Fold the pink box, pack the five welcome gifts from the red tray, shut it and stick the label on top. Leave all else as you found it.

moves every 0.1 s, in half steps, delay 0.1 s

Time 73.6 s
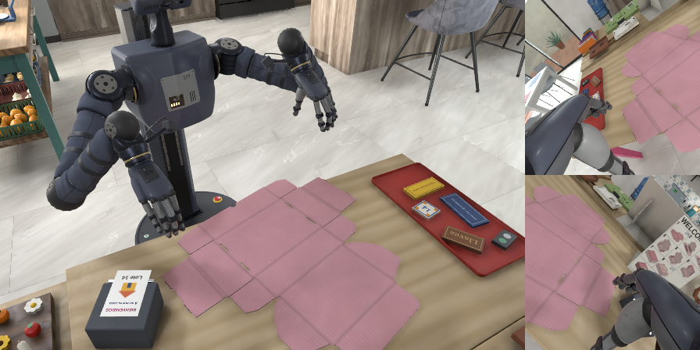C537 R438649411500600500563500422096t515488623i521606624m504606625r487607622l472604602e365655439 L530631488500600500437500578096t515512623i521394624m504394625r487393622l472396602e542637560

hold
B505500500
B518500500
B534500500
B546500499
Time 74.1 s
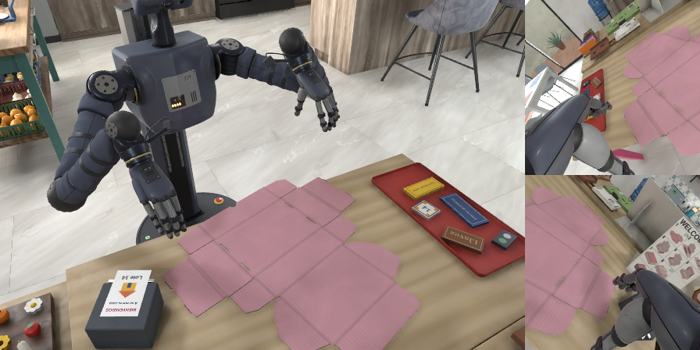C537 R442648406500600500563500422096t515488623i521606624m504606625r487607622l472604602e370655434 L533630483500600500437501578096t515512623i521394624m504394625r487393622l472396602e546637554

B550500499
B545500499
B532500500
B515500500
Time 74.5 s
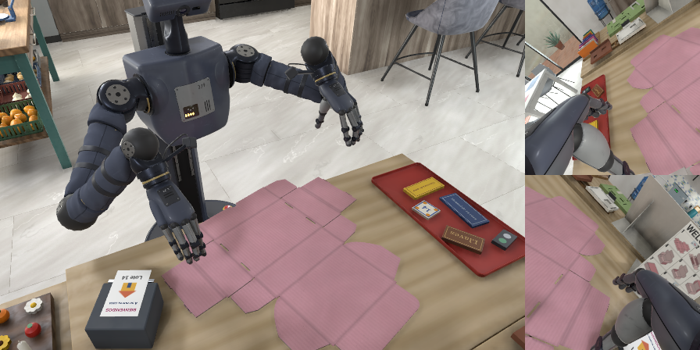C537 R454649390499600500562501422096t515488623i521606624m504606625r487607622l472604602e381655420 L546632467500600501437499578096t515512623i521394624m504394625r487393622l472396602e558637540

hold
hold
L498498502
hold
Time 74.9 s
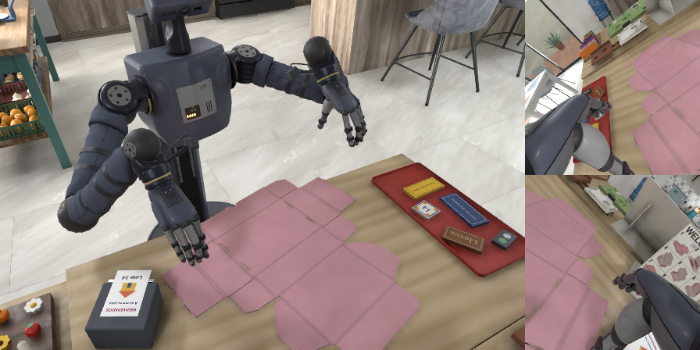C537 R454649390500600500563500422096t515488623i521606624m504606625r487607622l472604602e381655419 L546631468500600500438500578096t515512623i521394624m504394625r487393622l472396602e558637539

hold
hold
hold
hold
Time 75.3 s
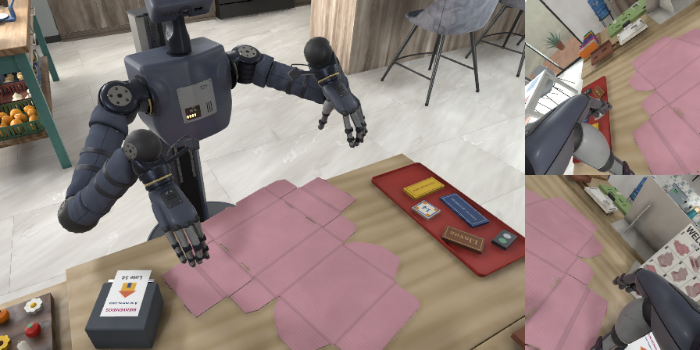C537 R454649390500600500562500422096t515488623i521606624m504606625r487607622l472604602e381655419 L546631467500600500437500578096t515512623i521394624m504394625r487393622l472396602e558637539

hold
R500496500 L500496500
R500482500e500484500 L500482500e500484500
R500466500e500466500 L500466500e500466500
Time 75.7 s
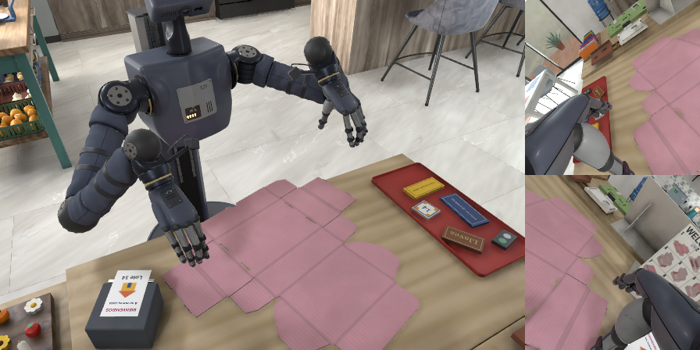C537 R454648390500600500563500422096t515488623i521606624m504606625r487607622l472604602e382654419 L546630467500600500437500578096t515512623i521394624m504394625r487393622l472396602e558636539

R500454500e500456500 L500454500e500456500
R498456502e500456500 L498456502e500456500
R500464500e498462502 L500464500e500462502
R500480500e498478502 L500480500e500478502
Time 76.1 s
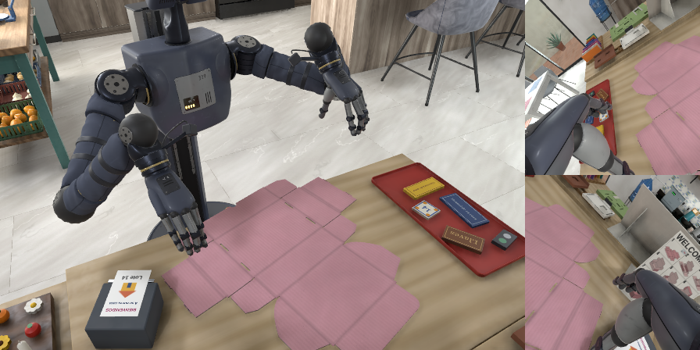C537 R454638390500600500562500422096t515488623i521606624m504606625r487607622l472604602e381645419 L546621467500600500437500578096t515512623i521394624m504394625r487393622l472396602e558626539

R500494500
hold
L500500500
hold
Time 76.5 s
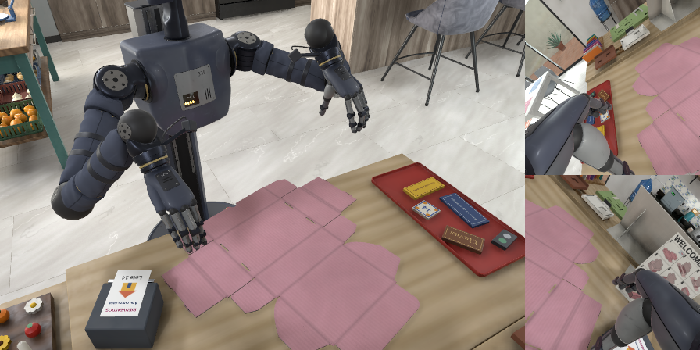C537 R454638390500600500562500422096t515488623i521606624m504606625r487607622l472604602e381644419 L546620467500600500437500578096t515512623i521394624m504394625r487393622l472396602e558626539

Rt500501500i500499500m500498500r500498500l500499501 L498500500
R517510511500480500500t500510501i500490501m500490500r500490500l500493504e486492499 L470520500496502496500e505498516
R540526523500454500500t500507502i500496501m500498500r500494500l500496502e484494499 L430550499489504493500e510492531
R552536532500440500500t500503501i500498501m500499500 L402570499485504489500e514482533
R557540534500436500500t500502500i500499500m500499500r500497500l500498501 L396572500483506489500e509474515
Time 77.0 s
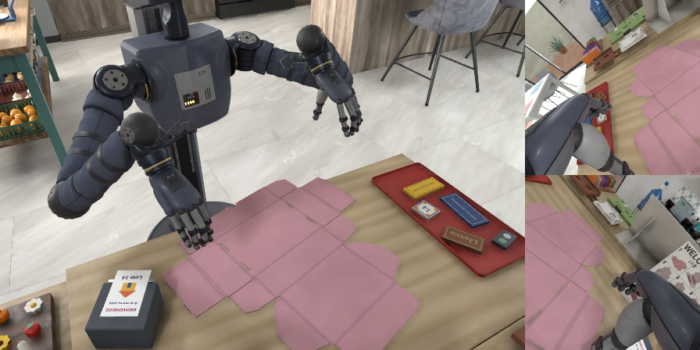C537 R460641393499600500578500437090t515495625i521600625m504601625r487599622l472599605e380644419 L536627467504600495439506579096t515512623i521394624m504394625r487393622l472396602e560624544

R559542534500434500500t500517501i500489501m500493500 L396574500485506491500e501492490
R559544536502434498500t501533500i499482501m500489500 L398574501485506491500
R557542536502434498500t500499499i500500499m500497500 L396572500485506491500
R555542536500434498500 L396572500485506491500
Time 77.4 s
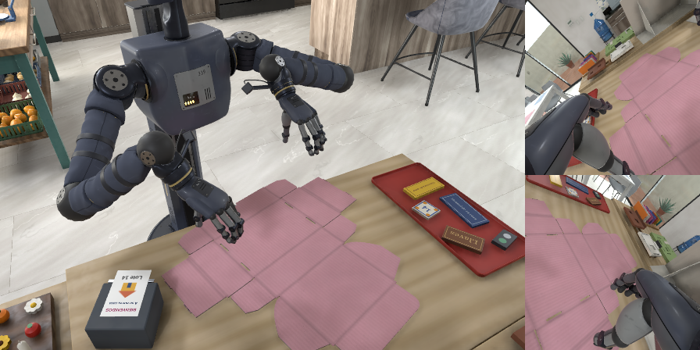C537 R472650401499600500598501480060t515516626i521587627m504594625r488597622l472597606e387647420 L515643466512598483443520580096t515512623i521394624m504394625r487393622l472396602e557627537

R555540536500436498500 L396572498485506491500
R555538534500436500500 L396574498485506489500e440554422
R550534530500442500500 L402568497485506491500e449496409
R544532527500450500500t500499500 L414558500487506493500e456412387
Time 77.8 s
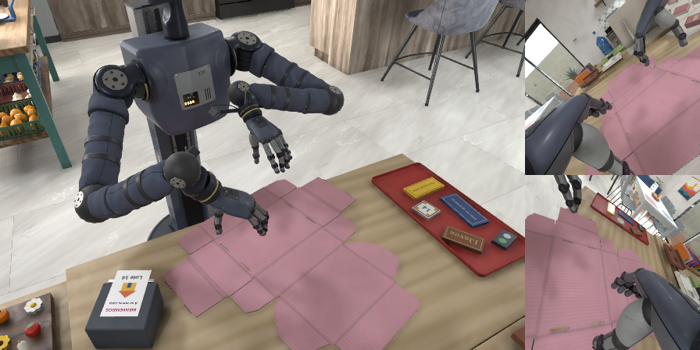C537 R484659408499600500596501528083t515498624i521596625m504596625r488597622l472597606e398648420 L492658465518594472449533579096t515512623i521394624m504394625r487393622l472396602e546635519

R538528523500456498500 L428552501489504493500e439366372
R525518514500470498500 L456536501494502494500e439392406
R510506505 L484516501e471452462
R502500504500498500500 Le496488494
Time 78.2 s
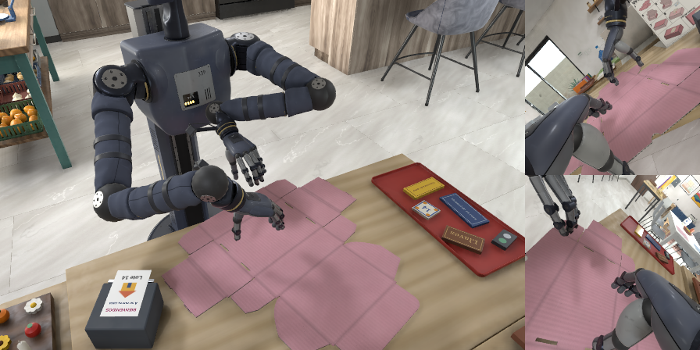C537 R490664412500600500585500552083t515498624i521596625m504596625r488597622l472597606e405648421 L480667465522591464453542578096t515512623i521394624m504394625r487393622l472396602e536615500

hold
R500500500
Lm500503500
Li498500500m500520498r500513502l500503502
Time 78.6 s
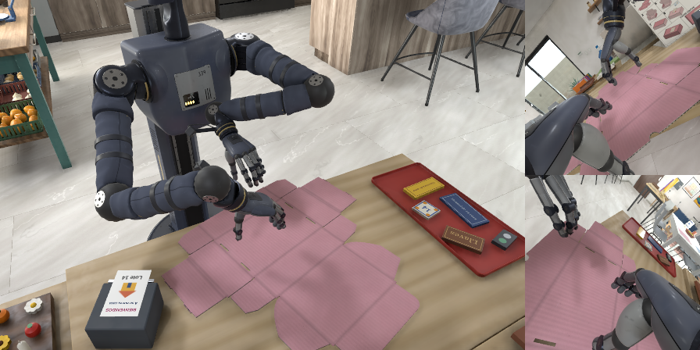C537 R490664412500600500585500552083t515498624i521596625m504596625r488597622l472597606e405648421 L480667465521591465452541578096t515512623i521394624m504394625r487393622l472396602e536615500

Li496500500m500547483r500540494l502524507
Li495500500m502556459r502562468l506556494
Lm502541454r503552450l507562465
Li498500500m502517466r502526453l505540454
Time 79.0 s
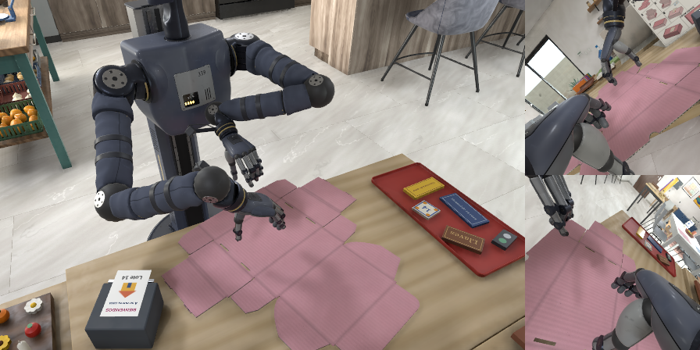C537 R490664412500600500585500552083t515498624i521596625m504596625r488597622l472597606e405648421 L480667465521591465452541578076t515512623i517395624m505448598r488447605l476437606e536615500

Lr501505473l502511463
Ll500500487
Lt500499500i500502500r500500496l500499494
R502536500 L504526498496500498500t500490501i500510501r500500499
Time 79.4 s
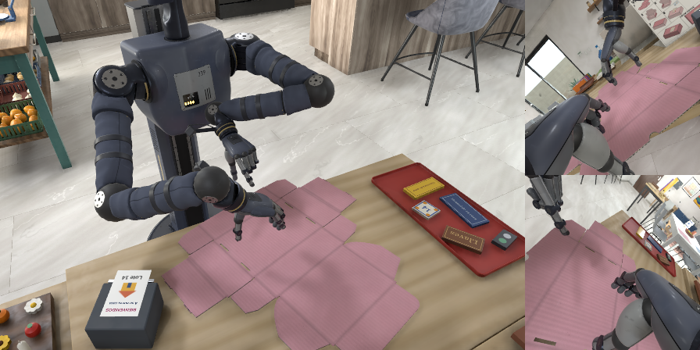C537 R490664412500600500585500552083t515498624i521596625m504596625r488597622l472597606e405648421 L480667465521591465452541578072t515512623i516395624m506457575r490460567l479462562e536615500

R506584500 L508560495492498495500t500488501i500511501
R506592500 L510568493489500493500t500486500i499515495e486536495
R502564498498500500500 L508550493492500495500t500488494i499514488e492532501
R498538498 L506534494494500496500t500487487i501514483e499532508
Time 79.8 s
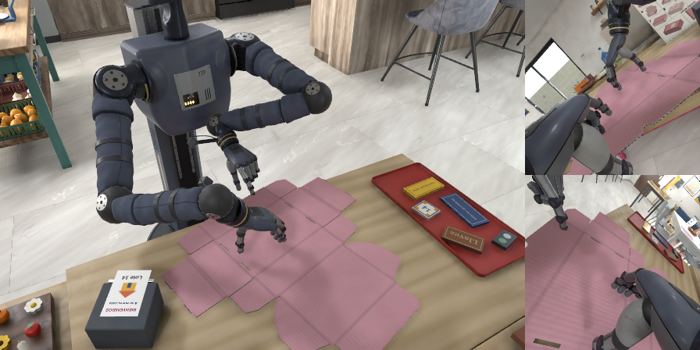C537 R491678412500600500585500552083t515498624i521596625m504596625r488597622l472597606e403654425 L482678463525588460454547575049t515498624i515411623m506457575r490460566l478461559e534622500

R498528500 L504528496494500496500t500488484i500504492e501534510
R498534500 L506526496494500496500t500495491i501503494e499532510
R498544498 L508528493494500498500i500500499e501530512
R496546498 L508522493496500498500t500495500i501507498m500500498r500500499l501499499e505520510
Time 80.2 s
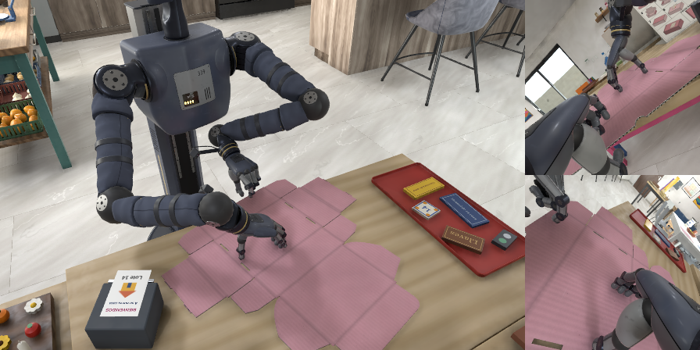C537 R492681412502600499585499552085t515496624i521596625m504594624r488596622l472597606e403655425 L483683463527586456455551573032t516486610i516421610m506457575r490460566l478461559e534629502

Rt500503501 Lt500499499i499500500m500500499r501500500l501500500
R494546496m500503502 Lt500494499i500506498m500500498r500500498l500500499
Rt500504501 Lt500501497i500498498m501500500r500500499
Rt500505501i500500501m500504502 Li500499499m500500501r499500500l500500501
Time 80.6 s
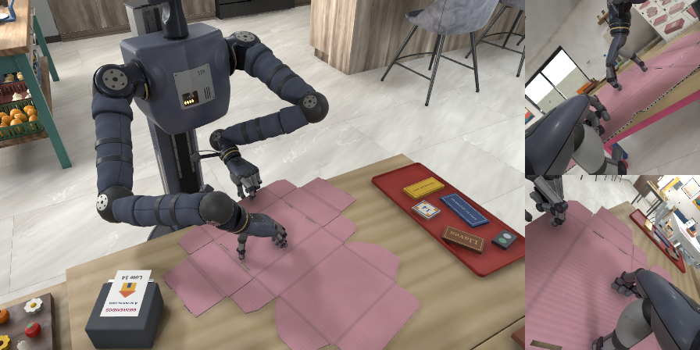C537 R492681412502600498585499552085t515495624i521596625m504594624r488596622l472597606e403655425 L483685463528585455455553572026t516482609i516425608m506457573r490460565l479461559e534630503

Lr500500501
Rt500505501m499505502
Rt500505501m499505502 L503502490
Rt500506501 L505504488
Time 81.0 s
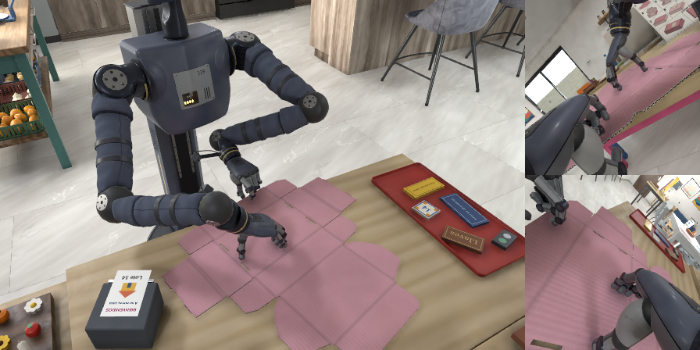C537 R492680412502600498585499552084t515496624i521596626m504594625r488596622l472597606e403655425 L483685463528585455455553572029t516484607i516423608m506457574r490460566l479461560e534630503

hold
Rm499506502
Rt500506501
Rt500507501i500500499
L509504489
Rm499507502 L518506479e519506519
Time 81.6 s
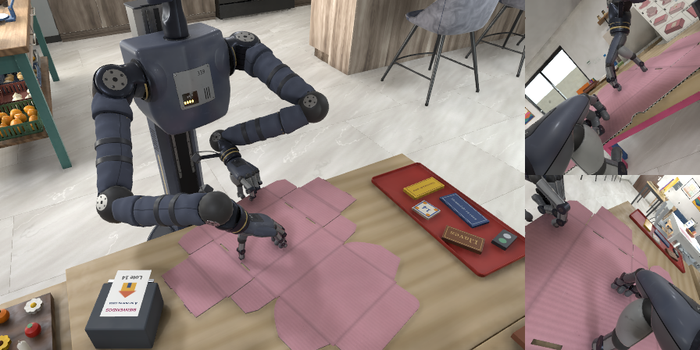C537 R492680412502600498585499552084t515496624i521596625m504595625r488596622l472597606e403655425 L484685462528585455455553572029t516484607i516423608m506457574r490460566l479461560e535630503

R496548498 L524506470502502502500e526514532
Rt500507501 L524502470506502504500e529514536
L520492474508500505500e526502528
Rm498507503 L515480481515500509500
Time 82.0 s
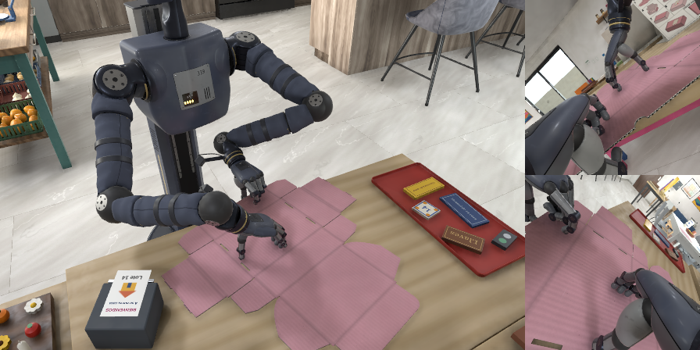C537 R492680412502600498585499552084t515497624i521596625m504595625r488596622l472597606e403655425 L488685457526586457455550574029t516484607i516423608m506457574r490460566l479461560e540632510

Rt500508502 L515468481523500514500
Rm498508503 L520456474536500521500
Rt501508501 L529450464540500523500e538436521
L541446451540500523500t500498499e534430520
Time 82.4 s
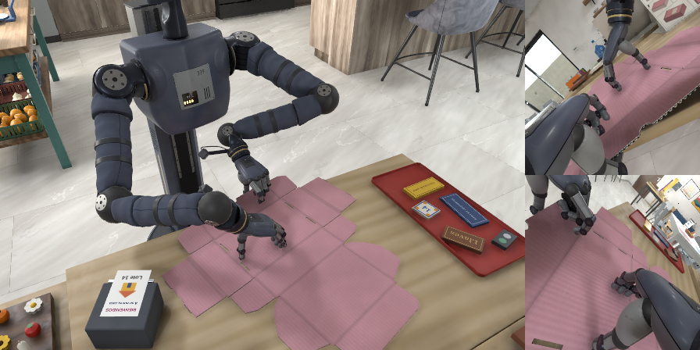C537 R491680412503600498585498552083t515497625i521596625m504595626r488596622l472597606e402655425 L490678455516596475450530582031t516486608i516423608m506457574r490460566l479461560e546623513

Rm499508501 L548456440532500520500t500497499e523444516
Rm499508501 L553470436521500515500e515462513
Rm499508501 L552488438e509478507
L546504445504500504500t499497498
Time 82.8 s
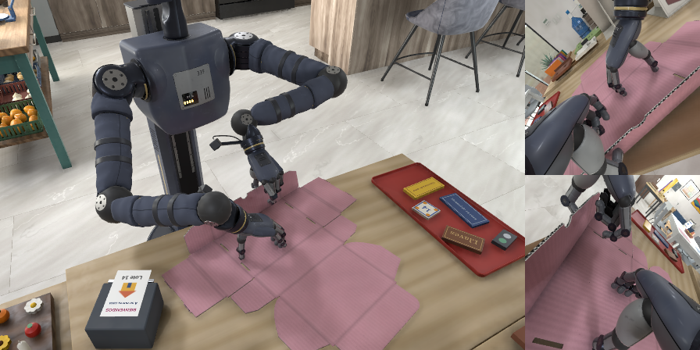C537 R491680412503600498585498552083t515497624i521596625m504596626r488596622l472597606e402655425 L498671445504600494449508585031t517485608i516423608m506457574r490460566l479461560e550614516

L541516451
Rm499508501 L535522459t499497498
L530526468t499497498
L526528474
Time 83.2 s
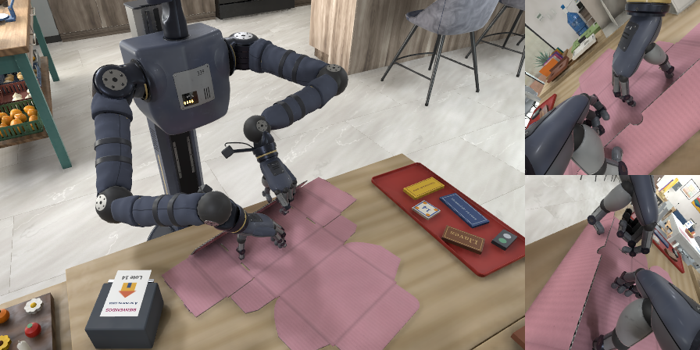C537 R491680412503600498585499552083t515498624i521596625m504596626r488596622l472597606e402655425 L505672437503600495449506586029t516483607i516423608m506457574r490460566l479461560e550615516

L519524481t499499499
L515518485
Rt502507501m500508501
Lt498498499
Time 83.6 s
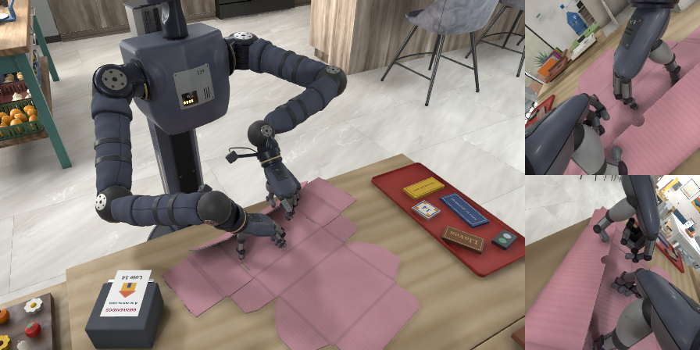C537 R491680412503600498585499552083t514498624i521596625m503596625r488596622l472597606e402655425 L506674435503600494449506586029t516484607i516423608m506457574r490460566l479461560e549616516

Rt503507501 L513518489
hold
hold
Rt503506501m500507501
hold
Rm501507501
hold
Rt503506501
Rt503506501
hold
hold
Rt503505501
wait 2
Rm500507501
Rt504505501
Lt499497499
hold
Rm500507501
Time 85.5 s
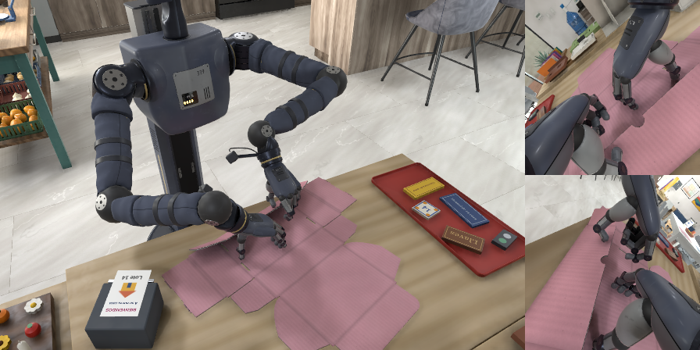C537 R491680412503600498585499552083t515498624i521596625m504596625r488596622l472597606e403655425 L506674435503600494449506586030t516484607i516423608m506457574r490460566l479461560e549616516

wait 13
Rm500506502
hold
hold
hold
Lt499496499
hold
hold
Rm500507501
hold
Rt505505501
Lt498496499
hold
hold
Rm500507502
hold
Rt505506501
hold
hold
hold
Rm500508501
hold
hold
hold
hold
hold
hold
hold
hold
hold
hold
Rt504505501
hold
hold
Rm500507501
hold
hold
hold
hold
hold
L493500513
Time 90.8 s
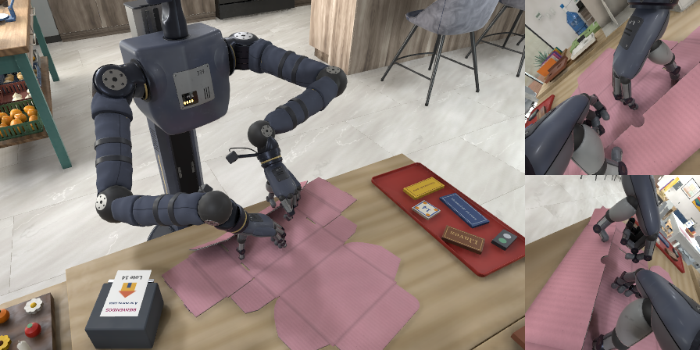C537 R491680412502600497585499552083t515498624i521596625m504596625r488596622l472597606e403655425 L506674435503600494449506586029t516484607i516423608m506457574r490460566l479461560e549616516

L473484536e504488504
Rt504505501 L458484551e502486500
L456488559502500502500t499500500e502492502
Rm499508502 L483472563515506507500t500501500
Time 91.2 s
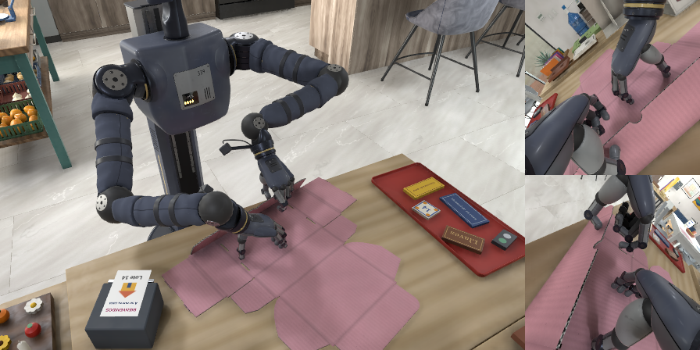C537 R492680412502600498585499552084t516497624i521596625m505596625r488596622l472597606e403655425 L499670444503600494448507585026t514480606i516423608m506457574r490460566l479461560e550614516

Rm499508502 L519454567525514512500t501503501
Rt503506501 L550470577521520511500t502503501
Rt502506501m498508502 L564506582513526507500
L573556567506528504500e541514623
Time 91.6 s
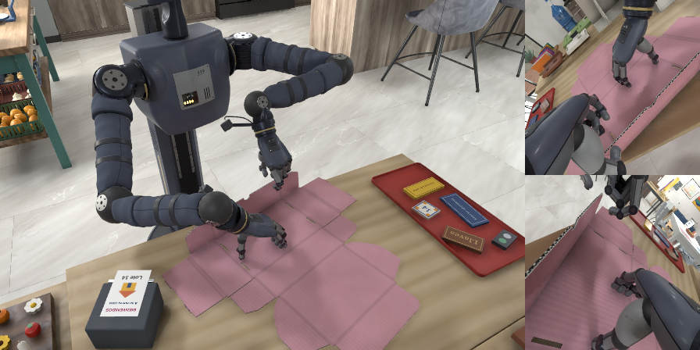C537 R492680412502600498585499552084t516497624i521596625m505596625r488596622l472597606e403655425 L503663460497600506458494591028t515483607i516423608m506457574r490460566l479461560e559610535

L573586539502530500500
L562574503498536498500
L550542474494544500500
L535514455488552501500
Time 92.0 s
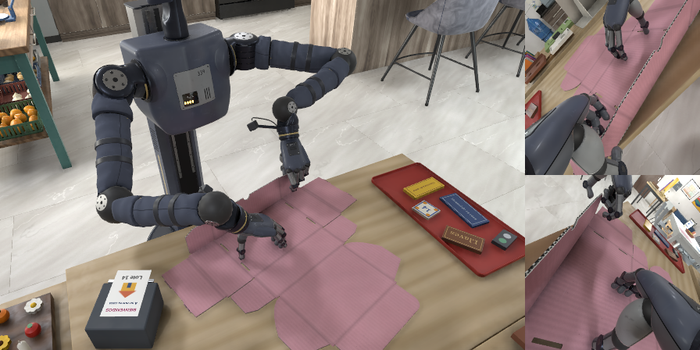C537 R492680412503600498585499552084t515497624i521596625m504595625r488596622l472597606e403655425 L516676467499600506482494598029t516484607i516423608m506457574r490460566l479461560e563614552

L520502448484558501500
Rm498509501 L508496443482562503500e499480488
L495494438484564503500e498482472
L484494439488564503500e493492452
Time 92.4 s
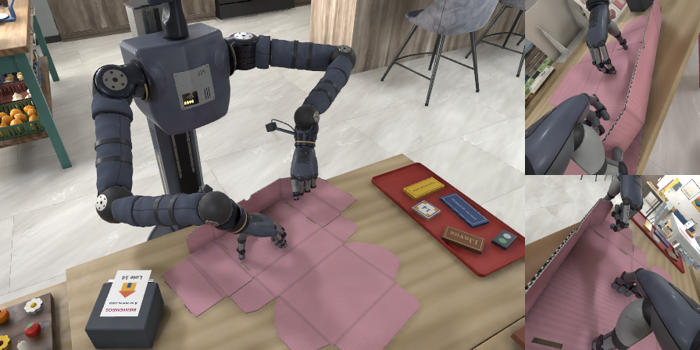C537 R492680412503600498585499552084t515497624i521596625m504596625r488596622l472597606e402655425 L519676457498600496525505597030t516484607i516423608m506457574r490460566l479461560e563611550

Rt502506501 L470498442492564505500e488508441
L456502447496560502500
L445504456498556502500
L436506469500546502500
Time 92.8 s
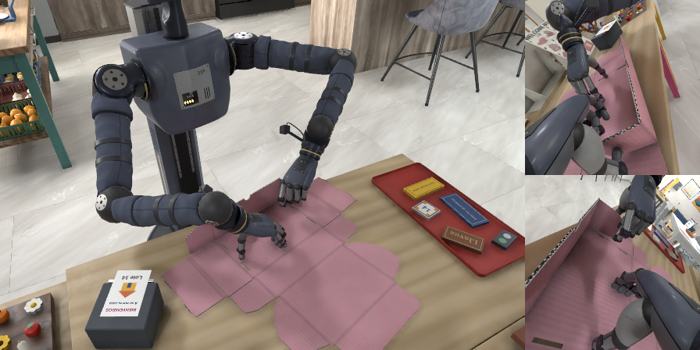C537 R492680412503600498585499552084t515497624i521596625m504596625r488596622l472597606e403655425 L511675446494600492564510576030t516484607i516423608m506457574r490460566l479461560e560614536

L430506481500534502500
L428508497500522500500t499500499e485504465
L434510509500512500500e490492475
Rm498510501 L462508507e495492486
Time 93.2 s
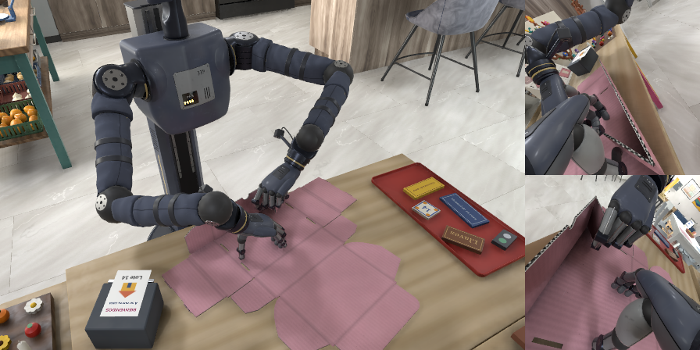C537 R492680412502600498585499552084t515497624i521596625m504596625r488596622l472597606e403655425 L496675445492599494580510560029t515484607i516423608m506457574r490460566l479461560e556616528

Rt501506501 L488506501t500500499e500500500
Le500504502
hold
Lt501500500
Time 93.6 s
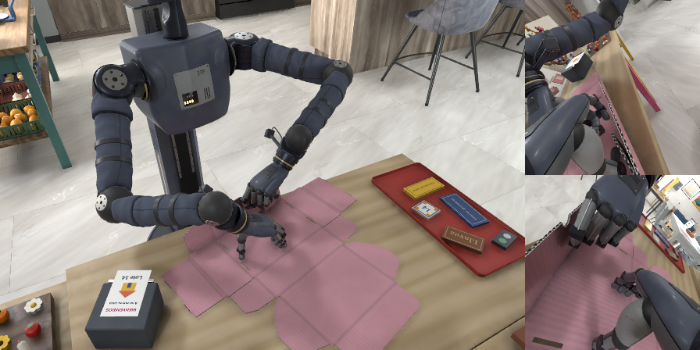C537 R491680412502600498585499552084t515498624i521596625m504596625r488596622l472597606e402655425 L492676446492599494580510559029t515483607i516423608m506457574r490460566l479461560e556616528

Lt501501500
hold
Lt501501500
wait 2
Rm499510501
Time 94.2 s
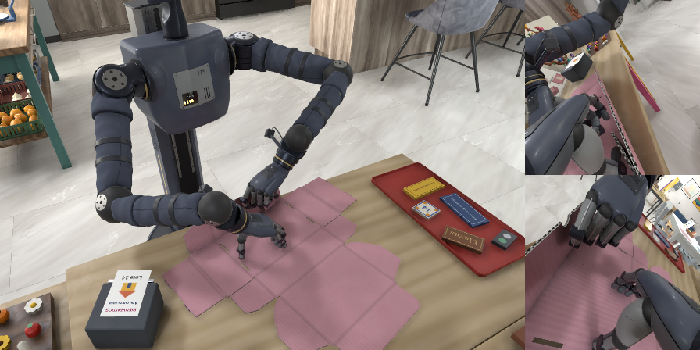C537 R491680412502600498585499552084t515498624i521596625m504596625r488596622l472597606e402655425 L492676446492599494580511559029t516484607i516423608m506457574r490460566l479461560e556616528

hold
hold
Lt501501500
hold
L506506496
L506508496
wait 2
L504504494
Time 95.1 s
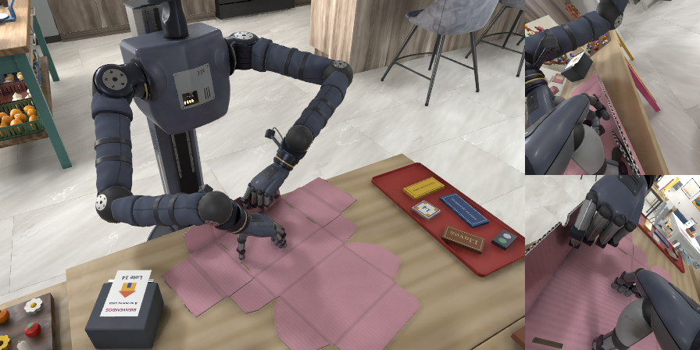C537 R491680412502600498585499552084t515498624i521596625m504596625r488596622l472597606e402655425 L493676446492599494580511559030t517484607i516423608m506457574r490460566l479461560e556616528

L509504491
R498546500 L543500483502494500500t499500500
R498542500 L581500478502486500500
R498542500t501505500 L600500491500472502500
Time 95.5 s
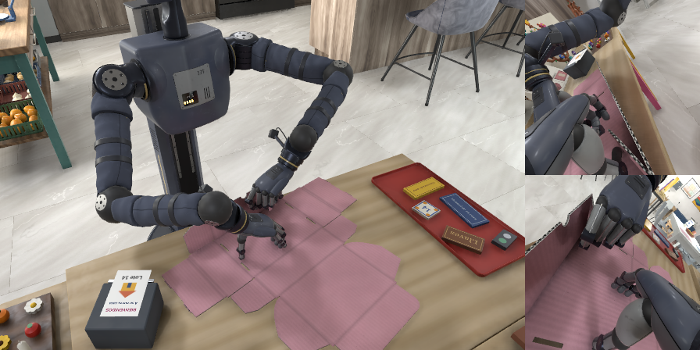C537 R491680412502600498585499552083t515498625i521596625m504596625r488596622l472597606e403655425 L501675444492600494577510563030t516484607i516423608m506457574r490460566l479461560e557616530

L597498509500462502500e524482560
L589472516498470502500e525470566
L587448508494484504500
Rt501505501m499509501 L595462485
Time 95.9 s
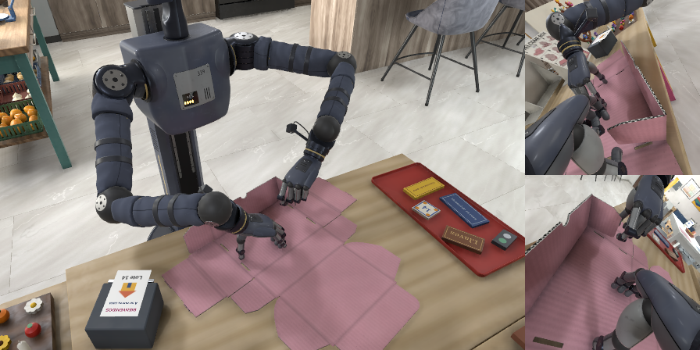C537 R491680412502600498585499552084t515498624i521596625m504597625r488596622l472597606e402655425 L520669447492599490562513577030t516484607i516423608m506457574r490460566l479461560e562613543

L608496462
L611536450
L609562450e480538451
Rm499508501 L597574457e476538448
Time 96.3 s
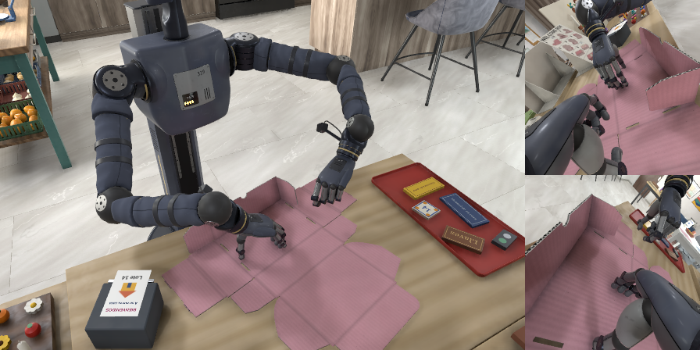C537 R491680412502600498585499552083t515498624i521596625m504597625r488596622l472597606e402655425 L542673439491599489562514577030t516484607i516423608m506457574r490460566l479461560e559619537

Rm499508502 L579570462
Rt501504502 L546558475
L517540487
L504522494
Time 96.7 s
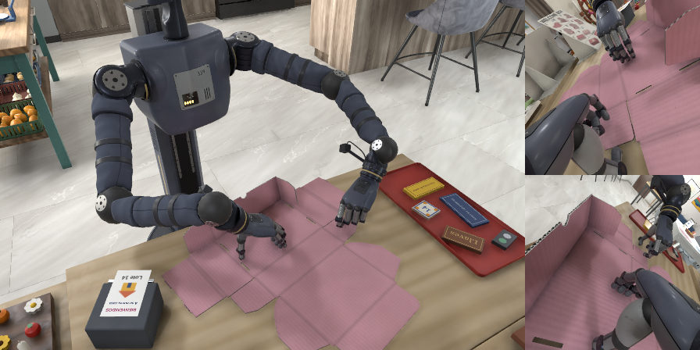C537 R491680412503600498585499552083t515498625i521596625m504596626r488596622l472597606e402655425 L552684434491599489562514577030t516484607i516423608m506457574r490460566l479461560e555625529

hold
Rt500503500i500498501m500503500 L502510496
Rt500508501i500495501m500499500
Rt501514501i500492501m500497500
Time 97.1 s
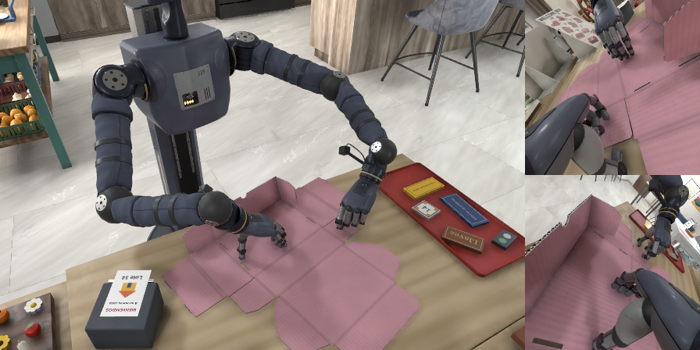C537 R492680412502600498585499552083t515497625i521594626m504595625r488596622l472597606e403655425 L552684434491599489562514577029t515484607i516423608m506457574r490460566l479461560e555625530

Rt501516502i500493501m500497501 L499512492t501500500
Rt501514502i500494501 L497514490
Rt501512501i500495501m500498501 L493516486
Rt501511501i500496501 L489516485
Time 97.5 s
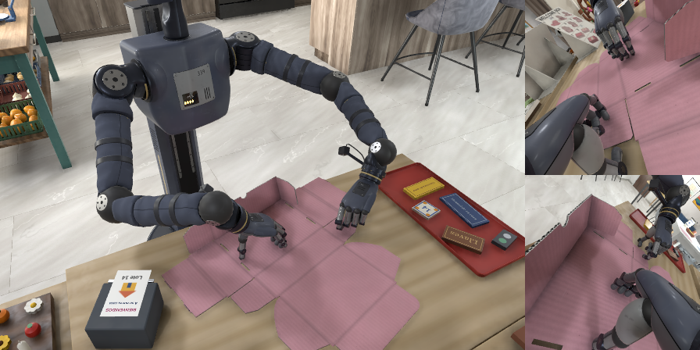C537 R492680412502600498585499552083t515497625i521594626m504595625r488596622l472597606e403655425 L552684433492599489562514577029t516484607i516423608m506457574r490460566l479461560e555625529

Rt501513501i500495501 L487516483
Rt501512501 L487516485
Rt501511501i500496500 L489516487
Lt500498500
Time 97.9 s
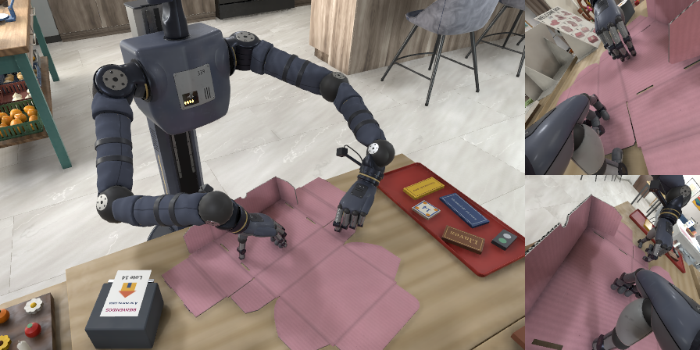C537 R492680412502600499585499552083t514496624i521594626m503594625r488596622l472597606e403655425 L551684432492599489562513577031t516486607i516423608m506457574r490460566l479461560e554625527

Rt501510501i500497500 Lt500497499
Rt501508501i500498500m501499500
R494540496t501506501i500500501m501500501 L491516489
Rt501505501m501501501 L491510489t500496499
Rt501504501i500501500 L491504489
L491498489
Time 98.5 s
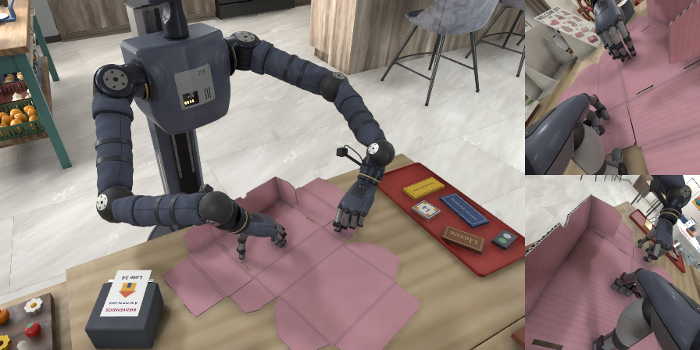C537 R492680412502600499585499552083t514497624i521594626m503595625r488596622l472597606e403655425 L551684432492599490562513577031t516486607i516423608m506457574r490460566l479461560e554625527

R496542498t501505501i500499500 L491492491t500495498
L489480489
Rt500504501i500501500 L487472485
L482468479e502476494
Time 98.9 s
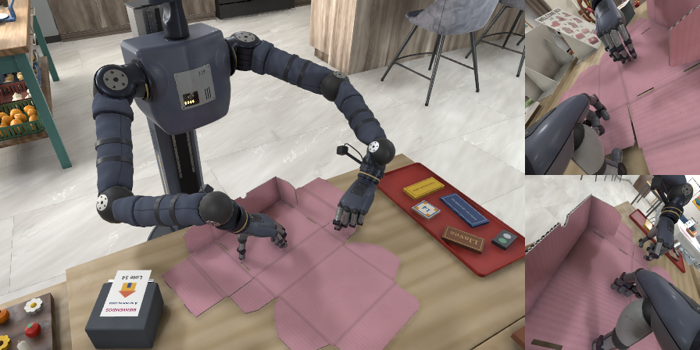C537 R492680412502600499585499552083t515496624i521594626m504595625r488596622l472597606e403655425 L550681432492599490562513577031t515485608i516423608m506457574r490460566l479461560e555624528

Rt500503501 L476466476t501495497
Rt500504500i500501500 L465460466
Rt500506500i500500501 L453460459t501494497
R496542496502498506500t501507501m500500501 L442472450
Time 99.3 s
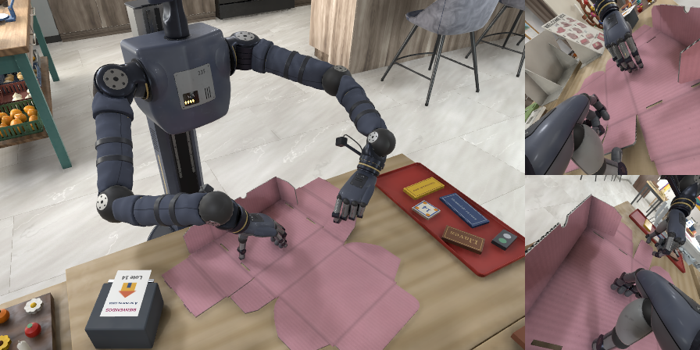C537 R492680412502600499585499552083t514496624i521593626m504594625r488596622l472597606e403655425 L547671429492599489562514577029t516484607i516423608m506457574r490460566l479461560e555618526

L440490446
Rt501505501i500500499m501500500 L444510446t501500500
R496542498t500506501i500499499 L450524449t502503501e473504460
Rt500510501i500496500m501498500 L457542455t501506502e473510462
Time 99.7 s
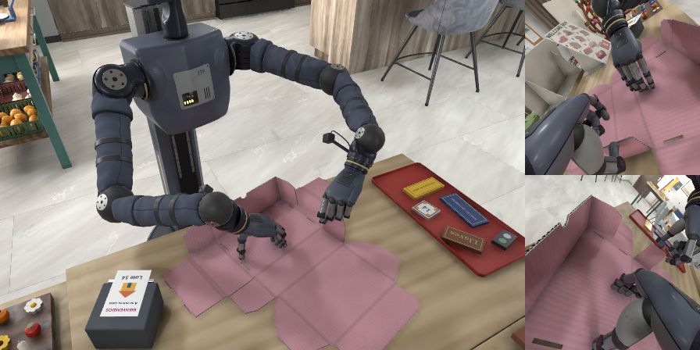C537 R492680412502600499585499552083t515497624i521595626m504595625r488596622l472597606e403654425 L535667419492599489563514577022t516477604i516423608m506457574r490460566l479461560e550616517

Rt500509501i500497501 L461548461t501505502
Rt500507501i500498501m500499501 L465554466t500505501
Rt500505501i500499500 L470554468
Rt500504501m500499501 L478550476
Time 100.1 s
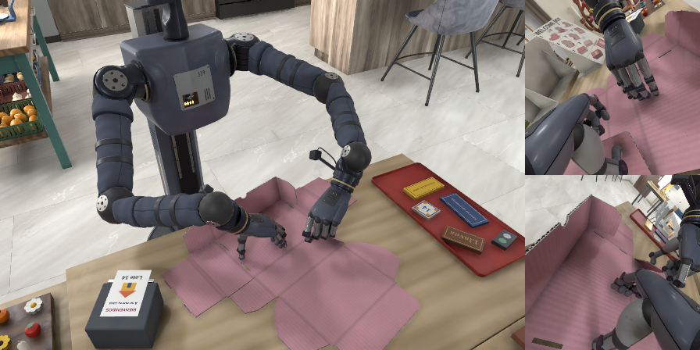C537 R492680412502600499585499552083t515497624i521595626m504595624r488596622l472597606e403655425 L527676412491599490562514577029t517484607i516423608m506457574r490460566l479461560e544621510

Rt500503501m500500501 L489538483t499502500
Rt500503500i500501500 L495522488t499501500
hold
Rt500503500
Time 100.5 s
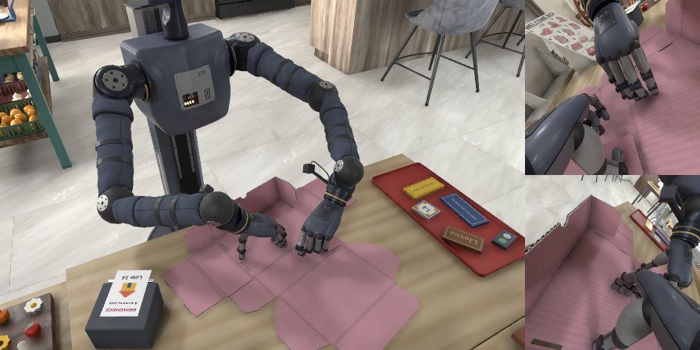C537 R492680412502600499585499552083t515496624i521594625m503595624r488596622l472597606e403655425 L524681410491599489562514577031t516485607i516423608m506457574r490460566l479461560e542624508

hold
hold
Lt499499500
Rt500503501
hold
Lt499499499
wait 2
L519480509
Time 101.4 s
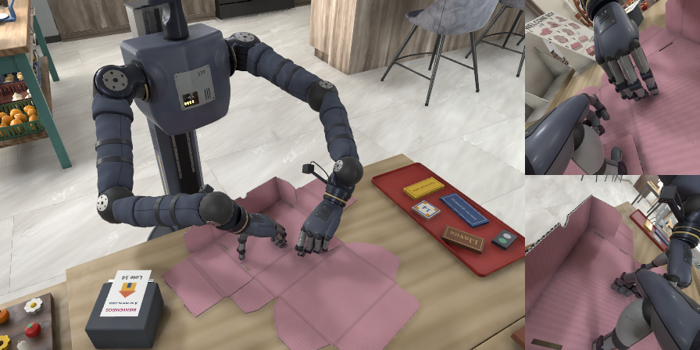C537 R492680412502600499585499552083t515496624i521594625m503595624r488596622l472597606e403655425 L524682410492599489562514577029t516483607i516423608m506457574r490460566l479461560e542624508

L538450525
Rt500502500 L557440540e546460549
L560448550t501501500
L554444556
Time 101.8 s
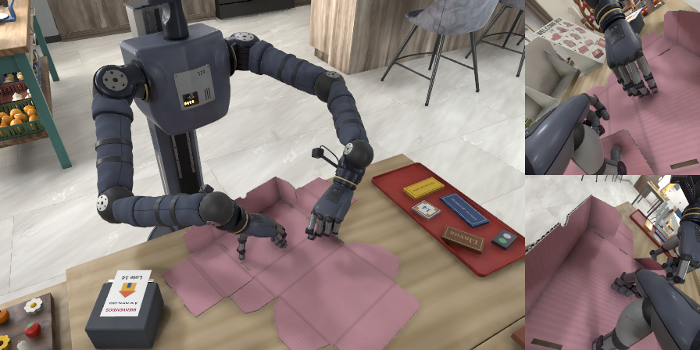C537 R492680412502600499585499552084t515496624i521594625m503595624r488596622l472597606e403655425 L534670418492599489562514577029t515483607i516423608m506457574r490460566l479461560e550617517

L547440565
L546460585
L548496603e543490601
L542532609504506500500e533502602
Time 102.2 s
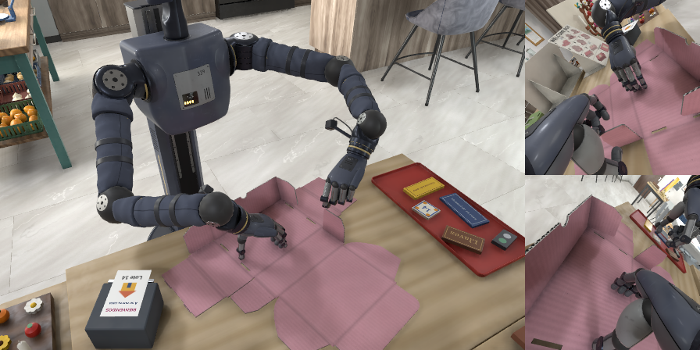C537 R492680412502600499585499552084t515496624i521594625m503595624r488596622l472597606e403655425 L543662437492599489562514577029t516484607i516423608m506457574r490460566l479461560e560613536

L534554608506508500500
L526566608506510500500
L524568607504508498500
L519570589504506500500
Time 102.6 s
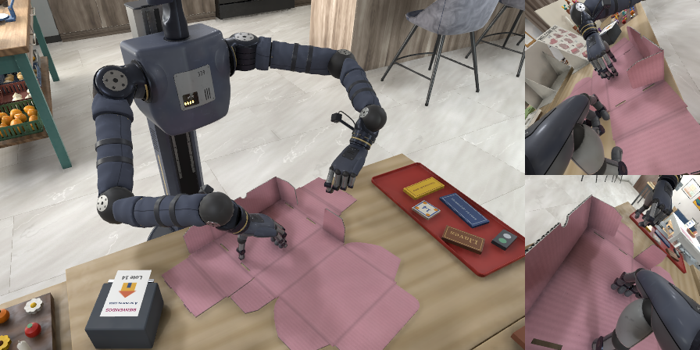C537 R492680412502600499585499552084t515496624i521594625m503595624r488596622l472597606e403655425 L549673461493599491567511574029t516484607i516423608m506457574r490460566l479461560e563617557

L513570565e498516552
L504558532
L500540506
L500524496
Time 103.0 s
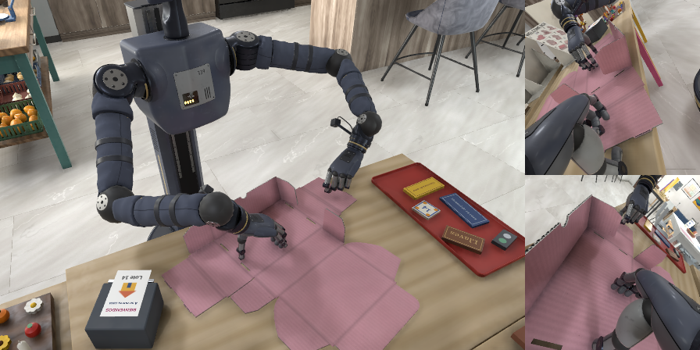C537 R492680412502600499585499552084t515496624i521594625m503595624r488596622l472597606e403654425 L550684470492599493568511573029t516484607i516423608m506457574r490460566l479461560e563620564

hold
hold
L501510492500500500500
L499512490
L495512486
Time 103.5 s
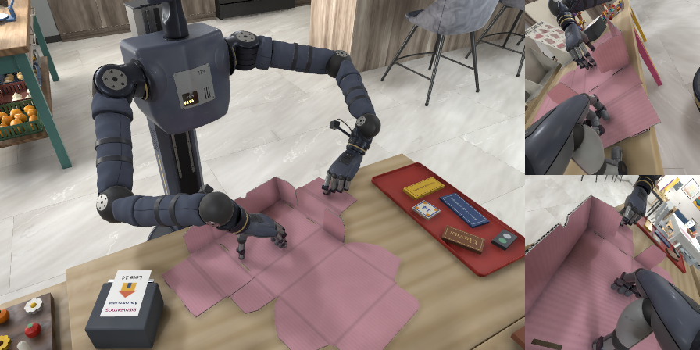C537 R492680412502600499585499552084t515496624i521594625m503595624r488596622l472597606e403655425 L550685470493599492568510573029t516484607i516423608m506457574r490460566l479461560e563620564

L491514485t499500500
L489512483
L489512485
hold
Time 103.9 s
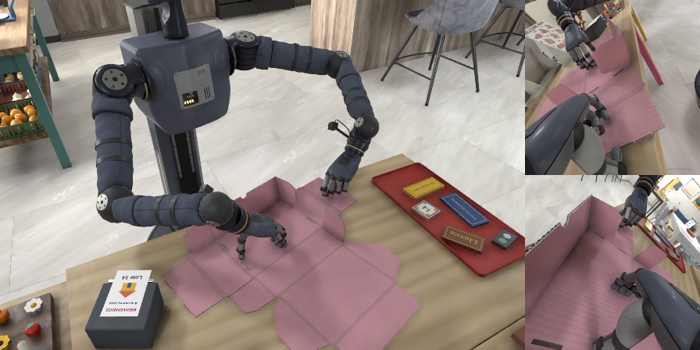C537 R492680412502600499585499552084t515496624i521594625m503595624r488596622l472597606e403655425 L548685468494600492568510573030t516485607i516423608m506457574r490460566l479461560e563620562

L493514490
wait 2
L493510488t500498500
L491506487
L491500487
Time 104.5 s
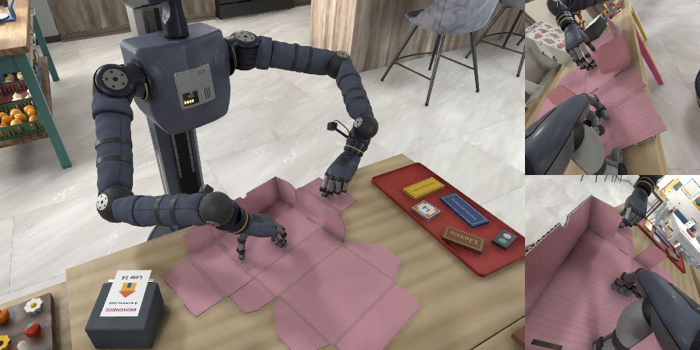C537 R492680412502600499585499552084t515495624i521594625m503594624r488596622l472597606e403655425 L548684468494600493568510573031t516486608i516423608m506457574r490460566l479461560e563620562

L491494489t500497499
L491486487t500496498
L491480487t501495498
L489476485t501494497
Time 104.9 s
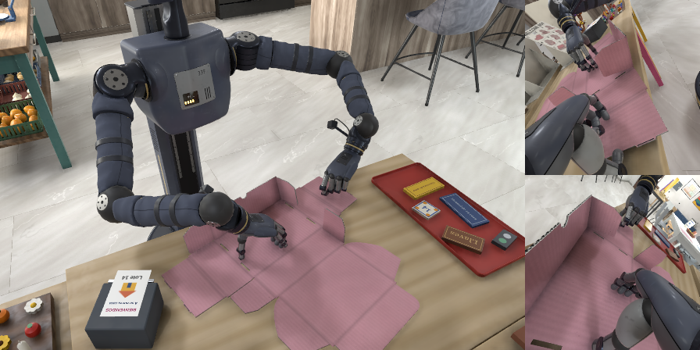C537 R492681412502600499585499552084t515495624i521594625m503594625r488596622l472597606e403655425 L547682468493599492568510573032t516487608i516423608m506457574r490460566l479461560e563620562

L487472483
L484468479e503482488
L480468475t500493496
L474468472
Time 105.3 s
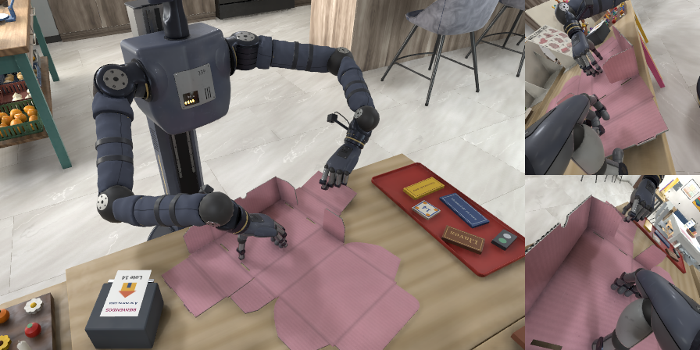C537 R492681412502600499585499552084t515495624i521594625m503594625r488596622l472597606e403655425 L546675466494599492567510573031t517486608i516423608m506457574r490460566l479461560e563616562

L470470470
L463474465t499495497
L463482465
L476494474t499499499
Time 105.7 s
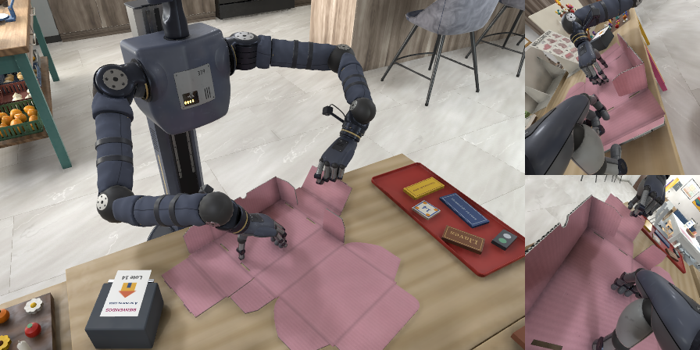C537 R492681412502600499585499552084t514495624i521594625m503594624r488596622l472597606e403655425 L540667461494599492568510573024t516479605i516423608m506457574r490460566l479461560e563614558

Lt499501500
Lt499503500
Lt499503501
Lt499504501
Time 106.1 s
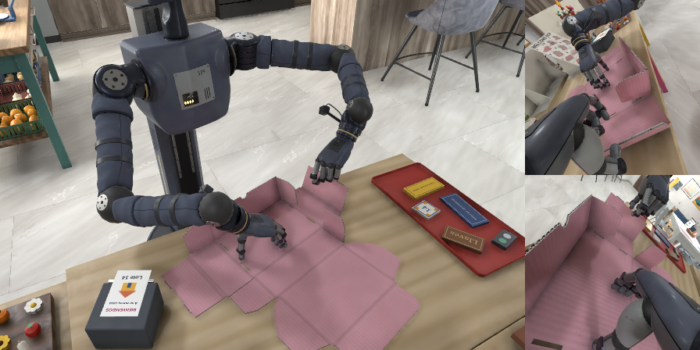C537 R492681412502600499585499552084t515496624i521594625m503595624r488596622l472597606e403655425 L539667460493599492568510573026t516480605i516423608m506457574r490460566l479461560e563613557

hold
Lt499503500
hold
Lt500502500
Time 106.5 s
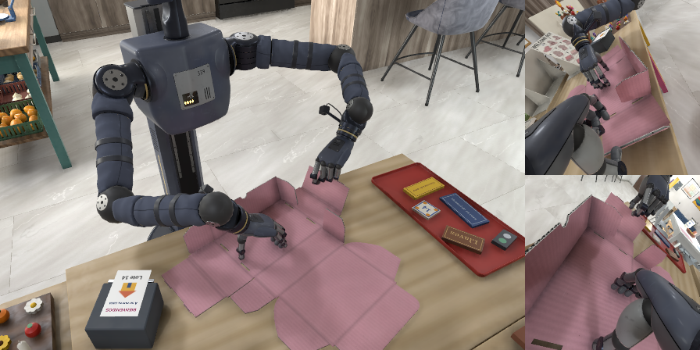C537 R492681412502600499585499552084t515496624i521594625m503595624r488596622l472597606e403655425 L539667461493599492568510573029t515484607i516423608m506457574r490460566l479461560e563613557

hold
hold
hold
L527524516
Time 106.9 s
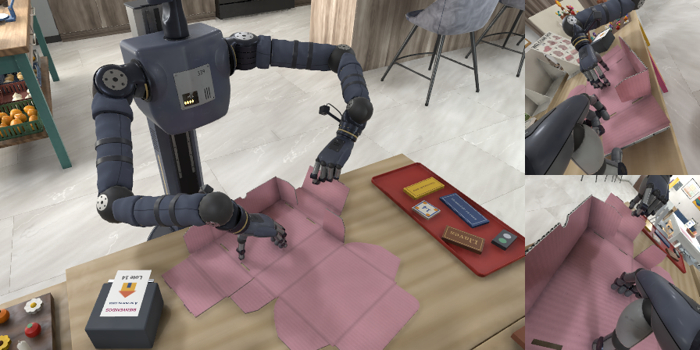C537 R492681412502600499585499552084t515496624i521594625m503595624r488596622l472597606e403655425 L539667461493599492568510573030t515485607i516423608m506457574r490460566l479461560e563613557

L551542536
L557558542495500508500t500500499e497524546
L548564533491500511500t500499500e495530538
L527564514493500509500e495530516
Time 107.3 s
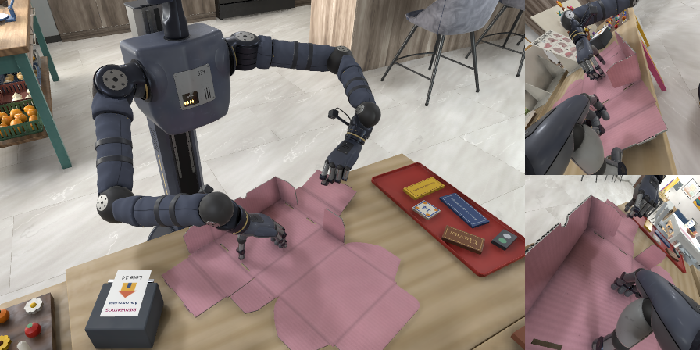C537 R492681412502600499585499552084t515496624i521594625m503595624r488596622l472597606e403655425 L549677469489599489567516572030t516484607i516423608m506457574r490460566l479461560e563618565

L504554496
L484534479
L474512472
L474492472
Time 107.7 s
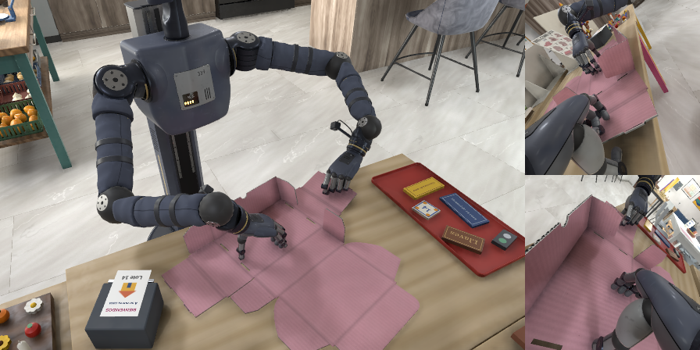C537 R492681412502600499585499552084t515496624i521594625m503595624r488596622l472597606e403655425 L546684467487598487567518572029t515484607i516423608m506457574r490460566l479461560e562622563

L478476476
L480466477
L482460479
L482454479
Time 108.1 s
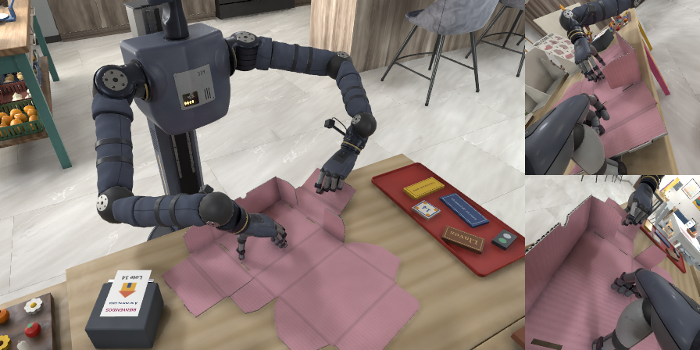C537 R492681412502600499585499552084t515496624i521594625m503595624r488596622l472597606e403655425 L542676463488598487567518572029t515484607i516423608m506457574r490460566l479461560e563619561

L480448477t501500500e503472490
L478446474e503470484
L472446470e502470478
L465450462t500500499
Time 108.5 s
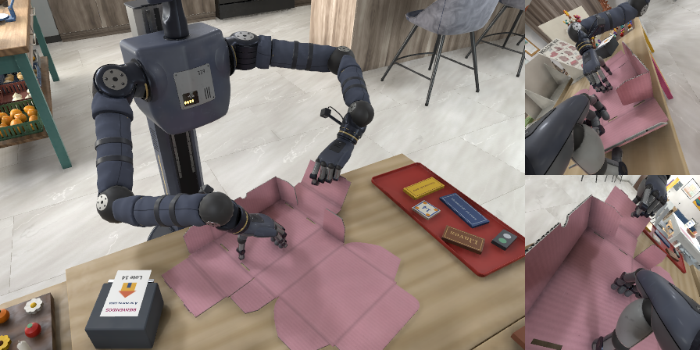C537 R492681412502600499585499552084t515496624i521594625m503595624r488596622l472597606e403655425 L536665458488598487567518572030t516484607i516423608m506457574r490460566l479461560e563614557

L457452457
L450458451
L446468448
L444478444
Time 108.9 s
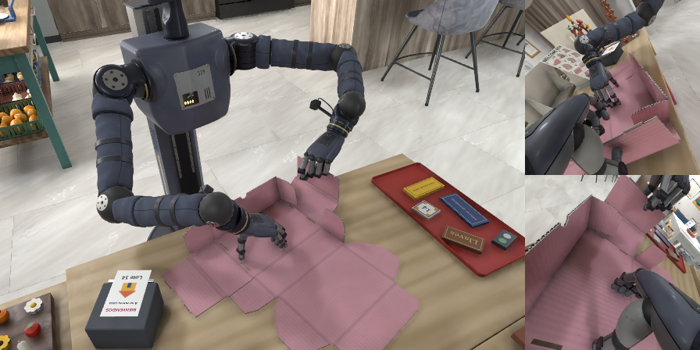C537 R492681412502600499585499552084t515496624i521594625m503595624r488596622l472597606e403655425 L526655449488598487567518572029t516484607i516423608m506457574r490460566l479461560e563610548

L444484444498500502500e488486443
L446494444e486490445
L450502447496500504500e487496453
L469506466e490504469
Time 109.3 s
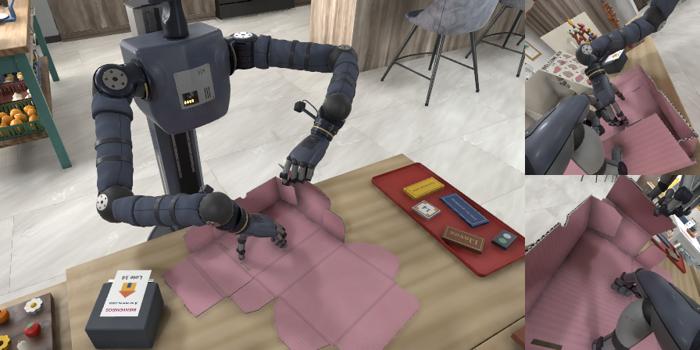C537 R492681412502600499585499552084t515496624i521594625m503595624r488596622l472597606e403655425 L514652439486598486567520571029t516484607i516423608m506457574r490460566l479461560e560608536

L491504483
hold
hold
L538502525502500498500
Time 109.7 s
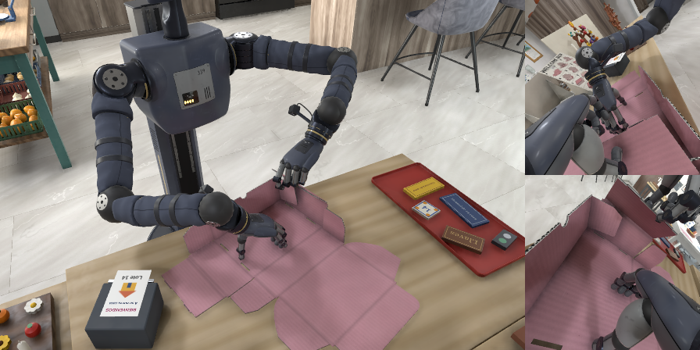C537 R492681412502600499585499552084t515496624i521594625m503595624r488596622l472597606e403654425 L512652437486598485567521571029t516484607i516423608m506457574r490460566l479461560e559608535

L572500557506500496500
L589514572e520506581
R496540498 L585528568e516508581
R498536498 L581506560502500500500
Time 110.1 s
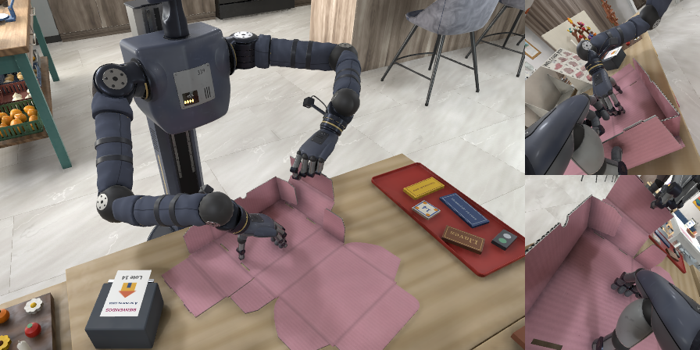C537 R492681412502600499585499552084t515495624i521594625m503594624r488596622l472597606e403655425 L528654451488598487567518572029t516484607i516423608m506457574r490460566l479461560e563609550

R500532500 L570468551
R511530507 L546448531
R521530513 L525456514
R529530518 L512474501
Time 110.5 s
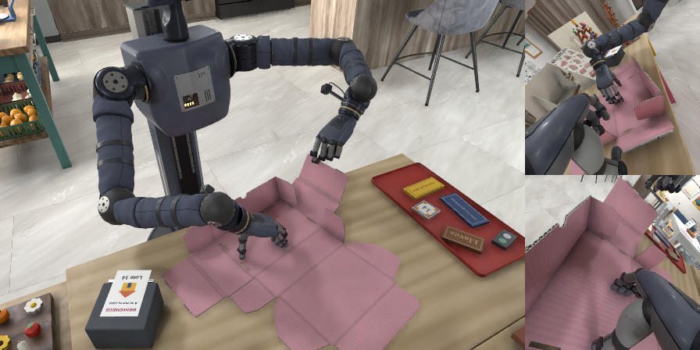C537 R493680413502600500585498552081t515495624i521588626m504593625r488596622l472597606e405656425 L537646460488598487567518572029t516484607i516423608m506457574r490460566l479461560e564607559

R536532521 L508488497
R538532523 L506498496
R536528521 L506498496
R521510515 L504500496
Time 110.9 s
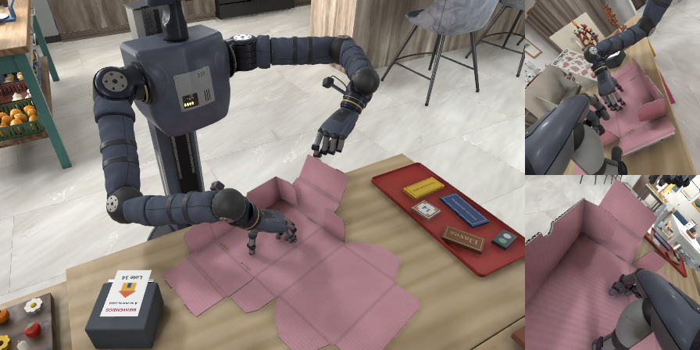C537 R500680417502600501585498553077t515496624i521579626m504595625r488596622l472597606e410655426 L538644460488599487567517572029t516484607i516423608m506457574r490460566l479461560e564606559

R502482506496504506500 L500502494
R476440502496520504500 L491502487504494498500
R452398501498538500500i500503500m500501500 L483496481508488493500
R432390505500554500500i500501500 L478492478511482489500
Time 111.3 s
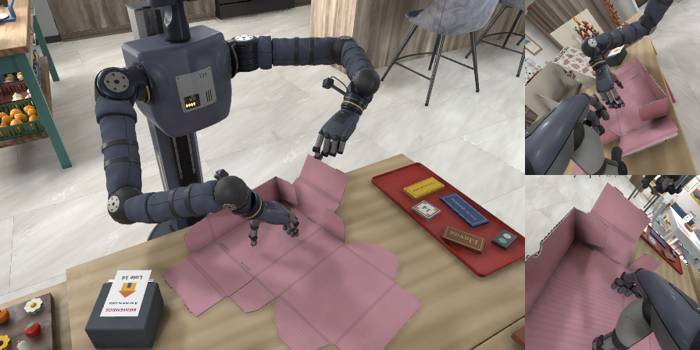C537 R496669418500600499591500540083t515498624i521595625m504595625r488596622l472597606e406654424 L537644457490599490564514575029t516484607i516423608m506457574r490460566l479461560e564605557

R512528499500488500500 L502500506498504502500 B500500500
L511506515492512507500
hold
R504498500 L504502502
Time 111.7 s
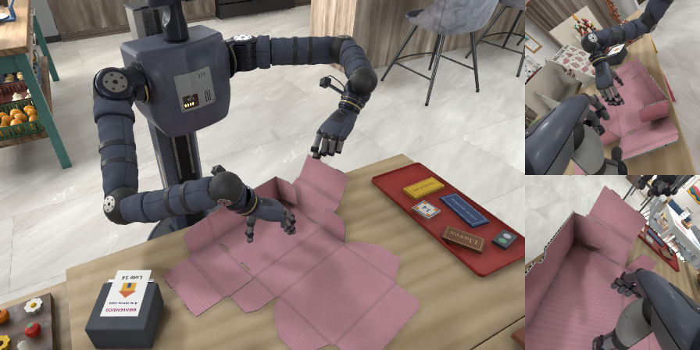C537 R499673417500600499589501545083t515498624i521596626m503596625r488596622l472597606e408654424 L538644458489599489565515574029t516484607i516423608m506457574r490460566l479461560e564605558

hold
R492494501500504500500 L494496498
R484476501500516500500 L496500494502496498500
R470456500500526500500 L489498493506490496500
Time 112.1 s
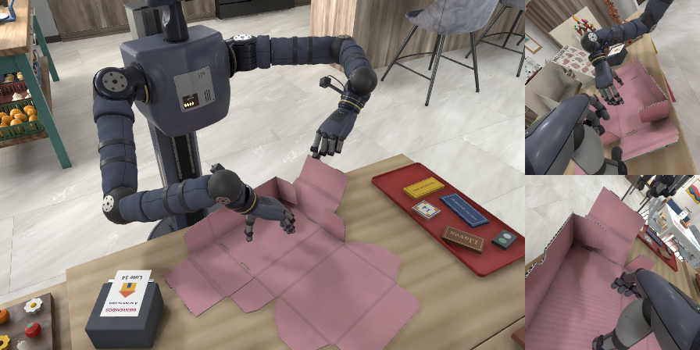C537 R496670418500600499591501540083t515498624i521596626m503596625r488596622l472597606e406654424 L537644457490599490565514575029t516484607i516423608m506457574r490460566l479461560e564605557

R458446501502530498500 L481492491508490493500
R454444503502530498500 L479488489505490492500
R458446503502532500500 L483490491505490492500
R454458503502536502500 L477500486506488494500
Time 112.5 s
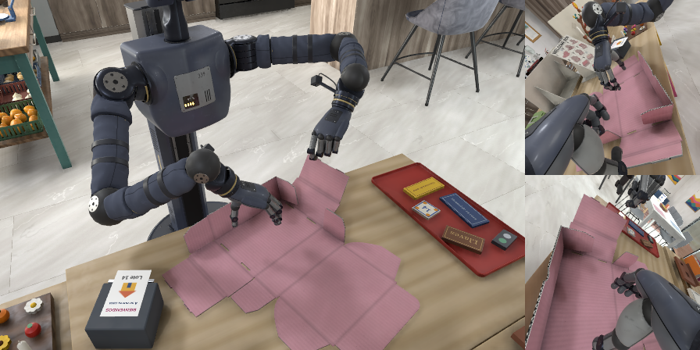C537 R487658418501600500598499519083t515498624i521596626m503596625r488596622l472597606e398652422 L533641456496600494559507580029t516484607i516423608m506457574r490460566l479461560e563601554

R430486505500550506500 L453522465508482495500e493482458
R402514507501562510500e415518516 L426544443508476495500e487480431
R388530508503568510500 L413552432506474496500e480484415
R402532509503560508500 L421548440504478496500e476486418
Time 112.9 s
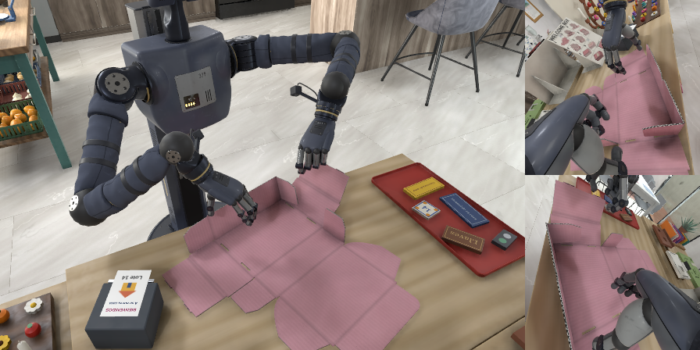C537 R468659419496600501597504476083t515498624i521596626m503596625r488596622l472597606e381655425 L521649445500600499546501589029t516484607i516423608m506457574r490460566l479461560e561597541

R444520508502534506500 L455530467502486498500
L487510491
hold
R504500502500500502500
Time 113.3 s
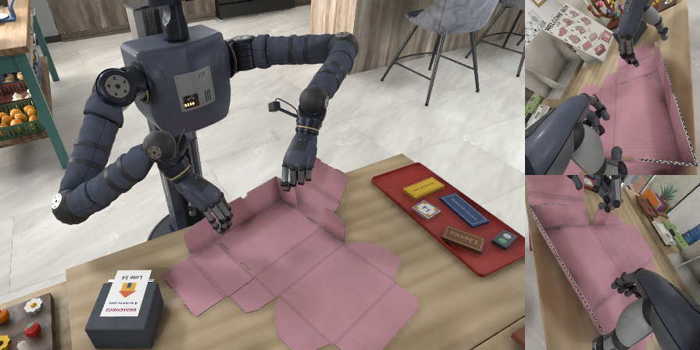C537 R462661420494600503592506462083t515498624i521596626m503596625r488596622l472597606e375655427 L515653441501600500540500592029t516484607i516423608m506457574r490460566l479461560e559596535

hold
hold
hold
hold
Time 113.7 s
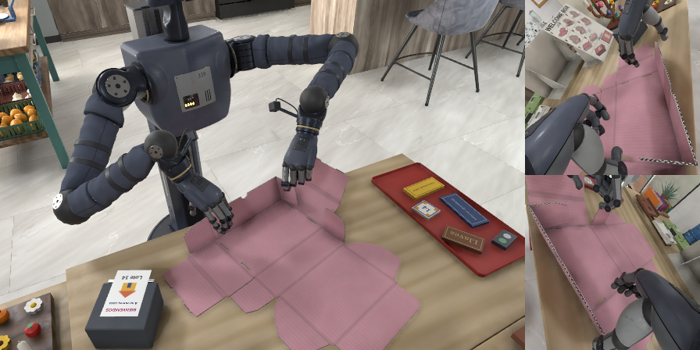C537 R461661420494600503592507462083t515498624i521596626m503596625r488596622l472597606e375655427 L515653441501600500540500592029t516484607i516423608m506457574r490460566l479461560e559596535

R500500500 L500498502
L498496504
L498496504
hold
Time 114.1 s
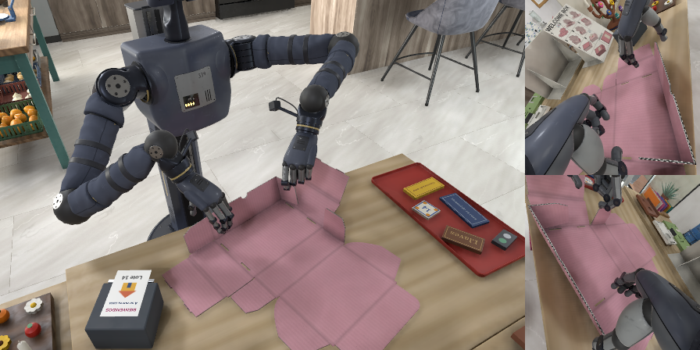C537 R461661420494600503592507462083t515498624i521596626m503596625r488596622l472597606e375655427 L515652442501600500540500591029t516484607i516423608m506457574r490460566l479461560e559596535

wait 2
Lt500501502i500498503m500500501
Lt502506510i500491512m499499515r500501506l500500502
Lt501515516i502481517m498481539r499498529l502504516
Lt500523514i503476512m498456547r496466553l498486541
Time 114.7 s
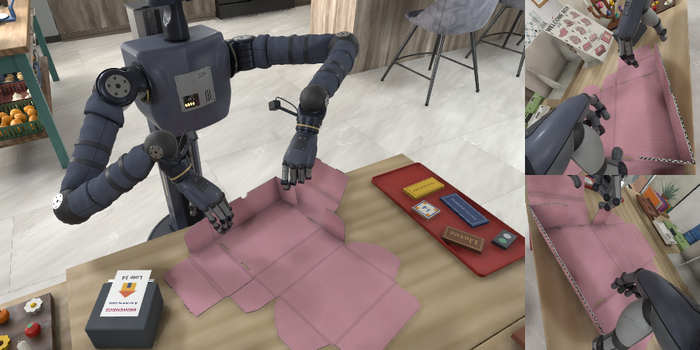C537 R461661420494600503592507462083t515498624i521596626m503596625r488596622l472597606e375655427 L515652442501600500540500591035t517487613i516416616m506457583r490461569l479461561e559596535

Lt499522507i505485506m499446535r496439548l493451545
Lt501514501m500459513r499441527l492437527
Lt498506499i502498500m500478501r501462504
Li501498499m500488499r501484498l500477494
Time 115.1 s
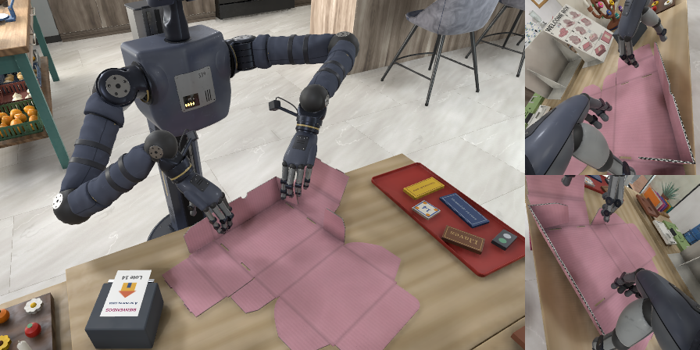C537 R461661420494600503592507462083t515498624i521596626m503596625r488596622l472597606e375655427 L515652442501600500540500591096t517511623i520397625m504403626r487404623l472411609e559596535

Ll500490495
Ri500501500m501500500
Rt500498500i499503500m500489499r500494500l500499500 Li500499500
Rt500494500i497506500m501464485r500471494l502483504 Lm500499500
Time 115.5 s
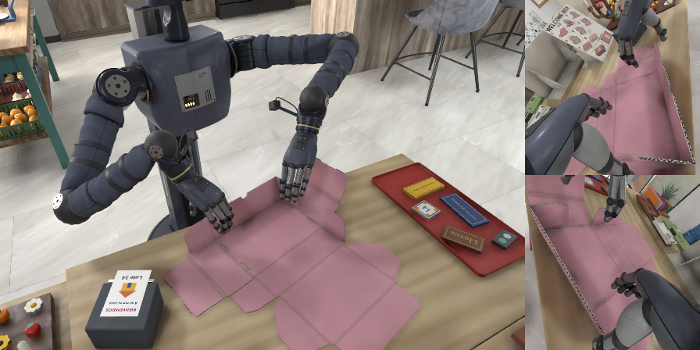C537 R461661420494600503592507462083t515498624i521596626m504596625r488596622l472597606e375655427 L515652442501600500540500591096t515512623i521394624m504394625r488394622l473398604e559596535

Rt500491499i495508498m502451462r501449472l506454495
Rt500492499i495506498m502462454r502453453l507445469
Rm502483464r502473456l504462450
Rr501492474l500488459
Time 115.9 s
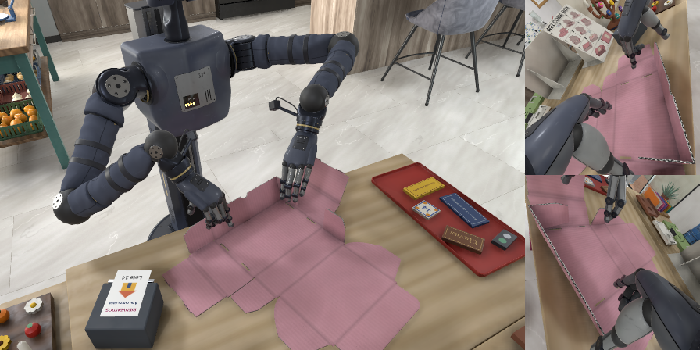C537 R461661420494600503592507462070t515489623i516602625m506545584r489542586l479541592e375655427 L515652442501600500540500591096t515512623i521394624m504394625r488393622l472398603e559596535

Rr501499489l500501483
Rr500500495l501500496
Rr500500498l501500498
Rr500500498
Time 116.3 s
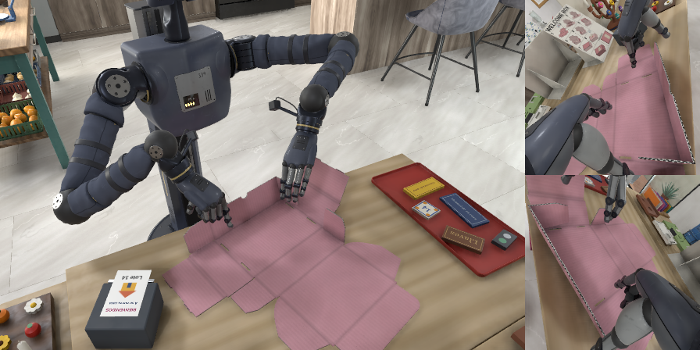C537 R461661420494600503592507462070t515488623i515602625m506544575r490540568l479538562e375655427 L515652442501600500540500591096t515512623i521394624m504394625r488393622l472397603e559596535

hold
Rl500500499
Rl500501499
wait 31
R485506491t500512502i500492501 L483544491t500488501i500507501m500508500r500508500l500506503
R471514482t500516501i500488501 L468590480t500483501i500512501m500513500r500512500l500510505
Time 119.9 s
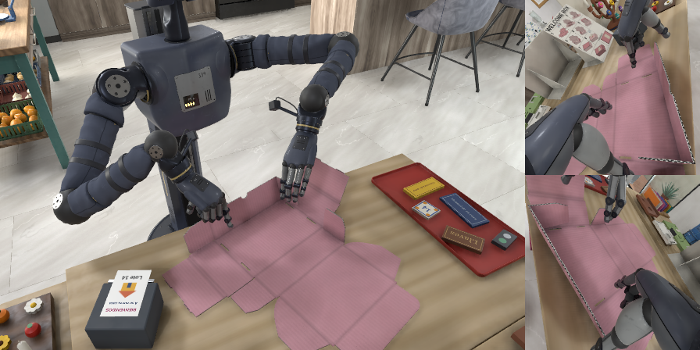C537 R461661420494600503592507462070t515488623i515602625m506544575r490540566l479539560e374655427 L515653442501600500540500592096t515512623i521394624m504394625r488394622l472397603e559597534

R462520475t500515499i500490500 L462612473i500512501m500513500r500512500l500510505e484548451
R464520477500498500500t500510493 L466604470500500502500t500494500i500511500m500511500r500511500e480544451
R475526484t500511487i500494490 L475586482t501497500i500505500m500505500r500505500l500503501
R487532491t501510485i500490484 L485560491i500504500m500504500r500504500
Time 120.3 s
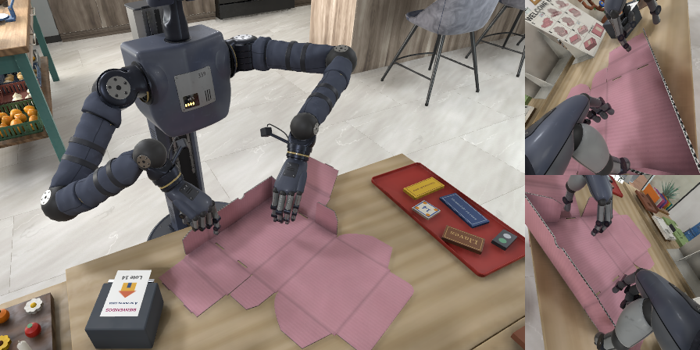C537 R454666415494600503593507463045t515507621i515590625m506544575r490540566l479539560e364655430 L507675436500600501541499591071t514496624i521410626m504409625r488409622l472408608e555607524

R496536494t500505491i501490483 L494538498
R498542498498500502500t500503494i500498492 L498530502
R498544498t500502499i500500501 L500532504
R500542498500500500500t501509497i501494501m500500497r500501498l500500498 L500542504t501500501
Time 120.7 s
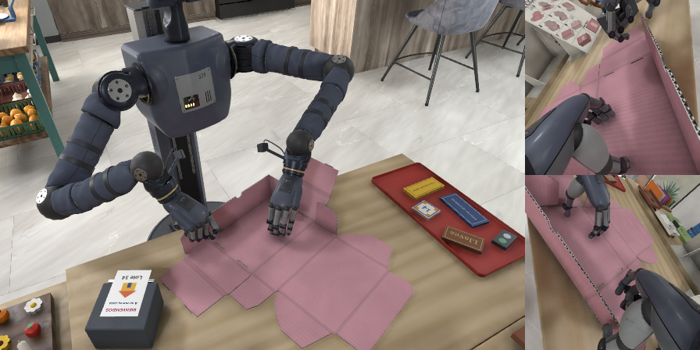C537 R453674415493600502593507463032t516515608i516579609m506544575r490540566l479539560e361657433 L506680435500600499540501592068t514495624i521412625m504412625r488411622l472409609e555610523

R502528498t500502501i501497499m500500499r500501500l500500499 L500544506t501499501
Rt500506500i501492496m500500498r500501498l500500498 Lm500499501
Rt500496500i500503498m500500502r500500501l500500501 Lt502497501i501498500
Li501497500m500498501
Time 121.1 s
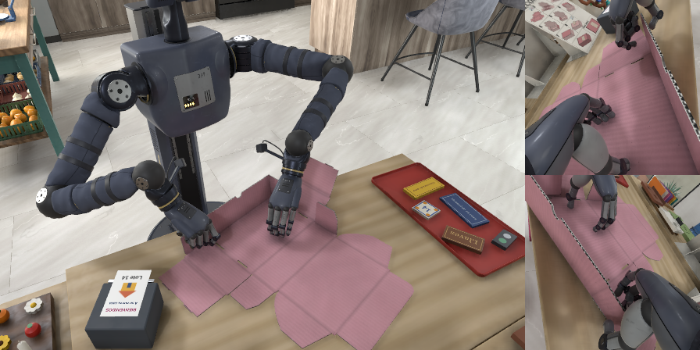C537 R452678415493600502593507463024t516520608i516573608m506544573r490541565l478539558e360658434 L505680435500600499540501592068t514497624i520414625m504413625r488411622l472409609e554610523

Lt503496501
Li502496500
R504502494 Lt503495501
R505502492 Li502496500m500498501
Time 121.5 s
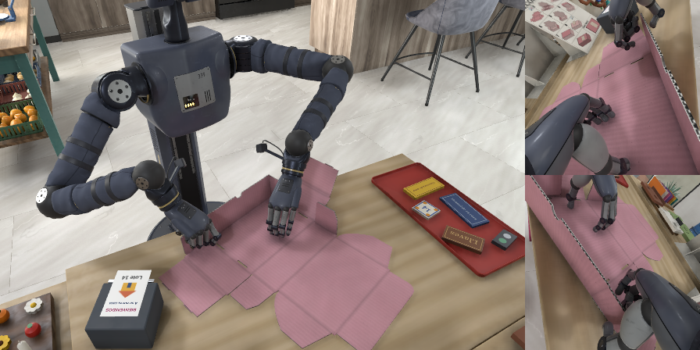C537 R452678415493600502593507463030t516516607i516578608m506544575r490540566l478539560e360658434 L505680435500600499540501592069t514496624i521413625m504413625r488411622l472409609e554610523

Lt504495501i501496500m500497501
Lt504494501i501496500
hold
Lt504494501m500497502
R507502491500494500500
R524502476500474496500 Lt505493501
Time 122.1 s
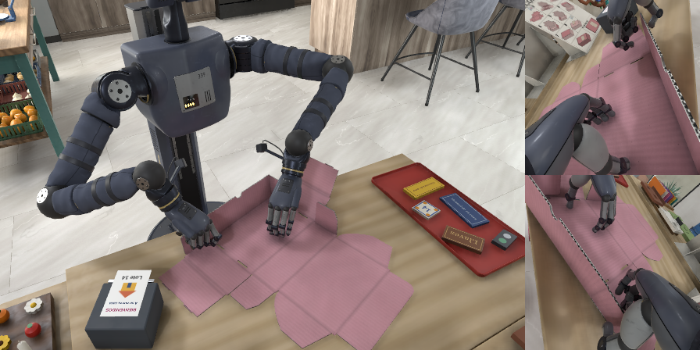C537 R453678414493600502593507463030t516516607i516578608m506544575r490540566l478539560e361658434 L506680435500600499540501591069t514496624i522411625m504412625r488411622l472409609e554610523

R541500463499454490500 Li500499500
R550496466499444486500 Li499502500
R553492478499442482500 Lt503494501m500499501
R556492492501440482500i500500499 Lt502492500i499504500m500501500
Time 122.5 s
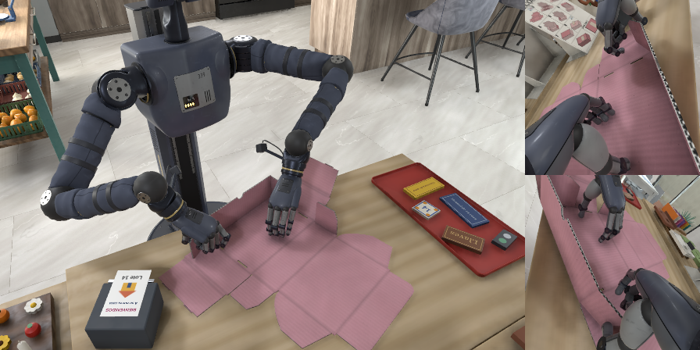C537 R461677409501600500600499496030t517516607i516578608m506544575r490540566l478539560e368657430 L505680435501600499541501591070t514496624i522410625m504413625r488411622l472409609e554610523

R556496504503440486500t499501499 Lt502487500i500506500m500502500
R557498516503438492500 Lt502487500
R556498528502440496500t498501499 L505544508t502488501
R553500540500444498500 Lt502491501i500504501m501501501
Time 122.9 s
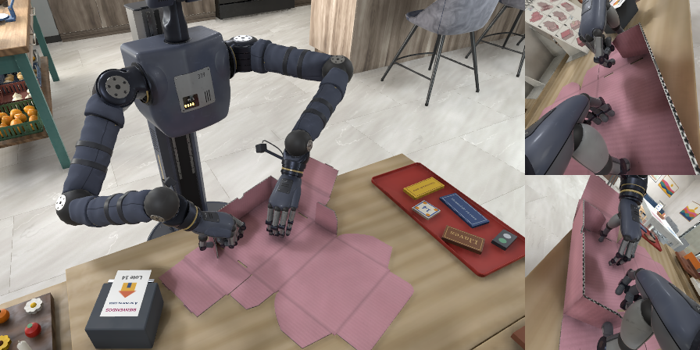C537 R473675412509600504591490539030t516516607i516578607m506544575r490540566l478539560e382657426 L505680435501600499540500591070t513497624i521411625m503413624r488411622l472409609e554610523

R546502553500450500500 Lt502492501i500503501m501500501
R535504562502460500500 Lt502493501i500502501
R521504567502472500500 Lt502494500
R505504570500482500500 Lt502492500
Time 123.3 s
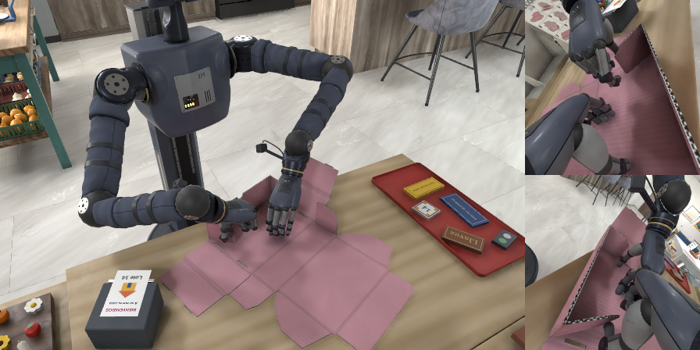C537 R481675424508599507573489567029t515517607i516578607m506544575r490540566l478539560e393658425 L505680435500600499540501592070t514497624i521411626m504413625r488411622l472409609e554610523

R497506562500490500500t501500500 Lt502490500i500503500
R496506534 Lt502492501
R501504508t501499500 Lt502494501i500502500
hold
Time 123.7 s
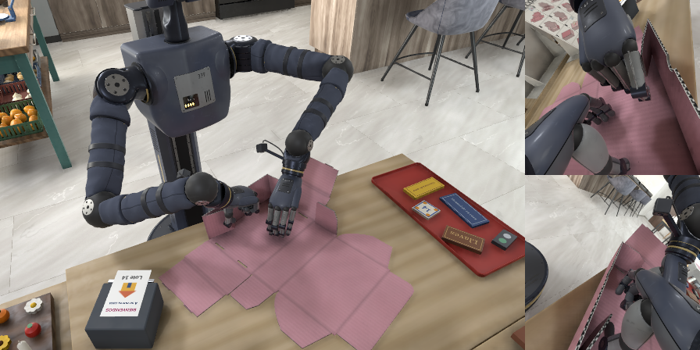C537 R480675435508599507569490572029t515516607i516578607m506544575r490540566l478539560e392660427 L505680435500600499540501592070t514497624i521411625m504413625r488411622l472409609e554610523

R502504496t501499500 Lt501495501m500499501
Li500501500
Lt501496501
hold
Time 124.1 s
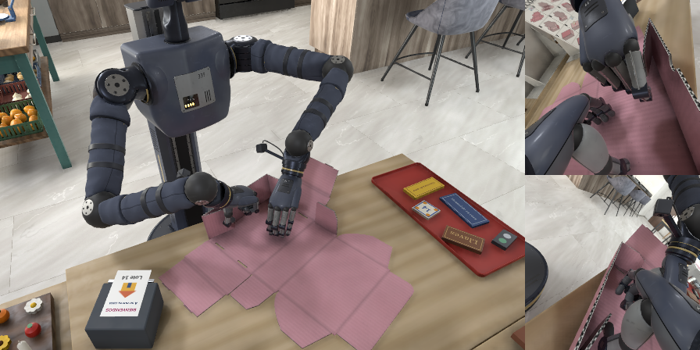C537 R480675435508599507569490572030t516516607i516578607m506544575r490540566l478539560e392660427 L505680435500600499540501592070t513497624i521411625m504413625r488411622l472409609e554610523

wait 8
R504504496
hold
R504504498
hold
hold
R509504455502506502500
R510502415502514502500
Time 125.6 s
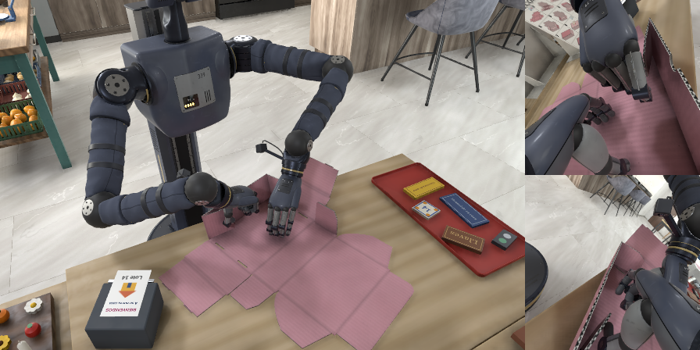C537 R480676435508599507569490572030t516516607i516578607m506544575r490540566l478539560e392659426 L505680435500600499540501592070t513497624i521411625m504413625r488411622l472409609e554610523

R493500400500526502500
R471498410498536502500
R455480435496532506500
R454462469493520511500
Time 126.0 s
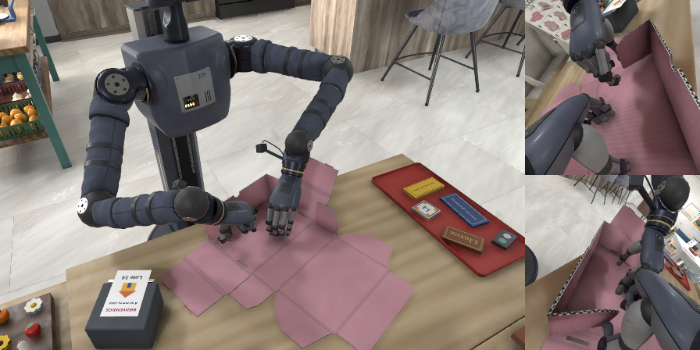C537 R477675416507600506582491556030t516516607i516578607m506544575r490540566l478539560e387655424 L505680435500600499540501592070t513497624i521411625m504414625r488411622l472409609e554610523

R464448505
R480446530498502504500
R504468534
R526498522
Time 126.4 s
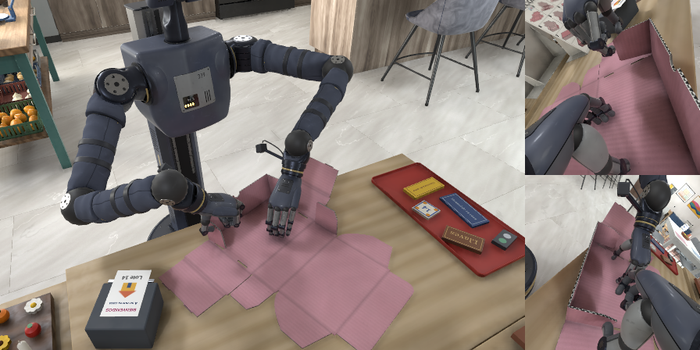C537 R469663418503600502586496551030t516516607i516578607m506544575r490540566l478539560e383652422 L505680435500600499540501592070t513497624i521411625m504414625r488411622l472409609e554610523

R534518502 Lt502495500
R531522482
R528520470
R527516464
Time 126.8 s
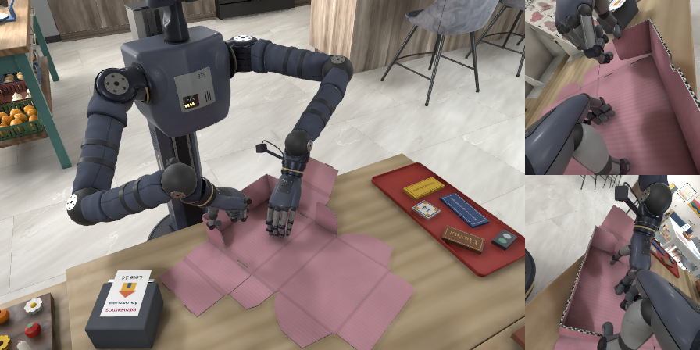C537 R475666418503600502586496551030t516516607i516578607m506544575r490540566l478539560e388653422 L505680435500600499540501592070t513497624i521411625m504413625r488411622l472409609e554610523

R524512450 Lt502496501
R519508434502500496500
R509506403505500490500
R503510375507500487500 Li500501500
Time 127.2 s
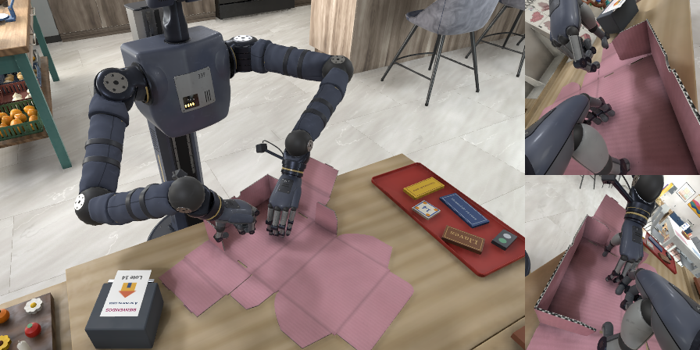C537 R480667407505600503585494552030t516516607i516578607m506544575r490540566l478539560e394650420 L505680435500600499540501591070t513497624i521411625m504413625r488411622l472409609e554610523

R505530371507500489500
R514552385504500494500 Lt502496501
R517560407
R519558424
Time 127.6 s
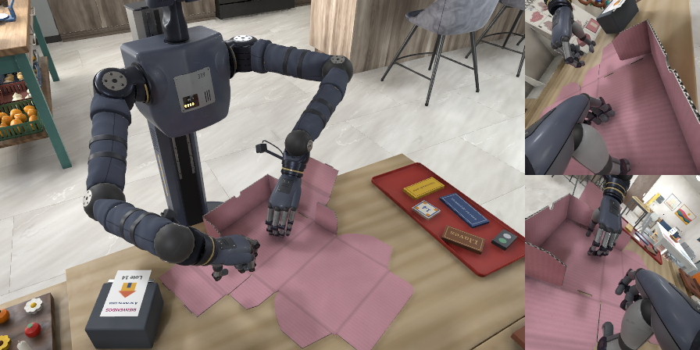C537 R481674382512599508585486551030t516516607i516578607m506544575r490540566l478539560e406643417 L505680435500600499540501592070t513497624i521411625m504414625r488411622l472409609e554610523

R516554443
R512546467
R507536487
R504522496
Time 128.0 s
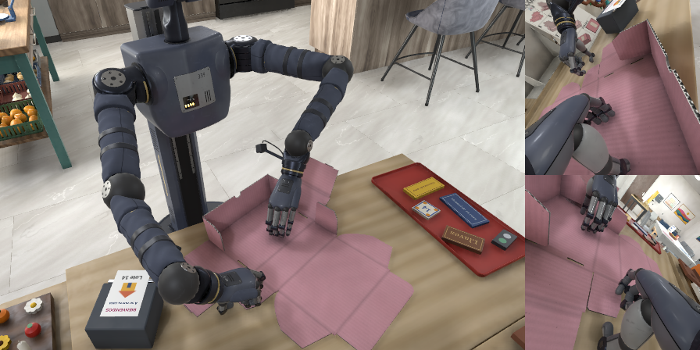C537 R483684373512599508585486551030t516516607i516578607m506544575r490540566l478539560e415638417 L505680435500600499540501591070t513497624i521411625m504414625r488411622l472409609e554610523

hold
hold
R504512500500496500500
R504512504502494500500t499500500
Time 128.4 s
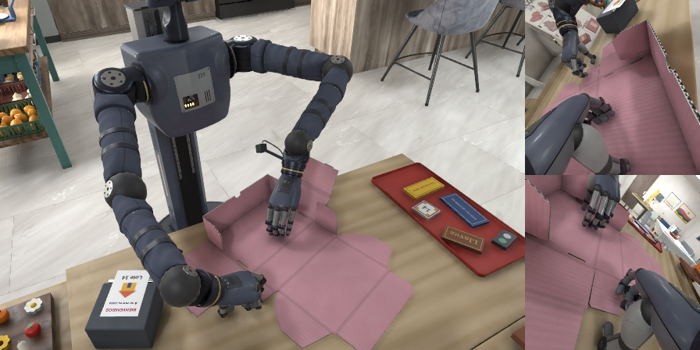C537 R483684373512599507585487551030t516516607i516578607m506544575r490540566l478539560e415638417 L505680435500600499540501591070t513497624i521411625m504413625r488411622l472409609e554610523

R504514506502492502500
R505514508502492502500
R505514508502494500500
R505516510502494500500
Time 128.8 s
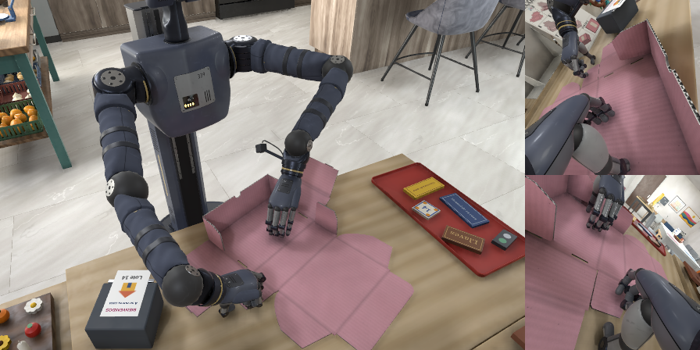C537 R483684375511599507582487556030t515516607i516578607m506544575r490540566l478539560e416638417 L505680435500600499540501592070t513497624i521411625m504413625r488411622l472409609e554610523

R509516509t501500500
R515516511t502500500
R517516511
R515514511t503500500
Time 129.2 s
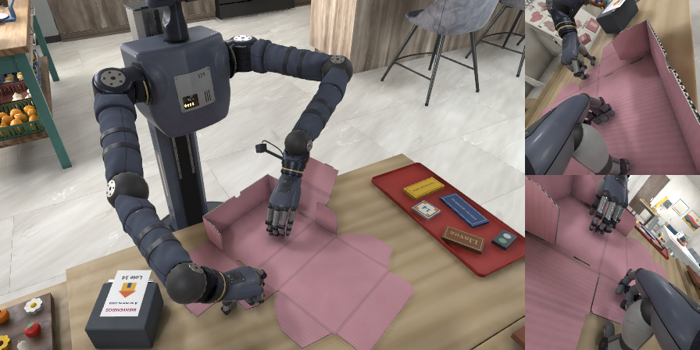C537 R485685377511599507581487558030t515516607i516578607m506544575r490540566l478539560e416639418 L505680435501600499540501592070t513497624i521411625m504413625r488411622l472409609e554610523

R511514507
hold
hold
R508510505
R509506507
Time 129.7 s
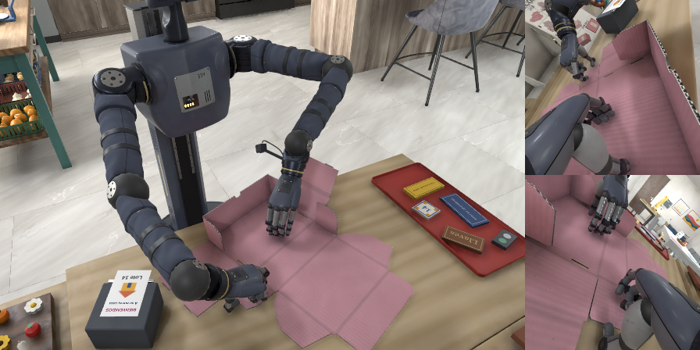C537 R486684377511599507581487558031t515515607i516578607m506544575r490540566l478539560e416639418 L505680435501600499540501592070t513497624i521411625m504414625r488411622l472409609e554610523

R508500505
R508494505t504502499
R510484505
R513476509t503503499
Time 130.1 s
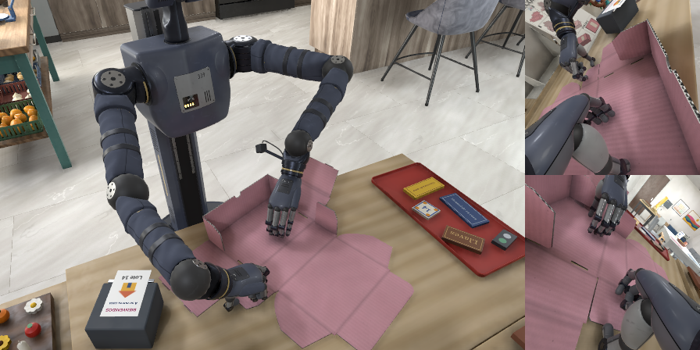C537 R486683378511599507581487558032t516514608i516578607m506544575r490540566l478539560e416639418 L505680434500600499540501591070t513498624i521412625m504414625r488411622l472409609e554610523

R517470513t503504498
R521468517t502504498
R532462526t502505498
R541462537t502505498
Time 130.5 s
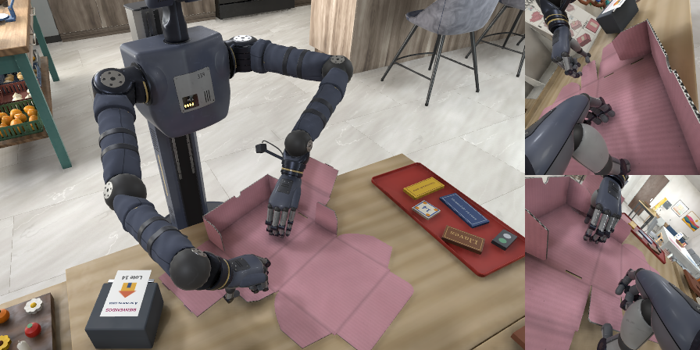C537 R487675380511599507581487558032t516514608i516578607m506544575r490540566l478539560e415638417 L505680434500600499540501591070t513498624i521412625m504414625r488411622l472409609e554610523

R552470546t502505498
R556486552t502505498
R558506554
R556526550t501500500e517518515
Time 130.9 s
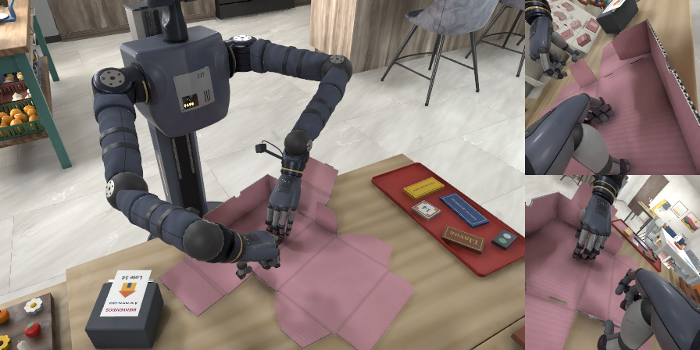C537 R496666389511599507581487558025t517521605i516578607m506544575r490540566l478539560e418639419 L505680435501600499540501592070t513497624i521411625m503413625r488411622l472409609e554610523

R547546541t501497501
R539562533t500494502
R536562531t499495501 Lt502496501
R532554530t499496501 L505544508
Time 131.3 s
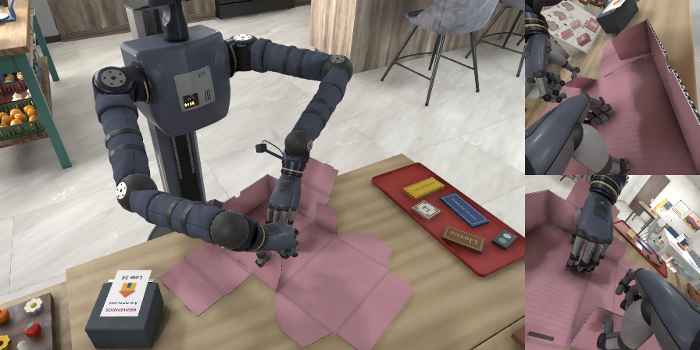C537 R505674398510599508581487558028t518518606i516578607m506544575r490540566l478539560e421644422 L505680435500600499540500592070t513497624i521411625m504413625r488411622l472409609e554610523

R524546522
R517536511t499497500
R510524503 L505544510t502493501i500502501m500499501
Rt499499500 Lt502492501
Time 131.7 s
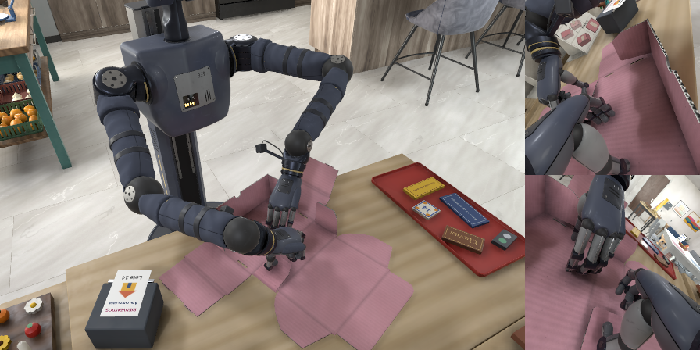C537 R509682402511599508581487558031t517515607i516578607m506544575r490540566l478539560e423647425 L505680434500600499540500592070t513498624i521412625m504414625r488411622l472409609e554610522

Lt502491500i500503500
Rt499500500 Lt502488500i500505500m501501500
Lt502484500i500507500m501502500
Lt502486500i500506500
Lt502489501i500504501m500501501
Lt502491501m500500501
Rt499501499 Lt502493501i500503501
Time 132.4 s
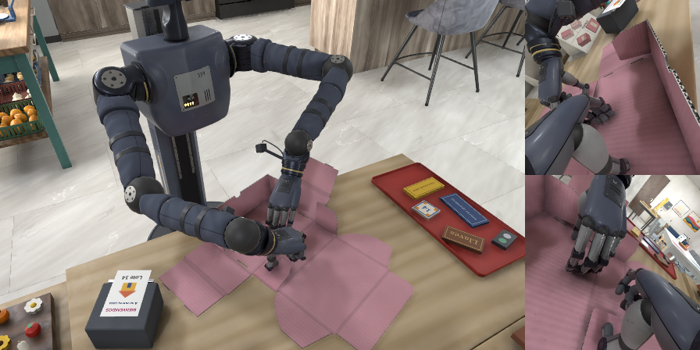C537 R509682403511599507581487558030t516515607i516578607m506544575r490540566l478539560e423647425 L505680435500600499540501592069t513497624i521411626m504413625r488411622l472409609e554610523

Lt502494501i500502500
Lt502493501i500503500
Lt502491500
hold
Lt502492500
R502504494 Lt502494501i500502500
R489482481 Lt502495501
R471456462 Li500502500m501499501
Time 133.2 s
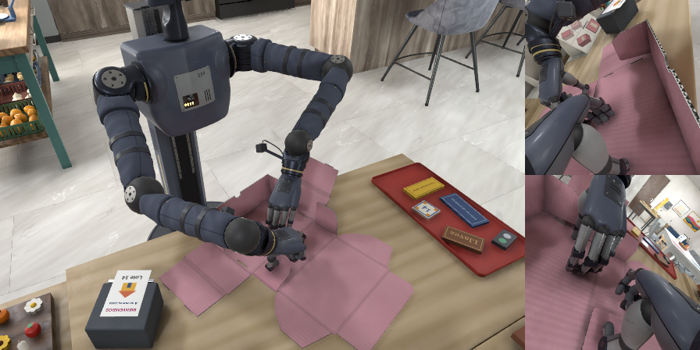C537 R509681402511599508581487558029t515517607i516578607m506544575r490540566l478539560e422647424 L505680435500600499540501591070t513497624i521411625m504413625r488411622l472409609e554610523

R456450447 Lt502496501i500501500
R450456443t501499500
R444448448
R438436452
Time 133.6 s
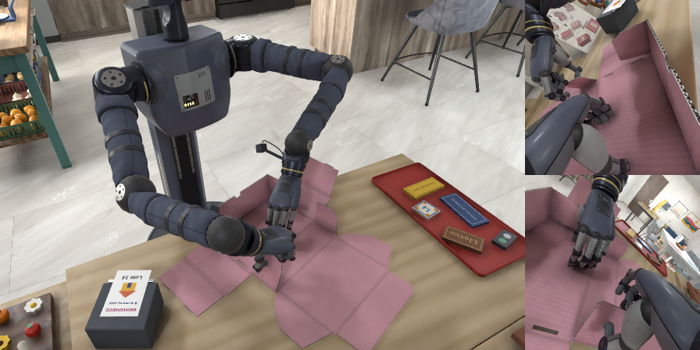C537 R499670392511599508581487558030t516516607i516578607m506544575r490540566l478539560e417641419 L505680435500600499540501592070t513497624i521411625m504414625r488411622l472409609e554610523

R420450450
R402482443500498502500
R398528443500494502500 L505544508
R404558449500492504500
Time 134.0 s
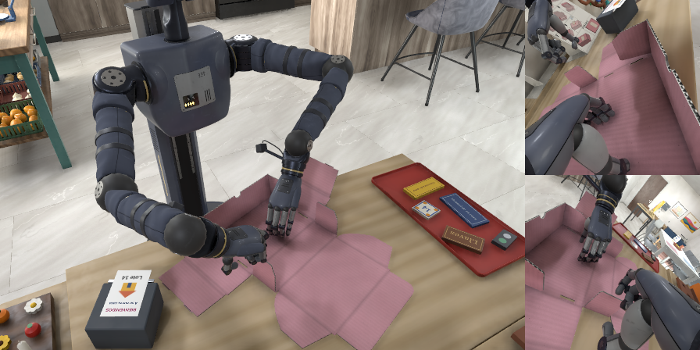C537 R480662382511599507580487558030t516516607i516578607m506544575r490540566l478539560e406638415 L505680435500600499540501592070t513497624i521411625m504414625r488411622l472409609e554610523

R408572455498490506500 Lt502496501
R413572456498492504500
R428570469
R447568484500498502500
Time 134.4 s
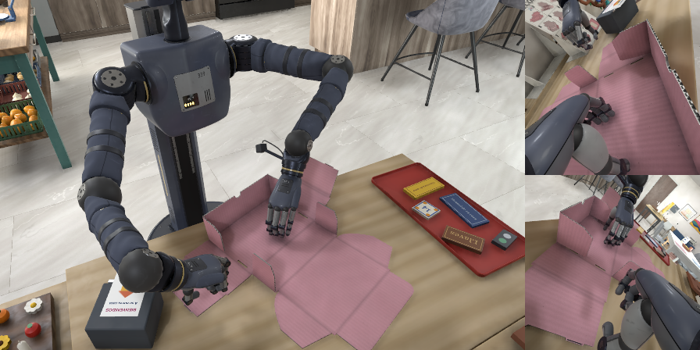C537 R460676373509599507577489563030t516516607i516578607m506544575r490540566l478539560e398640415 L505680435500600499540501592070t513497624i521411625m504414625r488411622l472409609e554610523

R473554492
R496538496
R506520498
hold
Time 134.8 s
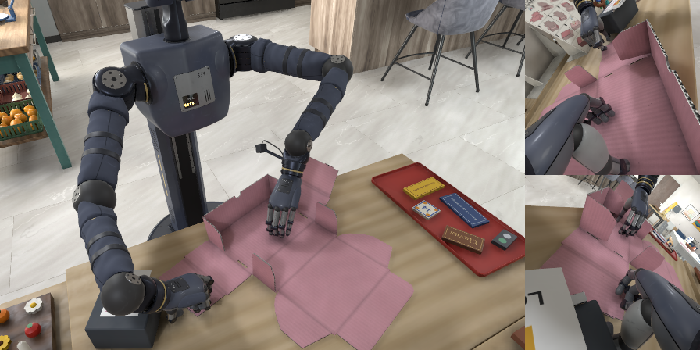C537 R455685372508599507576489564030t516516607i516578607m506544575r490540566l478539560e396642416 L505680435500600499540501592070t513497624i521411625m504414625r488411622l472409609e554610522

Lt502495500
R504510498
hold
R506514502
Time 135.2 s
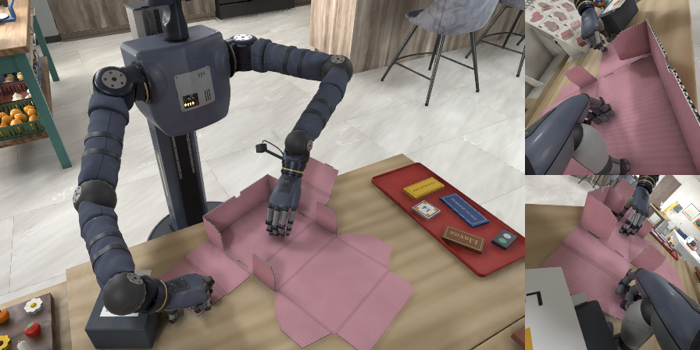C537 R455685372508599506577490564030t516516607i516578607m506544575r490540566l478539560e396642416 L505680435500600499540501591070t513497624i521411625m504413625r488411622l472409609e554610523

R510516505e494504500 Lt502496501m500499501
R515516509
R517514511
hold
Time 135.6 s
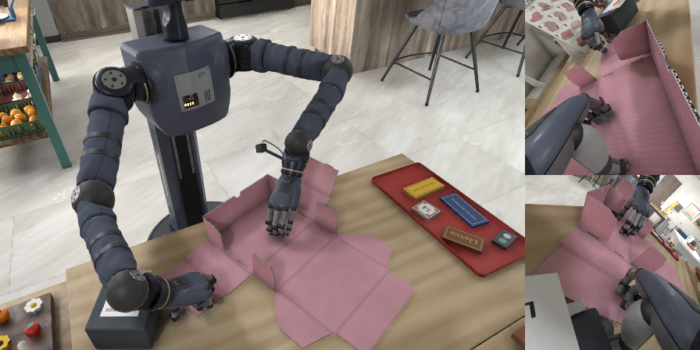C537 R456685374508600506577491564030t516516607i516578607m506544575r490540566l478539560e395643417 L505680435500600499540501591070t513497624i521411625m504413625r488411622l472409609e554610523

R508514501
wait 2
R508514501 Lt502497501
R508516503
hold
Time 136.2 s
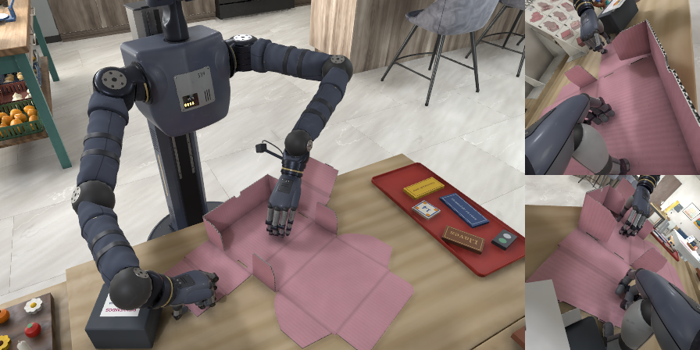C537 R457685374508600506577490564030t516516607i516578607m506544575r490540566l478539560e395643417 L505680435500600499540501591070t513497624i521411625m504414625r488411622l472409609e554610523

R508516501t500501500
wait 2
R510514505t501501500
R515512507
R515506507
R515500507
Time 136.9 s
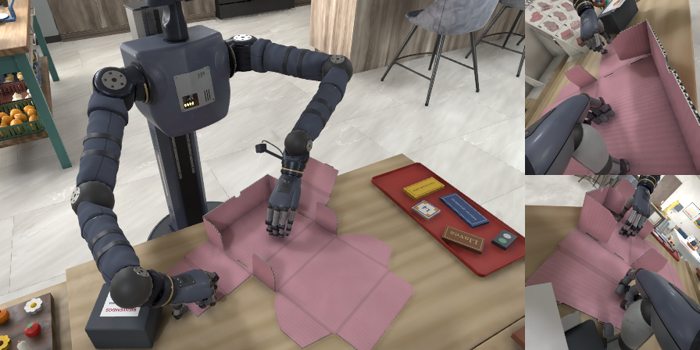C537 R457685374508600506577491563031t515515607i516578607m506544575r490540566l478539560e395644417 L505680435501600499540501591070t513498624i521412625m504414625r488411622l472409609e554610523

R512492505t501503499 Lt502495501
R512484505
R515476507t502505497
R517470509
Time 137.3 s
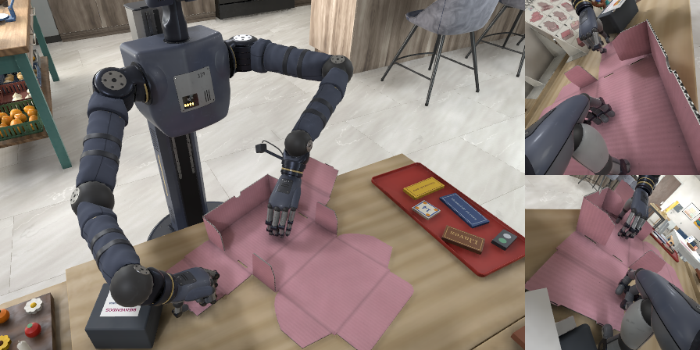C537 R458682375508600506577490563033t515513608i516578607m506544575r490540566l478539560e394643417 L505680434500600499540501591070t513498624i521412625m504415625r488411622l472409609e554610523

R521466513t502506497 Lt502494501
R525464518t502506497 Lt502493501i500501501
R530464522
R534466526t502506497 Lt502492500
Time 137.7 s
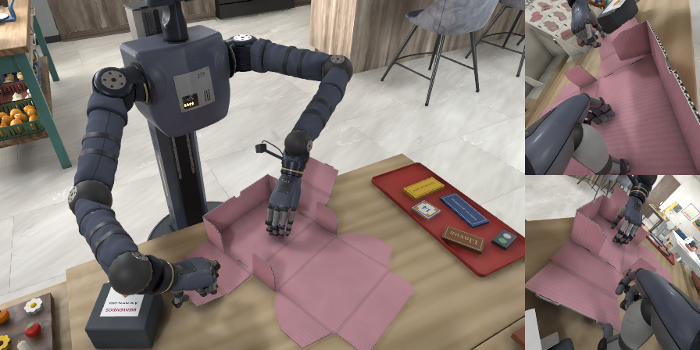C537 R459673377508600506577490563031t516515607i516578607m506544575r490540566l478539560e394641416 L505680434500600499540501591070t513498624i521412625m504415625r488411622l472409609e554610523

R540470531t501505497 Lt502489500i500503500m500499500
R543478533 Lt502485500i500506500m500501500
R530492522 Lt502487500i500505500
R515502507t500499500 Lt502490501i500504501m501501501
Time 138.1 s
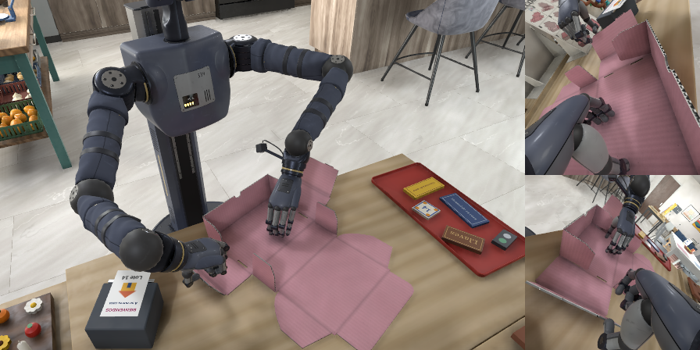C537 R466666383508600506576490564025t517521605i516578607m506544575r490540566l478539560e396642416 L505680435500600499540501592070t513497624i520411625m503413625r488411622l472409609e554610523

R506504498t500496501 Lt502492501i500503500
Rt499495502 Lt502493501m500500501
R499506492 Lt502495501i500502500
R478520476
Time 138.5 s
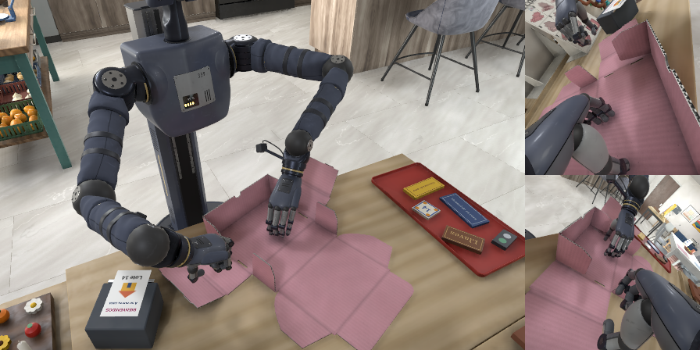C537 R466666383508599507576490564029t517517606i516578607m506544575r490540566l478539560e396642416 L505680435500600499540501592070t513497624i521411625m504413625r488411622l472409609e554610523

R459538457 Lt502495501m500499501
R452556451506500494500 Li500501500
R463564459509500489500 Lt502496500
R482564477
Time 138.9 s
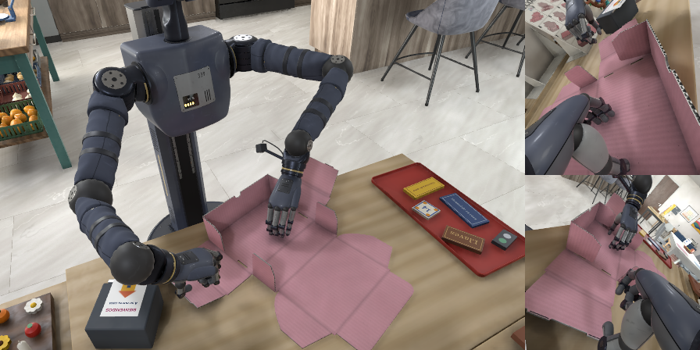C537 R458674376511599509576486563030t516516607i516578607m506544575r490540566l478539560e394642416 L505680435500600499540501591070t513497624i521411625m504414625r488411622l472409609e554610523

R502558496502500498500
R517538511 Lt502496501
R525516518
R527496518
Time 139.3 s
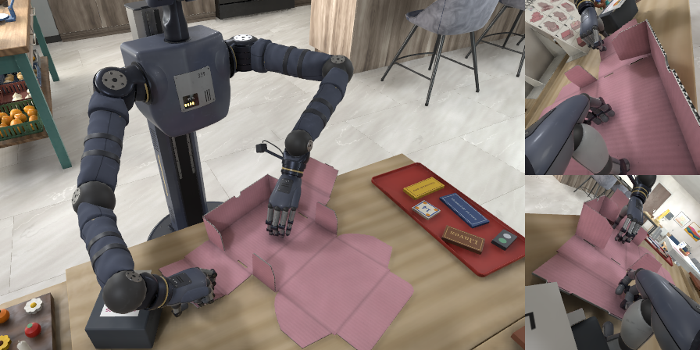C537 R458683376513598511576483563030t516516607i516578607m506544575r490540566l478539560e395645418 L505680435500600499541501591070t513497624i521411625m504414625r488411622l472409609e554610523

R523480516
R519466515
R517460513
R521454515
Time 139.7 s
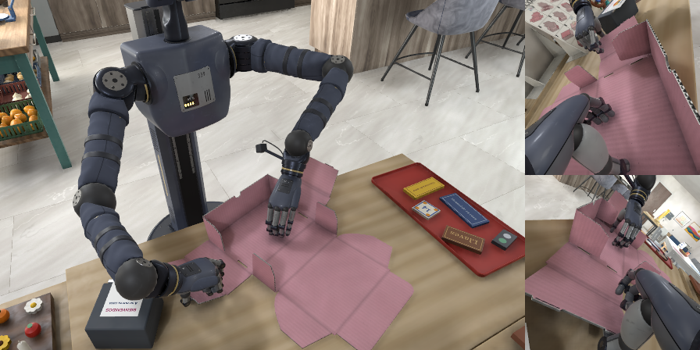C537 R462678380513599511576483563030t516516607i516578607m506544575r490540566l478539560e394646418 L505680435500600499540501591070t513498624i521412625m504414625r488411622l472409609e554610523

R525450516e500486494
R530448522
R532448526
R538450531
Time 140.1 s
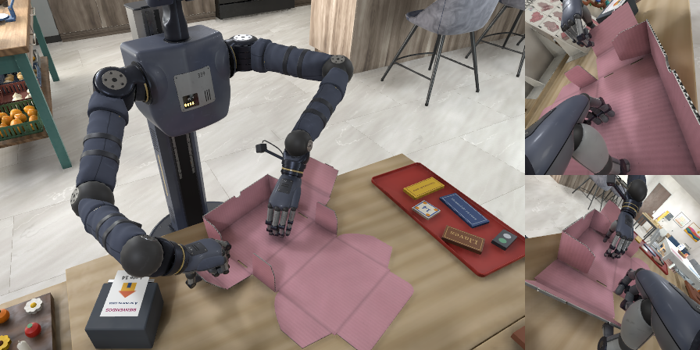C537 R467666385513599511576483563030t516516607i516578607m506544575r490540566l478539560e395643417 L505680435500600499540501591070t513498624i521412625m504414625r488411622l472409609e554610523

R545452537
R551458544
R556468548
R558478550502500500500
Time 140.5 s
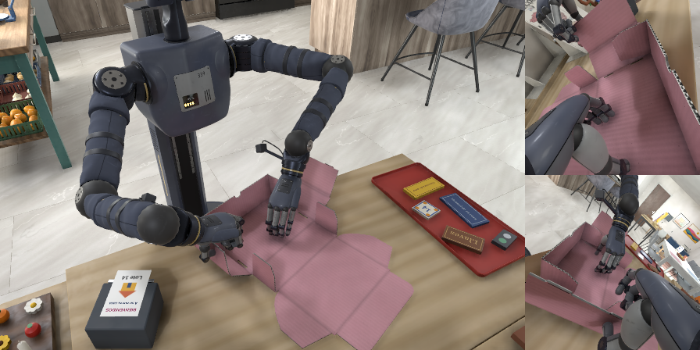C537 R476656395513599510576483563030t516516607i516578607m506544575r490540566l478539560e400643417 L505680435500600499540501591070t513498624i521412625m504414625r488411622l472409609e554610523

R558484552504500498500
R558490552504500496500
R556496548504500496500
R536500527504500498500
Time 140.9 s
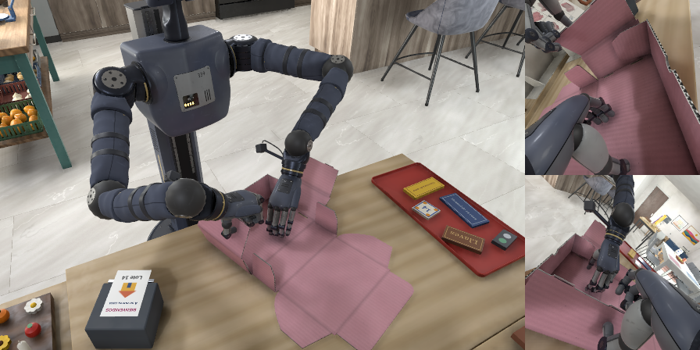C537 R488652406515598512575481563030t516516607i516578607m506544575r490540566l478539560e406645419 L505680435500600499540501591070t513498624i521412625m504414625r488411622l472409609e554610523

R515504507
hold
hold
hold
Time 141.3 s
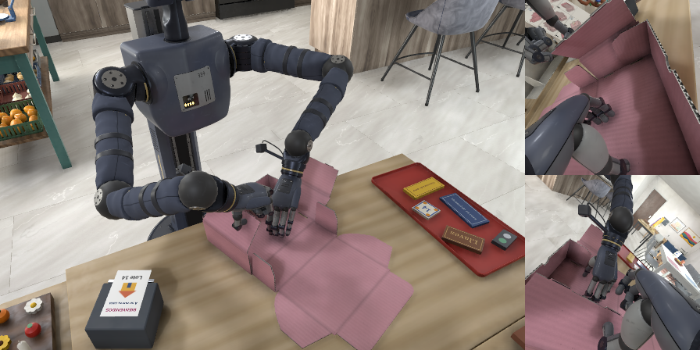C537 R490652409516598513575479562030t516516607i516578607m506544575r490540566l478539560e407645419 L505680435500600499540501591070t513498624i521412625m504414625r488411622l472409609e554610523

hold
hold
R504508494
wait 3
R473502464498500502500
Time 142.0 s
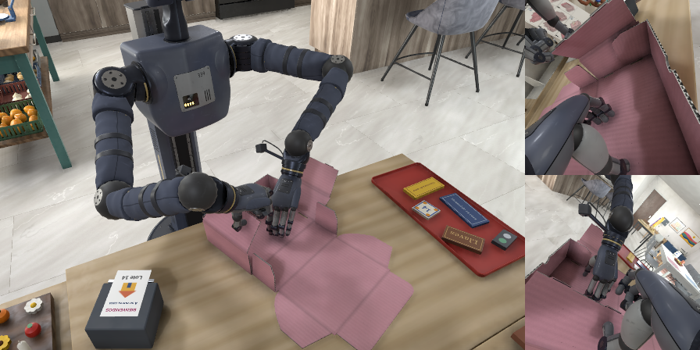C537 R490652409516598513575479562030t516516607i516578607m506544575r490540566l478539560e407645419 L505680435500600499540501591070t513498624i521412625m504414625r488411622l472409609e554610523

R443502432496500504500
R428514419498500504500
R430530425 L505542508
R443532436500500502500 L505530508
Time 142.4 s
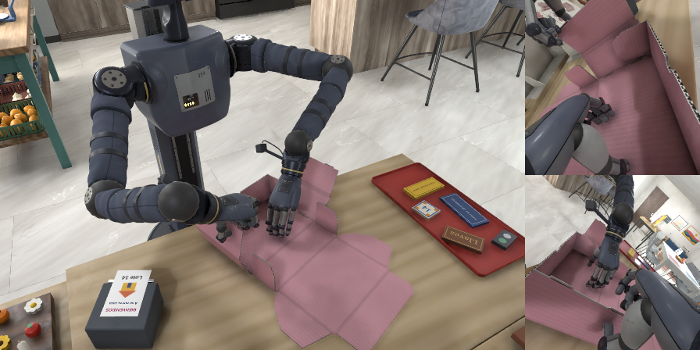C537 R478653396514598511576482563030t516516607i516578607m506544575r490540566l478539560e399642417 L505680435500600499540501591070t513498624i521412625m504414625r488411622l472409609e554610523

R456516447 L503514510
R465478458 L497500512502496500500
R478444468496500500500 L489490517502492500500t502497500
R513448481479500491500 L483488519500492500500t501496500i500502500
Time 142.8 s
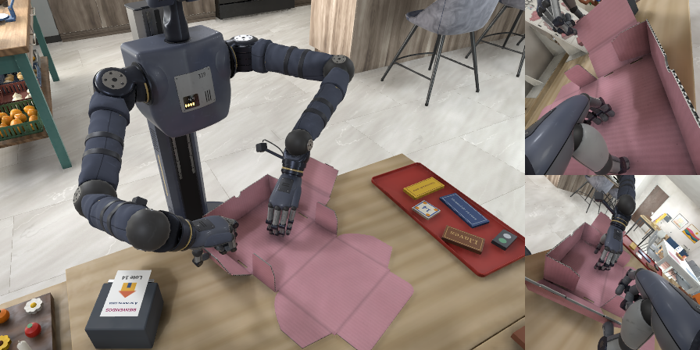C537 R469653386514598511576482563030t516516607i516578607m506544575r490540566l478539560e397638414 L505680436500600500539500592067t515494625i521412625m503412625r488411622l472409609e555609524

R554474494461502485500 L483490517498494500500t500501500i501500500
R498500500502500500500 L502500500500500500500t500502500m500499500
Li500499500
hold
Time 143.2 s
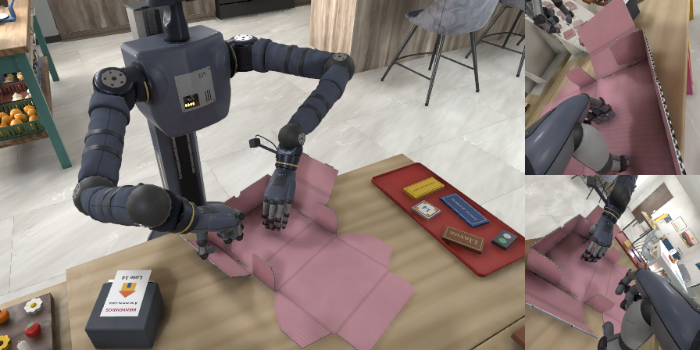C537 R470648384516599505576484564030t516516607i516578607m506544575r490540566l478539560e397637414 L504678438500600500536500593067t515494624i521412625m504412626r488411622l472409609e555608524

hold
hold
R522500504488500497500 L496502504
R542502503473502490500 L492502507500498500500
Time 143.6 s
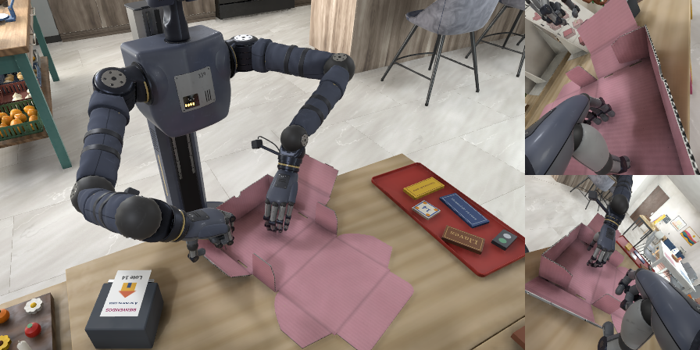C537 R470648384516598506575484564030t516516607i516578607m506544575r490540566l478539560e398637414 L504679438500600500537500593068t515494624i521412625m504412626r488411622l472409609e555608524

R550502504467502488500 L492502507500496500500
R551502506467502488500 L494500506500496500500
R549504506469500486500 L495500508500496500500
R546508505471500486500 L495502508500496500500
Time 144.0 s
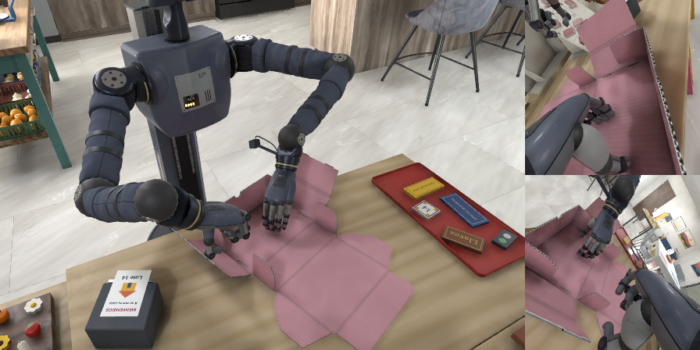C537 R481648384524595483575493566030t516516607i516578607m506544575r490540566l478539560e399640416 L502679439500600500534500594068t515494624i521412625m504412626r488411622l472409609e555609525

R543520509479502491500 L496512506
R539536517488502495500 L498524504
R536546521 L500530502
R530546520 L500536502
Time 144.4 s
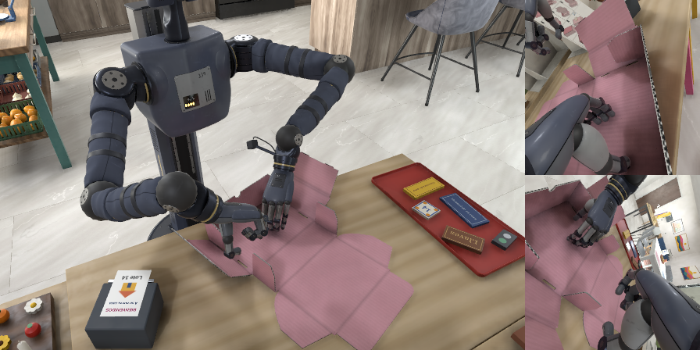C537 R490653386530591470575497566030t516516607i516578607m506544575r490540566l478539560e400645418 L501680440500600499533501594068t515495624i521412625m504413625r488411622l472409609e555610525

R519530511 L500538504
R508514501
Lt501497501m501497501
hold
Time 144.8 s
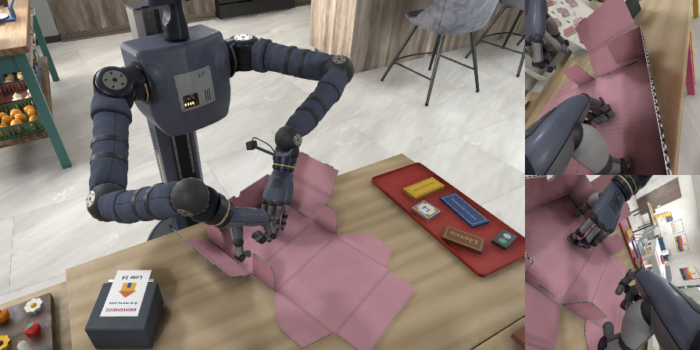C537 R493658389530590470575497566030t516516607i516578607m506544575r490540566l478539560e401647419 L501680439501600499533501594068t514496624i521413625m503414625r488411622l472409609e555611524

Lt502497501m501496501
hold
R502502498 Lt502496500
R502500498 Lt502496501i501499501m502496502
Lm502495502
L502538504502500502500i501499501
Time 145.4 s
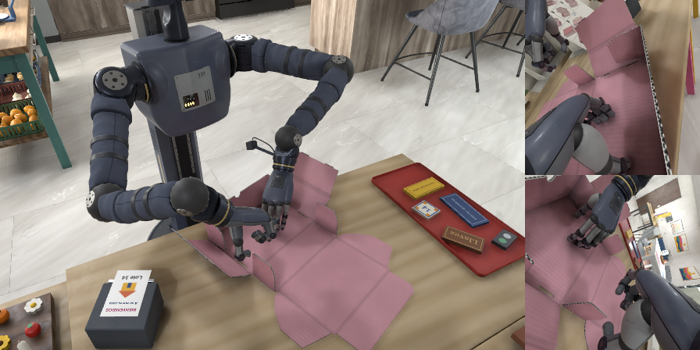C537 R493658389530590470575497566030t516516607i516578607m506544575r490540566l478539560e401647419 L501680440501600499533501594068t515496624i521412625m504413625r488411622l472409609e555610525

L500538504t502496500m501495501
Li500498500
R505516490 Lt502495500m501494501
R513538481
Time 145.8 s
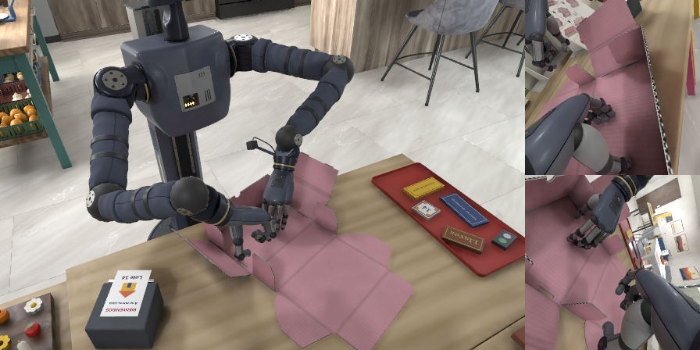C537 R493658389530590470575497566030t516516607i516578607m506544575r490540566l478539560e401647419 L501680440500600499532501595068t515496624i522412626m505413625r488411622l472409609e555611525

R515552479502498500500 Lt502495501i499498499m500494501
R513548481
R511542485 Lt502494501
R511538485 Li500501500m500493501
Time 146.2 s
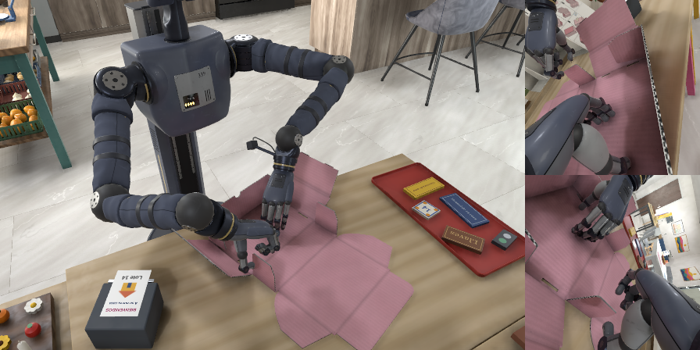C537 R495667386531591471575496566030t516516607i516578607m506544575r490540566l478539560e403649421 L501680439500600499533501595069t515496624i521411625m504413625r488411622l472409609e555611525

R509530489
R508516493
R504510496 Lt502493501m500492502
hold
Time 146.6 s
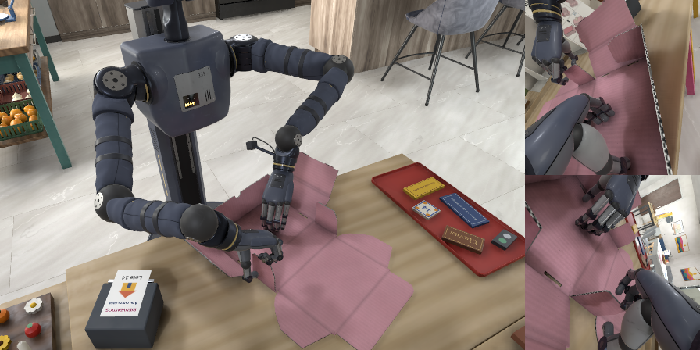C537 R497671385531590471575496566030t516516607i516578607m506544574r490540566l478539560e404650421 L501680440501600500533500595069t515495624i521411625m504413625r488411622l472409609e555610524

hold
Rt500505500i500495501 Li500502501
Rm500500501 Lt503493500i500502500
Ri500495500
Rt501503500i501495500 Lm501491501
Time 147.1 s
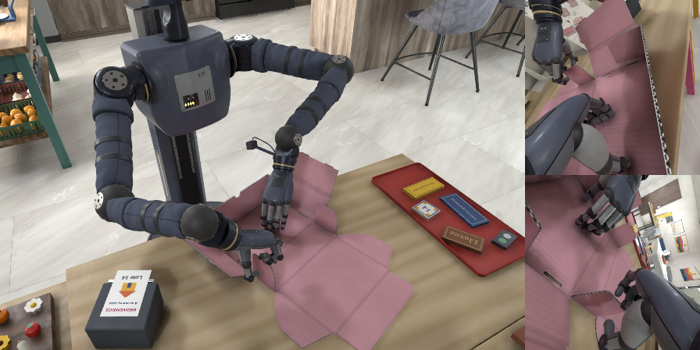C537 R497671385531590470575496566023t516521607i516573608m506544573r490540566l478539560e404650421 L501680440501600499533501595068t514495624i521412625m504413625r488411622l472409609e555611525

Ri501495500
Ri501495500
Rt500501500i500495500 Lt503493501
Rt500503500i500495500
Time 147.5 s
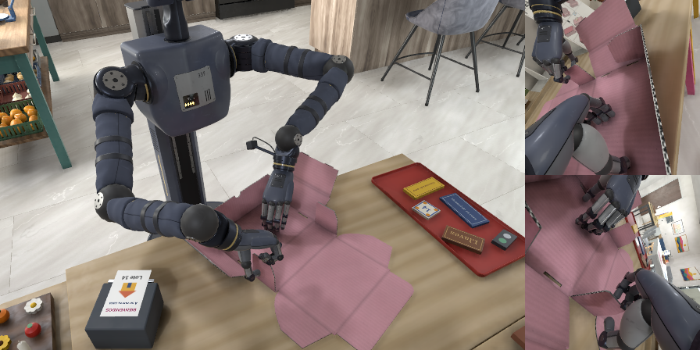C537 R497671385531590470575496566018t517523607i517567608m506544573r490540566l478539560e404650421 L501680440501600499533501595068t515495624i521412625m504412625r488411622l472409609e555611525

Rt500504500i500495500 Li501500501m500492502
Rt501504500i501495500 Lt504493501
Rt501504500i501495500 Lm500491502
Rt501504500i501495500
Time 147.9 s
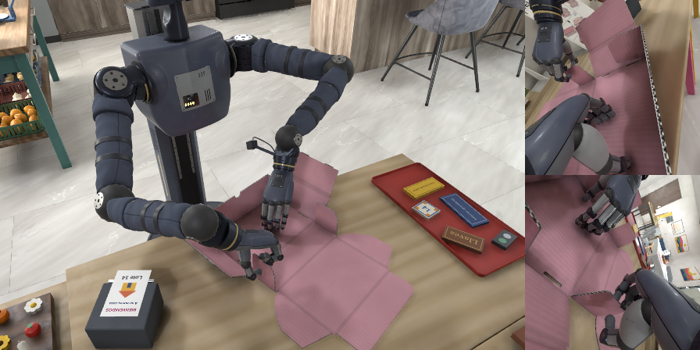C537 R497671385531590470575496566010t517527607i518561608m506544573r490540566l478539560e404650421 L501680440500600499533501595067t515495625i521413626m504412625r488411622l472409609e555611525

Rt500504500i500495500
Rt500504499i500495500 Li500500499
Rt500504499i500495500
Rt500504500i501495500 Li500499499
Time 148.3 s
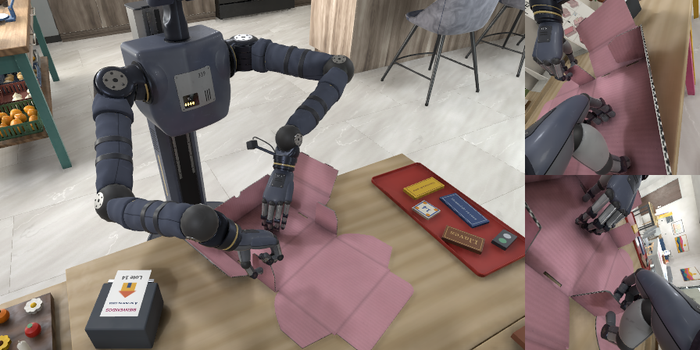C537 R497671385531590470575496566003t517532606i519556608m507544573r490540566l478539560e404650421 L501680440501600499533501594067t515495625i521413625m504412625r488411622l472409609e555611525

Rt500504500i500499500 Li500499500
Rt500504500 Lt504493500
Rt500504500 Lm500491501
Rt500504500
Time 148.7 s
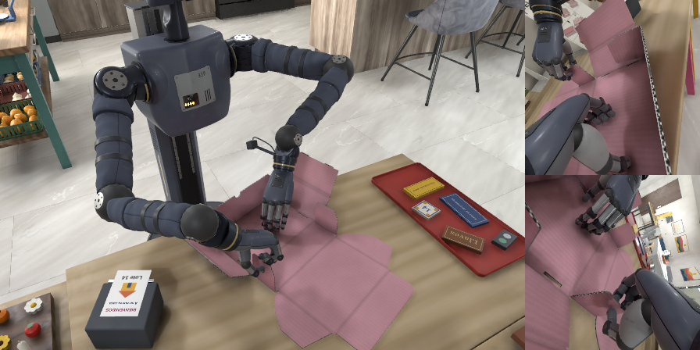C537 R497671385531590470575496566000t517537607i519555609m507543573r490540566l478539560e404650421 L501680440501600499533501594068t515495624i521412625m504412625r488411622l472409609e555611525

hold
Rt500504500
Rt500504499 L500538502
Rt500503497i501495497m500500501r500500499l501500499
Rt501509493i502489493m500500498r500500497l501500497
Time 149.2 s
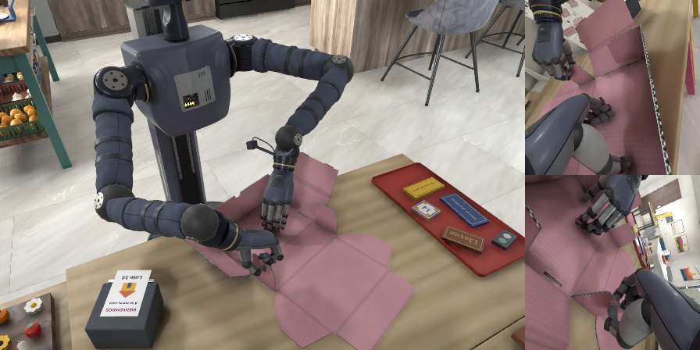C537 R497671385531590470575496566000t517540607i519555608m507544573r490540566l478539560e404650421 L501680440501600499533501594068t515495624i521412625m504412625r488411622l472409609e555611525

R502510494t503514490i504484489m500500497 Lt504493501
Rt502515490m500500497r500500497
Ri500485490m500500497r500500497l501500498
Rt504515490m500500497l501500498
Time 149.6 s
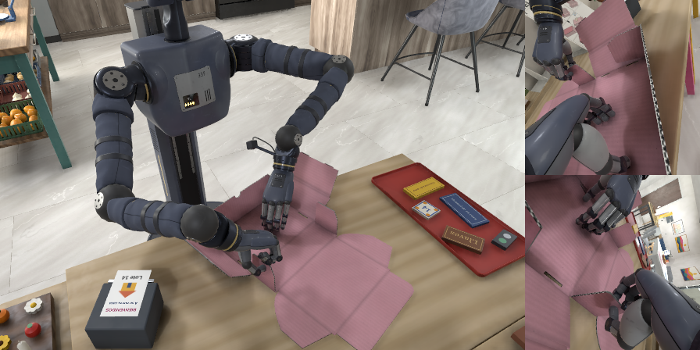C537 R497671385531591471575496566000t516540606i519554608m507544570r490540562l479539556e404650421 L501680440501600499533500594068t515494624i521412625m504412625r488411622l472409609e555610525

Rm500500497r500500497l500500498
Rm500500497r500500497l500500498
R498504496
R488496507498500498500m500500497r500501497l500501498
R477490518496500496500t504514492i503486491m500500497l500501498
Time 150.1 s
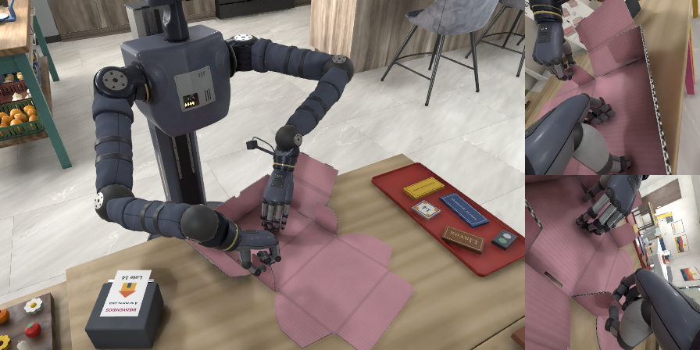C537 R496671385531590470575496566000t516540606i519554608m507544566r490540559l479539554e403651422 L501680440501600499533500594068t515494624i521412625m504412625r488411622l472409609e555610525

R470490524494500494500t504515490i503485489
R466492525494500494500m500501498r499501499l500501499 Lm499491502
R468496526491500491500t504516490i504483488l500501499
R470502528489500489500r500501499 Lm498492502
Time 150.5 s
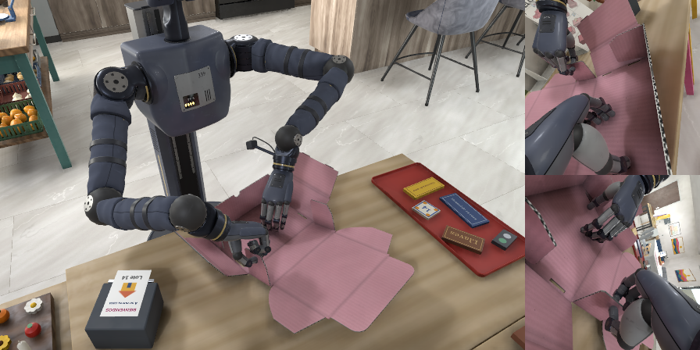C537 R490668390535587465575496566000t517540606i519554609m507544563r490541557l478541552e393655423 L501680440500600499534500594069t515495624i521412625m505411625r488411622l472409609e555610525

R468508532487500487500
R466516533485500485500 Lm497493502
R468524530485498485500t505516490r500501499
R470532528487498485500 Lm497494502
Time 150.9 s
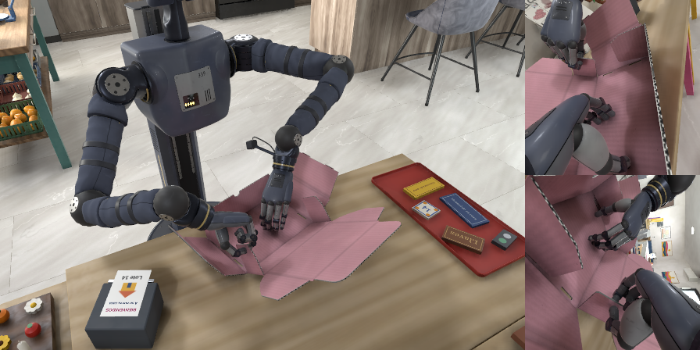C537 R484667396545578456575495566000t516541606i519554609m507545562r490542556l478541551e379660429 L501680440500600499534501594068t515494624i521412625m505410625r488411622l472409609e555611525

R474540524487498485500
R477544520487500487500 Lm497495501
R483546515487500489500 Lt505493500
R489542509487500489500
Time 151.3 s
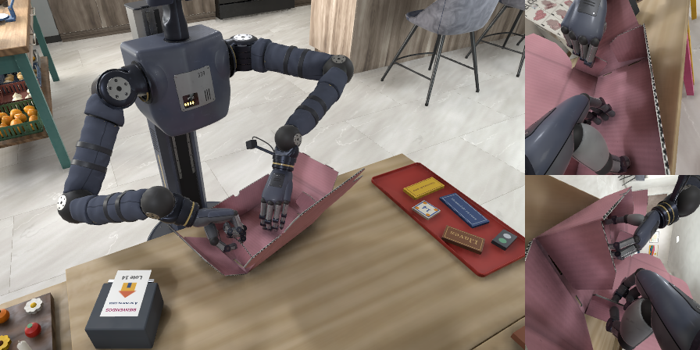C537 R479670401554566448574493567000t515540606i519554609m507546561r490543556l478541551e368665438 L500680440500600499534501594068t514494624i521412625m504410626r488411622l472409609e555611525

R496536502478498480500 Lt506494500m498496501
R502528496476498476500 Lm498497501
R503524492485500485500 Lt506494501
Lm498498501
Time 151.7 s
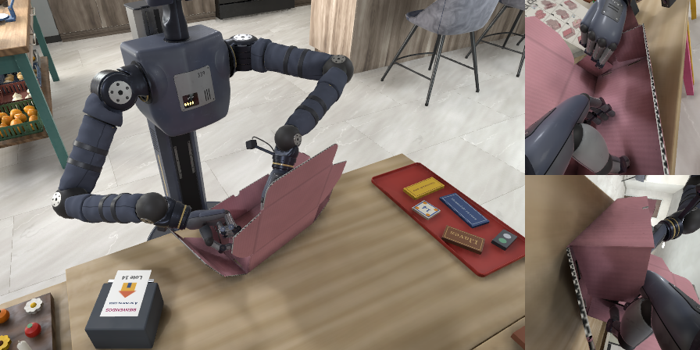C537 R478672403563548439572492569000t515540606i519554609m507545562r490543556l478541551e362668445 L500680440501600499534501594068t514494624i521412625m504410625r488411622l472409609e555611525

Lt507494501
hold
R504522494500500502500 Lm498499502
R502526496504504506500
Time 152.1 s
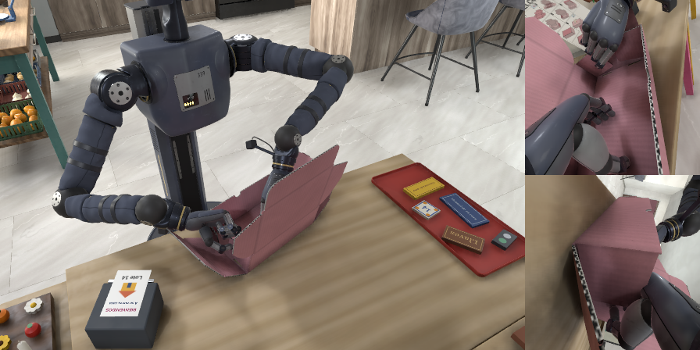C537 R478672403563547439572492569000t515540606i519554609m507545562r490543556l478541551e362668445 L500680440500600499534501594068t514494624i521412625m504410625r488411622l472409609e555611524

R500530498507506508500
R498534500509506509500 Lt507494501m499499501
R498536498509506509500 Lt508494501m499500501
hold
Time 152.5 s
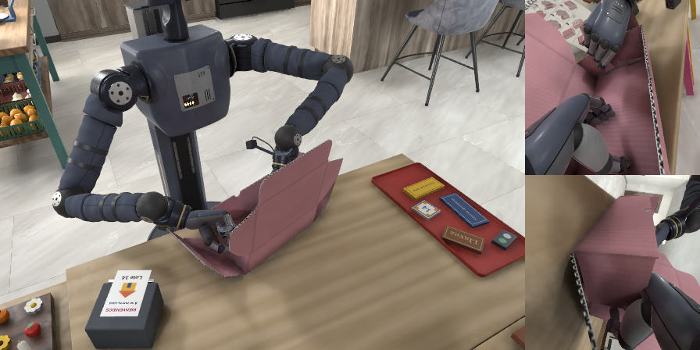C537 R476673404558553438576493565000t514540606i519553609m507545560r490543556l478541551e362668445 L500680440500600499534501594068t514494624i521412625m504410626r488411622l472409609e555611524

hold
R504528494 Lm498501501
hold
R504528496504500504500
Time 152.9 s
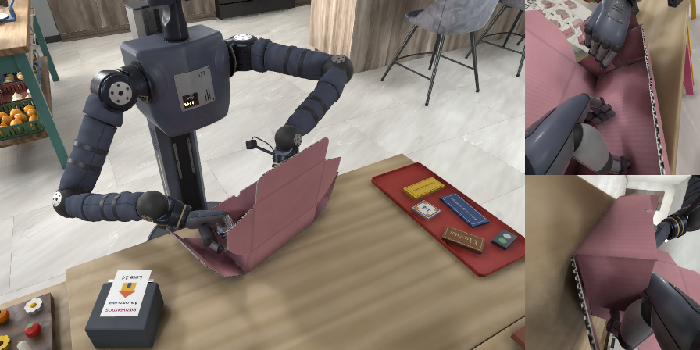C537 R476674404558554438576493565000t514540606i519553609m507545560r490543556l478541551e362668445 L500680440500600499534501594068t515494625i521412625m504410626r488411622l472409609e555611524

R502532496506500506500
R502532498507500508500 Lm498502501
R502532496
hold
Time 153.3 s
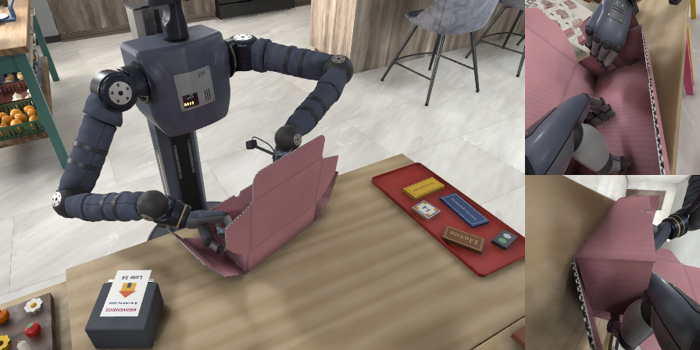C537 R476675404556557440576493565000t513540607i519553609m507545559r490543556l478541551e362668445 L500680440500600499534501594068t514495625i521412625m504410625r488411622l472409609e555611524

R504528494
Lt508494500m498503501
hold
R504530496498500498500
R502532496496500494500 Lt509494500
R502532496496500496500
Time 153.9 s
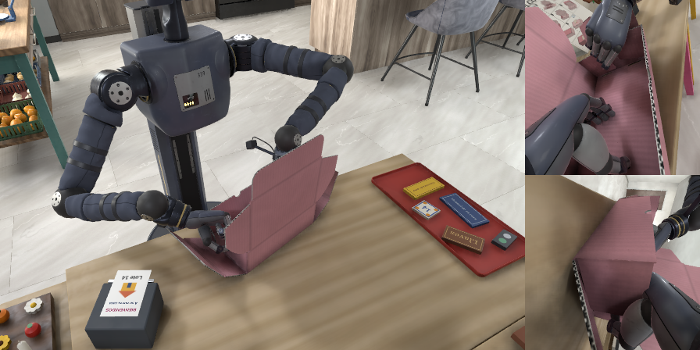C537 R475675405557555439576493564000t513540607i519553609m507546559r490543556l478541551e361668445 L500680440500600499534501594069t515495624i521412625m504411625r488411622l472409609e555611524

Lm499504500
hold
Lt508494501
Lm499504501
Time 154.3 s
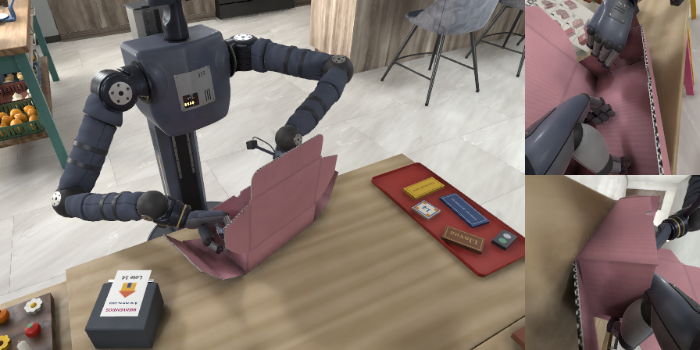C537 R475675404557556439576493564000t513540607i519553609m507545559r490543556l478541551e361668445 L501680440500600499534501594068t516495624i521412625m504411625r488411622l472409609e555611524

R506532494
R507532491498498498500
R507532489
R507532489
hold
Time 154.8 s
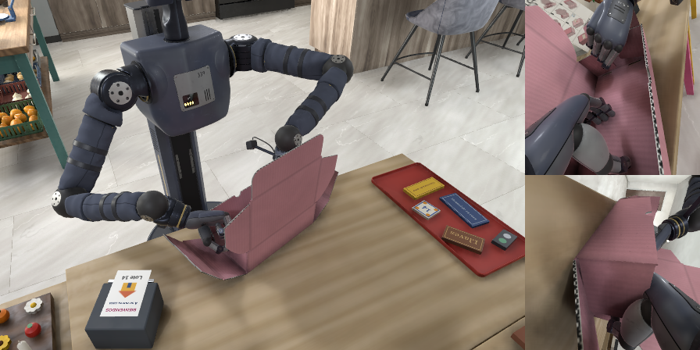C537 R476675404557556439576493565000t513540607i519553609m507545559r490543556l478541551e362668445 L501680440501600499534501594068t515495624i521412625m503411625r488411622l472409609e555611524

Lt507494501m500504501
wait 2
L504486504t507496501i500499500m500503501r500499500l500499500e505484508
L504434504e507454516
L508388495t499502500m501500500e507434520
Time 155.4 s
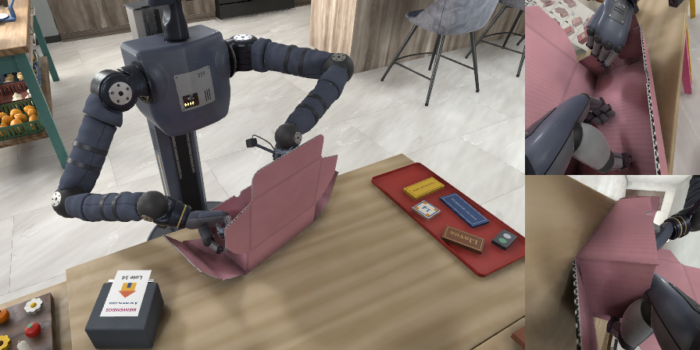C537 R476675404557555439576493565000t513539606i519553608m507545559r490543556l478541551e361668445 L501674441500600500533500594063t522491625i521411625m503414626r488410622l472408608e556606526

L512382503498502500500t494505499m500497499e508434527
L536406525494512496500m500497499
L560434550489524493500t496503499
L575454567485534489500
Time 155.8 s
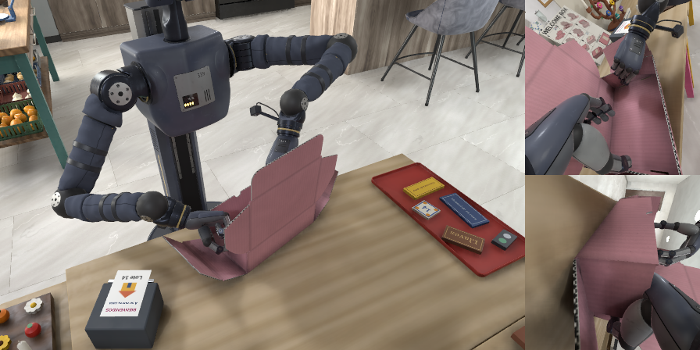C537 R476675404557555439576493565000t513539606i519553608m507545559r490543556l478541551e361668445 L508653447503600495541503591069t516495624i521411625m504411625r488410622l472409608e560596538

L580460574485538487500t499501500
L584464578485536487500
L588470580485532489500
L592490582492522495500e497518619
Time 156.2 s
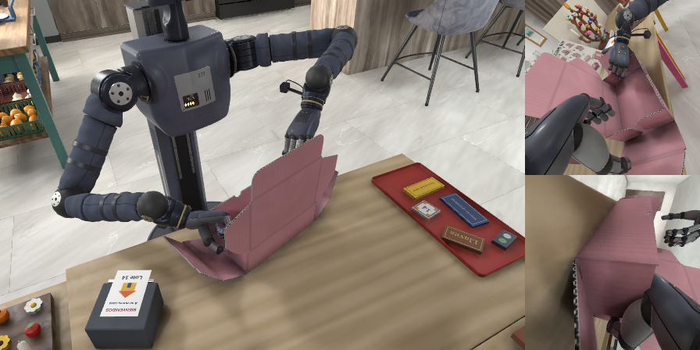C537 R476675404557555439576493565000t513539606i519553608m507545559r490543556l478541551e361668445 L525644464510598481563509577070t515496624i521411625m504411625r488410622l472409608e564600565

L594510579498510500500
L592534576491510511500
L581556564480514522500
L553590536474512526500
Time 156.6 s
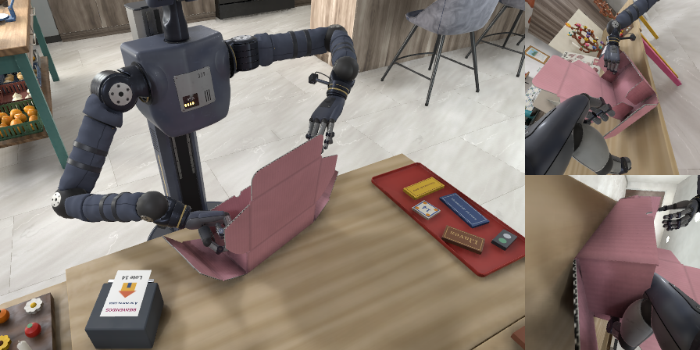C537 R476675404557555439576493565000t513539606i519553608m507545559r490543556l478541551e361668445 L542649481501596471569521569070t515496624i521411625m504411625r488410622l472409608e560607588

L524608504474510526500
L507580491483506517500
L503534492
hold
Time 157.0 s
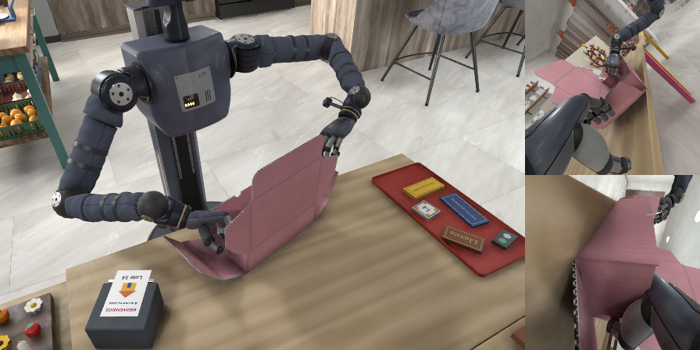C537 R476675404557555439576493565000t514539606i519553608m507545559r490543556l478541551e361668445 L544663482487590458568538562070t515496624i521411625m504411625r488410622l472409608e558614591

hold
hold
hold
L503506490
L503506488
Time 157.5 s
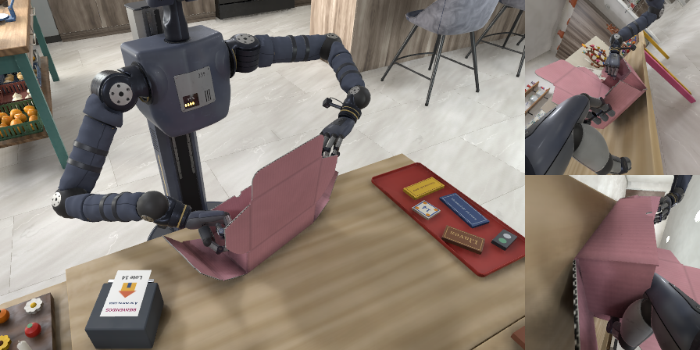C537 R476675404557555439576493565000t514539606i519553608m507545559r490543556l478541551e361668445 L544663482488590458568538562070t515496624i521411625m504411625r488410622l472409608e559614590

L503506488
hold
hold
hold
L489494481e503494492
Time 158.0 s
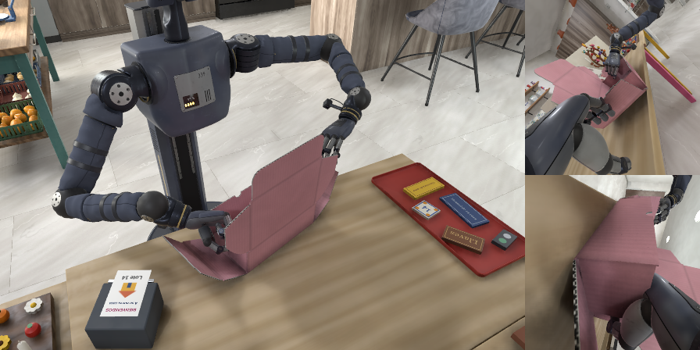C537 R476675404557555439576493565000t514539606i519553608m507545559r490543556l478541551e361668445 L544664481488590458568538562070t515496624i521411625m504411625r488410622l472409608e559614589

L473484466e508490477
L463478457
L461476455
L456470451
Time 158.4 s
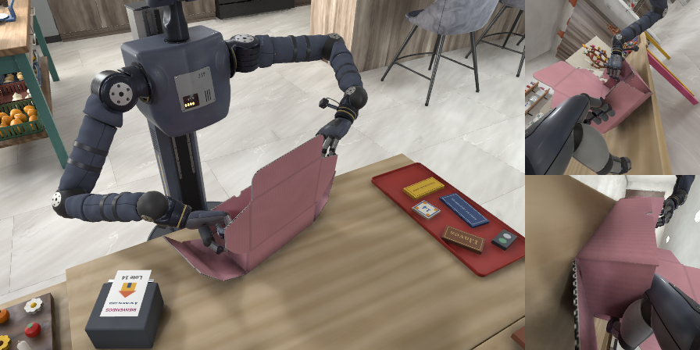C537 R476675404557555439576493565000t514539606i519553608m507545559r490543556l478541551e361668445 L538660475488590459568538562070t515496624i521411625m504411625r488410622l472409608e561612584

L452470447m500499500
L448478446
L446486444502498498500e510478441
L444492442504498498500m501499500e509472431
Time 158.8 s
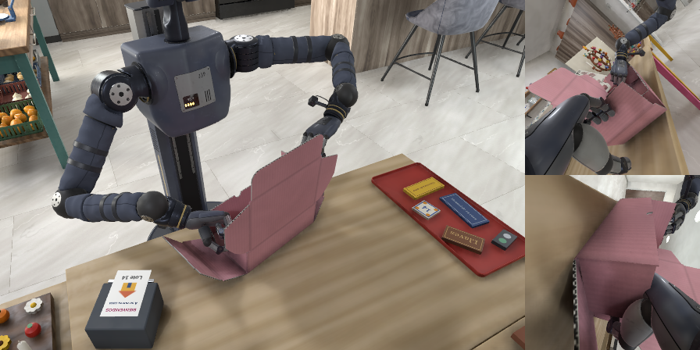C537 R476675404557555439576493565000t514539606i519553608m507545559r490543556l478541551e361668445 L527654465488590459568538563070t515496624i521411625m504411625r488410622l472409608e563609573

Re501508510 L445498440504500496500e507470427
L450514445499500492500e503476436
L458526453493498488500i500498500e498476440
L469536464489498487500m499500500
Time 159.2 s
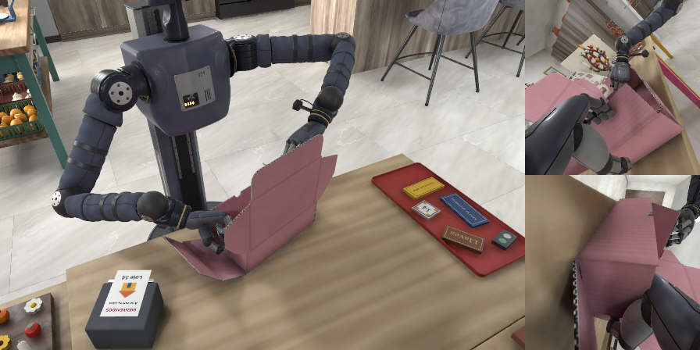C537 R476675404557555439576493565000t514539606i519553608m507545559r490543556l478541551e361667445 L516654455493591459570534563070t515496624i521412625m505410625r488410622l472409608e564603559

L480540471489498483500
L484540477489498483500i500498500
L487534485491500485500
L493530488493500486500e501536492
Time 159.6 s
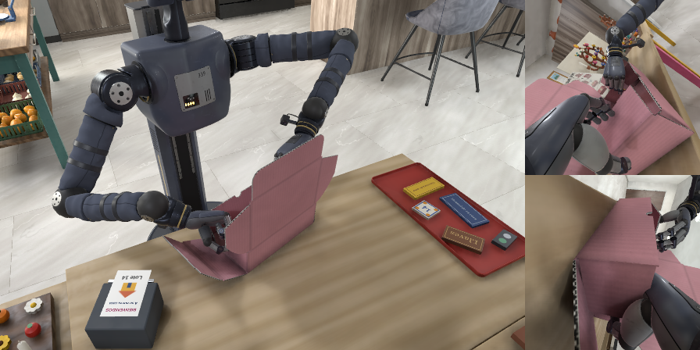C537 R476675404557555439576493565000t514539606i519553608m507545559r490543556l478541551e361668445 L511661450504587451573531561071t515496624i521410625m504410625r488410622l472409608e563598551

L499528490493498484500e507562508
Re499504510 L499526490493496484500e503566508
L501520490493496486500
L503514492
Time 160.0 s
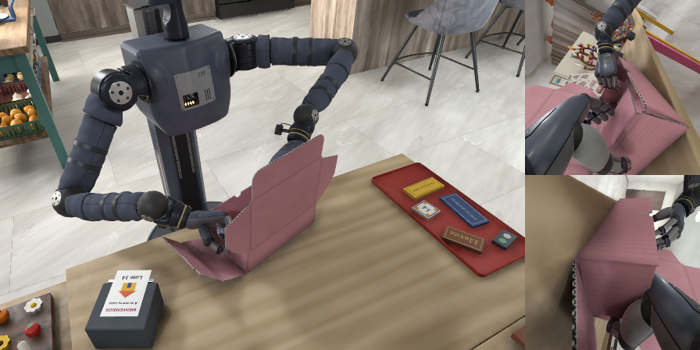C537 R476675404557555439576493565000t514539606i519553608m507545559r490543556l478541551e361668445 L510665449514584447575527561071t515496624i521409625m504410625r488410622l472409608e563610552

hold
Li500501500
hold
L507508491502498496500t500493500i500508500m500508500r500508500l500507501
L513516487505498486500t500488500i500513500m500512500r500512500l500512501
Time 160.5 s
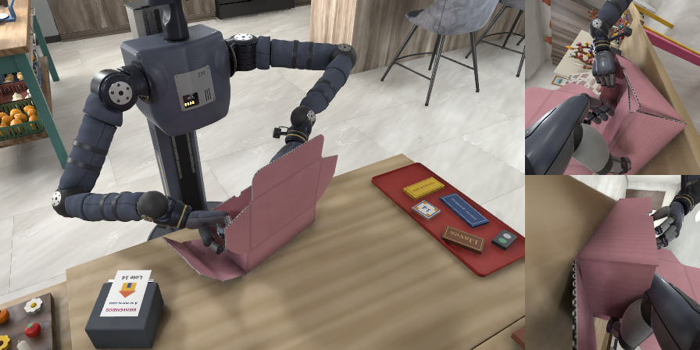C537 R476675404557555439576493565000t514539606i519553608m507545559r490543556l478541551e361668445 L511666449516582446575526561071t515496624i521409625m504410625r488410622l472409609e563611553

L515524487507498479500i500513500m500512500r500512500l500512500
L513526491505496482500t500489500i500499500m500511500r500511500l500509499
L508526495505492488500t500495500i500502500m500499500r500502500l500501500
L506528498510492493500t500498500i500502500l500498500
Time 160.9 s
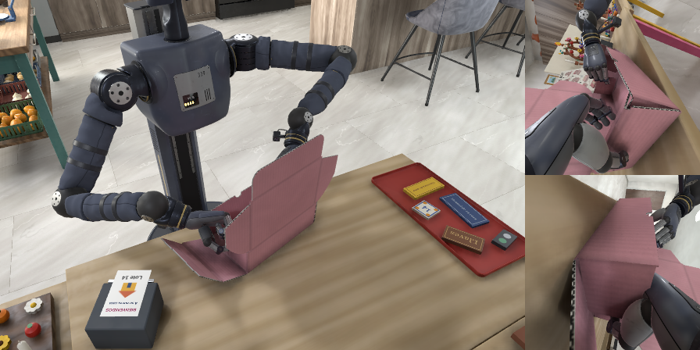C537 R476675404557555439576493565000t514539606i519553608m507545559r490543556l478541551e361668445 L513669448527581449576514563048t515484625i521417625m504425625r488425622l472423609e563614550

L504526498514492497500t500495499i500509500m501500500r500502500l500502500
L504526496516494499500r500504500
L502524496514494499500m500505499l500504500
R504506494500500500500 L504500494498500500500t500496500i500505500m500504500r500504500l500504500
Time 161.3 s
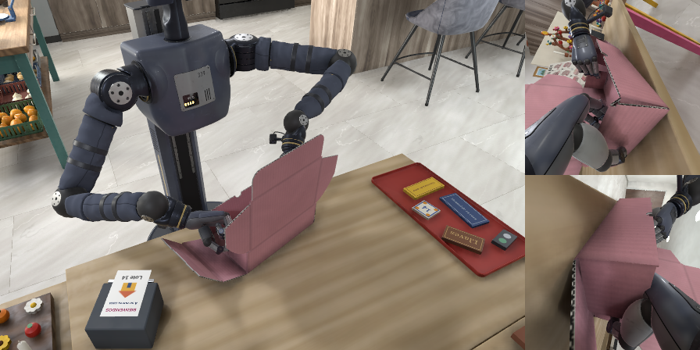C537 R476675404557555439576493565000t514539606i519553608m507545559r490543556l478541551e361668445 L513674449532585457573507568040t515479624i520423625m504424625r488427622l472425609e562613546

Lt500496500i500505500m500504500r500504500l500504500
R504506496 Lm500503500
Rt506518488 Lt500495499i500507499m500503500r500503500l500503500
Lt500493499i500508499m500503500r500503500l500503500
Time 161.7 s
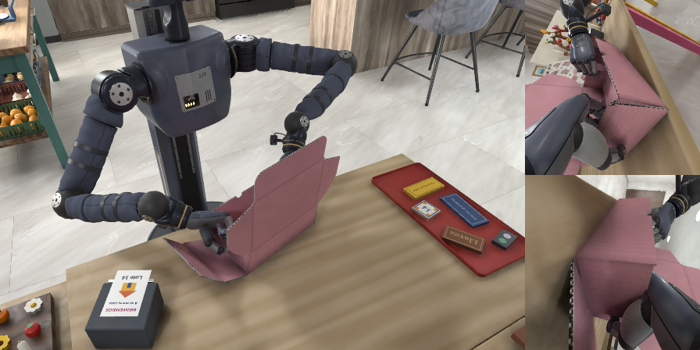C537 R476674404557555439576493565000t514539607i519553609m507545560r490543556l478541551e362668445 L514673448531584456573508568036t515477624i521424626m504428625r488431622l472429609e562614547

R500508500500500500500 L498502500502500500500t500492499i500508499m500503500
L496512502508498499500t501490498i500508499m500503499r500502500l500502500
L494520502514496497500t501495499i500505499r500502500l500502500
Lm500501500
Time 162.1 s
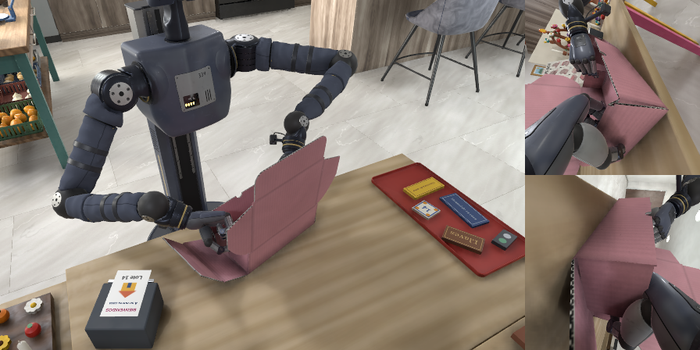C537 R476674404557555439576493565000t514539607i519553609m507545560r490543556l478541551e362667445 L514674448532585459572506569030t514475624i520428625m504431625r488434622l472432609e562613545

Lt503497500i501502500
L498510502t503497500
Lt503498500i501501500
Lt503493499i500504500
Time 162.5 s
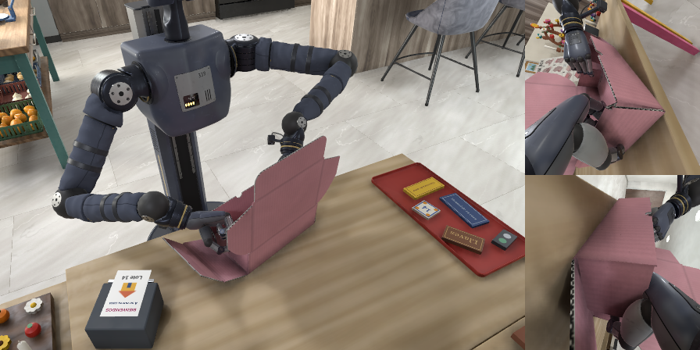C537 R476674404557555439576493565000t514539607i519553609m507545560r490543556l478541551e362668445 L513675449533586461572503569032t514476624i521428625m504431625r488435622l472433609e562613544

L502508502498502504500t504481495i500510498m500504499
L504508506495506508500t504479495i500511498
L509508507489508513500t504478494i500512498m500506499r500501500l500502500
L506506506487510515500t504480494i500513497m500507498r500502500
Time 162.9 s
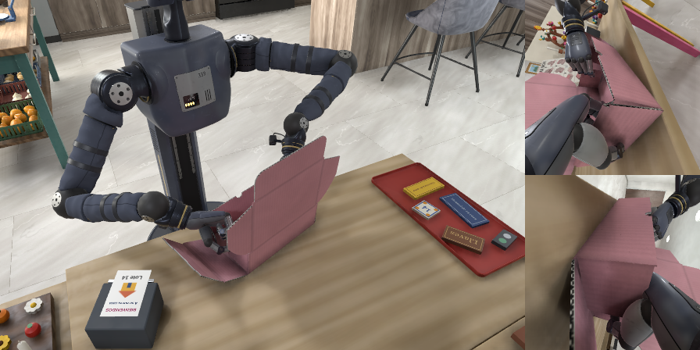C537 R476674404557555439576493565000t514539607i519553609m507545560r490543556l478541551e362668445 L514676449529586458573508567027t514472623i521429625m504432625r488435622l472433609e563614549

L504506506489512513500t505480494i499515496m500509497r500503500l500502500
L504506504489512513500t505480494i499516496m500510497r500505498l500502500
L502506504489510513500t505480494i499516496r500506498
L504504504489510513500t505479493
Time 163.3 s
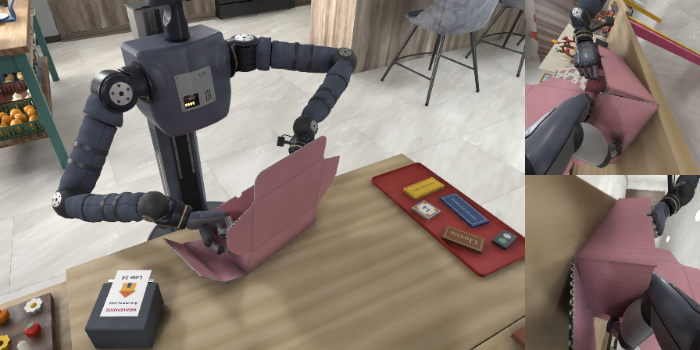C537 R476674404557555439576493565000t514539607i519553609m507545560r490543556l478541551e362668445 L515676450518584448577521560021t514468623i520432625m504434625r487436622l472436609e563613554

L502504502491508511500t506479493i500515496m501509497
L502504500493504509500
L500504500494502502500t506479492i500516495m501509496r501506498
L500506498498500496500t506478491
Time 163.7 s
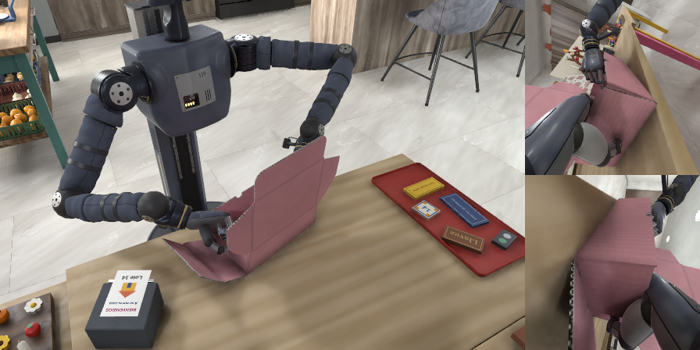C537 R476674404557555439576493565000t514539607i519553609m507545560r490543556l478541551e362668445 L515676450511581443578529555018t514466622i521433626m504434626r487436622l472436609e563612555

L498508496501496490500t506478491i499517494m500510495
L496512496503492486500
L496516496501490484500t506478491r500506498
L498520494499490484500t507477491
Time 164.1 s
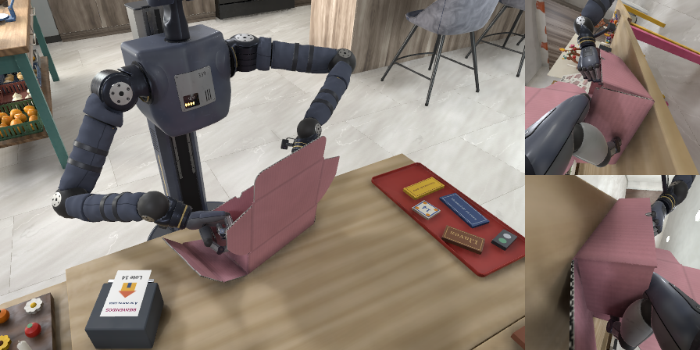C537 R476674404557555439576493565000t514539607i519553609m507545560r490543556l478541551e362668445 L515677450520581444578521559012t514464621i520437624m504437624r488438621l472436609e563620556

L498524494497492484500t508477490m500507497r500506498
R500508498 L497528492497492482500t505474488i500514495m500508498r500503499l501503500
L495532492497492482500i500512496
L495534492497494482500t504475489r500503499l500503500
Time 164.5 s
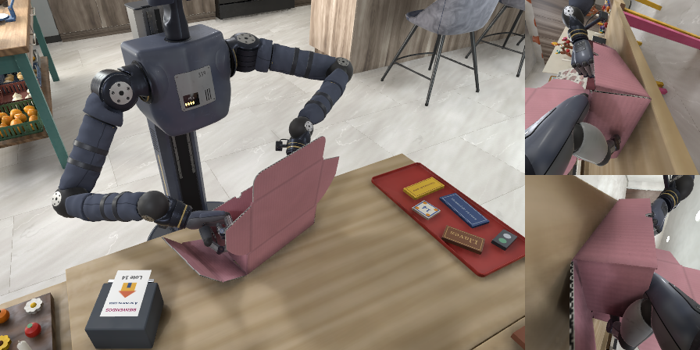C537 R476674404557555439576493565000t514539607i519553609m507545561r490543556l478541551e362667445 L516677450531578445576515563004t514461620i521443623m504441623r487440621l472437609e562625556

L497534492
R500508496 L497534492
L499534492r501503499l501503499
Lt506473488
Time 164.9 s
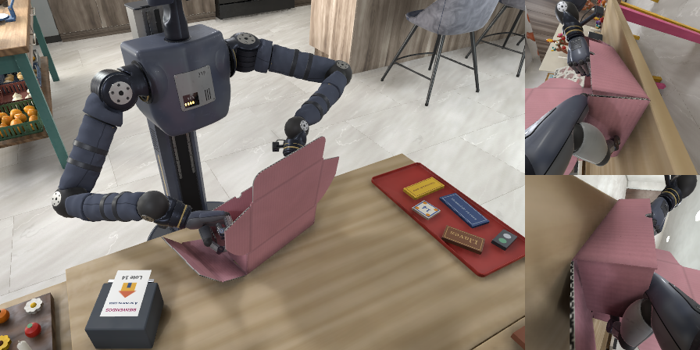C537 R476674404557555439576493565000t514539607i519553609m507545561r490543556l478541551e361668445 L515677450535577447575511565004t513462621i521444623m504443623r487441620l472439609e561627555

R502504494
R502504494
hold
hold
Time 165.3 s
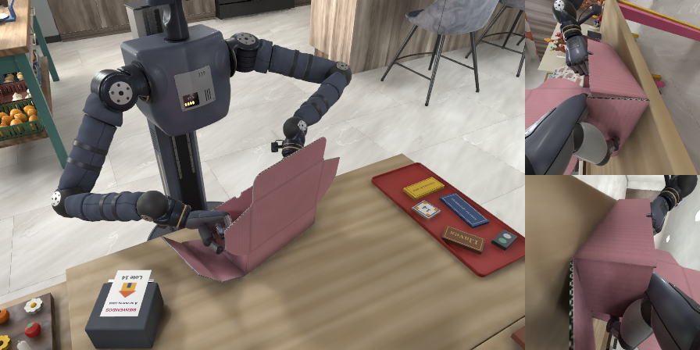C537 R476674404557555439576493565000t514539607i519553609m507545561r490543556l478541551e361667445 L515677450536577447575511565004t513462621i521444623m504443623r488441621l472440609e561627555

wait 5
R502506496t503510494i502491494m500500501 L503524492495500492500
R502508496t500501500i500499500 L503516488497498490500
R502506496t500499500i500501500m500500501 L505508486497498488500
R502500498502500502500t500497500i500503500m500499500 L505502486495498488500l500501500
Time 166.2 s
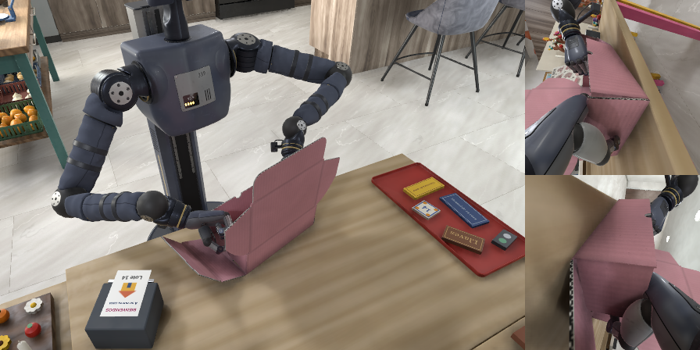C537 R476674404557555439576493565000t513539607i519553609m507546561r490543556l478541551e361668445 L515677449538576448575508566004t513461621i521443623m504442624r488441621l473440609e561627553

R500474500511500509500t501496500i500504500m500500499 L503500492495498492500t505475488
R496442504521500518500t501493499i499508499m500499502r500499502l500499501 Li499513494m501507497r500504499
R488422507526500522500t502491499i498510499m500498506r500499504l500499503
R481418509528498522500t503494500i499508499m500498508r500497505
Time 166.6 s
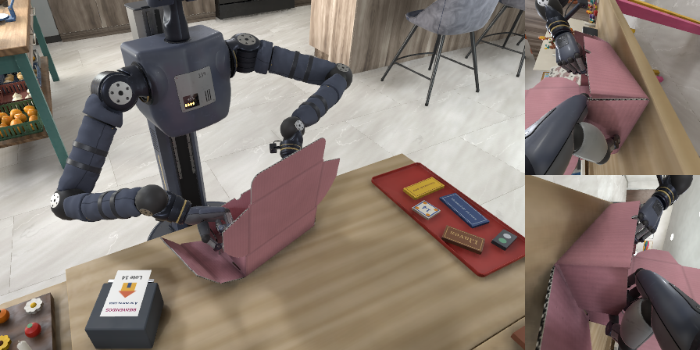C537 R475667404551566445577493564004t514533606i518559608m507545562r490542557l478541552e365662437 L516677448541575448574506567004t514461621i520442624m504441624r488440621l472439609e561627552

R466410506530498524500m500498508r500499506l501499505
R458406507532498522500t502500500i500501500m500500506 L506504500
R480426505527500518500m499501505r500500504l500500503 L518504503
R510452505523500514500l500500502 L532504506
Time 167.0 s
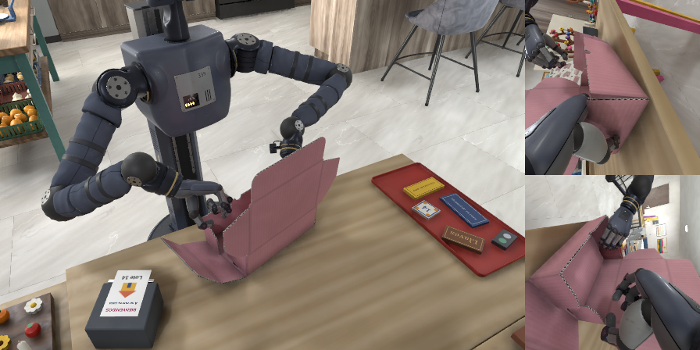C537 R467649407540583461577492563010t517529606i518565608m507543572r490540563l479540557e369650425 L516677448541575448574506567004t514460621i520442624m505441624r488441621l473440609e561627553

R532468506519498513500r500500502l500500502 L540504505t505473487i500517493m500510496r500504498l500502500
R537474507517498513500m500500501l501499502 L547502507
R539476507517500513500r500500501 L549502506
R536478505517500511500 L545504507
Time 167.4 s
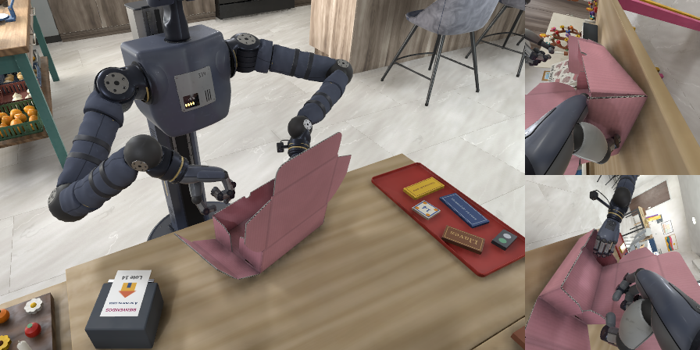C537 R473642409532591474578491562010t517529606i518565608m506543574r490540565l479539559e383646419 L524676450541575448574506567003t515460622i521442624m505442624r487442621l473441609e562623558

R524484504510500505500 L531510506t503473486r501502499l500502500
R512494501504500502500 L516514503
L508514501
hold
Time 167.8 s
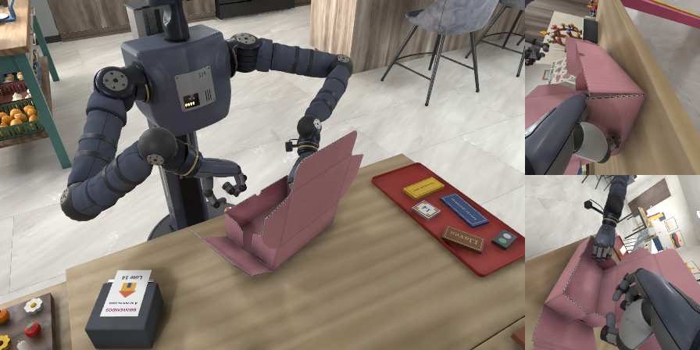C537 R477639410528594480578490562010t517529606i518565608m506543574r490540566l479539559e388644417 L529677451541575448574507567003t515460622i521442624m505442624r488442620l473443609e563622560

Lr500501500l500502500
hold
hold
Lt502473487r500502500l501500500
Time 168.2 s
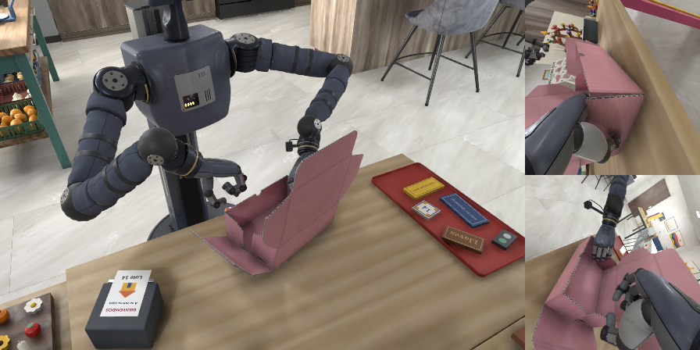C537 R477639410528594480578490562010t517529606i518565608m506543574r490540566l479539559e388644418 L529677451540575448574507567003t515460622i521442624m505442624r488442621l472444609e563622560

R502500502
hold
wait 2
Rt500499501i500501502m500500501 Lr500503499l501501499
Rt501493509i499509511m500499510r500499505l500500501
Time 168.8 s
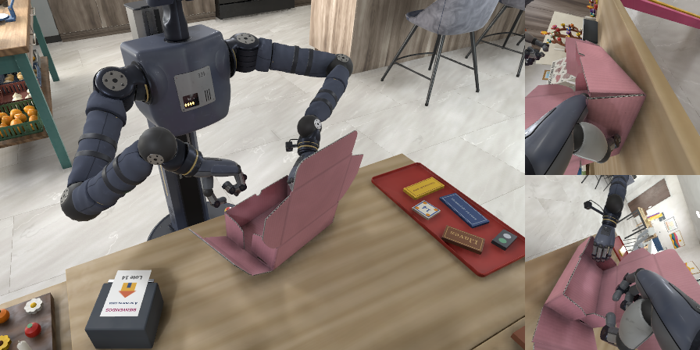C537 R477639410528594480578490562010t517529606i518565608m506543574r490540566l479539559e388644418 L529677451540575448574507567003t515460622i521442624m505442624r488442621l473443609e563622560

Rt502482517i500524517m499512533r499502527l501498514
Rt500470517i501533514m498542548r497526550l499510538
Rt499470509i504527506m498556540r496554550l493541547
Rt497476501i502516499m499546519r497564529l492565529
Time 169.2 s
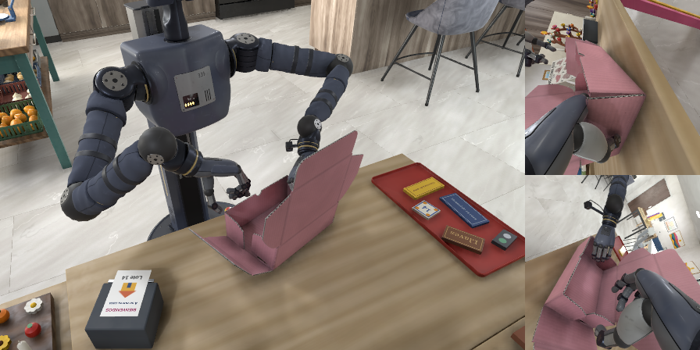C537 R477639410528594480578490562072t518501625i518599626m504577623r488561615l478547597e388644417 L529677451540575448574507567003t515460622i521442624m505442624r488443621l473443609e563622560

Rt497487498i503507498m500525502r500538508l492556506 Lt501473486i499518492
Rm500513499r501518498l499527495
Rr501508498l500509495
R495504486502498502500t500506501i500494501m500493500r500499499l501495502 L506514500500500494500
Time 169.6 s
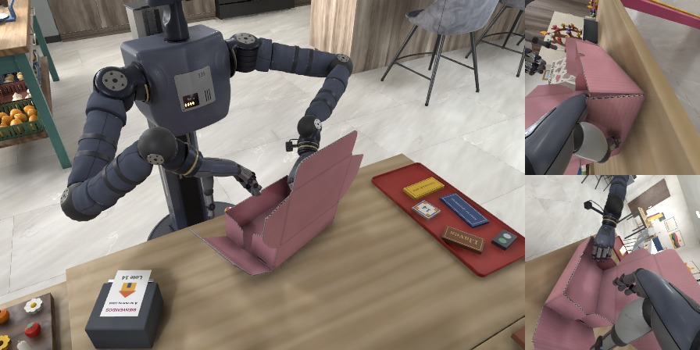C537 R477639410528594480578490562096t515488623i521604625m504605625r487603622l472601604e388644418 L529677451540575448574507567003t515460622i522442624m505442624r488443621l473443609e563622560

R478516449509496507500t500511501i500488501m500488500r500490499l500493503 L504514498503500490500
R464526414513494513500t500513501m500488500l500494503 L502514496509500487500
R453530399513492513500t500507500i500494499m500495500r500490500l501494503 L502514496509500485500l500499500
R447530402509494509500t500505500i500500499m500496500 L502514496507500487500
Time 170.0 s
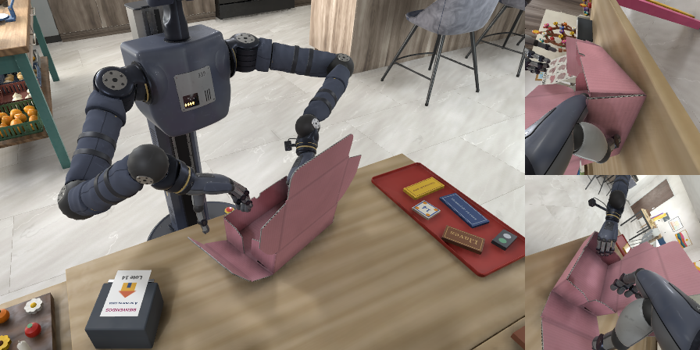C537 R470644396522597488576491565076t515501624i521592626m504592625r488593621l472595607e387641416 L528677450545575452574499567003t514460622i522442624m505442624r488443621l473443609e563620556

R439524406504496506500t500503500i500497500 L504514500503500492500
R435524410502498502500t500506500i500498500
R438534416504494496500t500501500i500501500
R449552432506492494500t500505500i500499500m500498500
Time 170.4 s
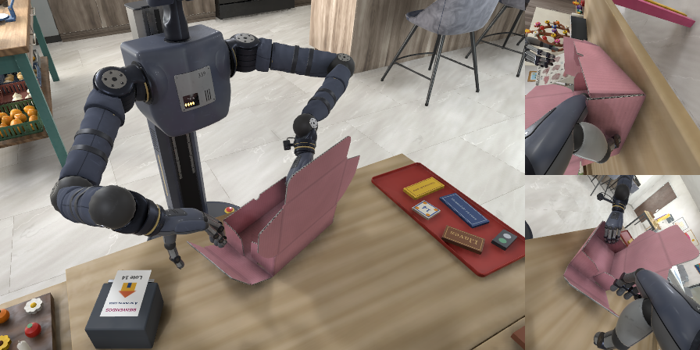C537 R457650377522597492574489567070t515505624i521590626m504590625r487590622l473592608e385637415 L528677450546575453574496567003t514460622i522442624m505442624r488443621l473442609e563620555

R480580467506494494500t500499500m500499500
R506590498504496496500
R510560505m500501500
R504520502 Lt500473486
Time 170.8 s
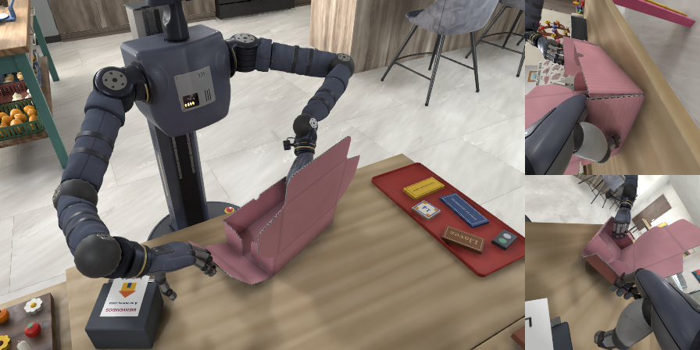C537 R455665373526597497571483569069t515505624i521589626m504589625r487590622l473592608e385641417 L528677450546576453574496567003t514460622i522442624m505442624r488443621l473442609e563620555

hold
hold
R515492513506500494500
R526480528511498487500
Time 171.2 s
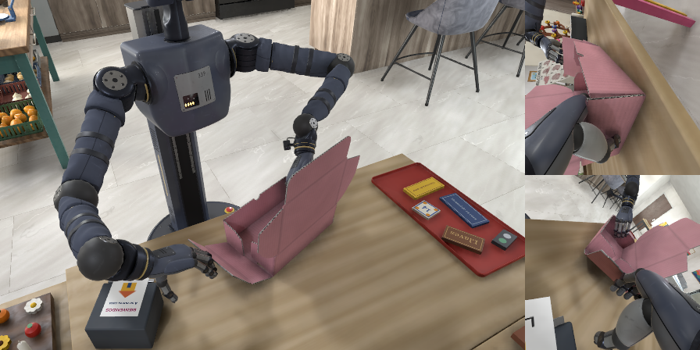C537 R456664374528596498570482569070t515505624i521589626m504590625r487590622l473592608e385642417 L528677450546576453574496567003t514460622i522442624m505442624r488443621l473442609e563620555

R533472538513496483500
R537468541513496483500
R542468547513496487500
R548468553511496489500
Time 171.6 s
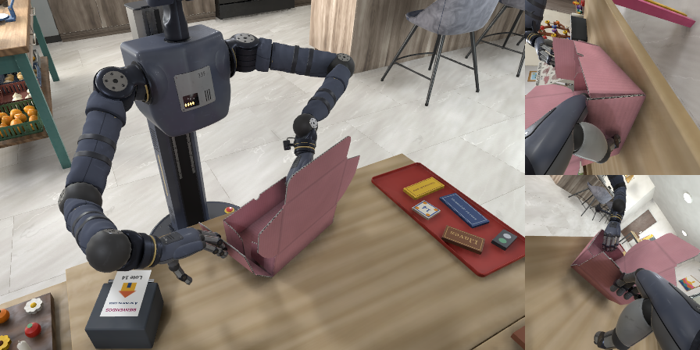C537 R463657384538592507566468568070t515505624i521589626m504590625r487590622l473592608e387646418 L528677450546576454574496567003t514460622i522442624m505442624r488443621l473442609e563620555

R552472554507498491500
R552480556
R556488558500500500500
R560496558498500502500
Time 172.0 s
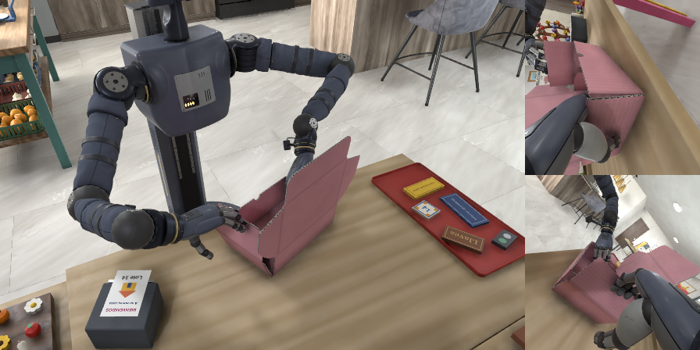C537 R474652396541591510564464568069t515505624i521589626m504590625r487590622l473592608e390649420 L528677450546576454574496567003t514460622i522442624m505442624r488443621l473442609e563620555

R558510554494500500500
R550524549490502495500
R541542541483502489500i500502499
R532552532477502484500
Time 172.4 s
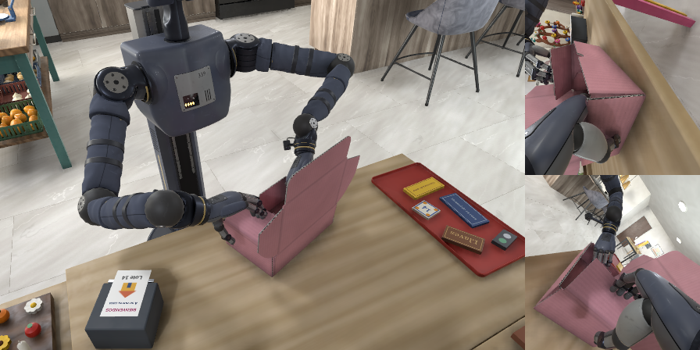C537 R485656407544590503563467570069t515505624i521588626m504590625r487590622l473592608e392655424 L528677450546576454574496567003t514460622i522442624m505442624r488443621l473442609e563620555

R524556522471502482500
R513552515469504482500i501502500
R507534508477504490500
hold
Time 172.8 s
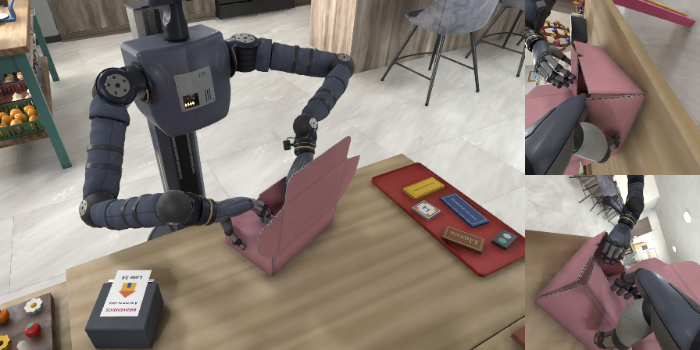C537 R489666410554583484562474574071t515505624i521591625m504590625r487590622l473592608e387663430 L528677450546576454574496567003t514460622i522442624m505442624r488443621l473442609e563620555

R502504498
Ri501499500
R502502498500500500500t500501500i500497500m500498500r500499500l500499501 Lt499473486i498519492
R504508494494500500500t500510500i500488500m500490500r500490500l500490501
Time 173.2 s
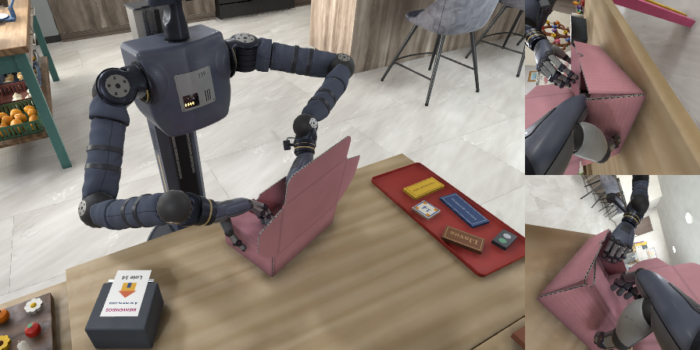C537 R489666410554583484562474574070t515505624i521591625m504589625r487590622l473591608e387663431 L528677450546576454574496567003t514460622i521442624m505442624r488443621l473442609e563620555

R507514487484502503500t500512500i500486501m500488500r500488500l500488501
R505520486480504505500t500511500i500491501m500488500r500488500l500488500
R501524490482506503500t500501500i500499500m500501500r500496500l500497500
R498526494488508507500t500503500i500499500m500503500
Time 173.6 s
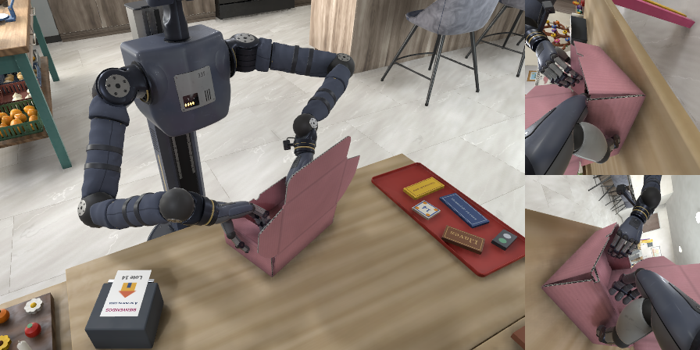C537 R489669408552581473564485575049t515515625i521581626m504577625r488577622l473578609e386663431 L528677450546576454574496567003t513460622i519442624m505442624r488443621l473442609e563619555

R496526496493508513500t500506499i500495499m500500499r500499500l500501500
R498524498497508514500r500496500l500496500
R500524498501506514500i500495500m500496500
R502494498500498496500t500504500i500495500m500496500r500495500l500495500 L502502498500500500500
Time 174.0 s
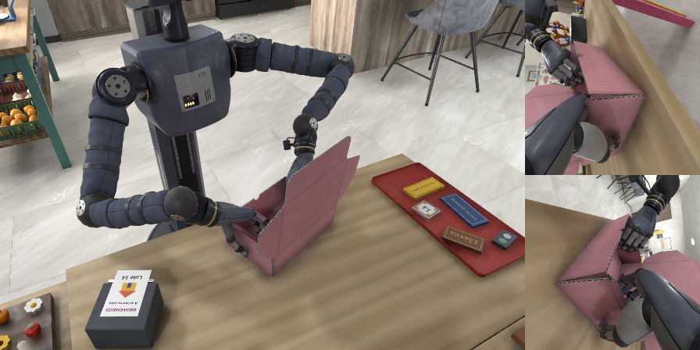C537 R488674407543585468569493572042t515520624i521577625m504577625r488575622l473576609e386663431 L528677450546576454574496567003t513460622i519442624m505442624r488443621l473442609e563619555

hold
Rt500503500i500495500m500497500r500497500l500497500
Rt500505499i500494499m500497500r500497500l500497500
Rt500507499i500493499m500497500
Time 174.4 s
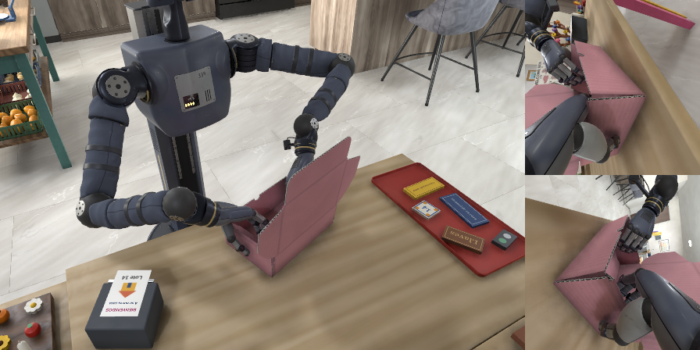C537 R488672407547583468567490573038t516522624i521576625m504574625r488571622l473573609e385663431 L528677450545577454574496567003t513460622i519442624m505442624r488443621l473442609e563619554

R500506500500500504500t500508499i500493499m500497500r500498500l500498500
R500522500501504514500t500509498i500493499m500497499r500498500l500498500
R500528502499506518500t501511498i500492499m500497499r500498500l500498500
R500520502499504512500m500497499r500498500l500497500
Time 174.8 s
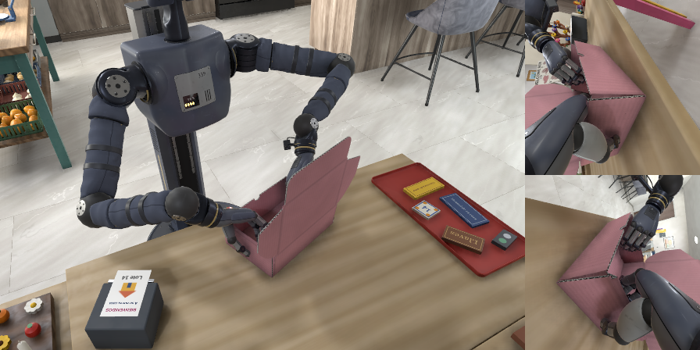C537 R488675407540586467570495572030t514526623i521571625m504570624r488568622l473570609e387662430 L528677450545576454574496567003t513460622i519442624m505442624r488443621l473442609e563619554

Rt503507499i500496500m500498500r500498500
Rt503505500i500498500
Rt503503500m500501501
R498510500502498500500t504511498i500495499m500499500
R496510498506496498500t504517495i500492498m500497499
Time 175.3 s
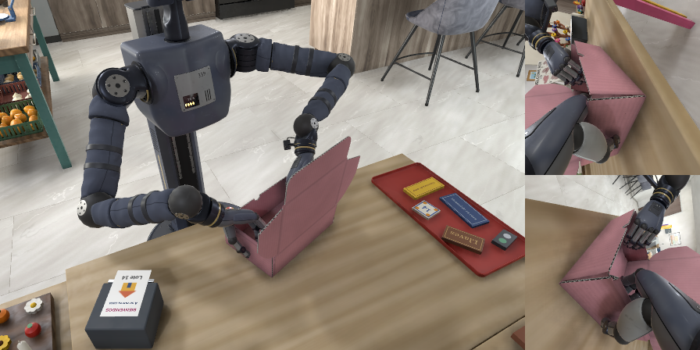C537 R488675407538586466570497571029t514525624i521570625m504569624r488566622l472568609e387662430 L528677450545576454574496567003t513460622i519442624m505442624r488443621l473442609e563619554

R494510496510494493500t504519495i500489498m500495499r500498500l500498500
R494508494513490489500t504518495i500488498m500495499
R494508494515488487500t504517495i500488498m500494499
R494508496513488487500t505518495i500486497m500493498r500498500l500498500
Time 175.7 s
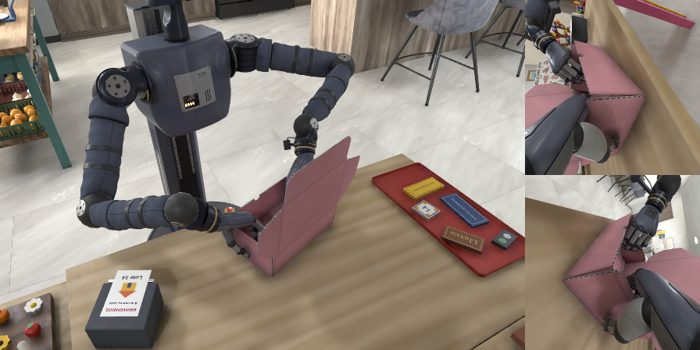C537 R487676406545585475566487574023t514531623i521570625m504568625r488565622l472566609e386663431 L528677450545576454574496567003t513460622i519442624m505442624r488443621l473442609e563619554

R496508496513490487500t505518495i500484496m500492498r500495498
R496506498513490489500t505518494i500483495m500491497r500494498
R498506498511490489500
R500506500509492491500t506519494i499484495 Lt499473486i501519491r501502500
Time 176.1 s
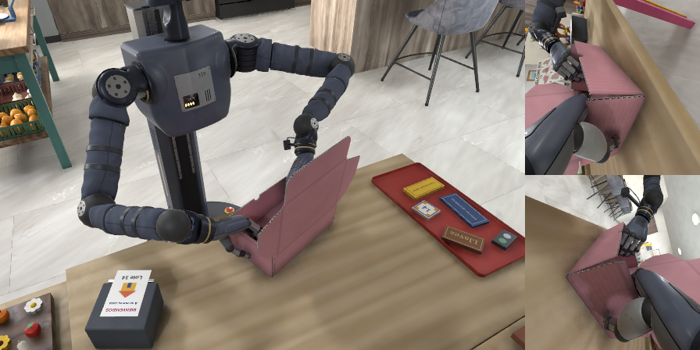C537 R486676405554583486559475577018t514534622i521567625m504566625r487564622l472565609e386664432 L528677450545576454574496567003t513460622i519442624m505442624r488443621l473442609e563619554

R500506500506496494500
R500508500500498496500t506520493i499484495m501492497r501495498
R502510502496502498500 Li496518492
R504512504490506503500t506520492i499483494m501491496r501494498
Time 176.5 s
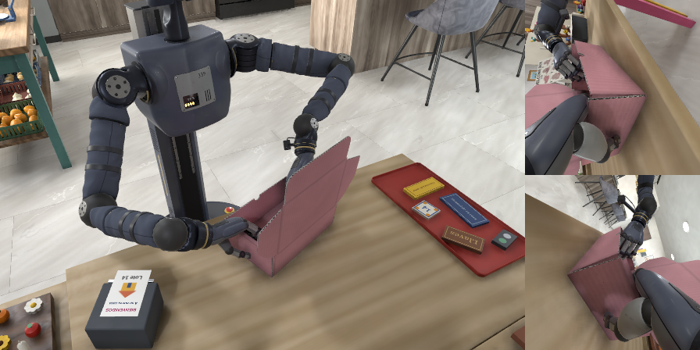C537 R486676405558581488556472578016t514535622i521566625m504565625r487564622l472565609e386664432 L528677450546576454574496567003t514461622i525442624m505443624r488443621l473442609e563620555

R504514504486508503500
R506520504484508501500t507521492i499483494m500491496
R506524502484508499500
R506528502482508497500t508524490i499483494m500490496r500494498l500497500
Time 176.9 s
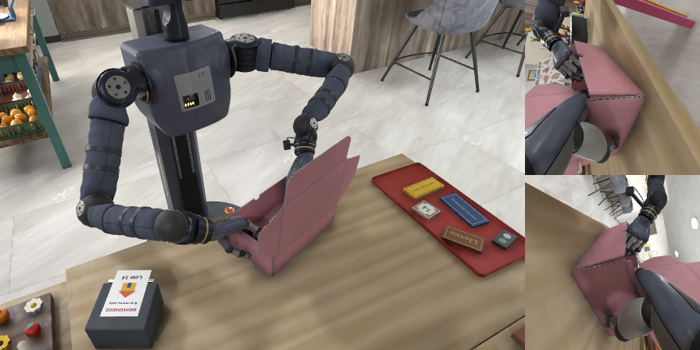C537 R486677405556579475561481577009t514537621i521562624m504562624r488562621l472565609e383665433 L528677450546576454574496567004t513461622i521442624m505442624r488443622l473442609e563619555

R508532503482508497500t505526488m500492498r500496499l500496500
R510536505484506497500i499487495
R510540505486506497500l501497499
Rr500496499l501496499
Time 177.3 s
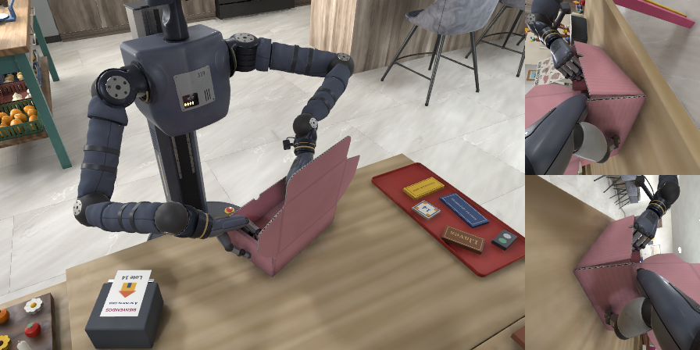C537 R486677404554577467565487575004t514540620i520558623m504560624r488561621l472563610e381666434 L528677450546576454574496567004t513461622i521442624m505442624r488443622l473442609e563619554

Rm500493497
Rl500497499
Lt500472486i499519491m500509496
R510534505t503514495i500492498m500496499r500497499l500498500 L502502496498500500500t500484494i499511496m500505498r500501500
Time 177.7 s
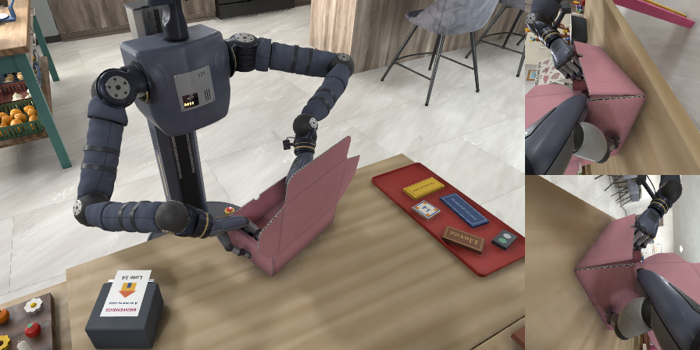C537 R486677404554578466565488575004t514541620i520558623m504560624r487561622l472563609e381666434 L528677450546576454574496567004t513461622i522442624m505442624r488443622l473442609e563619554

R512528505486504497500t500501500i500499500m500499500r500499500l501500500 L502500494496494502500t500498500i499501500m500501500r500501500
R512522505484506497500t500499500i500501500m500501500r500501500l500501500 L503498492496490502500t500501500i499498500m500498500r500498500l500499500
R510516503484508497500t500498500i500503500m500503500r500503500l500503500 L505496490494490502500t500502499i500497500m500497500r500497500l500497500
R508500499488506497500t501499499i500505500m500505500r500505500l500505500 L505486490494490504500t499502499i500496500m500496500r500495500l500495500
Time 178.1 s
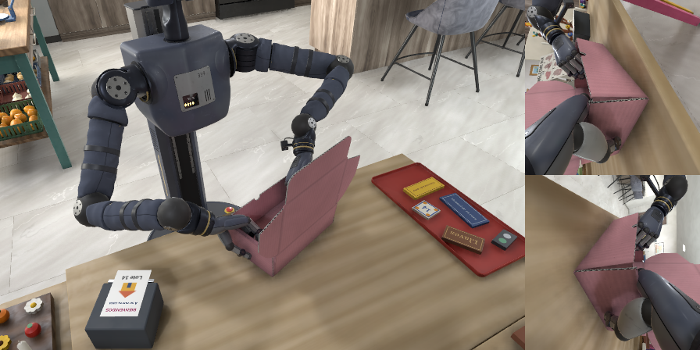C537 R487677405552576461567492574009t514535622i520559624m504560624r487562622l472564609e381666435 L528676450547576455570499572009t514464623i521440624m504441624r488441622l473441609e562622555

R506478498490504499500t500494500i500509500m500509500r500510500l500509500 L503470492494494504500t499507500i500492500m500493500r500491500l499489500
R502448500496506502500t500489502i500508501m500509501r500509500l500509500 L500446498499494510500t501513501i500490501m500489501r500491500l499487500
R496418506511512509500t501486503i501507501 L496418506506492522500t502514501r499490500
R481412511525518518500t501491502i501504501 L493410513514486531500t502508501l500494500
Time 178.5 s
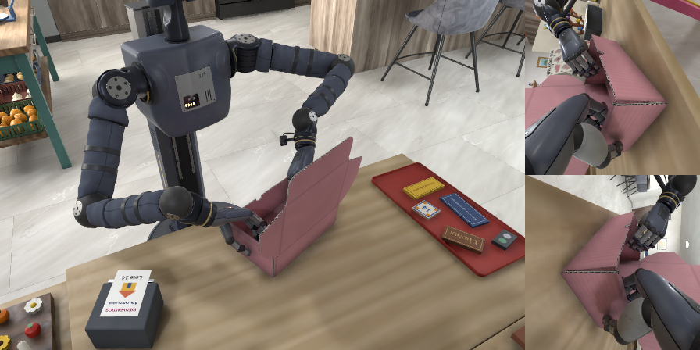C537 R487668405547579460571494570029t514526623i520569625m504570625r487572622l472573610e383662431 L528666449542580457565506575030t514476623i521431625m504431625r488431622l472428609e563617556

R465422515534522526500t501496501i501503501 L495422518523476538500i500498500
R439446522534524526500m500501500 L498444526523466536500m500499500
R406470533525524518500 L506466534512460529500i500499500e501480520
R379488541519522511500e397496524 L509482537505456520500e502490526
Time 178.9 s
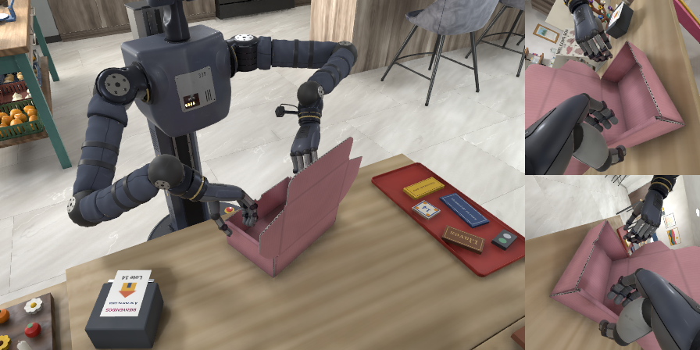C537 R474656410527592472583492555035t515522624i521572626m504572625r487572622l472574610e380655426 L527654455528593476545510589035t515479624i521429625m504428625r487428622l472426609e564609558

R367492544515520507500e380494537 L509484539503454516500
R367492540515520509500 L509486539503454516500
R369492540515520509500 L513488539503454518500
R371492542517520509500e385478569 L513490539505454518500
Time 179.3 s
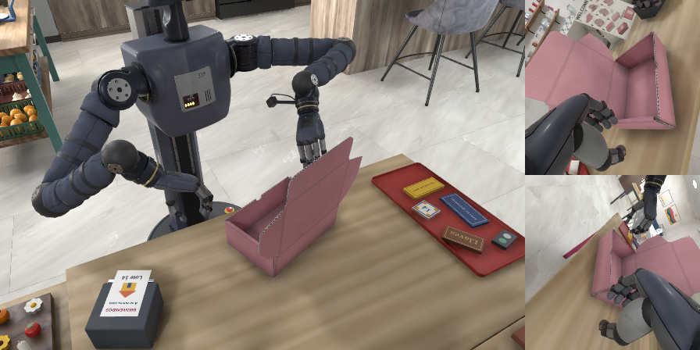C537 R445654419518596479591492541035t515522624i521572626m504572625r487572622l472574610e353652435 L529651464522597487511511599035t515479624i521429625m504428625r487428622l472426609e564609563

R373490543517520509500e412500581 L511488541505454516500
R373492541515520511500e438524591 L511486539505454516500
R373496539515520511500e461536595 L511486539503454516500
R371498542515520511500e461528599 L511486539503454516500
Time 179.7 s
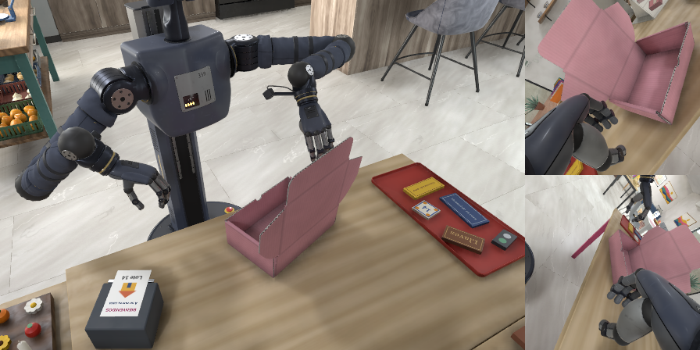C537 R418652428510599487596494526035t515522624i521572626m504572625r487572622l472574610e339656454 L531648473513599495476508597035t515479624i521429625m504428625r487428622l472426609e564607567

R369496544517520511500e443498604 L513486541505454516500
R369494546517522511500e430470615 L513486541505454518500
R369494544515522511500e433454625 L513488541503454518500
R392496536511516509500e450454606 L510490533503462514500
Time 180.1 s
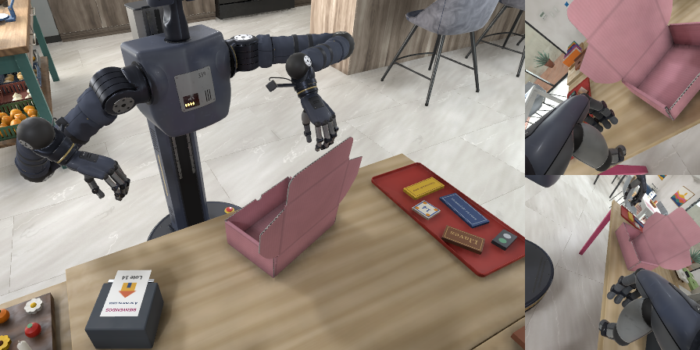C537 R390651437502600497599498510035t515522624i521572626m504572625r487572622l472574610e326653478 L533645482501600500445500583035t515479624i521429625m504428625r487428622l472426609e563605571

R443498518506508506500e474470556
R484502503 L502500502
L502502496502500500500
hold
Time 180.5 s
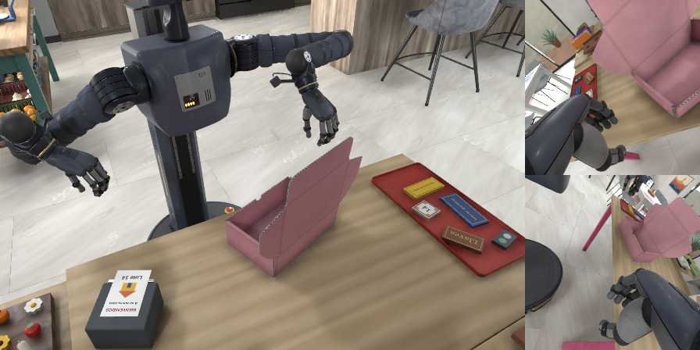C537 R383651439500600500600500507035t515522624i521572626m504572625r487572622l472574610e323650486 L534644484498600501438498578035t515479624i521429625m504428625r487428622l472426609e563605571

L500500502
hold
hold
R498498500
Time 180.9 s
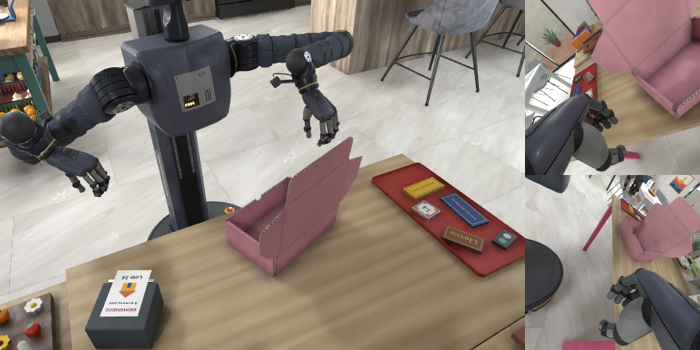C537 R382651440500600500600500507035t515522624i521572626m504572625r487572622l472574610e323650486 L534644484498600501438498578035t515479624i521429625m504428625r487428622l472426609e563605571

R498498500
hold
hold
hold
B499500505
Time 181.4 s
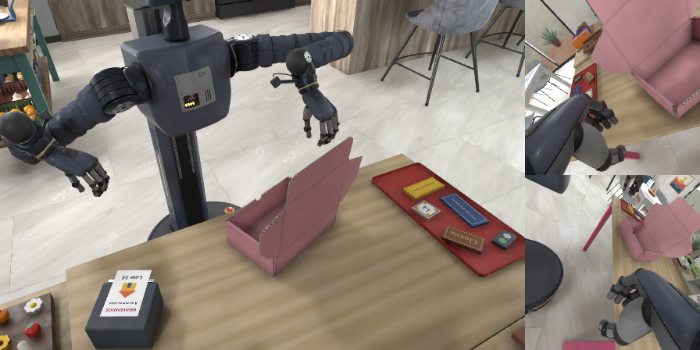C537 R382651440500600500600500507035t515522624i521572626m504572625r487572622l472574610e323650486 L534644484498600501438498578035t515479624i521429625m504428625r487428622l472426609e563605571

B496500516
B493500529
B490500541
R502500502 L500498504 B487499551
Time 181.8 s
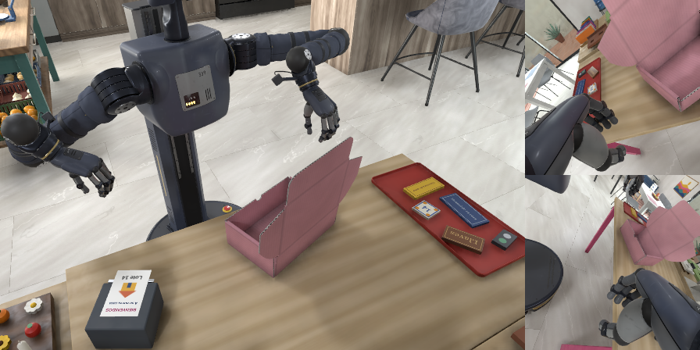C537 R388651439500600500599500514035t515522624i521572626m504572625r487572622l472574610e326650480 L536644494498600501432498573035t515479624i521429625m504428625r487428622l472426609e559605583

R502500500 B484499560
B483499567
L500500502 B482499572
B481499577
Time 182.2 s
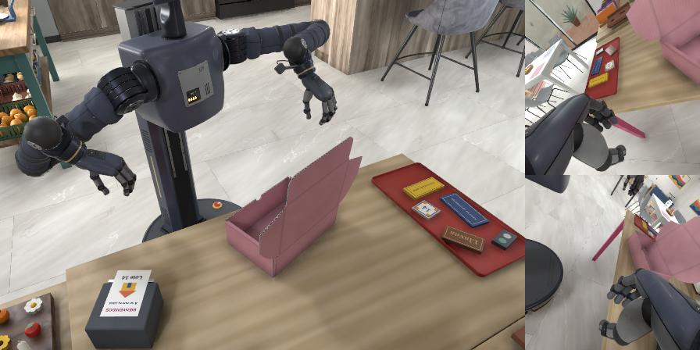C537 R404651438500600500594500533035t515522624i521572626m504572625r487572622l472574610e334649467 L538644522497600500419498559035t515479624i521429625m504428625r487428622l472426609e543605614

R502500500 B480498580
B480498580
B480499576
B481499571
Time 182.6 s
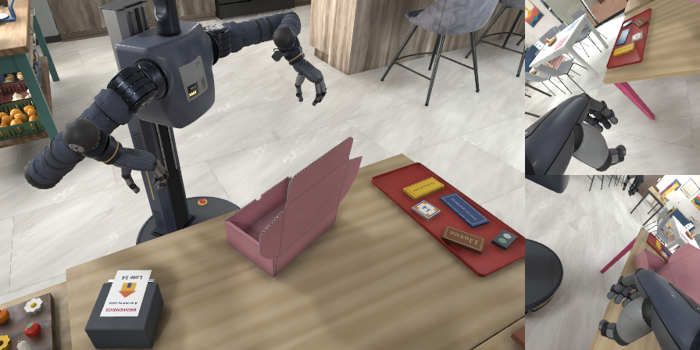C537 R422651442500600500584500554035t515522624i521572626m504572625r487572622l472574610e348649453 L533644554497600500408498539035t515479624i521429625m504428625r487428622l472426609e517605645

B483499567
B485499560
R500500500 B487499550
L500500498 B490499540
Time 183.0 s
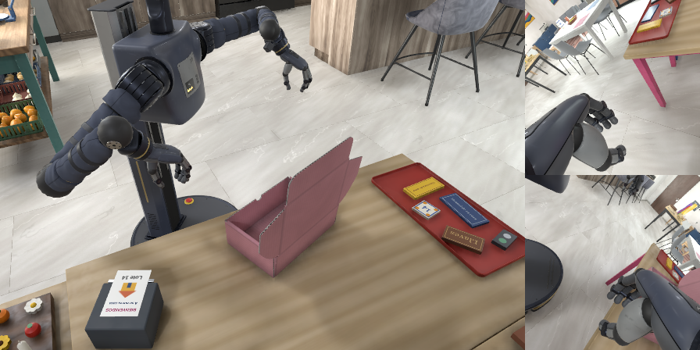C537 R435651447500600500573500568035t515522624i521572626m504572625r487572622l472574610e360649445 L524644578498600499402498522035t515479624i521429625m504428625r487428622l472426609e492605664

R498500498 B493500528
B496500515
R498500498 L502500496 B501500506
B510500504
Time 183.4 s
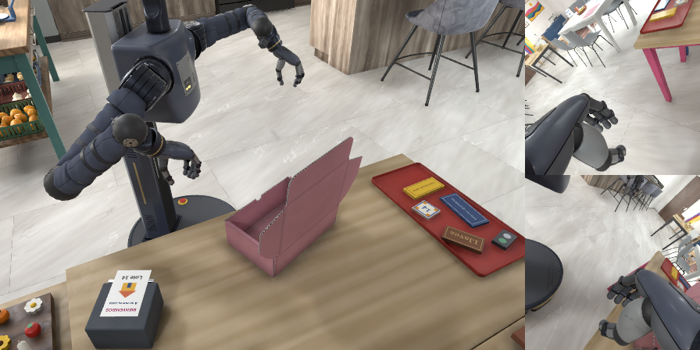C537 R439651449500600500569500572035t515522624i521572626m504572625r487572622l472574610e364649443 L521644584498600499401498516035t515479624i521429625m504428625r487428622l472426609e484605669

B523500507
R506502500 B535500512
B546500517
B554501521
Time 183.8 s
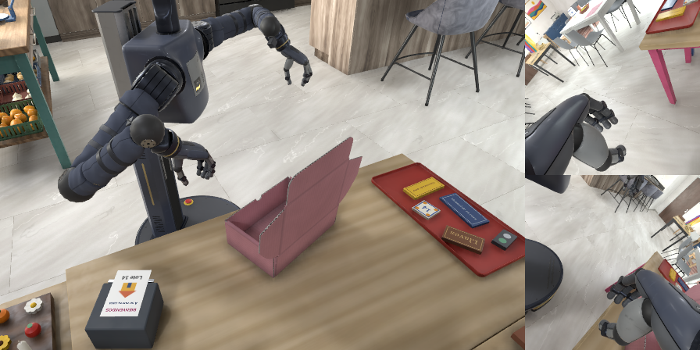C537 R455651448500600500567500574035t515522624i521572626m504572625r487572622l472574610e380650440 L533644586498600499401498513035t515479624i521429625m504428625r487428622l472426609e494605669

L502502502 B561501523
B564501523
B566501523
R502500500 B564501523
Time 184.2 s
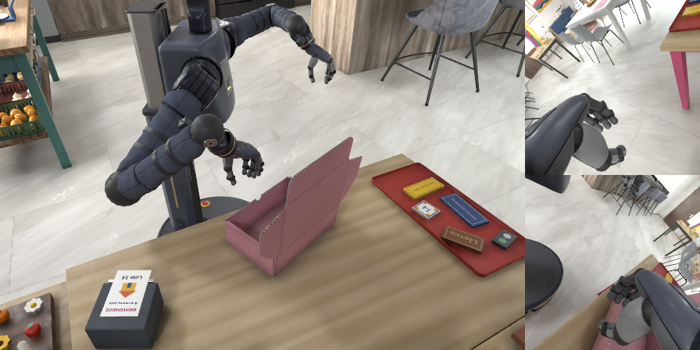C537 R489651449500600500562500578035t515522624i521572626m504572625r487572622l472574610e415650436 L558645591498600499400498507035t515479624i521429625m504428625r487428622l472426609e512605671

B560501521
B553501519
R496498500 B544501516
B534501511
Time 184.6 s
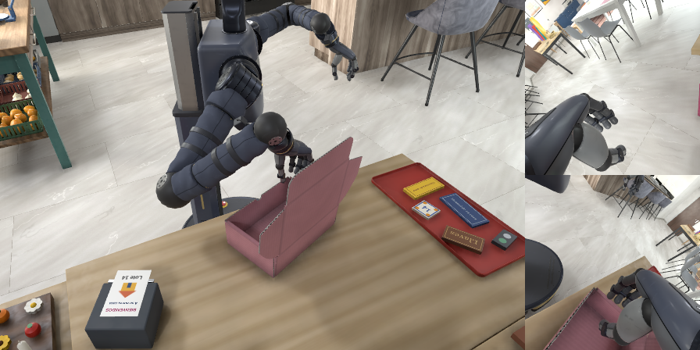C537 R518651451500600500557500582035t515522624i521572626m504572625r487572622l472574610e444649433 L578645597497600499400497501035t515479624i521429625m504428625r487428622l472426609e528605674

L496496498 B522500507
B509500502
B502500495
B502500485
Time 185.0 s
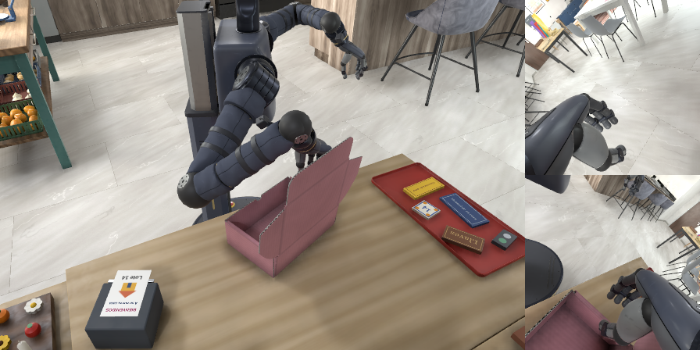C537 R524651451500600500557500582035t515522624i521572626m504572625r487572622l472574610e451649433 L583644598498600499400498500035t515479624i521429625m504428625r487428622l472426609e533605675

B505500474
R502502500 B507500464
L504502498 B509500456
R498500498 B511500448
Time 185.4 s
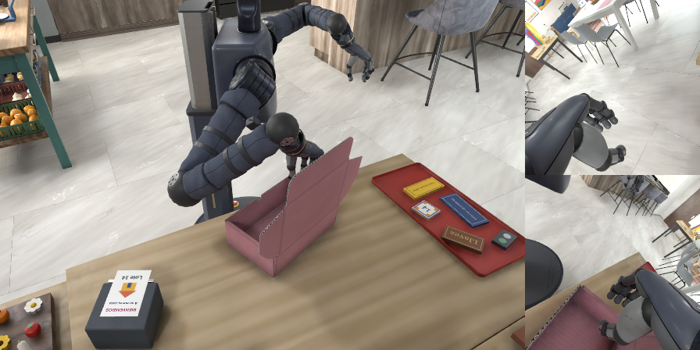C537 R517651447500600500564500577035t515522624i521572626m504572625r487572622l472574610e443650436 L591644587498600499400498509035t515479624i521429625m504428625r487428622l472426609e548605668

R498500498 B512500441
B514499433
B515499427
L500500498 B516499424
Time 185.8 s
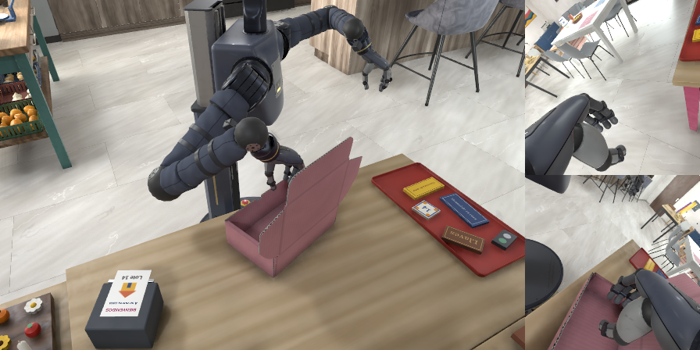C537 R502651439500600500578500563035t515522624i521572626m504572625r487572622l472574610e428650443 L601644563497600499404498528035t515479624i521429625m504428625r487428622l472426609e575605651

L500500498 B517499421
R498500500 B517499418
B517499417
B517499418
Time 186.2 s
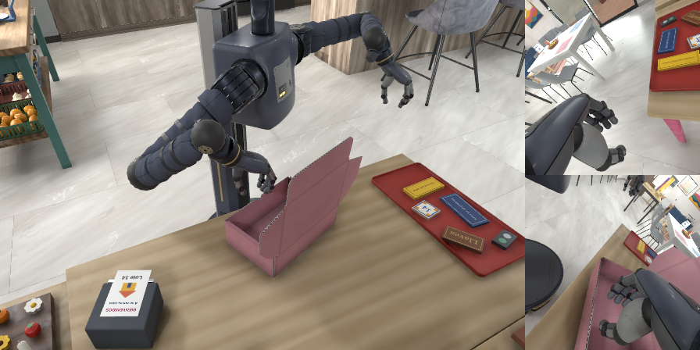C537 R483651435500600500590500543035t515522624i521572626m504572625r487572622l472574610e411650456 L608644531497600500414498550035t515479624i521429625m504428625r487428622l472426609e604605623

B517499420
B517499422
B516499426
B514499432
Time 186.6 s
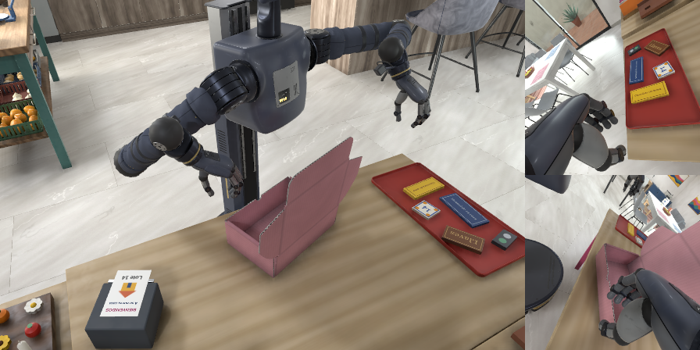C537 R464651434500600500598500521035t515522624i521572626m504572625r487572622l472574610e399650472 L608644499497600501427498569035t515479624i521429625m504428625r487428622l472426609e625605590

B513499439
B511499447
B509499455
R502500500 L500500502 B508500464
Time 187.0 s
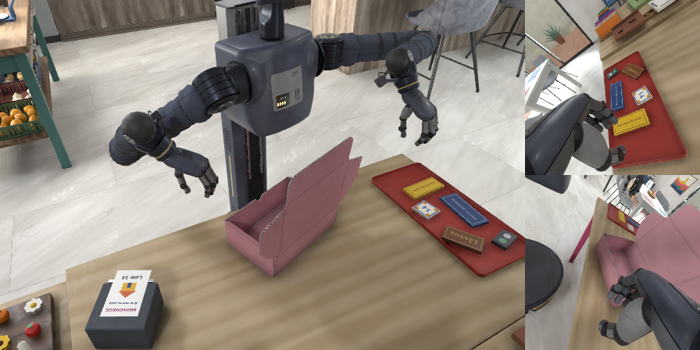C537 R450651437500600500600500504035t515522624i521572626m504572625r487572622l472574610e392650485 L603644478498600501439498580035t515479624i521429625m504428625r487428622l472426609e634605564

B506500473
B504500483
R502498500 L502500502
hold
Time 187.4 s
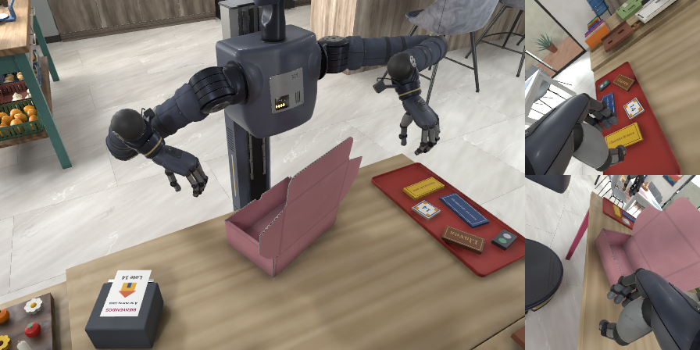C537 R446651438500600500600500499035t515522624i521572626m504572625r487572622l472574610e390650489 L601644470498600501444498583035t515479624i521429625m504428625r487428622l472426609e637605555

hold
hold
hold
L519510483500476500500t500504500i500495500m500495500r500495500l500495500
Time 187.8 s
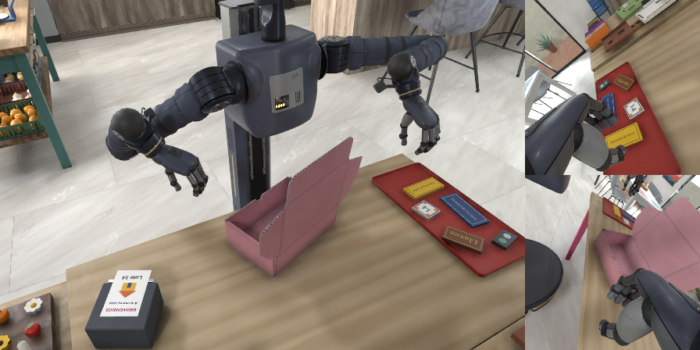C537 R446651438500600500600500499035t515522624i521572626m504572625r487572622l472574610e390650488 L601644471498600501444498583035t515479624i521429625m504428625r487428622l472426609e637605556

L538522467500450500500t500513500i500486500m500487500r500487500l500486500
L545528461502438498500t500516500i500484500m500484500r500486500l500484500
L545526461502438498500r500488500
L545524461500440498500t500506500
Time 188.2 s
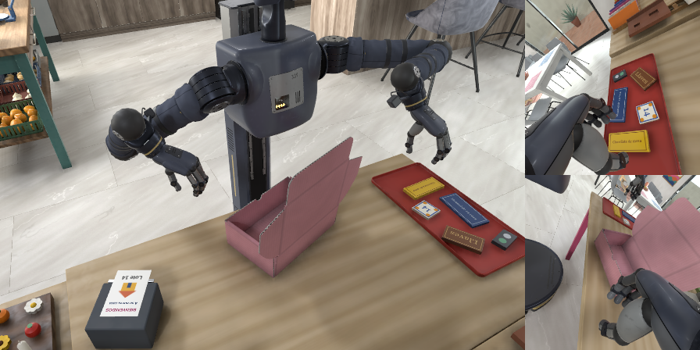C537 R446651438500600500600500499035t515522624i521572626m504572625r487572622l472574610e390650488 L610649463498600501416497554065t515493624i521413625m504413625r487414622l472410609e636607543

L543524461500440498500e489508435
L543526459500438498500e485504431
L543526457500438498500e483486429
L543526457502440498500e477470431
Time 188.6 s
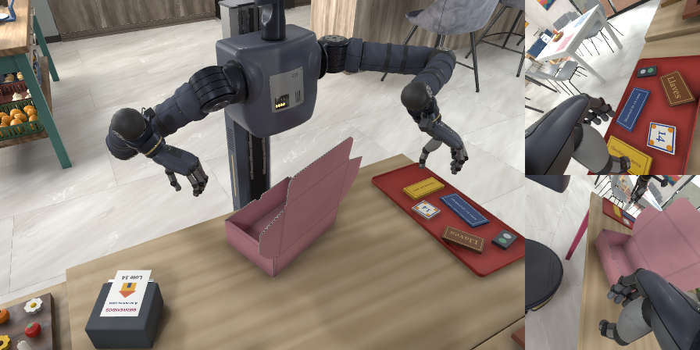C537 R446651438500600500600500499035t515522624i521572626m504572625r487572622l472574610e391649489 L619655455498600500401498512068t515495624i521412625m504412625r487411622l472409609e633607529

L543524459502440498500e473458430
L543526461500442498500e471464436
L546530465500448496500e472478444
L551542478500468498500e481494463
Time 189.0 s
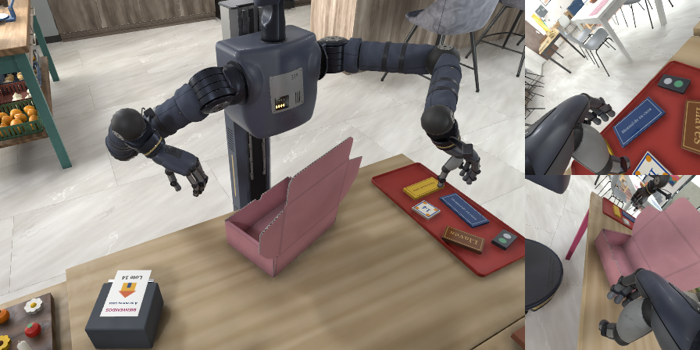C537 R446651438500600500600500499035t515522624i521572626m504572625r487572622l472574610e390649488 L629661446499600501405499470068t515495624i521412625m504412625r487411622l472409609e627601515

L549548490e493504484
L532532498e500508498
hold
L500500500
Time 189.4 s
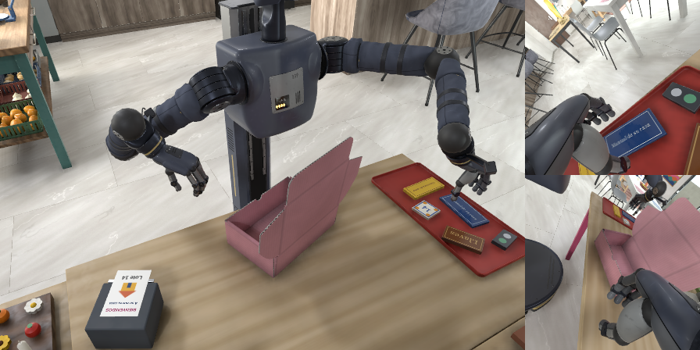C537 R446651438500600500600500499035t515522624i521572626m504572625r487572622l472574610e390650488 L636668445499600501406499465068t515495624i521412625m504412625r487411622l472409609e627602513

hold
hold
hold
L500500502
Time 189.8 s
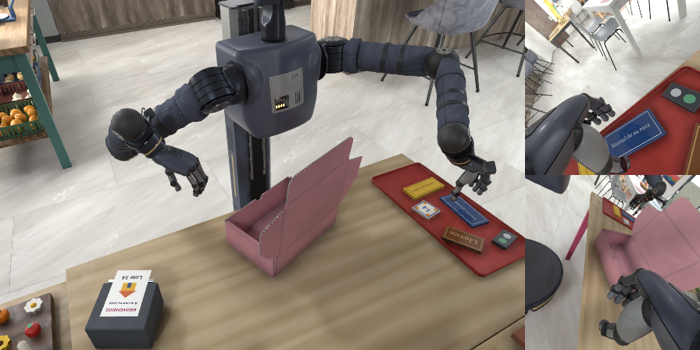C537 R446651438500600500600500499035t515522624i521572626m504572625r487572622l472574610e390650488 L635668445499600500406499466068t515495624i521412625m504412625r487411622l472409609e627602513

L498498506
hold
hold
L500498500500498500500
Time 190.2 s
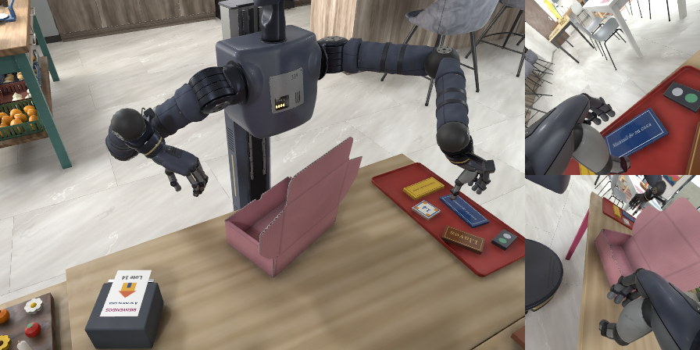C537 R446651438500600500600500499035t515522624i521572626m504572625r487572622l472574610e390650488 L635667446499600500406500466068t515495624i521412625m504412625r487411622l472409609e627601514

hold
L498500500i500499500m500499500l500499500
L493512492498502504500
L485526483497504508500
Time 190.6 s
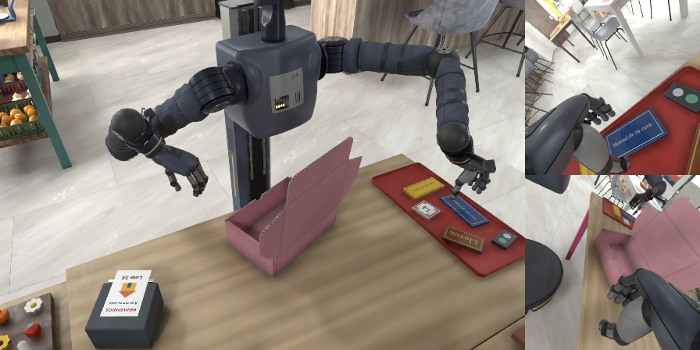C537 R446651438500600500600500499035t515522624i521572626m504572625r487572622l472574610e390650488 L635668445498600500406498465069t515495624i521411625m504411625r487411622l472409609e627602514

L480534477495504512500
L478536476495502512500
L485532485497500508500
L492526495
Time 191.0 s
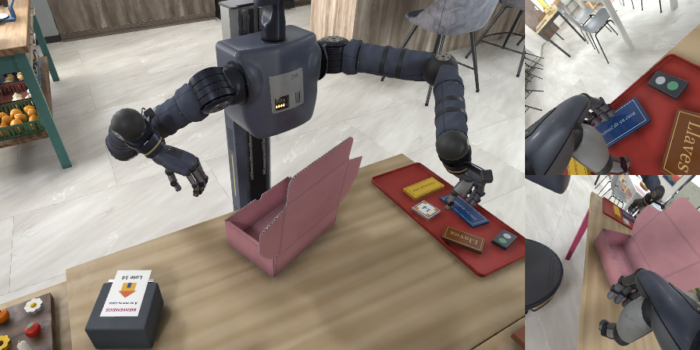C537 R446651438500600500600500499035t515522624i521572626m504572625r487572622l472574610e390650488 L630675441491600497406490467069t515495624i521411625m504411625r487411622l472410609e626607511

L498516500
L500508502
L494508500
L488508497
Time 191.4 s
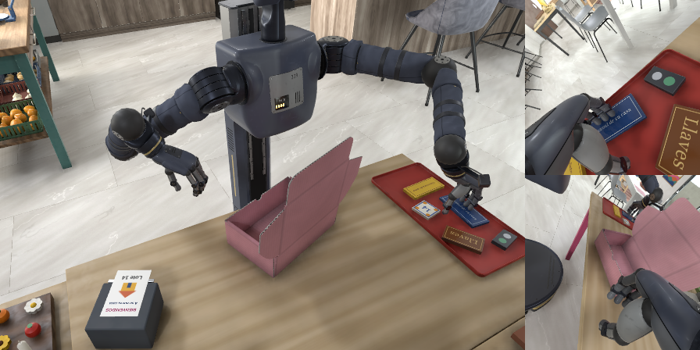C537 R446651438500600500600500499035t515522624i521572626m504572625r487572622l472574610e390650488 L630677440491600497406491467069t515495624i521411625m504410625r487411622l472410609e625607511

L482508495
L482508495m499503501
L486508497
L492506499
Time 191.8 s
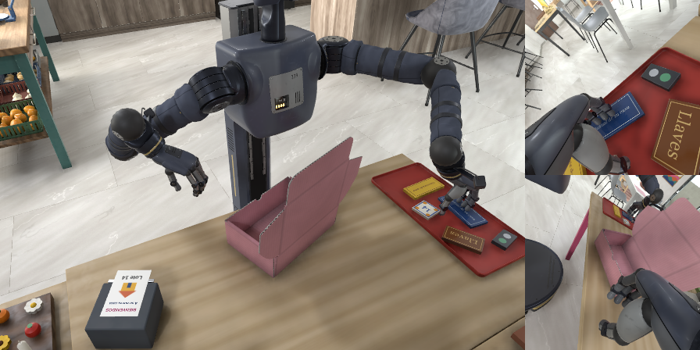C537 R446651438500600500600500499035t515522624i521572626m504572625r487572622l472574610e390650488 L627677439492600497406491467070t515495624i521411625m504409625r487411622l472410609e624608509

L500496500m500503501
L508484503m500503501
L529480512502500494500e507482512
L546482521505500482500m500499499e507480514
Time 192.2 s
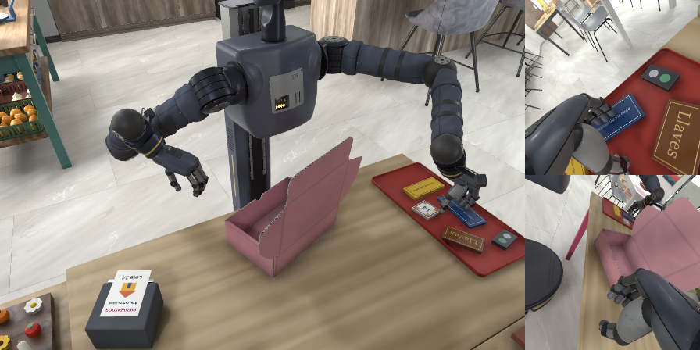C537 R446651438500600500600500499035t515522624i521572626m504572625r487572622l472574610e390650488 L629674440493600497406492467068t515495624i521411625m504413626r487411622l472410609e625606510

L539490519505500484500
hold
L502500500502500498500
hold
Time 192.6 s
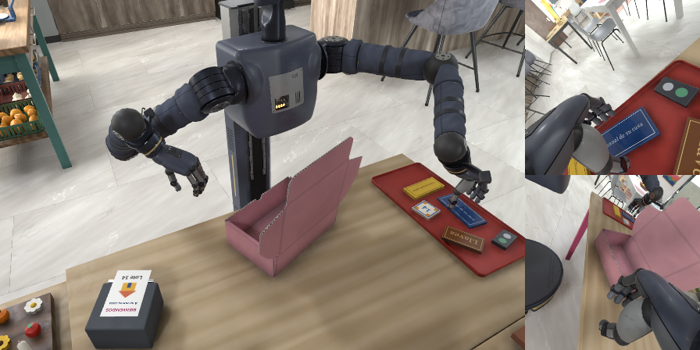C537 R446651438500600500600500499035t515522624i521572626m504572625r487572622l472574610e390650488 L635673443500600500406500467069t515495624i521411625m504411625r487411622l472410609e626605511

L500500500t500502500i500499500m500498500r500498500l500498499
L500512500500502500500
L500528500
L500534500502502500500
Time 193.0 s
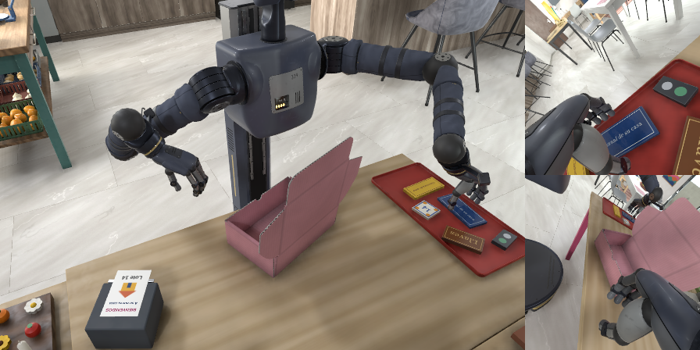C537 R446651438500600500600500499035t515522624i521572626m504572625r487572622l472574610e390650488 L634676443500600500405500468072t515496624i521410625m504409625r487409622l473411609e625606511

L500530500
L500516500
hold
hold
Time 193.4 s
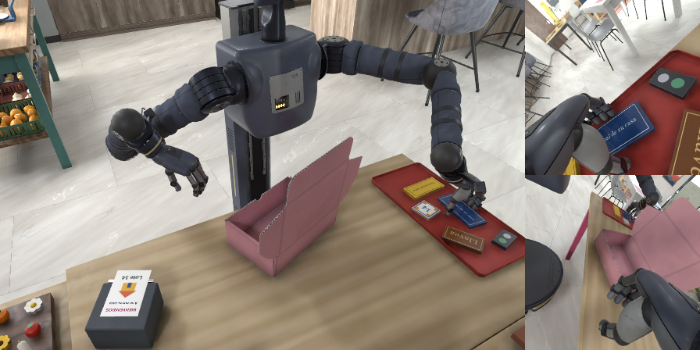C537 R446651438500600500600500499035t515522624i521572626m504572625r487572622l472574610e390650488 L635680443501600501405501468072t514497624i521410625m504409625r487409622l473411609e625608510

L500504500
hold
L500506500
hold
Lt501500501
Lm501500501
Lt501494500i500505500m501505500r500503500l499502500
Lt501496500r500504500l499503500
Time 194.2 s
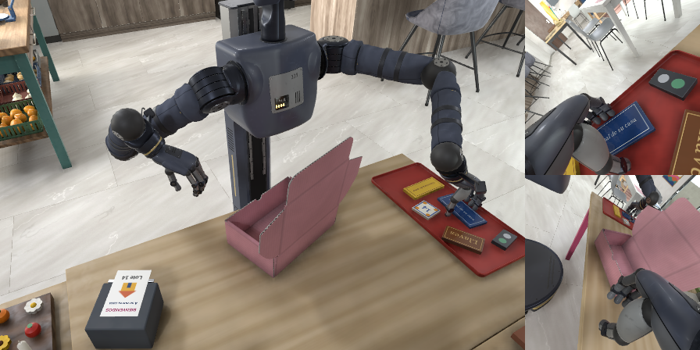C537 R446651438500600500600500499035t515522624i521572626m504572625r487572622l472574610e390650488 L635680443500600501405500468072t514497625i521411625m504409625r487409622l473412609e625609510

L500506500i500505500m500505500r500504500l499502500
Lt501495500i500505500m500505500r500504500l499499499
Li500505500m500505500r500505500l499497498
Li500505500l499497498
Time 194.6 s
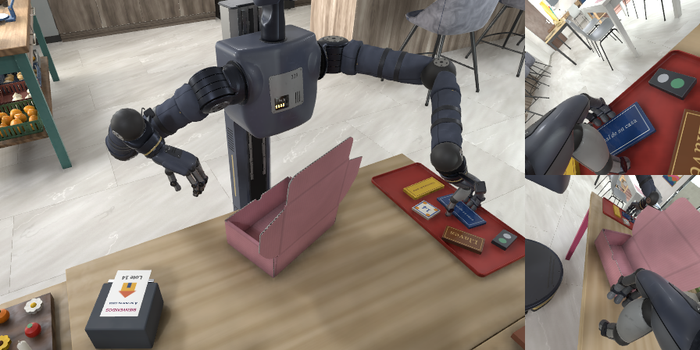C537 R446651438500600500600500499035t515522624i521572626m504572625r487572622l472574610e390650488 L634680443500600501405500468063t515494624i521416625m504416625r487415622l473418611e625609510

Lt500494500i500505500m500505500r500505500l499492498
Li500505500m500505500r500505500
Lt500494500i500505500r500505500
Lt500494500i500505500m500504500r500505500
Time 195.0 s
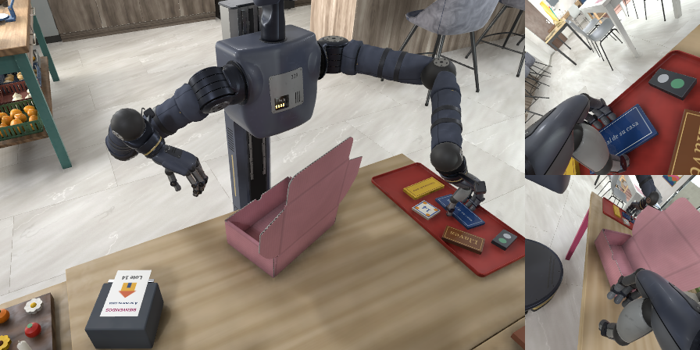C537 R446651438500600500600500499035t515522624i521572626m504572625r487572622l472574610e390650488 L635680443500600501405501468057t515492624i521420625m504421625r487421622l472410609e625609510

Lt500499500i500505500m500499500r500505500
L500504502i500505500r500506500
L500490500500500500500t501495500i500501500m500501500r500501500
L496472498t501490500i500502500m500503500r500501499
L490440497t500487500i500502500r500501499e500468500
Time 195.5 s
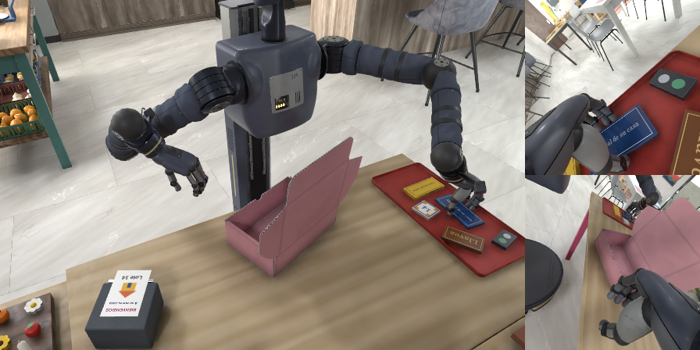C537 R446651438500600500600500499035t515522624i521572626m504572625r487572622l472574610e390650488 L635679443501600501405501468056t515493624i521422626m504421625r487425622l472410609e625607510

L478420498500504500500i500505500m500503500r500502499e500456502
L449418516500514500500t500491499i499506499m500504499r500501500e507452518
L421430540500524502500i499507499e514456533
L400450563500530502500e515450541
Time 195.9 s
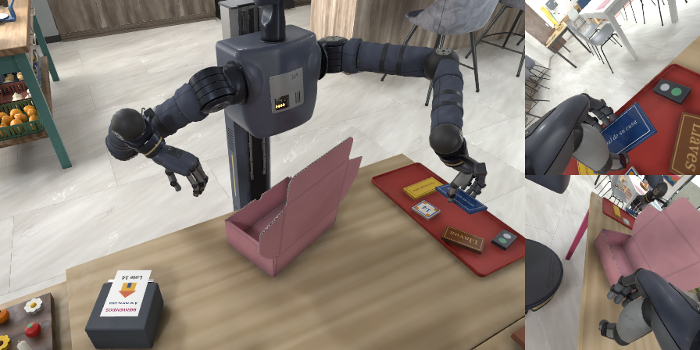C537 R446651438500600500600500499035t515522624i521572626m504572625r487572622l472574610e390649488 L627663444501600500403501475054t515490624i521421626m504421625r487426621l472410609e627598514

L393468578500534500500e511452537
L390478582502538500500e502446528
L390478580502540502500e495448518
L381480567502540502500e486452495
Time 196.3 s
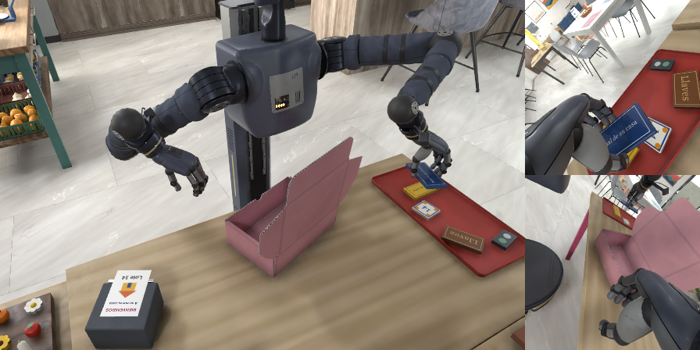C537 R446651438500600500600500499035t515522624i521572626m504572625r487572622l472574610e390649488 L604656460501600500400501500054t515490624i521422625m504422625r487426621l472410609e628587520

L372484553502542502500e465446466
L367486544508544503500e452452443
L365488540516544505500e441460430
L366488538525544506500e422452425
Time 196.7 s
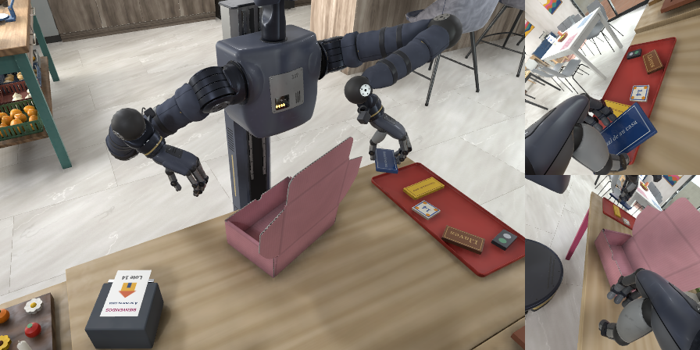C537 R446651438500600500600500499035t515522624i521572626m504572625r487572622l472574610e390649488 L577652471500600503405500531054t515490624i521422625m504422625r487426621l472410609e618577510

L372490529527542506500e414456426
L381496487514532505500e412480422
L389504442498522504500t499491500r500501500
L394508416490518503500
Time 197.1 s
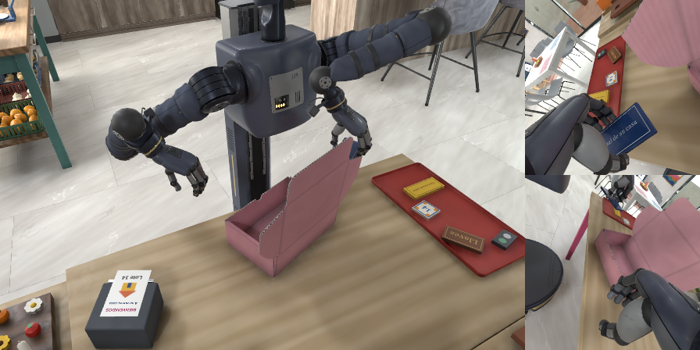C537 R446651438500600500600500499035t515522624i521572626m504572625r487572622l472574610e390650488 L551651473501599515416492554054t515490624i521422625m504422625r487426621l472410609e600572493

L393508410486518503500e418548426
L393506412486518503500e433582429
L395508413486516503500e429576439
L402514415488514503500e420558452
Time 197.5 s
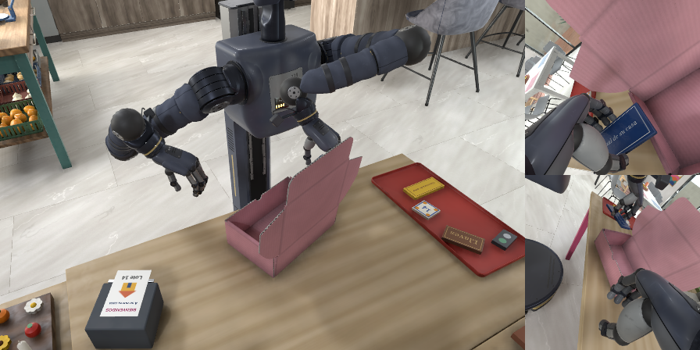C537 R446651438500600500600500499035t515522624i521572626m504572625r487572622l472574610e390650488 L529652454501600507424497565054t514491624i521422625m504422625r487427621l472410609e584584479

L408522420490510503500e423564459
L431540437492506503500e442582468
L457560457e464592479
L480578479e485604487
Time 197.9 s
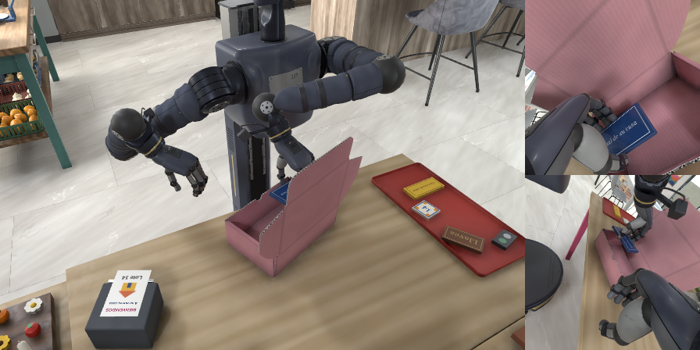C537 R446651438500600500600500499035t515522624i521572626m504572625r487572622l472574610e390650488 L513659439501600501428500570054t514491624i521422625m504422625r487427621l472410609e571599472

L494586494e496612498
L500576502e502600506
L500558504e499576508
L500542502e501552508
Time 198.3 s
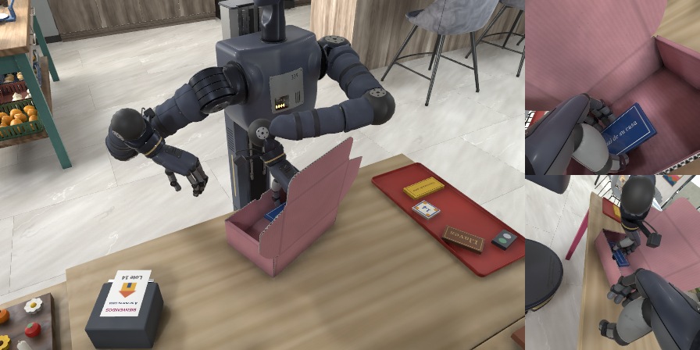C537 R446651438500600500600500499035t515522624i521572626m504572625r487572622l472574610e390650488 L511675437500600501428500570054t514491624i521422625m504422625r487427621l472410609e571619472

L500530502e498536506
L500516500e500520504
Lt501490500i501504500
hold
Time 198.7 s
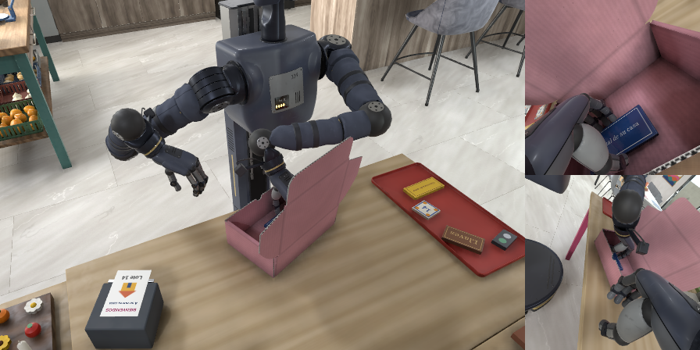C537 R446651438500600500600500499035t515522624i521572626m504572625r487572622l472574610e390650488 L511679437501600500428501570053t514491624i521422625m504422625r487427621l472410609e571624473

hold
L500500500500500500500
hold
hold
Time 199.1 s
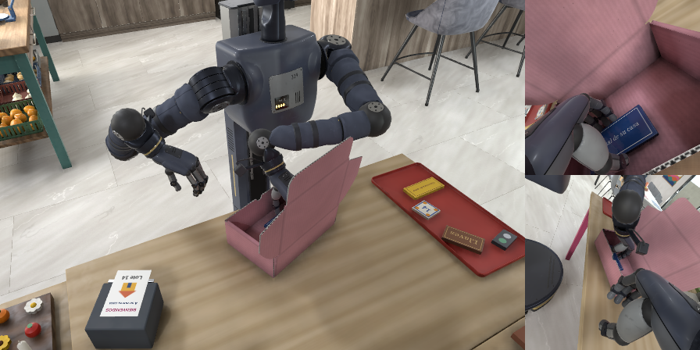C537 R446651438500600500600500499035t515522624i521572626m504572625r487572622l472574610e390650488 L511679437501600500428501570053t514490625i521422626m504422625r487426621l472410609e571624473

hold
L500500500500500500500
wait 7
Lt501492500m500502500
Lt500497500i500502500m500501500
Lt500501500i500499500m500499500r500499500
Lt500502500i500498500m500498500r500498500l500498499
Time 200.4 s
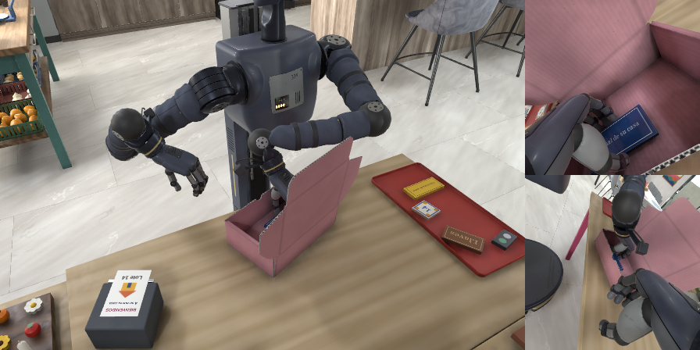C537 R446651438500600500600500499035t515522624i521572626m504572625r487572622l472574610e390650488 L511679437501600500428501570055t514491625i521422626m504422625r487426621l472410609e571624473

Lt500503500i500496500m500497500r500496500l500497499
Lt500504500i500495500m500495500r500495500l500495498
Lt500506500i500490500m500490500r500485500l500493497
Lt501503500r500487500l500496498
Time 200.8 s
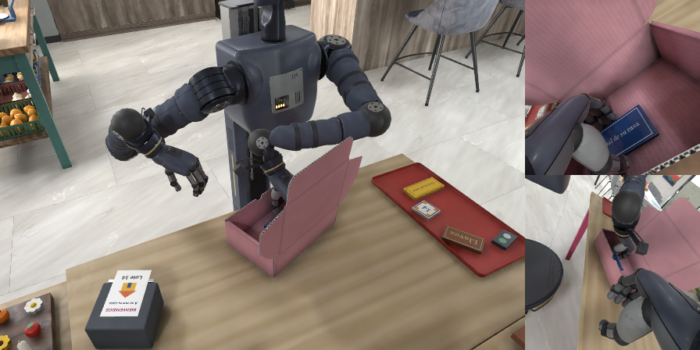C537 R446651438500600500600500499035t515522624i521572626m504572625r487572622l472574610e390650488 L511679437501600500428501570065t514496625i521415626m504416625r487419622l472407608e571624473

Lt501501500l500499500
Ll500502501
L500496500
L500470500502500502500
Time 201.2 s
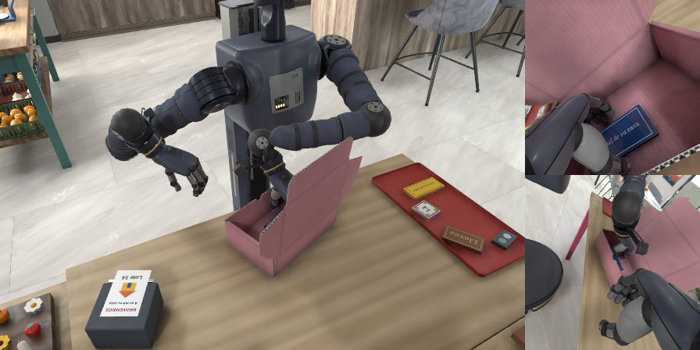C537 R446651438500600500600500499035t515522624i521572626m504572625r487572622l472574610e390650488 L511679437501600500428501570071t515497625i522410626m504410625r487410621l473407608e571624473

L502438500
L506406504e508448493
L513388511e514404493
L539402537502500500500e545372507
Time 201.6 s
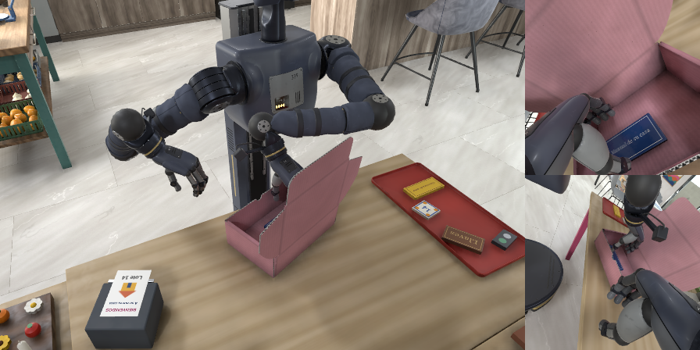C537 R446651438500600500600500499035t515522624i521572626m504572625r487572622l472574610e390650488 L513661438500600501428500570071t515497625i522410626m504410625r487410621l473408608e573612472

L569432567506502502500e572370527
L594466583514504501500e594392545
L607490586520504501500e600420557
L609502588524504500500e597424571
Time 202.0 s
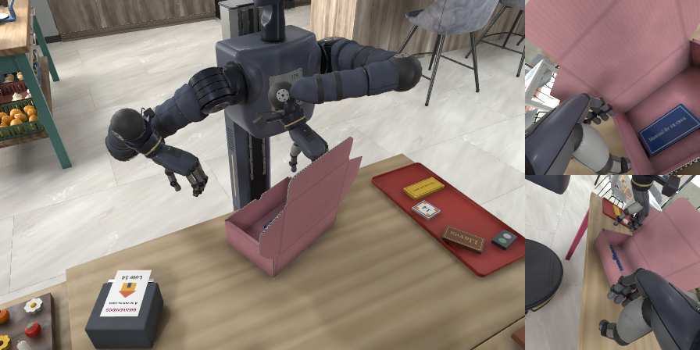C537 R446651438500600500600500499035t515522624i521572626m504572625r487572622l472574610e390650488 L530652454500600508430494571071t515497625i522410626m504410625r487410621l473408608e591589480

L605500589524504502500e594436581
L603496591524504502500e599468587
L607496586522506502500e605496599
L619504560519508507500
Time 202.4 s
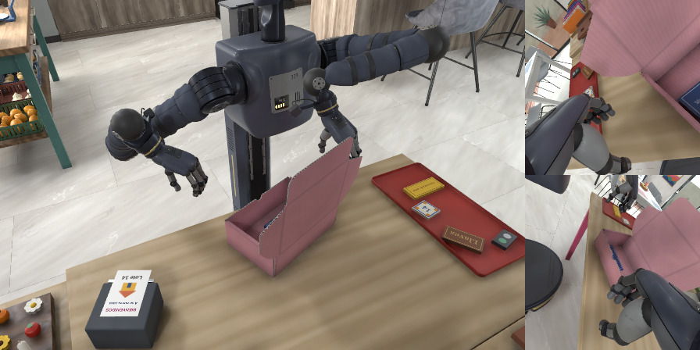C537 R446651438500600500600500499035t515522624i521572626m504572625r487572622l472574610e390650488 L552651474499597524433482572071t515497625i522410626m504410625r487410621l473408608e612581499

L630510527513510513500
L637514506501514514500
L636514500489516511500
L632518492478516506500
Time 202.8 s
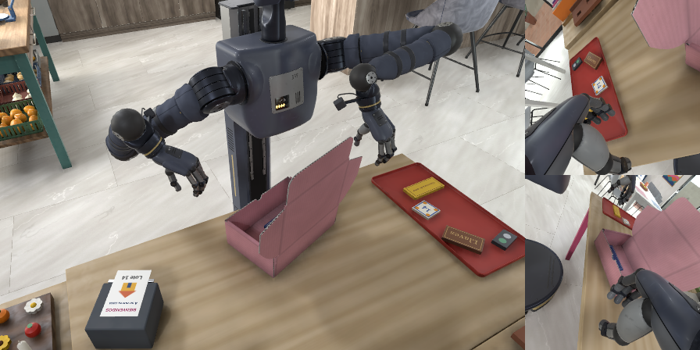C537 R446651438500600500600500499035t515522624i521572626m504572625r487572622l472574610e390650488 L580654477492596526442475578071t515497625i522410626m504410625r487410621l473408608e633591534

L631524480472516498500
L628528467469518490500
L619532459467520486500
L598546467477514490500
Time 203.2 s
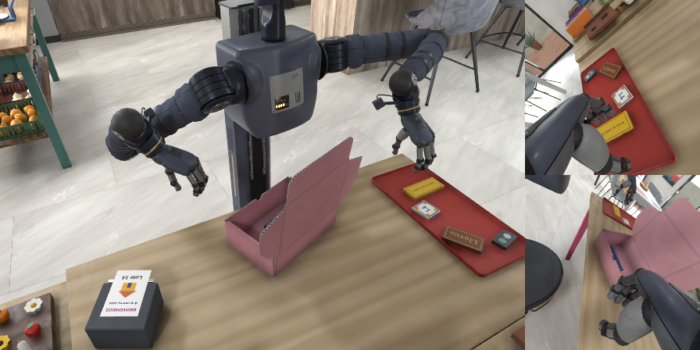C537 R446651438500600500600500499035t515522624i521572626m504572625r487572622l472574610e390650488 L607659470498600505453494588071t515497625i522410626m504410625r487410621l473408608e636601560

L571556481490506495500
L539542489
hold
L500502498
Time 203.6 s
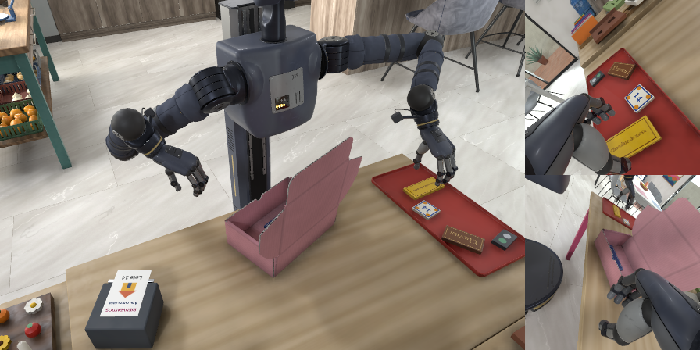C537 R446651438500600500600500499035t515522624i521572626m504572625r487572622l472574610e390650488 L617667468500600501455499589071t515497625i522410626m504410625r487410621l473408608e636605564

hold
L498504500t500498500i499502500m500501500r500501500l500501500
L498522502498502500500t500497500i499501500
L496542506t500499500i500501500
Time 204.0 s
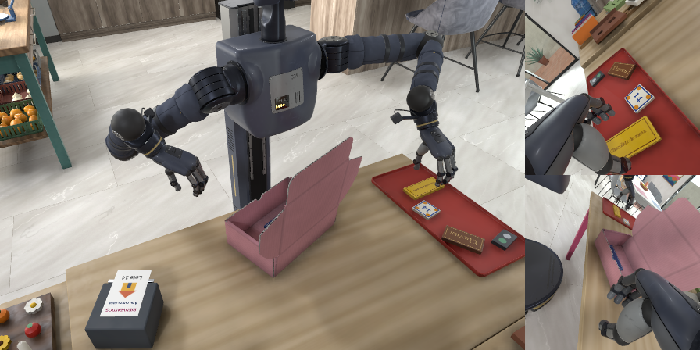C537 R446651438500600500600500499035t515522624i521572626m504572625r487572622l472574610e390650488 L617669468501600500455500590069t515495625i521411626m504411625r487410621l473409608e636606564

L499548508498502502500t500498500m500501500
L500542506498502502500t499500500
L500534502498502500500t500497500
L500528500t500501500l500502501
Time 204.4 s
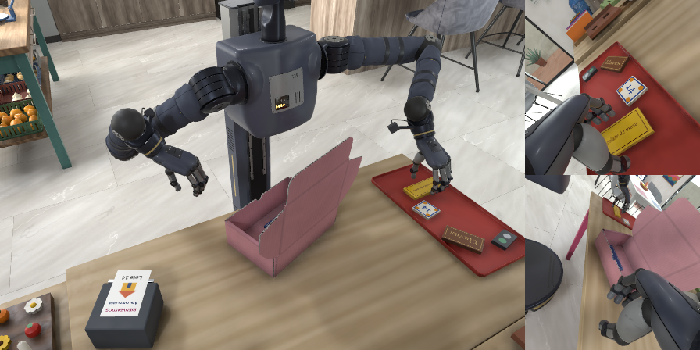C537 R446651438500600500600500499035t515522624i521572626m504572625r487572622l472574610e390650488 L616678469500600499457501590068t515494625i521411626m504412625r487411621l473409608e636610564

L500518500t500501500
hold
Ll500499500
hold
Lt500498500i500502500m500503500r500504500l500502500
Lt500496500i500504500m500505500r500505500l500505500
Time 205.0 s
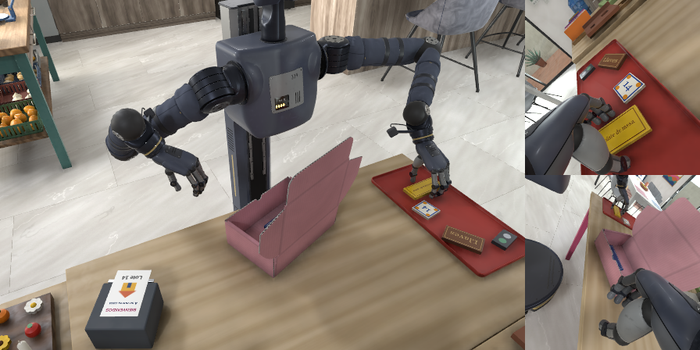C537 R446651438500600500600500499035t515522624i521572626m504572625r487572622l472574610e390650488 L617680469500600499457501590068t515494625i521411626m504412625r487411621l472410609e636610564

Lr500505500l500504500
Lt500496500i500504500m500505500r500505500l499500499
Lt500496500i500504500m500505500r500505500l499497498
Li500504500m500505500r500505500
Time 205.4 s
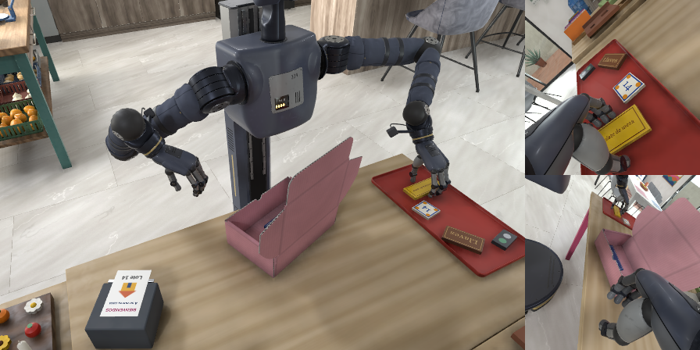C537 R446651438500600500600500499035t515522624i521572626m504572625r487572622l472574610e390650488 L616680469500600499457501590062t515493624i521416626m504417625r487417621l473418611e636610564

Lt500495500i500505500m500505500r500505500l499492498
Li500505500m500505500r500505500
Lt500495500i500505500m500505500r500505500
Lt500495500i500505500m500505500r500505500
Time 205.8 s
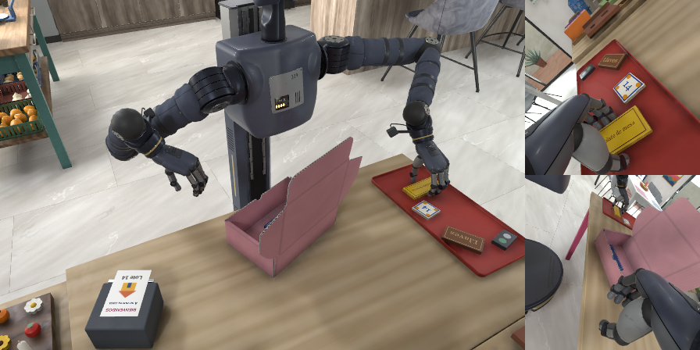C537 R446651438500600500600500499035t515522624i521572626m504572625r487572622l472574610e390650488 L616680469500600499457501590054t515491624i521421626m504423625r487423621l472411609e636610564

Lt500495500i500506500m500505500r500505500
Lt500495500i500506500m500505500r500505500
Lt500499500i500506500m499500500r500505500
Li500507500m500499500r500499500
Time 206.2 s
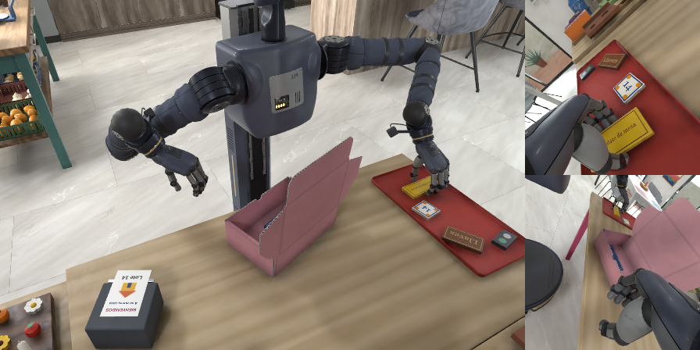C537 R446651438500600500600500499035t515522624i521572626m504572625r487572622l472574610e390650488 L616680469500600499457501590048t515490624i521426626m504427626r487428622l472410609e636610564

Li500507500r500499500
Lt500495500i500503499m500502500r500501500
Lt501490499i500505498m500503499r500501500
Lt501488499m500504499r500502500
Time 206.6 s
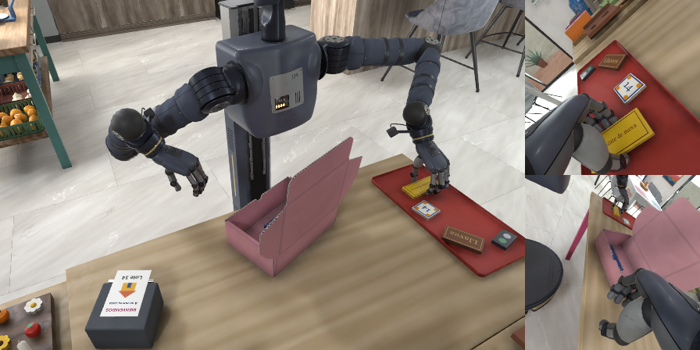C537 R446651438500600500600500499035t515522624i521572626m504572625r487572622l472574610e390650488 L617680469500600499457501590048t515490624i521428626m504427625r487429622l472410609e636610564

L498502502i499506499
L500488500e500490498
L498470498r500502499e502480502
L494440496
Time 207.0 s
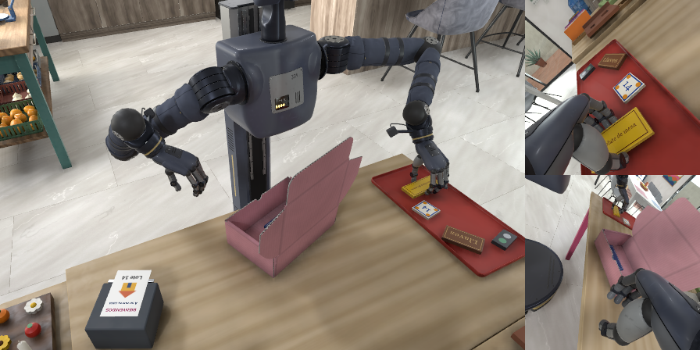C537 R446651438500600500600500499035t515522624i521572626m504572625r487572622l472574610e390650488 L617678469500600499457501590046t515489624i521428626m504428625r487429622l472410609e636608564

L484418501500498500500
L449414514506494504500
L414424528515490507500
L388442538525486510500
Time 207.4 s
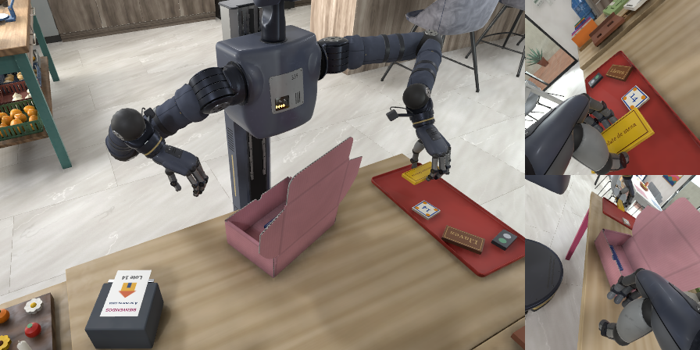C537 R446651438500600500600500499035t515522624i521572626m504572625r487572622l472574610e390650488 L609663471498600502454498589046t515489624i521428626m504428625r487429621l472410609e636603562

L379460543533482512500e499452404
L372474529534480506500t499490500i500506499r500501500e488444359
L366482510532482498500e467444320
L360486500521482490500e437446302
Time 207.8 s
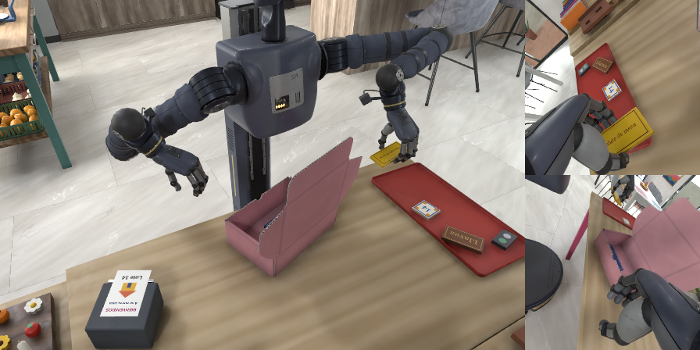C537 R446650438500600500600500499035t515522624i521572626m504572625r487572622l472574610e390650488 L583654478491597522444477579046t515489624i521428626m504428625r487429621l472410609e634592535

L358486498509484485500
L366488480495486486500
L376494455487490491500
L387502430484492495500
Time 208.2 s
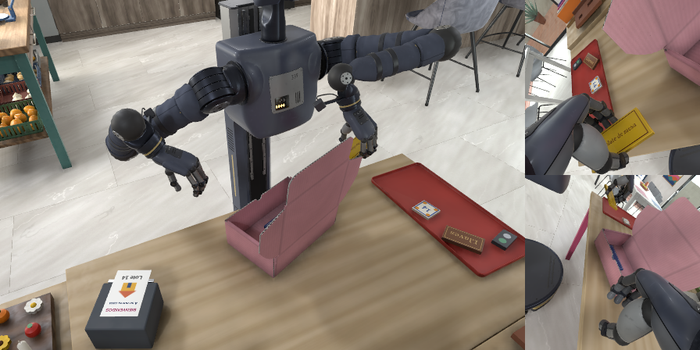C537 R446651438500600500600500499035t515522624i521572626m504572625r487572622l472574610e390650488 L555652475498597524433481572046t515489625i521428626m504428625r487429621l472410609e613584498

L393506414482494497500
L397504409480494499500e392498426
L397500413478494500500e393496440
L399500413478496500500e394502450
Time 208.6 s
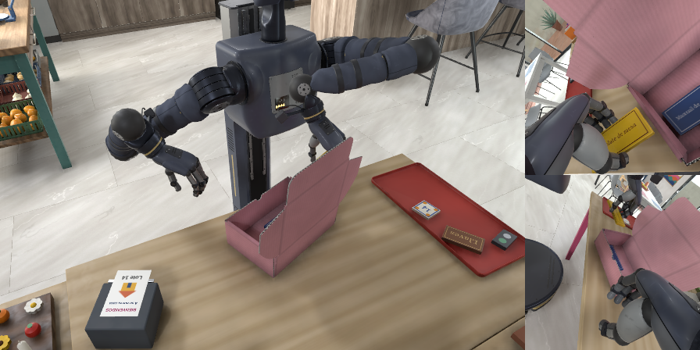C537 R446651438500600500600500499035t515522624i521572626m504572625r487572622l472574610e390650488 L532653457500599511429492570046t515489625i521428626m504428625r487429621l472410609e589584481

L406504415480496499500e403522457
L422524425486498501500e425554463
L443546440e448584470
L473570464e476608480
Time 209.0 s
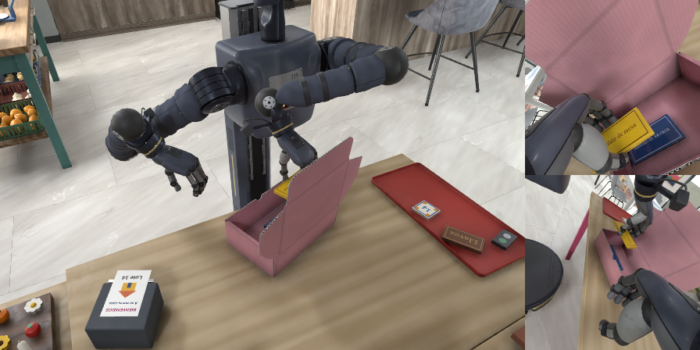C537 R446651438500600500600500499035t515522624i521572626m504572625r487572622l472574610e390650488 L514656440500600500427500569046t515489625i521428626m504428625r487429621l472410609e571594472

Re500500500 L495586486e499620492
L504580498e510606501
L506560500e506578506
L502542500e504552506
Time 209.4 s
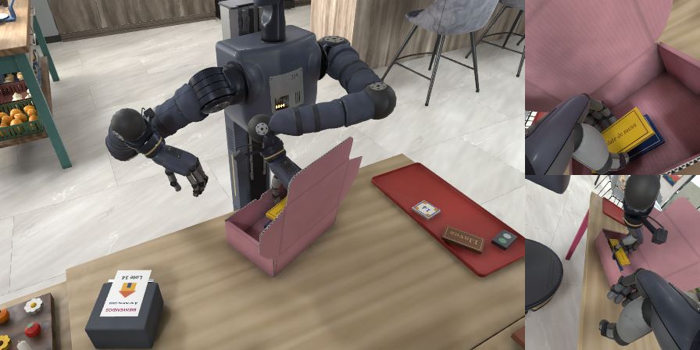C537 R446651438500600500600500499035t515522624i521572626m504572625r487572622l472574610e390650488 L511672437500600500428500569046t515489625i521428626m504428625r487429621l472410609e571615472

L502530500e504538506
L502516500
hold
hold
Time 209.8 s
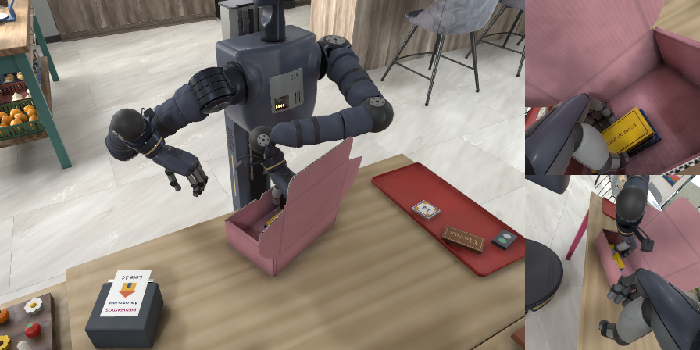C537 R446651438500600500600500499035t515522624i521572626m504572625r487572622l472574610e390650488 L512677436500600499428500569046t515489625i521428626m504428625r487429621l472410609e571620473

L500500502
hold
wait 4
Lt500494500i500503500m500501500r500501500
Lt500499500i500501500m500501500r500501500
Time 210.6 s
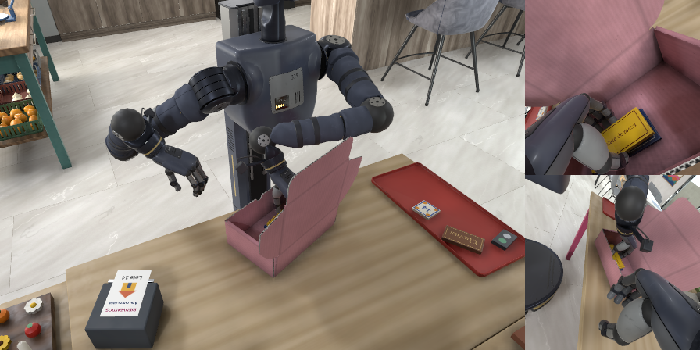C537 R446651438500600500600500499035t515522624i521572626m504572625r487572622l472574610e390650488 L512677437500600499428500569046t515489625i521428626m504428625r487429622l472410609e571620473

Lt500501500i500499500m500499500r500499500l500499500
Lt500503500i500497500m500497500r500497500l500497499
Lt500504500i500496500m500496500r500495500l500496498
Lt500507500i500490500m500489500r500489500l500493497
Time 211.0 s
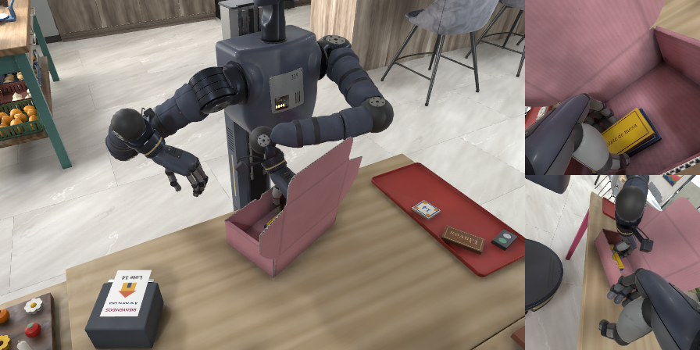C537 R446651438500600500600500499035t515522624i521572626m504572625r487572622l472574610e390650488 L512677437500600499428500569052t515492625i521425626m504425625r487426622l472408608e571620473

Lt500504500i500489500m500489500r500487500l500495498
Lt500500499l500497499
Lt500496500l500501500
Ll500504502
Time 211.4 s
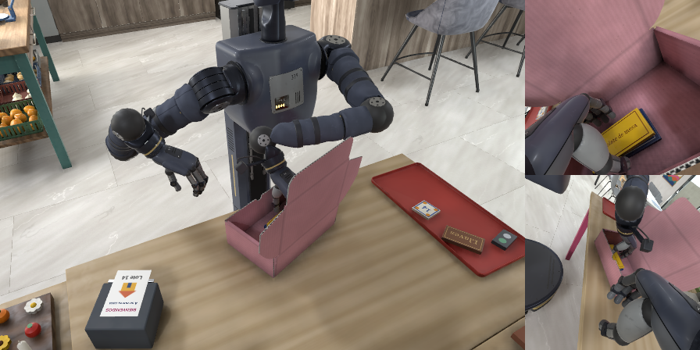C537 R446651438500600500600500499035t515522624i521572626m504572625r487572622l472574610e390650488 L512677437500600499428500569065t515494624i521414626m504415625r487414622l472405607e571620473

L500484502t500498500l500505502e504504502
L502454502l500505502e504492500
L506422504e510466497
L513396511l500501500e514414495
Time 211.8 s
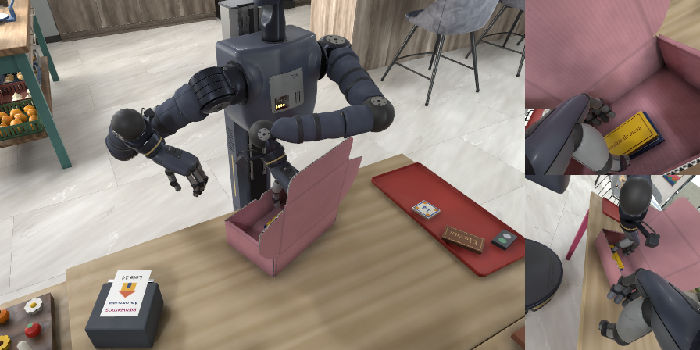C537 R446651438500600500600500499035t515522624i521572626m504572625r487572622l472574610e390650488 L512668437500600499428500569063t515492624i521414626m504415625r487413622l472411609e573617472

L530396530502502500500e536374505
L556420556506504502500l500498499e560366524
L580454578514510503500e589394544
L594480585522516502500l499497499e606432556
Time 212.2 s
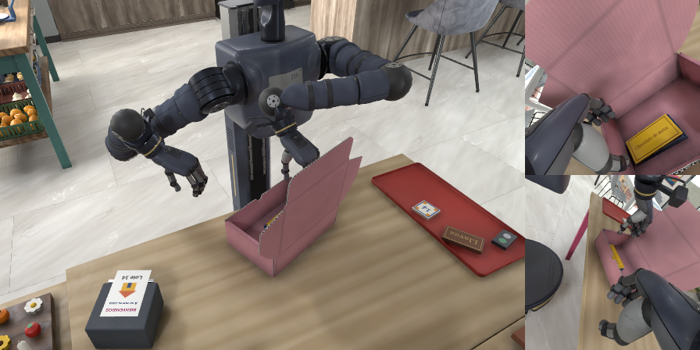C537 R446651438500600500600500499035t515522624i521572626m504572625r487572622l472574610e390650488 L523651448499600503430497572063t515492624i521414626m504414625r487413622l473413610e585593477

L600496585526520504500e608436572
L603500587528520504500l499497499e609442586
L603498589528520504500e611472596
L603500589528520504500e610504602
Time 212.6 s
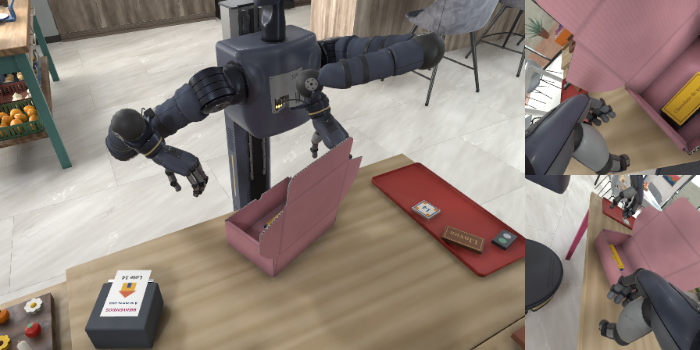C537 R446651438500600500600500499035t515522624i521572626m504572625r487572622l472574610e390650488 L544650467498598522442481579063t515492624i521414626m504414625r487413622l473414610e608583494

L605502567519526507500e609520620
L614506522499534510500e611546646
L621508485481540511500e603568671
L624510469473544512500e580572685
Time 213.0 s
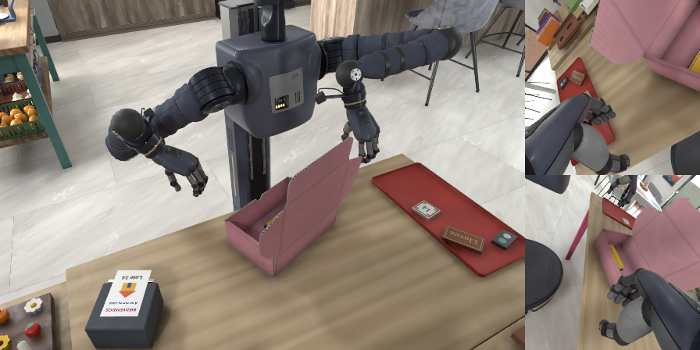C537 R446651438500600500600500499035t515522624i521572626m504572625r487572622l472574610e390650488 L567651473497597523463477590063t515492624i521414626m504414625r487413622l473414610e630591525

L626508463471546510500e547562675
L627508459472546504500e521546645
L623508449476546498500e507530600
L614512438480546495500
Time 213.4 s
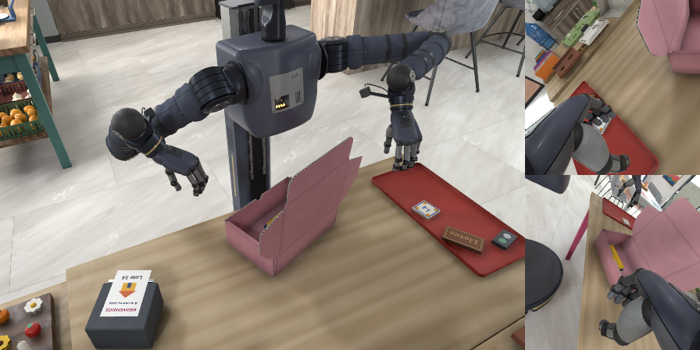C537 R446651438500600500600500499035t515522624i521572626m504572625r487572622l472574610e390650488 L594653464498600506496494600063t515492624i521414626m504414625r487413622l473414610e636602555

L596514419486546497500
L571516395492542499500
L549514378496540500500
L537512375500540500500
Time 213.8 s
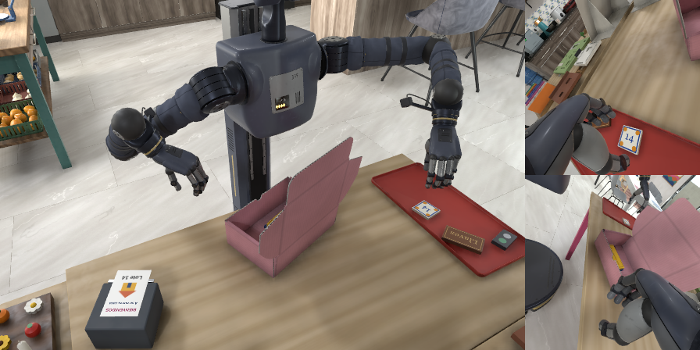C537 R446651438500600500600500499035t515522624i521572626m504572625r487572622l472574610e390650488 L610656444499600500528501596063t515492624i521414626m504414625r487413622l473414610e636605544

L535512379500540498500e475518373
L534514387498536498500e465518376
Re500498500 L533518399498532498500
L539536433498520500500
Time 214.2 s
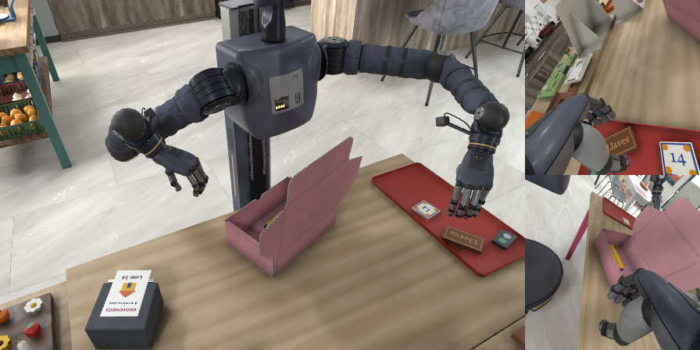C537 R446651438500600500600500499035t515522624i521572626m504572625r487572622l472574610e390650488 L619659420500600500552500586063t515492624i521414626m504414625r487413622l473414610e629610518

L546552469498508500500
L536544495500502498500
L514516499
hold
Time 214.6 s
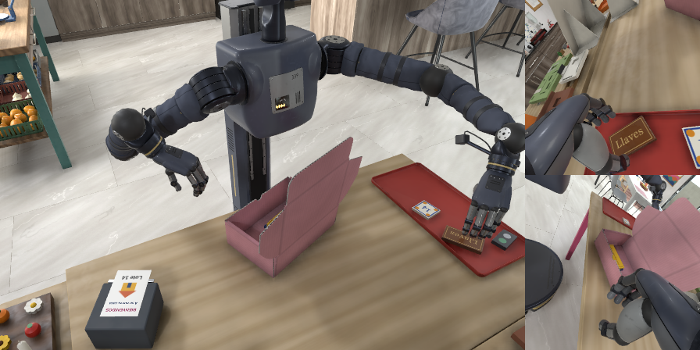C537 R446651438500600500600500499035t515522624i521572626m504572625r487572622l472574610e390650488 L626667417500600500555501583063t515492624i521414626m504414625r487413622l473414610e626614512

hold
hold
hold
L498524500t500502500i500498499m500497500r500498500l499496499
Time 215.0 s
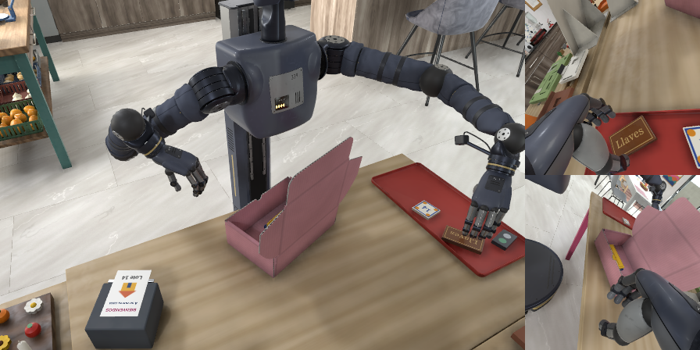C537 R446651438500600500600500499035t515522624i521572626m504572625r487572622l472574610e390650488 L625667416500600499555500583063t515492624i521414626m504414625r487413622l473414610e626614512

L494548498
L492556499t500502500
L494546498i500499500
L496536500
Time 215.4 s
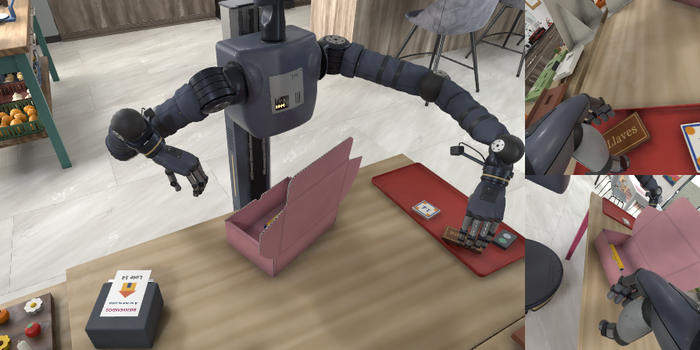C537 R446651438500600500600500499035t515522624i521572626m504572625r487572622l472574610e390650488 L624677416500600500555500583067t515494624i521412625m504412625r487412622l472410609e625620511

L498526500
L500516500
hold
L500504502
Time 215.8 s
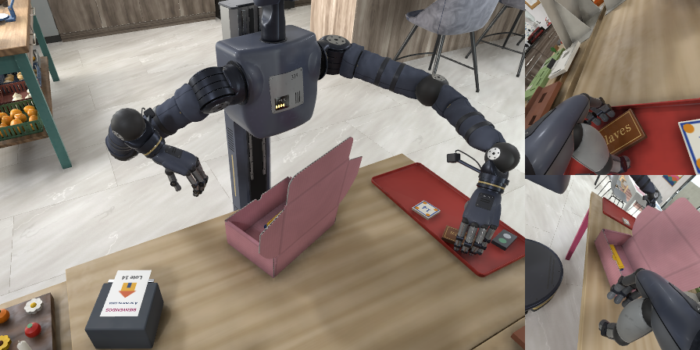C537 R446651438500600500600500499035t515522624i521572626m504572625r487572622l472574610e390650488 L624680416500600499555501583068t515494624i521412625m504412625r487411622l472410609e624621511

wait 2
Lt501496500i500505500m500504500r500504500l500504500
Lt500495500i500506500m500505500r500505500
Ll500504500
L500504500500500502500t500495500i500505500m500505500r500505500l500505500
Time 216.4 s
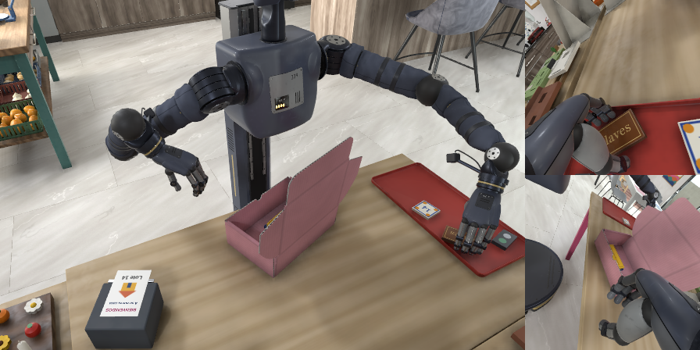C537 R446651438500600500600500499035t515522624i521572626m504572625r487572622l472574610e390650488 L624680416500600499555501583062t515493624i521417625m504415625r487415622l472414609e624621511

Lt500495500i500505500m500505500r500505500l500505500
L500504500t500495500i500505500m500505500r500505500l500505500
Lt500495500i500505500m500505500r500505500l500505500
Lt501494500i500505500m500505500r500505500l500505500
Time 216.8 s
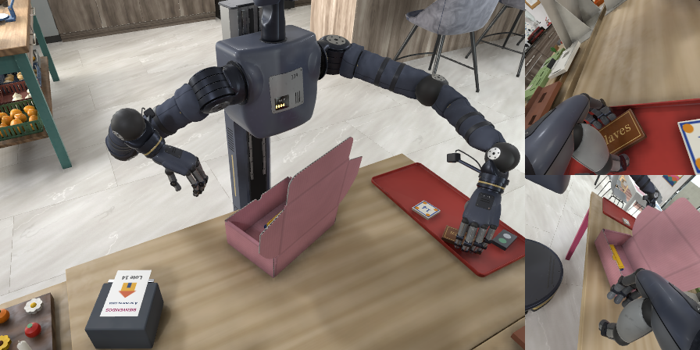C537 R446651438500600500600500499035t515522624i521572626m504572625r487572622l472574610e390650488 L624680416500600499555501583055t514491624i521422625m504420625r487421622l472420609e624622511

Li500505500m500505500r500505500l500505500
Lt501494500i500505500m500505500r500505500l500505500
Lt500499500i501500500m500505500r500502500l500505500
L500502502t500495500i500501500m500499500l500503500
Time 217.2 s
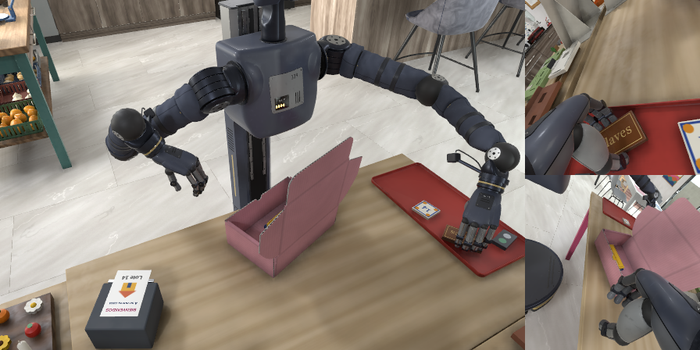C537 R446651438500600500600500499035t515522624i521572626m504572625r487572622l472574610e390650488 L624680416500600499555501583049t515490624i521426625m504426625r487426622l472426609e624622511

L500490502t500490500i500503500m500500499
L500472500t501488499i500504499r501501500
L496440496i500506499m500503499
L486420499500496500500t500490499m500504500l500501500e512454505
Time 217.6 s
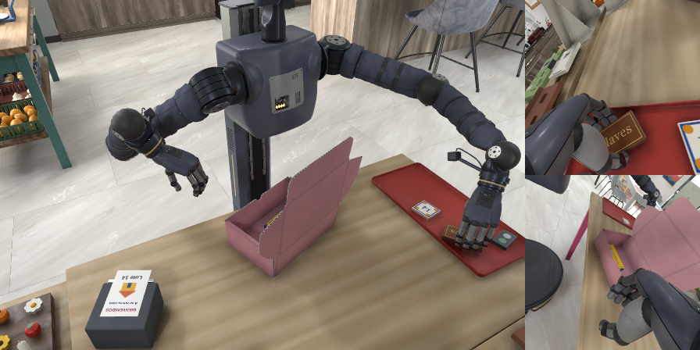C537 R446651438500600500600500499035t515522624i521572626m504572625r487572622l472574610e390650488 L624676416499600499555501584048t515488624i521425625m504424625r487425622l472428609e625619512

L463418521502488500500
L445428548502478500500
L448448584500470500500r500503499
L458468611500466500500
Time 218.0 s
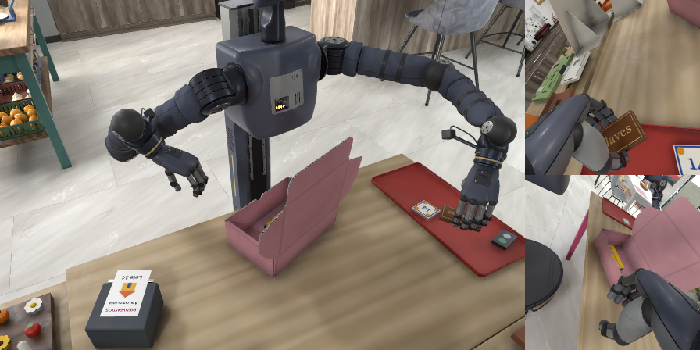C537 R446651438500600500600500499035t515522624i521572626m504572625r487572622l472574610e390650488 L615660422500600500545500589048t515488624i521425625m504425626r488425622l472429609e632608525

L461482627500466502500e531466626
L459488629500466502500
L457488625502464502500
L450488618506462502500
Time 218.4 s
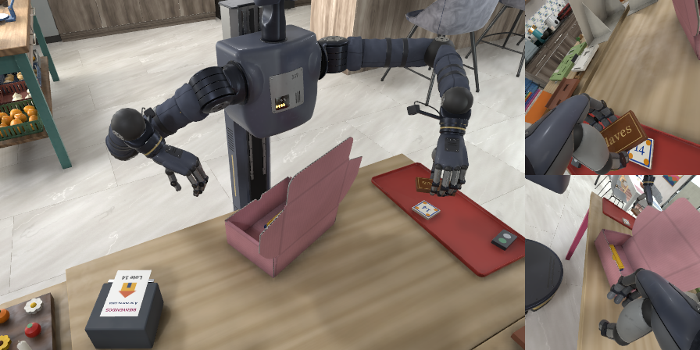C537 R446651438500600500600500499035t515522624i521572626m504572625r487572622l472574610e390650488 L607656449500600499521501598048t515488624i521425625m504425626r488426622l472429609e637603551

L422488590512460503500
L392492562520456503500e500474466
L375490543526452500500
L371488540528452496500
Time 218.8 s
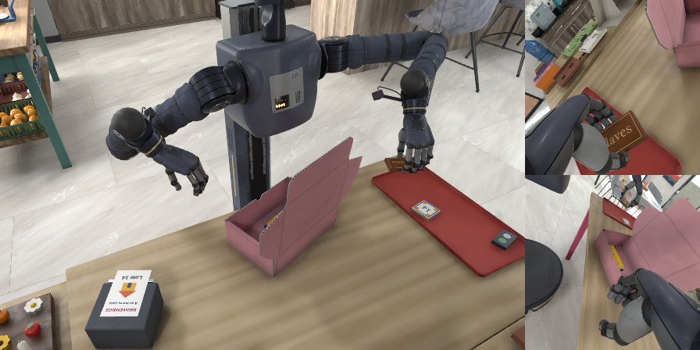C537 R446651438500600500600500499035t515522624i521572626m504572625r487572622l472574610e390650488 L589654467497600508490492599048t515488624i521426625m504425626r488426622l472429609e636598548

L371488542531452492500
L375492541533454488500e428438311
L378492511523460486500e402444315
L384492474507466487500t499490499r500501500e392460337
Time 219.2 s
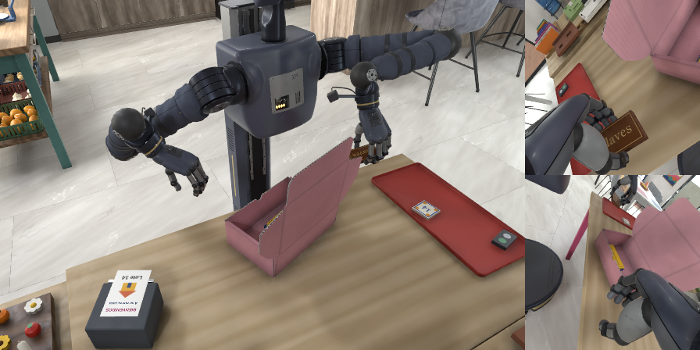C537 R446650438500600500600500499035t515522624i521572626m504572625r487572622l472574610e390650488 L562652475497596527457475586048t515488624i521426625m504425626r488426622l472429609e624587512

L390496444493472492500e386476366
L394498425482478495500
L398498417476480496500
L399496413474480496500
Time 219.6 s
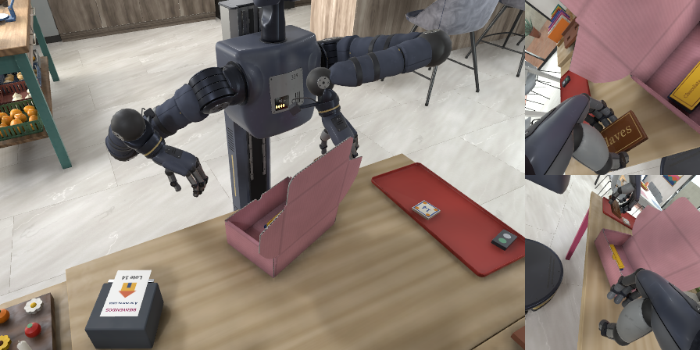C537 R446651438500600500600500499035t515522624i521572626m504572625r487572622l472574610e390650488 L539651462498598519439483578048t515488624i521426625m504425626r487425622l472429609e599583487

L397500413474480496500
L400504417476480498500
L412520426482488499500e400538455
L433540439e427570463
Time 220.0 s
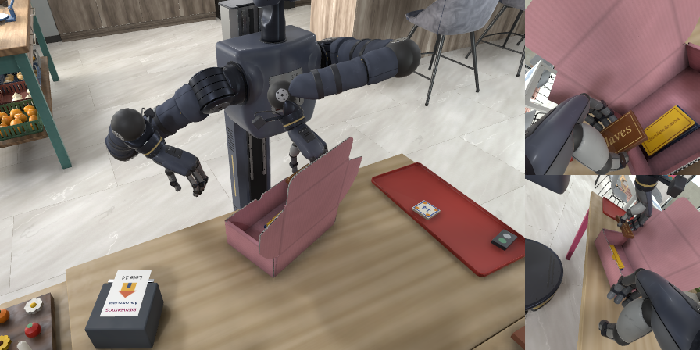C537 R446651438500600500600500499035t515522624i521572626m504572625r487572622l472574610e390650488 L518652443499600502428498570048t515488624i521426625m504425626r487425622l472429609e575587475

L463564463498500500500e466596474
L489580487e495610486
Re500504496 L500574500e504602496
L500556502e502576500
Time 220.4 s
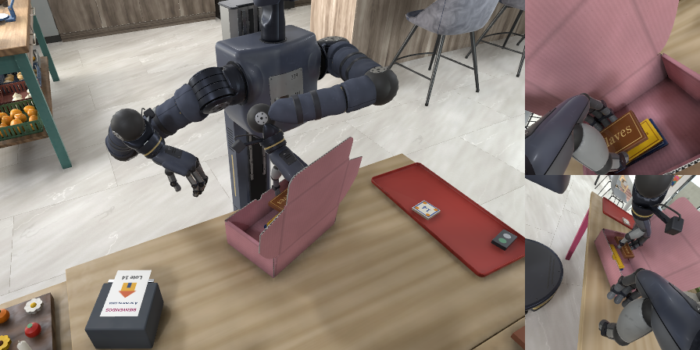C537 R446651438500600500600500499035t515522624i521572626m504572625r487572622l472574610e390650488 L511666437500600501428499569048t515488624i521426625m504425626r487425622l472429609e571607471

L500540500e500552502
L500532500e502540504
L502518500
L502508502
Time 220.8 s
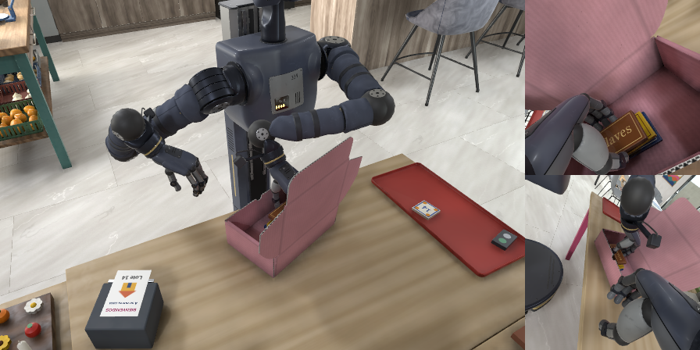C537 R446651438500600500600500499035t515522624i521572626m504572625r487572622l472574610e391650488 L511674437500600500428500569048t515488624i521426625m504425626r487425622l472429609e571616472

hold
hold
Lt499492500i499504500m501503499
Lt500497500i500502500m500501500r500501500
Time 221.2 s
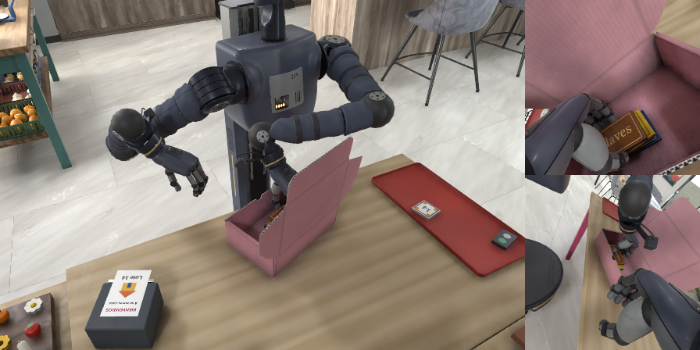C537 R446651438500600500600500499035t515522624i521572626m504572625r487572622l472574610e391650488 L511674437500600500428500569048t515488624i521426625m504425626r487425622l472429609e571616472

Lt500501500i500499500m500499500r500499500l500499500
Lt500502500i500498500m500498500r500498500l500498500
Lt500503500i500496500m500496500r500496500l500496500
Lt500504500i500496500m500495500r500495500l500495500
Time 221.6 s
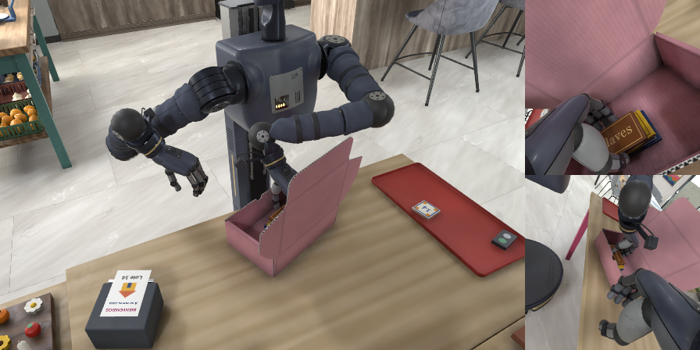C537 R446651438500600500600500499035t515522624i521572626m504572625r487572622l472574610e391650488 L511674437500600500428500569052t515491624i521424626m504423626r487423622l472427609e571616472

Lt500505500i500491500m500491500r500490500l500486500
Lt500501500l501489500
Lt500499500l501493500
Ll501497500
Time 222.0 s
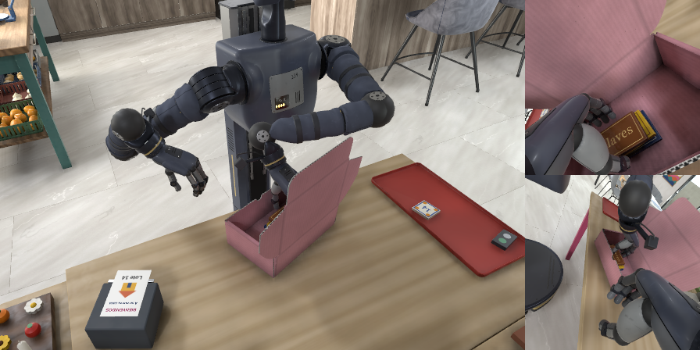C537 R446651438500600500600500499035t515522624i521572626m504572625r487572622l472574610e391650488 L511674437500600500428500569064t515494624i521415626m504415626r487414622l473415609e571616472

L500496500
L500464500l500498500
L502428502
L517406517e522434500
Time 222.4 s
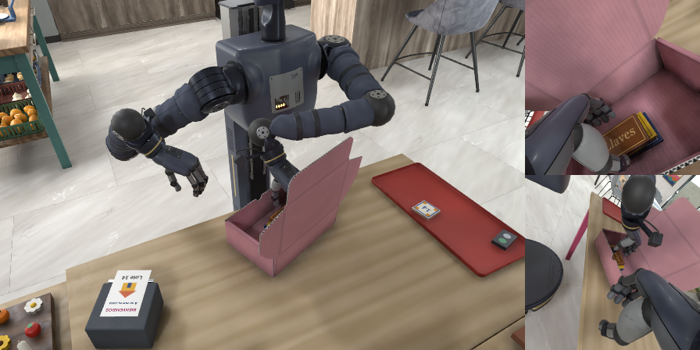C537 R446651438500600500600500499035t515522624i521572626m504572625r487572622l472574610e391650488 L511667437500600500428500569063t515493624i521415626m504415626r487414622l473412609e572613472

L537404537e539392511
L565428561506500500500e560384526
L586460580514502501500e583398544
L601484589520502501500e598426555
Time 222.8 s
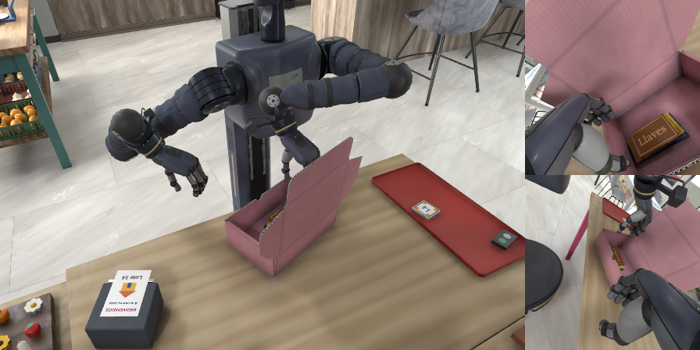C537 R446651438500600500600500499035t515522624i521572626m504572625r487572622l472574610e390650488 L523652449499600504428497570063t515493624i521415626m504414626r487414622l473412609e584591477

L607496592522502500500e595426569
L607500590524502502500e596432581
L607500586524502502500e599462587
L610502576520504503500
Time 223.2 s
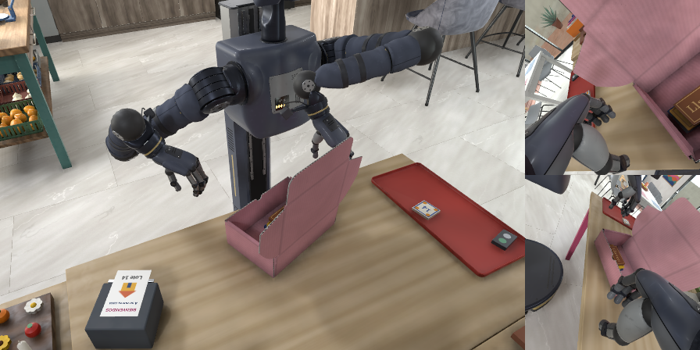C537 R446651438500600500600500499035t515522624i521572626m504572625r487572622l472574610e390650488 L545651468498598519430485570063t515493624i521415626m504414626r487414622l473412609e605579493

L617504560516506503500
L628510527507506508500
L634514494495508510500
L637516480482508505500
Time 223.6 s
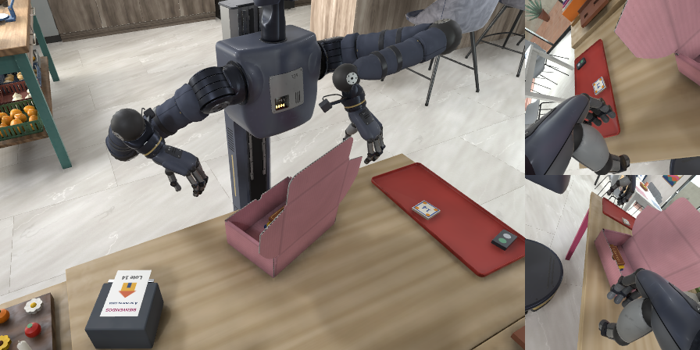C537 R446651438500600500600500499035t515522624i521572626m504572625r487572622l472574610e391650488 L572653475494597523434478572063t515493624i521415626m504414626r487414622l473412609e628585521

L632514472474508500500
L610516446474510496500
L584520412479510493500
L568526387483510493500
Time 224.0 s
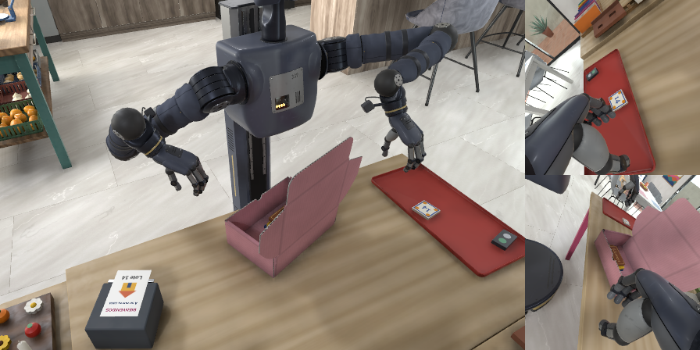C537 R446650439500600500600500499035t515522624i521572626m504572625r487572622l472574610e391650488 L596656464496600508439492579063t515493624i521415626m504414626r487414622l473412609e635595541

L562530381485510493500e495524456
L562542415488506495500e496522470
L559554460
L537540487
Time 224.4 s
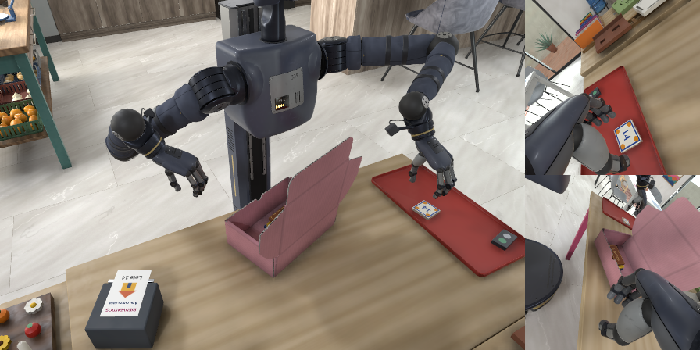C537 R446651438500600500600500499035t515522624i521572626m504572625r487572622l472574610e391650488 L609665446499600501443499582063t515493624i521415626m504414626r487414622l473412609e635600536

L512516495
hold
hold
hold
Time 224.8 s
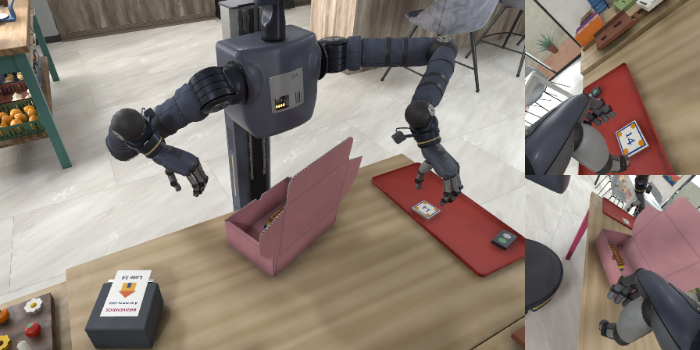C537 R446651438500600500600500499035t515522624i521572626m504572625r487572622l472574610e391650488 L611667445500600500443500582063t515493624i521415626m504414626r487414622l473412609e635601536

hold
L498526500t500504500i500495500m500496500r500496500l500496499
L494548498500500498500
L494554498
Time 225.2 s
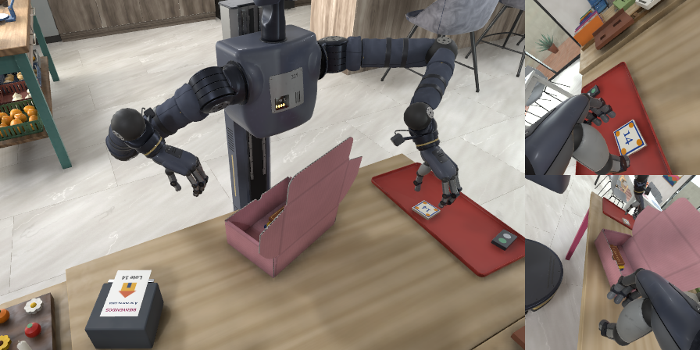C537 R446651438500600500600500499035t515522624i521572626m504572625r487572622l472574610e391650488 L610672445500600500443500582069t515495624i521411626m504412626r487411622l472409609e635604535

L496546500i500499500
L500538500
L500528500498500500500
L500516498
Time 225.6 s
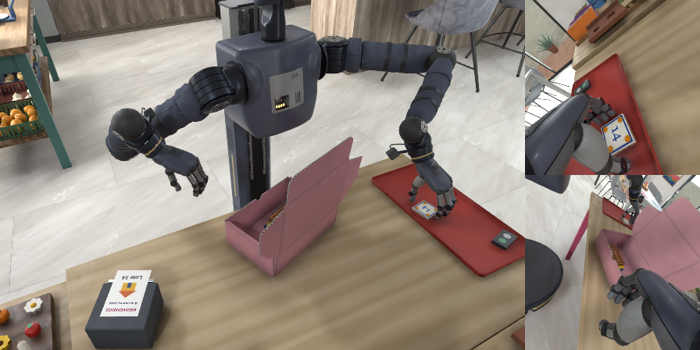C537 R446651438500600500600500499035t515522624i521572626m504572625r487572622l472574610e390650488 L610680445500600499443501582071t515496624i521410626m504411625r487410622l473408608e634608533

Lm500499500
hold
Lt501499500m500498500
Lt501495500i500503500m500504500r500504500l500504501
Li500504500m500505500l500505501
Lt501494500r500505500l500506501
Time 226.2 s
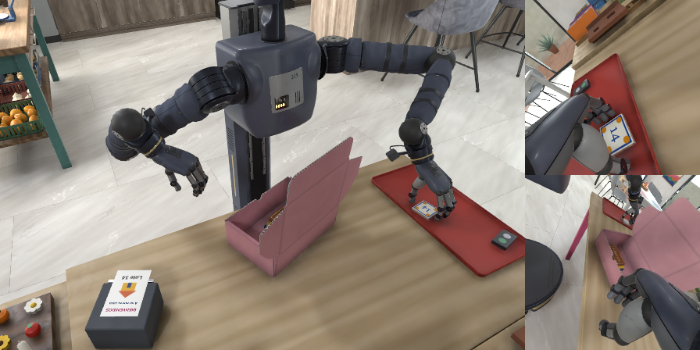C537 R446651438500600500600500499035t515522624i521572626m504572625r487572622l472574610e391650488 L610680445500600499443501582070t514497624i521411626m504411625r487412622l473411609e634608533

Lt501494500i500504499m500505500r500505500l500505500
Li500504500m500505501r500505500l500504500
Lt501493500i500505500r500505500l500504500
Li500505500m500505500r500505500l500504500
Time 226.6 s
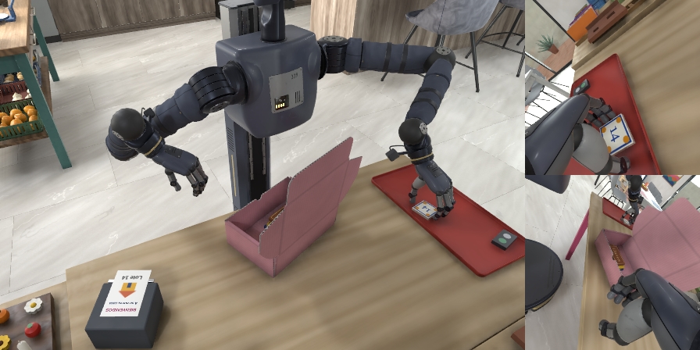C537 R446651438500600500600500499035t515522624i521572626m504572625r487572622l472574610e391650488 L610680445500600499443501582063t515494624i521416625m504417625r487417622l473417609e634608533

Lt500494500i500505500m500505500r500505500l500504500
Lt500494501i500505500m500505500r500505500l500504500
Lt500494500i500505500m500505500r500505500l500504500
Lt500494500i500505500m500505500r500505500l500504500
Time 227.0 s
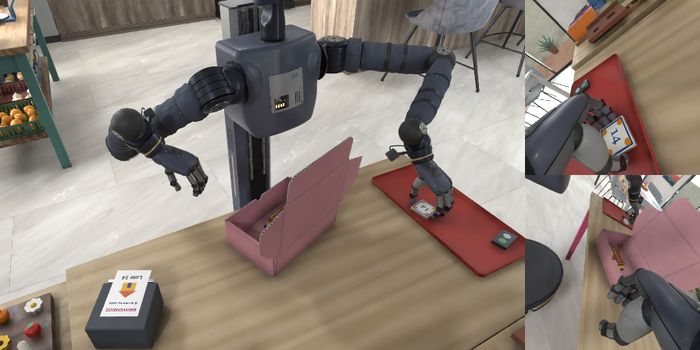C537 R446651438500600500600500499035t515522624i521572626m504572625r487572622l472574610e391650488 L610680445500600499443501582054t514491624i521422625m504422625r487423622l473422609e634608533

L500506502t501499500i500499500m500505500r500501500l500504500
L500494504t501497500i500501500m501500500r500501500l500502500e502490500
L498474504t501492500i500503500r500501499e500480504
L490440501t500488499i500505499m500501499r500502499e500466504
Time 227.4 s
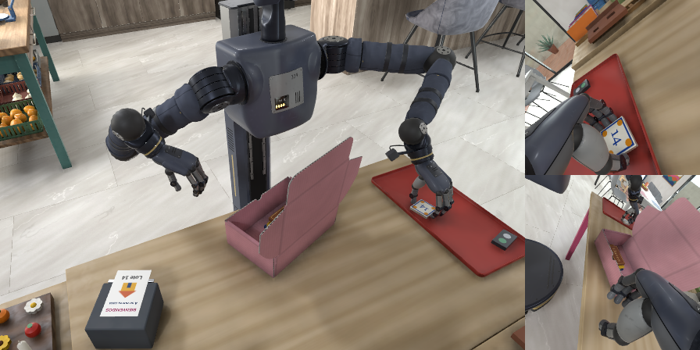C537 R446651438500600500600500499035t515522624i521572626m504572625r487572622l472574610e390650488 L610679445500600500443500582053t515491624i521423625m504423626r487425622l473426609e635606534

L478416504
L458414527504498502500i500506499m499505499l500501500
L440430559508496503500i500507499
L440448591510494503500m500505499e504468534
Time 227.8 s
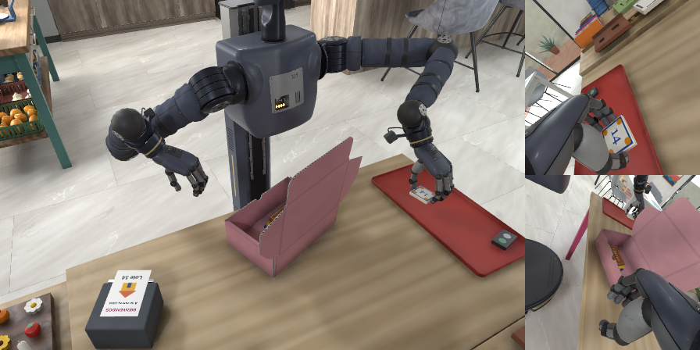C537 R446651438500600500600500499035t515522624i521572626m504572625r487572622l472574610e390650488 L603663449499600501442499582051t515488624i521422625m504423625r487426621l473426609e635599536

L444464610512492505500e501472538
L433474601519490507500e497470510
L411478579524490504500
L385482550526492502500
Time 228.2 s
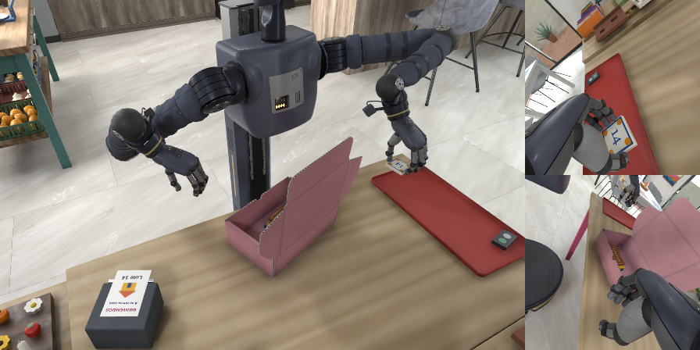C537 R446650438500600500600500499035t515522624i521572626m504572625r487572622l472574610e390650488 L589655470496599510437489577051t515489624i521423625m504423625r487427621l473427609e634592537

L368488534526492498500
L359488524520492493500e414456334
L361488512511492489500e384438340
L376494475499494492500e376440369
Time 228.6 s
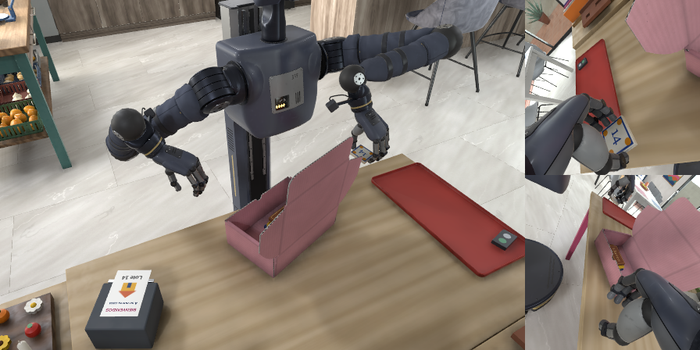C537 R446651438500600500600500499035t515522624i521572626m504572625r487572622l472574610e390650488 L562652477498597525432480571051t515489624i521423625m504423625r487427621l473427609e617582505

L391500434488494497500t499490500i500506500e388468398
L395504413480496501500e393494414
L395506409478498502500e396526419
L393506410478498500500e400540427
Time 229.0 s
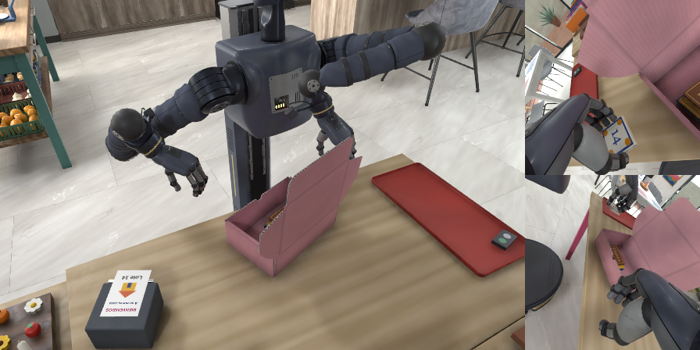C537 R446651438500600500600500499035t515522624i521572626m504572625r487572622l472574610e391650488 L539652463500599516429489570051t514489624i521423626m504423625r487427621l473427609e594580485

L393506412478498500500e397538439
L402514417482498501500e408548451
L414526424486498501500e423566459
L440548442e448586470
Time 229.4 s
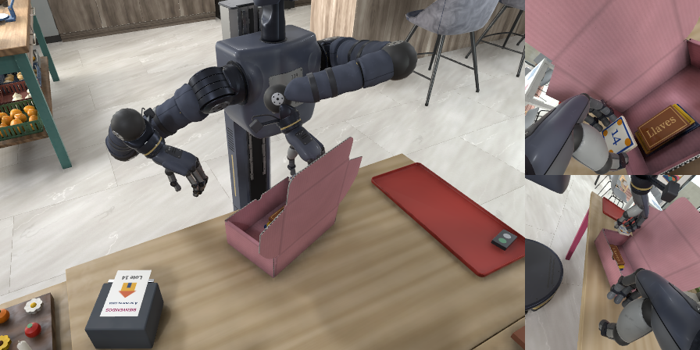C537 R446651438500600500600500499035t515522624i521572626m504572625r487572622l472574610e390650488 L518655445500600503428498570051t514489625i521423626m504423625r487427621l473427609e574591474

L465566462e468596480
L487566483e491588491
Re500500502 L500554494e502572498
L502540500e506550502
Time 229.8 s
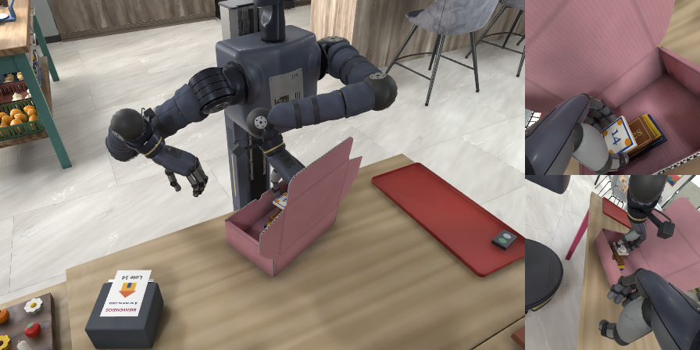C537 R446651438500600500600500499035t515522624i521572626m504572625r487572622l472574610e390650488 L511667438500600501428500569051t514489625i521423626m504423625r487427621l473427609e570608471

L500530500e502536502
L500518500498500500500e502524502
Le498508500
Lt501489499m500503500r500499501
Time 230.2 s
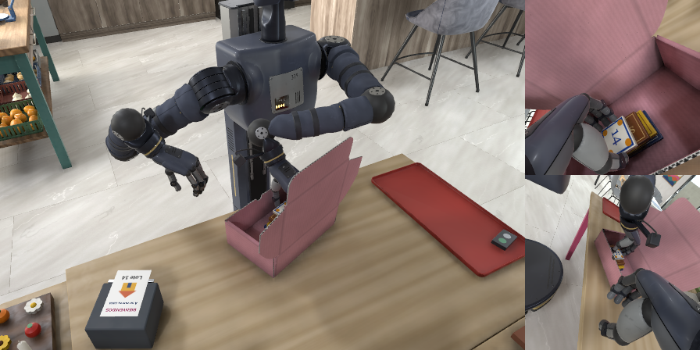C537 R446651438500600500600500499035t515522624i521572626m504572625r487572622l472574610e390650488 L511672437501600500428501569051t514489625i521424626m504424625r487427620l473427609e571613471

hold
L500500500500500500500
hold
hold
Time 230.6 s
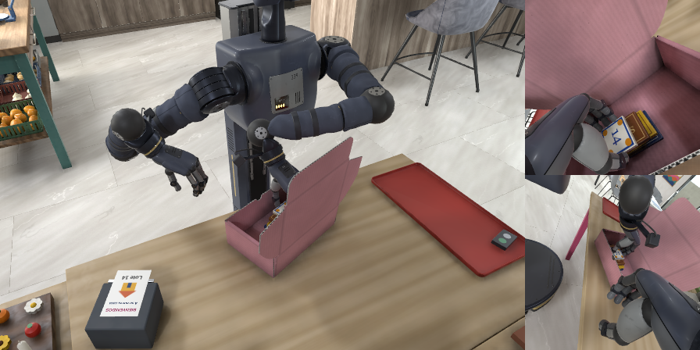C537 R446651438500600500600500499035t515522624i521572626m504572625r487572622l472574610e390650488 L511672437501600500428501569051t514489624i521423626m504423626r487426621l473427609e570613471

hold
L500500500500500500500
hold
hold
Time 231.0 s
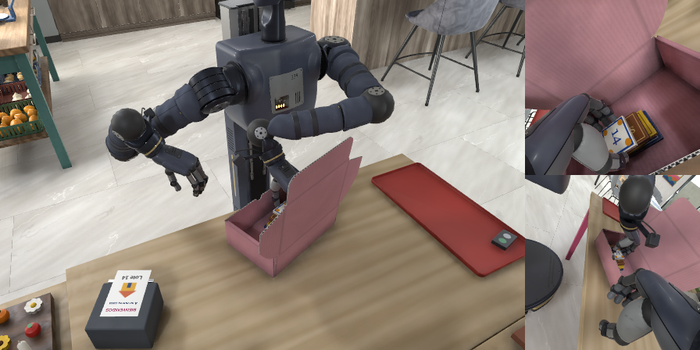C537 R446651438500600500600500499035t515522624i521572626m504572625r487572622l472574610e390650488 L511672437502600500428501569051t514489624i521423626m504423626r487426621l473427609e570613471

hold
Lt501491499r500501500
Lt500496500i500503500m500502500
Lt500501500i500499500m500499500r500499500
Lt500501500i500498500m500498500r500498500l500498500
Lt500502500i500497500m500497500r500496500l500496500
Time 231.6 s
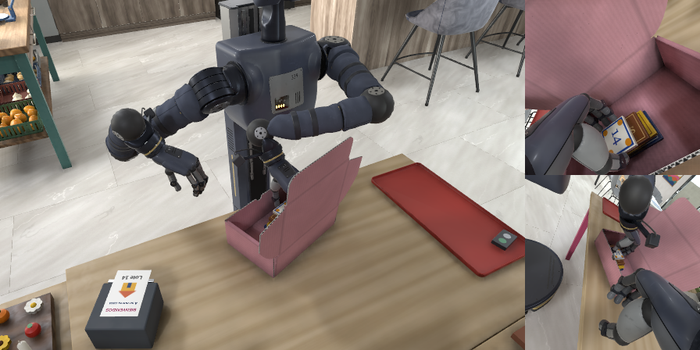C537 R446651438500600500600500499035t515522624i521572626m504572625r487572622l472574610e390650488 L511672437502600500428501569053t514490624i521422626m504422626r487426621l473427609e570613471

Lt500503500i500496500m500496500r500495500l500495500
Lt500507500i500491500m500491500r500488500l500487500
Lt500504500l500487500
Lt500501500r500492500
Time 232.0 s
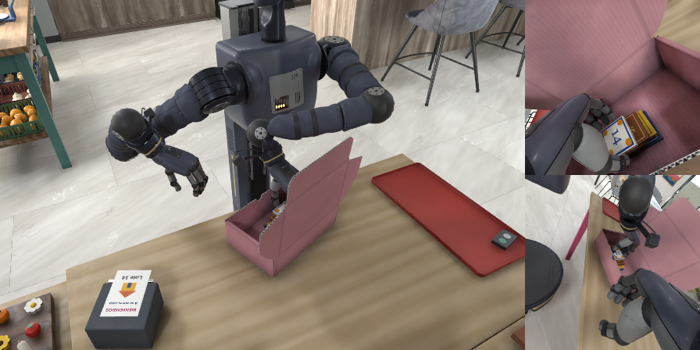C537 R446651438500600500600500499035t515522624i521572626m504572625r487572622l472574610e390650488 L511672437501600500428501569064t514495624i521415626m504416626r487417621l472416610e570613471

hold
hold
L502478500500500502500
L502444502
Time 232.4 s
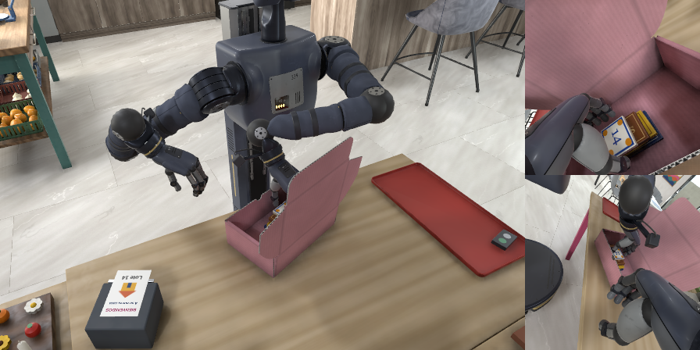C537 R446651438500600500600500499035t515522624i521572626m504572625r487572622l472574610e390650488 L511672437501600500428501569067t514495624i521412626m504412626r487412621l473412610e571612471

Re500500500 L519418519500500502500t501499500e526448504
L543408543e545404515
L569426565506500500500e564382529
L588460580514502501500e583416542
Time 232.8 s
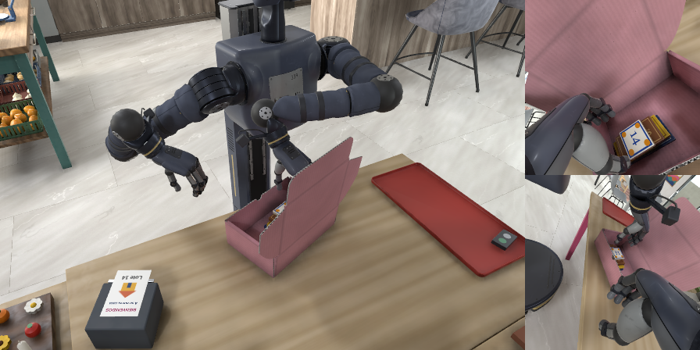C537 R446651438500600500600500499035t515522624i521572626m504572625r487572622l472574610e391650488 L517655443500600500428500569067t515494624i521412626m504412626r487412621l473412610e580595475

L598488585520502501500e598450551
L601500587524502500500e595438563
L603502589524502500500l500498499e590438574
L605502591524502500500e598468583
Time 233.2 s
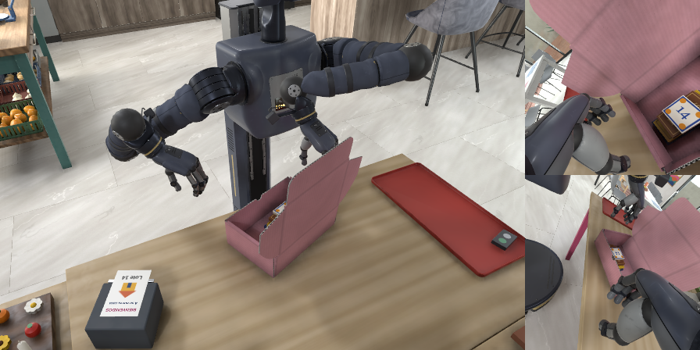C537 R446651438500600500600500499035t515522624i521572626m504572625r487572622l472574610e390650488 L537652462499599513429490570067t515494624i521412626m504412626r487412621l473412610e599582488

L610504574518502501500e605496593
L616504548508502501500
L623506511492504501500
L629508477478504500500
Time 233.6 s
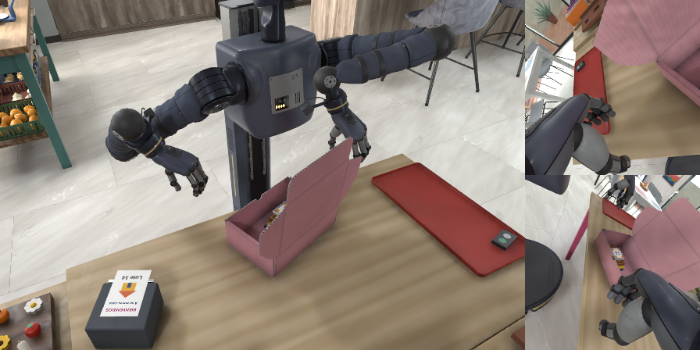C537 R446651438500600500600500499035t515522624i521572626m504572625r487572622l472574610e390650488 L561652475499598521431484570067t515494624i521412626m504412626r487412621l473414610e621584510

L627508455474504500500
L624506447476504500500
L624506445482504499500
L624506443490504497500
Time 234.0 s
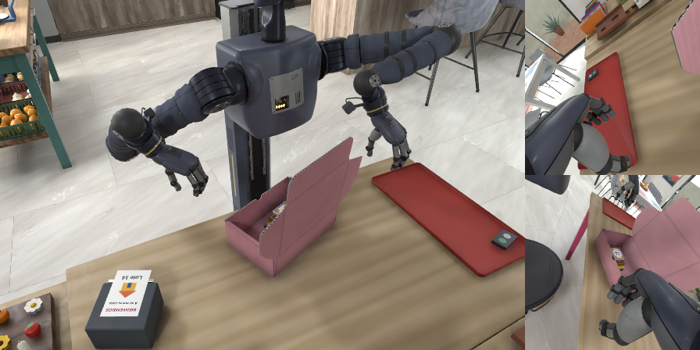C537 R446651438500600500600500499035t515522624i521572626m504572625r487572622l472574610e390650488 L587654465498600504433496574066t515494624i521412626m504412626r487412621l474414610e633592536

L620508437494504496500
L615510427496504498500e505518516
L608514414496504498500e499510486
L599516401498504498500e495508460
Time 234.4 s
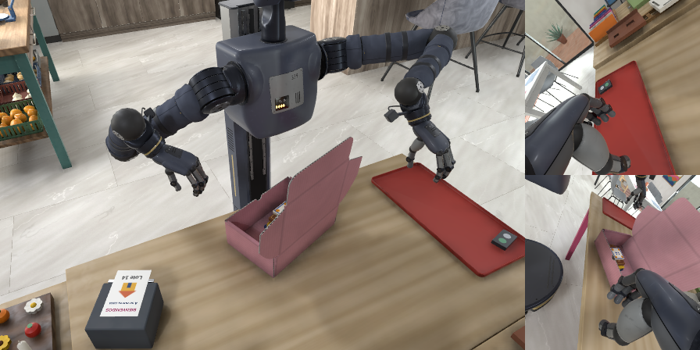C537 R446651438500600500600500499035t515522624i521572626m504572625r487572622l472574610e390650488 L613656452500600501435499576066t515494624i521412626m504412626r487412621l474414610e635596540

L592516393498504500500e490512441
L588516393498504500500e485516431
L589516395498504498500e478516421
L589514395498504498500e472522416
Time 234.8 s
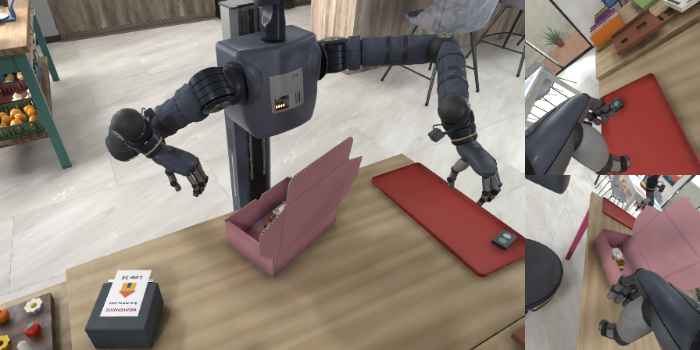C537 R446651438500600500600500499035t515522624i521572626m504572625r487572622l472574610e390650488 L633659430500600501438499578066t515494624i521412626m504412626r487412621l474414610e632598526

L580526418498504500500e473528428
L567548453
L545546483
L520524495
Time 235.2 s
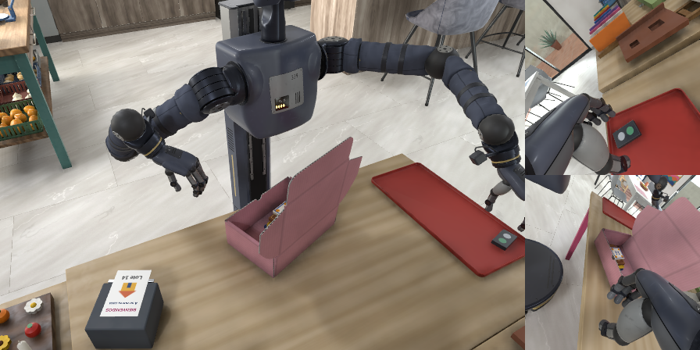C537 R446651438500600500600500499035t515522624i521572626m504572625r487572622l472574610e390650488 L649666417499600501440499580066t515494624i521412626m504412626r487412621l474414610e628605515

hold
hold
hold
hold
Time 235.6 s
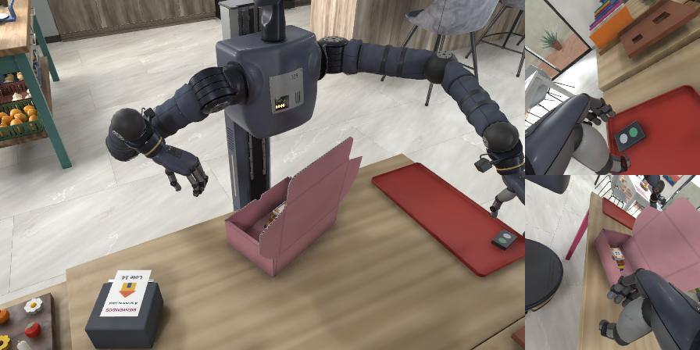C537 R446651438500600500600500499035t515522624i521572626m504572625r487572622l472574610e390650488 L650668416500600500440500580066t515494624i521412626m504412626r487412621l474414610e628605515

hold
L498500498
hold
hold
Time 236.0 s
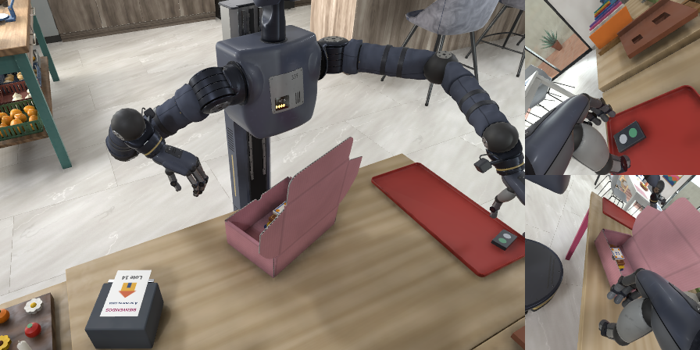C537 R446651438500600500600500499035t515522624i521572626m504572625r487572622l472574610e390650488 L650668416500600500440500580066t515494624i521412626m504412626r487412621l474414610e628605515

hold
L500522498498498498500t500495500i500503500m500505500r500506500l499500499
L502544496498496498500i500508500l499500499
L502552498t500495500i500503500m500505500l499500499
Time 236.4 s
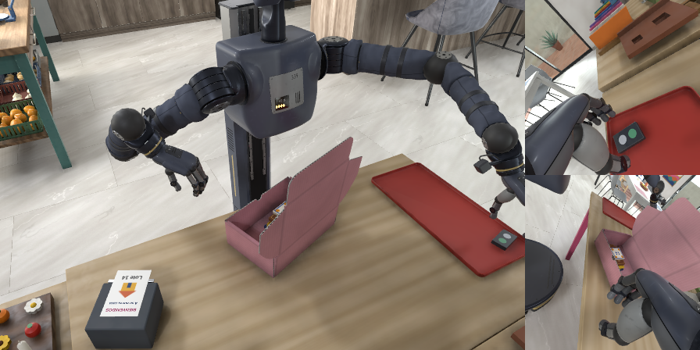C537 R446651438500600500600500499035t515522624i521572626m504572625r487572622l472574610e390650488 L650671416501600499439501579063t515492624i521414626m504415626r487415621l473415610e627608514

L502542498500498500500t500496500i500503500m500505500r500503500l499498499
L500534500t500498500m500501500l499501498
L500526502t500494499i500504499m500502499
L500514502t500499500i500500499l499500498
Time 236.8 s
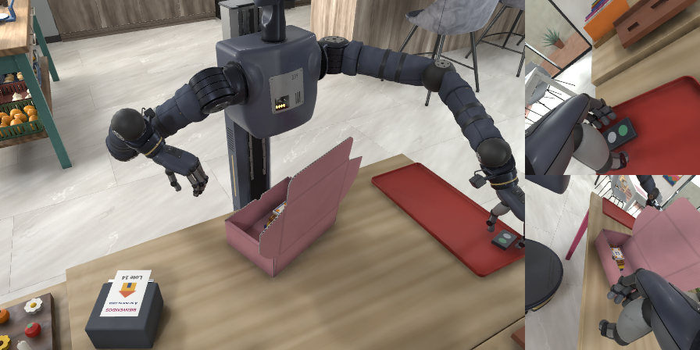C537 R446651438500600500600500499035t515522624i521572626m504572625r487572622l472574610e390650488 L650680415500600500438501578054t515487624i521418626m504419626r487419621l473418611e627612513

L500508502t500495500i500502500m500503500l500499499
Lt500499500m500501500
hold
Lt500496500i500504500m500504500r500504500l500505500
Lt500495500i500505500m500505500r500505500l500506500
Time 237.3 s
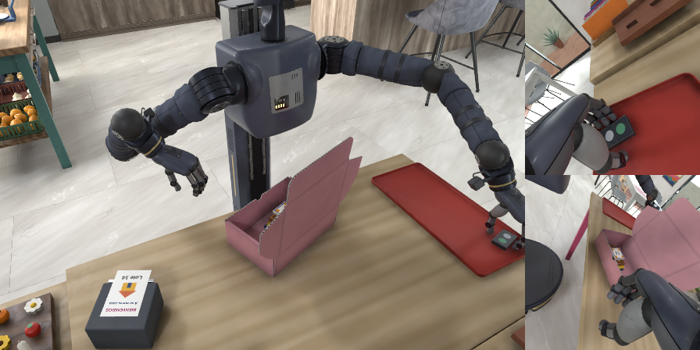C537 R446651438500600500600500499035t515522624i521572626m504572625r487572622l472574610e390650488 L650680415500600499438501578051t515487624i521420626m504421625r487419621l473418609e627612513

Li500505500
Lt500495500i500505500m500505500r500505500l500506500
Lt500495500i500506500m500505500r500505500l500505500
Li500506500l500505500
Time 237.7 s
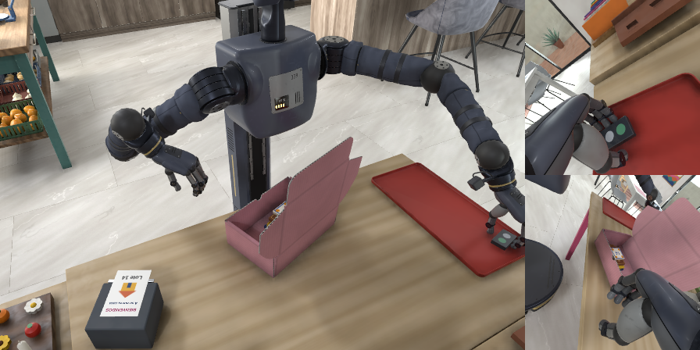C537 R446651438500600500600500499035t515522624i521572626m504572625r487572622l472574610e390650488 L650680415500600499438501578044t515485624i521425626m504427625r487425621l473426609e627612513

Lt500499500i500506500m500505500r500505500l500505500
Li500506500m500505500r500504500l500505500
Lt500501500i500506500m500505500r500504500l500505500
Li500507500m500505500r500504500l500505500
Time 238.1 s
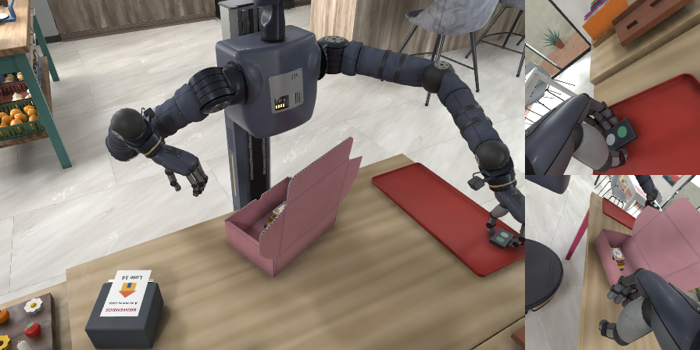C537 R446651438500600500600500499035t515522624i521572626m504572625r487572622l472574610e390650488 L650680415500600499438501578038t515485624i521431626m504433625r487431621l473432609e627612513

Li500507499m500505500r500504500l500505500
Li500508499m500505500r500504500l500505500
Li500507499m500500499r500504500l500505500
Lt500495500i499502500m500501500r500507500
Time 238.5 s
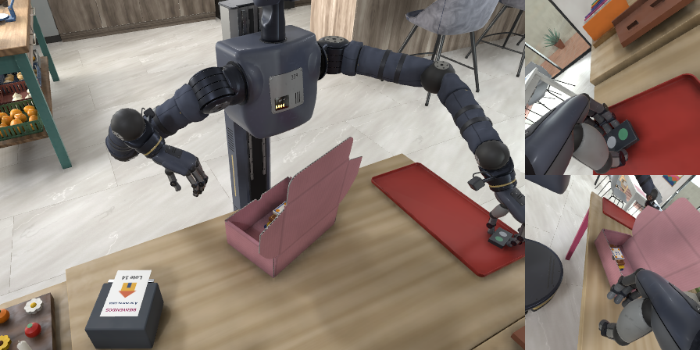C537 R446651438500600500600500499035t515522624i521572626m504572625r487572622l472574610e390650488 L650680415501600499438501578033t515486624i522437626m504438626r487436621l473438609e627612513

Lt500489499i499502499m500501499
Lt501487499i499503499m500503500
Li500504498m500502499r500501500
Lt501487498i500506498m500503499r500502499l500502500
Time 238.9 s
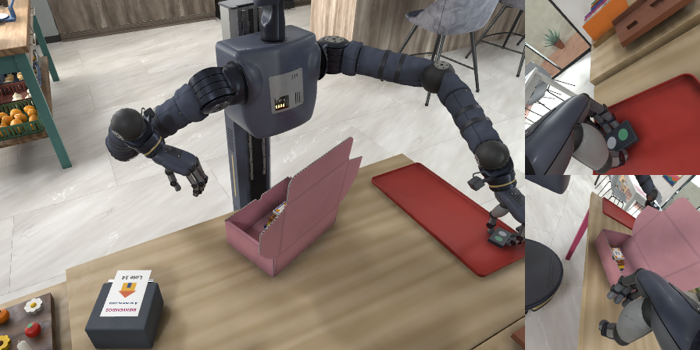C537 R446651438500600500600500499035t515522624i521572626m504572625r487572622l472574610e390650488 L650680415500600499438501578032t515485624i521437626m504438625r487440622l473440609e627612513

L500506500
L500492498
L498474498e502482502
L492440497e506464506
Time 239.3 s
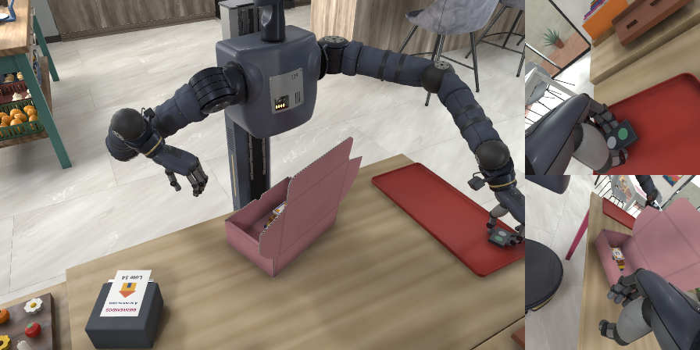C537 R446651438500600500600500499035t515522624i521572626m504572625r487572622l472574610e390650488 L650679415500600500438500578032t516484624i521437625m504438625r487440622l472442609e627611513

L478414502t499488499i500506499e507454510
L449412520500498500500e512446525
L425430544
L413458575502496502500
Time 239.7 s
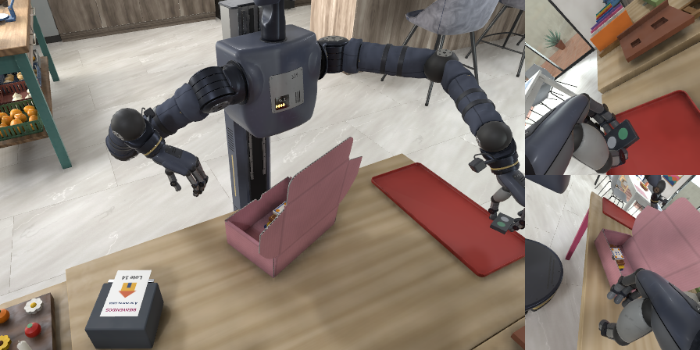C537 R446651438500600500600500499035t515522624i521572626m504572625r487572622l472574610e390650488 L643663418501600499437501578032t516484625i521437626m504438625r487439622l472442609e629600519

L413476599
L414486611500496502500e524480580
L412488611e517482573
L414486607502498500500t498488498r501502499e513484565
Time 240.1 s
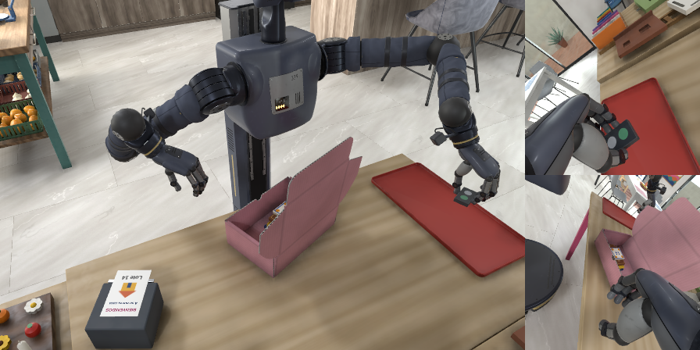C537 R446650438500600500600500499035t515522624i521572626m504572625r487572622l472574610e390650488 L624657438501600498435502576032t516484625i521437626m504438625r487439622l472442609e634596535

L413488603504496500500
L400490585504496502500
L385492567506496504500
L376494555506496504500e486476447
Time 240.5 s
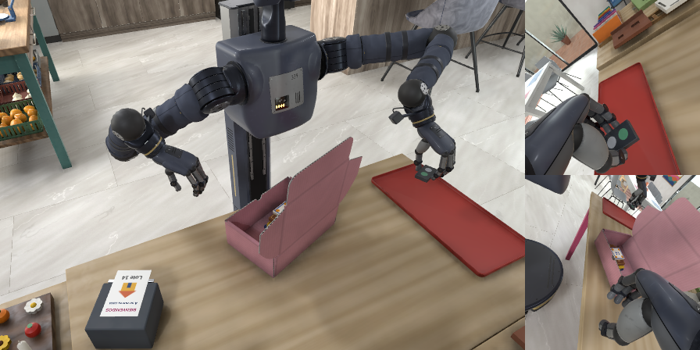C537 R446651438500600500600500499035t515522624i521572626m504572625r487572622l472574610e390650488 L604655458501600499433501574032t515484624i521437626m504438625r488439622l472442609e635594540

L371492551508496501500e476468422
L370492554518496501500e460468393
L370492554528496502500e443464376
L369492552534496502500
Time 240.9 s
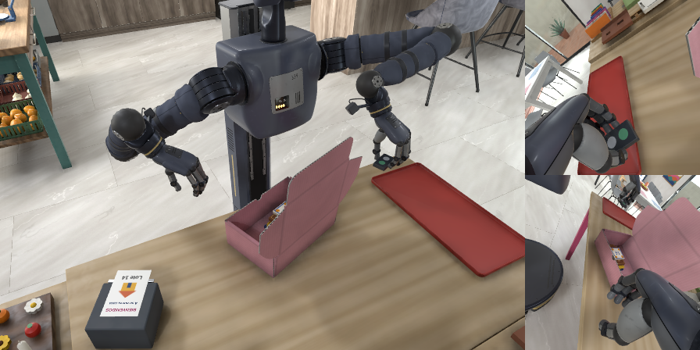C537 R446651438500600500600500499035t515522624i521572626m504572625r487572622l472574610e390650488 L577653469500600508431494572032t515484624i521437626m504438625r488439622l472442609e627587519

L373494541532496500500e406456372
L379496493516498499500e391452384
L385498442496498500500e388468398
L392500416484498501500
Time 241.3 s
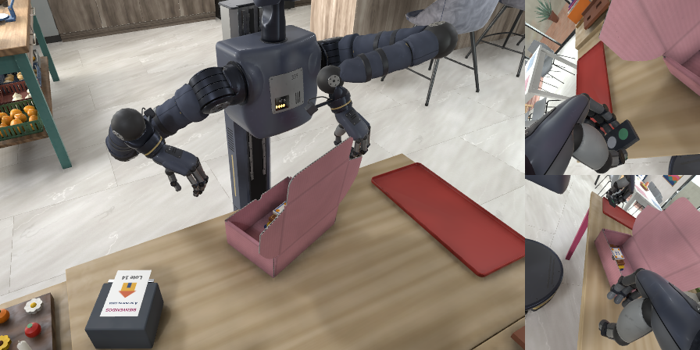C537 R446651438500600500600500499035t515522624i521572626m504572625r487572622l472574610e390650488 L551652472500597523429484569032t515484624i521437626m504438625r488439622l472442609e606579494

L399502411480498501500
L399506411478498502500e407538431
L397508409478498500500e405552435
L403512413482498499500e408560445
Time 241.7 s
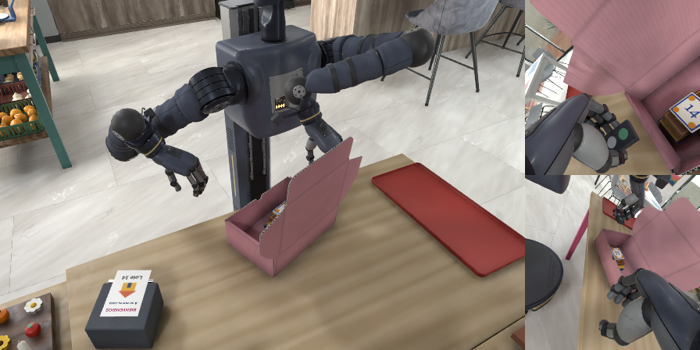C537 R446651438500600500600500499035t515522624i521572626m504572625r487572622l472574610e390650488 L530653453500600509428494569032t515484624i521437626m504438625r488439622l472442609e585585479

L412518420484498501500e415552458
L433538437e434564469
L457554455e456580477
L480558477e483584487
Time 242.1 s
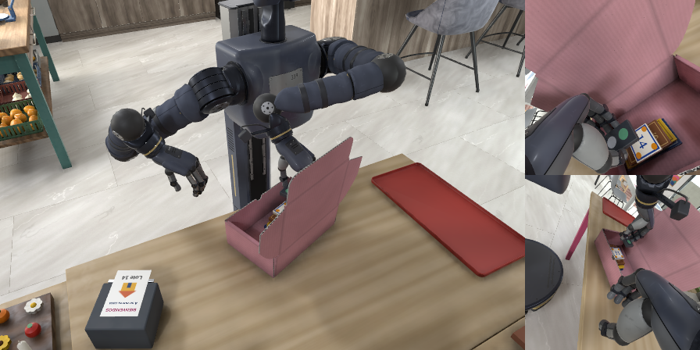C537 R446651438500600500600500499035t515522624i521572626m504572625r487572622l472574610e390650488 L513658437501600501427500568032t515484624i521437626m504438625r488439622l472442609e571598472

L498552494e502568496
L502542500e508552501
L502532500e506538502
L500518500e504522502
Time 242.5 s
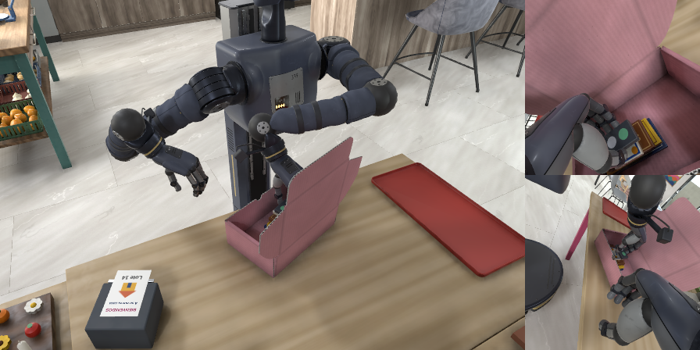C537 R446651438500600500600500499035t515522624i521572626m504572625r487572622l472574610e391650488 L512668435500600500427500569032t515484624i521437626m504438625r488439622l472442609e571610471

hold
hold
hold
Lt500491499i500504499m500502500r500501500
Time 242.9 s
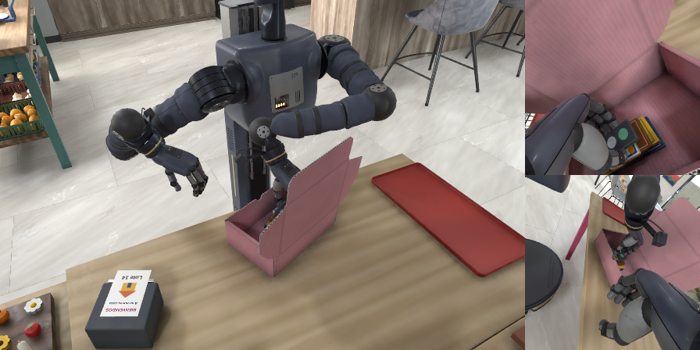C537 R446651438500600500600500499035t515522624i521572626m504572625r487572622l472574610e391650489 L512670435500600500427500569033t515485625i521437626m504438626r487439622l472442609e571611471

Lt500497500i500501500m500501500
Lt500501500i500499500m500499500r500499500l500499500
Lt500502500i500498500m500498500r500498500l500497500
Lt500503500i500496500m500496500r500496500l500496500
Lt500504500i500495500m500495500r500495500l500495500
Lt500509500i500484500m500483500r500487500l499486501
Lt500511499i500480499m500476499r500481500l500477501
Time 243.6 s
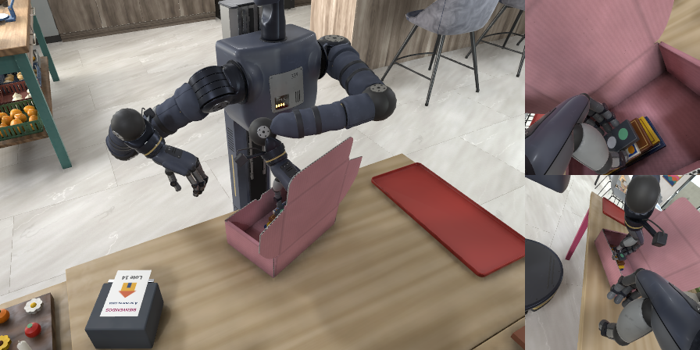C537 R446651438500600500600500499035t515522624i521572626m504572625r487572622l472574610e391650489 L512670435500600500427500569041t515489625i521432626m504433625r487434622l472438609e571611471

Lt500506499m500483499l500479500
Lt500499500m500492500r500488500
L502496500l501495499
L502470500
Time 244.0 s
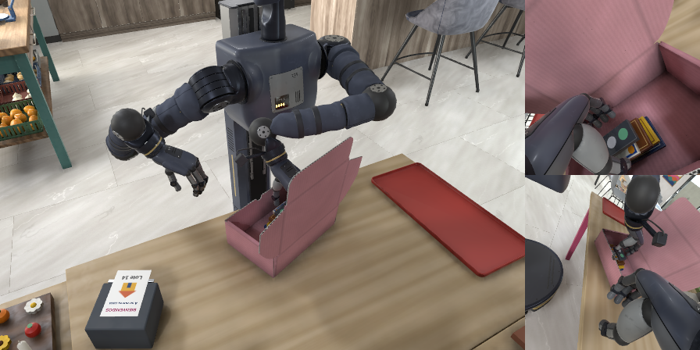C537 R446651438500600500600500499035t515522624i521572626m504572625r487572622l472574610e391650489 L512670435500600500427500569067t515495624i521414625m504413625r487415622l472415610e571611472

L506440504l501498500
L526422524l500498500e531448508
L550422549e556410520
L571442569506502500500e575406533
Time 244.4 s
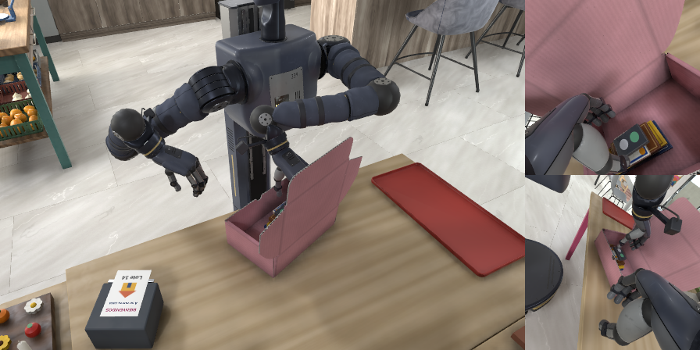C537 R446651438500600500600500499035t515522624i521572626m504572625r487572622l472574610e390650488 L516658438500600500427500569065t515493625i521413625m504413625r487413622l473412609e578599473

L584468582516504501500e583422544
L592488586522506500500e590440554
L594498585522506500500e589426568
L597500587522504502500e586432578
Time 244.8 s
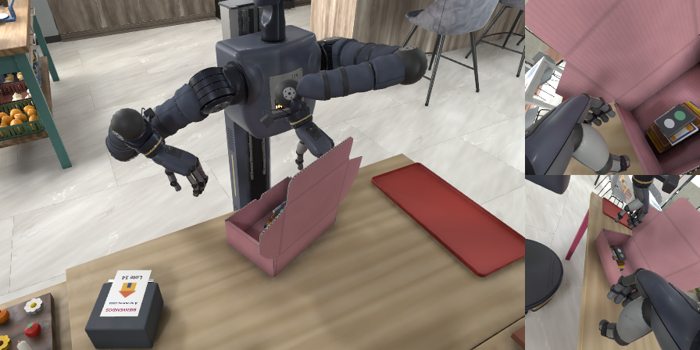C537 R446651438500600500600500499035t515522624i521572626m504572625r487572622l472574610e390650488 L533651456500600510430493571065t515493625i521413625m504413625r487413622l473411609e596584485

L599496589522504502500e592464586
L602496579520506501500e599494591
L607496562516506501500e602508605
L617492532508508503500e599516625
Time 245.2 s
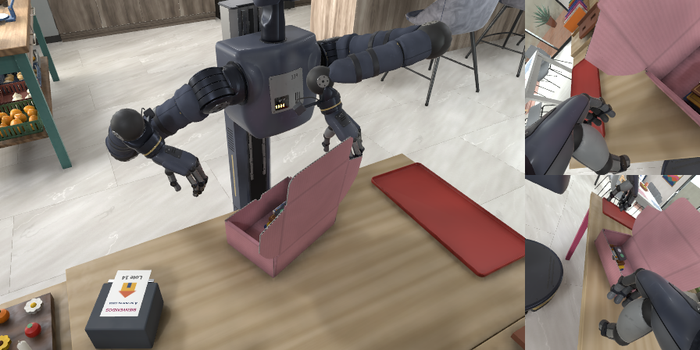C537 R446651438500600500600500499035t515522624i521572626m504572625r487572622l472574610e390650488 L554650473499597523433482572065t515493625i521413625m504413625r487413622l473411609e616580505

L625488505498510506500e591524644
L628486489486512503500
L629488487476512500500e561552654
L632490488468512496500e544560661
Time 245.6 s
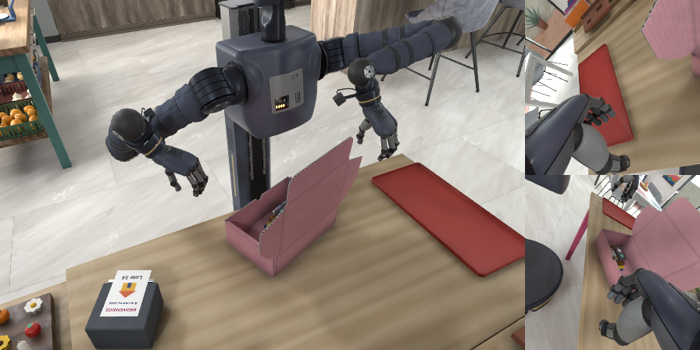C537 R446651438500600500600500499035t515522624i521572626m504572625r487572622l472574610e390650488 L581648474497598519439483577065t515493625i521413625m504413625r487413622l473411609e633587537

L626492491466510494500
L580494496476506496500
L530498498
hold
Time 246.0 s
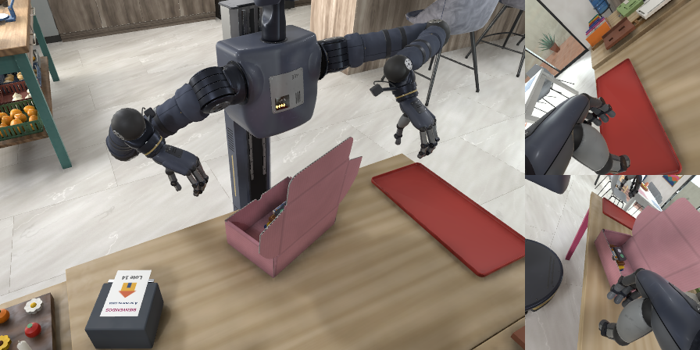C537 R446650438500600500600500499035t515522624i521572626m504572625r487572622l472574610e391650488 L602646473500600500443500582065t515493625i521413625m504413625r487413622l473411609e636595559

hold
L498500500
hold
hold
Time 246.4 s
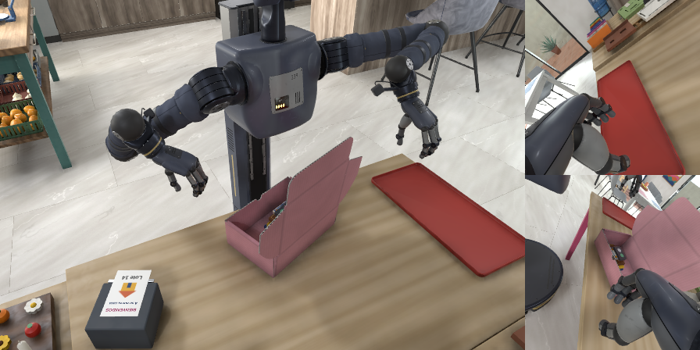C537 R446651438500600500600500499035t515522624i521572626m504572625r487572622l472574610e391650488 L602647472500600500443500582065t515493625i521413625m504413625r487413622l473411609e636595558

L498498500
hold
hold
hold
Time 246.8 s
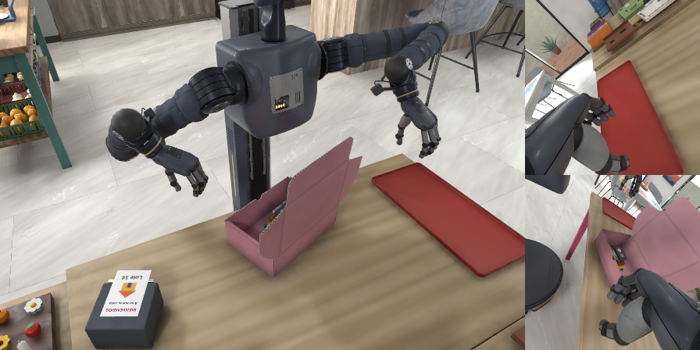C537 R446651438500600500600500499035t515522624i521572626m504572625r487572622l472574610e390650488 L601646472501600500443500582065t515493625i521413625m504413625r487413622l473411609e636595558

B500500502
B498500508
B496500517
L500500502 B494500526
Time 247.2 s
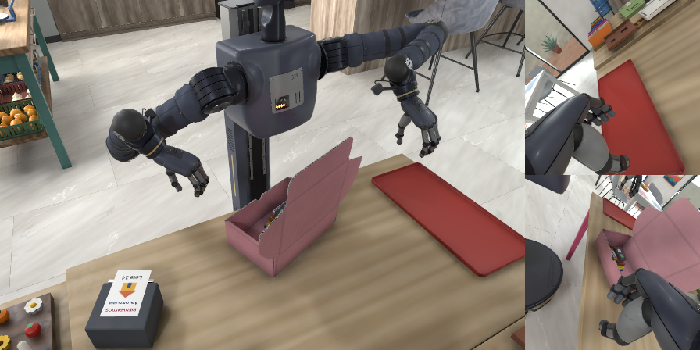C537 R448651437500600500600500501035t515522624i521572626m504572625r487572622l472574610e391650486 L602646475501600500441500581065t515493625i521413625m504413625r487413622l473411609e635595562

L500500504 B492500534
R502500500 B490500543
L500500502 B488499551
B487499558
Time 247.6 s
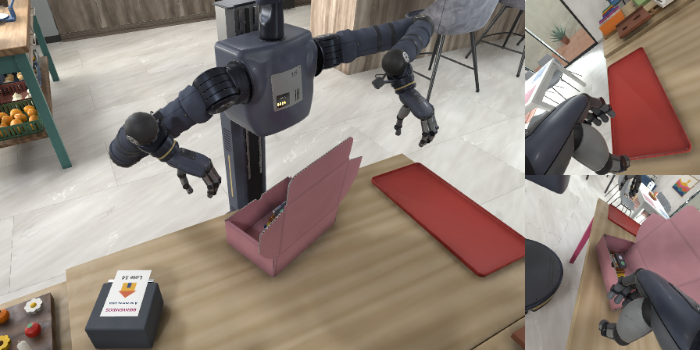C537 R458651435500600500599500513035t515522624i521572626m504572625r487572622l472574610e395650477 L606646491501600500432500573065t515493625i521413625m504413625r487413622l473411609e628595582

B486499563
B484499568
B482499573
L500498502 B482499578
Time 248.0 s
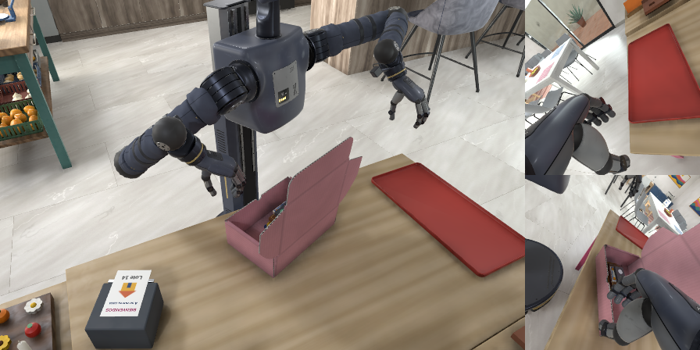C537 R474651434500600500595500533035t515522624i521572626m504572625r487572622l472574610e404650463 L609647519500600500419500559065t515493625i521413625m504413625r487413622l473411609e612595612

R500498500 B482499581
R502500500 B481498583
L500500500 B480498585
B480498585
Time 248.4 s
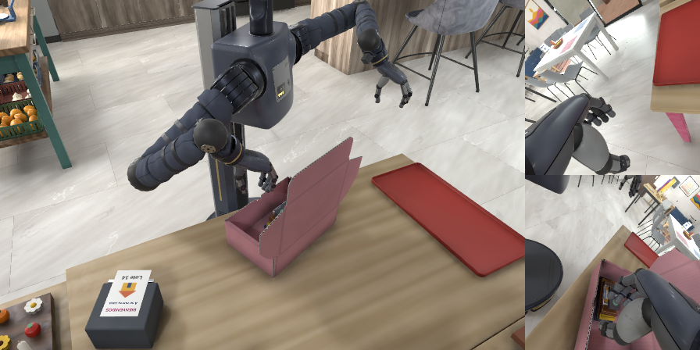C537 R494651438500600500584500555035t515522624i521572626m504572625r487572622l472574610e420650448 L604646553500600500407500537065t515493625i521413625m504413625r487413622l473411609e584595644

B480498583
B481498581
B482498578
B483499575
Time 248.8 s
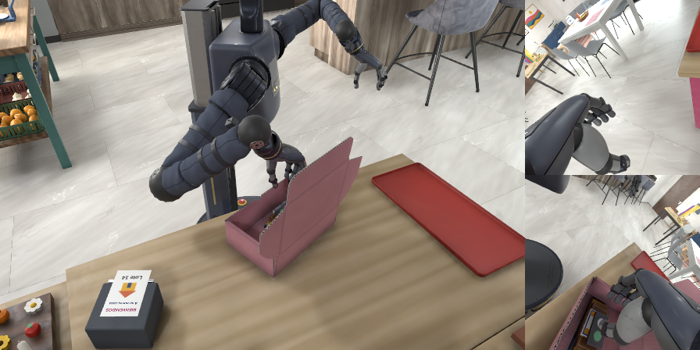C537 R512651446500600500568500573035t515522624i521572626m504572625r487572622l472574610e437650438 L591646584500600500401500513065t515493625i521413625m504413625r487413622l473411609e550595667

B483499570
L500500498 B484499566
B486499560
B488499553
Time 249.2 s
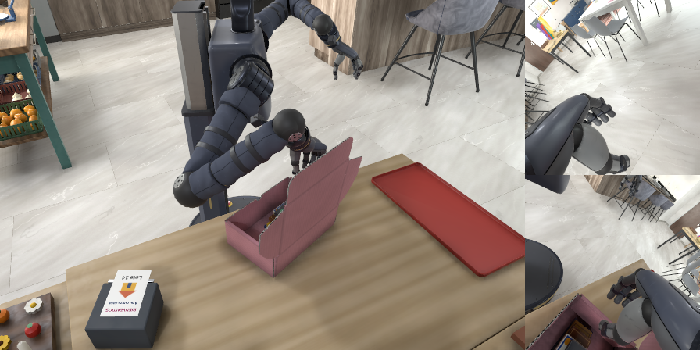C537 R525651456500600500552500585035t515522624i521572626m504572625r487572622l472574610e453650433 L575646606500600500400500494065t515493625i521413625m504413625r487413622l473411609e519595680

B490499545
R500500498 B491499538
B493499529
L500500498 B495499521
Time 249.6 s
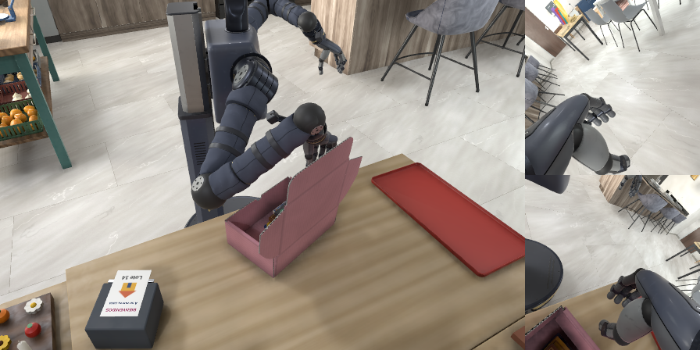C537 R531651462500600500542500591035t515522624i521572626m504572625r487572622l472574610e463650432 L564646618500600500402500482065t515493625i521413625m504413625r487413622l473411609e499595685

L502500498 B498499512
R500500498 B498499504
B491499497
R498500500 B480500492
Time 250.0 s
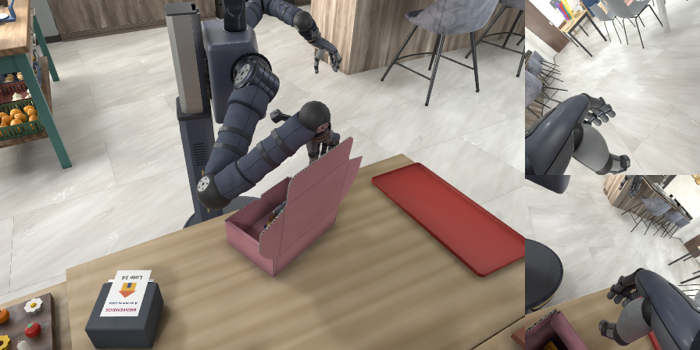C537 R532651463500600500540500592035t515522624i521572626m504572625r487572622l472574610e463650432 L561647620500600500402500480065t515493625i521413625m504413625r487413622l473411609e495595685

L494496498 B469500486
B458500481
B449501478
B442501475
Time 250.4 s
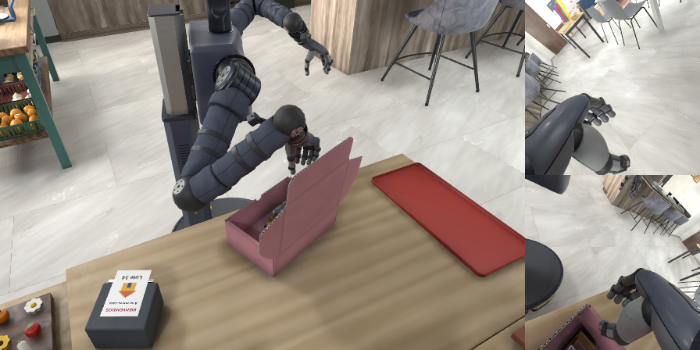C537 R511651458500600500544500590035t515522624i521572626m504572625r487572622l472574610e442650429 L547646612500600500401500484065t515493625i521413625m504413625r487413622l473411609e484595680

R496498498 L498498498 B437502474
B433502474
R498500500 B432502474
B434502476
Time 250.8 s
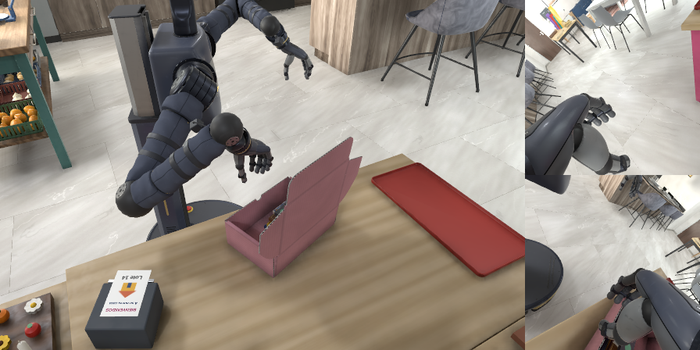C537 R477651449500600500550500587035t515522624i521572626m504572625r487572622l472574610e406650426 L524646601500600500400500491065t515493625i521413625m504413625r487413622l473411609e466595674

B438502476
B444502479
B452501483
L502502502 B461501487
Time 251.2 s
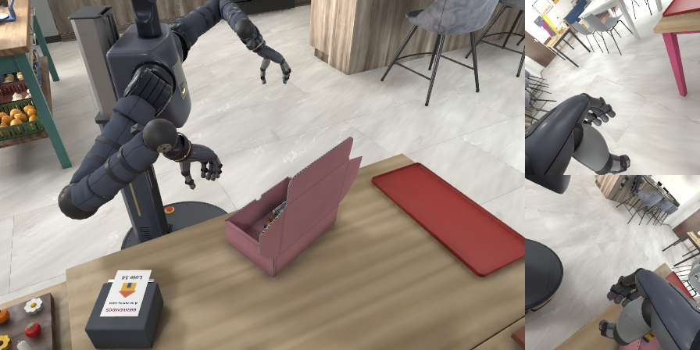C537 R446651445500600500556500583035t515522624i521572626m504572625r487572622l472574610e375650426 L503646593501600500400501498065t515493625i521413625m504413625r487413622l473411609e451595669

R504500502 B471501491
B483501495
B495501498
B503501493
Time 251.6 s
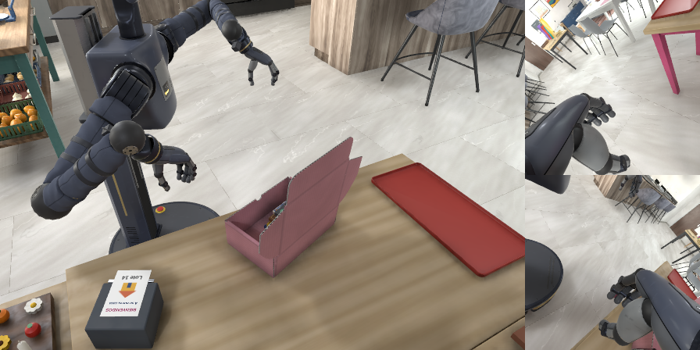C537 R436650444501600500558500582035t515522624i521572626m504572625r487572622l472574610e364650426 L496646591501600500400501500065t515493625i521413625m504413625r487413622l473411609e445595668

B507500482
B510500470
R498500498 B513500459
L500500498 B516500449
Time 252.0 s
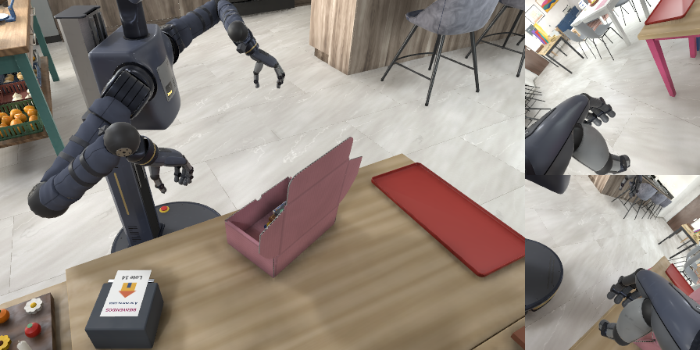C537 R433651440500600500564500577035t515522624i521572626m504572625r487572622l472574610e359650428 L504646582501600500400501508065t515493625i521413625m504413625r487413622l473411609e458595663

R500500498 B518499439
L502500498 B521499432
B523499427
B524499423
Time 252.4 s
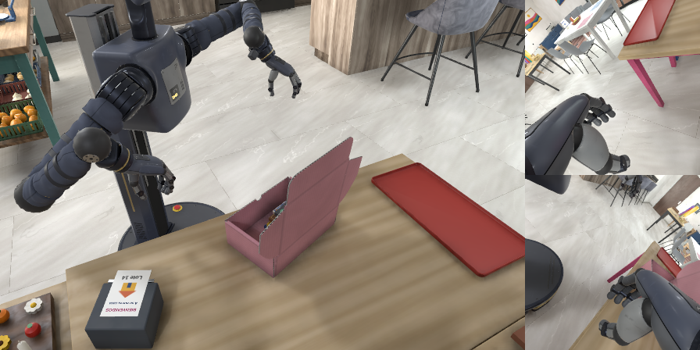C537 R421650432500600500577500564035t515522624i521572626m504572625r487572622l472574610e347650435 L518646558500600500404500526065t515493625i521413625m504413625r487413622l473411609e489595646

L502500498 B525498418
L500500498500502500500 B525498416
B525498418
B525498421
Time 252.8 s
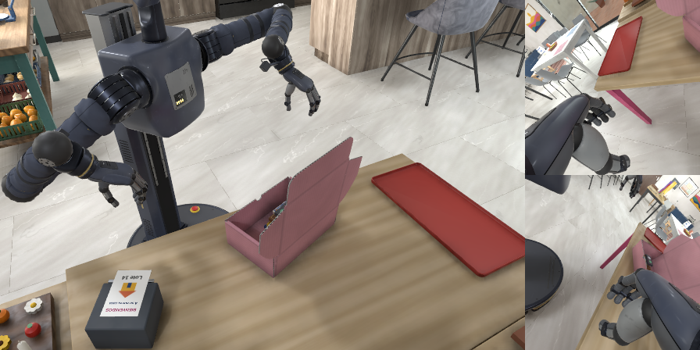C537 R405651426500600500590500544035t515522624i521572626m504572625r487572622l472574610e333650446 L529646525500600500413500549065t515493625i521413625m504413625r487413622l473411609e522595617

B524498425
B522499430
B519499438
B517499445
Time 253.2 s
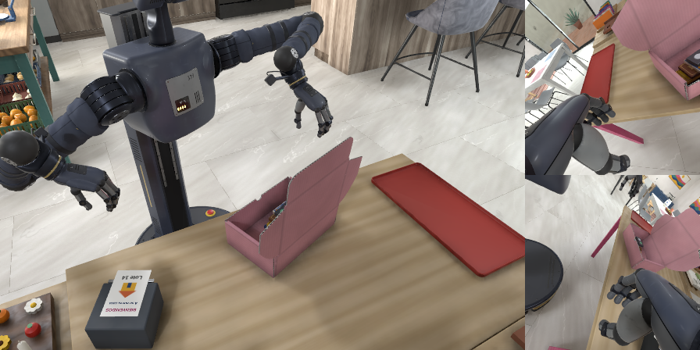C537 R390651423500600500597500524035t515522624i521572626m504572625r487572622l472574610e324650458 L532646495500600500425500566065t515493625i521413625m504413625r487413622l473411609e544595587

B514499454
L500500502 B511499466
B507500477
R502500502 L500500504 B504500489
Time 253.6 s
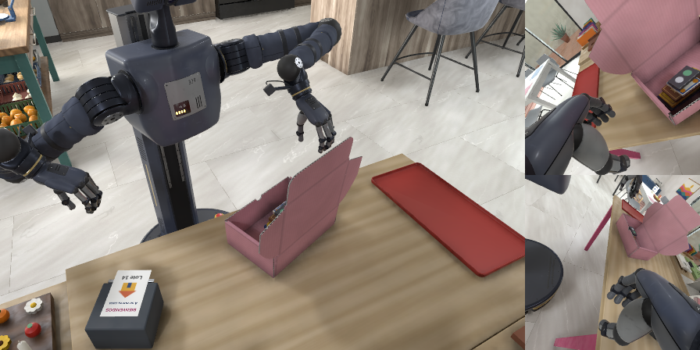C537 R382651423500600500599500513035t515522624i521572626m504572625r487572622l472574610e320650465 L531646479500600500433500574065t515493625i521413625m504413625r487413622l473411609e553595569

L500498506498498500500
hold
L500500500
hold
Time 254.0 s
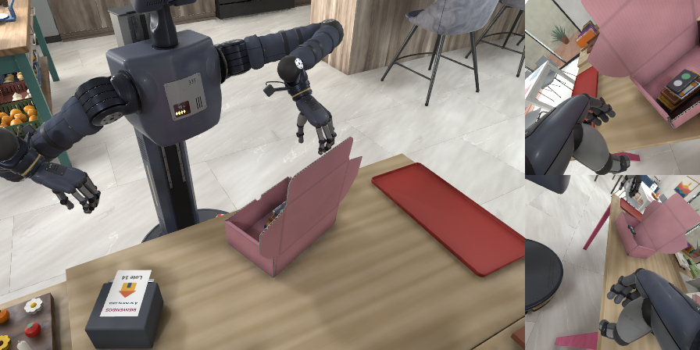C537 R382651424500600500599500513035t515522624i521572626m504572625r487572622l472574610e320650466 L531646478500600499433501574065t515493625i521413625m504413625r487413622l473411609e553595569

hold
hold
R508498497500502500500i500501500r500501500l500501500 L500498500i500502500m500501500
R549486478500510500500 L501488492500502500500t500491500i500510500m500509500r500509500l500509500
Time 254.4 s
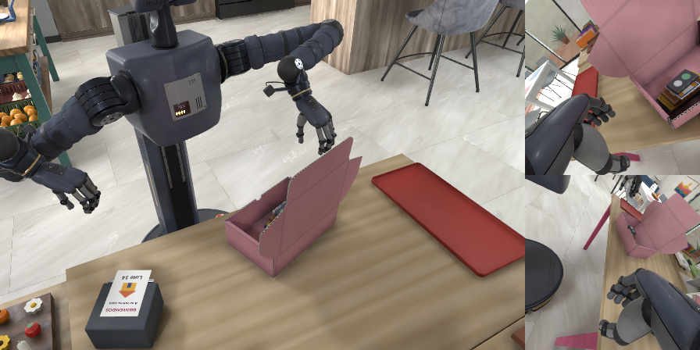C537 R382651423500600500599500512035t515522624i521572626m504572625r487572622l472574610e320650465 L531646478500600499432501574065t515493625i521414625m504414625r487413622l473411609e553595569

R595476455500518500500 L505476484500504500500t500489500i500513500m500512500r500511500l500511500
R620472443500522500500 L507472479500506500500t500489500i500512500m500512500r500512499l500510499
R624474441500524500500 L507472479502506500500t500496500i500505500m500505500r500505499l500502499
R624472443498526498500e519392378 L505470480502506502500t500497500i500503500m500503500r500504500l500503500
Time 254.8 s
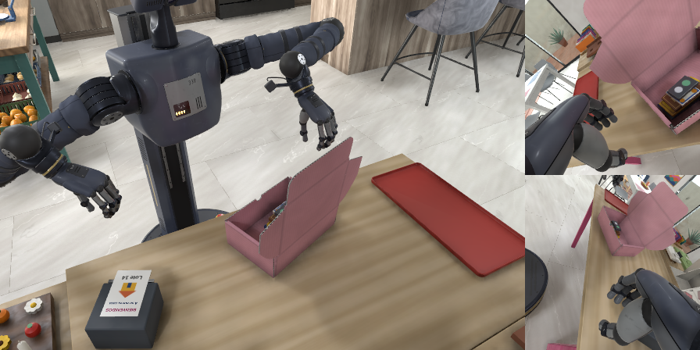C537 R405645413499600501600501498036t515522624i521573626m504572625r487573622l472575610e320636441 L532641475500600500435500576041t515482625i521427625m504426625r487426621l473423609e553593566

R626470447498526498500e533374381 L507470479500504502500t500497500
R627466457498526498500 L506468477500504500500t500498499
R626458467498528498500 L504466474500504500500t501493499i500504500m500503500
R627454479498530496500 L506464471500504500500t500499500i499500500m500501500
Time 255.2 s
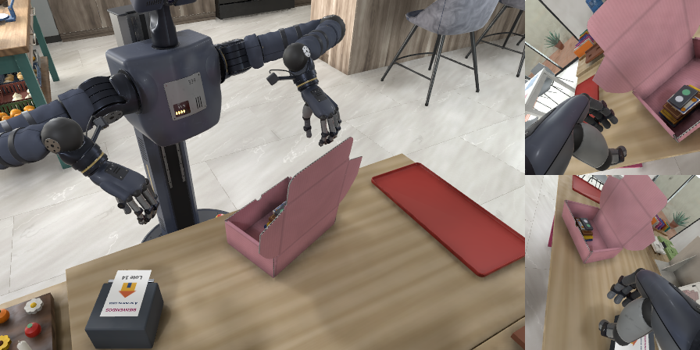C537 R431638404498600500598502479036t515522624i521573626m504572625r487573622l472575610e331607417 L533634470500600500438500578036t515479624i521429625m504428625r487427622l473425609e553590562

R627452487500532496500e603362432 L506464469500504500500i500499500
R628452491500532498500e618374445 L506462468498504500500m500499500
R630452491500532498500e629390458 L504464468498504500500
R630450489498532498500 L506464469500504500500
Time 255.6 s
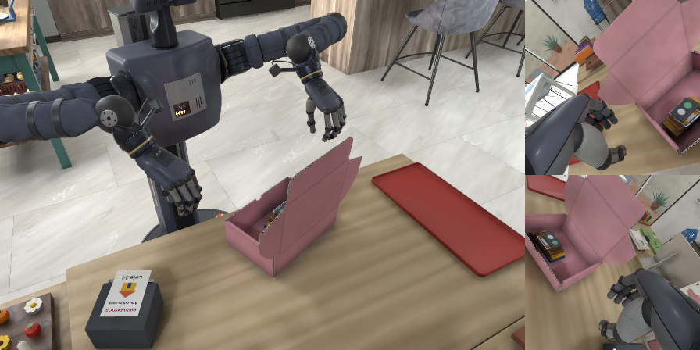C537 R458628401499600500590502457036t515522624i521573626m504572625r487573622l472575610e356580406 L534626463500600500440500580036t515479624i521428625m504428625r487428622l473425609e553586556

R627454483498532498500 L512466467
R623466459498534496500 L538478445500488500500e495480454
R615484433500536496500 L565492423500476500500e493484434
R595498427500532498500 L570498419500472500500e493492428
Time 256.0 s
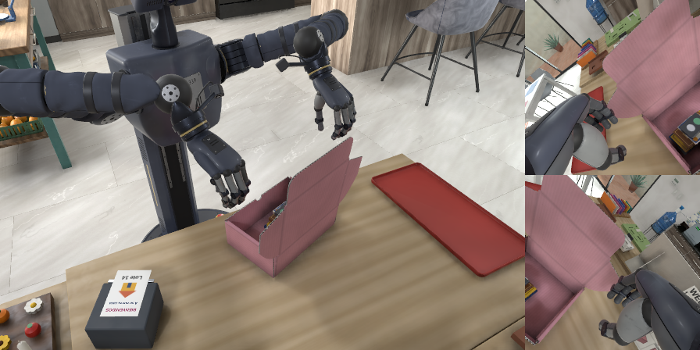C537 R484621394499600500577501437036t515522624i521573626m504572625r487573622l472575610e384566404 L542621452499600500434499575036t515479624i521428625m504428625r487428622l473425609e552583546

R575502432500528500500 L563502427500474500500e491496434
R564500443498524498500e577530488 L558500438498476498500e488496439
R543500463498516498500e549546480 L537500459498484498500
R517502483500508498500e519528487 L515500483
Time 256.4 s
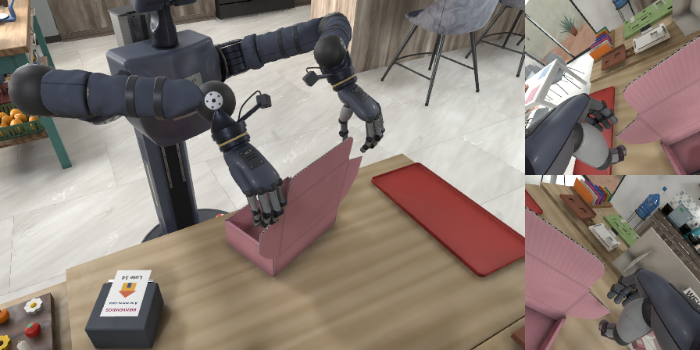C537 R497622382499600500566501425036t515522624i521573626m504572625r487573622l472575610e400570403 L553621439499600500423499564036t515479624i521428625m504428625r487428622l473425609e550582534

Re502506496 L502500498
hold
hold
hold
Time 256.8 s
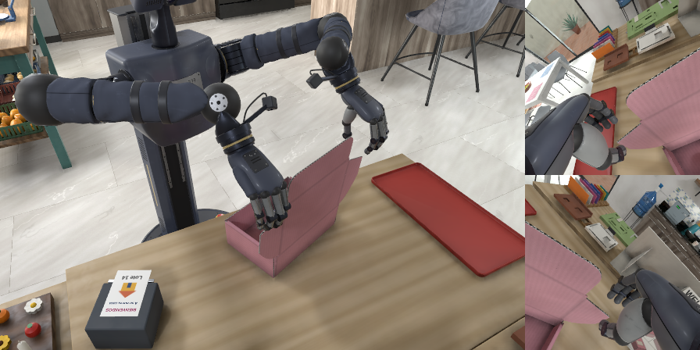C537 R498622382500600500565500424036t515522624i521573626m504572625r487573622l472575610e400571402 L554621439500600500423500564036t515479624i521428625m504428625r487428622l473425609e550582534

L502502498
L502500498
hold
hold
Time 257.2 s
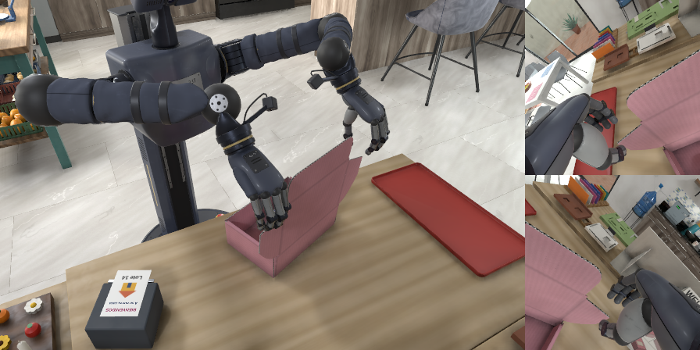C537 R498622382500600500565500424036t515522624i521573626m504572625r487573622l472575610e400571402 L554621438500600500423500564036t515479624i521428625m504428625r487428622l473425609e550582534

hold
L500500498
R496498496
R487492491498502502500
R475484482494504502500
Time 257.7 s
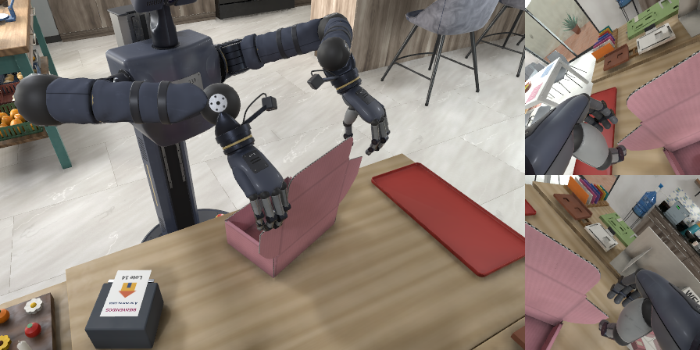C537 R497621381499600500565500424036t515522624i521573626m504572625r487573622l472575610e399570402 L554622438500600500423500564036t515479624i521428625m504428625r487428622l473425609e550582533

R464476475492506503500
R454470467492506503500e465480509
R441466462492508505500e457474513
R429460459490510505500e447474514
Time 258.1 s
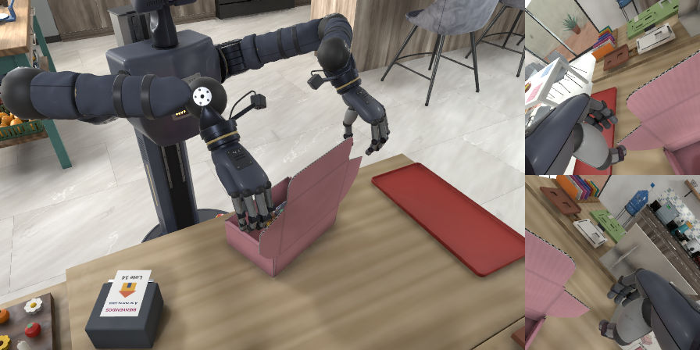C537 R487615374497600494561497421036t515522624i521573626m504572625r487573622l472575610e392566404 L554622438500600500423500564036t515479624i521428625m504428625r487428622l473425609e550582533

R419456460490510505500e439476516
R407456457490512505500e433478519
R397456457490512505500e427482521
R389456462492514505500e422486524
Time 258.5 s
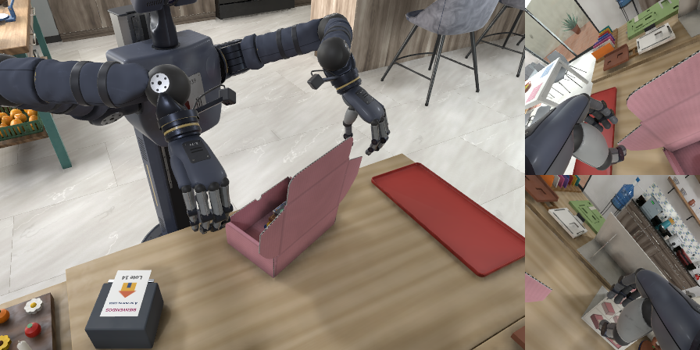C537 R468606364493599487554493416036t515522624i521573626m504572625r487573622l472575610e378562408 L554622438500600500423500564036t515479624i521428625m504428625r487428622l473425609e550582533

R383460468494514504500e418492528
R380468475498514504500e416500530
R376476481500512504500e414510530
R379484489502510502500e412520530
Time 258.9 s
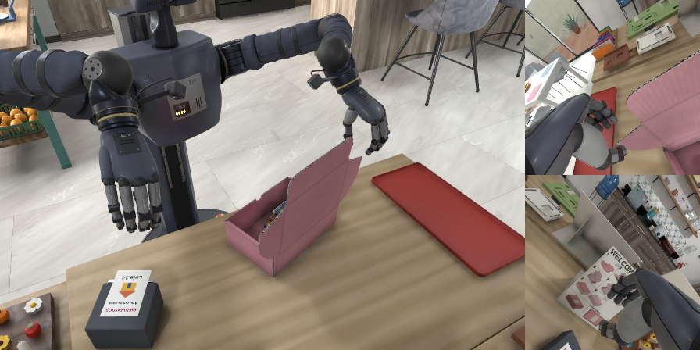C537 R442599358490598486546492412036t515522624i521573626m504572625r487573622l472575610e359562413 L554622438499600500423500564036t515479624i521428625m504428625r487428622l473425609e550582533

R383496496504508500500e416530530
R394508506508506499500e420538528
R407518513510504497500e428548523
R421526520512500495500e435556521
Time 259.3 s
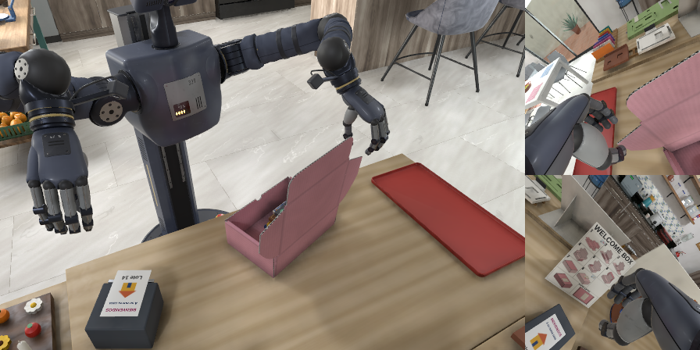C537 R419600359491599491542495409036t515522624i521573626m504572625r487573622l472575610e341571419 L554621438500600500423500564036t515479624i521428625m504428625r487428622l473425609e550582533

R438536525512494495500e445564516
R456540529514490495500e457568509
R474542532514486495500e468570502
R493542537512482495500e478570498
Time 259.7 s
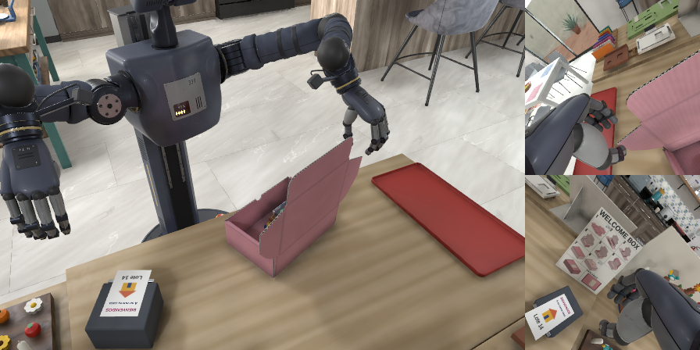C537 R409608365496600499548501412036t515522624i521573626m504572625r487573622l472575610e331586421 L554622438500600500423500564036t515479624i521428625m504428625r487428622l473425609e550582533

R509540539510476493500e487568493
R521536543510474493500e497570486
R529530544508472495500e509562479
R537526545506470496500e518556477
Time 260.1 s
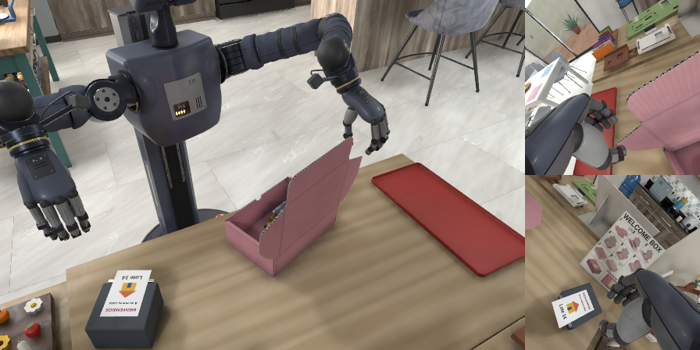C537 R413616374500600505564504423036t515522624i521573626m504572625r487573622l472575610e330601418 L554621438500600500423500564036t515479624i521428625m504428625r487428622l473425609e550582533

R543520545504468496500e520552476
R545514545502468498500e528546474 Le498496500
R547506545498470498500e532538472
R548502547496468498500e534534471
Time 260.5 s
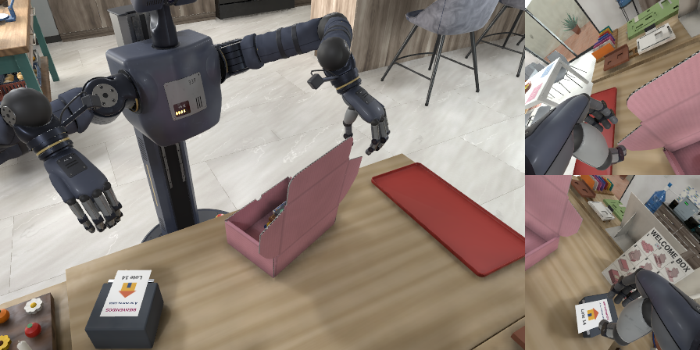C537 R422619384501600506579503439036t515522624i521573626m504572625r487573622l472575610e336611413 L554622438500600500423500564036t515479624i521428625m504428625r487428622l473425609e550582534

R545500543496470498500e536524473
R539500537496474500500e534518475
R535496534496478500500e532512478
R528496530496480500500e527508482
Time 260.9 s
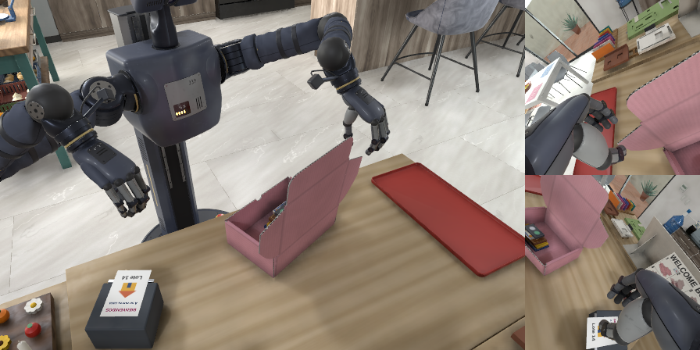C537 R431619392500600503590501456036t515522624i521573626m504572625r487573622l472575610e343615408 L554622438500600500423500564036t515479624i521428625m504428625r487428622l473425609e549582534

R522496524496482500500e521508486
R517496519496486500500e513502491
R513498515498492500500e510500493 Le502506500
R507498510498496500500e506502496
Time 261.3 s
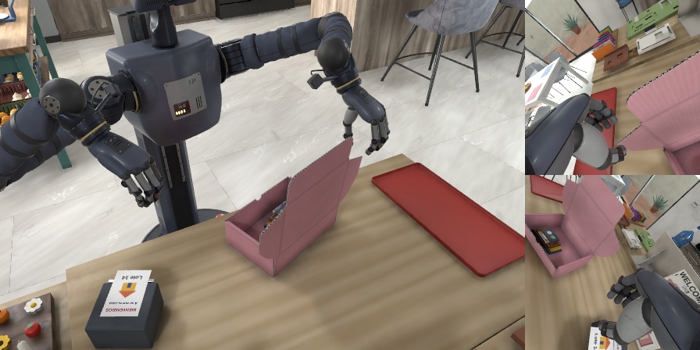C537 R435618396500600500594500466036t515522624i521573626m504572625r487573622l472575610e347616406 L554621438500600500423500564036t515479624i521428625m504428625r487428622l473425609e550582534

hold
hold
hold
R552504500502510500500
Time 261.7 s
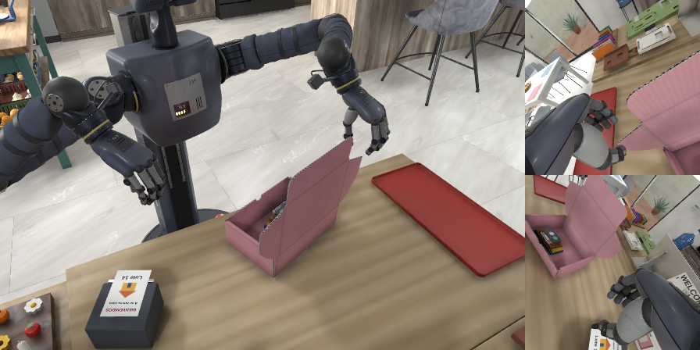C537 R435618397500600500594500466036t515522624i521573626m504572625r487573622l472575610e347616405 L554622438500600500423500564036t515479624i521428625m504428625r487428622l473425609e550582533

R606506500502520500500
R635506502500524500500
R633504502498524500500
R624504501498524498500
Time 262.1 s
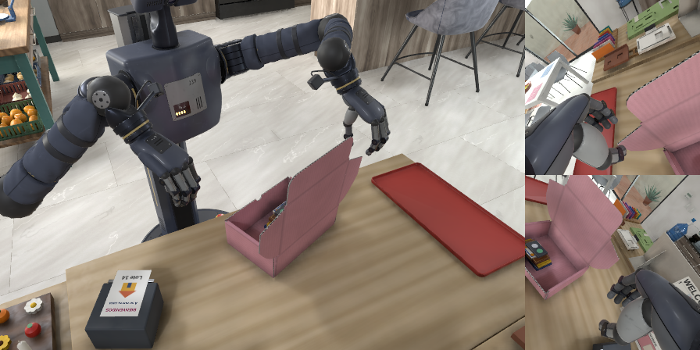C537 R460620397499600501588501452036t515522624i521573626m504572625r487573622l472575610e376620395 L555622438500600500423500564036t515479624i521428625m504428625r487428622l473425609e550582533

R618504493500526498500
R614506468500530498500
R610508442500532500500
R607510430498534500500
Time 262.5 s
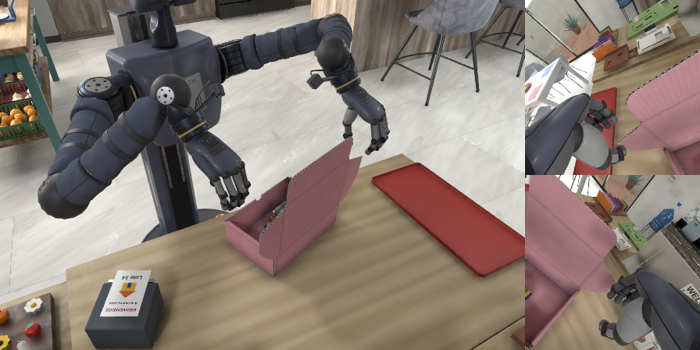C537 R484621391500600501576501435036t515522624i521573626m504572625r487573622l472575610e400619394 L554622438500600500423500564036t515479624i521428625m504428625r487428622l473425609e550582533

R595508433498532498500
R559504456498522498500
R521502482
hold
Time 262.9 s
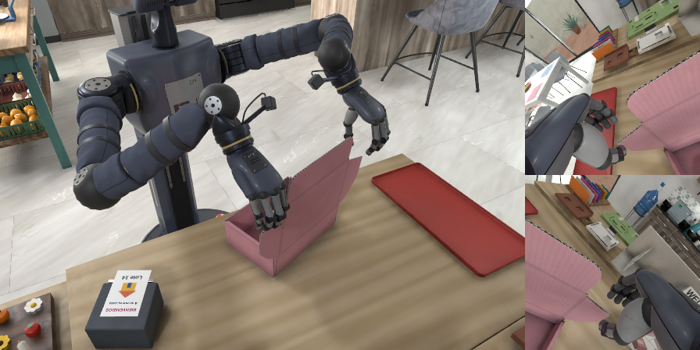C537 R497622381499600501565501424036t515522624i521573626m504572625r487573622l472575610e413616397 L554622438500600500423500564036t515479624i521428625m504428625r487428622l473425609e550582533

hold
hold
hold
R504522502 L496524502500498500500
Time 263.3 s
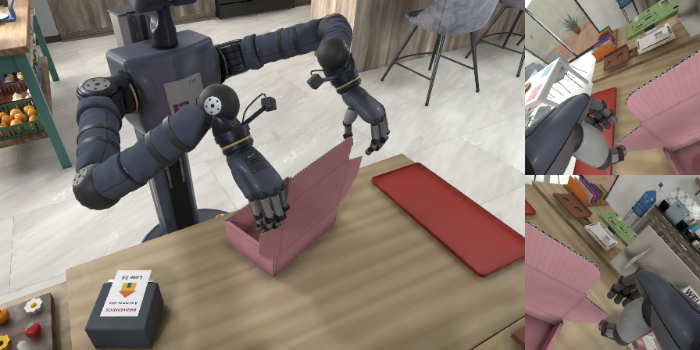C537 R497622381500600501565500424036t515522624i521573626m504572625r487573622l472575610e412616397 L554622438500600500423500564036t515479624i521428625m504428625r487428622l473425609e550582533

R504546502 L492548503
R506558502498498500500 L490562503
R508554499e488522501 L492558505
R506534502 L496536504
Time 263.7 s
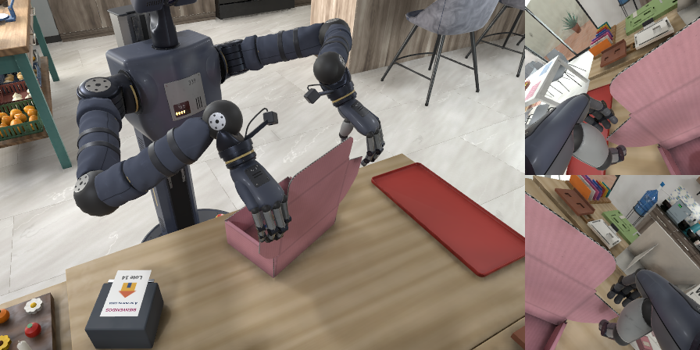C537 R499633382500600500565500424036t515522624i521573626m504572625r487573622l472575610e411622397 L552633439500600500422500563036t515479624i521428625m504428625r487428622l473425609e551587534

hold
hold
hold
hold
hold
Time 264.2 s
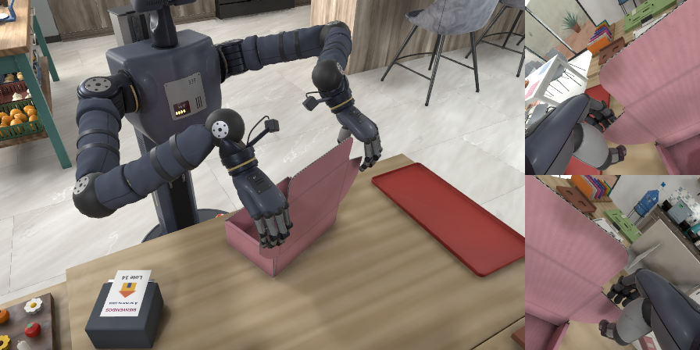C537 R499634382500600500565500424036t515522624i521573626m504572625r487573622l472575610e410622397 L552634439500600500422500563036t515479624i521428625m504428625r487428622l473425609e551588534

hold
L498498502
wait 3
Rt500505500i500494500m500495500r500495500l500496500 Lt500494500i500504500m500505500r500506500l500505500
R500500498
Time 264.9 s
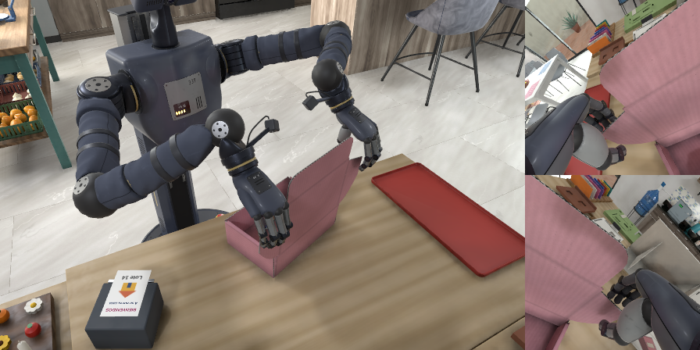C537 R499634382500600500565500424034t515522624i521572626m504571625r487572622l472574610e410622397 L552634439500600500422500563035t515478624i521428625m504429626r487429622l473426609e551587534

Ri500494500r500495500l500496500 L500500498i500504500m500506500r500506500
Rt500504500i500494500m500495500r500495500l500495500 Lt500495500i500504500m500506500r500506500l500505500
Rt500503500i500494500r500495500l500495500 L500500500t500496500i500504500m500506500r500506500l500505500
Rt500503500i500494500m500495500r500495500l500495500 Lt500496500i500504500m500506500r500506500l500505500
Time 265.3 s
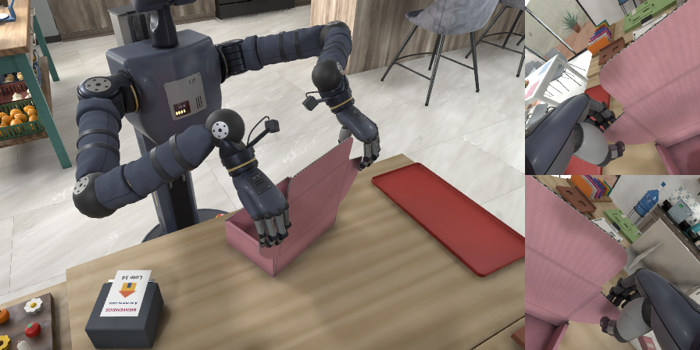C537 R499634381500600500565500424021t515528624i521563626m504564625r487565622l472568610e410622397 L552634439500600500422500563021t515471625i521434625m504437626r487437622l473433609e551587534

Rt500504500i500494500m500495500r500495500l500494500 Lt500496500i500504500m500506500r500506500l500505500
Ri500494500m500495500r500495500l500494500 Lt500495500i500504500m500506500r500506500l500505500
Rt500504500i500494500m500495500r500495500l500494500 Lt500495500i500504500m500506500r500506499l500505500
Rt500504500i500493499m500495500r500495500l500494500 Lt500495500i500504500m500506500r500506499l500505500
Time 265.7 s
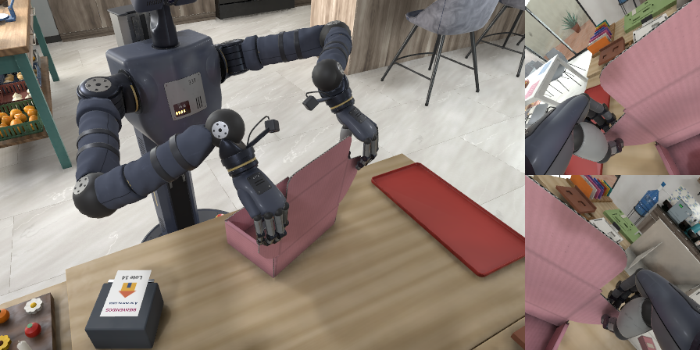C537 R499634381500600500565500424011t515532624i521556626m504559625r487559622l472561610e410622397 L552634439500600500422500563010t515466625i521439625m504443626r487444622l472439609e551588534

Rt500504500i500494499m500495500r500495500l500494500 Lt500495500i500504500m500506499r500506500l500505500
Rt500504500m500495500r500494500l500494500 Lt500495500i500505500m500502499r500504500l500505500
Rt500499500i500498500m500495500r500494500l500495500 Li500505500r500501500l500505500
Rt500503499m500500499r500494500l500495500 Lt500500499i500505500r500499499
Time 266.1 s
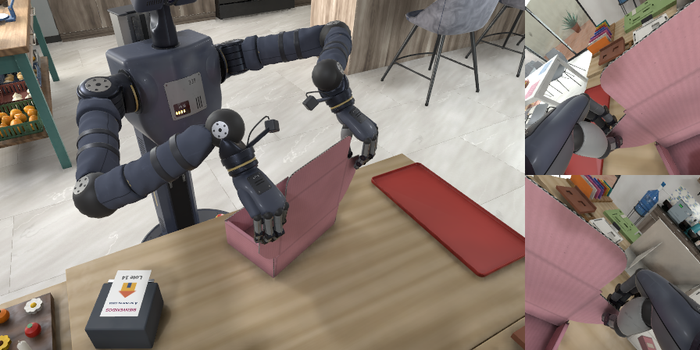C537 R499634382500600500565500424002t515534625i521551625m504553625r487553622l472554610e410622397 L552634439500600500422500563002t515462625i521444625m503446626r487448622l472445609e551587534

Rt501511496i499496498m500500498r501497499 Li500505500
Rt502519493i499492496m500498498r501496498 Lt500493498i500501499m501502499r501502499l500503500
Rt502521492i499491496r501496498 Lt501485496i499504498m501504499
Rm500497499 L498500498t502477492i499508495m501506497
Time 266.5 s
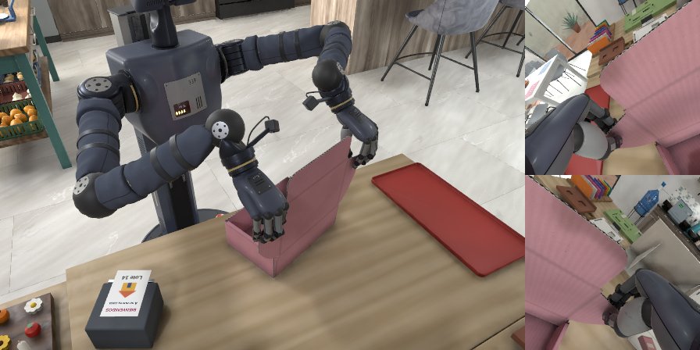C537 R499634382500600500566500425000t516537623i521550625m504552624r487552622l472551610e410622397 L552634439500600500422500563000t515461624i521446625m504446626r487447622l472448610e551588534

Ri499490496m500497499l500499500 Lt502478491i499511495m500507496r500503499
Ri499489495 Lm500508496r501504498
Lt502480492
R500498502 L500500500r501504498
hold
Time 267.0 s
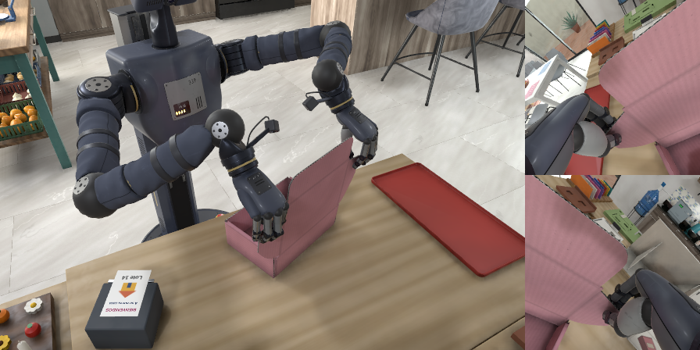C537 R499634381500600500566500424000t516537623i522550625m504551624r487551622l472550610e410622397 L552634439500600500422500563000t515459624i521446625m503447625r488447622l472449609e551588534

R498498502504510502500 L500500500502488502500
R496500504510528505500 L498500502505470508500
R494500504515540509500 L500500502507458514500
R496500506515544509500 L500500502509454515500i499509496e485488463
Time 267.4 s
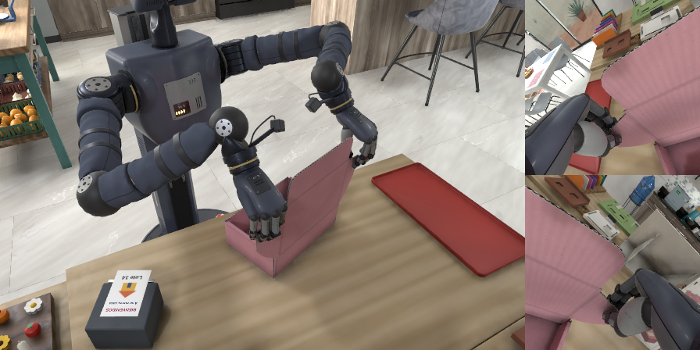C537 R498634382497600506552507415000t516537624i522549625m504551624r487551622l472550610e414621398 L552634439494600502413494548000t515460624i521448624m503447625r488446622l472449609e550587530

R496500506515546509500e533480508 L498500502509454515500
R494500506517546507500e522464502 L496500504507454516500t503478491i499506498
R495500508518546505500e516460501 L492500505503454516500
R493500513518546503500e514464501 L488500505501454518500
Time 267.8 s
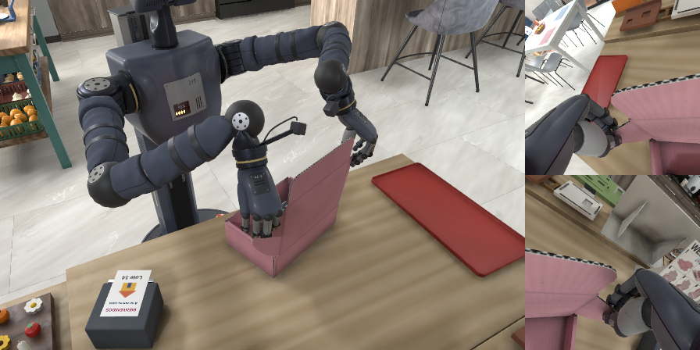C537 R497634384496598519521520404000t515537624i522549624m504551624r487551622l472550610e419615399 L550634440481598503403481517000t514461625i521449624m503446625r488446622l472449609e547585523

R493500515518546503500e510466501 L486502507501454518500
R493498517518546501500e504464500 L484502505501454518500t504476490i500505498m501507497r500504498
R495498518516546497500e502468498 L480502505497452516500
R495498520516546493500e494474496 L478502504493452515500e500504498
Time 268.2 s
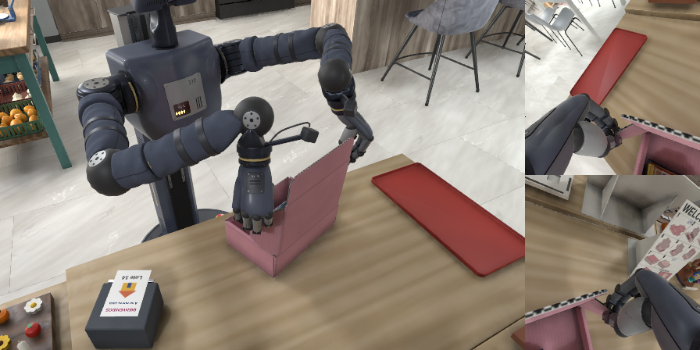C537 R495634388504595531488532406000t516536624i522549625m504551623r487550621l472550610e420608399 L546634441470595494406469484000t515461625i521449624m504447625r487447621l472449609e546586520

R496498524511546489500e484478495 L476502504489454513500r501502500e502502506
R494502527507544485500t501520493r500499500e473480492 L472504504484458507500e507504514
R488506531498538478500e461482487 L469506510478462500500
R483508537488534473500e443484484 L463512517471466488500
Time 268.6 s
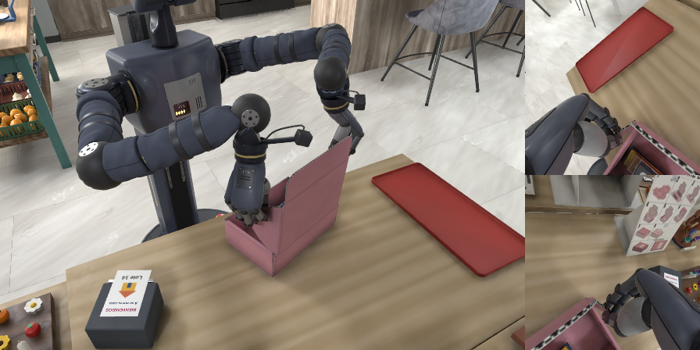C537 R494634394525592531464538415000t516536624i522550625m504551623r488549621l472550610e415603397 L540634441471592475416463461000t516461625i521447625m504446625r488448621l472449609e547586522

R477514544482530469500e435480485 L460518523466468480500
R473522546479526465500e435488487 L456524525464472479500
R477524540484520469500e453504491 L462524523469478482500
R484520527490514479500t500520492i498488495m501497499e469510494 L473520514477488490500
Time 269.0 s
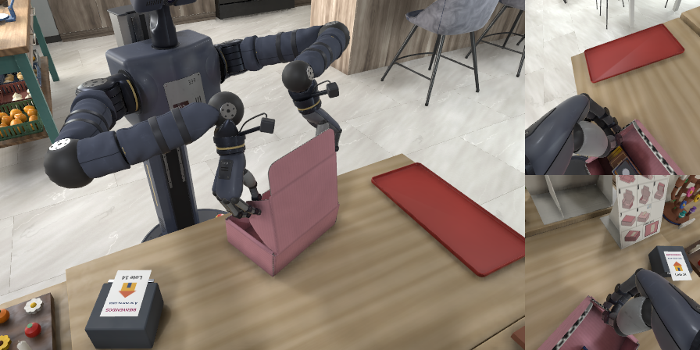C537 R490637402549587510456535417000t516536624i522551625m504551624r487549621l472550610e403601394 L532637446493587451419466452000t516461625i521446625m504446625r488448621l472449609e550587528

R491516519495510484500 L483516509484492495500e507518508
R493514517497506488500 L486516507488494497500e508534501
R493516515497506488500 L480518503490498495500e511584487
R495516514497506490500 L482516503488496497500e511640479
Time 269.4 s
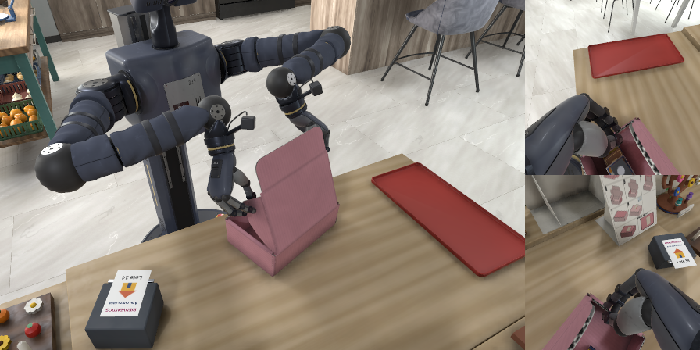C537 R488640405557582503454535419000t516536624i521551625m505552624r487550622l472550610e400603394 L529640447500582443420466451000t516460625i521446625m504446626r488448621l472449609e551595527

R504506506504506498500 L496506498494492506500e503606484
R516494497515506509500 L507494489507492516500i499510496m501509496e497528484
R529480482526504520500 L518482475520496525500
R540472473530500528500e528488504 L528476466526500530500t501479492i499508497e491442481
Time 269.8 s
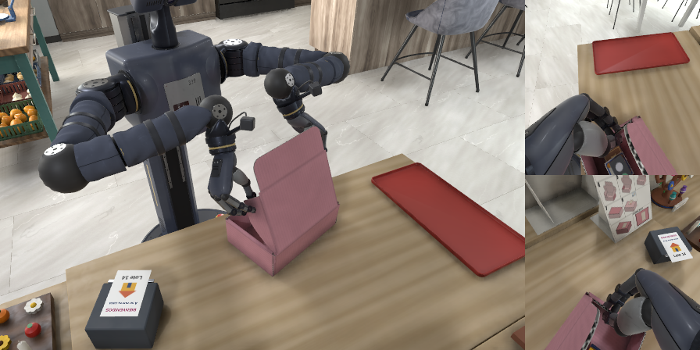C537 R489639405553585506447538424000t516536624i521551625m505552624r487550622l472550610e404601394 L530639445497585447426463444000t517460625i521445625m504446626r488448621l472449609e551606523

R532480478524498520500e541476511 L524482474518502525500t501478491e493448490
Rm500495497 Lt501477490i499509496e498478500
R508496501504498502500
hold
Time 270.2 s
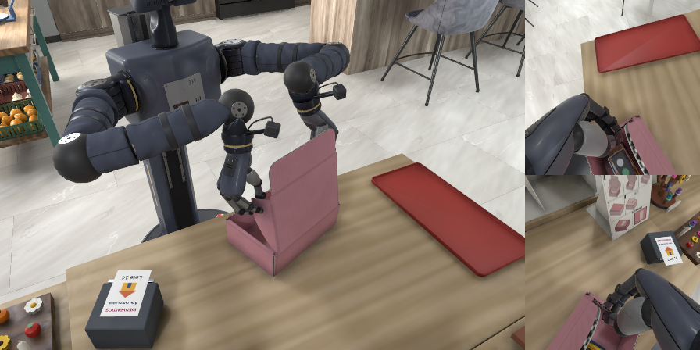C537 R493636402545588514444540428000t516536624i521551625m505552624r487550622l472550610e410598396 L532636443488588455430460441000t516460625i521445625m505445626r488449621l472449609e549599521

R504500502
R500500500500500500500
hold
hold
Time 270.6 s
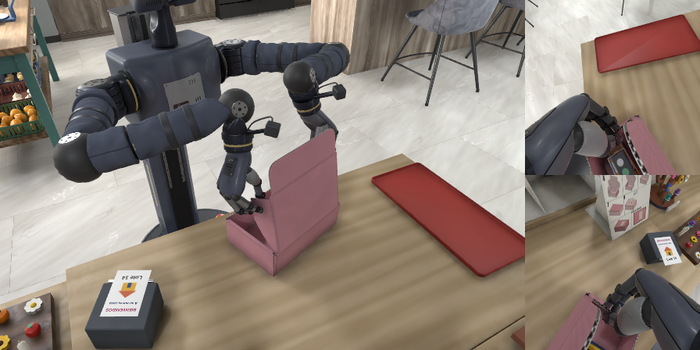C537 R492636402544589513443539428000t516537624i521551625m505552624r487550622l472550610e410598396 L532636443488588455430460441000t516460625i521445625m505445626r488449621l472449609e549599521

Ri498486494
Rt501518493i498487494 Lt500478491i500508497
R504500500t501509497i500494498m500498499r500499500 Lt500489496i500504499m500504498
R506498500504496498500t501500500i502500500m500501500r500501500 L500502500t500501500i499500500m500499500e500490504
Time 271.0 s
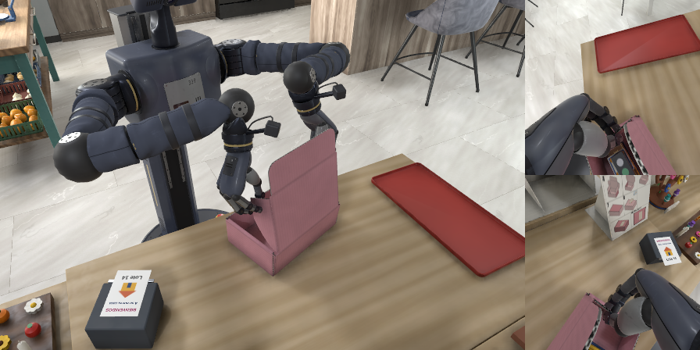C537 R492636402544589513443539428000t514536624i519551625m505551624r487550622l472550610e410598396 L532636443488588455430460441000t516460625i522445625m505445626r488449621l472449609e549599521

Rt501499500i501502500m500502500r500502500l500502500 Lt500502500i499498500m500498500r500498500l500498500
Rt500497500i501503500m500503500r500504500l500504500 Lt500503500i500497500m500497500r500496500l500496500
Rt500496500i501503500m500504500r500505500l500505500 L500502500t500503500i500496500m500496500r500495500l500495500
Rt500491500i501511500m500510501r500511500l499512500 Lt500509500i500491500m500491500r500491500l500489500
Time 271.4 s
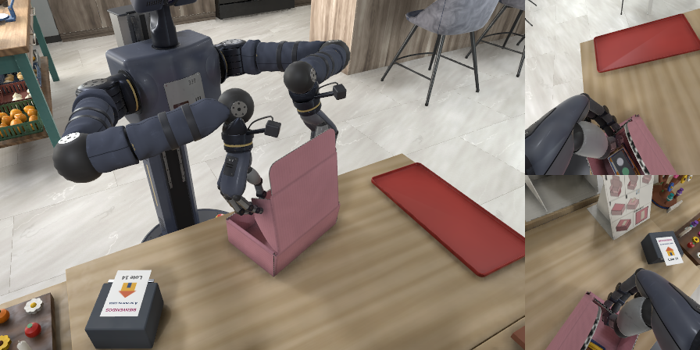C537 R493636402545588515445541427007t515533624i521555626m505555624r487553622l473553610e409598396 L532636443487588454430459442007t516464625i521441625m505442626r488445621l472446609e550597522

R502500500t500490500i500517499m500513501r500514500l500519500 Lt499512500i500485500m500489499r500486501l500484500
Rt500493500i500518498r500511500 Li500485500m500487499r500487501l500488500
Ri499508499m500508500r501507500 Li500494500m499489499r500493500l501492500
Ri499500500m500504500r500507500 Li500502500m499492499r499495500l500496500
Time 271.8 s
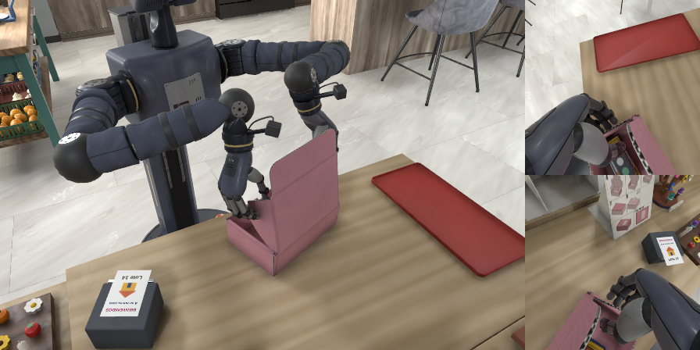C537 R493636402545588515445541427031t515524624i521573624m505568625r487567622l473571610e410598396 L532636443487588454430459442033t515475625i521426625m504428625r488431622l472431609e550597522

Rr500506500 Lm499500500r499497500l500497500
Ri500497501m500500501 Lm500504501
Lm500505501
Rr500499500 Lm500505500r500501500e498486500
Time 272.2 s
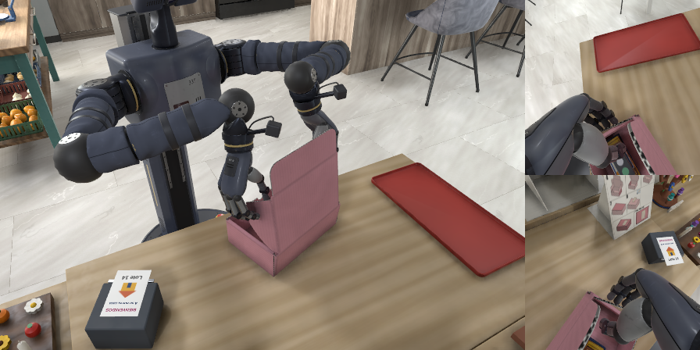C537 R493636402545588515445541427031t515524624i521570625m505570625r487573622l473572610e410598396 L533636443487588454430459442032t515476625i521430625m504428625r487428622l472429609e550597522

R498498500m499499500r500497500 L500498502m500504500r500502500
R498498498 Le498480504
R496486500500490504500e494482500 L500486506504510500500m501503500e497468508
R490468501501474508500m500499500e488460503 L499466510508526499500e495448516
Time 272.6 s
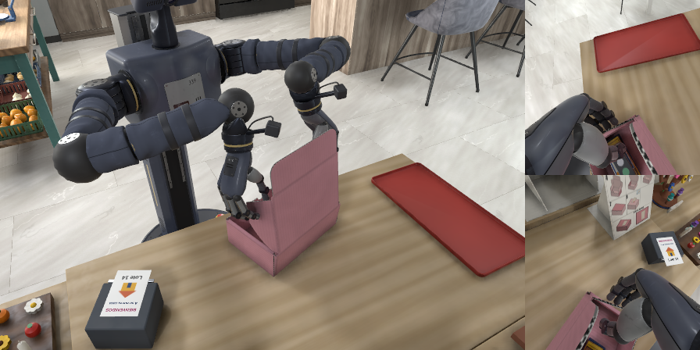C537 R493635402544588517446540426031t515524624i521569626m504570626r487571622l473572610e409596396 L533636443486588455428460443030t515476625i521430625m504430626r487430621l472429609e549593523

R484456499497460512500e484452505 L499456518514540499500m501503499e495448518
R480456495493448519500e482446507 L504458522520552495500e491446521
R479462489492440523500m500498499e482456507 L510462521524558492500m500502499e491452519
R477466486490438523500e482470505 L511464519523560490500e493464517
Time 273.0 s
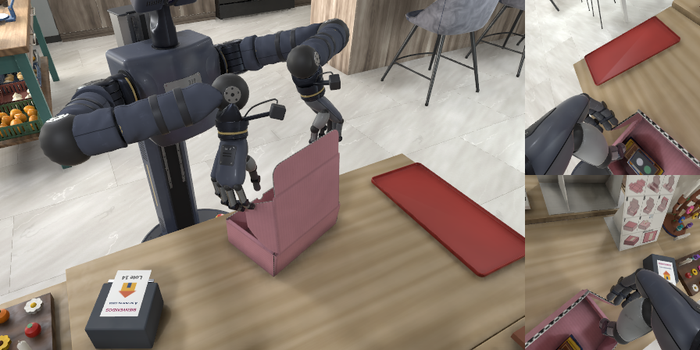C537 R488626401524594526472532410030t515524624i521569626m504569625r487570622l473572610e406586397 L533627448476594474411468467029t515476625i521430625m505433625r487430621l472429609e548581527

R475484488487436515500m500500499e470488498 L509470515517554487500m499499500
R473504494486434505500m500501500 L503476510507546483500m499498500
R474518498486434497500 L496480506501538482500
R474524500486434495500 L494484504499536482500
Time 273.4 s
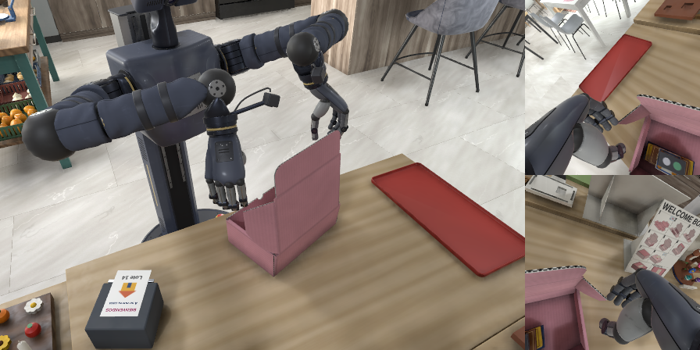C537 R482626399507597523516522404030t515524624i521569626m504569625r487570622l473572610e396587396 L534622451481598490402481499030t515476625i521430625m504431625r487430621l472429609e548578531

R476524500486434495500 L496484504499536482500
R476524502486434495500 L496484506497536482500
R474524502486434495500 L496482506497536482500
R474524500485432493500 L496482506499534482500
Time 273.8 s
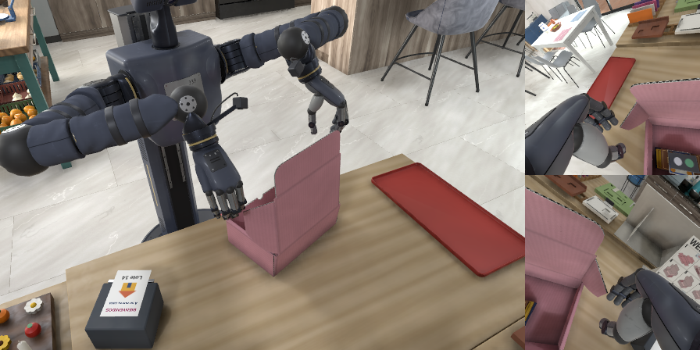C537 R477631399501599514560511421030t515524624i521569626m504569625r487570622l473572610e383594394 L534618452492599492403494525030t515476625i521430625m504431625r487430621l472429609e548577536

R474524498485432493500 L496484506499534480500
R472526498486434495500 L496484504497536482500e502494530
R472524500486434495500 L498482506497536482500
R472524502486434495500 L498484506499534482500
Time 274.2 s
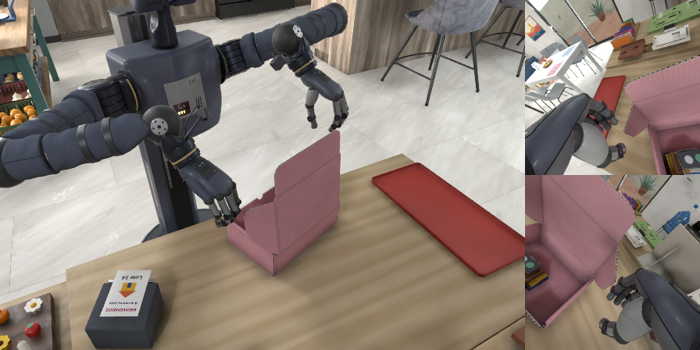C537 R471637398501600504591501459030t515524624i521569626m504569625r487570622l473572610e369600396 L534615453503600491413507549030t515476625i521430625m504431625r487430621l472429609e549576541

R472526502486434495500 L496484504499534482500e508512524
R474526502486434495500 L494482500497534482500
R487524513481434493500 L489476483495524482500
R506524530475436494500 L483468459491510485500
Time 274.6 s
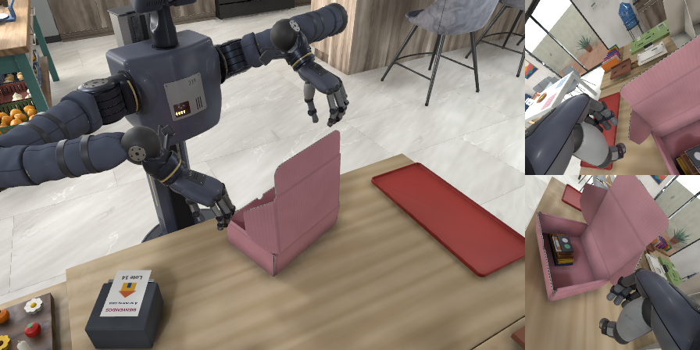C537 R467642399506600493600495506030t515524624i521569626m504569625r487570622l473572610e361605398 L533610452514598487428519567030t515476625i521430625m504431625r487430621l472429609e550577545

R517528539473438492500 L478464439487502487500
R521528541473438492500e518510493 L475464432485500487500
R519526541471436492500e520506493 L473462432485500485500
R519524543471438492500 L473458434485500485500
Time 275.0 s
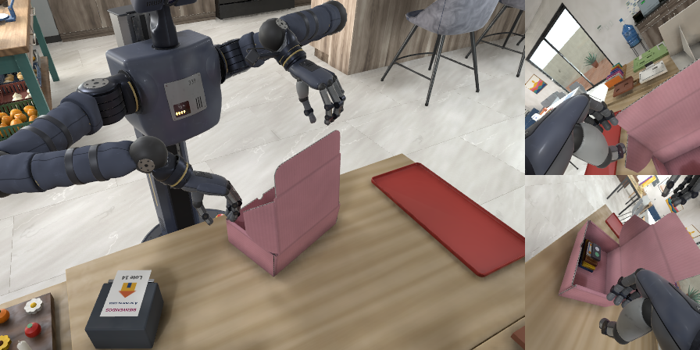C537 R471647407518596478586495551030t515524624i521569626m504569625r487570622l473572610e364607397 L528602438524594478432533565030t515476625i521430625m504431625r487430621l472429609e546572532

R523538538479452493500 L466472422483500483500
R530558532490474497500 L453492401483500483500e455486409
R525554518496490498500 L458508417487500487500e460492423
R513528507 L479506457
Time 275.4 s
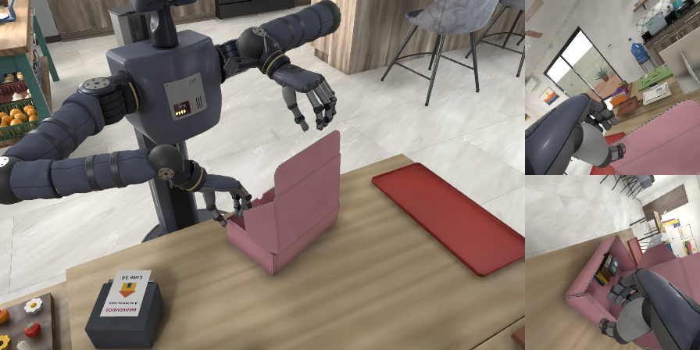C537 R477657413527593474571499570030t515524624i521569626m504569625r487570622l473572610e370611395 L520599420534588468436547561030t515476625i521431625m504431625r487430621l472429609e537569516

hold
hold
hold
hold
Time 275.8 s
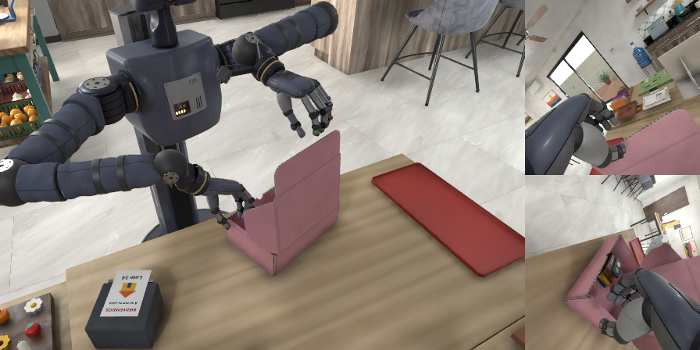C537 R477658414527593474571499570030t515524624i521569626m504569625r487570622l473572610e371612395 L520599419535588467436548561030t515476625i521431625m504431625r487430621l472429609e537570515

R498500496
L498500500
R500498498
R500500498 L500500500
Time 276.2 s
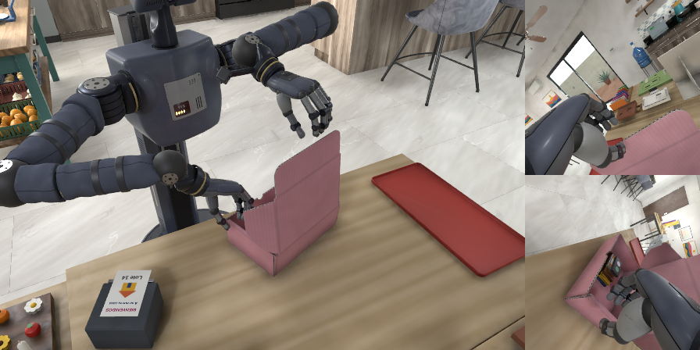C537 R477658414527593474571499570030t515524624i521569626m504569625r487570622l473572610e370612395 L520599419535588467437548561030t515476625i521431625m504431625r487430621l472429609e537570515

hold
hold
R504522502500502500500t500499500i500501500m500501500r500501500l500501500 L504520498502502502500t500505499i500495500m500495500r500495500l500495500
R508544503500504500500 L508540495502504504500
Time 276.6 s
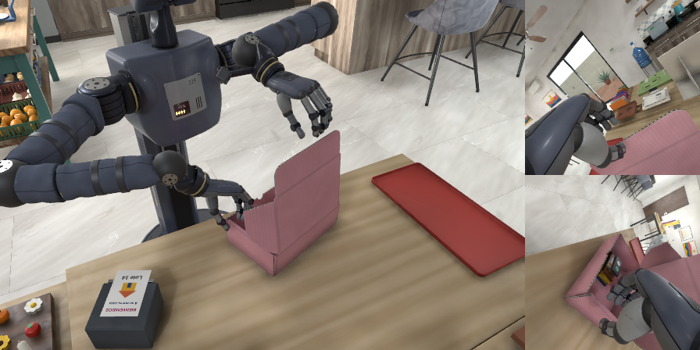C537 R477659413527593474572499569031t515524624i521569626m504569625r487570622l473572610e371612395 L520601419534588467437547561031t515476625i521430625m504430625r487429622l472428610e537571514

R512556503500504500500 L511550491504504506500t500504500
R512552503500504500500 L509546491504504506500t500502500
R506532504 L506528496
hold
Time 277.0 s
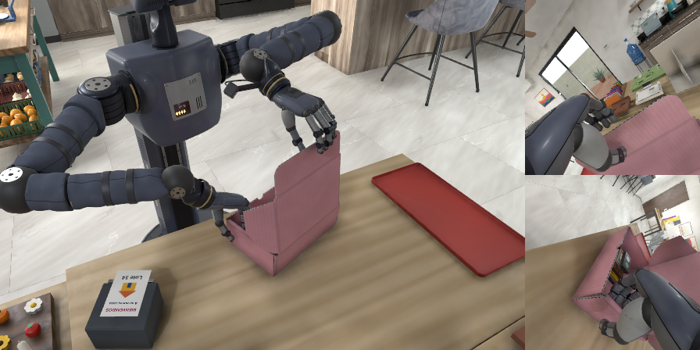C537 R479669414526593473574499568032t515523624i521570626m504570625r487571622l473573610e373616395 L522610417531590469437544564040t515480624i521426625m504426625r487425622l472424609e540576514

R498500500
hold
hold
hold
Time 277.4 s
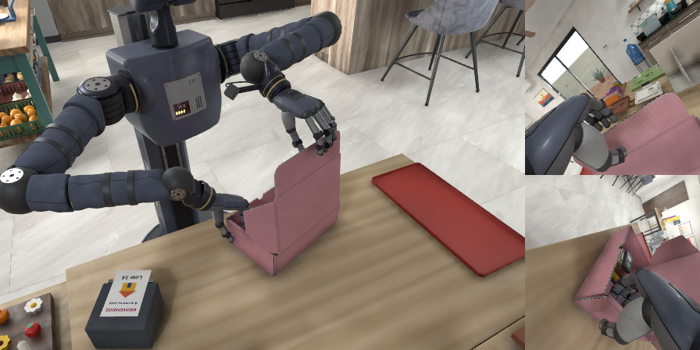C537 R479669414526593473574499568032t515523624i521570626m504570625r487571622l473573610e373616395 L522610417531590469437544564040t515481624i521426625m504426625r487425622l472424609e540576514

L500498502
R502498502 L500498504
hold
hold
hold
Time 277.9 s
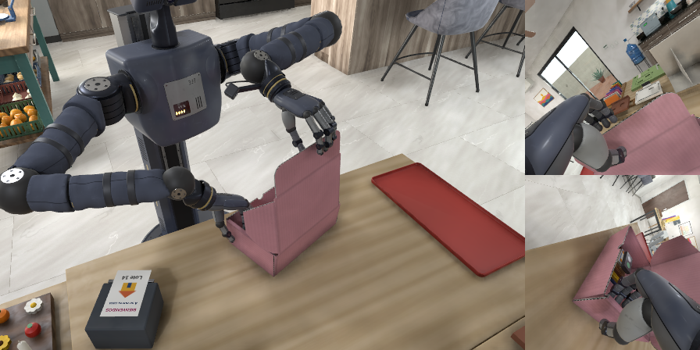C537 R479669414526593473574499568032t515523624i521570626m504570625r487571622l473573610e373616395 L522610418531590469437544564040t515481624i521426625m504426625r487425622l472424609e540576514

Rt500504500i500495500m500496500r500495500l500497500 Lt500496500i500504500m500504500r500504500l500503500
Rt500505500i500494500l500496500 Lt500495500r500505500l500504500
Ri500494500m500496500r500495500 Li500505500m500504500l500504500
Rt500504500i500494500m500496500r500495500l500495500 Lt500496500i500504500m500504500r500505500l500505500
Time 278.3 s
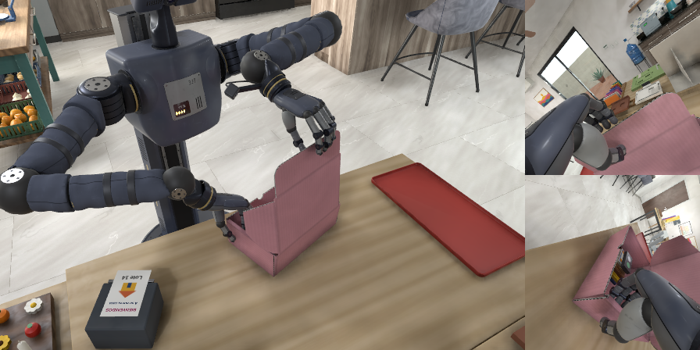C537 R479669414526593473574499568023t515527624i521565626m504566625r487566622l473570610e373616395 L522610418531590469437544564032t515476624i521430625m504430625r487430622l472427609e540576514

Rt500504500i500494500m500496500r500495500l500495500 Lt500497500i500504500m500504500r500505500l500505500
Rt500504500i500494500m500496500r500494500l500494500 Lt500497500i500504500m500504500r500505500l500505500
Rt500504500i500494500m500495500r500494500l500494500 Lt500497500i500504500m500504500r500505500l500506500
Rt500504500i500494500m500495500r500494500l500494500 Lt500497500i500504500m500504500r500505500l501506500
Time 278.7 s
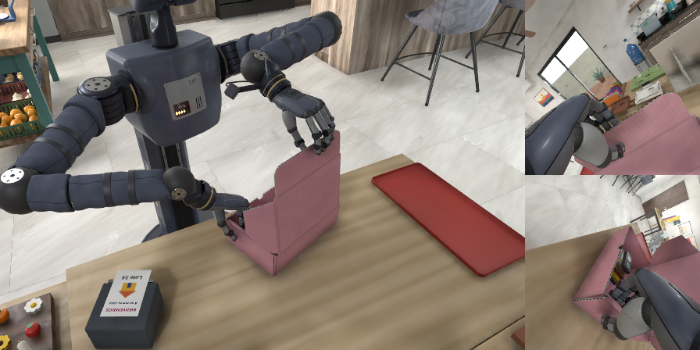C537 R479669414526593473574499568013t516532624i521558626m504562625r487560622l473563610e373616395 L522610418531590469437544564024t515473624i521434625m504434625r487435622l472433610e540576514

Rt499504500i500494499m500495500r500494500l500494500 Lt500496500i500504500m500504500r500505500l501506500
Rt499504500i500496499m500495500r500494500l500494499 Lt500496500i500505500m500504500r500505500l500506500
Rt500499500i500499499m500495500r500499499l500494499 Lt500496500i500505500m500504500r500505500l500506500
Rm500495500 Lt499496500i500505500m500504500r500505500l500506500
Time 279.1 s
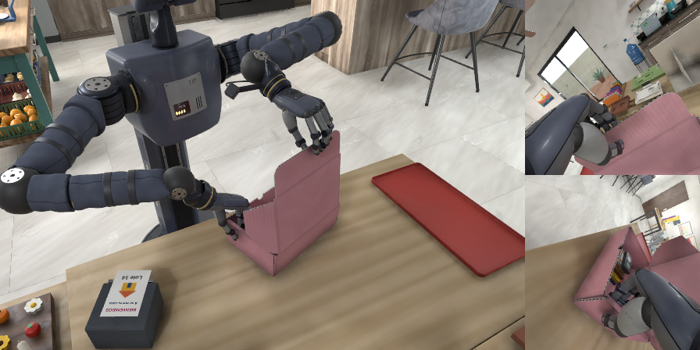C537 R480669414526593473574499568008t515533625i521555626m504556625r487556623l473556609e373616395 L522610418531590469437544564014t516469624i521440625m504439625r487442622l472441610e540576514

Rt500506499i500497499m500499500r500497499l500496500 Lt499496500i500505500m500504500r500505500l500506500
Rt501515496i499493498m501499499r500498499 Lt500496500i500505500m500504500r500505500l500500499
Rt502522492i499489496m501497497 Lt500496500i500505500m500505500r500505500
Rt502524491i499488495m501495497r501496499 Lt500501500i500505500m500505500
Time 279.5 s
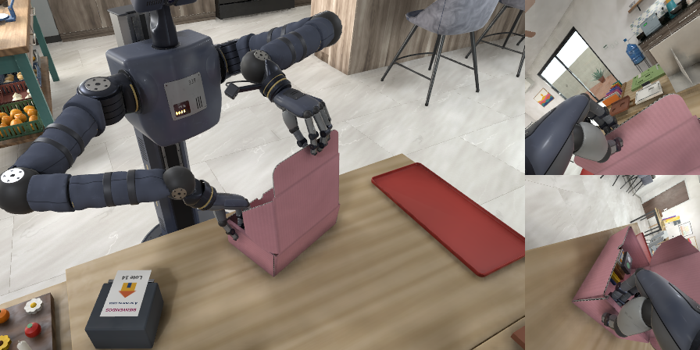C537 R479669414526593473574499568005t515535625i521554626m504556625r487556622l472552609e373616395 L522610418531590469437544564005t515465624i521446626m504444625r487447622l472443609e540576514

Ri499487495m500494497r501496499 Lt500501500i500504500m500505500r501501500l500499500
R500500502t502522492 Lt501495499i500502499m501500500r501502499
Rr501496498 Lt501486496i499505497m500501499r501503499
Rl501499500 L498500500t502479493i499508496m500502498r500503498
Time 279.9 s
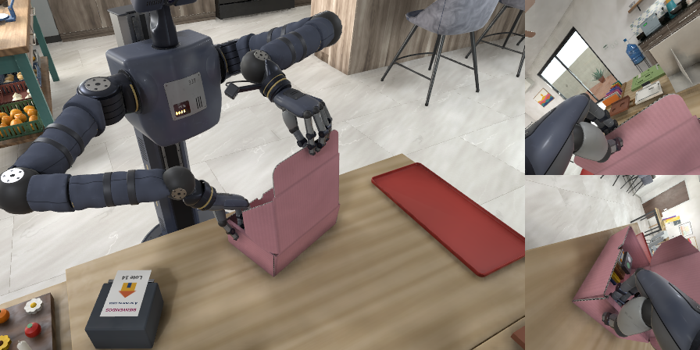C537 R479669414526593473573499568005t515535625i520554626m504555625r487555622l472552609e373616395 L522610418531590469437544564001t515464624i521449625m504447625r488448622l472442609e540576514

Lt502479492i499510496m500503498r500504498
R500500502 Li499511495m501504498r501505498
Lr501505498
hold
Lm500504498
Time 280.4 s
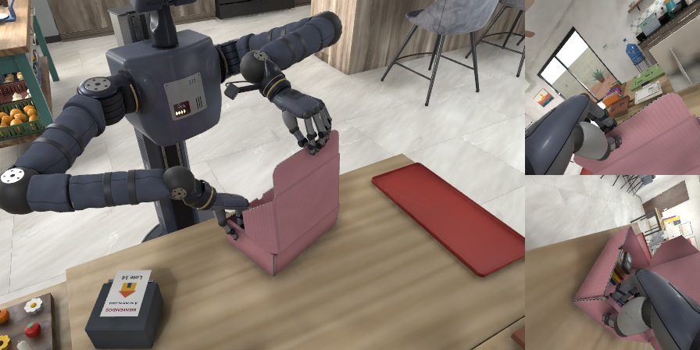C537 R479669414526593473573499568005t515535625i521553625m504555625r488555622l472551609e373616395 L522610418531590469437544564000t514462624i519449625m504448624r487448622l472442609e540576514

Ri500489495r500498499l500498499 Lr501505498
hold
L500496502
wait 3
L494502506487500485500e498494502
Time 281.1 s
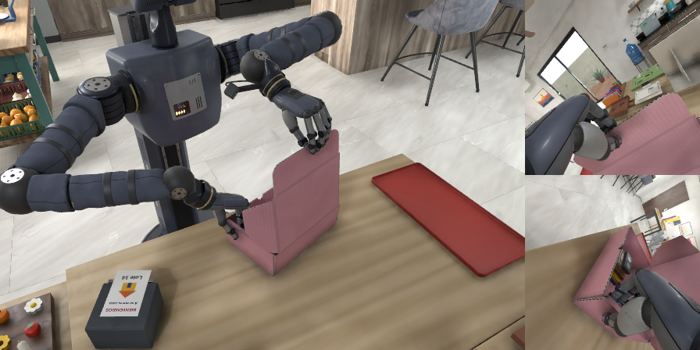C537 R479669414526593473573499568005t515535625i522553625m504555625r487555622l472551609e373616395 L522609418531590469437544564000t514462624i519449625m504448624r487448622l472442609e540576514

L489504513472498472500
Rl502499500 L483506517465498466500
L481510517465500466500r501506497
L479518520466500468500e490512477
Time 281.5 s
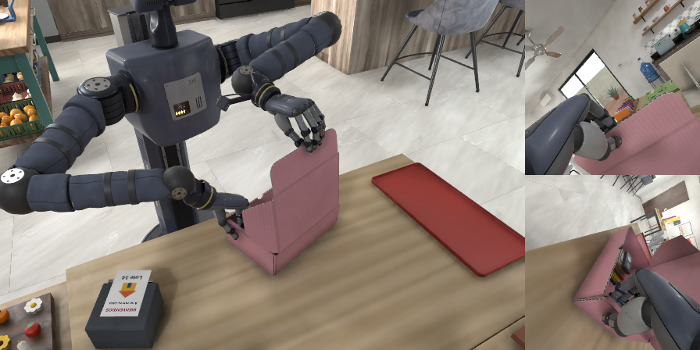C537 R479669414526593473573499568005t515535625i522554625m504555625r487556622l473551609e373616395 L519610420549572451450569552000t514462624i519448625m504448625r487447622l472441609e540577513

L476524524468500470500e486514469
L476532524474498474500e485520463
L477542520478498480500e483528457
L483552515485498483500
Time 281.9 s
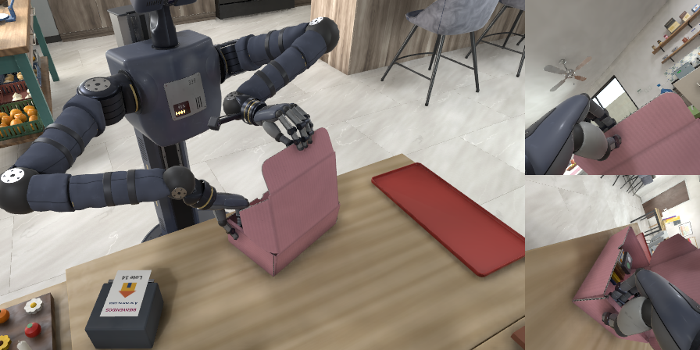C537 R479669414526593473573499568005t515535625i522554625m504555625r487556622l473551609e373617395 L514613425561550438465587535000t514461623i519447625m504447625r487446623l472440609e537579507

L489560509489500487500e493552464
L496562502491500491500t503485494i501513495m500506497r501508496e504566474
L500560496491500493500e507572479
L504556494493498492500t503483494r501505498e507572485
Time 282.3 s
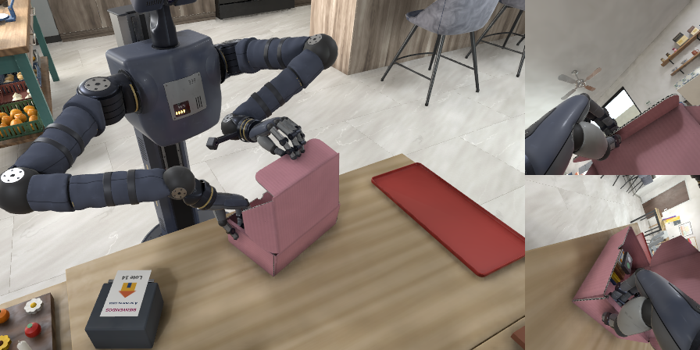C537 R479669415526593473573499568005t515535625i522554625m504555625r487556622l473551609e373616395 L513623427565538434473592527000t515462624i521449625m504448624r487449621l472442609e537591501

L507554489496498494500t502481493i499510496m500504498r501503499e505576492
L513554485i499508497l500501500e510570501
Re500500500 L517554483502500500500e511564507
L515542485t502476491e509542507
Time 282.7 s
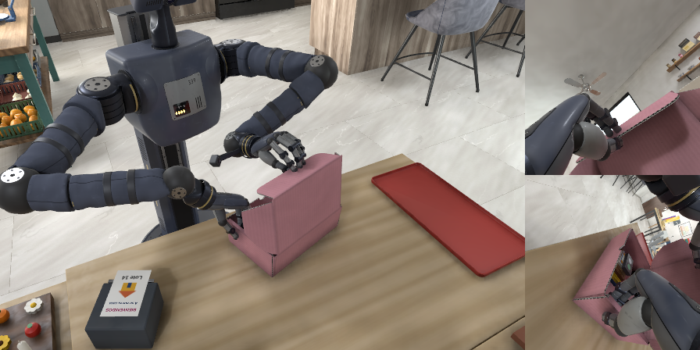C537 R479669415526593473574499568004t515535624i522554625m504555625r487555622l473551609e373617395 L514630425567532432477595522008t515466625i522445626m503442626r487446622l472443609e538604501

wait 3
Ri498487495r500499500
hold
Li498514494r501505498l500501500
hold
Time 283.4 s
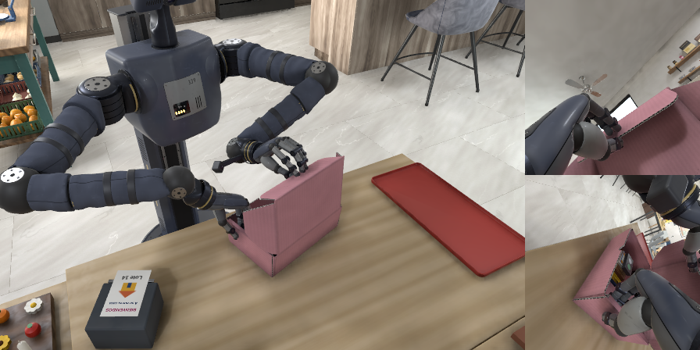C537 R479669415526593473574499568004t515535624i520554626m504555625r487556622l473551609e373616395 L514632424567530432478595522009t514466625i520444626m503441626r487446623l472444609e538606501

hold
Rt501511497i500493498m500497499l500499500 L504518498t501488496i500507498m501506498r500503499
R500494500t500499500i500499500m500499500r500499500l501500500 L502516502509500507500t501500500i501500500m500501500r500501500l500499500e507518510
R494468504t500498500i500501500m500502500r500502500l500502500 L489504513513500513500t500502500i501499500m500499500r500499500l500498500e513534519
R488440507500502500500t500498500i500503500m500503500r500503500l501502500 L478488528519498519500t500503500i501498500m500498500r500497500l500496500e518536525
R484426503504512500500t500497499i500504499m500504499r500505500l500505500 L479474540524498522500t500503499i500497499m500497499r500496500l500495500
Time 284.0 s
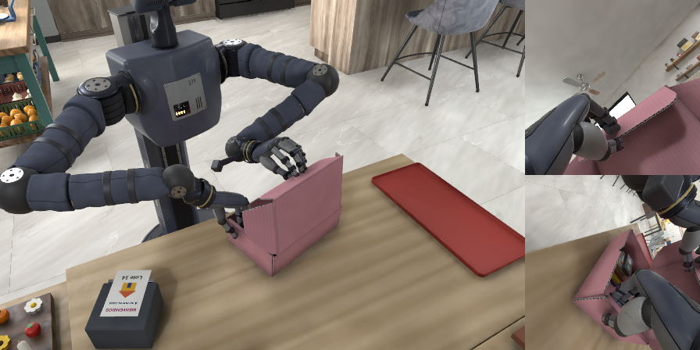C537 R479665415526593473574499568009t515533625i520556626m504557626r487557622l473551609e372614395 L513632426565537434474593526014t515469626i521441627m503439627r487445623l473443609e540611504

R482432497508522497500t500493500i500512500m500508500r500509500l499511500 L487474547526500524500t500506499i500490499m500493499r500488499l500492500
R481446481516540495500t500488500i500516499m500513500r500514500l499517500 L504482554530500528500t500511499i499484499m500487499r501486499l500489501
R478458472520554495500t500490500i500512500m500512500l500517500e459482511 L520488557534500532500t500509500i499485498m501491500r500488499l500490500e532486558
R476464470524562494500t500494500l500512500e459482513 L526488560534500532500t500505500i500492498m501495500r500492500l500491500e535472566
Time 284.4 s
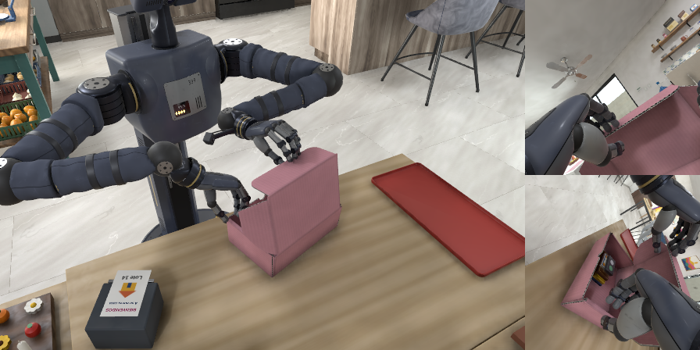C537 R474652413523594475587492549028t515525625i520569626m504567625r487568622l472565609e365610397 L511628437556561444457579543033t515476625i521428626m503429626r487432622l473432610e546609513

R476466470524562494500l500507500 L528488560533502534500i500500499
R478470468532554496500l500503500 L538492557525510540500i500504501m500501499
R483474463542544499500r500500499 L548496553515520547500i500504501
R489476461552538500500 L558498552506528552500l500499500
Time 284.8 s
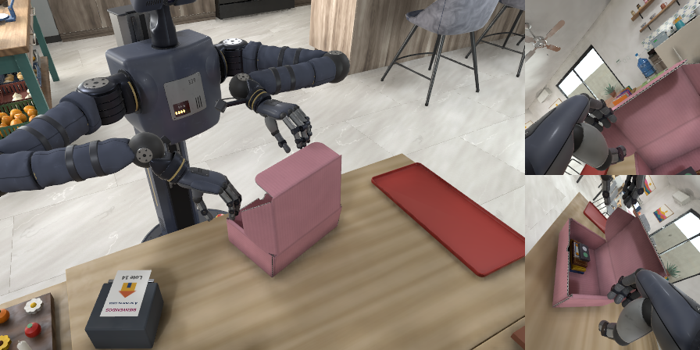C537 R469645407518598488598483507036t515521624i520572626m504572625r487573622l472574609e358608399 L517627450533584457441554560038t515479625i521426625m504427625r487427622l473426609e554607536

R493474458556534500500 L564498551500532556500
R491476457556532498500 L566498551498534558500
R491478457556532498500 L566496547498534556500
R489482461552530500500 L563496544498532554500
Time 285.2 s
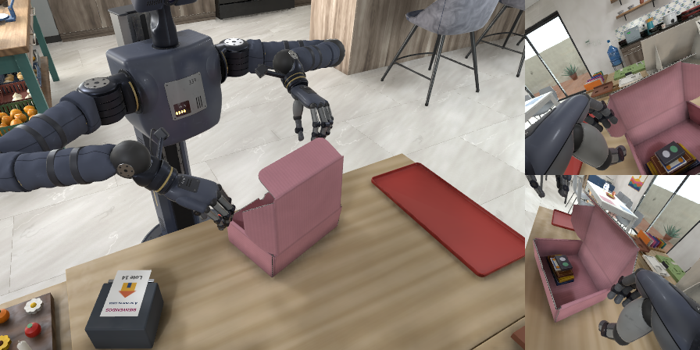C537 R467640399519595523596486476036t515521625i520572626m504572625r487572621l472575609e355608400 L528627461487589456440529575037t515479625i521428625m504427625r487427622l473425609e552609576

R491486463550528498500 L561498538496530552500
R513488457550518492500 L569506509494528549500e489522521
R546490447551504484500 L580520468489528547500e513540461
R576494438550494476500 L585538432487528547500
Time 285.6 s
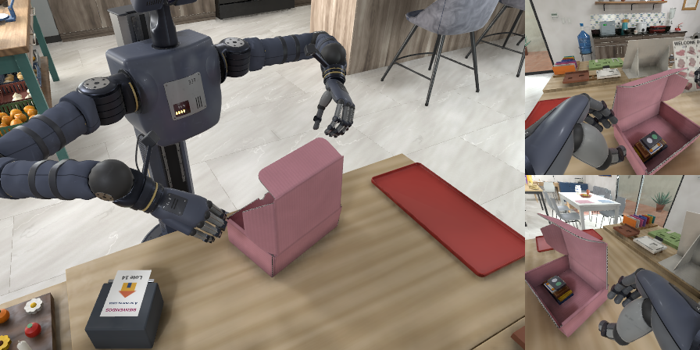C537 R468636392528580553591496458036t515521625i520572626m504572625r487572621l472575609e360611399 L540626466448575460451512586037t515479625i521428625m504427625r487427622l473425609e549613582

R588498437548490472500 L586544414487524543500
R577496450538490475500e601538481 L567536425488520533500
R540496475519494485500 L533518461493510517500
hold
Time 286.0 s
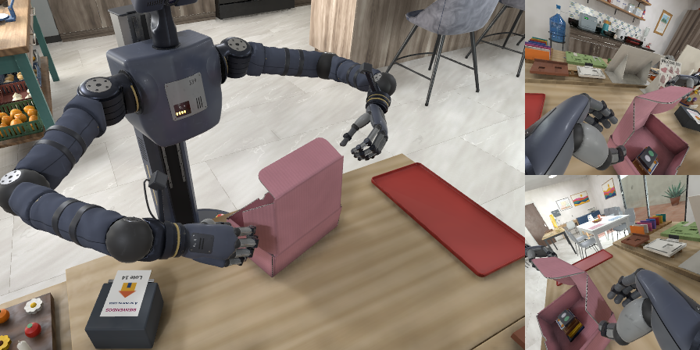C537 R486634381535554577593493463036t515521625i520572626m504572625r487572621l472575609e379618394 L555634451423554466464507593037t515479625i521428625m504427625r487427622l473425609e553624562

R494496502500502498500
L498498502500498500500
R502502498
hold
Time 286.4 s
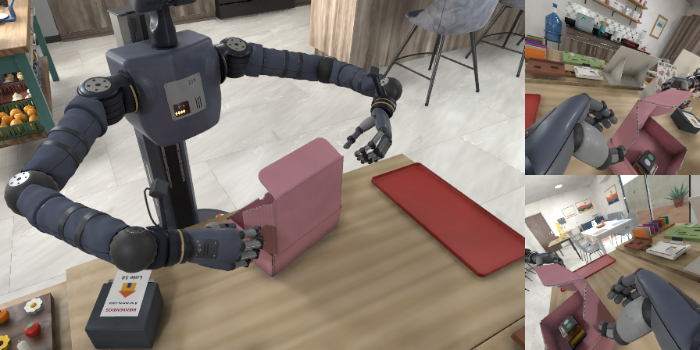C537 R485633381536553577592492462036t515521625i520572626m504572625r487572621l472575609e379619395 L555633451423553465463508593037t515479625i521428625m504427625r487427622l473425609e553624562

hold
L498500502
hold
hold
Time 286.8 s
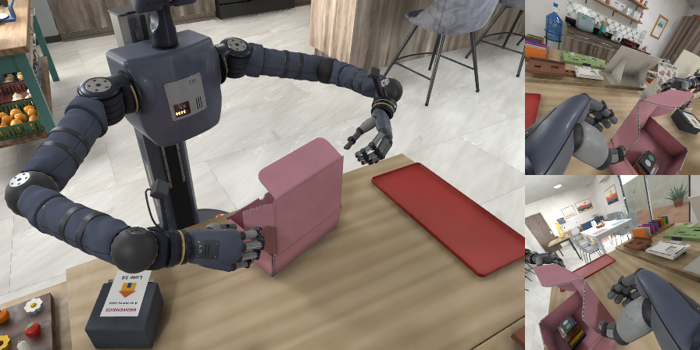C537 R485634381536553577592492462036t515521625i520572626m504572625r487572621l472575609e379619395 L555633451423553465463508593037t515479625i521428625m504427625r487427622l473425609e553624563

hold
hold
R515498515500502502500t500498500i501502500m500502500r500502500l500502500 L488500479500504500500t500502500i500498500m500498500r500498500l500498500
R530498530502504504500 L475500456502506502500
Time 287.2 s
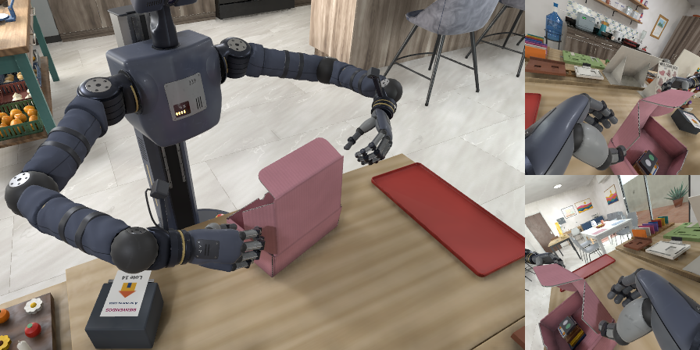C537 R487633382536553577592492462037t515521625i521572626m504572625r487573621l472575609e379618394 L554634449423553466464508593037t515479625i521427625m504427625r487426622l473425609e553625561

R535500536502506504500l500502500 L468500446502506502500
R533500534i500501500 L468500452502504502500e503494460
R531498534 L467500462
R528498532 L468500470
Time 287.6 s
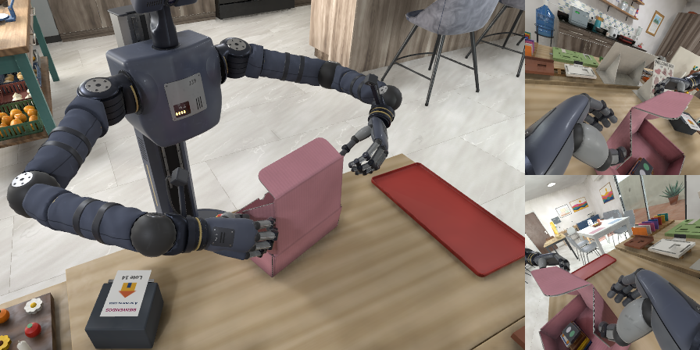C537 R494633389537553576591494459040t514519625i521574626m504574625r487574621l472577609e381618394 L547634439421552469467506594041t514481625i521426625m504425625r487425622l473423609e554624552

R524500532500502498500 L466502476498500498500
R520502533496502496500t501501500 L467502484494500496500t501499500
R508506533489500491500e490500501 L466502496489500491500
R497506536483500483500 L465504511483500483500
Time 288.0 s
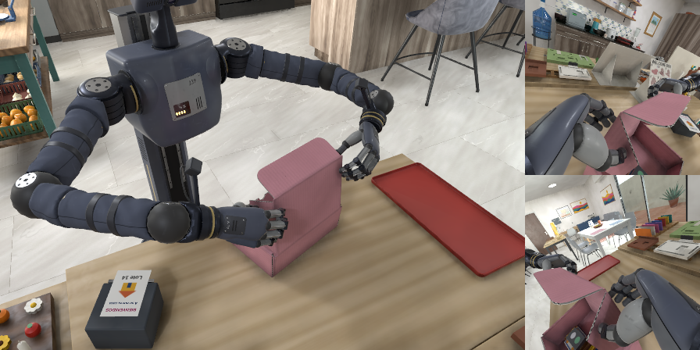C537 R498634396539554574591490459042t514518625i521575626m504574625r487574621l472577609e381618394 L541634436422554467468511594042t514482625i521425625m504425625r487425622l473423609e554625551

R483508537476500476500 L464508525474500478500
R471512540470500472500t501503499 L462514533468500474500t502498499
R467520539468500470500 L462520535466500470500
R469524536468500470500 L466524535466500470500t502497500
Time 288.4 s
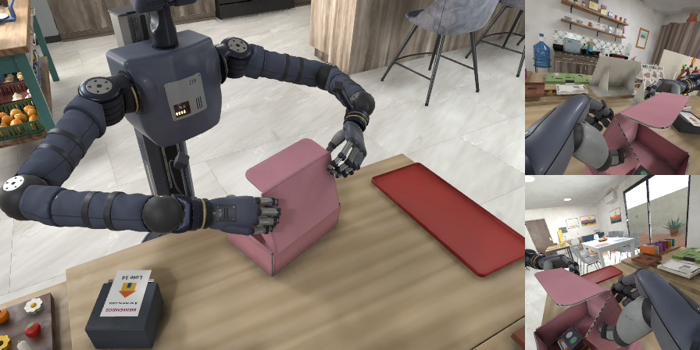C537 R493637403550560562586465464041t515519624i521575626m504574625r487574621l472577609e370623397 L534637441433559455472536589042t515482624i521425625m504425625r487425622l473423609e552630563

R470530534468500470500t502502500 L470530530468500470500t501498500r500503500l500502500
R472532532468500470500i500499499 L472534528468500470500t500493500i500504500m500501500r500505500l500505500
R474536530468498470500i500498499 L472536526466500470500t500488498i500507499m500503500
R478540528468498470500 L476540526466500470500t500487498i500507499
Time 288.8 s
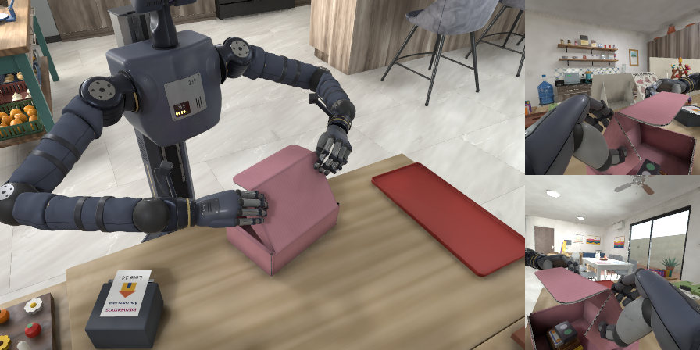C537 R487643409564561548576439476040t515519624i521576625m504574625r487574621l472577609e361633403 L528643447447560440483562577038t515478624i521425626m504426625r487429622l473427609e546640573

R480542526468498468500 L478542524468502472500t501492499m500503500r500502500l500502500e450576528
R483542521470500470500i500498500 L481542519470502474500t501498500r500503500l500503500e445576520
R489528513481500481500 L489528511481500483500t501501500
R496512504t500502500i499498500 L496514504491500493500t501502500i500504499
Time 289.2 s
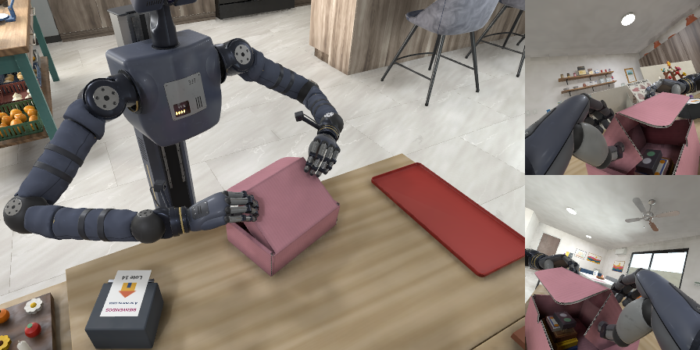C537 R484650413575556536563423490040t516519624i521575625m504574625r487574621l472577609e356648412 L525650451458556428496578563031t514474624i521427625m504429625r487432622l473430609e536653577

Lt501502500i500503500m500499500
Li500502500
Rt500503500 Lt501502501
hold
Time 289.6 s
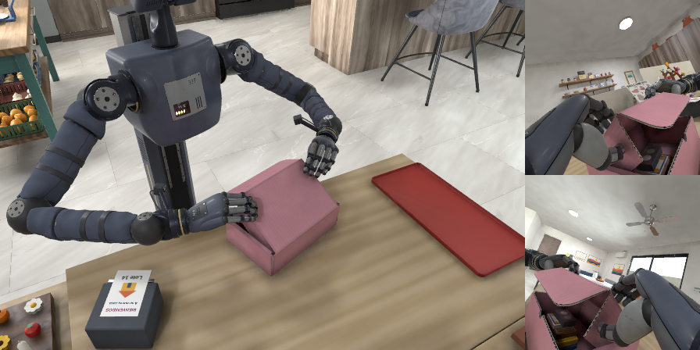C537 R484650413575556536562422491041t515519624i520574625m504574625r487574621l472577609e357649413 L525651451458555428497578562034t515476624i521427626m504428625r487433622l473431609e536654577

hold
R492494503491490515500t500496501i501506501m500507501r500507500l500506500 L499494508513510491500t501500500i500501500
R482490503486480529500t500493501i501509501m500508501r500508500 L497488516527520484500t500499500
R480484503496480534500t500492500i501510500m500507500l500506500 L497486518534518494500t500500499i500499500m500499500r500499500l500499500
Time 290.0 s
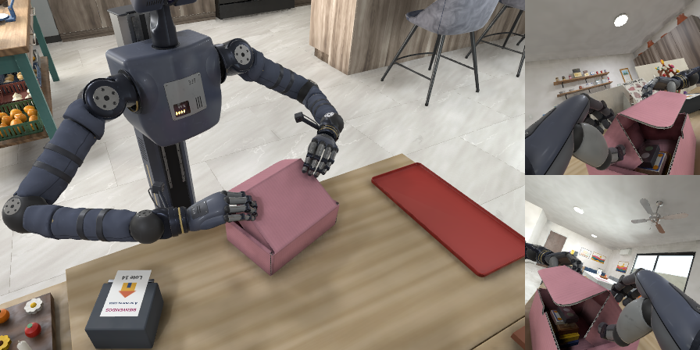C537 R482650414566565538570429500049t515516625i521579626m504579626r487580621l472581609e356641408 L525650453457564437506572569036t515478624i521426626m504428625r487433622l473431609e541646577

R484486505512488533500i500504500l500504500 L495488514537512509500t500502500i500498500m500497500r500497500l500497500
R490486505526494532500t500498499 L495484510536506521500t500504500i500497500m500496500r500496500l500496500
R494486506535498534500i500499500 L495484508536502529500t500507500i500495500m500494500r500492500l500492500
R496484506535500536500t500501500 L494484506536500531500t500509500i500492499m500492500r500488500l500487500
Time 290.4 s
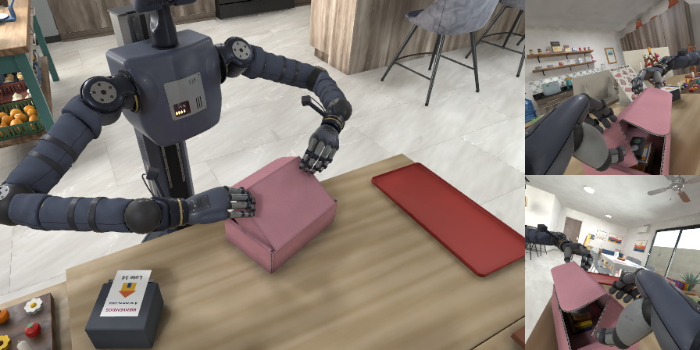C537 R479647416546571553585448495057t515511624i521583626m504582625r487582621l472585609e359631403 L523647456444571458502552585043t514481624i521422626m504424625r487428622l473426609e547636575

R496482506535502536500 L494482504538498531500r500489500
R496478506533504536500 L494480502540498529500i500498499
R498478504531504538500 L496478502540496527500t501502500i500501500
R500478504527506536500 L496478500538492523500e515468481
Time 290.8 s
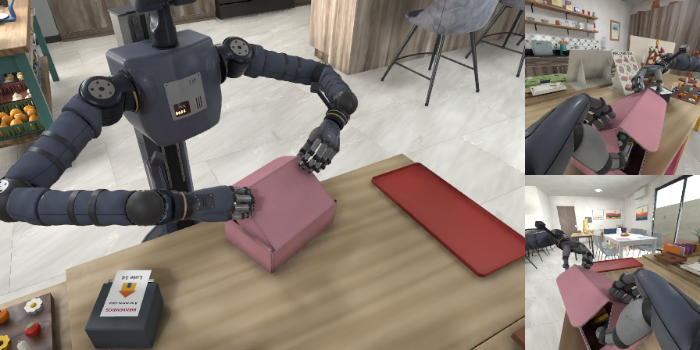C537 R477643417529567568596476483056t515511625i521582626m504583625r487583621l472585609e362626400 L521643457429567476491525596055t515488624i521417625m504418625r487417622l473415609e550631570

R501482508520512531500 L494482500533488518500e513464489
R503488514508526522500 L488488499522474504500e507466512
R503496518495540512500 L480494497510460493500
R504498522486546507500r500499501 L474496498503454488500
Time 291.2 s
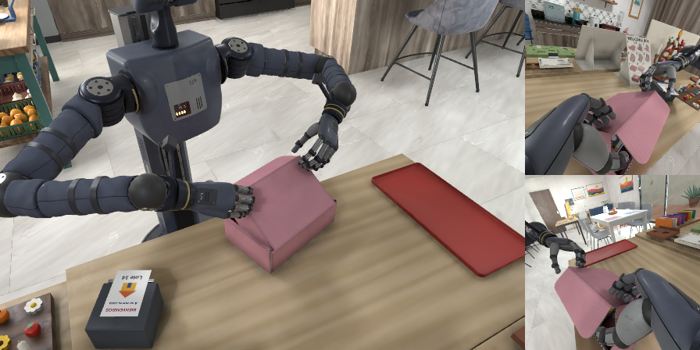C537 R478640419530567568593493465056t515511625i521582626m504582625r487584621l472585609e361620399 L519641457430567475472508596055t515488624i521418625m504418625r487417622l473415609e551624572

R504498524486546505500r500498501 L474496498503456486500
R506498524486544503500 L476496496503456486500
R508496524488542503500r501497500 L479496493503456488500
R507496516492530503500 L487496493501468492500r501501499
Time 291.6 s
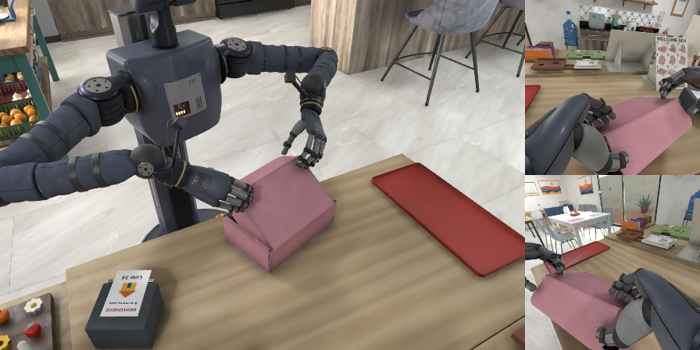C537 R480640423547574548578491438056t515511625i521582626m504582625r488584622l472585609e359615399 L514641456449574457444510583055t515488624i521418625m504418625r487416622l473415609e552620573

R504496506496514500500r500497499
L500500498
R500500500
Lr499500500
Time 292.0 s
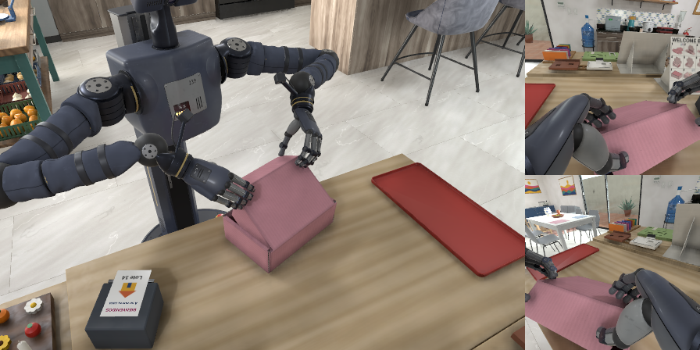C537 R481640424550575544574490433056t515511625i521582626m504582625r488582621l472585609e360616399 L514640455452575454440511579055t515488624i521418625m504418625r488417621l473415609e552621571

hold
R500504500496500496500t500504500i500495500m500495500r500499500l500496500 L502502500496498494500t500495500i500505500m500505500r500505500l499504500
R500512500479502485500r500500501 L502512498484498479500
R500518500462504477500t500505500i500495500m500495500r500501500l500496500 L500520496473496466500t500495500i500505500r500505500l500504500
R500520502456502473500t500504500i500495500m500496500l500496500 L500522496469496460500t499496500i500504500m500505500r500500501l500504500
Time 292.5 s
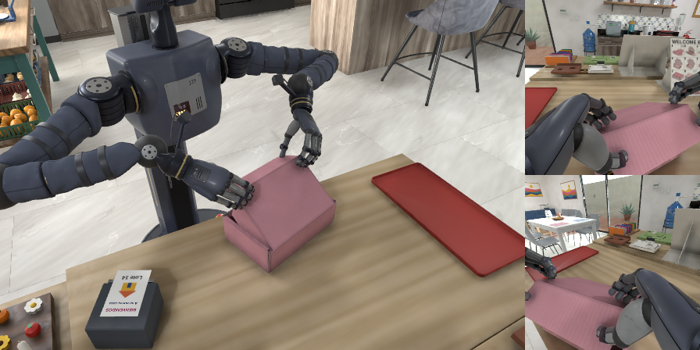C537 R481641423555576535572478434049t515515625i521578626m504578625r488582622l472581609e359619400 L515642454460575448441522577048t516485624i521422625m504422625r488421621l472419609e551624572

R502522502458502471500t500504500l500496500 L502524496467496460500t499496500l500504500
R500524502460502469500t500504499r500499500 L500528498465498462500t499495500m500501500r500501500
R498526502461500467500t501512498i500493499m500496499 L498530500463500465500t499492499i500503500m500501500r500501500l500505500
R498528502463500467500t500501500i500500499m500499500r500493500e480560530 L498530500463500467500t499494499e464564527
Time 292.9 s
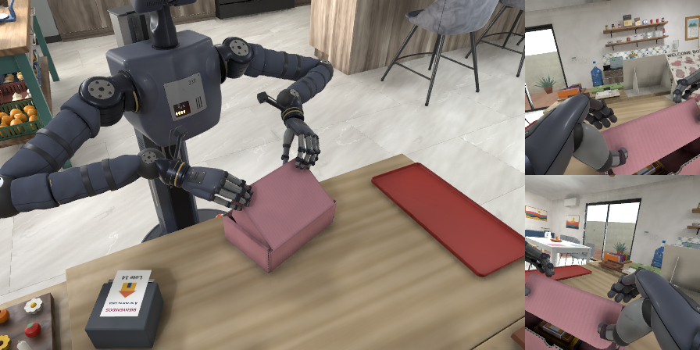C537 R481646423571569512563444445040t515519624i521574626m504575625r488582621l472577609e355630404 L515646453482569429450556567042t516482624i521425625m504424625r488422622l472423609e546636577

R498532504468500470500i500501500 L496532502466500470500t499494499i500504500m500503500r500501500l500505500e462562525
R495538508481500481500t499496501i500503500 L493538509479500482500m500503500
R493538509t499497500r500498500 L493540511t499495500i500503500m500503500l500503500
R494524504498500498500 L496524506i500503500r500501500
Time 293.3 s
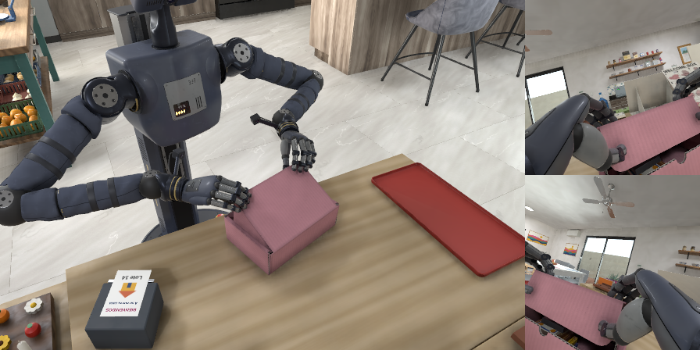C537 R481652424582557501552426458040t515520625i521574625m504575625r488576621l472577609e352640410 L514652454493556417462575554037t516478624i521428625m504425625r488423622l472428609e540645582

Rm501499500 L500510502m500504499l500502500
Rt500501500i500499500 Ll500502500
Rt500501500 Lt499497499
R500500500504500502500 L500502500502500504500t499499500i500501500m500503500
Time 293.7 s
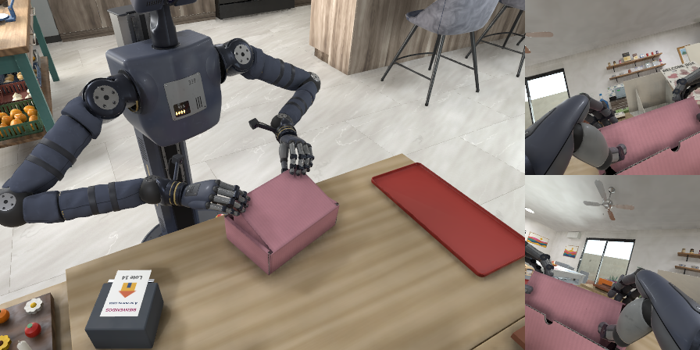C537 R480654424583556500551425458041t515518624i521575625m505574625r488575621l472577609e351640410 L514654455493556417462575554035t516478624i521429625m504426625r488424622l472431609e539646582

R498500506521498511500 L498502506513506517500
R495500514538496521500m499500500 L495500510524510532500t499500500i500500499m500502500
R491502519546494523500 L491500513529512542500
R489506519548492521500 L487502513527514544500t499503500i500496500m500500499r500502500l500492500
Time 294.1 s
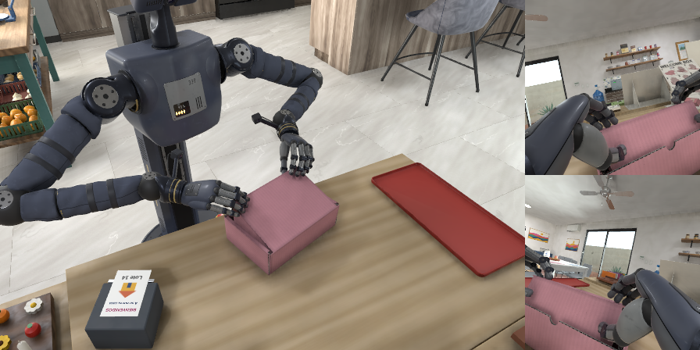C537 R479654427577563513559439447040t515519624i521574625m504574625r488576622l472577609e351635408 L513655456480563425453561564035t516478624i521429625m504426626r488423622l473431609e543638582

R489508515547490519500r500498500 L487506513523514546500m500499499r500503500
R502498496486502495500r500496500 L504498498493496486500m500498500r500503500
L509496491484490467500
Rr500499500
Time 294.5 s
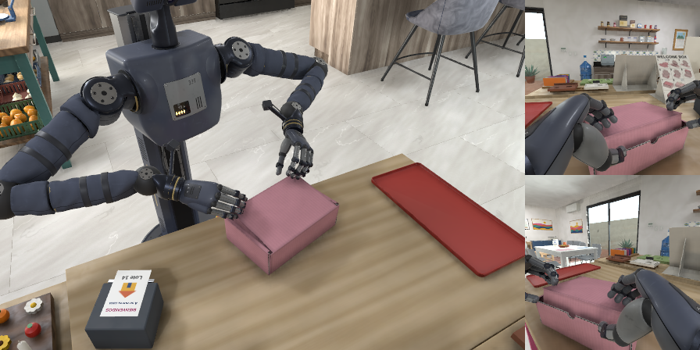C537 R478655428574565520562446443040t515519624i521574625m504574625r488575622l472577609e351634408 L511655457472565429451554568040t515480624i521426625m504426625r488425622l473424609e543637583

hold
Lr500499500
R500500500504500500500 L498500502502500504500
R498500502514498503500 L496502504507504514500
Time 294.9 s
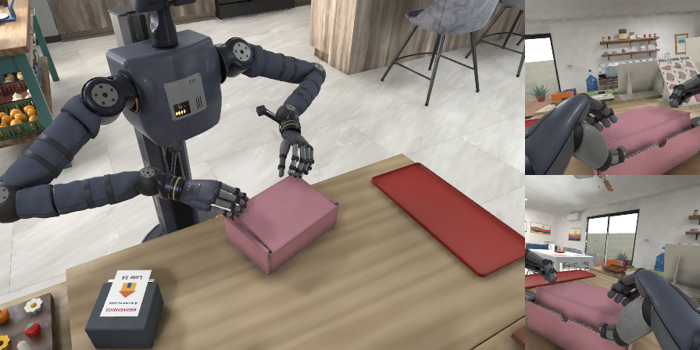C537 R478655428574564519561446443040t515519624i521574625m504574625r488574622l472577609e351634408 L512655457473565429450554568040t515481624i521426625m504425625r488425622l473423609e543637583

R496502506521496507500 L496504506509506519500
R494502506525496508500 L496502506510506523500
R494504506525496508500 L494502506512506523500
R494504504525494508500 L494502506512506523500
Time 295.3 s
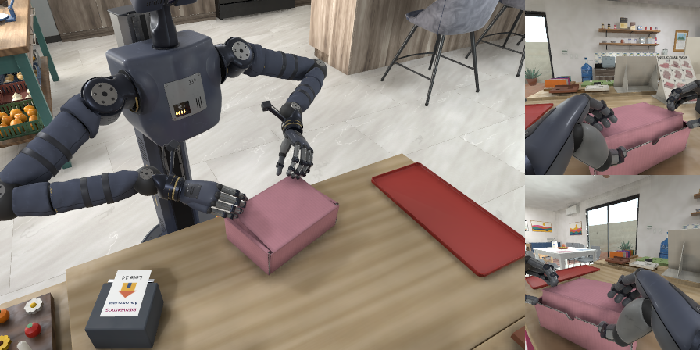C537 R477655430570564531566459437040t515519624i521574625m504574625r488575622l472577609e350631407 L510655459460564435446541573040t515481624i521426625m504425625r488424622l473423609e545632583

R496510504523496508500 L494508506512506521500
R494522506517498509500 L492522507511504517500r500502500
R495526508511498509500 L494526504509502509500
R496518504 L496516502506500504500r500502499
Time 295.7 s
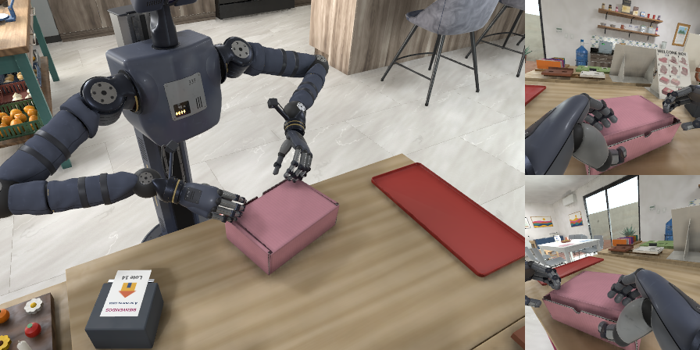C537 R476659431565563541569471434040t515519624i521574625m504574625r488576622l472577609e350629406 L509659460450563441444529578040t515481624i521426625m504425625r488424622l473423609e546630583

R500506502502500502500 L498506502
R500504500l499498500 Lr499502499
Rr499498499 L500502500500500502500
Rl498498500 Ll498502500
Rl498498500 Lr500501500l497502500
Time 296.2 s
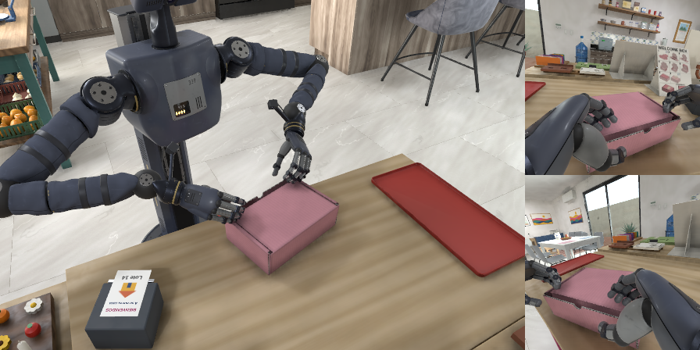C537 R476659431565564542570472434040t515519624i521574625m504574625r488575621l474578609e350629406 L508659460450564441444528578040t515481624i521426625m504425625r487426621l474422609e546630583

R500502500r500498500l497498500
R507470491l497497500e507478489 L507472491l497502500e509478491
R515426481e513454481 L519428481r500500501l497503500e519456483
R515424481r500501500l499499500 L517428481r500499501l499501500e517460485
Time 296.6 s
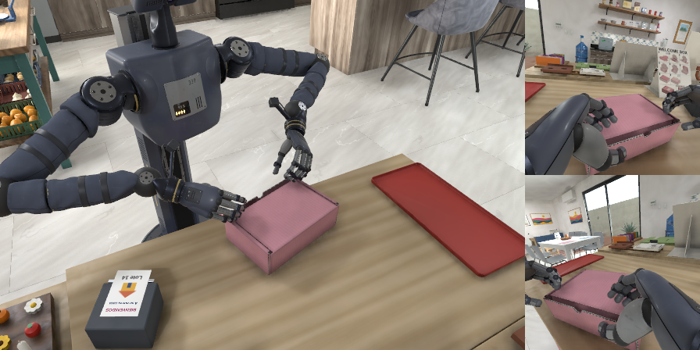C537 R478652429565563542569472434040t515519624i521574625m504574625r487573621l471576609e352625404 L510652458450564441443527578040t515481624i521426625m504425625r487426621l471424609e548626581

Rl501501500 L506464494l501499500
R500492500 L500492500
R500498500
hold
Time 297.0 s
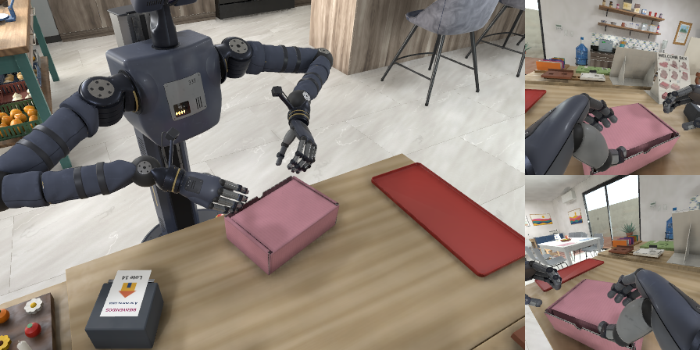C537 R478647429565564542570473434040t515519624i521574625m504574625r487575621l472576609e352622403 L511648458450564441443527578040t515481624i521426625m504425625r487425622l472423609e549623581

hold
hold
B500500498
B500500488
B500500471
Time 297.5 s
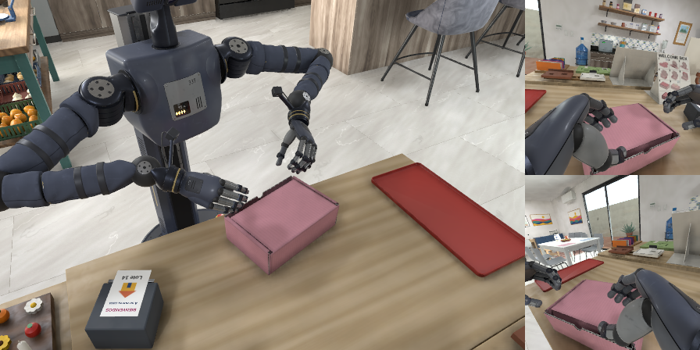C537 R478647428565564542569473433040t515519624i521574625m504574625r487575621l472577609e351622404 L511648457450564442444527578040t515481624i521426625m504425625r487425622l472423609e549623579

L498500498 B500500453
R496500498 B500500440
R496500498 L498500496 B500500434
B500500433
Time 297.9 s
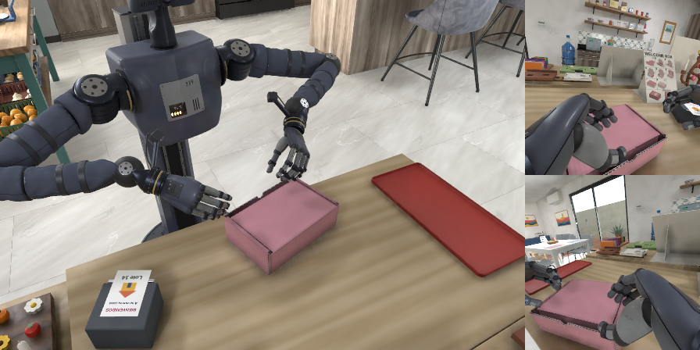C537 R463648421570564532559473424040t515519624i521574625m504574625r487575621l472577609e332622417 L500648445442564449456527585040t515481624i521426625m504425625r487425622l472423609e556624557

B500500438
B500500448
B500500464
L502498502 B500500482
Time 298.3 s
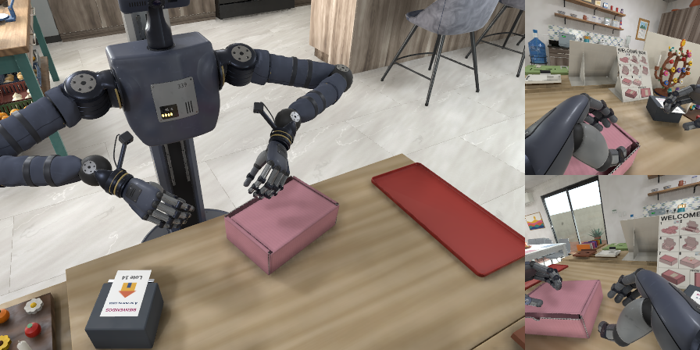C537 R444648415575563519545473415040t515519624i521574625m504574625r487575621l472577609e316622432 L484648432434564460471527592040t515481624i521426625m504425625r487425622l472423609e559624536

R504500502
L504500504
hold
hold
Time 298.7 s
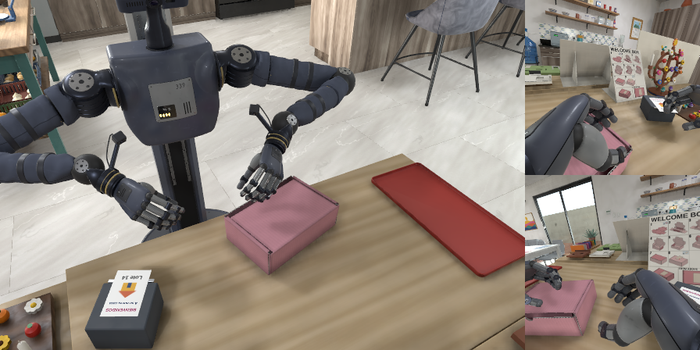C537 R443648415575564518544473414040t515519624i521574625m504574625r487575621l472577609e316622433 L483648431433564461472527592040t515481624i521426625m504425625r487425622l472423609e559623535

hold
R466510470490520501500 L540500501519492485500t500495500i500505500m500505500r500506500l500506500
R432520441480540501500 L583500504538486467500
R411524428474550500500 L599498507547482460500t500495500m500505500r500506500l500506500
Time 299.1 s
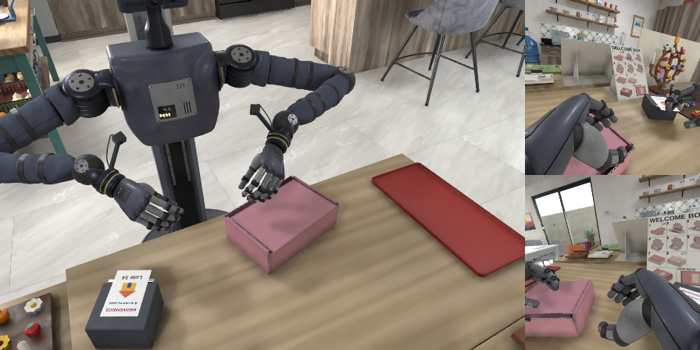C537 R438649410576565508535469412040t515519624i521574625m504574625r487575621l472577609e312623437 L490648431440572465470521593036t515479624i521428625m504428625r487428622l472426609e560617536

R413524428474552500500 L597500509549484460500t500496500i500505500m500505500r500506500l500505500
R432524445472554500500 L585498506544486465500t500496500i500505500m500505500r500506500l500505500
R454520469470556500500e516546497 L570498503536488471500t500496500m500505500r500506500l500505500
R469516490470558500500e539576483 L558498502530490476500t500496500i500505500m500505500r500506500l500505500
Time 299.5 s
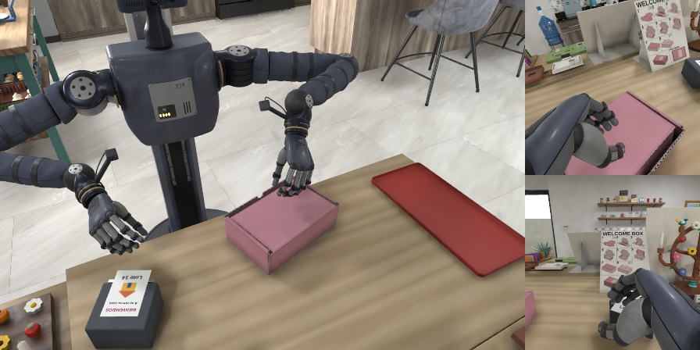C537 R422654395571562467502451413040t515519624i521574625m504574625r487575621l472577609e309627442 L509649434464592486462499593025t515474624i521434625m504434625r487436622l472432609e561611532

R476514498468560500500e557600480 L552498502528490478500t500496500i500505500m500505500r500506500l500505500
R476516500470560500500e571612487 L552500502526490478500t500496500i500505500m500505500r500506499l500505500
R478516498472558500500e574604493 L550500502524492478500t500496500i500505500m500505500r500506499l500505500
R486514499482540501500 L532500502517494485500t500495500i500505500m500505500r500506500l500505500
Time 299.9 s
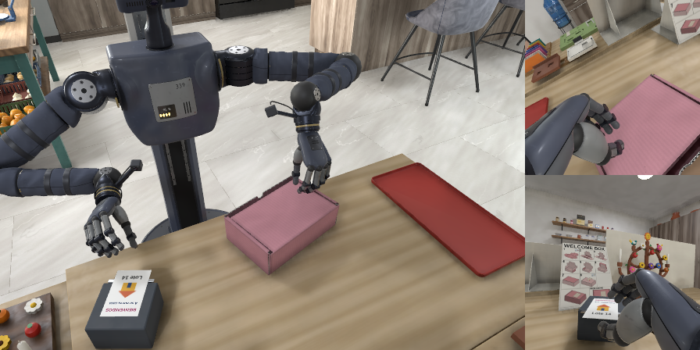C537 R415656393548550428468434432040t515519624i521574625m504574625r487575621l472577609e322648440 L522649435480598504455487588014t515469624i521439625m504440625r487443622l472438609e561608525

R496506502492516501500 L514500501t500495500i500505500m500505500r500505500l500505500
Lt500495500i500505500m500506500l500505500
Lt500495500i500505500m500506500l500505500
Lt500495500i500505500
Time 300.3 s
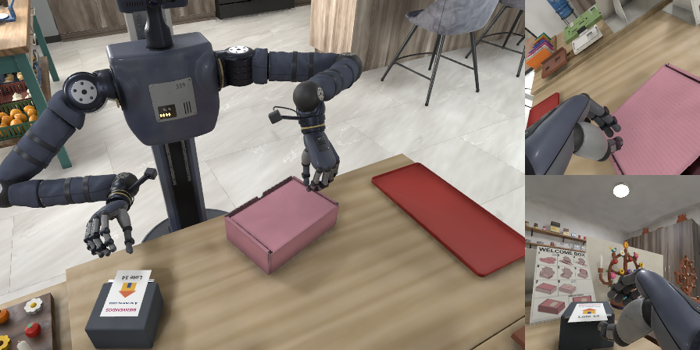C537 R413657393539545420460430441040t515519624i521574625m504574625r487575621l472577609e325651440 L525649436484598509452485587003t515463624i521445626m504446626r487449622l472445609e560608524

Lt500495500
Rt500499500i500502500 Lt500498499i500502499m500501499
Rt500494501i499509502m500493497r500496499 Lt500495498i500504498m500501499
Rt500483502i497516502m501476479r501482489l502487497
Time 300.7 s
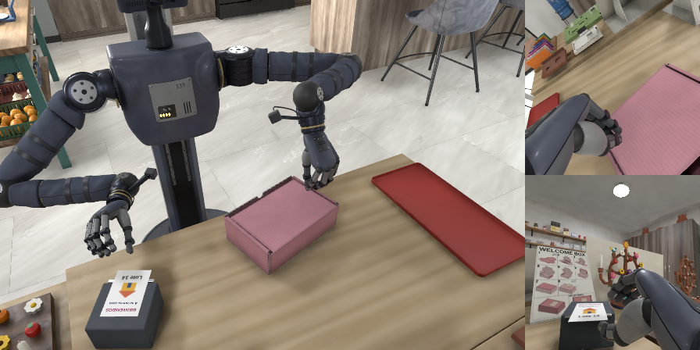C537 R414657393539545420460430441041t515519624i521575625m504574625r487575621l472577609e325651440 L525649436484598508452485587000t515460624i521448626m504450625r487449621l472447609e560608524

Rt500477500i495525499m502472463r502469470l506468484
Rt500476498i495523497m502479458r503470455l507463462 Li499503499
Rt500483497m501492473r502484458l504477456
Rm501498485r501495478
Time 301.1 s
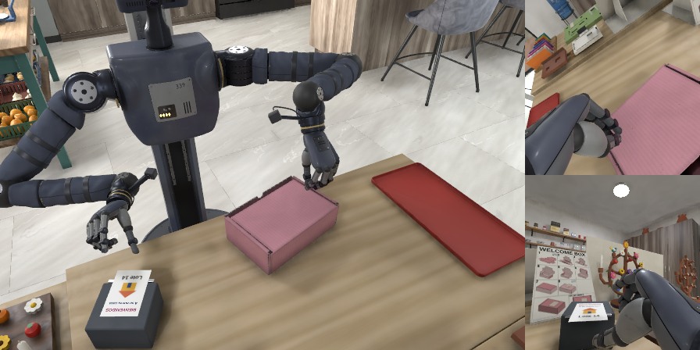C537 R414657393539545420460430441065t515494625i516602625m506544584r490541584l479540583e325651440 L525649436484598508452485587000t515459624i521449625m504450625r487449621l472447609e560608524

Rl500500489
Rm500500496r500500498l500500498
Rr500501496l500500498 Lt501494499i500504499m500501500
Rm500500499 Lt502486495i499509497m500503499
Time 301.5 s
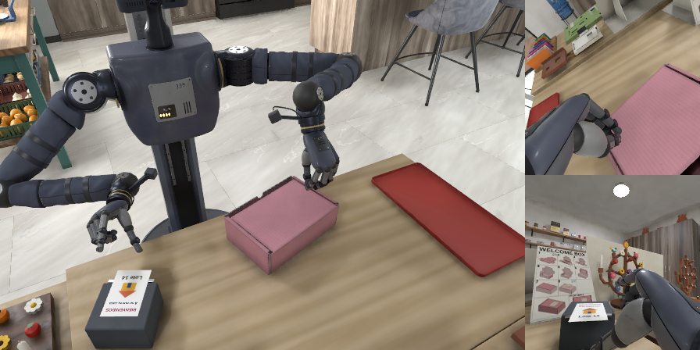C537 R414657393539545420460430441072t515488623i515605624m506544575r490539569l479538562e325651440 L525649436484598508452485587000t515459624i521449625m504450625r487449621l472447609e560608524

Rr500500498 Lt503476489i499514494m501506497
Rt500502501i500494502r500500499 Lt505466481i498520490m501509495
R508506495t500511502i500484502 Li498521490m501509495
R519514491t500512501 Li496520490
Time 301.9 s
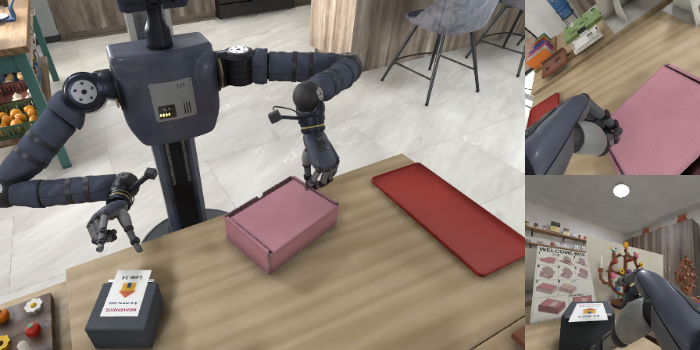C537 R414657393539545420460430441070t515488623i515603625m506544574r490540566l479539560e325652440 L525649436484598508452485587000t514453622i522450625m504451625r487449621l472447609e560608524

R525518488t500513501i500489500
R525520488i500492499
R521518484i499490499 Lt505477488i497517492m501507496
R519516481t500503498i500489500
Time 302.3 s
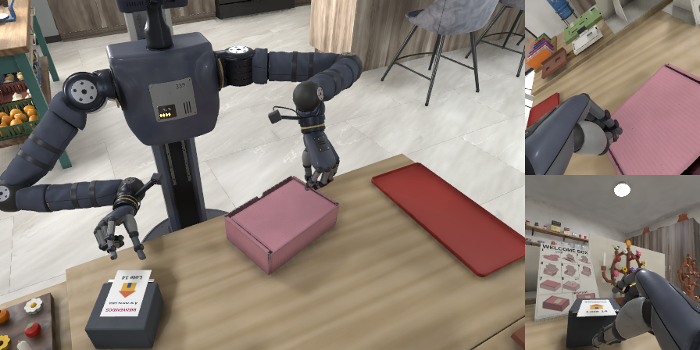C537 R419661390539546420460430441046t515503626i515586626m506544574r490540566l479539560e330656439 L525649436484598508452485587000t514452622i522450626m504451625r487449621l472447609e560608524

R516512477t500508499i500488500
R512512473t500510499i500495500
R508512469t500511500i500495500e509496487
R506510469t500511500
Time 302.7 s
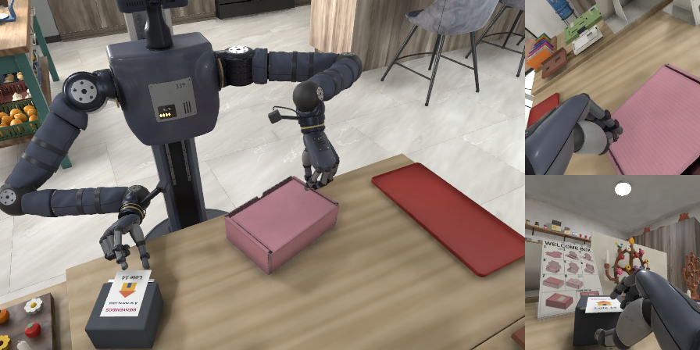C537 R422664385539545420460430441033t515511624i515574625m506543574r490540566l479539560e333657437 L525649436484598508452485587000t514452622i523450626m504451625r487449621l472447609e560608524

R502506478t500501500i500496499l500500499 Lt505476487
R501502492t501512499i502485497m500500498r500500498l500501498
Rt500503500i499500500m499500500r500501500l501500500
Rt500504500m500500501r500500501
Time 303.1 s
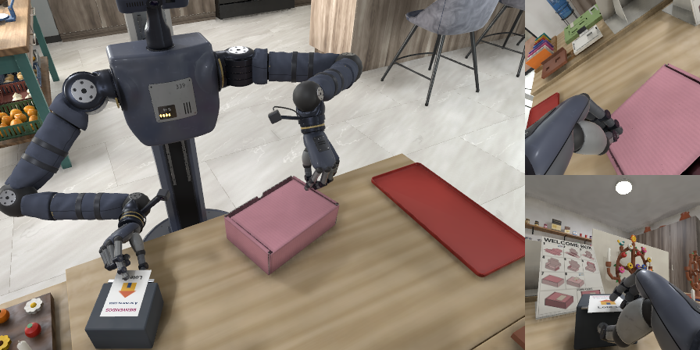C537 R423665381539545420460430441019t515521624i516565624m506543573r490540565l478539559e334656436 L525649436484598508452485587000t514452622i523450626m504451625r487449621l472447609e560608524

Ri499508501r500500501l500500501
hold
Rt500503500i500496500
Rt500505500i500496500
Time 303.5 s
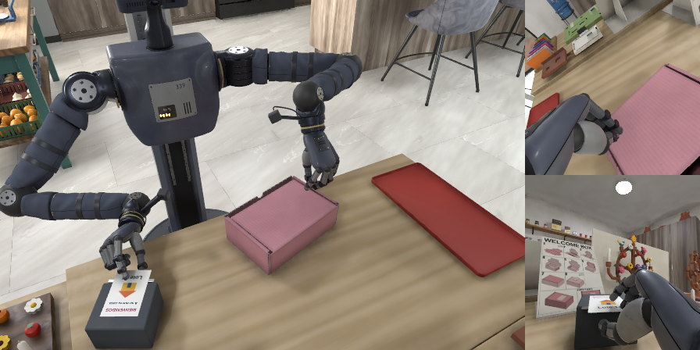C537 R423665381539545420460430441020t515522624i515571625m506543575r490540566l478539560e334656436 L525649436484598508452485587000t514452622i523450626m504451625r487449621l472447609e560608524

hold
Rt500504500i500496500
Rt500503500i500496500
Rt500503500
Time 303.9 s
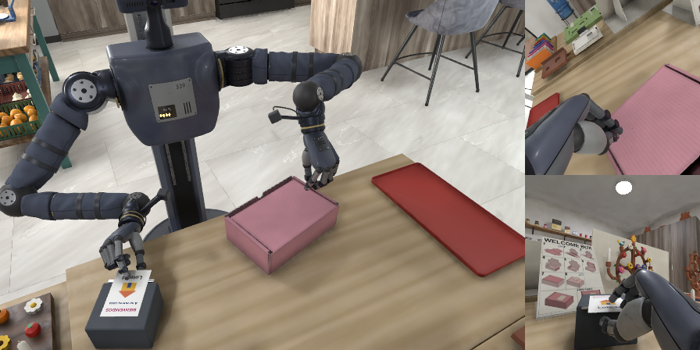C537 R423665381539545420460430441012t516528624i515566625m506543575r490540566l478539560e334656436 L525649436484598508452485587000t514452622i523450626m504451625r487449621l472447609e560608524

Rt499504500i500496500
Ri500496500
Rt499504500i500496500
Rt500504500i500496500
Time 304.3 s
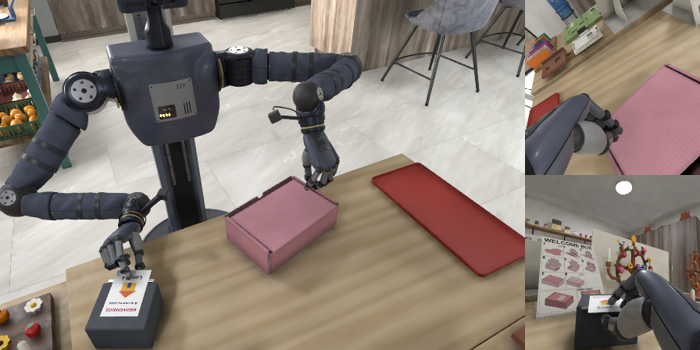C537 R423665381539545420460430441006t515532624i515562625m506543575r490540566l478539560e334656436 L525649436484598508452485587000t514452622i523450626m504451625r487449621l472447609e560608524

Rt500504500i500496500
Rt500504500i500496500
Rt500504500i500495500
Rt500504500i500498500
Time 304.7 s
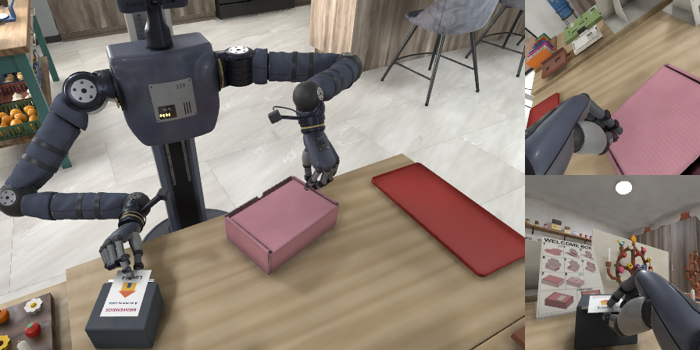C537 R423665381539545420460430441000t515536624i516558626m506543575r490540566l478539560e334656436 L525649436484598508452485587000t514452622i523450626m504451625r487449621l472447609e560608524

Rt500504500i500500499
Rt500505500
R500502498t500501499i500497499
Rt500506498i501492498m500500499r500500499l501500499
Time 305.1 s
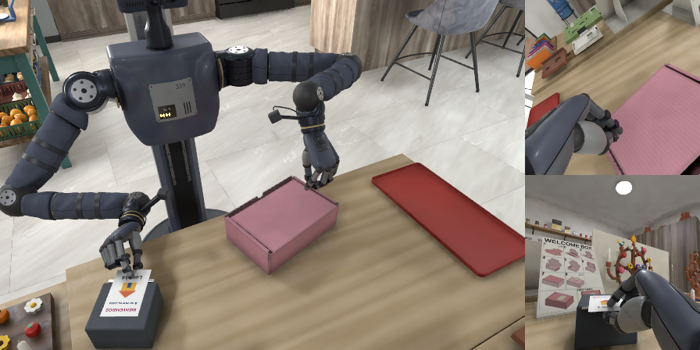C537 R423665381539545420460430441000t515538625i516558625m506544575r490540566l478539560e333656436 L525649436484598508452485587000t514452622i523450626m504451625r487449621l472447609e560608524

Rt501511496i502486496m500500497r500500497l501500497
Rt502517493i503482493
Rm500500497r500500497
Ri503482493m500500497r500500497l501500497
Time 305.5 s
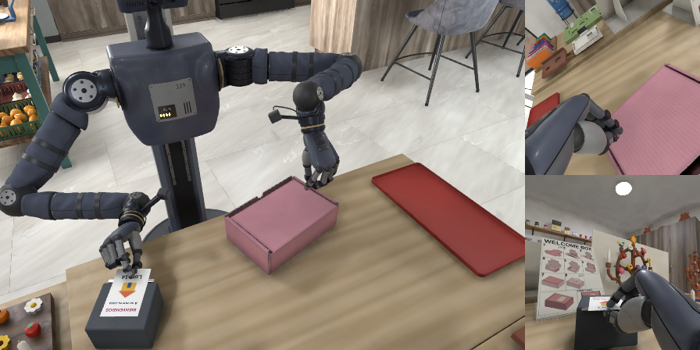C537 R423665381539545420460429441000t516541623i516556625m506544572r490540563l479539557e334656436 L525649436484598508452485587000t514452622i523450626m504451625r487449621l472447609e560608524

R500506498t500512495i503483493m500500497
Rm500500497r500500497
Rm500500497r500500497l500500498
Rm500500497l500500498
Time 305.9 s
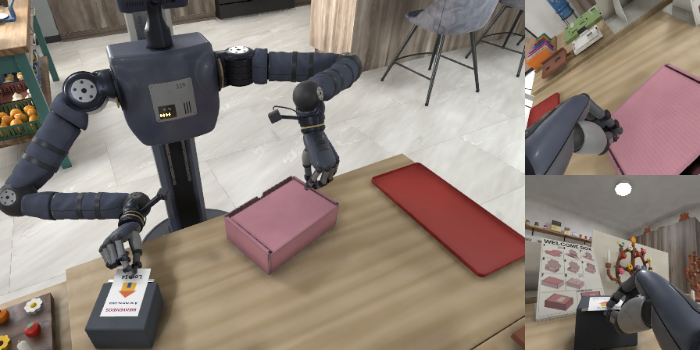C537 R423665381539545419460429442000t515542623i516556625m507544568r490540560l479539554e334656436 L525649436484598508452485587000t514452622i523450626m504451625r487449621l472447609e560608524

Rm500500497r500501497l500500498
hold
Rm500500497l500501499
R500506500
Rm500501498r499501499l500501499
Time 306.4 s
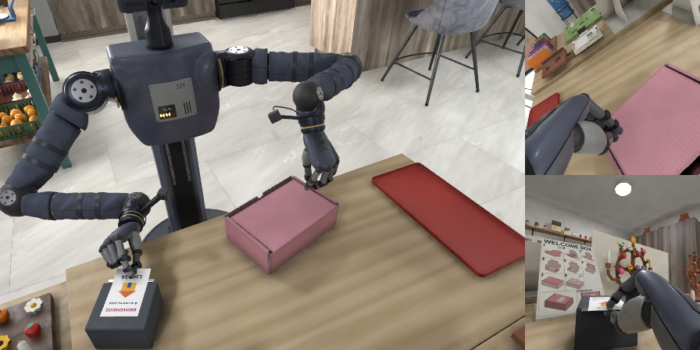C537 R423665381539545419460429442000t515542623i516556625m507544565r491541557l479540552e334656436 L525649436484598508452485587000t514452622i523450626m504451625r487449621l472447609e560608524

hold
hold
Rt502512496m500500499r500502499l500501499
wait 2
R500488502
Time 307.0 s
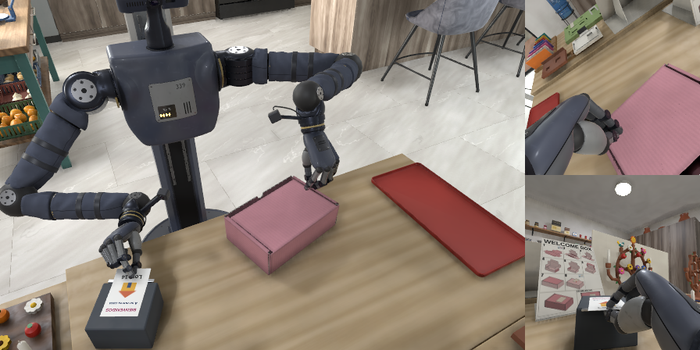C537 R423665381539545419460429442000t515542623i516556625m507545563r490543556l478541551e334656436 L525649436484598508452485587000t514452622i523450626m504451625r487449621l472447609e560608524

R500470506
R501448514
R501430520t502509496i502489496
R500412524t501504498i501495498e505480480
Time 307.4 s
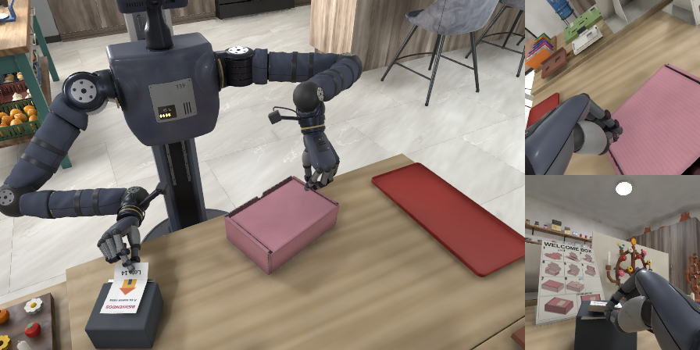C537 R423657383539545420460430441000t515542623i517552624m507545562r490543556l478541551e333655435 L525649436484598508452485587000t514452622i523450626m504451625r487449621l472447609e560608524

R506402528500498500500t501503499i501496499e512476473
R539424535500484500500m500500501l500500501e524488474
R577458543500468500500i500497499e537504479
R604480547500458500500t501505498i500495498r500500501e547512481
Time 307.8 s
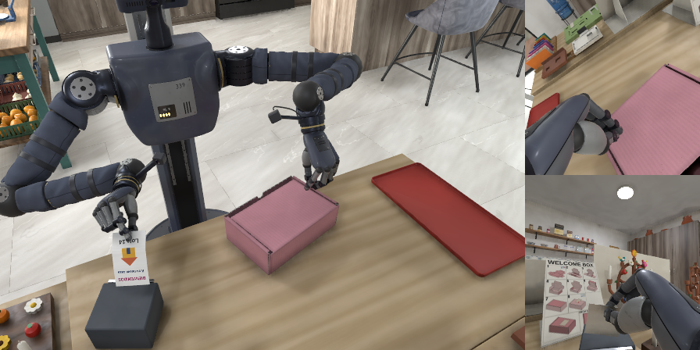C537 R428640390545546423465430438000t515541623i517553624m507545563r490543556l478542551e338652430 L525649436484598508452485587000t514452622i523450626m504451625r487449621l472447609e560608524

R616488548498454500500e551508478
R620492549498452500500t501507498i501494498e553504478
R620494549500452500500t502509497i502492497r500500499e557504478
R620498549502458498500t502510496i502491496l501500499e571510481
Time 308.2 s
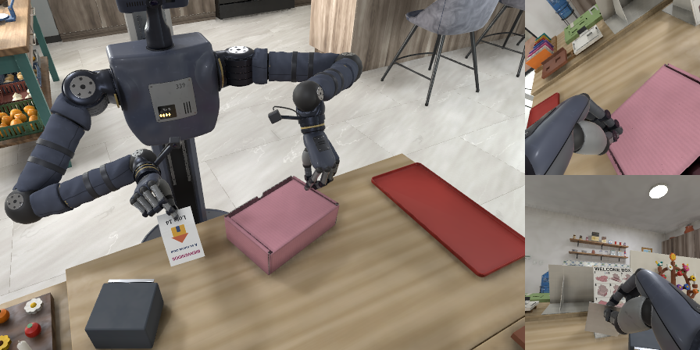C537 R454637401567545442487429430000t515541623i517553624m507545563r490543557l478542552e350654425 L525649436484598508452485587000t514452622i523450626m504451625r487449621l472447609e560608524

R624504551500466498500t502512495i502489495e589514483
R628508553500474500500t502513495i502487494m500500499e606516490
R628508555500478500500e612516498
R620510553500480500500e607512504
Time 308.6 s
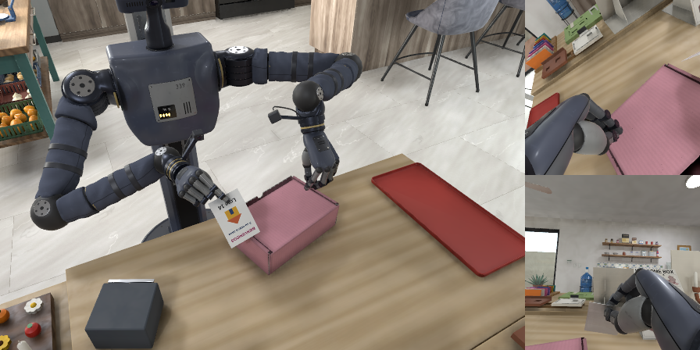C537 R480638412579545459503430429000t516542623i518552624m507545563r490543556l478541551e372657423 L525649436484598508452485587000t514452622i523450626m504451625r487449621l472447609e560608524

R608512548500482500500e595508509
R583518544e575510517
R557522538e558514522
R530518524t502510497i500490496
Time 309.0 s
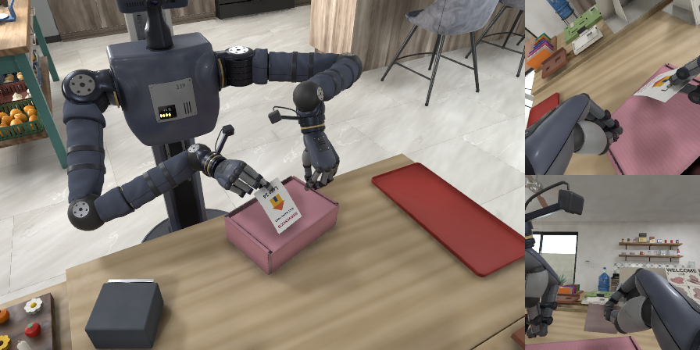C537 R501641423583545466510430430000t516542623i519552624m507545562r490543556l478541551e388660426 L525649436484598508452485587000t514452622i523450626m504451625r487449621l472447609e560608524

Rt502505498i499495498
Rt502503499i499497499
R498500500m500500501r499500501l500500501
hold
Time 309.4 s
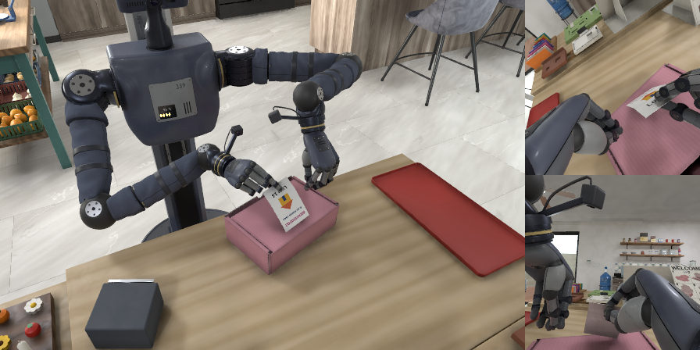C537 R503642425582545466510430430000t516541623i517553624m507545562r490543556l478541551e390660427 L525649436484598508452485587000t514452622i523450626m504451625r487449621l472447609e560608524

hold
hold
hold
hold
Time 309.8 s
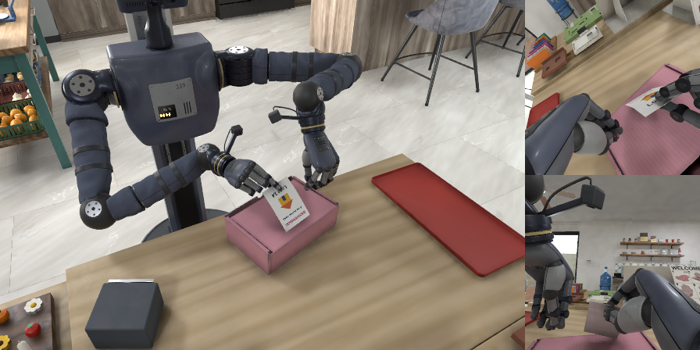C537 R503642425583545466510430430000t516541623i517553624m507545563r489543557l478542552e390660427 L525649436484598508452485587000t514452622i523450626m504451625r487449621l472447609e560608524

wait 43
R502500502494490506500
R504498502487480515500
R502498502485478517500t502505498i500495498
R502500502485480517500
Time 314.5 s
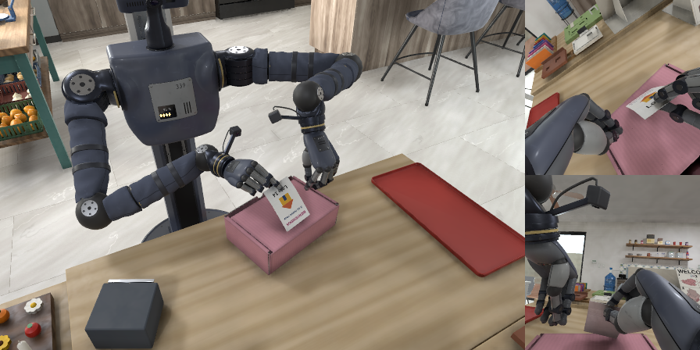C537 R504642425582549471521427435000t516541623i517553624m507545563r489543557l478542552e387656423 L525649436484598508452485587000t514452622i523450626m504451625r487449621l472447609e560608524

R502512504491486511500t502504499i500496499
R498524506496494504500e488498497
R493532511
R487530515
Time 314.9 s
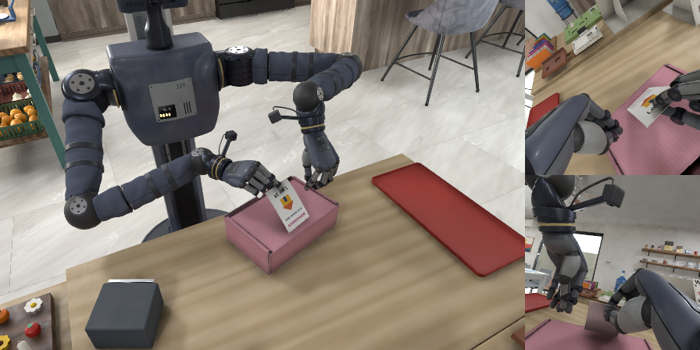C537 R504646427581553474531425442000t516541623i517553625m507545563r489543557l478542552e384654421 L525649436484598508452485587000t514452622i523450626m504451625r487449621l472447609e560608524

R483530519
R483530519
R487532515
R489534511e487512509
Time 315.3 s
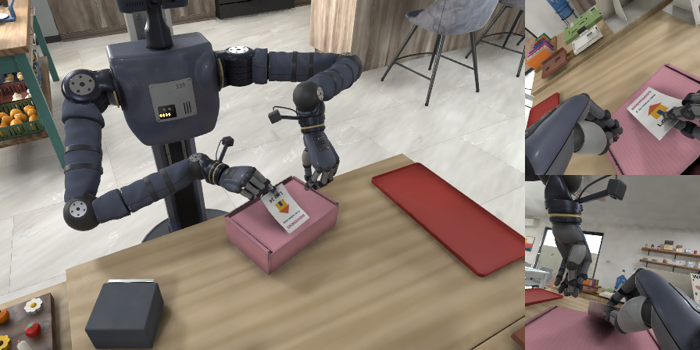C537 R501652430581553475531425442000t516541624i517553625m507545563r489543557l478542552e381659425 L525649436484598508452485587000t514452622i523450626m504451625r487449621l472447609e560608524

R491534509
R493532509
R494520506
R498508504
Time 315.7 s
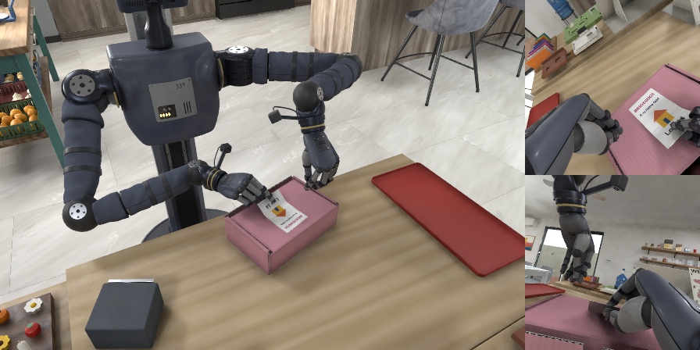C537 R499659432581553474530425442000t516541624i517553625m507545563r489543557l478542552e378662427 L525649436484598508452485587000t514452622i523450626m504451625r487449621l472447609e560608524

hold
hold
hold
hold
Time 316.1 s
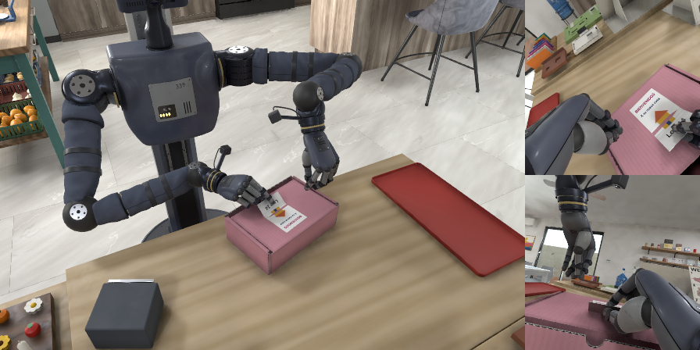C537 R499660433581553474531425442000t516541624i517553625m507545563r489543557l478542552e378662427 L525649436484598508452485587000t514452622i523450626m504451625r487449621l472447609e560608524

hold
hold
hold
hold
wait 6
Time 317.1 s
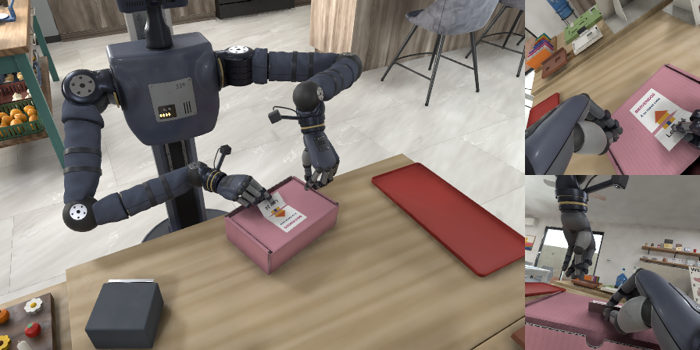C537 R499660433581553474531425442000t516541624i517553625m507545563r489543557l478542552e378662427 L525649436484598508452485587000t514452622i523450626m504451625r487449621l472447609e560608524

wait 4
L465514458
L430528421
R498498498 L420540422500502500500e474510396
L436542450
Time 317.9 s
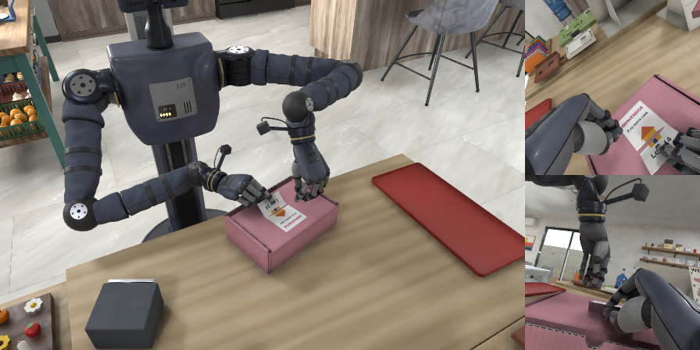C537 R499660433581553475531425442000t517541624i516553625m507545563r489543557l478542552e378662427 L514654424484598509453484587000t514452622i523450626m504451625r487449621l472447609e557609508

R498496502t500506498i501495498 L464536481
L486532497
L496528500
L498522500
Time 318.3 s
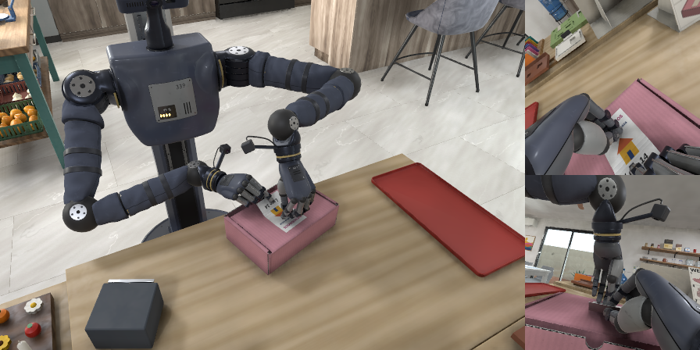C537 R499659433581553474531425442000t516541623i517553625m507545563r489543557l478542552e378662426 L509661421484598508453485587000t514452622i523450625m504451625r487449621l472447609e555612503

L500514502t505475486
R500500500 Li496517492m500507496
Lt505474485
Lt505475486i496516492
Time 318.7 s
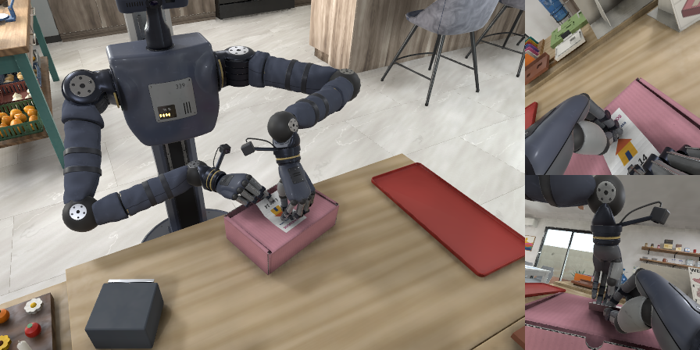C537 R498659433581553474531425442000t516541623i517553625m507545563r489543557l478542552e378662427 L509661421484598507453486587000t513452622i523451625m503451624r487449621l472447609e555613503

Rt501505499i500496499 Lt505479489i497513493m502506497
R502498498t500502499i500498499 Lt505480490i497512494
R504494494t500499500i500501500 L498512502t506476486i497515492m502507496
R503492492t500498500i500502500 Lt507473484i498518491m501509496
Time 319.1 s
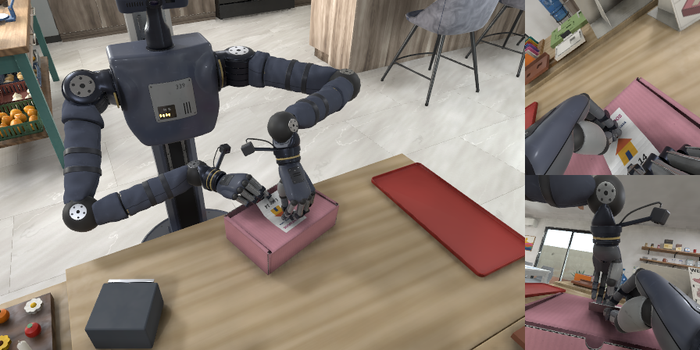C537 R499659433581553474531425442000t516541624i516553625m507545563r489543557l478542552e379662426 L509661421484598508453486587000t514450621i523452624m505451624r487449621l472447609e555613503

R503492492t500497500i500503500
R502494494t500496500i500504500
R504496494t499489500i499510500m500499503r500498502l500499502
Rt499485500i499511500m500500504r501498504l501498503
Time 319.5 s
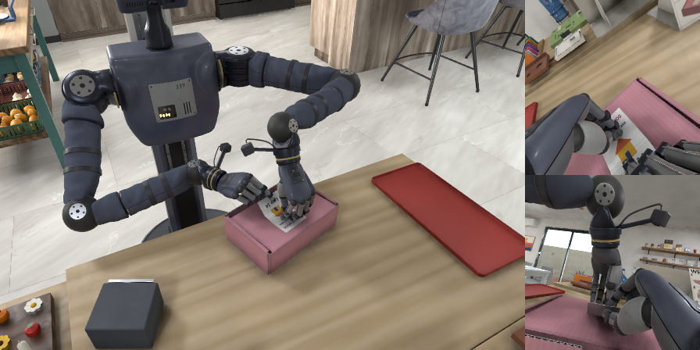C537 R499657431581553474530425442001t516536624i516558625m507545564r489542557l478541552e379661426 L509661421484598508453486587000t514450621i522453624m504451624r487450621l472447609e555613503

Rt499485500i499510501m500499504r501497504l501497504
Rt499488500m499499507r500499506l501499505
R500500500t500492500
Rm500500505
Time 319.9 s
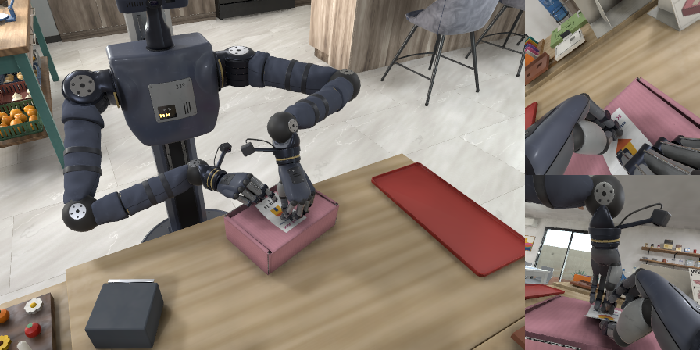C537 R499657431581553474530425442020t514521624i516568626m506543571r490540563l479539557e379661426 L509661421484598508453486587000t514450621i522453624m504451624r487450621l472447609e555613503

R498500502t501498501r500500502l500500502
R494498506t501500501m500501502r500500502
R491498511t502502501
R489500511t501504500
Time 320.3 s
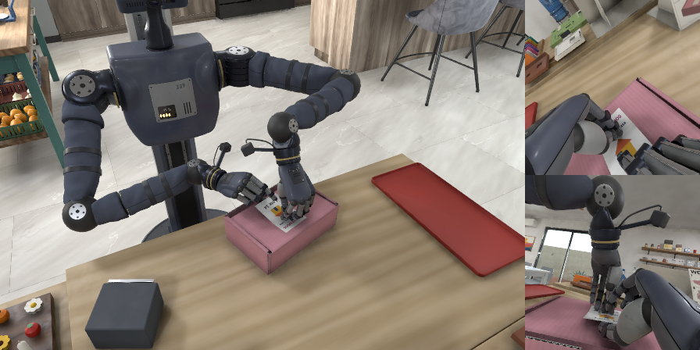C537 R498657432581553474530425442021t515520625i516568626m506544574r490540566l478539559e378661426 L509661421484598508453486587000t514450621i522453624m504451624r487450621l472447609e555613503

R491502509t500505500
R493502509t500504500e494496498
R492502507e494496498
R490500507
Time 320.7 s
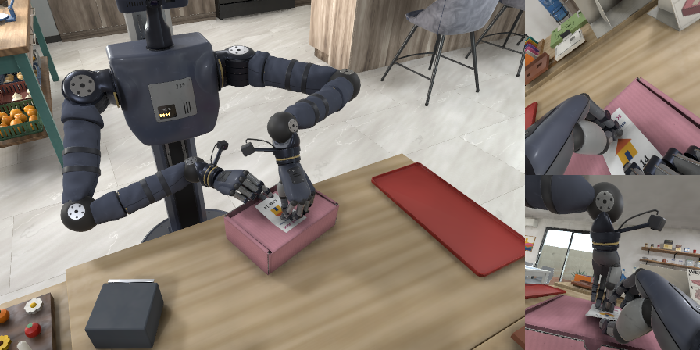C537 R496657434581553474530425442016t515525625i516568626m506544574r490540566l478539559e377661426 L509661421484598508453486587000t514450621i522453624m504451624r487450621l472447609e555612503

R491502509
R491500511
R493500509
hold
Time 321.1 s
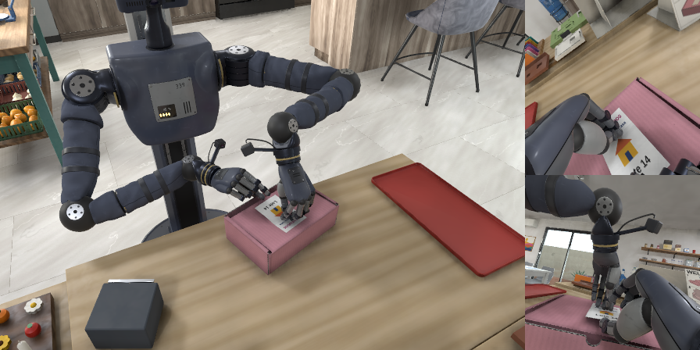C537 R494657437581553474530425442016t515525625i516568626m506544574r490540566l478539559e376662427 L509661421484598508453486587000t514450621i522453624m504451624r487450621l472447609e555612503

hold
hold
R485494493 L501510508
R467488488500498500500 L501508514
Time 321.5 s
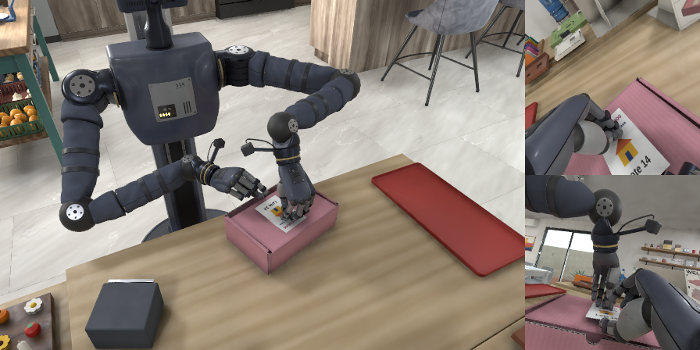C537 R493656436581553474530425442016t515525625i516568626m506544574r490540566l478539559e375662427 L509661421484598508453486587000t514450621i522453624m504451624r487449621l472447609e555612503

R457482483500496500500e451476482 L498508522
R456480475500494500500e442466478 L492506531t506474484
R453480461500490500500e428456477 L481506541
R450480449500488500500e416448480 L473506546
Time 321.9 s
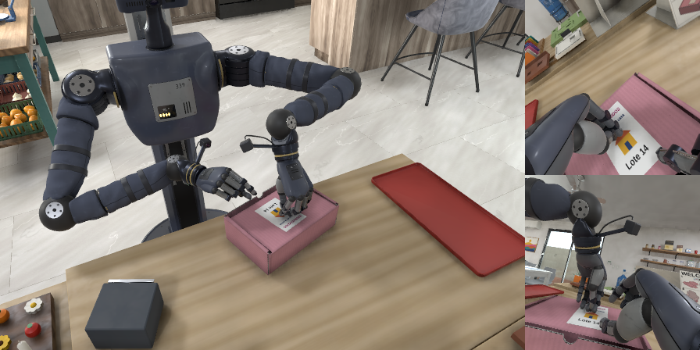C537 R484652431582553478533425443016t515525625i516568626m506544574r490540566l478539559e362655422 L507661427484598508453486587000t514450621i522453624m504451624r487449621l472447609e556612506

R449480440500486500500e413444486 L465506547
R451482435500486500500e417444492 L463506541
R457486433500488500500e428450499 L461504521
R463486436500492500500e442460504 L462504497
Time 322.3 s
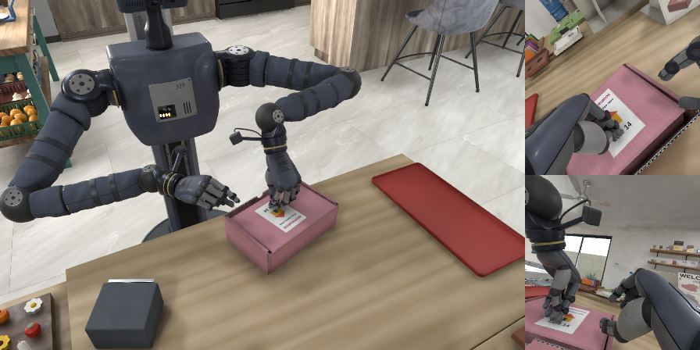C537 R474649418584553486539425447016t515525625i516568626m506544574r490540566l478539559e345644420 L500662434484598508453486587000t514450621i522453624m504451624r487449621l472447609e556613506

R468488442500494500500e454470507 L464502479
R472494450500494500500e464478507 L476502468i497516492
R479496459500496500500 L499500462
R484498467500498500500 L525500460t506475485
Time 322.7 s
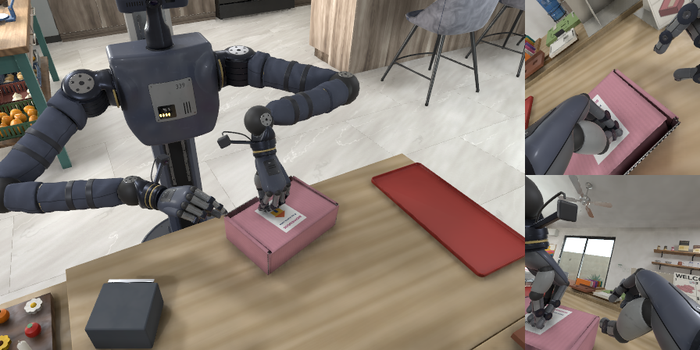C537 R468647407584553490541425448016t515525625i516568626m506544574r490540566l478539559e337639422 L495662428484598508453485587000t514450621i521452625m504451624r487449621l472447609e553613498

R488496471500498500500 L539502457t506476486i498516492m500508496
R488496473500498500500 L539502457t506477487i498515492
R488496471500498500500 L537502457t506478487
R486500471500498500500 L535502459t506481490i499513494m502506498
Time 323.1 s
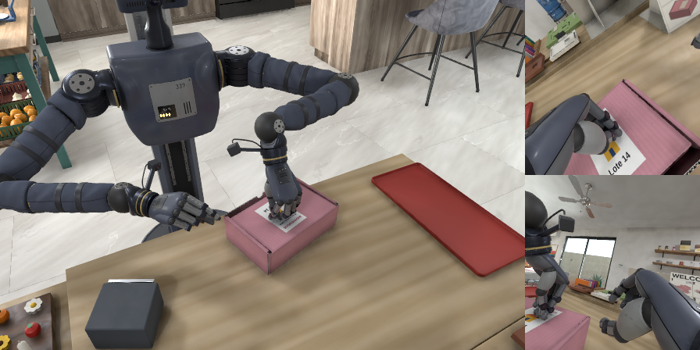C537 R465646401584553491542425449016t515525625i516568626m506544574r490540566l478539559e335638423 L503661419484598509453485587000t512450621i521453624m502451624r487449621l472447609e553613498

R488500473500498500500 L538502465t506479488i498513493m503506497
R488500477 L538502475t506478488i499514493m502507497
R493498484 L540504499t507477486i499515492e512492523
L540504523t506474484i497516492m501509496
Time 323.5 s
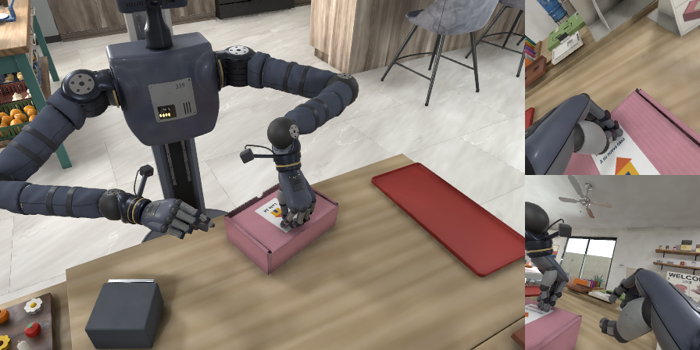C537 R463646397584553492542425449016t515525625i516568626m506544574r490540566l478539559e333638424 L510661414484598508453485587000t513449621i521453624m503451624r487449621l472447609e554613499

L525504536m502508496
L503506540
L483506541t506476486
L473504540t506475484
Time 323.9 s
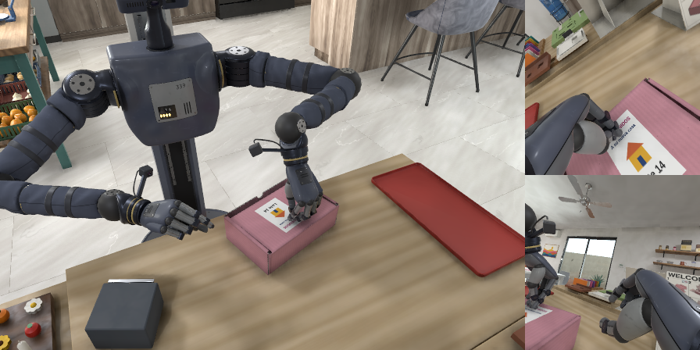C537 R463646397584553492542425449016t515525625i516568626m506544574r490540566l478539559e333638424 L512661422484598508453486587000t514449621i521453624m504450624r487449621l472447609e556612505

L478504528
hold
hold
hold
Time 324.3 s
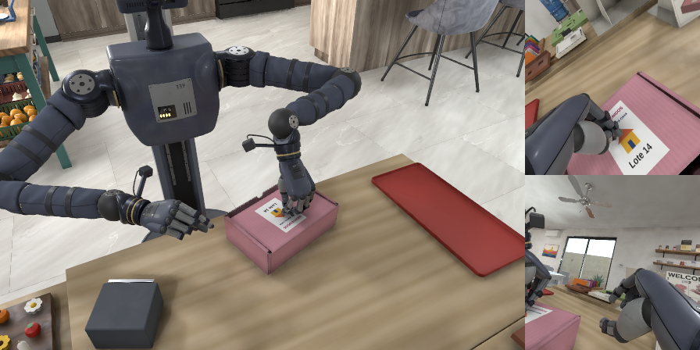C537 R463646397584553492542425449016t515525625i516568626m506544574r490540566l478539559e333638424 L509661425484598508453485587000t514449621i521453624m504450624r487449621l472447609e557613506

Rt500492500i500508500 L509468513t505480488i498512493m500506497r500497501l499497501
Rt500484500i500516500 L522434526t502505500i500491501m500492501r500490501l497487503
Rt500484500i500516500 L539426545t501532504i502469503m500471503r499473501l499472502
L553440562t501541505i500467502m499467502r500470500l501476500
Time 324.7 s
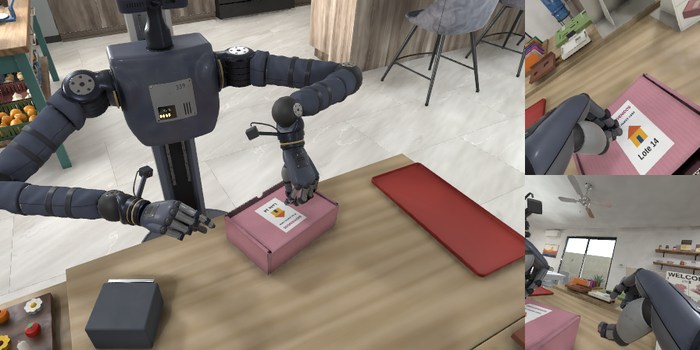C537 R463646396584553492542425449035t515512625i515582626m506544574r490540566l478539559e333638424 L514651430484598508453485587000t513451620i522446625m504443625r487438623l470434612e559609513

L559448570i499471501m500475501l502481498
L561450572t501521500i498485498m500487498r501489499l502489498
L559452570m501495499r501495499l501492498e505482596
L555454564t500504499
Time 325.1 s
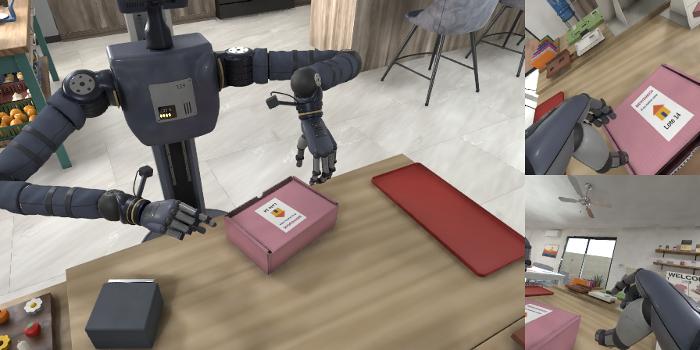C537 R463646397584553492542425449042t515508625i516585626m506544574r490540566l478539559e333638424 L527640445484598508453485587060t515490625i521415625m504415625r487415622l472413610e561605533

L533470540i500499500
L513490513
hold
hold
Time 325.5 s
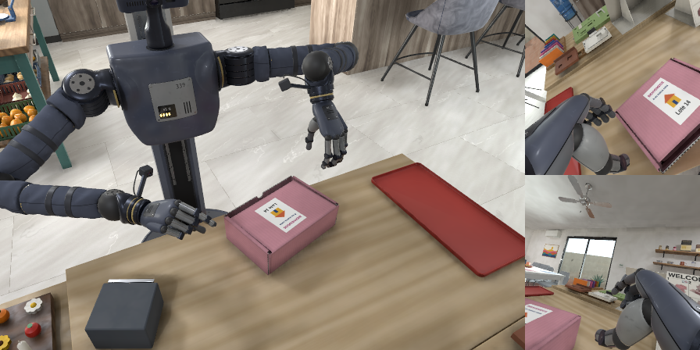C537 R463646396584553492542425449042t515508625i516585626m506544574r490540566l478539559e333638424 L531636450484598508453485587062t515492624i521414625m504415625r488414621l473412609e560604540

hold
hold
R500500502
R500500502
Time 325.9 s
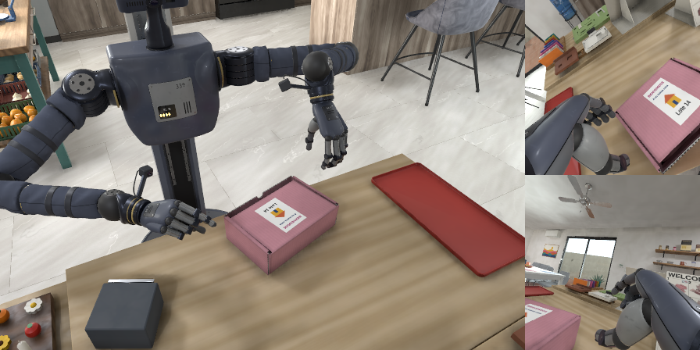C537 R463646397584553492542425449042t515508625i516585626m506544574r490540566l478539559e333638424 L531636450484598508453485587062t515492624i521414625m504415625r488414621l473412609e561604539

hold
hold
hold
hold
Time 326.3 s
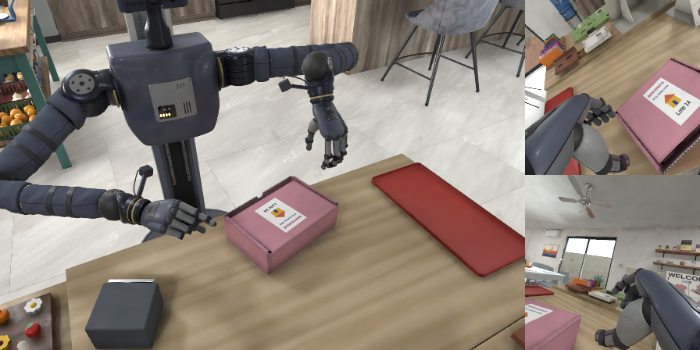C537 R463646397584553492542425449042t515508625i516585626m506544574r490540566l478539559e333638424 L531636450484598508453485587062t515492624i521414625m504415625r488414621l473412609e561604539

hold
hold
hold
hold
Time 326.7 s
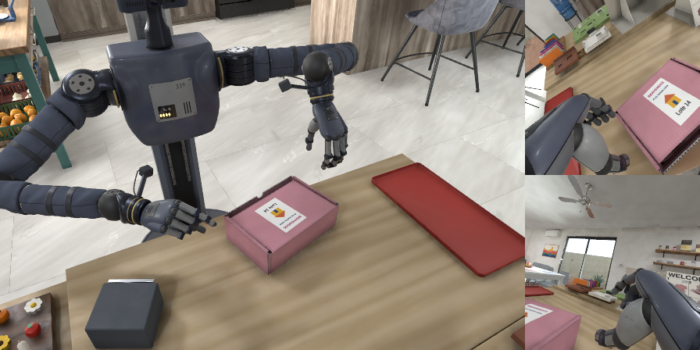C537 R463646397584553492542425449042t515508625i516585626m506544574r490540566l478539559e333638424 L531637450484598508453485587062t515492624i521414625m504415625r488414621l473412609e561604539

done
